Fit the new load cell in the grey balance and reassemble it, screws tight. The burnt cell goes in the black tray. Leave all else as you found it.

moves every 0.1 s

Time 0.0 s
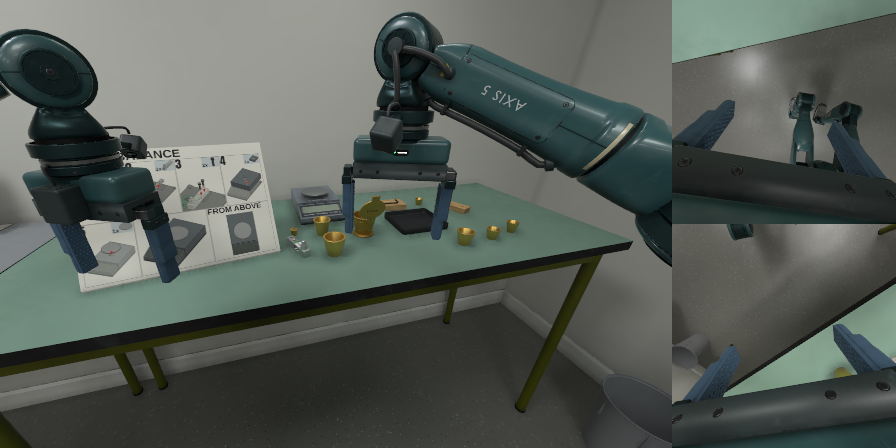C525 R522546331501600500401501516110e577521292 L437552318502600500599498485110e387501261 E509525

hold
R500498500 L500498500
R500492500e500492500 L500492500e500492500
R500485500e500484500 L500485500e500484500
R500479500e500479500 L500479500e500479500
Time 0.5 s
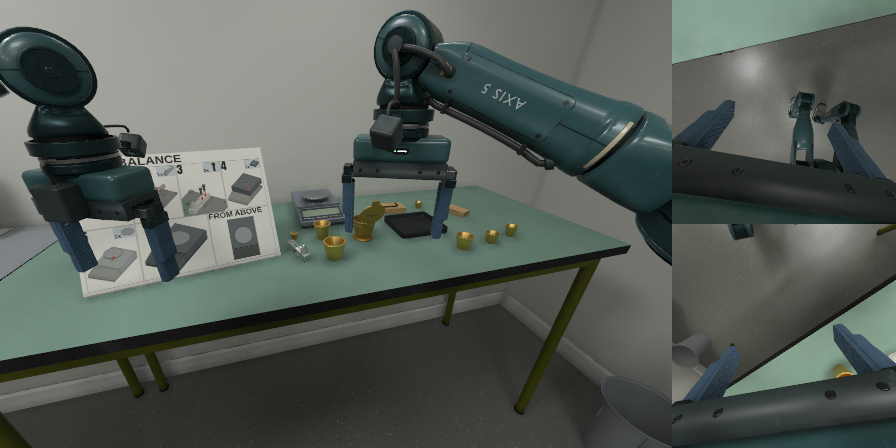C525 R522545331501600500401501516110e577521292 L437551318502600501599498484110e388502261 E509525

R500474500e498477500 L500475500e501478500
R500474500e498476499 L500474500e501477500
R500478500e500479500 L500478500e500479500
R500479500e500479500 L500479500e500479500
R500480500e500479500 L500479500e500479500
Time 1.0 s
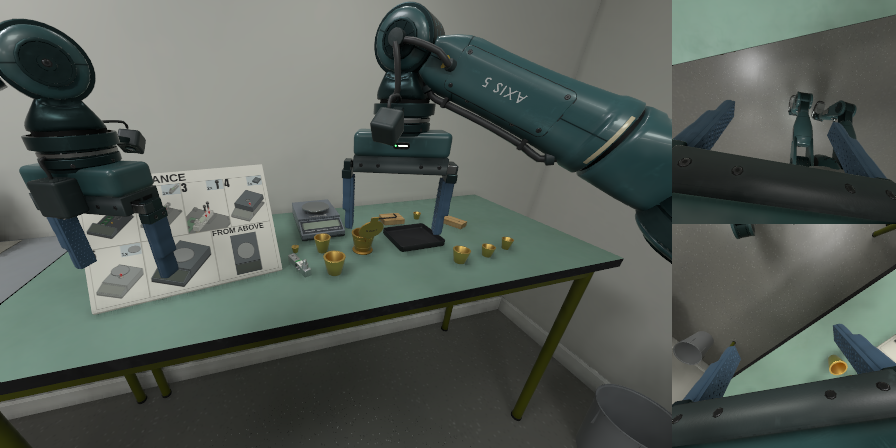C525 R522544331501600500401501516110e576521292 L437550318502600500599498484110e388502261 E509525

R500480500e500480500 L500479500e500479500
R500480500e500480500 L500480500e500479500
R500480500e500479500 L500480500e500479500
R500481500e501480500 L500481500e500480500
R500484500e502482500 L500484500e499481501
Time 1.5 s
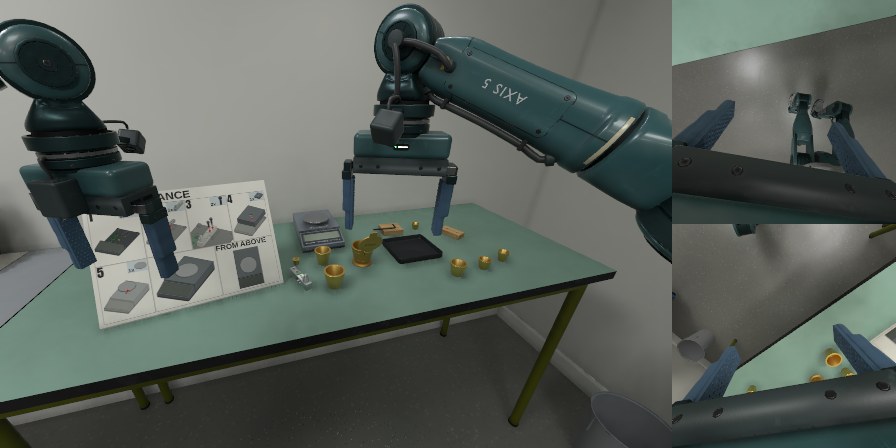C525 R522544331501600500401501516110e576520292 L437550318502600501599498484110e388501261 E509525

R500490500e502488501 L500491500e498487501
L500497500
hold
R500500500
hold
hold
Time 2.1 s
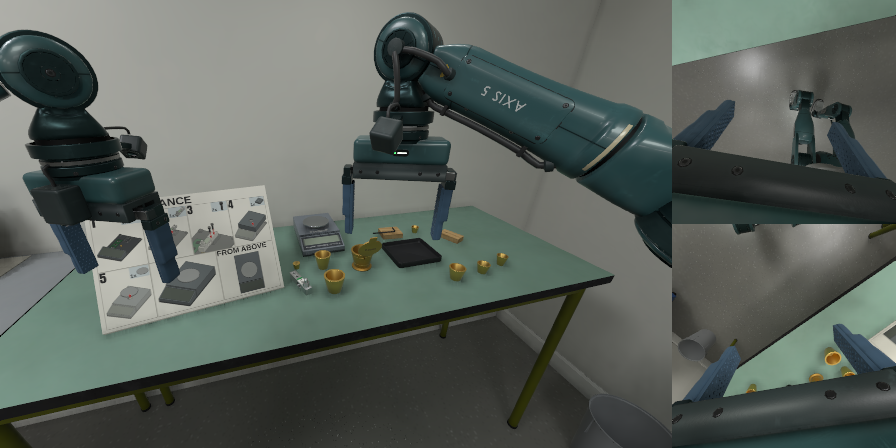C525 R522546331501600500401501516110e577521292 L437552318502600500599498485110e387501261 E509525

hold
L499500502501500500500
L499501505504501500500
L498503509506502499500
L496503513509502499500e496503495
L495503517512503499500e496503493
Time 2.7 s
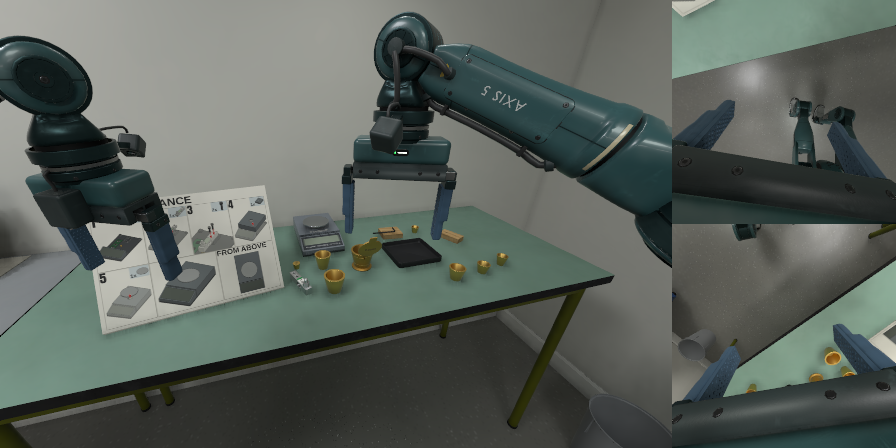C525 R522546331501600500401501516110e577521292 L436553321503600509598499482110e386503260 E509525

L496502520514504499500e494505493
L496502524516506500500e493507493
L495500526519507500500e492509491
L497497528522509500500e490511490
L499493529524511500500e490513490
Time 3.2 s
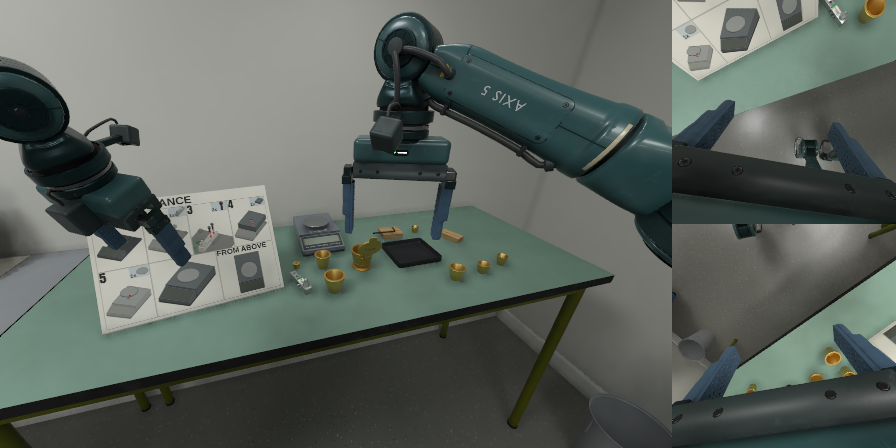C525 R522546331501600500401501516110e577521292 L434553335507591540596506471110e382507256 E509525

L502489530526514501500e489515490
L505484529528516502500e489517490
L509478527531518503500e489519491
L514472523533520504500e488522491
L519466518535523506500e488525493
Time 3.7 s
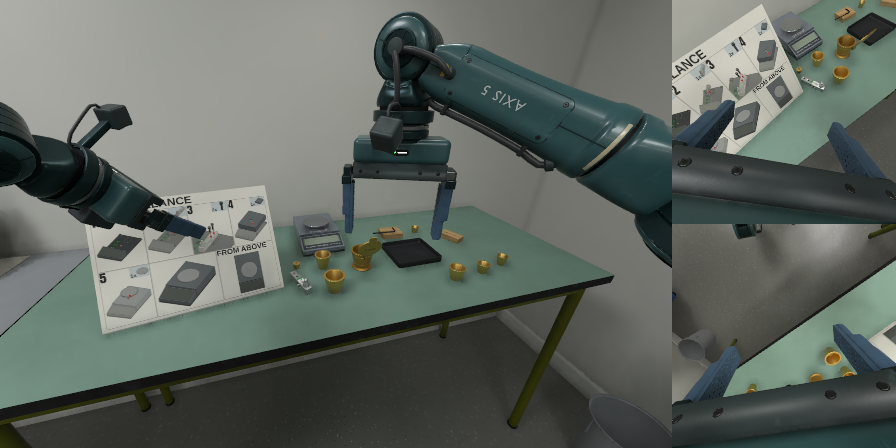C525 R522546331501600500401501516110e577521292 L437544349521563574584527453110e376516251 E509525

L523460511537524508500e489527495
L527455503541525511500e490529497
L530451493544525513500e491532500
L532451483547525516500
L534453474550524518500
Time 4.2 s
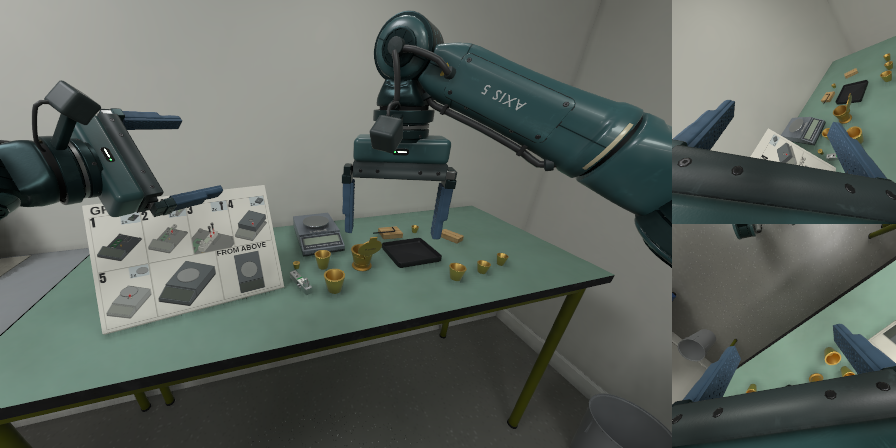C525 R522545331501600500401501516110e577521292 L453517350557502582546582467110e371531249 E509525

L537459464552522519500
L541467454554521519500
L544478444557522520500
L544491437558521520500e505524527
Re500498500 L542506434558521520500e508517528
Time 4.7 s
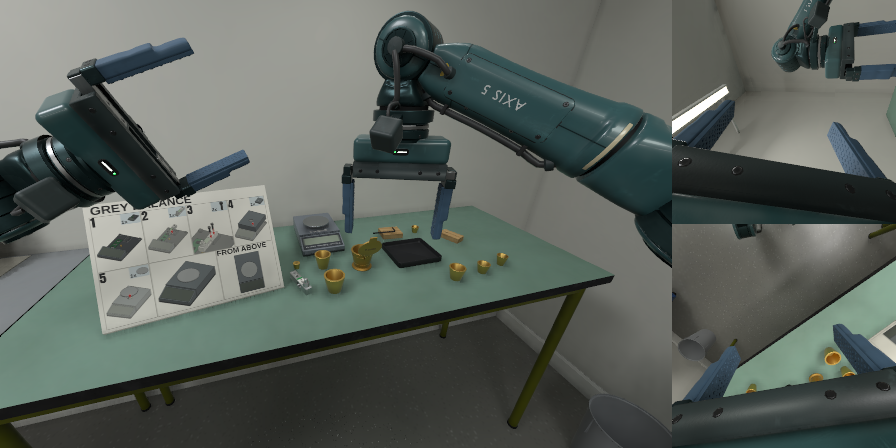C525 R522546331501600500401501516110e577521292 L476503323589467531514585550110e371548260 E509525

L540520432558522519500e510512531
L536534433558523519500e511509532
L528545440556524518500e515502533
L520554449555525518500e516499533
L511559461552525518500e517494531
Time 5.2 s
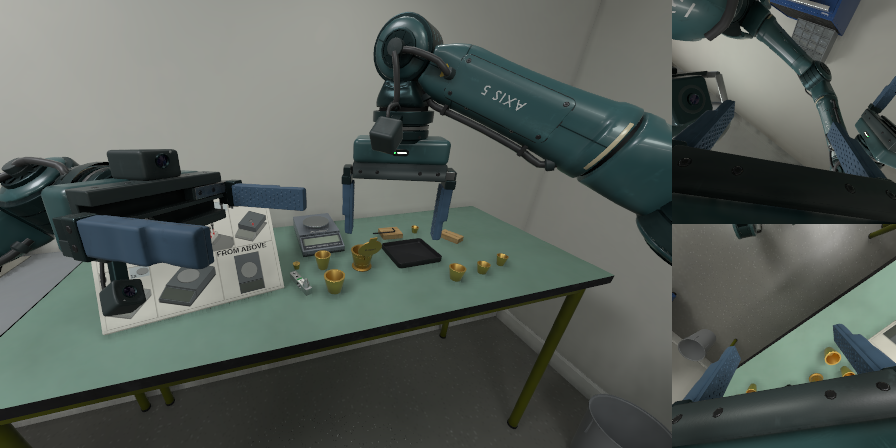C525 R522546331501600500401501516110e577521292 L492519291596497472528514595110e378551277 E509525

L503562471549526519500e517489529
L495561483546527519500e517486527
L489556494542526519500e517484523
L484551504539525520500e517482521
L481543512535523520500e515480517
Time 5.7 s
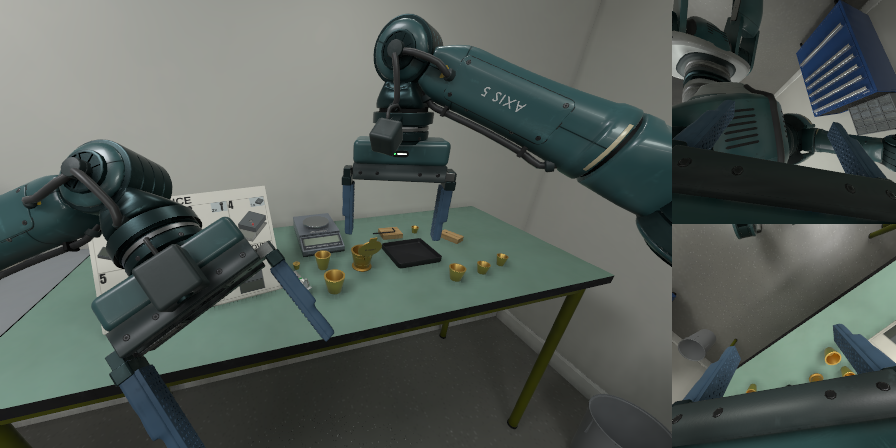C525 R522546331501600500401501516110e577521292 L491552280566561455574460554110e387544290 E509525

L479535518531522520500e515479515
L479526521527519519500e514480512
L479519523524517518500e513482510
L480512522521515517500e512483508
L482507519517511515500e511486506
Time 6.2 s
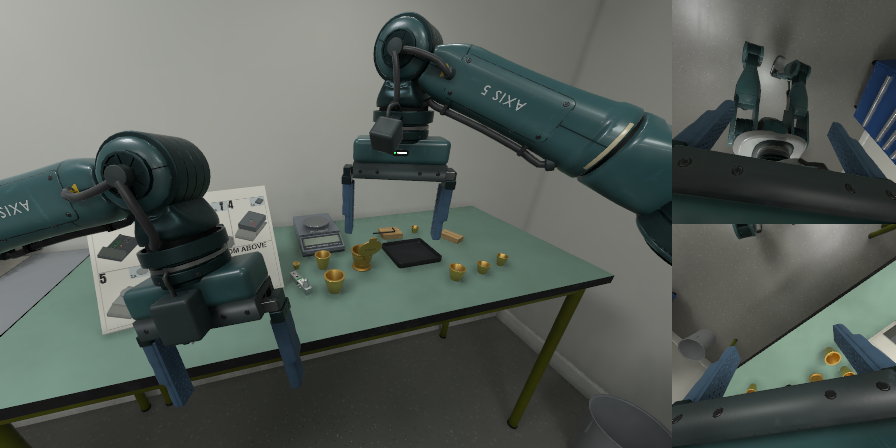C525 R522546331501600500401501516110e577521292 L478569292521596484598479499110e394534296 E509525

L485504517514509513500e509487504
L488501514511507511500e507488503
L491500511507505508500e505492502
L495500506504503505500
L498500503502501502500
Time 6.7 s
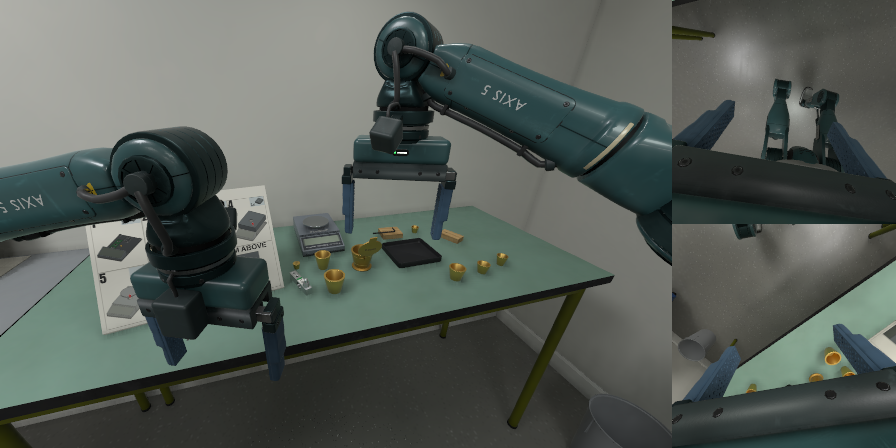C525 R522546331501600500401501516110e577520292 L471569299502600500599498485110e398529298 E509525

hold
hold
hold
B502499501
B506496503
B512492506
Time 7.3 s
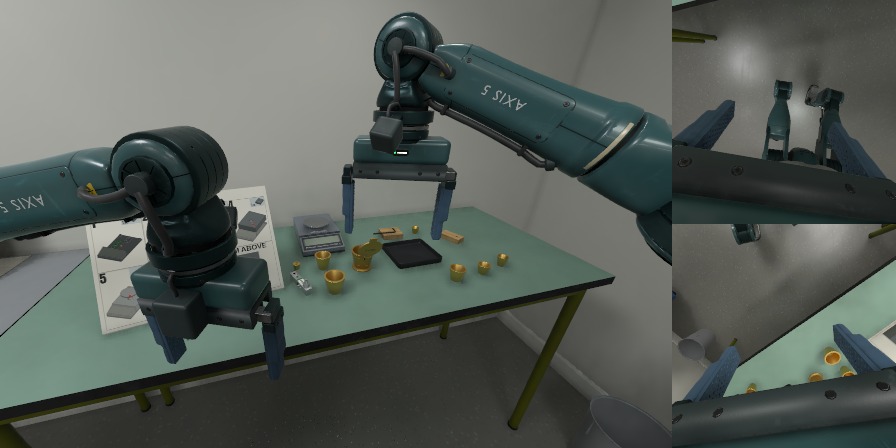C525 R522545331501600500401501516110e577521293 L471569299502600501599498485110e398529298 E509525

B519488509
B525484512
B530480515
B535477517
B539475519
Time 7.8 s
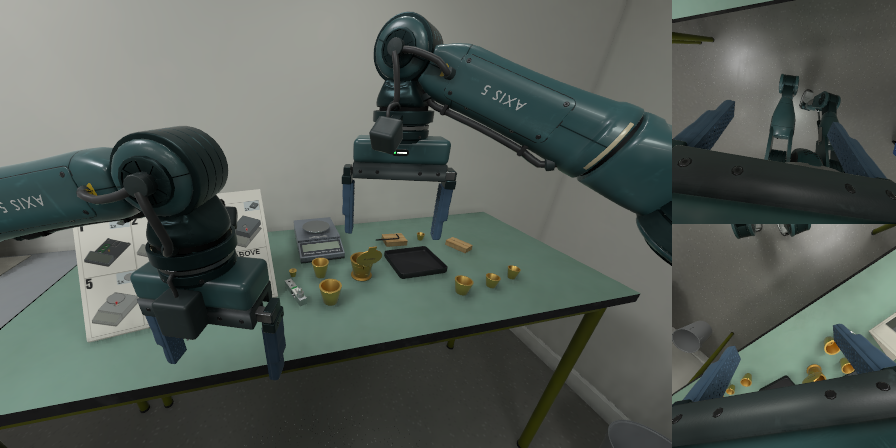C525 R522546331501600500401501516110e577520292 L471569299502600500599498485110e398529298 E509525

B543473521
B548470524
B551468525
B553466526
B556464527
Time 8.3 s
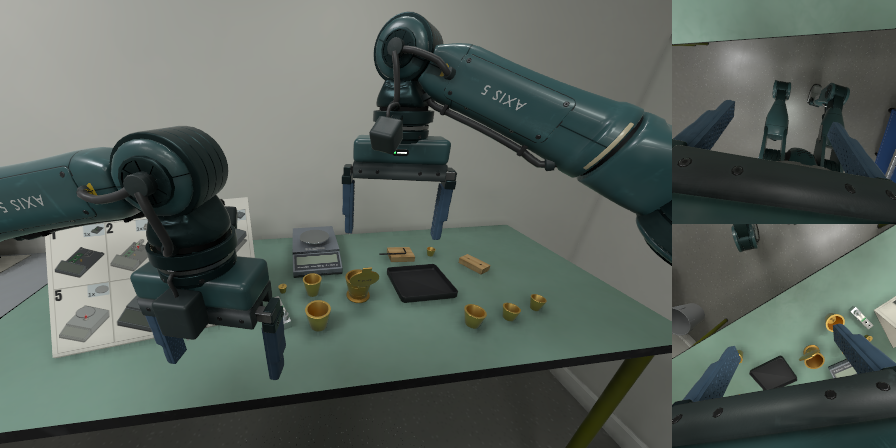C525 R522546331501600500401501516110e579520296 L471569299502600500599498485110e399529299 E509525

B558464528
B559463529
B559463529
B559463529
B557464528
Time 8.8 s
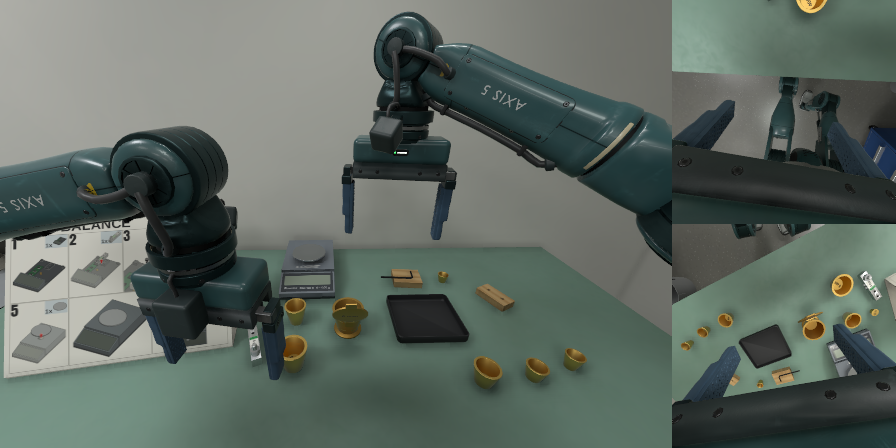C525 R522546331501600500401501516110e577520292 L471569299502600500599498485110e398529298 E509525

B555465527
B554466526
B552468525
B548470523
B543472521
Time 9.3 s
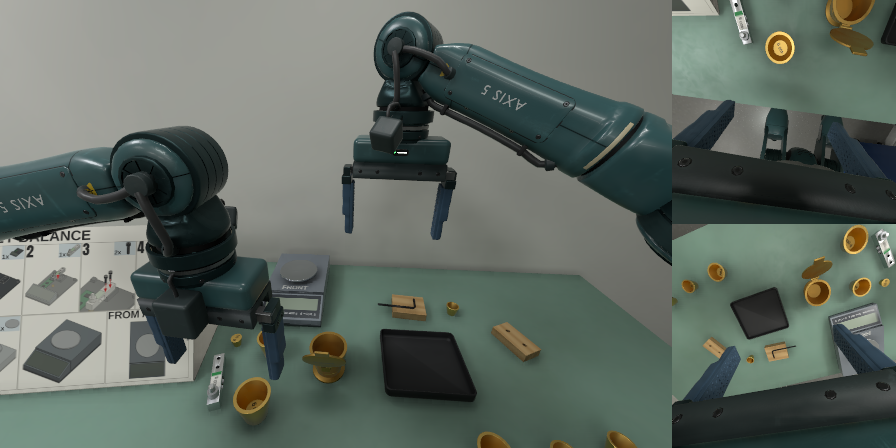C525 R522546331501600500401501516110e577520292 L471569299502600500599498485110e397529297 E509525

B540474520
B535477518
B530481515
B524484512
B519488509
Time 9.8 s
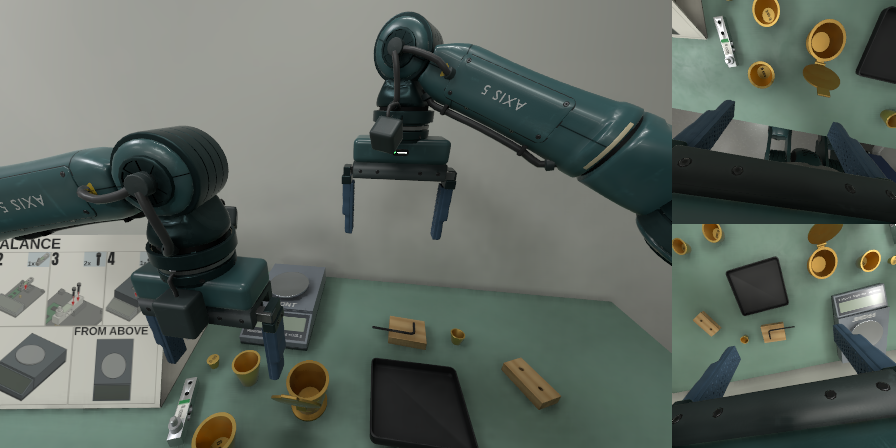C525 R522546331501600500401501516110e577520293 L471569299502600500599498485110e398529298 E509525

B513491506
B507495503
hold
hold
hold
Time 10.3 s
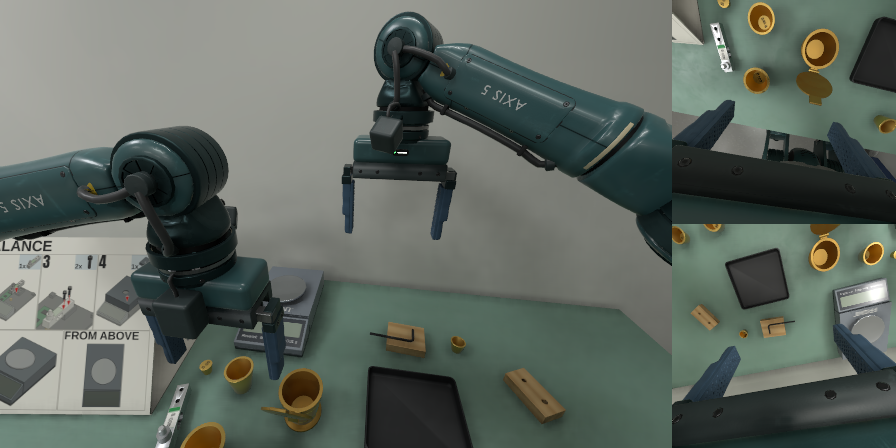C525 R522546331501600500401501516110e577520292 L471569299502600500599498485110e398529298 E509525

hold
hold
E496506
E483526
E468548
E462557
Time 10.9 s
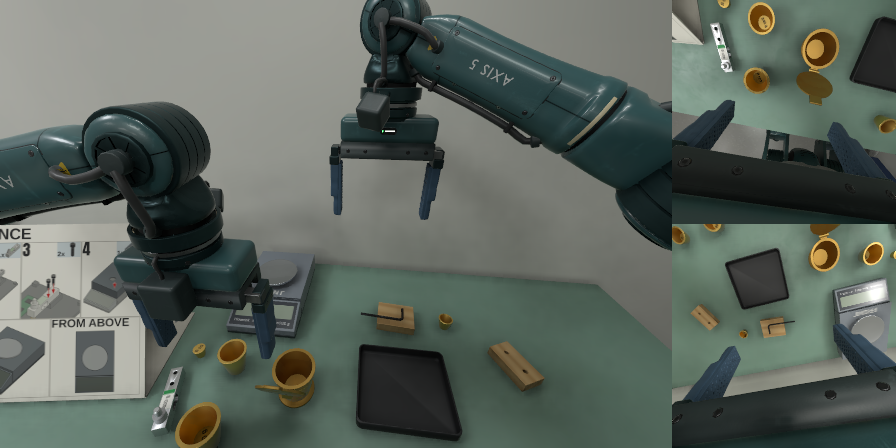C530 R516543332501600500401501511110e573518297 L467567298502600500600498491110e394527292 E506530

E470545
hold
hold
hold
hold
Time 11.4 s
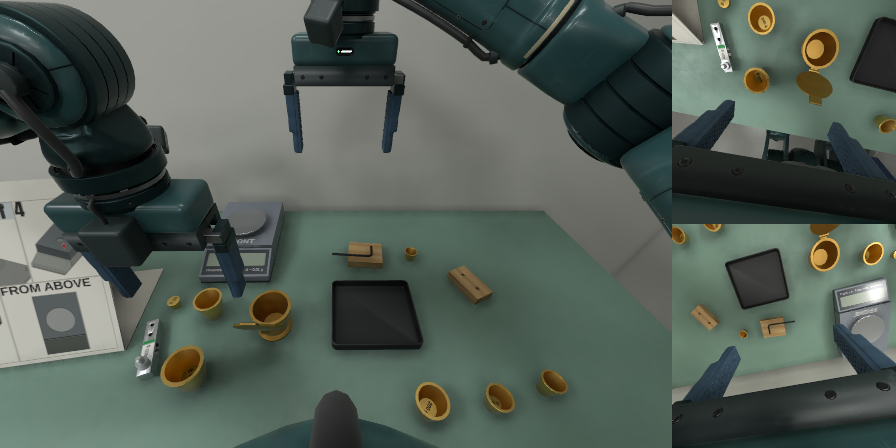C539 R505540334501600500400501500110e565515305 L460564295502600501600498501110e387523281 E500539

hold
hold
R496511509502499505460e507501500 L498504512500496500500
R492523519504498511460e516503500 L496509526500492500500
R489535528506497516460e522514502 L494514539500489500500
R485542533507497520460e523530505 L493517548500487500500
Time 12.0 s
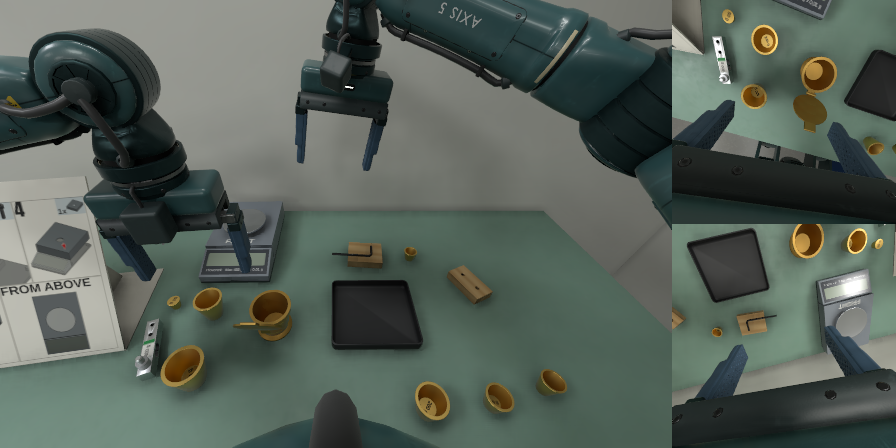C539 R501551344483598507401483496087e571517305 L458568307502600501599498514110e388525283 E500539

R483546536508496522460e519545508 L492519553500485500500
R483548538508496522460 L491521555500484500500
R484548538509496523465 L491520555501484500500
R486547537509496523500 L492519555501484500500
R488543534508497521500 L493518554501484500500
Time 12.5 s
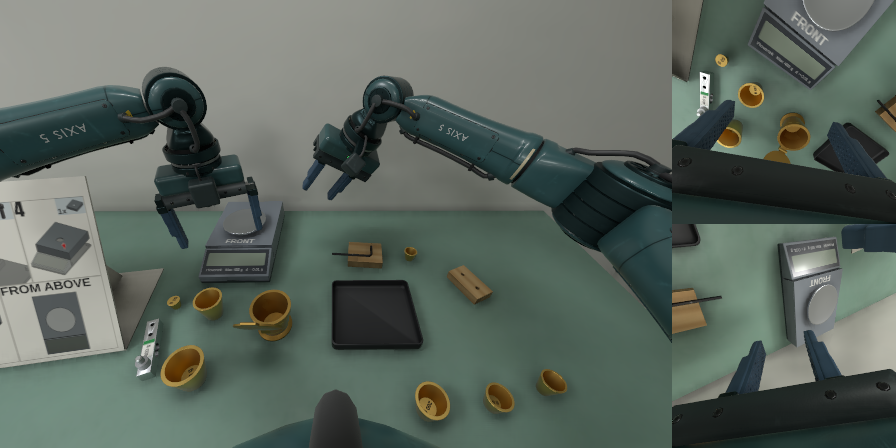C539 R492577364445581518417447484042e579542308 L453579337502600500590498543110e393531290 E500539

R488537531507497519500 L491520554501483500500
R490526523506498515500 L491520556501484500500
R494517515504499509500 L492519556501484500500
R498508508502499504500 L493516551501485501500
R499503503501500502500 L492513544501487501500
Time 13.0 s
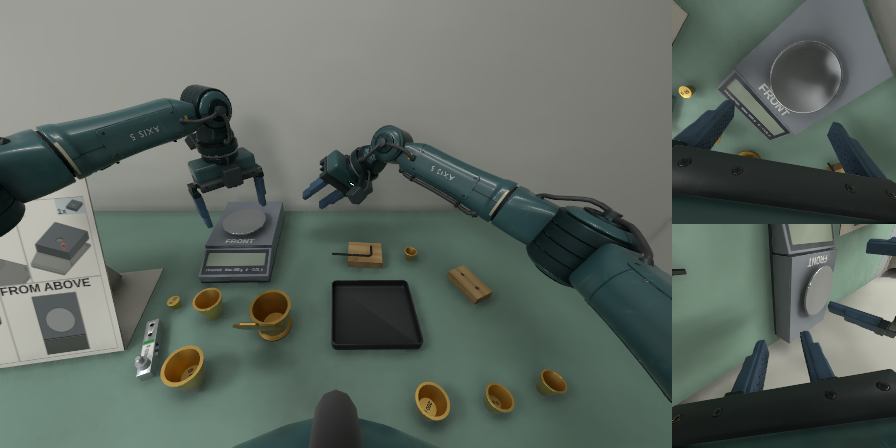C539 R488587373430568521429434477038e577557306 L448589365501600501574499567110e408536300 E500539

L494510533501491500500
L497506521502494500500
L499503510
L500500503501499500500
hold
hold
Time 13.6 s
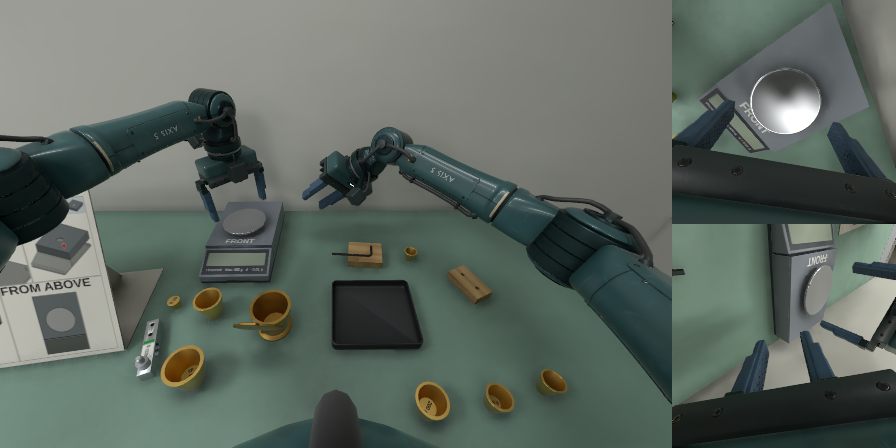C539 R488587373430568521429433477038e577557306 L447591373501600502569498573110e416537304 E500539

hold
L500511501
L501522502
L501528502
L501526502
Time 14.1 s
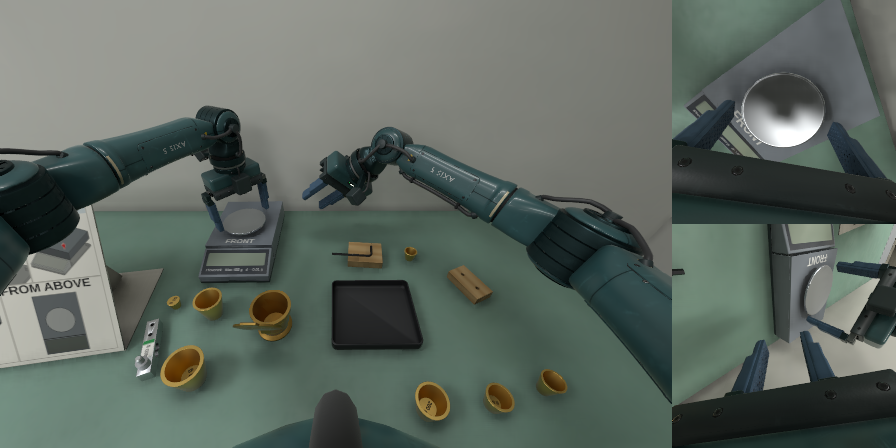C539 R488587373430568521429433477038e577557306 L447600374501600502569498573110e417541305 E500539

L500518501
L499510500
L499504500
hold
hold
L500500500500500500496
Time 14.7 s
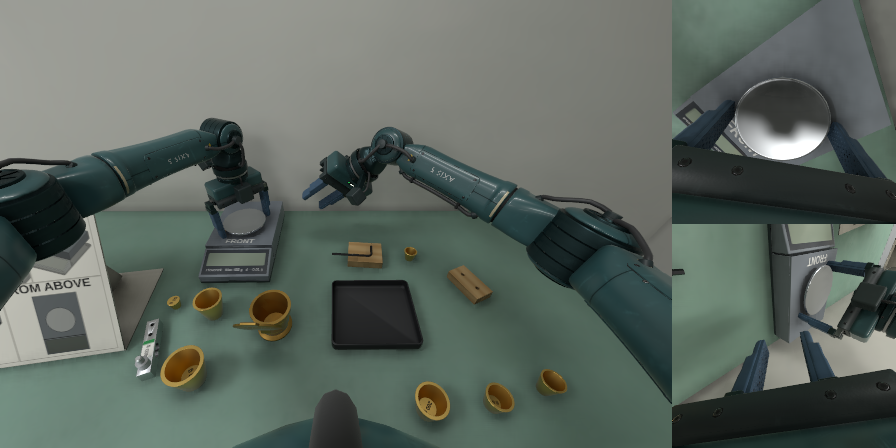C539 R488587373430568521429433477038e577557306 L447604374501600502569498572110e417543305 E500539

hold
L500500500500500500496
L500500500500500500496
hold
L500500500500500500496
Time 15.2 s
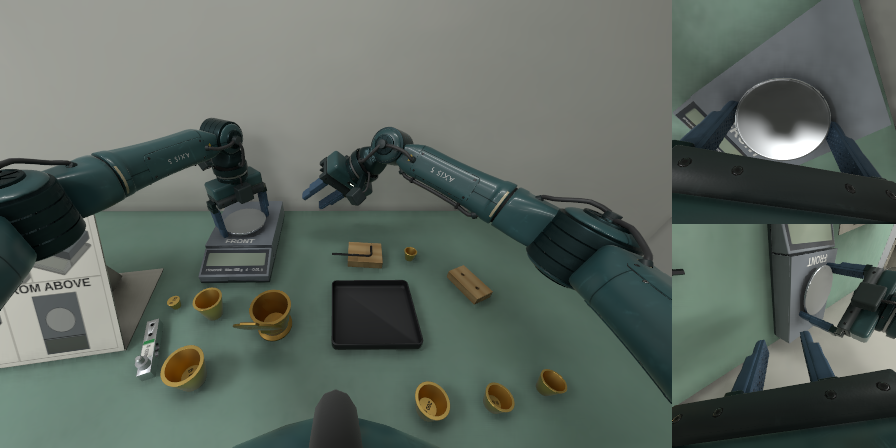C539 R488587373430568521429433477038e577557306 L447604374501600502569498572102e417543305 E500539

hold
L501500501500500500496
hold
L501500500500500500496
L501497500
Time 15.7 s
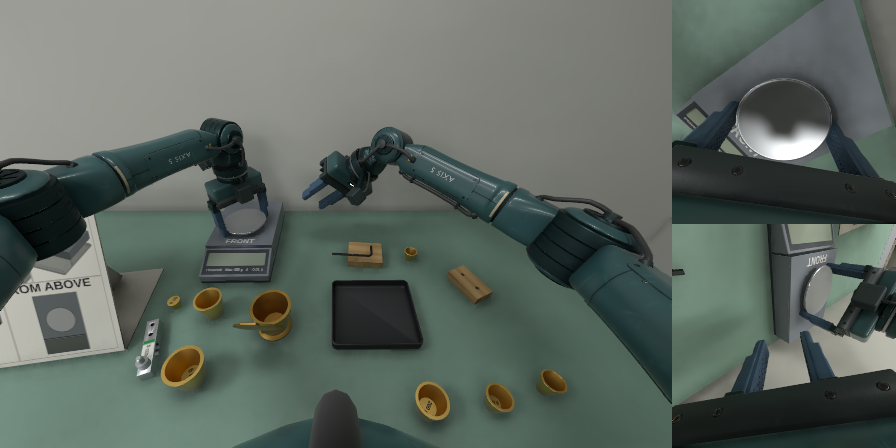C539 R488587373430568521429433477038e577557306 L447604374500600502569499573099e417543305 E500539

L501492500500500499505
L501484500
L501478500
L500479500
L500484500
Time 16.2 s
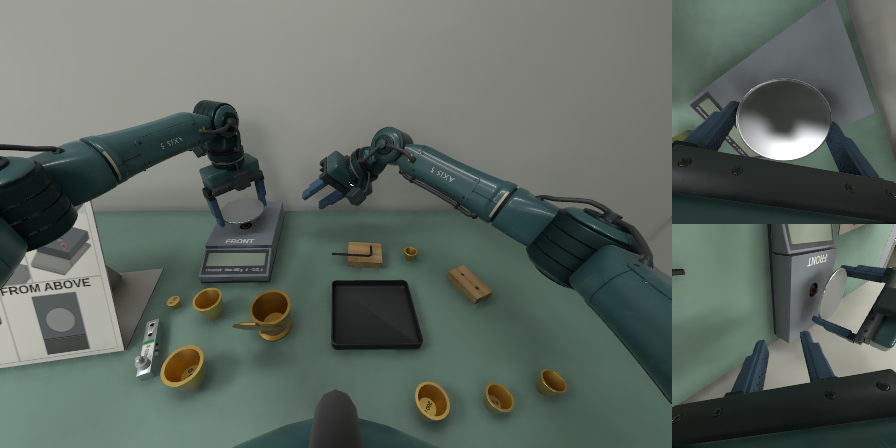C539 R488587373430568521429433477038e577557306 L447596374501600502569498573099e417540305 E500539

L500490500
hold
hold
hold
L500489500
L500476500e502485500
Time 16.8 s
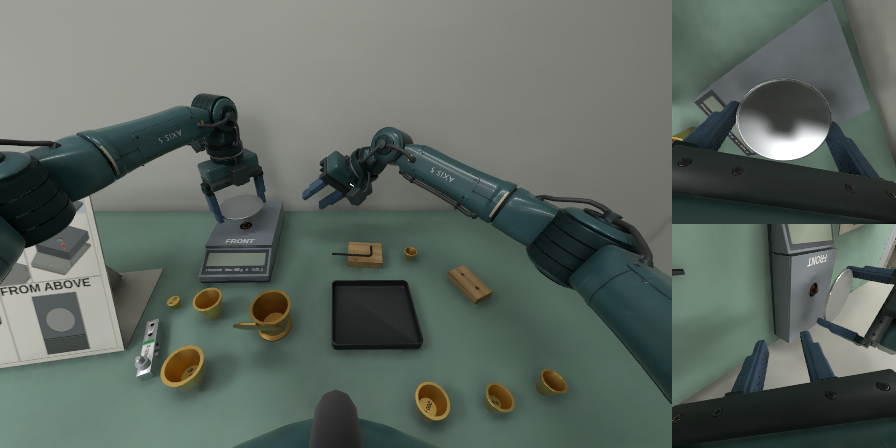C539 R488587373430568521429433477038e577557306 L447593374501600502569498573099e417538305 E500539

L501465497
L503463493
L509468483
L516477472
L522487461
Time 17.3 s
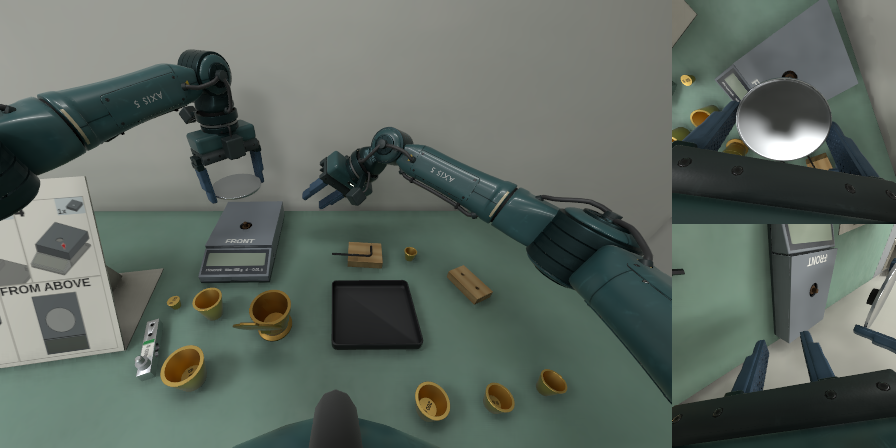C539 R488587373430568521429433477038e577557306 L450576368501600502569498573099e413529302 E500539

L526495453
L529500448
L531502445
L530502446
L530501446e497495497
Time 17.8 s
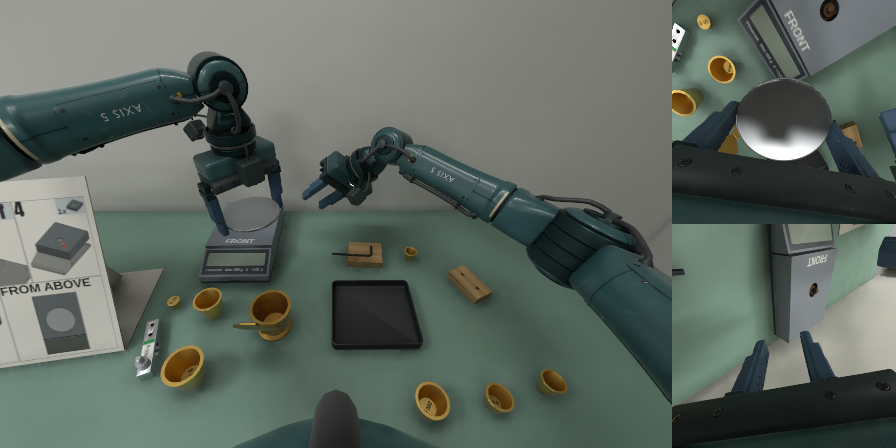C539 R488587373430568521429433477038e577557306 L465574342501600503569497573099e404528297 E500539

L529500446499500500500e501493499
L529501446e506494502
L530500446e510492504
L531499447
L530498447
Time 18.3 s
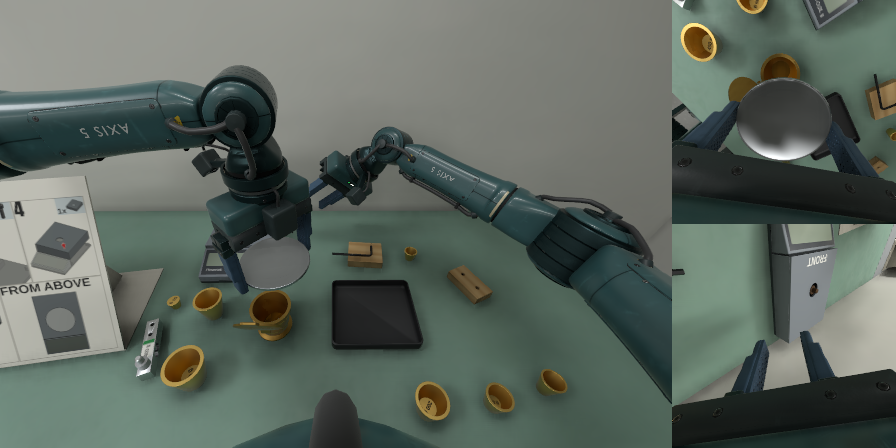C539 R488587373430568521429433477038e577557306 L482574311501600503569498573099e408524298 E500539

L530499445
L530500446
L529502449
L523509458
L518517467e528497507
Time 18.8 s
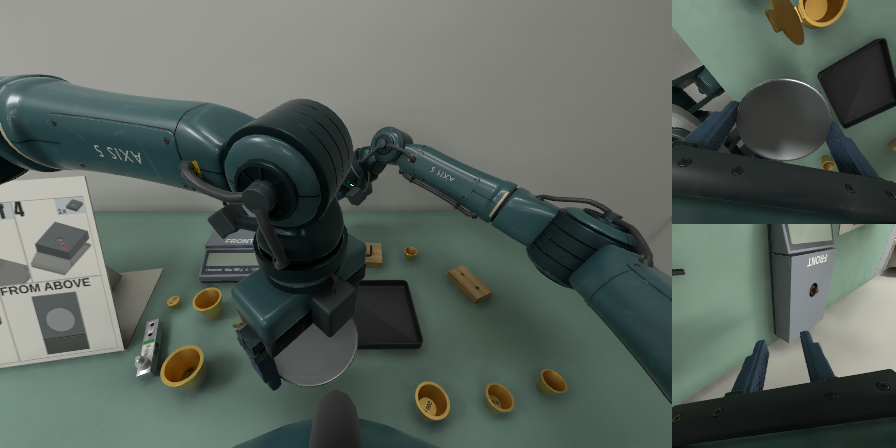C539 R488587373430568521429433477038e577557306 L497576283500600503569498573099e424519304 E500539

R500500500 L511528480
L505537491
L502543497
L501545499
L499543499
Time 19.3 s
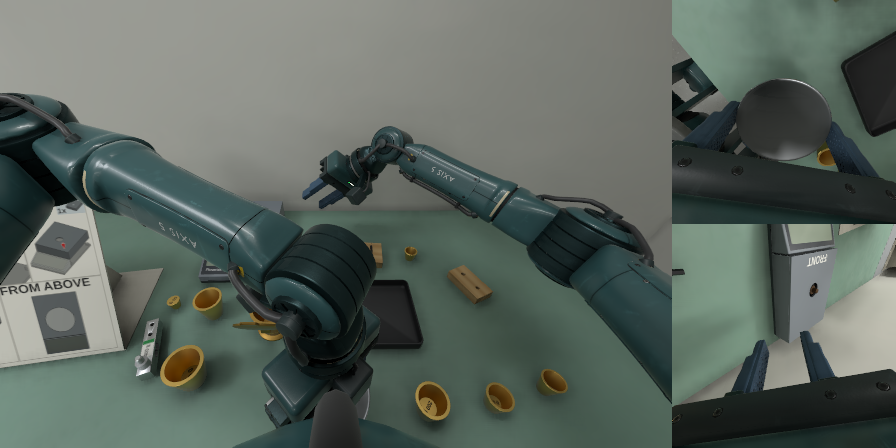C539 R488587373430568521429433477038e577557306 L500596278501600502569498573099e432528308 E500539

L499540499
L499536500
L500531500
L500523500
L500516500
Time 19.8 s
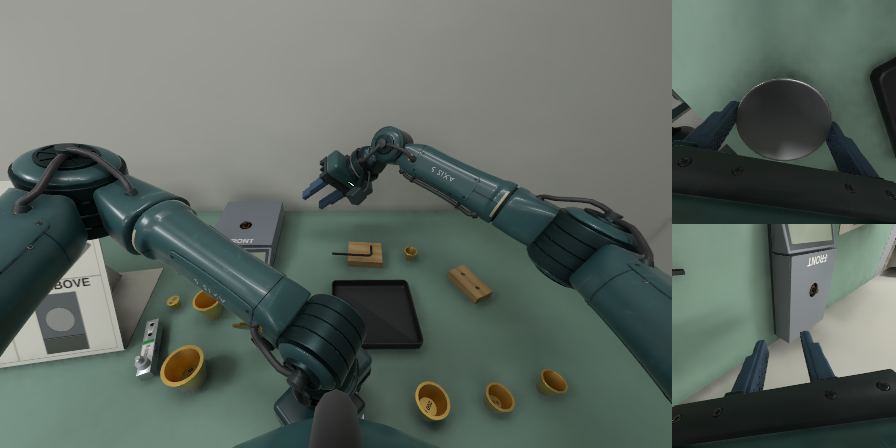C539 R488587373430568521429433477038e577557306 L499614277501600502569498572099e434539309 E500539

L500509500
L500505500e502501500
L500503501e502497500
Le501497500
hold
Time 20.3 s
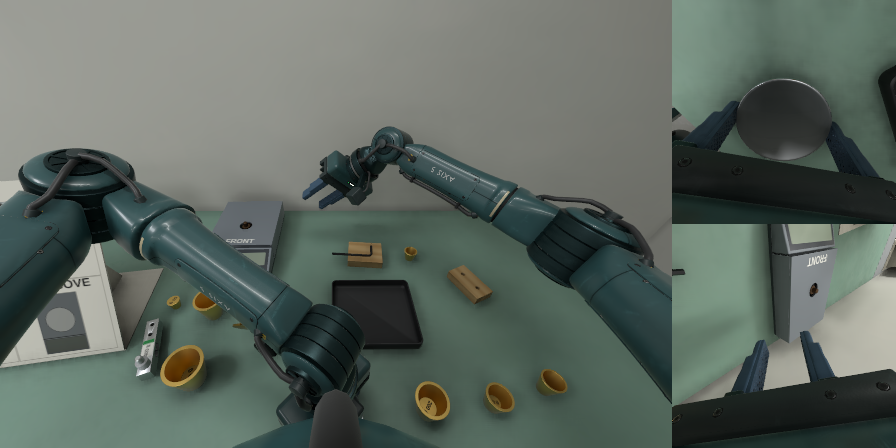C539 R488587373430568521429433477038e577557306 L499617278501600502569498573099e434540309 E500539

hold
L500500499500500500514
hold
hold
hold
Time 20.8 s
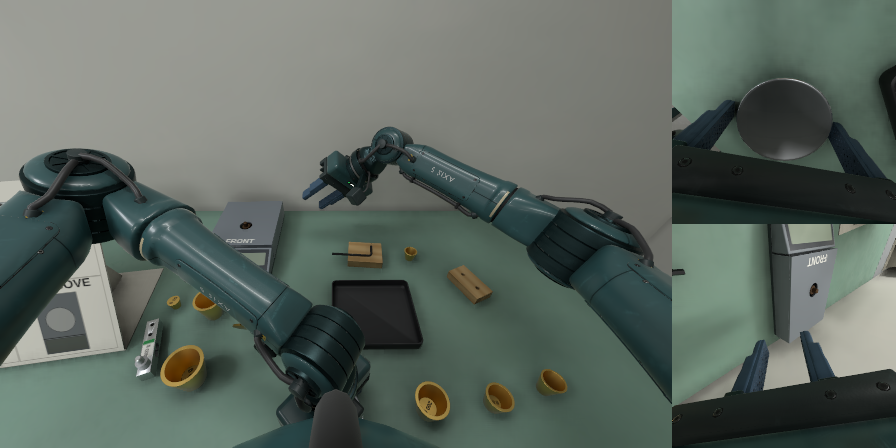C539 R488587373430568521429433477038e577557306 L499617278501600502569498573110e434540309 E500539

R492501500 L500495500
R477505499 L500487500
R462509498 L500476500
R452513498 L500467500
R456512499 L500460501
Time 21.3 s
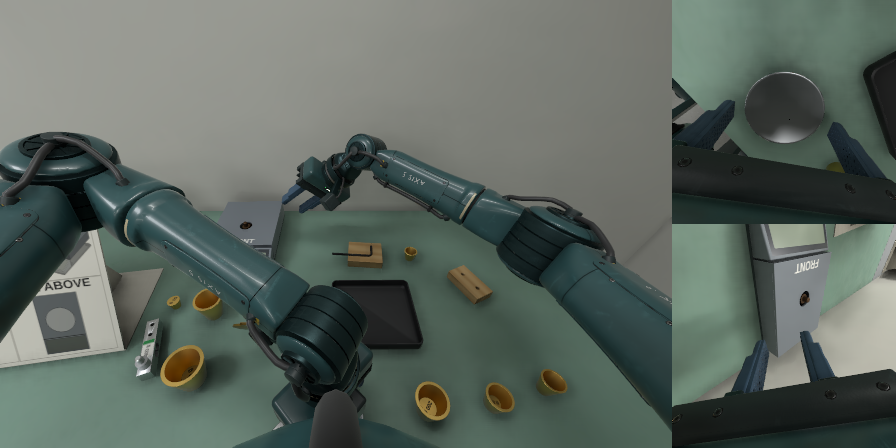C539 R473591372429568521429433477038e565558308 L500608278501600502569498572110e433534309 E500539

R468509499 L500455501
R483505500 L500453501
R493502500 L500452500
L499454502500501500500
L496458506500502500500
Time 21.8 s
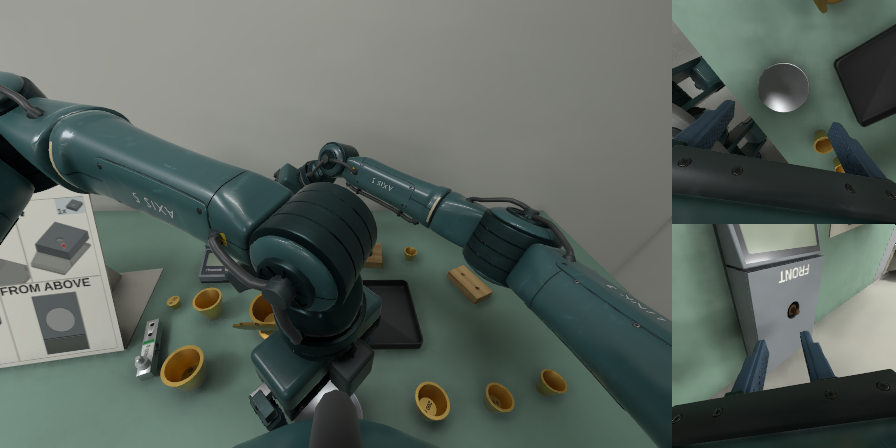C539 R464593372430568521429433477038e556558308 L499585278501600502569498572110e429521306 E500539

L490466515500503499496
L483477525501506499500
L476486536501508498496
L472494544501510497500e458514487
L469498550502511496496e458516484
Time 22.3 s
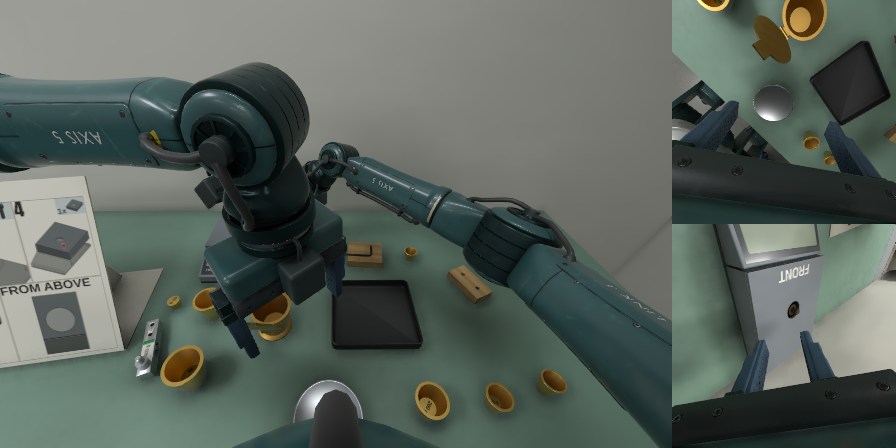C539 R464593372430568522429433477038e556558308 L489571293505600503577494563102e412521300 E500539

L467500551502512497500
L467501550502512497496
L468500550502512497500
L468499549502511497496
L469499550502511496500
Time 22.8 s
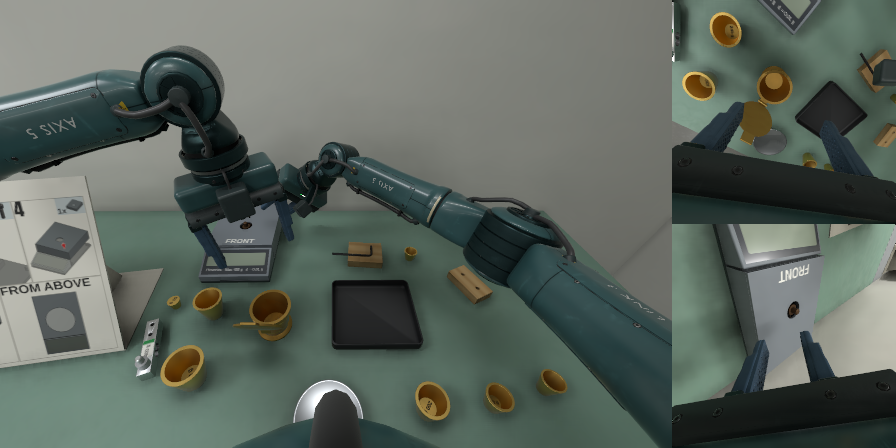C539 R464593372430568521429433477038e556558308 L474570318512599504588487546090e397530292 E500539

L468500551502512496496
L467500550502512497500e496503497
L466500550503512497500
L467500549503512497500
L467501550502512497500
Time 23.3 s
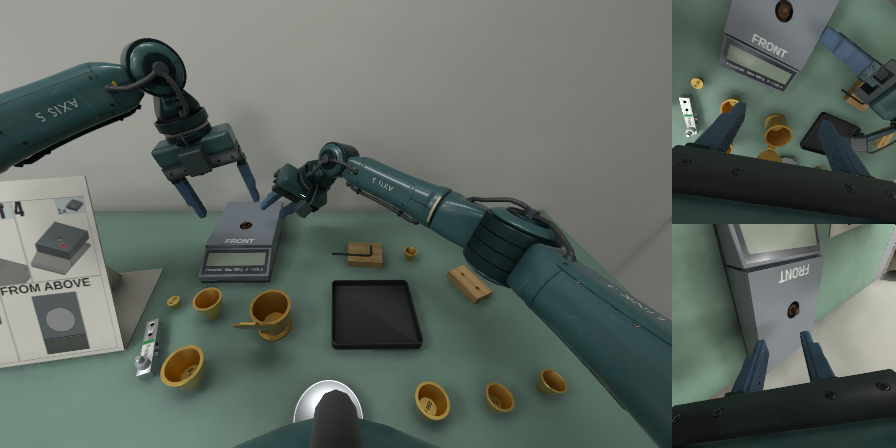C539 R464593372430568522429433477038e556558308 L454570347521598503595479523086e395533291 E500539

L467501551502511497500
L470502548503511497500
L474506543502510497500
L480512535502508498500
L489520523502505499500
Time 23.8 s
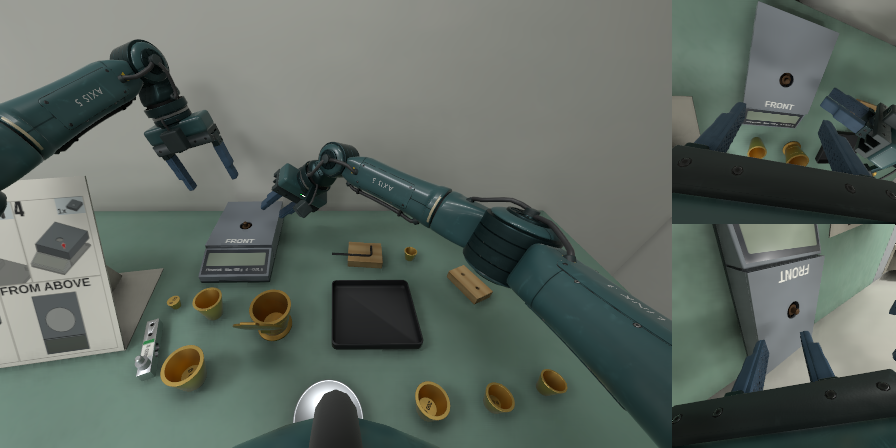C539 R464593372430568522429433477038e556558308 L438573371528596501596472505086e407534299 E500539

L495526512
L499531504
L500532501
L500530499
L500523499
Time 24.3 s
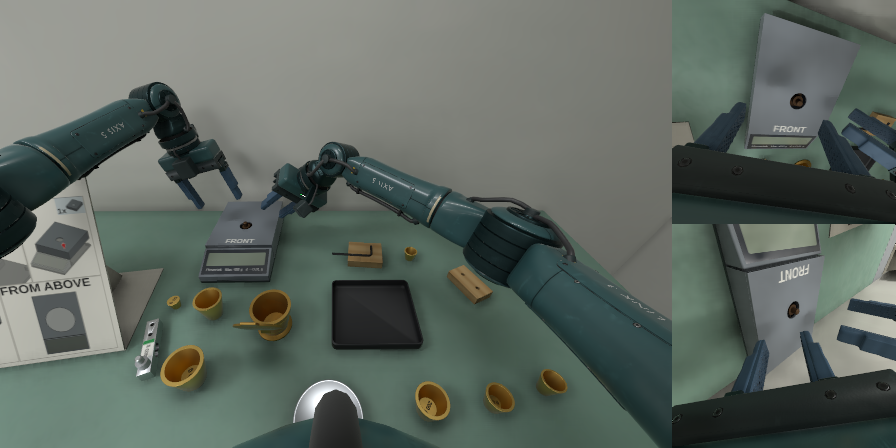C539 R464593372430568521429433477038e556558308 L436589374528596501596472503086e407542300 E500539

L500516499
L500509500
hold
hold
hold
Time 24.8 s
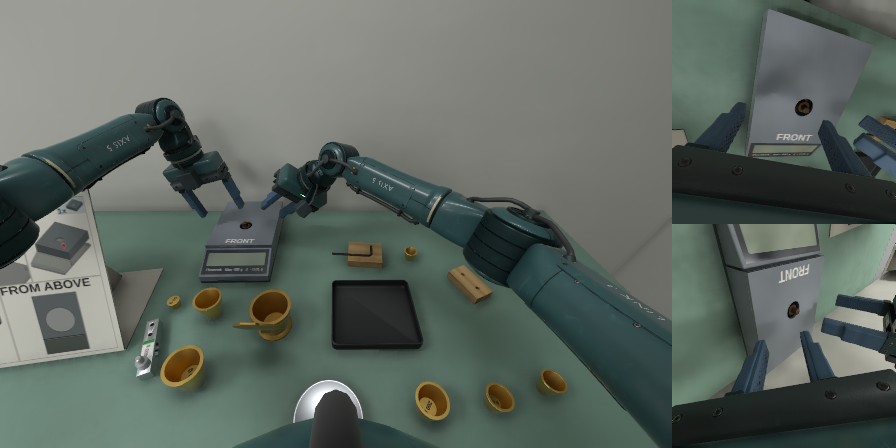C539 R464593372430568521429433477038e556558308 L436593374528596501596472503086e406544300 E500539

Le499494500
Re500500500 Le500488500
Le500486499
Le501484501
Le501485500
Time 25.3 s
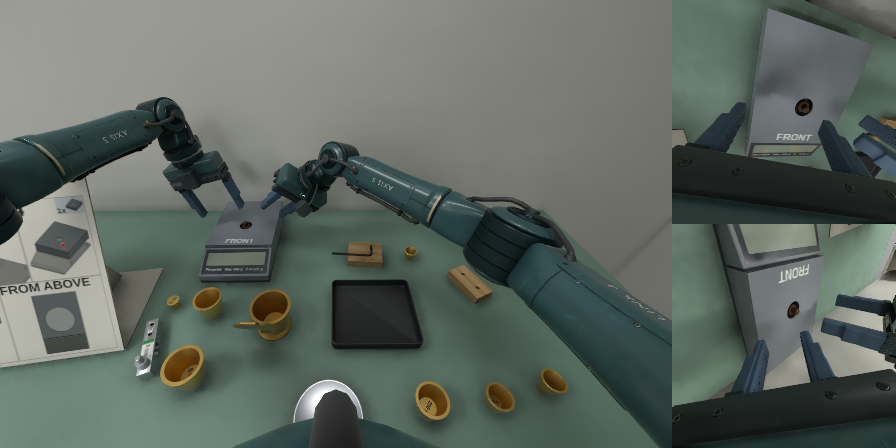C539 R464593372430568521429433477038e556558308 L436593374528596501596472503086e406538300 E500539

Le502485500
Le503485500
Le504485500
Le505486501
Le506486501
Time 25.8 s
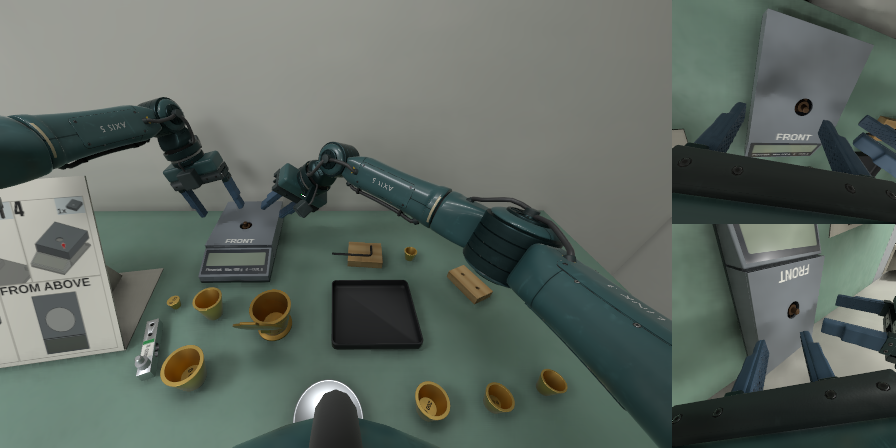C539 R464593372430568521429433477038e556558308 L436593374528596501596472503086e408530300 E500539

Le507486501
Le507487501
hold
hold
hold
hold
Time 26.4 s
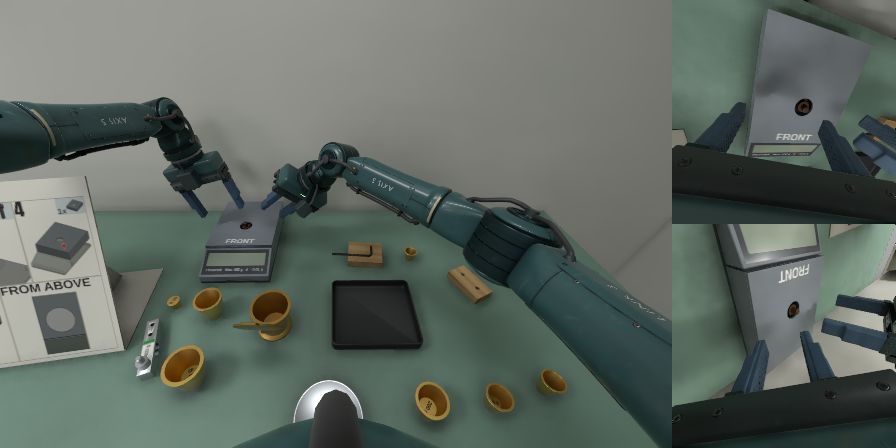C539 R464593372430568521429433477038e556558308 L436593374528596501596472503086e411525300 E500539

R500508500 L501508500
R499516500 L502517501
R498523501 L503523502e500517503
R499524501 L503523501e498520503
R499520500 L501519500e498516502
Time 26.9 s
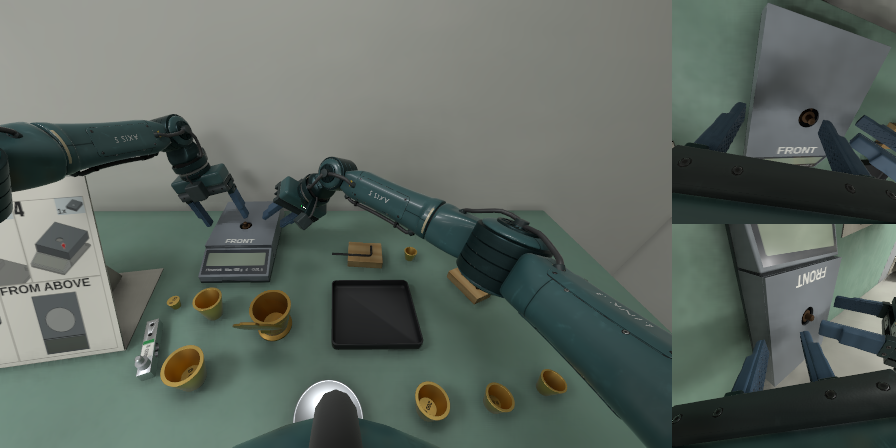C539 R463602372430568521429433477038e555562307 L437602374528596501596472502086e411532301 E500539

R499514500 L501512501e500511502
R498506500 L502505500e499507501
R496502501 L504503500
R494501501 L506503500
R494500500 L507502500
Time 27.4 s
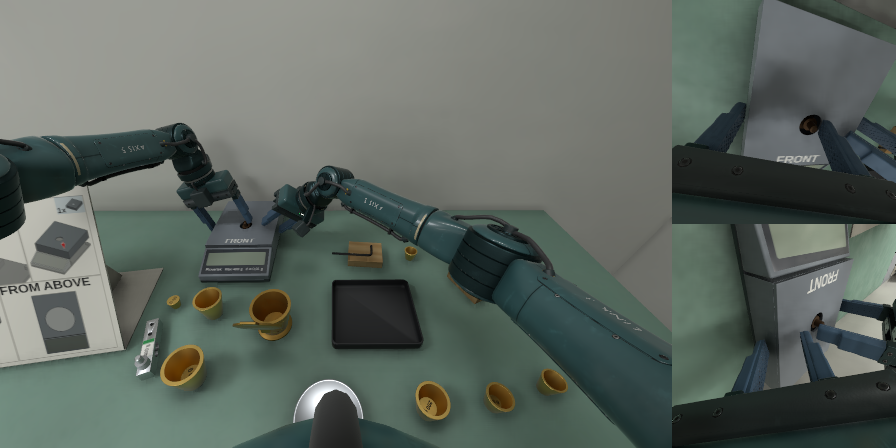C539 R462605372430568521429433477038e552563306 L439605374528596501596472503086e411534302 E500539

R495500500 L505499500
R494499499 L506498500
R494495499 L506495500
R495489498 L506490500
R495481498 L506481500
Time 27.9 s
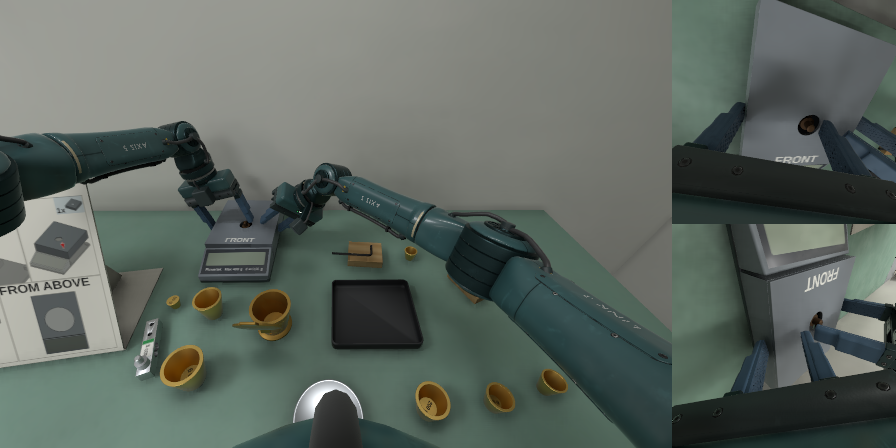C539 R461605373431569522428434478040e551562307 L439604374526596501596474503087e411533302 E500539

R495474497 L505473500500501498500
R494468497 L504468499
R494466498 L504467498
R494472498 L504472499
R494481497 L504481499
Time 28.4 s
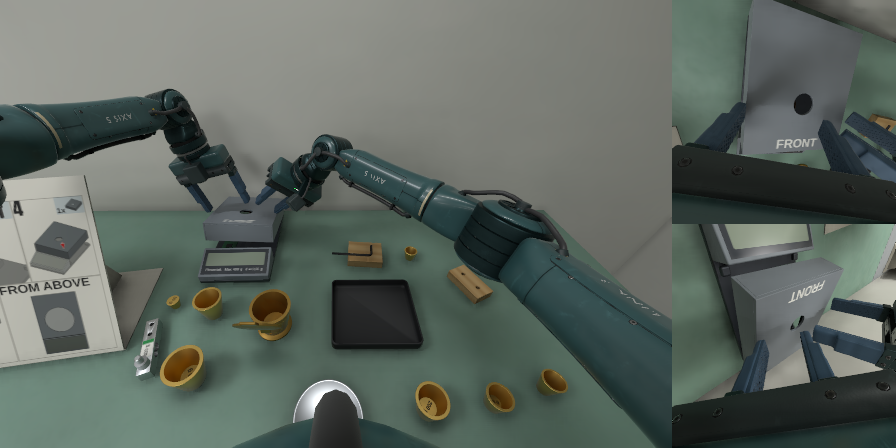C539 R461591373430568522428434478038e552555308 L440590374527596501596473502086e411527301 E500539

R499491500 L500492500
hold
hold
hold
R502506505505500496503 L497504502502499500492
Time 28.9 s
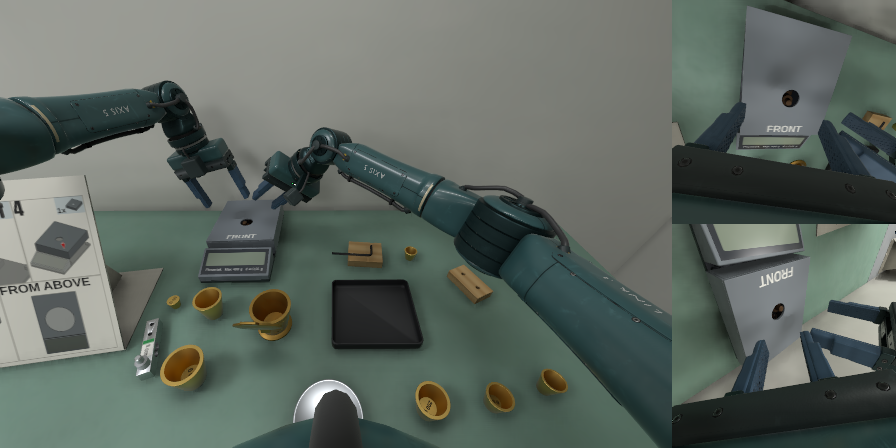C539 R460587373430568521429433477038e552554309 L441587374528596501596472502086e411526301 E500539

R505514509510501492500 L493509505503498501500
R505521509511501491500 L490514506504498501500
R505525508509501492500 L491518507504498501500
R502527505505501495500 L495522505503498501500
R499525502 L499523503
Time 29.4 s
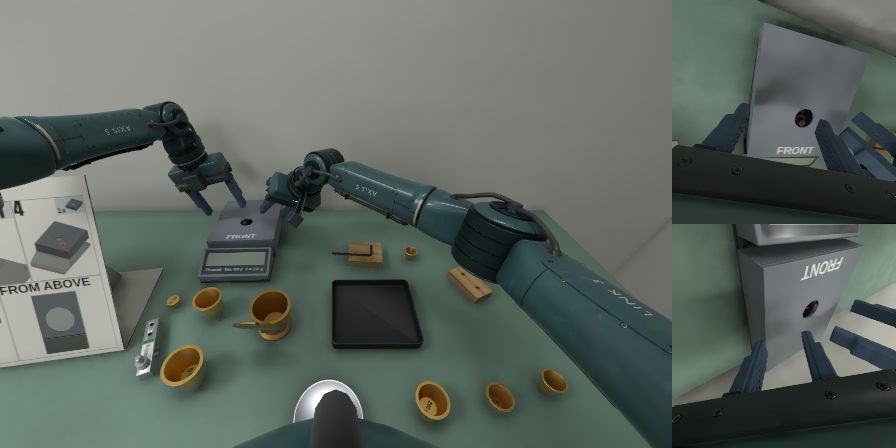C539 R462598377439572533421447469041e552556308 L437595377526596508596473504078e409530300 E500539

R499519500 L501521501
R499511499 L501518501
R500506500 L501513500
R499502500501500500500 L501508500
R498500500 L502504500
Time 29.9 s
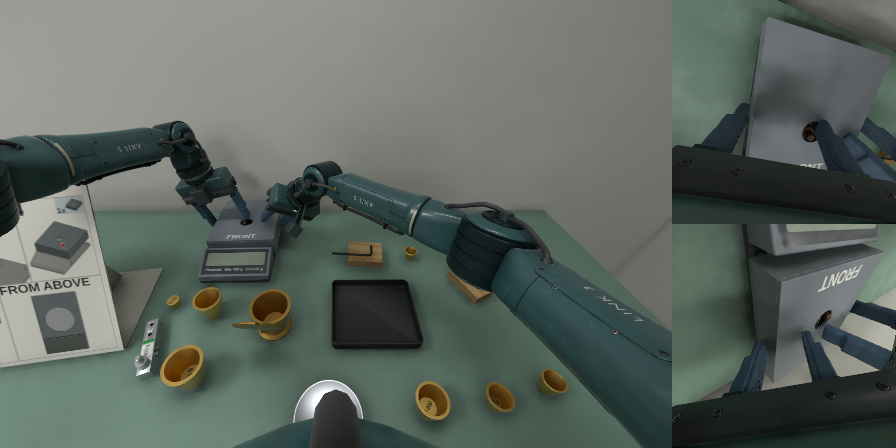C539 R462604377439572534421448469041e550559308 L437604378526596508596474504078e409534301 E500539

R497499499 L504501500
R495500499 L506500500
R493500500 L507500501
R492499499 L507500501
L508500500
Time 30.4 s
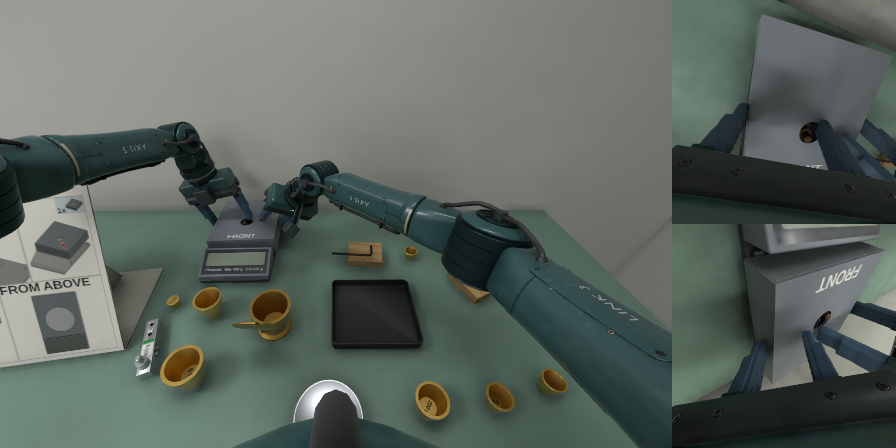C539 R461605377441573535419449470043e548558307 L438604378524597509597475505080e410534301 E500539

R492499497
hold
hold
R491497497 L509498500
R491494497 L509495500
R490490496 L509491500e502493500
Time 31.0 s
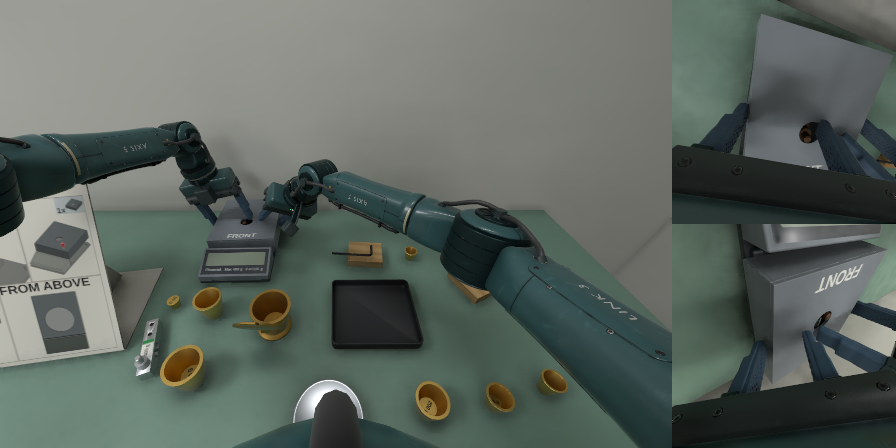C539 R461604377442573535419450470043e548558307 L439603378524597509597476505080e410534301 E500539

R490488496 L509489499
R491488496 L510488500
R491488496 L510489500
R491489497 L510491500
R490492497 L510493500
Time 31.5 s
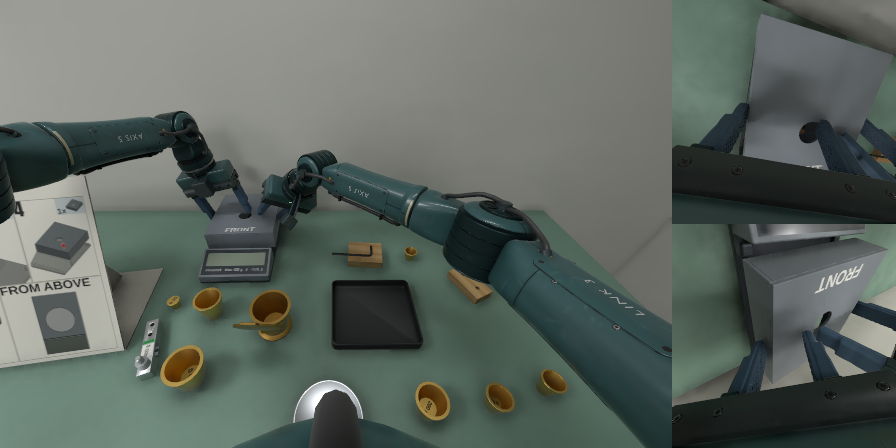C539 R461600378442574535419450470043e548555308 L439599378523597509597476505080e410531301 E500539

R490495496
hold
hold
R490489496 L509490499
R489480495 L508481498
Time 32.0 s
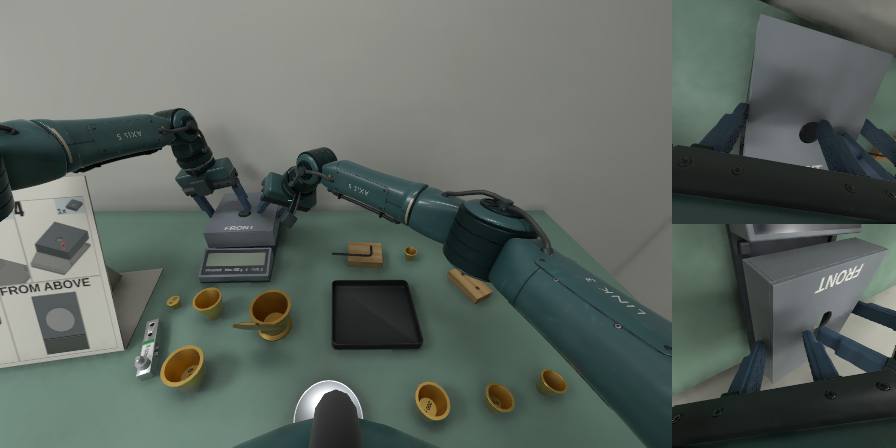C539 R461599378442574535419450470043e548554308 L439598378523597509597476505080e410530301 E500539

R488472492 L508473495501500497500
R489466489500497503500 L509468493
R490463483 L511465487
R491463476 L512463481
R492464470 L513463473
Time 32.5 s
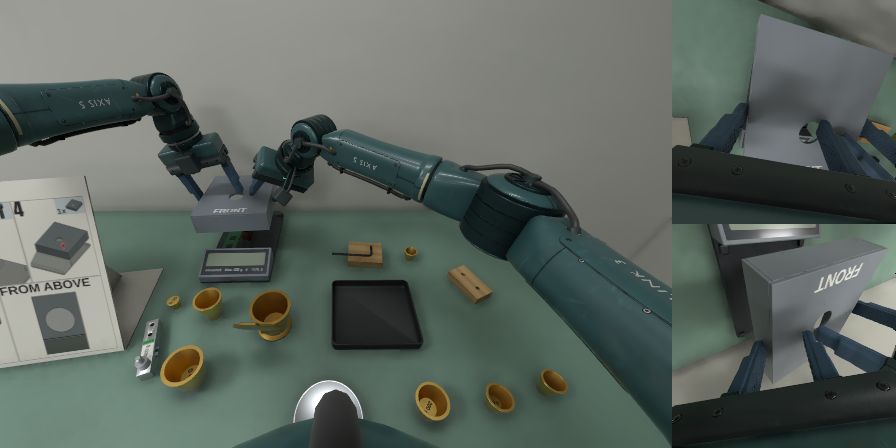C539 R461582372442574535419450470044e553546310 L439581372523597510597477506081e405521296 E500539

R492464465 L514465468e481477478
R493466461 L514466465500501496500
R493469458 L513469462
R492475454 L512475458499501496500
R491480450 L511482453
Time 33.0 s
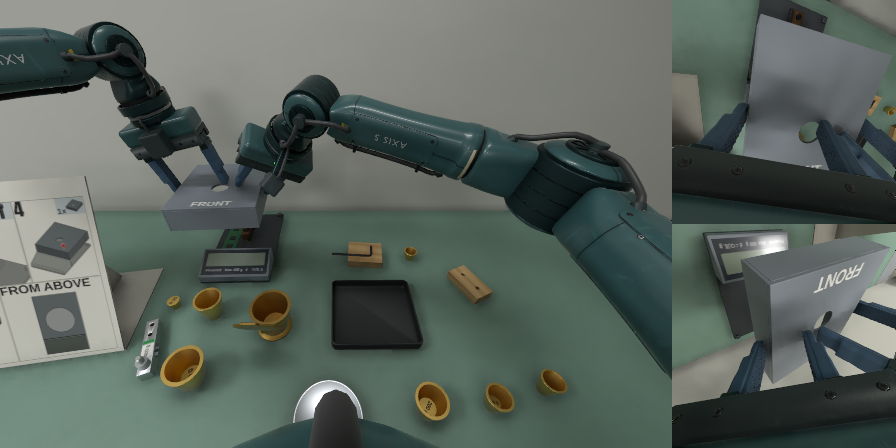C539 R462566354442574535418451470044e564537310 L440565353523597510597477507081e393511282 E500539

R491488448 L510488450500501496507e475497468
R490493445 L508493448e475500466
R489496443 L507496447e476505466
R489497443 L507497448
R490498447 L508497451
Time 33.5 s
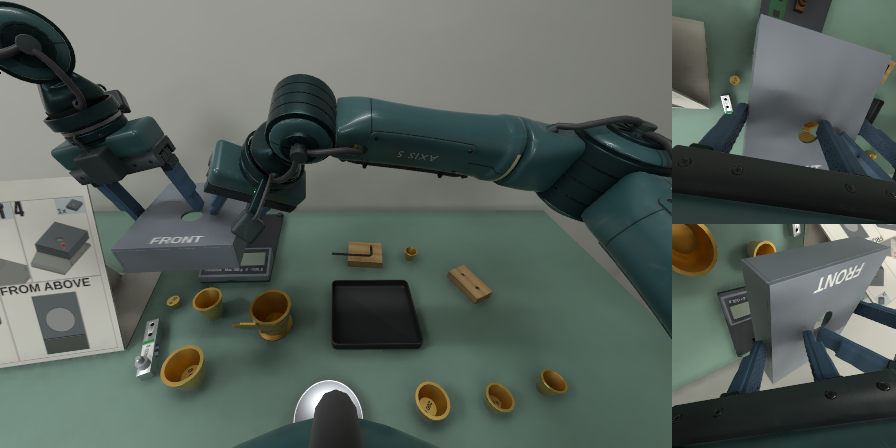C539 R462563326442574535418451470044e569532309 L440562326522597510597477507081e380512264 E500539

R490497453499496504500 L508498457
R489497464499496504507 L508499467
R489497476 L507499479
R490497487500497504500 L508499489
L509499496500501496500
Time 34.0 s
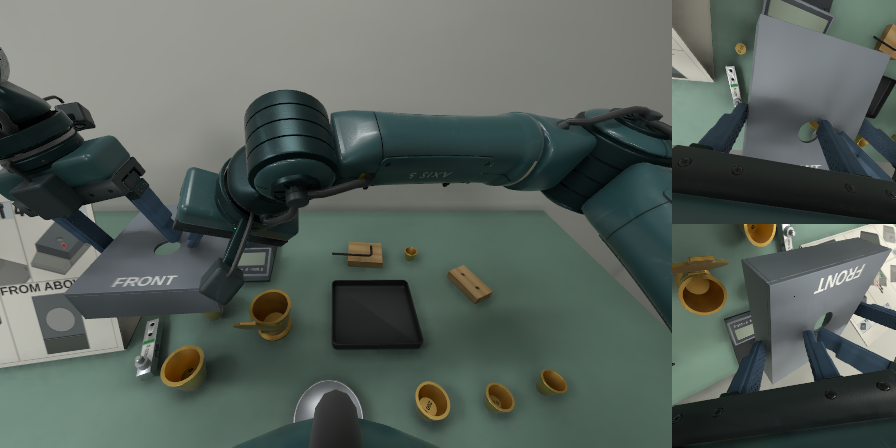C539 R461563312442574534418451470045e567530309 L440562312522597510597477507082e375517255 E500539

hold
hold
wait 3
B499501500
B498503500
B497504500
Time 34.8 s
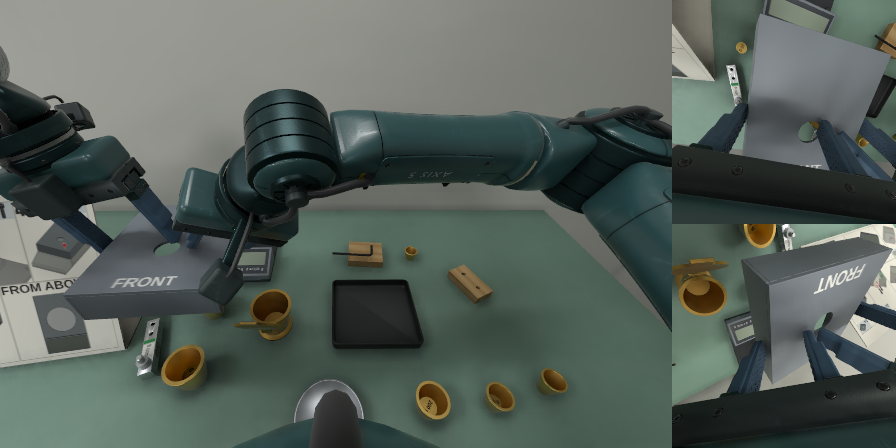C539 R461563311443574534418451470045e567530309 L440561311522597509597478507082e375517255 E500539

B497505500
B496506500
B495507500
B495507500
B495508500
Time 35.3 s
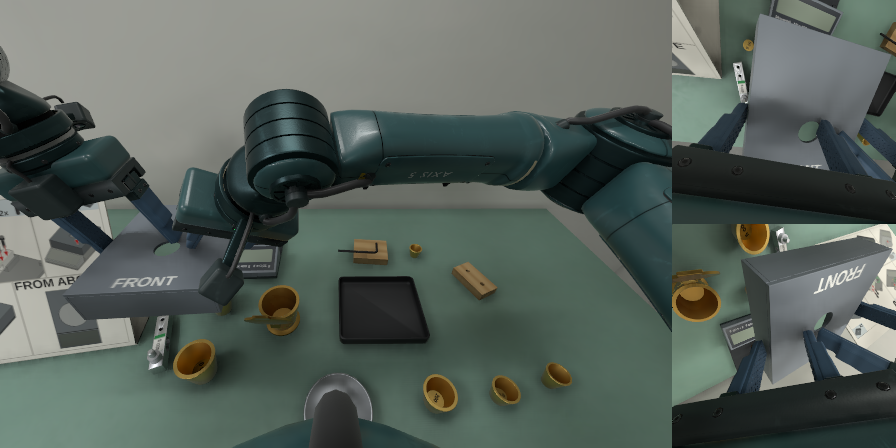C539 R462563311443574534418451470045e567530308 L440561311522597509597478507082e374517255 E500539

B494508500
B494508500
B494508500
B495509500
L508500500 B495508500
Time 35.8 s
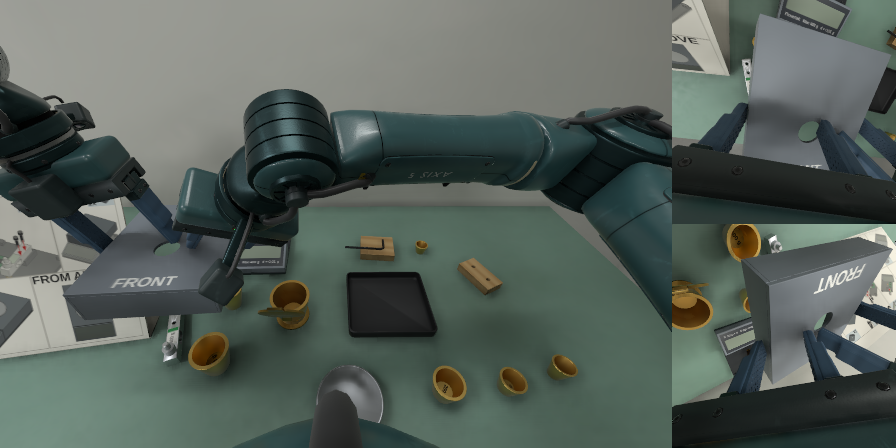C539 R462563311443574534418451470045e566530308 L440561311522597509597478507082e374517255 E500539

B495507500
B495506500
B496506500
B497505500
B498503500
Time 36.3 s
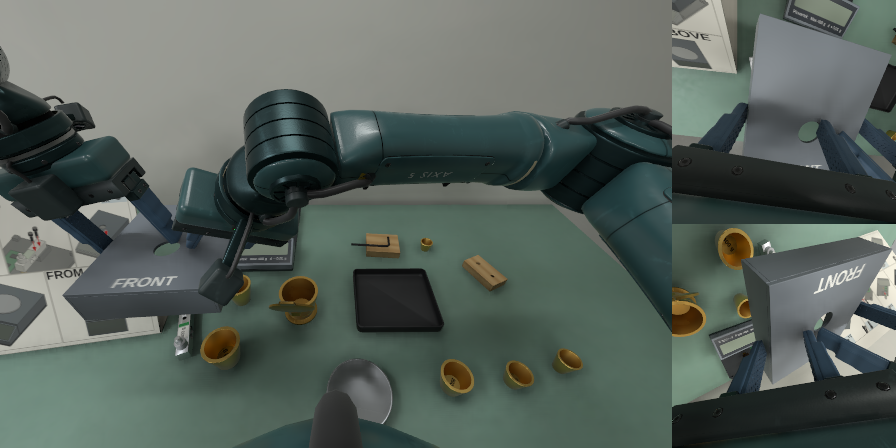C539 R462563311443574534418451470045e567530309 L440562311522597509597477507082e375517255 E500539

B499502500
hold
B499501500
B498501500
B498503500
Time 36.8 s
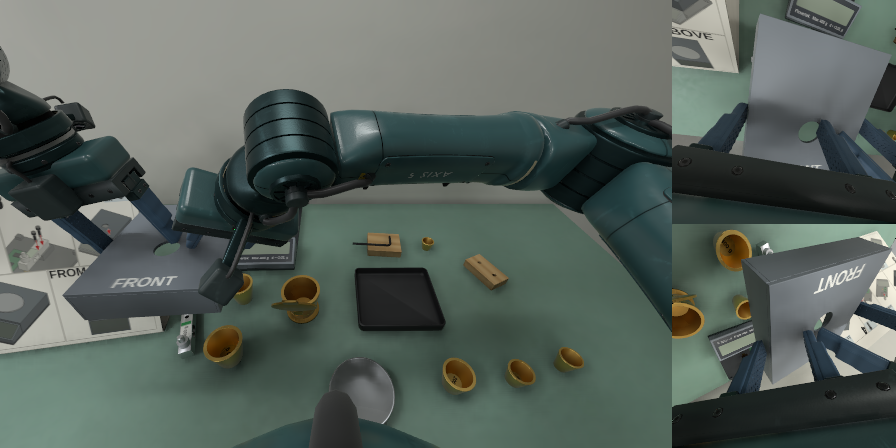C539 R461563311443574534418451470045e567530309 L440562311522597509597477507082e375517255 E500539

B497504501
B497505501
B496506500
B495507499
B494508500
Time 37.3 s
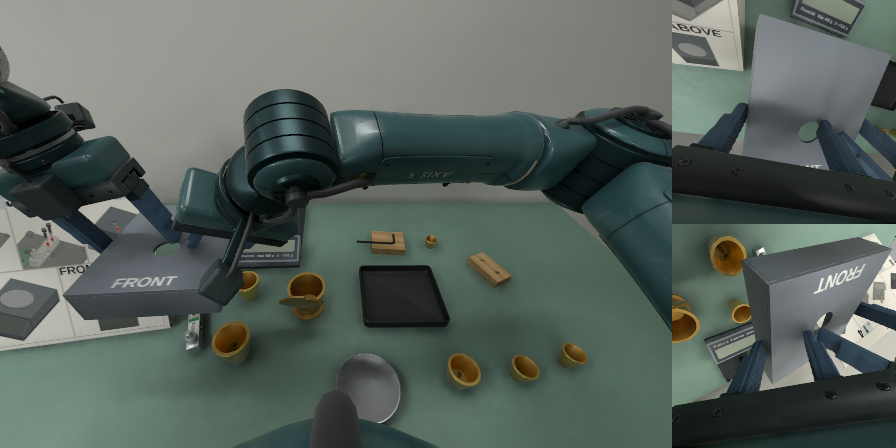C539 R461563311443574534418451470045e567530309 L440562311522597509597478507082e375517255 E500539

B494509500
B494509500
B495508500
B495508500
B495508500
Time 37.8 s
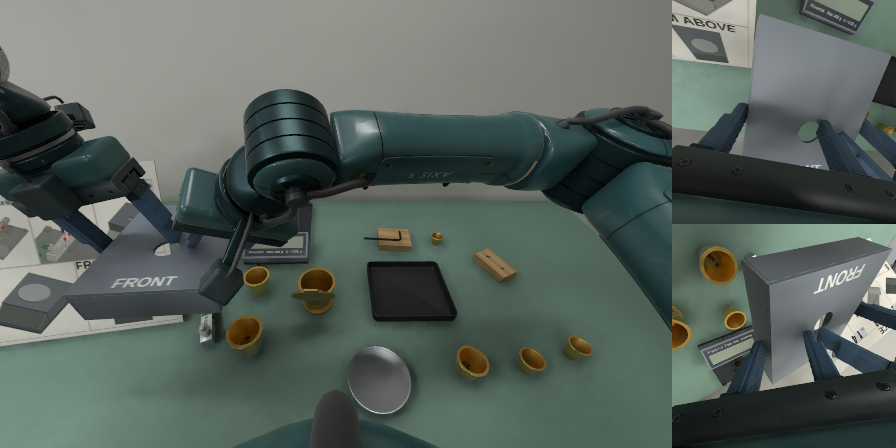C539 R461563311443574534418451470045e567530309 L440562311522597509597478507082e375517255 E500539

B494508500
B495507500
B496506500
B497505500
B497504500
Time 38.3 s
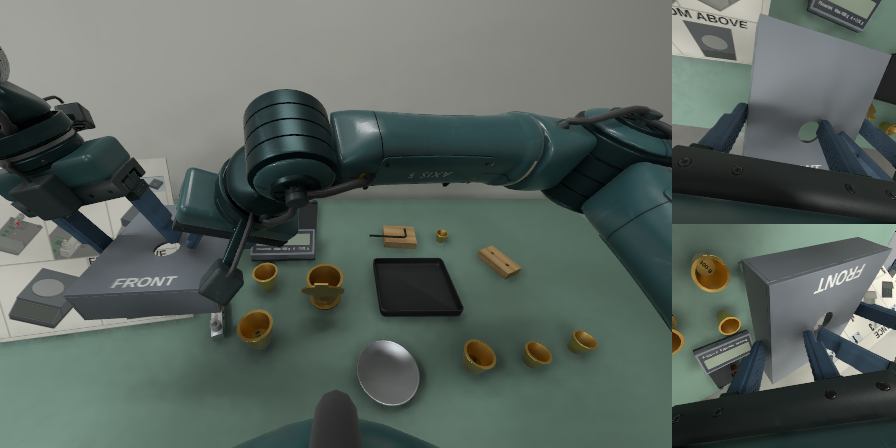C539 R461563311443574534418451470045e567530309 L440562311522597509597477507082e375517255 E500539

hold
B499501500
hold
B499502500
B498503501
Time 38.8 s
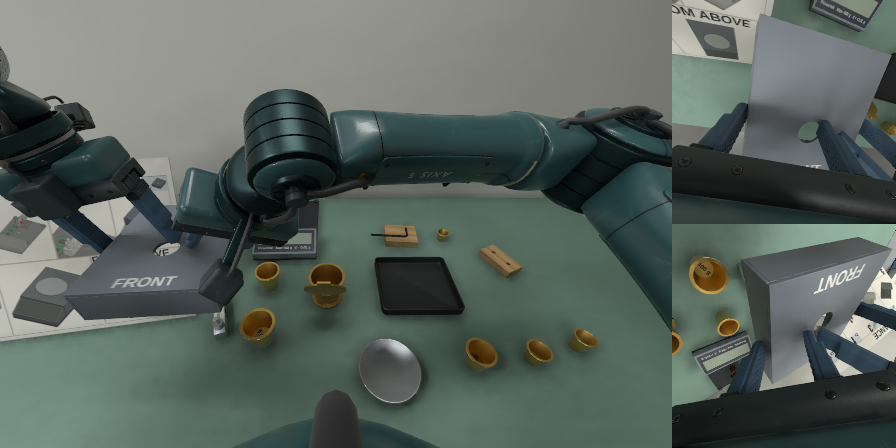C539 R461563311443574534418451470045e567530309 L440562311522597509597478507082e374517255 E500539

B497504501
B497504500
B496505499
B496507500
B495508500
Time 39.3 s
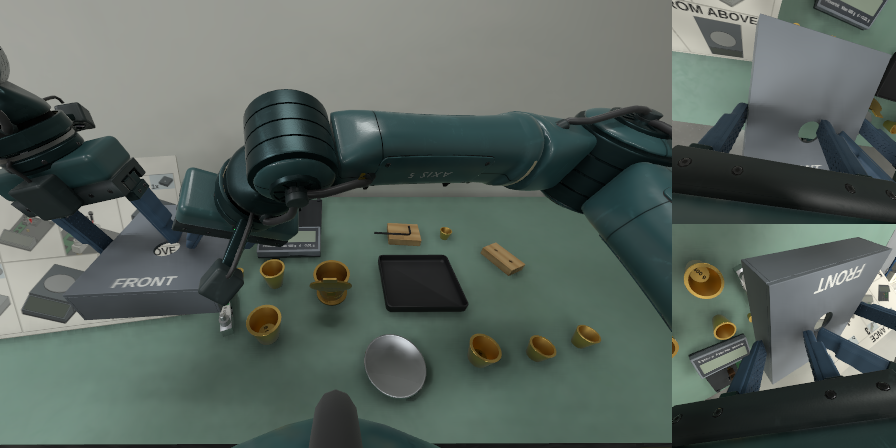C539 R461563311442574534418451470045e567530309 L440562311522597509597478507082e374517255 E500539

B495508500
B494508500
B494508500
B494508500
B494508500
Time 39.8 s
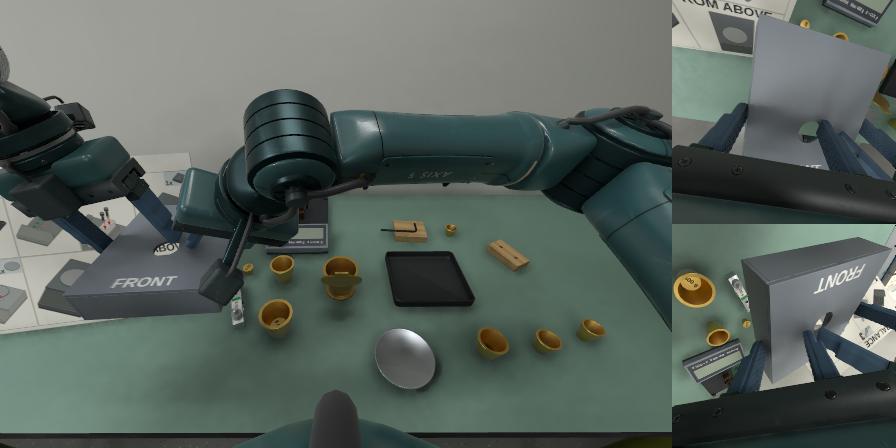C539 R461563311443574534418451470045e567530309 L440562311522597509597477507082e375517255 E500539

B495508500
B495508500
B496507500
B496506500
B497504501
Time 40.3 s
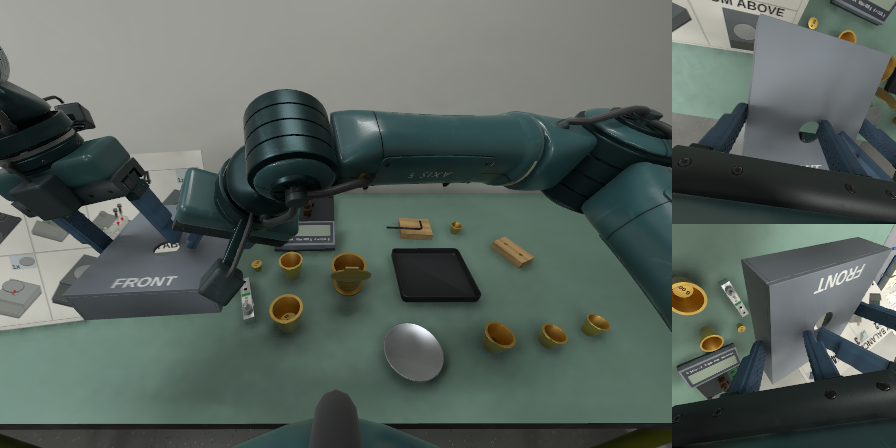C539 R462563311443574534418451470045e567530309 L440562311522597509597477507082e375517255 E500539

B497503501
B498502500
hold
B500501500
B499502500
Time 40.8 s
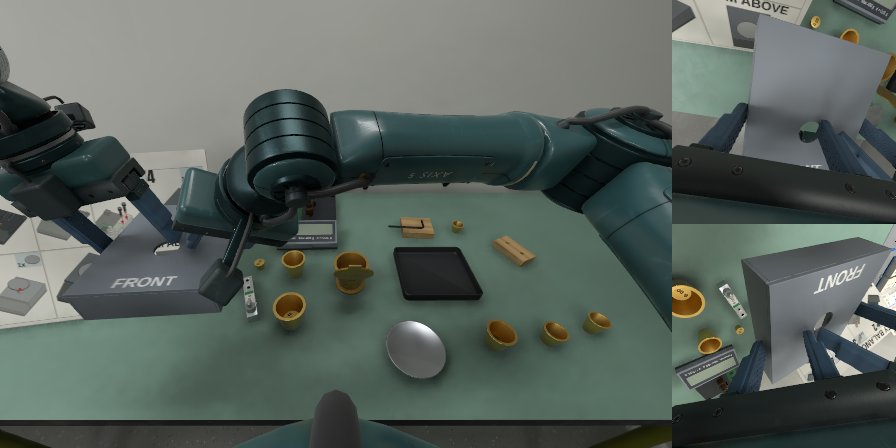C539 R461563311443574534418451470045e567530309 L440562311522597509597477507082e375517255 E500539

B498503500
B497504500
B497505500
B496506500
B495507500
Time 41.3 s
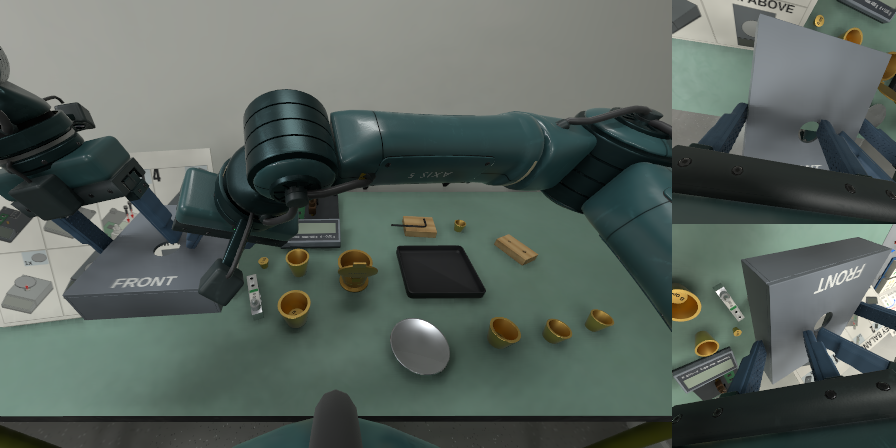C539 R461563311443574534418451470045e567530309 L440562311522597509597478507082e375517255 E500539

B495508500
B495508500
B494508500
B494508500
B494508500
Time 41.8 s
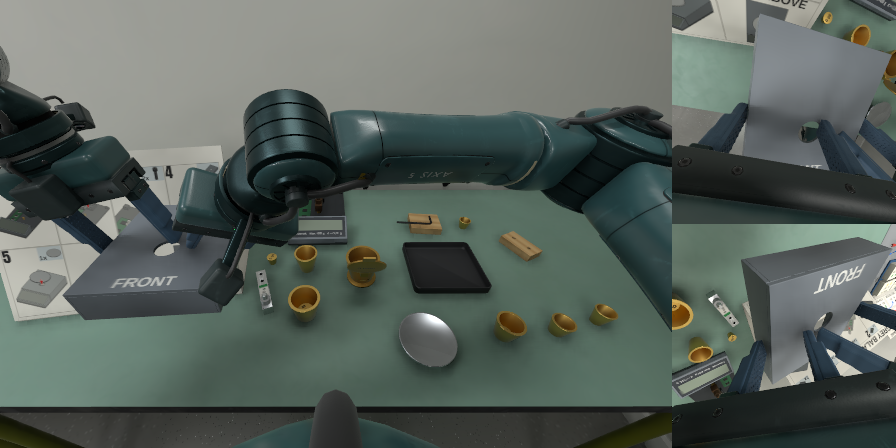C539 R461563311443574534418451470045e567530309 L440562311522597509597477507082e375517255 E500539

B495508500
B495508500
B495507500
B495506500
B496505500
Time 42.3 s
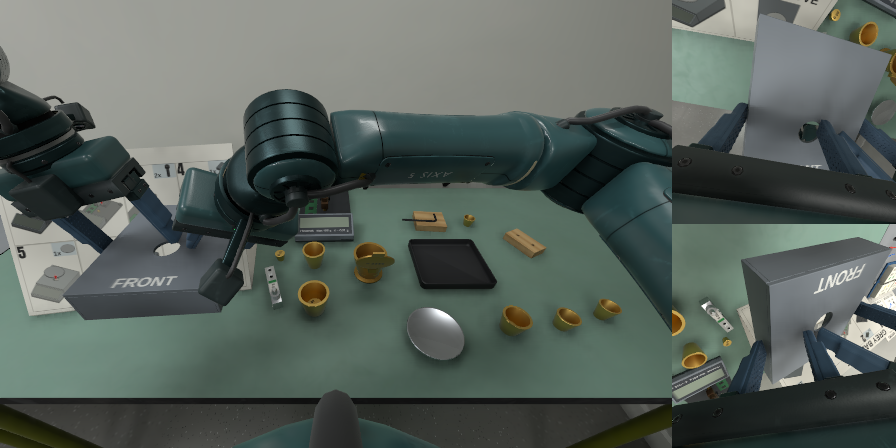C539 R462563311443574534418451470045e567530308 L440562311522597509597477507082e374517255 E500539

B497504500
B499503500
hold
B500501500
B499501500
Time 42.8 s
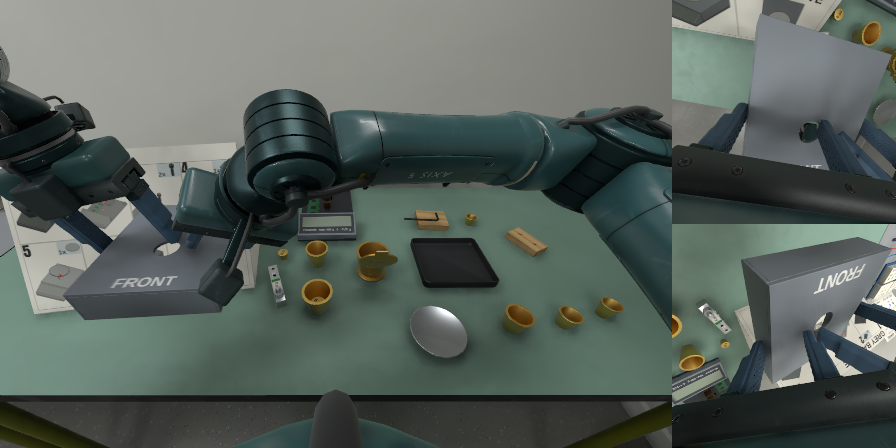C539 R461563311443574534418451470045e567530309 L440562311522597509597477507082e375517255 E500539

B498502500
B497504500
B496505500
B496506501
B495507501
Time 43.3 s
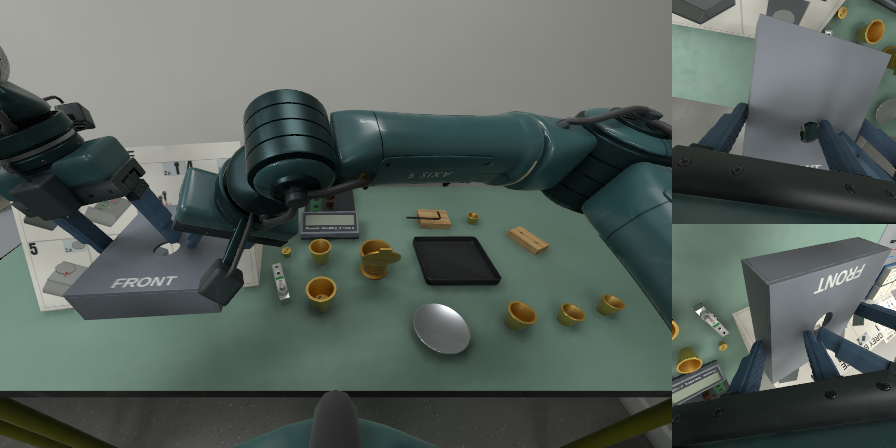C539 R461563311443574534418451470045e567530308 L440562311522597509597477507082e374517255 E500539

B495508500
B495508500
B494508500
B494508500
B494508500
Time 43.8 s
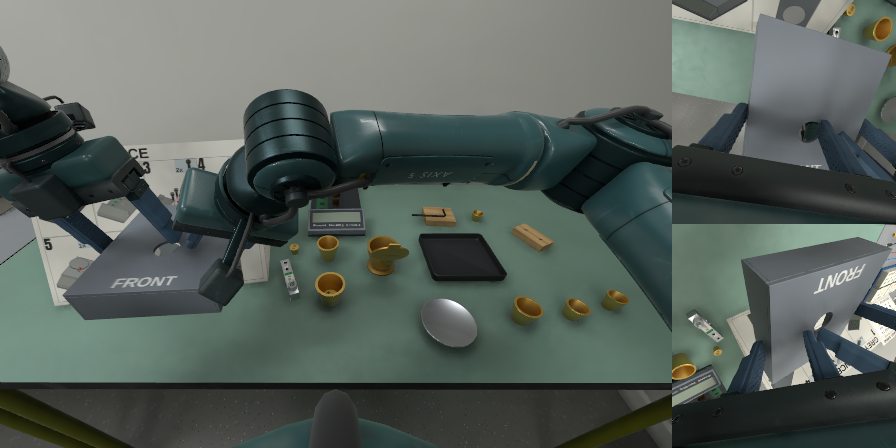C539 R461563311443574534418451470045e567530309 L440562311522597509597477507082e375517255 E500539

B495508500
B495508500
B496506500
B497505500
B497504500
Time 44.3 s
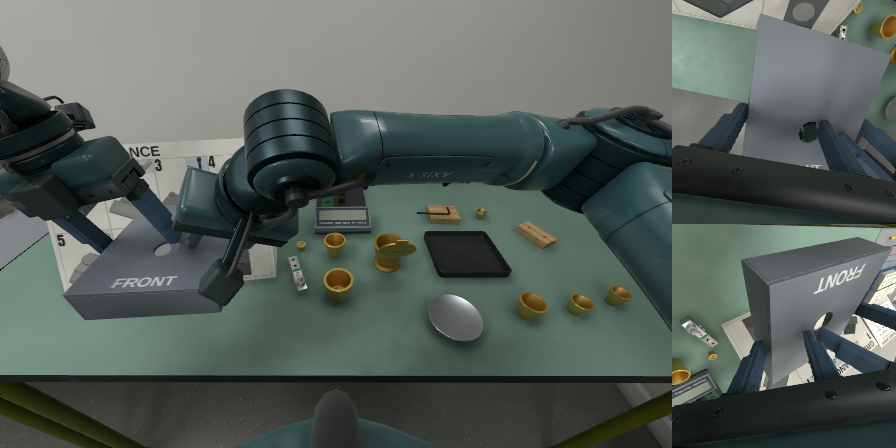C539 R462563311443574534418451470045e567530309 L440562311522597509597477507082e375517255 E500539

B498503500
hold
hold
hold
hold
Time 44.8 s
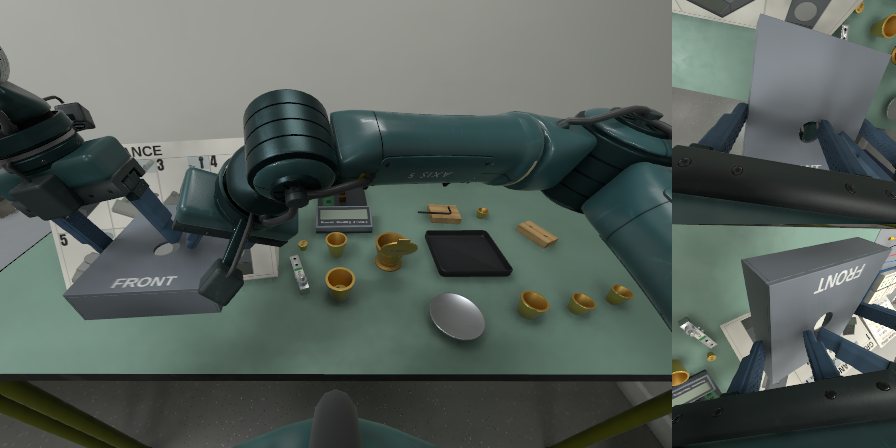C539 R461563311443574534418451470045e567530309 L440562311522597509597477507082e375517255 E500539

R491508496501497504500 L508510499501501495500
R491520496502497503500 L509523500502501494500
R491532496503498503500 L509535500503501494500
R491539496503498503500 L508542500503501494500
R491545497502497503500 L508546500503501494500
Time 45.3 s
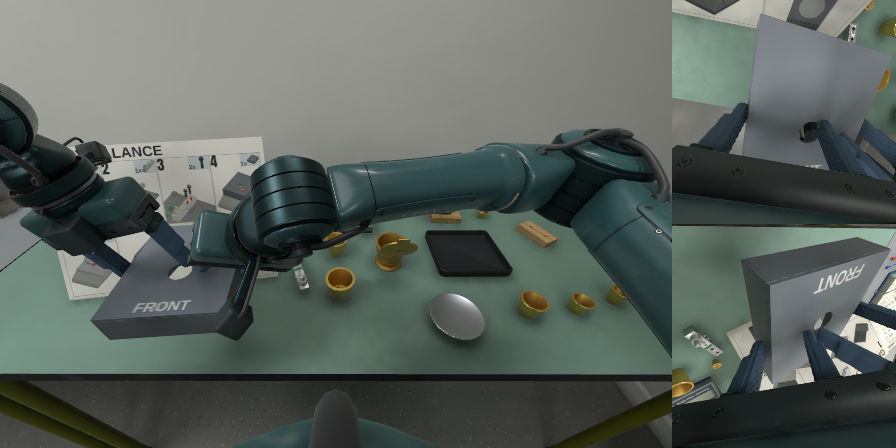C539 R462574311444574537418453469045e566536309 L440573311524596512597476506082e372524254 E500539

R491547498502497503500 L508547501
R492548499 L508547502e498517504
R492545499 L508545501e499517506
R492538499 L508539502
R492530498 L508532502
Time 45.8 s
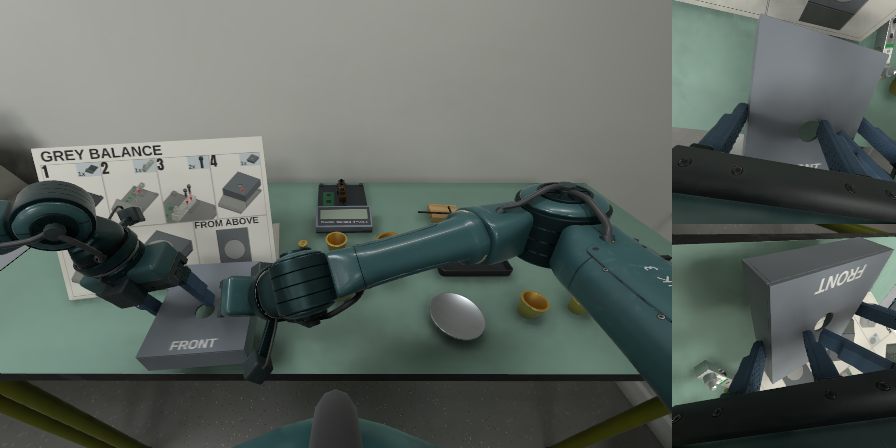C539 R462601313444574538417454468044e567551309 L440600313525596513596474505081e372532256 E500539

R491521497 L508523502e500510505
R491514497 L508515501
R491507497 L508508500501501496500
R491502497 L508504500
L508502500
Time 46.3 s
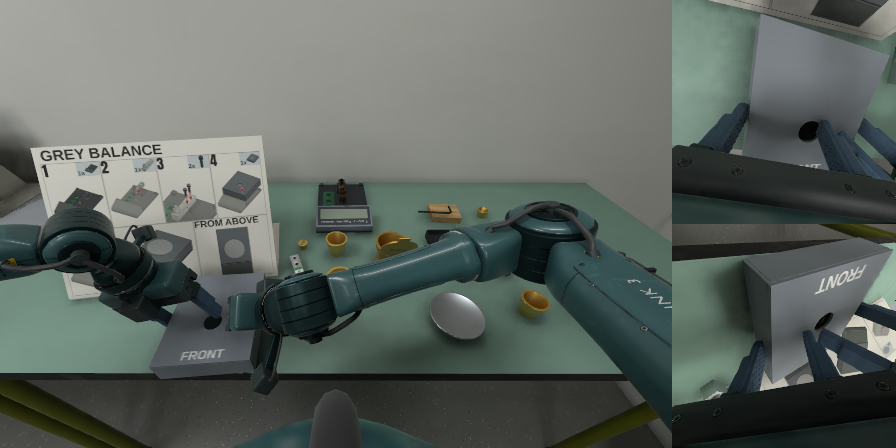C539 R462609313444574538417454467044e566556308 L440608313525596514596474505081e372534258 E500539

R490499496
hold
hold
R493498496 L505499500
R497497496 L502499500
R501493498 L499495499
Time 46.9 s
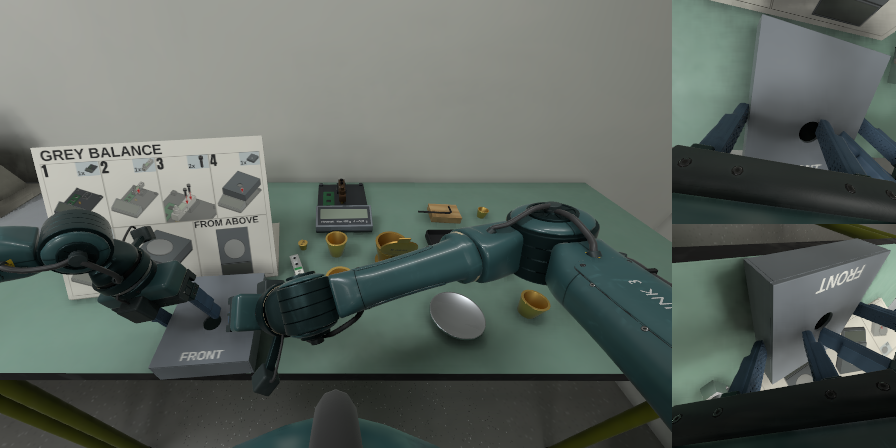C539 R462608313443573538418453467043e567556308 L440607313527595514596472505079e371535257 E500539

R504489499 L495489499
R507482500 L493480499500500499514
R507475500 L493473499
R504467500 L495467500500502502500
R502461500 L498465501499504504460
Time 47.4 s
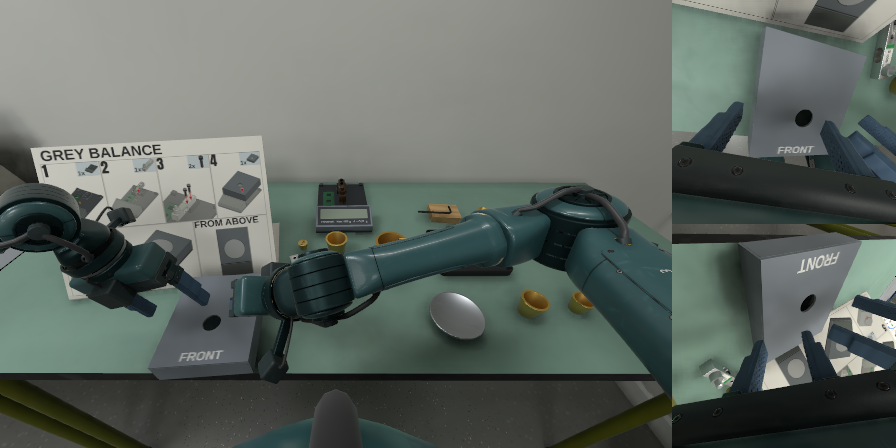C539 R465599312441572537419452466041e571549309 L437598312528595514596471504092e370535252 E500539

R500457501 L501470504497508507460
R501455502 L504478506496512511460
R505456504498502500500 L506485508496515514460
R511463507496505500540 L506492509495516515460e520476536
R521473511492510500540 L504495508496513512463e518480528
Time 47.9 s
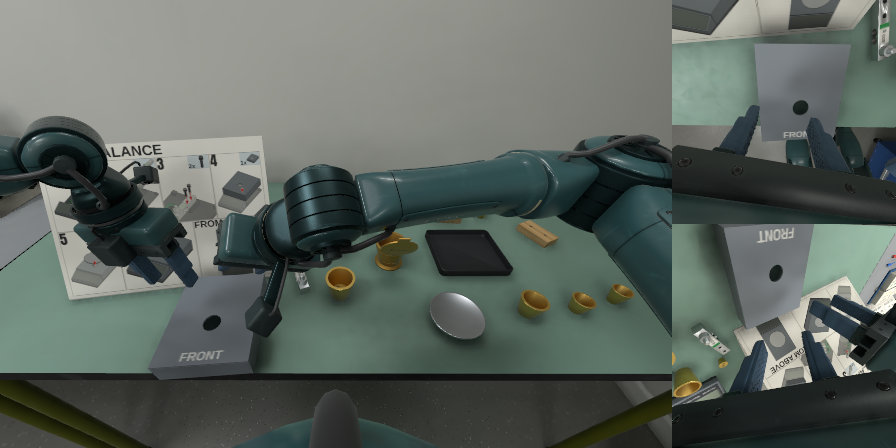C539 R467574314442573537418451470043e574535308 L439585316509600503598491482052e377524266 E500539

R530485515489515500540 L503497506498508508500
R538493520486519500532 L501498502499504504500
R543497523484522500500
R545501524483523500500 L500500500
R545503523483522500500
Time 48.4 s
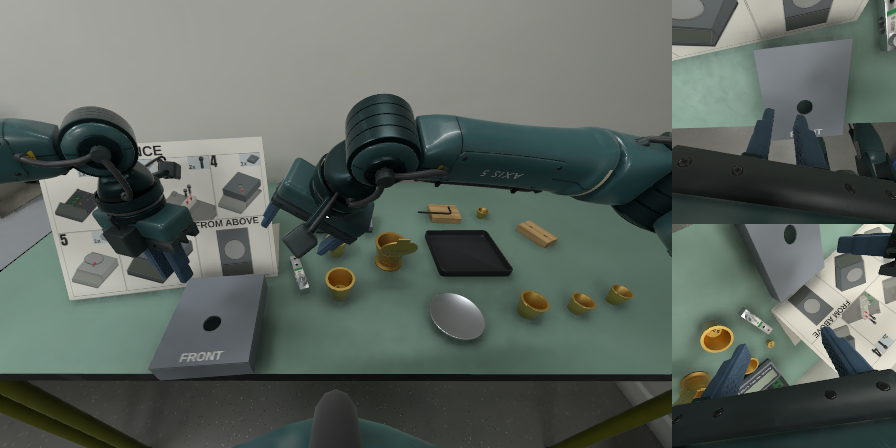C539 R488570324455582534416448514084e588534304 L439584317502600500597498475024e380522271 E500539

R545502523483522500500
R544500522483522500500
R544500521484522499500e520497489
R545501520484523499500e518496489
R546501520486524499500
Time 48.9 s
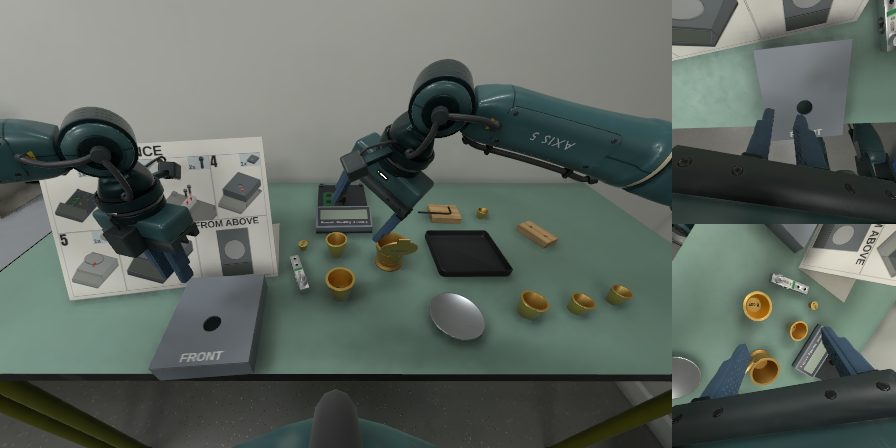C539 R512570336467592523432461562084e600534298 L439584317502600500597498475024e380522271 E500539

R547500522488525498500
R547499523489525496500
R547500523490526495500
R546501523492526495500
R546501523492526495500
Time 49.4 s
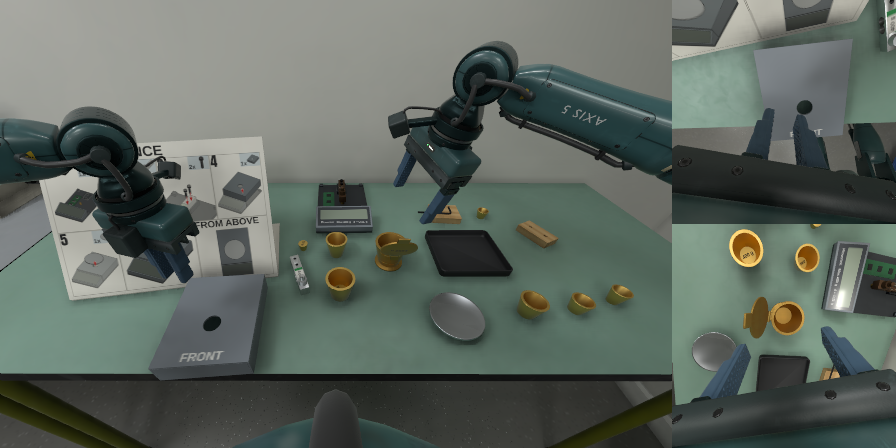C539 R537570348483597516469479593084e606532294 L439584317502600500597498475024e380522271 E500539

R546501522491526495500
R545501521491526495500
R544502521492526494500
R542503520492525494500
R536508516493521496500
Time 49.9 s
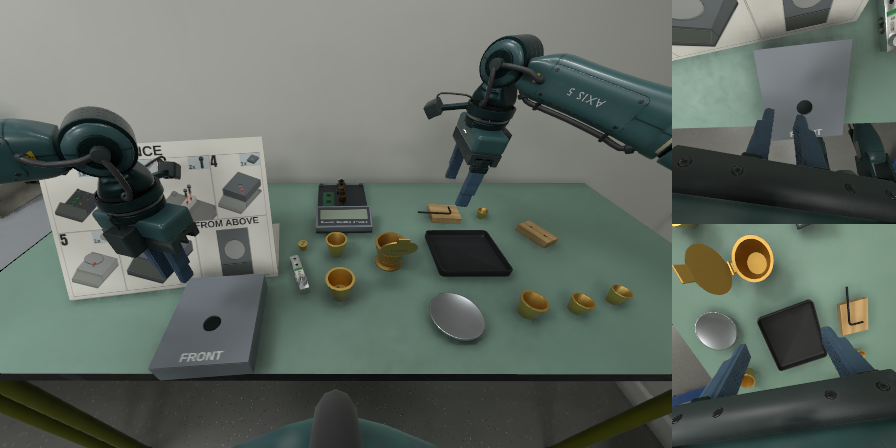C539 R561571360497600504516497599084e603530295 L439584317502600500597498475024e380522271 E500539

R528514512495515497500
R516522508498509497500
R507528504499504498500
R503532502
R502532500
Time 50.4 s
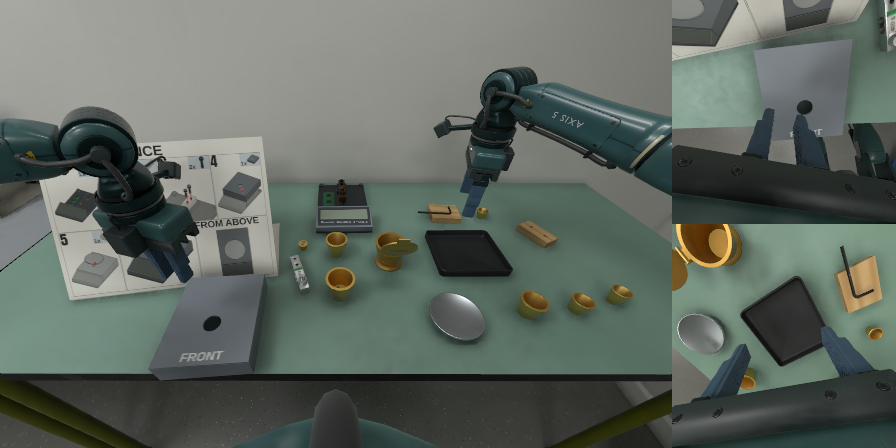C539 R570584364501600498531501595084e602535297 L439584317502600500597498475024e380522271 E500539

R500530499e503509499
R499526499
R498519500
R499513500
R499506500
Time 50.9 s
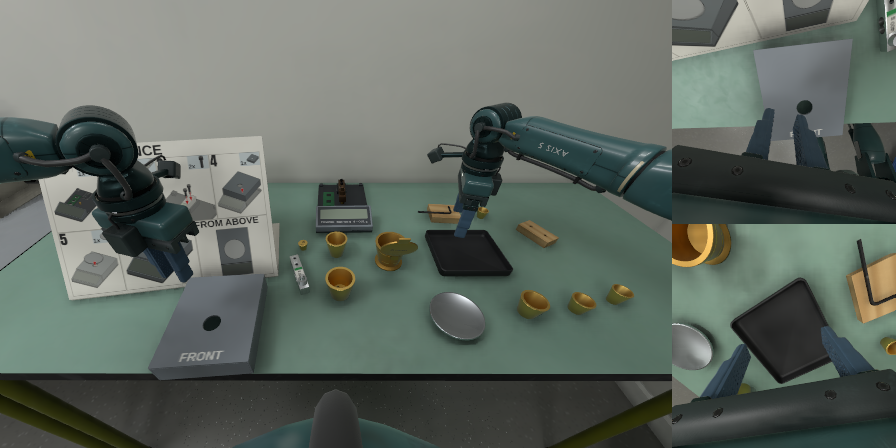C539 R570596364501600499531501595084e603539296 L439584317502600500597498475024e380521271 E500539

hold
hold
R500500500
B500500501
B502501509
B505503525
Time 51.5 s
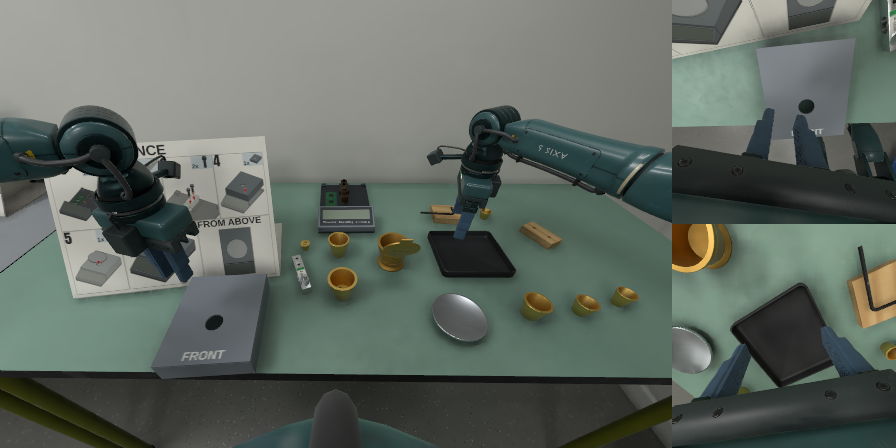C539 R569596364500600499531501595084e604540295 L439584317502600500597498475024e381521272 E500539

B509505542
B512506555
B514506563
B514507566
B514507563
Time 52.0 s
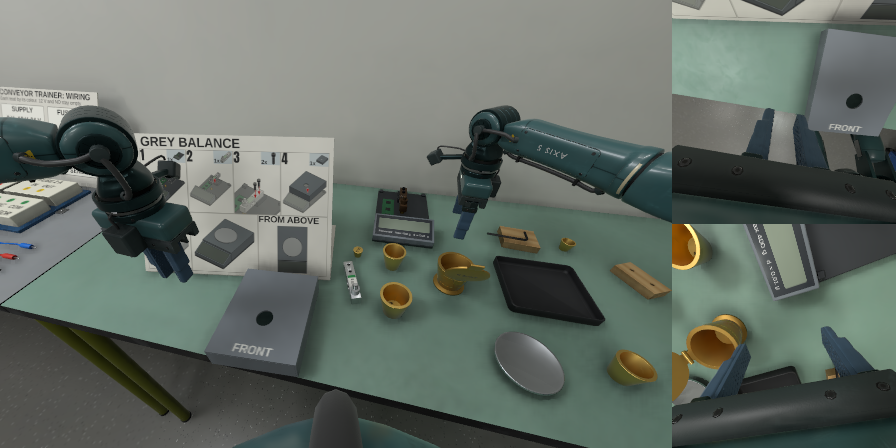C539 R569596364500600498531501595084e605540293 L439584317502600500597498475024e382521273 E500539

B512506555
B509504540
B505502524
hold
hold
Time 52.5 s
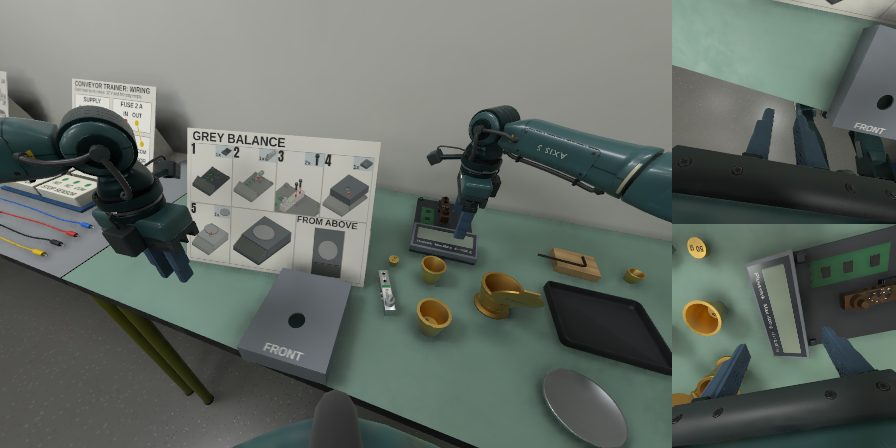C539 R570596364501600498531501595084e603540296 L439584317502600500597498475024e380521270 E500539

hold
hold
hold
R499509500500500500503
R498518500
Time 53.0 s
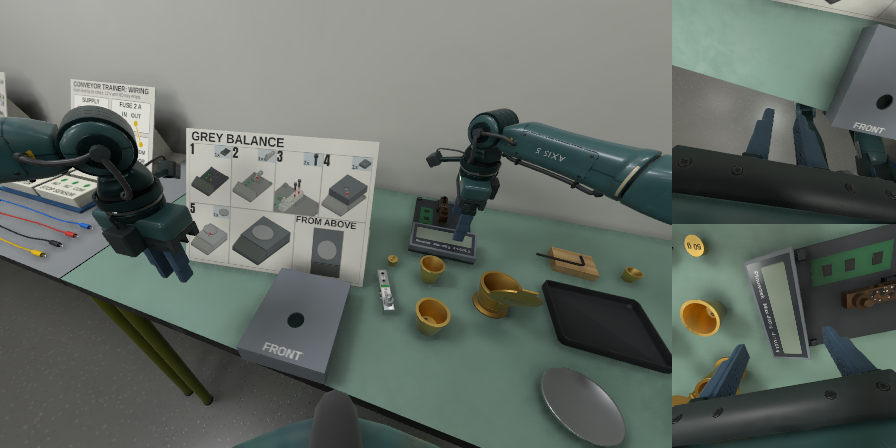C539 R569599364501600499531501595087e603540296 L439584317502600500597498475024e380521271 E500539

R498527499500500500495
R498531500
R499529499
R499524499
R499516500
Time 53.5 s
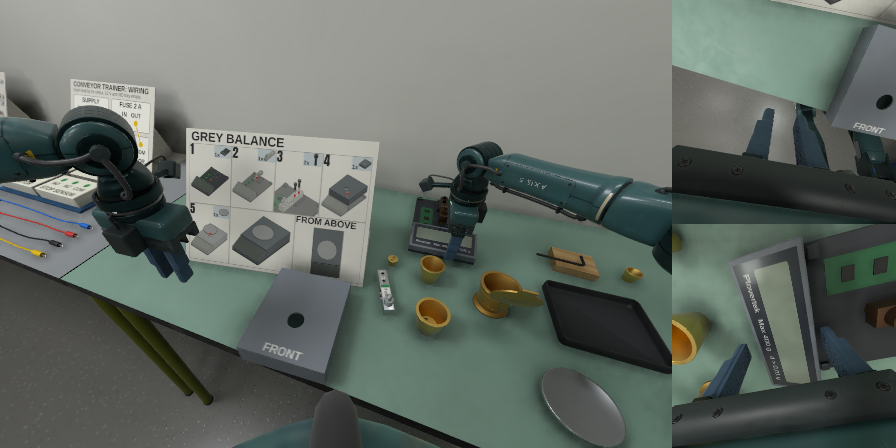C539 R568613364501600498531501595082e602547297 L439584317502600500597498475024e380521271 E500539

R500508501
R500503500
hold
hold
R500500500500500500460
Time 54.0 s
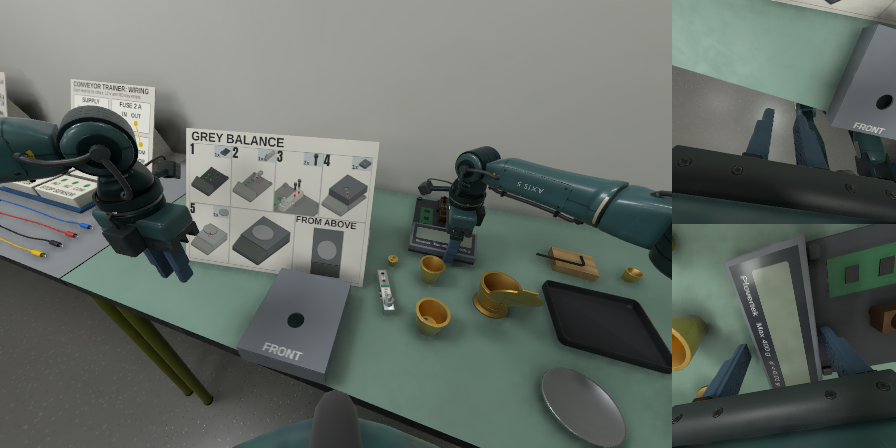C539 R568614364501600499531501595082e602548297 L439584317502600500597498475024e380521271 E500539

R500500500500500500460
R500500500500500500460
R500500500500500500460
R500500499500500500460
R500500499500500500490
R500500499500500500490
R500500499500500500490
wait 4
R500500498500502500500
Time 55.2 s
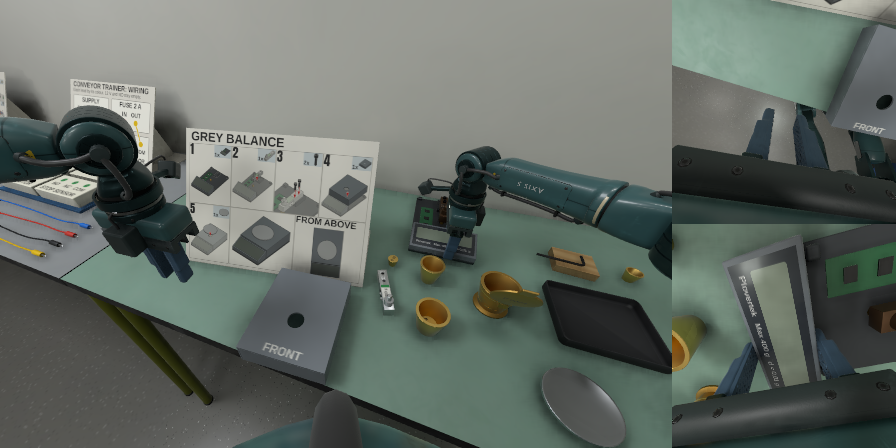C539 R568614364500600499531501595063e602548297 L439584317502600500597498475024e380521271 E500539

R500500497500504500500
R500500494500507500500
R500500493500510500500
R501499492500513500500
R501499492500515500500
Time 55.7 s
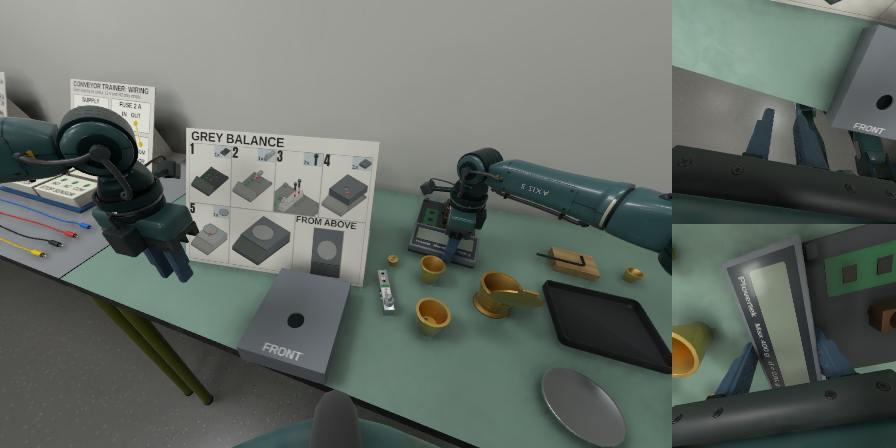C539 R568614362499600499543501590063e604548295 L439584317502600500597498475024e380521270 E500539

R500499493500516499500
R500499494499518499500
R499499497500519499500
R498499500500519499500
R498499503500520499500
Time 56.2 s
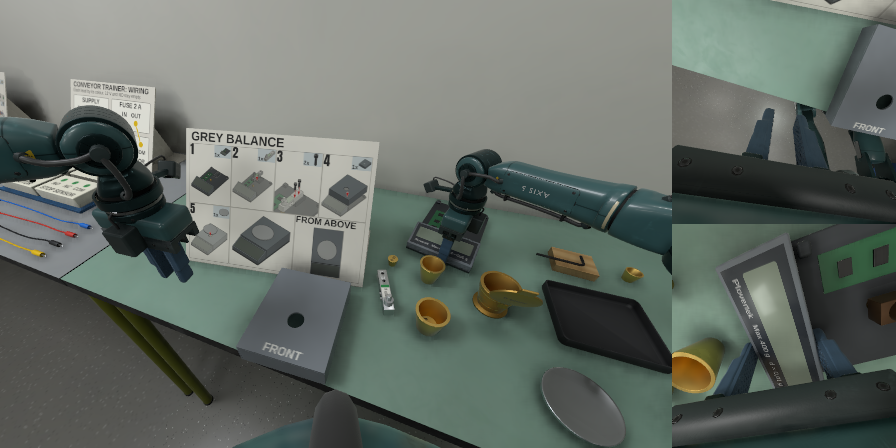C539 R567614361500600499562501578065e605548295 L439584317502600500597498475024e380521271 E500539

R497499505500519499500
R497499506500519500500
R496499507500519500500
R496499508501520500490
R495499509501520500490
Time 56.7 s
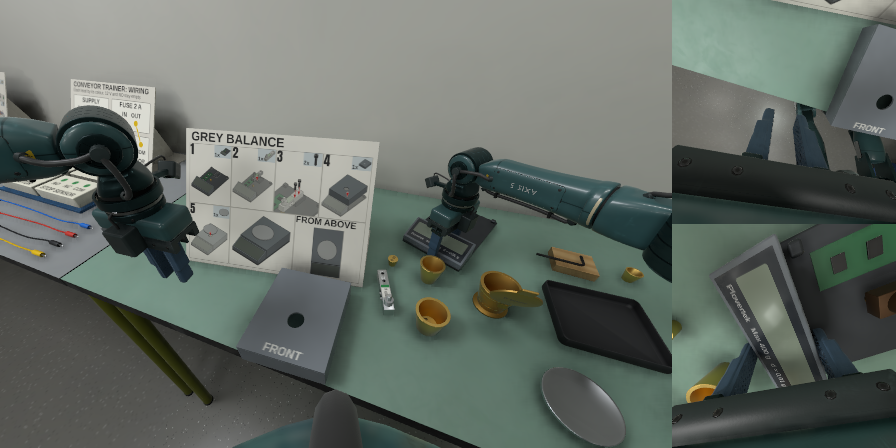C539 R565615364500600498582501557067e601548297 L439584317502600500597498475024e380521271 E500539

R495499509500519500490
R495499510501519500490
R495499510501520500490
R495499510501520500490
R495499511501519500500
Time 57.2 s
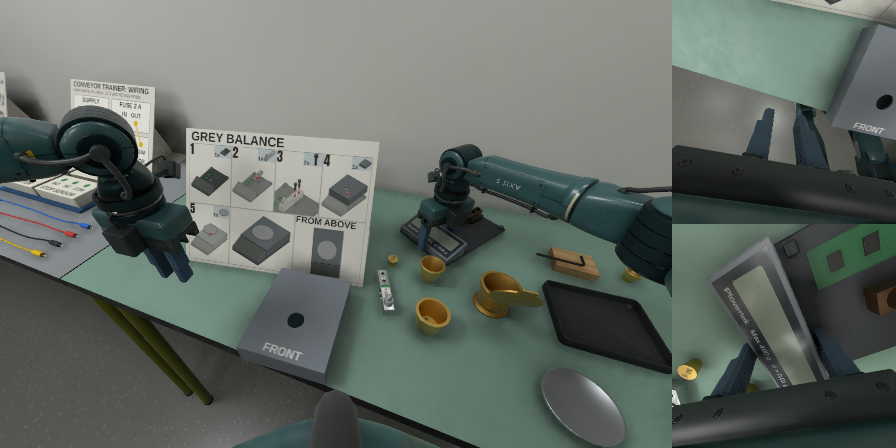C539 R562615368500600499594501535068e596549300 L439584317502600500597498475024e380521271 E500539

R495499511501519500500
R496499511501519500500
R497499510501519500500
R497499507500519500500
R497499504500518500500
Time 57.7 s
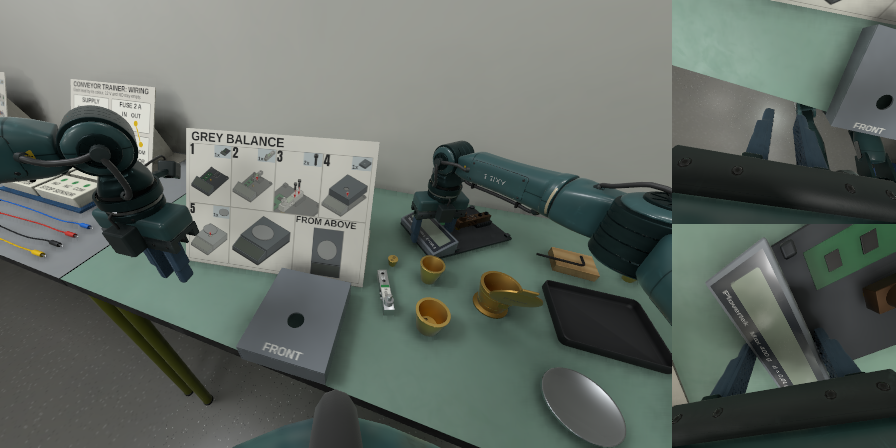C539 R560615373499600499600501508069e590549303 L439584317502600500597498475024e380521271 E500539

R497499502500519499500
R497499499500519500500
R498499496500518500500
R499499494500517499500
R499499492499515500500
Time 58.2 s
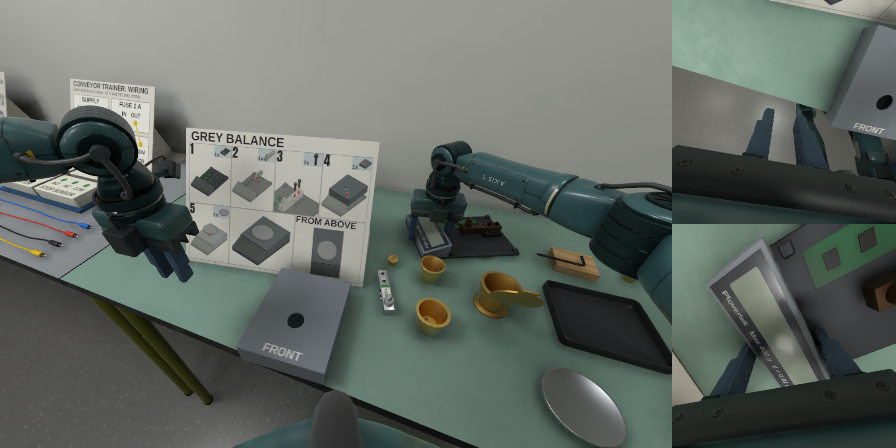C539 R559615373499600500598501479070e590549303 L439584317502600500597498475024e380521270 E500539

R499499493499512499500
R499499493499510500500
R499499494499508500500
hold
hold
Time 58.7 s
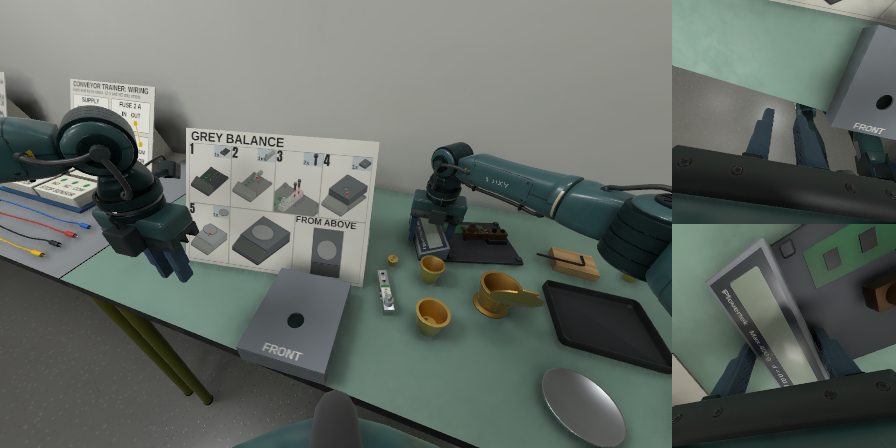C539 R559615371499600500595502470069e592549302 L439584317502600500597498475024e380521270 E500539

R500499497499503499500
hold
hold
R500498497499504499500
R501498497499505499500
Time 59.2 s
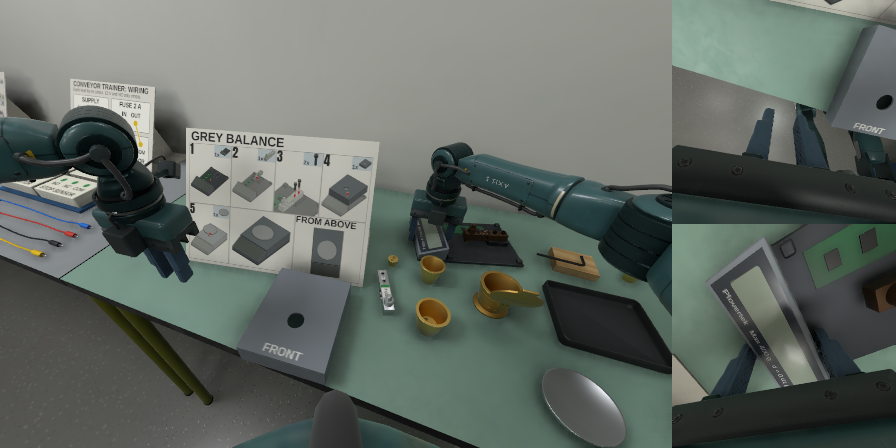C539 R559615371499600500595501469069e592549302 L439584317502600500597498475024e380521270 E500539

R501499497499507499500
R501499498499508499500
R501499498499510499500
R501499498499511500500
R501499498500511499500
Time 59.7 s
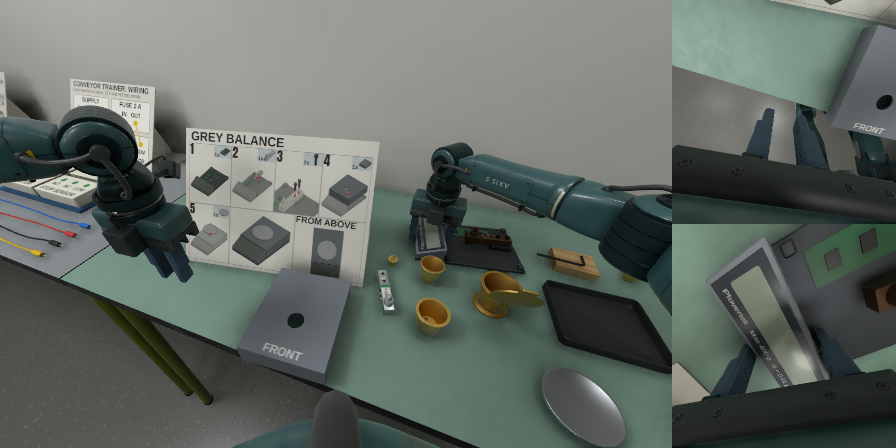C539 R559615371499600500591501458069e593549302 L439584317502600500597498475024e380521270 E500539

R501499498499511499500
R501499498499511500500
R502499498499511500500
R502499498500509499500
R502499498500508499500
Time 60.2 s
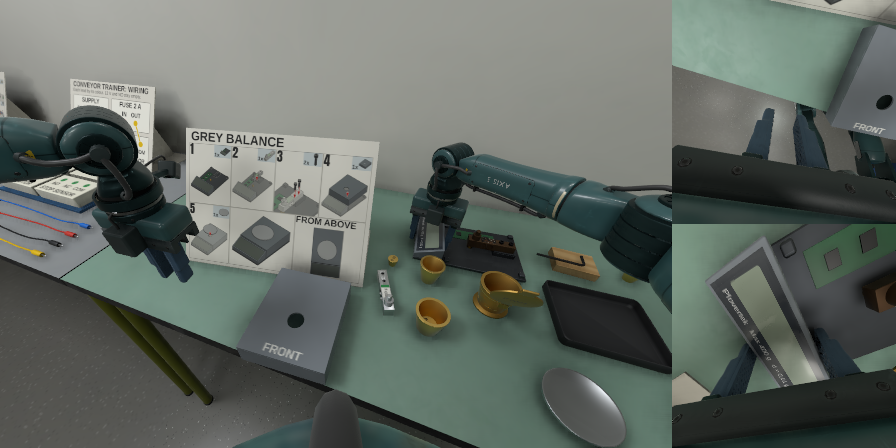C539 R560615371499600500586501449069e593549302 L439584317502600500597498475024e380521270 E500539

R501499498
hold
hold
R501499498499503500519
hold
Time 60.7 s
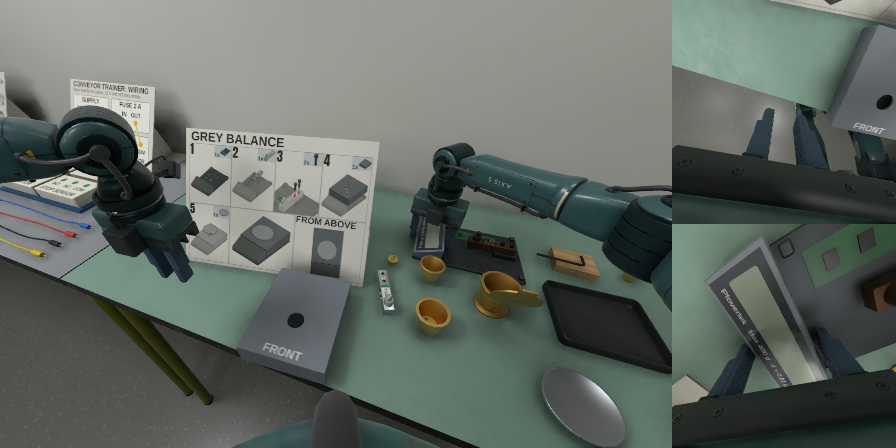C539 R561614370499600500584501445078e593549302 L439584317502600500597498475024e380521271 E500539

hold
hold
hold
hold
R500496500 L499500500
R500488500 L497500500
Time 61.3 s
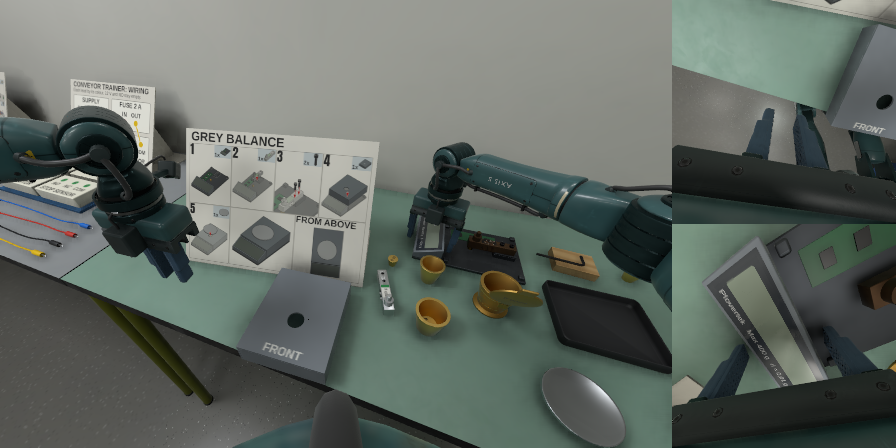C539 R560614370499600500583501444088e593549302 L439584317502600500597498475024e380522271 E500539

R500477501e501485501 L496500500
R501468502 L496500500
R505465501500496500460 L497500500
R511467498500491500460
R522475495500483500460
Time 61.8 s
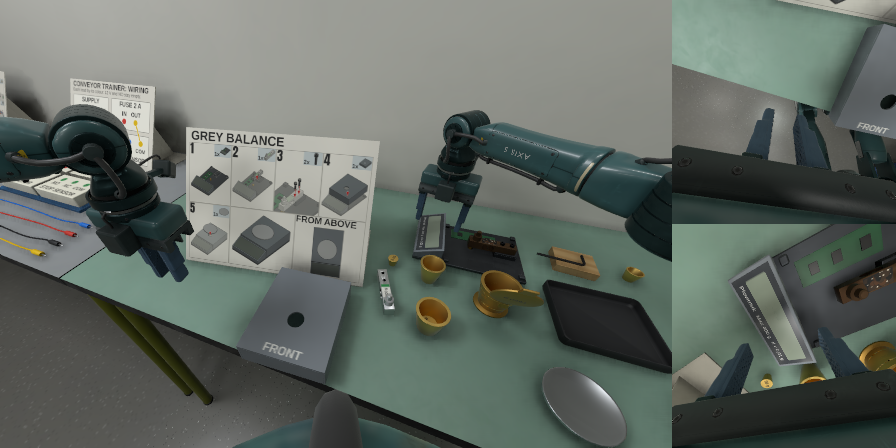C539 R563598370499600500586501450073e596540301 L437584317502600500597498475024e379522269 E500539

R533485492500474500461
R541493490499468500500
R545498489499465500500
R547500489500463500500
R549501489500462500500
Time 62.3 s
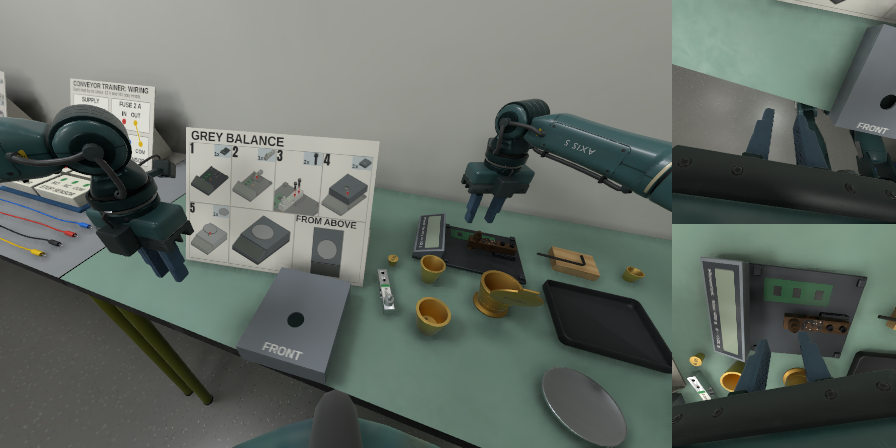C539 R584593365499600499600501506034e609539292 L437584317502600500597498475024e379522269 E500539

R549501489500463500500
R548500490500463500500
R547500491500462500500
R548499490500462500500
R545501490500465500500
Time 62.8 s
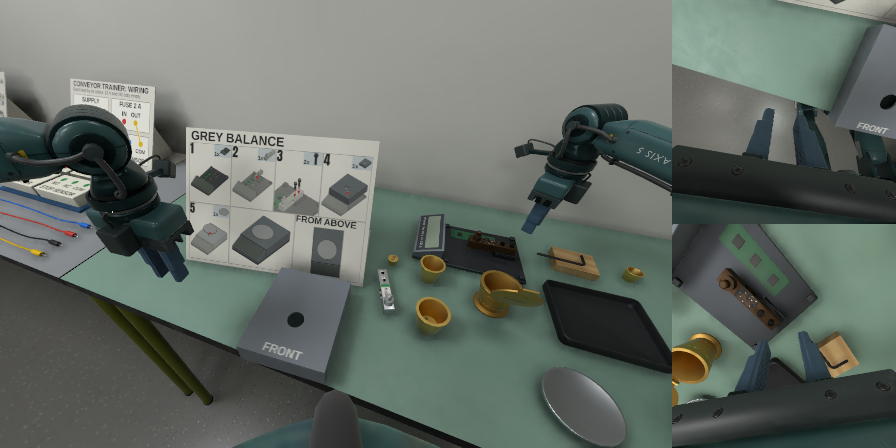C539 R606593359499600499576501564034e618540283 L437584317502600500597498475024e379522269 E500539

R538506492500470499500
R527512494500477499500
R517517496500485500500
R508518498500493500500
R502515499
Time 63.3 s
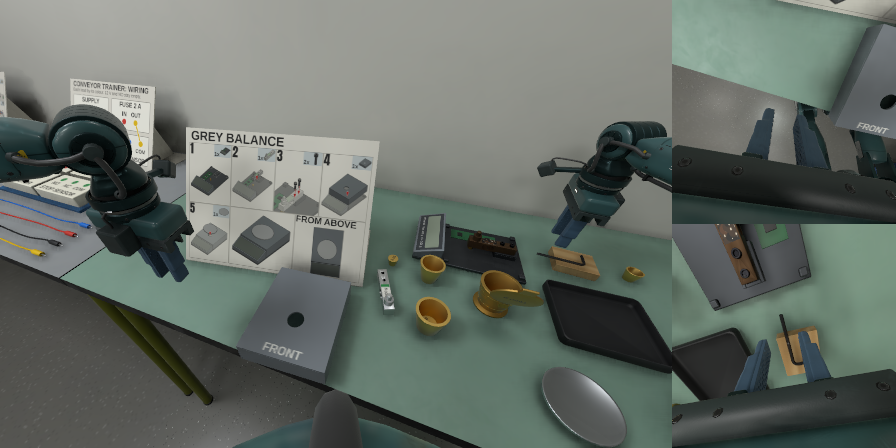C539 R622600355500600499542501591034e621542280 L437584317502600500597498475024e379522269 E500539

R500509500
R500504500500500500500
hold
R499500500
hold
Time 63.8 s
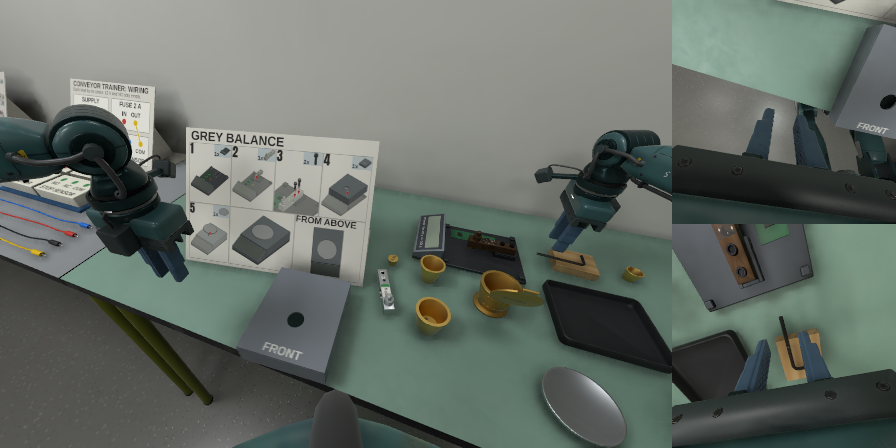C539 R622603355500600499542501591034e621543280 L437584317502600500597498475024e379522269 E500539

R500506500500500500486
R500516500
R499523500
R499526500
R500522500
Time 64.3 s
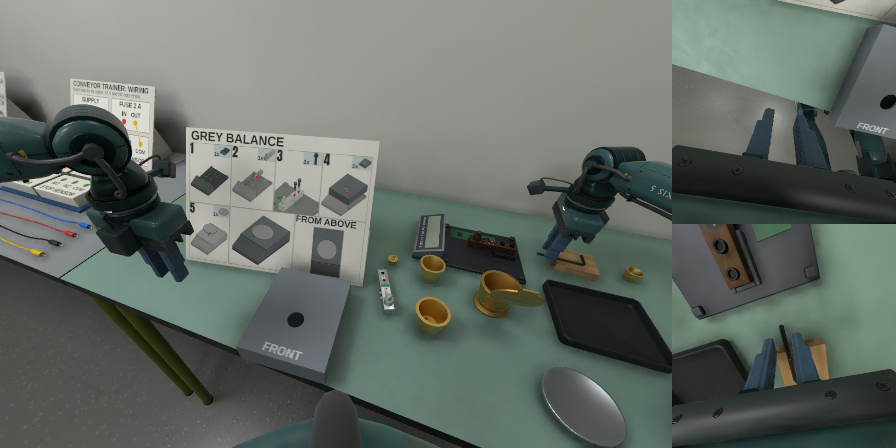C539 R622611355500600499542501591020e620546280 L437584317502600500597498475024e379522269 E500539

R500514500
R500507500
hold
hold
R500499500500500500480
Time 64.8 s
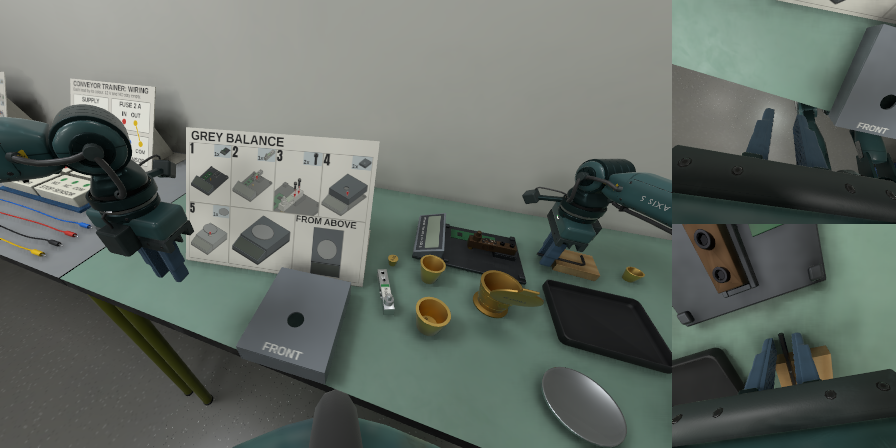C539 R622615355500600499542501591020e620548280 L437584317502600500597498475024e379522269 E500539

hold
R500500500
hold
hold
hold
R500499500
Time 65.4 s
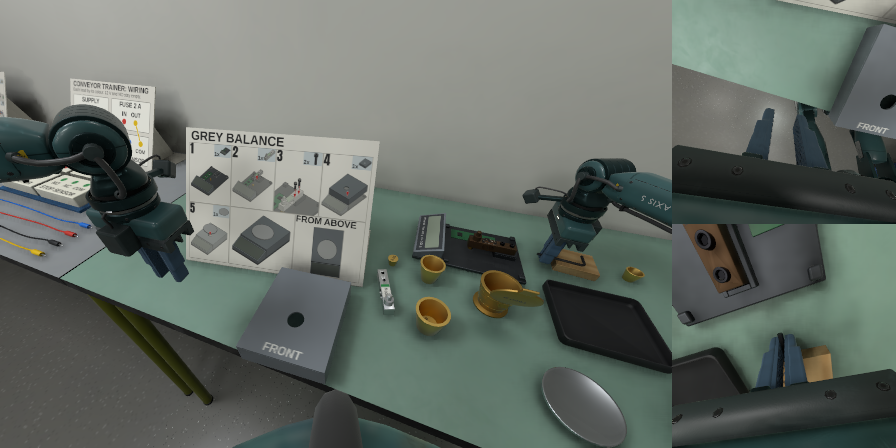C539 R622615355500600499542501591004e620548280 L438584317502600500597498475024e379522269 E500539

R500495500
R500490499
R500484499
R500480499
R500481500
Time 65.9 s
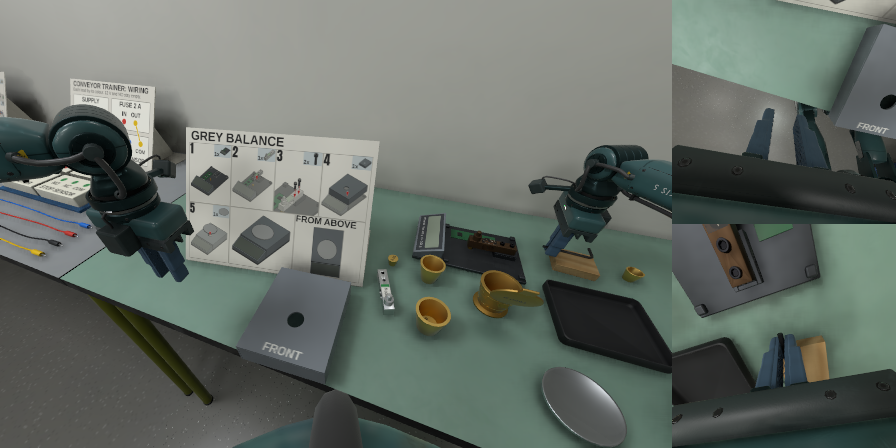C539 R622608354500600499542501591004e621546279 L437584317502600500597498475024e379522269 E500539

R500487500e501491499
R501493500
L500500500
R500500500
hold
R500499500 L503500499500500499500
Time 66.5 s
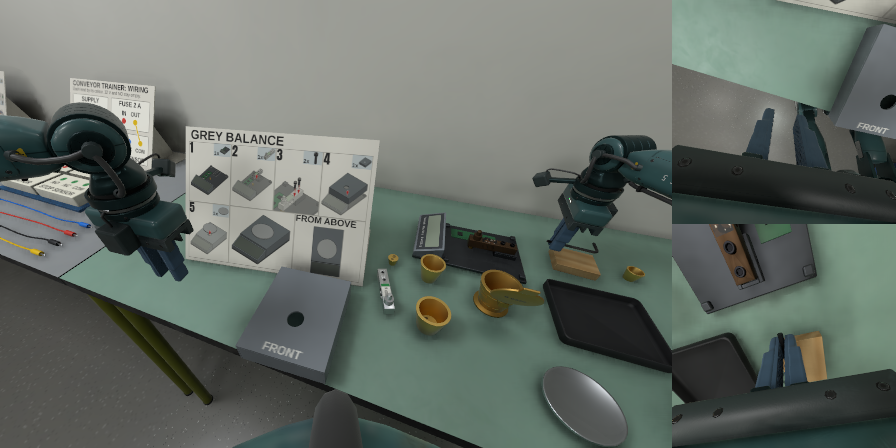C539 R622605354500600499542501591004e621543279 L438583317502600500597498475024e379522269 E500539

R500489500 L516496497499498493500
R498478500 L533491495498496487500e502497504
R490471499499502501500 L549485492497494480500e504496506
R481471496497505503500 L560482490497492475500e503498505
R465475492496508506500 L566480489497491473500
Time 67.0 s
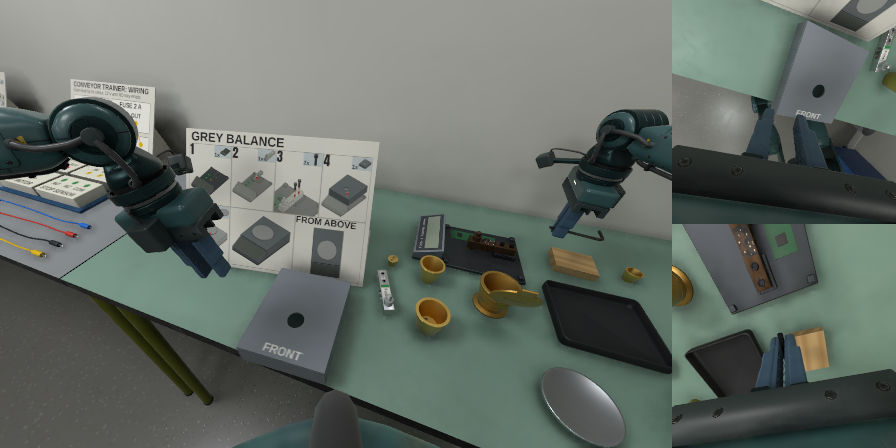C539 R616593353497600497546505589004e621539279 L462577313534594498593466486024e381522272 E500539

R451481489495512508500 L568478489496491472500
R444487487494514509500 L565479489496492473500
R440490486493515510500 L558481491497492475500e506503510
R437491485493515510500 L545485493498494480500
R437490485494515510500 L529490495498496487500
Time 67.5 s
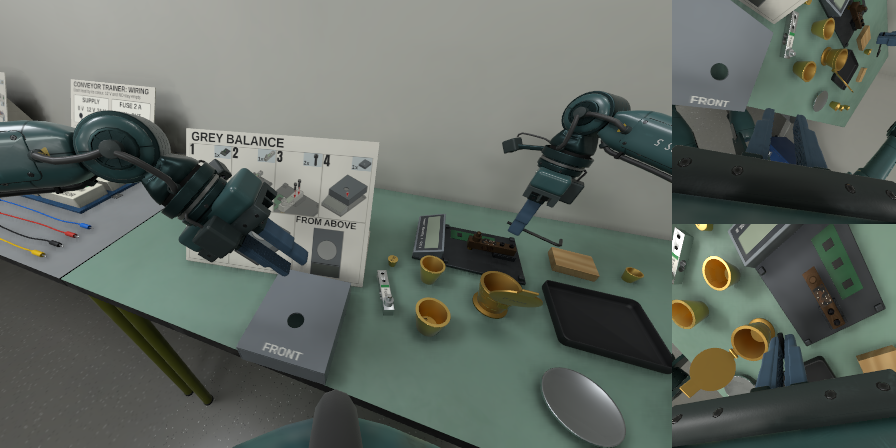C539 R585586346479597489565522572004e621538280 L491567308570572500572430500024e384523277 E500539

R436490484494516511500 L514495498499498493500
R436489483493516511500
R437488484493516511500 L501500500
R438488486493515511500
R438488487493515511500
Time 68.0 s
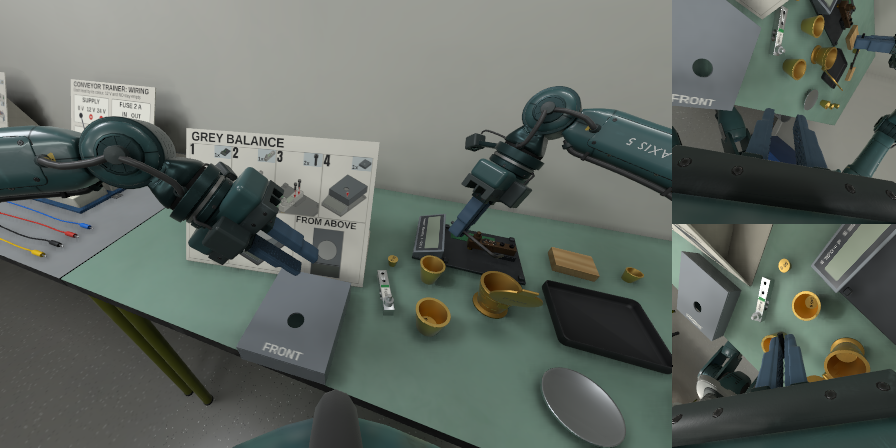C539 R551579338457590487577543547004e619540282 L494567308572569501569428501024e385524278 E500539

R437488487494516511500
R435488486494516511500e491498510 Le500501500
R436490485494515510500
R435490486493516510500
R437491488493516511500
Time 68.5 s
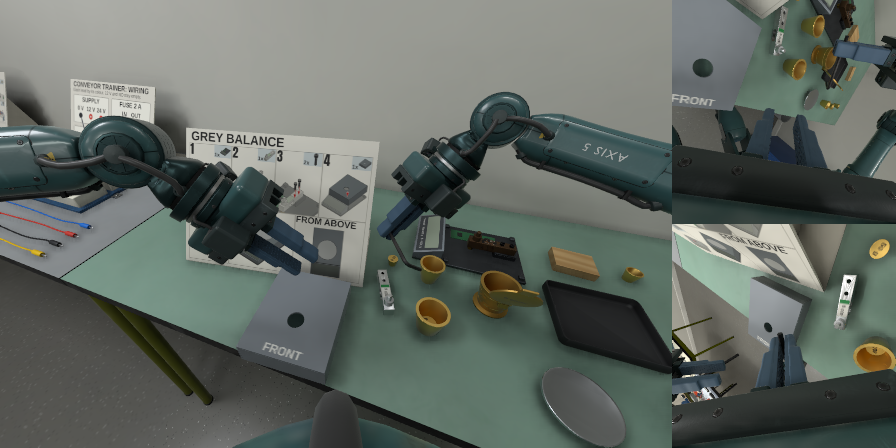C539 R517573331439579493577561518004e613539289 L494566308572569501569428501024e385524278 E500539

R443491489494514510500
R450492489496512509500
R462494492497510507500
R476496496498507505500
R489497498 L500500500
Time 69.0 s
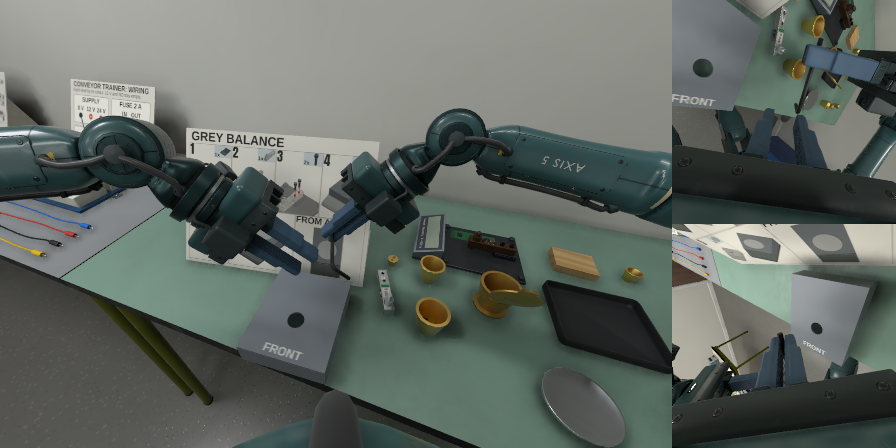C539 R496570327429570499570571500004e605539295 L494566308572569501569428501024e385524278 E500539

R496499499
hold
hold
hold
B500498497
B500494491
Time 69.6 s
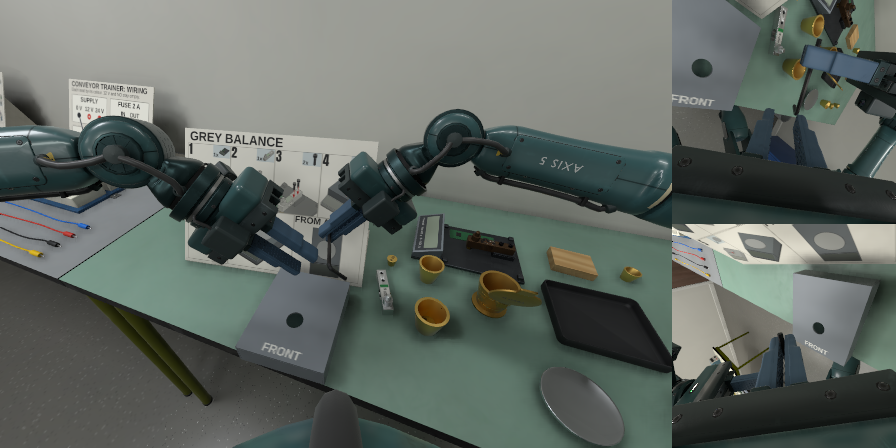C539 R496570327429570500570571500004e604539296 L494566308572569501569428501024e384524278 E500539

B499489485
B499485479
B499481474
B499477468
B499474463
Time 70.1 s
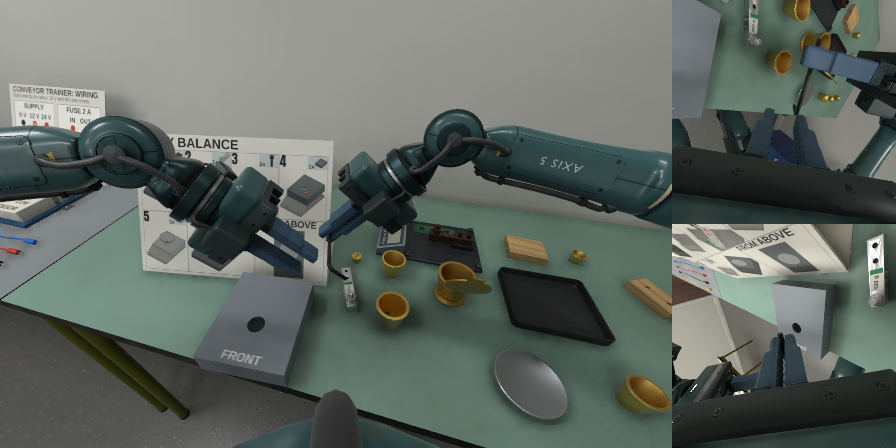C539 R496570327429570500570571500004e605539295 L494566308572569501569428501024e385524278 E500539

B499472459
B498469456
B498466452
B498465451
B497463448
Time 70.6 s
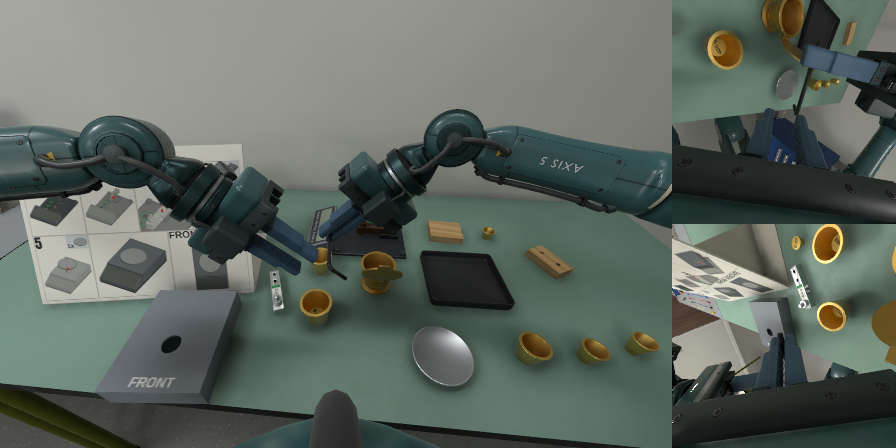C539 R496570327429570500570571500004e605539295 L494566308572569501569428501024e385524278 E500539

B497463447
B497462446
B498463447
B498464449
B498464450
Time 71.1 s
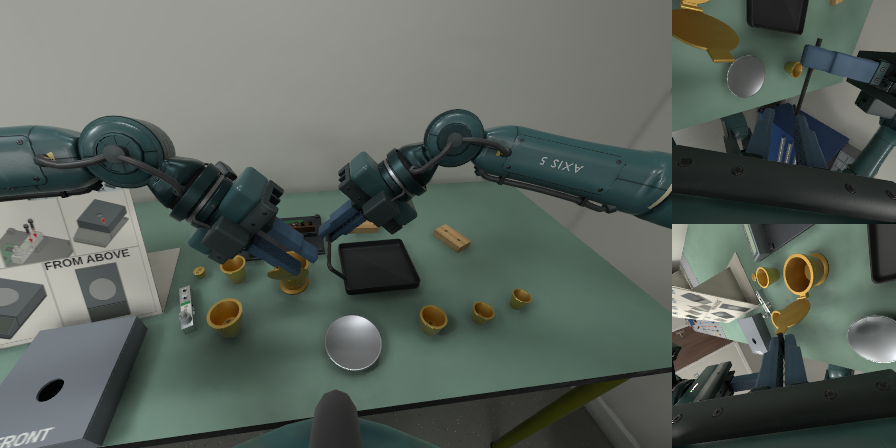C539 R496570327429570500570571500004e601539297 L494566308572569501569428501024e382524276 E500539

B498465452
B498468455
B498471458
B498474463
B499478468
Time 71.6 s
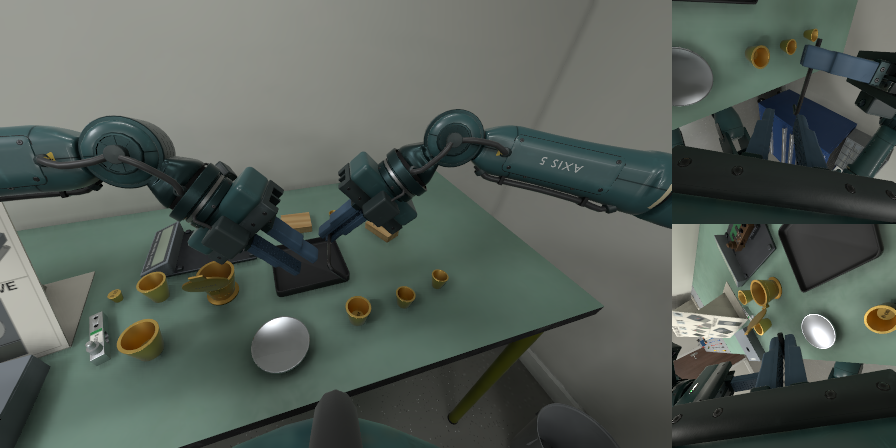C539 R496570327429570500570571500004e602539297 L494566308572569501569428501024e383524277 E500539

B499482473
B500485478
B500489485
B500493491
hold
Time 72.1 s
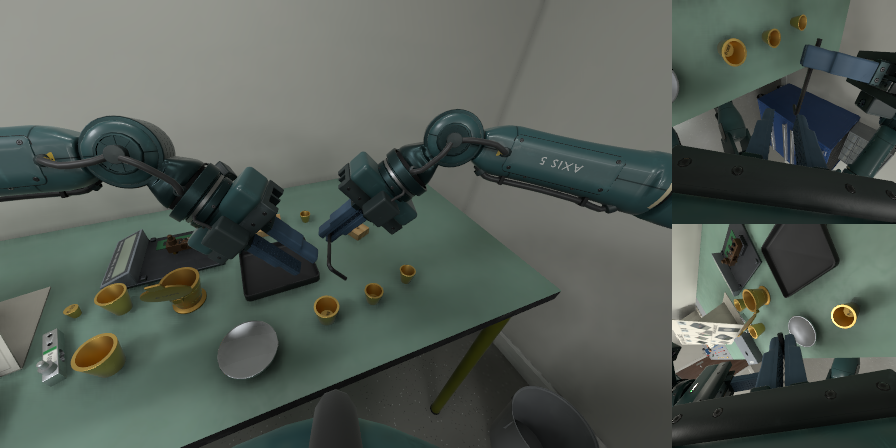C539 R496570327429570500570571500004e604539295 L494566308572569501569428501024e384524278 E500539

hold
hold
hold
hold
L504497500
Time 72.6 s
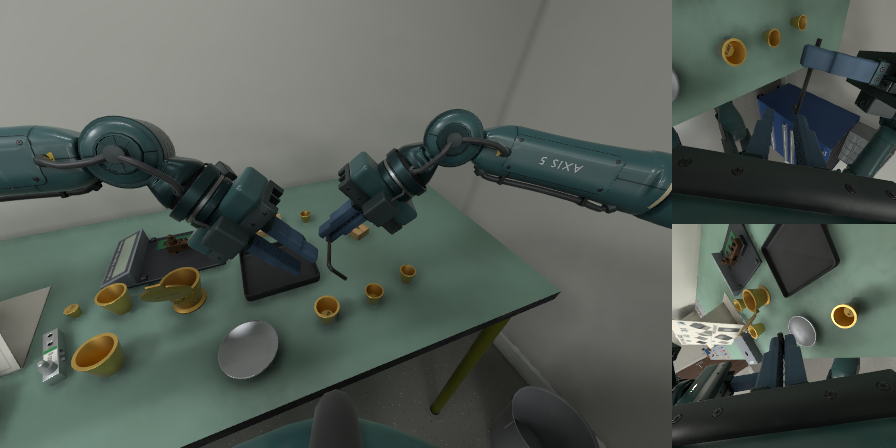C539 R496570327429570500570571500004e605539295 L494566308572569501569428501024e385524278 E500539

L508494501
L512497501501500501500
L515503501
L515509500
L513511501
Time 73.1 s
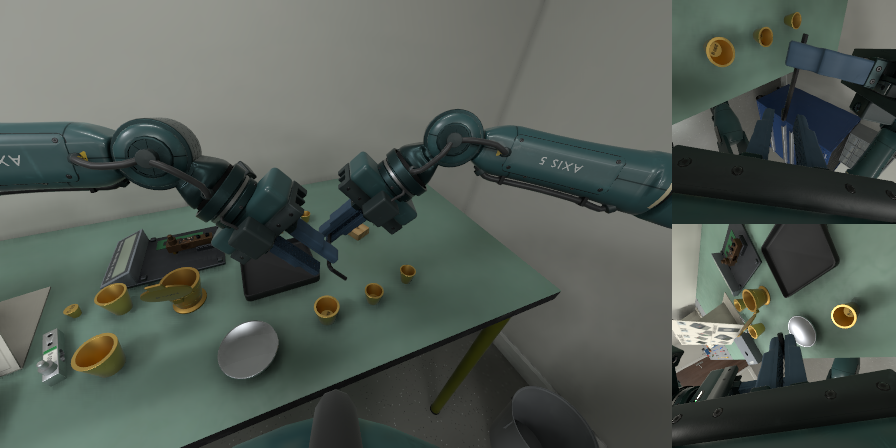C539 R496570327429570500570571500004e605539295 L501568308572570501570428500024e390522283 E500539

L509509500
L505505500
hold
L500501500
L500500500500500500476
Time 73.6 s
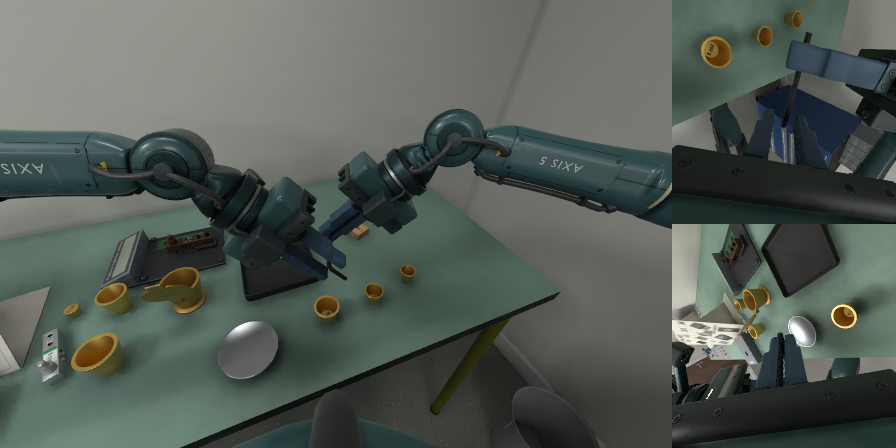C539 R496570327429570500570571500004e605539295 L503570308572570501570428500024e392522286 E500539

L500500500
hold
hold
hold
hold
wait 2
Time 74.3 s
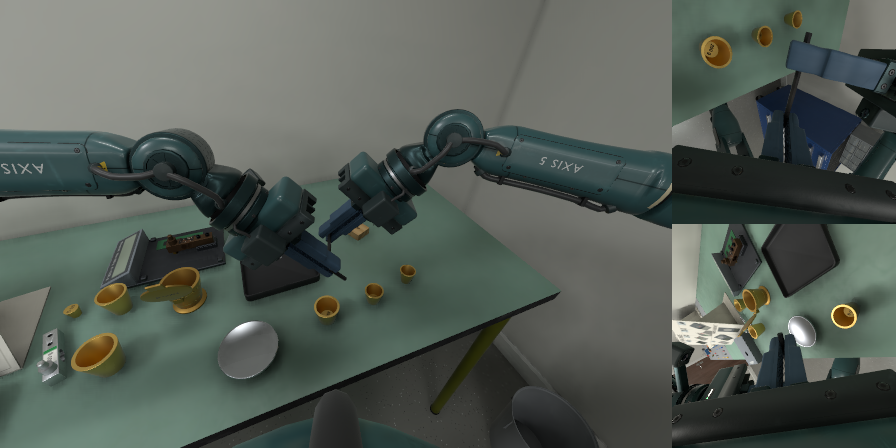C539 R496570327429570500570571500004e605539295 L503570308572570501570428500004e392522286 E500539

R500500500500500500520
hold
hold
hold
hold
hold
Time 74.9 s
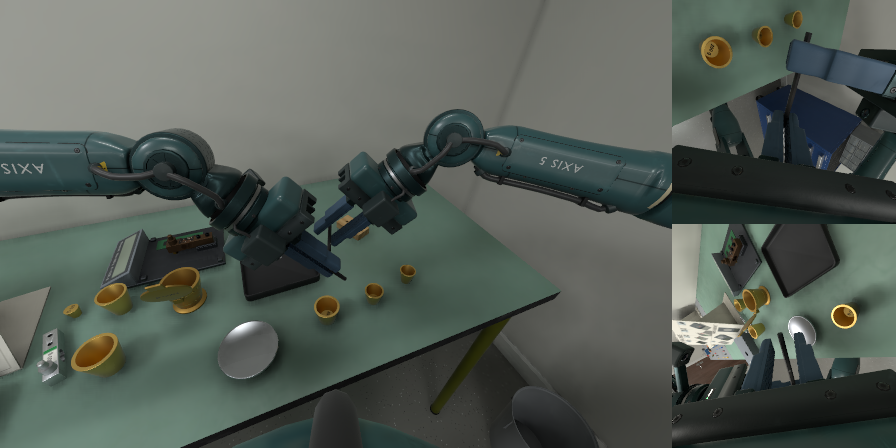C539 R496570327429570500570571500024e605539295 L503570308572570501570428500004e392522286 E500539

R504496500
R510490500
R518486499500500499514 L498500501
R527487498500500496500 L495501503500500501500
R537494497500500491500 L488503509500500504500
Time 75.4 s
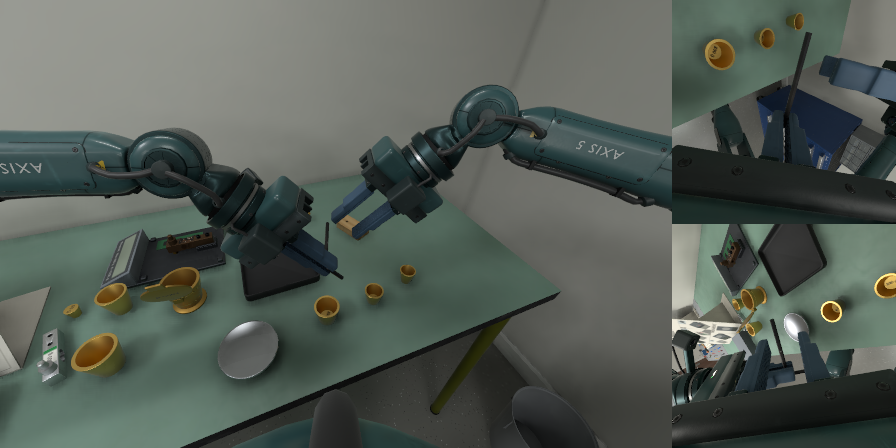C539 R503565327430572500572570500033e609537292 L502570309571570501570429500004e391522285 E500539

R547506494500500485500 L477505518500501507500
R554516492500500480500 L466508528501502510500e495501495
R560522492500500477500 L457510535501502513500e497498496
R563523492499500475500 L451512539501502515500e498500498
R566523492499500474500 L447513541501502516500e501500501
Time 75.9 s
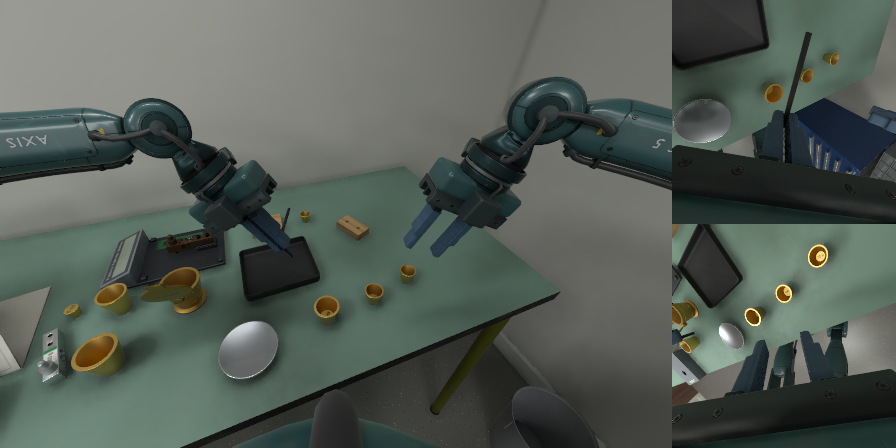C539 R537574322465594500594535500038e619533281 L479575327554584500584446497004e389523283 E500539

R564523493500500475500 L446513542501502516500e504499504
R558522493500500477500 L448512541501502515500e507499507
R547518494500500481500 L449512541501503515500e510497509
R534512496500500486500 L448512542501503516500
R519507498500500492500 L448511542502502516500
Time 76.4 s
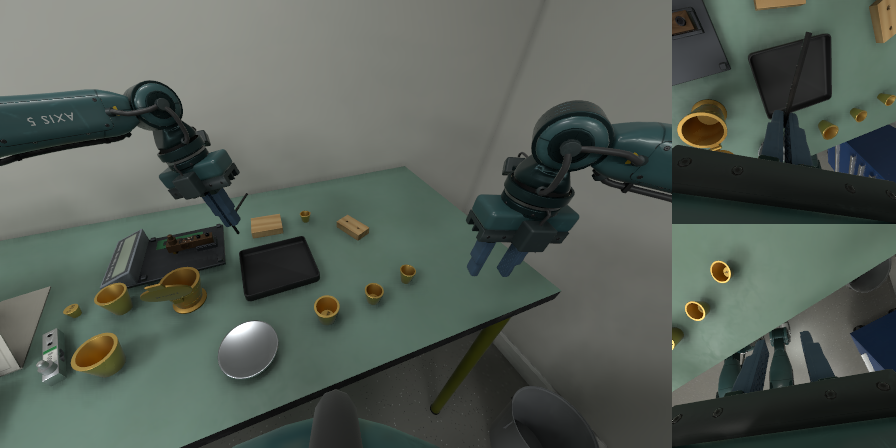C539 R563583319497600500600503500038e625533274 L451582349529596499595471492004e393523287 E500539

R508503499 L448512541502502516500
L452513539501502515500
L456514537501502515500
L465517529502502512500
L475519521502501509500
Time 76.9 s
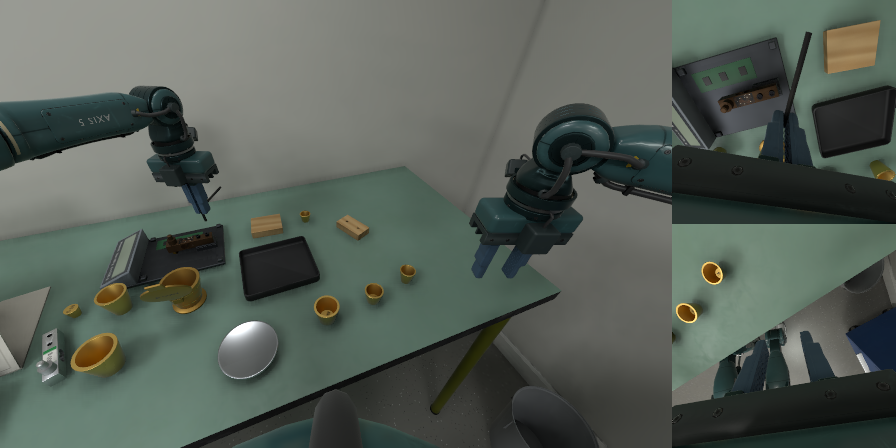C539 R564584319499600500600501500038e625533273 L427590367505600500599495488004e402526295 E500539

R500500500 L486519513501501505500
L496516506
L499510502
hold
hold
L501500500
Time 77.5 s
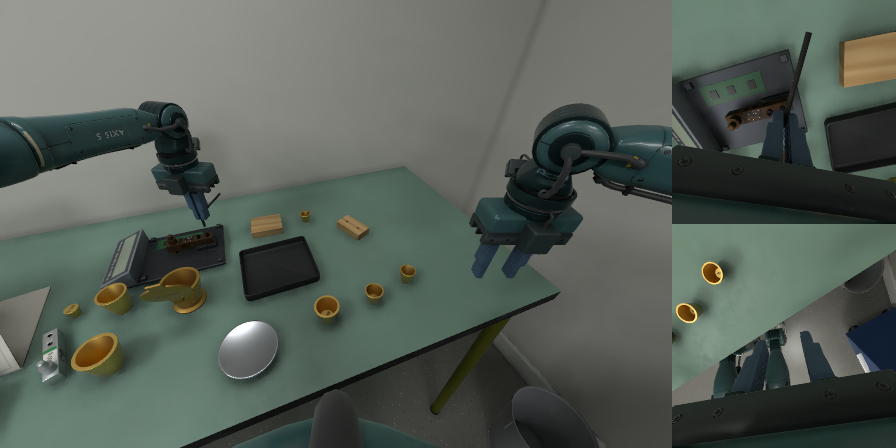C539 R564584319499600500600501500038e625533273 L425595370503600500599497487004e405529298 E500539

hold
L500501501500495500500
L500502501500487500500e503497502
L500503500500478500500
L499503499500471500500
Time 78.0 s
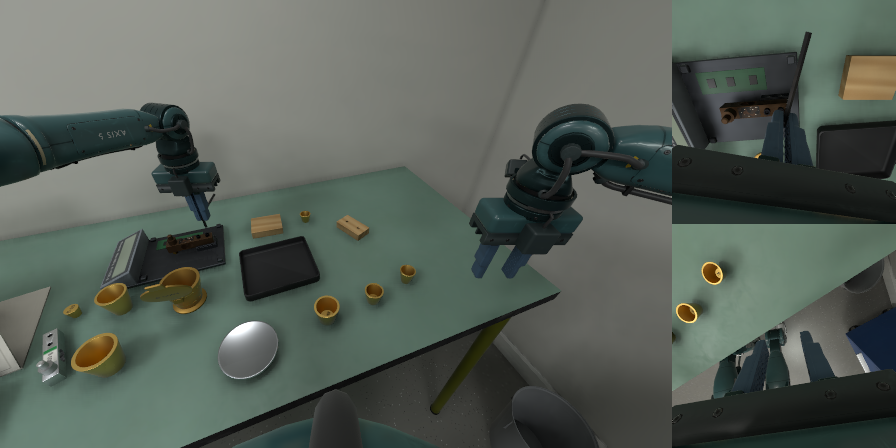C539 R564584319499600500600501500038e625533273 L425596370502600501599498511004e406529298 E500539

L498505498500466500500
L498505498500465500500
L499505498500466500500
L499505498500467500500
L499504499500472500500
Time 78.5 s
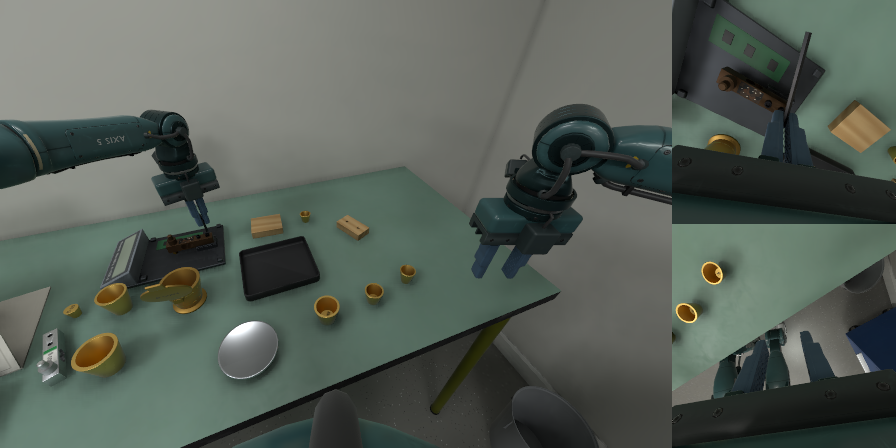C539 R564584319499600500600501500038e625533273 L424599369501600502573498568004e404529298 E500539

L499503499500479500500
L500502500500488500500
L500501500500495500500
L500500500
hold
hold
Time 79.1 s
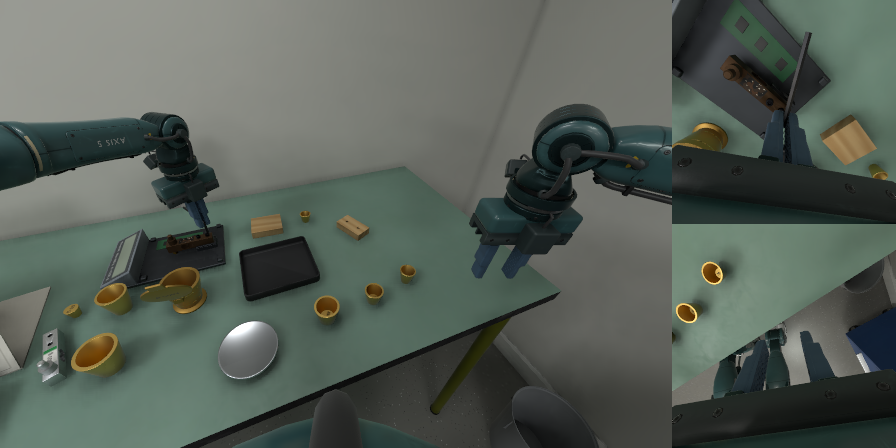C539 R564584319499600500600501500038e625533273 L424600369501600502562498579004e404529297 E500539

L499502500
L499504500
L499503500
L499502501
L498503500
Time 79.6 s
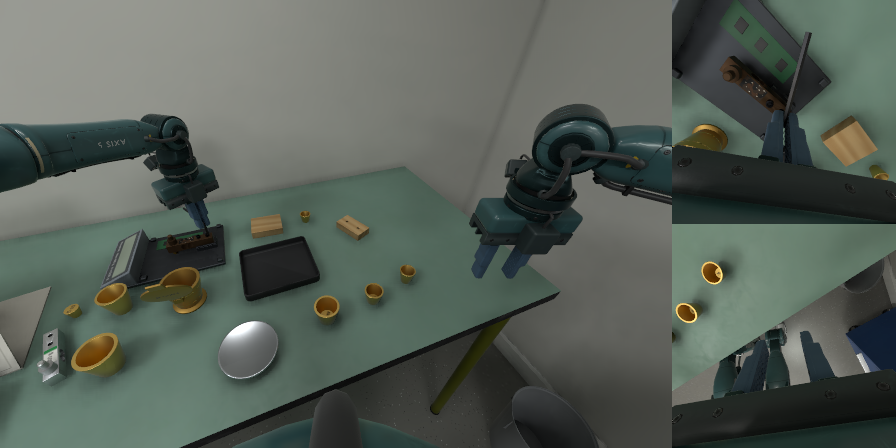C539 R564584319499600500600501500038e625533273 L424600369501600502562498578004e404530298 E500539

hold
L498504499
L499504499
L500505499
L500505500499496501500e504498502
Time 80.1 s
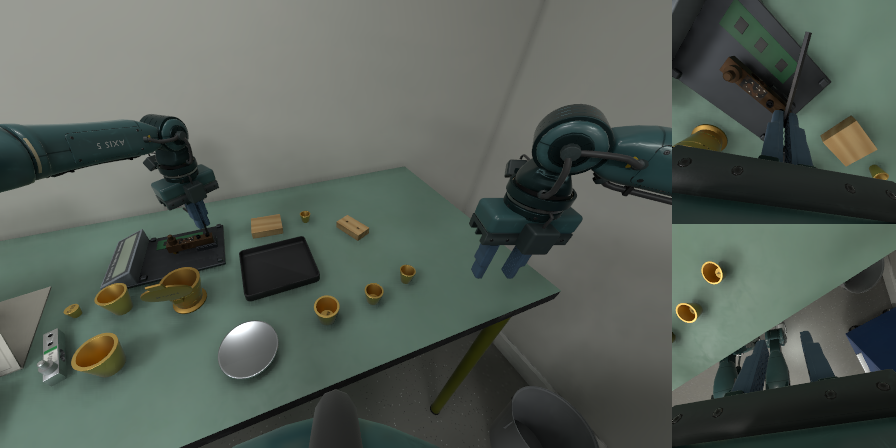C539 R564584319499600500600501500038e625533273 L424600369501600503561497579004e404530298 E500539

L499505499499476501500e503497501
L498506498500458500500e499497499
L498506498500467500500
hold
hold
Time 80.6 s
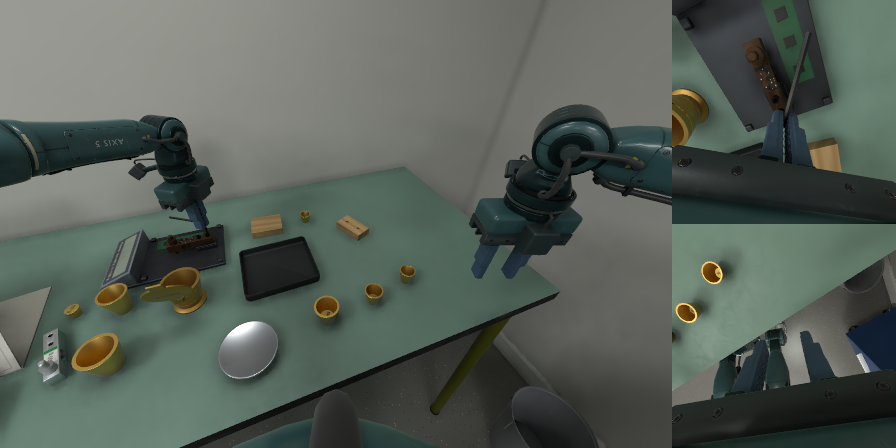C539 R564584319499600500600501500038e625533273 L424600369500600503523497597004e404528297 E500539

hold
L499505499499475500500
L499505498499451500500
L500505497499442501500e499501499
L501505497499441501500
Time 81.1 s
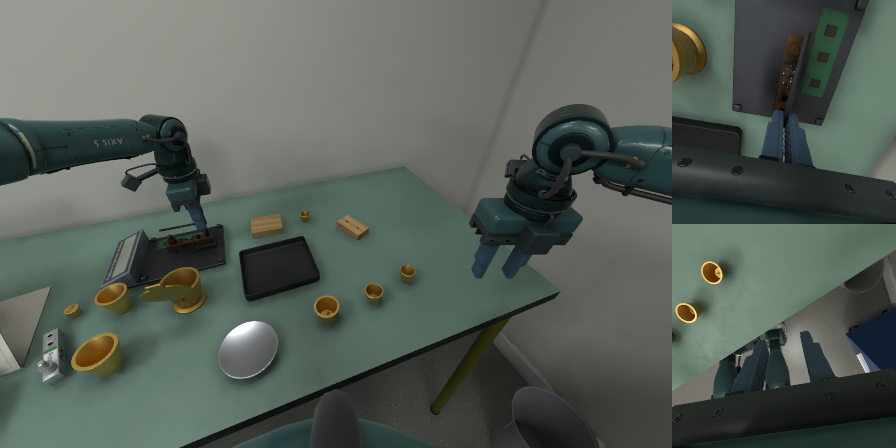C539 R564584319499600500600501500038e625533273 L423600368498600502457498590004e404527297 E500539

L501505497499440500500
L501505497500441500500
L501505498500442500500e498502500
L502505498499441500500
L502505499499440500500
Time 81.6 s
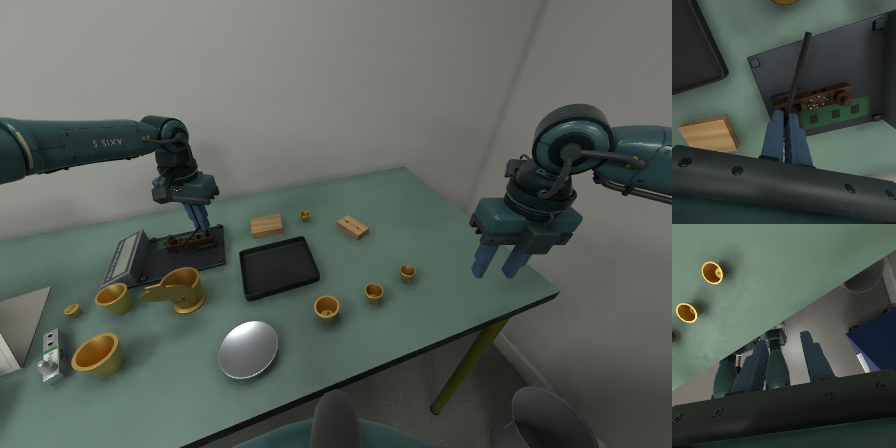C539 R564584319499600500600501500038e625533273 L424600367498600500401498514004e404526297 E500539

L502505499499440500500e500504501
L502505500499441500500
L501505501500441500500
L501505501500440500500
L501505502499440500500e503504502
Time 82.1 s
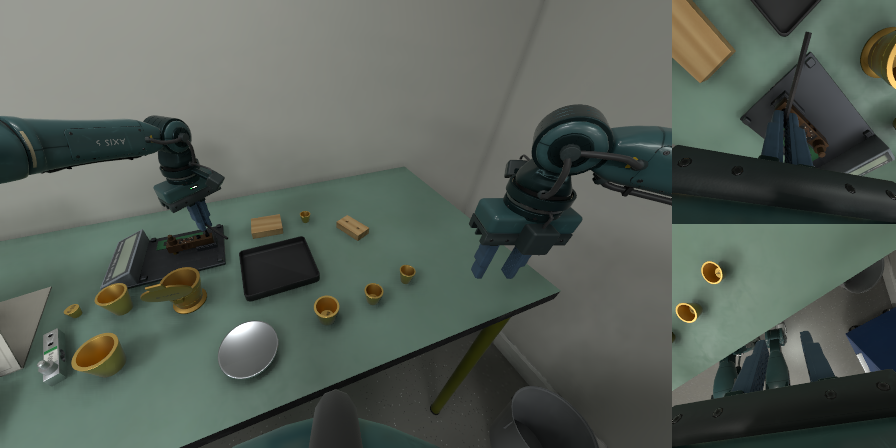C539 R564584319499600500600501500038e625533273 L425600367499600499442499418004e404526297 E500539

L501505502499440499500
L500505502499441500500
L499504502499440500500e502504502
L499504502500440500500
L498504501500441500500
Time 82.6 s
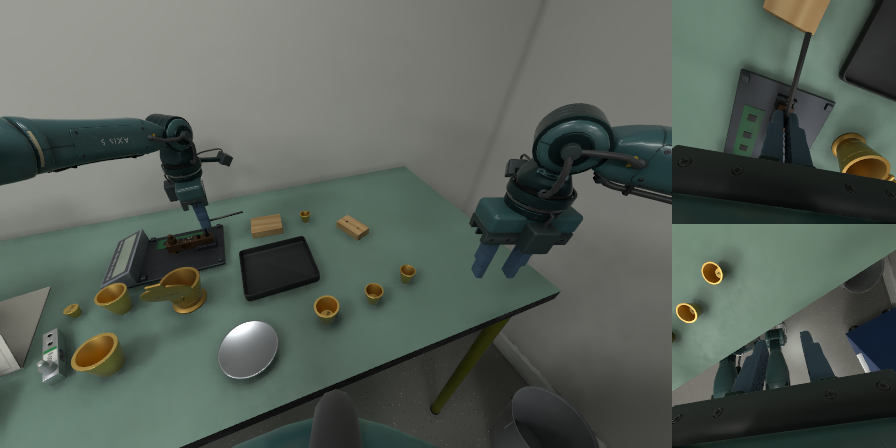C539 R564584319499600500600501500038e625533273 L426600368502600499556499417004e406527298 E500539

L499503501499446500500
L499499501499473500500
L500494500500505500500
L501494499501533500500
L502497498500549500500
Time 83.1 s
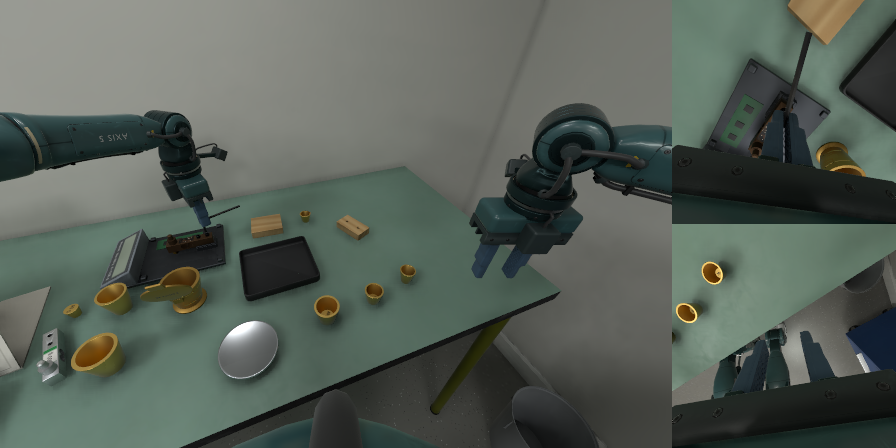C539 R564584319499600500600501500038e625533273 L426599368501600499558498419004e406526298 E500539

L501499498500556500500
L500500498500558499500
L499501498500559500500
L500501498500558500500
L499500498500558500500
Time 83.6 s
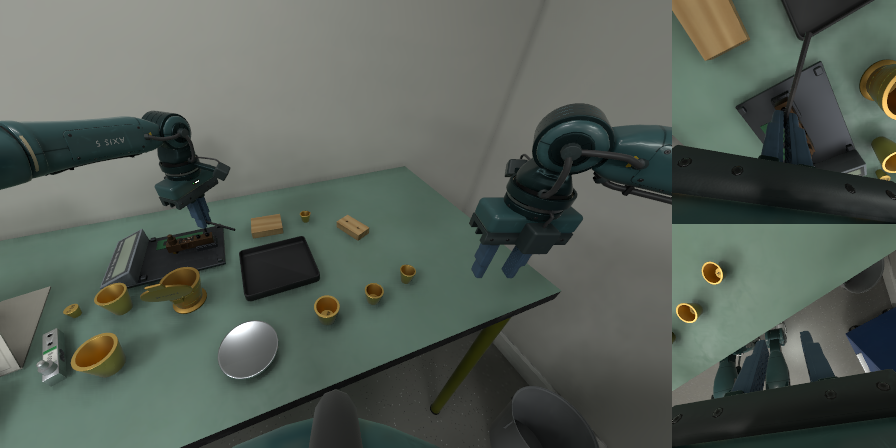C539 R564584319499600500600501500038e625533273 L426599367500600498455498411004e403529297 E500539

L498500499500558500500e497501497
L498500499500558500500
L499499499500558500500
L498500499500557500500
L498501500500558500500
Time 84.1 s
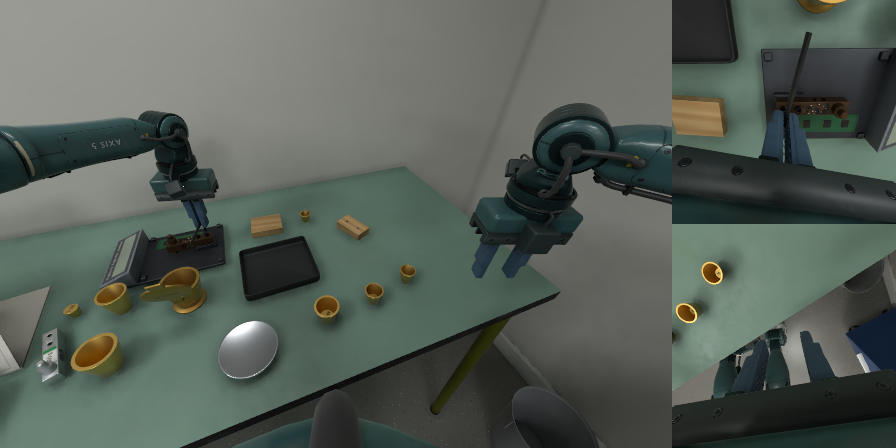C539 R564584319499600500600501500038e625533273 L424599367498600499401498487004e402530296 E500539

L498501501500559500500
L498501501500558500500
L498500501500557500500e500500500
L499500501500558500500
L499500502500559500500
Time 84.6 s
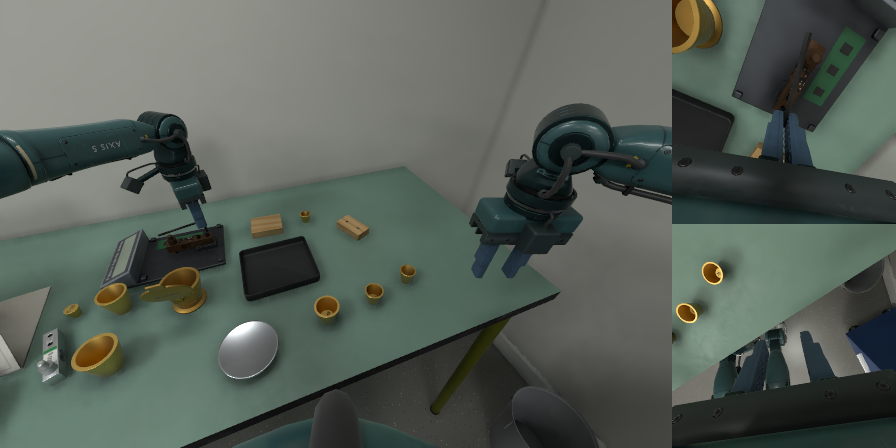C539 R564584319499600500600501500038e625533273 L424599367498600502452498588004e402532296 E500539

L499501502500559500500
L499501503500558500500
L500500503500557500500
L501500502500559500500
L502500502500558500500
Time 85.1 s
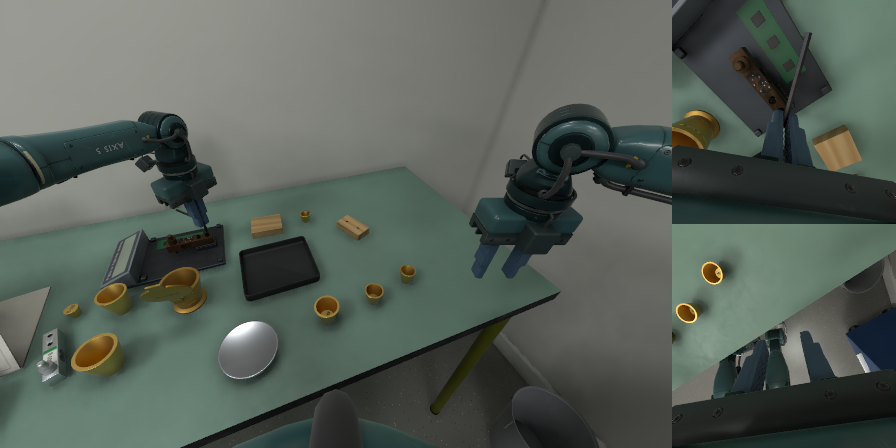C539 R564584319499600500600501500038e625533273 L424599369501600502556498583004e402535297 E500539

L502500502500558500500e503500502
L502500501500555500500
L502499501500534500500
L501500500500512500500
hold
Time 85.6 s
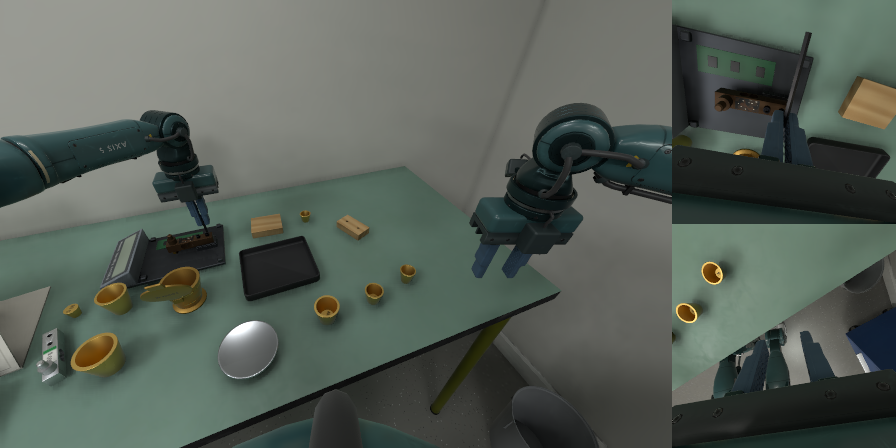C539 R564584319499600500600501500038e625533273 L425599369502600502594498534004e403535297 E500539

hold
L500502499
L499504499
L499504500
L499503501
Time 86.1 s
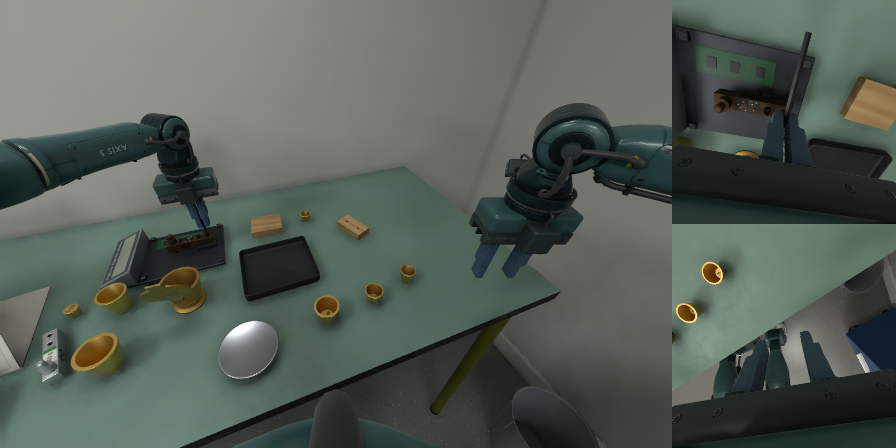C539 R564584319499600500600501500038e625533273 L424600369502600502594497534004e402535297 E500539

L499502500
L499502499
L499503498
L500503498
L501504499
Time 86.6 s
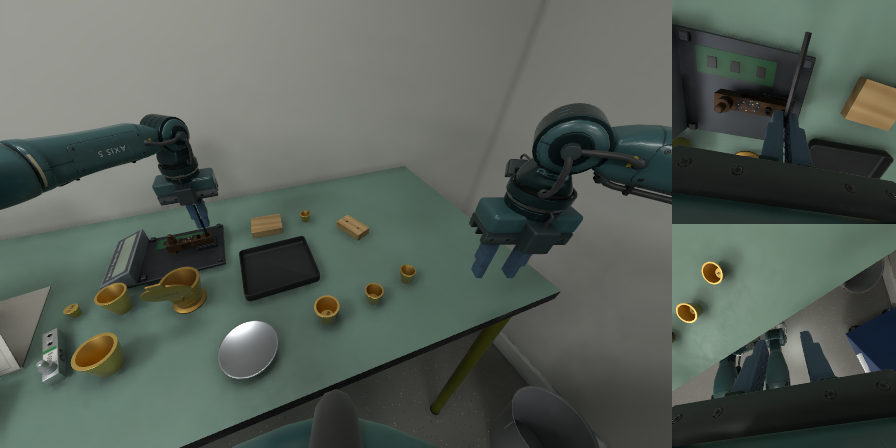C539 R564584319499600500600501500038e625533273 L424600369502600502594497534004e402535297 E500539

L502503500499496500500
L500503500499475500500
L498504499499453500500
L498504498500442500500
L498503498500440500500e498495498
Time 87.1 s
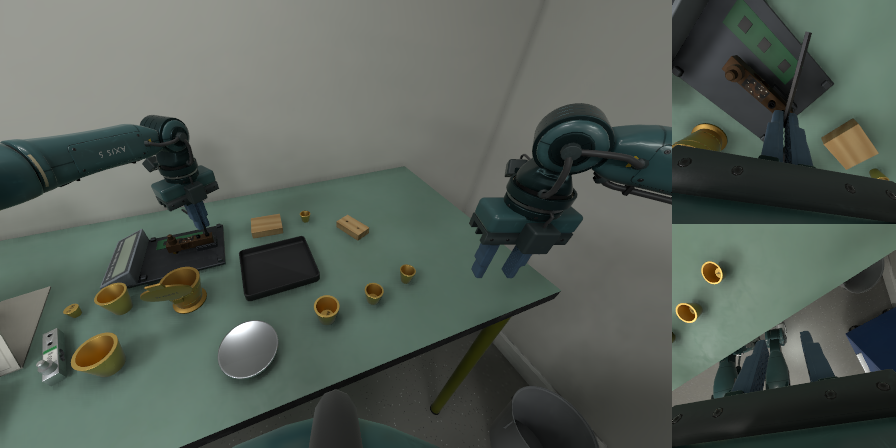C539 R564584319499600500600501500038e625533273 L424601368500600502551498586004e402535297 E500539

L498502498500440500500
L499501498500440500500
L499501498500440500500
L500501498500440500500
L500501499500440500500
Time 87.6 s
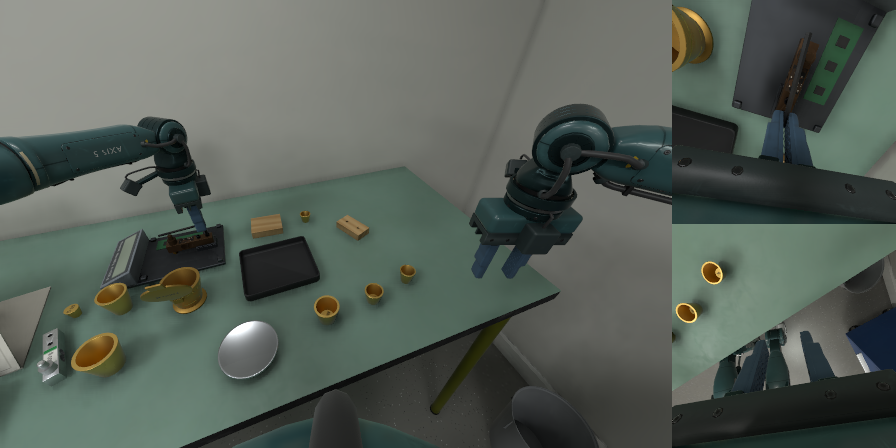C539 R564584319499600500600501500038e625533273 L423601367499600501454499589004e401534296 E500539

L501501499500440501500
L501501500500440501500
L501501500501441501500e501493500
L501501501501440501500
L501501501500440501500
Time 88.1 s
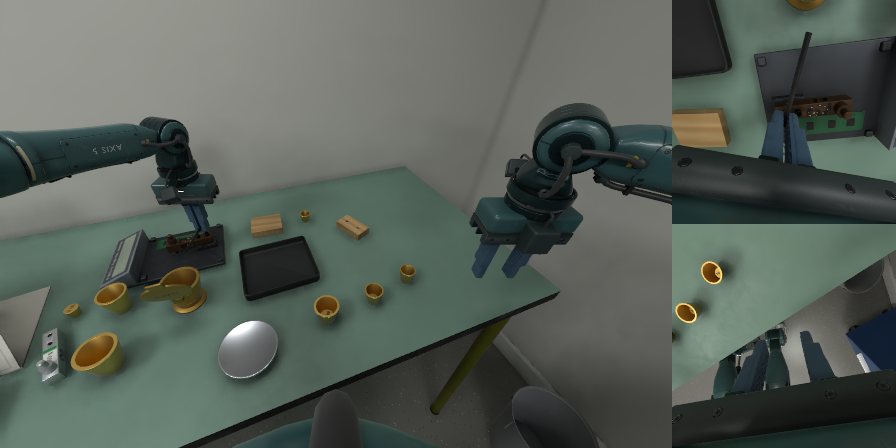C539 R564584319499600500600501500038e625533273 L424601366498600499400498498004e401531296 E500539

L501501502500440500500
L501500502501440501500
L501500502500440501500
L500500502500441500500
L500500502500441500500e504494502
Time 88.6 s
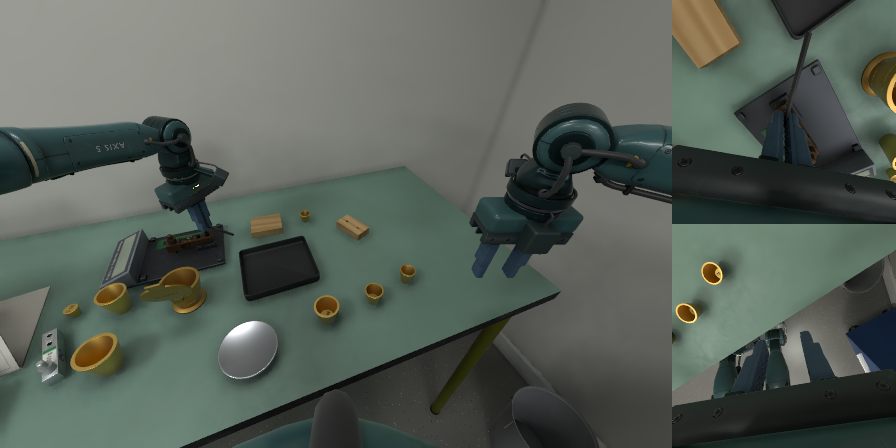C539 R564584319499600500600501500038e625533273 L426601367501600498469498405004e403530297 E500539

L500501502500440501500
L499501502499440501500
L498501502499441500500
L498501502500441500500
L498500501500446501500
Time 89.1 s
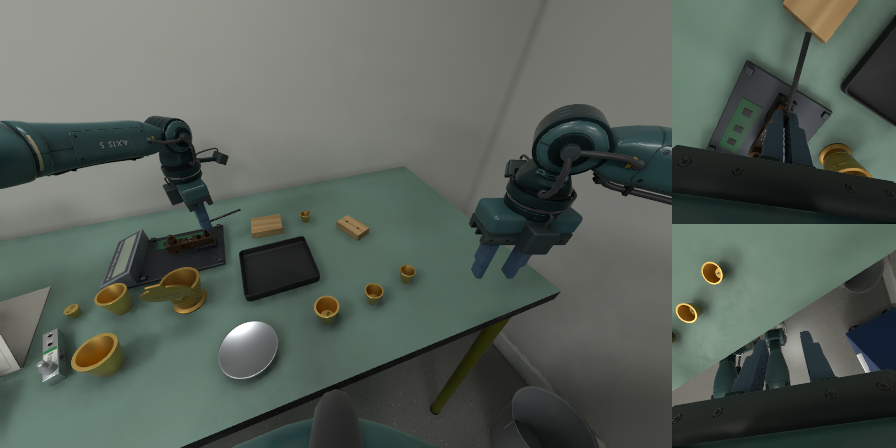C539 R564584319499600500600501500038e625533273 L426601368503600499563498423004e405528298 E500539

L499496500499473501500
L500492499499506500500
L501492498500533500500
L501496498500550500500e498499498
L501500498500557500500e498500499
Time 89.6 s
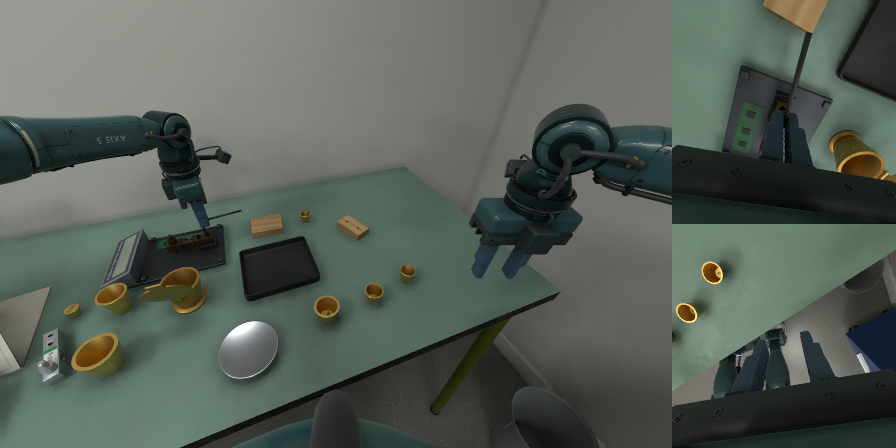C539 R564584319499600500600501500038e625533273 L426599367502600498538498408004e405527297 E500539

L501500498500558500500
L499501498500559500500
L499501498500558500500
L499500499500558500500
L498500499500558500500
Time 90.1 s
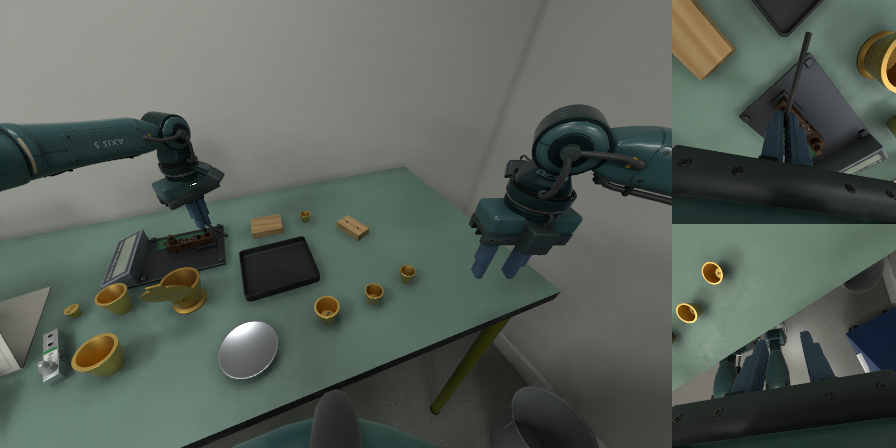C539 R564584319499600500600501500038e625533273 L425599367499600498435498424004e403529297 E500539

L498500498500558500500
L498500499500558500500
L498500500500558499500e498501498
L497501500500558500500
L497500500500559500500
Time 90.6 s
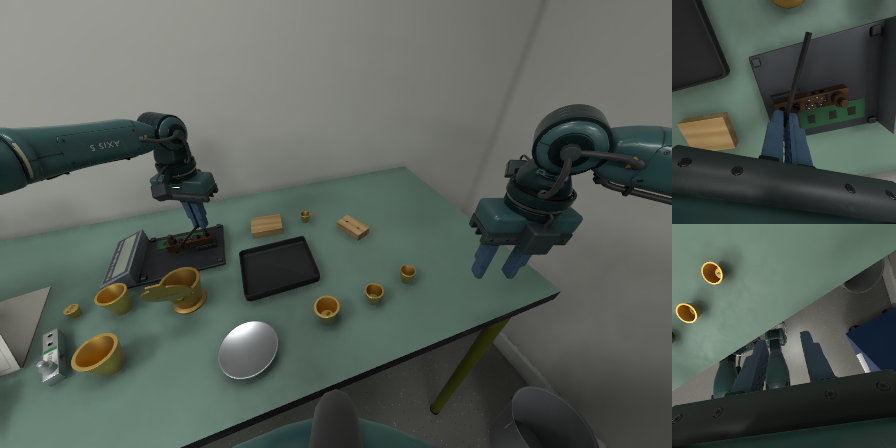C539 R564584319499600500600501500038e625533273 L424599366498600500402498522004e401531296 E500539

L498500500500559500500
L498500501500558499500
L499500501500558500500
L499500502500558500500
L500500503500558500500
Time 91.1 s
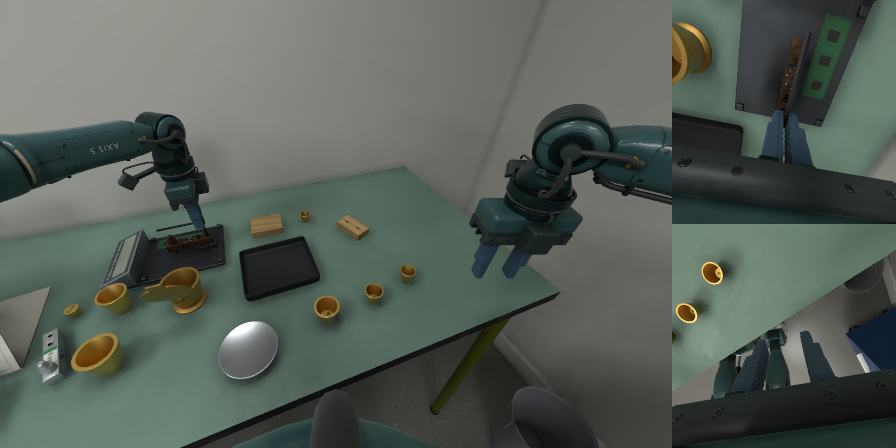C539 R564584319499600500600501500038e625533273 L423599367499600502474498597004e401533296 E500539

L500500503500558500500e503500502
L500500502500558500500
L501500502500558500500
L501501502500559500500
L502500502500558500500
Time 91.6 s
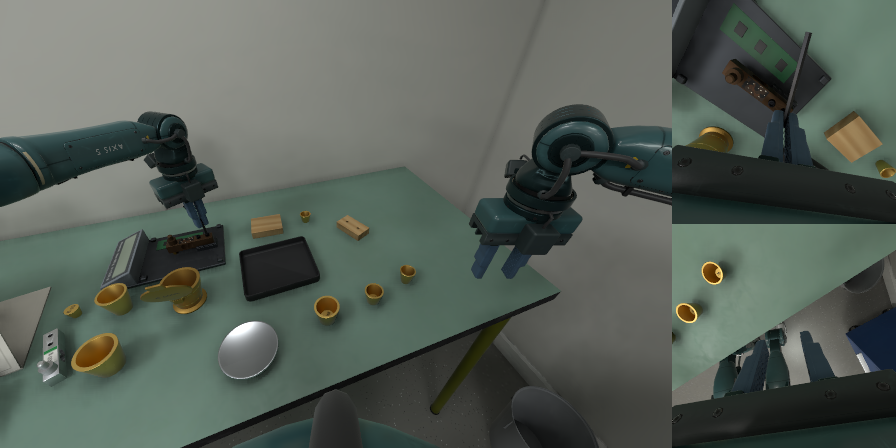C539 R564584319499600500600501500038e625533273 L424599368501600502566498575004e402535297 E500539

L502500501500554500500
L502500501500534500500
L501500500500512500500
L500500500500502500500
hold
hold
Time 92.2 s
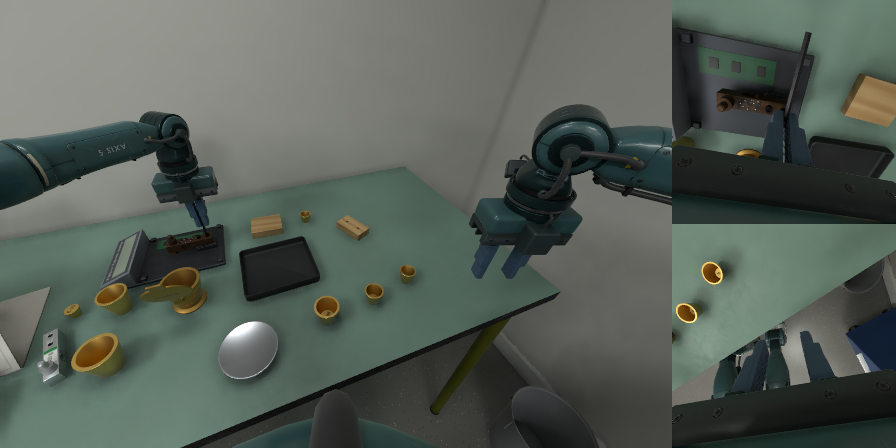C539 R564584319499600500600501500038e625533273 L424599369502600501595498532004e402536297 E500539

L500502500
L501504501
L501504501
L500502501
hold
L499502500
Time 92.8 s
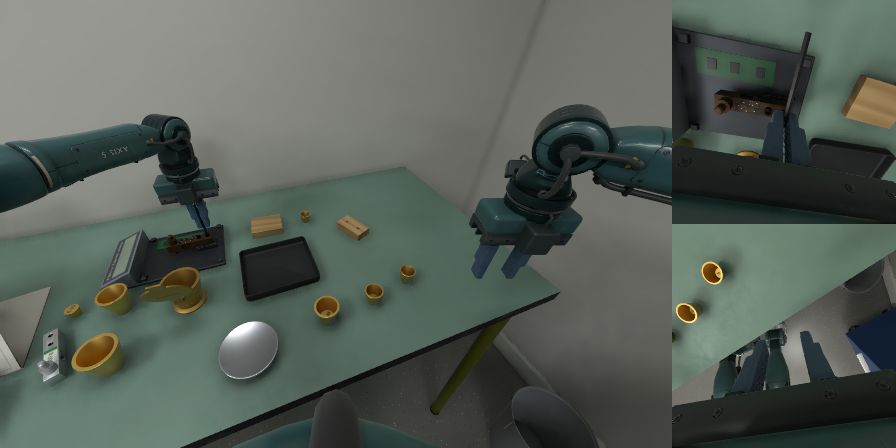C539 R564584319499600500600501500038e625533273 L424601369502600501595498532004e403536297 E500539

L499502499
L500502498
L501500499
L502500500500496500500
L500501500499475500500
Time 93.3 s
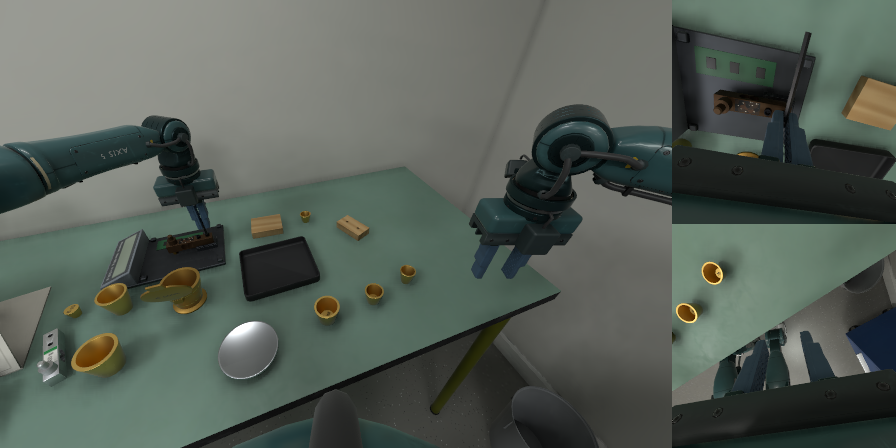C539 R564584319499600500600501500038e625533273 L424601369502600502594498533004e402537297 E500539

L499501499500453500500e500497500
L499501498500442500500
L499501498500441499500
L500501498500441499500
L500501498500440500500e499494498
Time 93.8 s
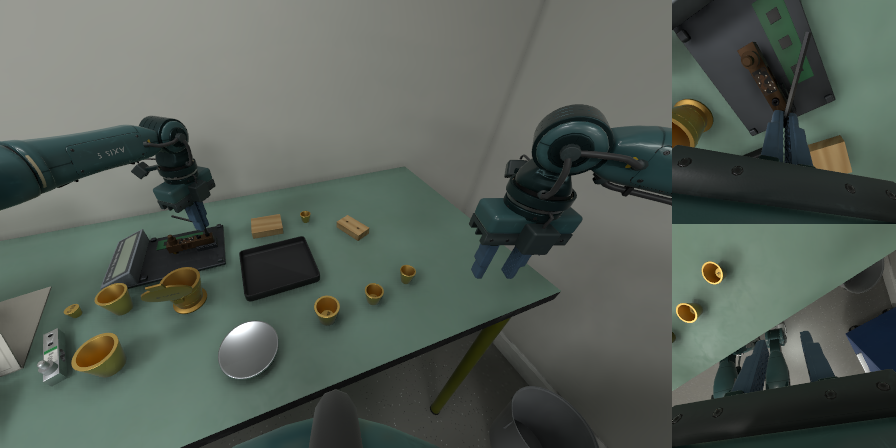C539 R564584319499600500600501500038e625533273 L423601368500600502522498598004e402535297 E500539

L501501498500439500500
L501501498500440500500
L501501498500441500500
L502500498501441500500
L502500499501440500500
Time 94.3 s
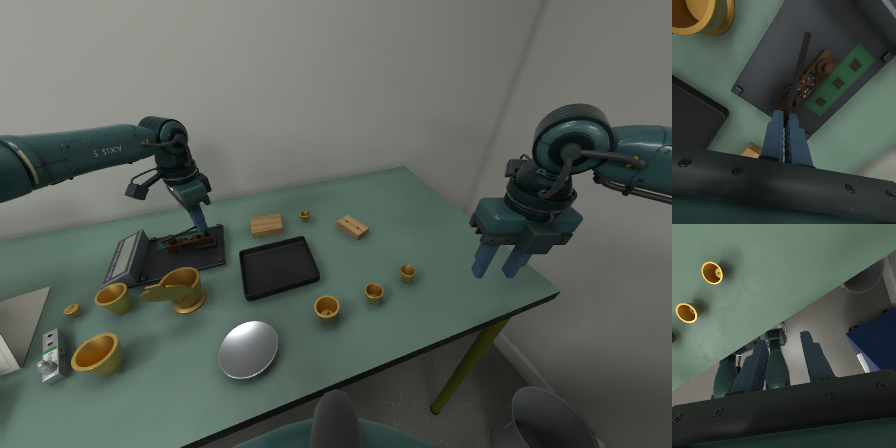C539 R564584319499600500600501500038e625533273 L424601367498600501421498562004e401533296 E500539

L502500499500440499500
L502500500500440500500e503495502
L502501501500440500500
L502500501500440500500
L501500502500441500500
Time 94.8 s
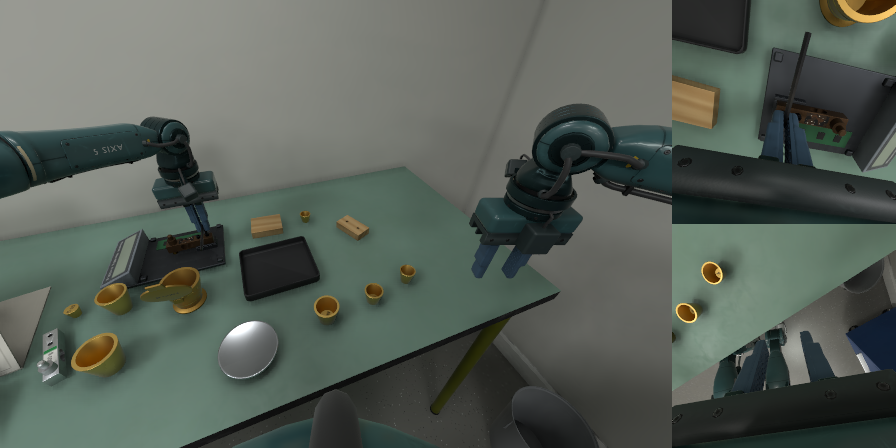C539 R564584319499600500600501500038e625533273 L425601366499600498411498455004e402531296 E500539

L501500502500441500500
L501501503500440501500e505494501
L500500503500440501500
L500500503500439501500
L499500503500439500500
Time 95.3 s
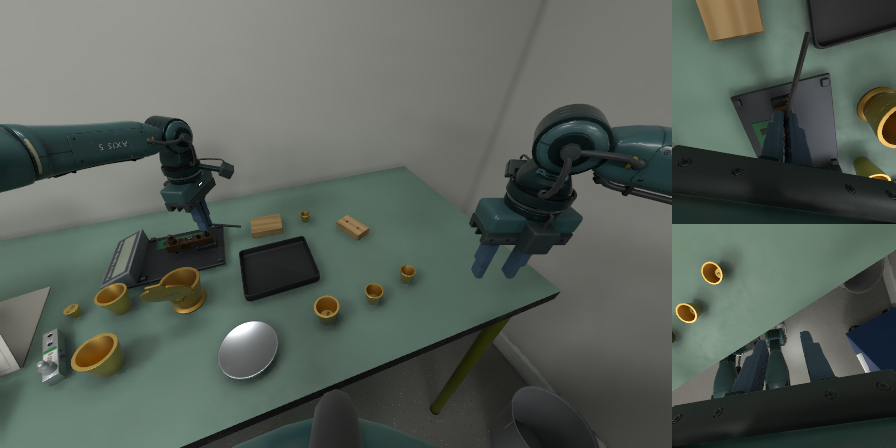C539 R564584319499600500600501500038e625533273 L426601367501600498489498401004e404529297 E500539

L499500503500440500500
L499500502500440501500
L499500502500446501500
L499496501500473500500e503493500
L500492499500506500500
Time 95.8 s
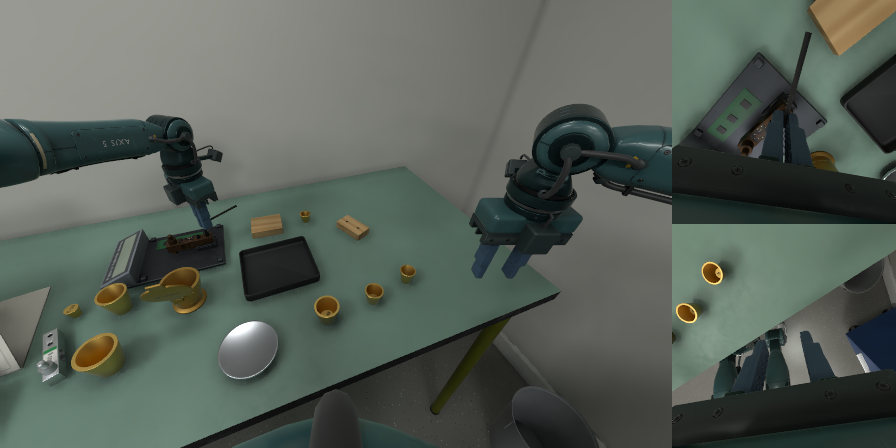C539 R564584319499600500600501500038e625533273 L426601368502600499580498440004e406527298 E500539

L501492498500533500500
L502497498500550500500
L501500498500557500500
L500500498500558500500
L500500498500559500500
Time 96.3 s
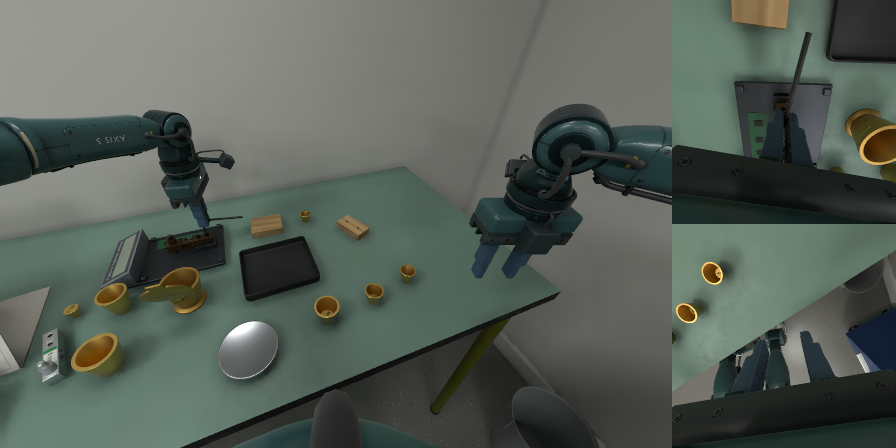C539 R564584319499600500600501500038e625533273 L426598367501600498506498400004e404528297 E500539

L500500498500558500500
L499500498500558500500
L498501497500558500500
L498500498500558500500e497501498
L498500499500559500500
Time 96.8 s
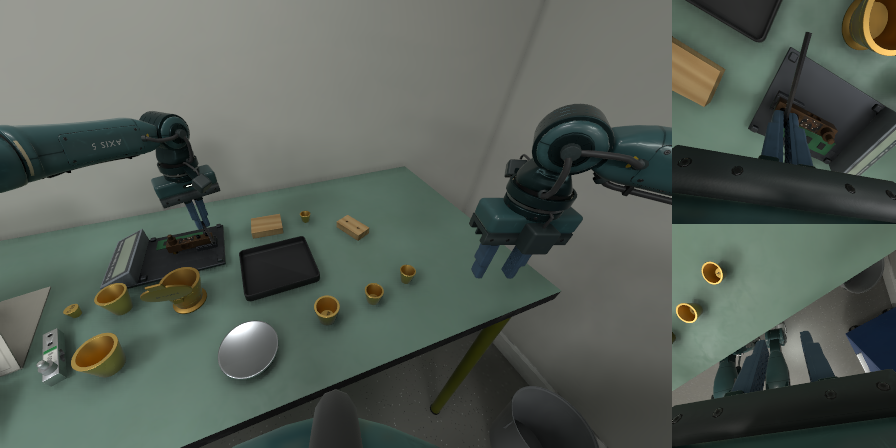C539 R564584319499600500600501500038e625533273 L425599366498600498414498449004e402530296 E500539

L498499500500558500500
L498500500500557500500
L498501501500558500500
L498501501500559500500
L497500502500558500500
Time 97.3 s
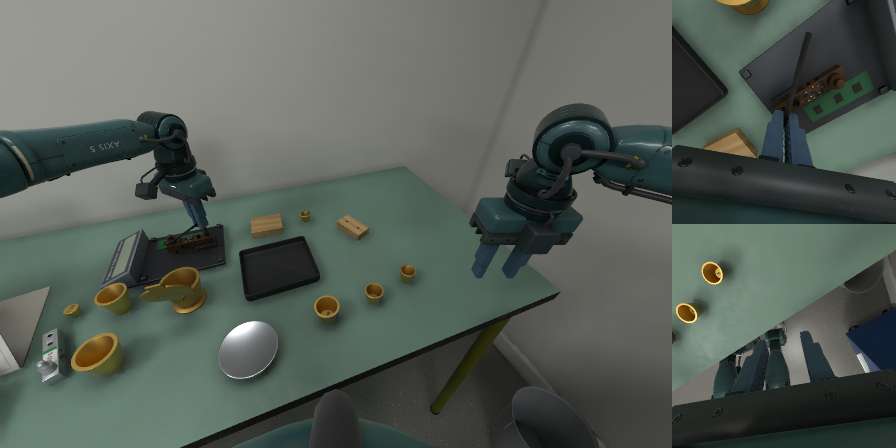C539 R564584319499600500600501500038e625533273 L424599367498600501415498553004e401532296 E500539

L498500502500558500500e501501501
L499500502500559500500
L500499502500558500500
L500500502499558500500
L501501503500559500500
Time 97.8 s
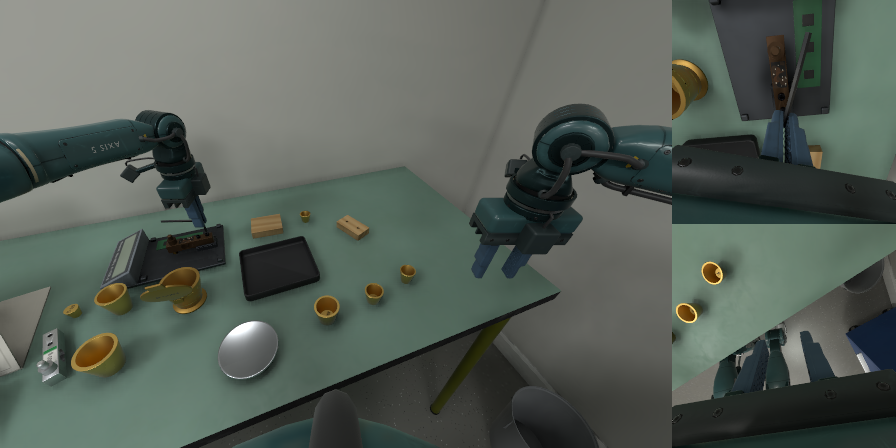C539 R564584319499600500600501500038e625533273 L424599368499600502496498600004e401534296 E500539

L501501503500559500500
L501500502500558500500
L501500502500558500500e502498500
L501500501500554500500
L501500500500534500500
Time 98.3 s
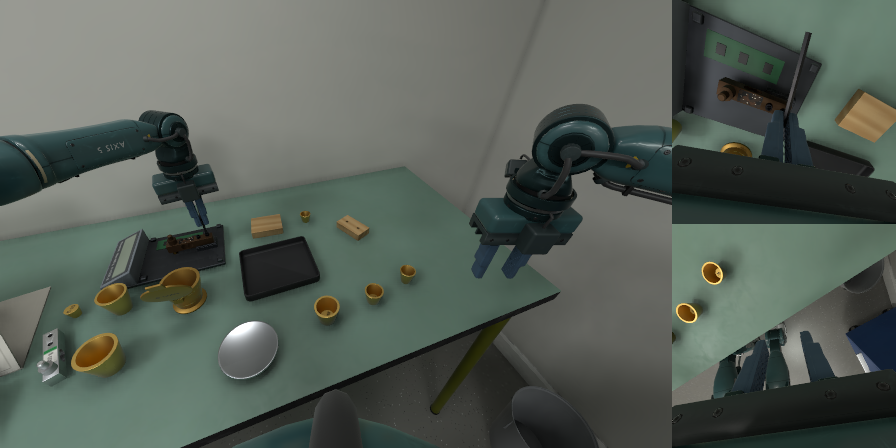C539 R564584319499600500600501500038e625533273 L424599369502600501591498542004e403535297 E500539

L501501500500512500500
hold
hold
L500501500
L500503500
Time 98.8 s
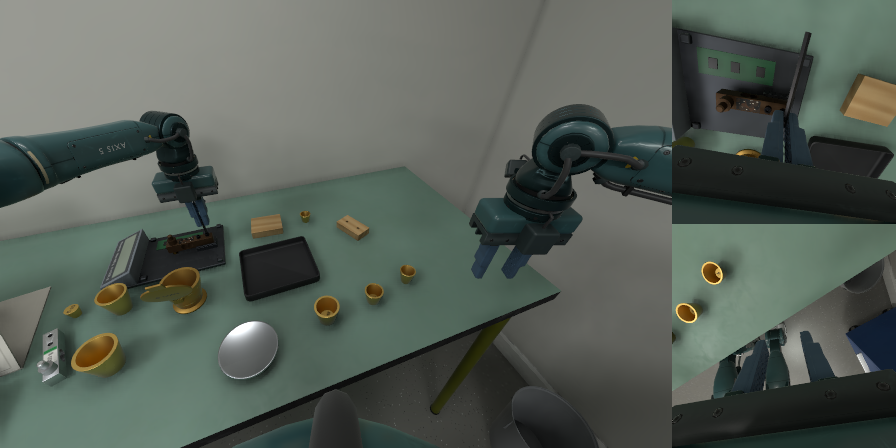C539 R564584319499600500600501500038e625533273 L424599369502600501595498532004e403535297 E500539

L500503500
L500502501
L500501500
L499501499
L499501499
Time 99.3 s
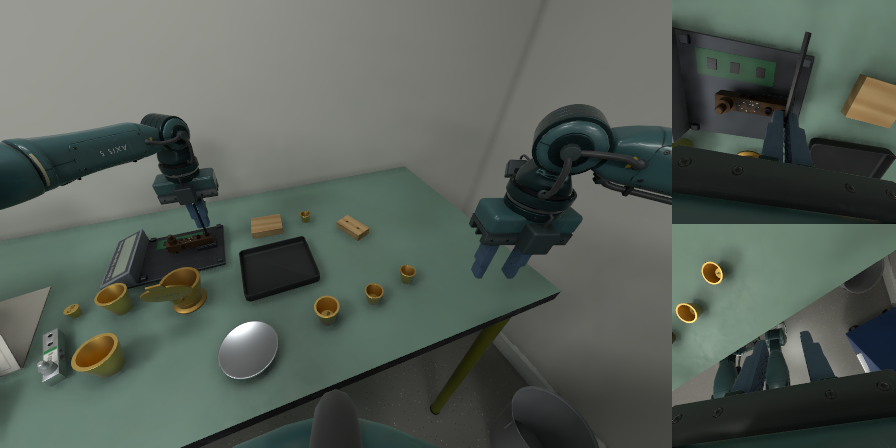C539 R564584319499600500600501500038e625533273 L424600369502600501595498532004e403535297 E500539

L500501499
L501501499
L502501500500496500500
L501501500500476500500
L499501499500453500500
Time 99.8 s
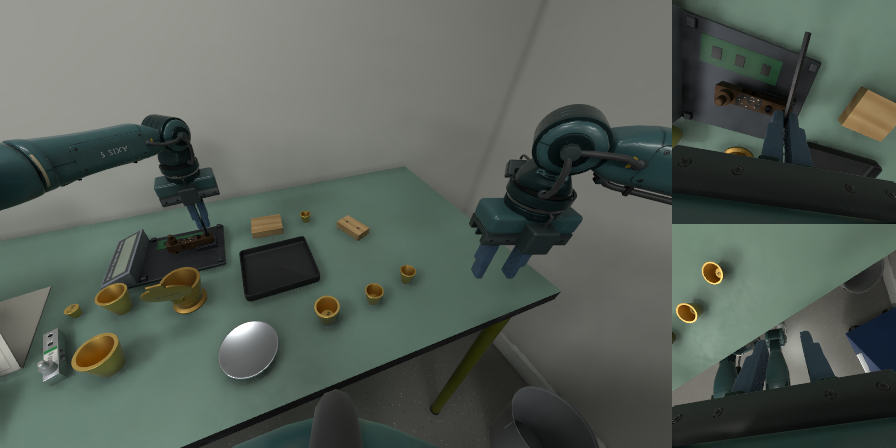C539 R564584319499600500600501500038e625533273 L424601369501600502589498545004e402536297 E500539

L499501498500442499500
L499501498500439499500
L500501498500440499500
L500501498500440500500
L501501498500440500500e500493499
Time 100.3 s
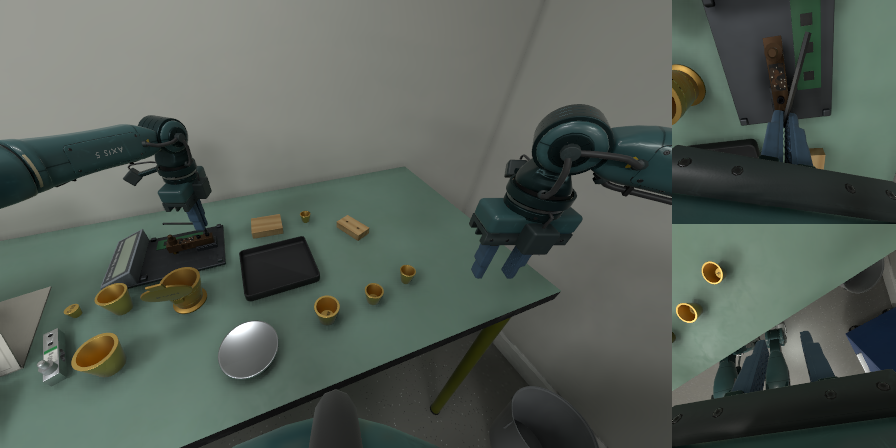C539 R564584319499600500600501500038e625533273 L423601368499600502488498599004e401535296 E500539

L501500498500441500500
L502500498500441500500
L502500498500440499500
L502500499501439499500
L502500499500440500500
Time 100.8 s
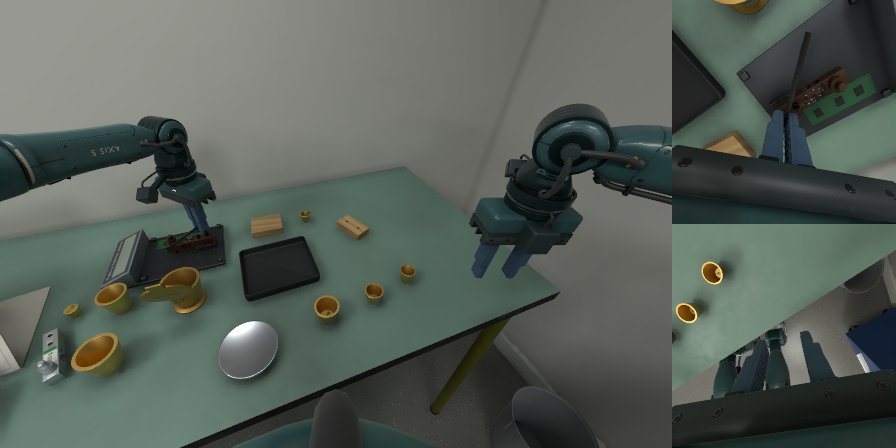C539 R564584319499600500600501500038e625533273 L424601366498600500405498532004e401533296 E500539

L503500500500440500500
L503500501500441500500
L502500501500441500500e504493502
L502500502500441500500
L501500502500439500500
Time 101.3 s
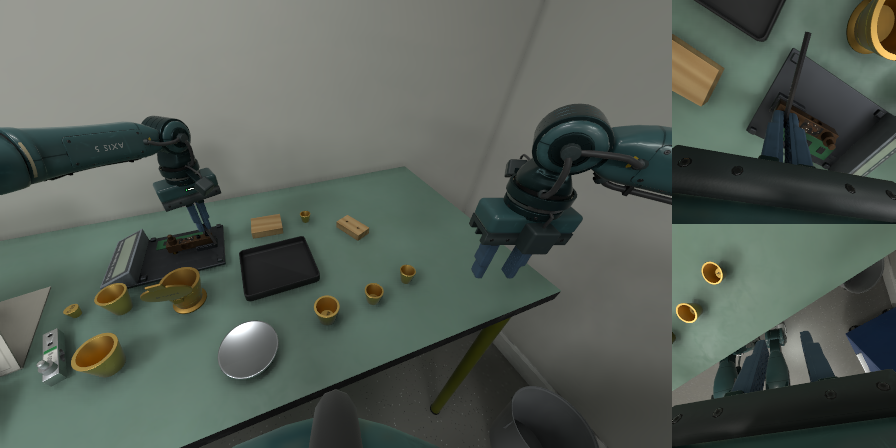C539 R564584319499600500600501500038e625533273 L425601366499600498422498437004e402530296 E500539

L501500502500440501500
L500500503500440501500
L500500503500440500500
L499500503500440500500
L498500502500440500500
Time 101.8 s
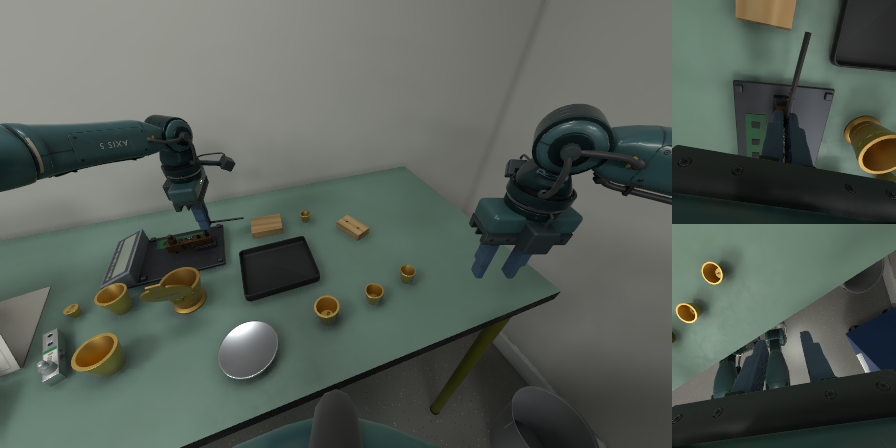C539 R564584319499600500600501500038e625533273 L426601368502600498533497406004e404529297 E500539

L498500502500440501500
L498499502500445501500e505493501
L499496501500473501500
L500492500500505500500
L500492499500533500500
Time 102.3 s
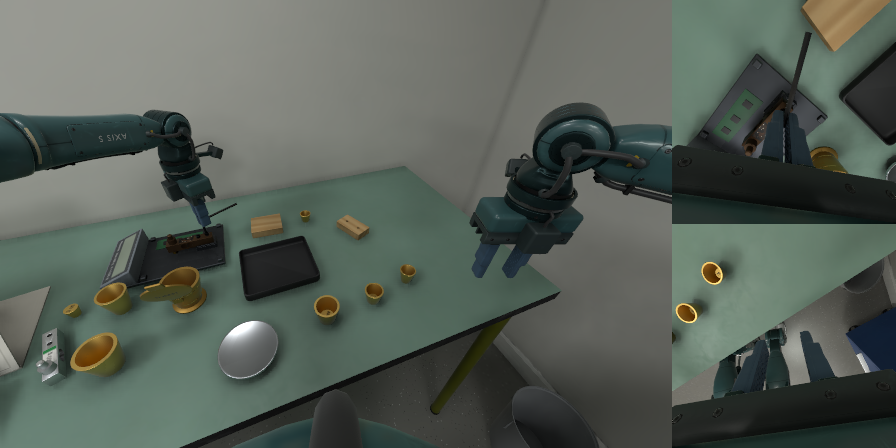C539 R564584319499600500600501500038e625533273 L425598368502600499572498430004e406526298 E500539

L501496498500550500500
L501500498500558500500
L501501497500558500500
L501501497500557500500
L500500498500559500500
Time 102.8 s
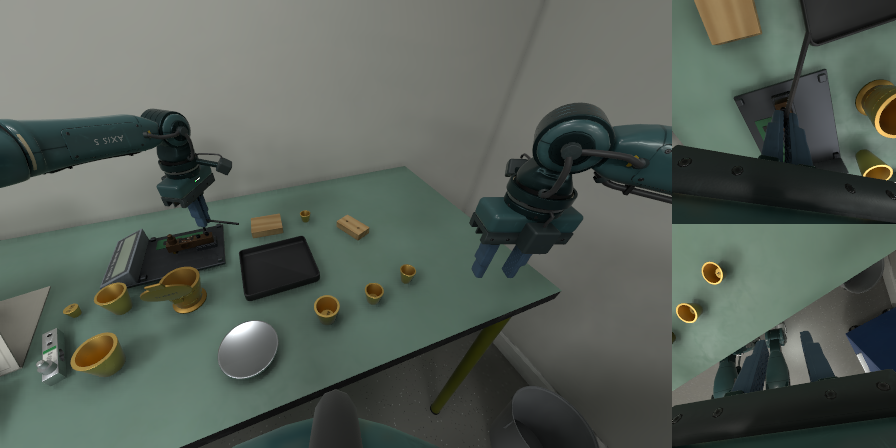C539 R564584319499600500600501500038e625533273 L426598367500600498473498404004e403528297 E500539

L499500498500558500500
L499500498500558500500e497500498
L498500498500558500500
L498500499500559500500
L498501499500557500500
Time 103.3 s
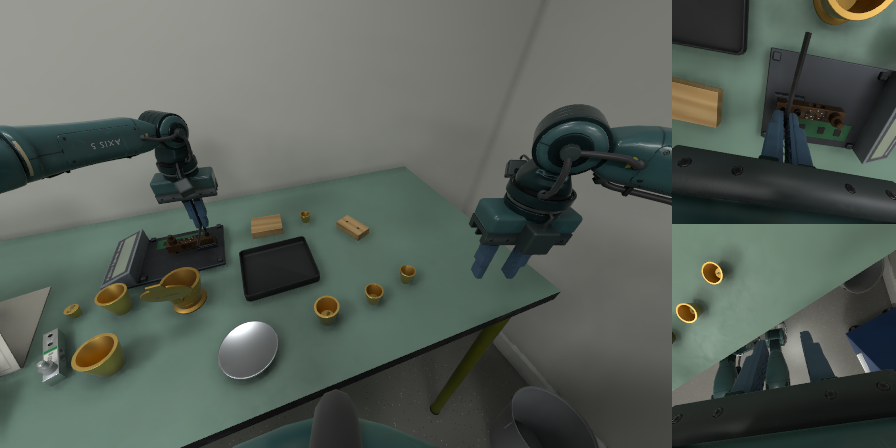C539 R564584319499600500600501500038e625533273 L425598366498600498405498469004e402530296 E500539

L498500500500557500500
L498500501500558500500
L497500501500559500500
L497500502500559500500
L498500502500557500500e501501501
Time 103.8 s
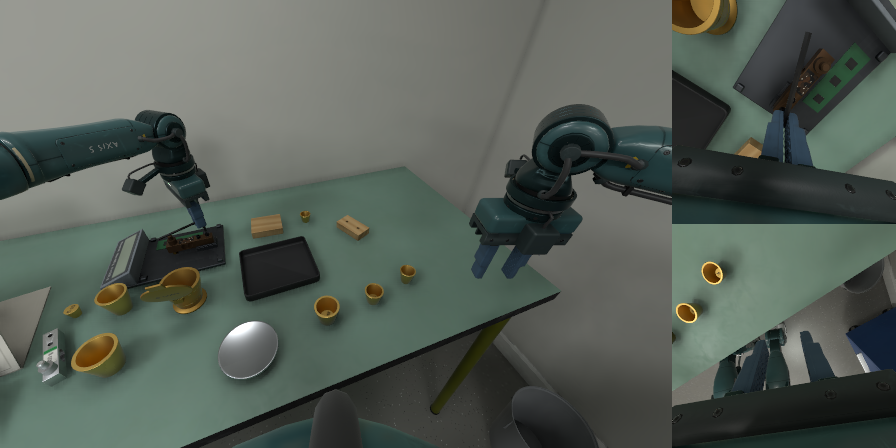C539 R564584319499600500600501500038e625533273 L423598367498600501428498570004e401533296 E500539

L499500502500558500500
L500500503500558500500
L500501502500558500500
L500500502500558500500
L501500502500558500500
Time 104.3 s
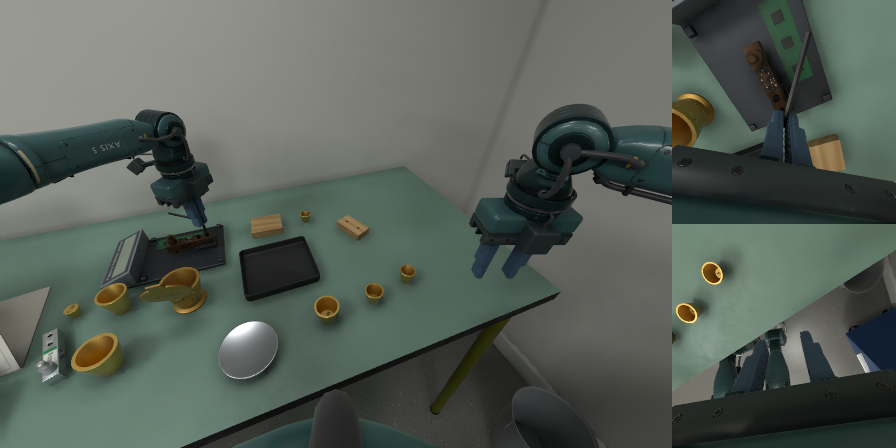C539 R564584319499600500600501500038e625533273 L423598368500600503538498592004e401534296 E500539

L502500502500559500500e503500502
L502500502500559500500
L502500501500554500500
L501501500500533500500
L500500500500512501500
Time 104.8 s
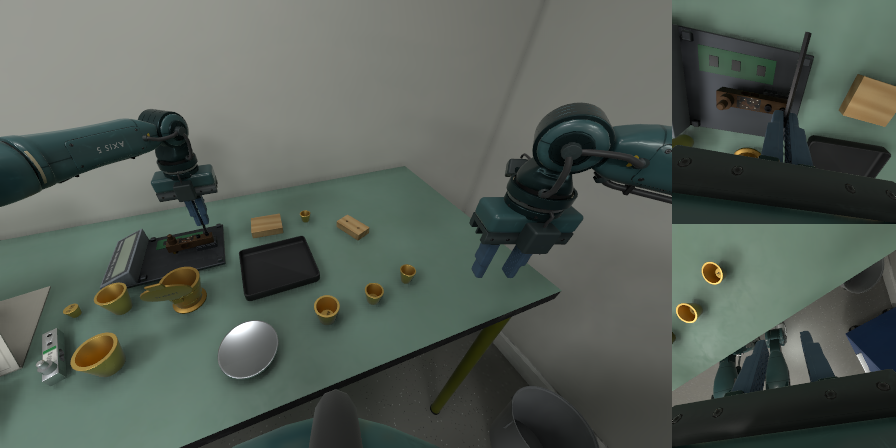C539 R564584319499600500600501500038e625533273 L425598369502600501595498532004e402535297 E500539

hold
L500500500500500500500
L500500500
hold
L500502500
L500505500
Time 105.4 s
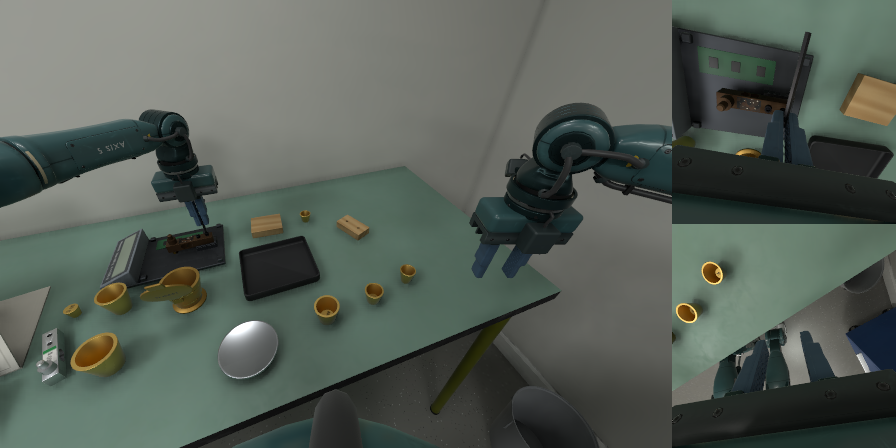C539 R564584319499600500600501500038e625533273 L424599369502600501595498532004e402535297 E500539

L500505501
hold
L500501500
hold
L500502499
L501502498
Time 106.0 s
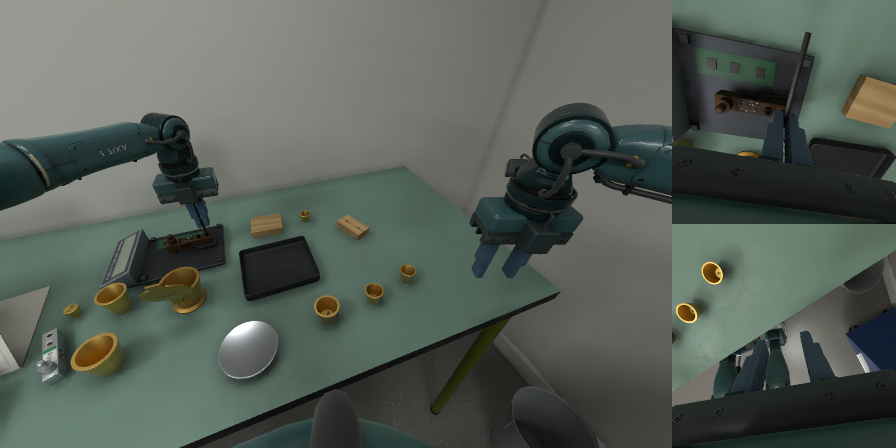C539 R564584319499600500600501500038e625533273 L424600369502600502595498532004e402536297 E500539

L501501499
L502500499499496500500
L500500499499476500500
L499500499500453499500
L499501498500442499500
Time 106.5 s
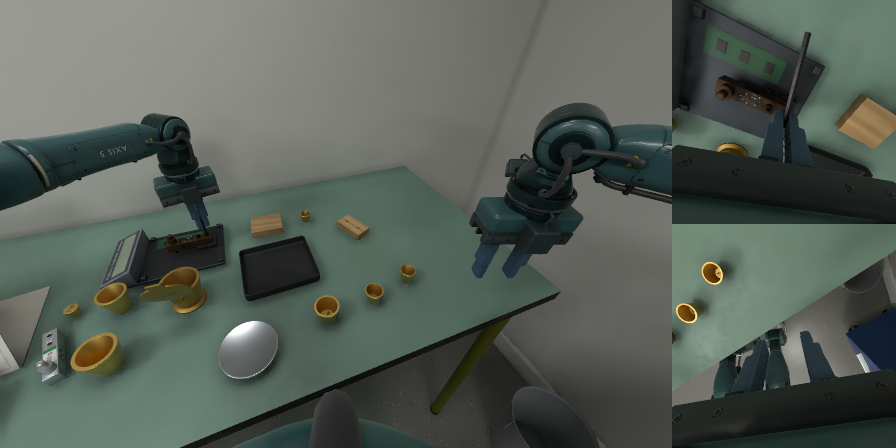C539 R564584319499600500600501500038e625533273 L424600369501600502578498563004e402536297 E500539

L499501498500440499500e499496500
L500500497500441500500
L500500497500440500500
L501500498500441499500
L501500498500441499500
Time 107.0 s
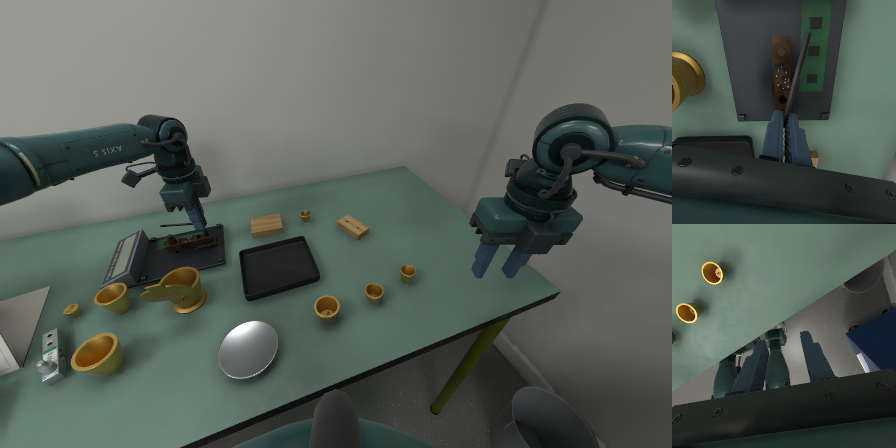C539 R564584319499600500600501500038e625533273 L423600367499600502477498597004e401534296 E500539

L502500498500440500500
L502500498500440500500e500495500
L502501499500440500500
L502501499500440500500
L502501500500440500500
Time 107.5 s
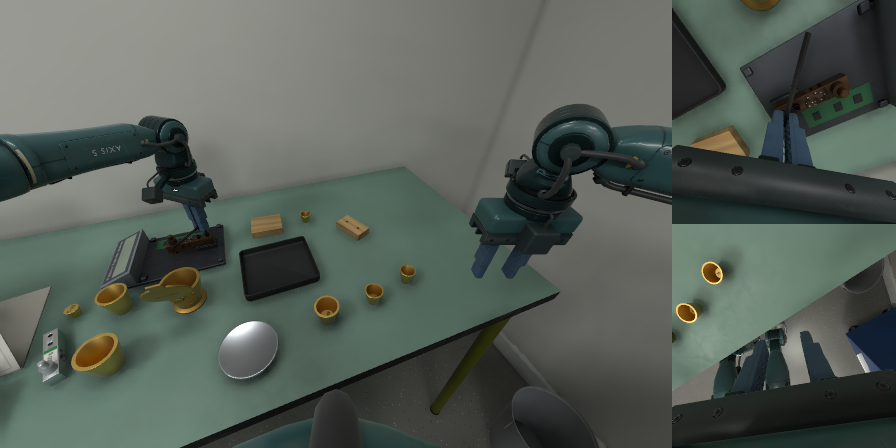C539 R564584319499600500600501500038e625533273 L424601366498600500402498522004e401533296 E500539

L502501501500440500500e502496500
L502501502500440500500
L502501502500440500500
L501501502500440500500
L501500502500439500500e503495501
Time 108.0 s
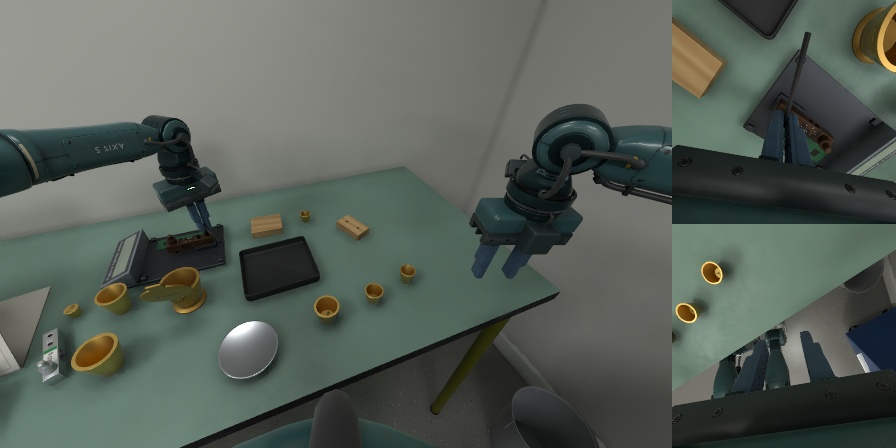C539 R564584319499600500600501500038e625533273 L425600367500600498438498422004e402531297 E500539

L501500502500440501500
L500500503500440501500
L500500502500441500500
L499500502500440500500
L499500502500440500500e505494502
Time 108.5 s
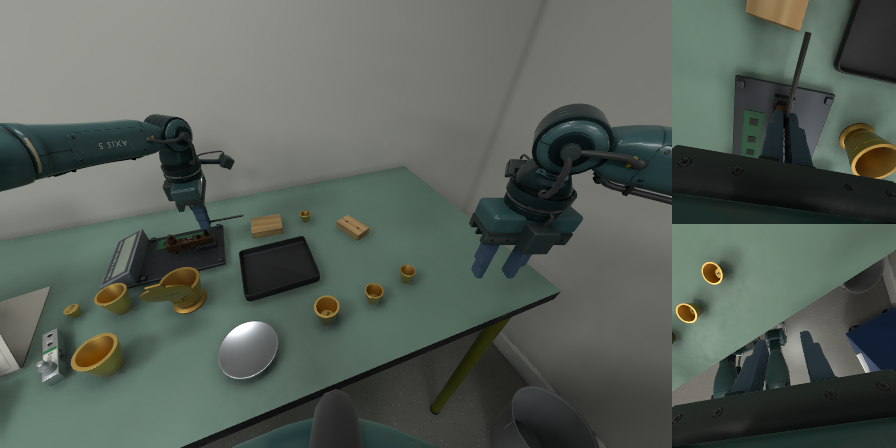C539 R564584319499600500600501500038e625533273 L426600368502600499533498406004e404529297 E500539

L498499502500446500500
L499495500500473500500
L500491499499505500500
L501492498500533500500
L502497499500550500500
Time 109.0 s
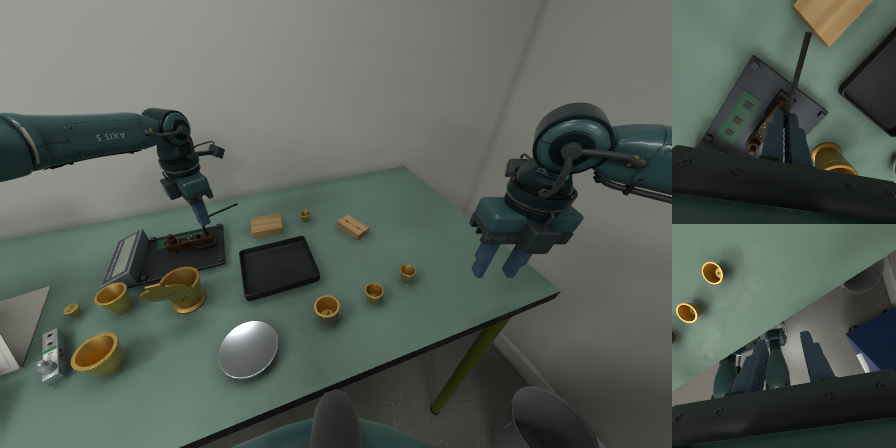C539 R564584319499600500600501500038e625533273 L426598368502600499571498429004e405527297 E500539

L501501499500557500500
L500501498500559500500
L499500497500558500500
L499500497500557500500
L499500498500558500500e497501498
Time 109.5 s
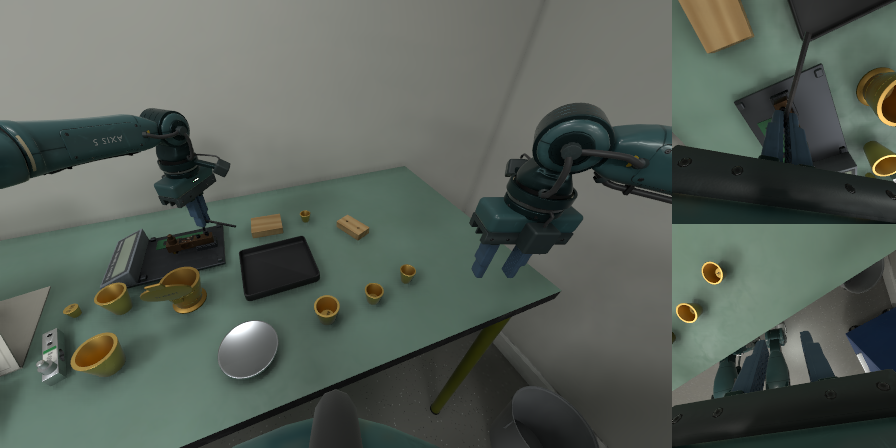C539 R564584319499600500600501500038e625533273 L425598367500600497473498404004e403529296 E500539

L499500498500559500500
L499500499501558500500
L498501499500557500500
L497500500500558500500
L497500501500558500500
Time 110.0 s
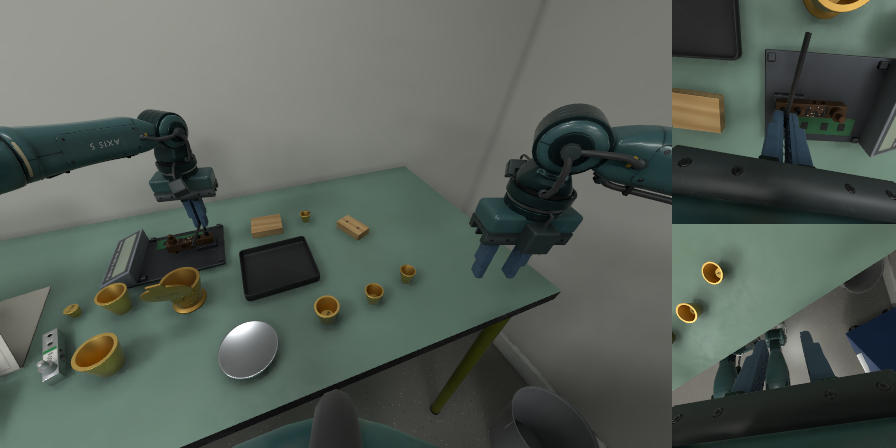C539 R564584319499600500600501500038e625533273 L424598366498600499401498490004e401531296 E500539

L498500500500559500500e499501500
L498500501500558500500
L498500502500558500500
L498501502500558500500
L499501502500559500500
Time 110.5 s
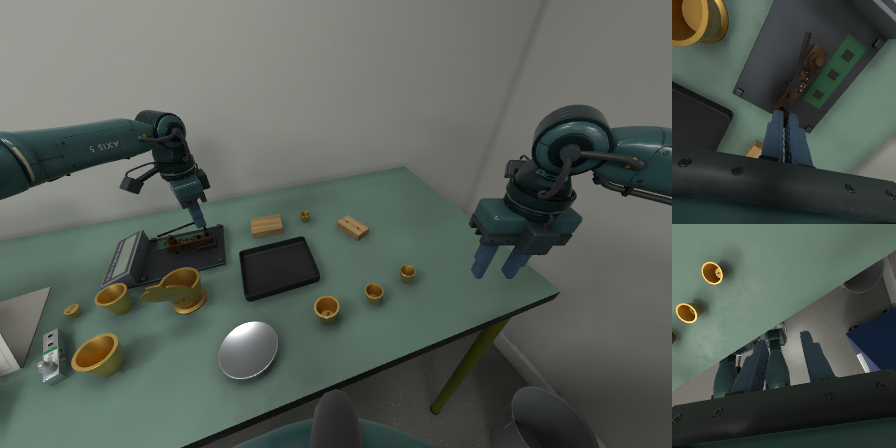C539 R564584319499600500600501500038e625533273 L423598367498600502446498584004e401533296 E500539

L499500502500558500500
L500500502500559500500
L501501502500558500500e503499502
L502501503500558500500
L502499503500559500500
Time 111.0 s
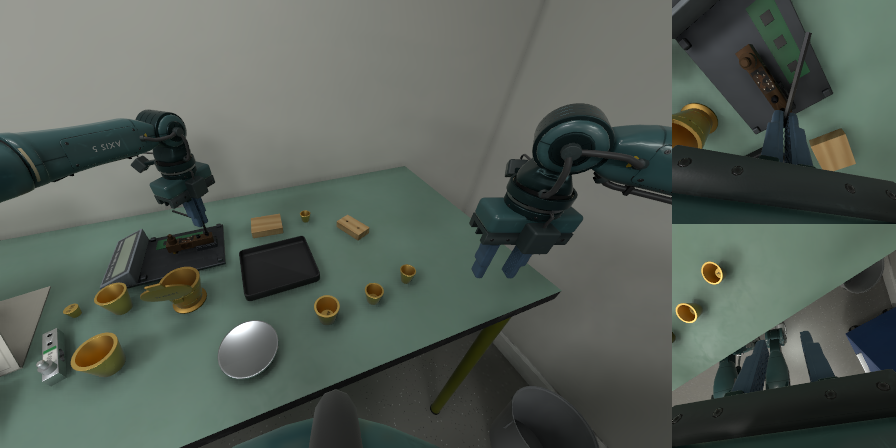C539 R564584319499600500600501500038e625533273 L424598368501600503549498587004e402534297 E500539

L502499501500559500500
L501500501500554500500
L501501501500534500500
hold
hold
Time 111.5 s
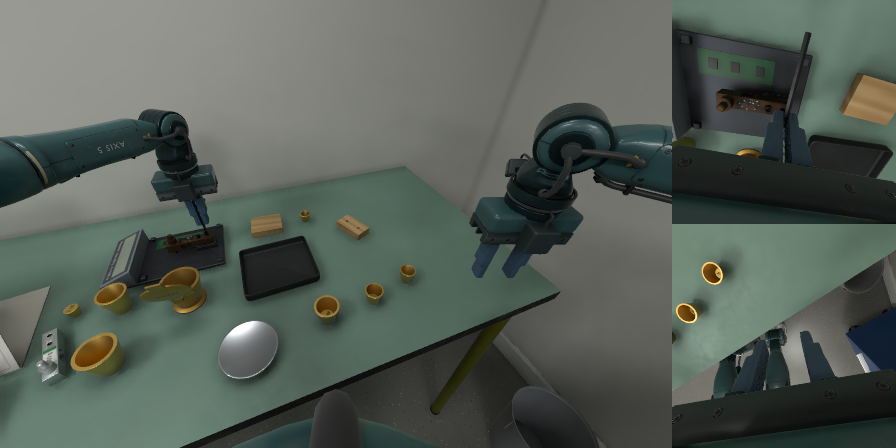C539 R564584319499600500600501500038e625533273 L425598369502600501595497531004e402535297 E500539

hold
L500501500
L500503499
L500503500
hold
L500501500
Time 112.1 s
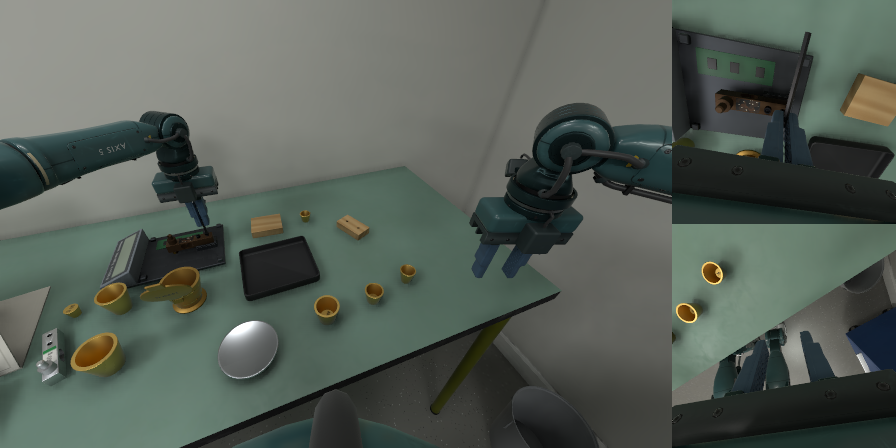C539 R564584319499600500600501500038e625533273 L425599369502600501595498531004e402536297 E500539

L499502499
L499502499
L501502499
hold
L502502499499496500500
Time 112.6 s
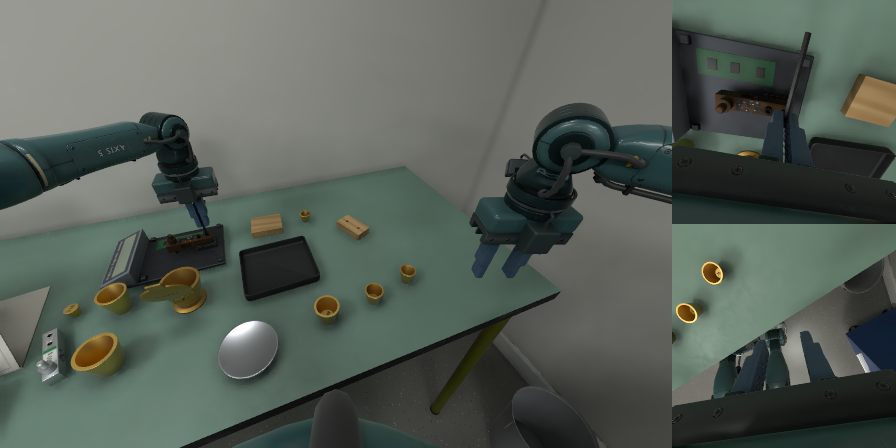C539 R564584319499600500600501500038e625533273 L424600369502600502595498531004e402536297 E500539

L500502499499476500500
L499502498499453500500
L499502497500442499500
L499502497500440499500e497497498
L500502497499440500500
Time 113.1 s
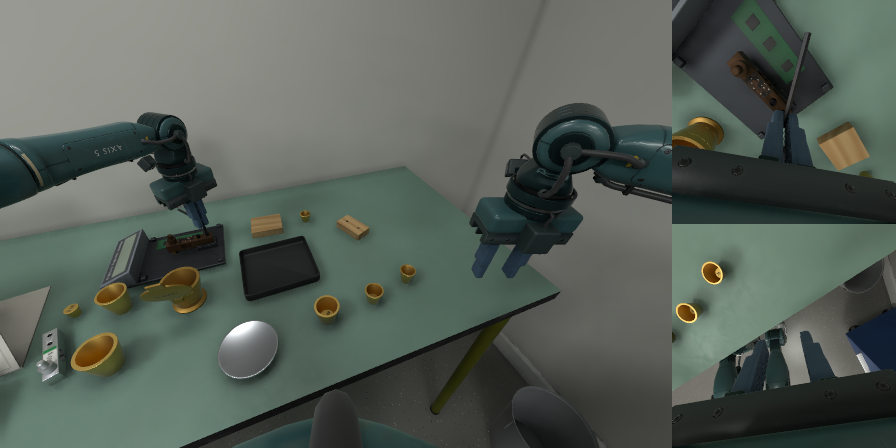C539 R564584319499600500600501500038e625533273 L424600368500600503543497590004e401535296 E500539

L500502497499440500500
L501502497500439500500
L501502497500439500500
L502502497500440500500e500495500
L502502497500439500500
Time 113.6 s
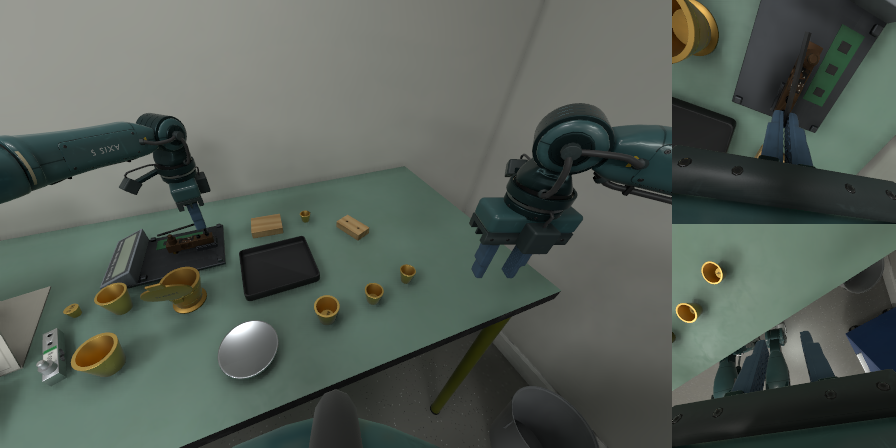C539 R564584319499600500600501500038e625533273 L423600367498600502447498585004e401533296 E500539

L502502498500439500500
L502502499500439499500
L502502500500440499500
L502503500499440500500e504495502
L502502501499440500500
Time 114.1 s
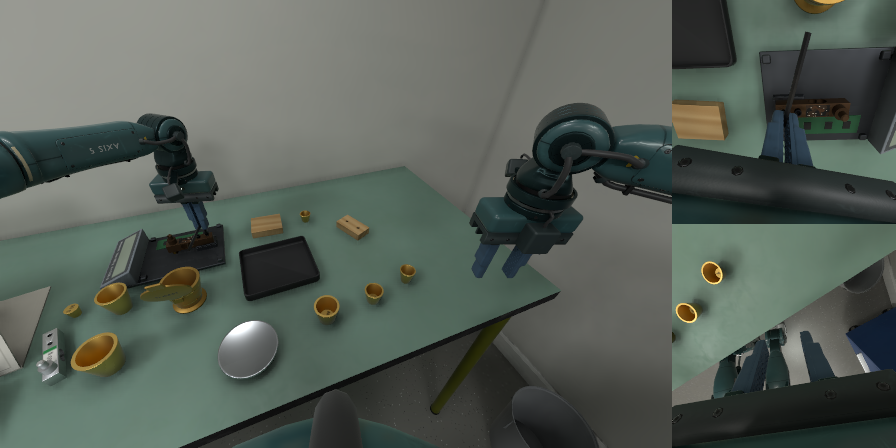C539 R564584319499600500600501500038e625533273 L425600366499600499402498478004e401531296 E500539

L502502501500439500500
L501502502500440500500
L501502502499440500500
L501502502499439500500
L500502502500439501500
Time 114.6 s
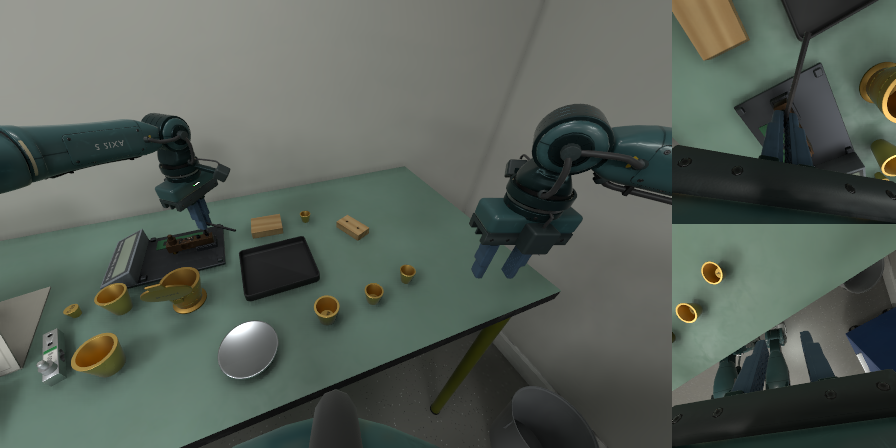C539 R564584319499600500600501500038e625533273 L426600367501600498467498406004e403530297 E500539

L500502502500440501500e505494502
L499502502499440500500
L499502502499439500500
L499501501500445500500
L499497500500473500500
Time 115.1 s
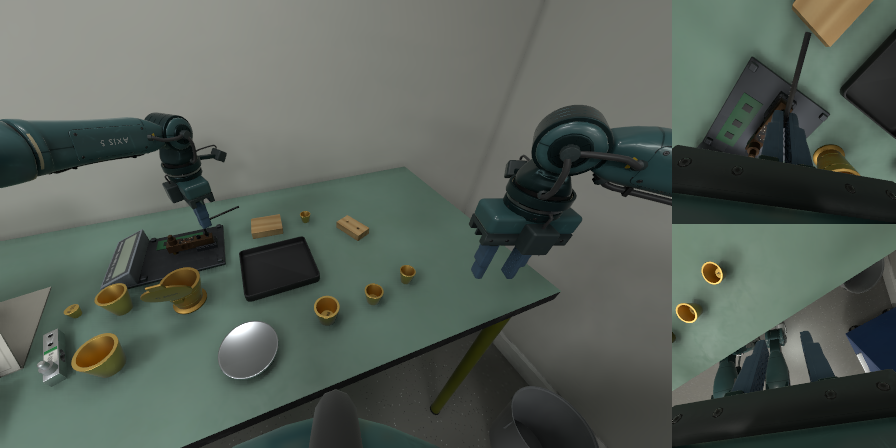C539 R564584319499600500600501500038e625533273 L426600368502600499570498428004e405528298 E500539

L500493499499505500500
L501493499500532500500
L502497498500548500500
L501500498500555500500
L500500498500556500500
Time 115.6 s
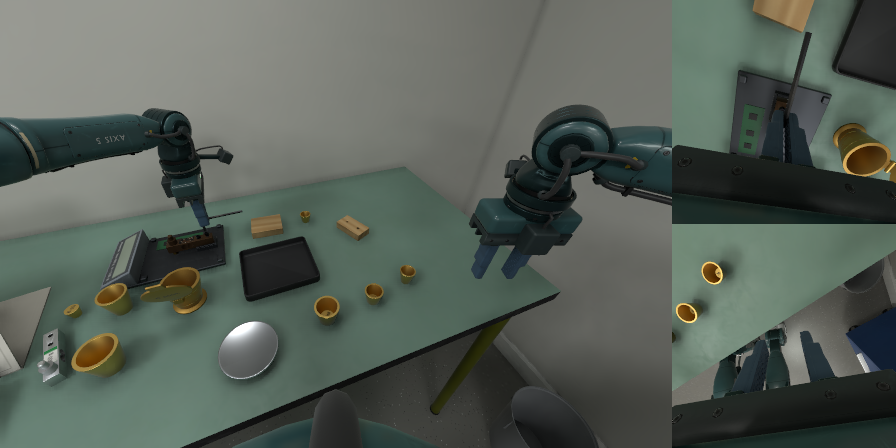C539 R564584319499600500600501500038e625533273 L426598367501600498529498404004e404528297 E500539

L499500498500556500500
L499501497500555500500e497500498
L499501498500556500500
L498500499500556500500
L498500499500556500500
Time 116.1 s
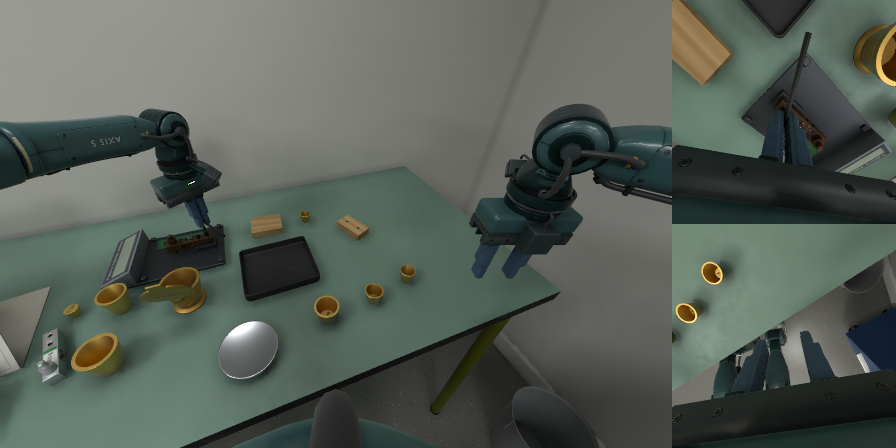C539 R564584319499600500600501500038e625533273 L425598366499600498431498427004e402529296 E500539

L498501499500551500500
L499500499500532500500
L499500499500512500500
hold
hold
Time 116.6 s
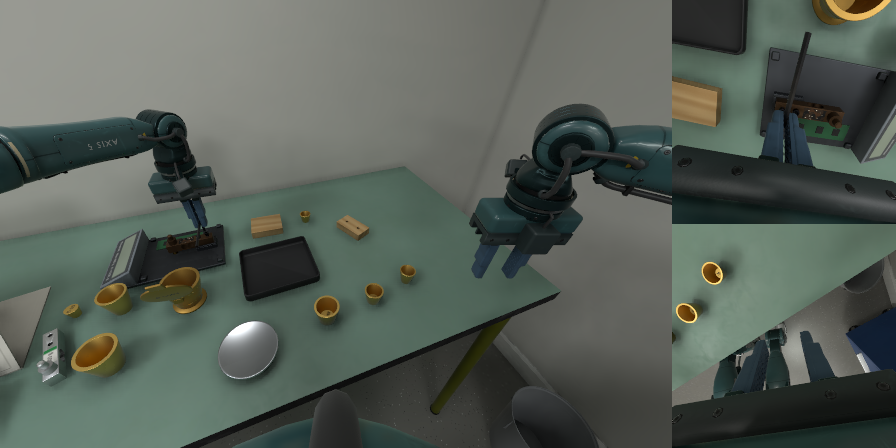C539 R564584319499600500600501500038e625533273 L424598366498600499405498469004e401531295 E500539

L501503501
L501505501
L501505501
hold
L499501501
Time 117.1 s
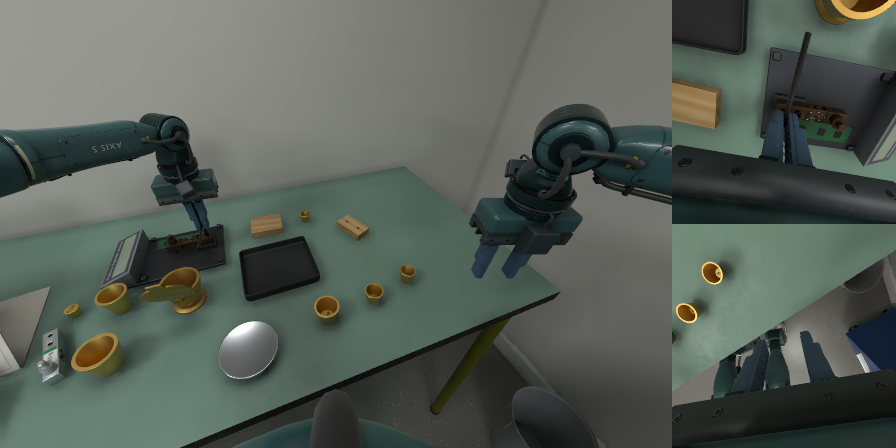C539 R564584319499600500600501500038e625533273 L425599366498600499405498469004e401531296 E500539

L499502500
hold
L500502499
L501502500
L501502501500497500500
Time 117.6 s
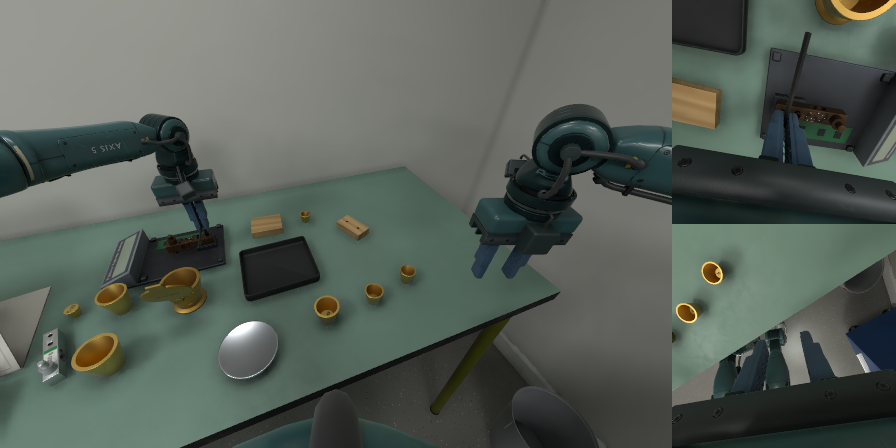C539 R564584319499600500600501500038e625533273 L425600366498600499405498468004e401531296 E500539

L502503501500478500500
L502503501500458500500
L502503502500449499500e503496501
L501503502500447499500
L501503502500447500500
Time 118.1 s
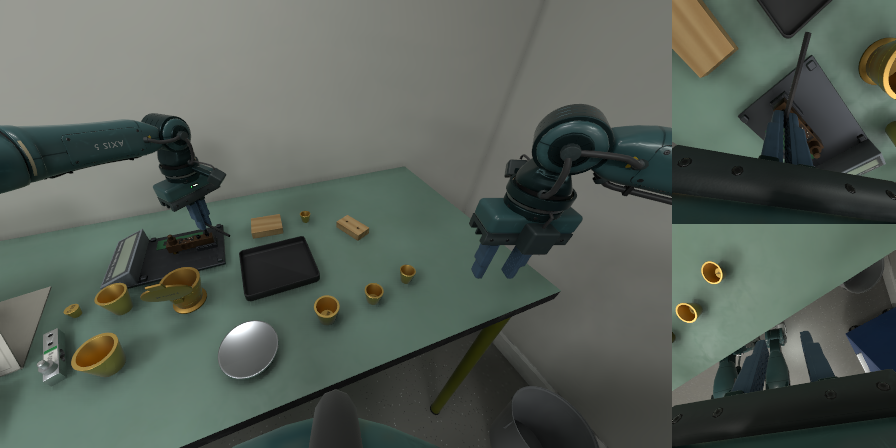C539 R564584319499600500600501500038e625533273 L426600367500600498448498415004e402530297 E500539

L501503502500446500500
L500503502500447500500
L500503502499447500500
L499503502499446500500
L499502501500451500500
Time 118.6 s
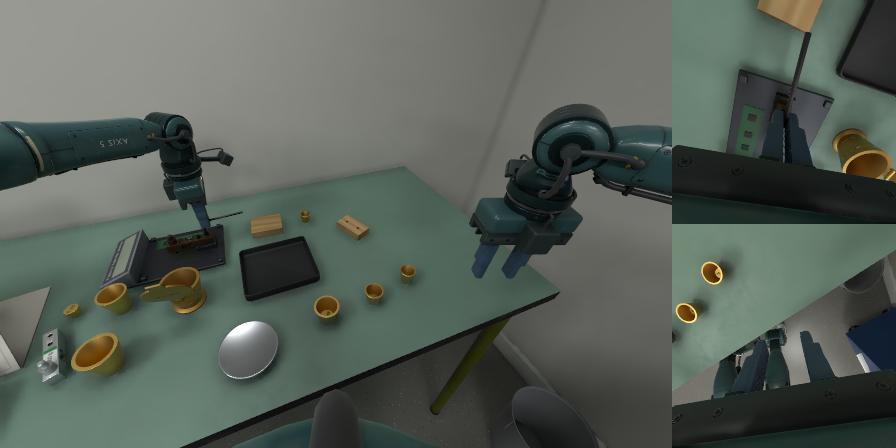C539 R564584319499600500600501500038e625533273 L426599368501600499551498414004e404529298 E500539

L499498500500477500500
L500493499500507499500
L501493499500533500500e499497499
L501496498500550500500e499498499
L500499497500557500500e497499498
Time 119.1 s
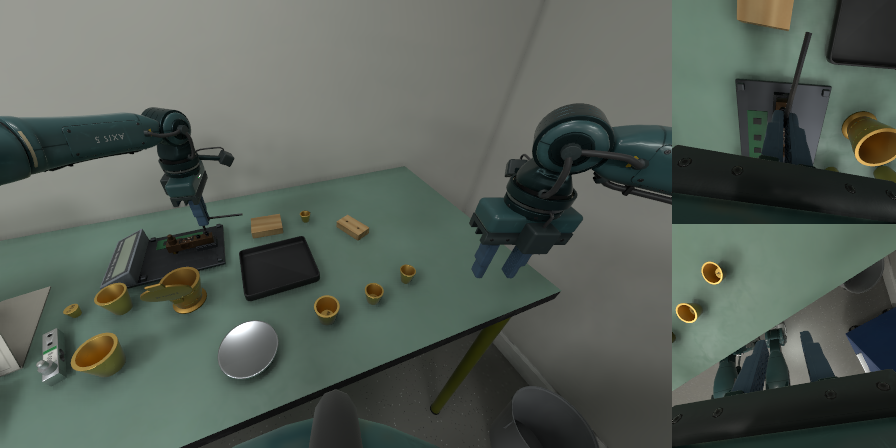C539 R564584319499600500600501500038e625533273 L426597367501600498511498401004e404528297 E500539

L498500497500558500500
L497500497500559500500
L496502497500559500500
L495502498500559500500
L494502498500558500500
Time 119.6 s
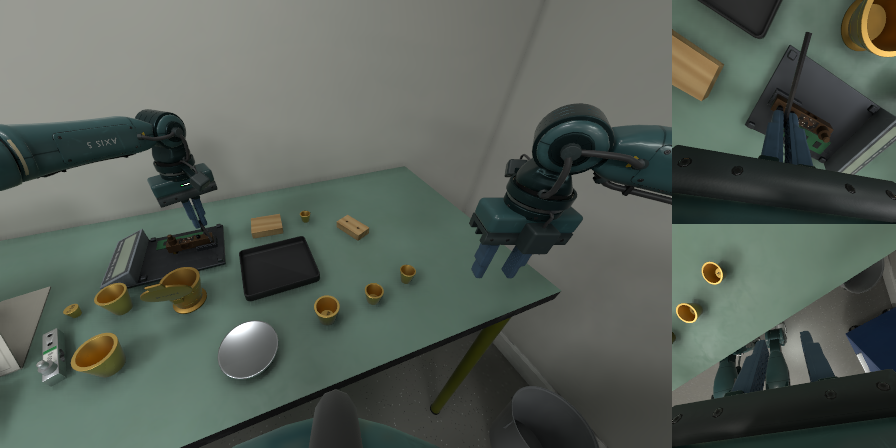C539 R564584319499600500600501500038e625533273 L424598366499600498416498445004e401530295 E500539

L495501498500558500500
L495501498500559500500
L495501499500558500500
L495502499500558500500
L495501500500559500500e498500498
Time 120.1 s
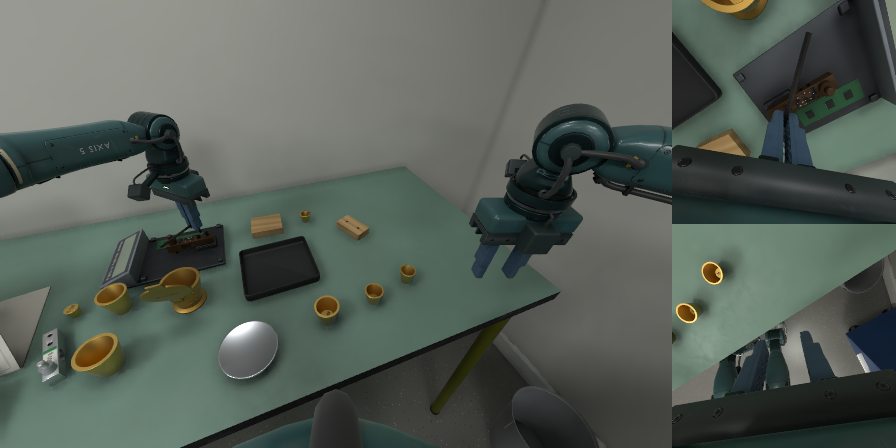C539 R564584319499600500600501500038e625533273 L421598365498600500408498540004e399533294 E500539

L496501501500558500500
L496501502500559500500
L496502501500559500500
L497501501500559500500
L498501501500558500500
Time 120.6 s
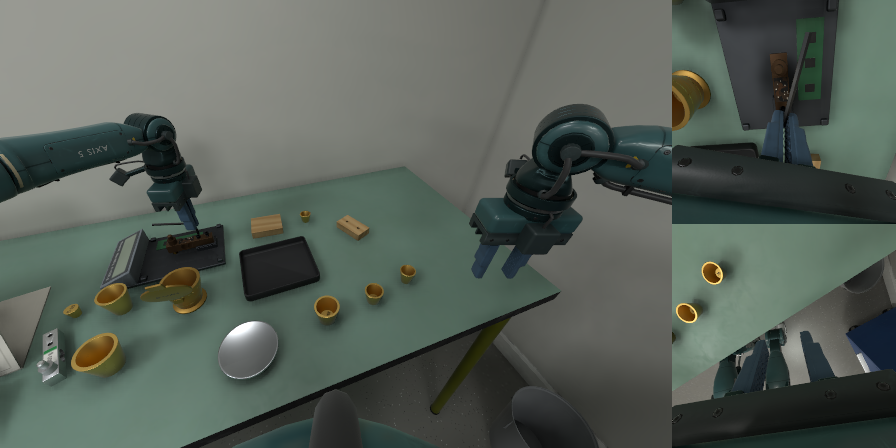C539 R564584319499600500600501500038e625533273 L419599366499600502505498600004e398534294 E500539

L500501502500558500500
L500501502500554500500
L501500501500535500500
L501500500500513500500
hold
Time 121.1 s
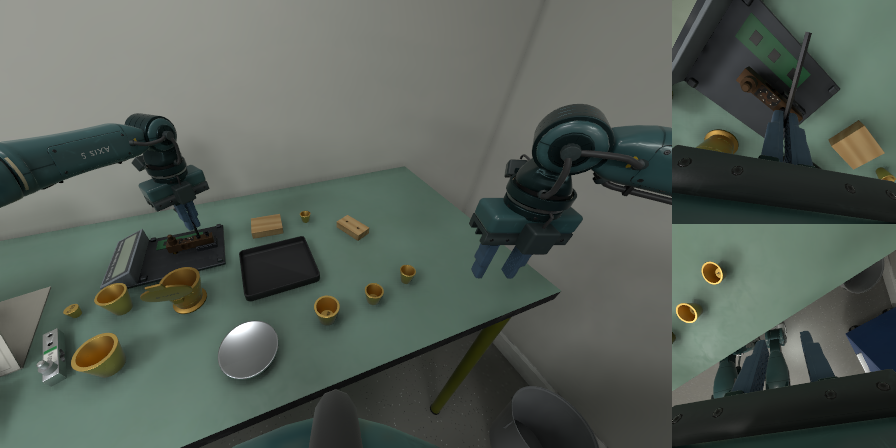C539 R564584319499600500600501500038e625533273 L419600366501600502563498578004e398536294 E500539

L500500501
hold
hold
L499501499
L498503499
L498504500
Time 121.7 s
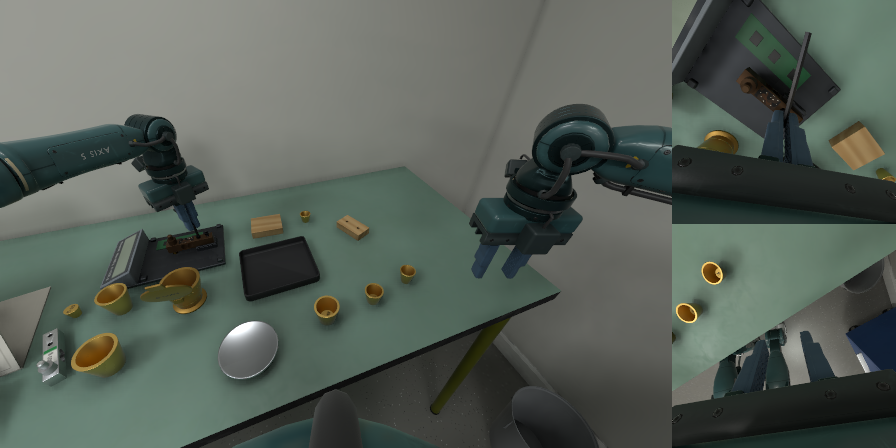C539 R564584319499600500600501500038e625533273 L419600366501600502563498578004e398536294 E500539

L499503501
hold
L499501500
L499501499
L500501498
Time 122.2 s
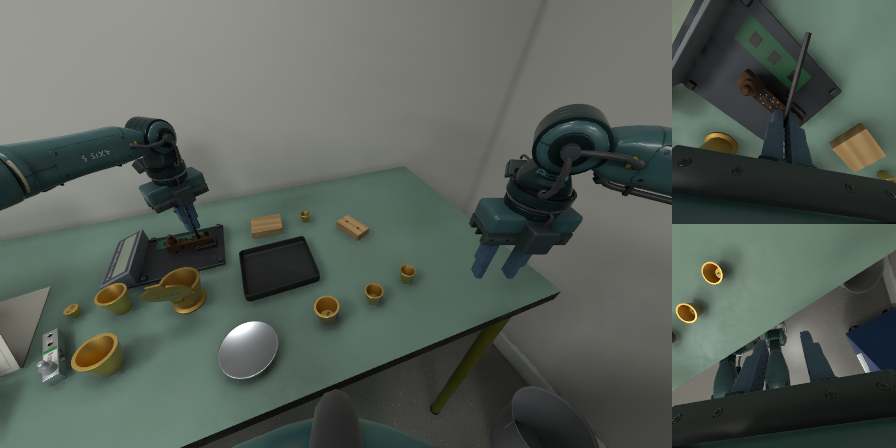C539 R564584319499600500600501500038e625533273 L419601367501600502563498578004e398536294 E500539

L501501499
L501501500499496501500e503497501
L500501499499476500500
L499501498500454500500
L499501497500444500500
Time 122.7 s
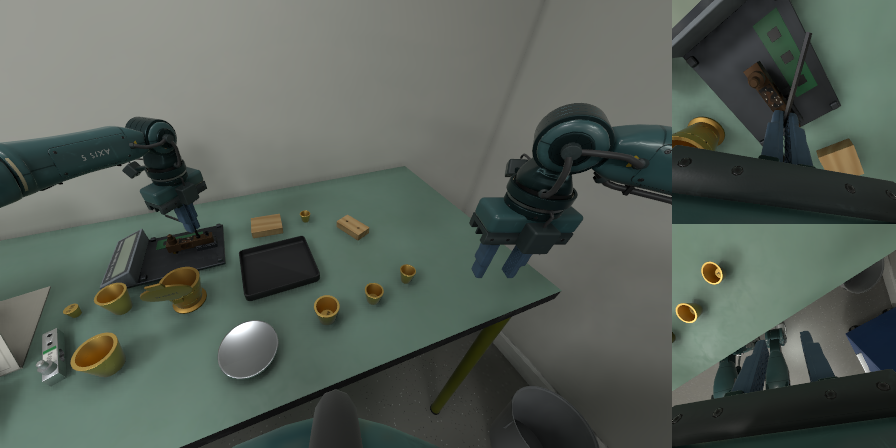C539 R564584319499600500600501500038e625533273 L419601366500600502532498595004e398535294 E500539

L500501497500442500500
L500501497500441500500e499494499
L501501497500441500500
L501501497500441500500
L502501498500442500500
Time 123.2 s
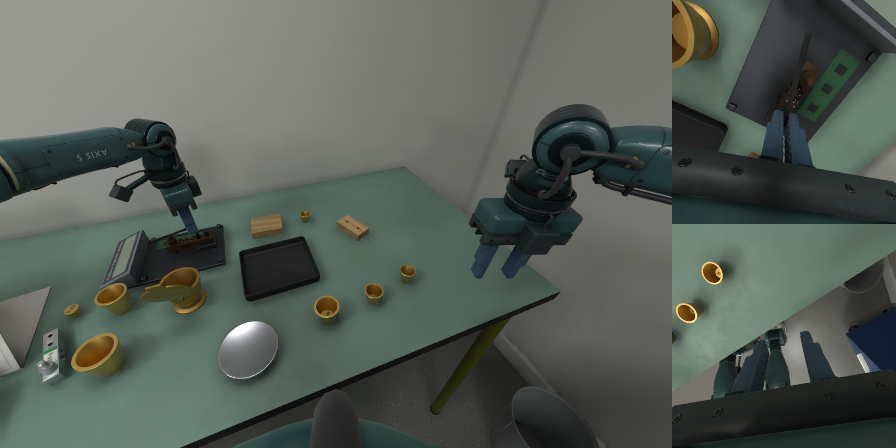C539 R564584319499600500600501500038e625533273 L419601365498600501430498571004e397533293 E500539

L502501498500442500500
L502501499500441500500
L502501500499441499500
L502501500499441500500e504495502
L502501501500442500500
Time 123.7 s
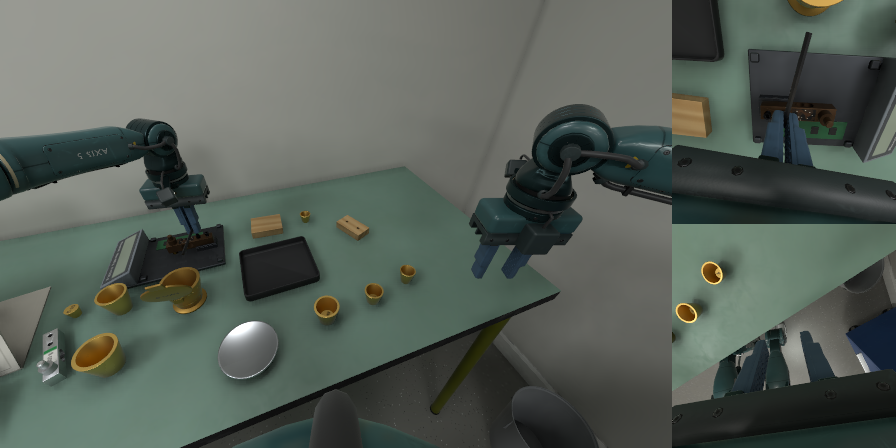C539 R564584319499600500600501500038e625533273 L420601364499600499402499481004e398532294 E500539

L501501501500442500500
L501501501500441500500
L501501502499441501500
L500501502499442500500
L500501502500441500500e505494503
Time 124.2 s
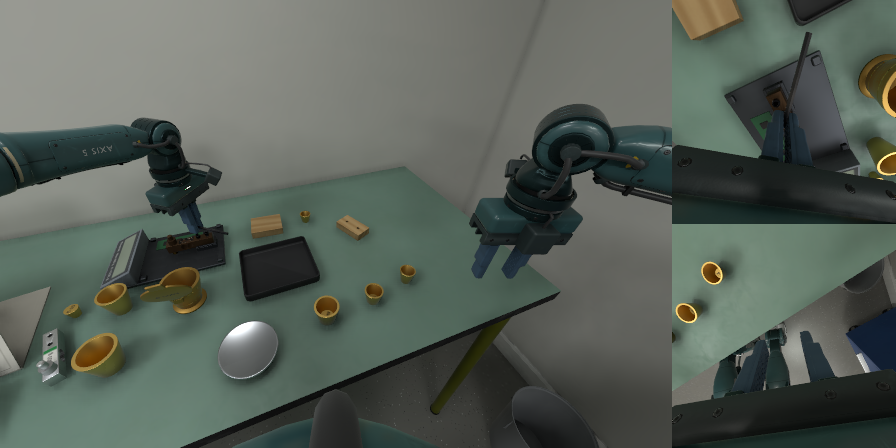C539 R564584319499600500600501500038e625533273 L421601365501600498482498402004e399531295 E500539

L499501502500441500500
L499501502499442500500
L498501502499441500500
L498500501499447500500
L498496500500474500500
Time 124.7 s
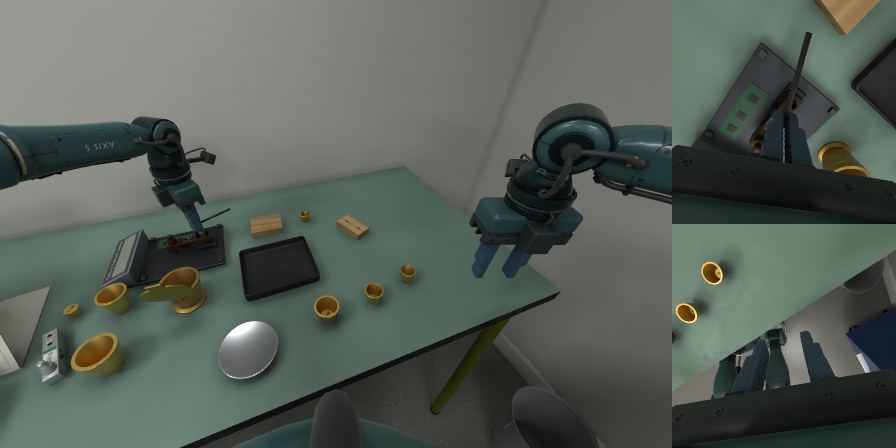C539 R564584319499600500600501500038e625533273 L421601366502600499572498431004e402529296 E500539

L500492499500506501500
L501491498500533501500
L502496498500551500500
L501500498500558500500
L501500498500558500500
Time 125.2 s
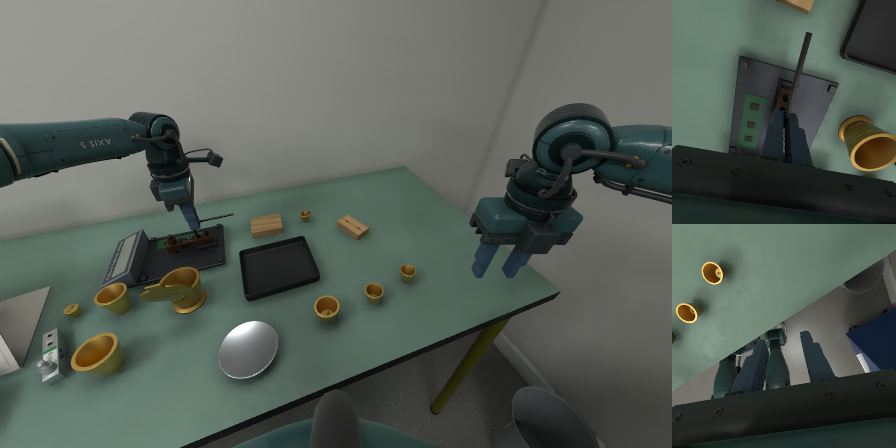C539 R564584319499600500600501500038e625533273 L421599365501600498529498404004e400529295 E500539

L500499498500558500500
L499500498500558500500e498500499
L499500498500558500500
L499500498500558500500
L498501498500559500500
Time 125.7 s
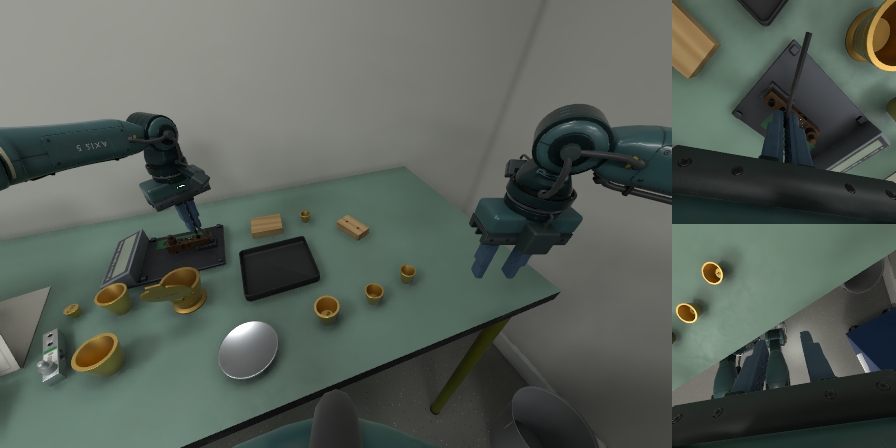C539 R564584319499600500600501500038e625533273 L420599365499600498429498430004e399530294 E500539

L498500499500558500500
L497500499500558500500
L497500500500558500500
L497500500500557500500
L498500501500558500500e500500500
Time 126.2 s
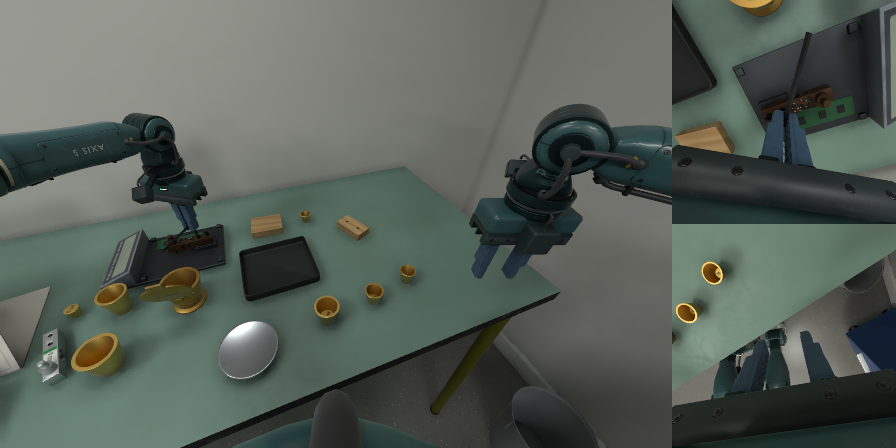C539 R564584319499600500600501500038e625533273 L419599364498600500405498531004e397533293 E500539

L498500502500558500500
L499500503500558500500
L499501502500559500500
L499500502500559500500
L499500502500558500500
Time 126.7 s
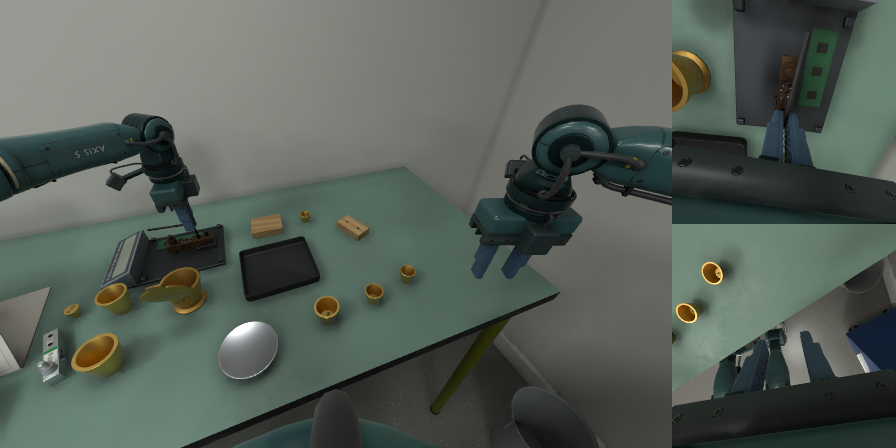C539 R564584319499600500600501500038e625533273 L419599366499600502484498599004e398534294 E500539

L500500502500557500500
L501501502500559500500
L502500503500559500500e504499503
L502500503500558500500
L501500502500554500500
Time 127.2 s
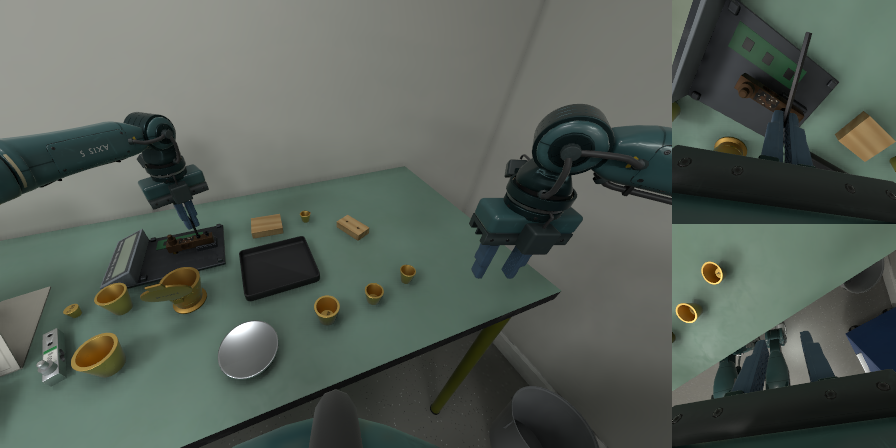C539 R564584319499600500600501500038e625533273 L419599367502600502580498560004e399535295 E500539

L501501500500534500500
L500500500500513501500
hold
L500500500500500500500
hold
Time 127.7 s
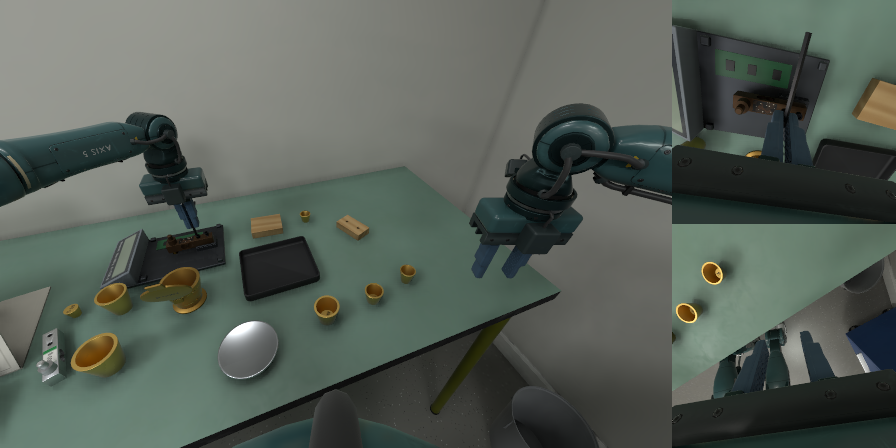C539 R564584319499600500600501500038e625533273 L419599367501600501594498533004e399535295 E500539

L501502500
L501504501
L501504502
L500503501
L499502500
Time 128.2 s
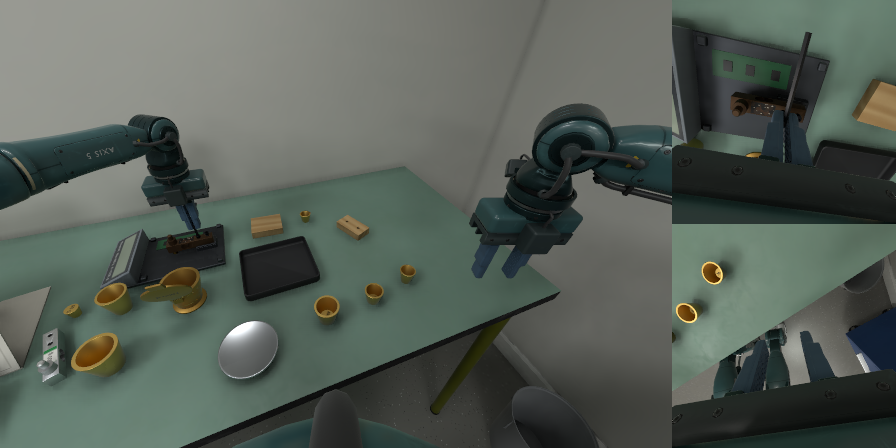C539 R564584319499600500600501500038e625533273 L420600367502600501594498533004e400536295 E500539

L498503500
L499503499
L500504499
hold
L501502500500496500500
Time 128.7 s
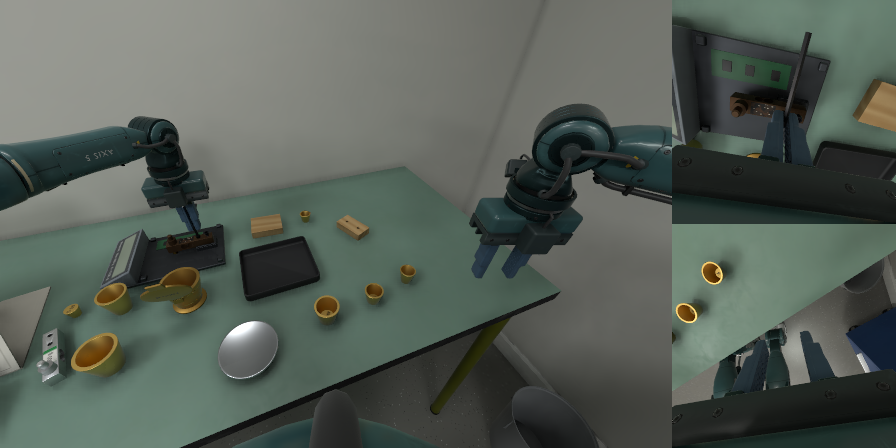C539 R564584319499600500600501500038e625533273 L420601367502600502594498533004e399536295 E500539

L500502499500475500500
L498502499500453500500
L497502498500442500500
L498501498500440500500
L499501497500439500500e499495500
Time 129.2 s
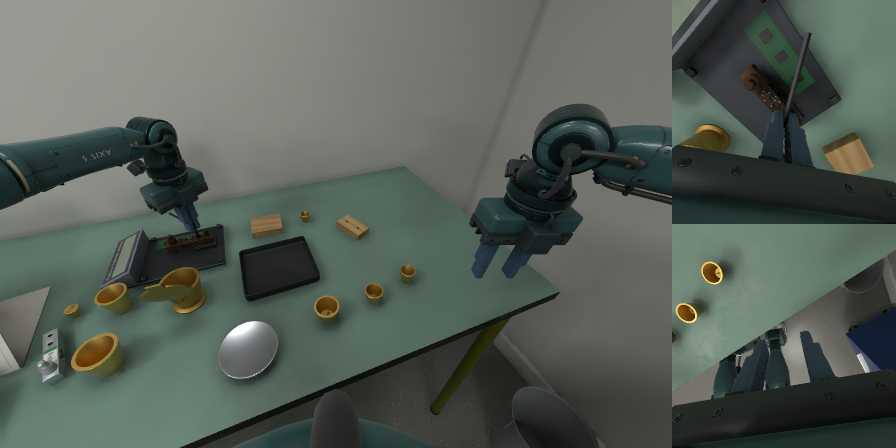C539 R564584319499600500600501500038e625533273 L419601367500600502541498591004e398536294 E500539

L499502497500440499500
L500501497500440499500
L501501498500439500500
L502501498499440500500
L502501498500440500500e500494499
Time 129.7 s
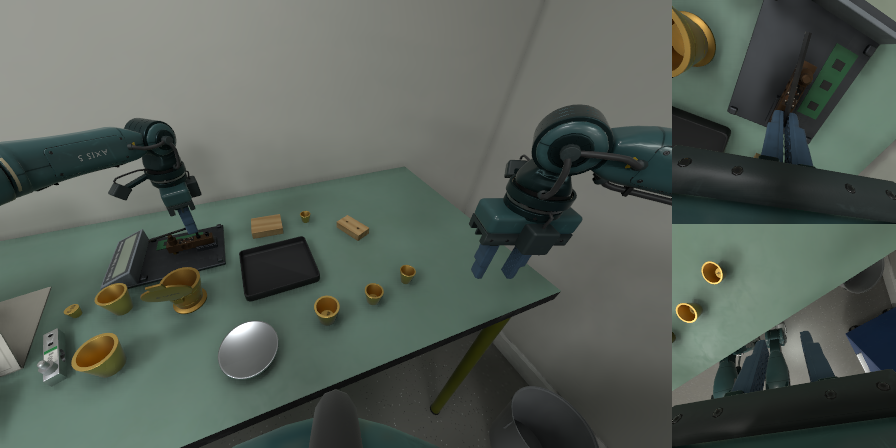C539 R564584319499600500600501500038e625533273 L419601365498600501435498576004e398535294 E500539

L502501499500440500500
L502501500500440500500
L503501500500440500500
L503501500500440500500
L503501501500440500500
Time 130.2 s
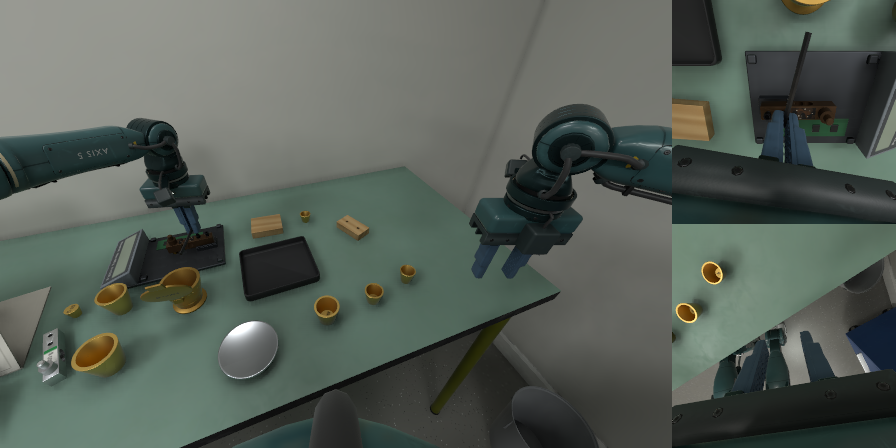C539 R564584319499600500600501500038e625533273 L420601364498600499403498475004e398532294 E500539

L503501502500440500500
L502501502500440500500e504495502
L502501502500440500500
L501501503500441500500
L501501503500440500500
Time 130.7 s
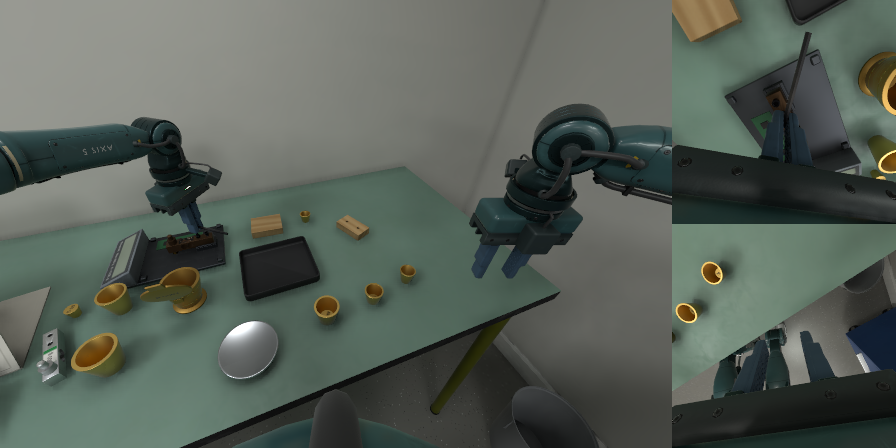C539 R564584319499600500600501500038e625533273 L421601365500600498470498405004e400530295 E500539

L500501503500440500500
L500501503500440500500
L499501502500441500500e504496502
L499501502500446499500
L499497501500473499500
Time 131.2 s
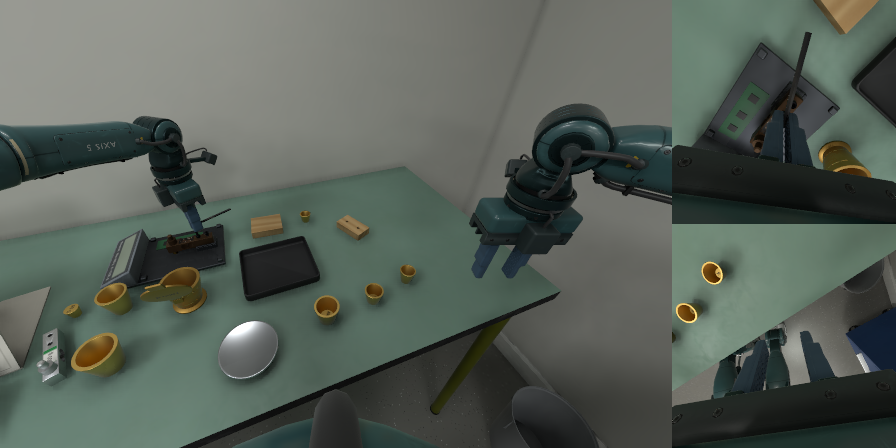C539 R564584319499600500600501500038e625533273 L421601367501600499572498430004e402529296 E500539

L500493500500506500500
L501492499500533500500
L501495498500550500500
L501499497500557500500
L501500497500558500500
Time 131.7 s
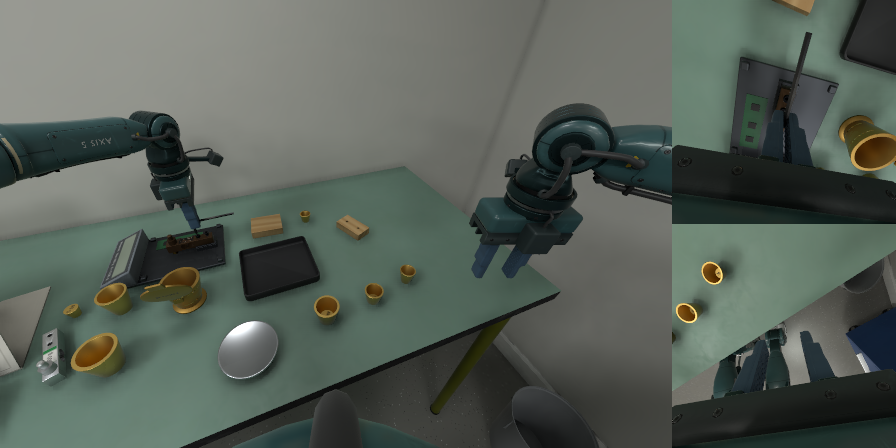C539 R564584319499600500600501500038e625533273 L421598366501600498528498404004e400529295 E500539

L500501497500557500500e497501498
L499501498500558500500
L499500498500559500500
L498500498500559500500
L498500499500558500500
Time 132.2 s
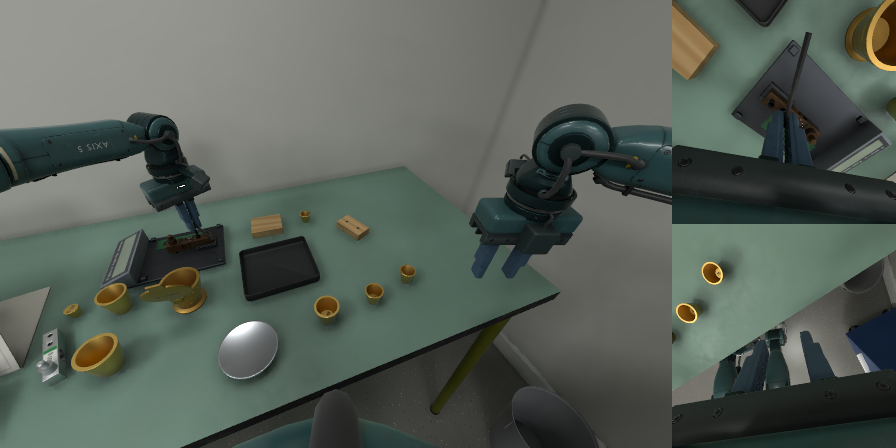C539 R564584319499600500600501500038e625533273 L421599365499600498436498423004e399531294 E500539

L498501499500557500500
L498501499500557500500e498501499
L497500500500558500500
L497499501500558500500
L497500501500558500500
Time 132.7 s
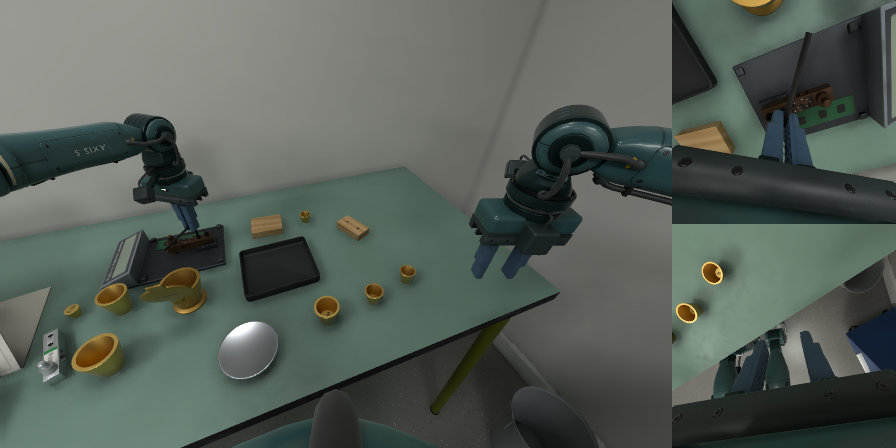C539 R564584319499600500600501500038e625533273 L419599365497600500402498521004e398533293 E500539

L498500501500558500500
L499500502500558500500
L499501502500558500500
L500501502499558500500e503501502
L500500502499558500500
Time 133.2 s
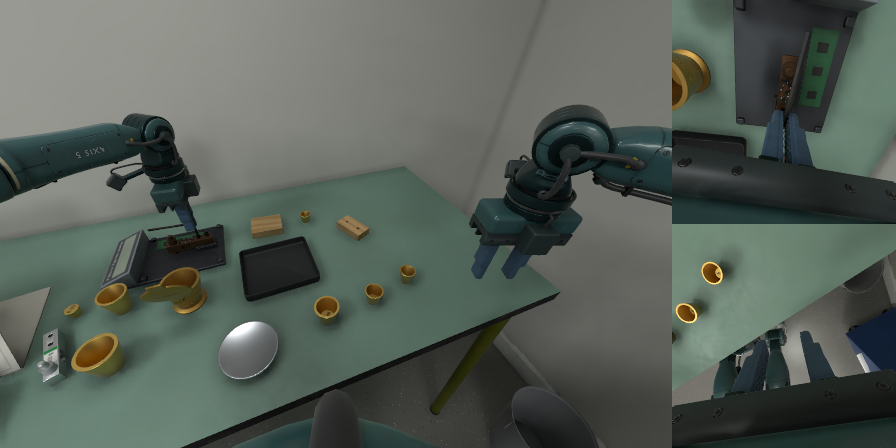C539 R564584319499600500600501500038e625533273 L419599366499600502484498599004e398534294 E500539

L500500503500558500500
L500500503500559500500
L501501502500559500500
L502500502500558500500
L502500502500554500500
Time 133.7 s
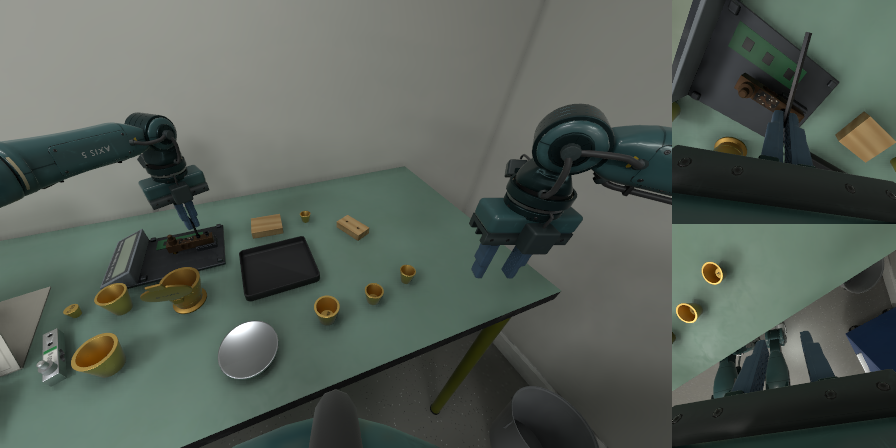C539 R564584319499600500600501500038e625533273 L419599367501600502580498560004e399536295 E500539

L501500501500534500500
L500500500500513500500
hold
hold
L500502500e501497501
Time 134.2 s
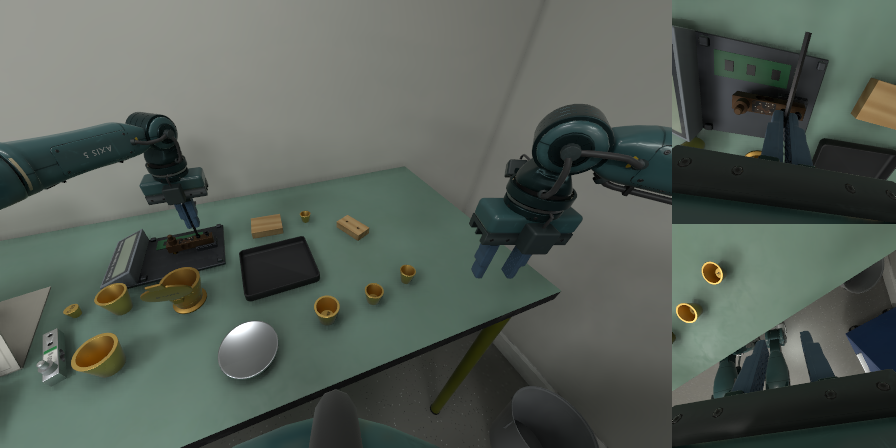C539 R564584319499600500600501500038e625533273 L420599367502600501594498533004e399536295 E500539

L500505500
L501504500
L500503501
hold
L499501500
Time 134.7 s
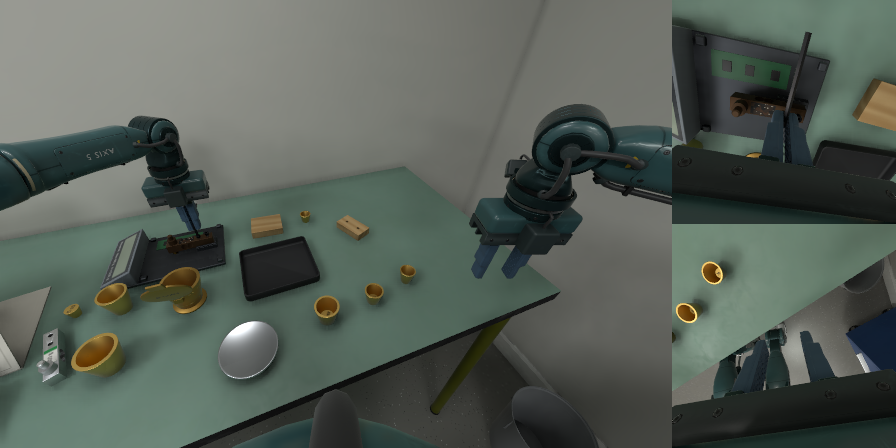C539 R564584319499600500600501500038e625533273 L420601367502600501594498533004e399536295 E500539

L499501499
L500501499
L501501499
L501501500499496500500
L500502499499475500500
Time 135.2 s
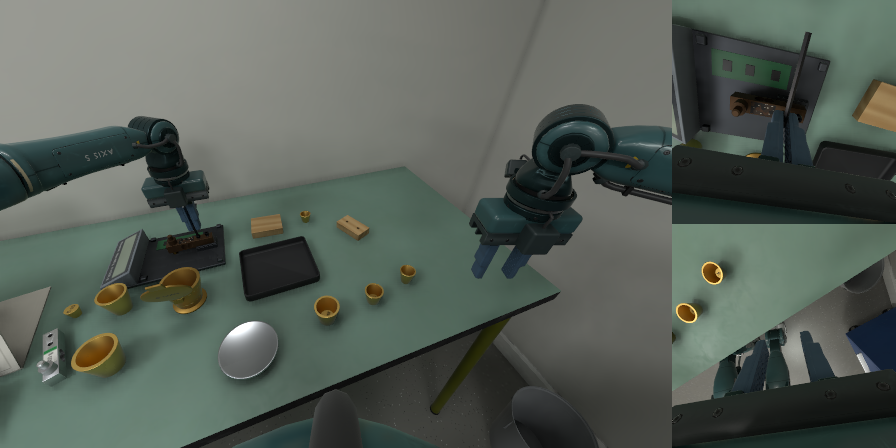C539 R564584319499600500600501500038e625533273 L420601367502600501594498535004e399536295 E500539

L498502499500453500500
L498502498500442500500
L498502498500440500500
L499502497500439500500
L500502497500439500500e498496498
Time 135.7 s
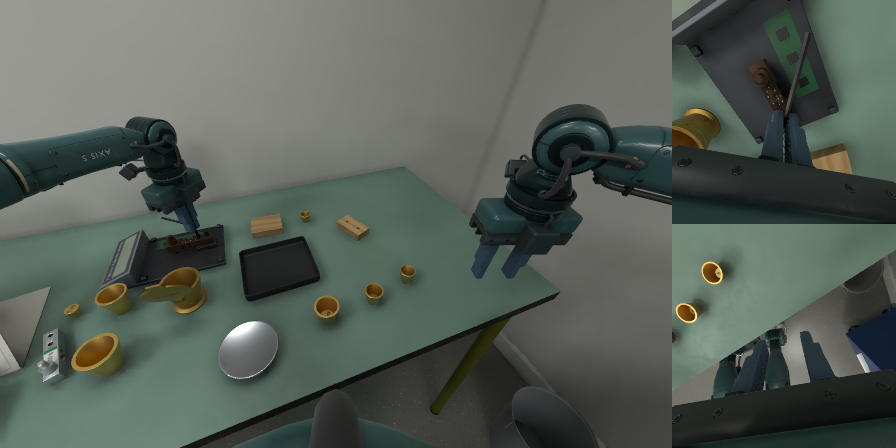C539 R564584319499600500600501500038e625533273 L419601366500600502520498598004e398536294 E500539

L500502497500439500500
L501502498500439500500
L502502498500440500500
L502502498500440500500
L503502498500441500500e500495499
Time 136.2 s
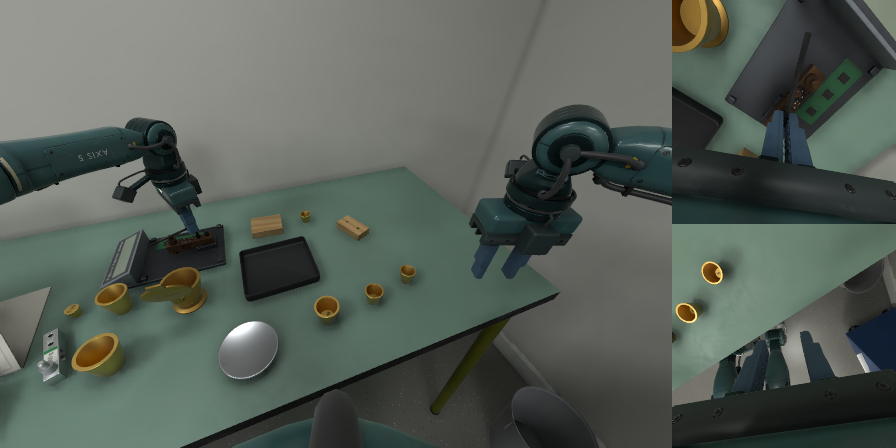C539 R564584319499600500600501500038e625533273 L419601365497600501428498569004e398534294 E500539

L503502499500439500500
L503502500500440500500
L503502500500440499500
L503502501500440500500
L503502501500440500500e503495501
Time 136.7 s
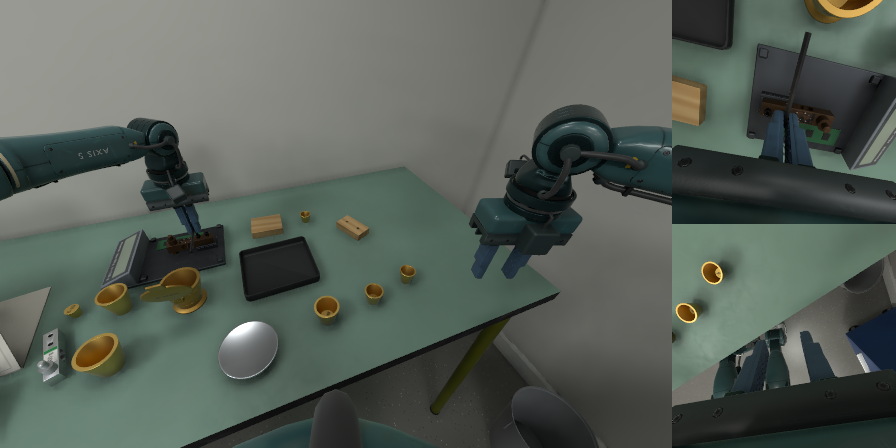C539 R564584319499600500600501500038e625533273 L420601365498600498411498455004e398533294 E500539

L502502501500440500500
L502502502500439500500
L501502502500439500500
L501501503500439500500
L500501503500439499500
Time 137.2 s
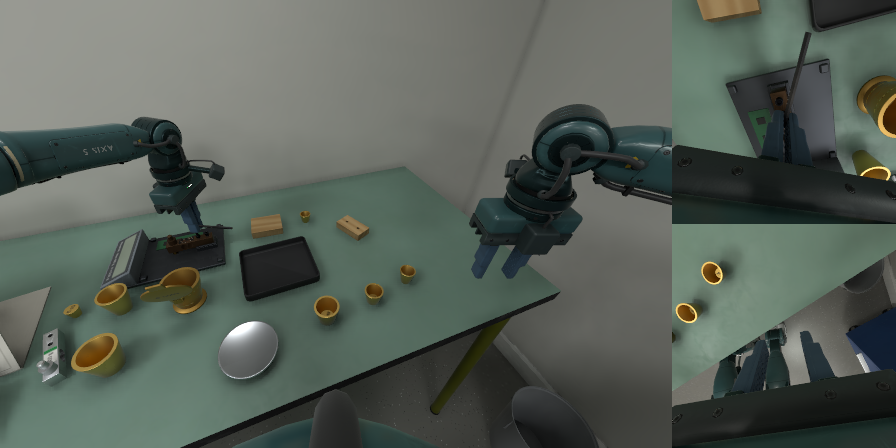C539 R564584319499600500600501500038e625533273 L421601366500600498502498400004e400531295 E500539

L499501503500440499500e504496502
L499501502500441500500
L499500502500445500500
L499496501500473500500
L501493500500506500500
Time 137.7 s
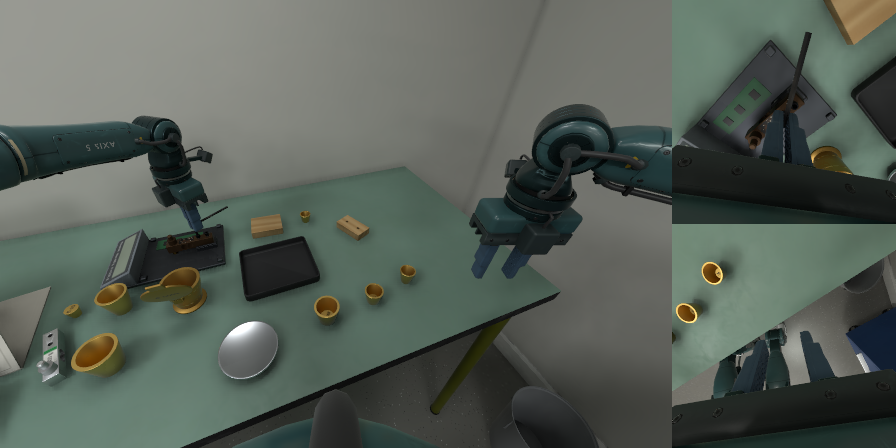C539 R564584319499600500600501500038e625533273 L421600367502600499581498441004e402529296 E500539

L501492499500533500500
L501496498500550500500
L500499498500557500500
L501500498500558500500
L500501498500558500500e498501499
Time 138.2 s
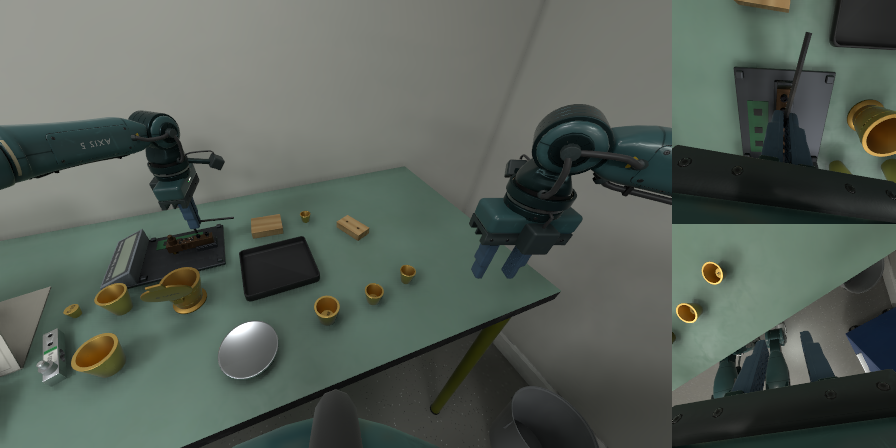C539 R564584319499600500600501500038e625533273 L421598366501600498519498402004e400530295 E500539

L500501497500558500500
L499500497500559500500
L498500497500558500500
L498500498500558500500
L498501499500558500500
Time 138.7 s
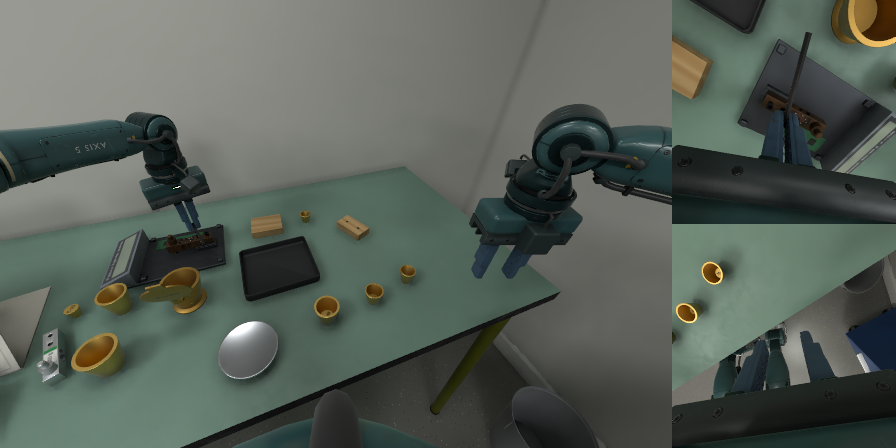C539 R564584319499600500600501500038e625533273 L421598364499600498415498447004e398531294 E500539

L497501499500558500500
L497501499500558500500e498502499
L497500500500558500500
L498500501500558500500
L498500502500558500500
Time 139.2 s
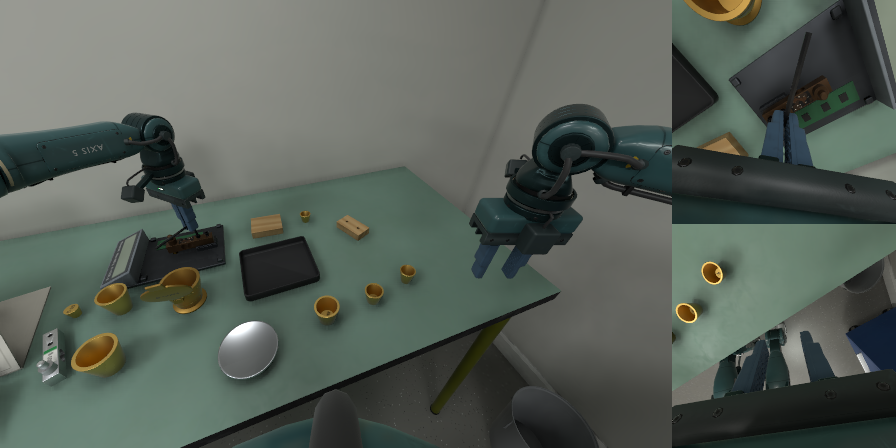C539 R564584319499600500600501500038e625533273 L419599364498600500409498541004e397533293 E500539

L498500502500558500500
L499500502500559500500e502500502
L500500503500559500500
L500500503500558500500
L500500503500557500500
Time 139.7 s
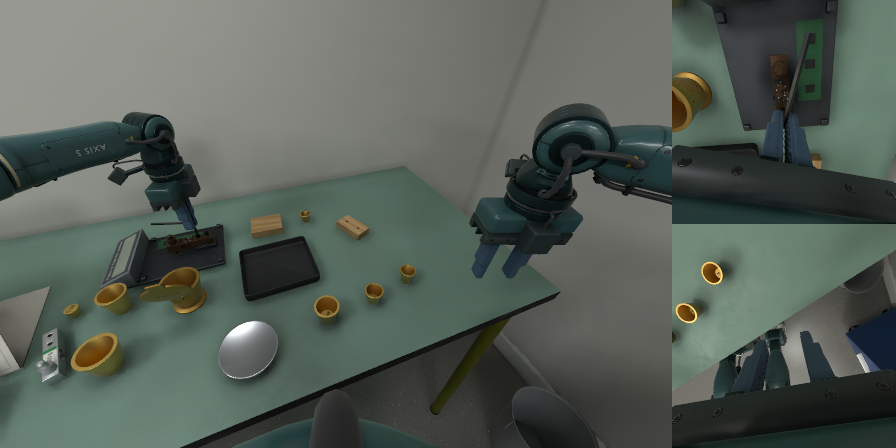C539 R564584319499600500600501500038e625533273 L419599366499600502505498600004e398534294 E500539

L501500503500558500500
L501501502500559500500
L501501502500559500500
L502500501500555500500
L502500501500534500500
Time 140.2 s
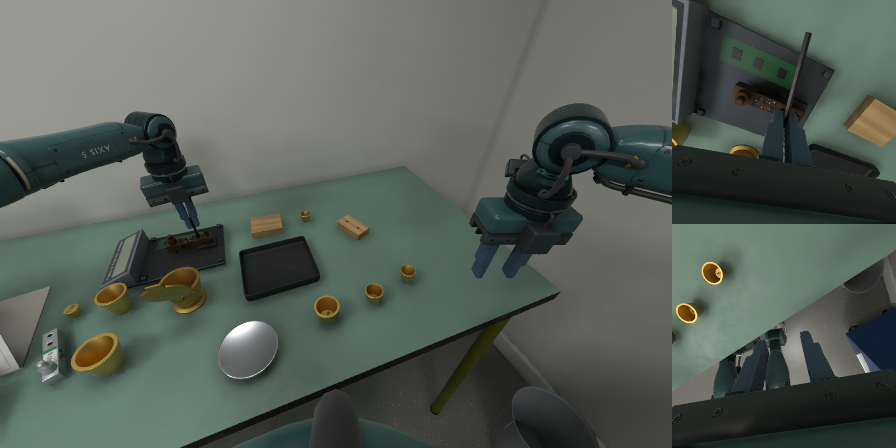C539 R564584319499600500600501500038e625533273 L420599367502600502590498543004e399536295 E500539

L501500500
L500500500500502500500
hold
hold
L500502500
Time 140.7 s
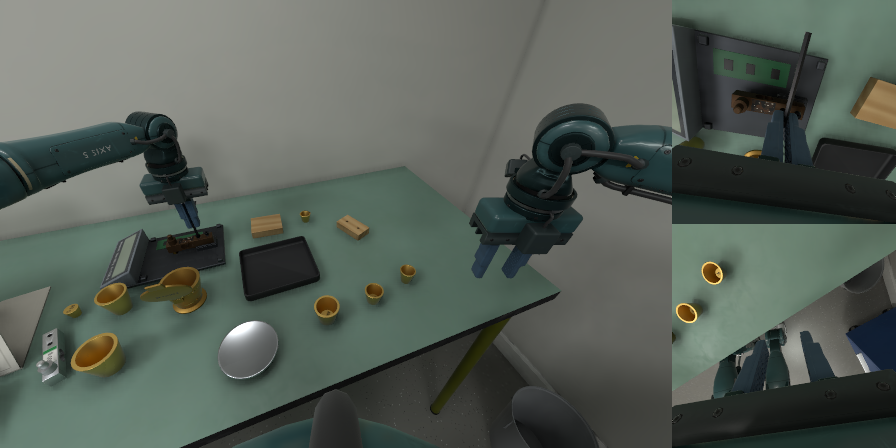C539 R564584319499600500600501500038e625533273 L420599367502600501594498533004e399536295 E500539

L499504501
hold
L500502501
hold
L499503500
L499503499
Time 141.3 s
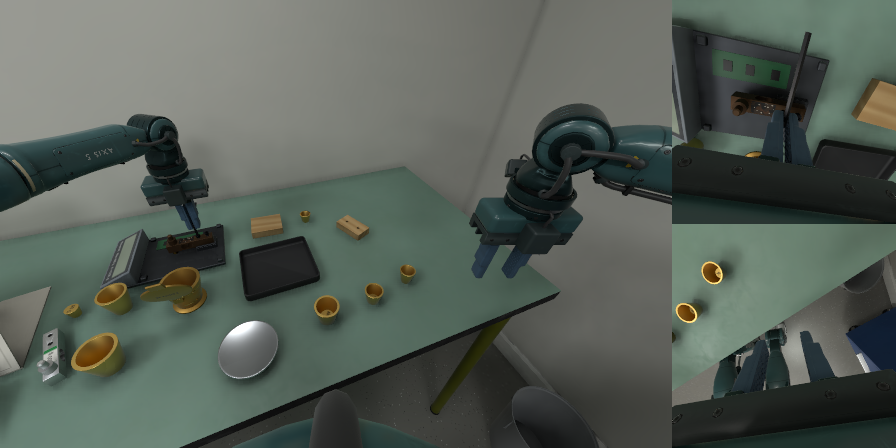C539 R564584319499600500600501500038e625533273 L420600367502600501594498533004e399537295 E500539

L500502499e499497499
L501502499
L501502500500496501500
L500502500499475500500
L498502499499453500500
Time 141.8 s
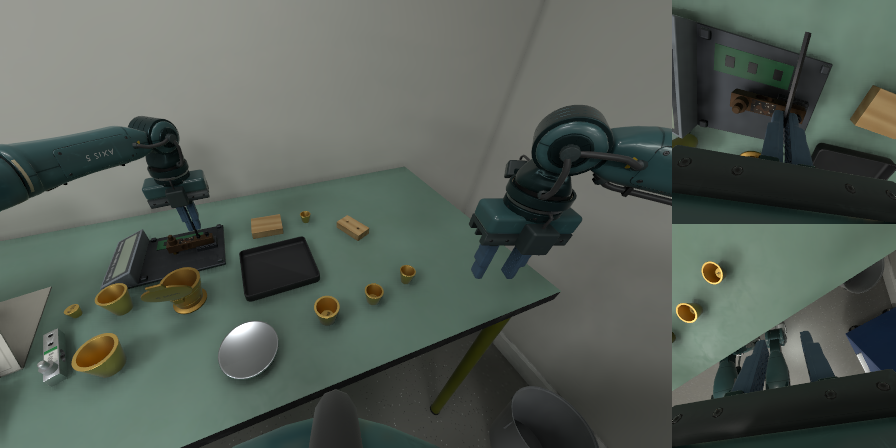C539 R564584319499600500600501500038e625533273 L420601367501600502592498540004e399536295 E500539

L498502498500442500500
L498502497500440500500
L499502497500439500500
L499502497500439500500e498495498
L500502497500439500500
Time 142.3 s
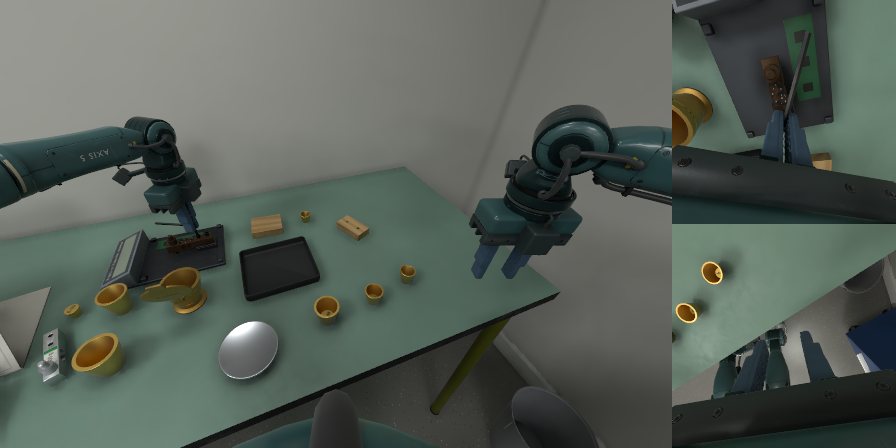C539 R564584319499600500600501500038e625533273 L419601366499600502509498600004e398535294 E500539

L501502498500440500500
L501502498500440500500
L502502498500440500500
L502502499500440500500
L502502499500439500500e501495500
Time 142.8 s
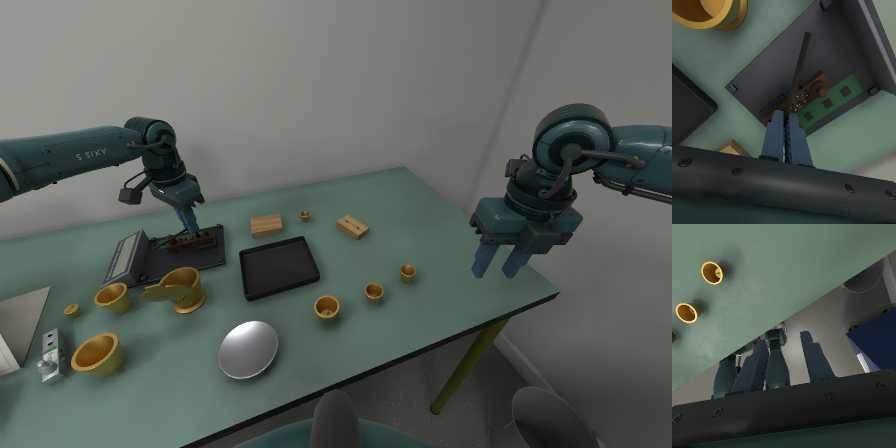C539 R564584319499600500600501500038e625533273 L419600365498600500409498542004e397534294 E500539

L503502500500439500500
L503502501500439500500
L502502501500439500500
L502502502500440500500
L502502502500440500500
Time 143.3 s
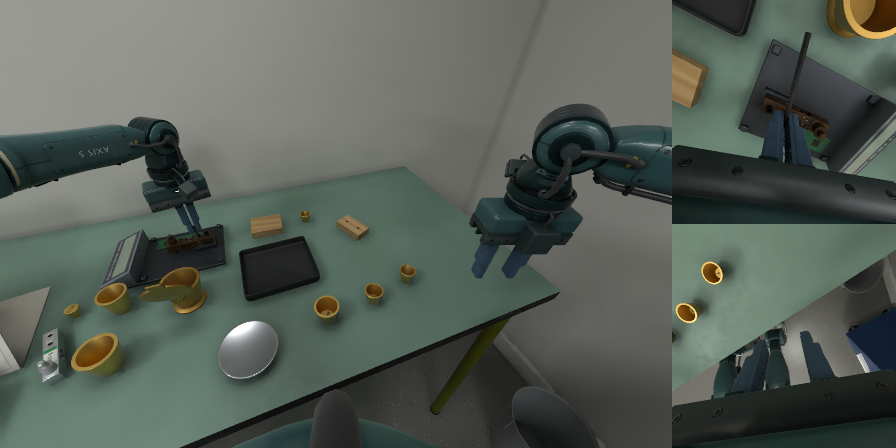C539 R564584319499600500600501500038e625533273 L420600365499600498423498436004e398532294 E500539

L501502503500440500500e504496502
L501502503500440500500
L500502503500440500500
L499502503500440500500
L499502503500439500500
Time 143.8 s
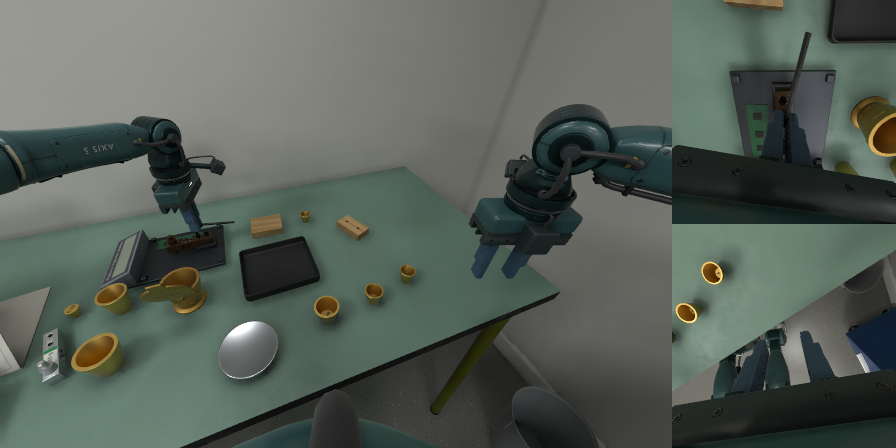C539 R564584319499600500600501500038e625533273 L421601366501600498513498401004e400531295 E500539

L499502503500439500500e504495501
L498501502500445500500
L499497501500473500500
L500493500500505500500
L500492499500533500500
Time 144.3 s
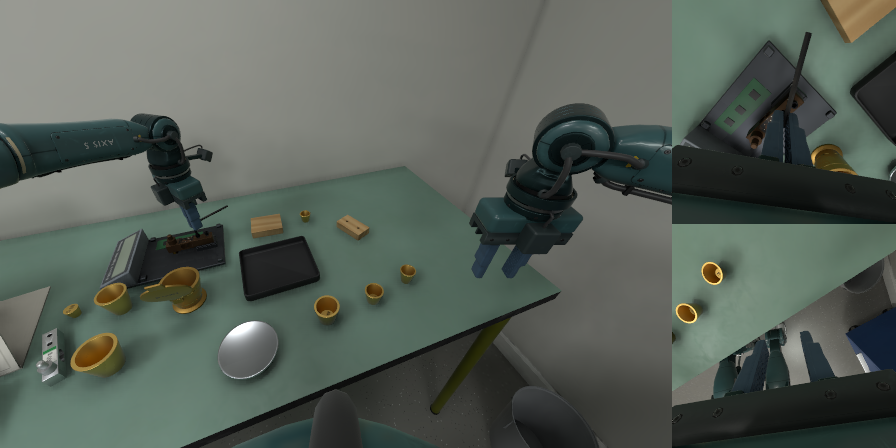C539 R564584319499600500600501500038e625533273 L421600366502600499579498439004e401528295 E500539

L501495498500550500500
L501500498500556500500
L501501498500558500500
L501501497500559500500
L500500497500558500500
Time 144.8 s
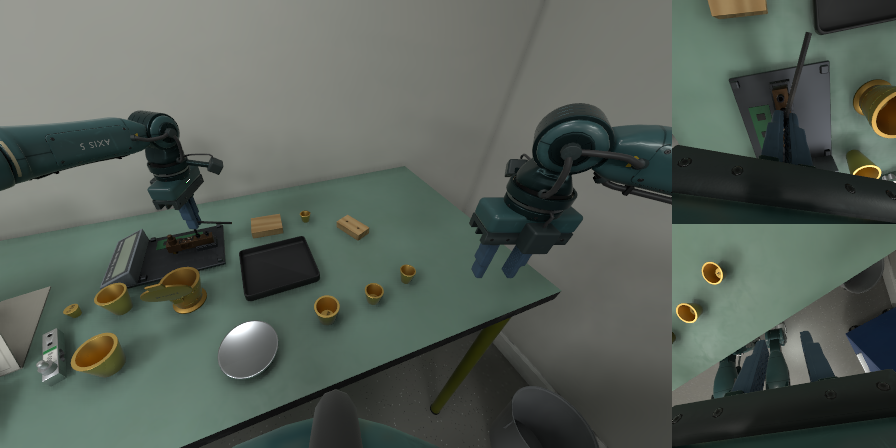C539 R564584319499600500600501500038e625533273 L421598365501600498496498400004e400530295 E500539

L498500498500557500500e497501498
L497500498500559500500
L498500498500558500500
L498501498500558500500
L497501499500558500500
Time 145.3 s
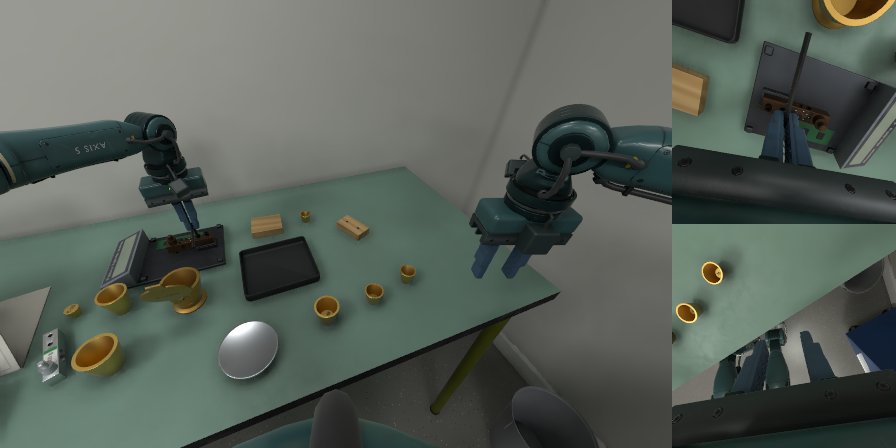C539 R564584319499600500600501500038e625533273 L420599364498600498406498467004e398532293 E500539

L497500500500558500500
L498500501500559500500e500500500
L498500501500558500500
L498500501500558500500
L498501502500558500500
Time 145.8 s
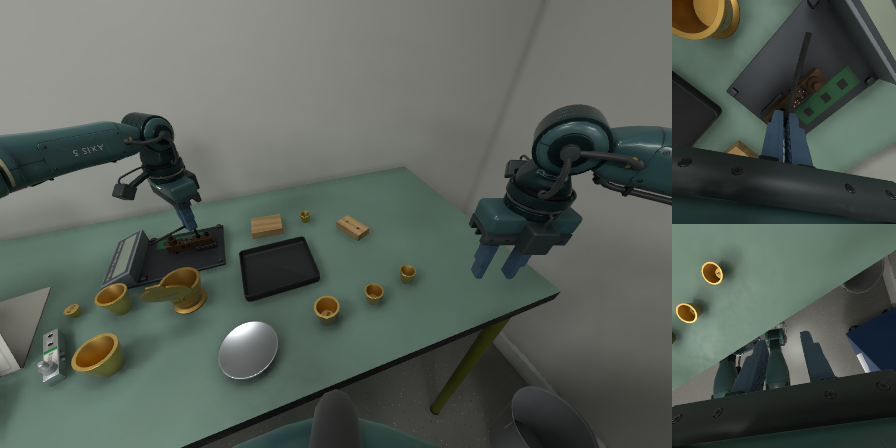C539 R564584319499600500600501500038e625533273 L419599365498600501427498568004e397533293 E500539

L498500502500558500500
L499499503500558500500
L500500503500559500500
L501500502499559500500
L501500502499559500500e504498502
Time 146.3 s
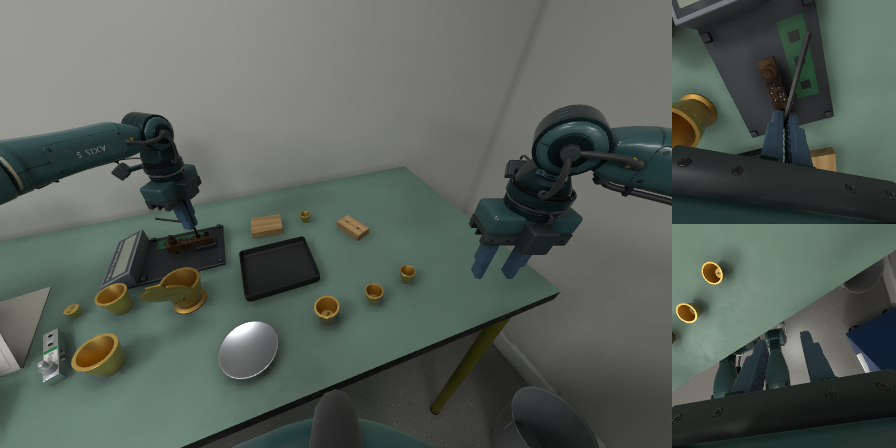C539 R564584319499600500600501500038e625533273 L418599366500600502527498596004e398535294 E500539

L502500503500558500500
L502500502500558500500
L502501501500554500500
L501500501500535500500
hold
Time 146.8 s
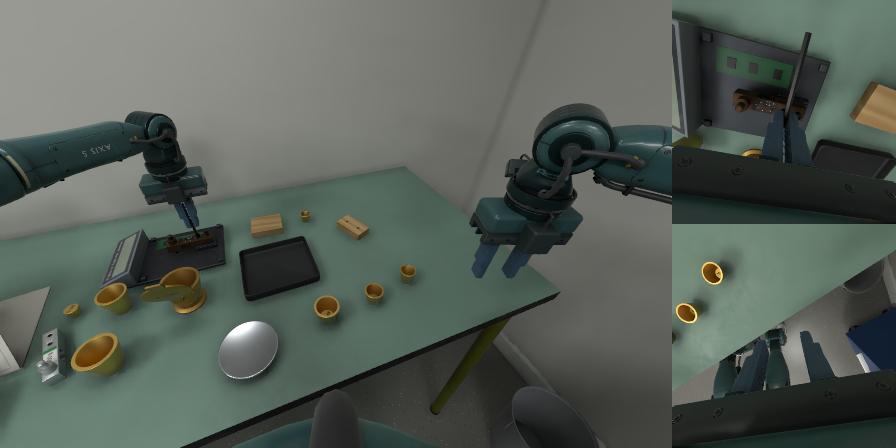C539 R564584319499600500600501500038e625533273 L419599367502600501593498537004e399536295 E500539

hold
L500500500500500500500
hold
L500501500
L501503500
L501505500
hold
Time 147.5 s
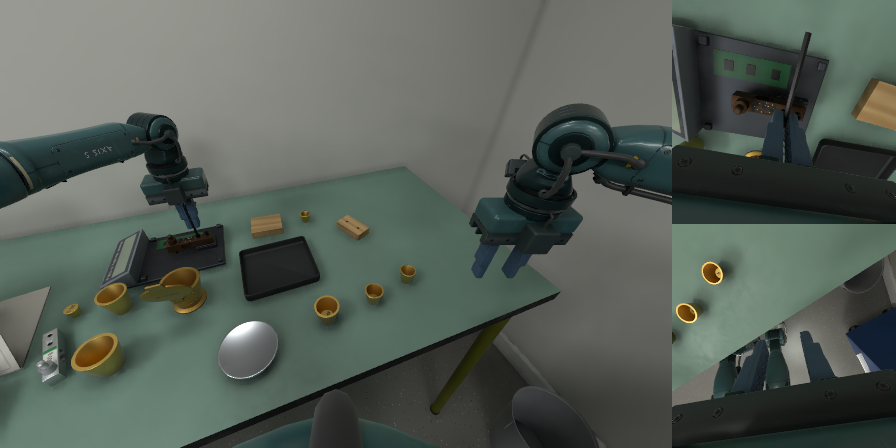C539 R564584319499600500600501500038e625533273 L420600367502600501594498534004e399536295 E500539

L500502501
L499502500
hold
L499501499
L500501498
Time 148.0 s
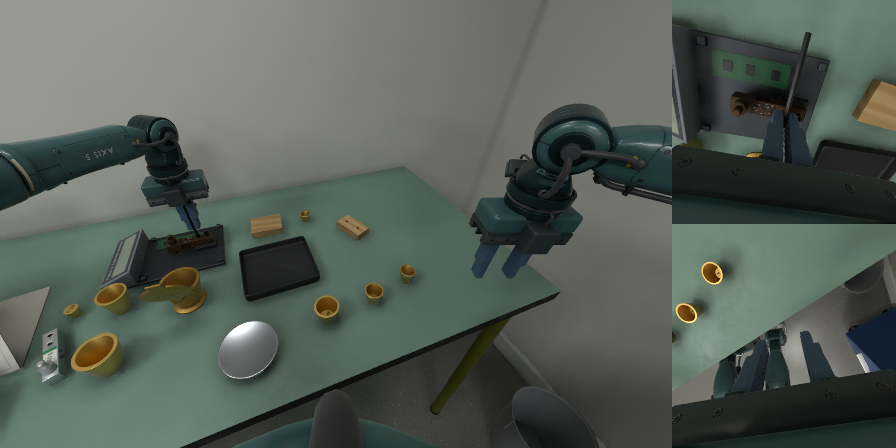C539 R564584319499600500600501500038e625533273 L420600367502600501594498534004e399536295 E500539

L500502499
L500502499500496500500
L499502499499475500500
L498503499499453500500
L498503498499442500500
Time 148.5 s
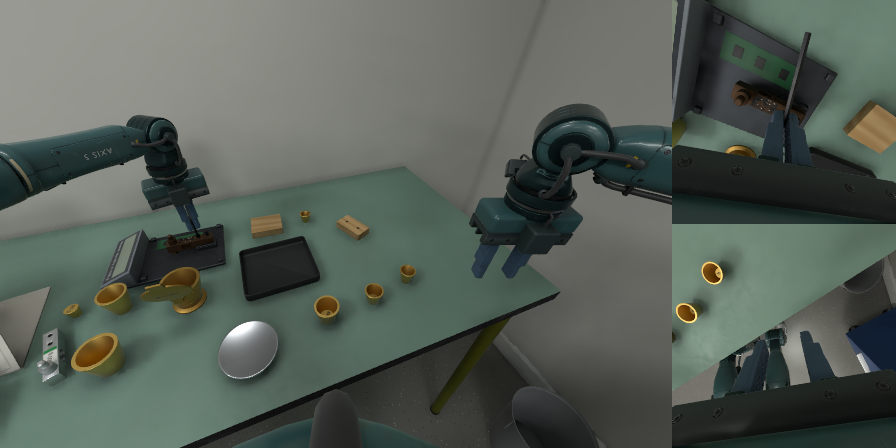C539 R564584319499600500600501500038e625533273 L419600367501600502577498564004e399536295 E500539

L498503498500440500500
L499503497500439500500e498496499
L499503497500439500500
L500503497500440500500
L500503497500440500500
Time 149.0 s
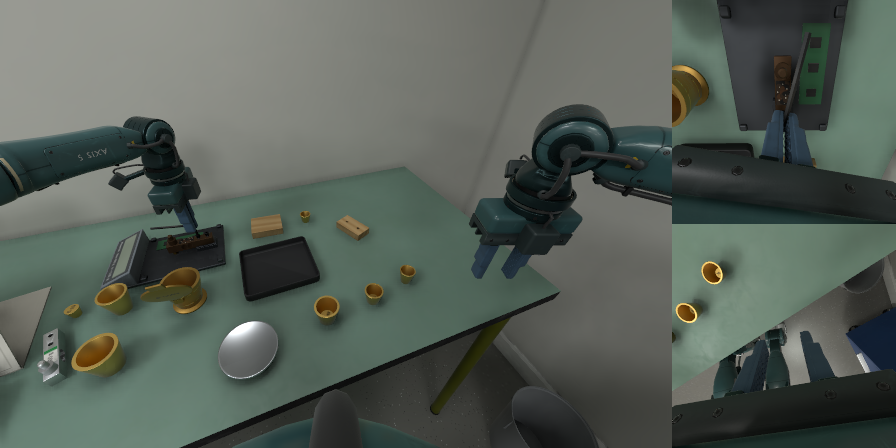C539 R564584319499600500600501500038e625533273 L418600366499600502476498597004e397535294 E500539

L501503497500439500500
L501503498499439500500
L502503499499439500500e502495500
L502503499500440500500
L502502500500440501500
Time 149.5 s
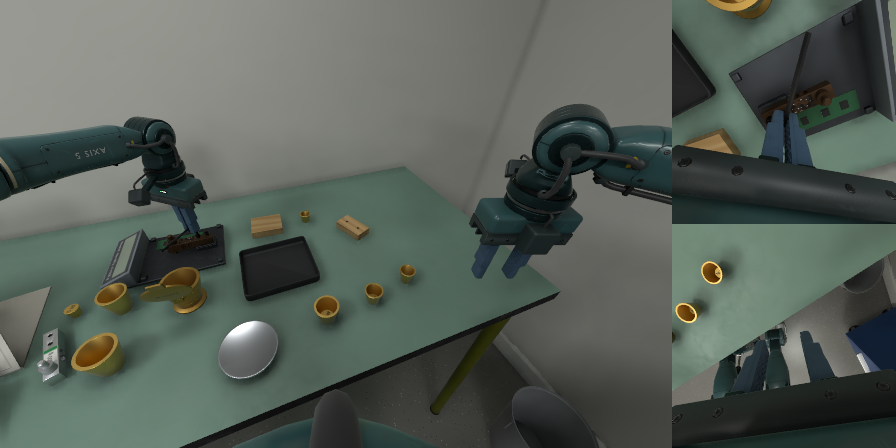C539 R564584319499600500600501500038e625533273 L419600365498600500405498531004e397533293 E500539

L502502500500439500500
L502502501500439500500
L502502502500440500500
L502502502500440500500e505495504
L501502502500439500500
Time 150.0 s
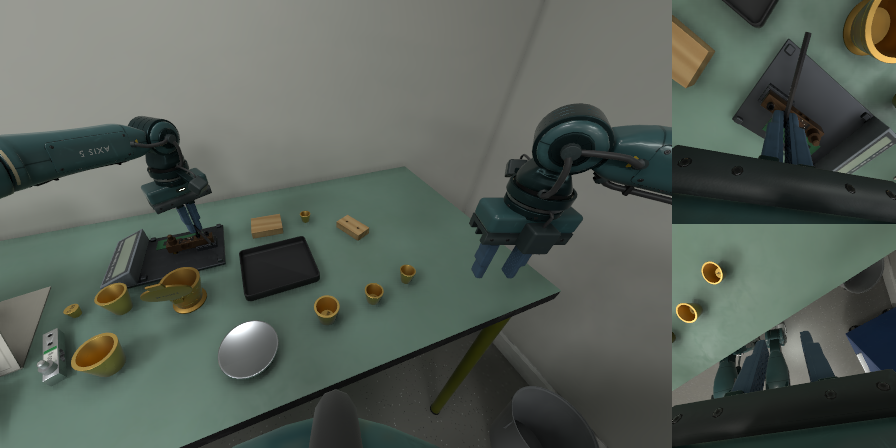C539 R564584319499600500600501500038e625533273 L421600365499600498439498421004e399531294 E500539

L500503503500439500500
L500503503500440500500
L499503503500440500500
L499503503500440500500
L498502503500440500500
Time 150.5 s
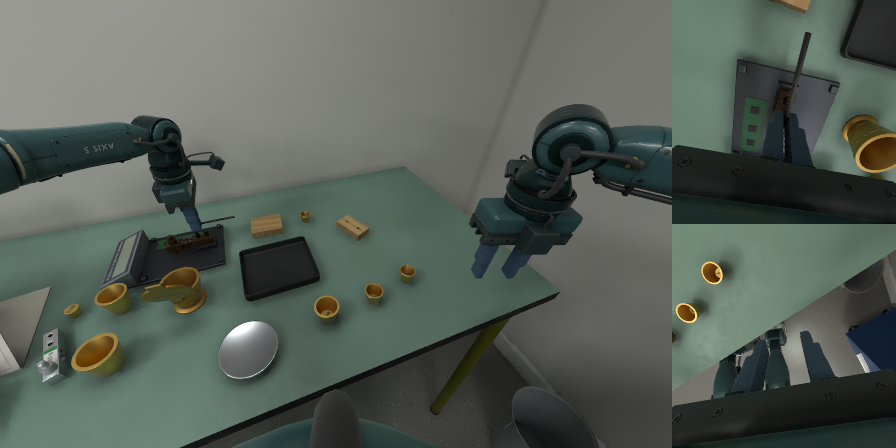C539 R564584319499600500600501500038e625533273 L421600366501600499535498406004e401530295 E500539

L498501502500445500500e504495502
L499498501500473500500
L500494500500504500500
L501493499500533500500
L501496498500550500500
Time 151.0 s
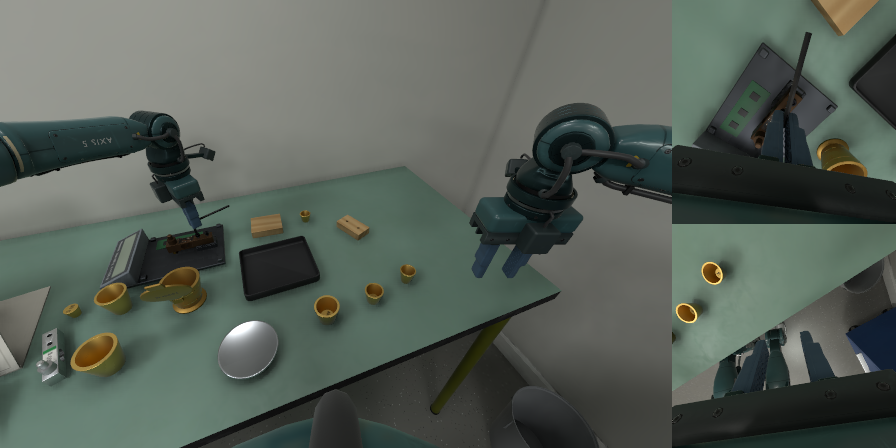C539 R564584319499600500600501500038e625533273 L421598366502600499566498425004e401528295 E500539

L501499498500557500500
L501500498500557500500
L500500497500558500500
L499500497500558500500
L499500498500558500500e498500499
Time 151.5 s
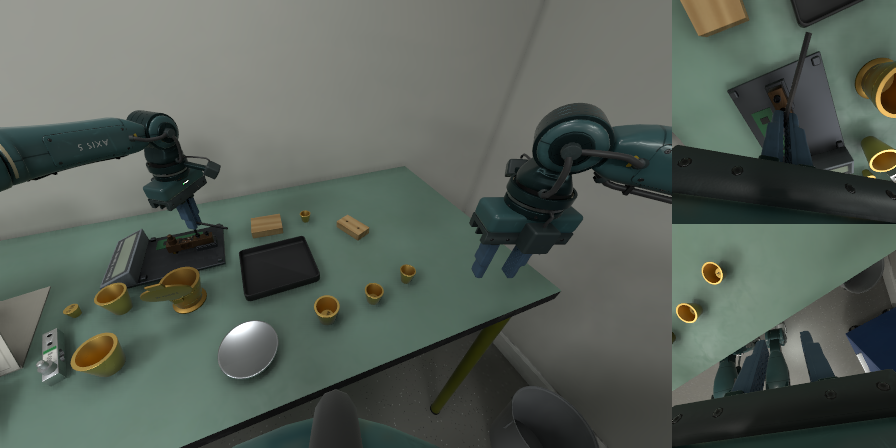C539 R564584319499600500600501500038e625533273 L421598365500600498465498406004e399531294 E500539

L499501498500558500500
L499500498500558500500
L497501498500558500500
L497500498500557500500
L497500499500558500500
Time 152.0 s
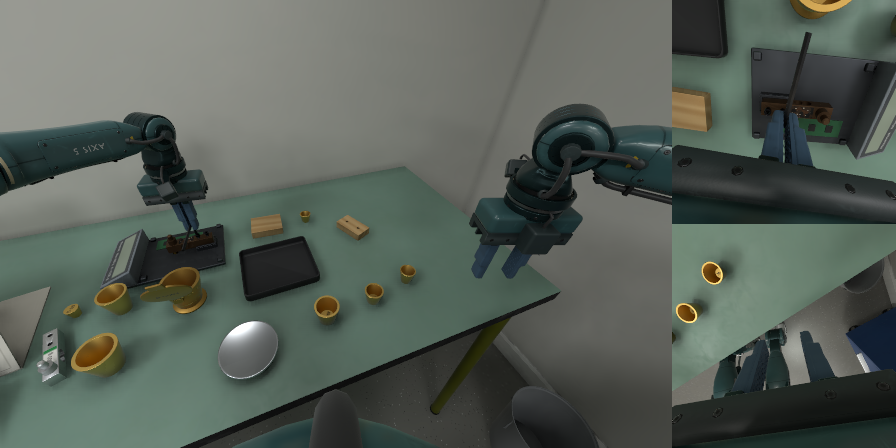C539 R564584319499600500600501500038e625533273 L420598364498600499403498477004e397532293 E500539

L497500501500559500500
L497501502500558500500
L498501501500557500500e501501502
L498500502500558500500
L499499503500559500500
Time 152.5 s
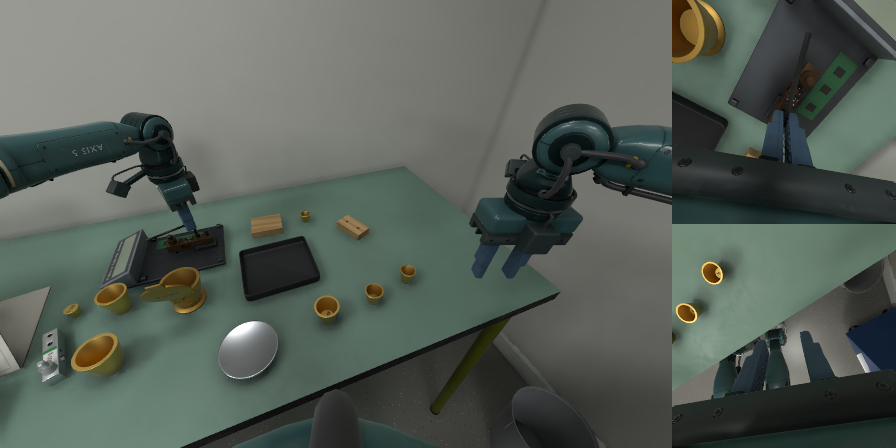C539 R564584319499600500600501500038e625533273 L419598365498600501443498582004e397533293 E500539

L500500502500559500500
L500500503500559500500
L499500503500558500500
L501500502500558500500e503499503
L502500502500558500500
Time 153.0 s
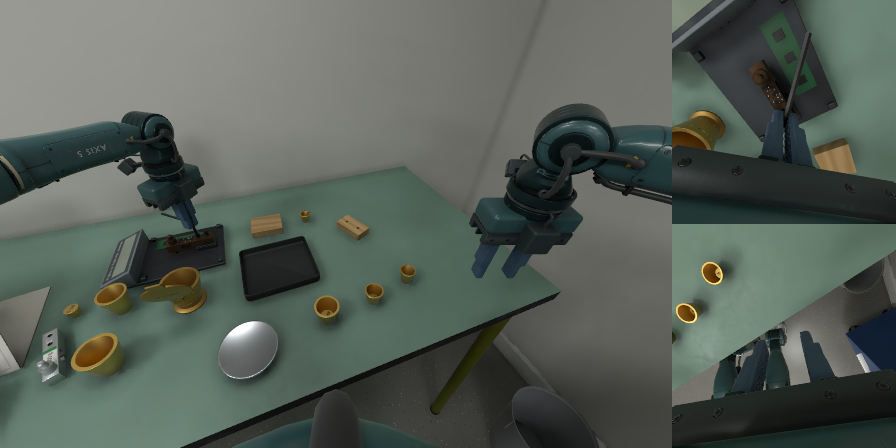C539 R564584319499600500600501500038e625533273 L419599366500600502537498593004e398535294 E500539

L502500502500559500500
L502501502500554500500
L501500501500534500500
hold
L500500500
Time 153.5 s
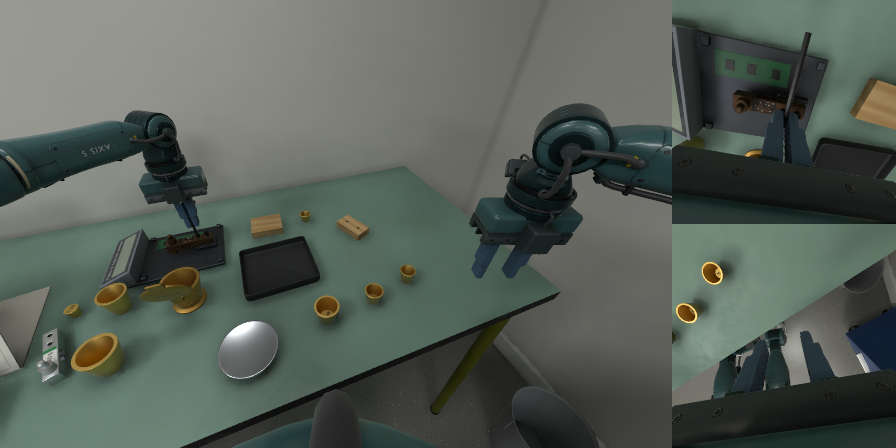C539 R564584319499600500600501500038e625533273 L420598367502600501594498534004e399536295 E500539

hold
L500501500
L501502500
L501504501
L500504501
L500503501
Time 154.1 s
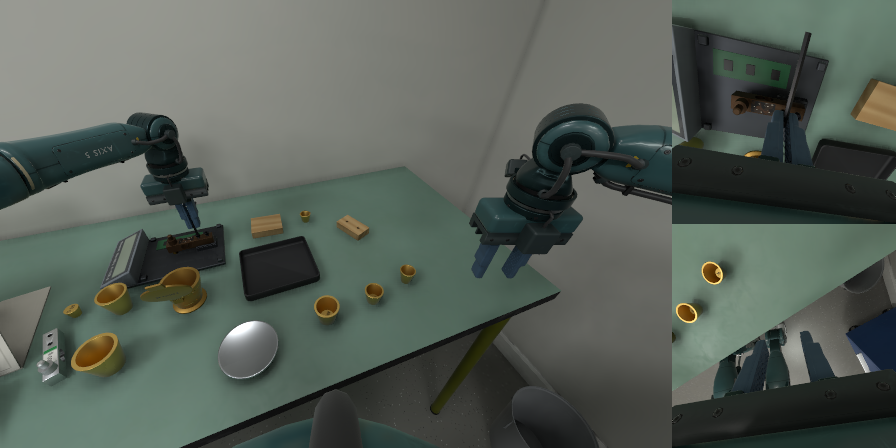C539 R564584319499600500600501500038e625533273 L420599367502600501594498534004e399536295 E500539

L499503501
L499504500
hold
L500502499
L501502500
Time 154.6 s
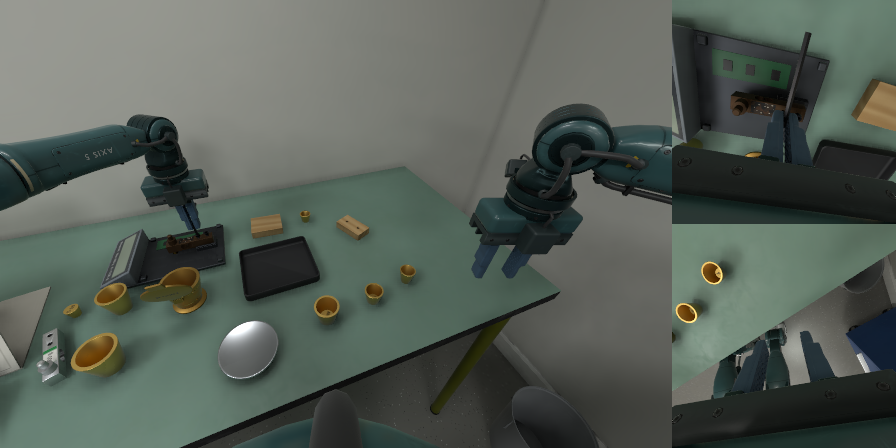C539 R564584319499600500600501500038e625533273 L420600367502600501594498534004e399537295 E500539

L501502501500496500500
L499502500500476500500
L498502500500453500500
L497502499500442500500
L498502498500440500500e498495498
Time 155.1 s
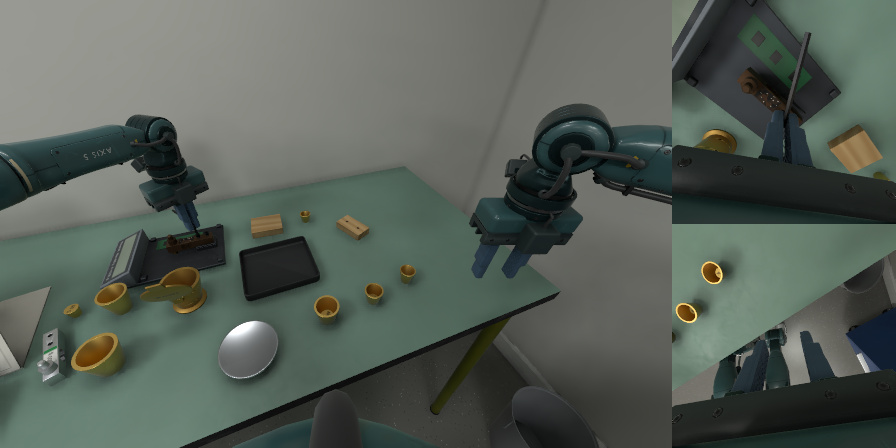C539 R564584319499600500600501500038e625533273 L419600367501600502551498586004e399537295 E500539

L498502497500440500500
L499502497500440500500
L500502497500439500500
L500502497500438500500
L501502498500439500500
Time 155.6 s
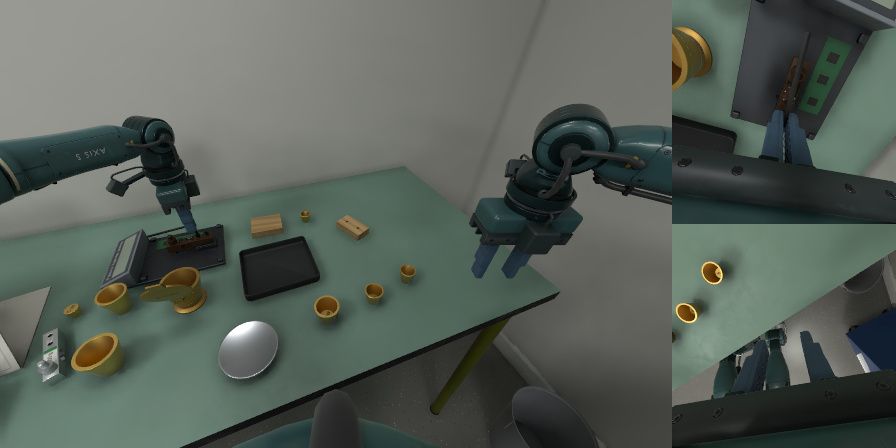C539 R564584319499600500600501500038e625533273 L419600365499600502445498584004e397535294 E500539

L501502498500439500500
L502503498500439500500e500496500
L502502499500439500500
L503502500499440500500
L503502500499440500500
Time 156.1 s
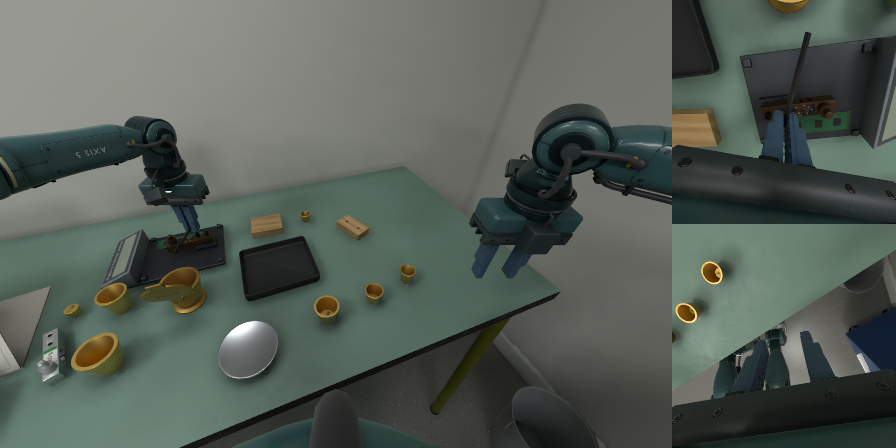C539 R564584319499600500600501500038e625533273 L420600364498600499400498498004e397533293 E500539

L503502501500439500500
L503502501500439500500e503496502
L502503502500439500500
L502503503500439500500
L501503503500440500500
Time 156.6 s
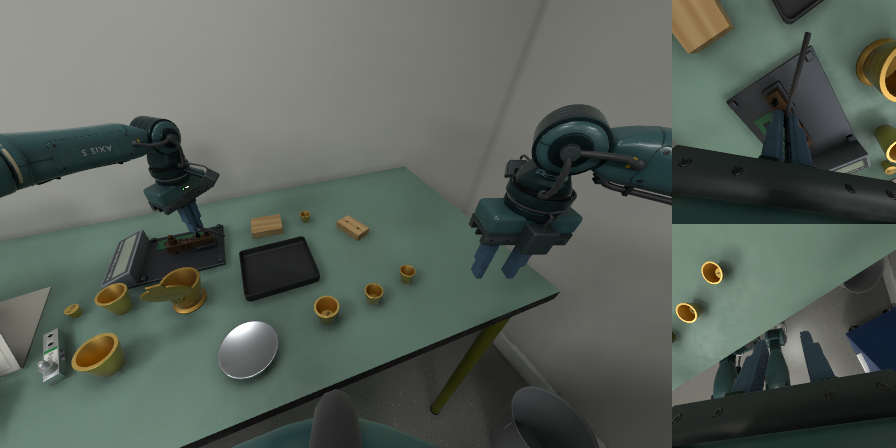C539 R564584319499600500600501500038e625533273 L421600365500600498469498405004e399532295 E500539

L501502503500440500500
L500502503500439499500e504496502
L499502503500439499500
L499502503500439500500
L498501502500445500500
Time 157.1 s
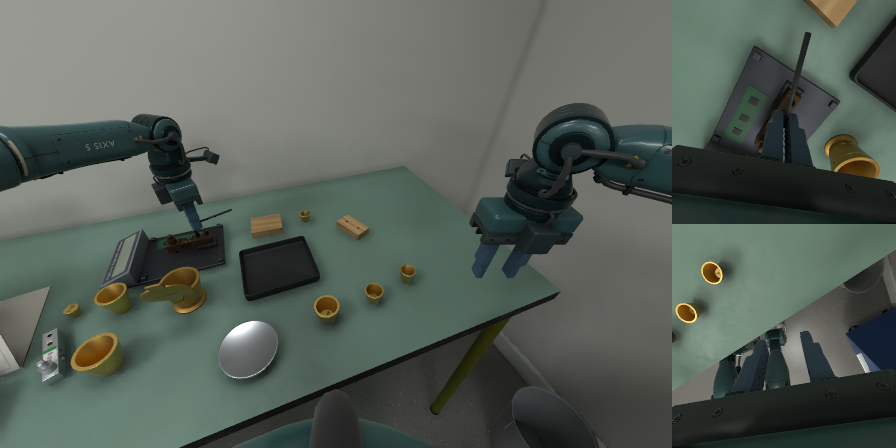C539 R564584319499600500600501500038e625533273 L421600366502600499564498423004e401530296 E500539

L499498501500472500500
L500494500500504500500
L501493499500532500500
L502496498500548500500
L501500498500554500500
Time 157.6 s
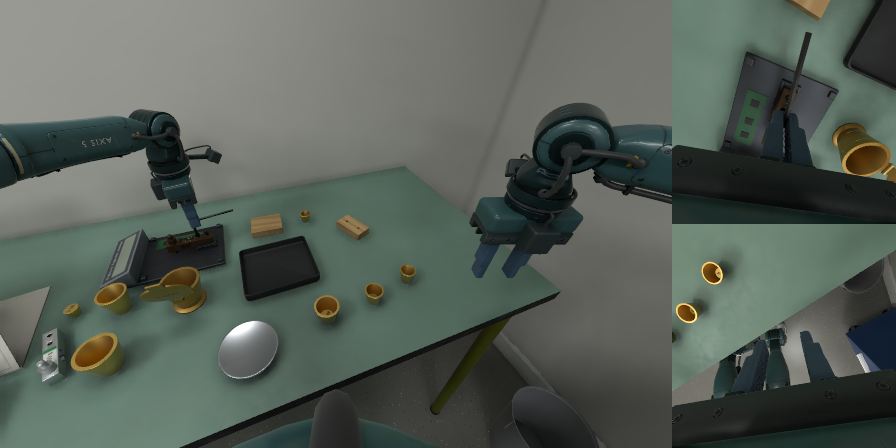C539 R564584319499600500600501500038e625533273 L421598366501600499550498413004e401529295 E500539

L501501498500555500500
L500501497500556500500e497500498
L500500498500556500500
L499500498500556500500
L498501497500556500500
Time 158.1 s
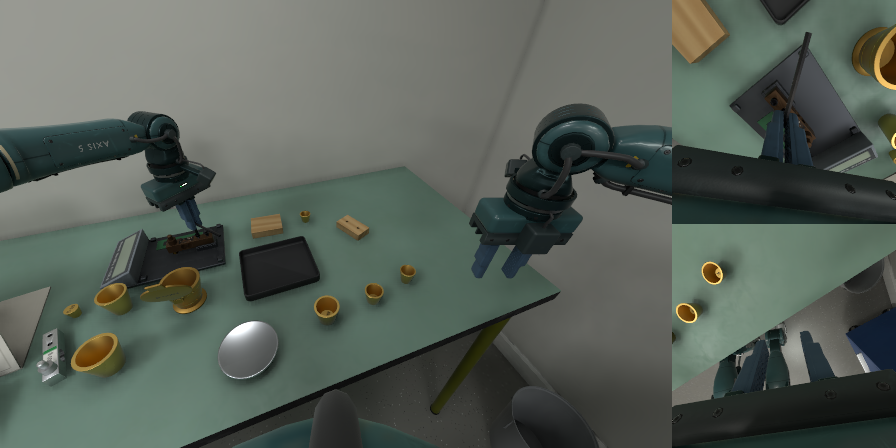C539 R564584319499600500600501500038e625533273 L421598365499600498450498413004e399531294 E500539

L498500498500555500500
L498500499500552500500
L498500500500532500500
L499500500500511500500
L500500500500502500500
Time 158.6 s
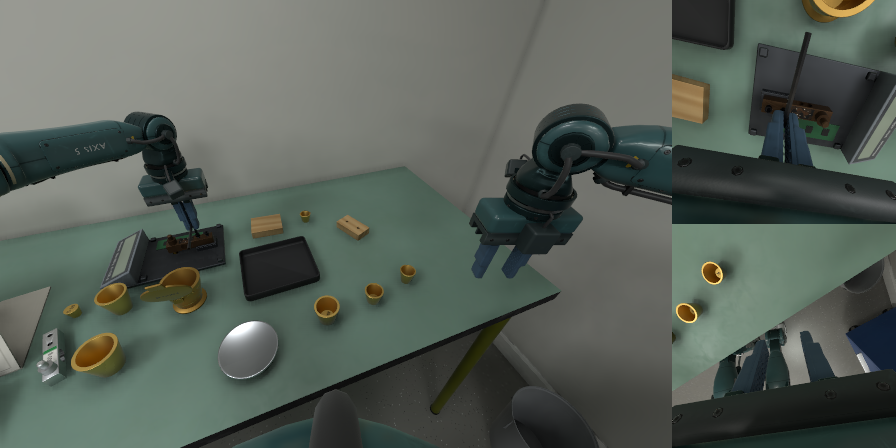C539 R564584319499600500600501500038e625533273 L420598365498600499406498466004e398532293 E500539

hold
hold
L500502500
L500504499
L500504500
hold
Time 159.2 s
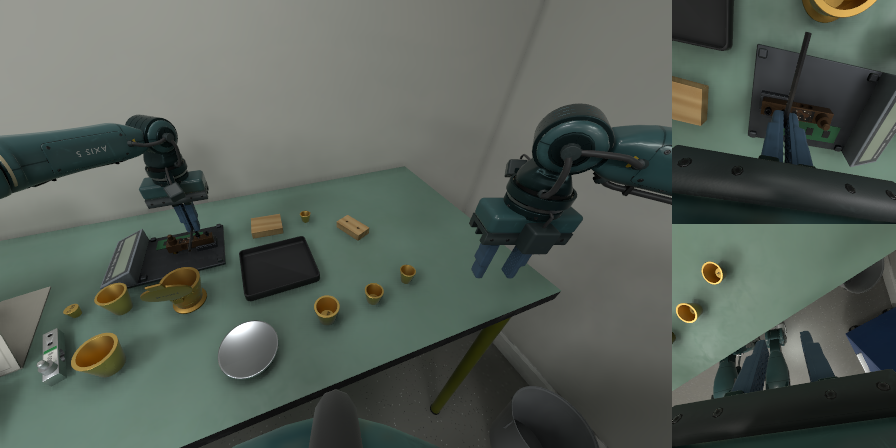C539 R564584319499600500600501500038e625533273 L420600364498600499406498466004e398533294 E500539

L499501501
L499501500
L499501499
L500501499
L501501500
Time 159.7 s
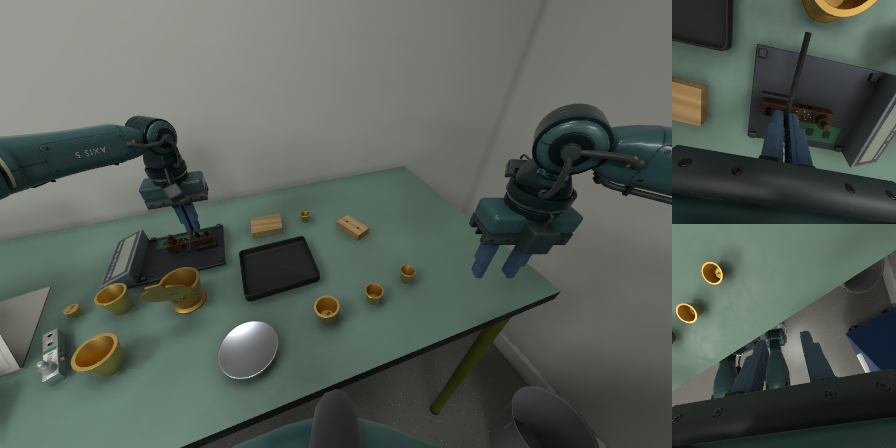C539 R564584319499600500600501500038e625533273 L420600364498600499406498466004e397533293 E500539

L501501500499496500500
L501502501499477500500
L501502501500456500500e503496502
L501502501500445500500
L501502502500443500500
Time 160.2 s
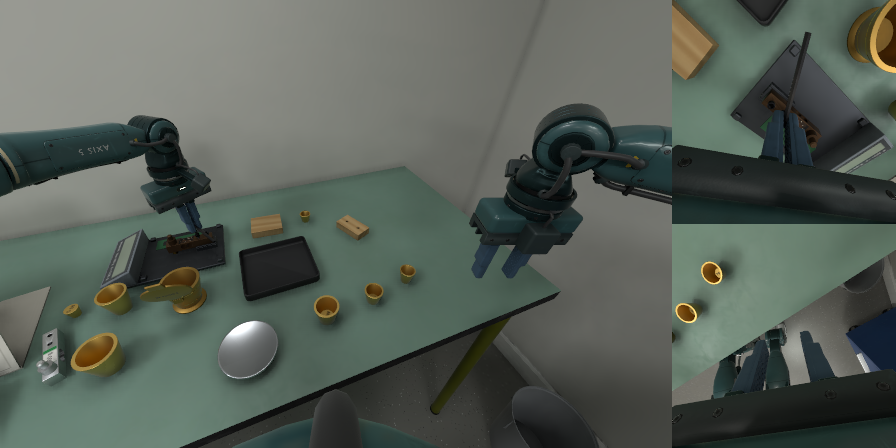C539 R564584319499600500600501500038e625533273 L421600365500600498446498416004e398531294 E500539

L500501502500442500500
L500501503500443500500
L500501503500444500500
L499501503500443500500
L499501503500443500500e505495503
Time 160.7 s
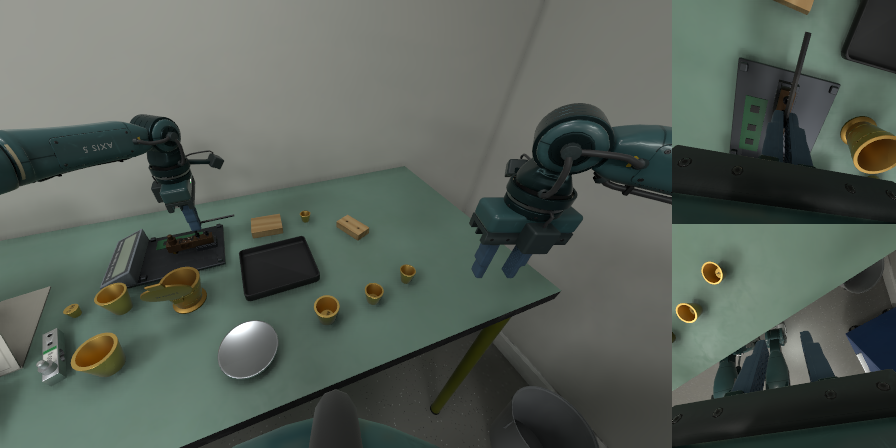C539 R564584319499600500600501500038e625533273 L421600366502600499547498412004e400531295 E500539

L499500502500449500500
L499496501500476500500
L500492500500507500500
L501491498500533500500
L502495497500549500500
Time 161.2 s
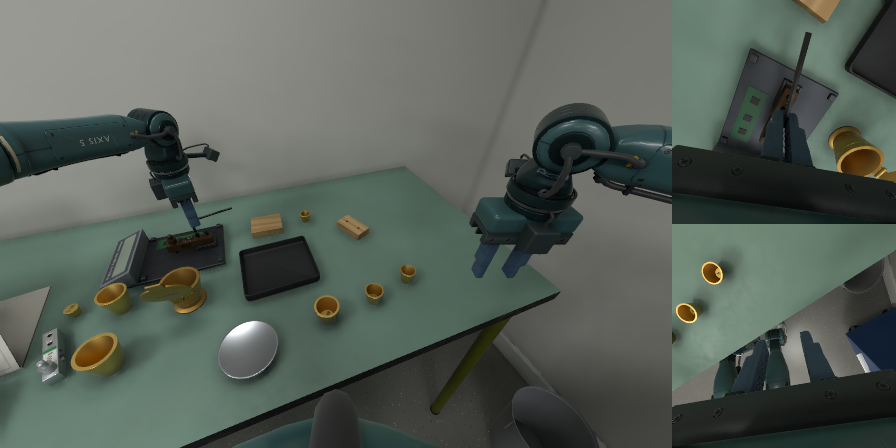C539 R564584319499600500600501500038e625533273 L421597366501600499548498412004e401529295 E500539

L501499497500555500500
L500500498500556500500
L501501498500556500500
L502501498500557500500
L501500499500556500500e500500501
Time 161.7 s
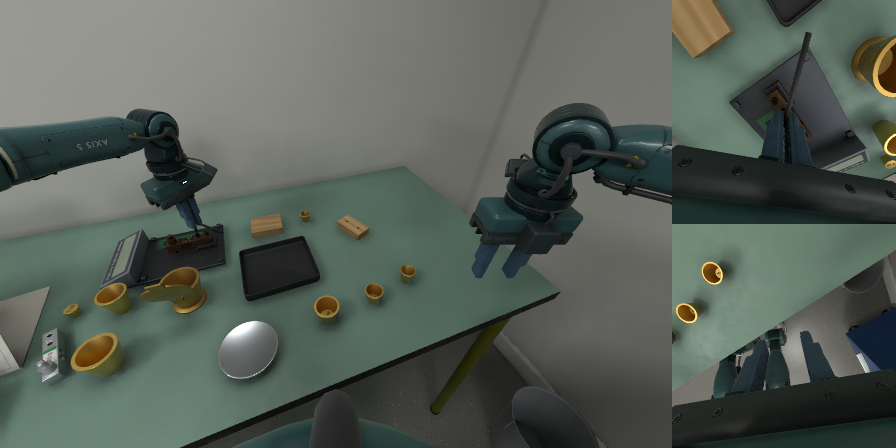C539 R564584319499600500600501500038e625533273 L421597365500600498456498410004e399531294 E500539

L500500499500555500500
L501500500500557500500
L500501500500557500500
L500501501500557500500
L499501501500556500500
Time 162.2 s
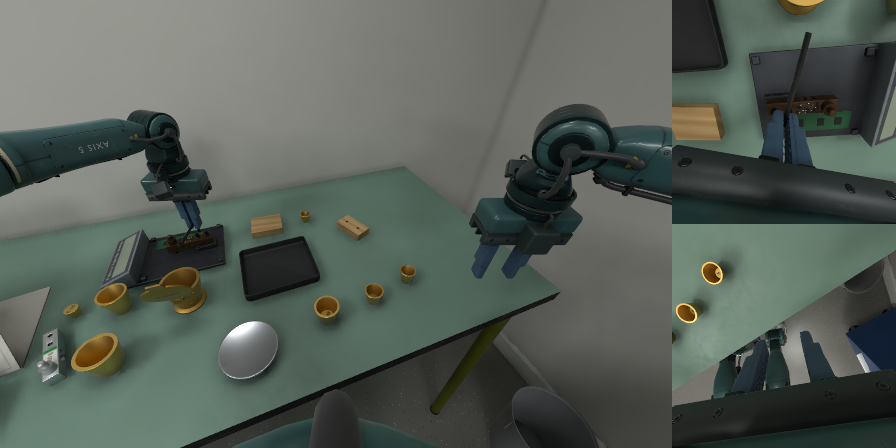C539 R564584319499600500600501500038e625533273 L421598365498600499400498504004e399532294 E500539

L499501501500556500500
L499501501500556500500
L500500502500557500500e502500502
L501500503500556500500
L502500504500557500500
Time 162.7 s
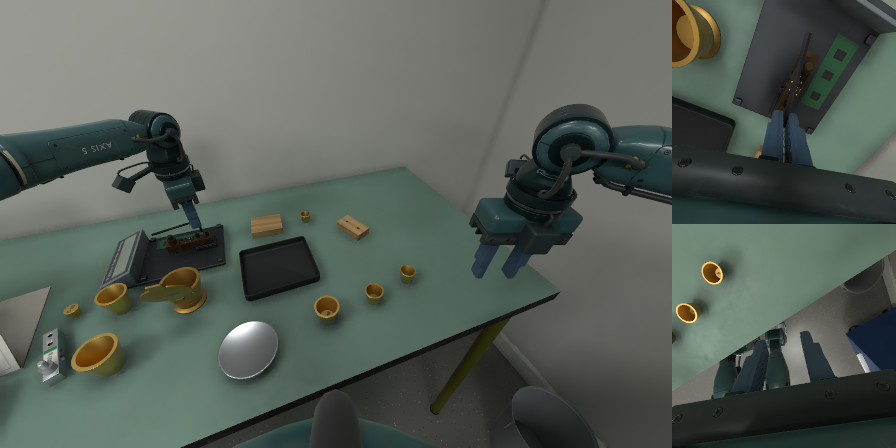C539 R564584319499600500600501500038e625533273 L422598366498600502455498589004e399533295 E500539

L502500503500556500500
L502500503500556500500
L503500504500556500500
L504501504500556500500
L504501503500556500500
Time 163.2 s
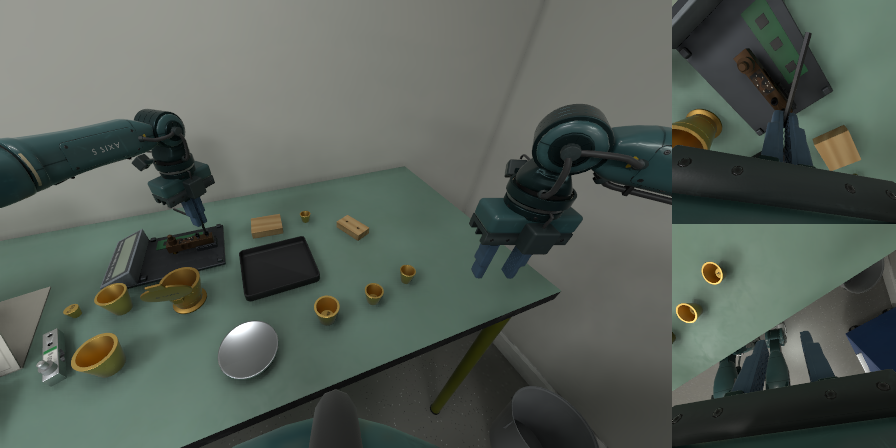C539 R564584319499600500600501500038e625533273 L423598368501600502555498583004e401536296 E500539

L504501502500557500500e504500503
L503500502500556500500e504498503
L502500501500556500500
L502500500500553500500
L501500500500533501500
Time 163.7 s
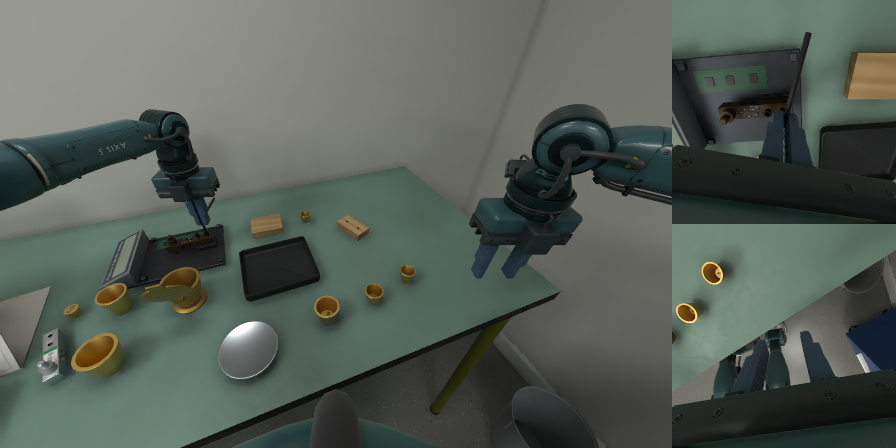C539 R564584319499600500600501500038e625533273 L425598369502600501600498499004e402536297 E500539

hold
hold
hold
L500503501
L499505501
L499504501
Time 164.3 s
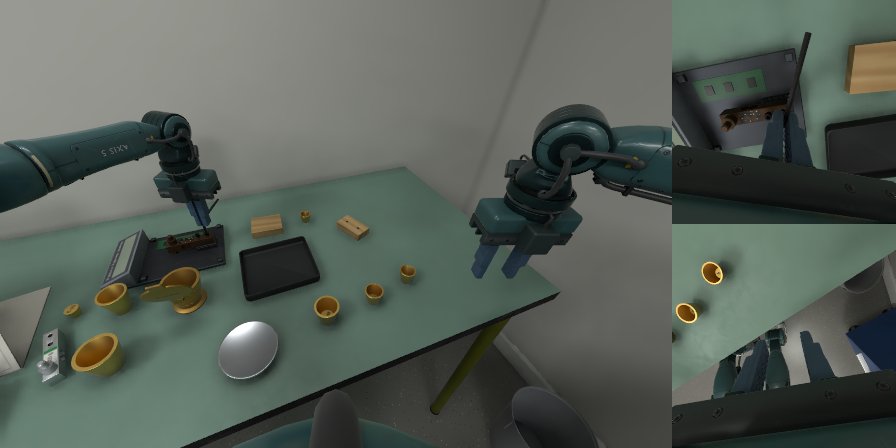C539 R564584319499600500600501500038e625533273 L425599369502600501600498495004e403537297 E500539

L499502501
L499502500500500500500
L498503500
L499503499
L499504499
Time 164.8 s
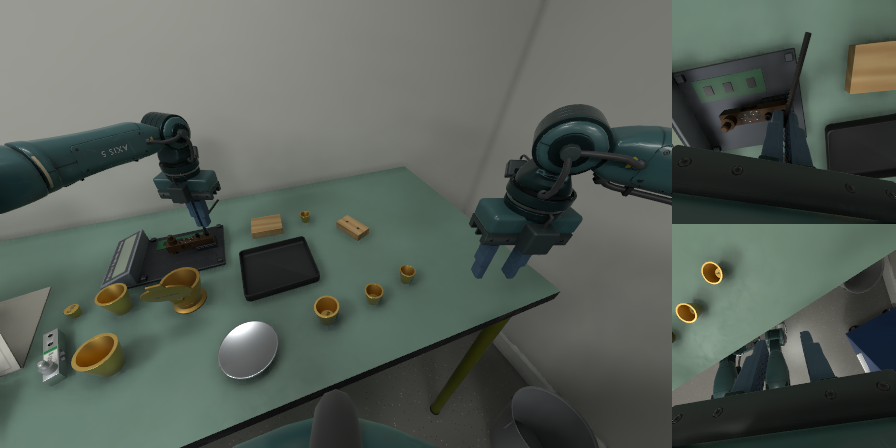C539 R564584319499600500600501500038e625533273 L425600369502600501600498495004e402537297 E500539

L500503499
L500502500500496500500
L499502500500476500500
L497502500500455500500
L497502499500444500500
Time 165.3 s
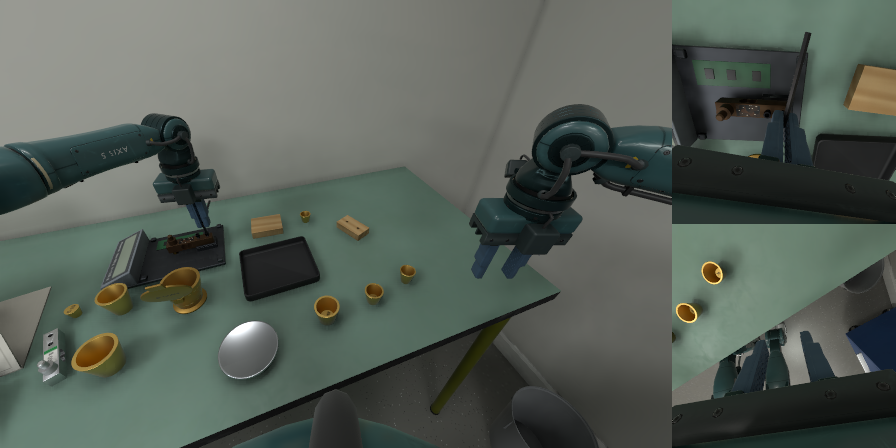C539 R564584319499600500600501500038e625533273 L424600369502600501598498519004e402537297 E500539

L497502498500441500500
L498502497500442500500
L498502497500442500500e497496497
L499502497499442500500
L499502497499441500500
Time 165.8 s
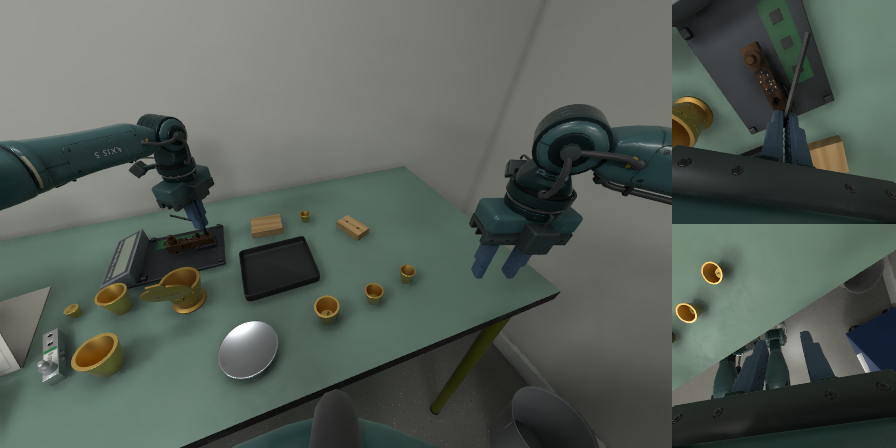C539 R564584319499600500600501500038e625533273 L423600368500600502519498598004e401536296 E500539

L500502497500442500500
L501502497500441500500
L501502497500441500500e499495499
L502502498500442500500
L502502498499442500500
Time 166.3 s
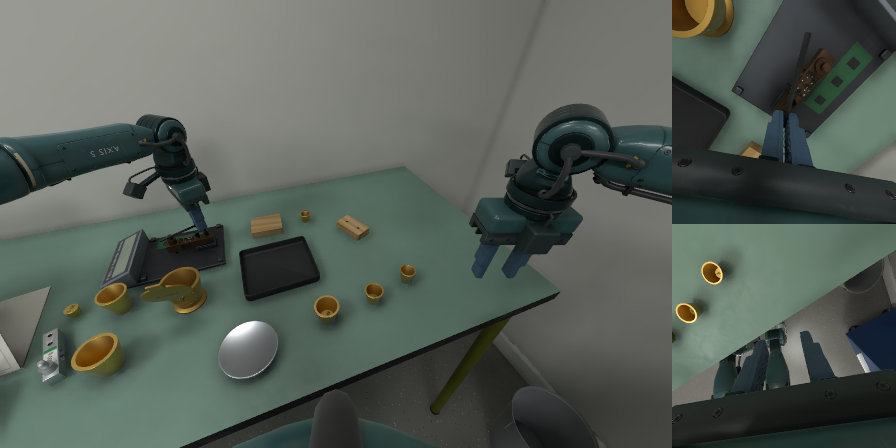C539 R564584319499600500600501500038e625533273 L423600367498600501423498564004e400534296 E500539

L502502498499441500500
L502502499500442500500
L502502500500442500500
L502502500500442500500
L502502501500442500500e503496502
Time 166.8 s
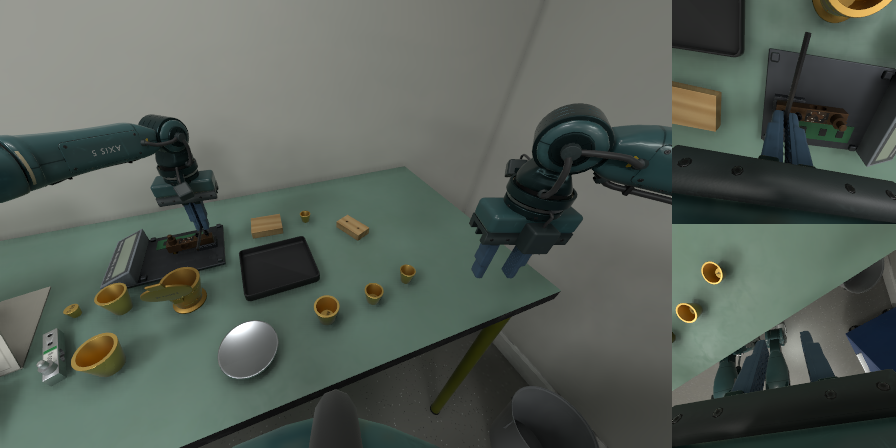C539 R564584319499600500600501500038e625533273 L425600366499600499408498462004e400533296 E500539

L501502502499442500500
L501502502499442500500
L500502502500442500500
L500502502500442500500
L499502502499441500500e505496503
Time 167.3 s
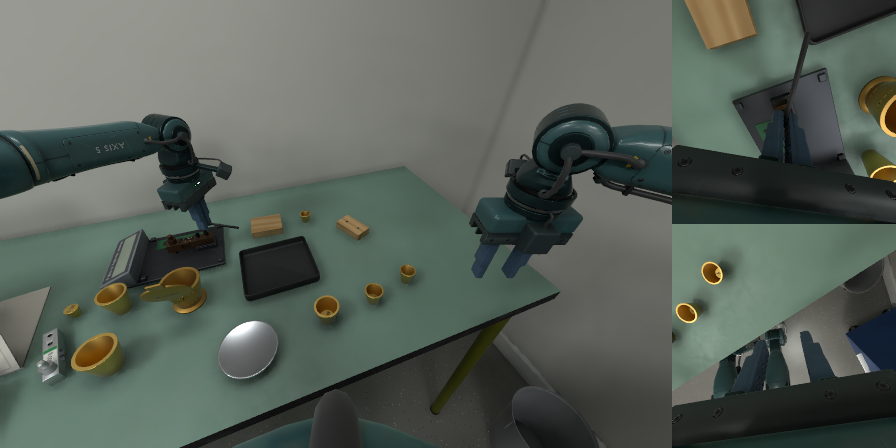C539 R564584319499600500600501500038e625533273 L426600367501600498490498401004e402532297 E500539

L499502502499441500500
L498502502500442501500
L498501502500447501500
L499497501499474500500
L500492500499502500500
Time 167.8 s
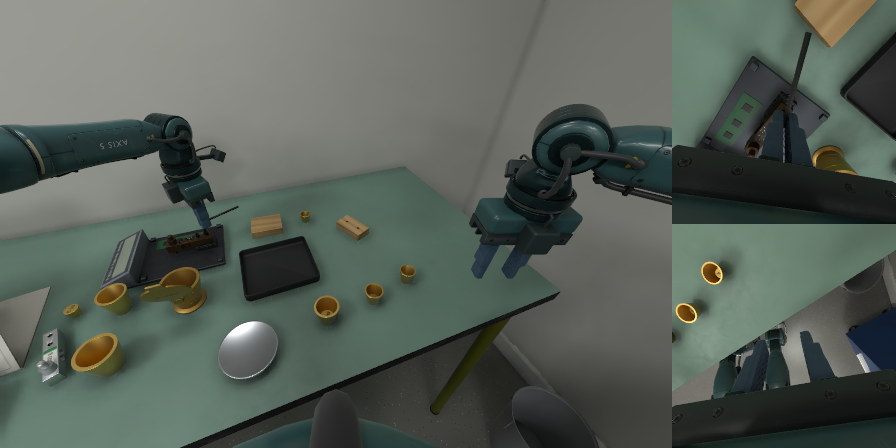C539 R564584319499600500600501500038e625533273 L425600368502600499571498429004e404530297 E500539

L500492500500509500500
hold
L500500500500501500500
hold
R499500502500498500500 L500498500
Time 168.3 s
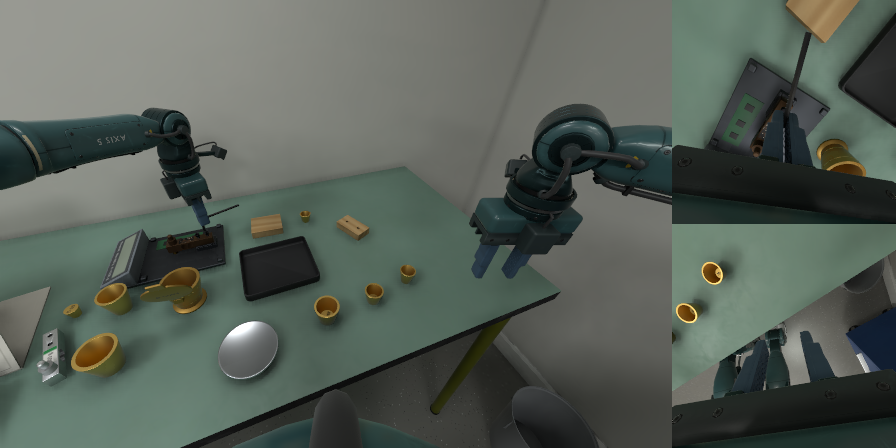C539 R564584319499600500600501500038e625533273 L425598368502600499565498424004e404529297 E500539

R496503509500491500500 L500491499
R491505518500483500500 L500481498500501500500
R485507527500474500500 L502472491500504500500
R480509534500468500500 L504466481500508500500
R479509537500465500500e473499530 L508463468500513500500
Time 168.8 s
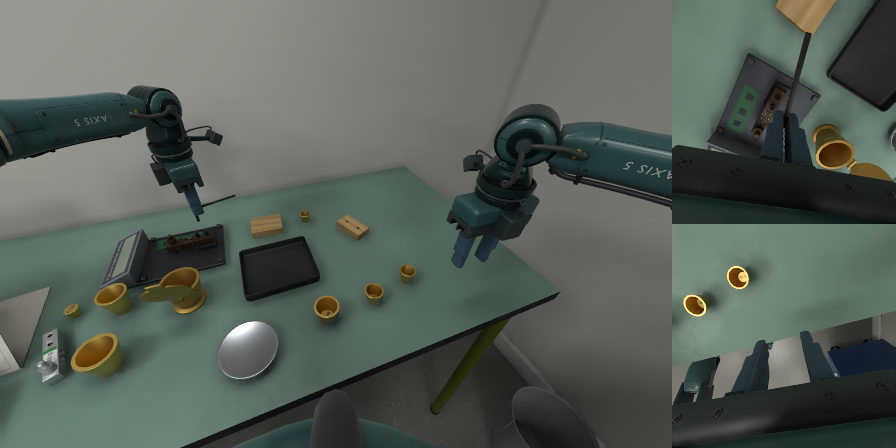C539 R557587330499600499593501536038e618534283 L426586364501600499560498420004e400524294 E500539

R480509539500463500500 L512462458500516500500e477477473
R480509539501463500500 L513462451499519500500
R478511539501462500500 L513461448499520499500
R477511541501462500500 L513463447499520499500
R477510541501463500500 L514465448499520500500
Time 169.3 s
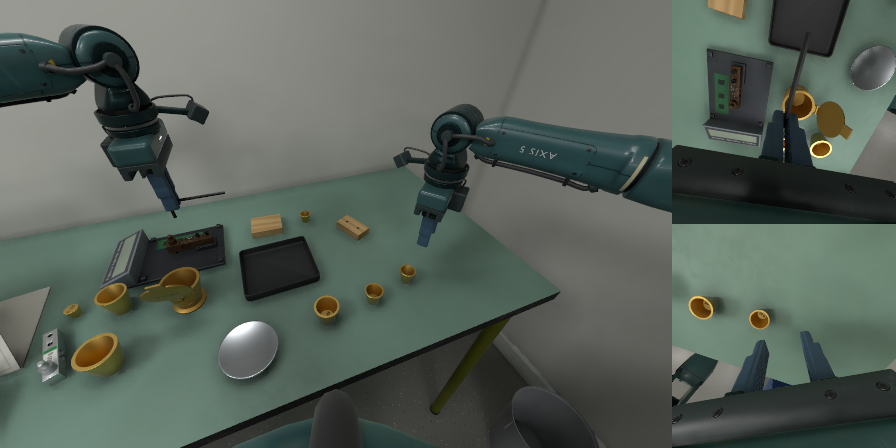C539 R546592348500600498554501584038e600535298 L432568341502600500533499406004e388514278 E500539

R480510538501466500500 L513467451499519500500
R483509534501469500500 L511469455498517500500
R488506524501477500500 L508477466498513500500e495492486
R493504515501485500500 L506485478499509500500
R497502508501493500500 L503492489
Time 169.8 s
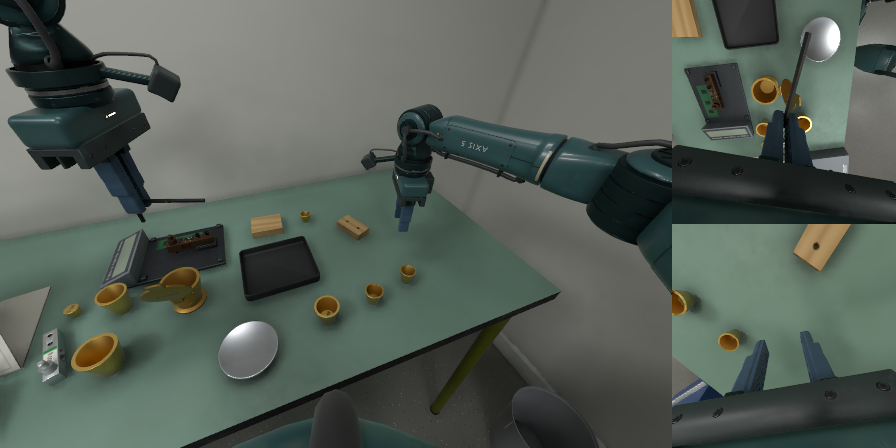C539 R537596365501600499500501600038e584538306 L438552318501600498502498400004e383510269 E500539

hold
R500500500
R501500500500500500500
hold
hold
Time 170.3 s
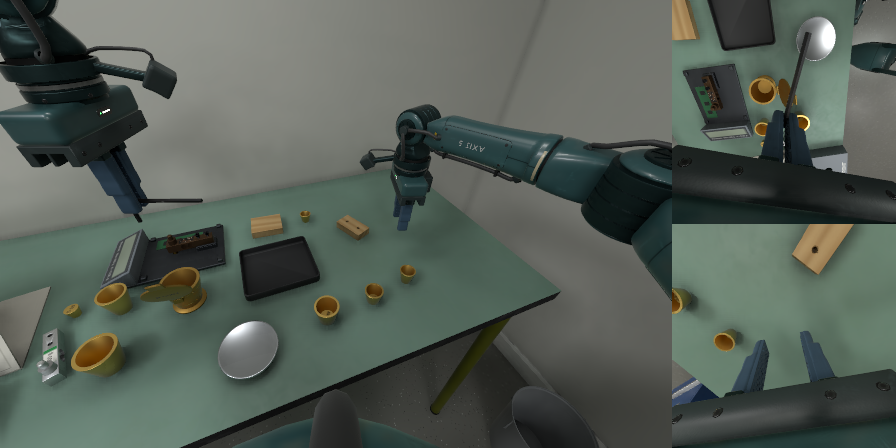C539 R537596366501600499499501600038e584538306 L438551317501600498502498400004e383510268 E500539

hold
B500502502
B500506504
B501511507
B502515510
R499500500 B502518513
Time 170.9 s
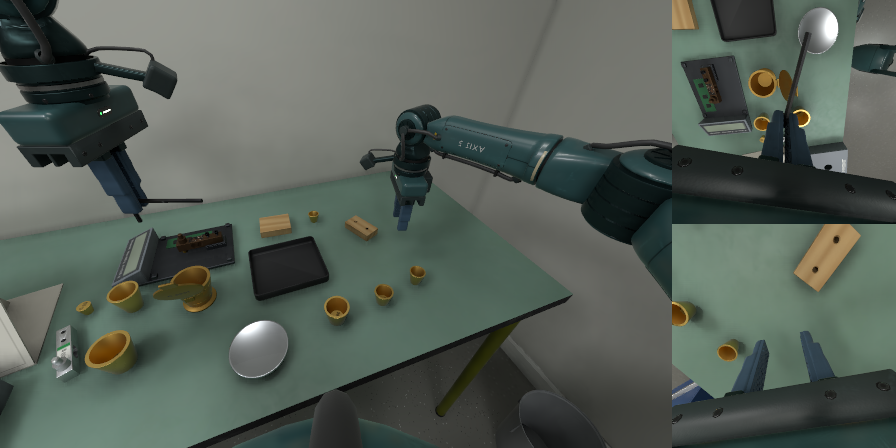C539 R537596366501600499499501600038e582538307 L438551317501600498502498400004e382510268 E500539

B501522515
B502526517
B502529519
B502531521
B502533523
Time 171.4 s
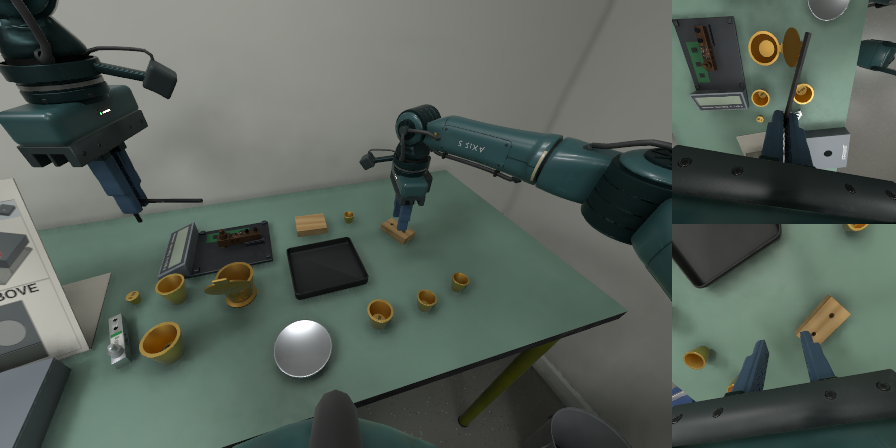C539 R537596365501600499499501600038e584538306 L438551317501600498502498400004e383510268 E500539

B503535524
B503537525
B502538526
B502538526
B502538526
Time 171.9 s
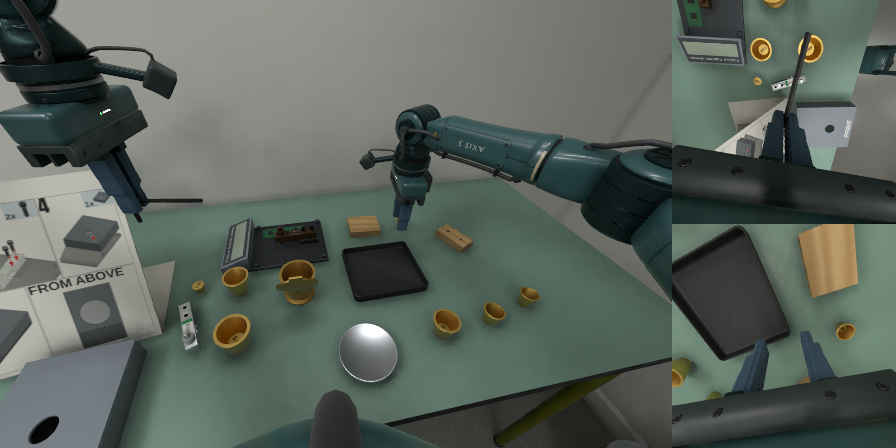C539 R537596366501600499499501600038e584538306 L438551317501600498502498400004e383510268 E500539

B503537525
B503536524
B502534524
B502533523
B502531521
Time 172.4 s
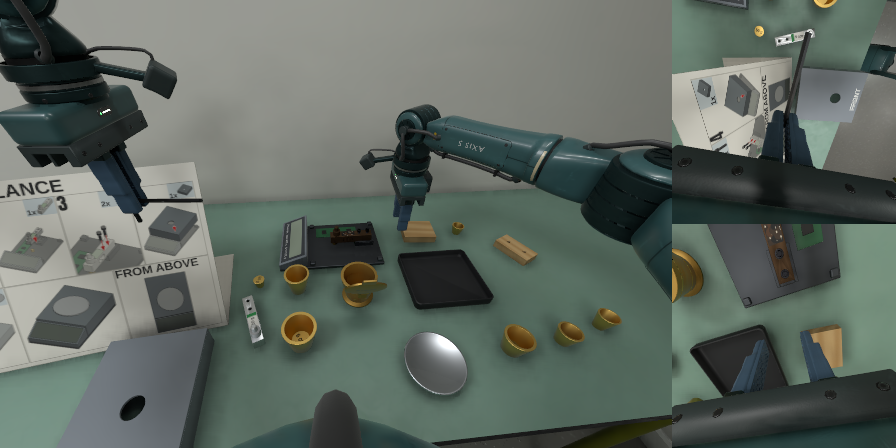C539 R537596366501600499499501600038e584538306 L438551317501600498502498400004e384510268 E500539

B502528519
B502524517
B502521515
B502518512
B501514509
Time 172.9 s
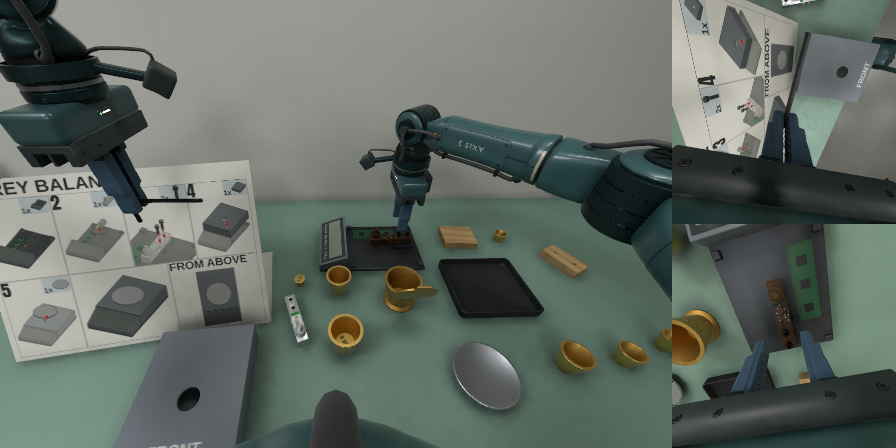C539 R537596365501600499499501600038e584538306 L438551317501600498502498400004e384510268 E500539

B500510507
B500505504
hold
hold
hold
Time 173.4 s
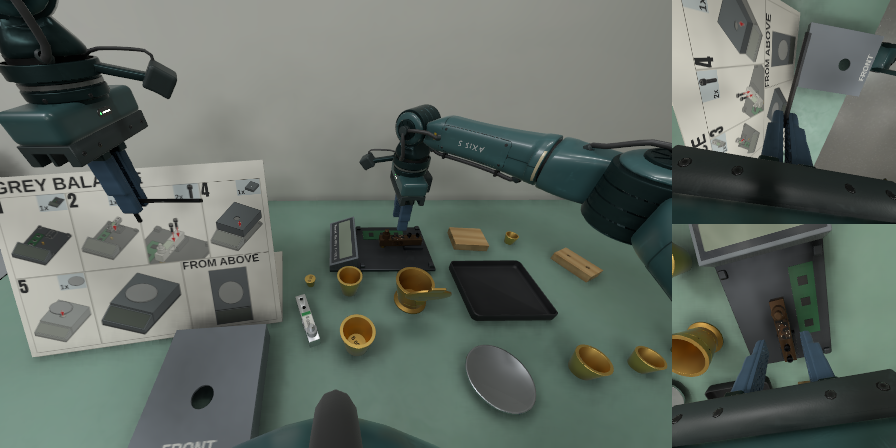C539 R537596365501600499499501600038e583538306 L438551317501600498502498400004e383510268 E500539

hold
R501508500
R502517500
R502523499
R501525498500501500500
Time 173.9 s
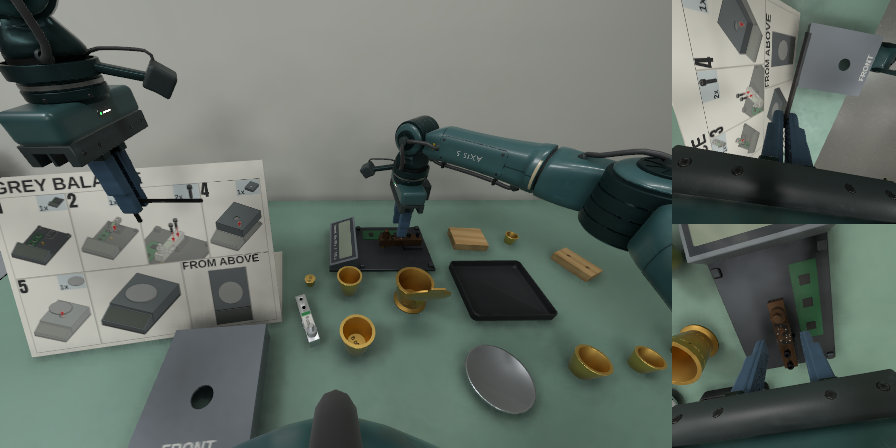C539 R537602365501600499499501600038e584541306 L438551317501600498502498400004e383510268 E500539

R501523499
R501518499
R500511500
R500506500
hold
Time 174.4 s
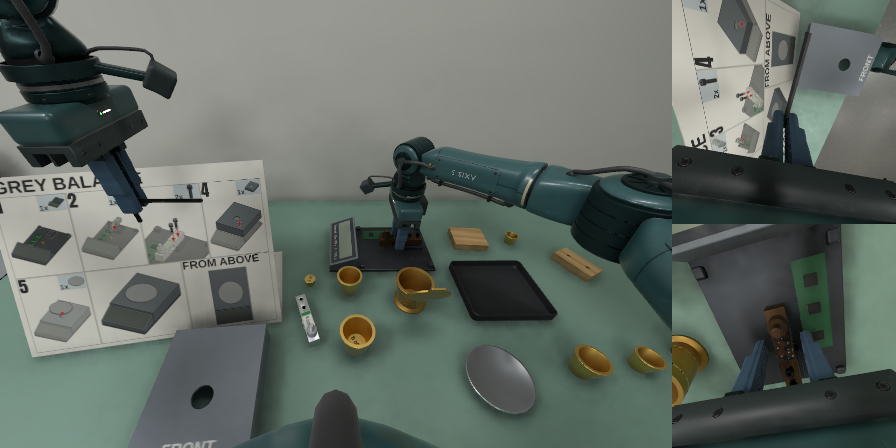C539 R538611365501600499499501600038e584545306 L438551317501600498502498400004e383510268 E500539

R500501500
R500500500500500500462
R500500500
hold
hold
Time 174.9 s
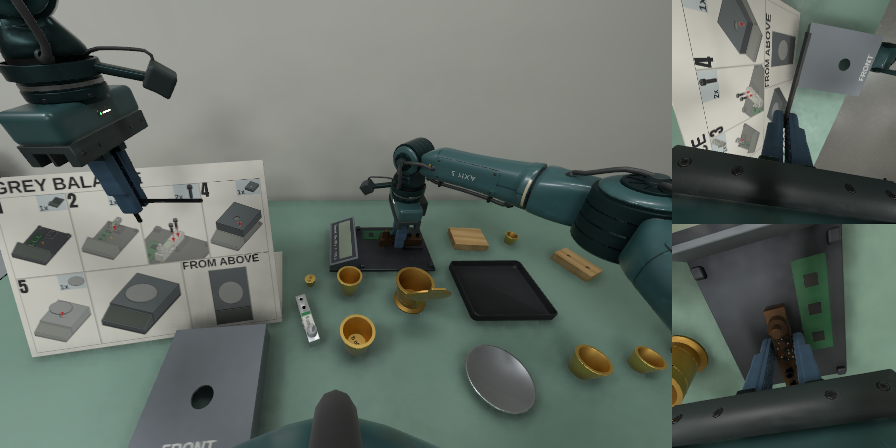C539 R538611365501600499499501600020e584545306 L438551317501600498502498400004e383510268 E500539

hold
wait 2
R500498500
R500495500
R501492500
R501491500
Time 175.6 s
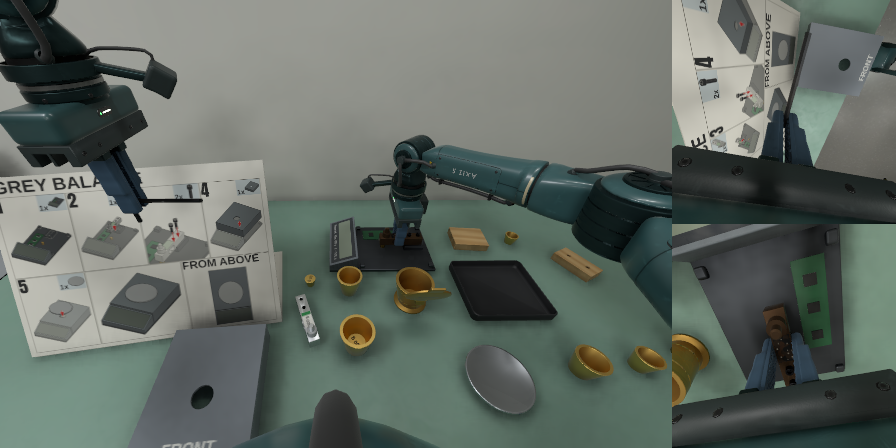C539 R538609365501600499499501600019e584544306 L438551317501600498502498400004e383510268 E500539

R500493500
R500495500
R500497500
hold
hold
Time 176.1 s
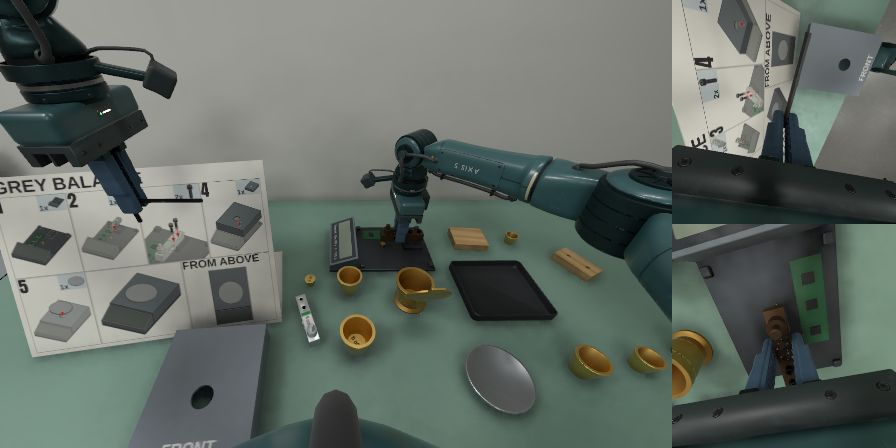C539 R538607365501600499499501600019e584543306 L438551317501600498502498400004e383510268 E500539

R500493501
R500485500
R501476499
R505471497
R513471491
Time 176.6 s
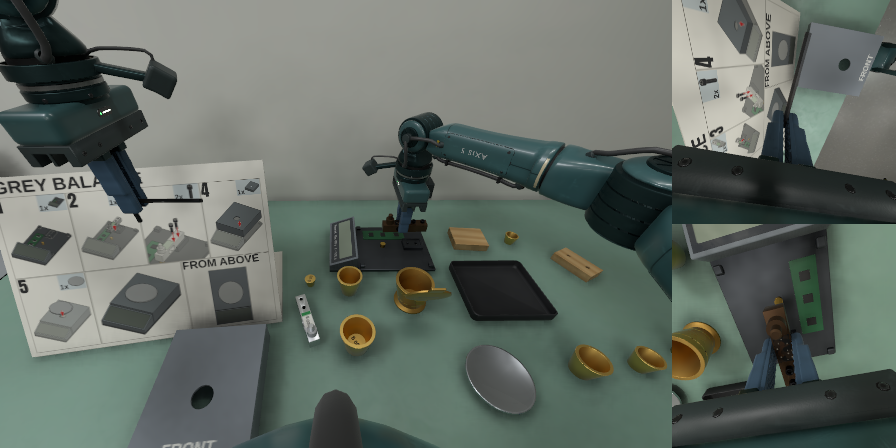C539 R539598365501600499499501600019e586539305 L438551317501600498502498400004e383510268 E500539

R523476483
R535485476
R544494470
R549499467
R551500466
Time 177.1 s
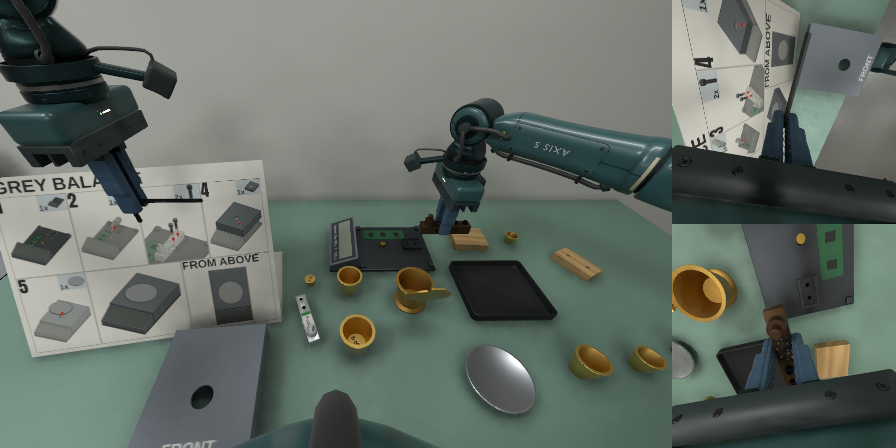C539 R555591353501600500499500600019e607536293 L438551317501600498502498400004e383510268 E500539

R551500465
R549501465
R542506470
R534512476
R522518485e513502479
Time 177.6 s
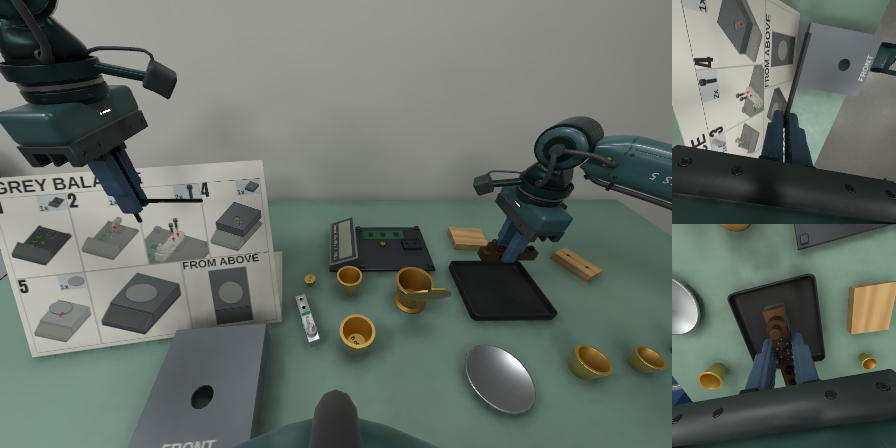C539 R582593335500600499500501600019e625539273 L438551317501600498502498400004e383510268 E500539

R511520493e505503492
R503517498
R500512499
R499506499
hold
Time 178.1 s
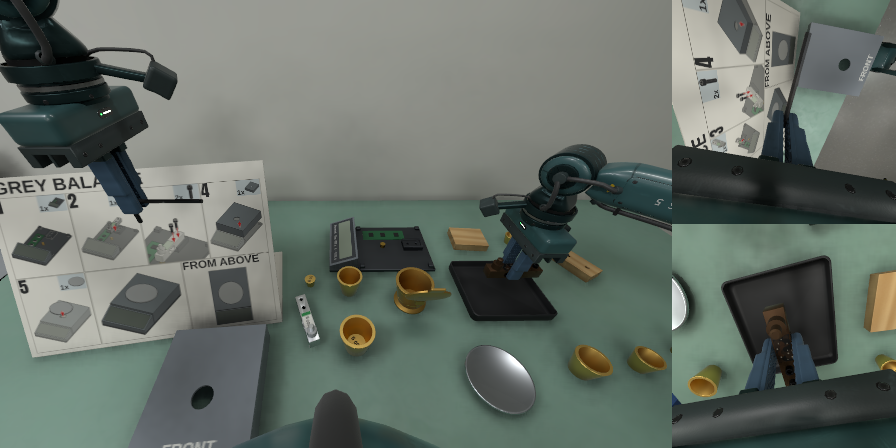C539 R585601333501600499499501600019e627540270 L438551317501600498502498400004e383510268 E500539

R500500500
hold
R500501500
R498508501
R496517502
R496524502
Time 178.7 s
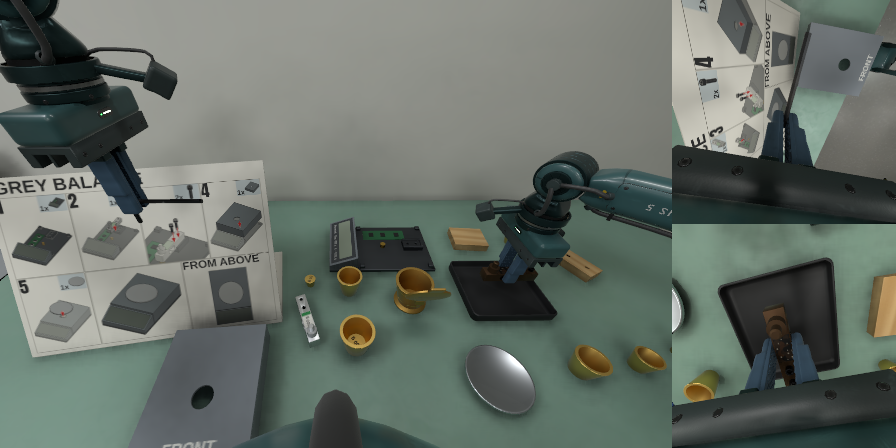C539 R584604333501600499499501600019e626542271 L438551317501600498502498400004e383510268 E500539

R497526503
R499521502
R500515501
R500509500
R500505500
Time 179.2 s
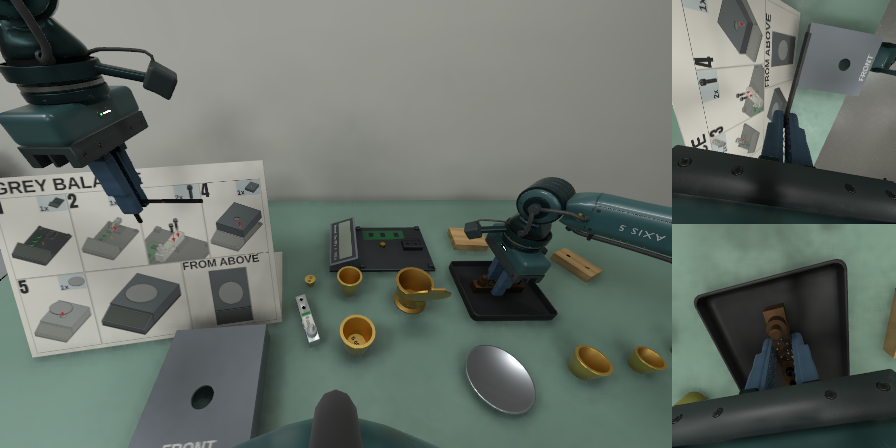C539 R583615334501600499499501600019e625545273 L438551317501600498502498400004e383510268 E500539

hold
hold
R500501500500500500517
hold
hold
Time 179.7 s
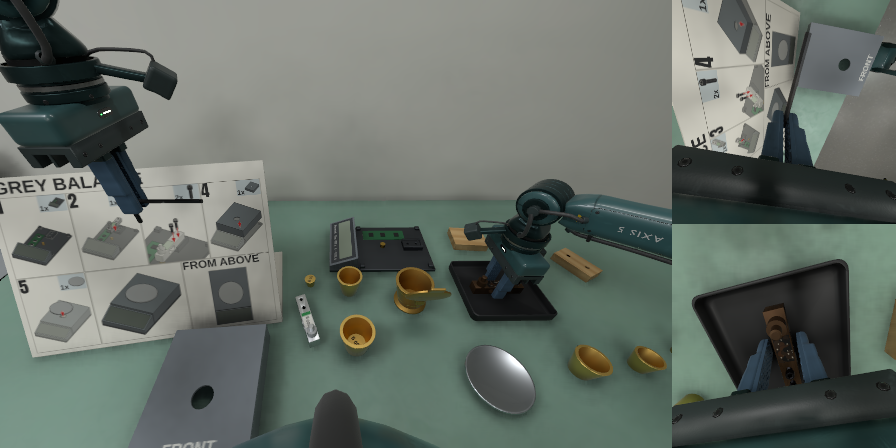C539 R583616334500600499499501600030e625545273 L438551317501600498502498400004e383510268 E500539

hold
R500498500
R500491500
R501482501
R501471500
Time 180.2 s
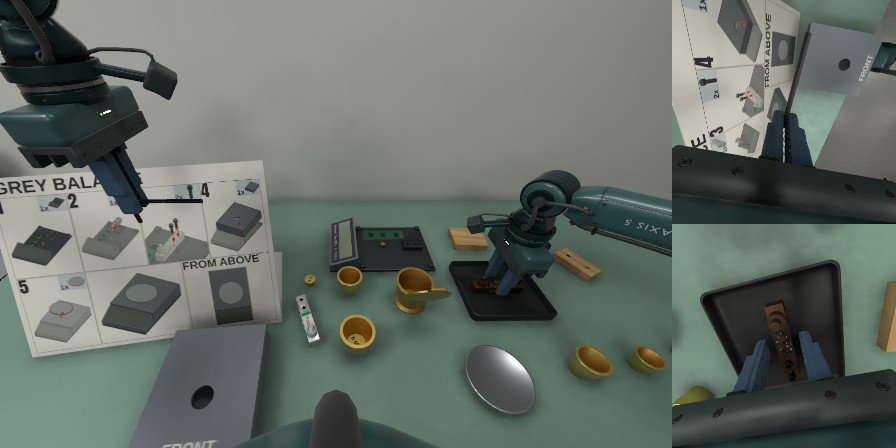C539 R583611334500600499499501600036e626544273 L438551317501600498502498400004e383510268 E500539

R500462499
R499456498e501483497
R499453499
R498452500500499500500
R495454500500497500508
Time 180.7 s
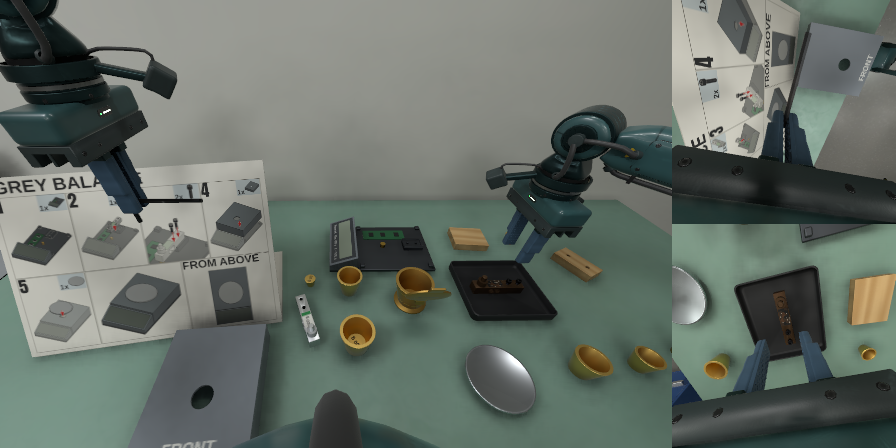C539 R583588334500600500499500600036e626536272 L438551317501600498502498400004e383510268 E500539

R485463497500491500500
R472472494499484500500
R458484491499476499500
R447494489500469499500
R441500489500466500500e478493526
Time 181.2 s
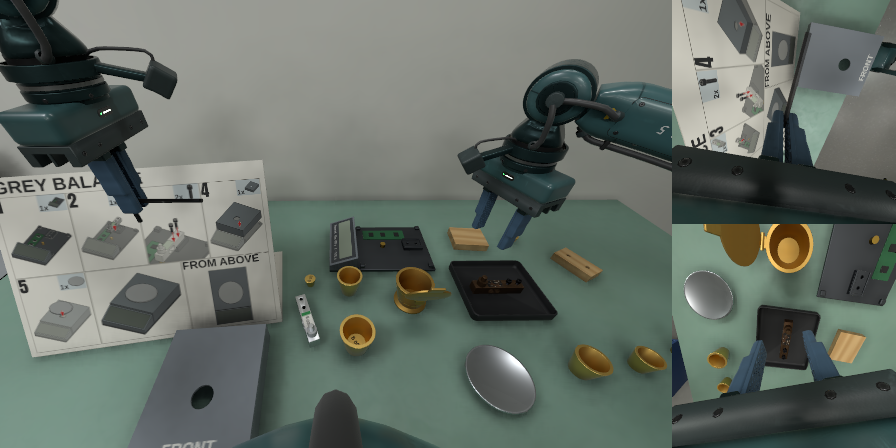C539 R562575329502600500458501591044e620532280 L438551317501600498502498400004e383510268 E500539

R442501489500466501500
R441500489500465500500
R440500488500465500500
R438500488499465500500
R439500488499465501500e457496528
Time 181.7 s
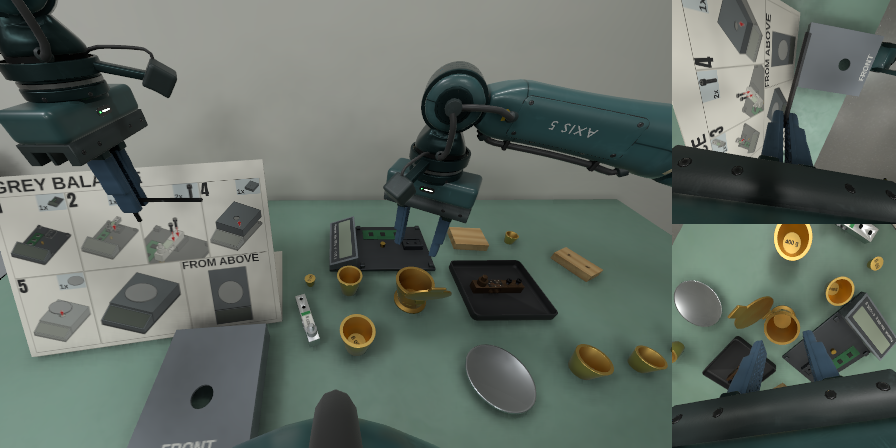C539 R530575322502600500411502545044e602529296 L438551317501600498502498400004e384510268 E500539

R440500489500465501500e454496525
R440500489500466501500e451496522
R441500489500466500500
R444501488500467500500
R453506489500472501500
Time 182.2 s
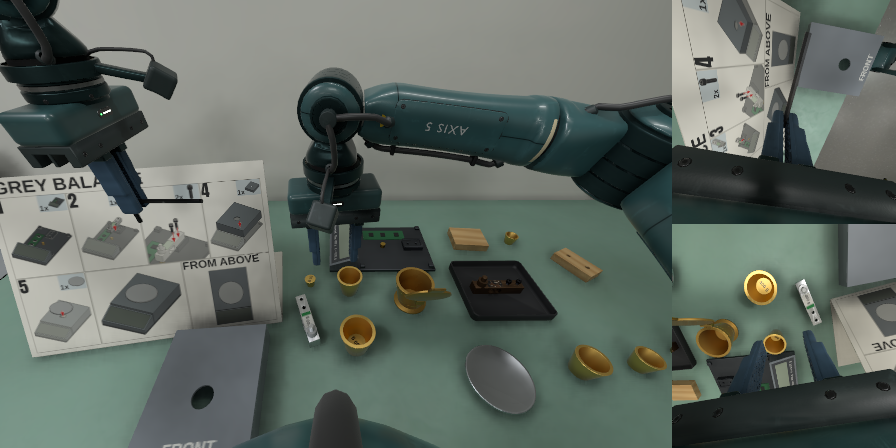C539 R500576316502600500401502483044e575527307 L438551317501600498502498400004e384510268 E500539

R463512492500478501500
R476521496500486501500
R487528499500493500500
R495531500
R499533500
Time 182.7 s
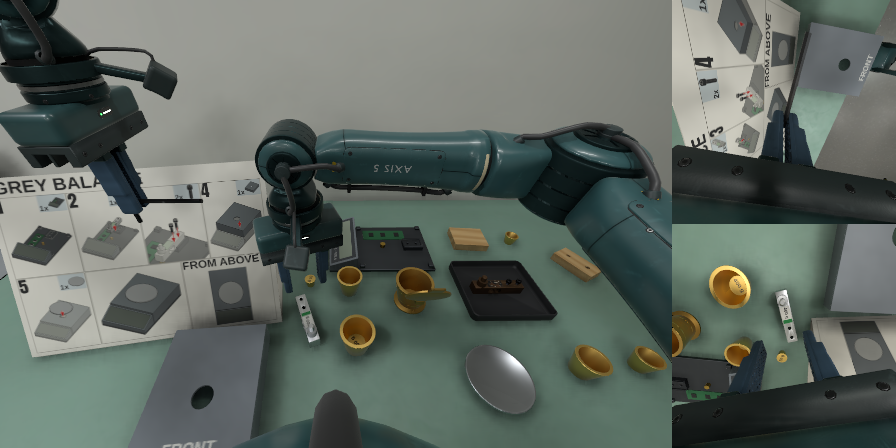C539 R491589315501600500406502466044e564534309 L438551317501600498502498400004e383510268 E500539

R500532499
R500529499
R500521500
R500512500
R500506500
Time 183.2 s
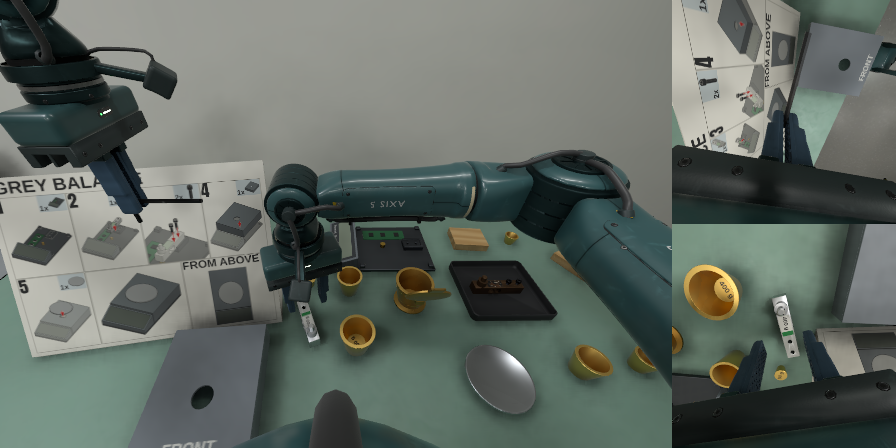C539 R491601314501600500406501466044e564541310 L438551317501600498502498400004e383510268 E500539

hold
hold
hold
R500508500500500500490
R499517501500499501500
R498524501
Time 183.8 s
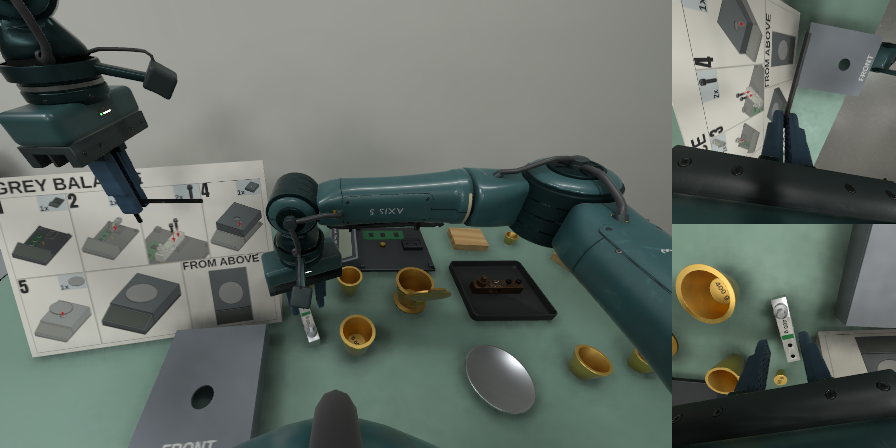C539 R491605314501600500406501465034e564543310 L438551317501600498502498400004e383510268 E500539

R499527502501499500500
R499524500
R500518499
R500512500
R500507500
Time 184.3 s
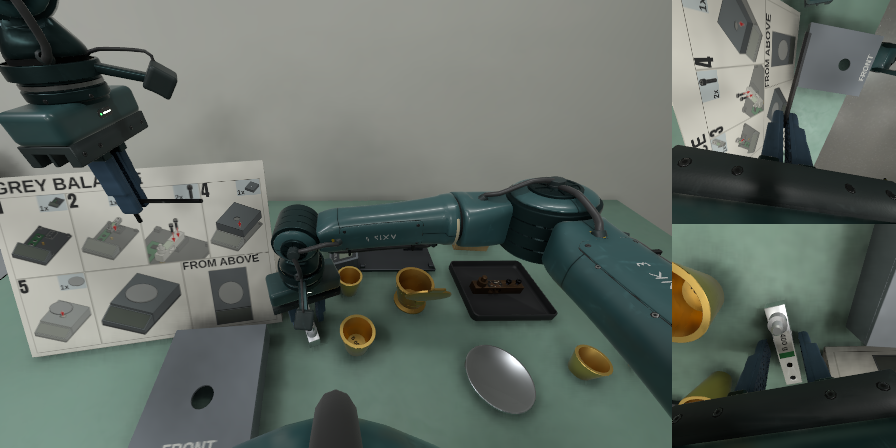C539 R490616315501600501407501464034e563549310 L438551317501600498502498400004e383510268 E500539

R500503500
hold
R500500500500500500466
hold
hold
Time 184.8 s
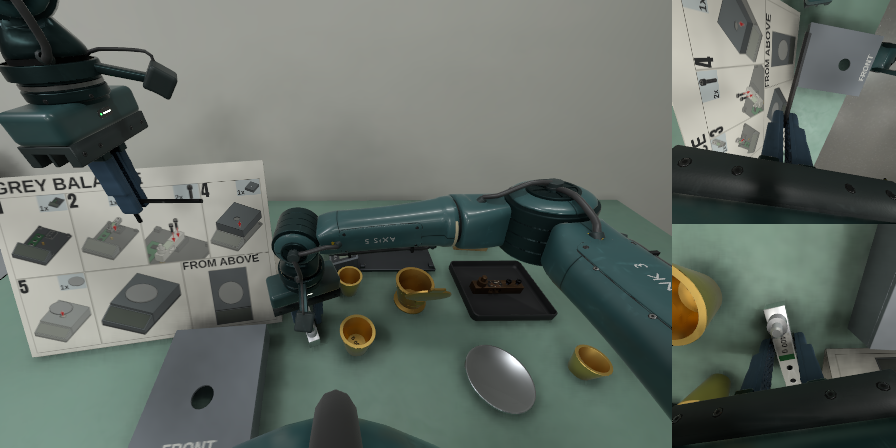C539 R490617315501600501407501464025e563549310 L438551317501600498502498400004e383510268 E500539

hold
R500499500
R500494501
R500487501
R500480500
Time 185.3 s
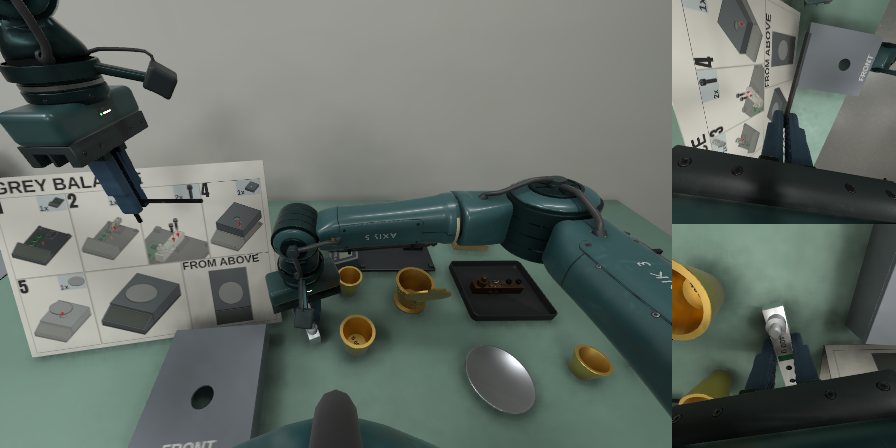C539 R490614315501600501407501464019e563548310 L438551317501600498502498400004e383510268 E500539

R499476500
R499479500
R500486500
R500493500
hold
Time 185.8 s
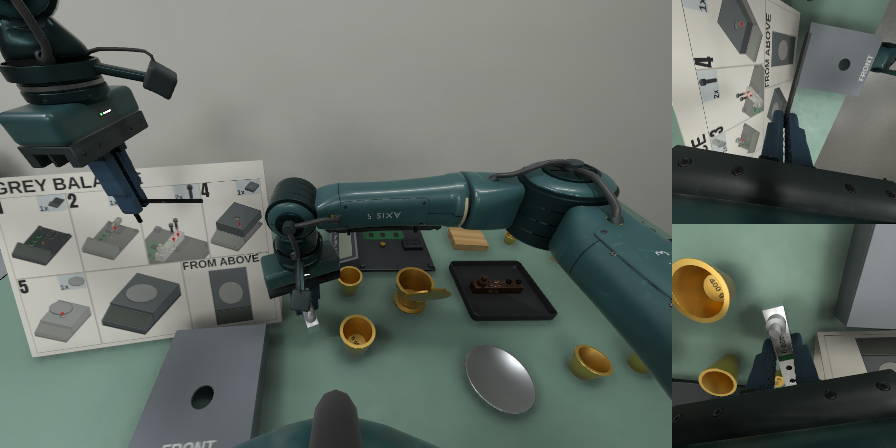C539 R490605315501600501407501464019e564543310 L438551317501600498502498400004e383510268 E500539

hold
R500489500
R502477501500501500500
R506471505500506500500
R511473511499513500500
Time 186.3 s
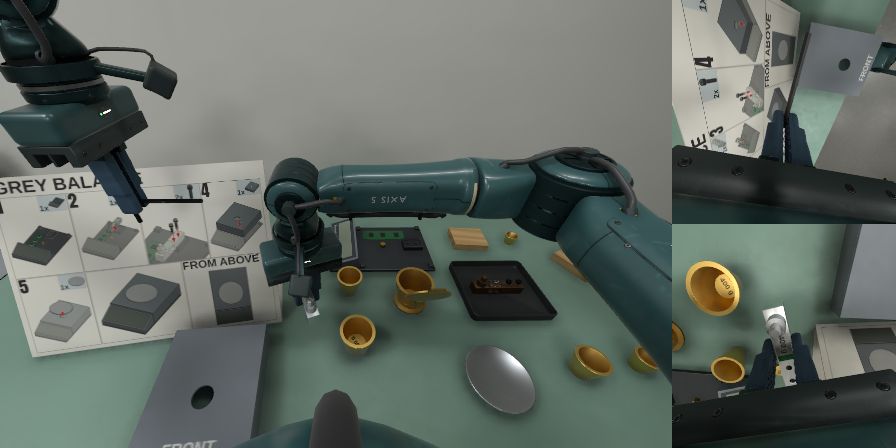C539 R491597316501600501405501468019e565539310 L438551317501600498502498400004e383510268 E500539

R519481519499522500500
R525490525500529500500
R529496529500534500500
R531499532500536500500
R532500534500537500500
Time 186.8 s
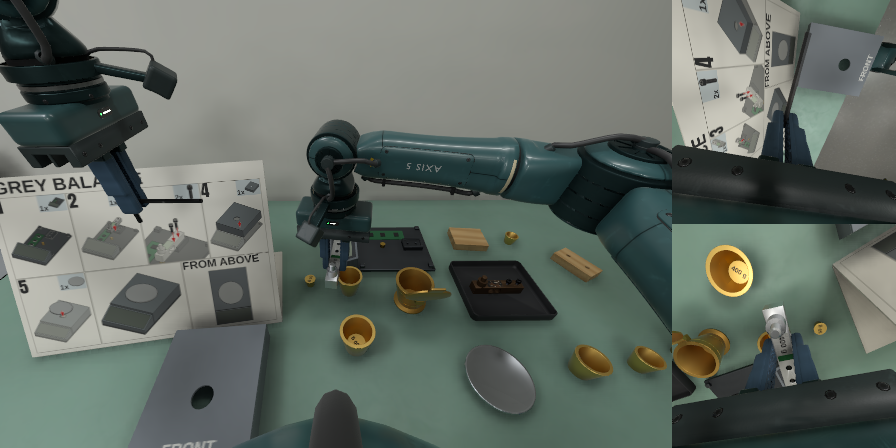C539 R504592329501600500402501522019e575536308 L438551317501600498502498400004e383510268 E500539

R533500535501537500500
R532499534501537499500
R531498535500537499500e509495497
R530499534500537500500
R531500533501537500500
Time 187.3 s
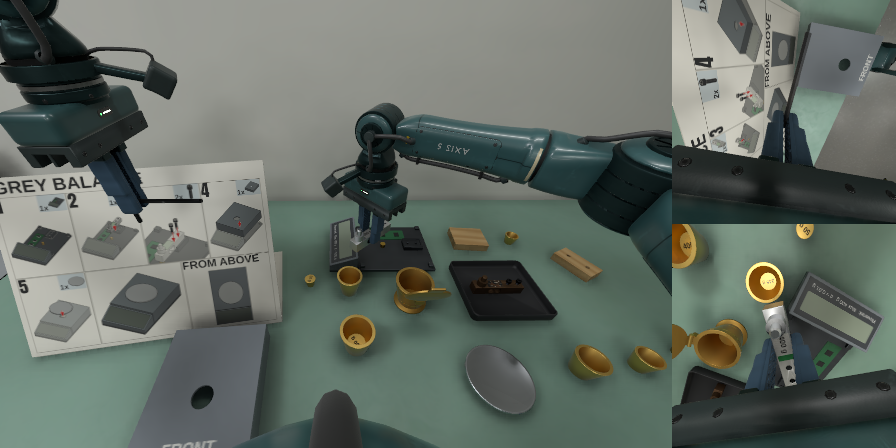C539 R518591346501600499434502575019e582535306 L438551317501600498502498400004e383510268 E500539

R532502533501537500500
R529503531500534500500
R525508525500529500500
R519514518501521500500
R512520511501512500500
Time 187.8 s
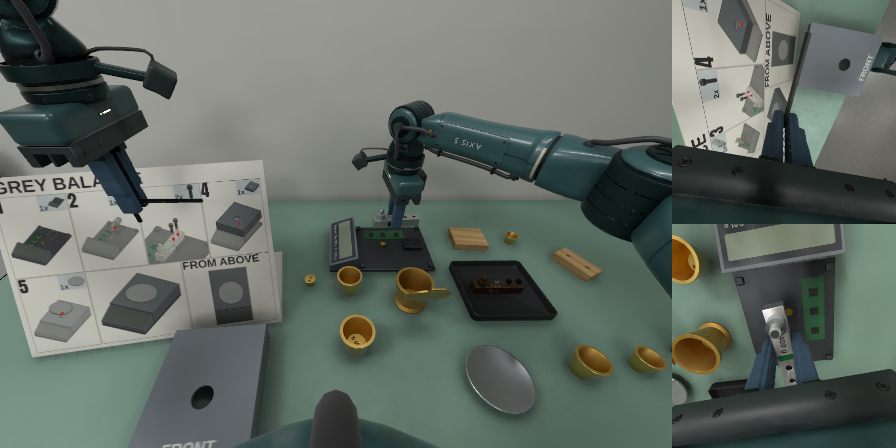C539 R534595363500600499494501600019e583538306 L438551317501600498502498400004e383510268 E500539

R505522505500505500500
R501519501500502499500
R500513500
R499506500
hold
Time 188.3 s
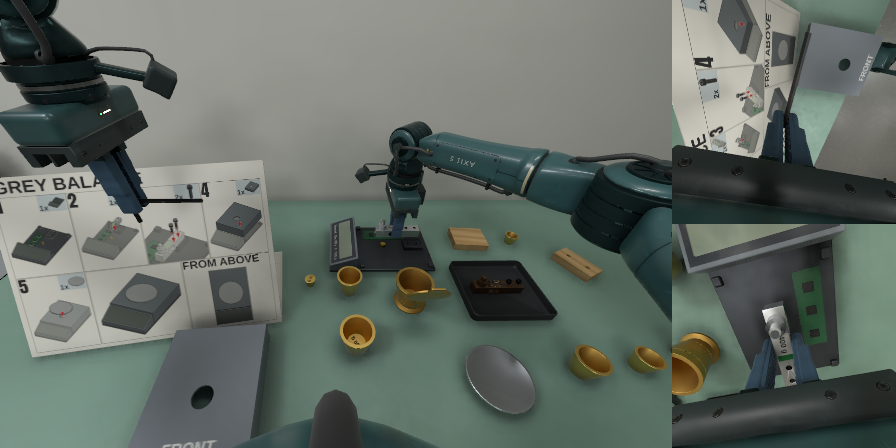C539 R535604365501600499499501600019e583542306 L438551317501600498502498400004e383510268 E500539

hold
hold
R502504500506500501500
R504510501511500501500
R505513502513500500500
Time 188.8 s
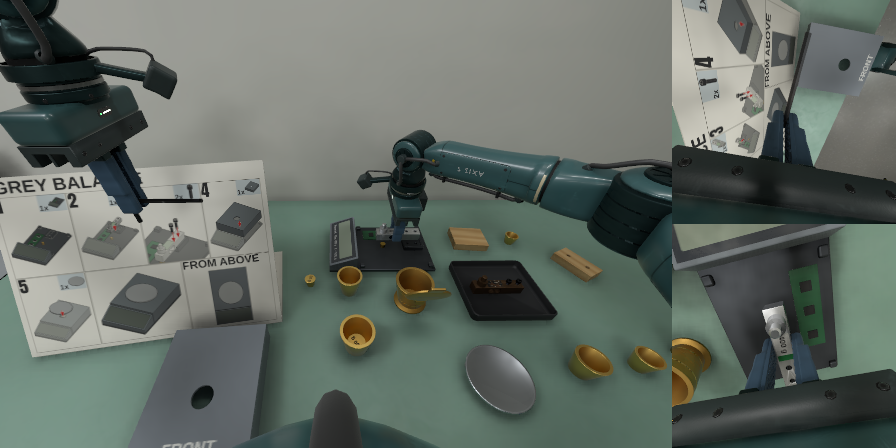C539 R536606365500600507499493600019e587543305 L438551317501600498502498400004e383510268 E500539

R504512502513500500500
R503509500508500500500
R501506499503500501500
R500503498
R500501497499500500500
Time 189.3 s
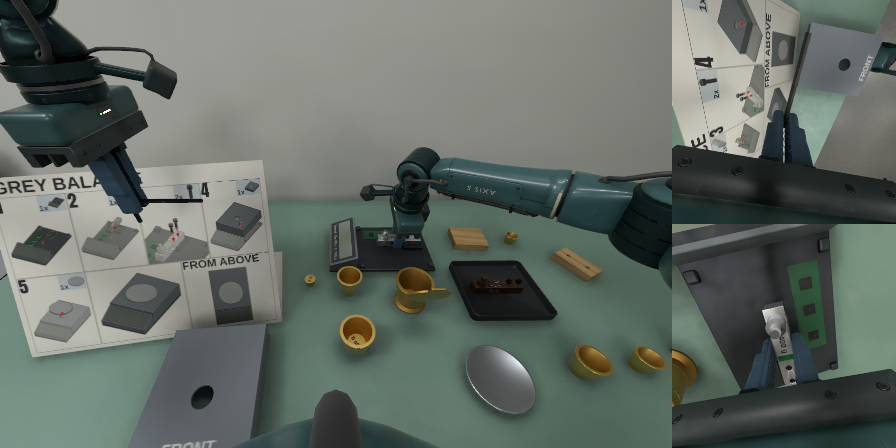C539 R537611365500598520499480598019e592544302 L438551317501600498502498400004e383510268 E500539

R501500498493500499500
R500501499487500499500
R499502499486500500500
R500502500488500500500
R501501500493500500500
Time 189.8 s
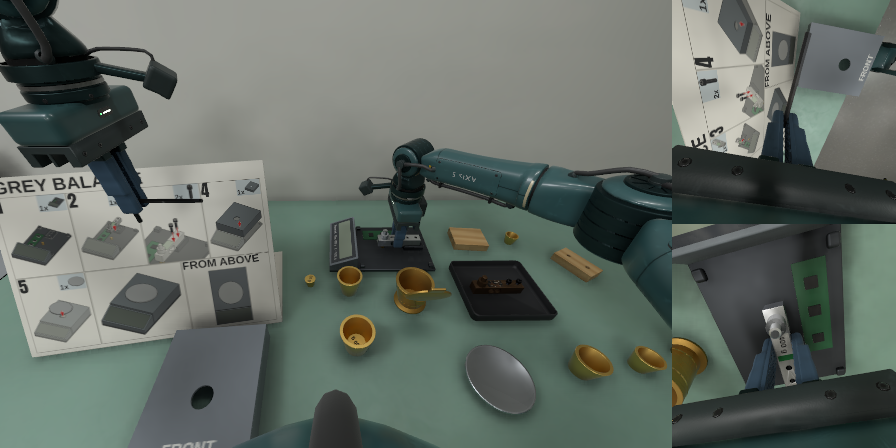C539 R537611365501600499499501600019e585545306 L438551317501600498502498400004e383510268 E500539

R503500500
R504500500
R504500500
hold
R500500500
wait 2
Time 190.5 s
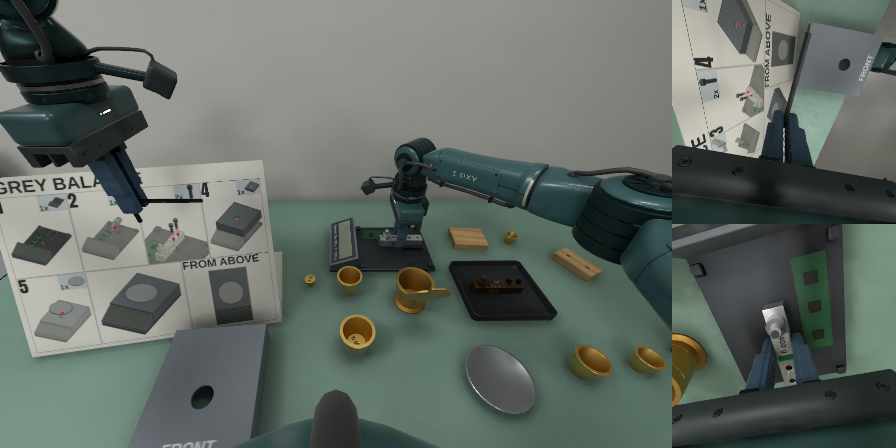C539 R538611365501600499499501600019e584545306 L438551317501600498502498400004e383510268 E500539

R500501500500500500515
hold
hold
hold
R500495500
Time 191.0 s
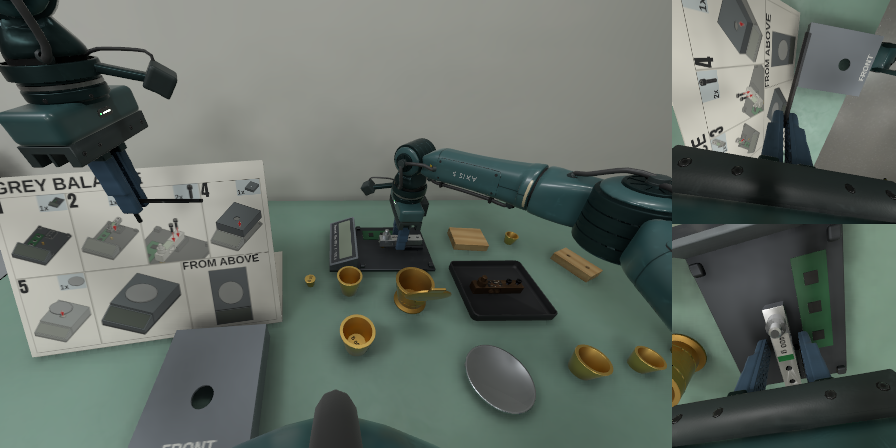C539 R538611365501600499499501600034e584546306 L438551317501600498502498400004e383510268 E500539

R500486501
R502476500
R504469498
R511469493500500500492
R522474487
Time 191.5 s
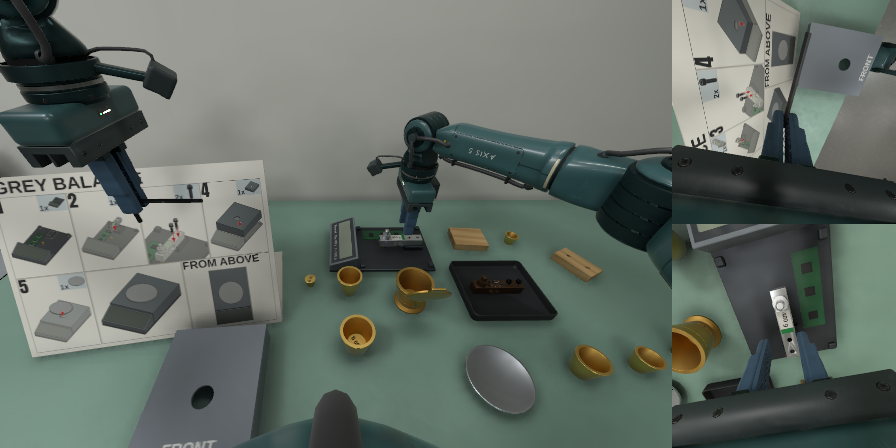C539 R542597363501600499499501600027e588540305 L438551317501600498502498400004e384510268 E500539

R536482481
R547491475
R553498471e548495468
R555500470
R554500471
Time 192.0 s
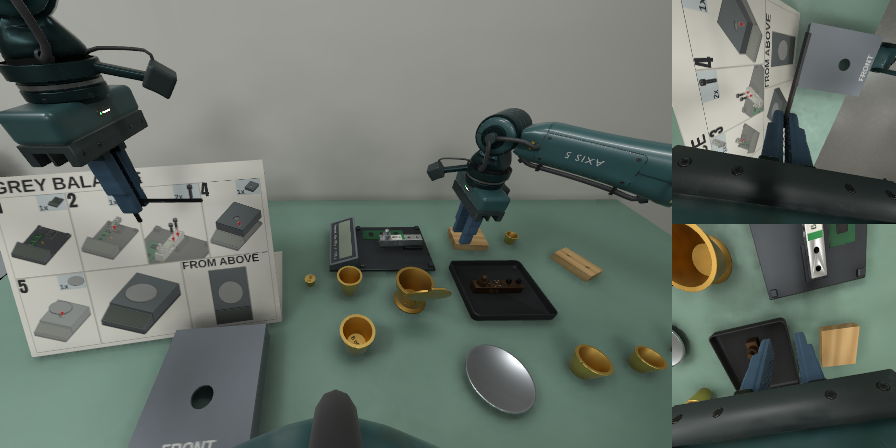C539 R566594350501600500499500600026e611536290 L438551317501600498502498400004e383510268 E500539

R554500471
R551501471
R548505472
R537510478
R524515486
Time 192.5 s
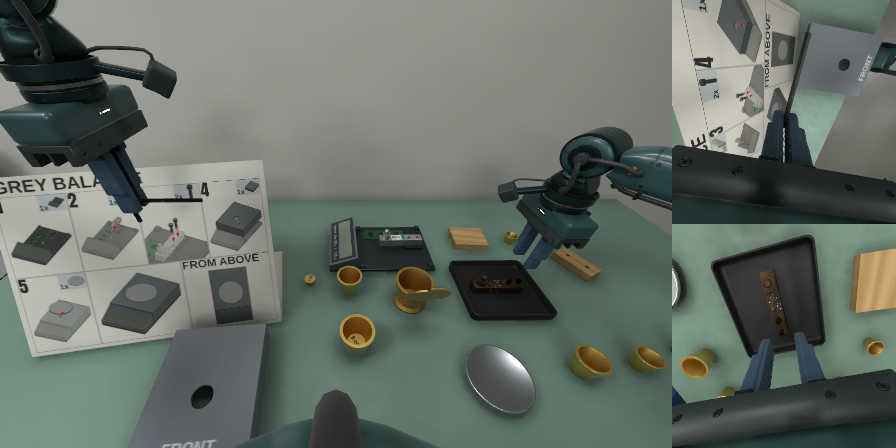C539 R593597335500600500499500600026e628539269 L438551317501600498502498400004e383510268 E500539

R513516493
R505514497
R501510499
hold
hold
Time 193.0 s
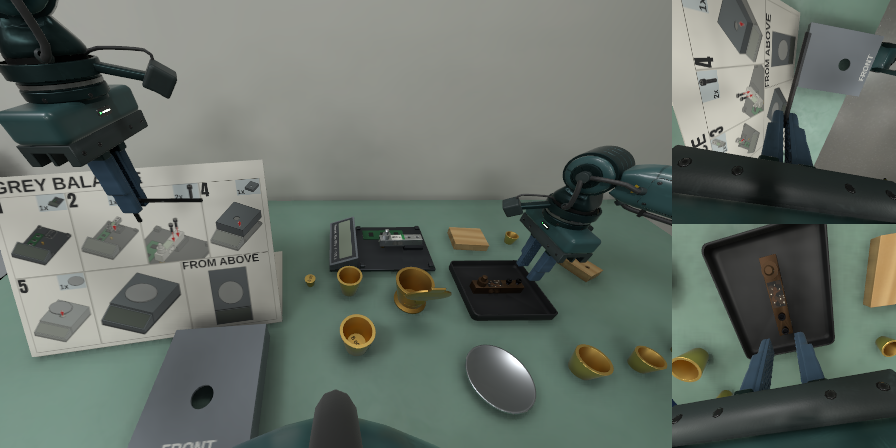C539 R595602334501600499499501600026e629541267 L438551317501600498502498400004e383510268 E500539

hold
R500508500500499500496
R500515501
R500519501
R500517502500501500500
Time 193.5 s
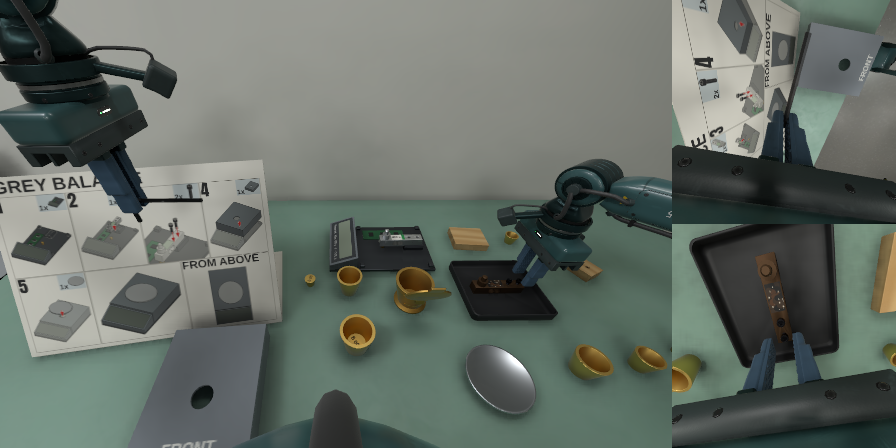C539 R595608334501600499498501600022e629542267 L438551317501600498502498400004e383510268 E500539

R500513501
R499507501
R499503500
hold
R500500500
R500500500500500500494
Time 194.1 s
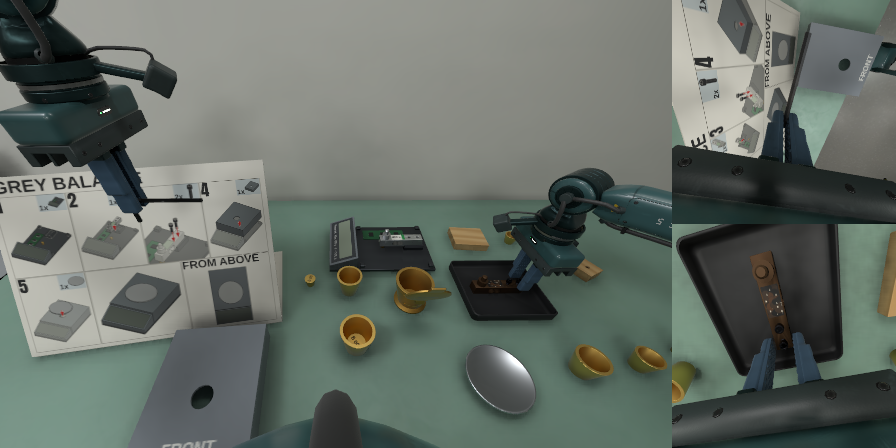C539 R595611334501600499499501600022e628543268 L438551317501600498502498400004e383510268 E500539

hold
R500500500500500500494
hold
R500500500500500500496
hold
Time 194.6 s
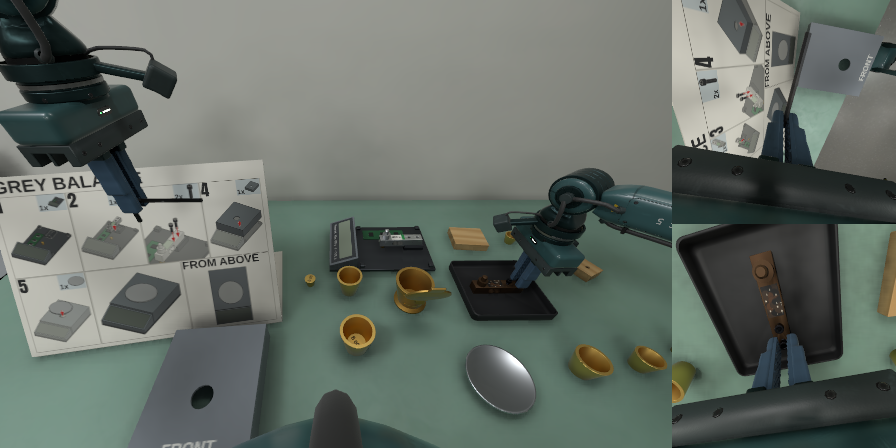C539 R595611334501600499499501600009e628543268 L438551317501600498502498400004e383510268 E500539

R500500500500500500497
hold
R500497500
R500492501
R500486501
R500481500
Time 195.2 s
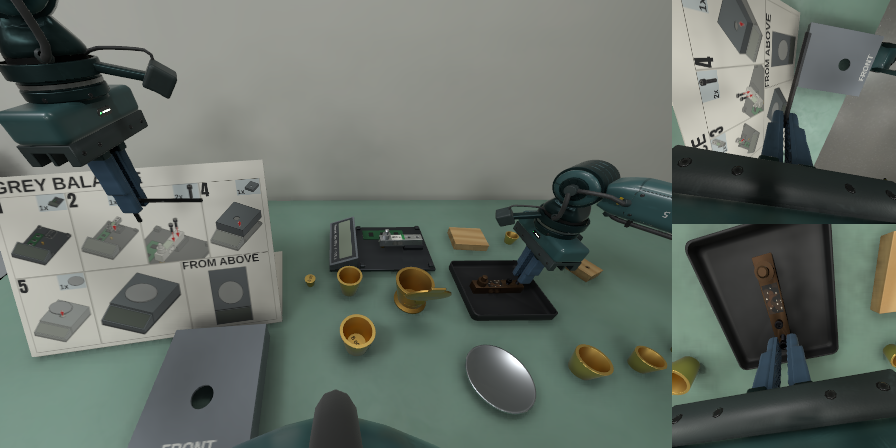C539 R595608334501600499499501600009e628542268 L438551317501600498502498400004e383510268 E500539

R500480499
R500484499
R500491500
R500496500
hold
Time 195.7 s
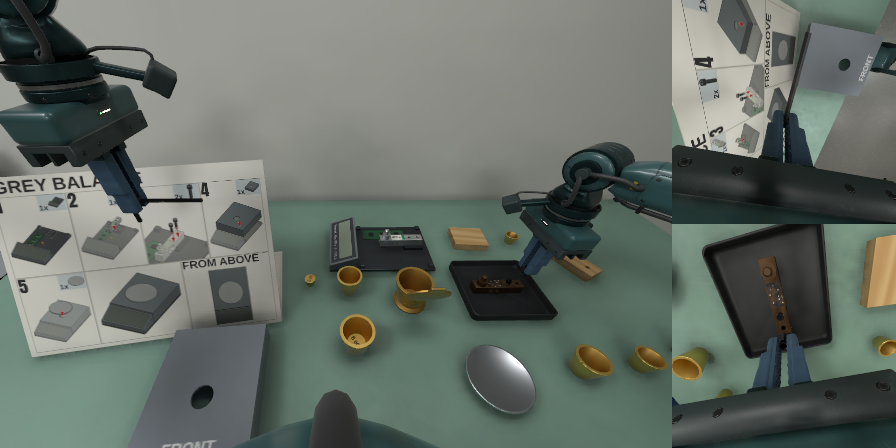C539 R595601334501600499499501600009e629541267 L438551317501600498502498400004e383510268 E500539

hold
hold
R499490500e500494499
R496479501500499500500e499490501
R490472506500496500500
R482474511500493500500
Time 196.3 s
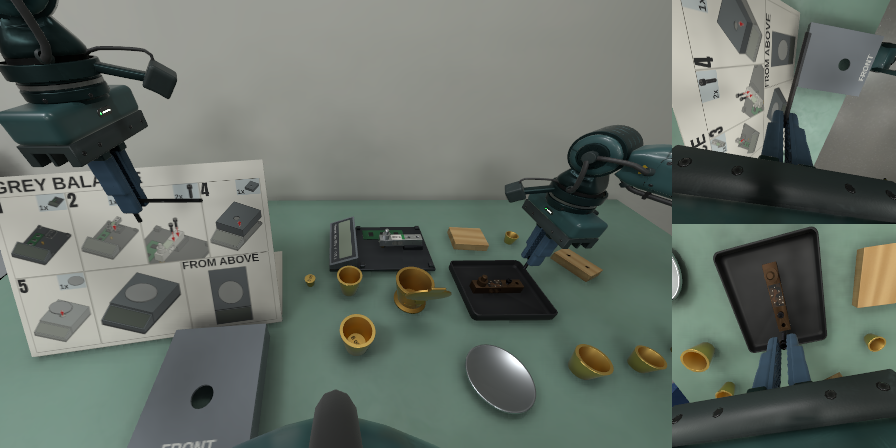C539 R593595335501600499498501600009e628538269 L438551317501600498502498400004e383510268 E500539

R469480521500489500500
R458489529500485500500
R452495534500483500500
R449499535500482500500
R449501535500481500500
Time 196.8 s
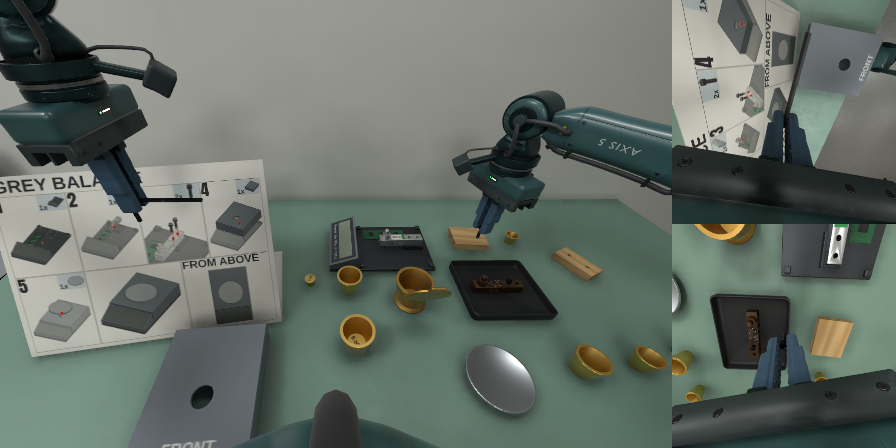C539 R571587350501600499469501595009e613535288 L438551317501600498502498400004e383510268 E500539

R453502535500482500500
R459507531501484500500
R467512524501488500500
R479518515501492500500
R490521508501496500500
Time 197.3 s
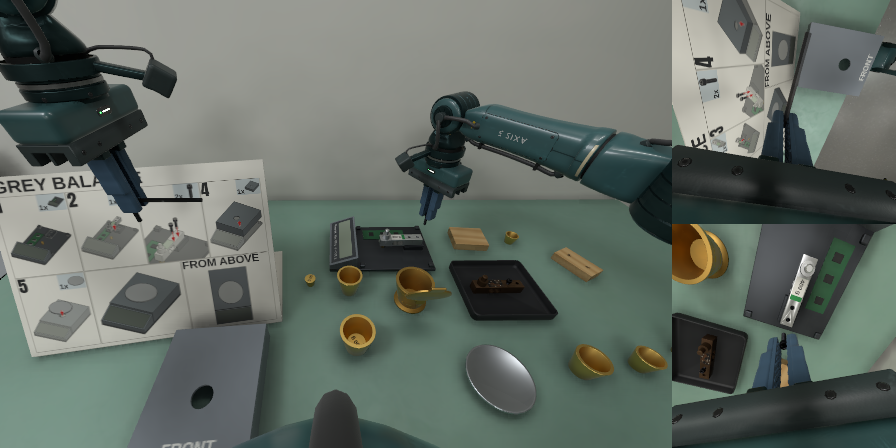C539 R551592364501600499446501584009e593537302 L438551317501600498502498400004e384510268 E500539

R497519503
R499513501
R500506500
hold
hold
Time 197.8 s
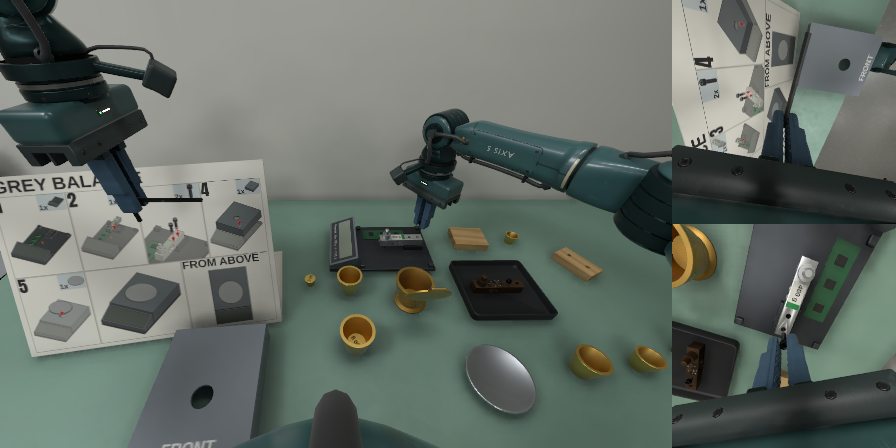C539 R550598365501600500445501583009e592540303 L438551317501600498502498400004e383510268 E500539

R500501499504500503500
R501503499507500505500
R502504498510500507500
R501504498512500508500e526503485
R500503498510500507500e521501486
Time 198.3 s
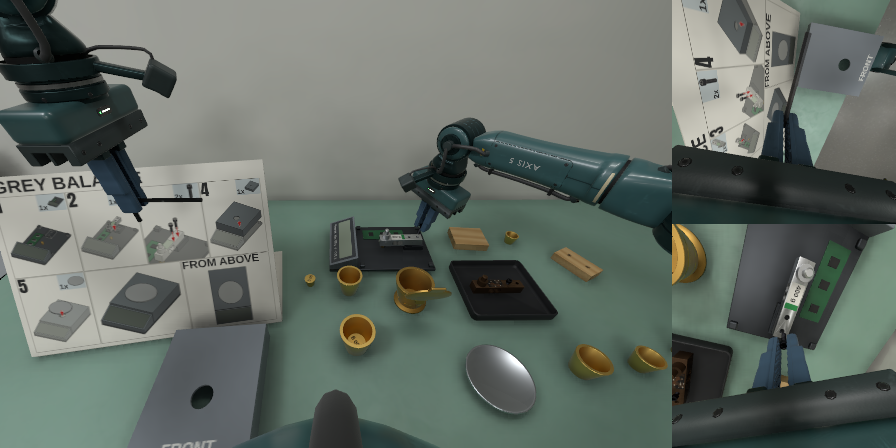C539 R550600364492599514446484582009e602541297 L438551317501600498502498400004e383510268 E500539

R500502498507500505500
R500503499
R500503500
R500502499
R501501498
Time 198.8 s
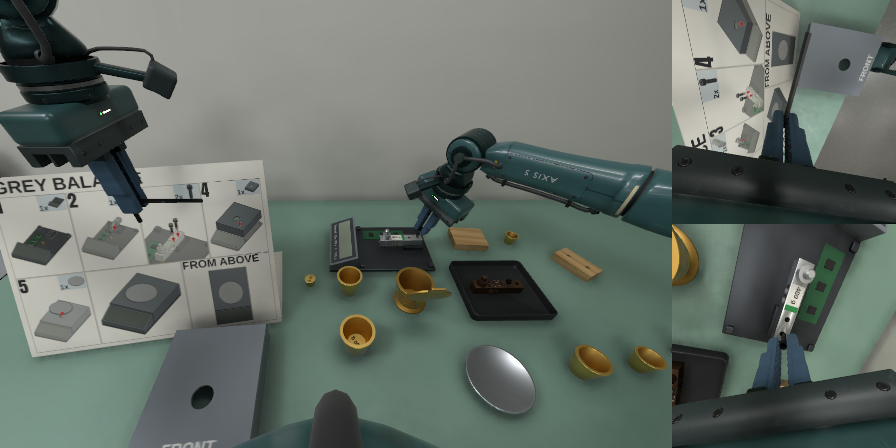C539 R550601364487597520446477581009e606542295 L438551317501600498502498400004e383510268 E500539

R502500498
R501500499499500499500
R499500501494500496500
R498500503489500493500
R497500504487500491500
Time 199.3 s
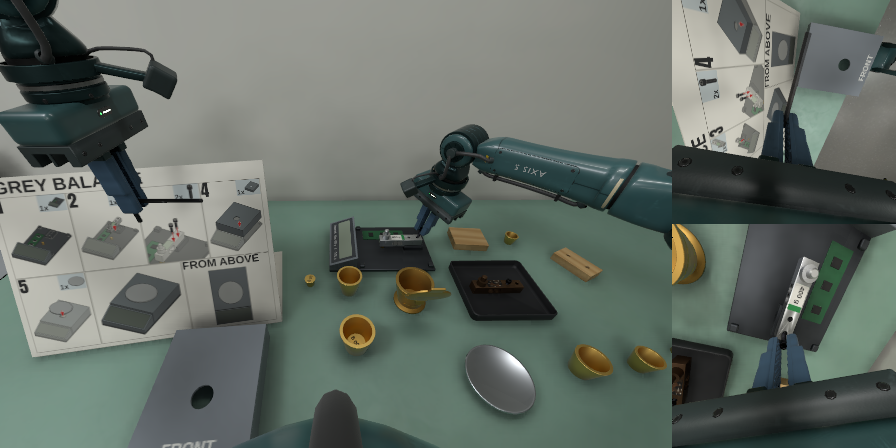C539 R550601364493599511446487583009e601541298 L438551317501600498502498400004e383510268 E500539

R498501503488500492500
R499501502492500495500
R499502501
hold
hold
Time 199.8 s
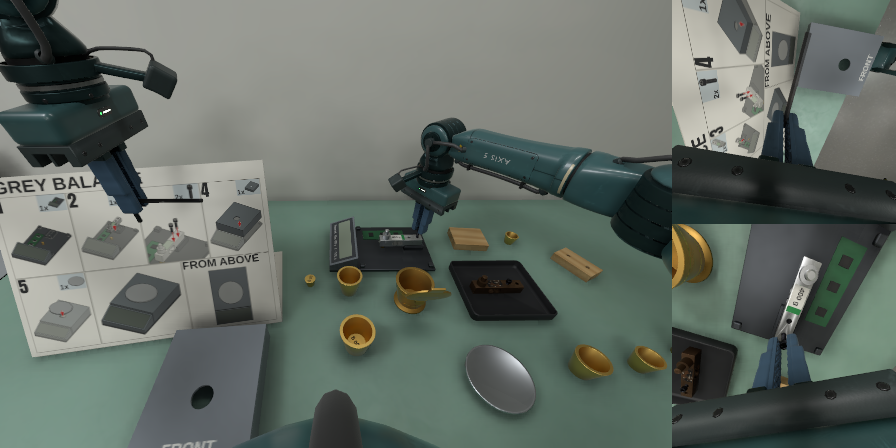C539 R550602364501600499445501584009e592541303 L438551317501600498502498400004e383510268 E500539

hold
R500502500
R500505500
R500507500
R501507500
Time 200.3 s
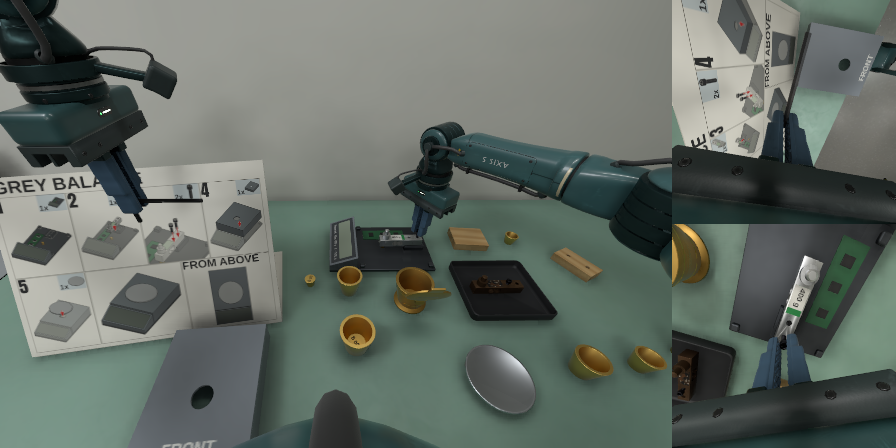C539 R550604364501600499445501584009e592542303 L438551317501600498502498400004e383510268 E500539

R500506500
R500505500500502500500
R500503500500516500500
R500501501500530500500
R500500501500537500500
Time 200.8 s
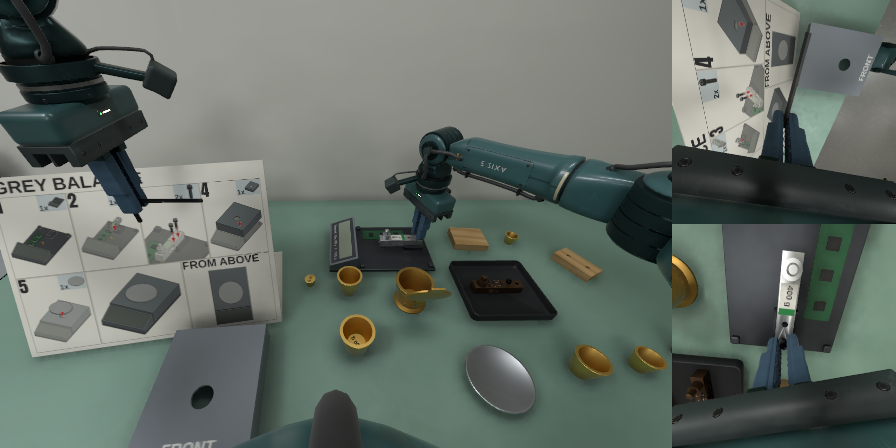C539 R550606365501600499472501596009e591543303 L438551317501600498502498400004e383510268 E500539

R500500501500538500500
R501500501500538500500
R501500501500538500500
R501500501501538500500
R500500501501536500500
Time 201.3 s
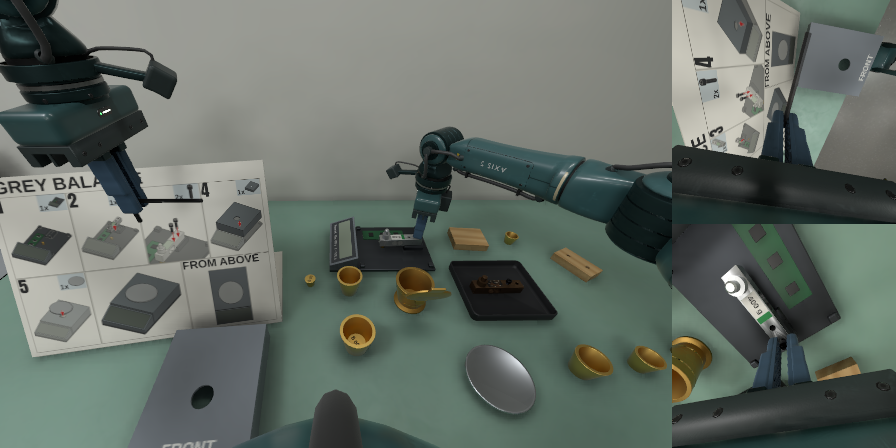C539 R549606366500600499542501591009e591543303 L438551317501600498502498400004e383510268 E500539

R500500501500523500500
hold
hold
hold
R501501500
R501502500
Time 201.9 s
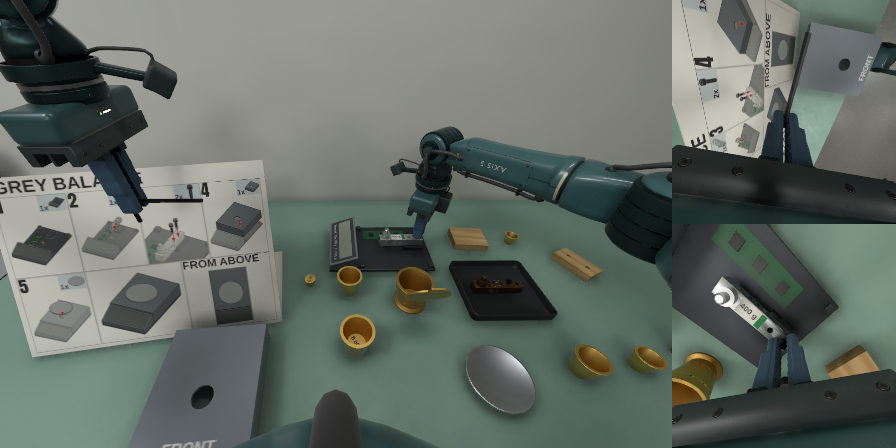C539 R550606367500600499553501585009e591543303 L438551317501600498502498400004e383510268 E500539

R500502500
R500502500500502500500
R500501500500514500500
R501501500500526500500
R501501500500531500500
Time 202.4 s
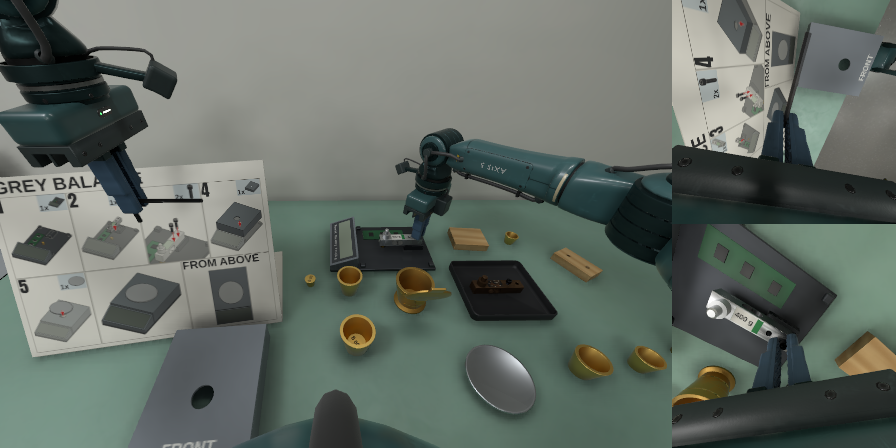C539 R550607367499600499569501573009e591543303 L438551317501600498502498400004e383510268 E500539

R501501501500533499500
R501500501500533499500
R501500501500531500500
R501500501501519500500
hold
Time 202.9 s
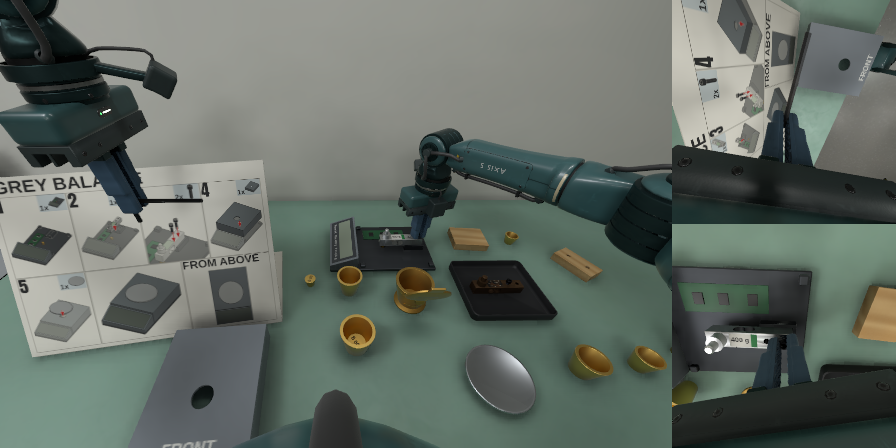C539 R550607368499600500596501527009e591543303 L438551317501600498502498400004e383510268 E500539

hold
hold
R501500501500500500506
hold
hold
hold
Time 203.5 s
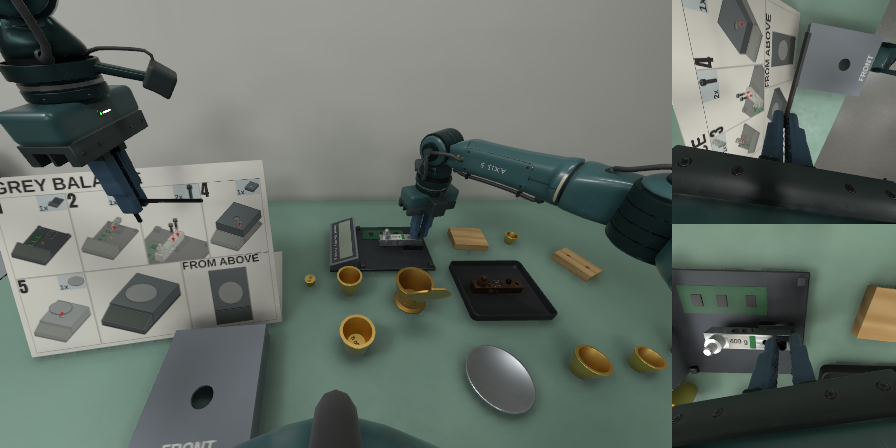C539 R550607368499600500596501526015e591543303 L438551317501600498502498400004e383510268 E500539

R500497500
R500491500
R501483499500499500500
R503477497500496500500e505485497
R510477491500491500511
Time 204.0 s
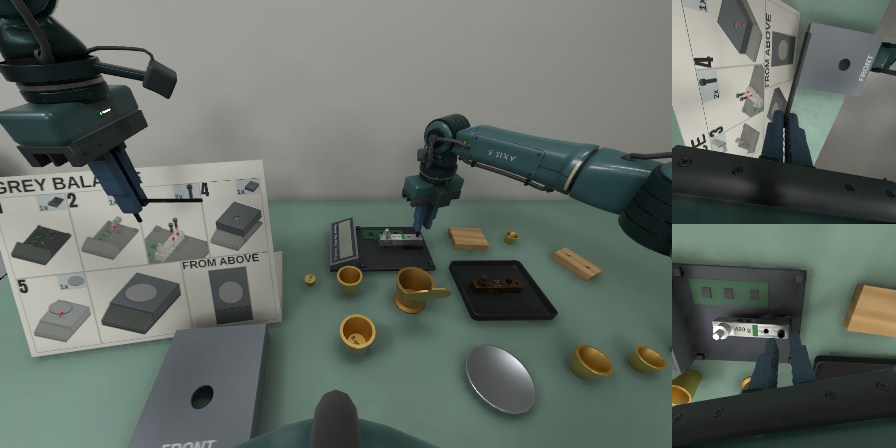C539 R551599367499600500595501531016e593539302 L438551317501600498502498400004e383510268 E500539

R519479485500484500500
R527487479500476500500
R533494474499468500500
R535499472499465500500
R536501470500464500500
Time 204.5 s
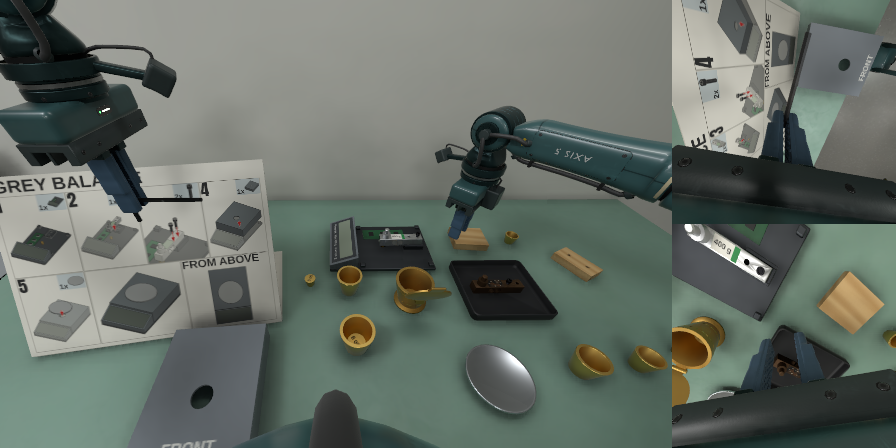C539 R567594353500600499566501575026e609537292 L438551317501600498502498400004e383510268 E500539

R538501469500464500500
R539500469499464500500
R537502472499465500500
R533505475500469500500
R526510480500476499500
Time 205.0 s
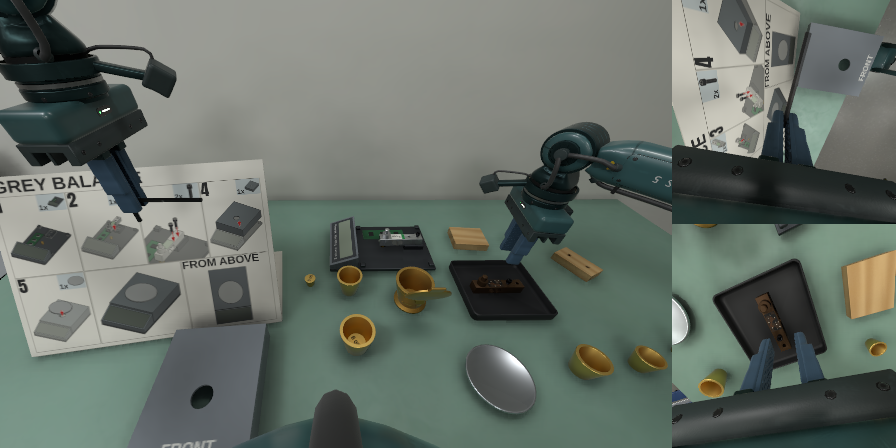C539 R585595338500600500515500599026e625539273 L438551317501600498502498400004e383510268 E500539

R517515487499484499500
R507516494499491500500
R502514498
R500509500
hold
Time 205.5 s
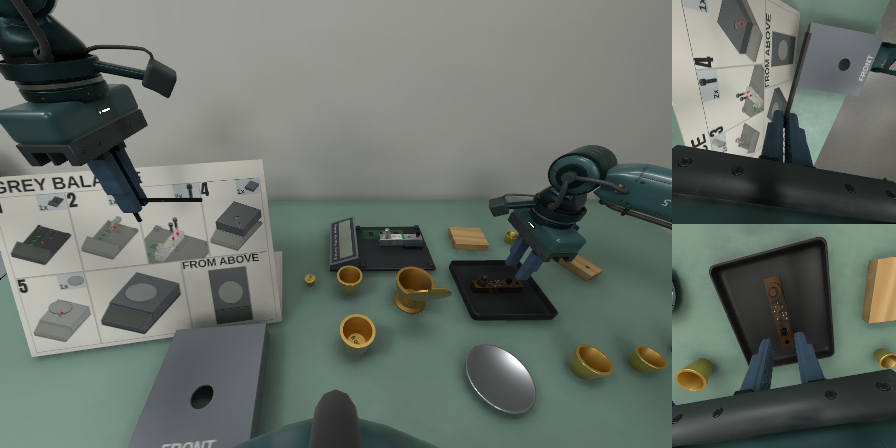C539 R589602334500600499498501600026e628541269 L438551317501600498502498400004e383510268 E500539

hold
R500500500
hold
R500504500500500500496
R501510500
R501515500e501501500
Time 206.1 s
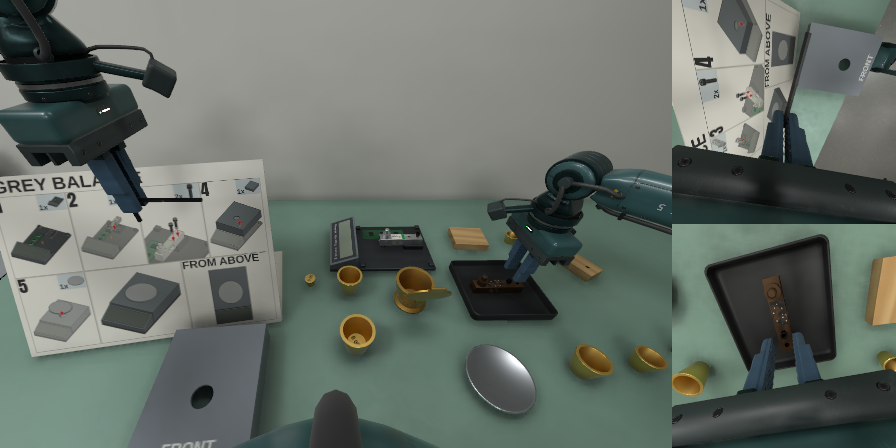C539 R590605334500600499499501600022e628542269 L438551317501600498502498400004e383510268 E500539

R501518500e500501500
R500515500
R500510500
R500505500
hold
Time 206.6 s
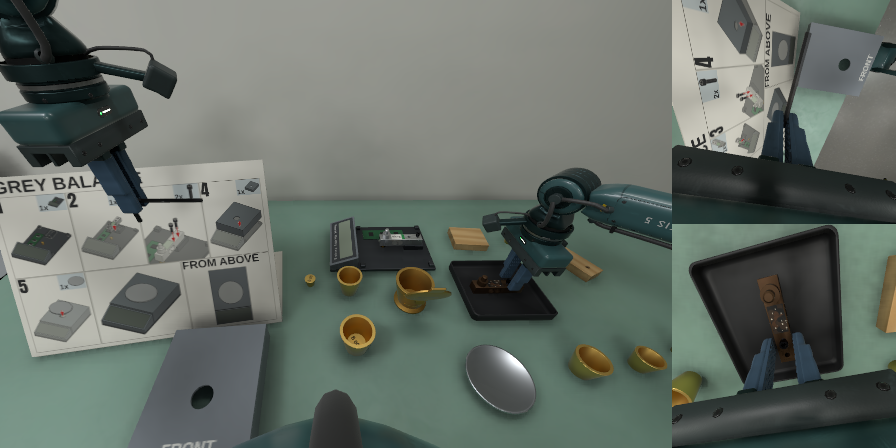C539 R590611334500600499499501600022e627543270 L438551317501600498502498400004e383510268 E500539

hold
R499499500500500500494
hold
hold
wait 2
R500500500500500500494
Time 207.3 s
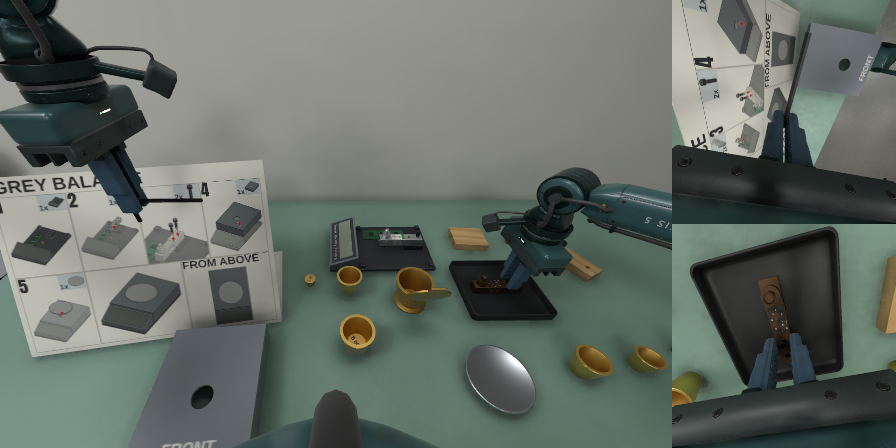C539 R589611334500600499499501600013e627543270 L438551317501600498502498400004e383510268 E500539

R500500500500500500494
R500500500500500500496
R500500500500500500497
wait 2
R500495500500500500497
R500489500
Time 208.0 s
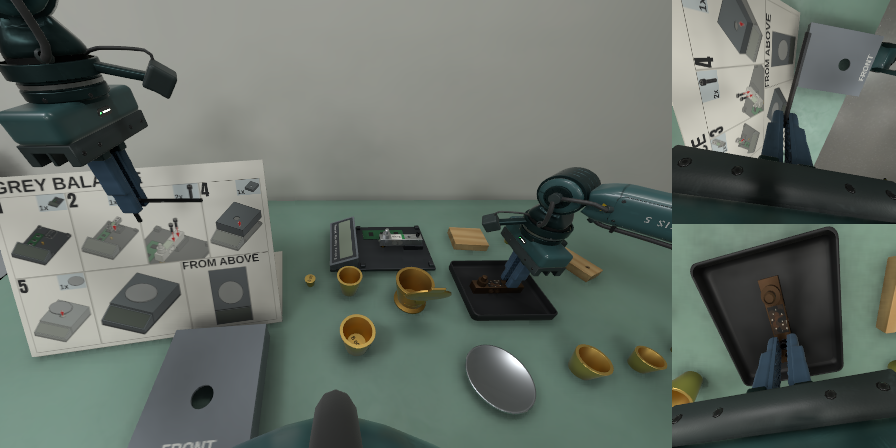C539 R589610334500600499499501600009e627542270 L438551317501600498502498400004e383510268 E500539

R500483500
R501480499
R500482499
R500487500
R500494500
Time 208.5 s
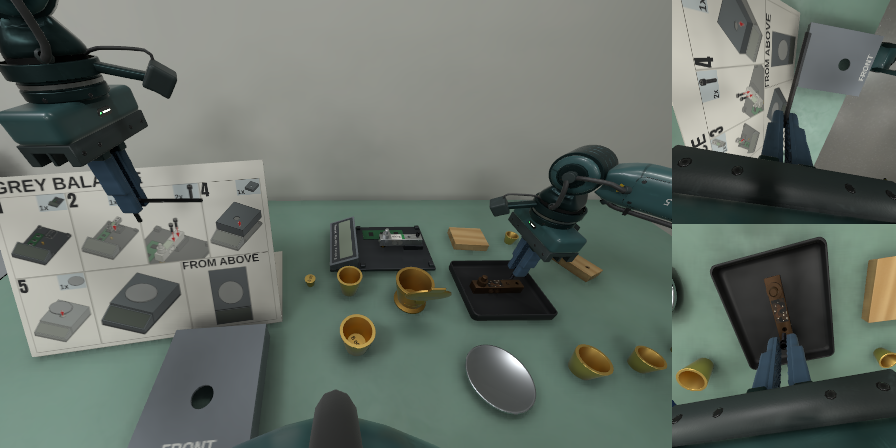C539 R589601334500600499499501600009e628540269 L438551317501600498502498400004e383510268 E500539

hold
R500500500
hold
R500498500
R500489501
R499479502
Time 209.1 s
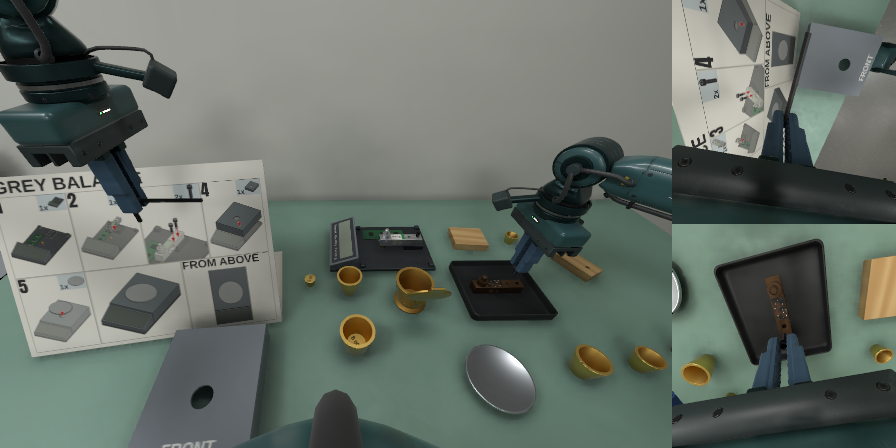C539 R589598334500600499499501600009e628540269 L438551317501600498502498400004e383510268 E500539

R492474506500497500500
R483474512500493500500
R471481521500489500500
R461490528500485500500
R453497534500482500500e465492542
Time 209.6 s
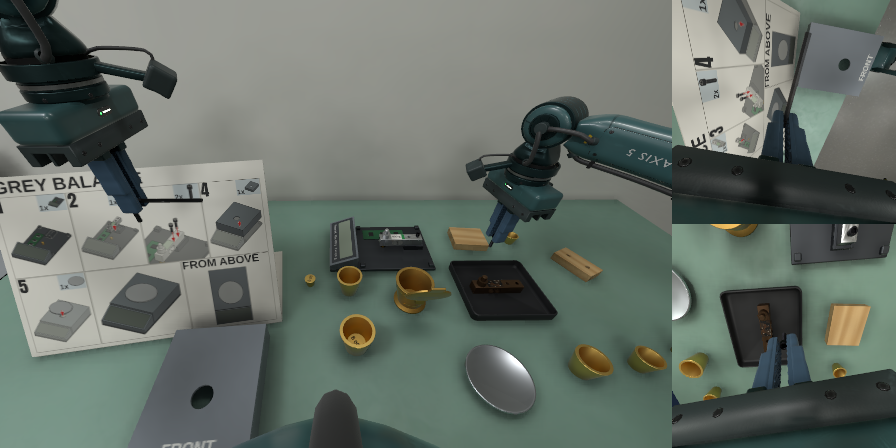C539 R575588344500600499479501598009e620536280 L438551317501600498502498400004e383510268 E500539

R451500536500482500500
R450500537500481500500
R451502535500482500500
R457505530501484500500
R466510524501488500500
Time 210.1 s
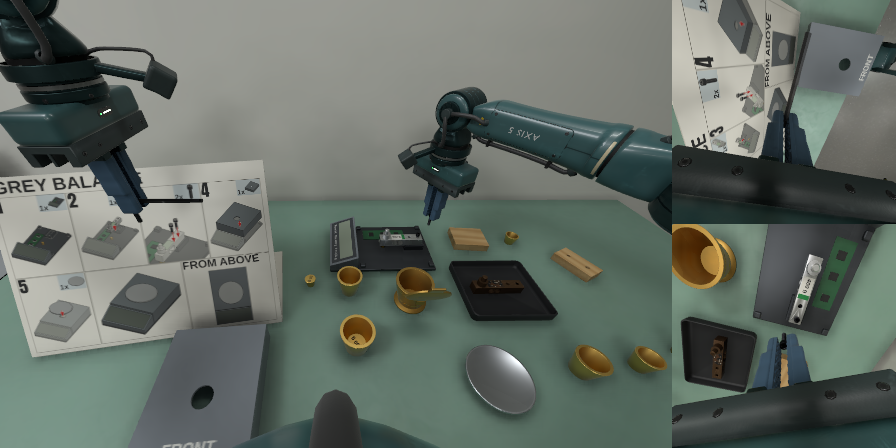C539 R551589362501600499449502586009e596535300 L438551317501600498502498400004e384510268 E500539

R479518515501492500500
R490522508501496500500
R497519503
R499513501
R500506501
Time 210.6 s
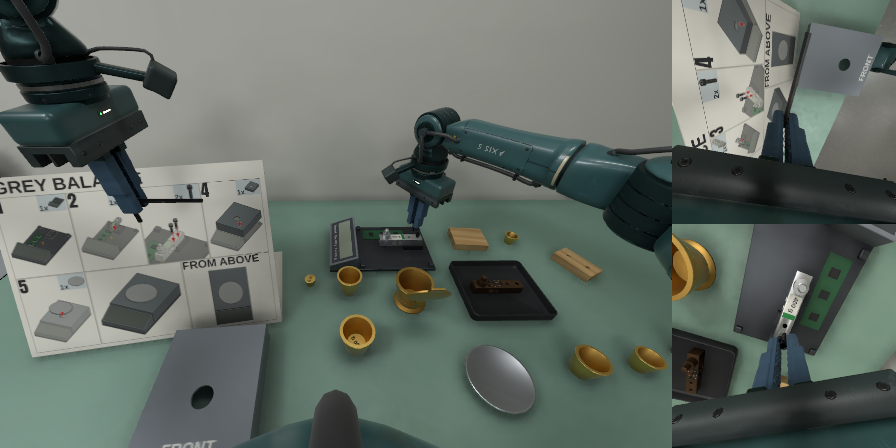C539 R546598365501600499445501584009e589539304 L438551317501600498502498400004e383510268 E500539

hold
R500501500
hold
hold
hold
R500501499504499503500
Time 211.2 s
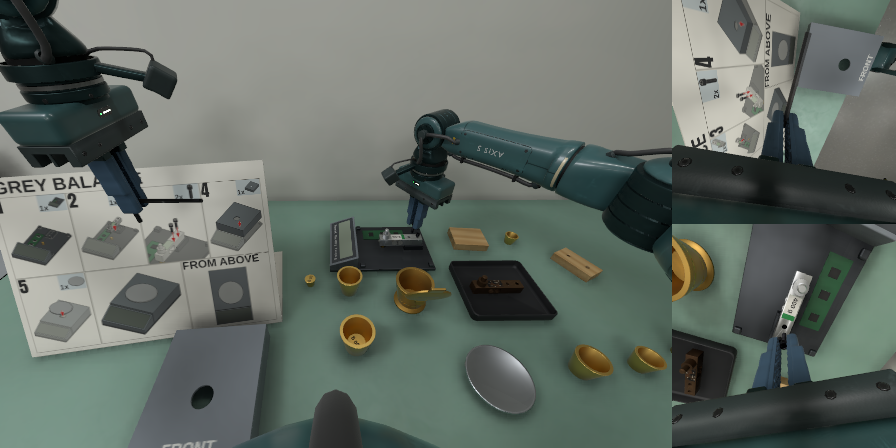C539 R546598365501600500445501584009e589540304 L438551317501600498502498400004e383510268 E500539

R499503498507499505500
R499505498510500507500
R498505498512500508500
R499504498510500507500
R499503499506499505500
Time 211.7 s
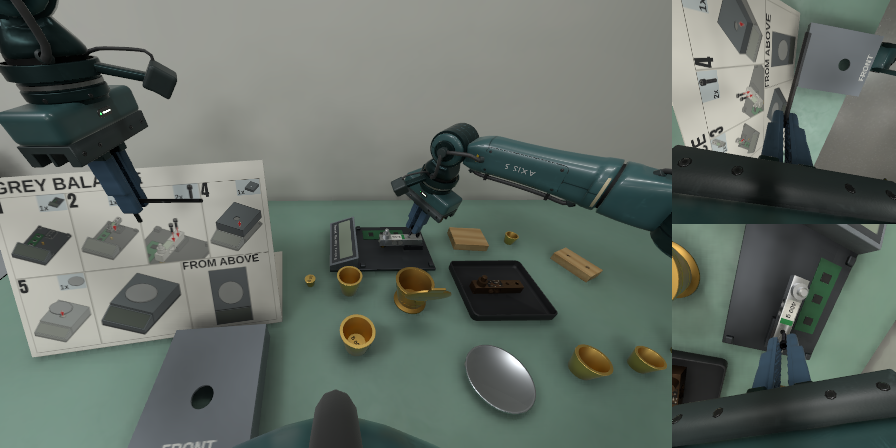C539 R546601364489598517446480582009e601542298 L438551317501600498502498400004e383510268 E500539

R499503500
R500503500501500501500
R501503499
R501502498
R501501498
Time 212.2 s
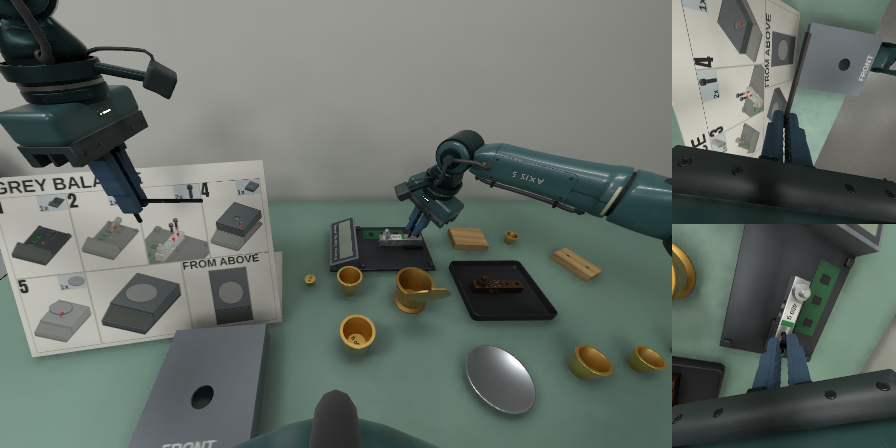C539 R546602364487597520446476581009e603543297 L438551317501600498502498400004e383510268 E500539

R501501499499500499500
R500501500494500496500
R499500502489500492500
R498501503487500491500
R498501503488500491500
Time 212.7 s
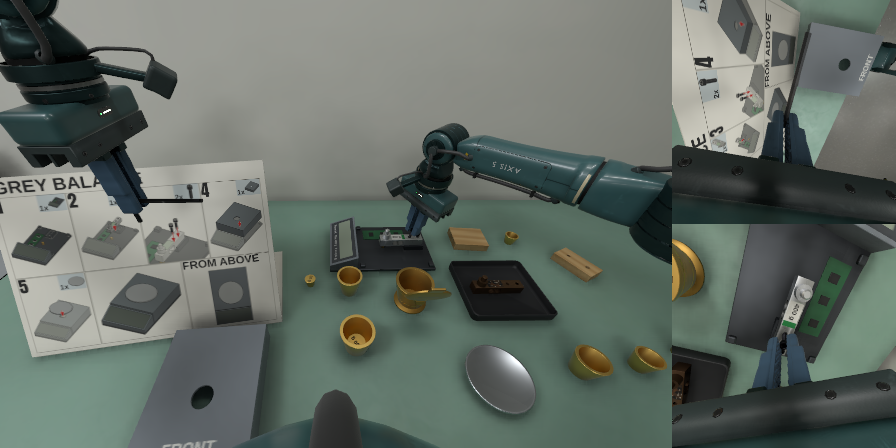C539 R546602364496600506444492583009e595542302 L438551317501600498502498400004e383510268 E500539

R498501502492500495500
R499501501
hold
hold
hold
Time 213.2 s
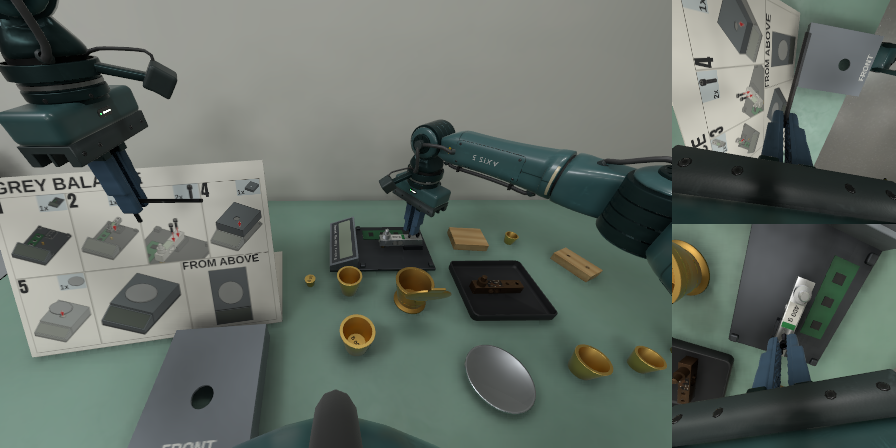C539 R545603365500600499444501583009e589542304 L438551317501600498502498400004e383510268 E500539

R499503500
R499505500
R500507500
R500508500
R500507500
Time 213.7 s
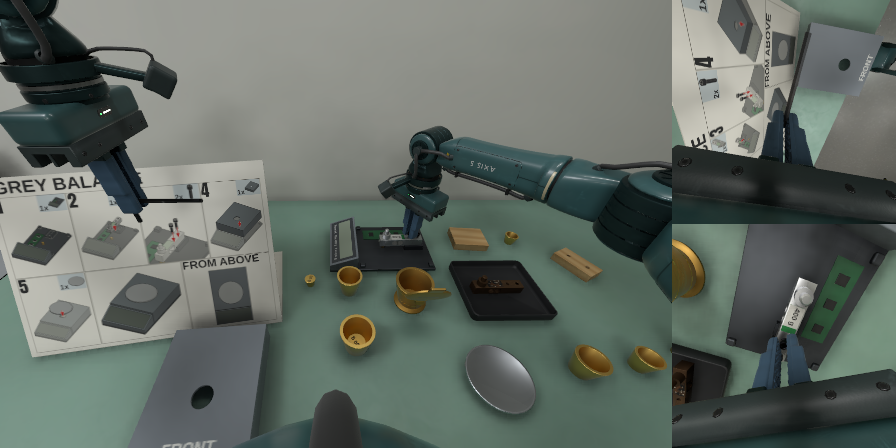C539 R545606365500600499444501583009e589543304 L438551317501600498502498400004e383510268 E500539

R500505501500503499500
R500502500500516499500
R500502500500530500500
R501501500500537500500
R501501500500539500500
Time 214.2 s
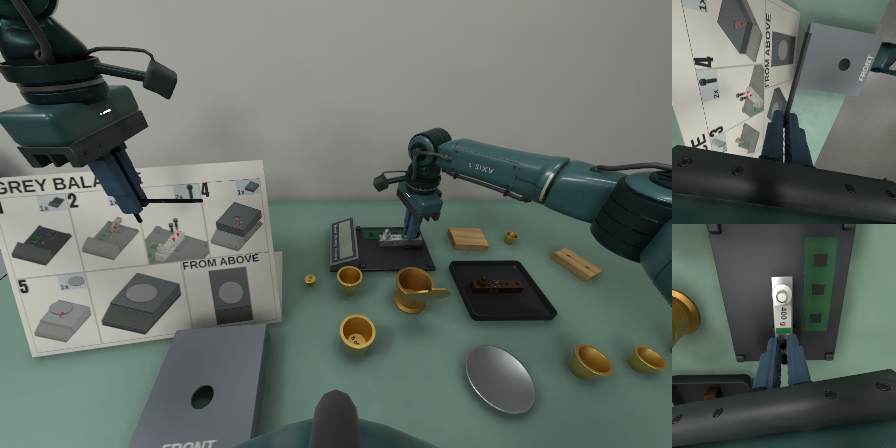C539 R544606365501600499486501599009e588544304 L438551317501600498502498400004e383510268 E500539

R501501500500538500500
R501501500500538500500
R501501500500539500500
R501502500500536500500
R501502500500522500500
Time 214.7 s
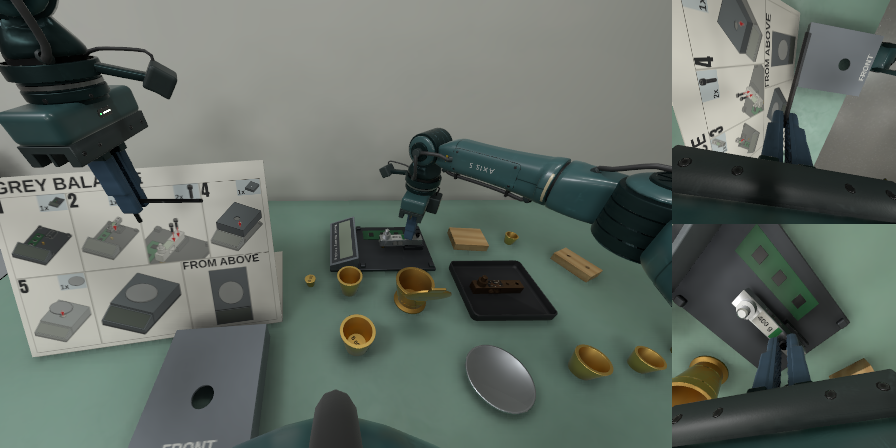C539 R544607366499600499550501586009e589544304 L438551317501600498502498400004e383510268 E500539

hold
hold
R501502500500500499500
hold
hold
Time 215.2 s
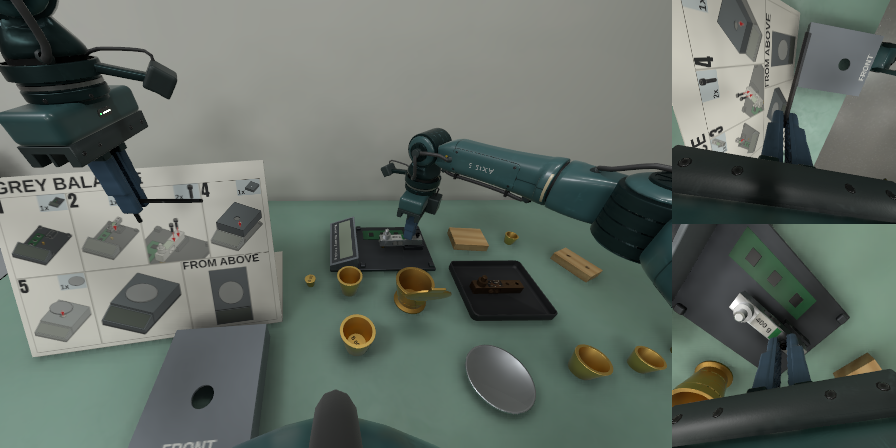C539 R544607367500600499554501584009e588544304 L438551317501600498502498400004e383510268 E500539

R501502500500499500506
hold
hold
hold
R499498500
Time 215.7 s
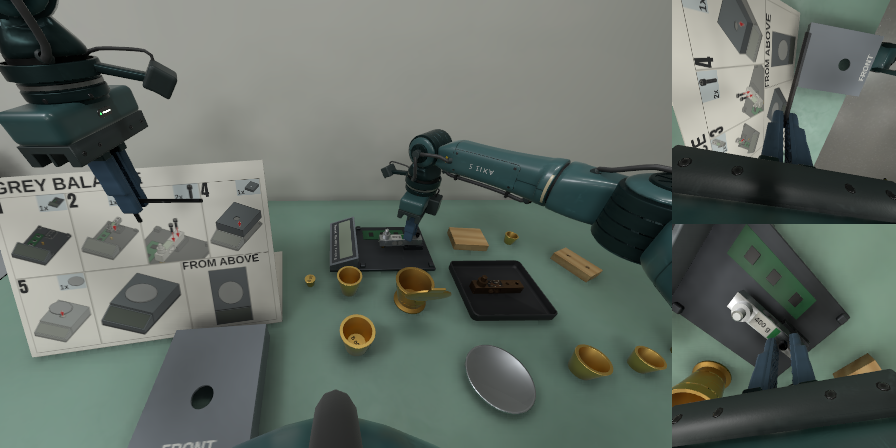C539 R545607366500600499553501585015e589544304 L438551317501600498502498400004e383510268 E500539

R499493500e500493500
R499487500
R500478501
R501470500500501500509
R504466493500504500500
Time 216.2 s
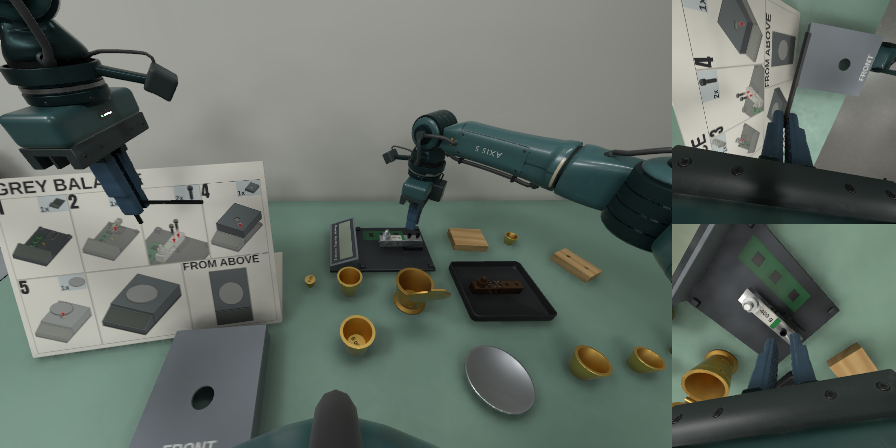C539 R545597366500600499554500584020e589539304 L438552317501600498502498400004e383511268 E500539

R507466484500509500500
R511471473499516500500
R515477462499522500500
R519483454500528500500
R521486449500531500500
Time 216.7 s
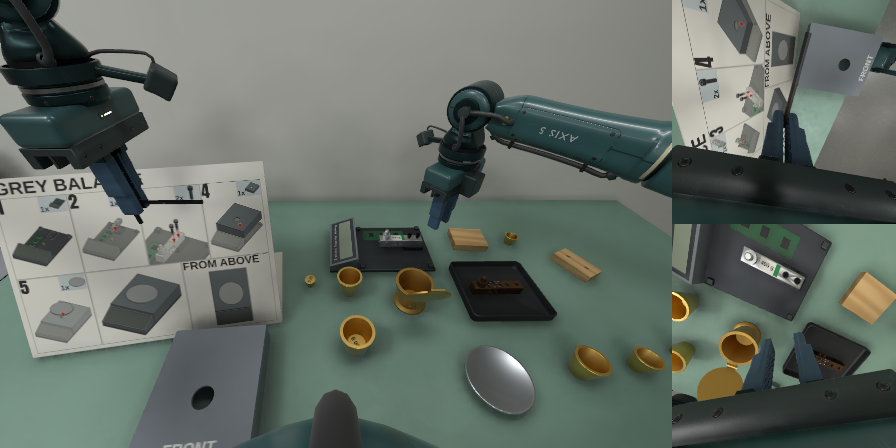C539 R551584351500600500578500562024e604533295 L438552317501600498502498400004e383511268 E500539

R522488445499532500500
R522488446499532501500e536495463
R520489450499530501500e531496464
R517491457499525500500e523496469
R513493469499519500500e516500477
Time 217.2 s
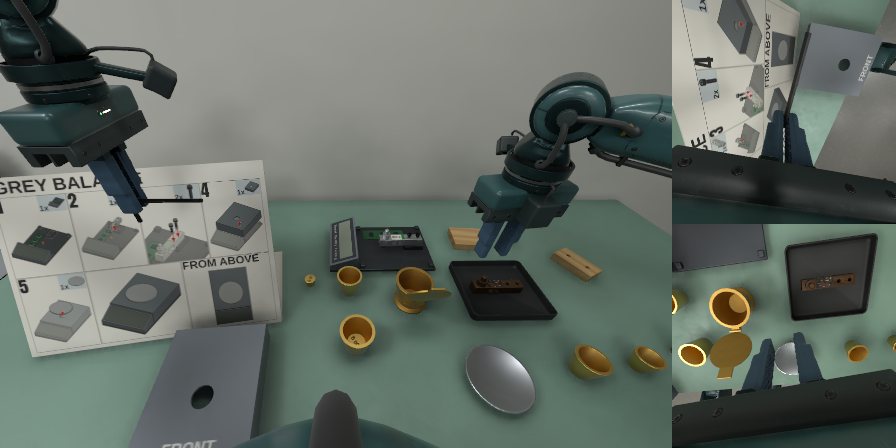C539 R564577323499600501600501509024e622530276 L438551317501600498502498400004e383510268 E500539

R508496480499513500500e510501485
R504499491
hold
R500500499499500500500
hold
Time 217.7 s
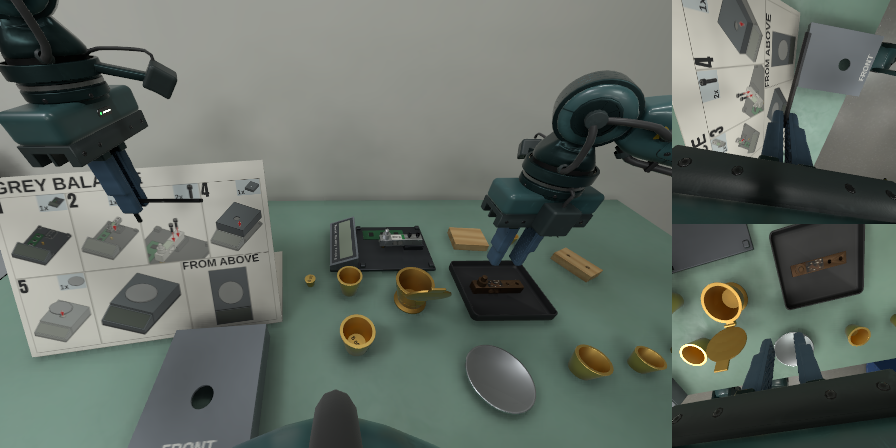C539 R565576319499600500600501500024e625530272 L438551317501600498502498400004e383510268 E500539

R500500500
B500498498
B499494496
B499489493
B499485489
B498481486
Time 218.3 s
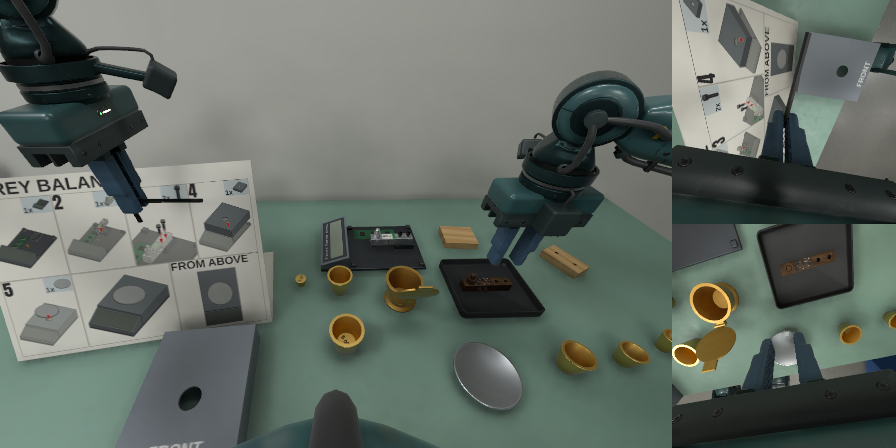C539 R565576319499600500600501500024e626530271 L438551317501600498502498400004e385510269 E500539

B497478484
B497474482
B497471480
B497469478
B496466475
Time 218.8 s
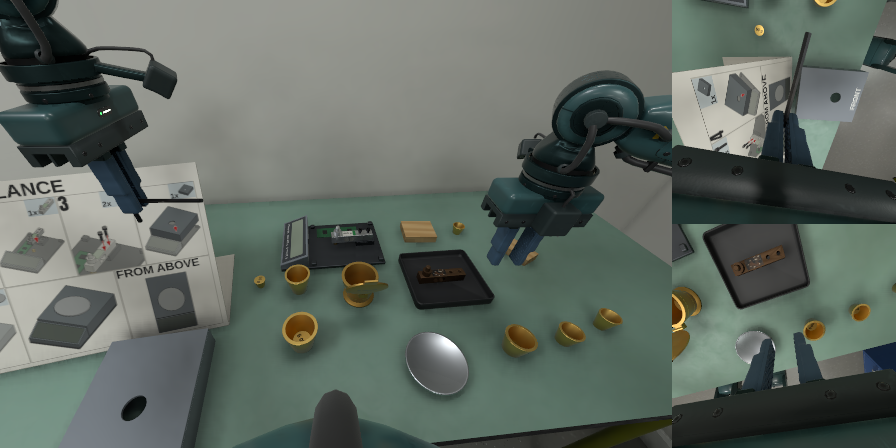C539 R565576319499600500600501500024e628530271 L438551317501600498502498400004e386510269 E500539

B496465474
B496463474
B496462473
B495462473
B495463473
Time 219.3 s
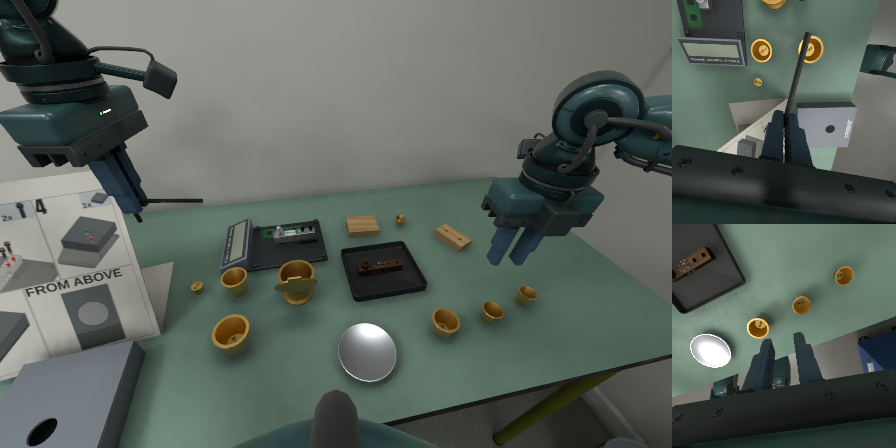C539 R565576319499600500600501500024e625530272 L438551317501600498502498400004e383510268 E500539

B496464474
B496465475
B496466476
B496468477
B497471479
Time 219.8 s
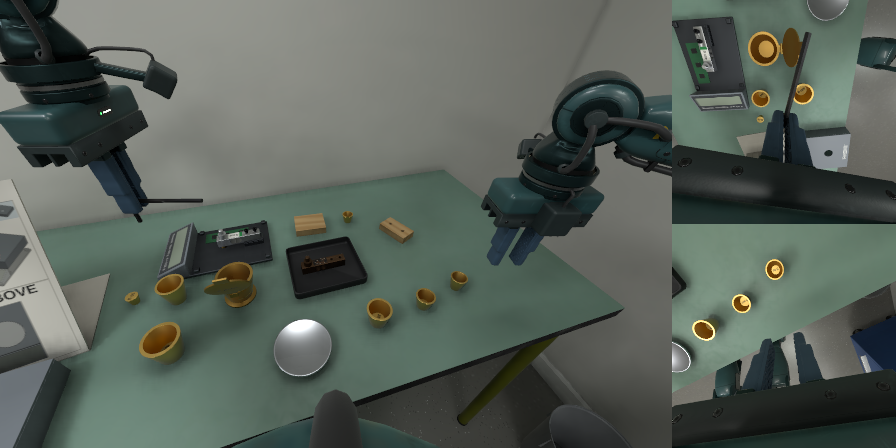C539 R565576319499600500600501500024e625530272 L438551317501600498502498400004e383510268 E500539

B497474482
B498478484
B498481486
B499485489
B499489492
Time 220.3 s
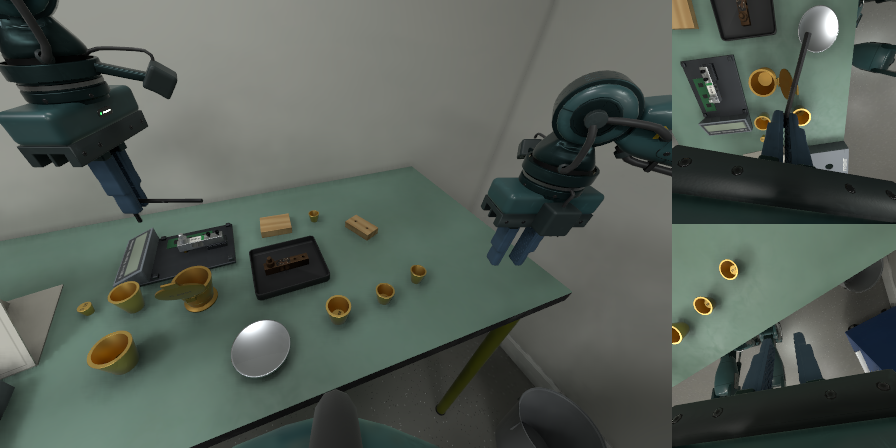C539 R565576319499600500600501500024e626530272 L438551317501600498502498400004e384510269 E500539

B499494495
hold
hold
hold
hold
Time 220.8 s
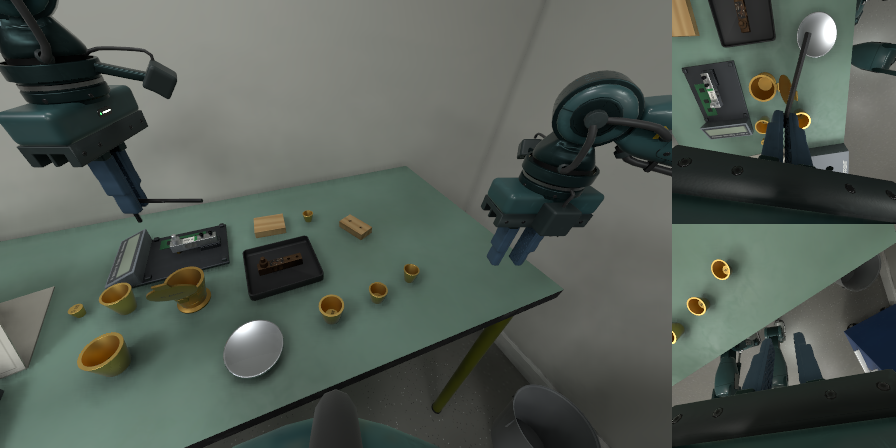C539 R565576319499600500600501500024e625530272 L438551317501600498502498400004e383510268 E500539

hold
R501509500
R502517501
R503519501
R502516500
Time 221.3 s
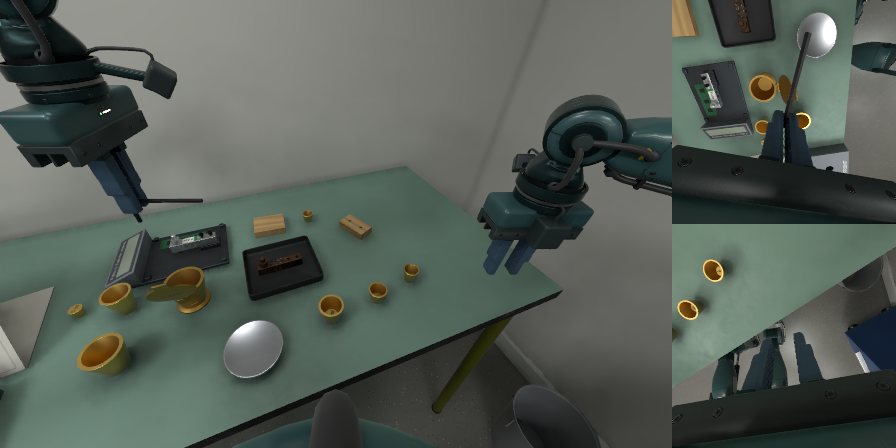C539 R566583319499600500600501500024e626532272 L438551317501600498502498400004e383510268 E500539

R501509500
hold
hold
L498508512500498500500
L496518525500495500500
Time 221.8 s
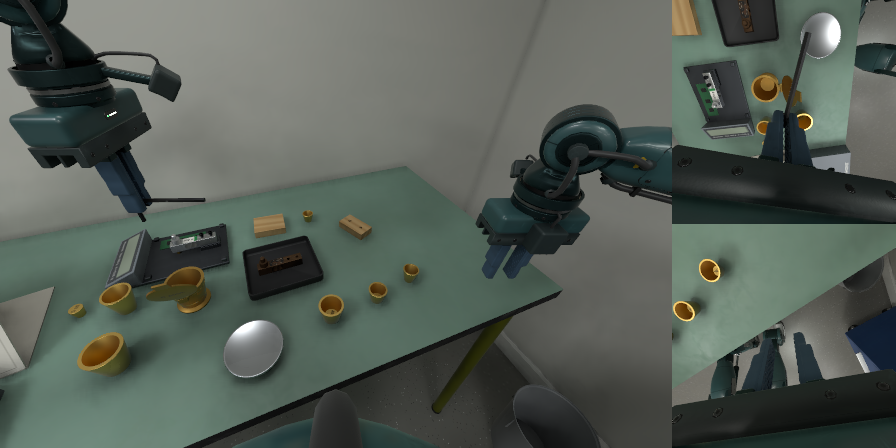C539 R566584319499600500600501500024e626533272 L438553321501600498504498400004e384511269 E500539

L494527537500492500500
L492532544500491500500
L492535549501490500500
L492535551501490500500
L493536552501490500500
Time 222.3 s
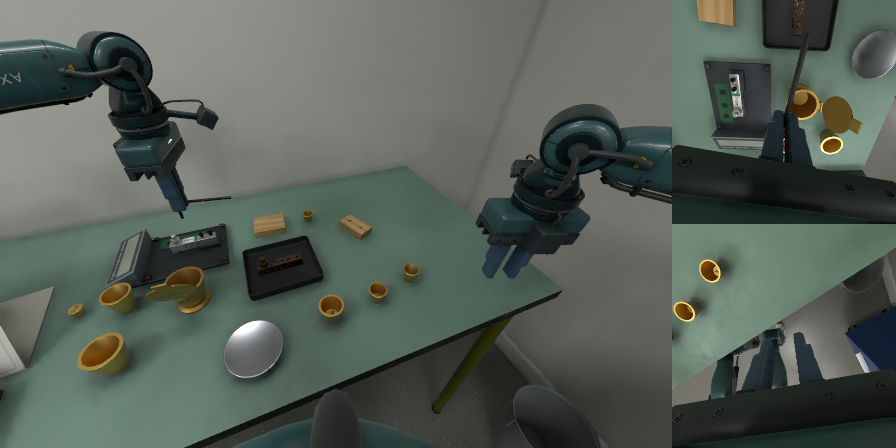C539 R566584319499600500600501500024e626533271 L434571345502600497521497402004e391516282 E500539

L494536551501490500500e525513530
L493537548501490500500e527514529
L492535543501491500500
L493533533501494501500
L495529523501496501500
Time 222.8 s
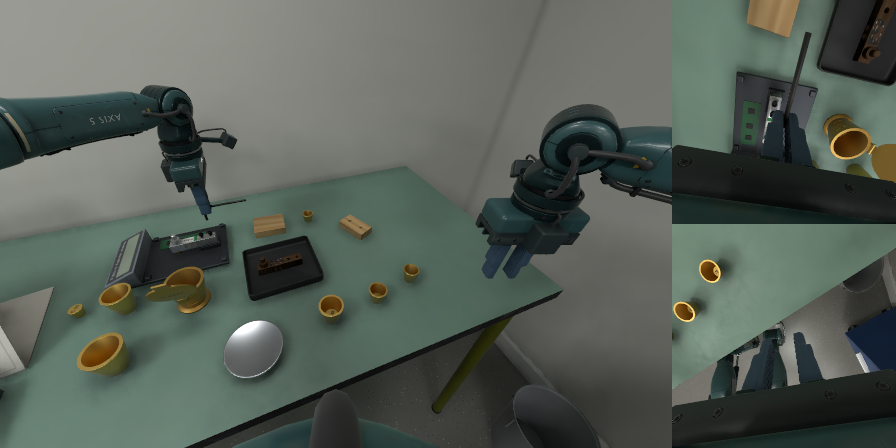C539 R566584319499600500600501500024e626533271 L430590367501600497536497407004e405525296 E500539

L498521511
L500513503
L500506500
hold
hold
hold
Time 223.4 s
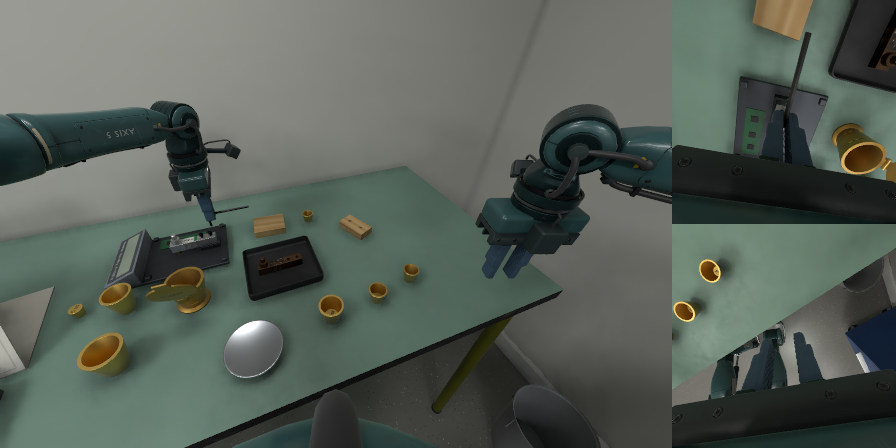C539 R566584319499600500600501500024e626533271 L430595369501600498537498407004e406528299 E500539

L498503499500499499500
L495507498500498499500
L494508498500498500500
L496506499
L498503500
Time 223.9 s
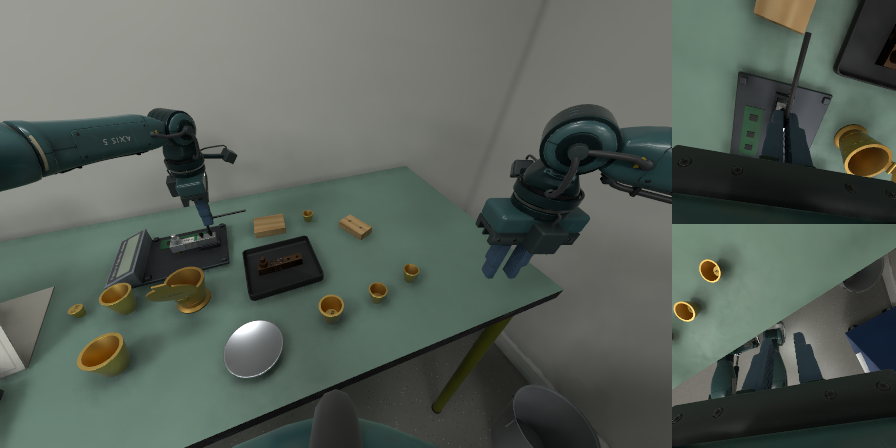C539 R566584319499600500600501500024e626533271 L428598368502600498539498408004e405530298 E500539

hold
L500500500
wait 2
L500502500
L500505500
L500505500
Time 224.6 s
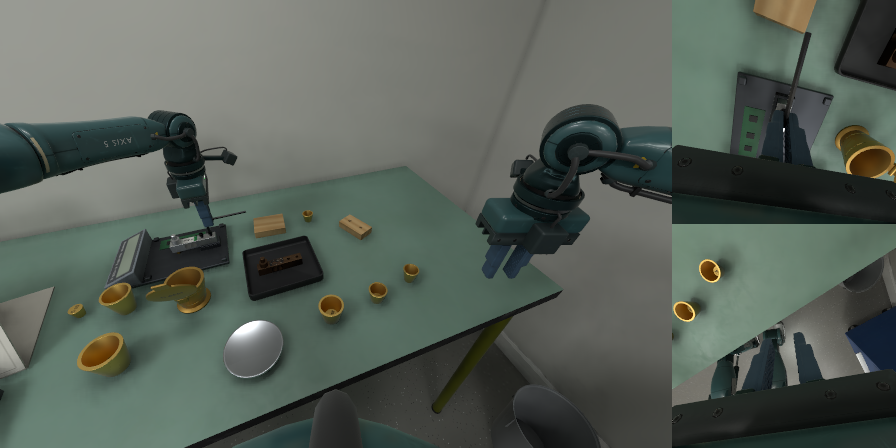C539 R566584319499600500600501500024e626533271 L428599368502600498539498408004e405530298 E500539

hold
L499501500
L499501499
L499501498
L500501498
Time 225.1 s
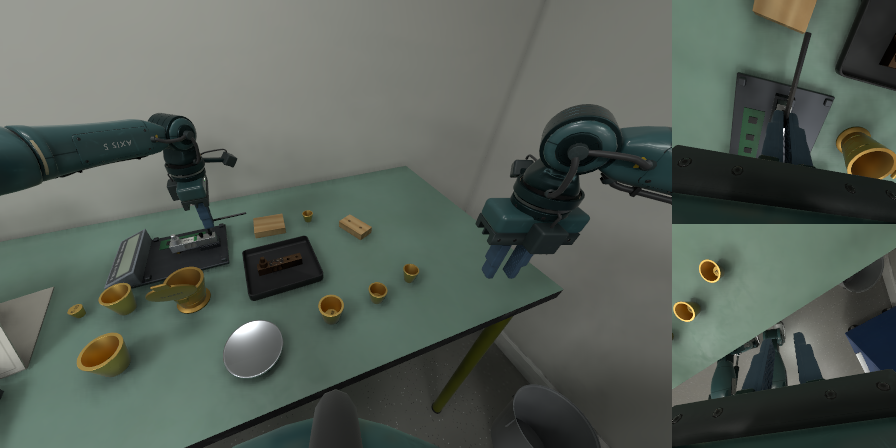C539 R566584319499600500600501500024e626533271 L428600368502600499539498408004e404530298 E500539

L500502498
L501502498499503500500
L500502498499524500500
L500503497499546500500
L499503496500556500500
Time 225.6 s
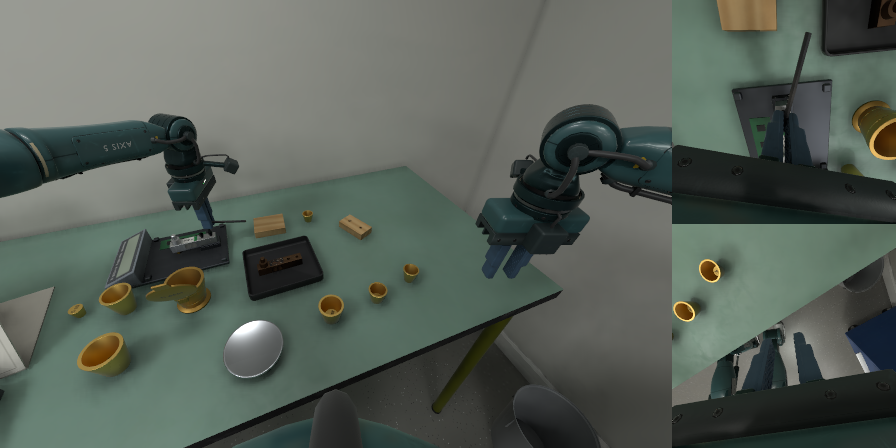C539 R566584319499600500600501500024e626533272 L428600368501600498495498400004e404531298 E500539

L499502497500558500500
L498502497499559500500
L497502497499558500500
L497503498500559500500e498500499
L497503499500559500500
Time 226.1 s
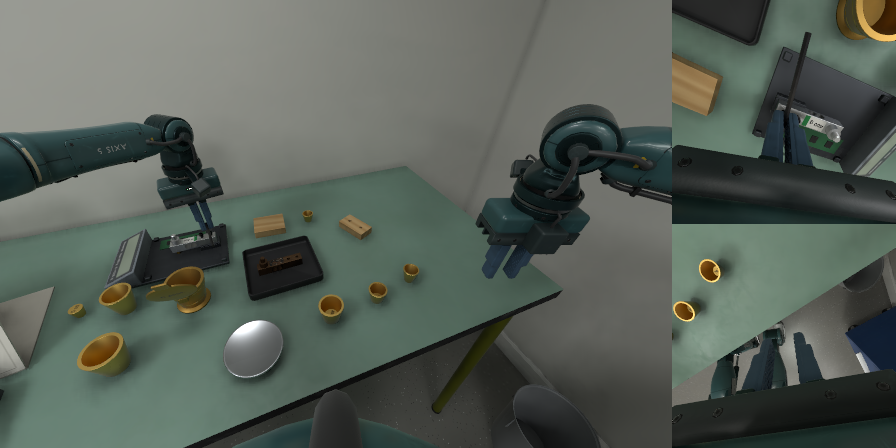C539 R566584319499600500600501500024e626533272 L427600367499600499409499459004e402532297 E500539

L497502499500559501500
L497502500500559500500
L497502500500559500500
L498503501500559500500
L498503501500559500500
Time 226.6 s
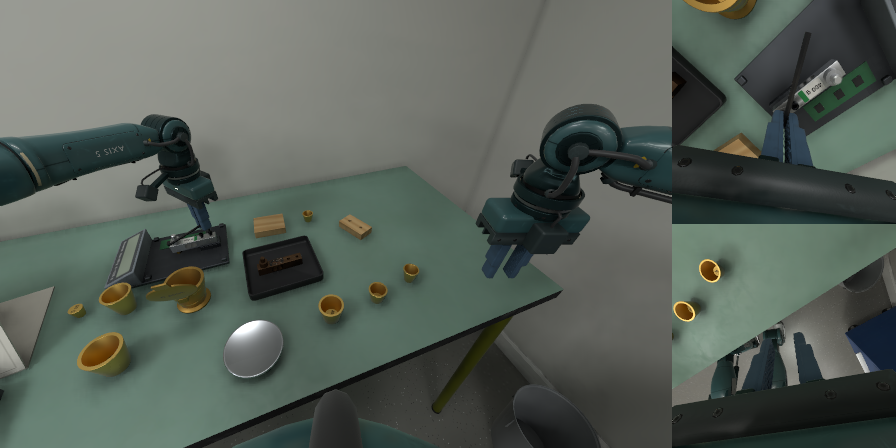C539 R566584319499600500600501500024e626533272 L425600367498600501422498562004e401534296 E500539

L498503502500560500500
L499502502500559500500
L499502502500559501500
L500502502499558501500e504500502
L501502502499559500500
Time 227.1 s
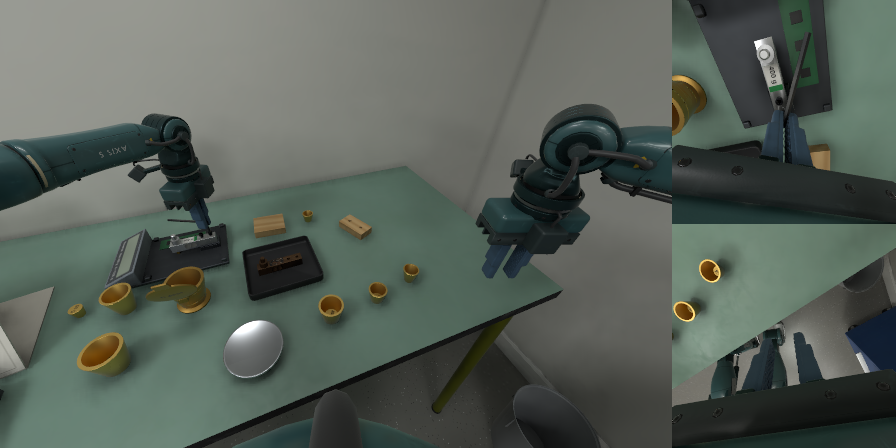C539 R566584319499600500600501500024e626533271 L425600368500600502519498598004e402536297 E500539

L501502501499559500500
L502502501500558500500
L502502501500558500500
L503502500499559500500
L503502500499559500500
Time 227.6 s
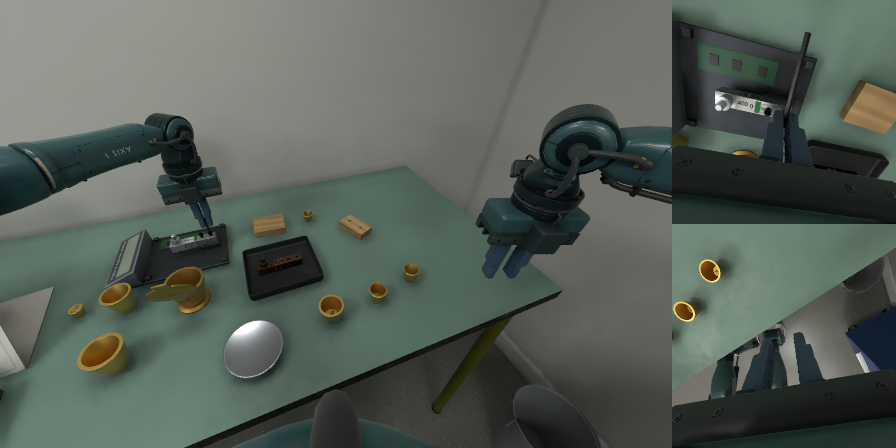C539 R566584319499600500600501500024e626533271 L426600369502600502596498528004e403537298 E500539

L503501499499553500500
L502497499499527500500
L501493498499495500500
L499493498500467500500e499493499
L498496499500450500500e499493498
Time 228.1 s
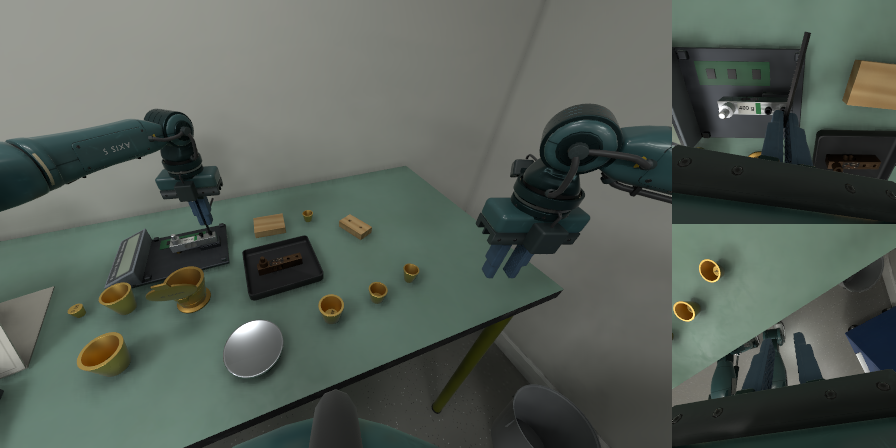C539 R566584319499600500600501500024e626533272 L426598369502600501596498526004e403536298 E500539

L497499500500444500500
L498500500500443500500
L498500498500442500500
L498500497500442500500
L499501497500442500500
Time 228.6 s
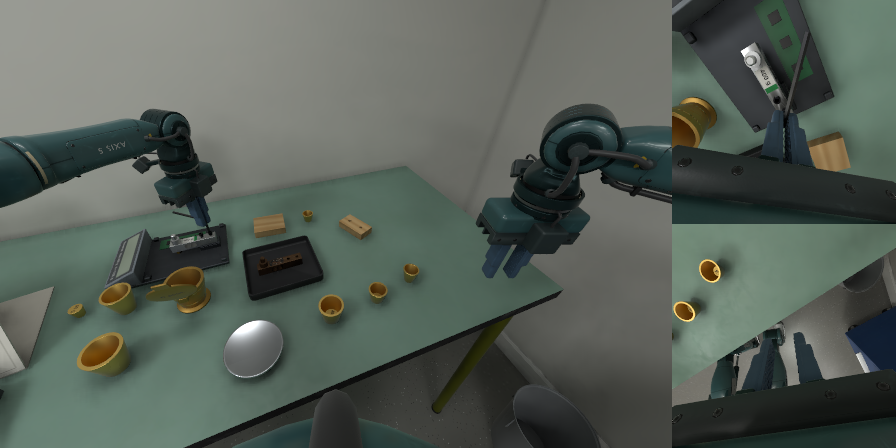C539 R566584319499600500600501500024e626533271 L425598368500600502523498597004e402535297 E500539

L500500498500442500500
L500500498500442500500e499495499
L501500498500442500500
L501500498500441500500
L501501498500442500500
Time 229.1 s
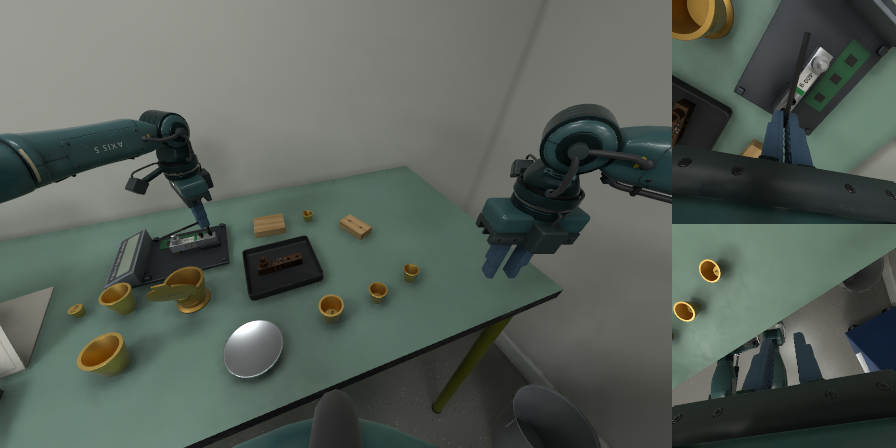C539 R566584319499600500600501500024e626533271 L425598367498600500424498565004e401534296 E500539

L502500498500441500500
L503500499500442500500
L503500500500442501500
L503500501500442501500e503494500
L502500501500442500500
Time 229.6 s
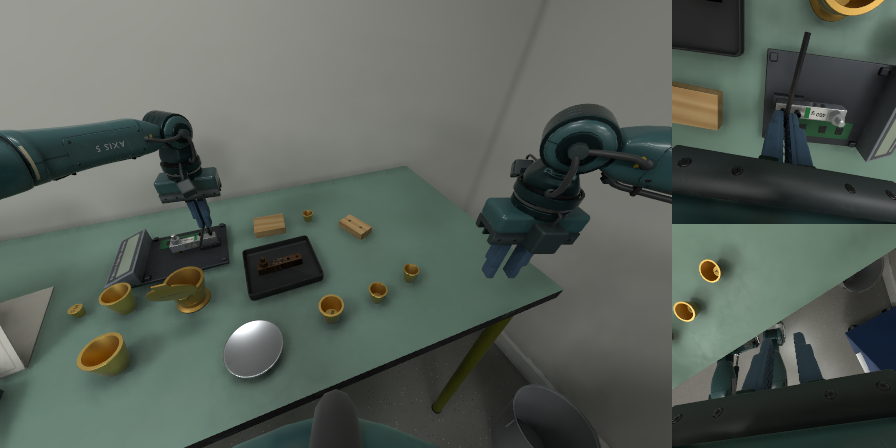C539 R566584319499600500600501500024e626533271 L427598367498600499407498463004e402532296 E500539

L502500501500442500500
L502500501500441500500
L502500502500441500500
L501501502500443500500
L500501502500443500500e504495502
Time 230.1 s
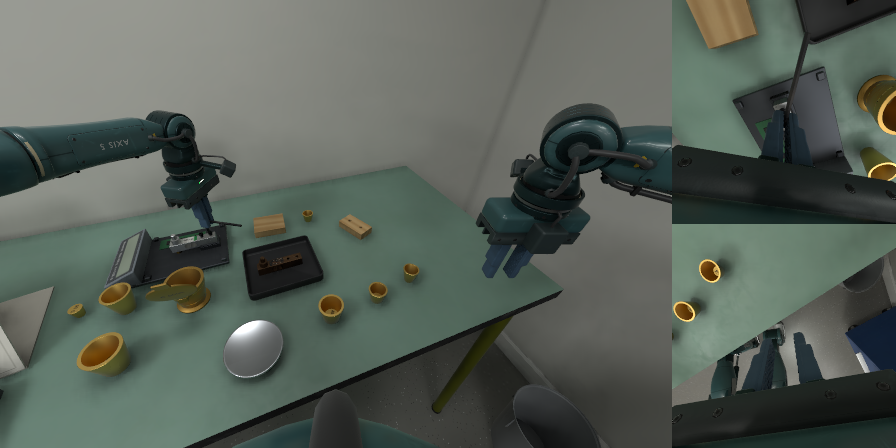C539 R566584319499600500600501500024e626533271 L427599367500600498480498402004e403531297 E500539

L500500502500442500500
L500500502500445500500
L499501502500466500500
L499500501
hold
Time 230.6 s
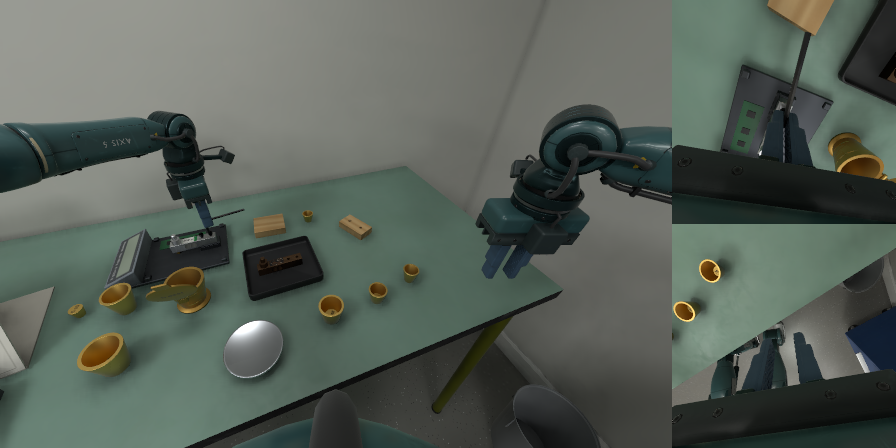C539 R566584319499600500600501500024e626533271 L427599368501600499551498414004e405530298 E500539

L500500499500500500500
L500500500
hold
L501501501500500499500
L502502501
L501502501
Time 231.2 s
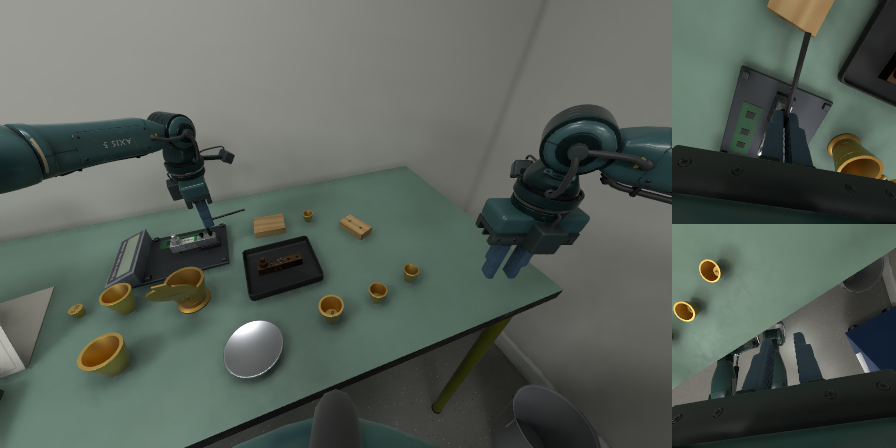C539 R566584319499600500600501500024e626533271 L428599368502600499551498414004e405530298 E500539

L500501501
L499502500
hold
L500502499
hold
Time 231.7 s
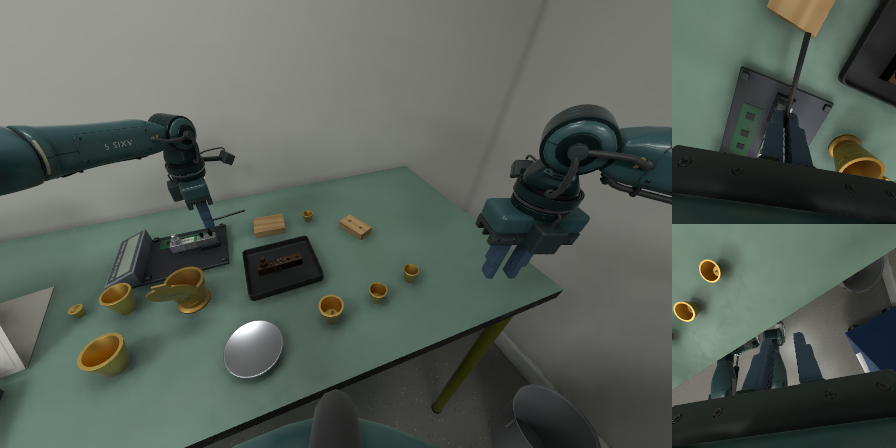C539 R566584319499600500600501500024e626533271 L428600368502600499551498414004e405531298 E500539

L501501499
L502501500500504500500
L502501499500525500500
L501501498500547500500
L501501498500558500500
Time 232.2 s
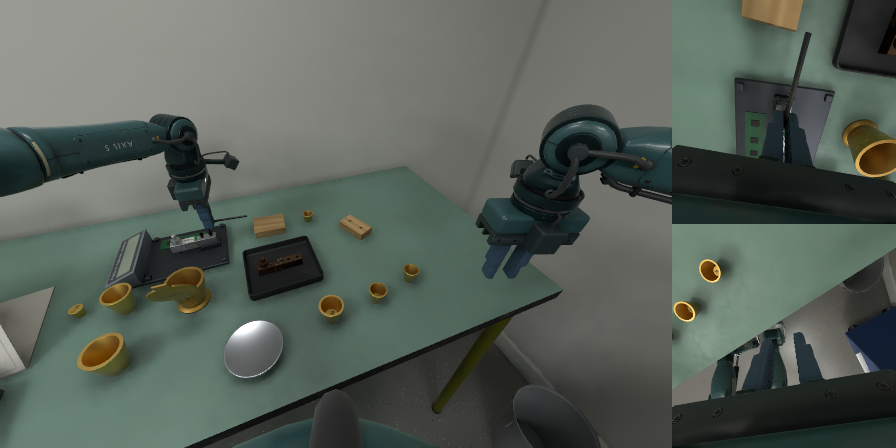C539 R566584319499600500600501500024e626533271 L428600368501600499518498402004e404531298 E500539

L500501497500560500500
L499501498500561499500
L499501498500560499500
L499501498500559500500e498501499
L498501499500560500500
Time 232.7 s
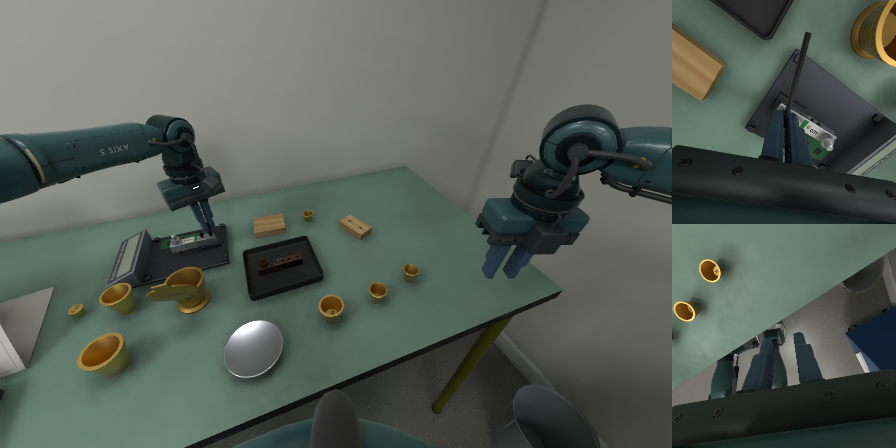C539 R566584319499600500600501500024e626533271 L427600367499600498419498441004e402533297 E500539

R500500500 L498501500500560500500
L498501500500559499500
L498501501501560499500
L498501502501560499500
L499501503501560500500
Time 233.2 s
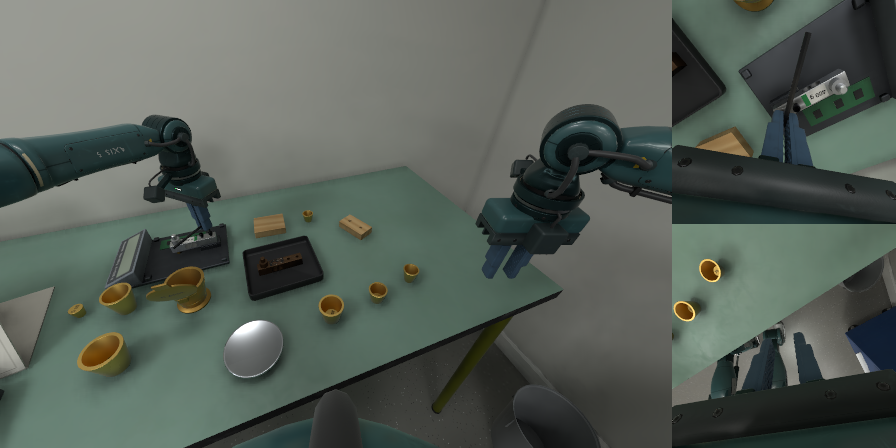C539 R566584319499600500600501500024e626533272 L426600367498600500412498547004e401535296 E500539

L499501503500560500500e503500502
L500501503500559500500
L500501504501560499500
L501501504501560499500
L501501504500560499500
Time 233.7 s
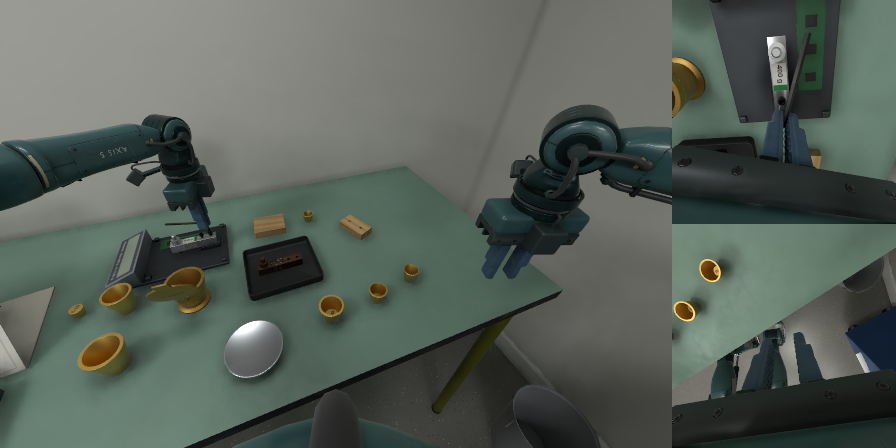C539 R566584319499600500600501500024e626533272 L425600368500600502504498600004e402536297 E500539

L502501504500561500500
L503501503501560499500
L503501502501560499500
L503501502501560499500
L503501501500560500500e503498502
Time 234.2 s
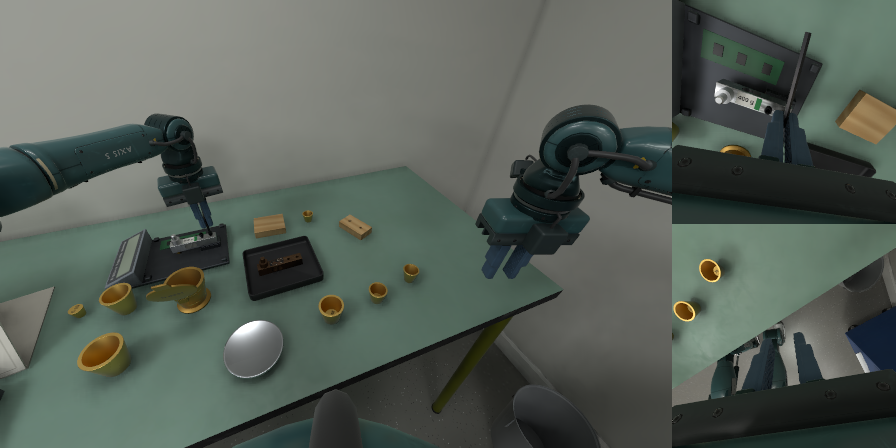C539 R566584319499600500600501500024e626533271 L426601369502600502587498550004e403538298 E500539

L503501501500555500500
L502497500500526500500
L500493500500494500500
L499492500500467500500
L498495500500450500500
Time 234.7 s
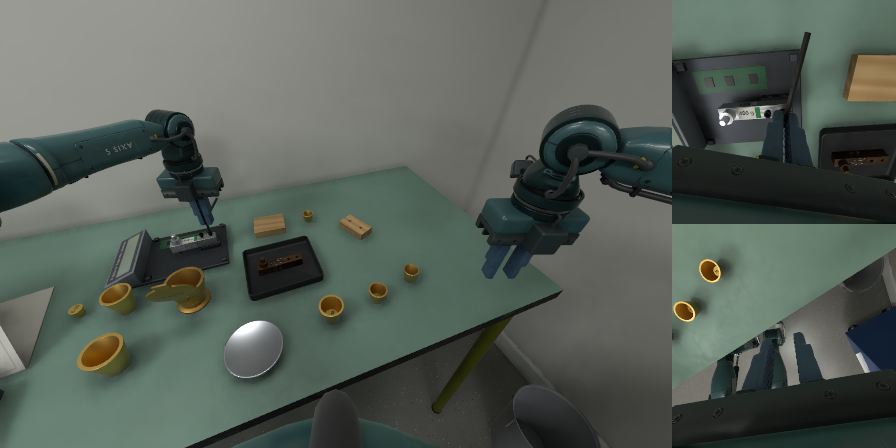C539 R566584319499600500600501500024e626533271 L427599369502600501600498507004e404536298 E500539

L497499499500444500500
L497500499500443500500
L498500498500442500500
L499501498500441500500
L500501498500443500500
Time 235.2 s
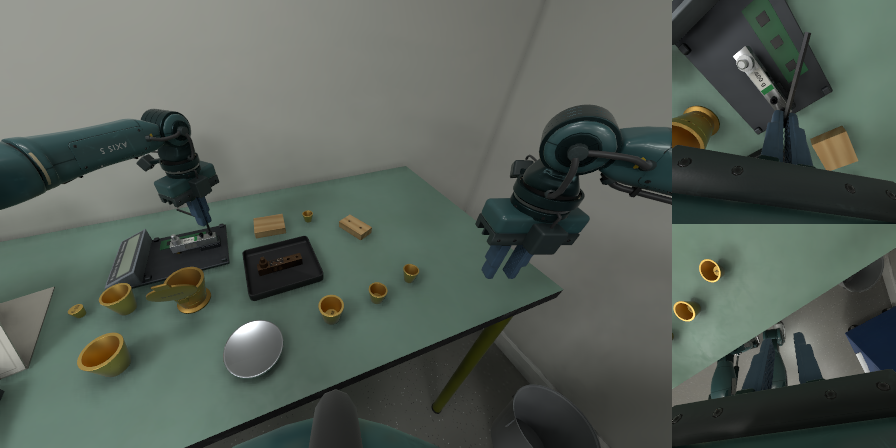C539 R566584319499600500600501500024e626533271 L425598369500600502533498594004e402536297 E500539

L500501498500442500500e499495499
L500500498500441500500
L501499498500442500500
L501500498500442500500
L501500498500441500500
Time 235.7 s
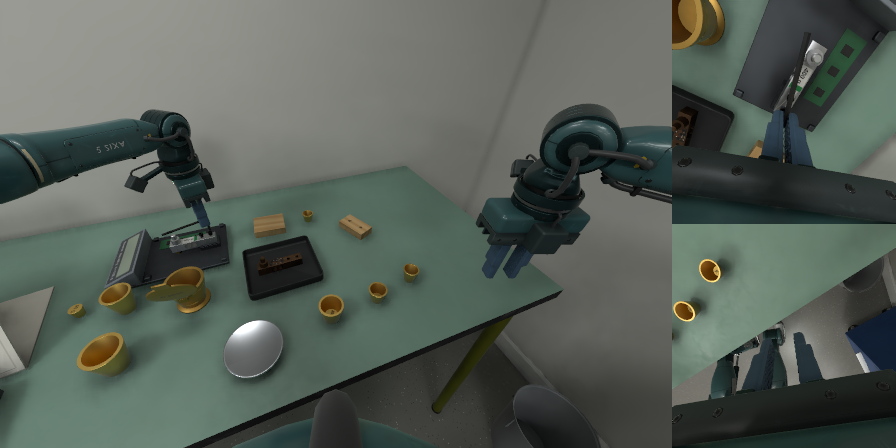C539 R566584319499600500600501500024e626533271 L426598368498600501432498573004e402534297 E500539

L502500498500442500500
L503500499500443500500
L503500500499442500500e503496501
L503500500499441500500
L502500500500441500500
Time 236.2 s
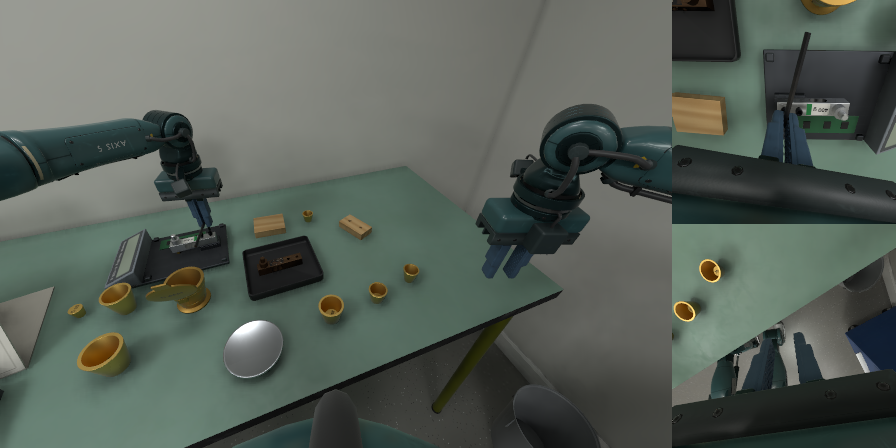C539 R566584319499600500600501500024e626533271 L427598367498600499401498484004e402532297 E500539

L502500501500442500500
L501500502500441500500e504494502
L502500502500441500500
L502500502500442500500
L501500503499442500500
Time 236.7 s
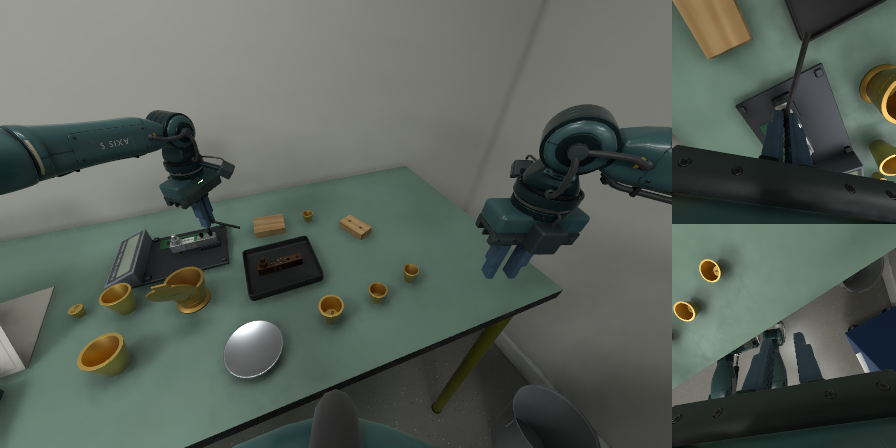C539 R566584319499600500600501500024e626533271 L428599368501600498479498402004e404531297 E500539

L500500503499442500500
L499500502500445500500
L500500501500466500500
L500500500500488500500
L500500500500498500500
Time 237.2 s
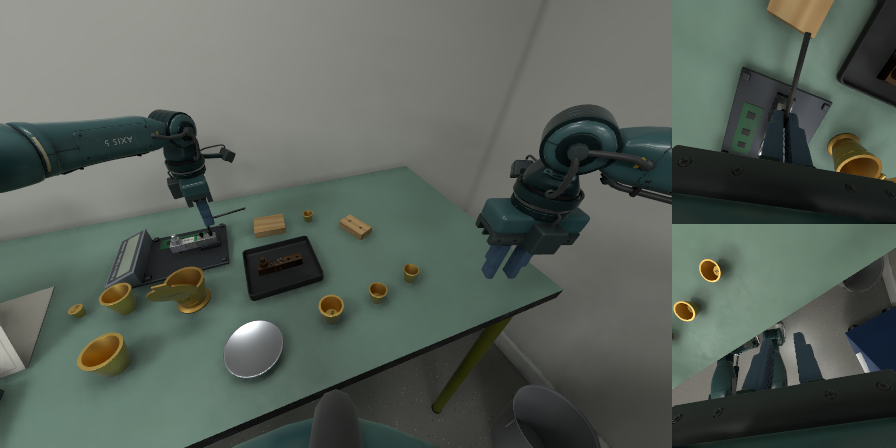C539 R566584319499600500600501500024e626533271 L428599369502600499551498414004e405530298 E500539

hold
hold
hold
L500503499
L499505499
L499504500
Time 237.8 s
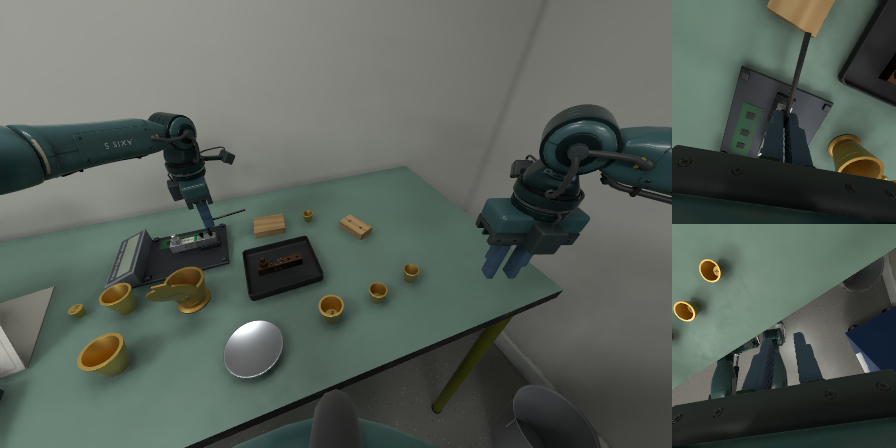C539 R566584319499600500600501500024e626533271 L428600368502600499551498414004e405530298 E500539

L500502501
hold
L499502500
L499501499
L500501499
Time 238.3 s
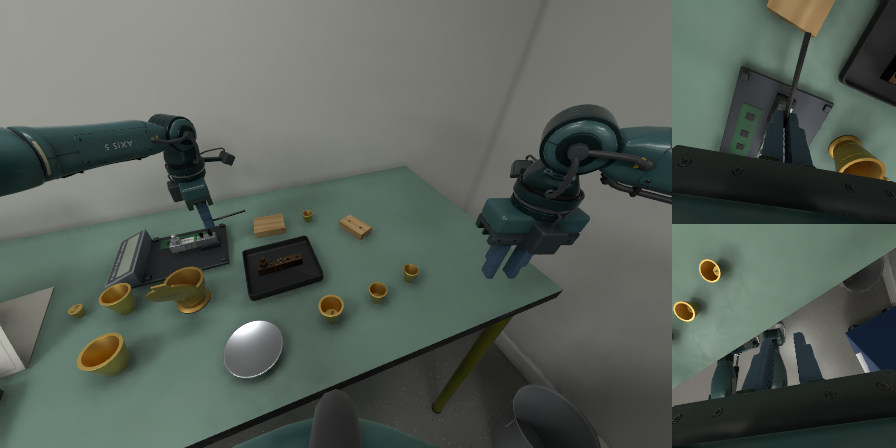C539 R566584319499600500600501500024e626533271 L428600368502600499551498414004e405531298 E500539

L501501499
L502502500500504500500
L501502499500525500500
L501502498500547500500
L500502498500558500500
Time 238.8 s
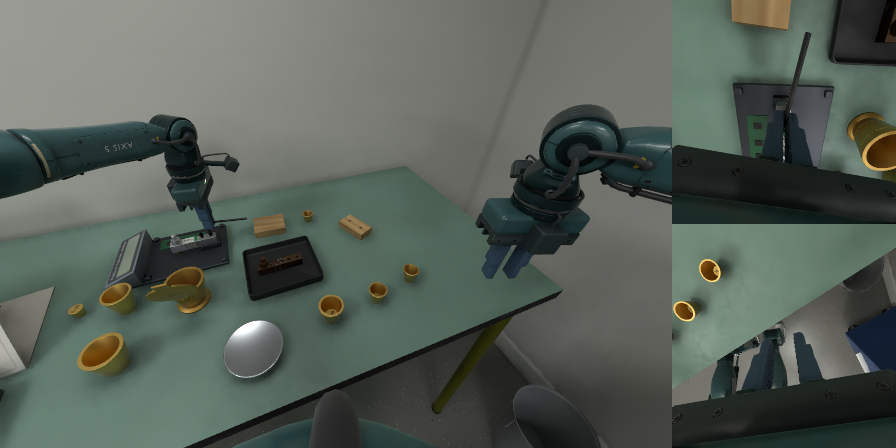C539 R566584319499600500600501500024e626533272 L428601368501600498507498400004e404531298 E500539

L499502497500560500500
L499502498500561500500e497501498
L498502498500560500500
L498502498500560500500
L497502499500561500500
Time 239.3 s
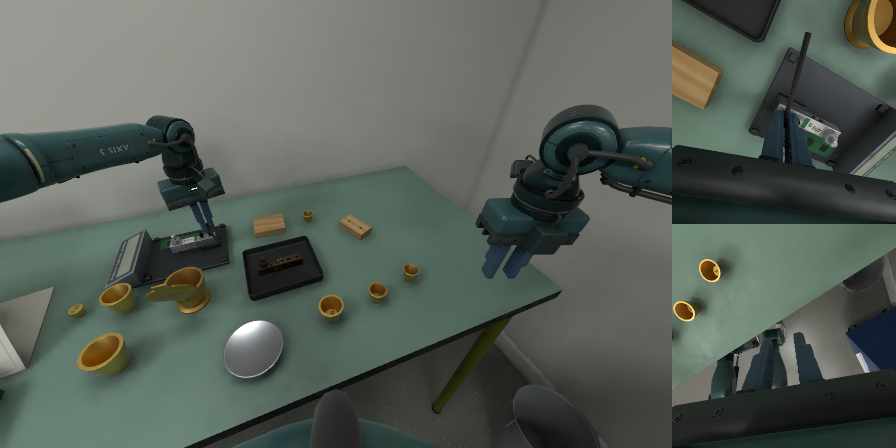C539 R566584319499600500600501500024e626533271 L427601367499600498413498450004e402533297 E500539

L497502499500561500500
L497502500500560500500
L497502501500561500500
L497502501500561500500
L498503502500561499500e500501499
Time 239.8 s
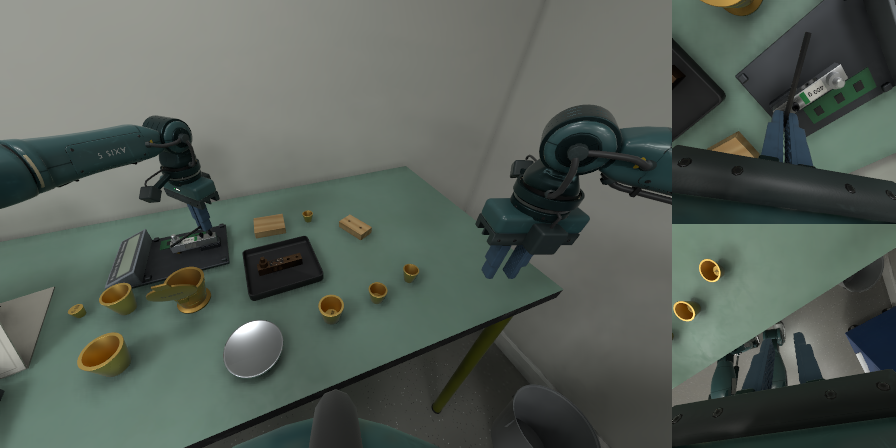C539 R566584319499600500600501500024e626533271 L425601367498600501418498557004e401535296 E500539

L498503503500560499500
L499503503500560500500
L500502503501561500500
L500502503501561500500
L501502503500560500500
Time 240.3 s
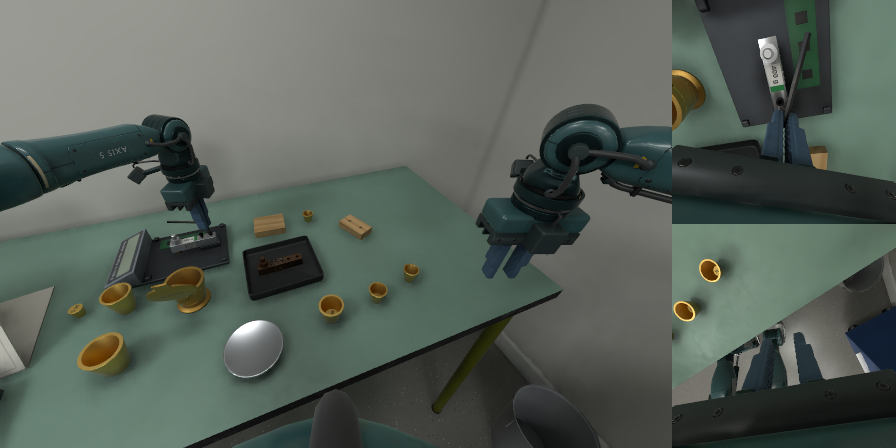C539 R566584319499600500600501500024e626533271 L425601368500600502504498600004e402536297 E500539

L501503503500561500500
L502503502500561500500
L502503502500561500500
L503503502500560500500e503500502
L503503501500561500500
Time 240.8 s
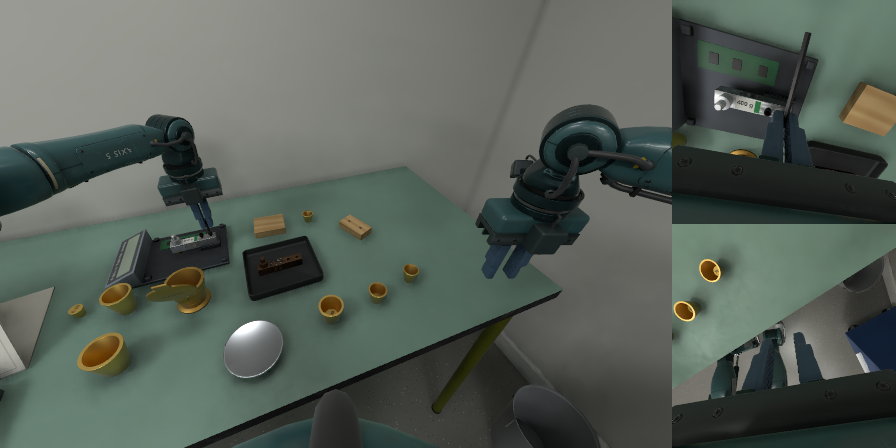C539 R566584319499600500600501500024e626534272 L426601369502600502596498530004e403537298 E500539

L503502500500555500500
L501498500500528500500
L500494500499495499500
L499493499499467499500
L498496499500451500500
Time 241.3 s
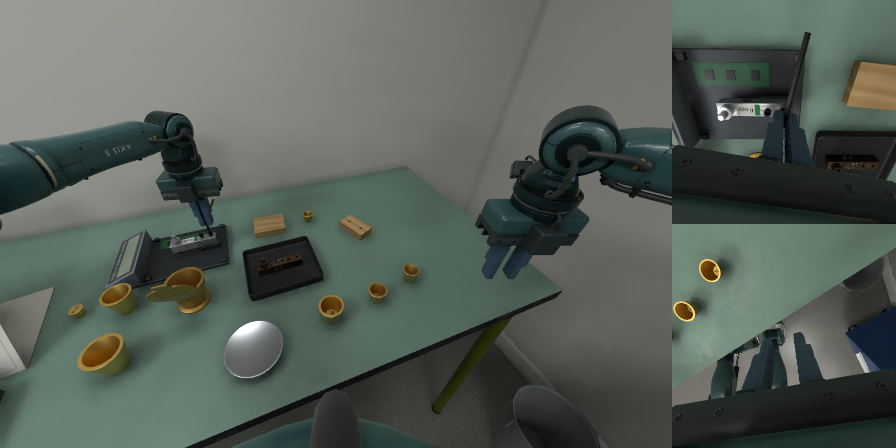C539 R566584319499600500600501500024e626533271 L426599369503600501597497526004e403537298 E500539

L497499499500444501500
L498500499500442500500
L498500498500442500500e498497499
L498500498500442500500
L499500498500442500500
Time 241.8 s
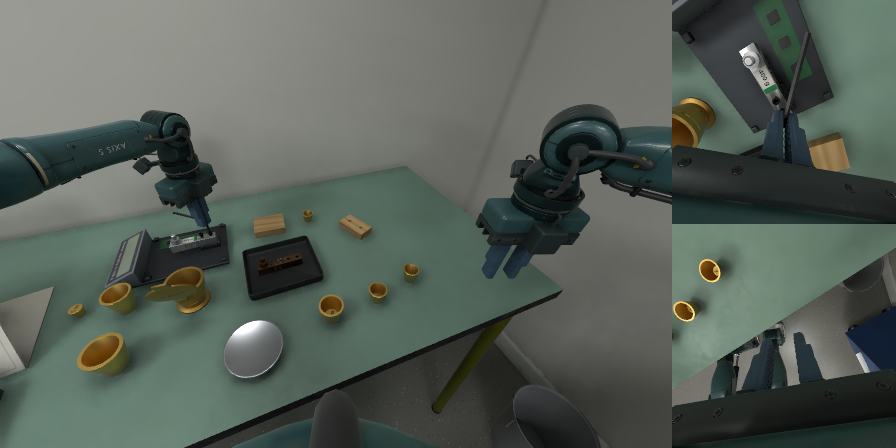C539 R566584319499600500600501500024e626533271 L425599368500600502533498595004e402536297 E500539

L500500498500442500500
L501500498500443500500e499496499
L501500497500442500500
L501500498500441500500
L501501498500442500500
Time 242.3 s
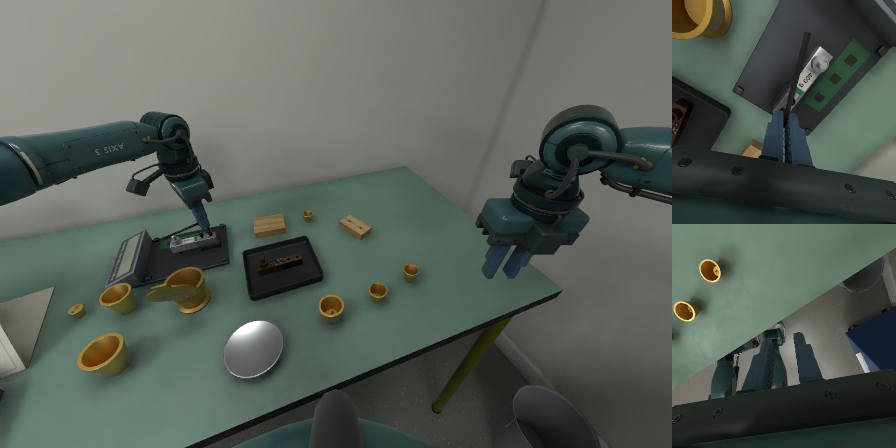C539 R566584319499600500600501500024e626533271 L425599367498600501432498573004e401534296 E500539

L502500499500442500500e501495500
L503500499500442500500
L503500500500441500500
L503500500500441500500
L502500501500442499500
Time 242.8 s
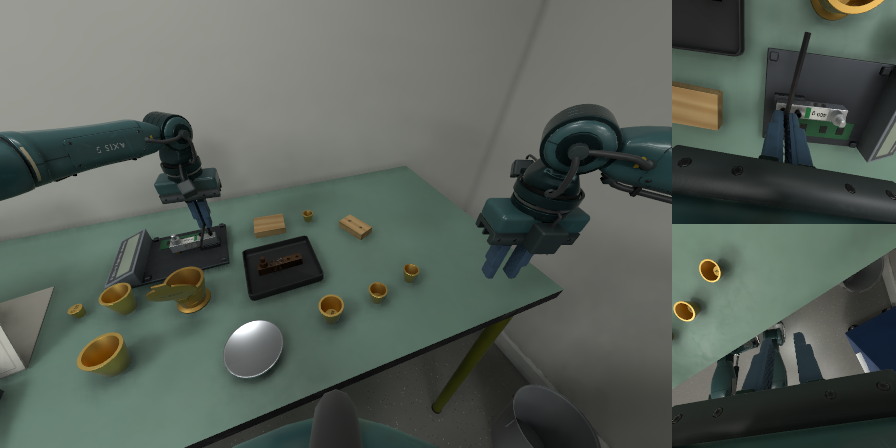C539 R566584319499600500600501500024e626533271 L426599367498600499404498473004e402533296 E500539

L502500501500442499500
L502500501499441500500e505495503
L502500502499442500500
L501500503500441500500
L500501502500442500500
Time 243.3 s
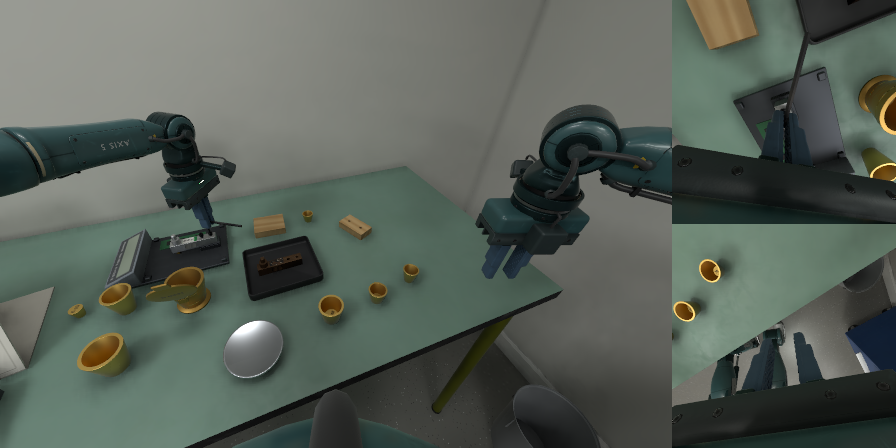C539 R566584319499600500600501500024e626533271 L427599368501600498490498401004e403531297 E500539

L500500502499441500500
L500500502499446500500
L500500501500467500500
L500500501500487500500
hold
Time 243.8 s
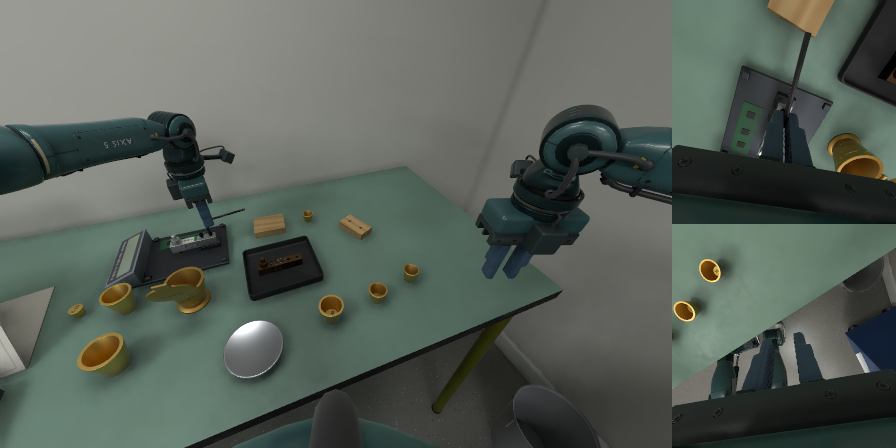C539 R566584319499600500600501500024e626533271 L428599368502600499551498414004e405531298 E500539

hold
L500502500
L501504500
hold
L500502501
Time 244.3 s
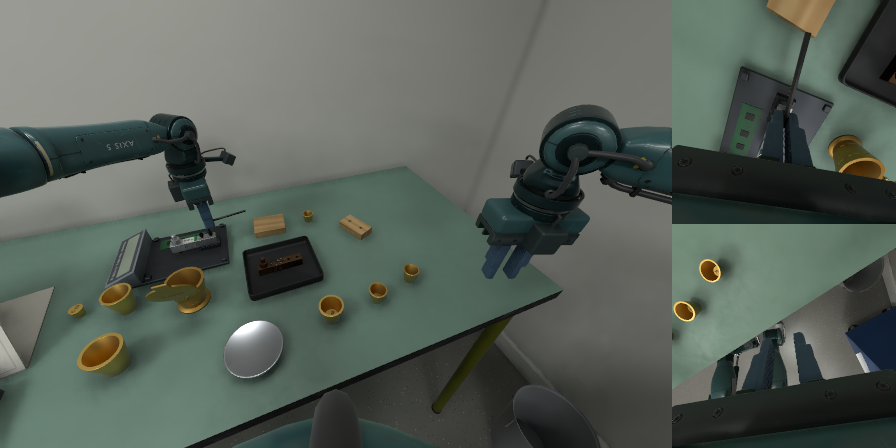C539 R566584319499600500600501500024e626533271 L428600368502600498551497414004e405531298 E500539

hold
L499500500501500500500
L499500499
L500501499
L501501500
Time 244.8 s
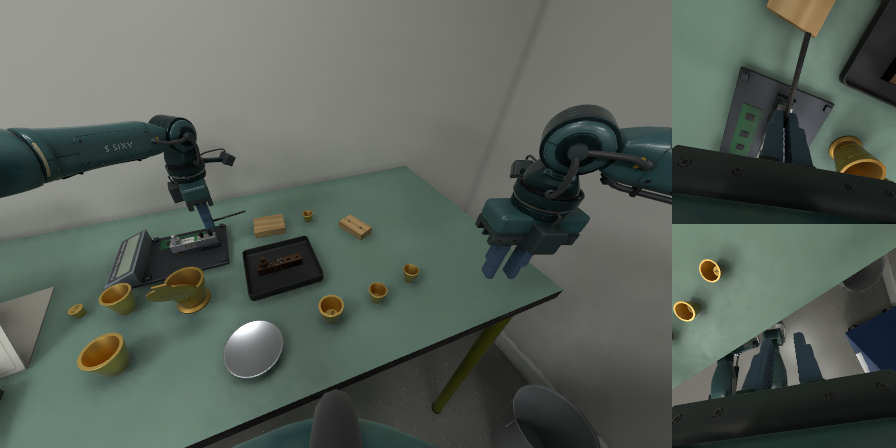C539 R566584319499600500600501500024e626533271 L428601368502600499551498414004e404531298 E500539

L501502500499504500500
L501502499500525500500
L500502498500547500500e499500500
L500502497500558500500
L499502497500561500500
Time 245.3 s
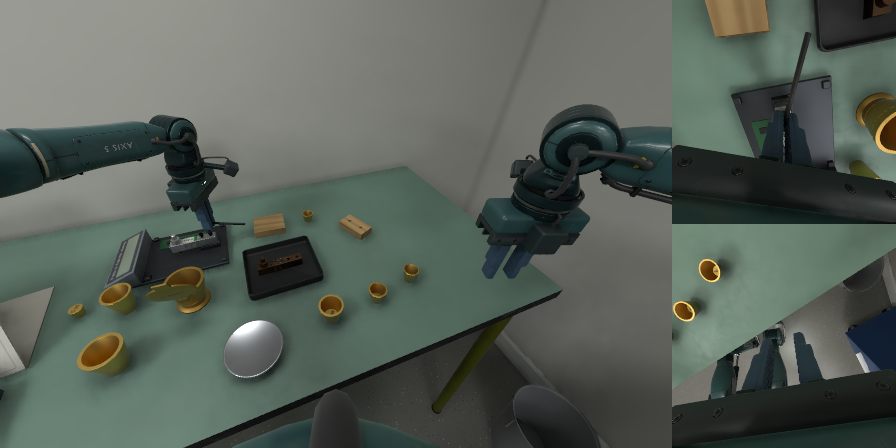C539 R566584319499600500600501500024e626533271 L428601368500600498484498401004e404531298 E500539

L498503497500560500500
L498503498500559500500
L497503498500561500500
L497503499500561500500
L497503499500561500500
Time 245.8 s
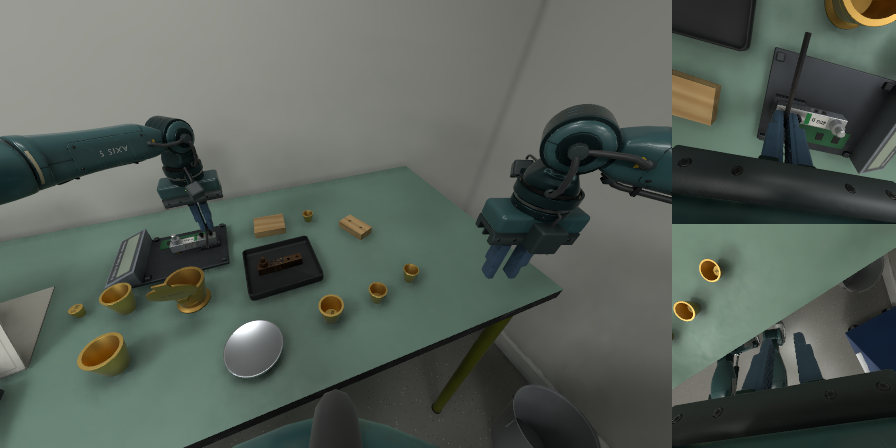C539 R566584319499600500600501500024e626533272 L427601367498600499404498471004e402533297 E500539

L496503500500560500500e498501498
L497503500500561500500
L497503501500560500500
L497503501500560500500
L498503502500560500500
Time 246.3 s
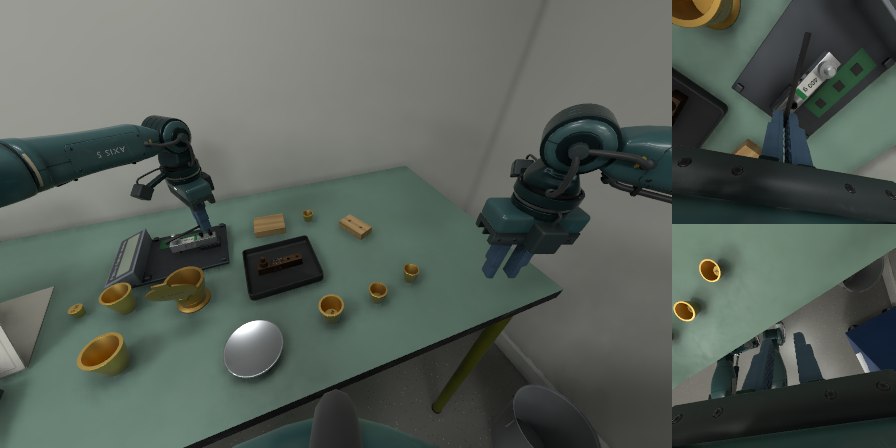C539 R566584319499600500600501500024e626533272 L425601367498600501424498565004e401535296 E500539

L499503502500561500500
L499502503500561500500
L500502503500561500500
L501502503500561500500e503502502
L502502503500560500500
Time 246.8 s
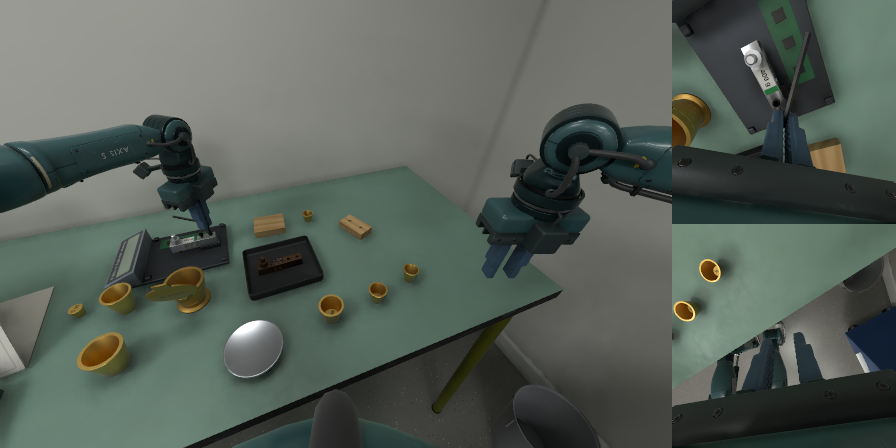C539 R566584319499600500600501500024e626533271 L425601369500600502537498593004e402536297 E500539

L502502502500560500500
L503502502500561500500
L503503501500561500500
L503503501500560500500
L503502500500555499500e501499501
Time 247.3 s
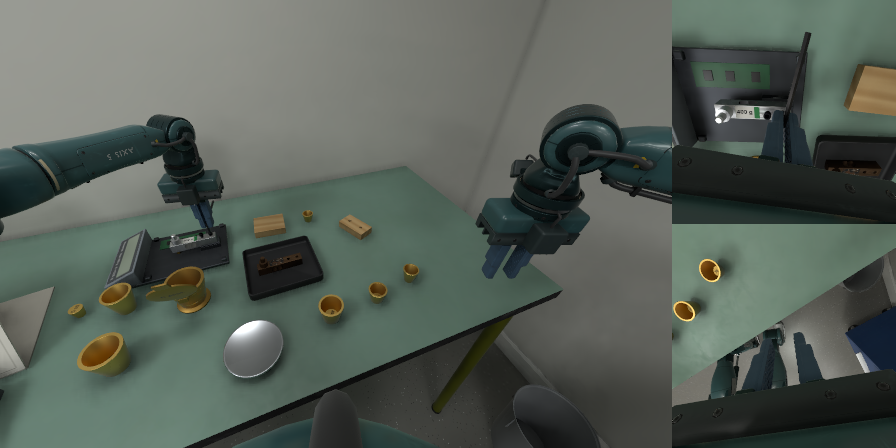C539 R566584319499600500600501500024e626533272 L426601369502600501600498508004e403538298 E500539

L502498500500528500500
L501494500500495500500
L499493500499467500500
L498496500500450499500
L497499499500443500500
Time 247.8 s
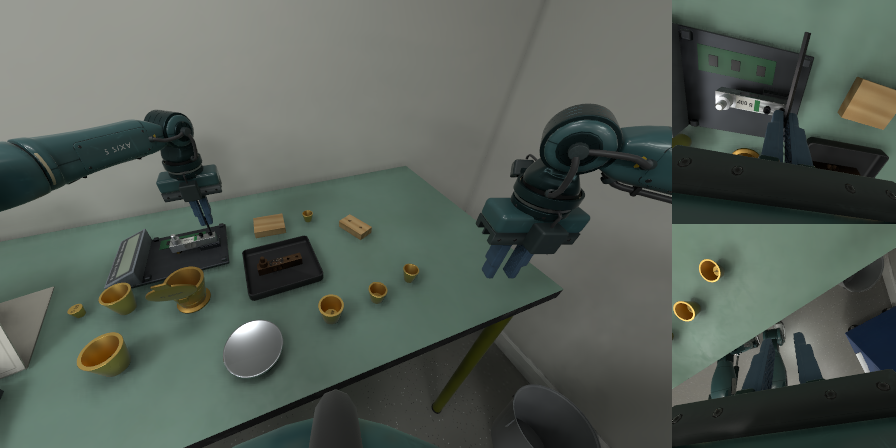C539 R566584319499600500600501500024e626533271 L426599369502600502589498546004e403536298 E500539

L497500498500442500500
L499500498500442500500
L499500498500442500500
L499500498500443500500
L499500497500442499500e497496498
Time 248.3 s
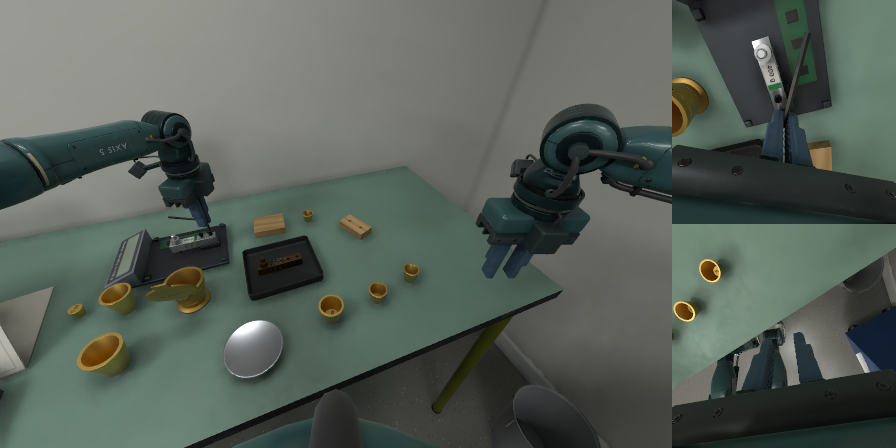C539 R566584319499600500600501500024e626533271 L425599368499600502512498599004e402536297 E500539

L500500497500441499500
L500500498500441500500
L501501498500442500500
L502501498500441500500
L502500498499443500500e501496500
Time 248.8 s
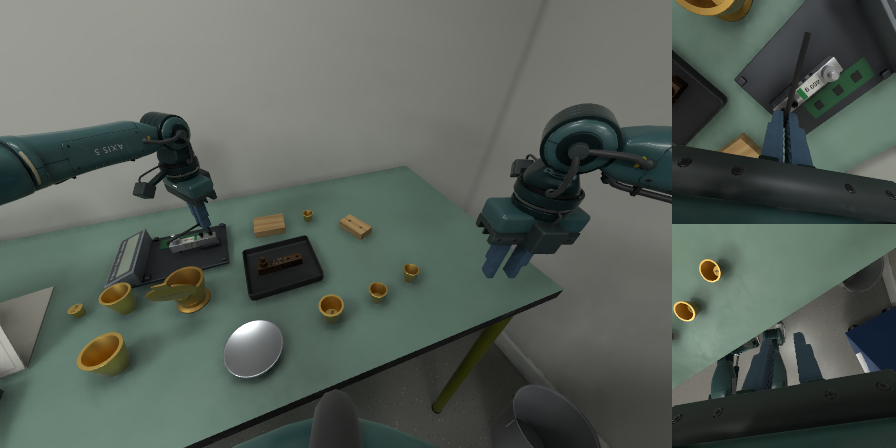C539 R566584319499600500600501500024e626533271 L426599367498600501417498556004e401534296 E500539

L502500499499442500500
L502500500500441500500
L502500500500442500500
L502500500500442500500e503494502
L503500501500442500500
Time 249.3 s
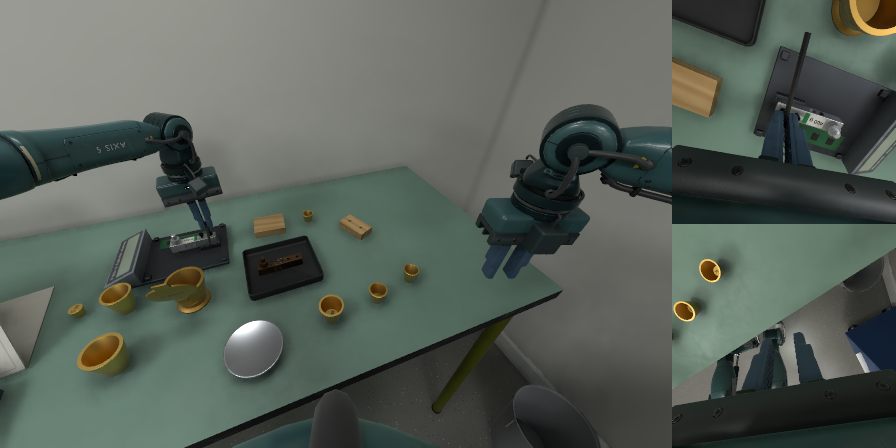C539 R566584319499600500600501500024e626533271 L427599367499600498417498444004e402532296 E500539

L503500502500442500500
L502500502500442500500
L501500502499443500500
L501500503499441500500
L501501503500442500500
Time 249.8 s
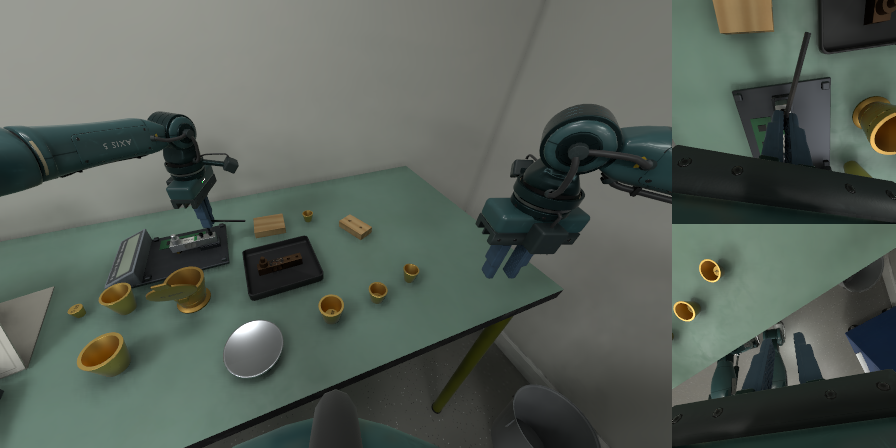C539 R566584319499600500600501500024e626533271 L428599368501600498501498400004e404531298 E500539

L500500502500445500500
L500500501500466500500
L500500501500488500500
L500500500
hold
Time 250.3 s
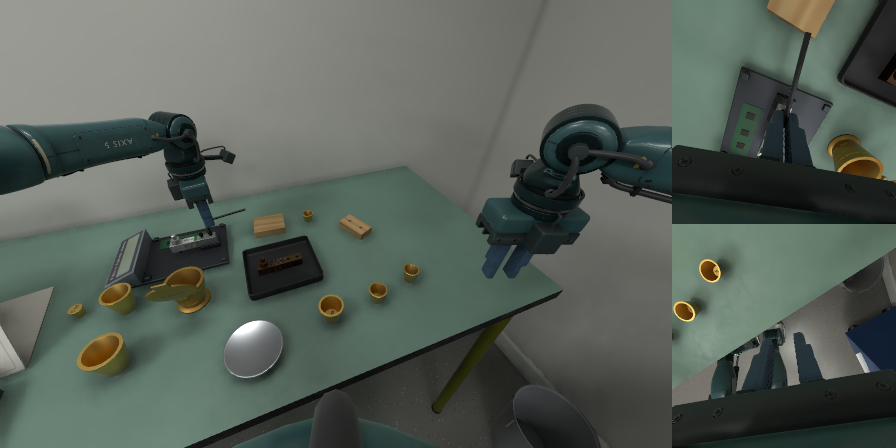C539 R566584319499600500600501500024e626533271 L428599368502600499551498414004e405530298 E500539

hold
L499501500
L499503500
hold
L500502501
L499502501
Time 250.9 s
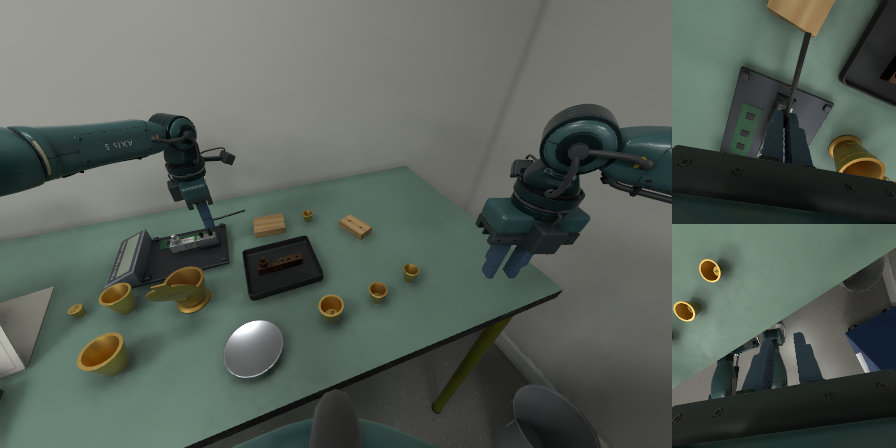C539 R566584319499600500600501500024e626533271 L428600369502600499551498414004e405531298 E500539

L498502500
L499503499
L500502499
L501501500
L501502500500504500500
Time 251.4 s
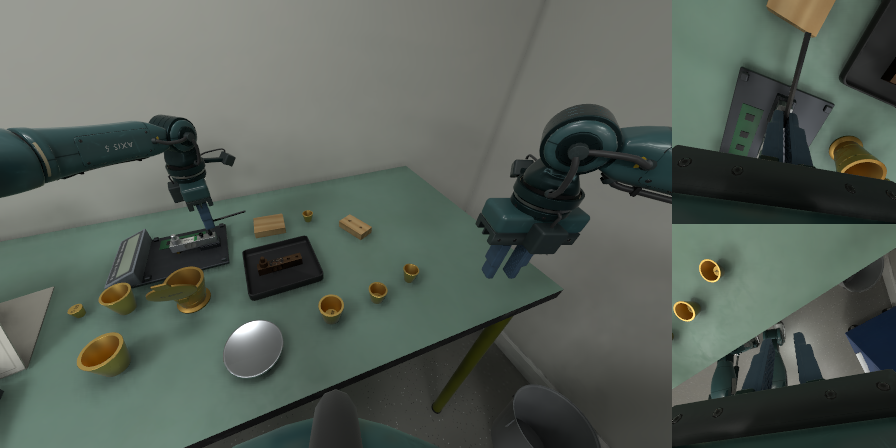C539 R566584319499600500600501500024e626533271 L428601368502600499551498414004e405531298 E500539

L501502499500525500500e501498501
L500502498500547500500
L499502497500558500500
L499502497500560500500
L498502498500561500500
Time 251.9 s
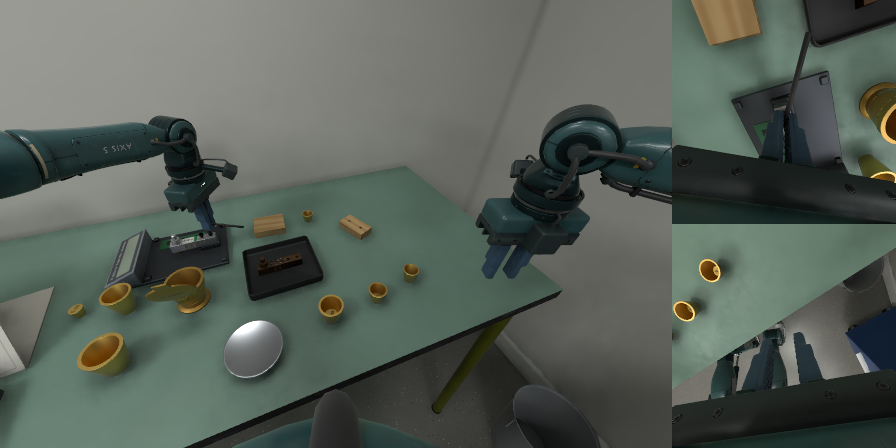C539 R566584319499600500600501500024e626533272 L428601367501600498474498403004e403532297 E500539

L498502498500561500500
L497502499500561500500
L497502500500561500500
L496502500501560500500
L496502500501560500500
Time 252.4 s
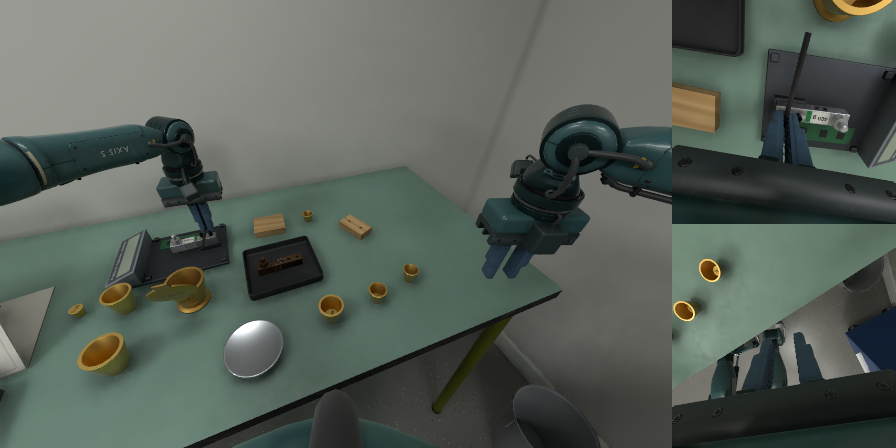C539 R566584319499600500600501500024e626533272 L426601367499600499402498482004e402534297 E500539

L496502501501560500500e498501499
L496502502500561500500
L497502502500561500500
L497502503501560501500
L498502503501559500500
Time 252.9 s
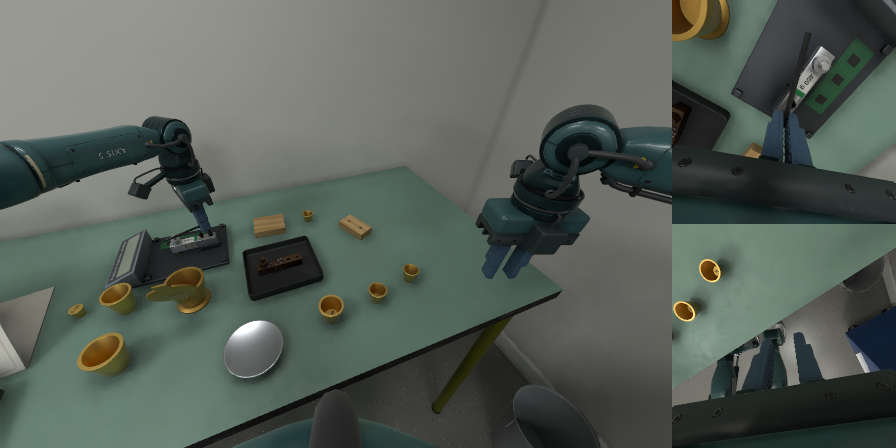C539 R566584319499600500600501500024e626533272 L425601367498600501441498581004e401535297 E500539

L499502503500560500500
L499502503500561500500
L500502502500561500500e502501501
L501502502500561500500
L501502502500560500500
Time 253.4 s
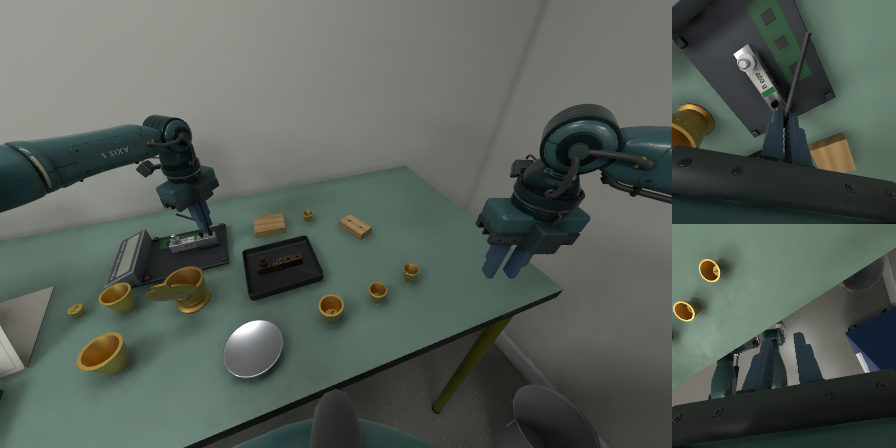C539 R566584319499600500600501500024e626533271 L425601369500600502537498593004e402536297 E500539

L502502502500561500500
L502502501500561500500
L503502501500561500500
L503501500500555500500
L501498500500527500500
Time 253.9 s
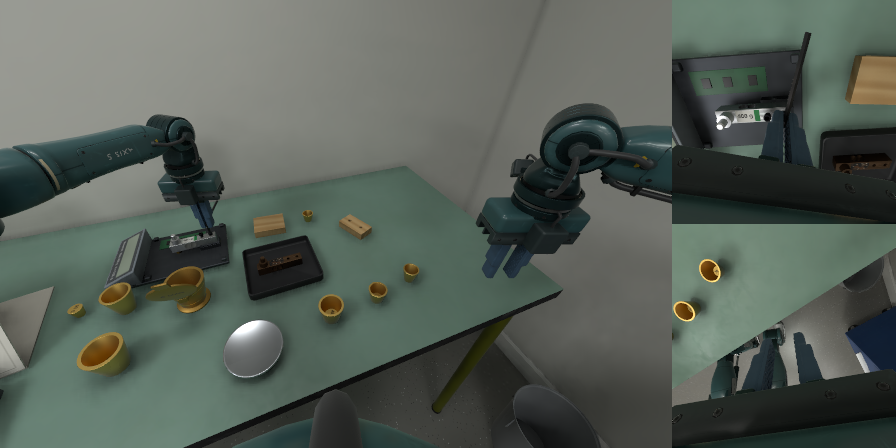C539 R566584319499600500600501500024e626533271 L427601369502600501600498499004e403538298 E500539

L500494500500495500500e501493501
L499493500500467500500
L498496499500450500500
L497499499500444500500
L498500499500442500500
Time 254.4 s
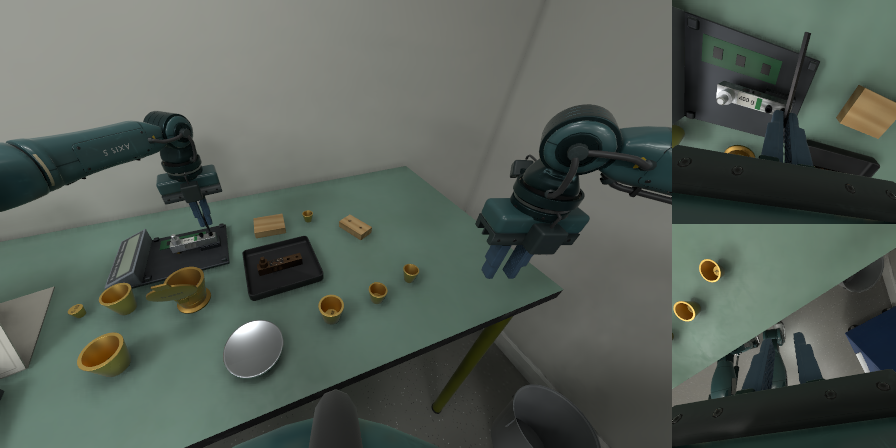C539 R566584319499600500600501500024e626533271 L426599369501600502584498554004e403536298 E500539

L499500498500441500500
L498500498500442500500
L498500498500442499500
L500500498500442499500e498495498
L501500498500442500500
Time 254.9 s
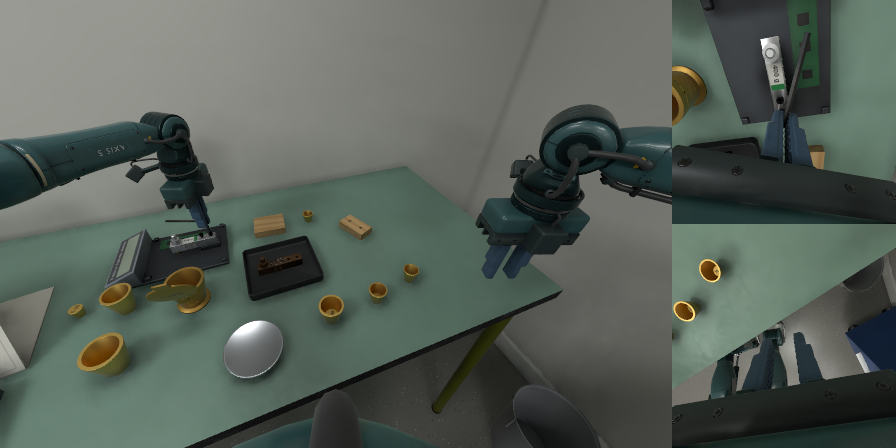C539 R566584319499600500600501500024e626533271 L425599368500600502501498600004e402535297 E500539

L501500498500443500500
L501501497500442500500
L501500498500441500500
L502500499499441500500
L503500499499442500500
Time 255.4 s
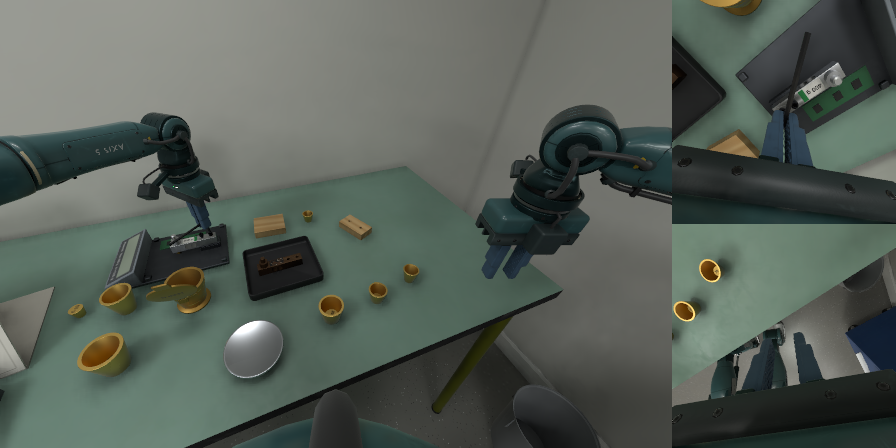C539 R566584319499600500600501500024e626533271 L426599367498600500407498538004e401534296 E500539

L503501499500441500500e502494501
L503500500500442500500
L502499501500441500500
L502500501500441500500
L502500502500442500500
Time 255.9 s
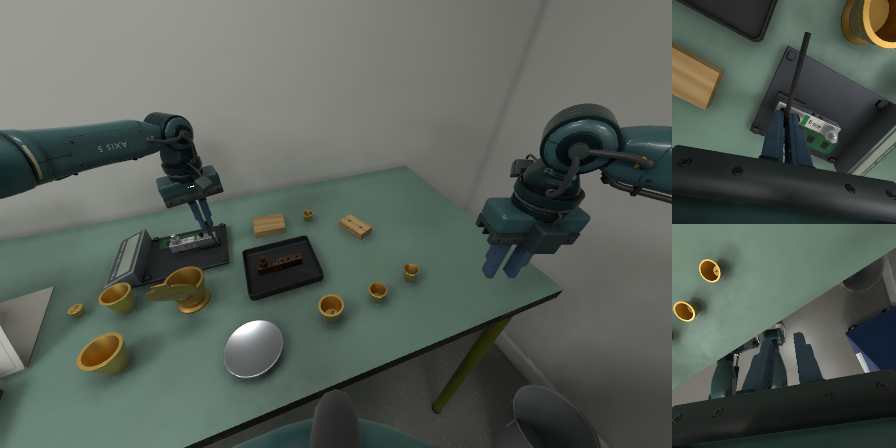C539 R566584319499600500600501500024e626533271 L427599367499600498424498435004e402532297 E500539

L501500502500443500500
L501500503500442500500
L501500503500442500500
L500500503500442500500e505494502
L499500502500445500500
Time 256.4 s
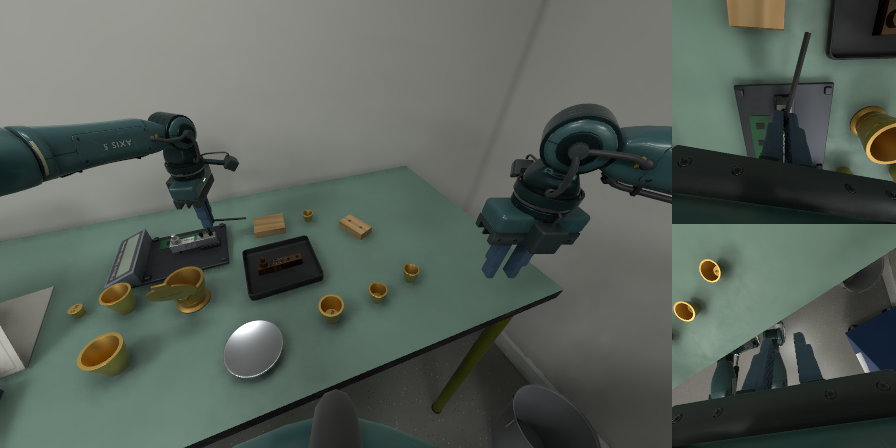C539 R566584319499600500600501500024e626533271 L428599368501600498512498401004e405530298 E500539

L500500501499466500500
hold
L500500500500498500500
L499500500
hold
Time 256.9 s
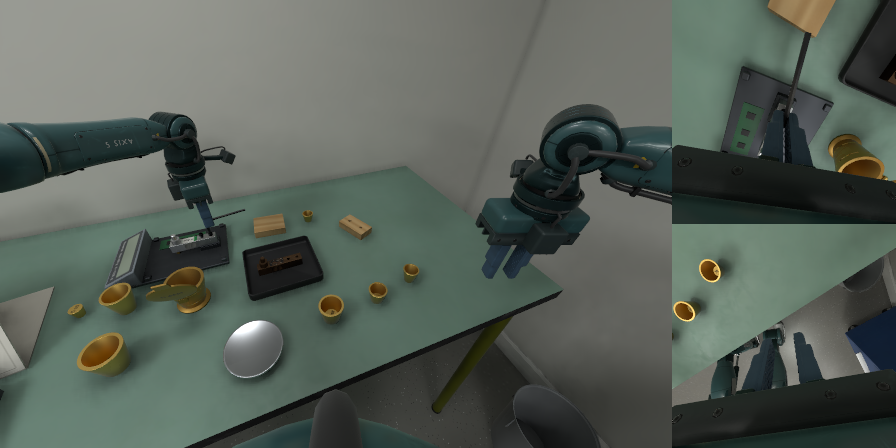C539 R566584319499600500600501500024e626533271 L428600369502600498551498414004e405530298 E500539

hold
hold
L500502499
L501504499
L501503500
L500502501
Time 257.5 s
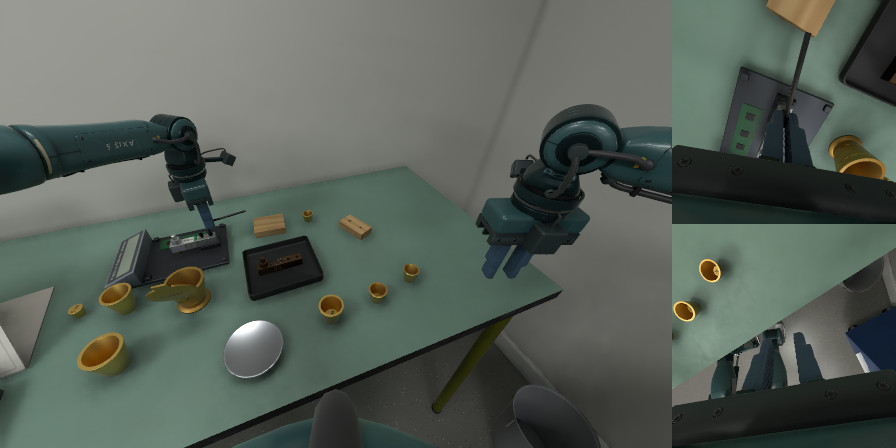C539 R566584319499600500600501500024e626533271 L428601368502600499551498414004e405530298 E500539

hold
L499501500
L499501499
L500501499
L501501499
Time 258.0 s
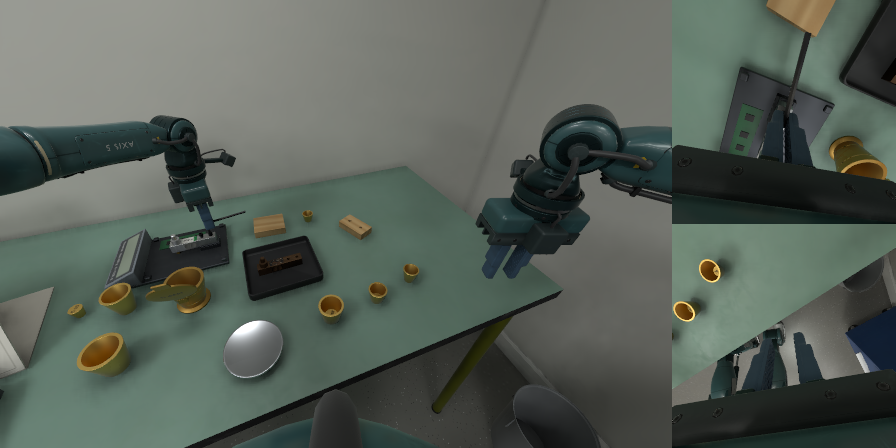C539 R566584319499600500600501500024e626533271 L428601368502600499551498414004e405530298 E500539

L502502500500504500500
L501502499500524500500
L500502498500545500500
L499502497500556500500
L499502497500558500500
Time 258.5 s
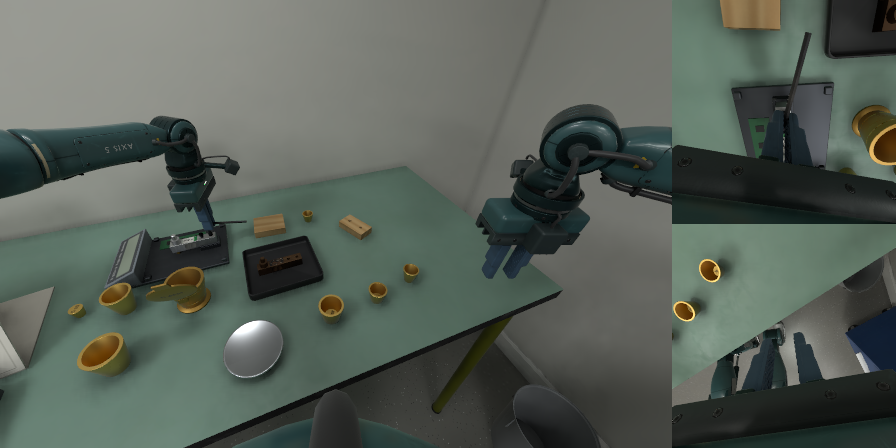C539 R566584319499600500600501500024e626533271 L428601368501600499509498400004e404531298 E500539

L499502497500558500500
L498502497500558500500
L498502498499558500500
L498502499499558500500e500502500
L497502499500559500500
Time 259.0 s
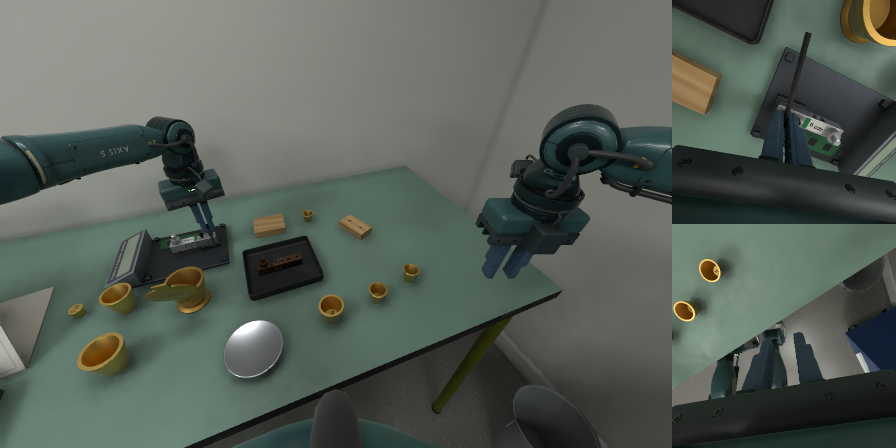C539 R566584319499600500600501500024e626533272 L427601367499600498411498455004e402533297 E500539

L497502500501558500500
L497502501500558500500
L498501502500559500500
L498502502500559500500
L498502503501559500500
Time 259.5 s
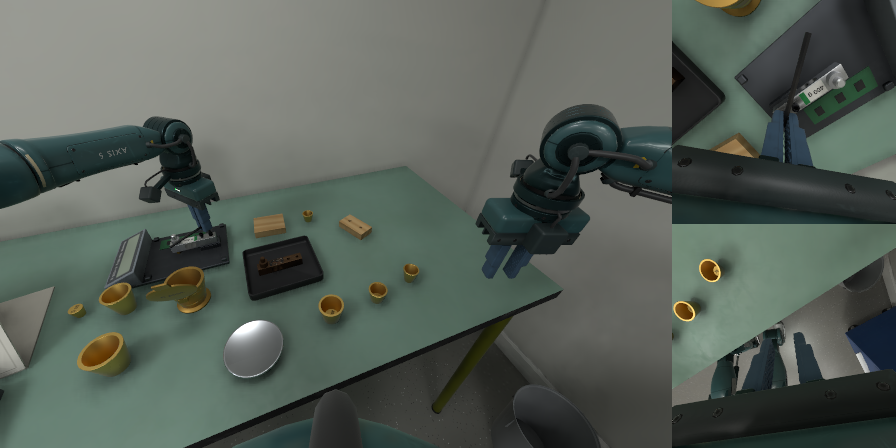C539 R566584319499600500600501500024e626533272 L426601367498600500418498558004e402535297 E500539

L499502503501559500500e501500501
L499502503500558500500
L500502503500558500500
L501502503500558499500
L501502503500558499500
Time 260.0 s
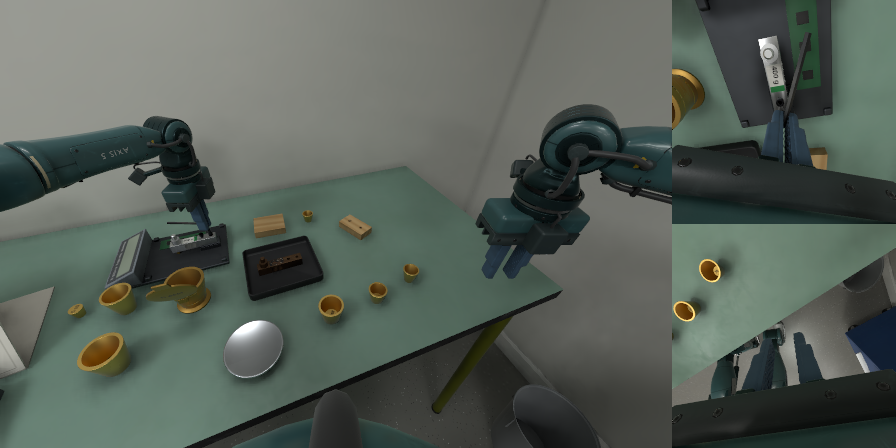C539 R566584319499600500600501500024e626533272 L425601368500600502513498599004e402536297 E500539

L502501502500553500500
L501497501501527500500
L501493500500496500500
L500493499500472499500
L500497498500459500500
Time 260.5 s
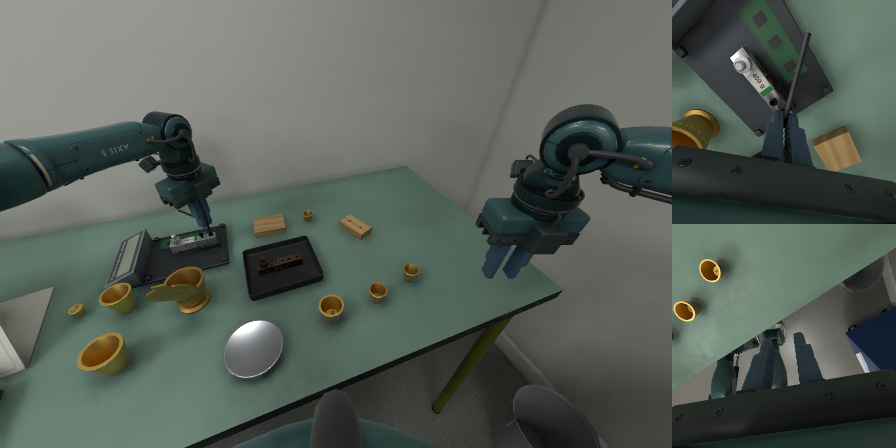C539 R566584319499600500600501500024e626533271 L426599369500600502538498592004e402536297 E500539

L499500498500455500500e499496500
L500501498500454500500
L501501498500453500500
L500501498500457500500
L500500499500473500500
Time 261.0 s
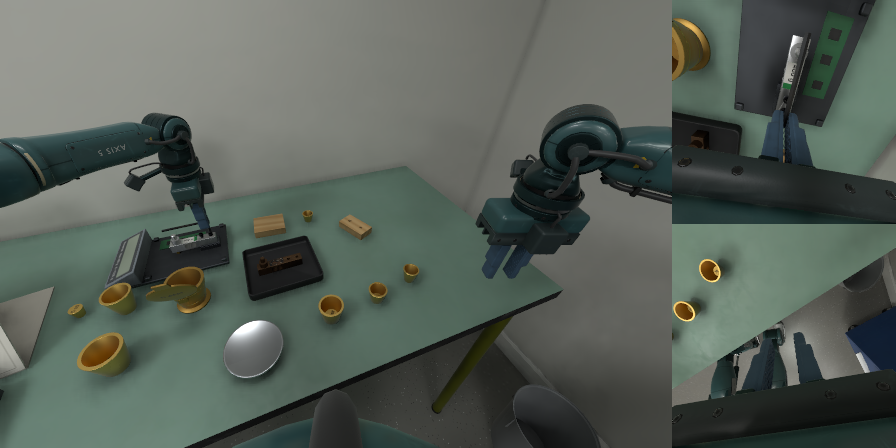C539 R566584319499600500600501500024e626533271 L425600368499600502456498590004e402535297 E500539

hold
hold
hold
L500502500500500500500
L499503500
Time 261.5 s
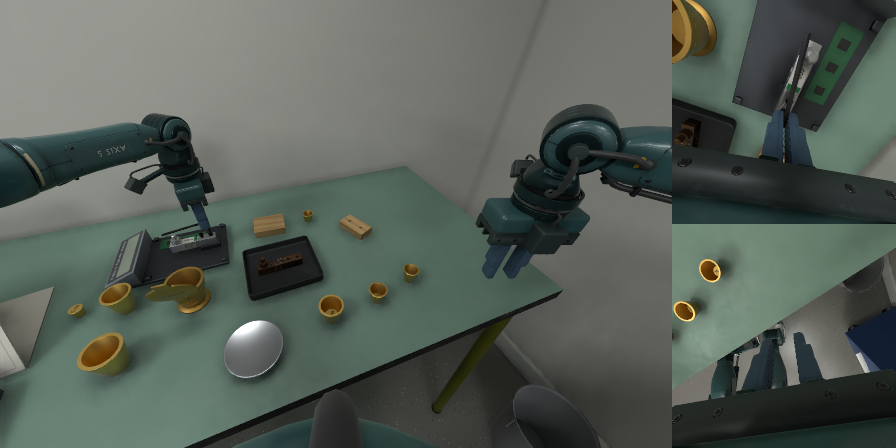C539 R566584319499600500600501500024e626533271 L425600368498600502449498586004e402535297 E500539

L499503500
hold
L499501500
hold
L499502499
L500502499
L501502500
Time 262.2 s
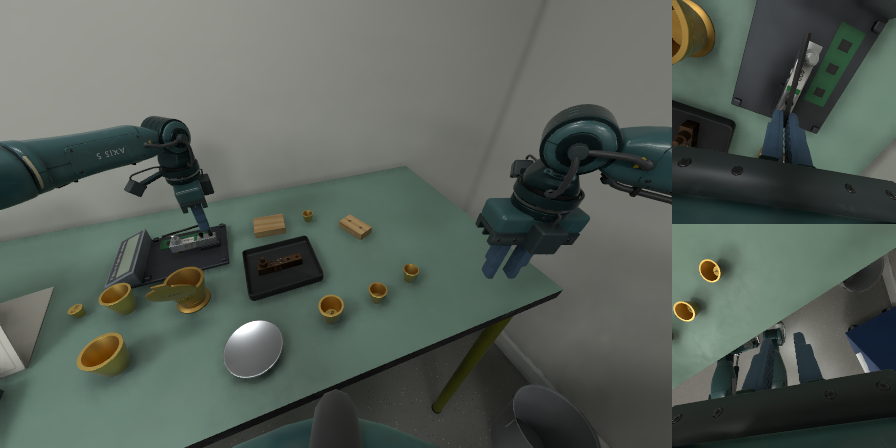C539 R566584319499600500600501500024e626533271 L425601367499600502449498586004e401535296 E500539

L501502500500503500500
L500501501500519500500
L499502501500534500500
L499502501500526500500
hold
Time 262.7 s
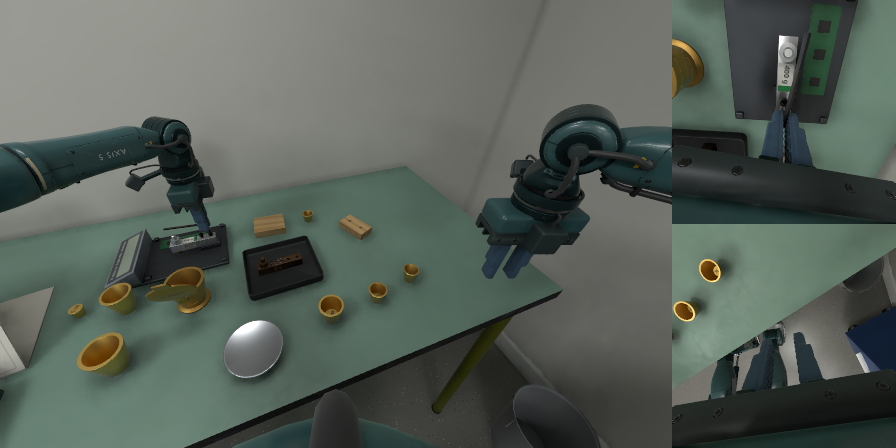C539 R566584319499600500600501500024e626533271 L425601368499600503480497598004e401536296 E500539

L500502500499501500500
hold
hold
L500502500500515500500
L500502501500530500500
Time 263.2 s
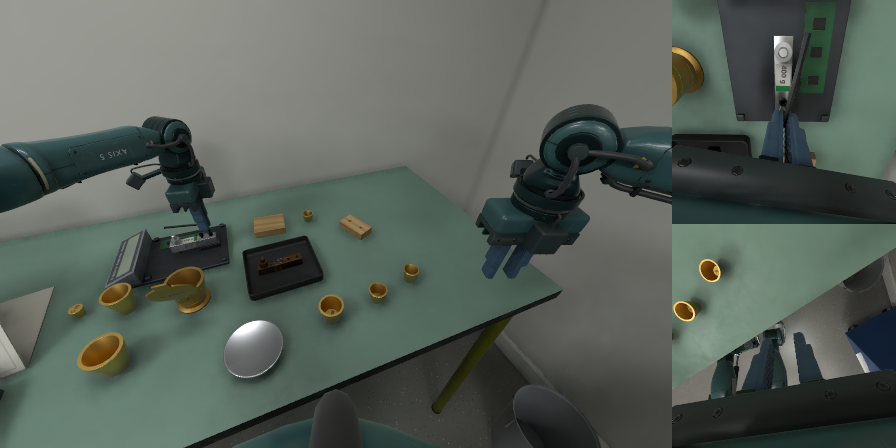C539 R566584319499600500600501500024e626533271 L425601368499600502490498599004e402536297 E500539

L500501501500535500500e502498502
L500501501500533500500
L500501501500522500500
L500501500
hold
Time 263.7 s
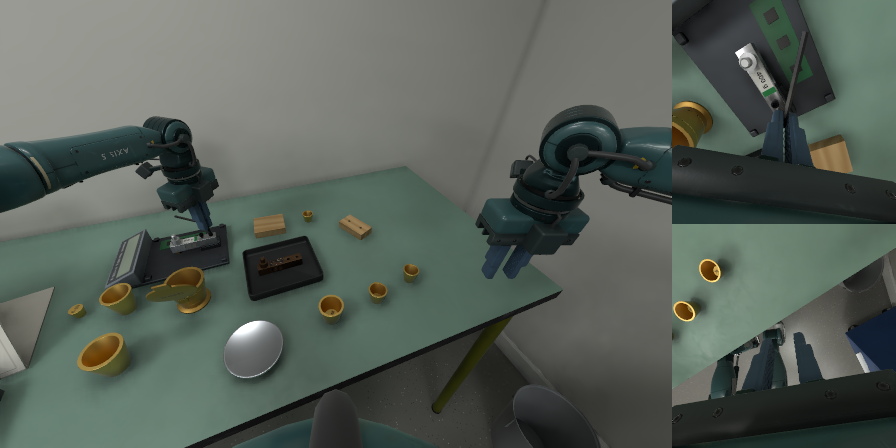C539 R566584319499600500600501500024e626533271 L425601369500600503534497594004e402536297 E500539

hold
L501501500499521500500
L501501501499538500500
L501501501500529500500
L501501500500512500500
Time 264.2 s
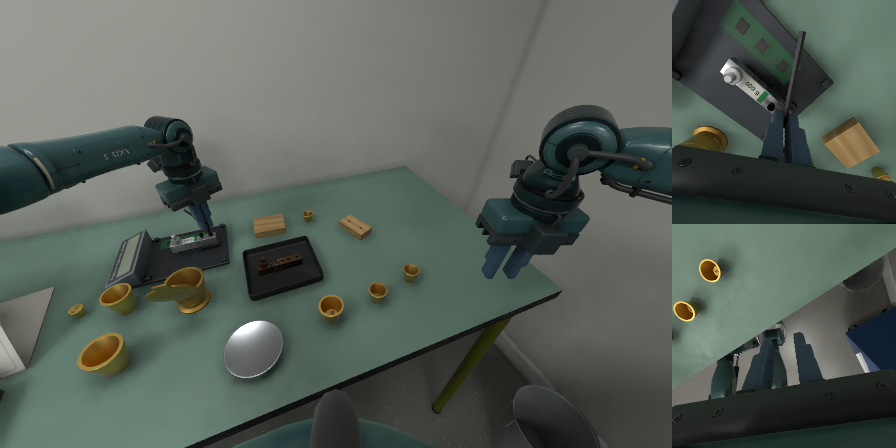C539 R566584319499600500600501500024e626533271 L425601369501600503563497577005e402537297 E500539

hold
hold
L500501499499491500500
L500500499499481500500
L499496499500483500500
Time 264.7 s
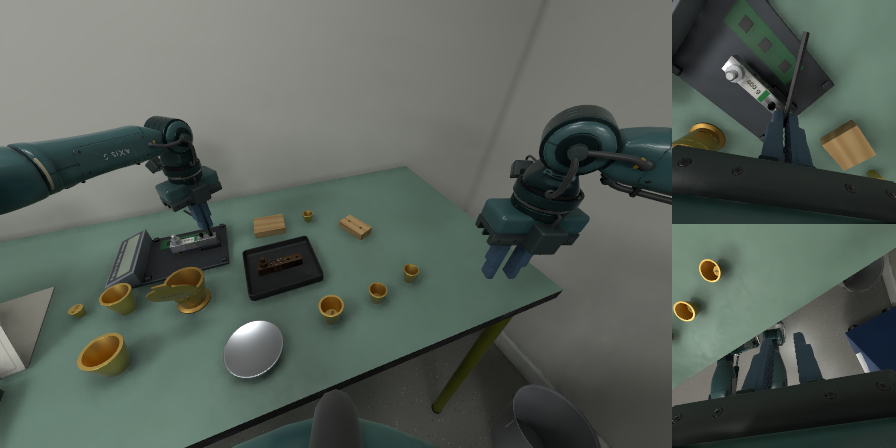C539 R566584319499600500600501500024e626533271 L425601369501600502555498584005e403537297 E500539

L499491499500485500500
L499491499500472500500
L500496499500455500500
L499499498500447500500
L498499497500446500500
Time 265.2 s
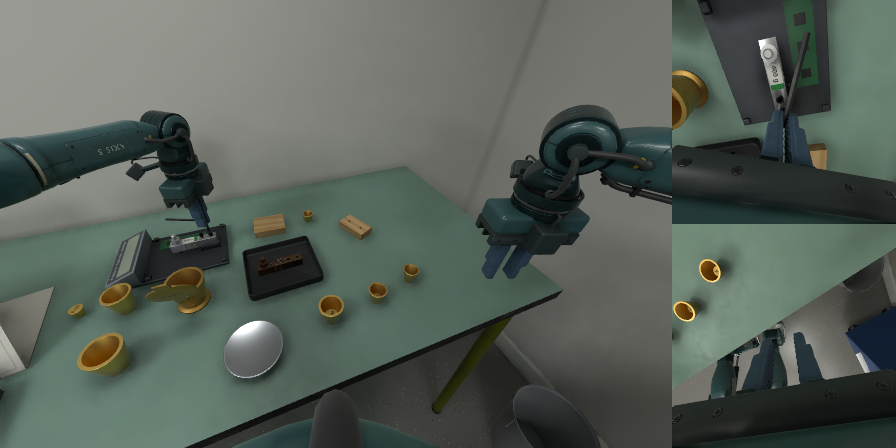C539 R566584319499600500600501500024e626533271 L425599368499600502495498600004e402535297 E500539

L498500496500445500500e497494497
L498500496500445500500
L498499497500446500500
L498499497500445500500
L499500497500445500500
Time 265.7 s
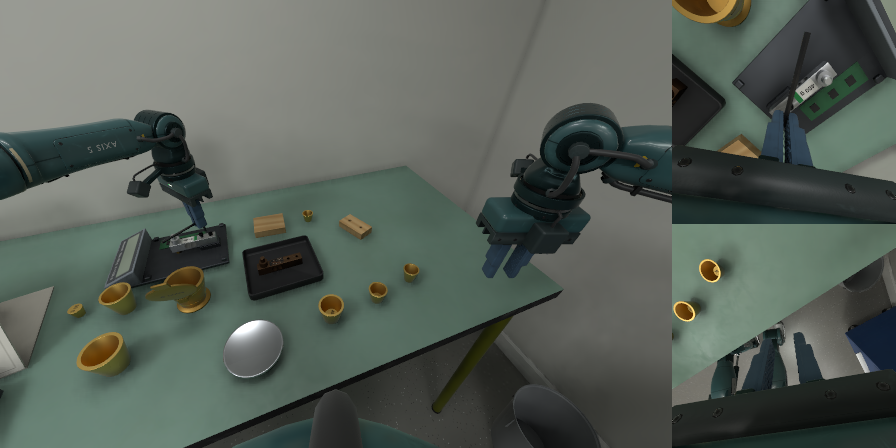C539 R566584319499600500600501500024e626533271 L424598366498600501417498556004e400533295 E500539

L499500498500446500500
L499500499500445500500
L499499499500446500500e500496500
L499499499500445500500
L499500500500445500500
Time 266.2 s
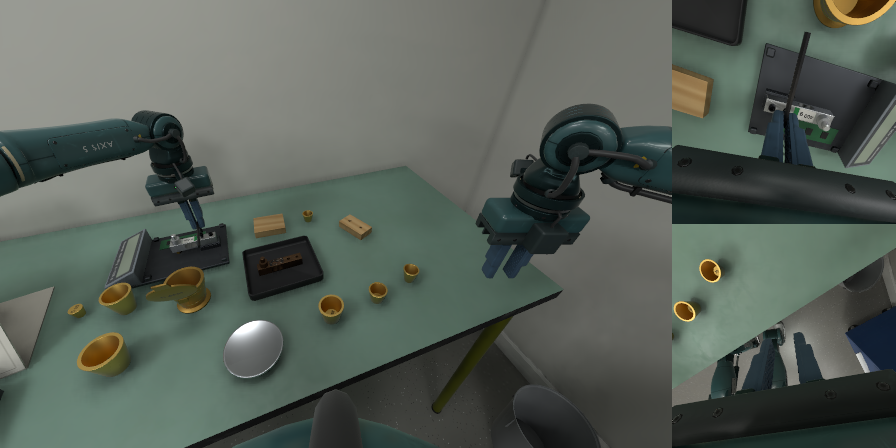C539 R566584319499600500600501500024e626533271 L423598365499600499414498450004e399532295 E500539

L498500501500445500500
L499500502500445500500e503495501
L499500502500445500500
L500500501500449500500
L500500501500468499500
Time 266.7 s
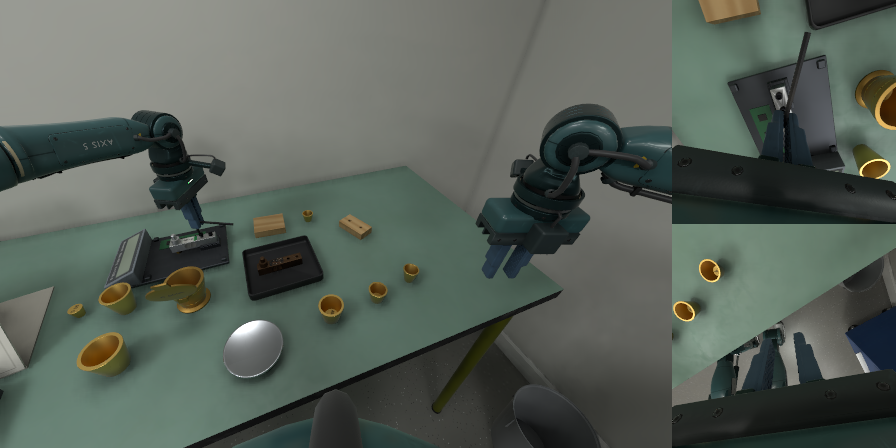C539 R566584319499600500600501500024e626533271 L422598366500600498488498401004e400530295 E500539

hold
L500500500500498500500
hold
hold
L501502500
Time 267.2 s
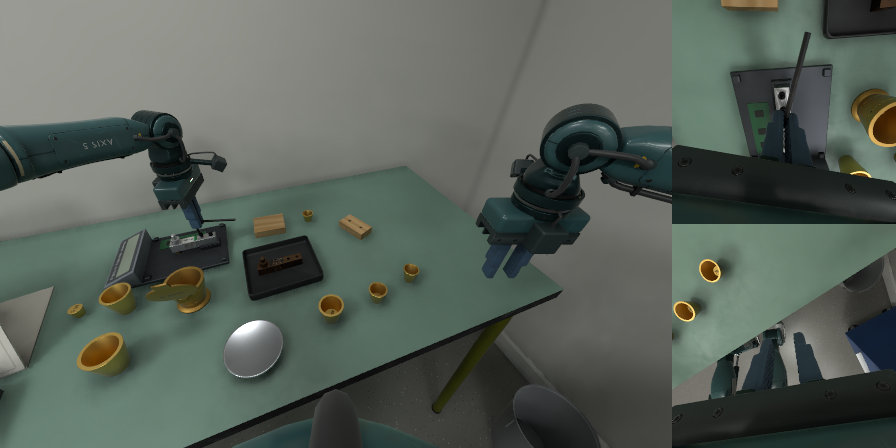C539 R566584319499600500600501500024e626533271 L423598366501600498508498400004e400530295 E500539

L502504501
L502504502
L501502502
L500502501
L499502500
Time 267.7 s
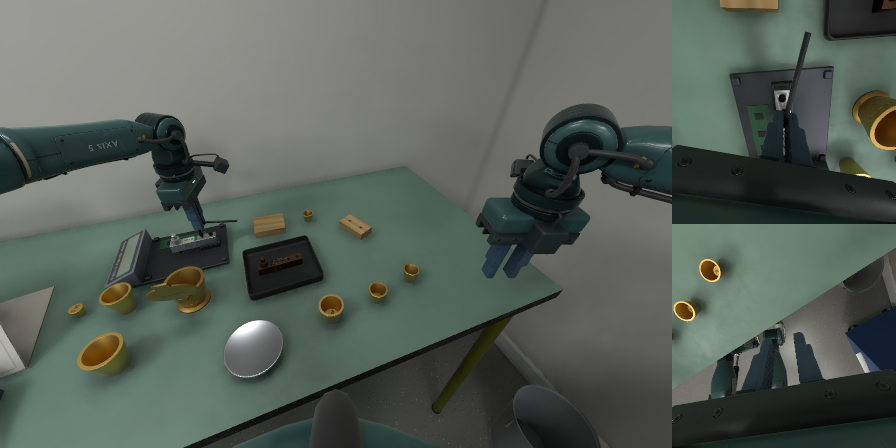C539 R566584319499600500600501500024e626533272 L423599366501600498508498400004e401530296 E500539

L500503499
L501503499
hold
L502501500499504500500
L501501499499525500500
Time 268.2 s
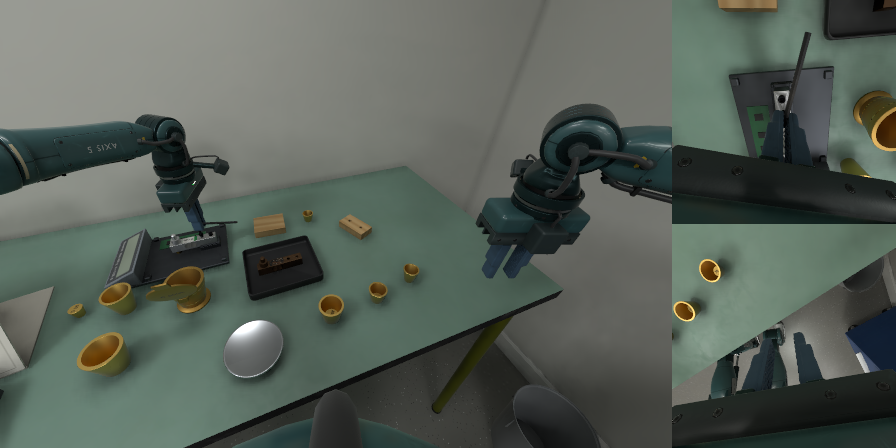C539 R566584319499600500600501500024e626533271 L423600366500600498505498400004e401531296 E500539

L500501498500547499500
L499502498500558499500
L499502498500560500500e497502498
L499502498500560500500
L498502499500560499500
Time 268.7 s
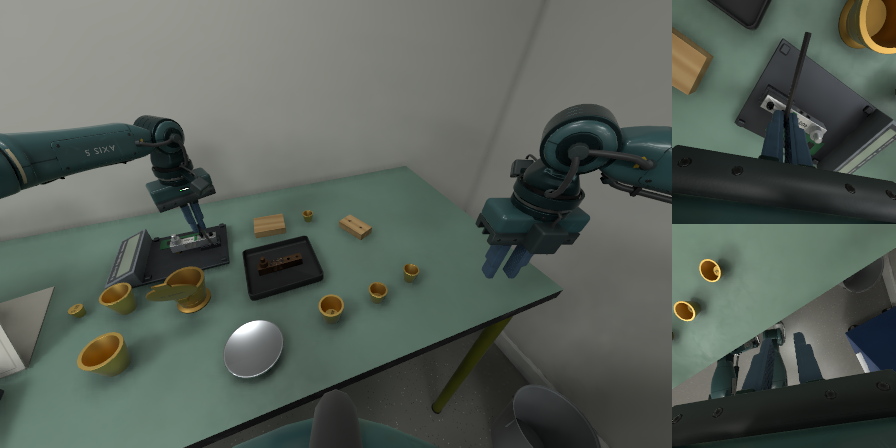C539 R566584319499600500600501500024e626533272 L422600365498600498419498442004e399532295 E500539

L498502499500560499500
L498502500500560500500
L498502501500560500500
L499502502500560500500e501501501
L499502502500560499500
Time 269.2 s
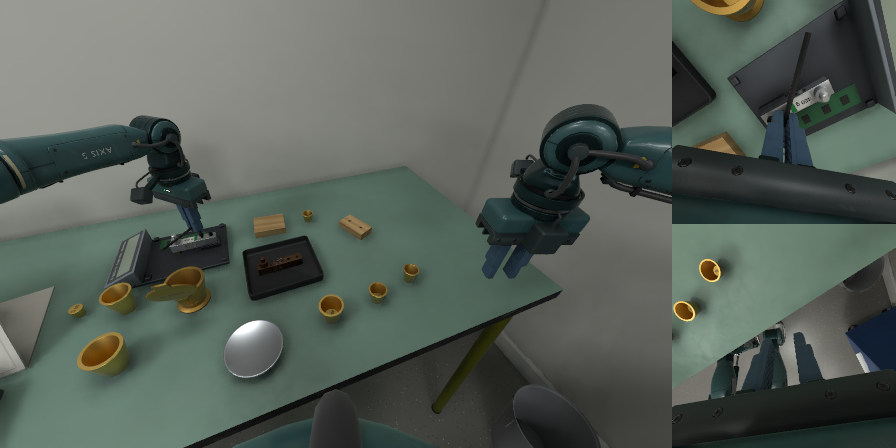C539 R566584319499600500600501500024e626533272 L421600365498600500407498538004e398534294 E500539

L500502503500560499500
L500502503500560499500
L501502504500560500500
L502502504501561500500
L503502504501560499500
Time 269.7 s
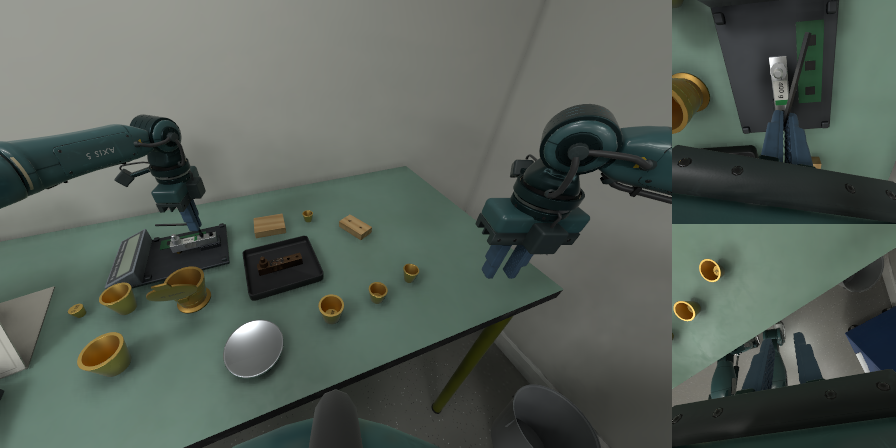C539 R566584319499600500600501500024e626533272 L421600367499600502505498600004e399536295 E500539

L503501503500560499500e503500503
L504501503500560499500
L504501502500560499500
L504501502500559499500
L504501501500560499500
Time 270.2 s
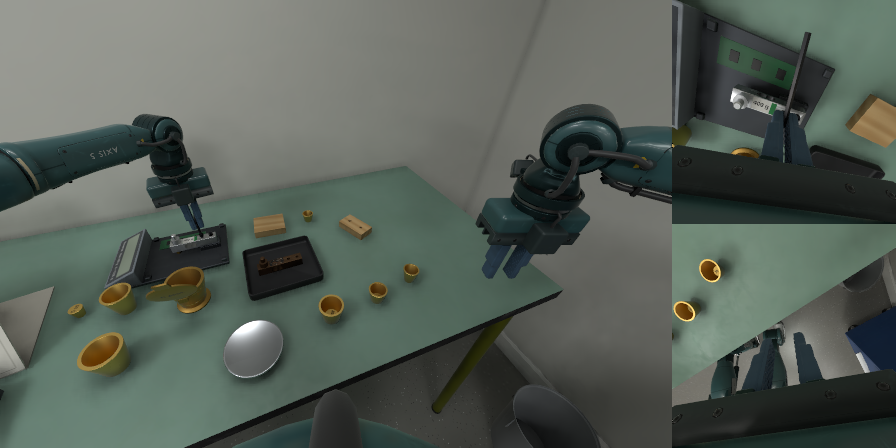C539 R566584319499600500600501500024e626533271 L422600367501600501592498540004e400537296 E500539

L504500500500555499500
L503496500500527500500
L501492500500495500500
L500492500500467499500
L498497500500450500500e500495499
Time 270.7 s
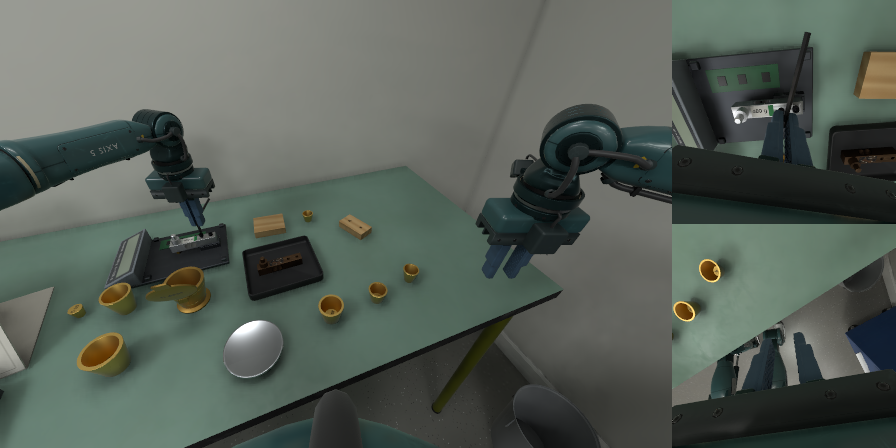C539 R566584319499600500600501500024e626533271 L422598367502600501599498515004e400536296 E500539

L497500499500443500500
L497500499500442500500
L498500498500442500500
L498500498500442500500
L499500498500441500500
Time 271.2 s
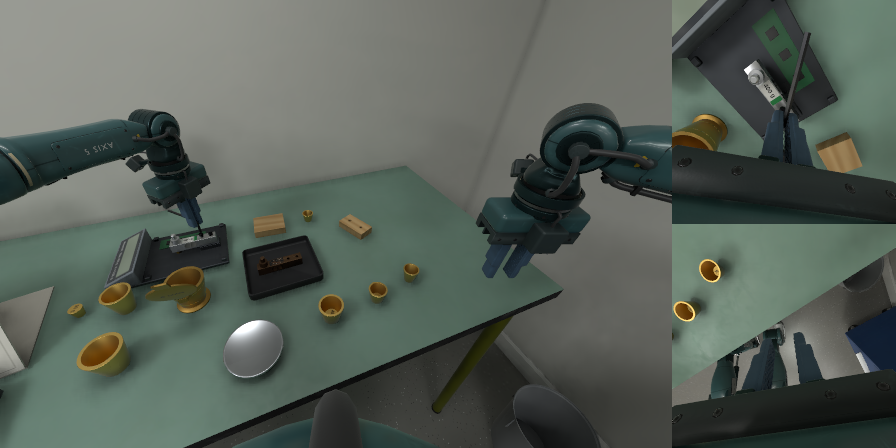C539 R566584319499600500600501500024e626533271 L421598367500600502533498594004e399535295 E500539

L499500497500442500500e498494498
L500501497500442500500
L501501498500442500500
L502500499500442500500
L502499499500442500500
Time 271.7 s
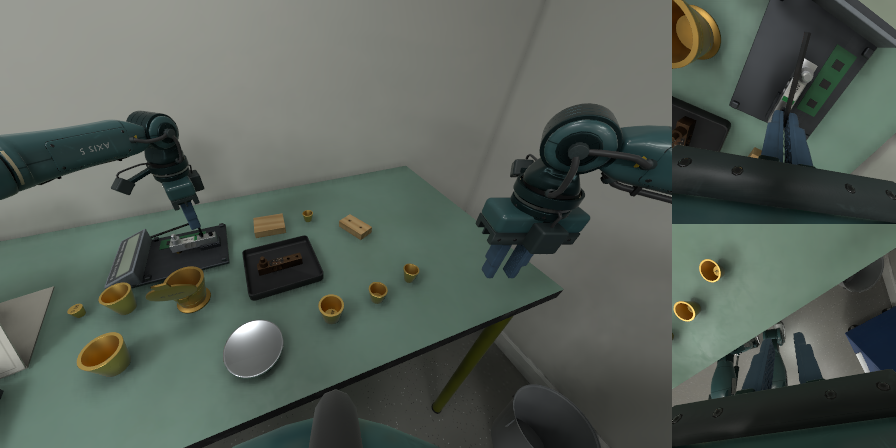C539 R566584319499600500600501500024e626533271 L421598366498600501432498573004e399533294 E500539

L502500499500442500500
L503501499500441500500
L503501499500441500500e501495500
L503500499499441500500
L502499500499442500500
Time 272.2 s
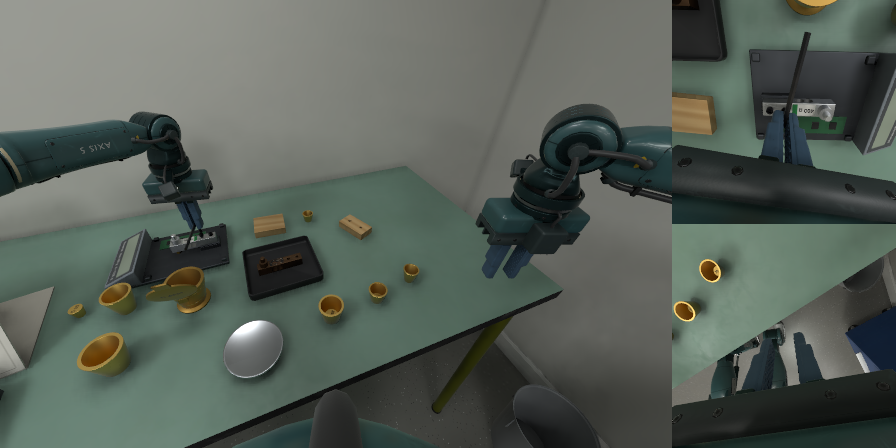C539 R566584319499600500600501500024e626533271 L422598365499600499404498472004e399532294 E500539

L502500501500442500500
L502500502500442500500
L501500502500443500500
L500501502500442500500e503495501
L500501502500441500500
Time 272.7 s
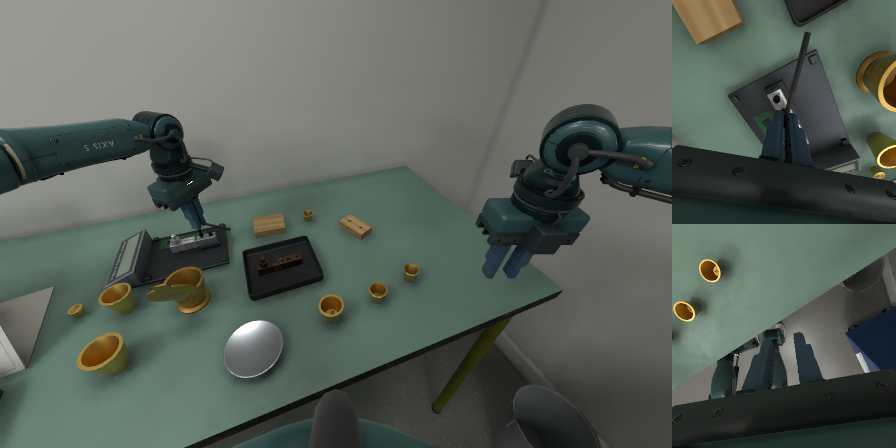C539 R566584319499600500600501500024e626533271 L423599366501600498480498402004e400530295 E500539

L500500503499442500500
L500500502499446500500
L500500501500466500500
L500499500500487500500
L500500500
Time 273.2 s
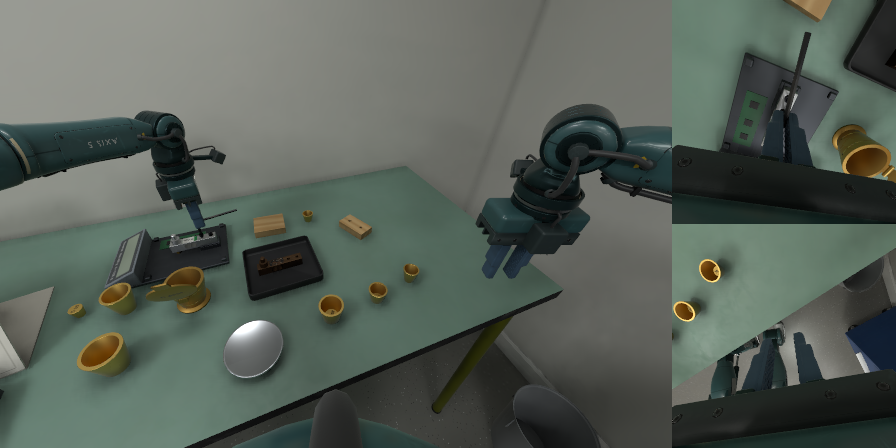C539 R566584319499600500600501500024e626533271 L423598367502600498551498414004e402529296 E500539

hold
hold
L500501500
L500503501
L500503501
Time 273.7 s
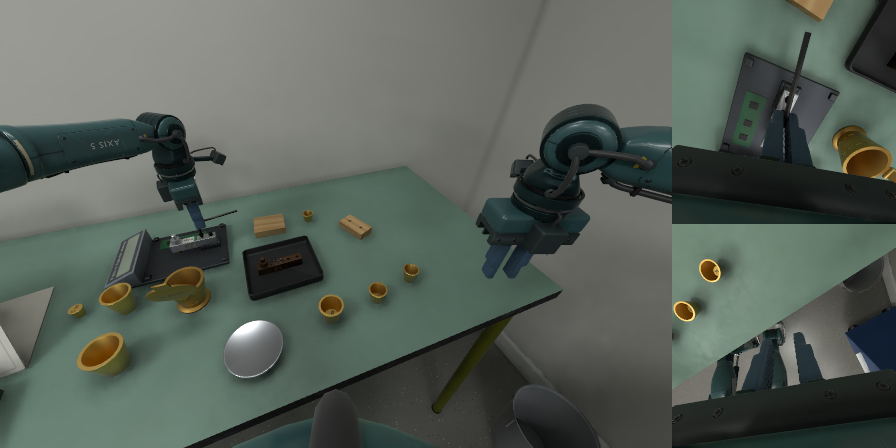C539 R566584319499600500600501500024e626533271 L423599367502600498551497414004e402530296 E500539

L500502501
L499502500501500500500
L499503500
L499503500
L500501499
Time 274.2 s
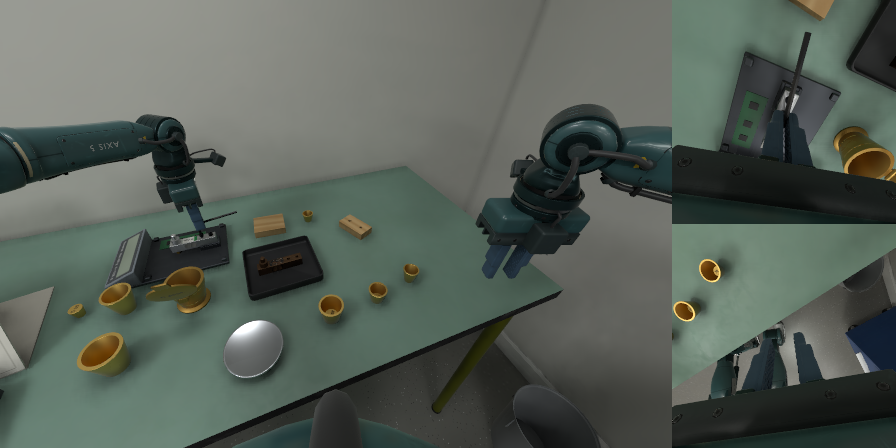C539 R566584319499600500600501500024e626533271 L423600367502600499551498414004e402530296 E500539

L501501500
L501502500500504500500
L501502499500525500500
L500502498500547500500
L500502498500557500500
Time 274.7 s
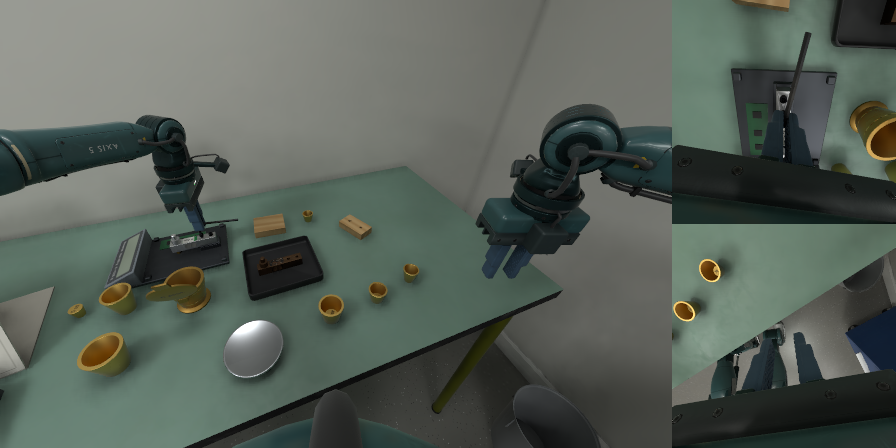C539 R566584319499600500600501500024e626533271 L423600366501600499518498402004e401531296 E500539

L499502498500560500500e498500499
L499502498500561500500
L498502498500560500500
L498502499500561500500
L497502499500560500500
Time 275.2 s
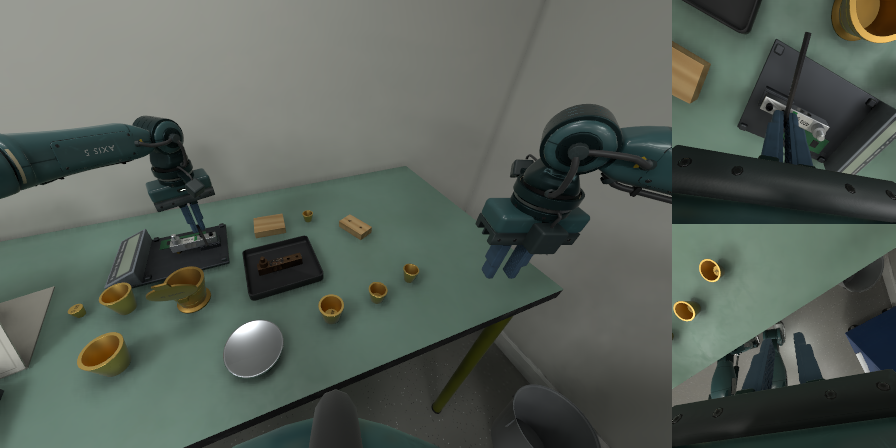C539 R566584319499600500600501500024e626533272 L422600365499600498413498450004e399532295 E500539

L497502500500560500500
L497502501500560500500
L497502502501561500500
L498502502501561500500
L498502503501560500500
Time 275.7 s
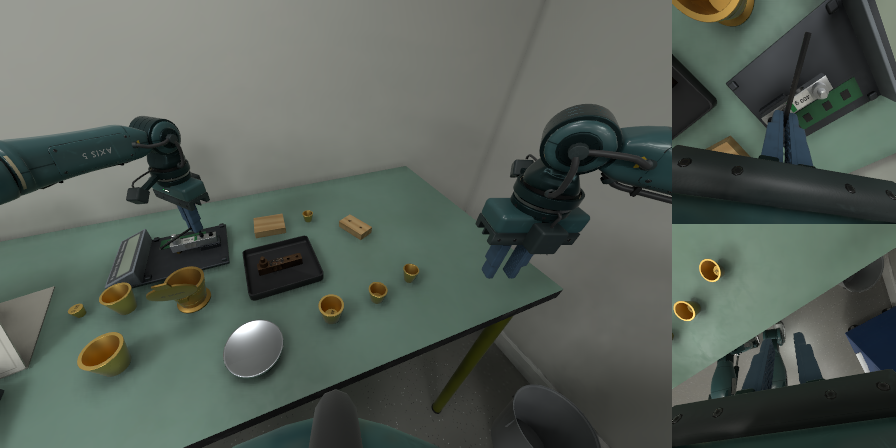C539 R566584319499600500600501500024e626533272 L421600365498600500417498556004e398534294 E500539

L498502503500561500500e501500500
L499502503500561500500
L500502504500561500500
L500502504500561499500
L501502503501561499500
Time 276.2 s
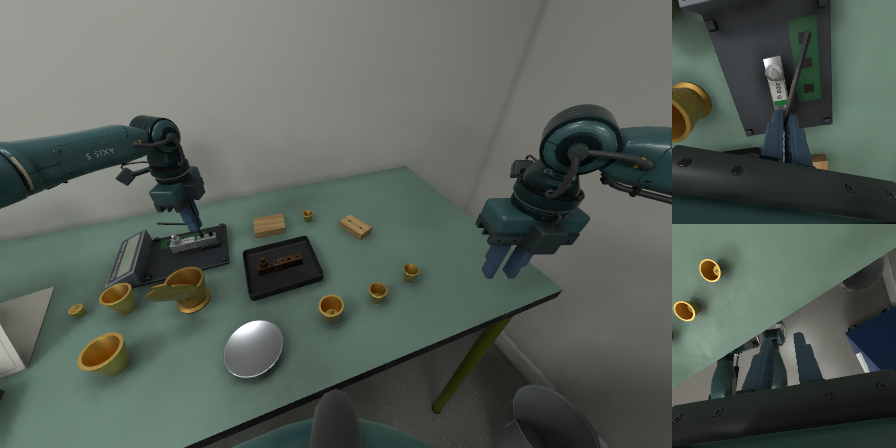C539 R566584319499600500600501500024e626533272 L420600367499600501503499600004e399536295 E500539

L502502503501561500500
L502502503500561500500
L503502503500561500500
L503502502500560500500e503499502
L503502502500560500500
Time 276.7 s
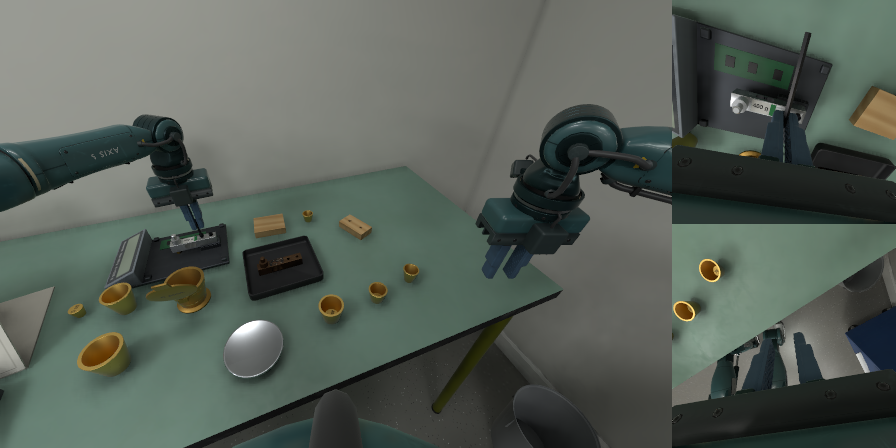C539 R566584319499600500600501500024e626533272 L422600368501600501595498530004e400536296 E500539

L503501501500555500500
L502498501500528499500
L500494500500495499500
L499493500501467500500
L498496500501450500500
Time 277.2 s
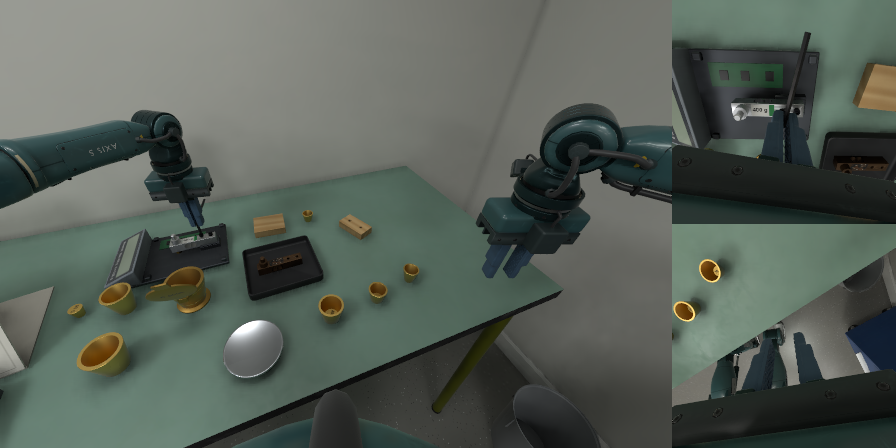C539 R566584319499600500600501500024e626533271 L422598368502600501598498517004e400536296 E500539

L497500499500444500500
L497500498499442500500
L498499498499442500500
L498499498500442500500e498495498
L499500498500442500500
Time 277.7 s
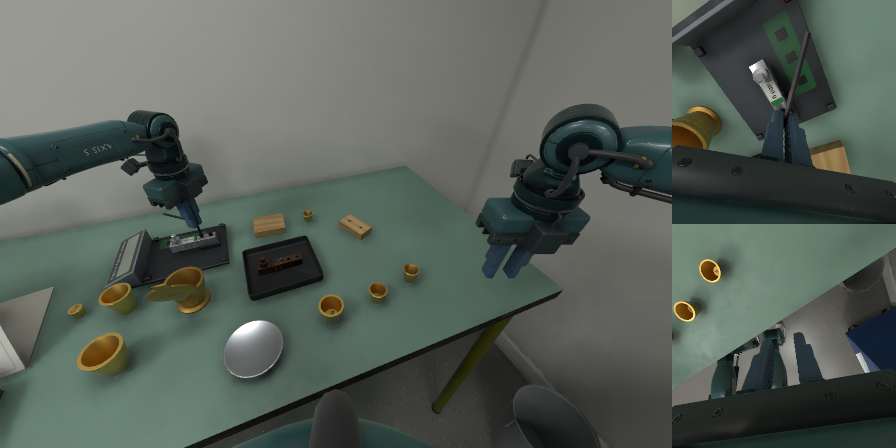C539 R566584319499600500600501500024e626533271 L421598367500600502531498595004e399535295 E500539

L500500497500442500500
L501501497500442500500
L501501498500442500500
L501501498500442500500
L502501498500442500500e500494499
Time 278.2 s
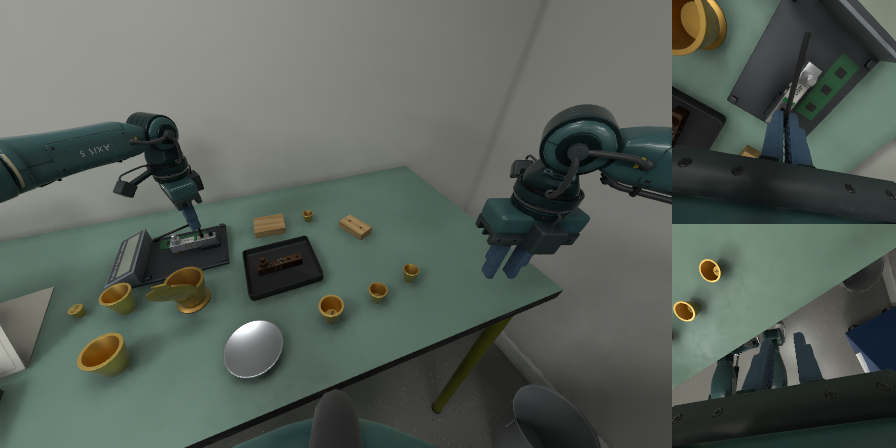C539 R566584319499600500600501500024e626533271 L421599366498600501424498565004e398534294 E500539

L502500498500441500500
L503499499500441500500
L503500500500442500500
L503500500500443500500
L502499501499443500500
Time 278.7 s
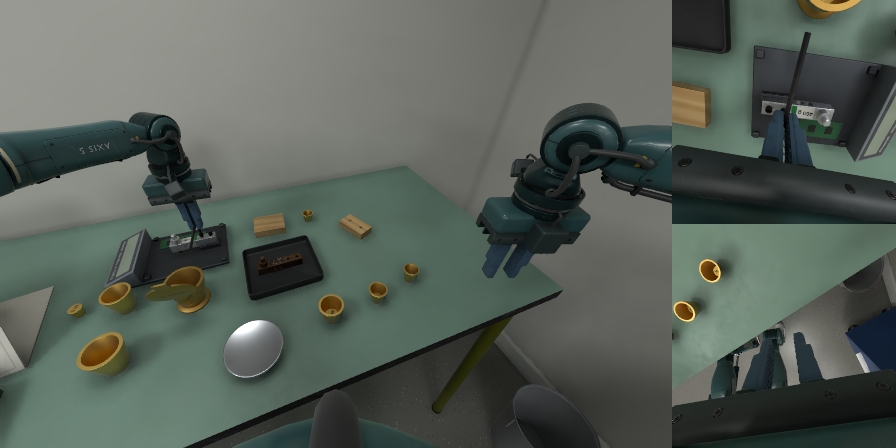C539 R566584319499600500600501500024e626533271 L422599365499600499404498472004e399532294 E500539

L502499501499441500500
L502500502500441500500
L502501502500442500500e504494502
L501500502500441500500
L500500503500442500500
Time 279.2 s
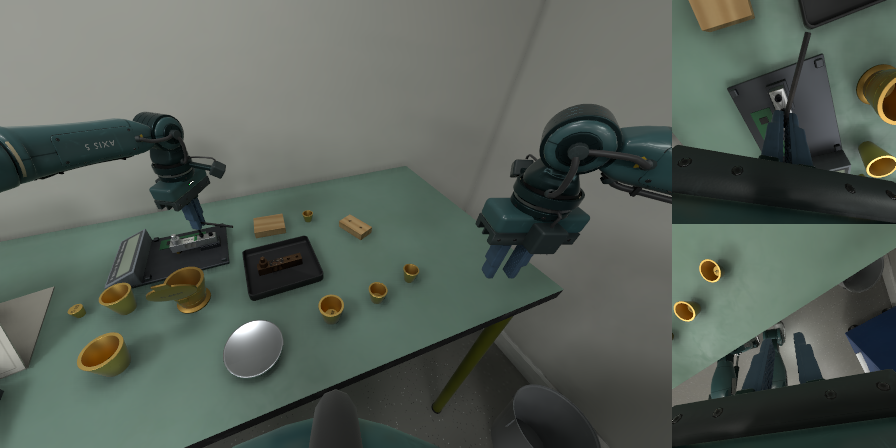C539 R566584319499600500600501500024e626533271 L423599366501600498481498402004e401530295 E500539

L500500503500443500500
L499500503499446500500
L500500501500466500500
L500501500500487500500
hold
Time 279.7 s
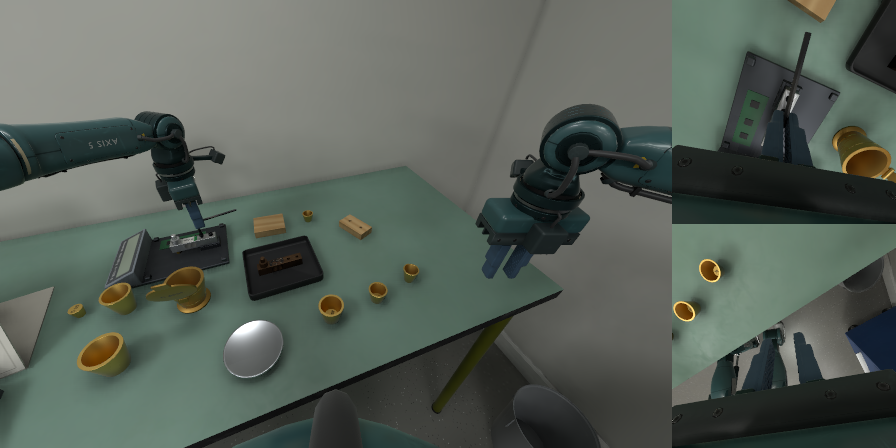C539 R566584319499600500600501500024e626533271 L423599367502600499552498415004e402529296 E500539

L500500500
hold
L500501499
L500503499
L500503500
L500502501
L499501500
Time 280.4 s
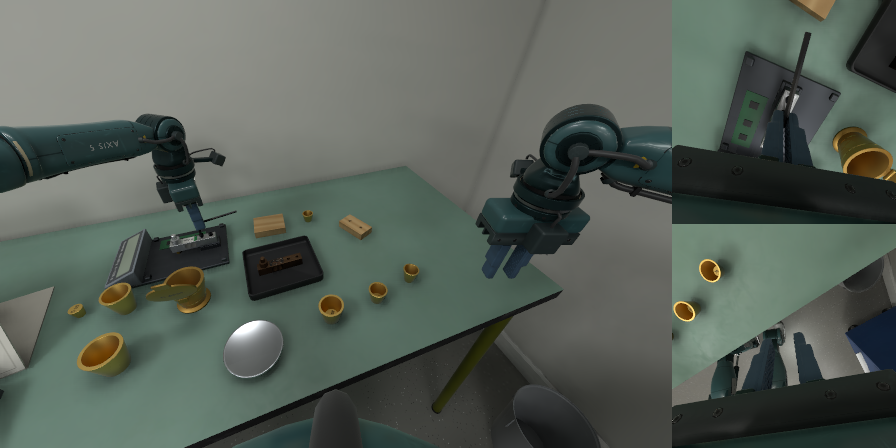C539 R566584319499600500600501500024e626533271 L423600367502600498552498415004e402530296 E500539

L499501500
L500501499
L501501498
L501501499
L502501499499504500500
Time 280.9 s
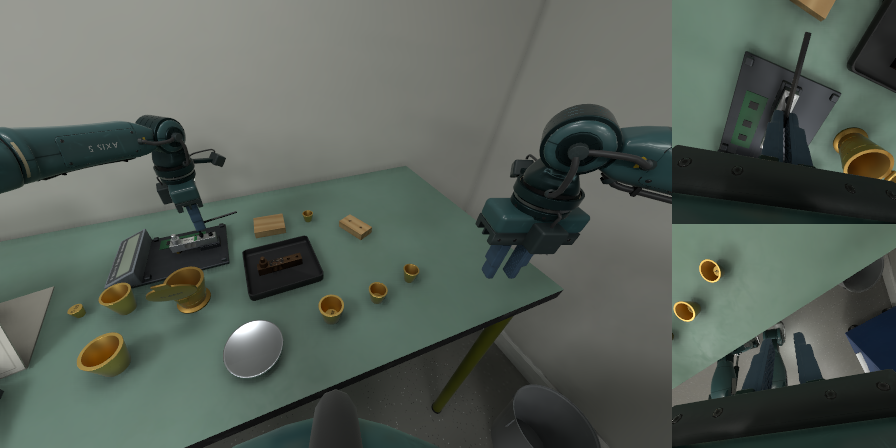C539 R566584319499600500600501500024e626533271 L423600366502600499552498415004e401530296 E500539

L502501498499525500500
L501502497500547500500
L501502497500558499500
L500502497499560500500
L500502497499560500500e498501498
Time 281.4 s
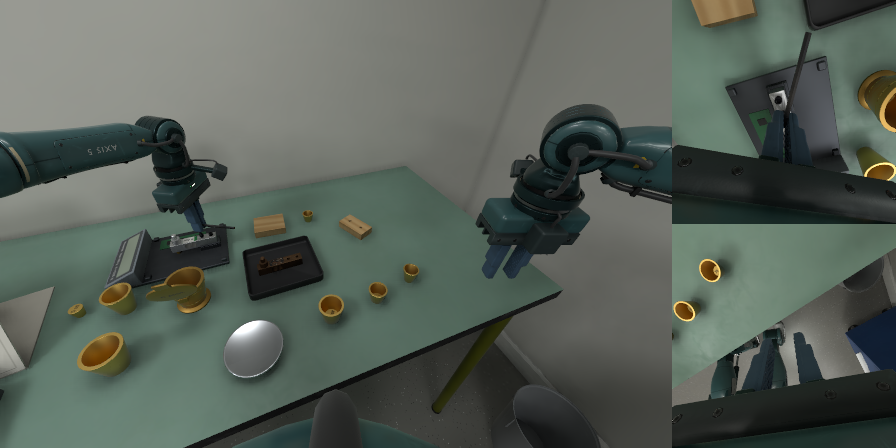C539 R566584319499600500600501500024e626533272 L423600366501600498486498401004e400532295 E500539

L499502498500560500500
L499502498500561499500
L498502499500561500500
L498502499500560500500
L498502500500560500500
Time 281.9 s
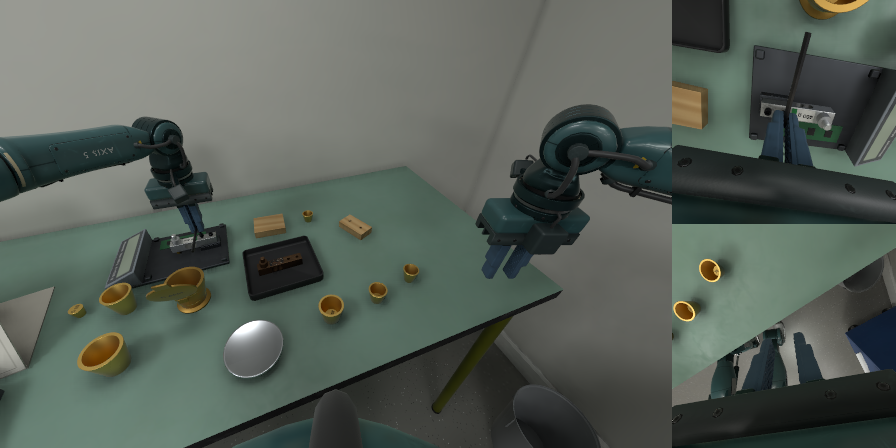C539 R566584319499600500600501500024e626533272 L422601365498600499402498481004e399533294 E500539

L498502500500560500500
L498502501500561500500e500500500
L499502502499560500500
L499502502499559500500
L500502503500561499500
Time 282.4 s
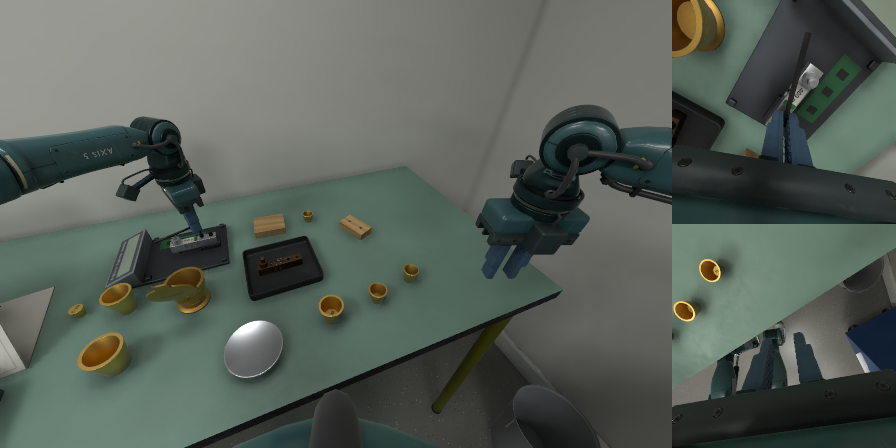C539 R566584319499600500600501500024e626533272 L421601366498600501431498572004e399534295 E500539

L500502503500560499500
L501502503500561500500
L502502503500560500500
L502502503500560499500
L503502502500560499500
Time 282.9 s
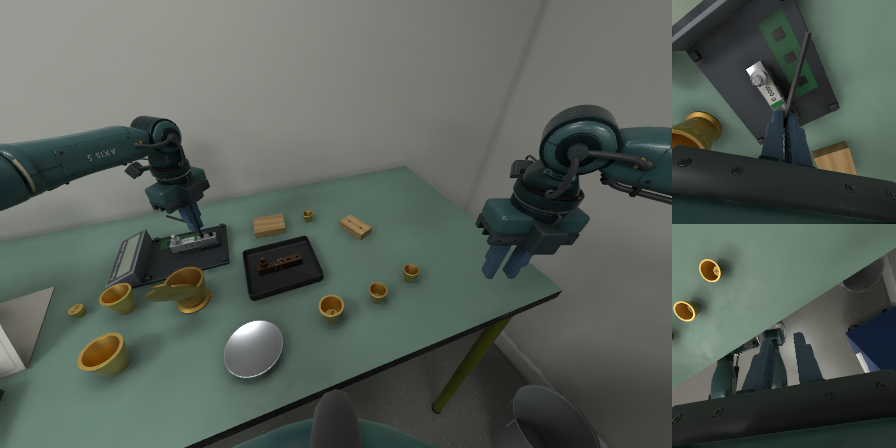C539 R566584319499600500600501500024e626533271 L421601367500600502535498594004e399537295 E500539

L503502502500560500500e503500502
L504502501500560500500
L504502500500560500500
L504502500500556500500
L503498500499527499500
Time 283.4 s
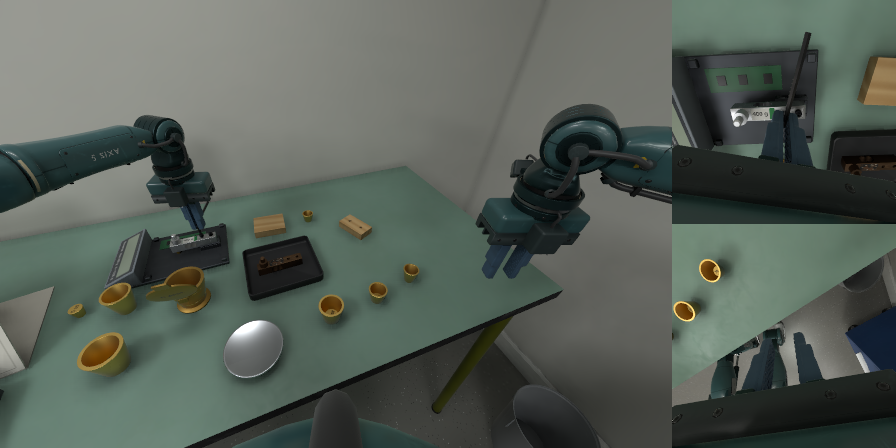C539 R566584319499600500600501500024e626533271 L422601367502600501600498501004e400537296 E500539

L501494499499495499500
L500493499500467500500
L499495499500450500500
L497499499500444500500
L497500499500443500500e499495499
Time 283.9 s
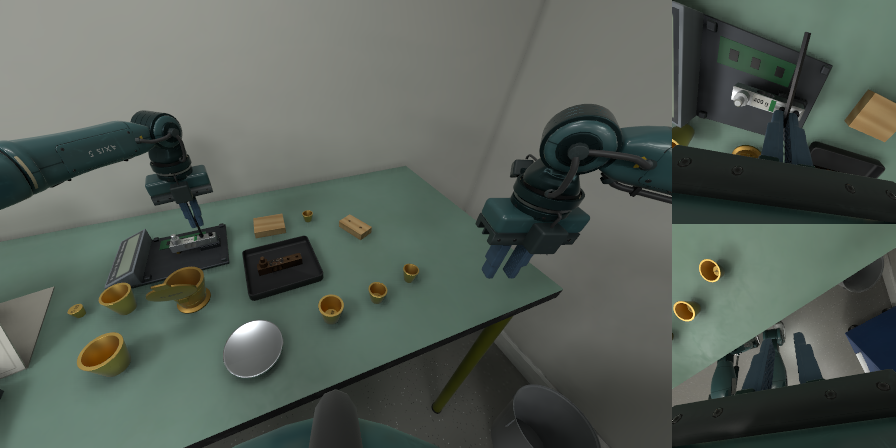C539 R566584319499600500600501500024e626533271 L422599367501600502583498556004e400536295 E500539

L498500499500442500500
L499500498500441500500
L499501498500441500500
L499501498500442500500
L500500498500442500500
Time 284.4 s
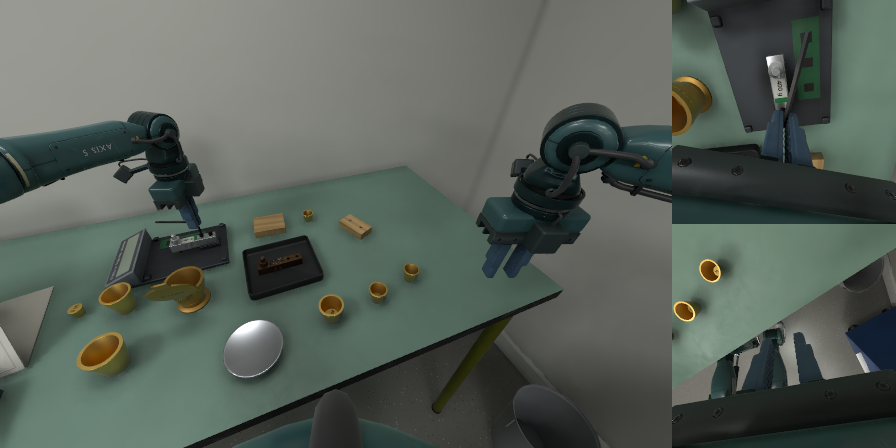C539 R566584319499600500600501500024e626533271 L421599366499600502499498600004e399535295 E500539

L501500498500442500500
L502500498500442500500e499494498
L502500498500442500500
L503500498500442500500
L502501498500441500500
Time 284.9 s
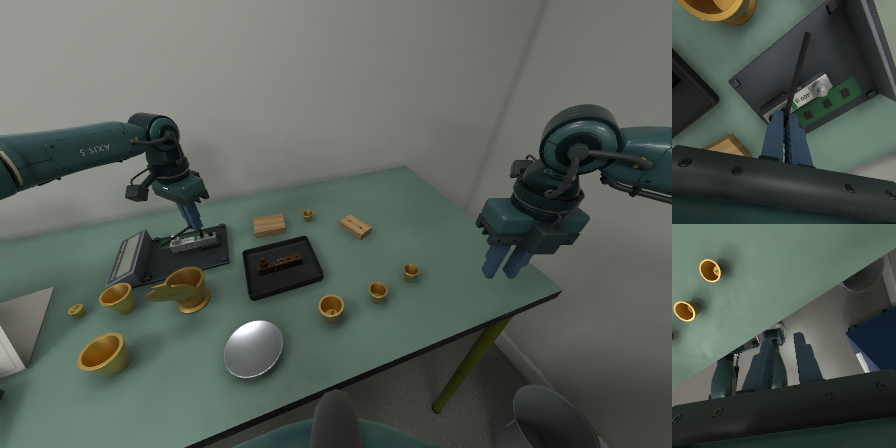C539 R566584319499600500600501500024e626533271 L421599365498600500406498535004e398533294 E500539

L502500500500442500500
L502499500500442500500
L503500501499442500500e504496502
L503500501499441500500
L502500502500441500500
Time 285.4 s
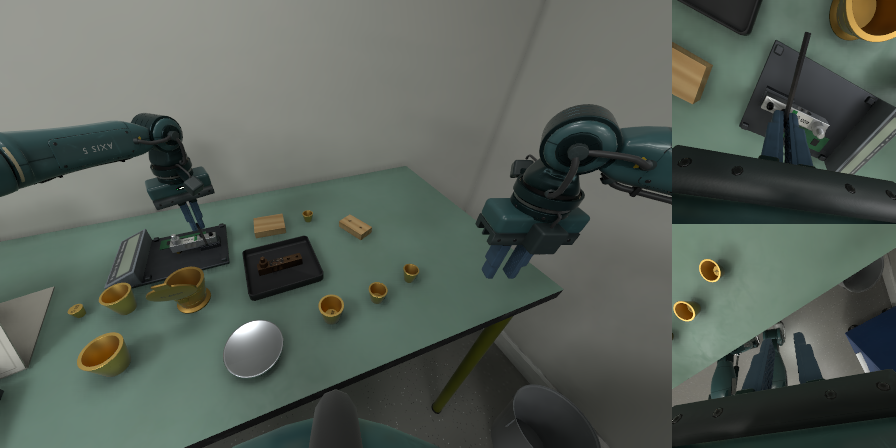C539 R566584319499600500600501500024e626533271 L423599365499600498425498433004e400531295 E500539

L501500501500442500500
L501500502500442500500
L501500503500442500500e505493502
L500500503499442500500
L499500502499446500500
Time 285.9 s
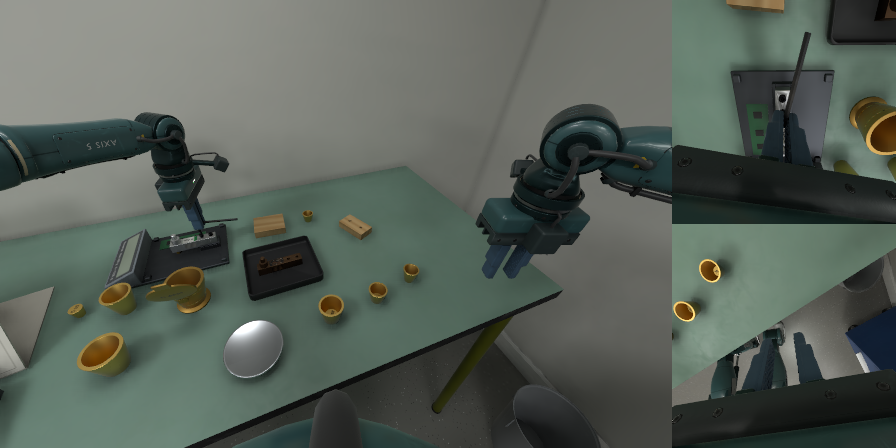C539 R566584319499600500600501500024e626533271 L423599366501600498524498403004e402529296 E500539

L499500501500466500500
L499500500500487500500
L499500500500498500500
hold
hold
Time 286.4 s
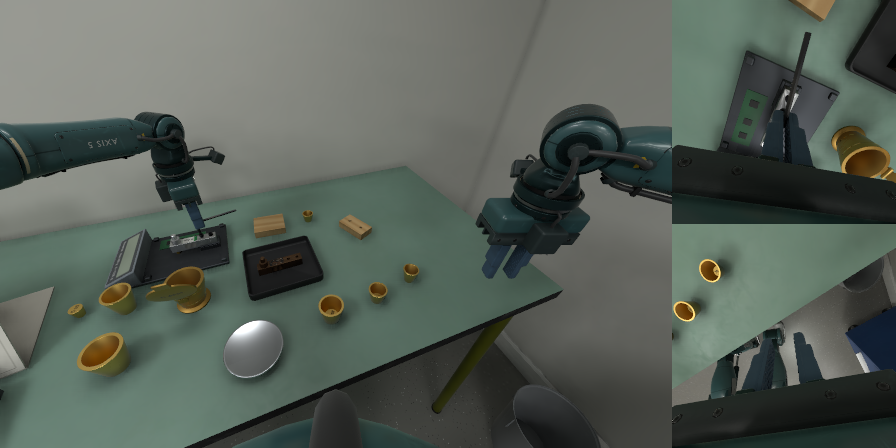C539 R566584319499600500600501500024e626533271 L423599367502600498553498415004e402529296 E500539

L500502500
L501504500
L501504501
hold
L500502501
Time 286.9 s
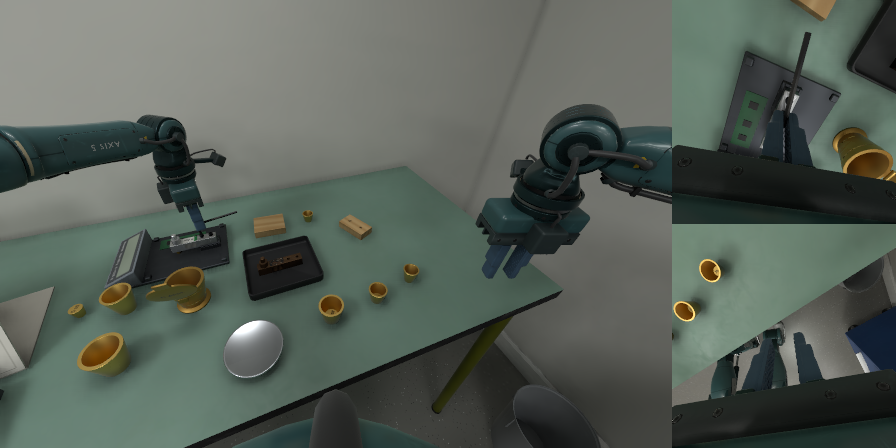C539 R566584319499600500600501500024e626533271 L423600367502600498553498415004e402530296 E500539

L499501500
L499501499
L500501499
L501502499
L502502500500504500500
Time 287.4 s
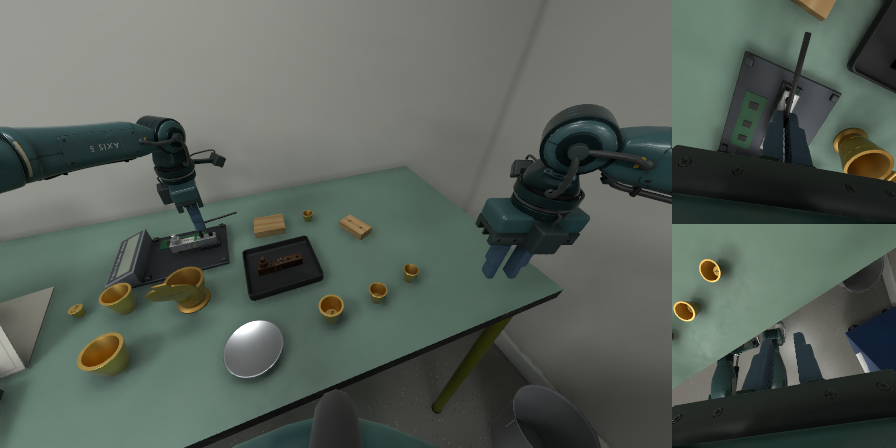C539 R566584319499600500600501500024e626533271 L423601367502600499552498415004e402530296 E500539

L501502499500524500500
L501503498500547500500
L500503497500558500500
L500503497500561500500
L499503498499561500500
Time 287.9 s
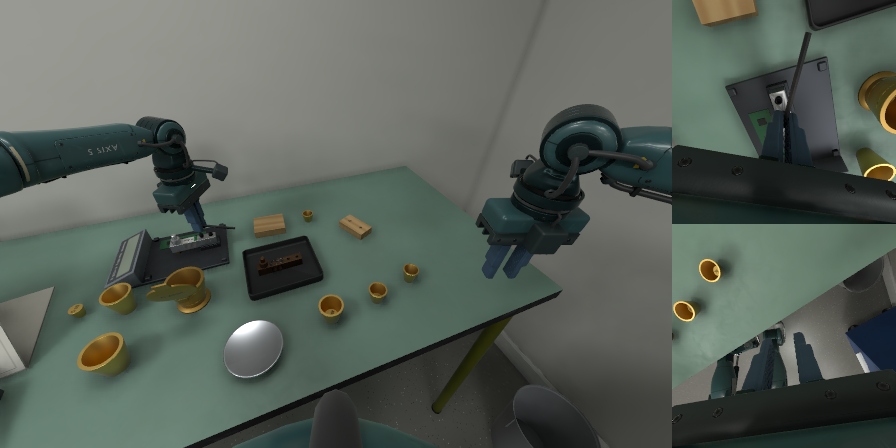C539 R566584319499600500600501500024e626533272 L423601366500600498476499403004e400531295 E500539

L499503498499561500500
L498503499500561499500
L498503499500560499500e497502498
L498503500500561500500
L498503500500560500500
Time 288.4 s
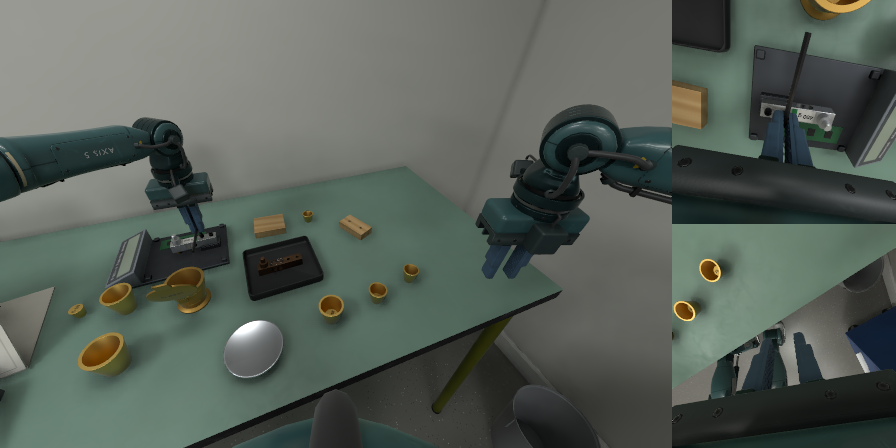C539 R566584319499600500600501500024e626533272 L422601365498600499402498480004e399533295 E500539

L498503501500560500500
L498502502500560500500
L499502502500561499500
L499502502500561499500
L500502503501560499500e501502502
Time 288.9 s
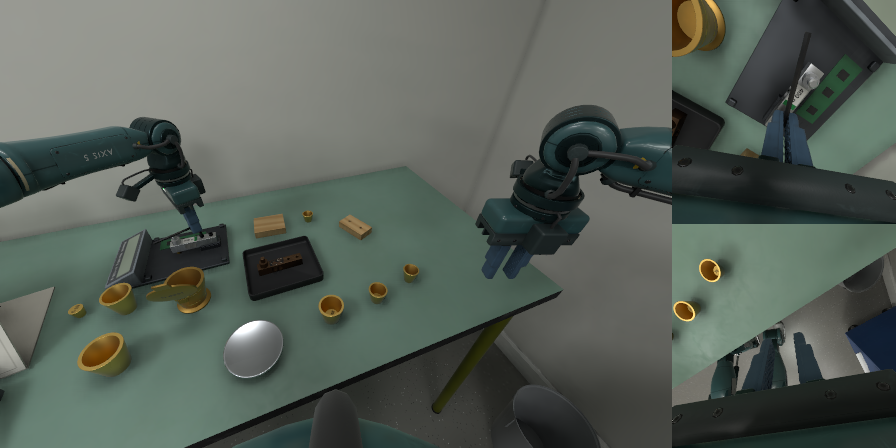C539 R566584319499600500600501500024e626533271 L421601366498600501439498579004e399535295 E500539

L500502503500561500500
L501502503500561500500
L501502503500561499500
L502503503500561499500
L503503502500561500500
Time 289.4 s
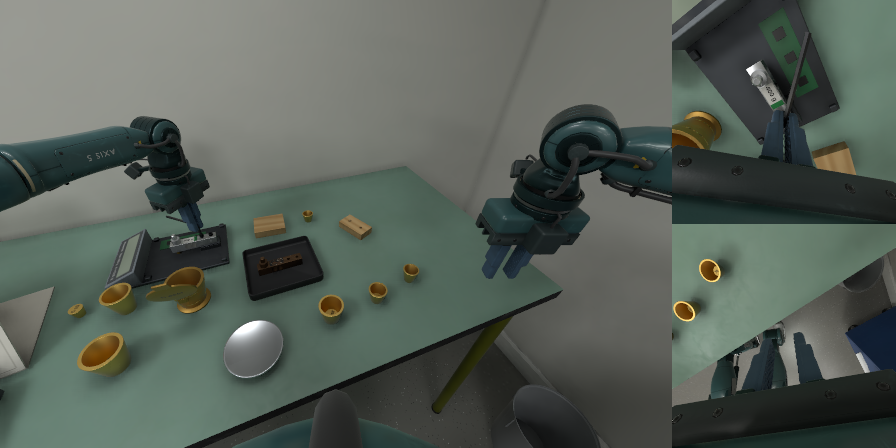C539 R566584319499600500600501500024e626533272 L421601367500600502545498589004e399537295 E500539

L503503502500561500500e503500502
L503503501500560500500
L504503500500561500500
L503502500499555499500
L502498500499528499500
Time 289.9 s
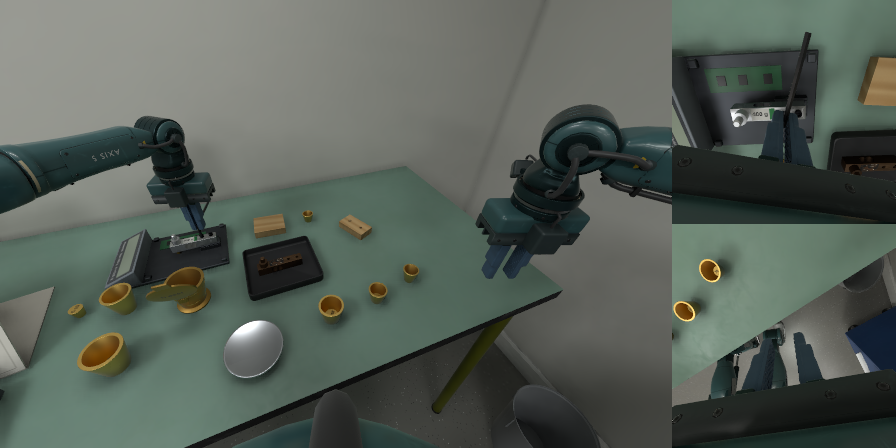C539 R566584319499600500600501500024e626533271 L422601367501600502599498510004e400537296 E500539

L501495500500495500500
L500493499500468500500
L499495499500451500500
L497499499500443500500
L497501499500441500500e499496499
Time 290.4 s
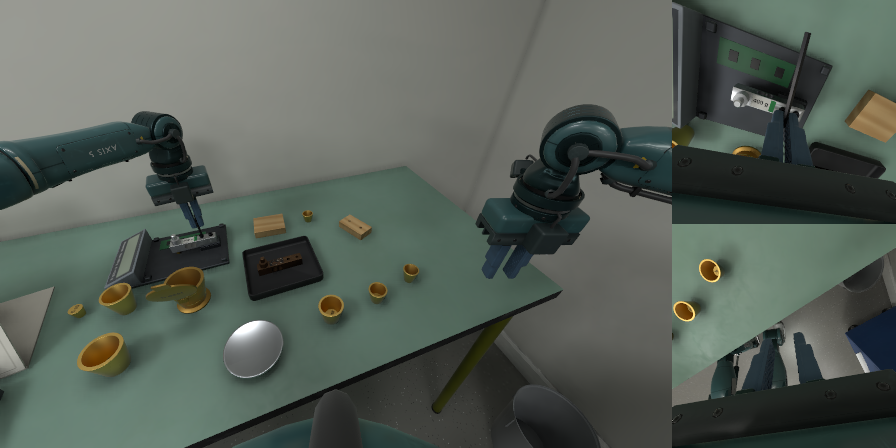C539 R566584319499600500600501500024e626533271 L422599367501600502582498557004e400536295 E500539

L498500498500442500500
L499500498500443500500
L499500498500442500500
L499501498500442500500
L500500498500442500500
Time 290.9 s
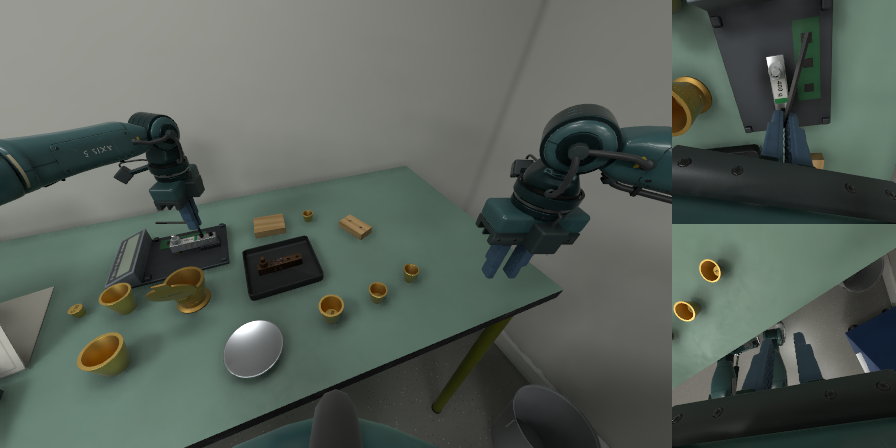C539 R566584319499600500600501500024e626533271 L421599366499600502488498599004e399535295 E500539

L501500497500442500500e498496498
L502500498500442500500
L502500498500442500500
L503500499500442500500
L502500499500442500500e501496501
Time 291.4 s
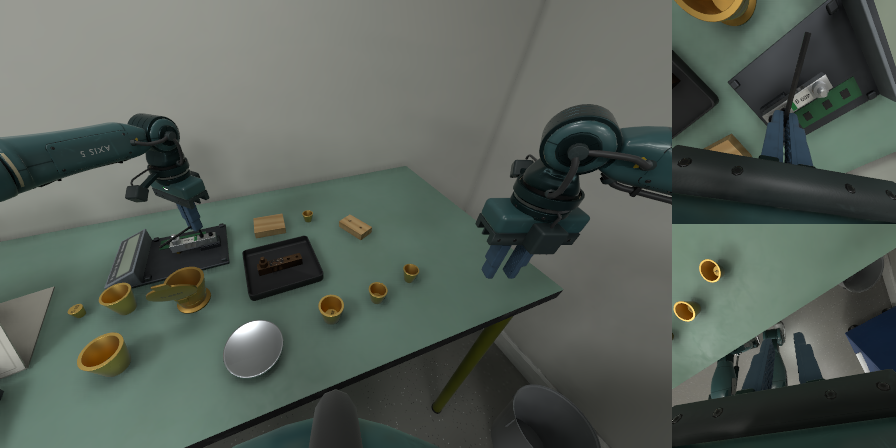C539 R566584319499600500600501500024e626533271 L421599365498600500411498545004e398534294 E500539

L503500500500442500500
L503500501500442500500
L503501501500441500500
L502500501500442500500e503495502
L502500501499442500500
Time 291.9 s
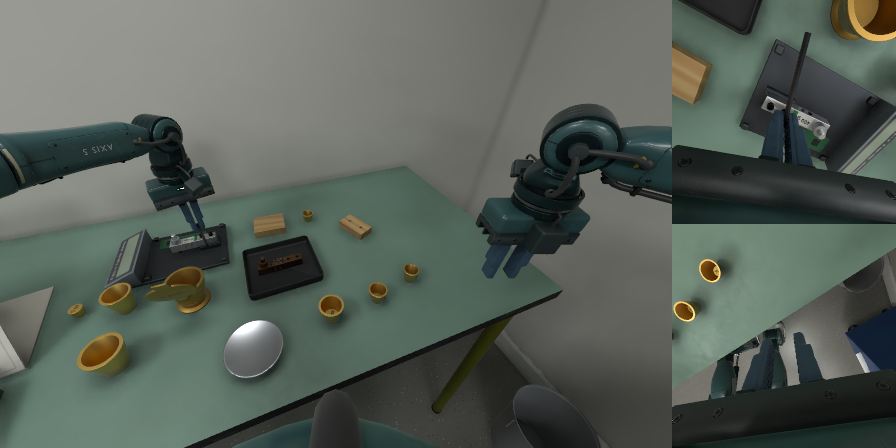C539 R566584319499600500600501500024e626533271 L423599365499600498425498434004e399532295 E500539

L502500502499441500500
L501501502500441500500
L499500502500443501500
L499500502500442500500
L499500503500446500500e504495501
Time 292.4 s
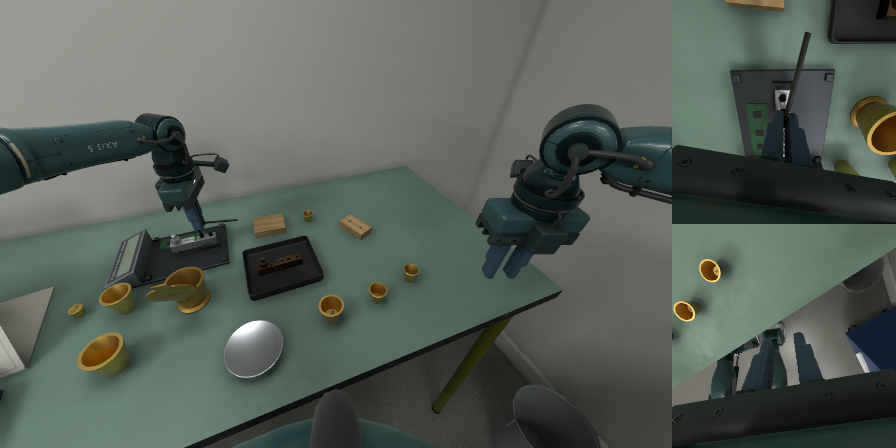C539 R566584319499600500600501500024e626533271 L423600366501600498514498401004e401530296 E500539

L500500502500466500500
L500499500500488500500
hold
hold
L500502500500500500500
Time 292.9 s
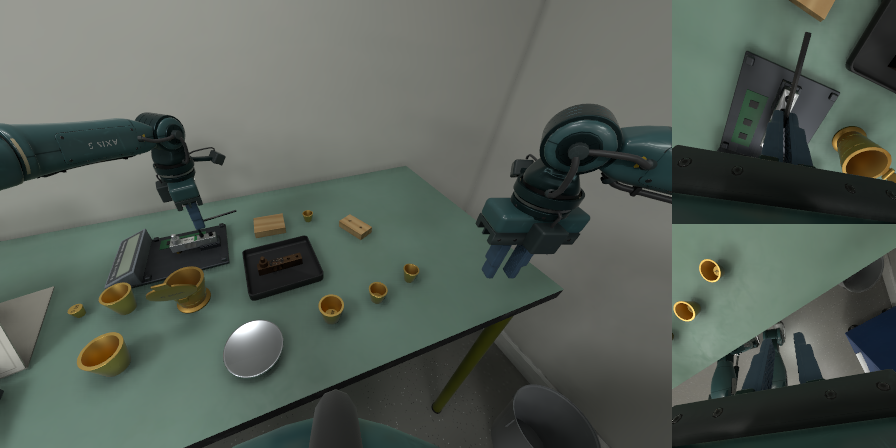C539 R566584319499600500600501500024e626533271 L423599367502600499552498415004e402529296 E500539

L500503500
L499503501
L499502501
L499502500
hold
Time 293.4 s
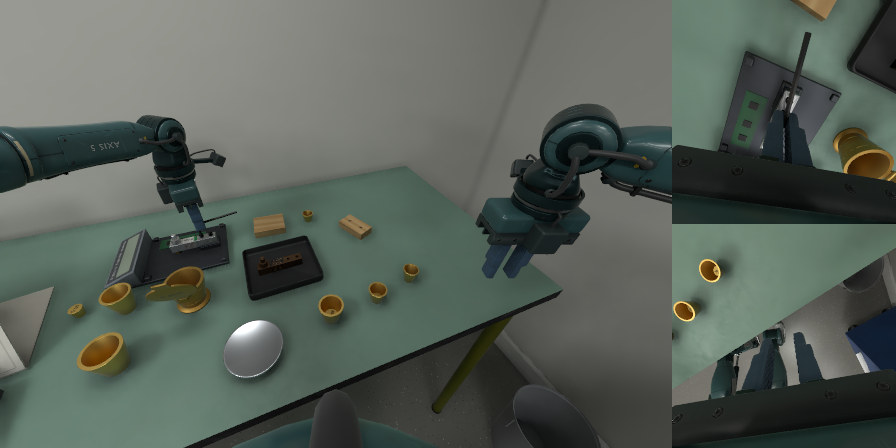C539 R566584319499600500600501500024e626533271 L423601367502600499552498415004e402530296 E500539

L499501499
L500501498
L501501499
L501502499499504500500
L501502499499524500500
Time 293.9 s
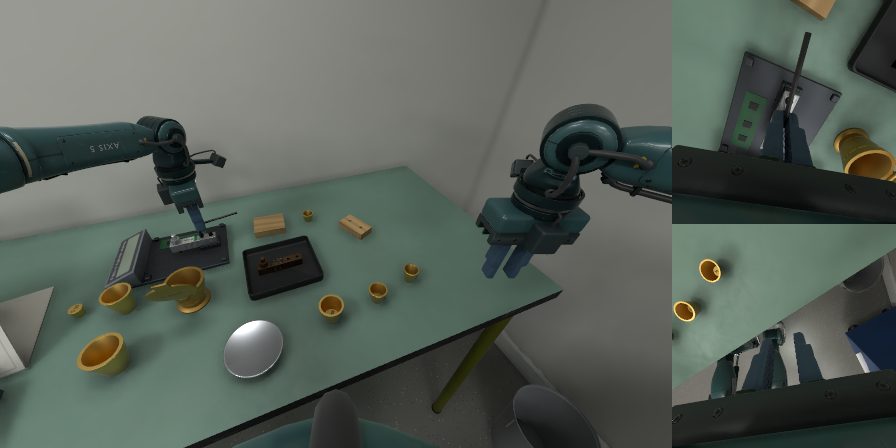C539 R566584319499600500600501500024e626533271 L423601367502600499551498414004e402530296 E500539

L500502498500547500500
L500502497500558500500
L500502497500560500500
L499502497499560500500
L498502497499561500500
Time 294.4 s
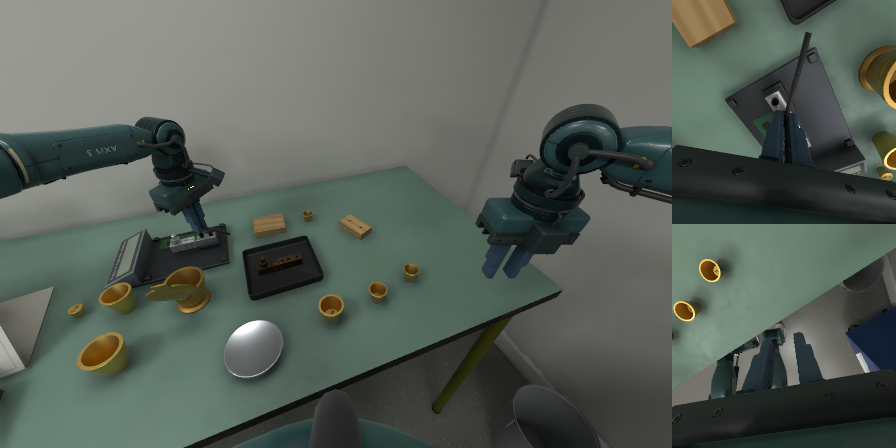C539 R566584319499600500600501500024e626533272 L423601365500600498455498411004e400532295 E500539

L498502498500561500500e497501498
L497502499500560500500
L497502499500560500500
L497502500500560500500
L497502501500561500500
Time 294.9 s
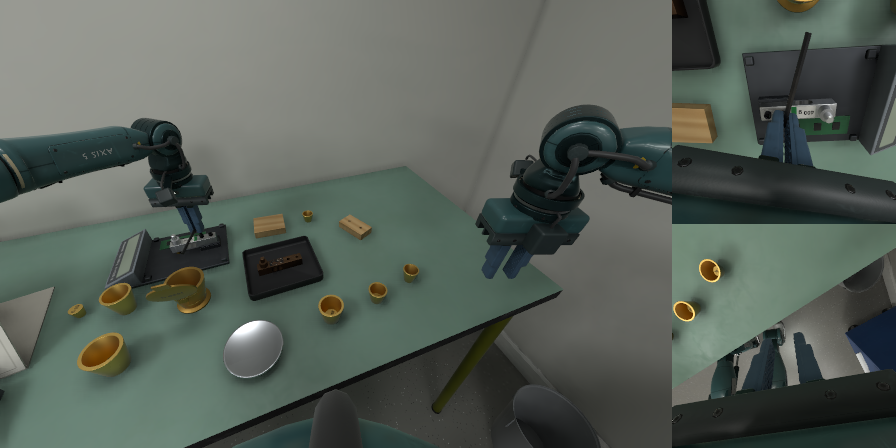C539 R566584319499600500600501500024e626533272 L421601365498600499400498502004e398533294 E500539

L497502501500561500500
L498502502500561500500
L498502502500560500500
L499502502500561500500e502501502
L499502503500561500500
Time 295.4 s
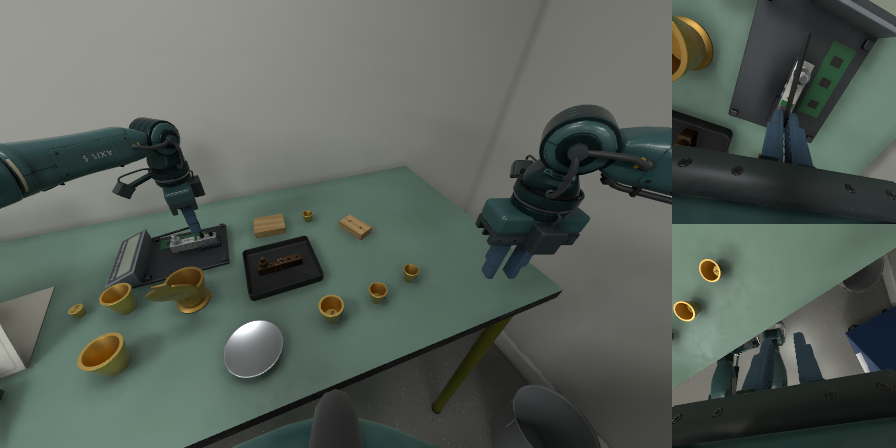C539 R566584319499600500600501500024e626533271 L420601366499600502458498591004e398535294 E500539

L500502503500561500500
L501502502500561500500
L502502502500561500500
L502502502500561500500
L503502501500561500500
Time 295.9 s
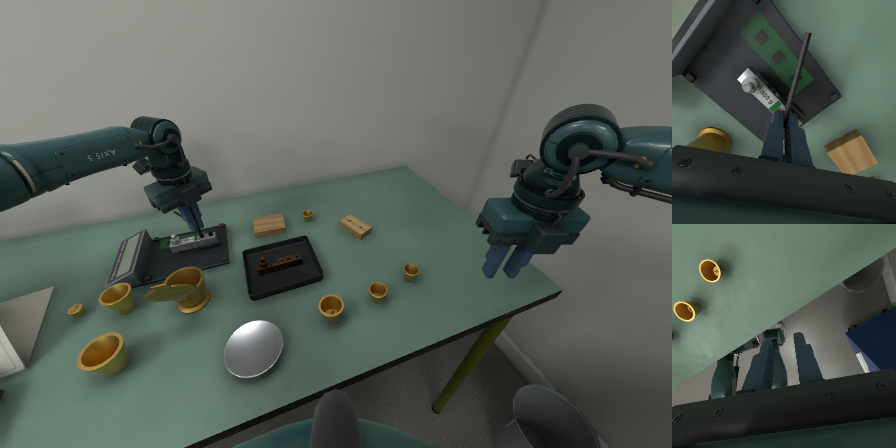C539 R566584319499600500600501500024e626533271 L421601367501600502564498577004e399537295 E500539

L503502501500560500500e503499503
L503502500499561500500
L503501500499555500500
L502497499499527500500
L500493499500494500500
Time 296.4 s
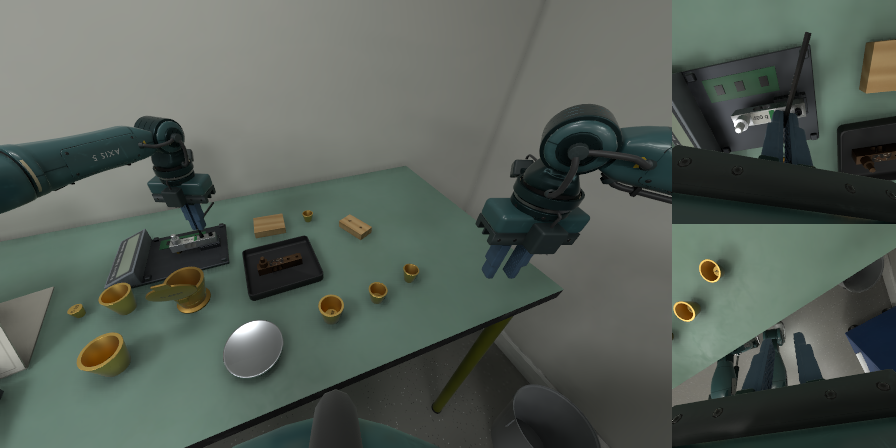C539 R566584319499600500600501500024e626533271 L422601367502600501600498496004e400537296 E500539

L499493499500467500500
L498496500500451500500
L498500500500444500500
L498500499500442500500
L498500498500442500500
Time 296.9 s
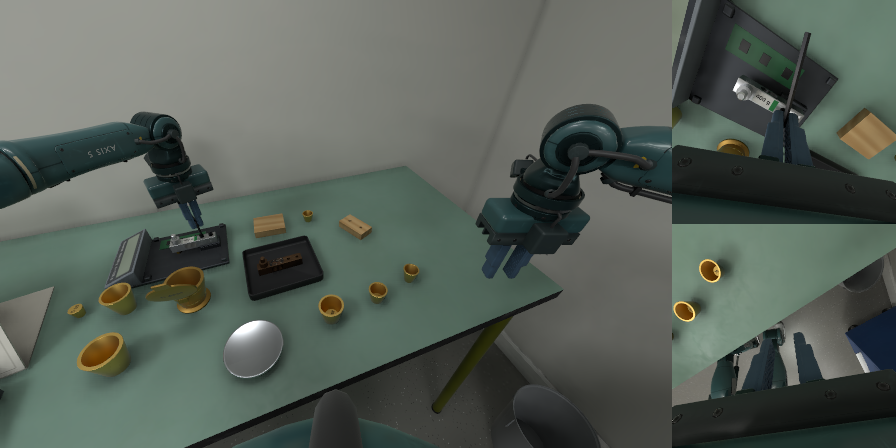C539 R566584319499600500600501500024e626533271 L421599367501600502568498573004e400536295 E500539

L499500498500442500500e498495497
L500501498500442500500
L500500498500442500500
L500500497500442500500
L501499497501442500500
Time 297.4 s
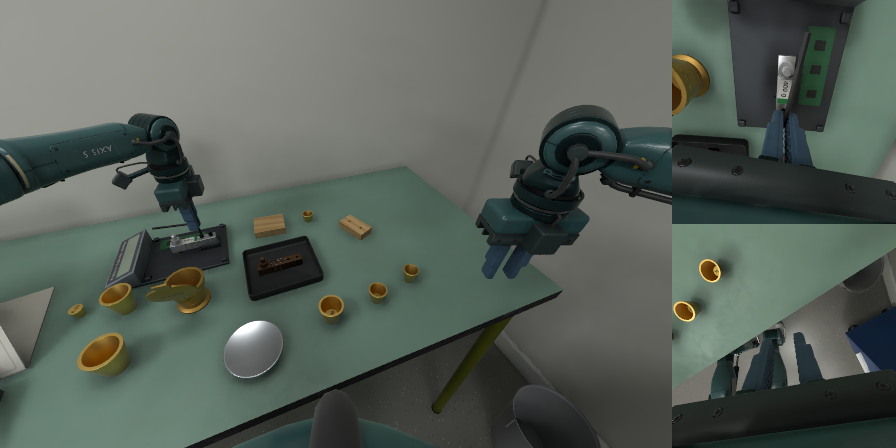C539 R566584319499600500600501500024e626533271 L421599366499600501467498594004e399535294 E500539

L501500498500442500500
L501500499500442500500e501494500
L502501499500441500500
L503500499500442500500
L503500499500442500500
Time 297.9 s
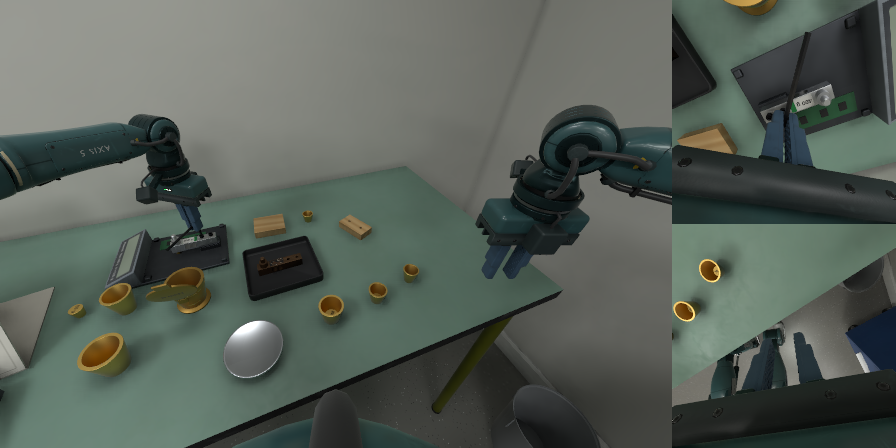C539 R566584319499600500600501500024e626533271 L421600365498600500403498525004e398533294 E500539

L503500500500442500500
L502501501500442500500
L502501501500441500500
L502500502500442500500e504495502
L502499503500442500500
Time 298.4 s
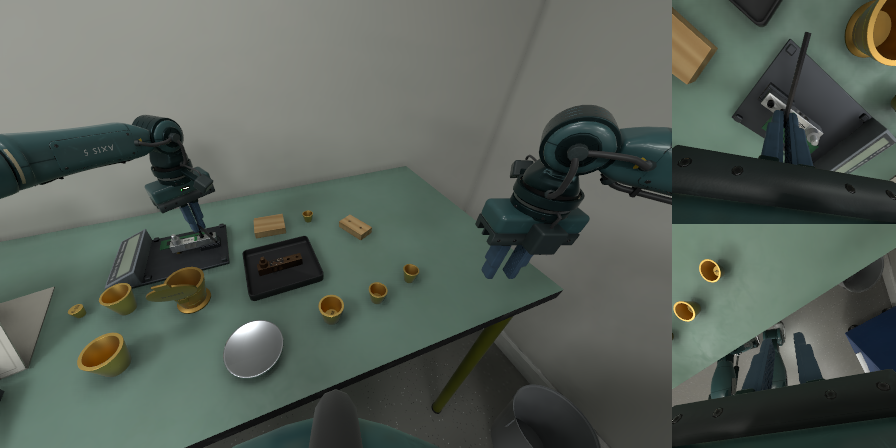C539 R566584319499600500600501500024e626533271 L423600365499600498433498426004e400532295 E500539

L501499503500441500500
L500501502500442500500
L500501502500442500500
L500500502500446500500
L500500501500466500500
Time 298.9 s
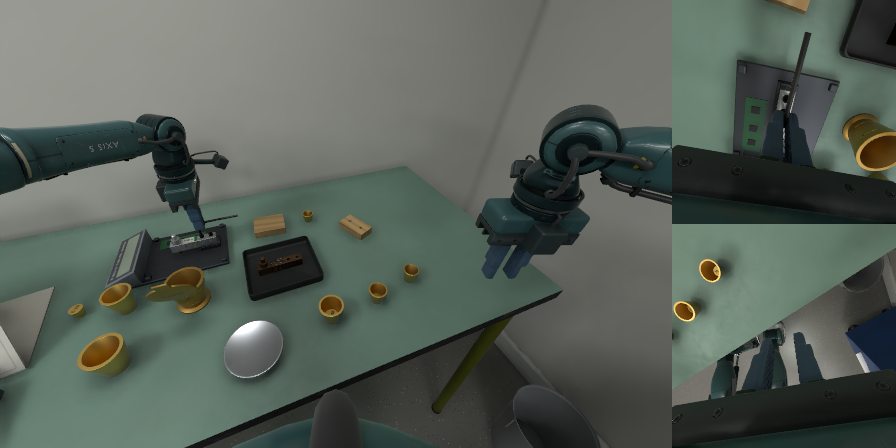C539 R566584319499600500600501500024e626533271 L423600367501600499543498410004e401530296 E500539

hold
L500500500500498499500
hold
hold
L499501500
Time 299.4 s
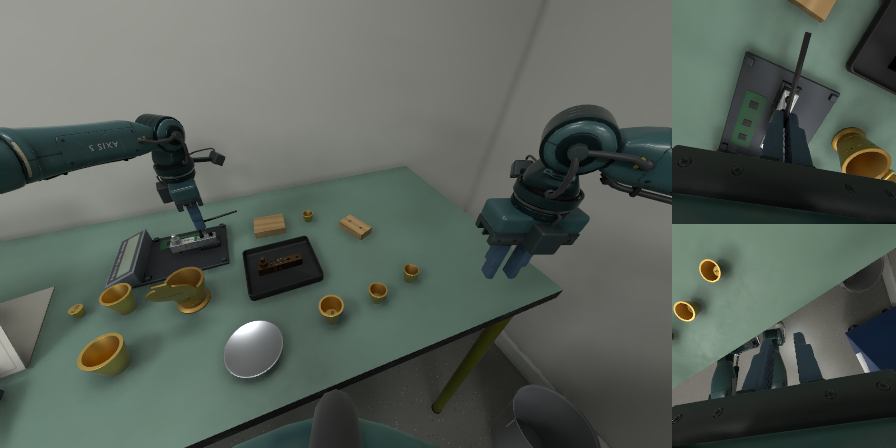C539 R566584319499600500600501500024e626533271 L423600367502600499553498415004e401530296 E500539

L499503500
L500503501
L500502501
L499502501
L499502500e501496500
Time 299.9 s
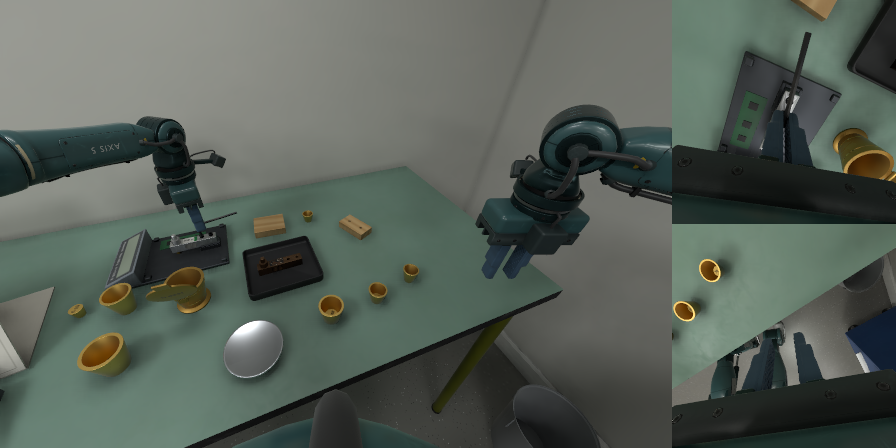C539 R566584319499600500600501500024e626533271 L423601367502600498553497415004e402531296 E500539

L499501499e501495501
L500501499500500501500e500498499
Le500501500
L501501499500504500500
L501501499500524500500
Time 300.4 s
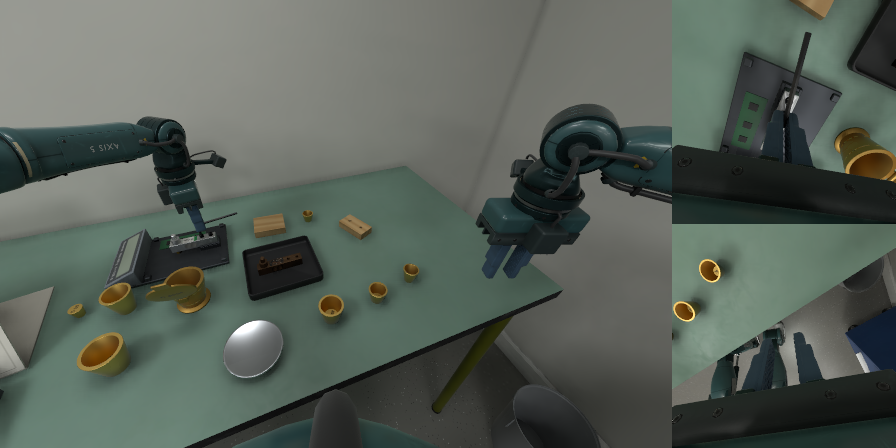C539 R566584319499600500600501500024e626533271 L423601367502600499547498412004e402530296 E500539

L501502498500545500500
L500502498499554500500
L499502498499556500500
L499502498500557500500
L498502498501557500500
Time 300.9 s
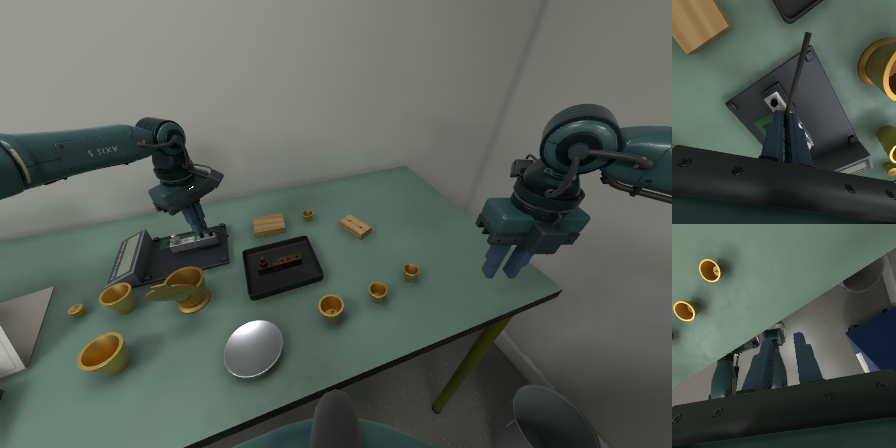C539 R566584319499600500600501500024e626533272 L423601365500600498449498414004e400532295 E500539

L498502499500557500500
L497502499500557500500e498501499
L497502500500557500500
L497502500500557500500
L497501501500556500500
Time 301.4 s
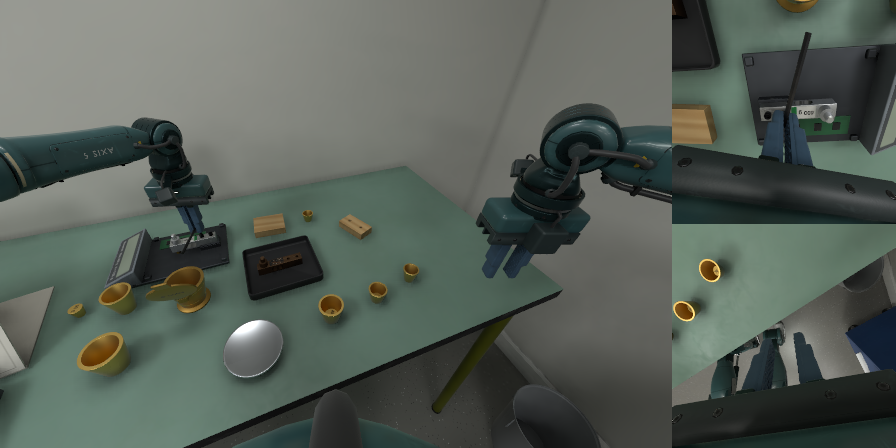C539 R566584319499600500600501500024e626533272 L421601365498600499400498502004e399533295 E500539

L497501501500557500500
L497501501501557500500
L497501502501557500500
L498501502500557500500
L499501503500557500500e502500501
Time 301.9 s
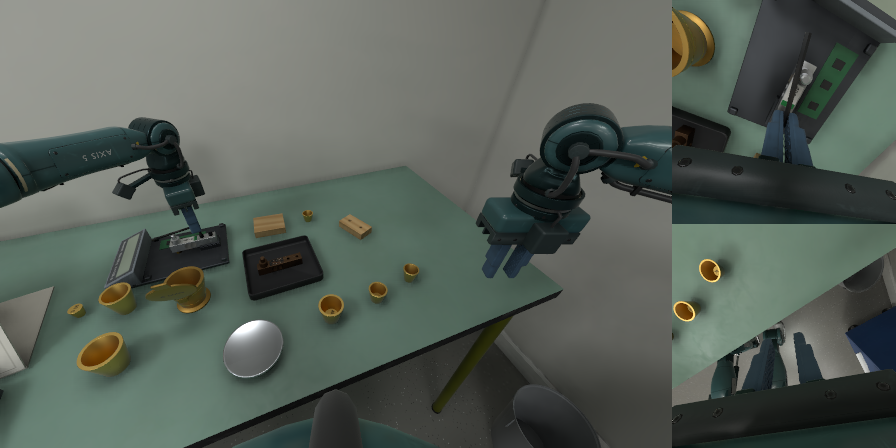C539 R566584319499600500600501500024e626533271 L421601366499600501444498583004e398535294 E500539

L499502503500556500500
L500502503500557500500
L500502503500557500500
L501502503500557500500
L502501503500556500500
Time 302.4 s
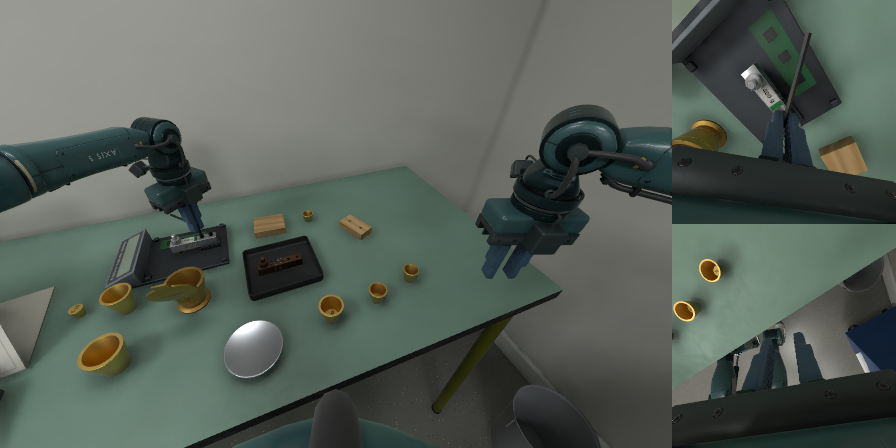C539 R566584319499600500600501500024e626533272 L421601367501600502554498584004e399537295 E500539

L502501502501551500500
L502497501501526500500
L500493500500495500500
L500492499500472500500e501491501
L500495499500459500500e500493499
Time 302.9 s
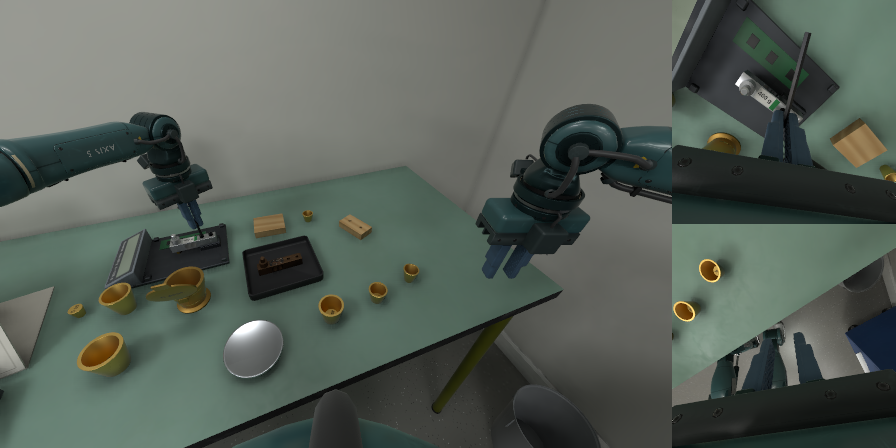C539 R566584319499600500600501500024e626533271 L421599367501600502566498575004e400535295 E500539

L499499498500454500500
L498501498500454500500
L499501498500454500500
L500501498500457500500
L500501499500473500500
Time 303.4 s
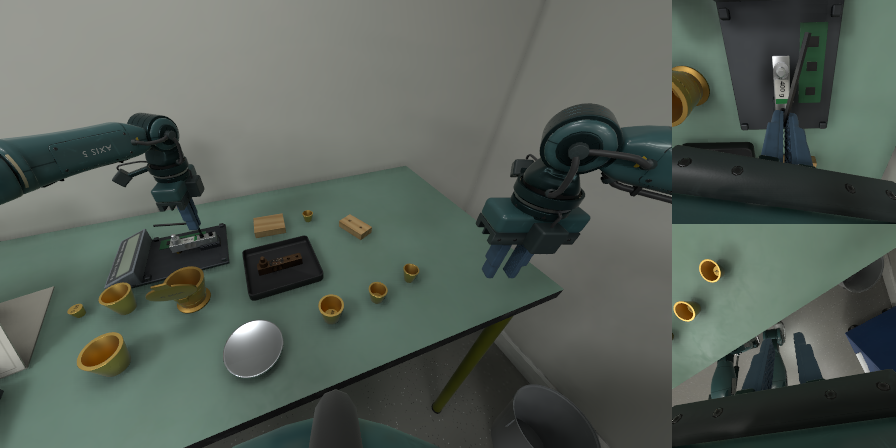C539 R566584319499600500600501500024e626533271 L420599366499600502488498599004e399535295 E500539

L500500500500490500500
hold
hold
L500503499500500500500
L500505499
L500504499
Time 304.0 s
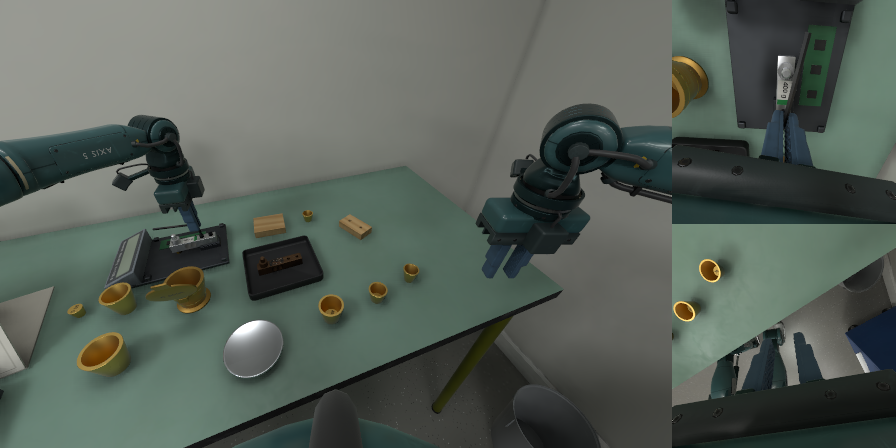C539 R566584319499600500600501500024e626533271 L421600366499600502479498598004e399535294 E500539

L500502501
L500502500
L500502500
L500501499
L500501498
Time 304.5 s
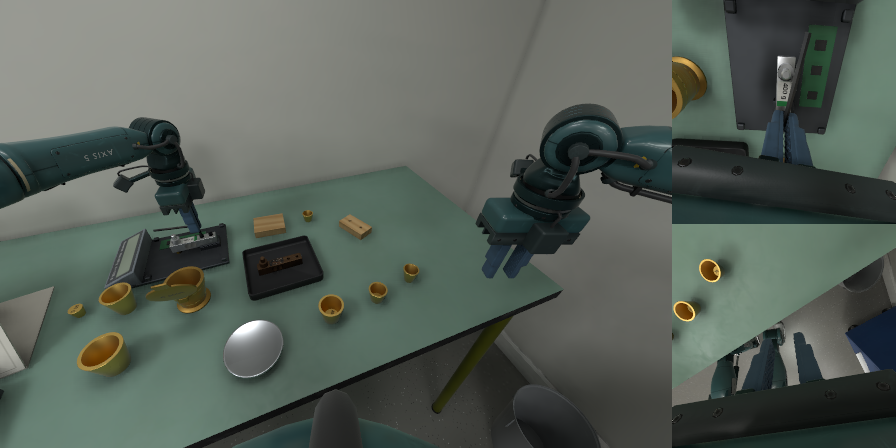C539 R566584319499600500600501500024e626533271 L420601366499600502479498598004e399535294 E500539

L501502499
L502502499499503500500
L501502500499519500500
L500503501499534500500
L500503501499526499500
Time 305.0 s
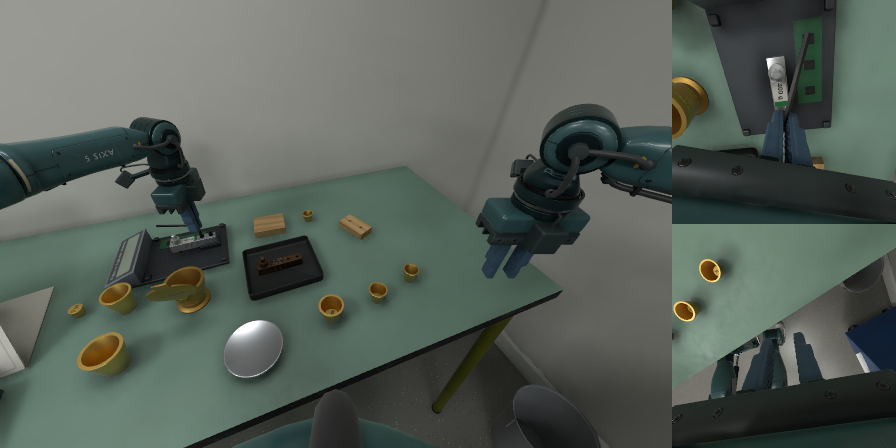C539 R566584319499600500600501500024e626533271 L420601366499600502504498600004e399536295 E500539

L500503500500511500500
L500503499500503500500
hold
L500503499499504500500
L501503500499520500500
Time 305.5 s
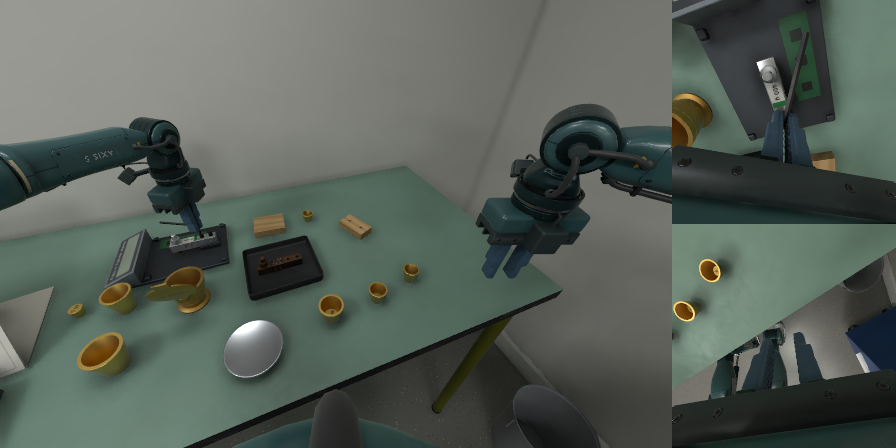C539 R566584319499600500600501500024e626533271 L420601367500600503515497599004e399536295 E500539

L501502501499535500500
L501502500499527500500
L501502500500511500500
hold
hold
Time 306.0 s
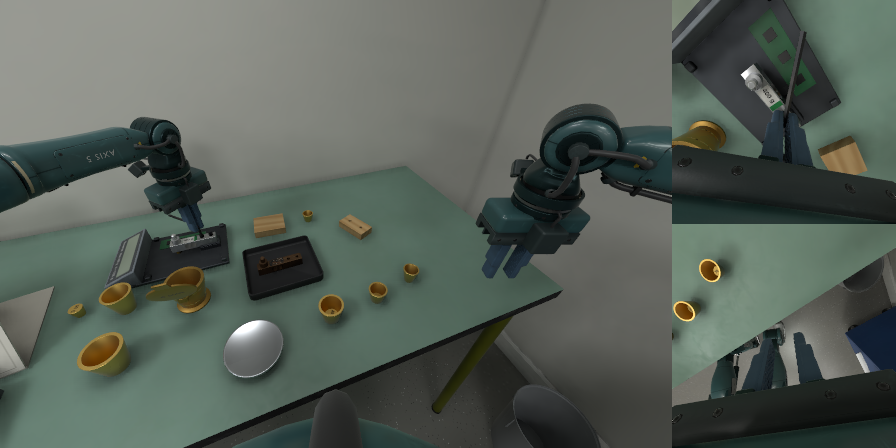C539 R566584319499600500600501500024e626533272 L421601367500600503545497589005e399537295 E500539

L501502499499508500500
L501502500499513500500e502498501
L501502500499510500500
hold
hold
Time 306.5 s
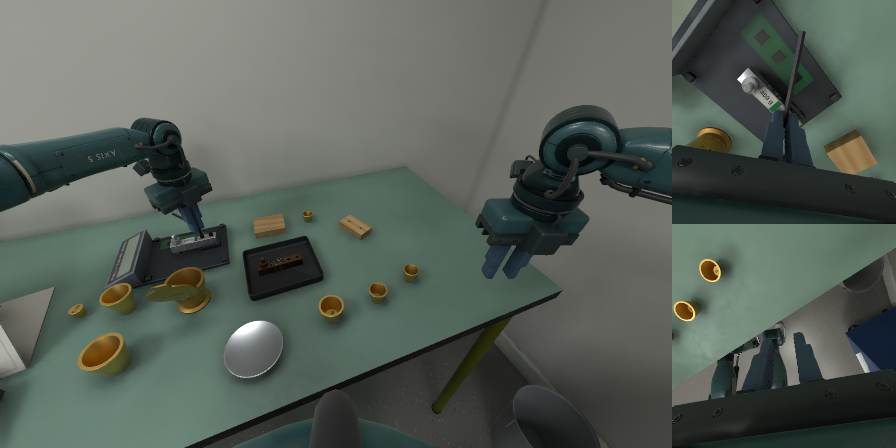C539 R566584319499600500600501500024e626533272 L421601367501600503555497584005e399536295 E500539

R486497502500500505500 L500502499499498500500
R471493503500500511500 L500502499499494500500
R457489504500500516500 L500501499499490500500
R447487505500500519500 L500500499500488500500
R442486507500500522500 L500497499500489500500
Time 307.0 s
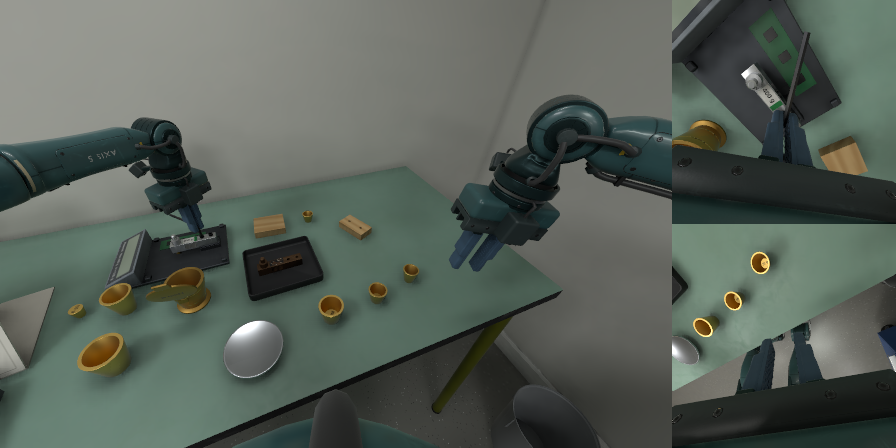C539 R549580321477597500597523500024e623534277 L421601367500600502543498590004e399536295 E500539

R440484509500500523500e488503517 L500492499500492500500
R439483510500500524500e486504518 L500484499
R441482509500500523500e485506518 L502479498
R445483508500500522500e485508517 L508476495501503498500
R453485507500500519500 L516475489503506495500
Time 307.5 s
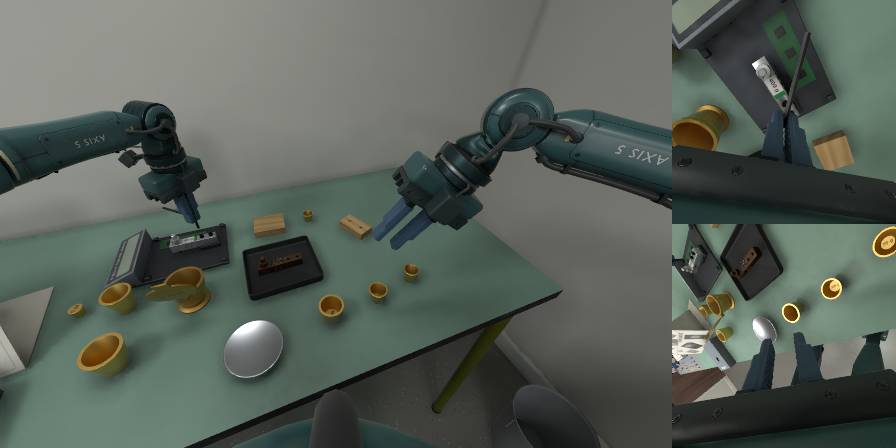C539 R517570326440580499580560500024e615536286 L422593365501600503538497592004e398532294 E500539

R465488504500500514500 L528479481505511492500
R477492502500501509500 L539484474506516490500
R489495501500501505500 L546490469507519489500
L550492467508520488500e484501484
L551493465508520487500e486502485
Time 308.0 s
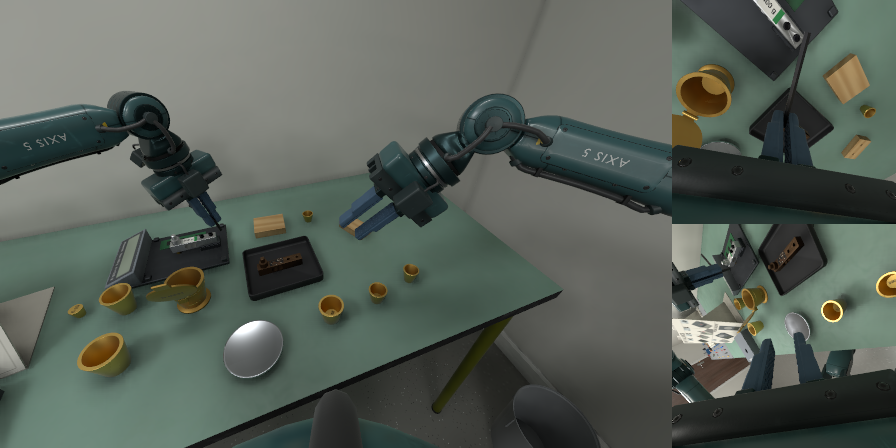C539 R506566327429570499570571500024e611539290 L444585352521597512561477576004e388531285 E500539

L551493463508520487500
L552493463508521487500
L551493464507521487500
L552493463508521487500
L553492462508521487500e501503502
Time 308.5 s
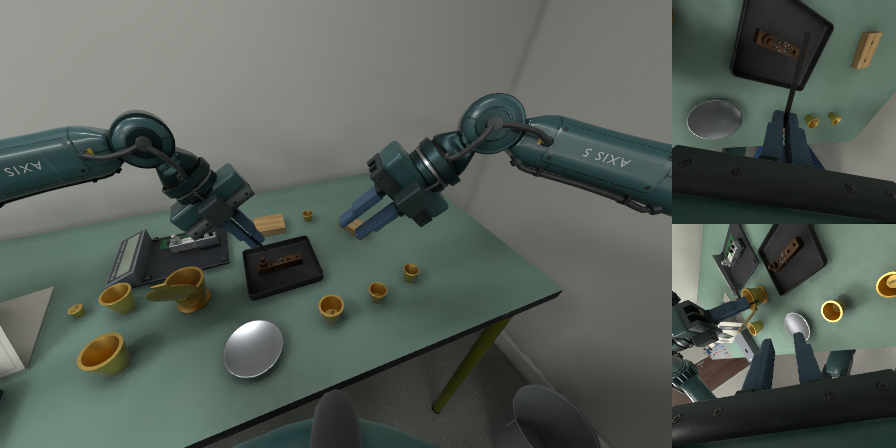C539 R506566327429570499570571500024e611539290 L472580331548587513576452544004e384534281 E500539

L553491462508520487500
L552491463508520487500
L548493466508519488500
L541495470506517489500
L531497477505513492500
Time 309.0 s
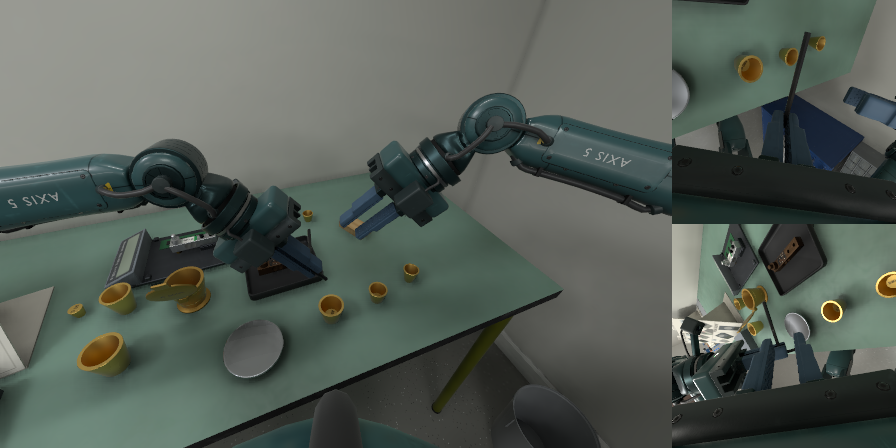C539 R506566327429570500570571500024e611538290 L498576312568573504572431508004e389537286 E500539

L520497486503508495500
L510498493501504497500
hold
hold
hold
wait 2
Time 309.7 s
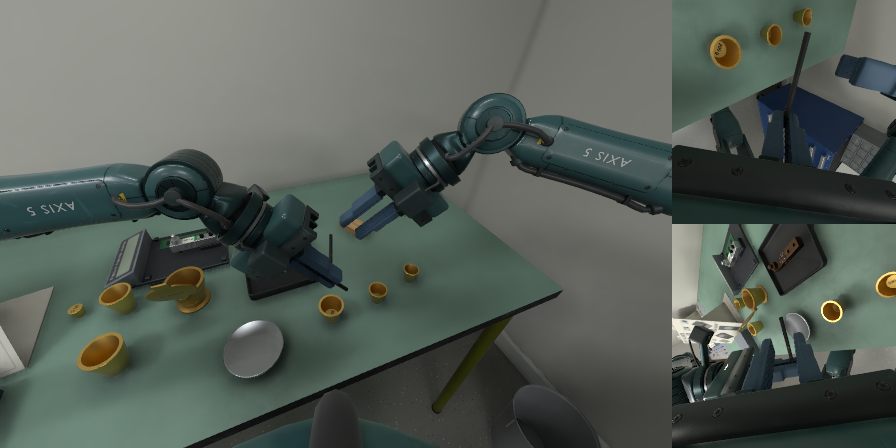C539 R506566327429570500570571500024e611538290 L503575308572569500569428501004e391539288 E500539

R496505499
R491509499
R486513499500499500500
R484514500
R486513501
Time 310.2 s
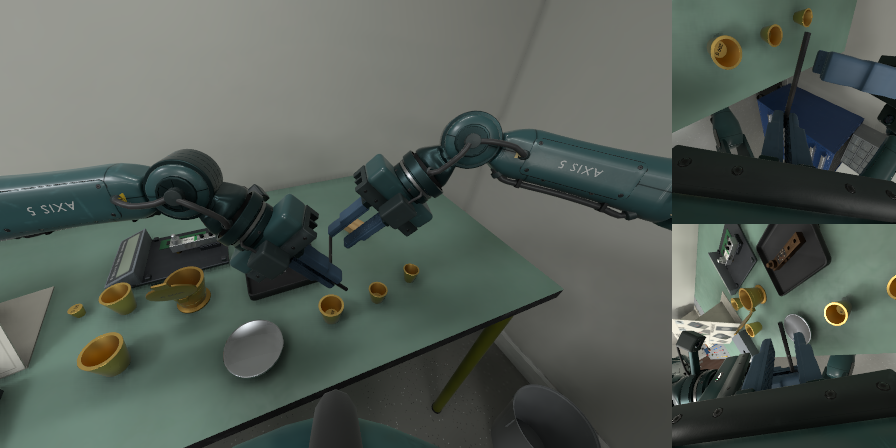C539 R500571327429570499570571500024e608540293 L503575308572569500569428501004e391539288 E500539

R489511500
R492508500
R495505500
R498502500
hold
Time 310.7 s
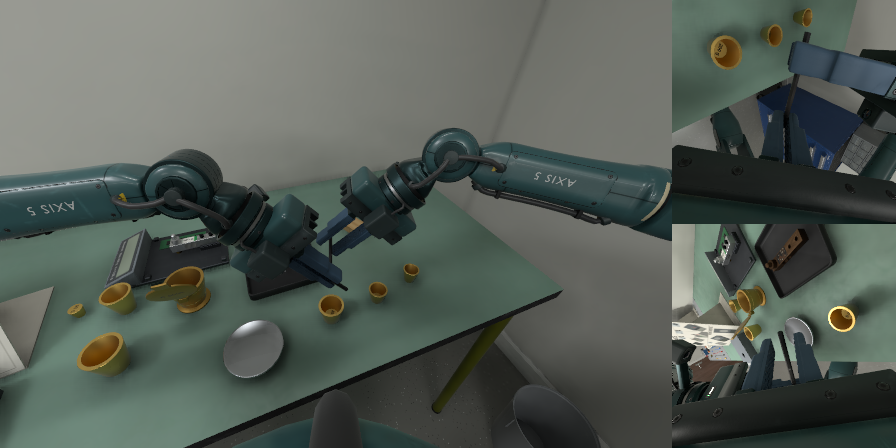C539 R497575327429570499570571500024e605542295 L503575308572569500569428501004e391539288 E500539

hold
R500500500500500500476
hold
hold
hold
hold
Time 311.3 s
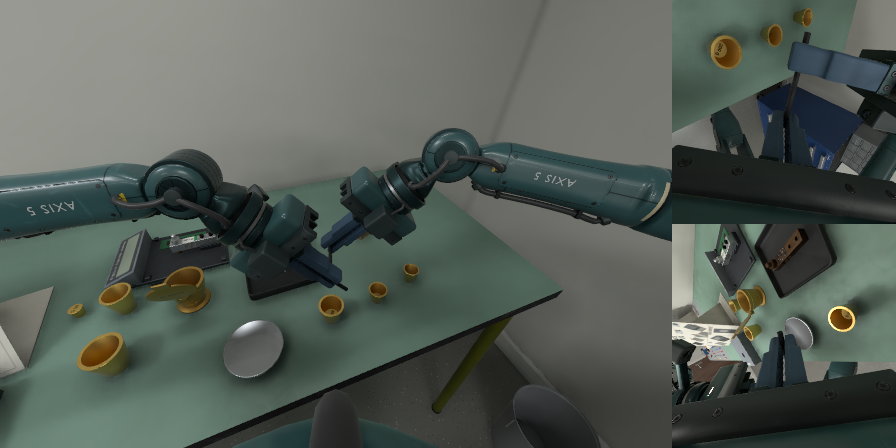C539 R496575327429570499570571500005e605542295 L503575308572569500569428501004e391539288 E500539

hold
hold
hold
L500500500500500500520
hold
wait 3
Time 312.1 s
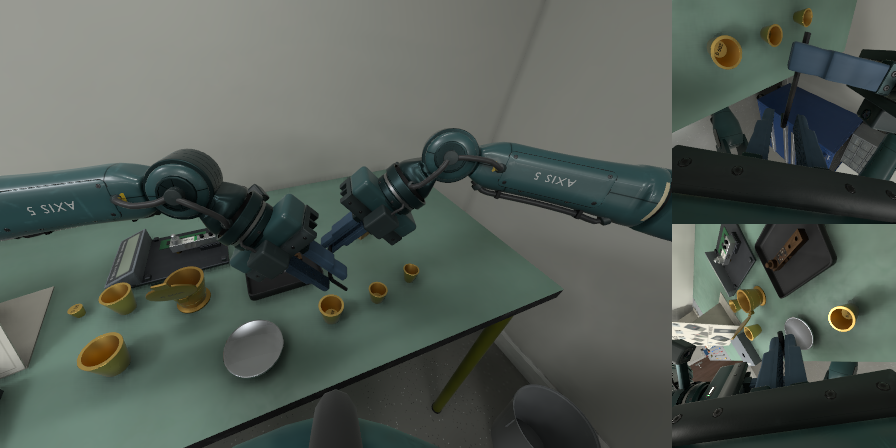C539 R496575327429570499570571500004e605542295 L503575308572569500569428501024e391539288 E500539

hold
L497497501
L491492501
R501500500500499500500 L483486502501500501500
R504500501500499499500 L476483502501501503500e486492485
R512501503501497498500 L466485503501502507540e487488483
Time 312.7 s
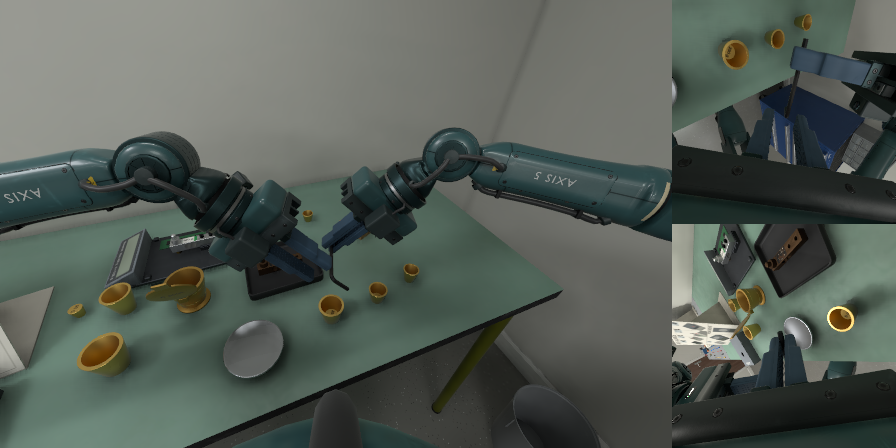C539 R497575327429570498570571501004e606542295 L498571309571570501570429500024e387537284 E500539

R524503505503494496500 L457489505501504512540
R537505507504491494500 L448496506502506518540
R549507509505488492500 L442503507503508523540
R555510511505486491500 L438507509503508526532
R558511512506485491500 L436507511503508528500e496488492
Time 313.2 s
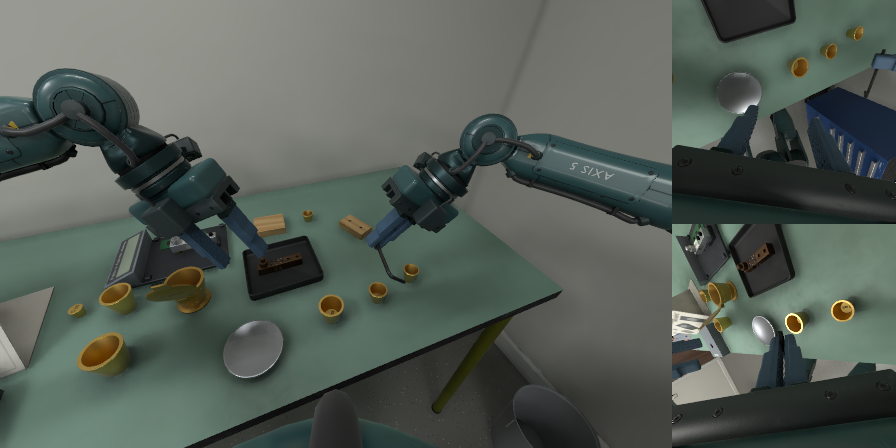C539 R518578331439579492576561520004e613543288 L467569312543590498590457488064e381532276 E500539

R557511513506486491500 L439506510503508527500
R559511513506486490500e512495489 L443503509503508524500
R560511513506485490500 L454502508503507520500
R560510513506485490500 L467501506502504515500
R560510513506486490500 L481501504501502509500
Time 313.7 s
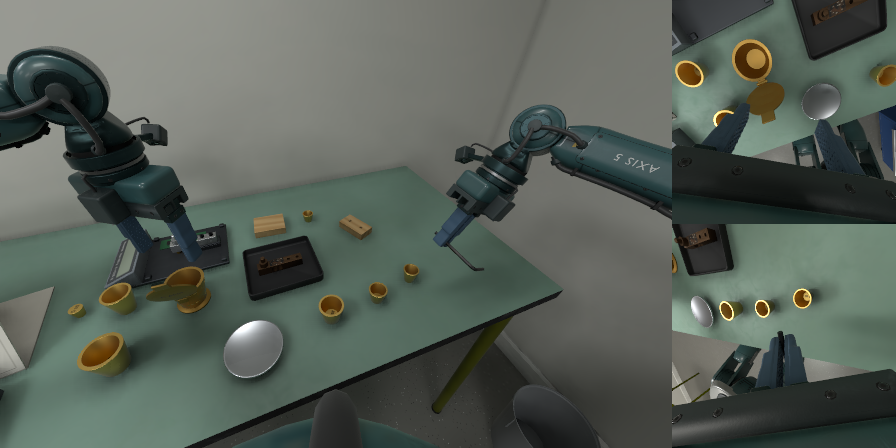C539 R550584337456589487576545547004e619542282 L440571317505600500597495475078e380529273 E500539

R559510514506486490500
R560510515507485490500
R560509516507485490500 L500500501
R560508517506486490500
R561508516506486489500e501496497 L500500500
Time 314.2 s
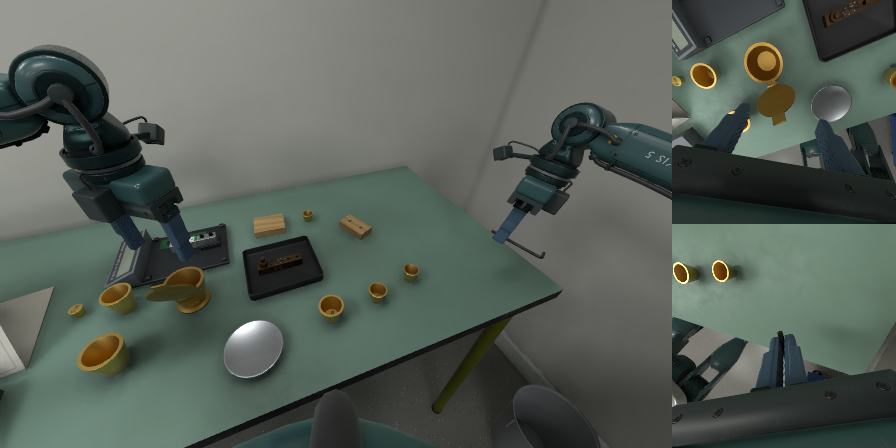C539 R580589344473596488567527569004e621541279 L438571317502600500597498475078e380529273 E500539

R561508515507485490500e502495497
R562508516507485490500
R559508516506486490500
R551507514506487491500
R541505511505490492500
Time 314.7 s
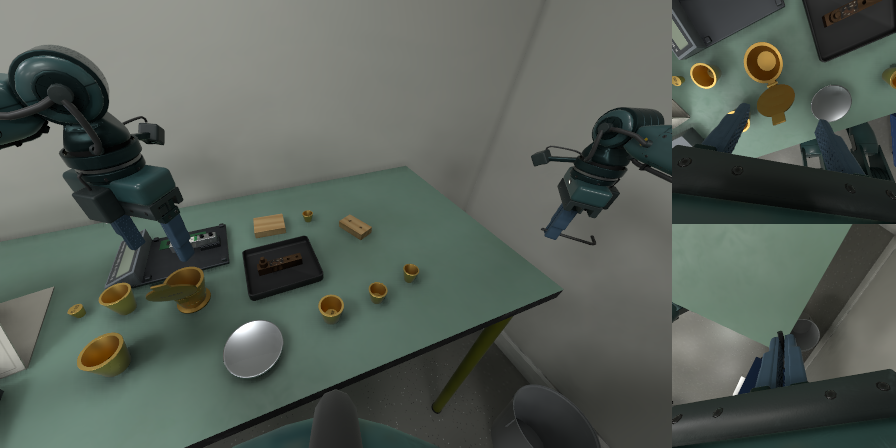C539 R612593352493600495550508586004e621540279 L438571317502600500597498475078e380529273 E500539

R528503508504493494500
R516501506502496497500
hold
R501500501
hold
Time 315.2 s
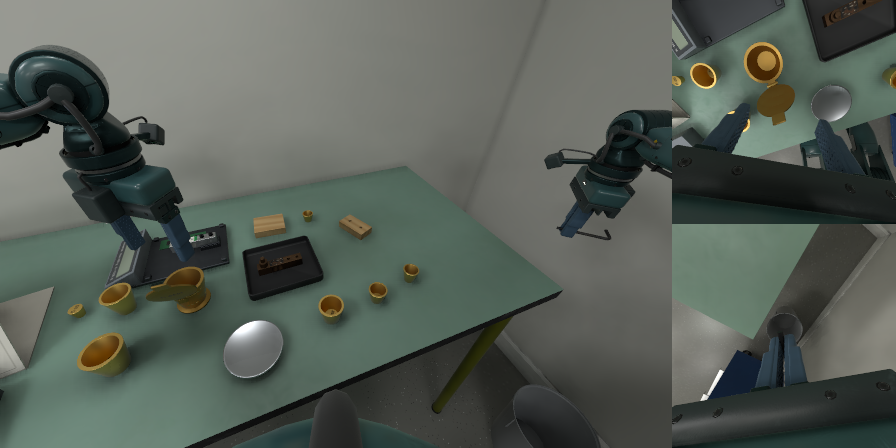C539 R623595355499600498542502591004e621540280 L438571317502600500597498475078e380529273 E500539

hold
B500501501
B500504506
B500508512
B500513518
B500517524
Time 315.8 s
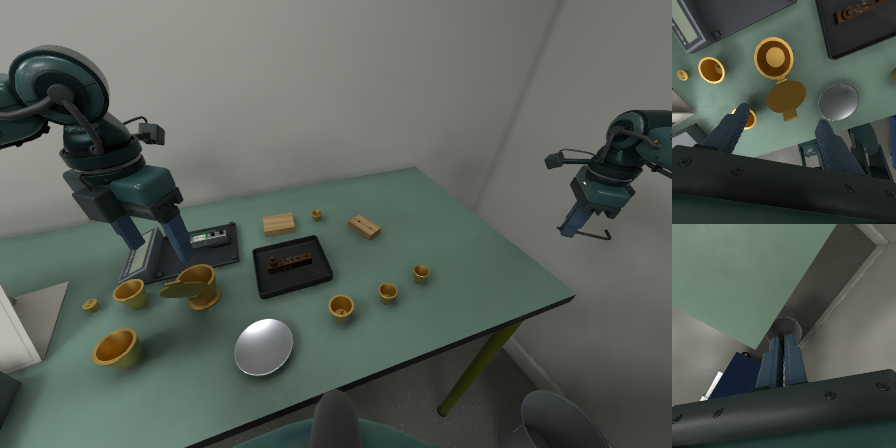C539 R623595355499600499542502591004e621541280 L438571317502600500597498475078e379529273 E500539

B499521530
B499525535
B499528539
B499531543
B499533547
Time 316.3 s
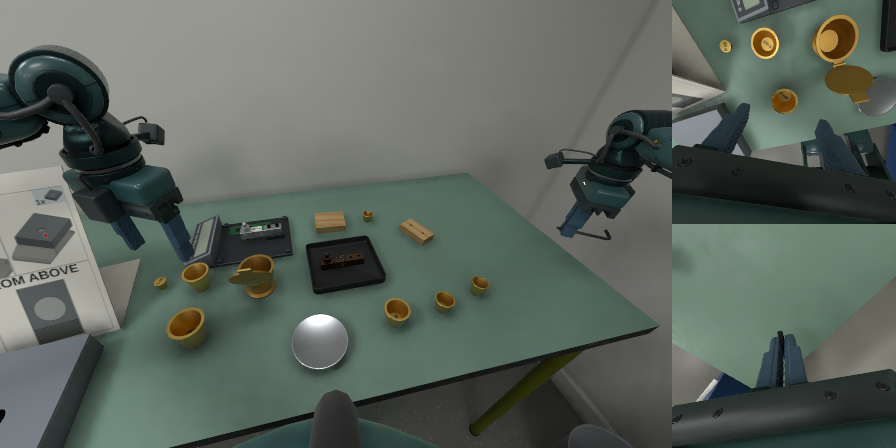C539 R623595355499600498542502591004e621541280 L438571317502600500597498475078e379529272 E500539

B498534549
B498536552
B498537553
B498538554
B498537554
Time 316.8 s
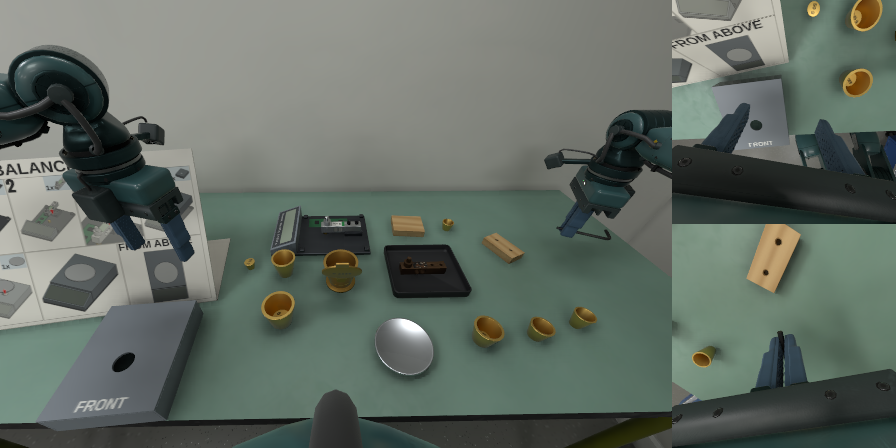C539 R623595355499600498542502591004e621540280 L438571317502600500597498475078e380529272 E500539

B498537553
B499536551
B499534549
B499532546
B498530542
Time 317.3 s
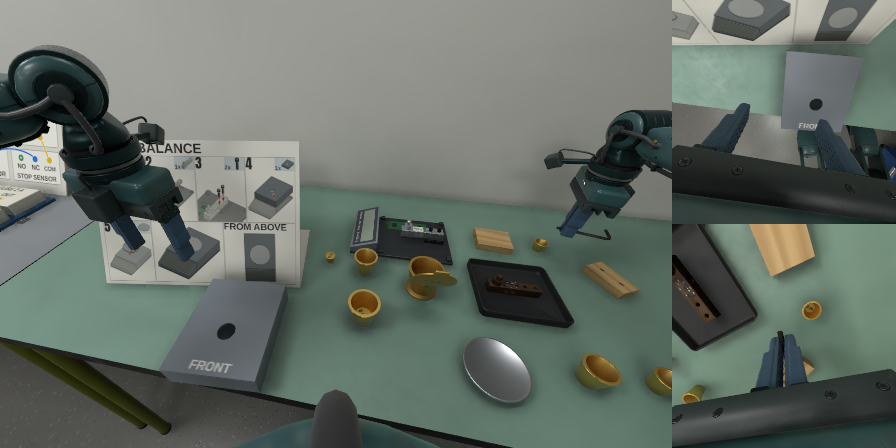C539 R623595355500600498542502591004e621540280 L438571317502600500597498475078e380529272 E500539

B499527538
B499524534
B500520529
B500516523
B500511517
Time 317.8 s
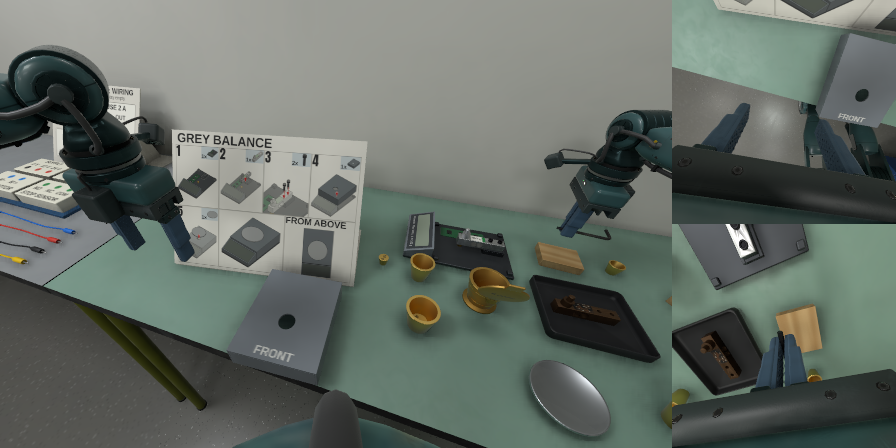C539 R623595355500600498542502591004e621540280 L438571317502600500597498475078e380529273 E500539

B500507511
hold
hold
hold
hold
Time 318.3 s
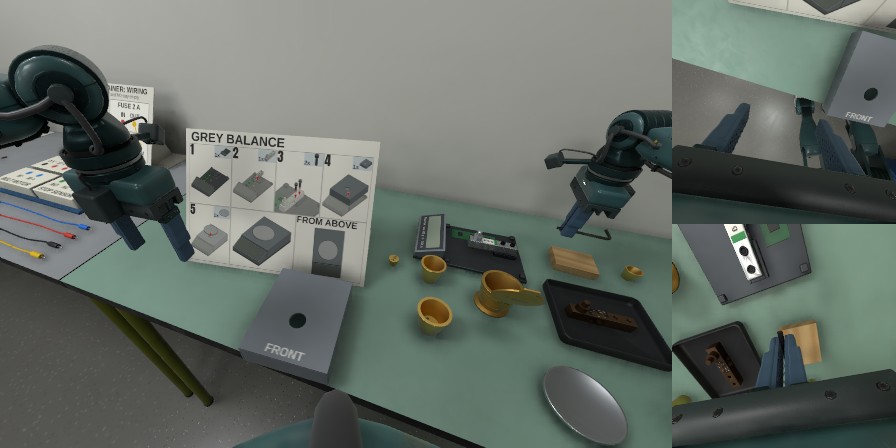C539 R623595355499600499542502591004e621540280 L438571317502600500597498475078e379529273 E500539

hold
R500508500
R500516500
R500520501
R499518501
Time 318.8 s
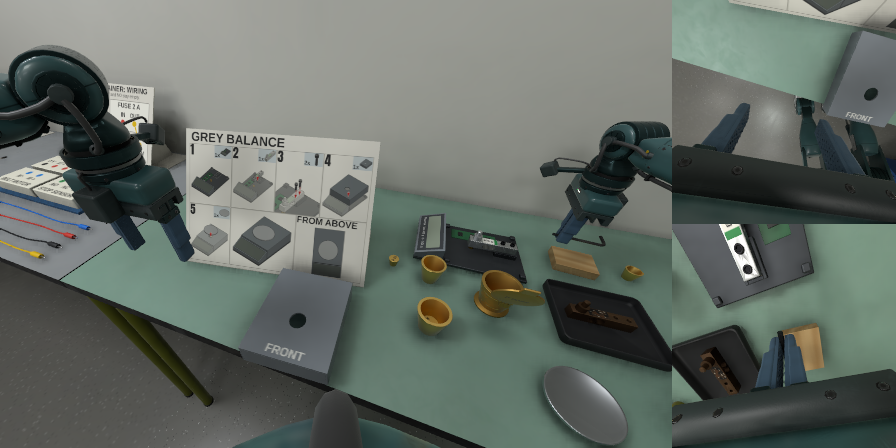C539 R623600355499600499542502591004e621543280 L438571317502600500597498475078e380529273 E500539

R499515500
R499511500
R500506500
hold
hold
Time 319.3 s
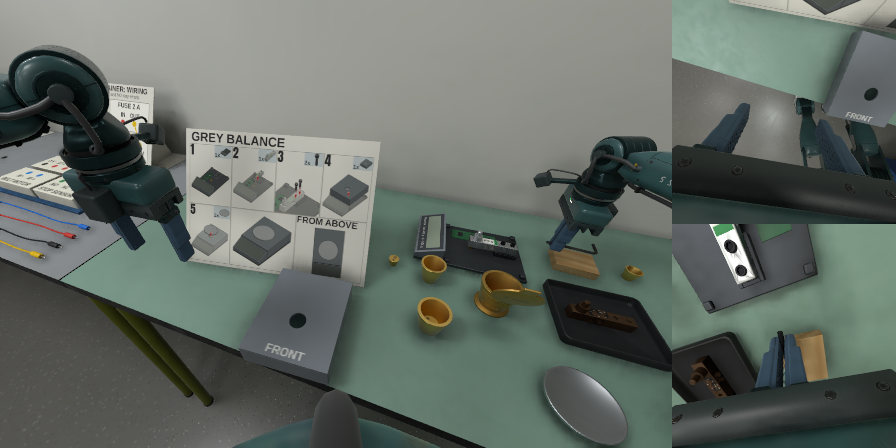C539 R623605355499600499542502591004e621544280 L438571317502600500597498475078e380529273 E500539

hold
R500509501
R500519502500499500500
R499523502
R500521501
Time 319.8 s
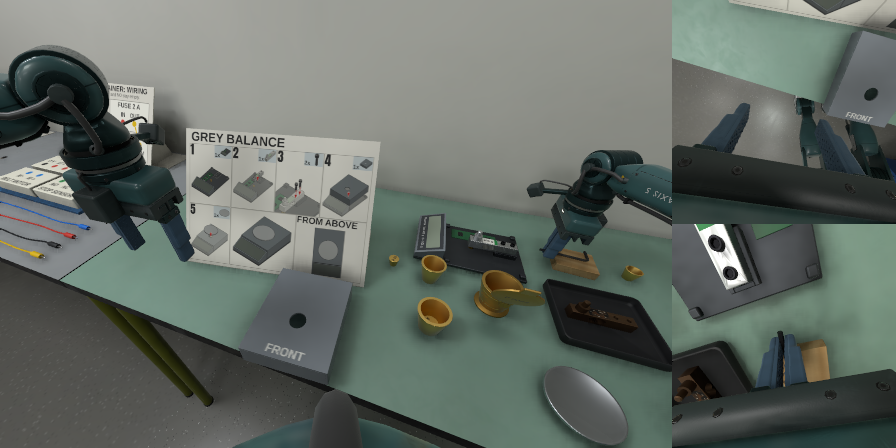C539 R623612355499600498541502591004e619547281 L438571317502600500597498475078e380529273 E500539

R500514500
R500507500
R500504500
hold
hold
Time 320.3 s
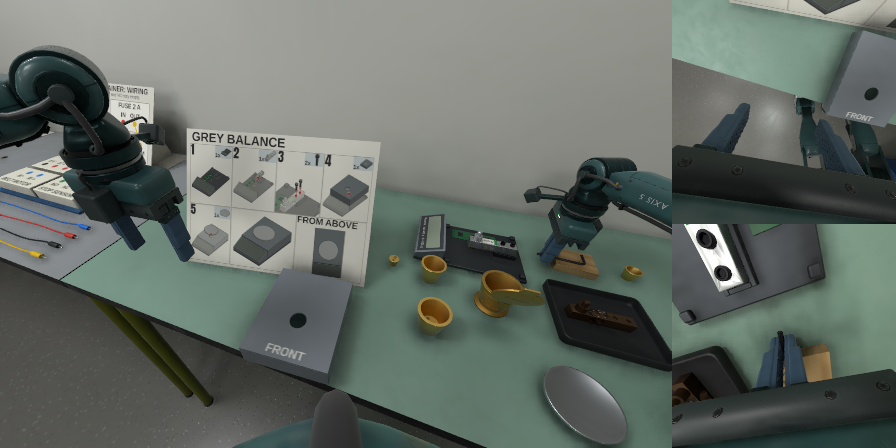C539 R623615356500600499541501591004e619548282 L438571317502600500597498475078e380529273 E500539

R500501500
R500500500500500500516
hold
hold
R500499500
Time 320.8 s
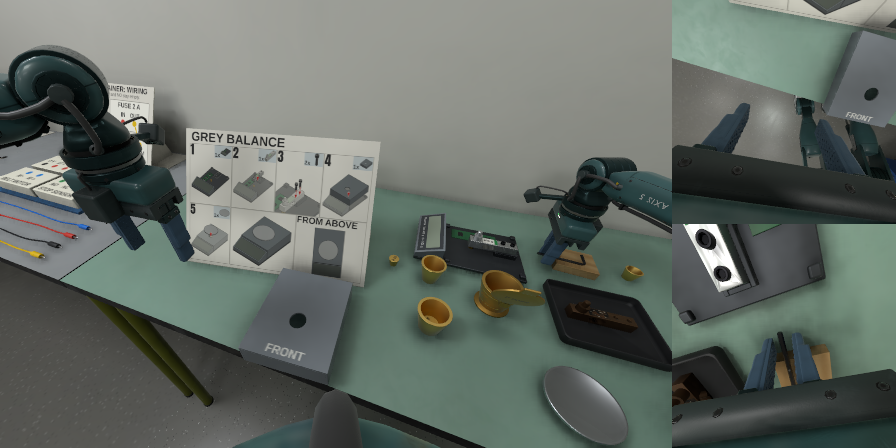C539 R623615355500600499541501591020e619548281 L438571317502600500597498475078e380529273 E500539

R500498500
R500492500
R500484500
R500475501
R499469501
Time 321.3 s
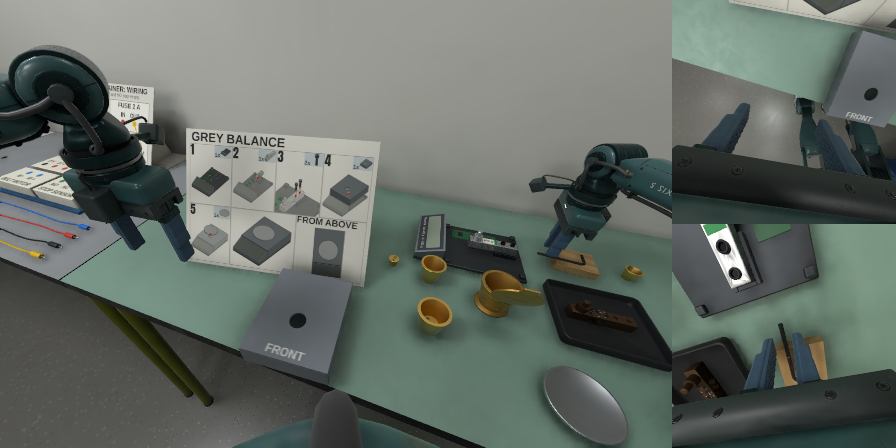C539 R623609356500600499541501591020e620546281 L438571317502600500597498475078e380529273 E500539

R494466503500503500500
R488469504500508500540
R477477506500516500540
R466486508500523500540
R456493511499529500540
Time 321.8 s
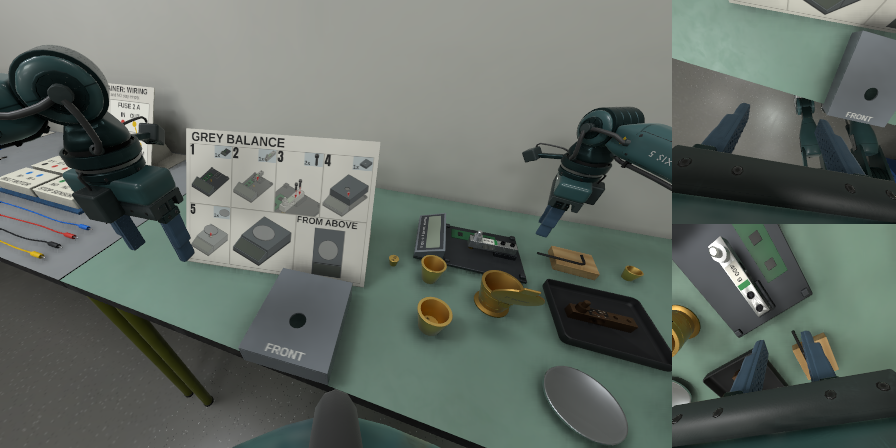C539 R611594359500600499565501576044e618541283 L438571317502600500597498475078e380529273 E500539

R451498512499534500540
R448500512500535500535
R447501510500535500500e482498516
R446501510500535500500e479498518
R447500511500535500500e475498520
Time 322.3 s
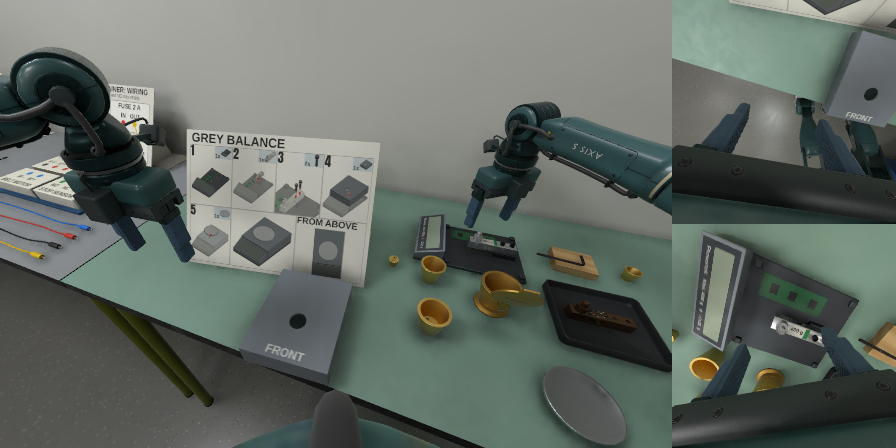C539 R583594366499600499598501521084e608541293 L438571317502600500597498475078e380529273 E500539

R447500511500535500500
R449500510500533500500
R459503508500528501500
R470507506500521501500
R483508504500513500500
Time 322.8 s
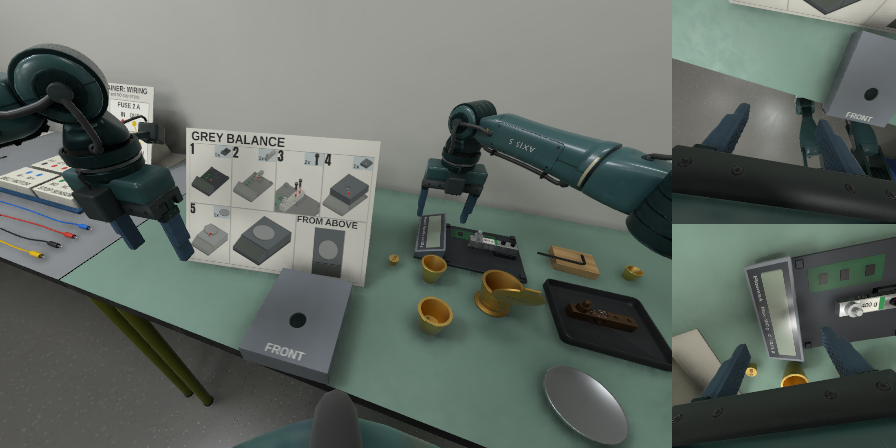C539 R562596371498600499596501471084e595541301 L438571317502600500597498475078e380529273 E500539

R492506502500506500500
R497504501
hold
R500500500
hold
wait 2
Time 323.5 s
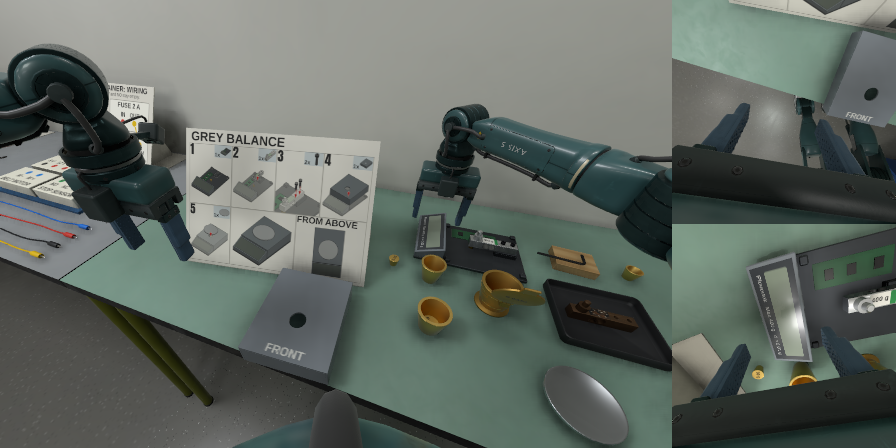C539 R560597371498600499595501468084e593541302 L438571317502600500597498475078e380529273 E500539

R499509499501500500503
R499518498
R500526498500501499495
R500528499
R499526500500500500500
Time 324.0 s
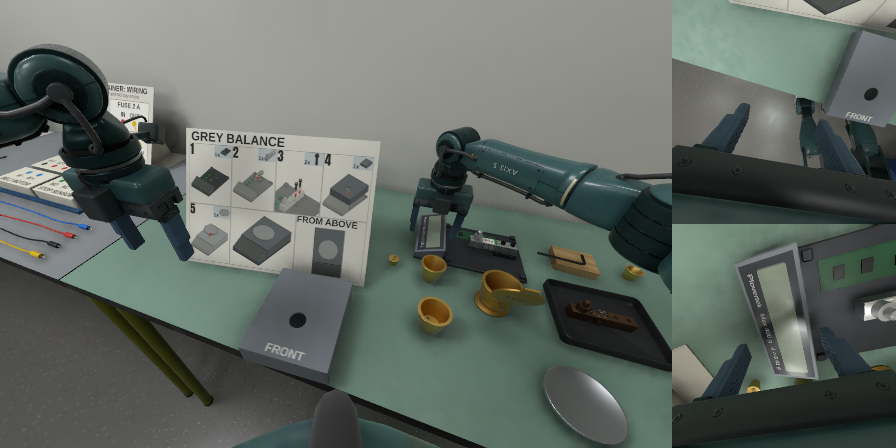C539 R560608371499600500594501467082e594546302 L438571317502600500597498475078e380529273 E500539

R500521501
R500514501
R499508500
hold
R500500500
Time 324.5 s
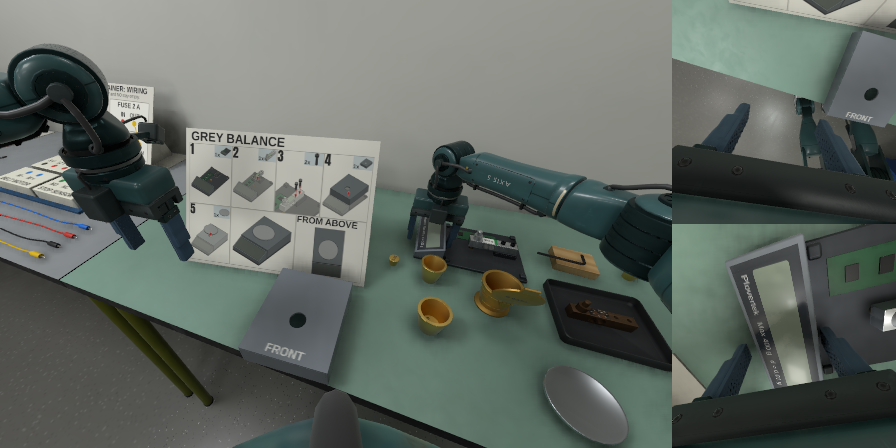C539 R560614371499600500594501467082e593549302 L438571317502600500597498475078e380529273 E500539

R501500500500500500460
R500500500500500500460
R500500500500500500460
R500500500500500500460
R498500501500500500460
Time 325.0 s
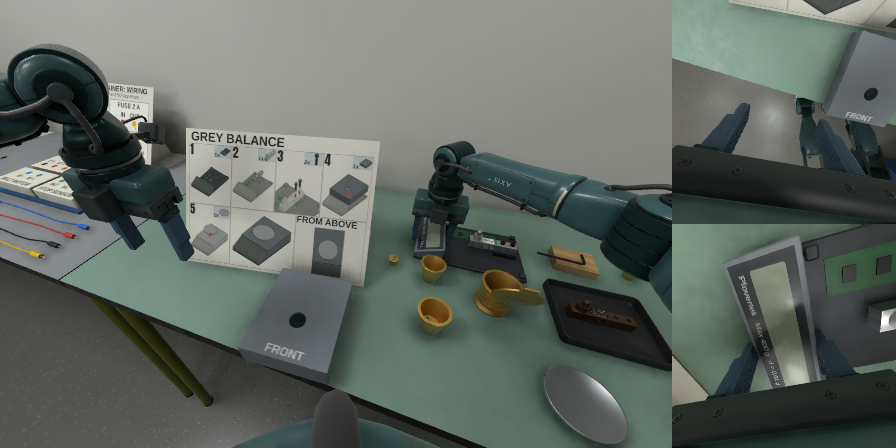C539 R560614371499600500594501467063e593549302 L438570317502600500597498475078e380529273 E500539

R499500501500500500490
R499500501500500500490
R499500501500500500490
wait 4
R498500501500498500500
R498500501500496500500
R499500502500493500500
R499500502500490500500
R499500503500486500500
R499500504500484500500
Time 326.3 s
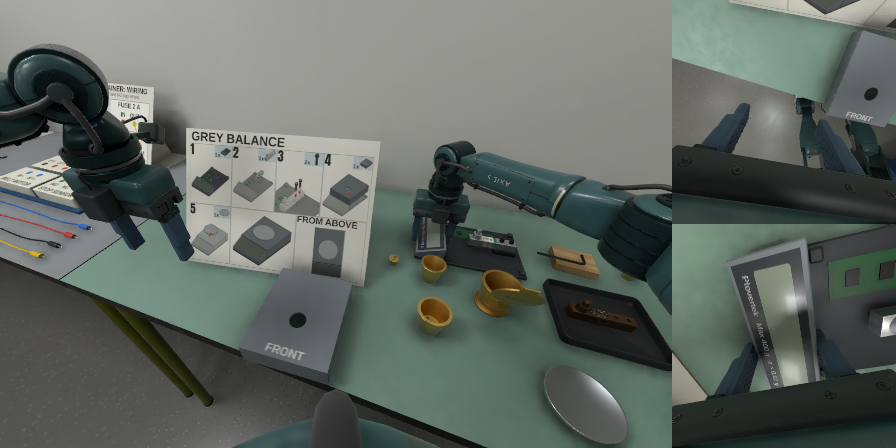C539 R560614371498600499597502477064e592549302 L438570317502600500597498475078e380529273 E500539

R500500504501482499500
R500500504501481500500
R500500505500480500500
R500500505501480500500
R501500506501480499500
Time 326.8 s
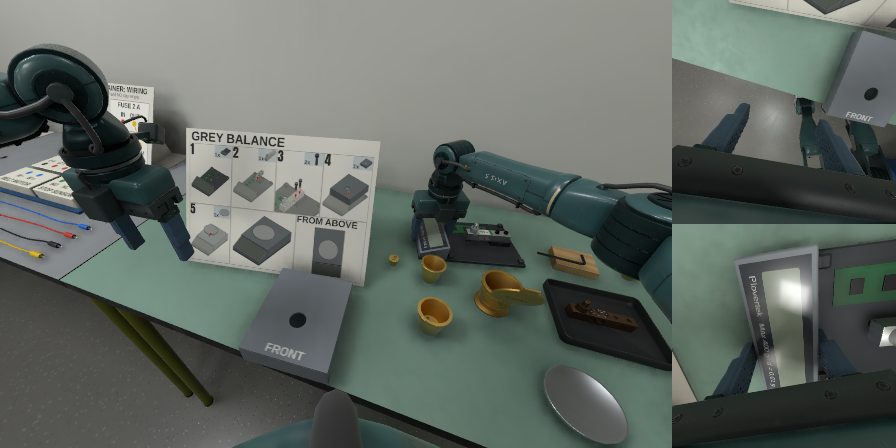C539 R560614373498600499600502503066e591549303 L438570317502600500597498475078e380529273 E500539

R503500506501479499500
R504500504501480499500
R505500501501481499500
R505500497501480500500
R505500493501480500500
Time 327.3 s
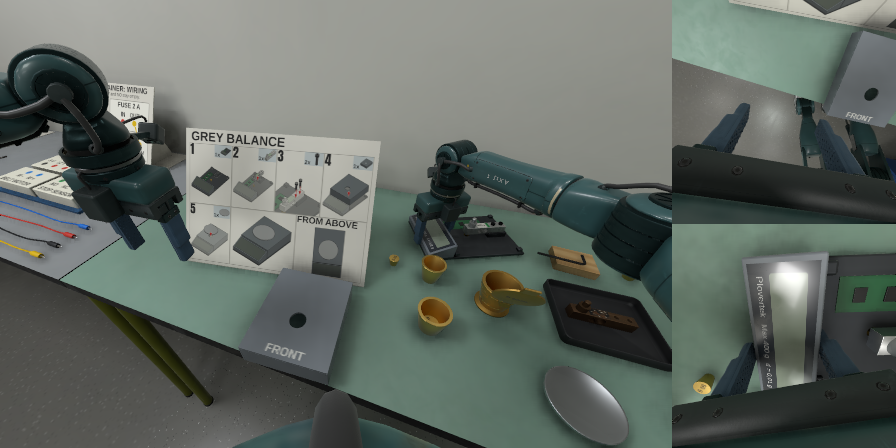C539 R561614372499600499595501530068e591549303 L438571317502600500597498475078e380529272 E500539

R506500491501479500500
R507500489500479500500
R507499489500480500500
R507499489500480500500
R507499489499480500500
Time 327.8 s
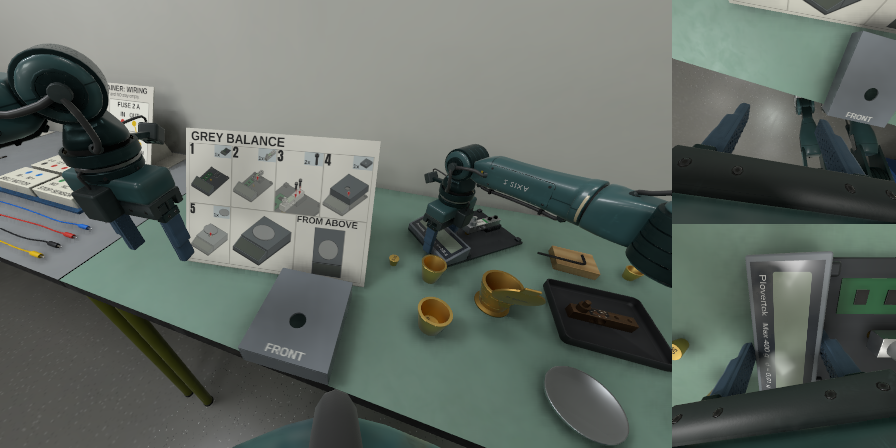C539 R564614367499600500584501555069e598549299 L438571317502600500597498475078e380529272 E500539

R508499489499481500500
R507499490500481500500
R507499491499480500500
R506499491500481500500
R505499491500481499500
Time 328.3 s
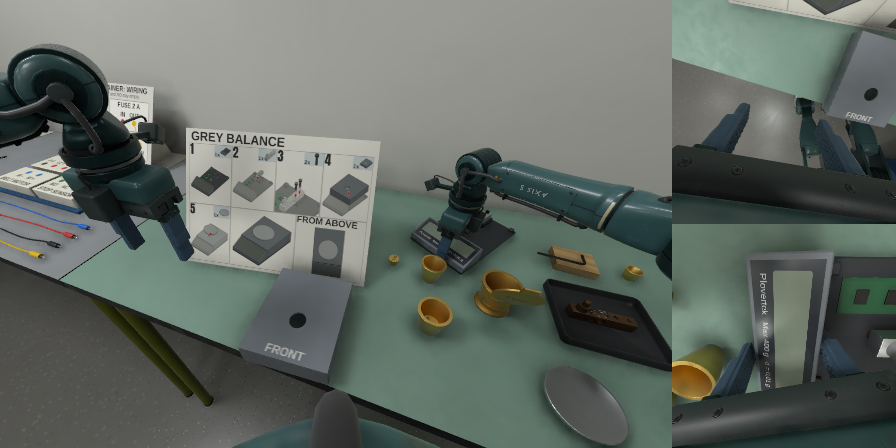C539 R567614362499600499565501576069e604549295 L438571317502600500597498475078e380529272 E500539

R505500492500481500500
R505500493500481500500
R505500494500480500500
R505499496500481500500
R503499498500481500500
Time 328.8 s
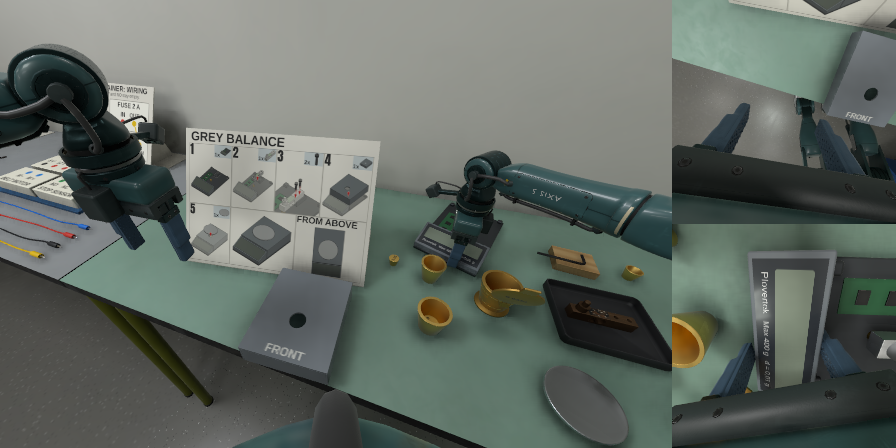C539 R570614359500600499542501591070e607549293 L438571317502600500597498475078e380529273 E500539

R502499500500481500500
R500499502500481500500
R499499504500482500500
R499499505500484500500
R498498505500486500500
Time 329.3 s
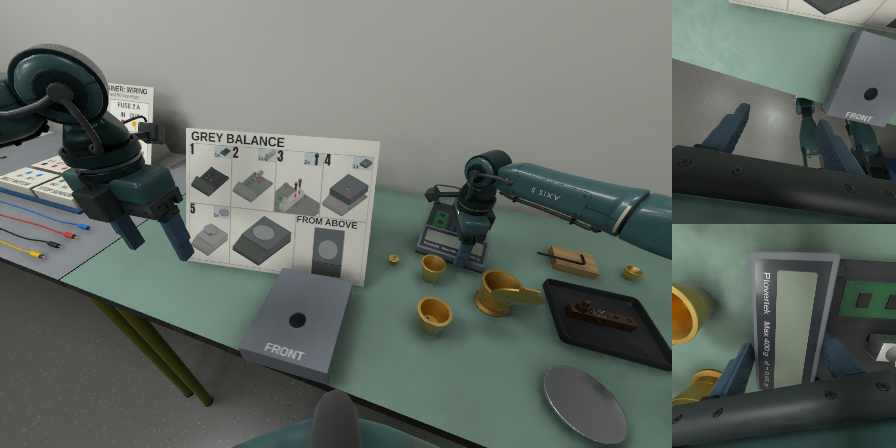C539 R572614359501600498517501599071e607549293 L438570317502600500597498475078e380529273 E500539

R497498505500489501500
R497498504501491501500
R497498503
hold
hold
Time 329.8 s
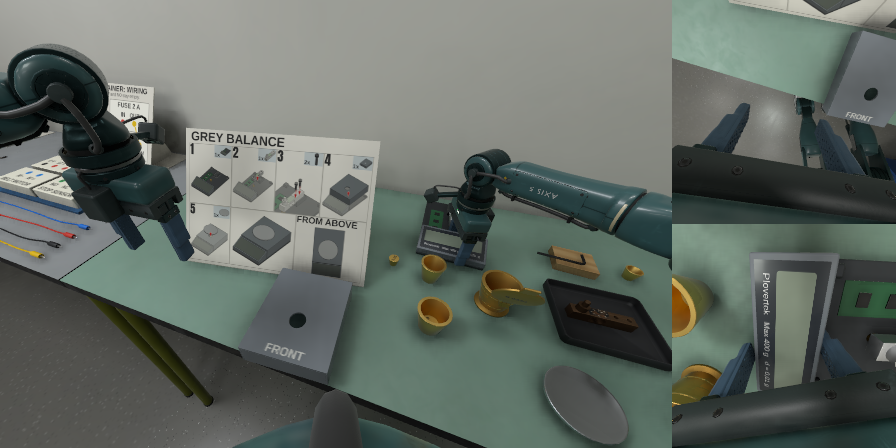C539 R571614360501600498510502599071e606549294 L438570317502600500597498475078e380529273 E500539

hold
R497498502501496501500
hold
R496498503501495501500
R496498503500494501500
R496499503500494501500
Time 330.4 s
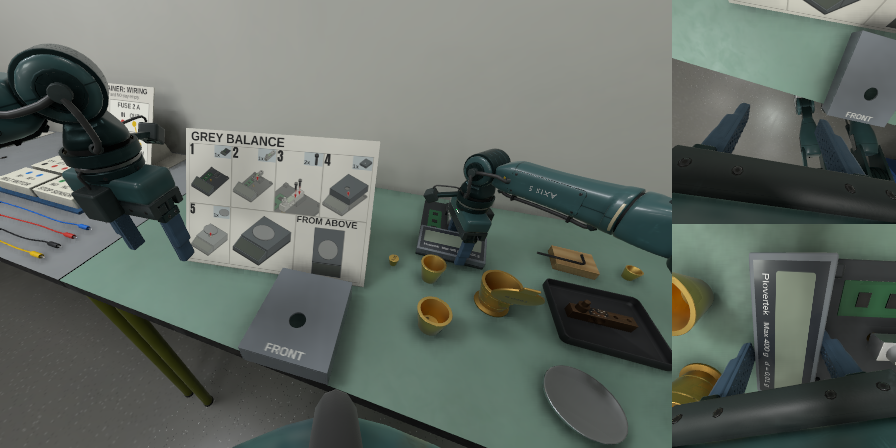C539 R571614360501600498508502600071e606549294 L438570317502600500597498475078e379529273 E500539

R496499502501494501500
hold
hold
R496499502501496500520
hold
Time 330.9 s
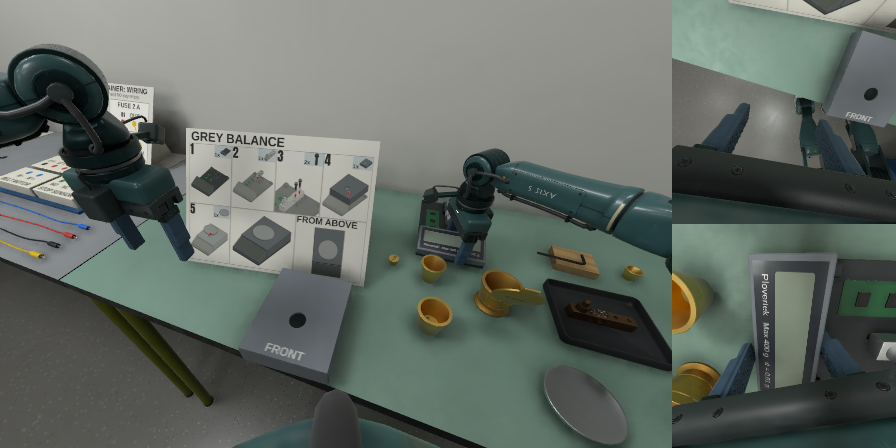C539 R571614361500600499504501600075e605549294 L438570317502600500597498475078e380529273 E500539

R499499501500498500500
hold
R501498500 L500501500500499500506
R500491500 L499510499501496497500
R500483500 L498521497501492494500
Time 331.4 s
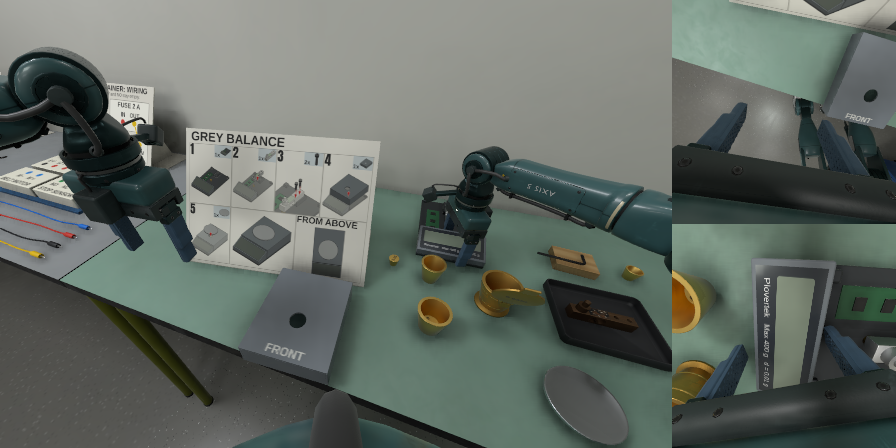C539 R570613361500600499502501600090e605548294 L438572317504600501597496477084e379530272 E500539

R500472500 L497531496501489491500
R500464500e502482499 L497537497502486489500
R500457500e501479500 L497537497502485489500
R500454500e498479502 L497532497502486490500
R498453500500499500500 L498525498502490492500
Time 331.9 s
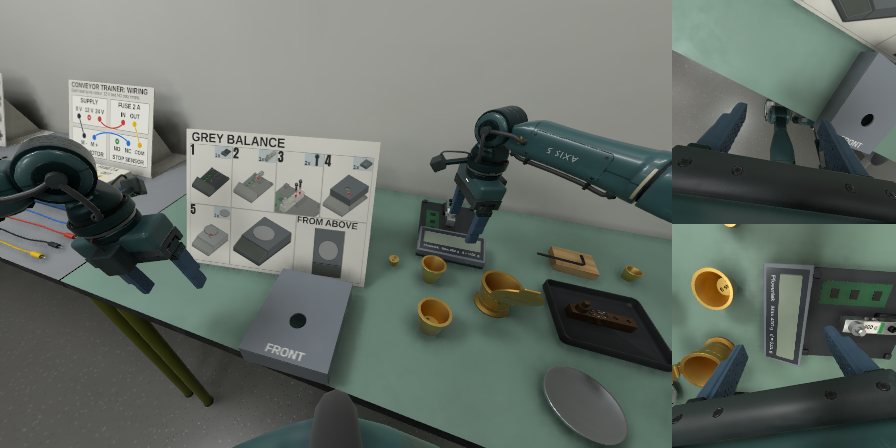C539 R571595361500600499502501600090e606539294 L437589316519598506598481499084e372539260 E500539

R495455499501498501460 L499516498502494495500
R486464495502493502460 L500507498501497497500
R475475489504488503460 L500502499500499499500
R462485484506482505462
R453494480508477506500
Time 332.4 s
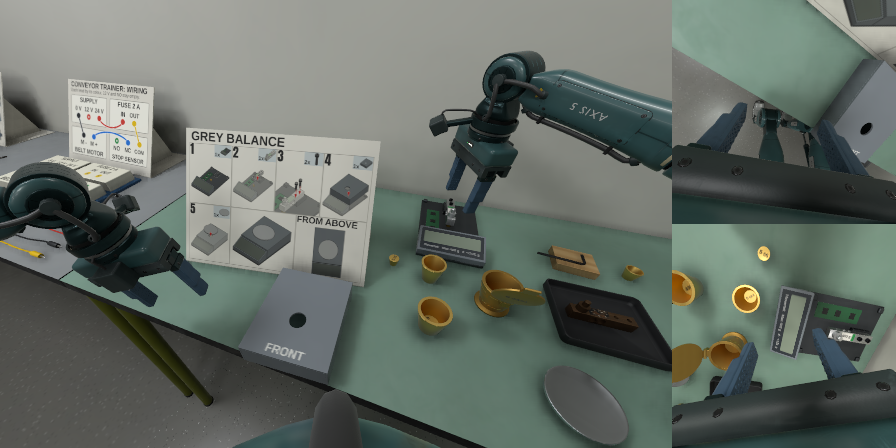C539 R560575356495600505484494599061e607533293 L437595315526596510596474507084e371540256 E500539

R448499478509474507500
R446500477509473508500
R446500478509474508500
R445500477510474507500
R445499477510473507500e491502507
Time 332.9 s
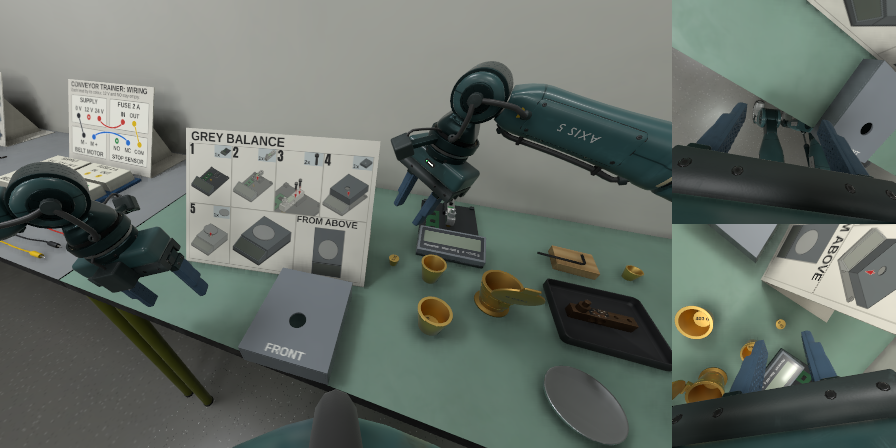C539 R534575345479597515446475580041e606536294 L437595315526596509596474507084e371540256 E500539

R446498477511474506500
R447499478513475505500
R446500478515476504500
R446499477517477504500
R445499476518477503500
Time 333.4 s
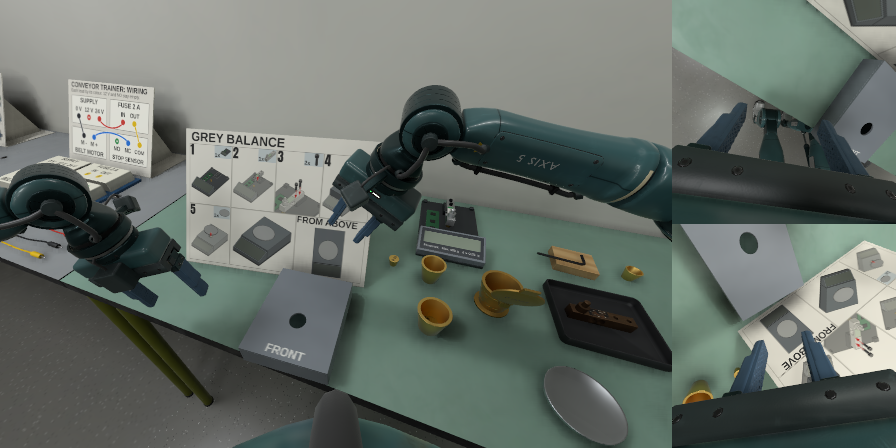C539 R502575331460588526418453533041e597538300 L437595315526596509596474507084e371540256 E500539

R445498475518477503500
R445497475518478503500
R448498476517479503500
R451501477516479503500
R461508483513484502500
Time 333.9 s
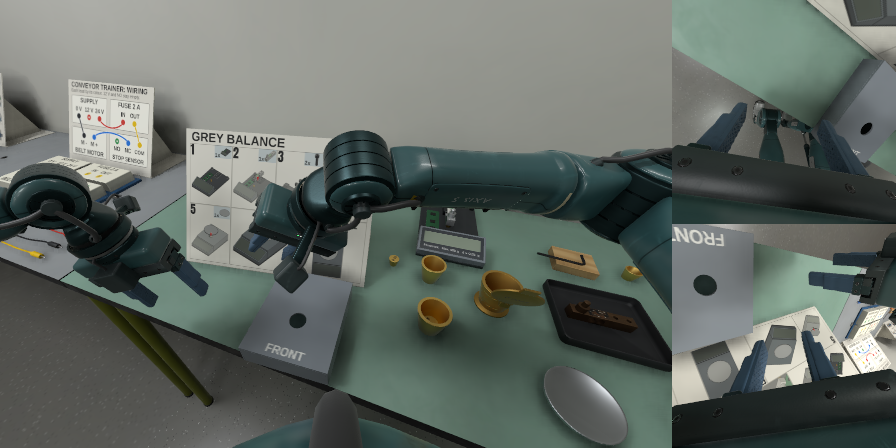C539 R473574319443576533418446481041e580539307 L437595315526596509596474507084e371540256 E500539

R471517488509489502500
R484525493505494501500
R494530497
R499530500500499501500
R500527501
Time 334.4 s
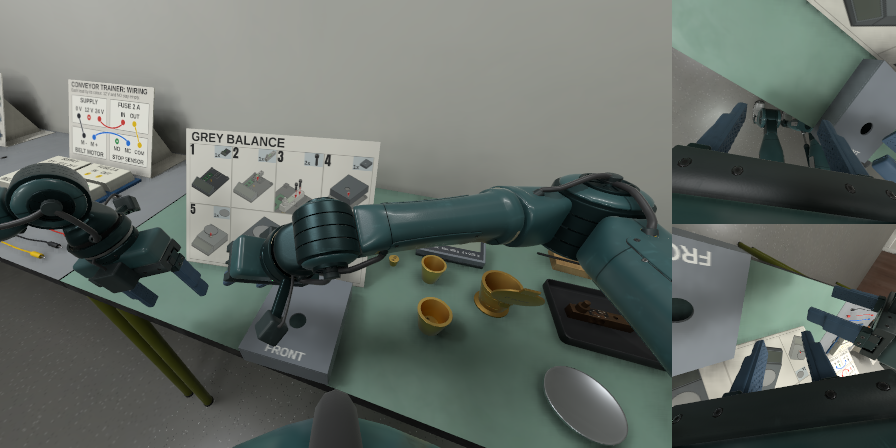C539 R465587315438572532422447467041e574548308 L437595315526596509596474507084e371540256 E500539

R501520501
R501513501
R501506501
R501502501
hold
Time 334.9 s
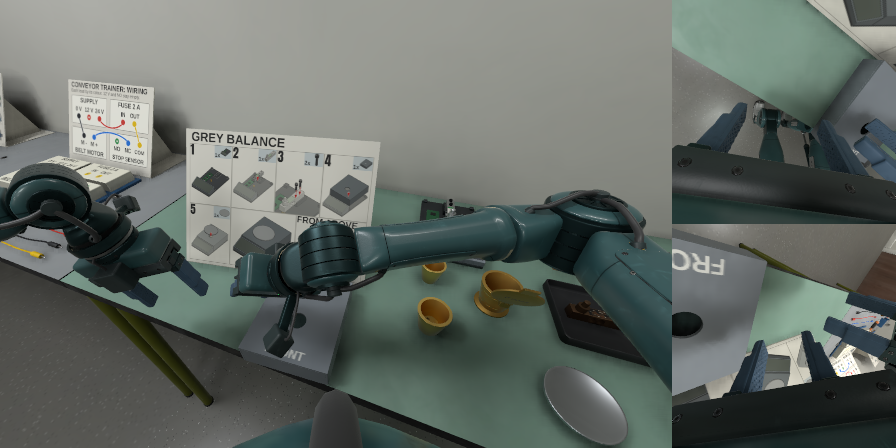C539 R465594316438572532422447467041e575552308 L437595315526596509596474507084e371540256 E500539

hold
B500500499
B498498490
B494496475
B489494458
L501499500 B486493445
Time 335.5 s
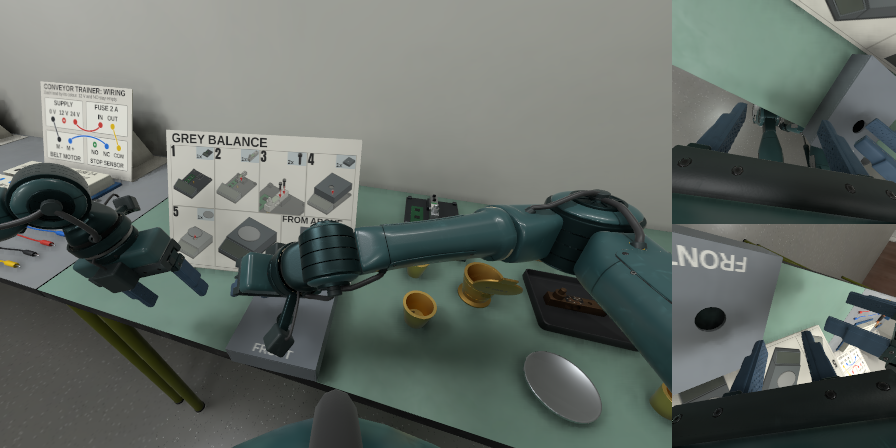C539 R465594316438572532422447467041e575552308 L437595315526596509596474507084e371540256 E500539

B484492436
B483492434
B484493439
B486494446
B490495460
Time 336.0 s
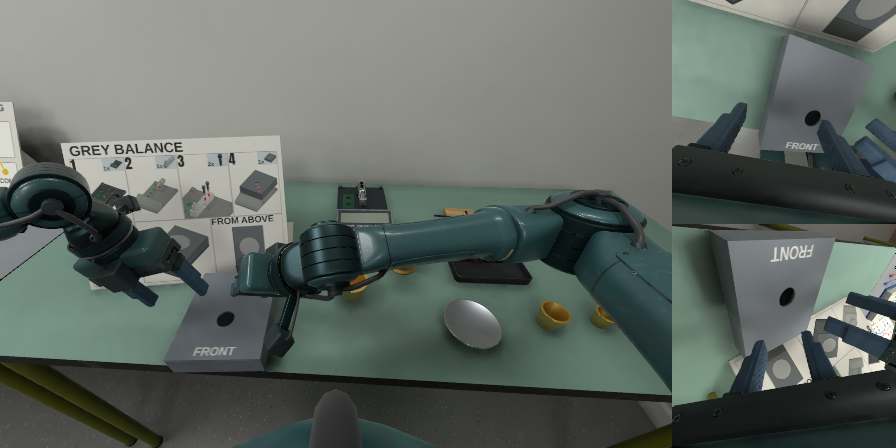C539 R465594316438571532422447467041e575552308 L437595315525596509596474507084e371540257 E500539

B495497477
hold
hold
hold
hold
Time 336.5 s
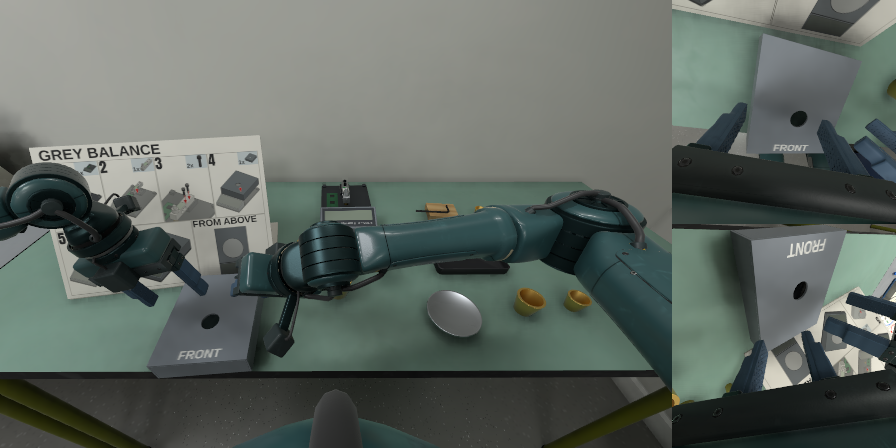C539 R465594316438572532422447467041e575552308 L437595315526596509596474507084e371540256 E500539

hold
R498506499 L500508500
R496513499 L500517499
R495520498 L501523499500501500500
R495522498 L502524499
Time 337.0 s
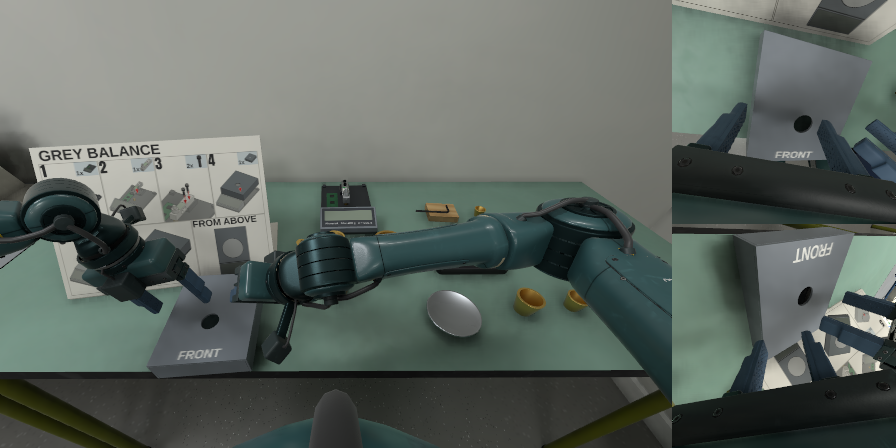C539 R464599315438572532422447467041e573555308 L437601315526596509596474506084e371541257 E500539

R496521499 L502520499
R497520499 L501514499
R498515499
R499509500 L500501500
R498504500 L502500500
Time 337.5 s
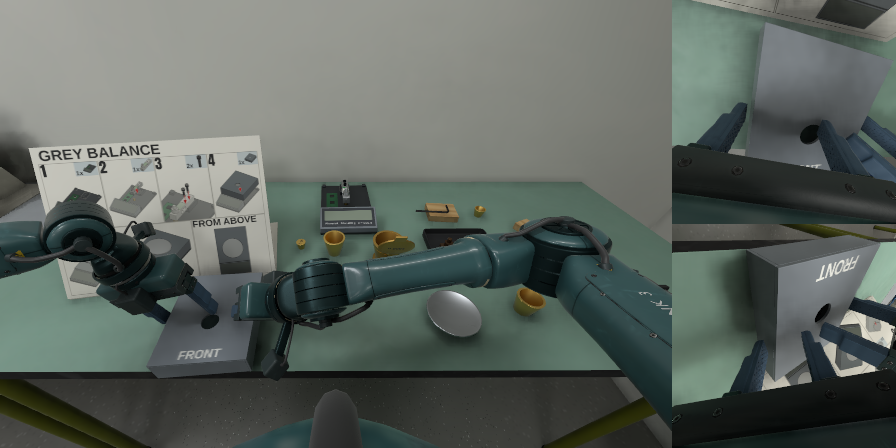C539 R462608315438572532422447467041e572561306 L438607315526596509596474506084e371543257 E500539

R495502500 L505500500
R493500500 L507499501
R493500499 L507499501
R492499499 L508499501
R492498498 L509499501
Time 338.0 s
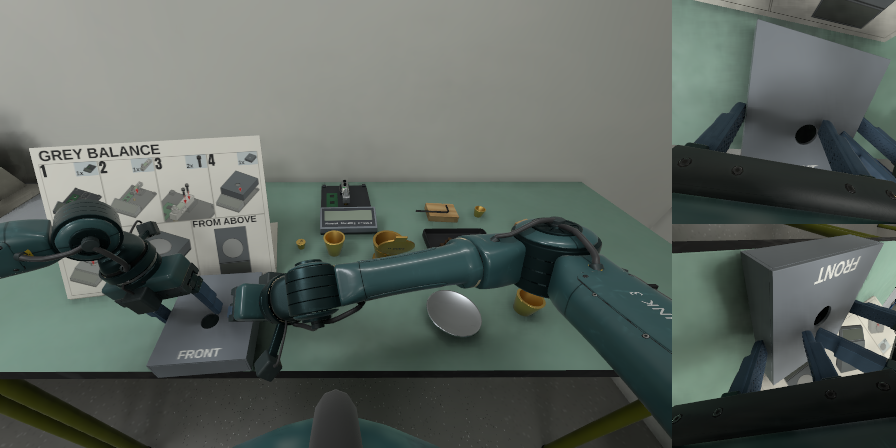C539 R461608315439572533421448468042e569561307 L439607315524597509597475506086e372543259 E500539

R492496498 L509496501
R492492497 L509492500
R492486497 L509487500
R492481496500498503500 L508483500
R492477496 L508479500
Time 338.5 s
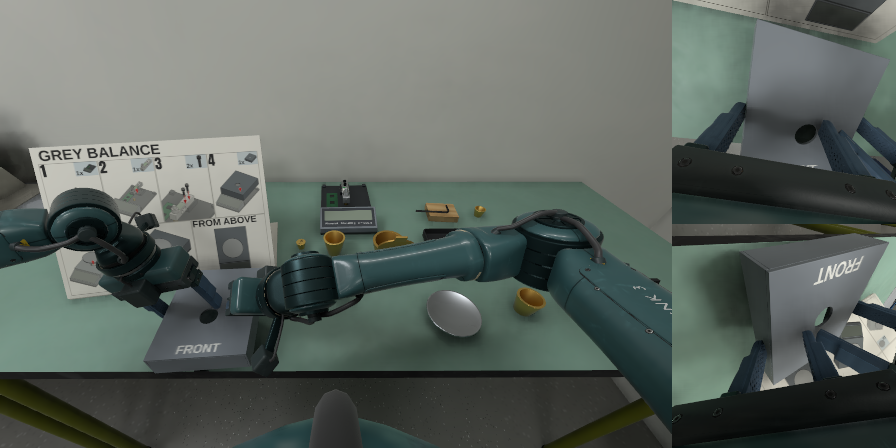C539 R461604315441573534419450469043e569558308 L440603315523597509597477507087e372542260 E500539

R491475496 L508478499
R491478496 L508481499
R491484496 L507487500
R491490497 L508493500500501496507
L508497500
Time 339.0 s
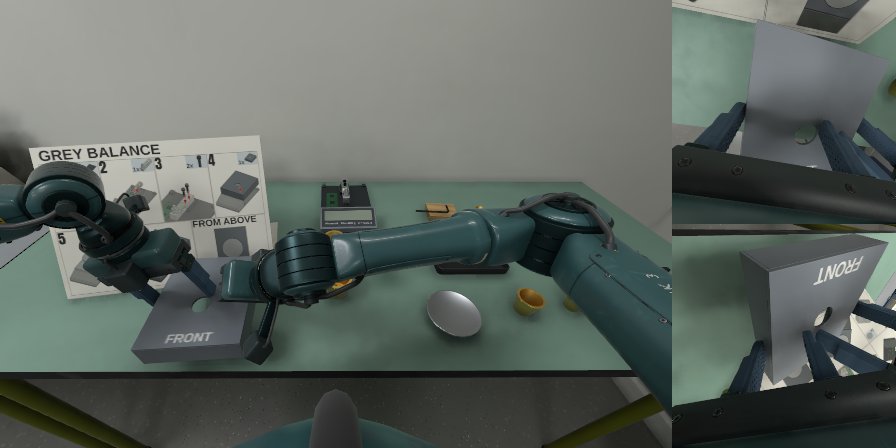C539 R461596315441574534419450469044e568553309 L439595315523597509597477507087e372540260 E500539

hold
hold
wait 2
R493487496 L509489499
R493476495 L509478498
R493465494 L508468497
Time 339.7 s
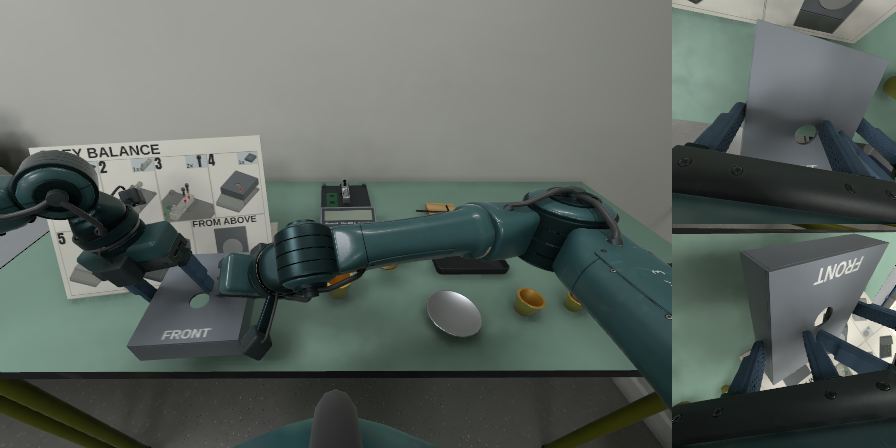C539 R461592315441574534419450469044e568550309 L440590315523597509597477507087e372539260 E500539

R493458494 L508461497e501489501
R492454494 L508456497e502485502
R491454493 L508454496
R491457493 L507459496
R492461493 L508465497
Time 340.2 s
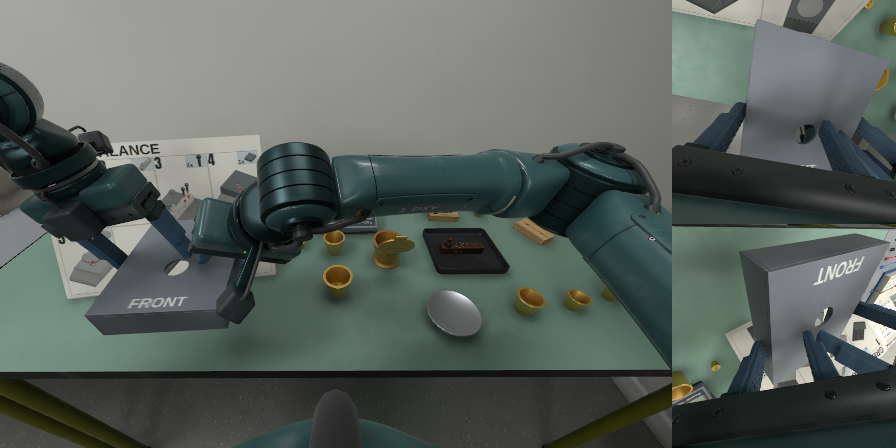C539 R461570313441574534419450469044e567537309 L440568313523597509597477507087e373533261 E500539

R493470494 L508474498
R492480496 L509483498
R492489497 L508491499
hold
hold
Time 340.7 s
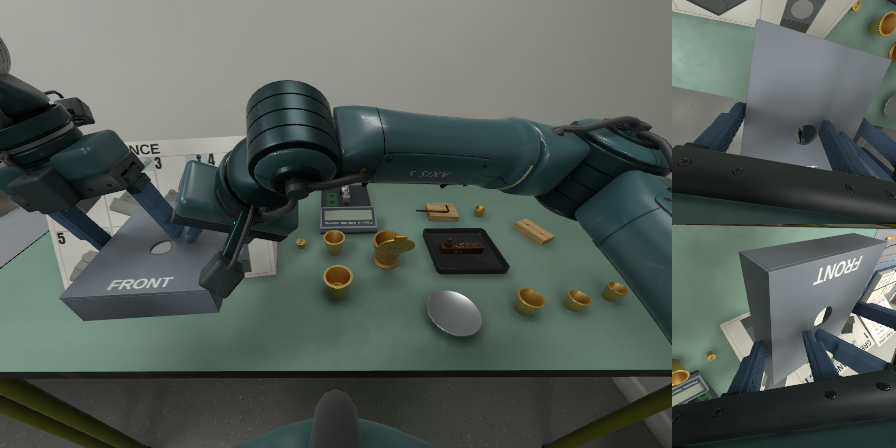C539 R461561312441574534419450469044e567532309 L440560312523597509597477507087e374530262 E500539

hold
R492488497 L508489500
R493477497 L509478499
R493466497 L509467499
R493460498 L508461500
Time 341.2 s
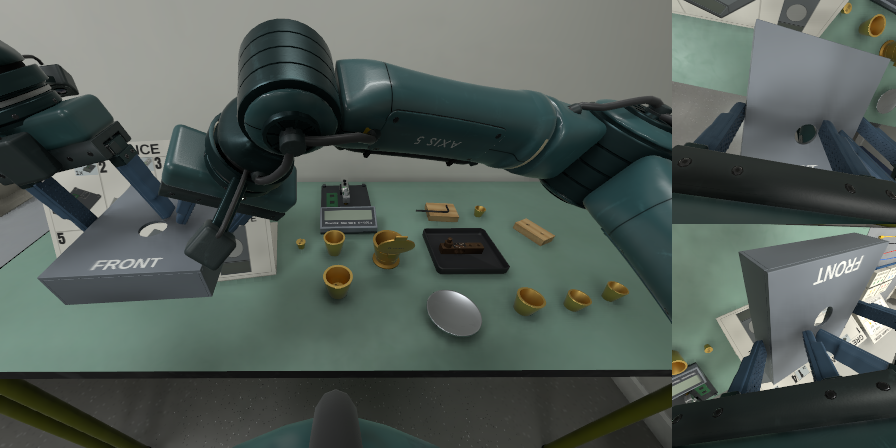C539 R461551312441574534419450469044e566528308 L440550312523597509597477507087e375528264 E500539

R492459498 L508460500e508482508
R493463497 L508465500
R493471497 L508473500
R493481497 L508482500
R493490498 L508491500501501497500
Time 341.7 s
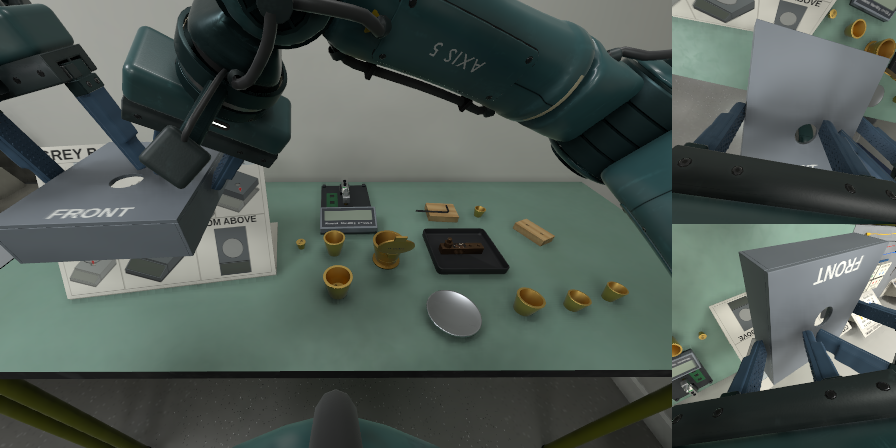C539 R462537312441574534419450469044e565520307 L441536312523597509597477507087e379521267 E500539

hold
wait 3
B501499500
B502498500
B503496500
B503495500
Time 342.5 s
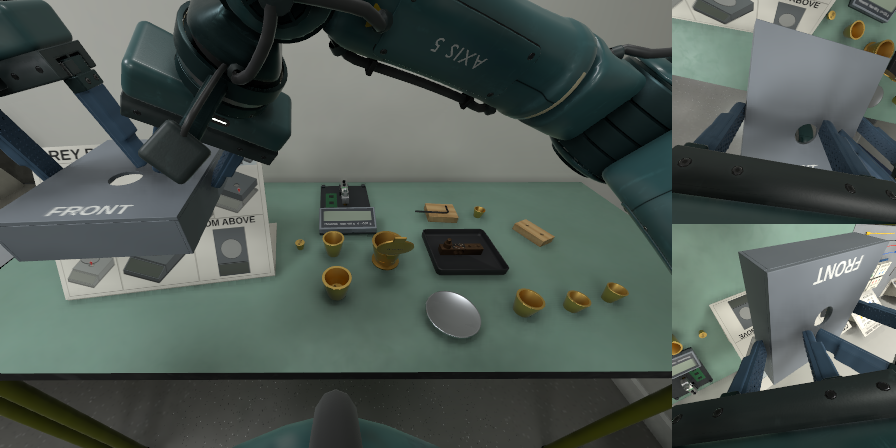C539 R462537312441574534419450469044e565519307 L441535312522597509597477507087e379520268 E500539

B504494500
B505493500
B505492500
B505492500
B505492500
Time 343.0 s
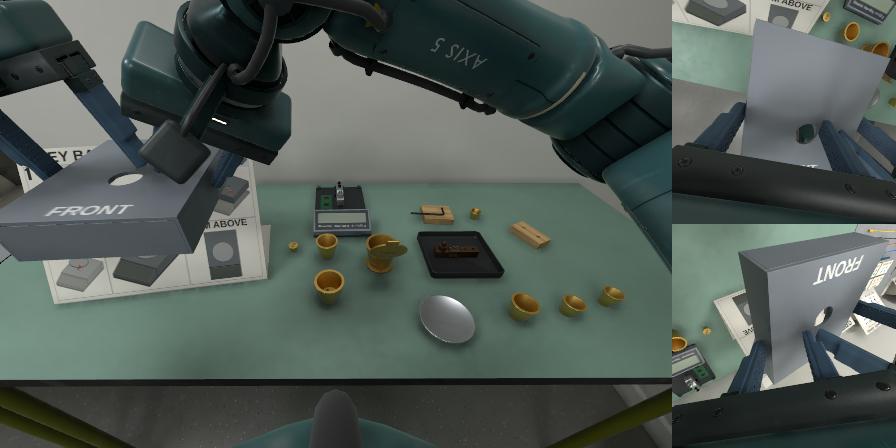C539 R462537312441574534419450469044e565519307 L441535312522597509597477507087e379520268 E500539

B506491500
B506491500
B506492500
B505493500
B505493500
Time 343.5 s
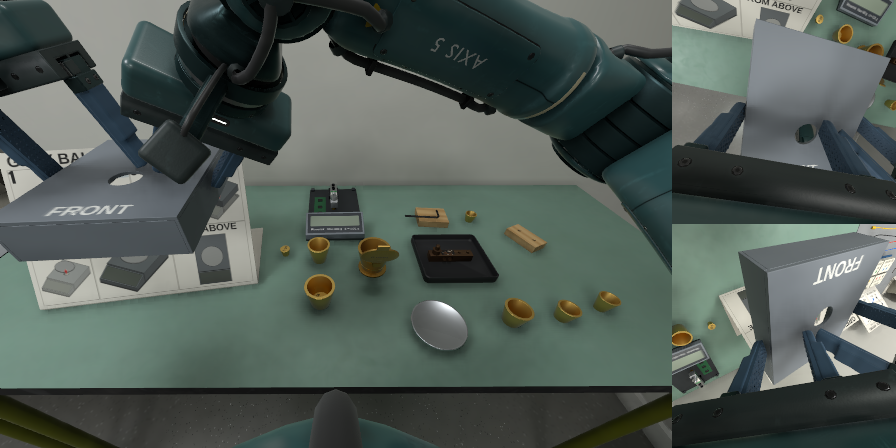C539 R462537312441574534419450469044e565519307 L441535312522597509597477507087e379520267 E500539

B504494500
B503495500
B502496500
B502497500
hold
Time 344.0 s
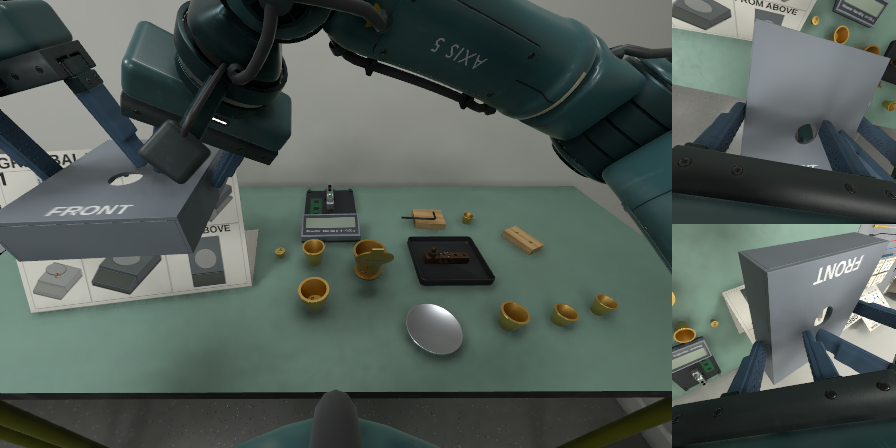C539 R462537312441573534419450469044e565519307 L441535312522597509597477507087e379520268 E500539

hold
B501499500
B502497500
B503496500
B503495500
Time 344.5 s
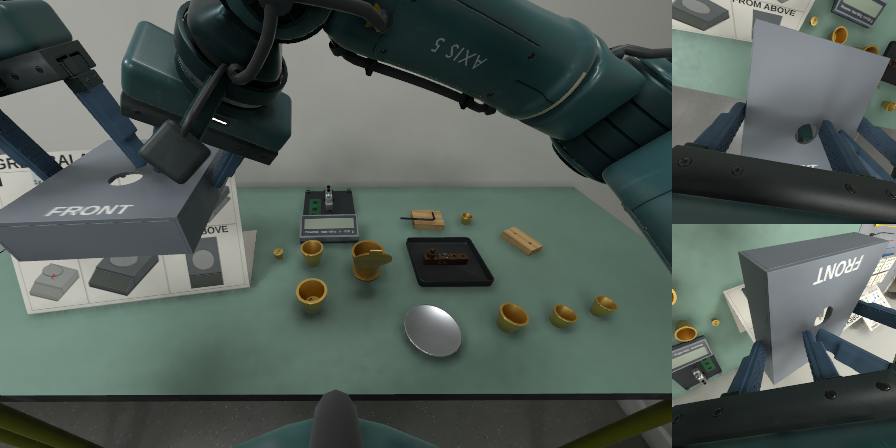C539 R462537312441574534419450469044e565519307 L441535312522597509597477507087e379520268 E500539

B504494500
B505493500
B505492500
B505492500
B506491501
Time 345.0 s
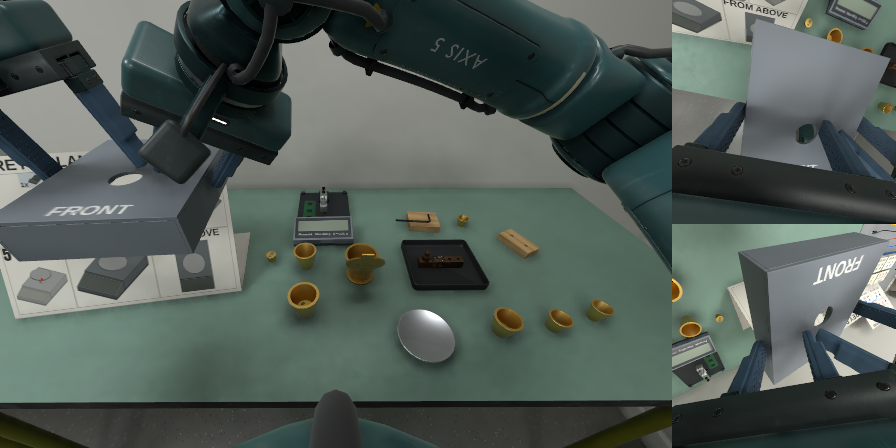C539 R462537312441574534419450469044e565519306 L441535312522597509597477507087e379520267 E500539

B506491501
B505492500
B505493499
B505493500
B505493500
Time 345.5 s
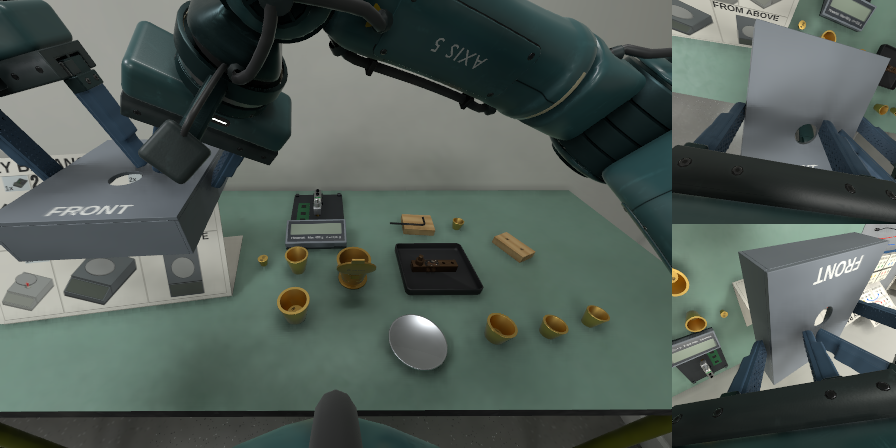C539 R462537312441574534419450469044e565519307 L441535312522597509597477507087e379520268 E500539

B504494500
B503495500
B502497500
B501498500
hold
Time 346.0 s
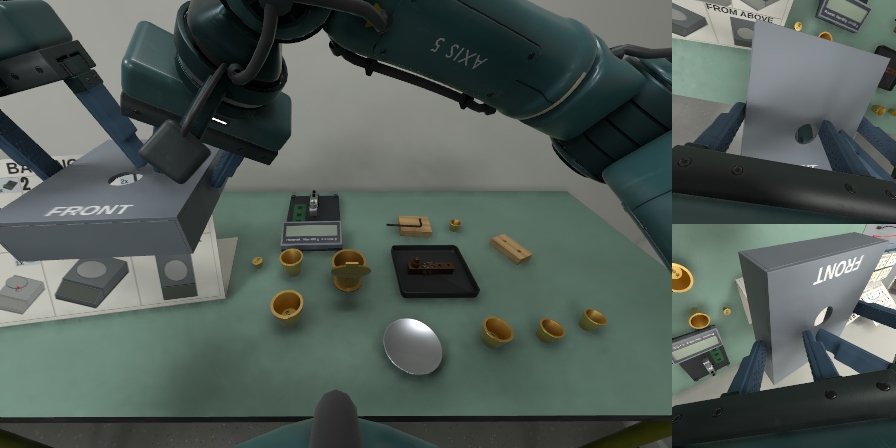C539 R462537312441574534419450469044e565519306 L441535312522597509597477507087e379520267 E500539

hold
B501498500
B503496500
B504495500
B504494500
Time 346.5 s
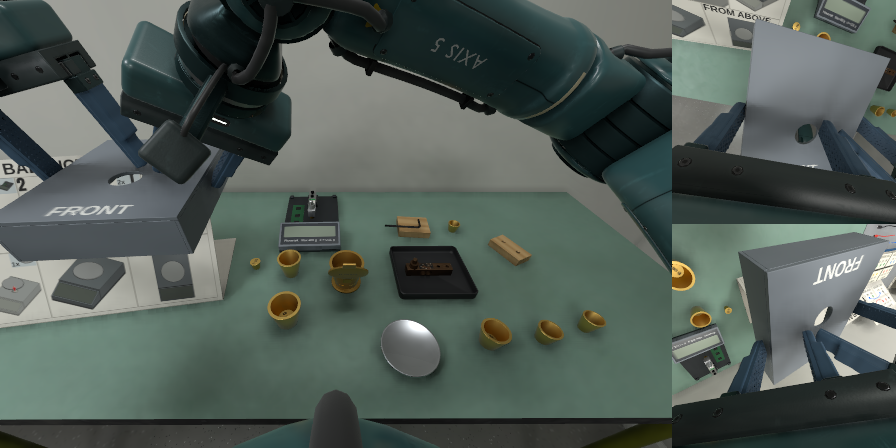C539 R462537312441574534419450469044e565519306 L441535312522597509597477507087e379520267 E500539

B504494500
B505493500
B506492500
B506491500
B505491500
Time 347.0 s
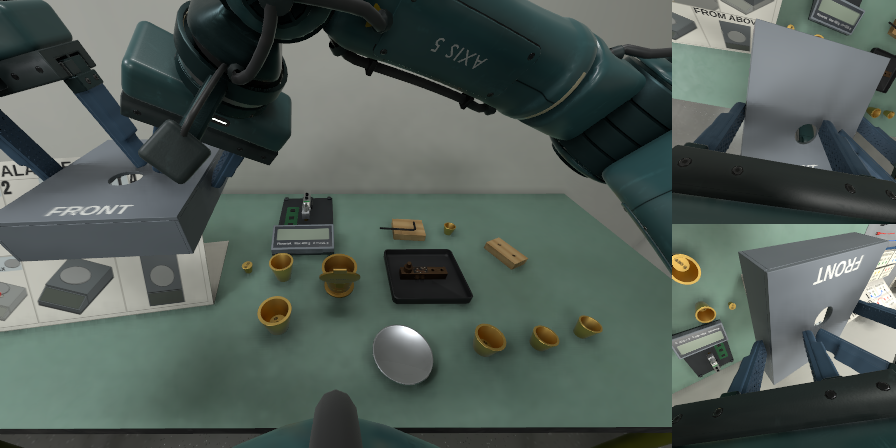C539 R462537312441574534419450469044e565519306 L441535312522597509597477507087e379520267 E500539

B505492500
B505492500
B505493500
B505493500
B504494500
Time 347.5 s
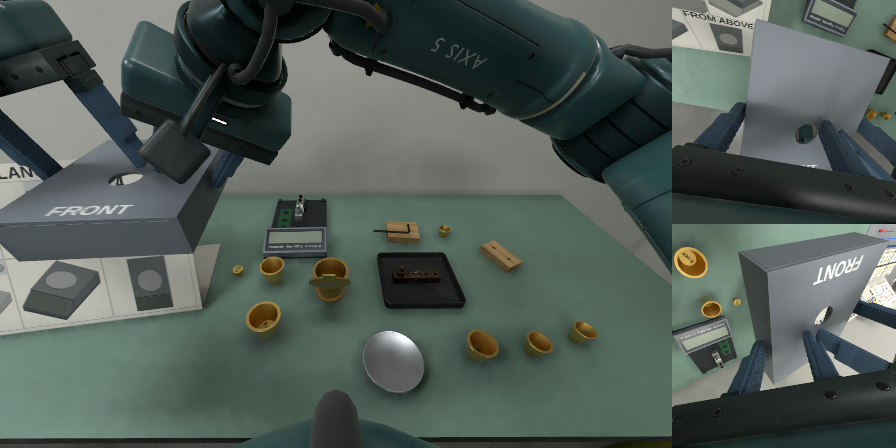C539 R462537312441574534419450469044e565519307 L441535312522597509597477507087e379520268 E500539

B503495500
B503496500
hold
hold
B500499500
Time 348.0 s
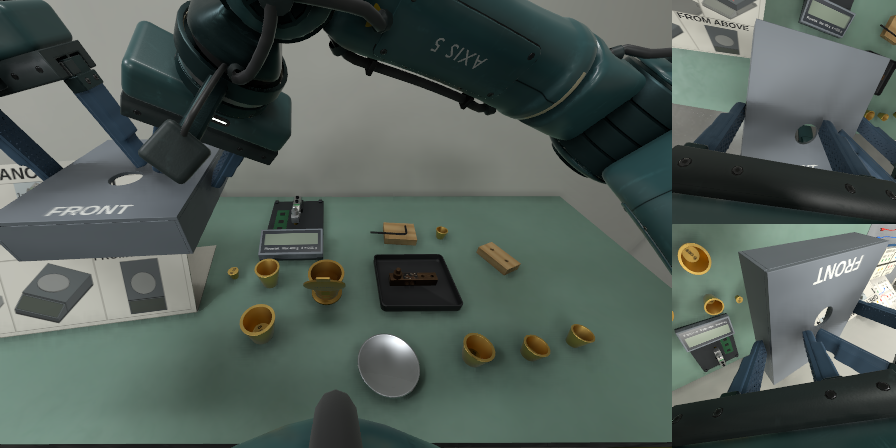C539 R462537312441574534419450469044e565519306 L441535312522597509597477507087e379520267 E500539

B501498500
B502497500
B503496500
B504495500
B504494500
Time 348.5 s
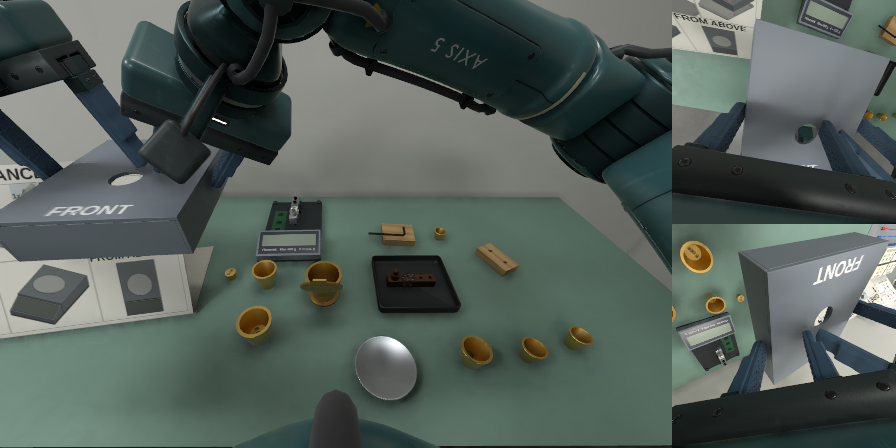C539 R462537312441574534419450469044e565519307 L441535312522597509597477507087e379520268 E500539

B505493500
B505492500
B506491500
B506491500
B506492500
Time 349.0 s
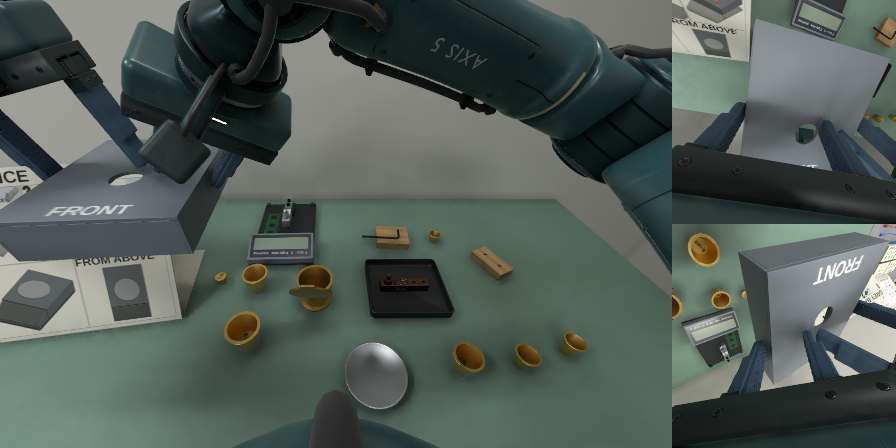C539 R462537312441574534419450469044e565519307 L441535312522597509597477507087e379520268 E500539

B505492500
B505492500
B505493500
B504494500
B504494500
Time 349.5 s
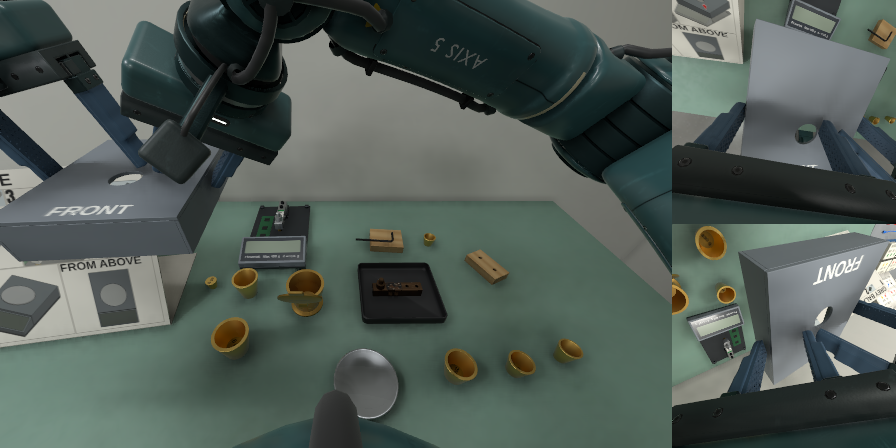C539 R462537312441574534419450469044e565519306 L441535312522597509597477507087e379520267 E500539

B503495500
R493498497
B501499500
hold
B501499500
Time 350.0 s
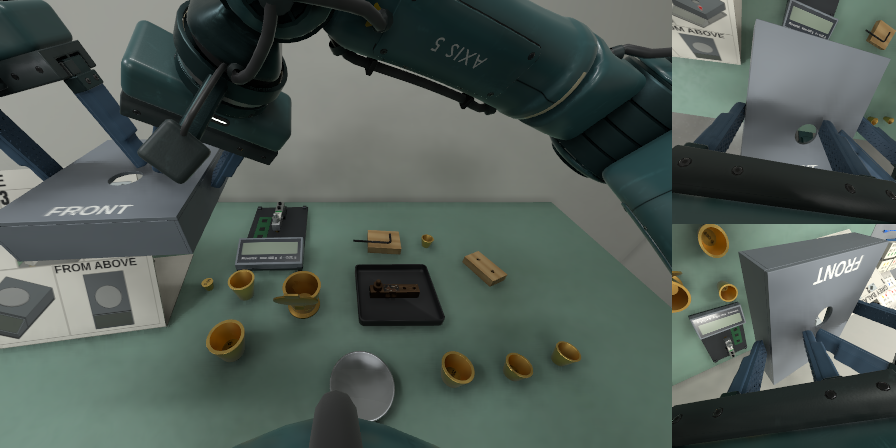C539 R462537312441574534419450469044e565519307 L441535312522597509597477507087e379520268 E500539

B501497500
B502496500
B503495500
B504494500
B505493500
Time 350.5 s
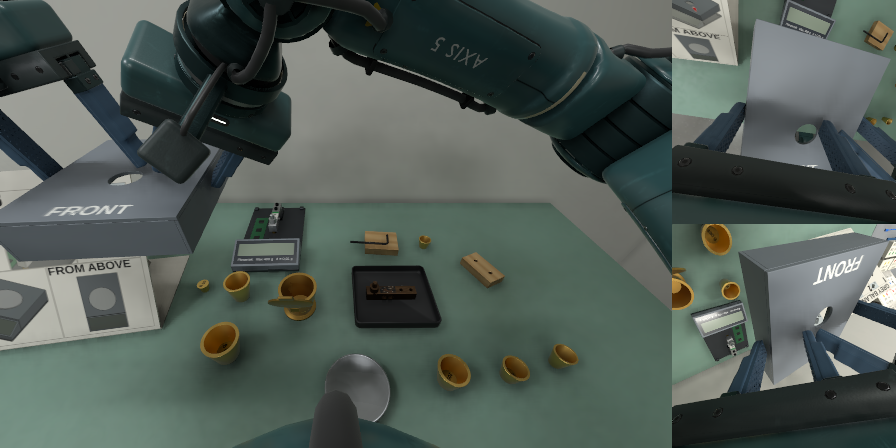C539 R462537312441574534419450469044e565519307 L441535312522597509597477507087e379520267 E500539

B505493500
B505492500
B506492500
B506491500
B506492500
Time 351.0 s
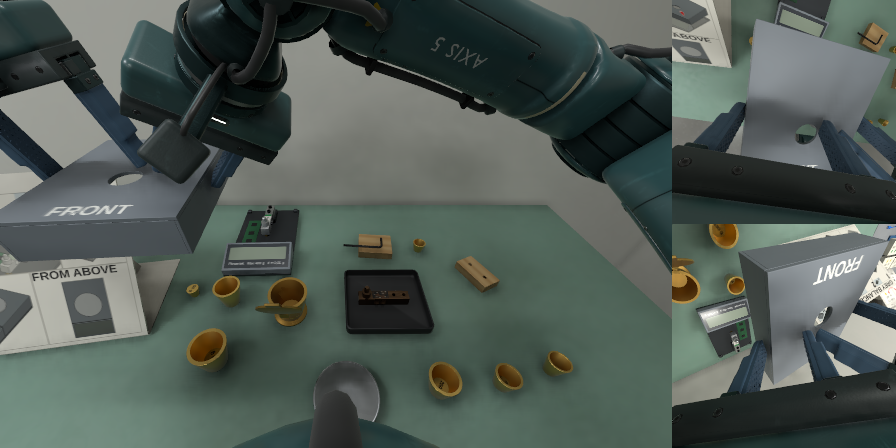C539 R462537312441574534419450469044e565519307 L441535312522597509597477507087e379520268 E500539

B505492500
L507499500 B505492500
B505493500
B504494500
B503495500
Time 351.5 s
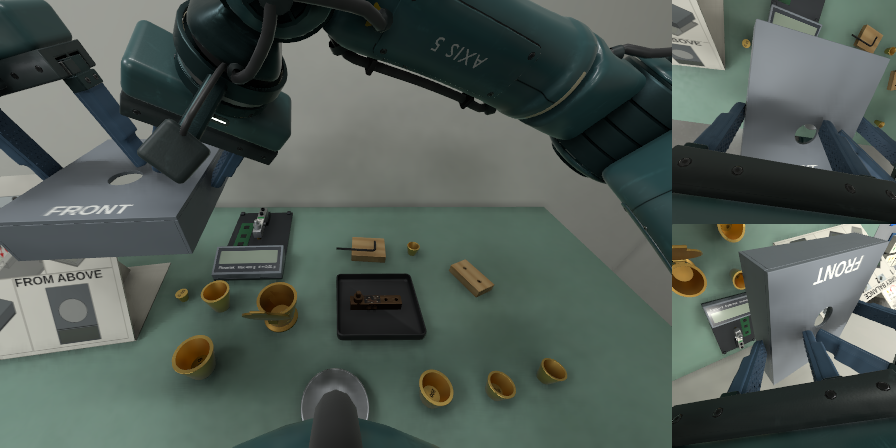C539 R462537312441574534419450469044e565519306 L441535312522597509597477507087e379520267 E500539

B503496500
B502497500
hold
B501499500
B502497500
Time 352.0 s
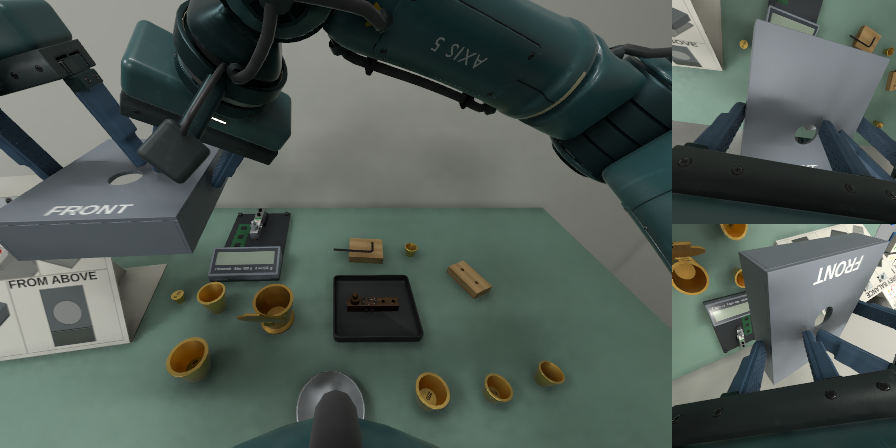C539 R462537312441574534419450469044e565519307 L441535312522597509597477507087e379520268 E500539

B503495500
B504494500
B503496500
hold
hold
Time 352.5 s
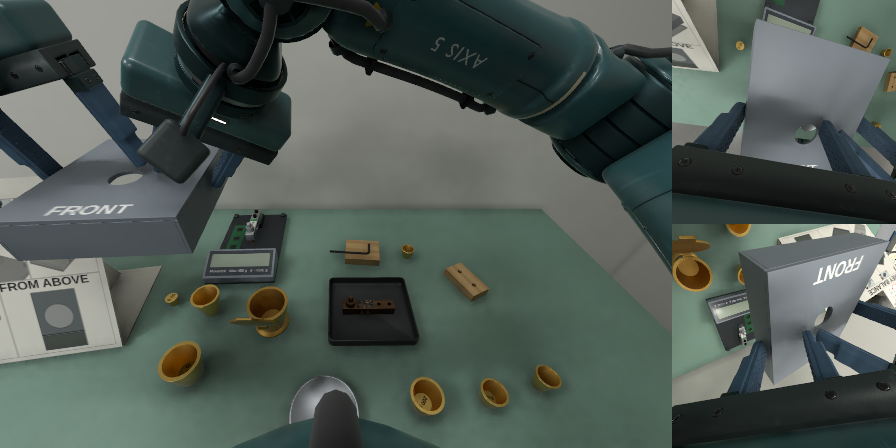C539 R462537312441574534419450469044e565519306 L441535312522597509597477507087e379520267 E500539

hold
hold
R493500499 L508501502
R493505506 L508506509
R493512516 L509513519500502496500
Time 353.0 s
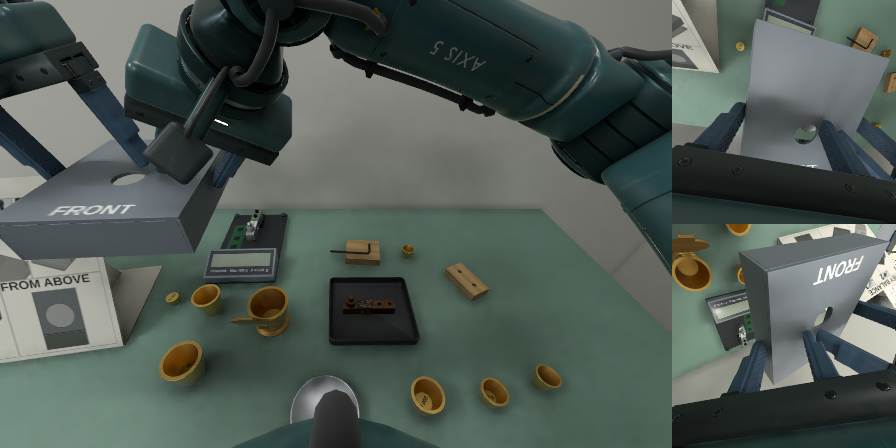C539 R462538314441573534419450469044e565520307 L441536313522597509597477507087e379520268 E500539

R494520526500499503500 L509520530
R495524533 L509525537501502496500
R494526537500499503500 L509527541501502496500
R494526540 L508529544501503496500
R495526541501499503500 L508529545e512507519
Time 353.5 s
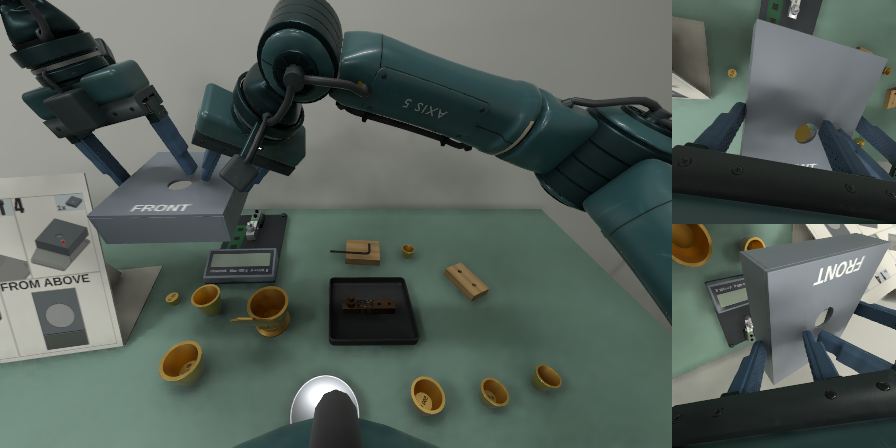C539 R463550330442574534419450471044e567530309 L441548330524597508597476505087e383525277 E500539

R495526540501500503500 L509529544501502497500
R494526537 L510527542501502497500
R493525534 L509527538
R493525530501499503500 L509526533501502497500
R492525528 L509526530
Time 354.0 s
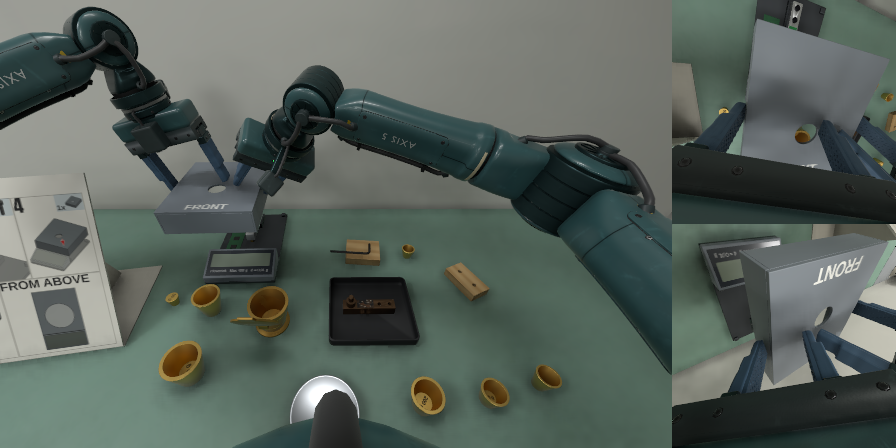C539 R463564352443574536418450472043e565539310 L442563352525597508597475503086e392529287 E500539

R492524526 L510526528
R491524525500499503500 L510527527501502497500
R491525524 L510527527
R491525523 L510527527
R491523521 L510524525501502497500
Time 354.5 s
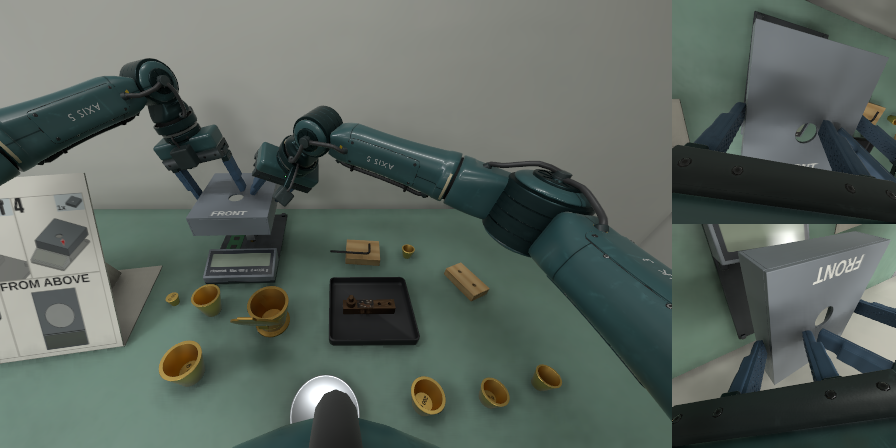C539 R464580368443574536418450473043e559547310 L442579369525597508597475502086e401534296 E500539

R490519519501499503500 L510521522
R490513513 L510515516
R490507507 L510509511
R490502501 L510504505
hold
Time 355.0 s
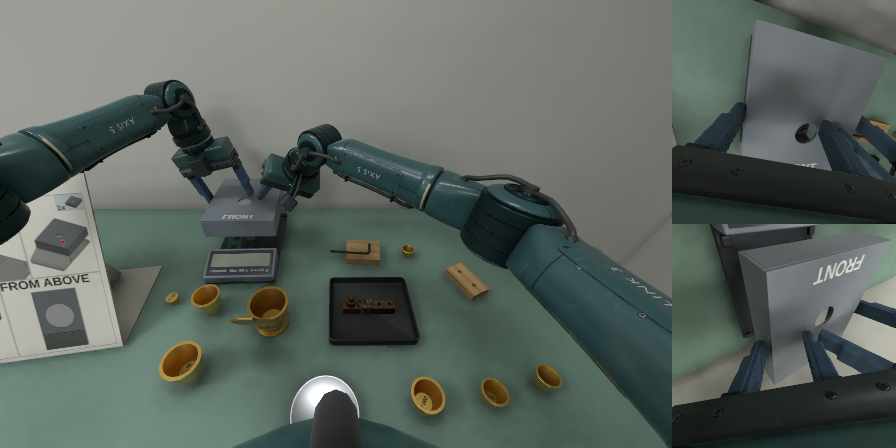C539 R464588376444574537417451473043e553550309 L442586377524597508597475502086e408537300 E500539

hold
R490497497 L510499500500502497500
hold
R490497496
hold
R490498496 L510499499
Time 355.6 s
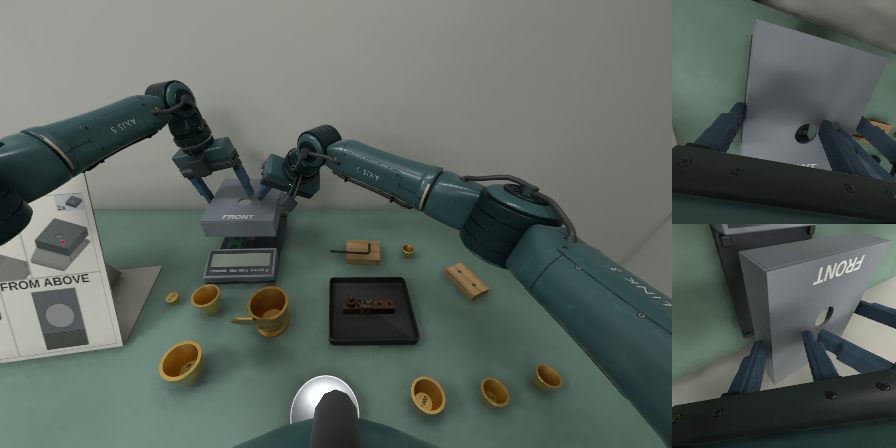C539 R464588376444574537417451473043e553550309 L442586377524597508597476502086e408537301 E500539

R489501496 L510504499500502496500
R489506496500499502500 L509509499500502495500
R488511495500499501500 L509514499500502494500
R488514495500498501500 L508518499500502494500
R489517496500498502500 L509521499
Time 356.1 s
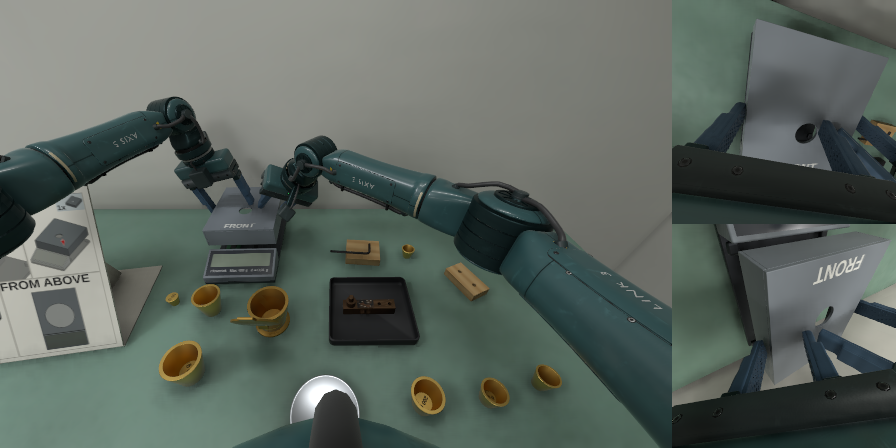C539 R463595376446576537416453474043e552552309 L442594376527596508596473501086e407541300 E500539

R490518497 L510520500500502496500
R491514497 L510515500
R491507496 L510509499
R491502496 L510504499
hold
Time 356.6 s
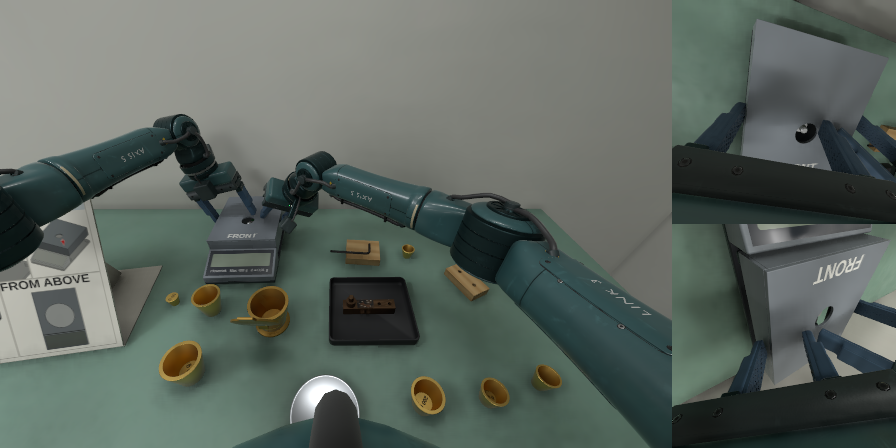C539 R463601376446576537416453474043e551556308 L442600377528596508596472501086e407544300 E500539

hold
hold
R490500497 L509501499
R489503497 L509504500
R489503496500498503500 L509505500
R490502496 L509504500
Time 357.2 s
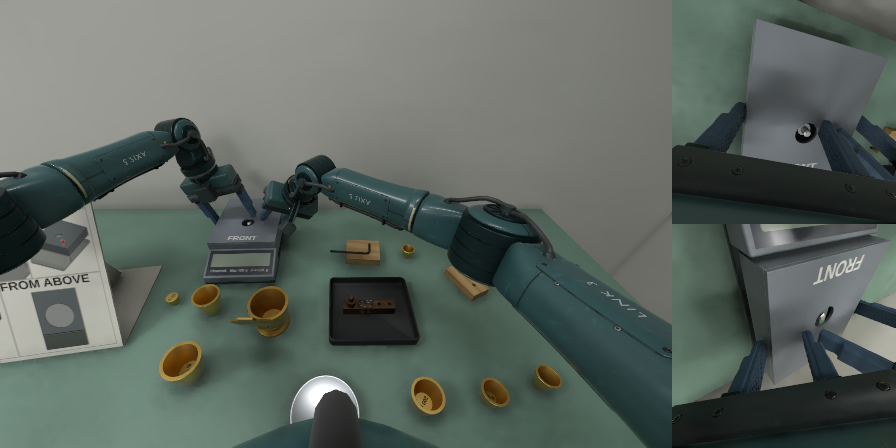C539 R463603376446576537416453474043e550557308 L441602377528596507596472501086e407545300 E500539

R490501497 L509503500
R490501497 L509503500500501497500
R492500496 L511502499
R493500495 L512502499
R492499495 L512501499
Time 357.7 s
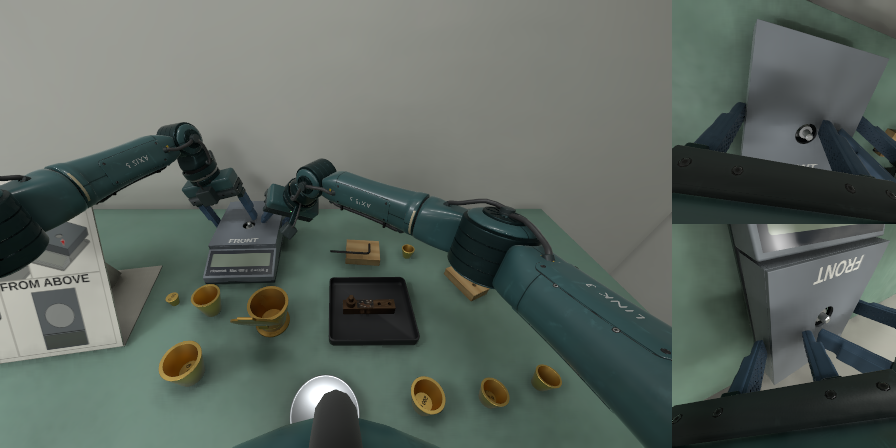C539 R463605376446576537416453474043e551558308 L441604377528596507596472501086e407546300 E500539

R491498495 L510500498
R489498494 L509499498
L508499498
R489499495 L509500499
R490499496 L509500500
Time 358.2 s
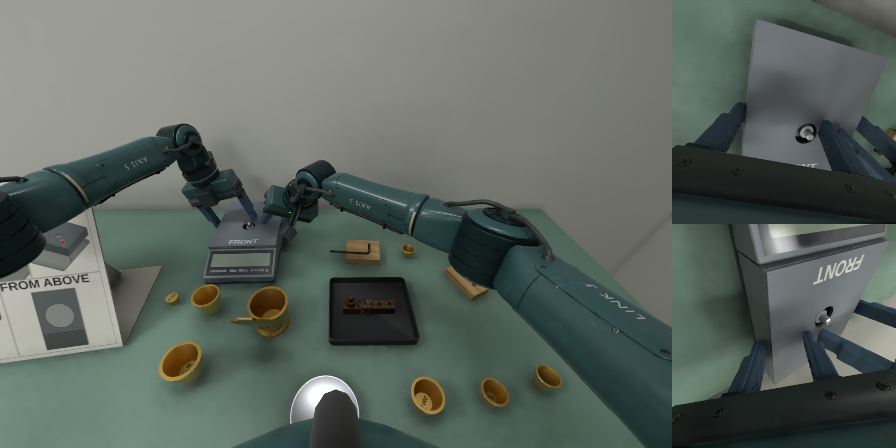C539 R463605376446576537416453474043e551558308 L441604376528596508596472501086e407546300 E500539

L510500500
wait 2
R492498496 L508500500
R495498496 L507500500
R498497496 L505500500
R500496497 L503498500
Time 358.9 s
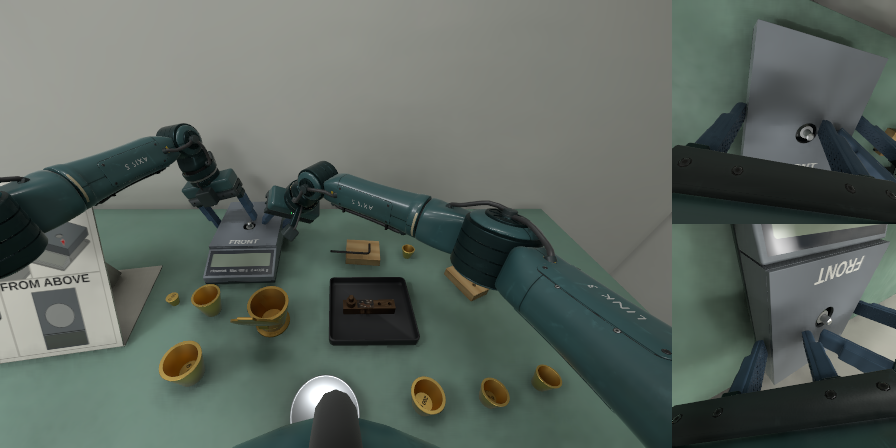C539 R463605375446575537416452474042e552558308 L441604376528596507596472501085e407546300 E500539

R502490498 L500492500
R504483499 L498484500500501499514
R505474499 L497474500
R506469498499500500500 L497466500e498482500
R512470494498500498500 L499461500500500500489e500479499
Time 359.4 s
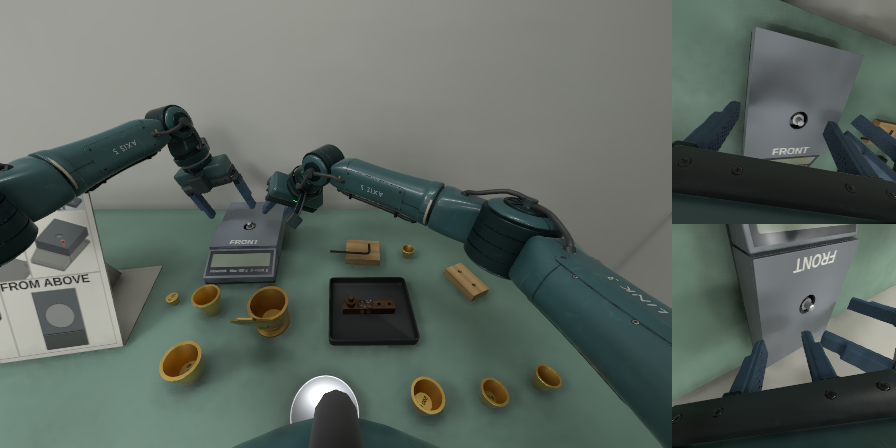C539 R465595374444574536417451473041e556554309 L441594376530595507595470500098e407542300 E500539

R521475489498500496500 L501458499e502479500
R534484481496499494500 L504458495499499500500
R546491475495499492500 L506460490499498501525
R553496471494500491500 L512469480499495501500
R556499468494500490500 L518480469498493502500
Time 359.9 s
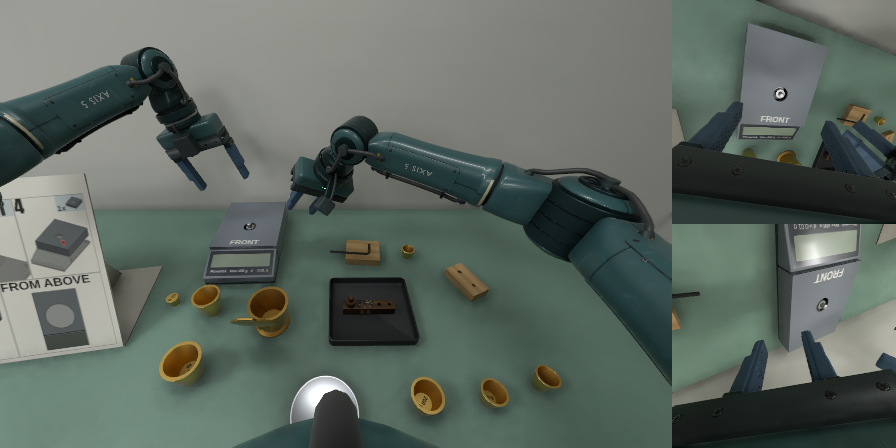C539 R485587363453583530412459476041e575547308 L444573372529595508596471504097e404532298 E500539

R557501468493500490500 L524490457497491503500
R557502469493500490500 L530497449497489504500
R556502468493499490500 L533500445497488504500e483493485
R555501468493499489500 L532499446497488503500e489492489
R557501467493500489500 L531500446497488503500e495490493
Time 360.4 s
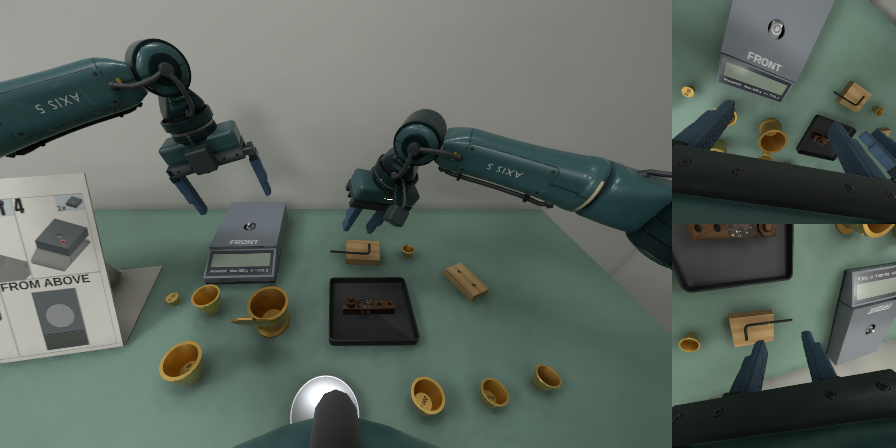C539 R516587346469593520406473480041e598543300 L459570346521597509595478524110e395528290 E500539

R556501467493500490500 L530501447496488503500
R556500468493500490500 L530501447496488503500
R557498469493500490500 L531502446496488503500
R556499468493500490500 L532501447497488504500
R554500468493499490500 L533501449497488504500
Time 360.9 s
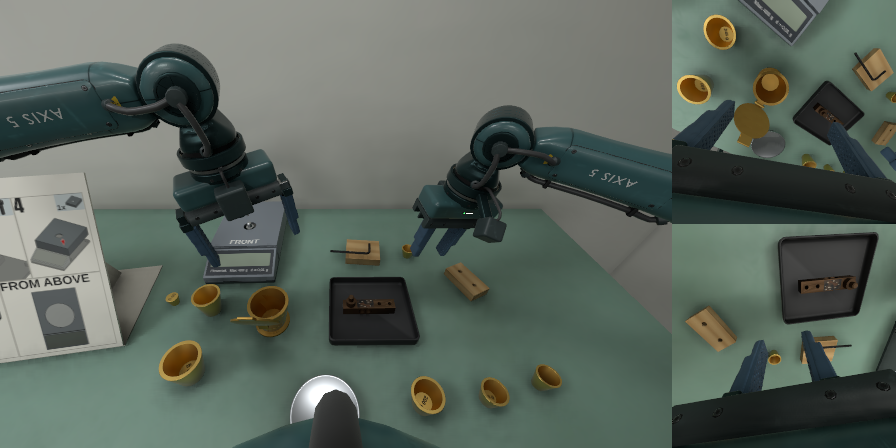C539 R546586329486599510402488482041e617540285 L475570317512599507588486546110e398522291 E500539

R550500471493499490500 L533499449497488503500e525481512
R544500475494500491500 L532498448496489503500e531478512
R533499481496500493500 L531500447496489504500e537478513
R521499488497500496500 L530502449497489503500e540480512
R511500494 L525506456497490502500e538484509
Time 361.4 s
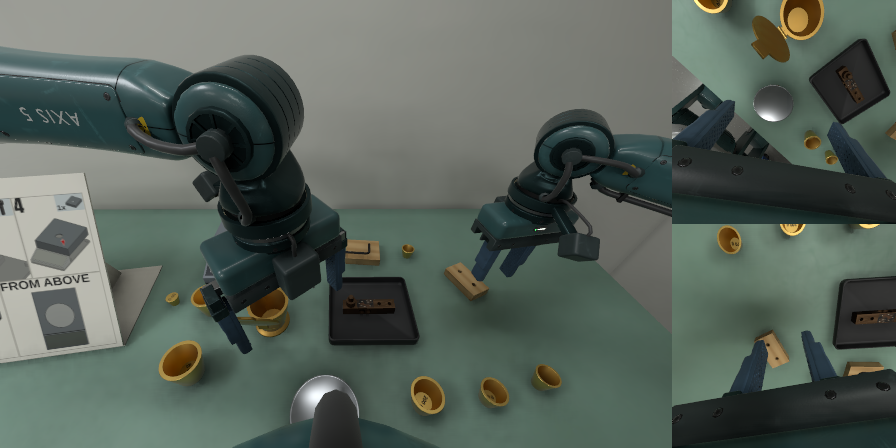C539 R567585317500600501402500482041e626539273 L492570289504600505576494564110e415511298 E500539

L520511464497491502500
L514519477498494501500
L509526488
L504531495499499500500
L501533499
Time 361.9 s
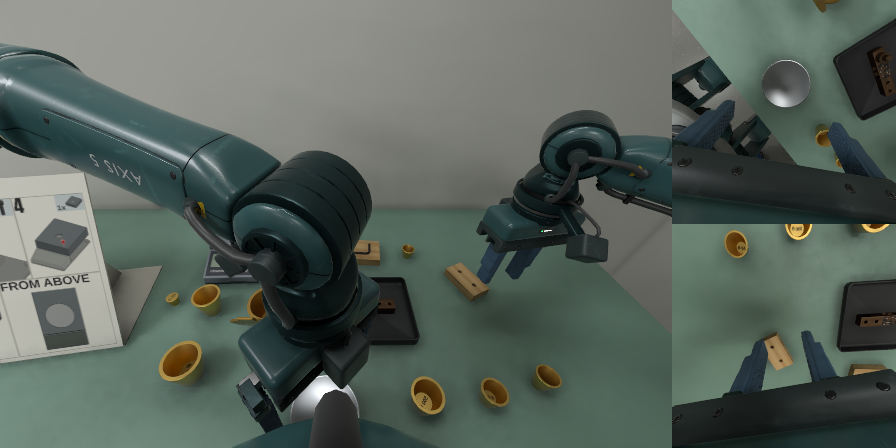C539 R568586316500600500402500482041e626539272 L498580278501600502570498571110e428512302 E500539

L500534500
L500533501e508514506
L500531500
L500528500
L500521500
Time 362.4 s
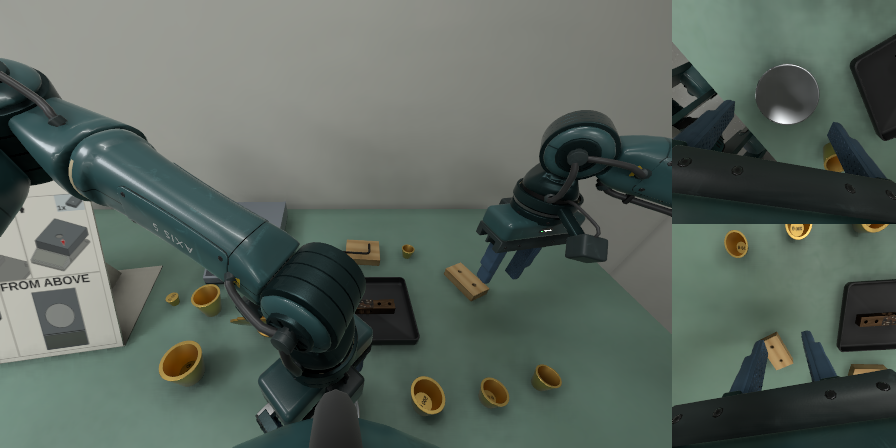C539 R568586316500600500402500482041e626539272 L498599278501600502570498571110e432520306 E500539

L500513500
L500506500
hold
hold
L500507501
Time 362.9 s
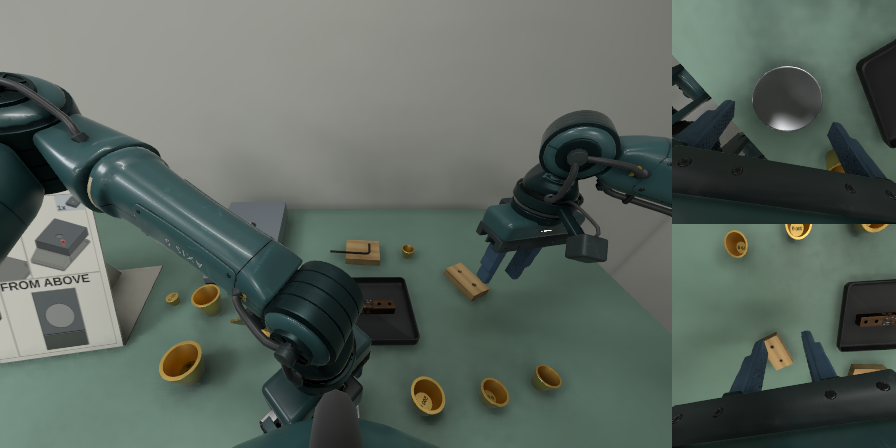C539 R568586316500600500402500482041e626539272 L498603278501600502570498571110e433522307 E500539

L500514502
L500520503
L500523503
L499521501
L499517500
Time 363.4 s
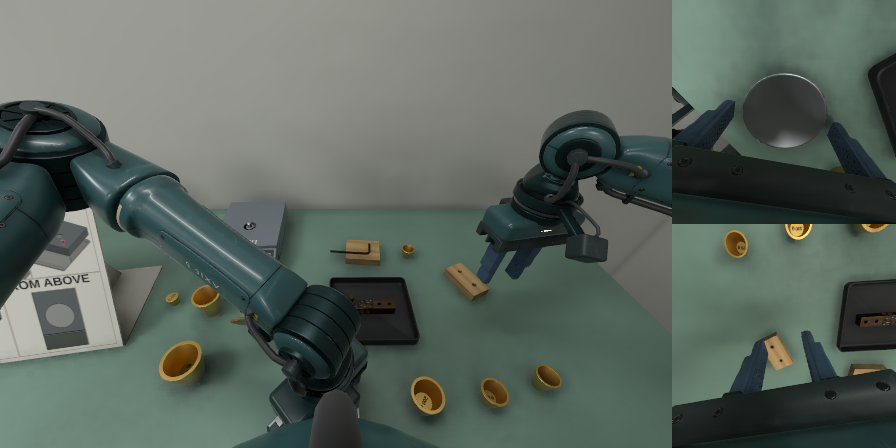C539 R568586316500600500402500482041e626539272 L498612279501600502570498571110e435529308 E500539

L500511500
L500506500
hold
L500501500
L500500500500500500496
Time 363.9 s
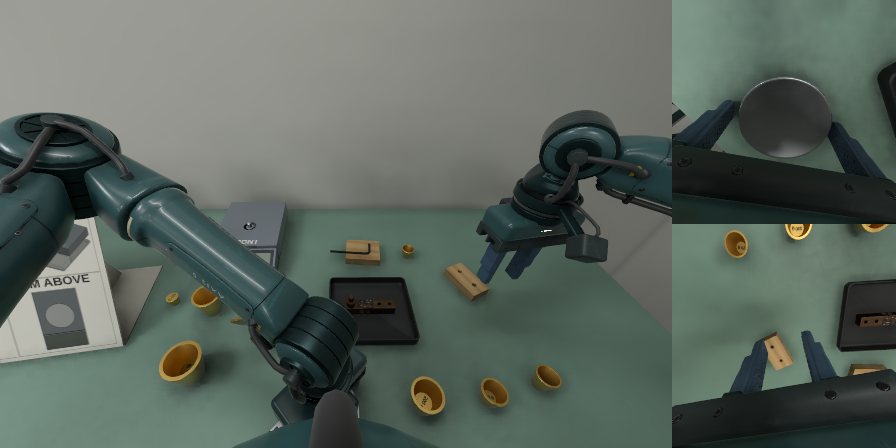C539 R568586316500600500402500482041e626539272 L498616279501600502570498571110e435531309 E500539

hold
L500500500500500500496
L500500500500500500496
L500500500500500500496
L500500500500500500496
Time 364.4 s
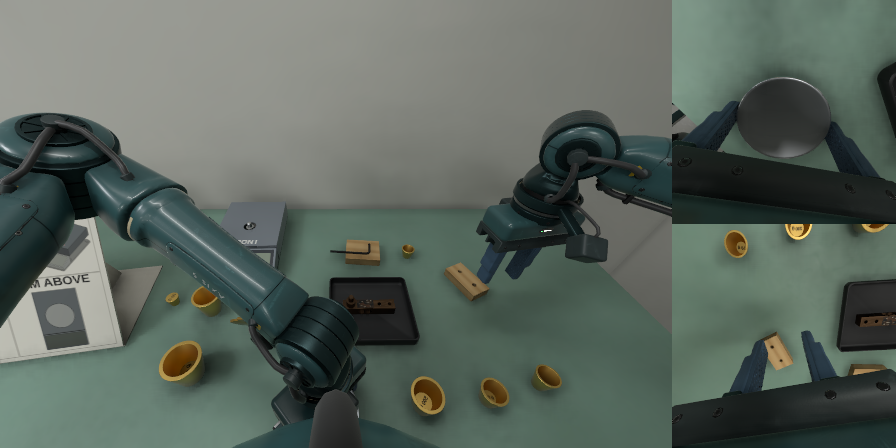C539 R568586316500600500402500482041e626539272 L498616279501600502570498572100e435531309 E500539

L500500500500500500496
hold
L500499500500500500496
L500495500
L500489500500500500505
L501483500
L501479500e497485497
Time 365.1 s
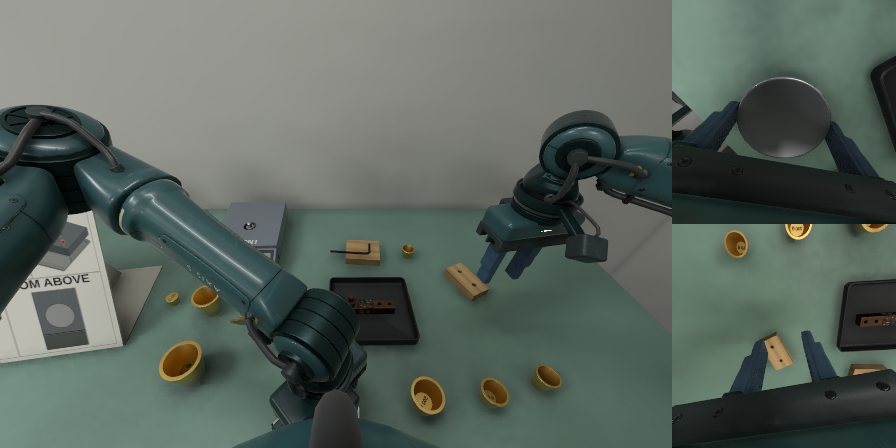C539 R568586316500600500402500482041e626539272 L498612279501600502570498571099e434528308 E500539

L500482500e496485497
L499487500
hold
L500498500
hold
hold
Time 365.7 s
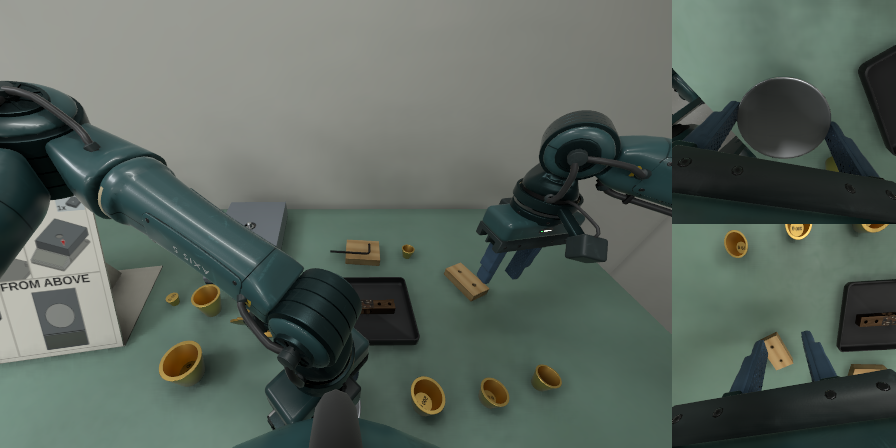C539 R568586316500600500402500482041e626539272 L498606279501600502570498572099e433524307 E500539

L500489500
L500476500
L500464499
L500457500
L500454502
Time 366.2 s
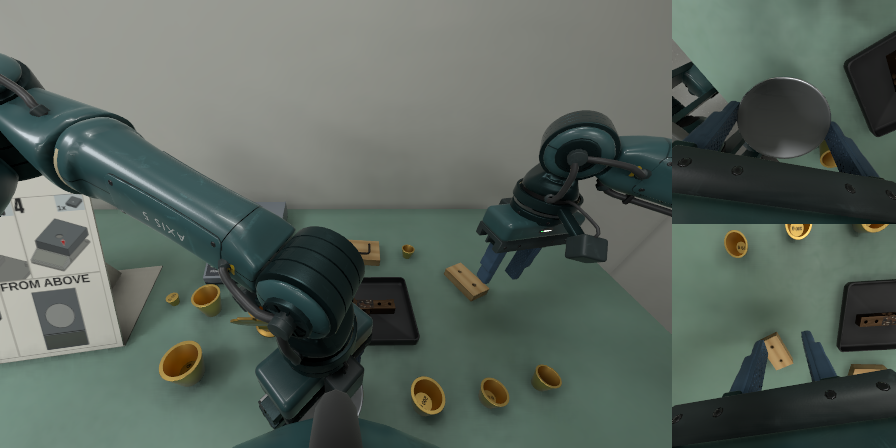C539 R568586316500600500402500482041e626539272 L498592279501600502570498571099e430516304 E500539

L499455505
L493463515
L486473528e474494489
L479485541e469503490
L474493549e468510491
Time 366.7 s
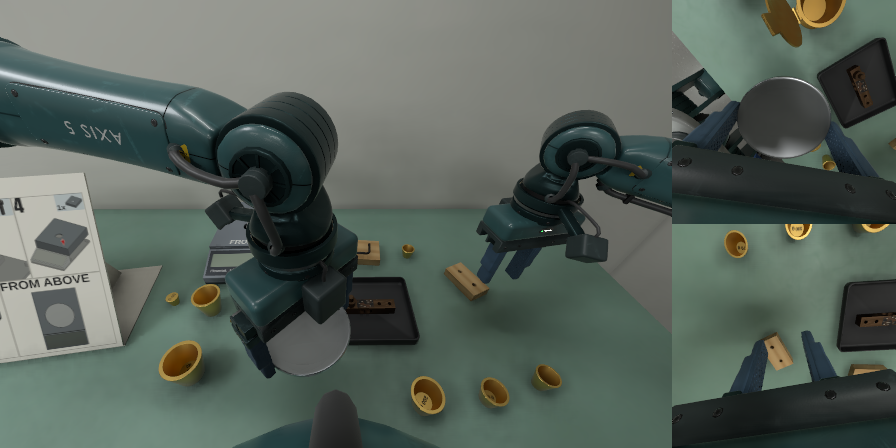C539 R568585316500600500402500482041e626539272 L493574291501600502570498571099e418511299 E500539

L472498553e471514493
L471500556e476515494
L470501558e481512494
L470501557e487510496
L470500557e492508498
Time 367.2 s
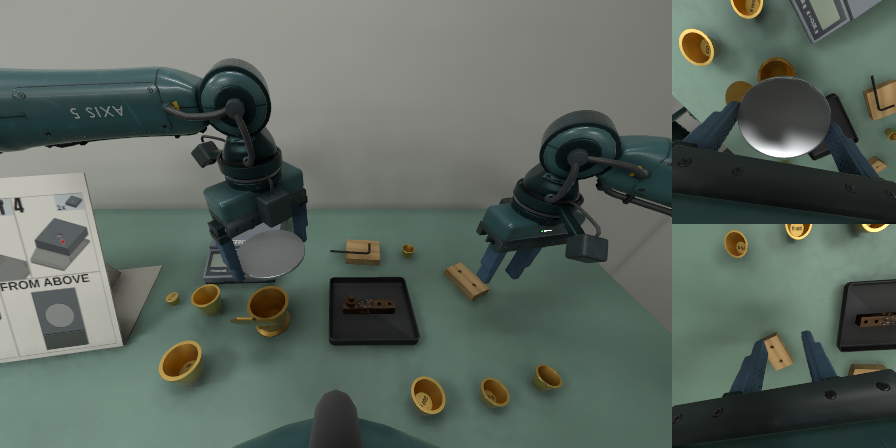C539 R568585316500600500402500482041e626539272 L477573320501600501570498571099e406519295 E500539

L470501557
L471502558
L472502557
L472501557
L473501557
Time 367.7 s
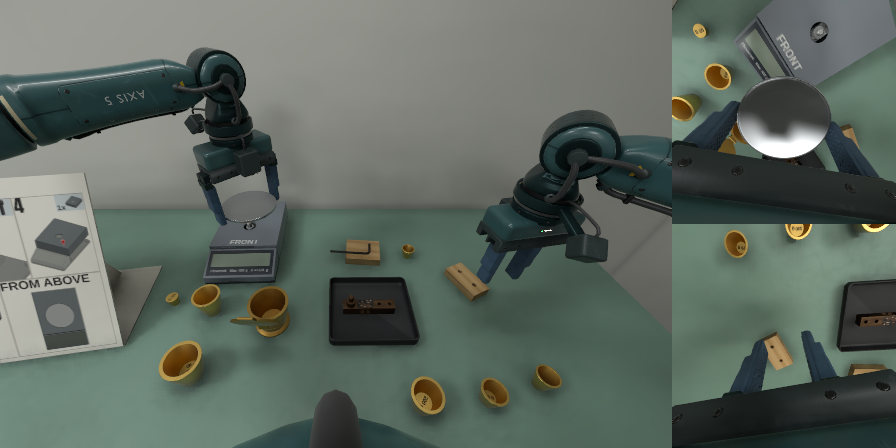C539 R568585316500600500402500482041e626539272 L461574351501600501570498572099e408523298 E500539

L475503553
L478506546
L484514533
L490521521
L496529511
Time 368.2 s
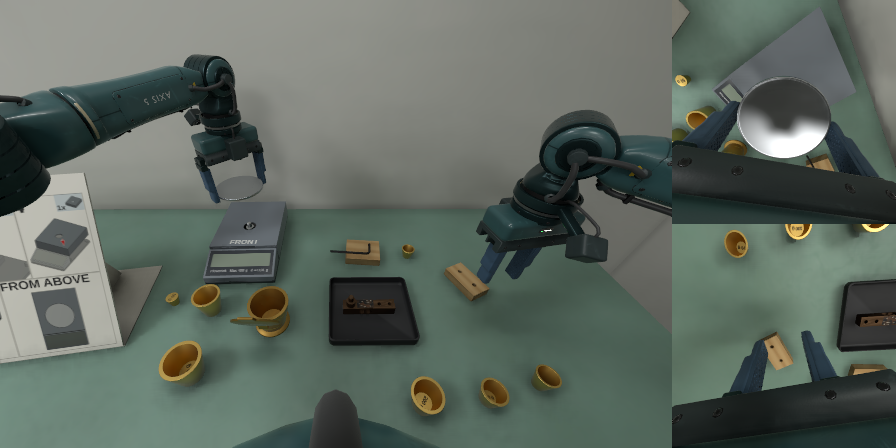C539 R568585316500600500402500482041e626539272 L450579372501600501570498572099e418528304 E500539

L500533504
L500532501
L499528500
L500522500
L501514500
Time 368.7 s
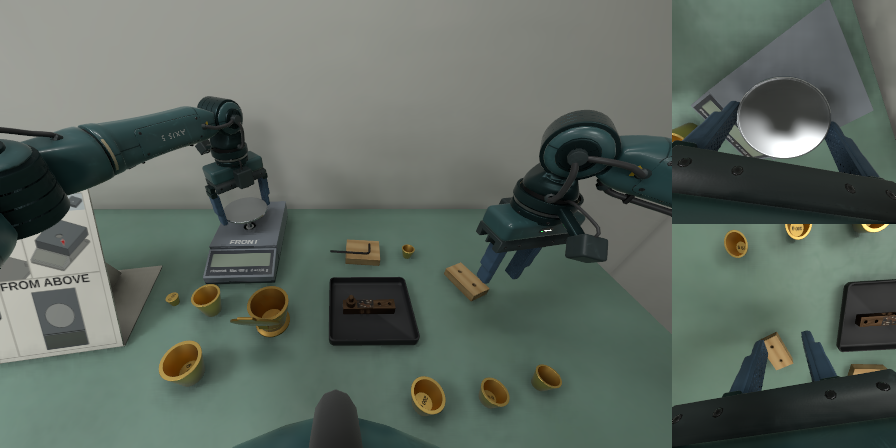C539 R568585316500600500402500482041e626539272 L450594373501600502570498571099e418536305 E500539

L501507500
hold
hold
hold
L500502499
L500506498
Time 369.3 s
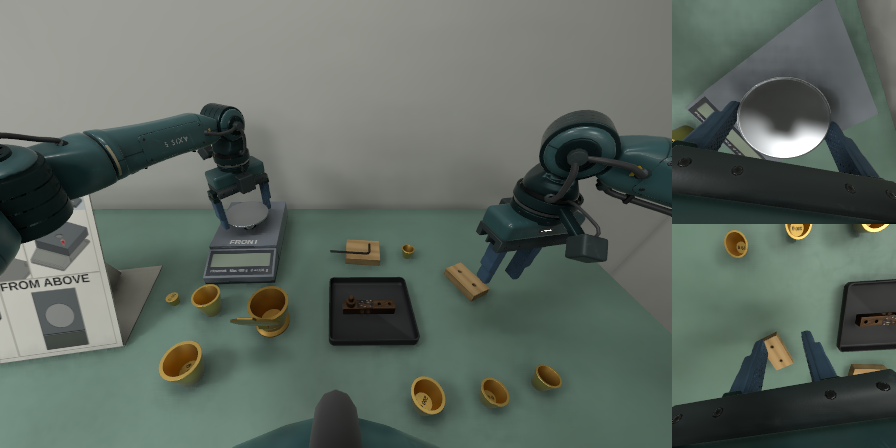C539 R568586316500600500402500482041e626539272 L450597373501600502570498572099e417537305 E500539

L499509498
L500509498e499500500
L501508499
L500507499
L500506499
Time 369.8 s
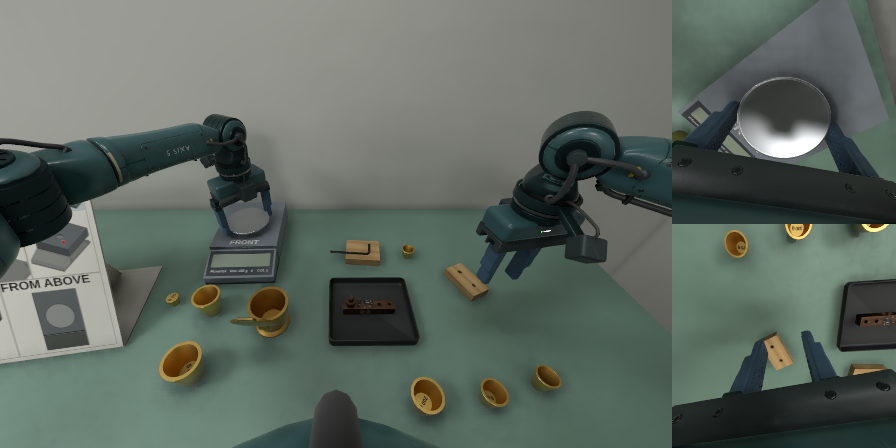C539 R568586316500600500402500482041e626539272 L450602372501600502570498572099e417538305 E500539

L500504499
hold
hold
hold
L500502499500500500514
hold
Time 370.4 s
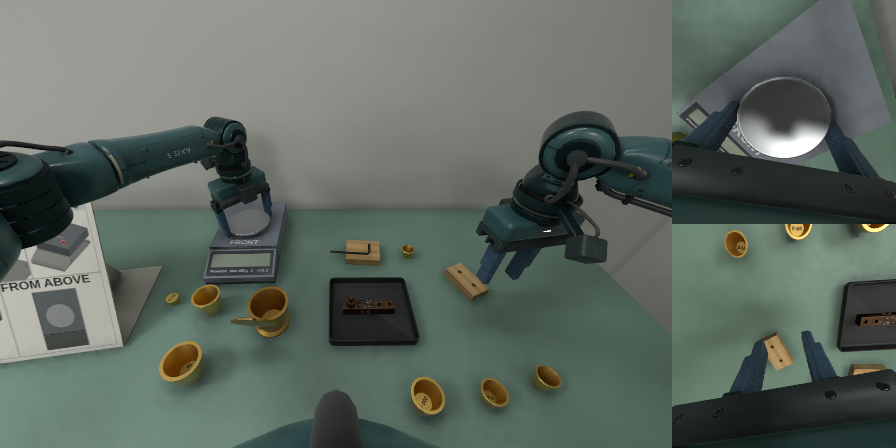C539 R568586316500600500402500482041e626539272 L450603372501600502570498572100e417538305 E500539

hold
L500499500
L500494500
L500486500
L501478498
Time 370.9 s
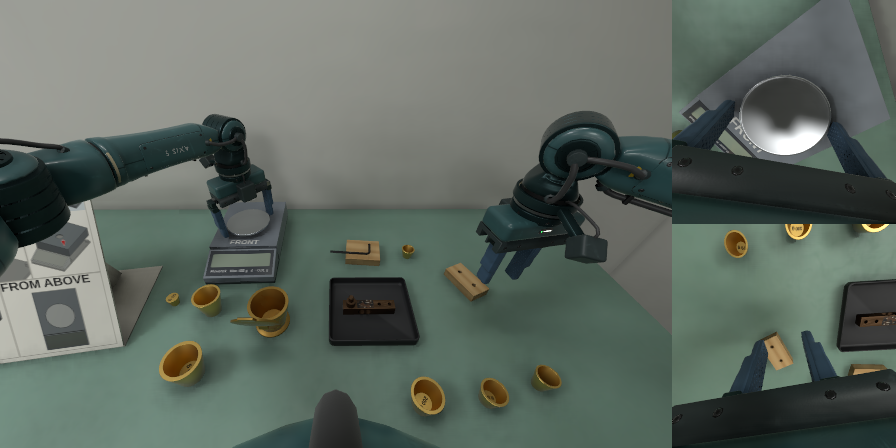C539 R568586316500600500402500482041e626539272 L450601372501600502570498572110e416537304 E500539

L501470495
L501464489
L500461481
L500461476
L499463474
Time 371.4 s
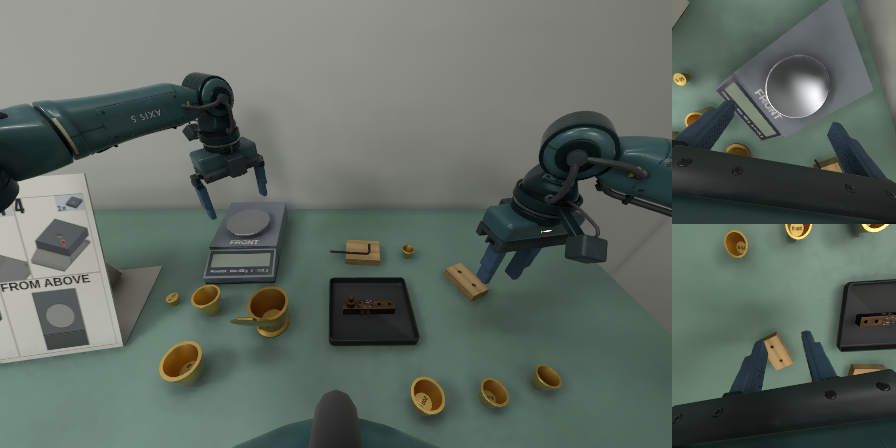C539 R568586316500600500402500482041e626539272 L450582364501600503570497571110e410528300 E500539

L499470477
L499480484
L500489492
hold
L501499499
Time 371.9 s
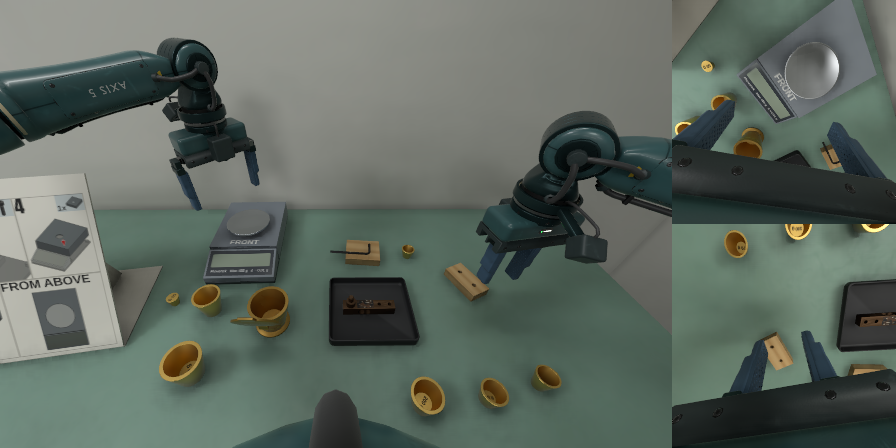C539 R568586316500600500402500482041e626539272 L450572357501600503570497572110e405523297 E500539

hold
L500500500
hold
hold
hold
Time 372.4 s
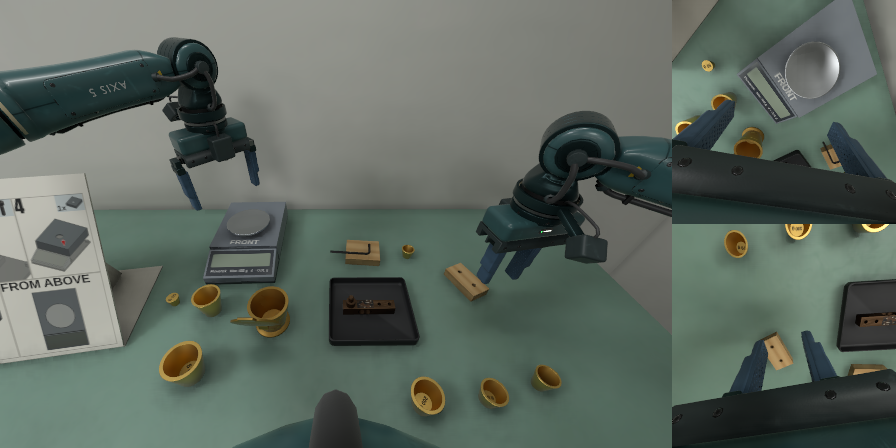C539 R568586316500600500402500482041e626539272 L450572357501600502570498572110e405523297 E500539

hold
hold
hold
hold
hold
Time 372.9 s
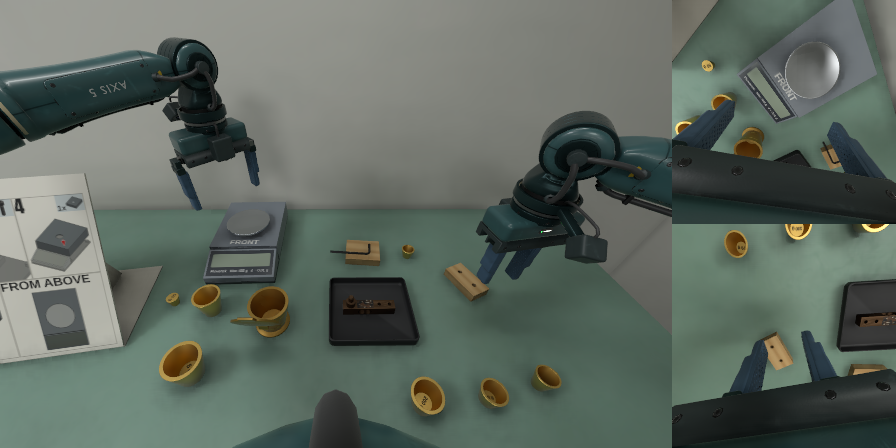C539 R568586316500600500402500482041e626539272 L450572357501600502570498572110e405523297 E500539

done
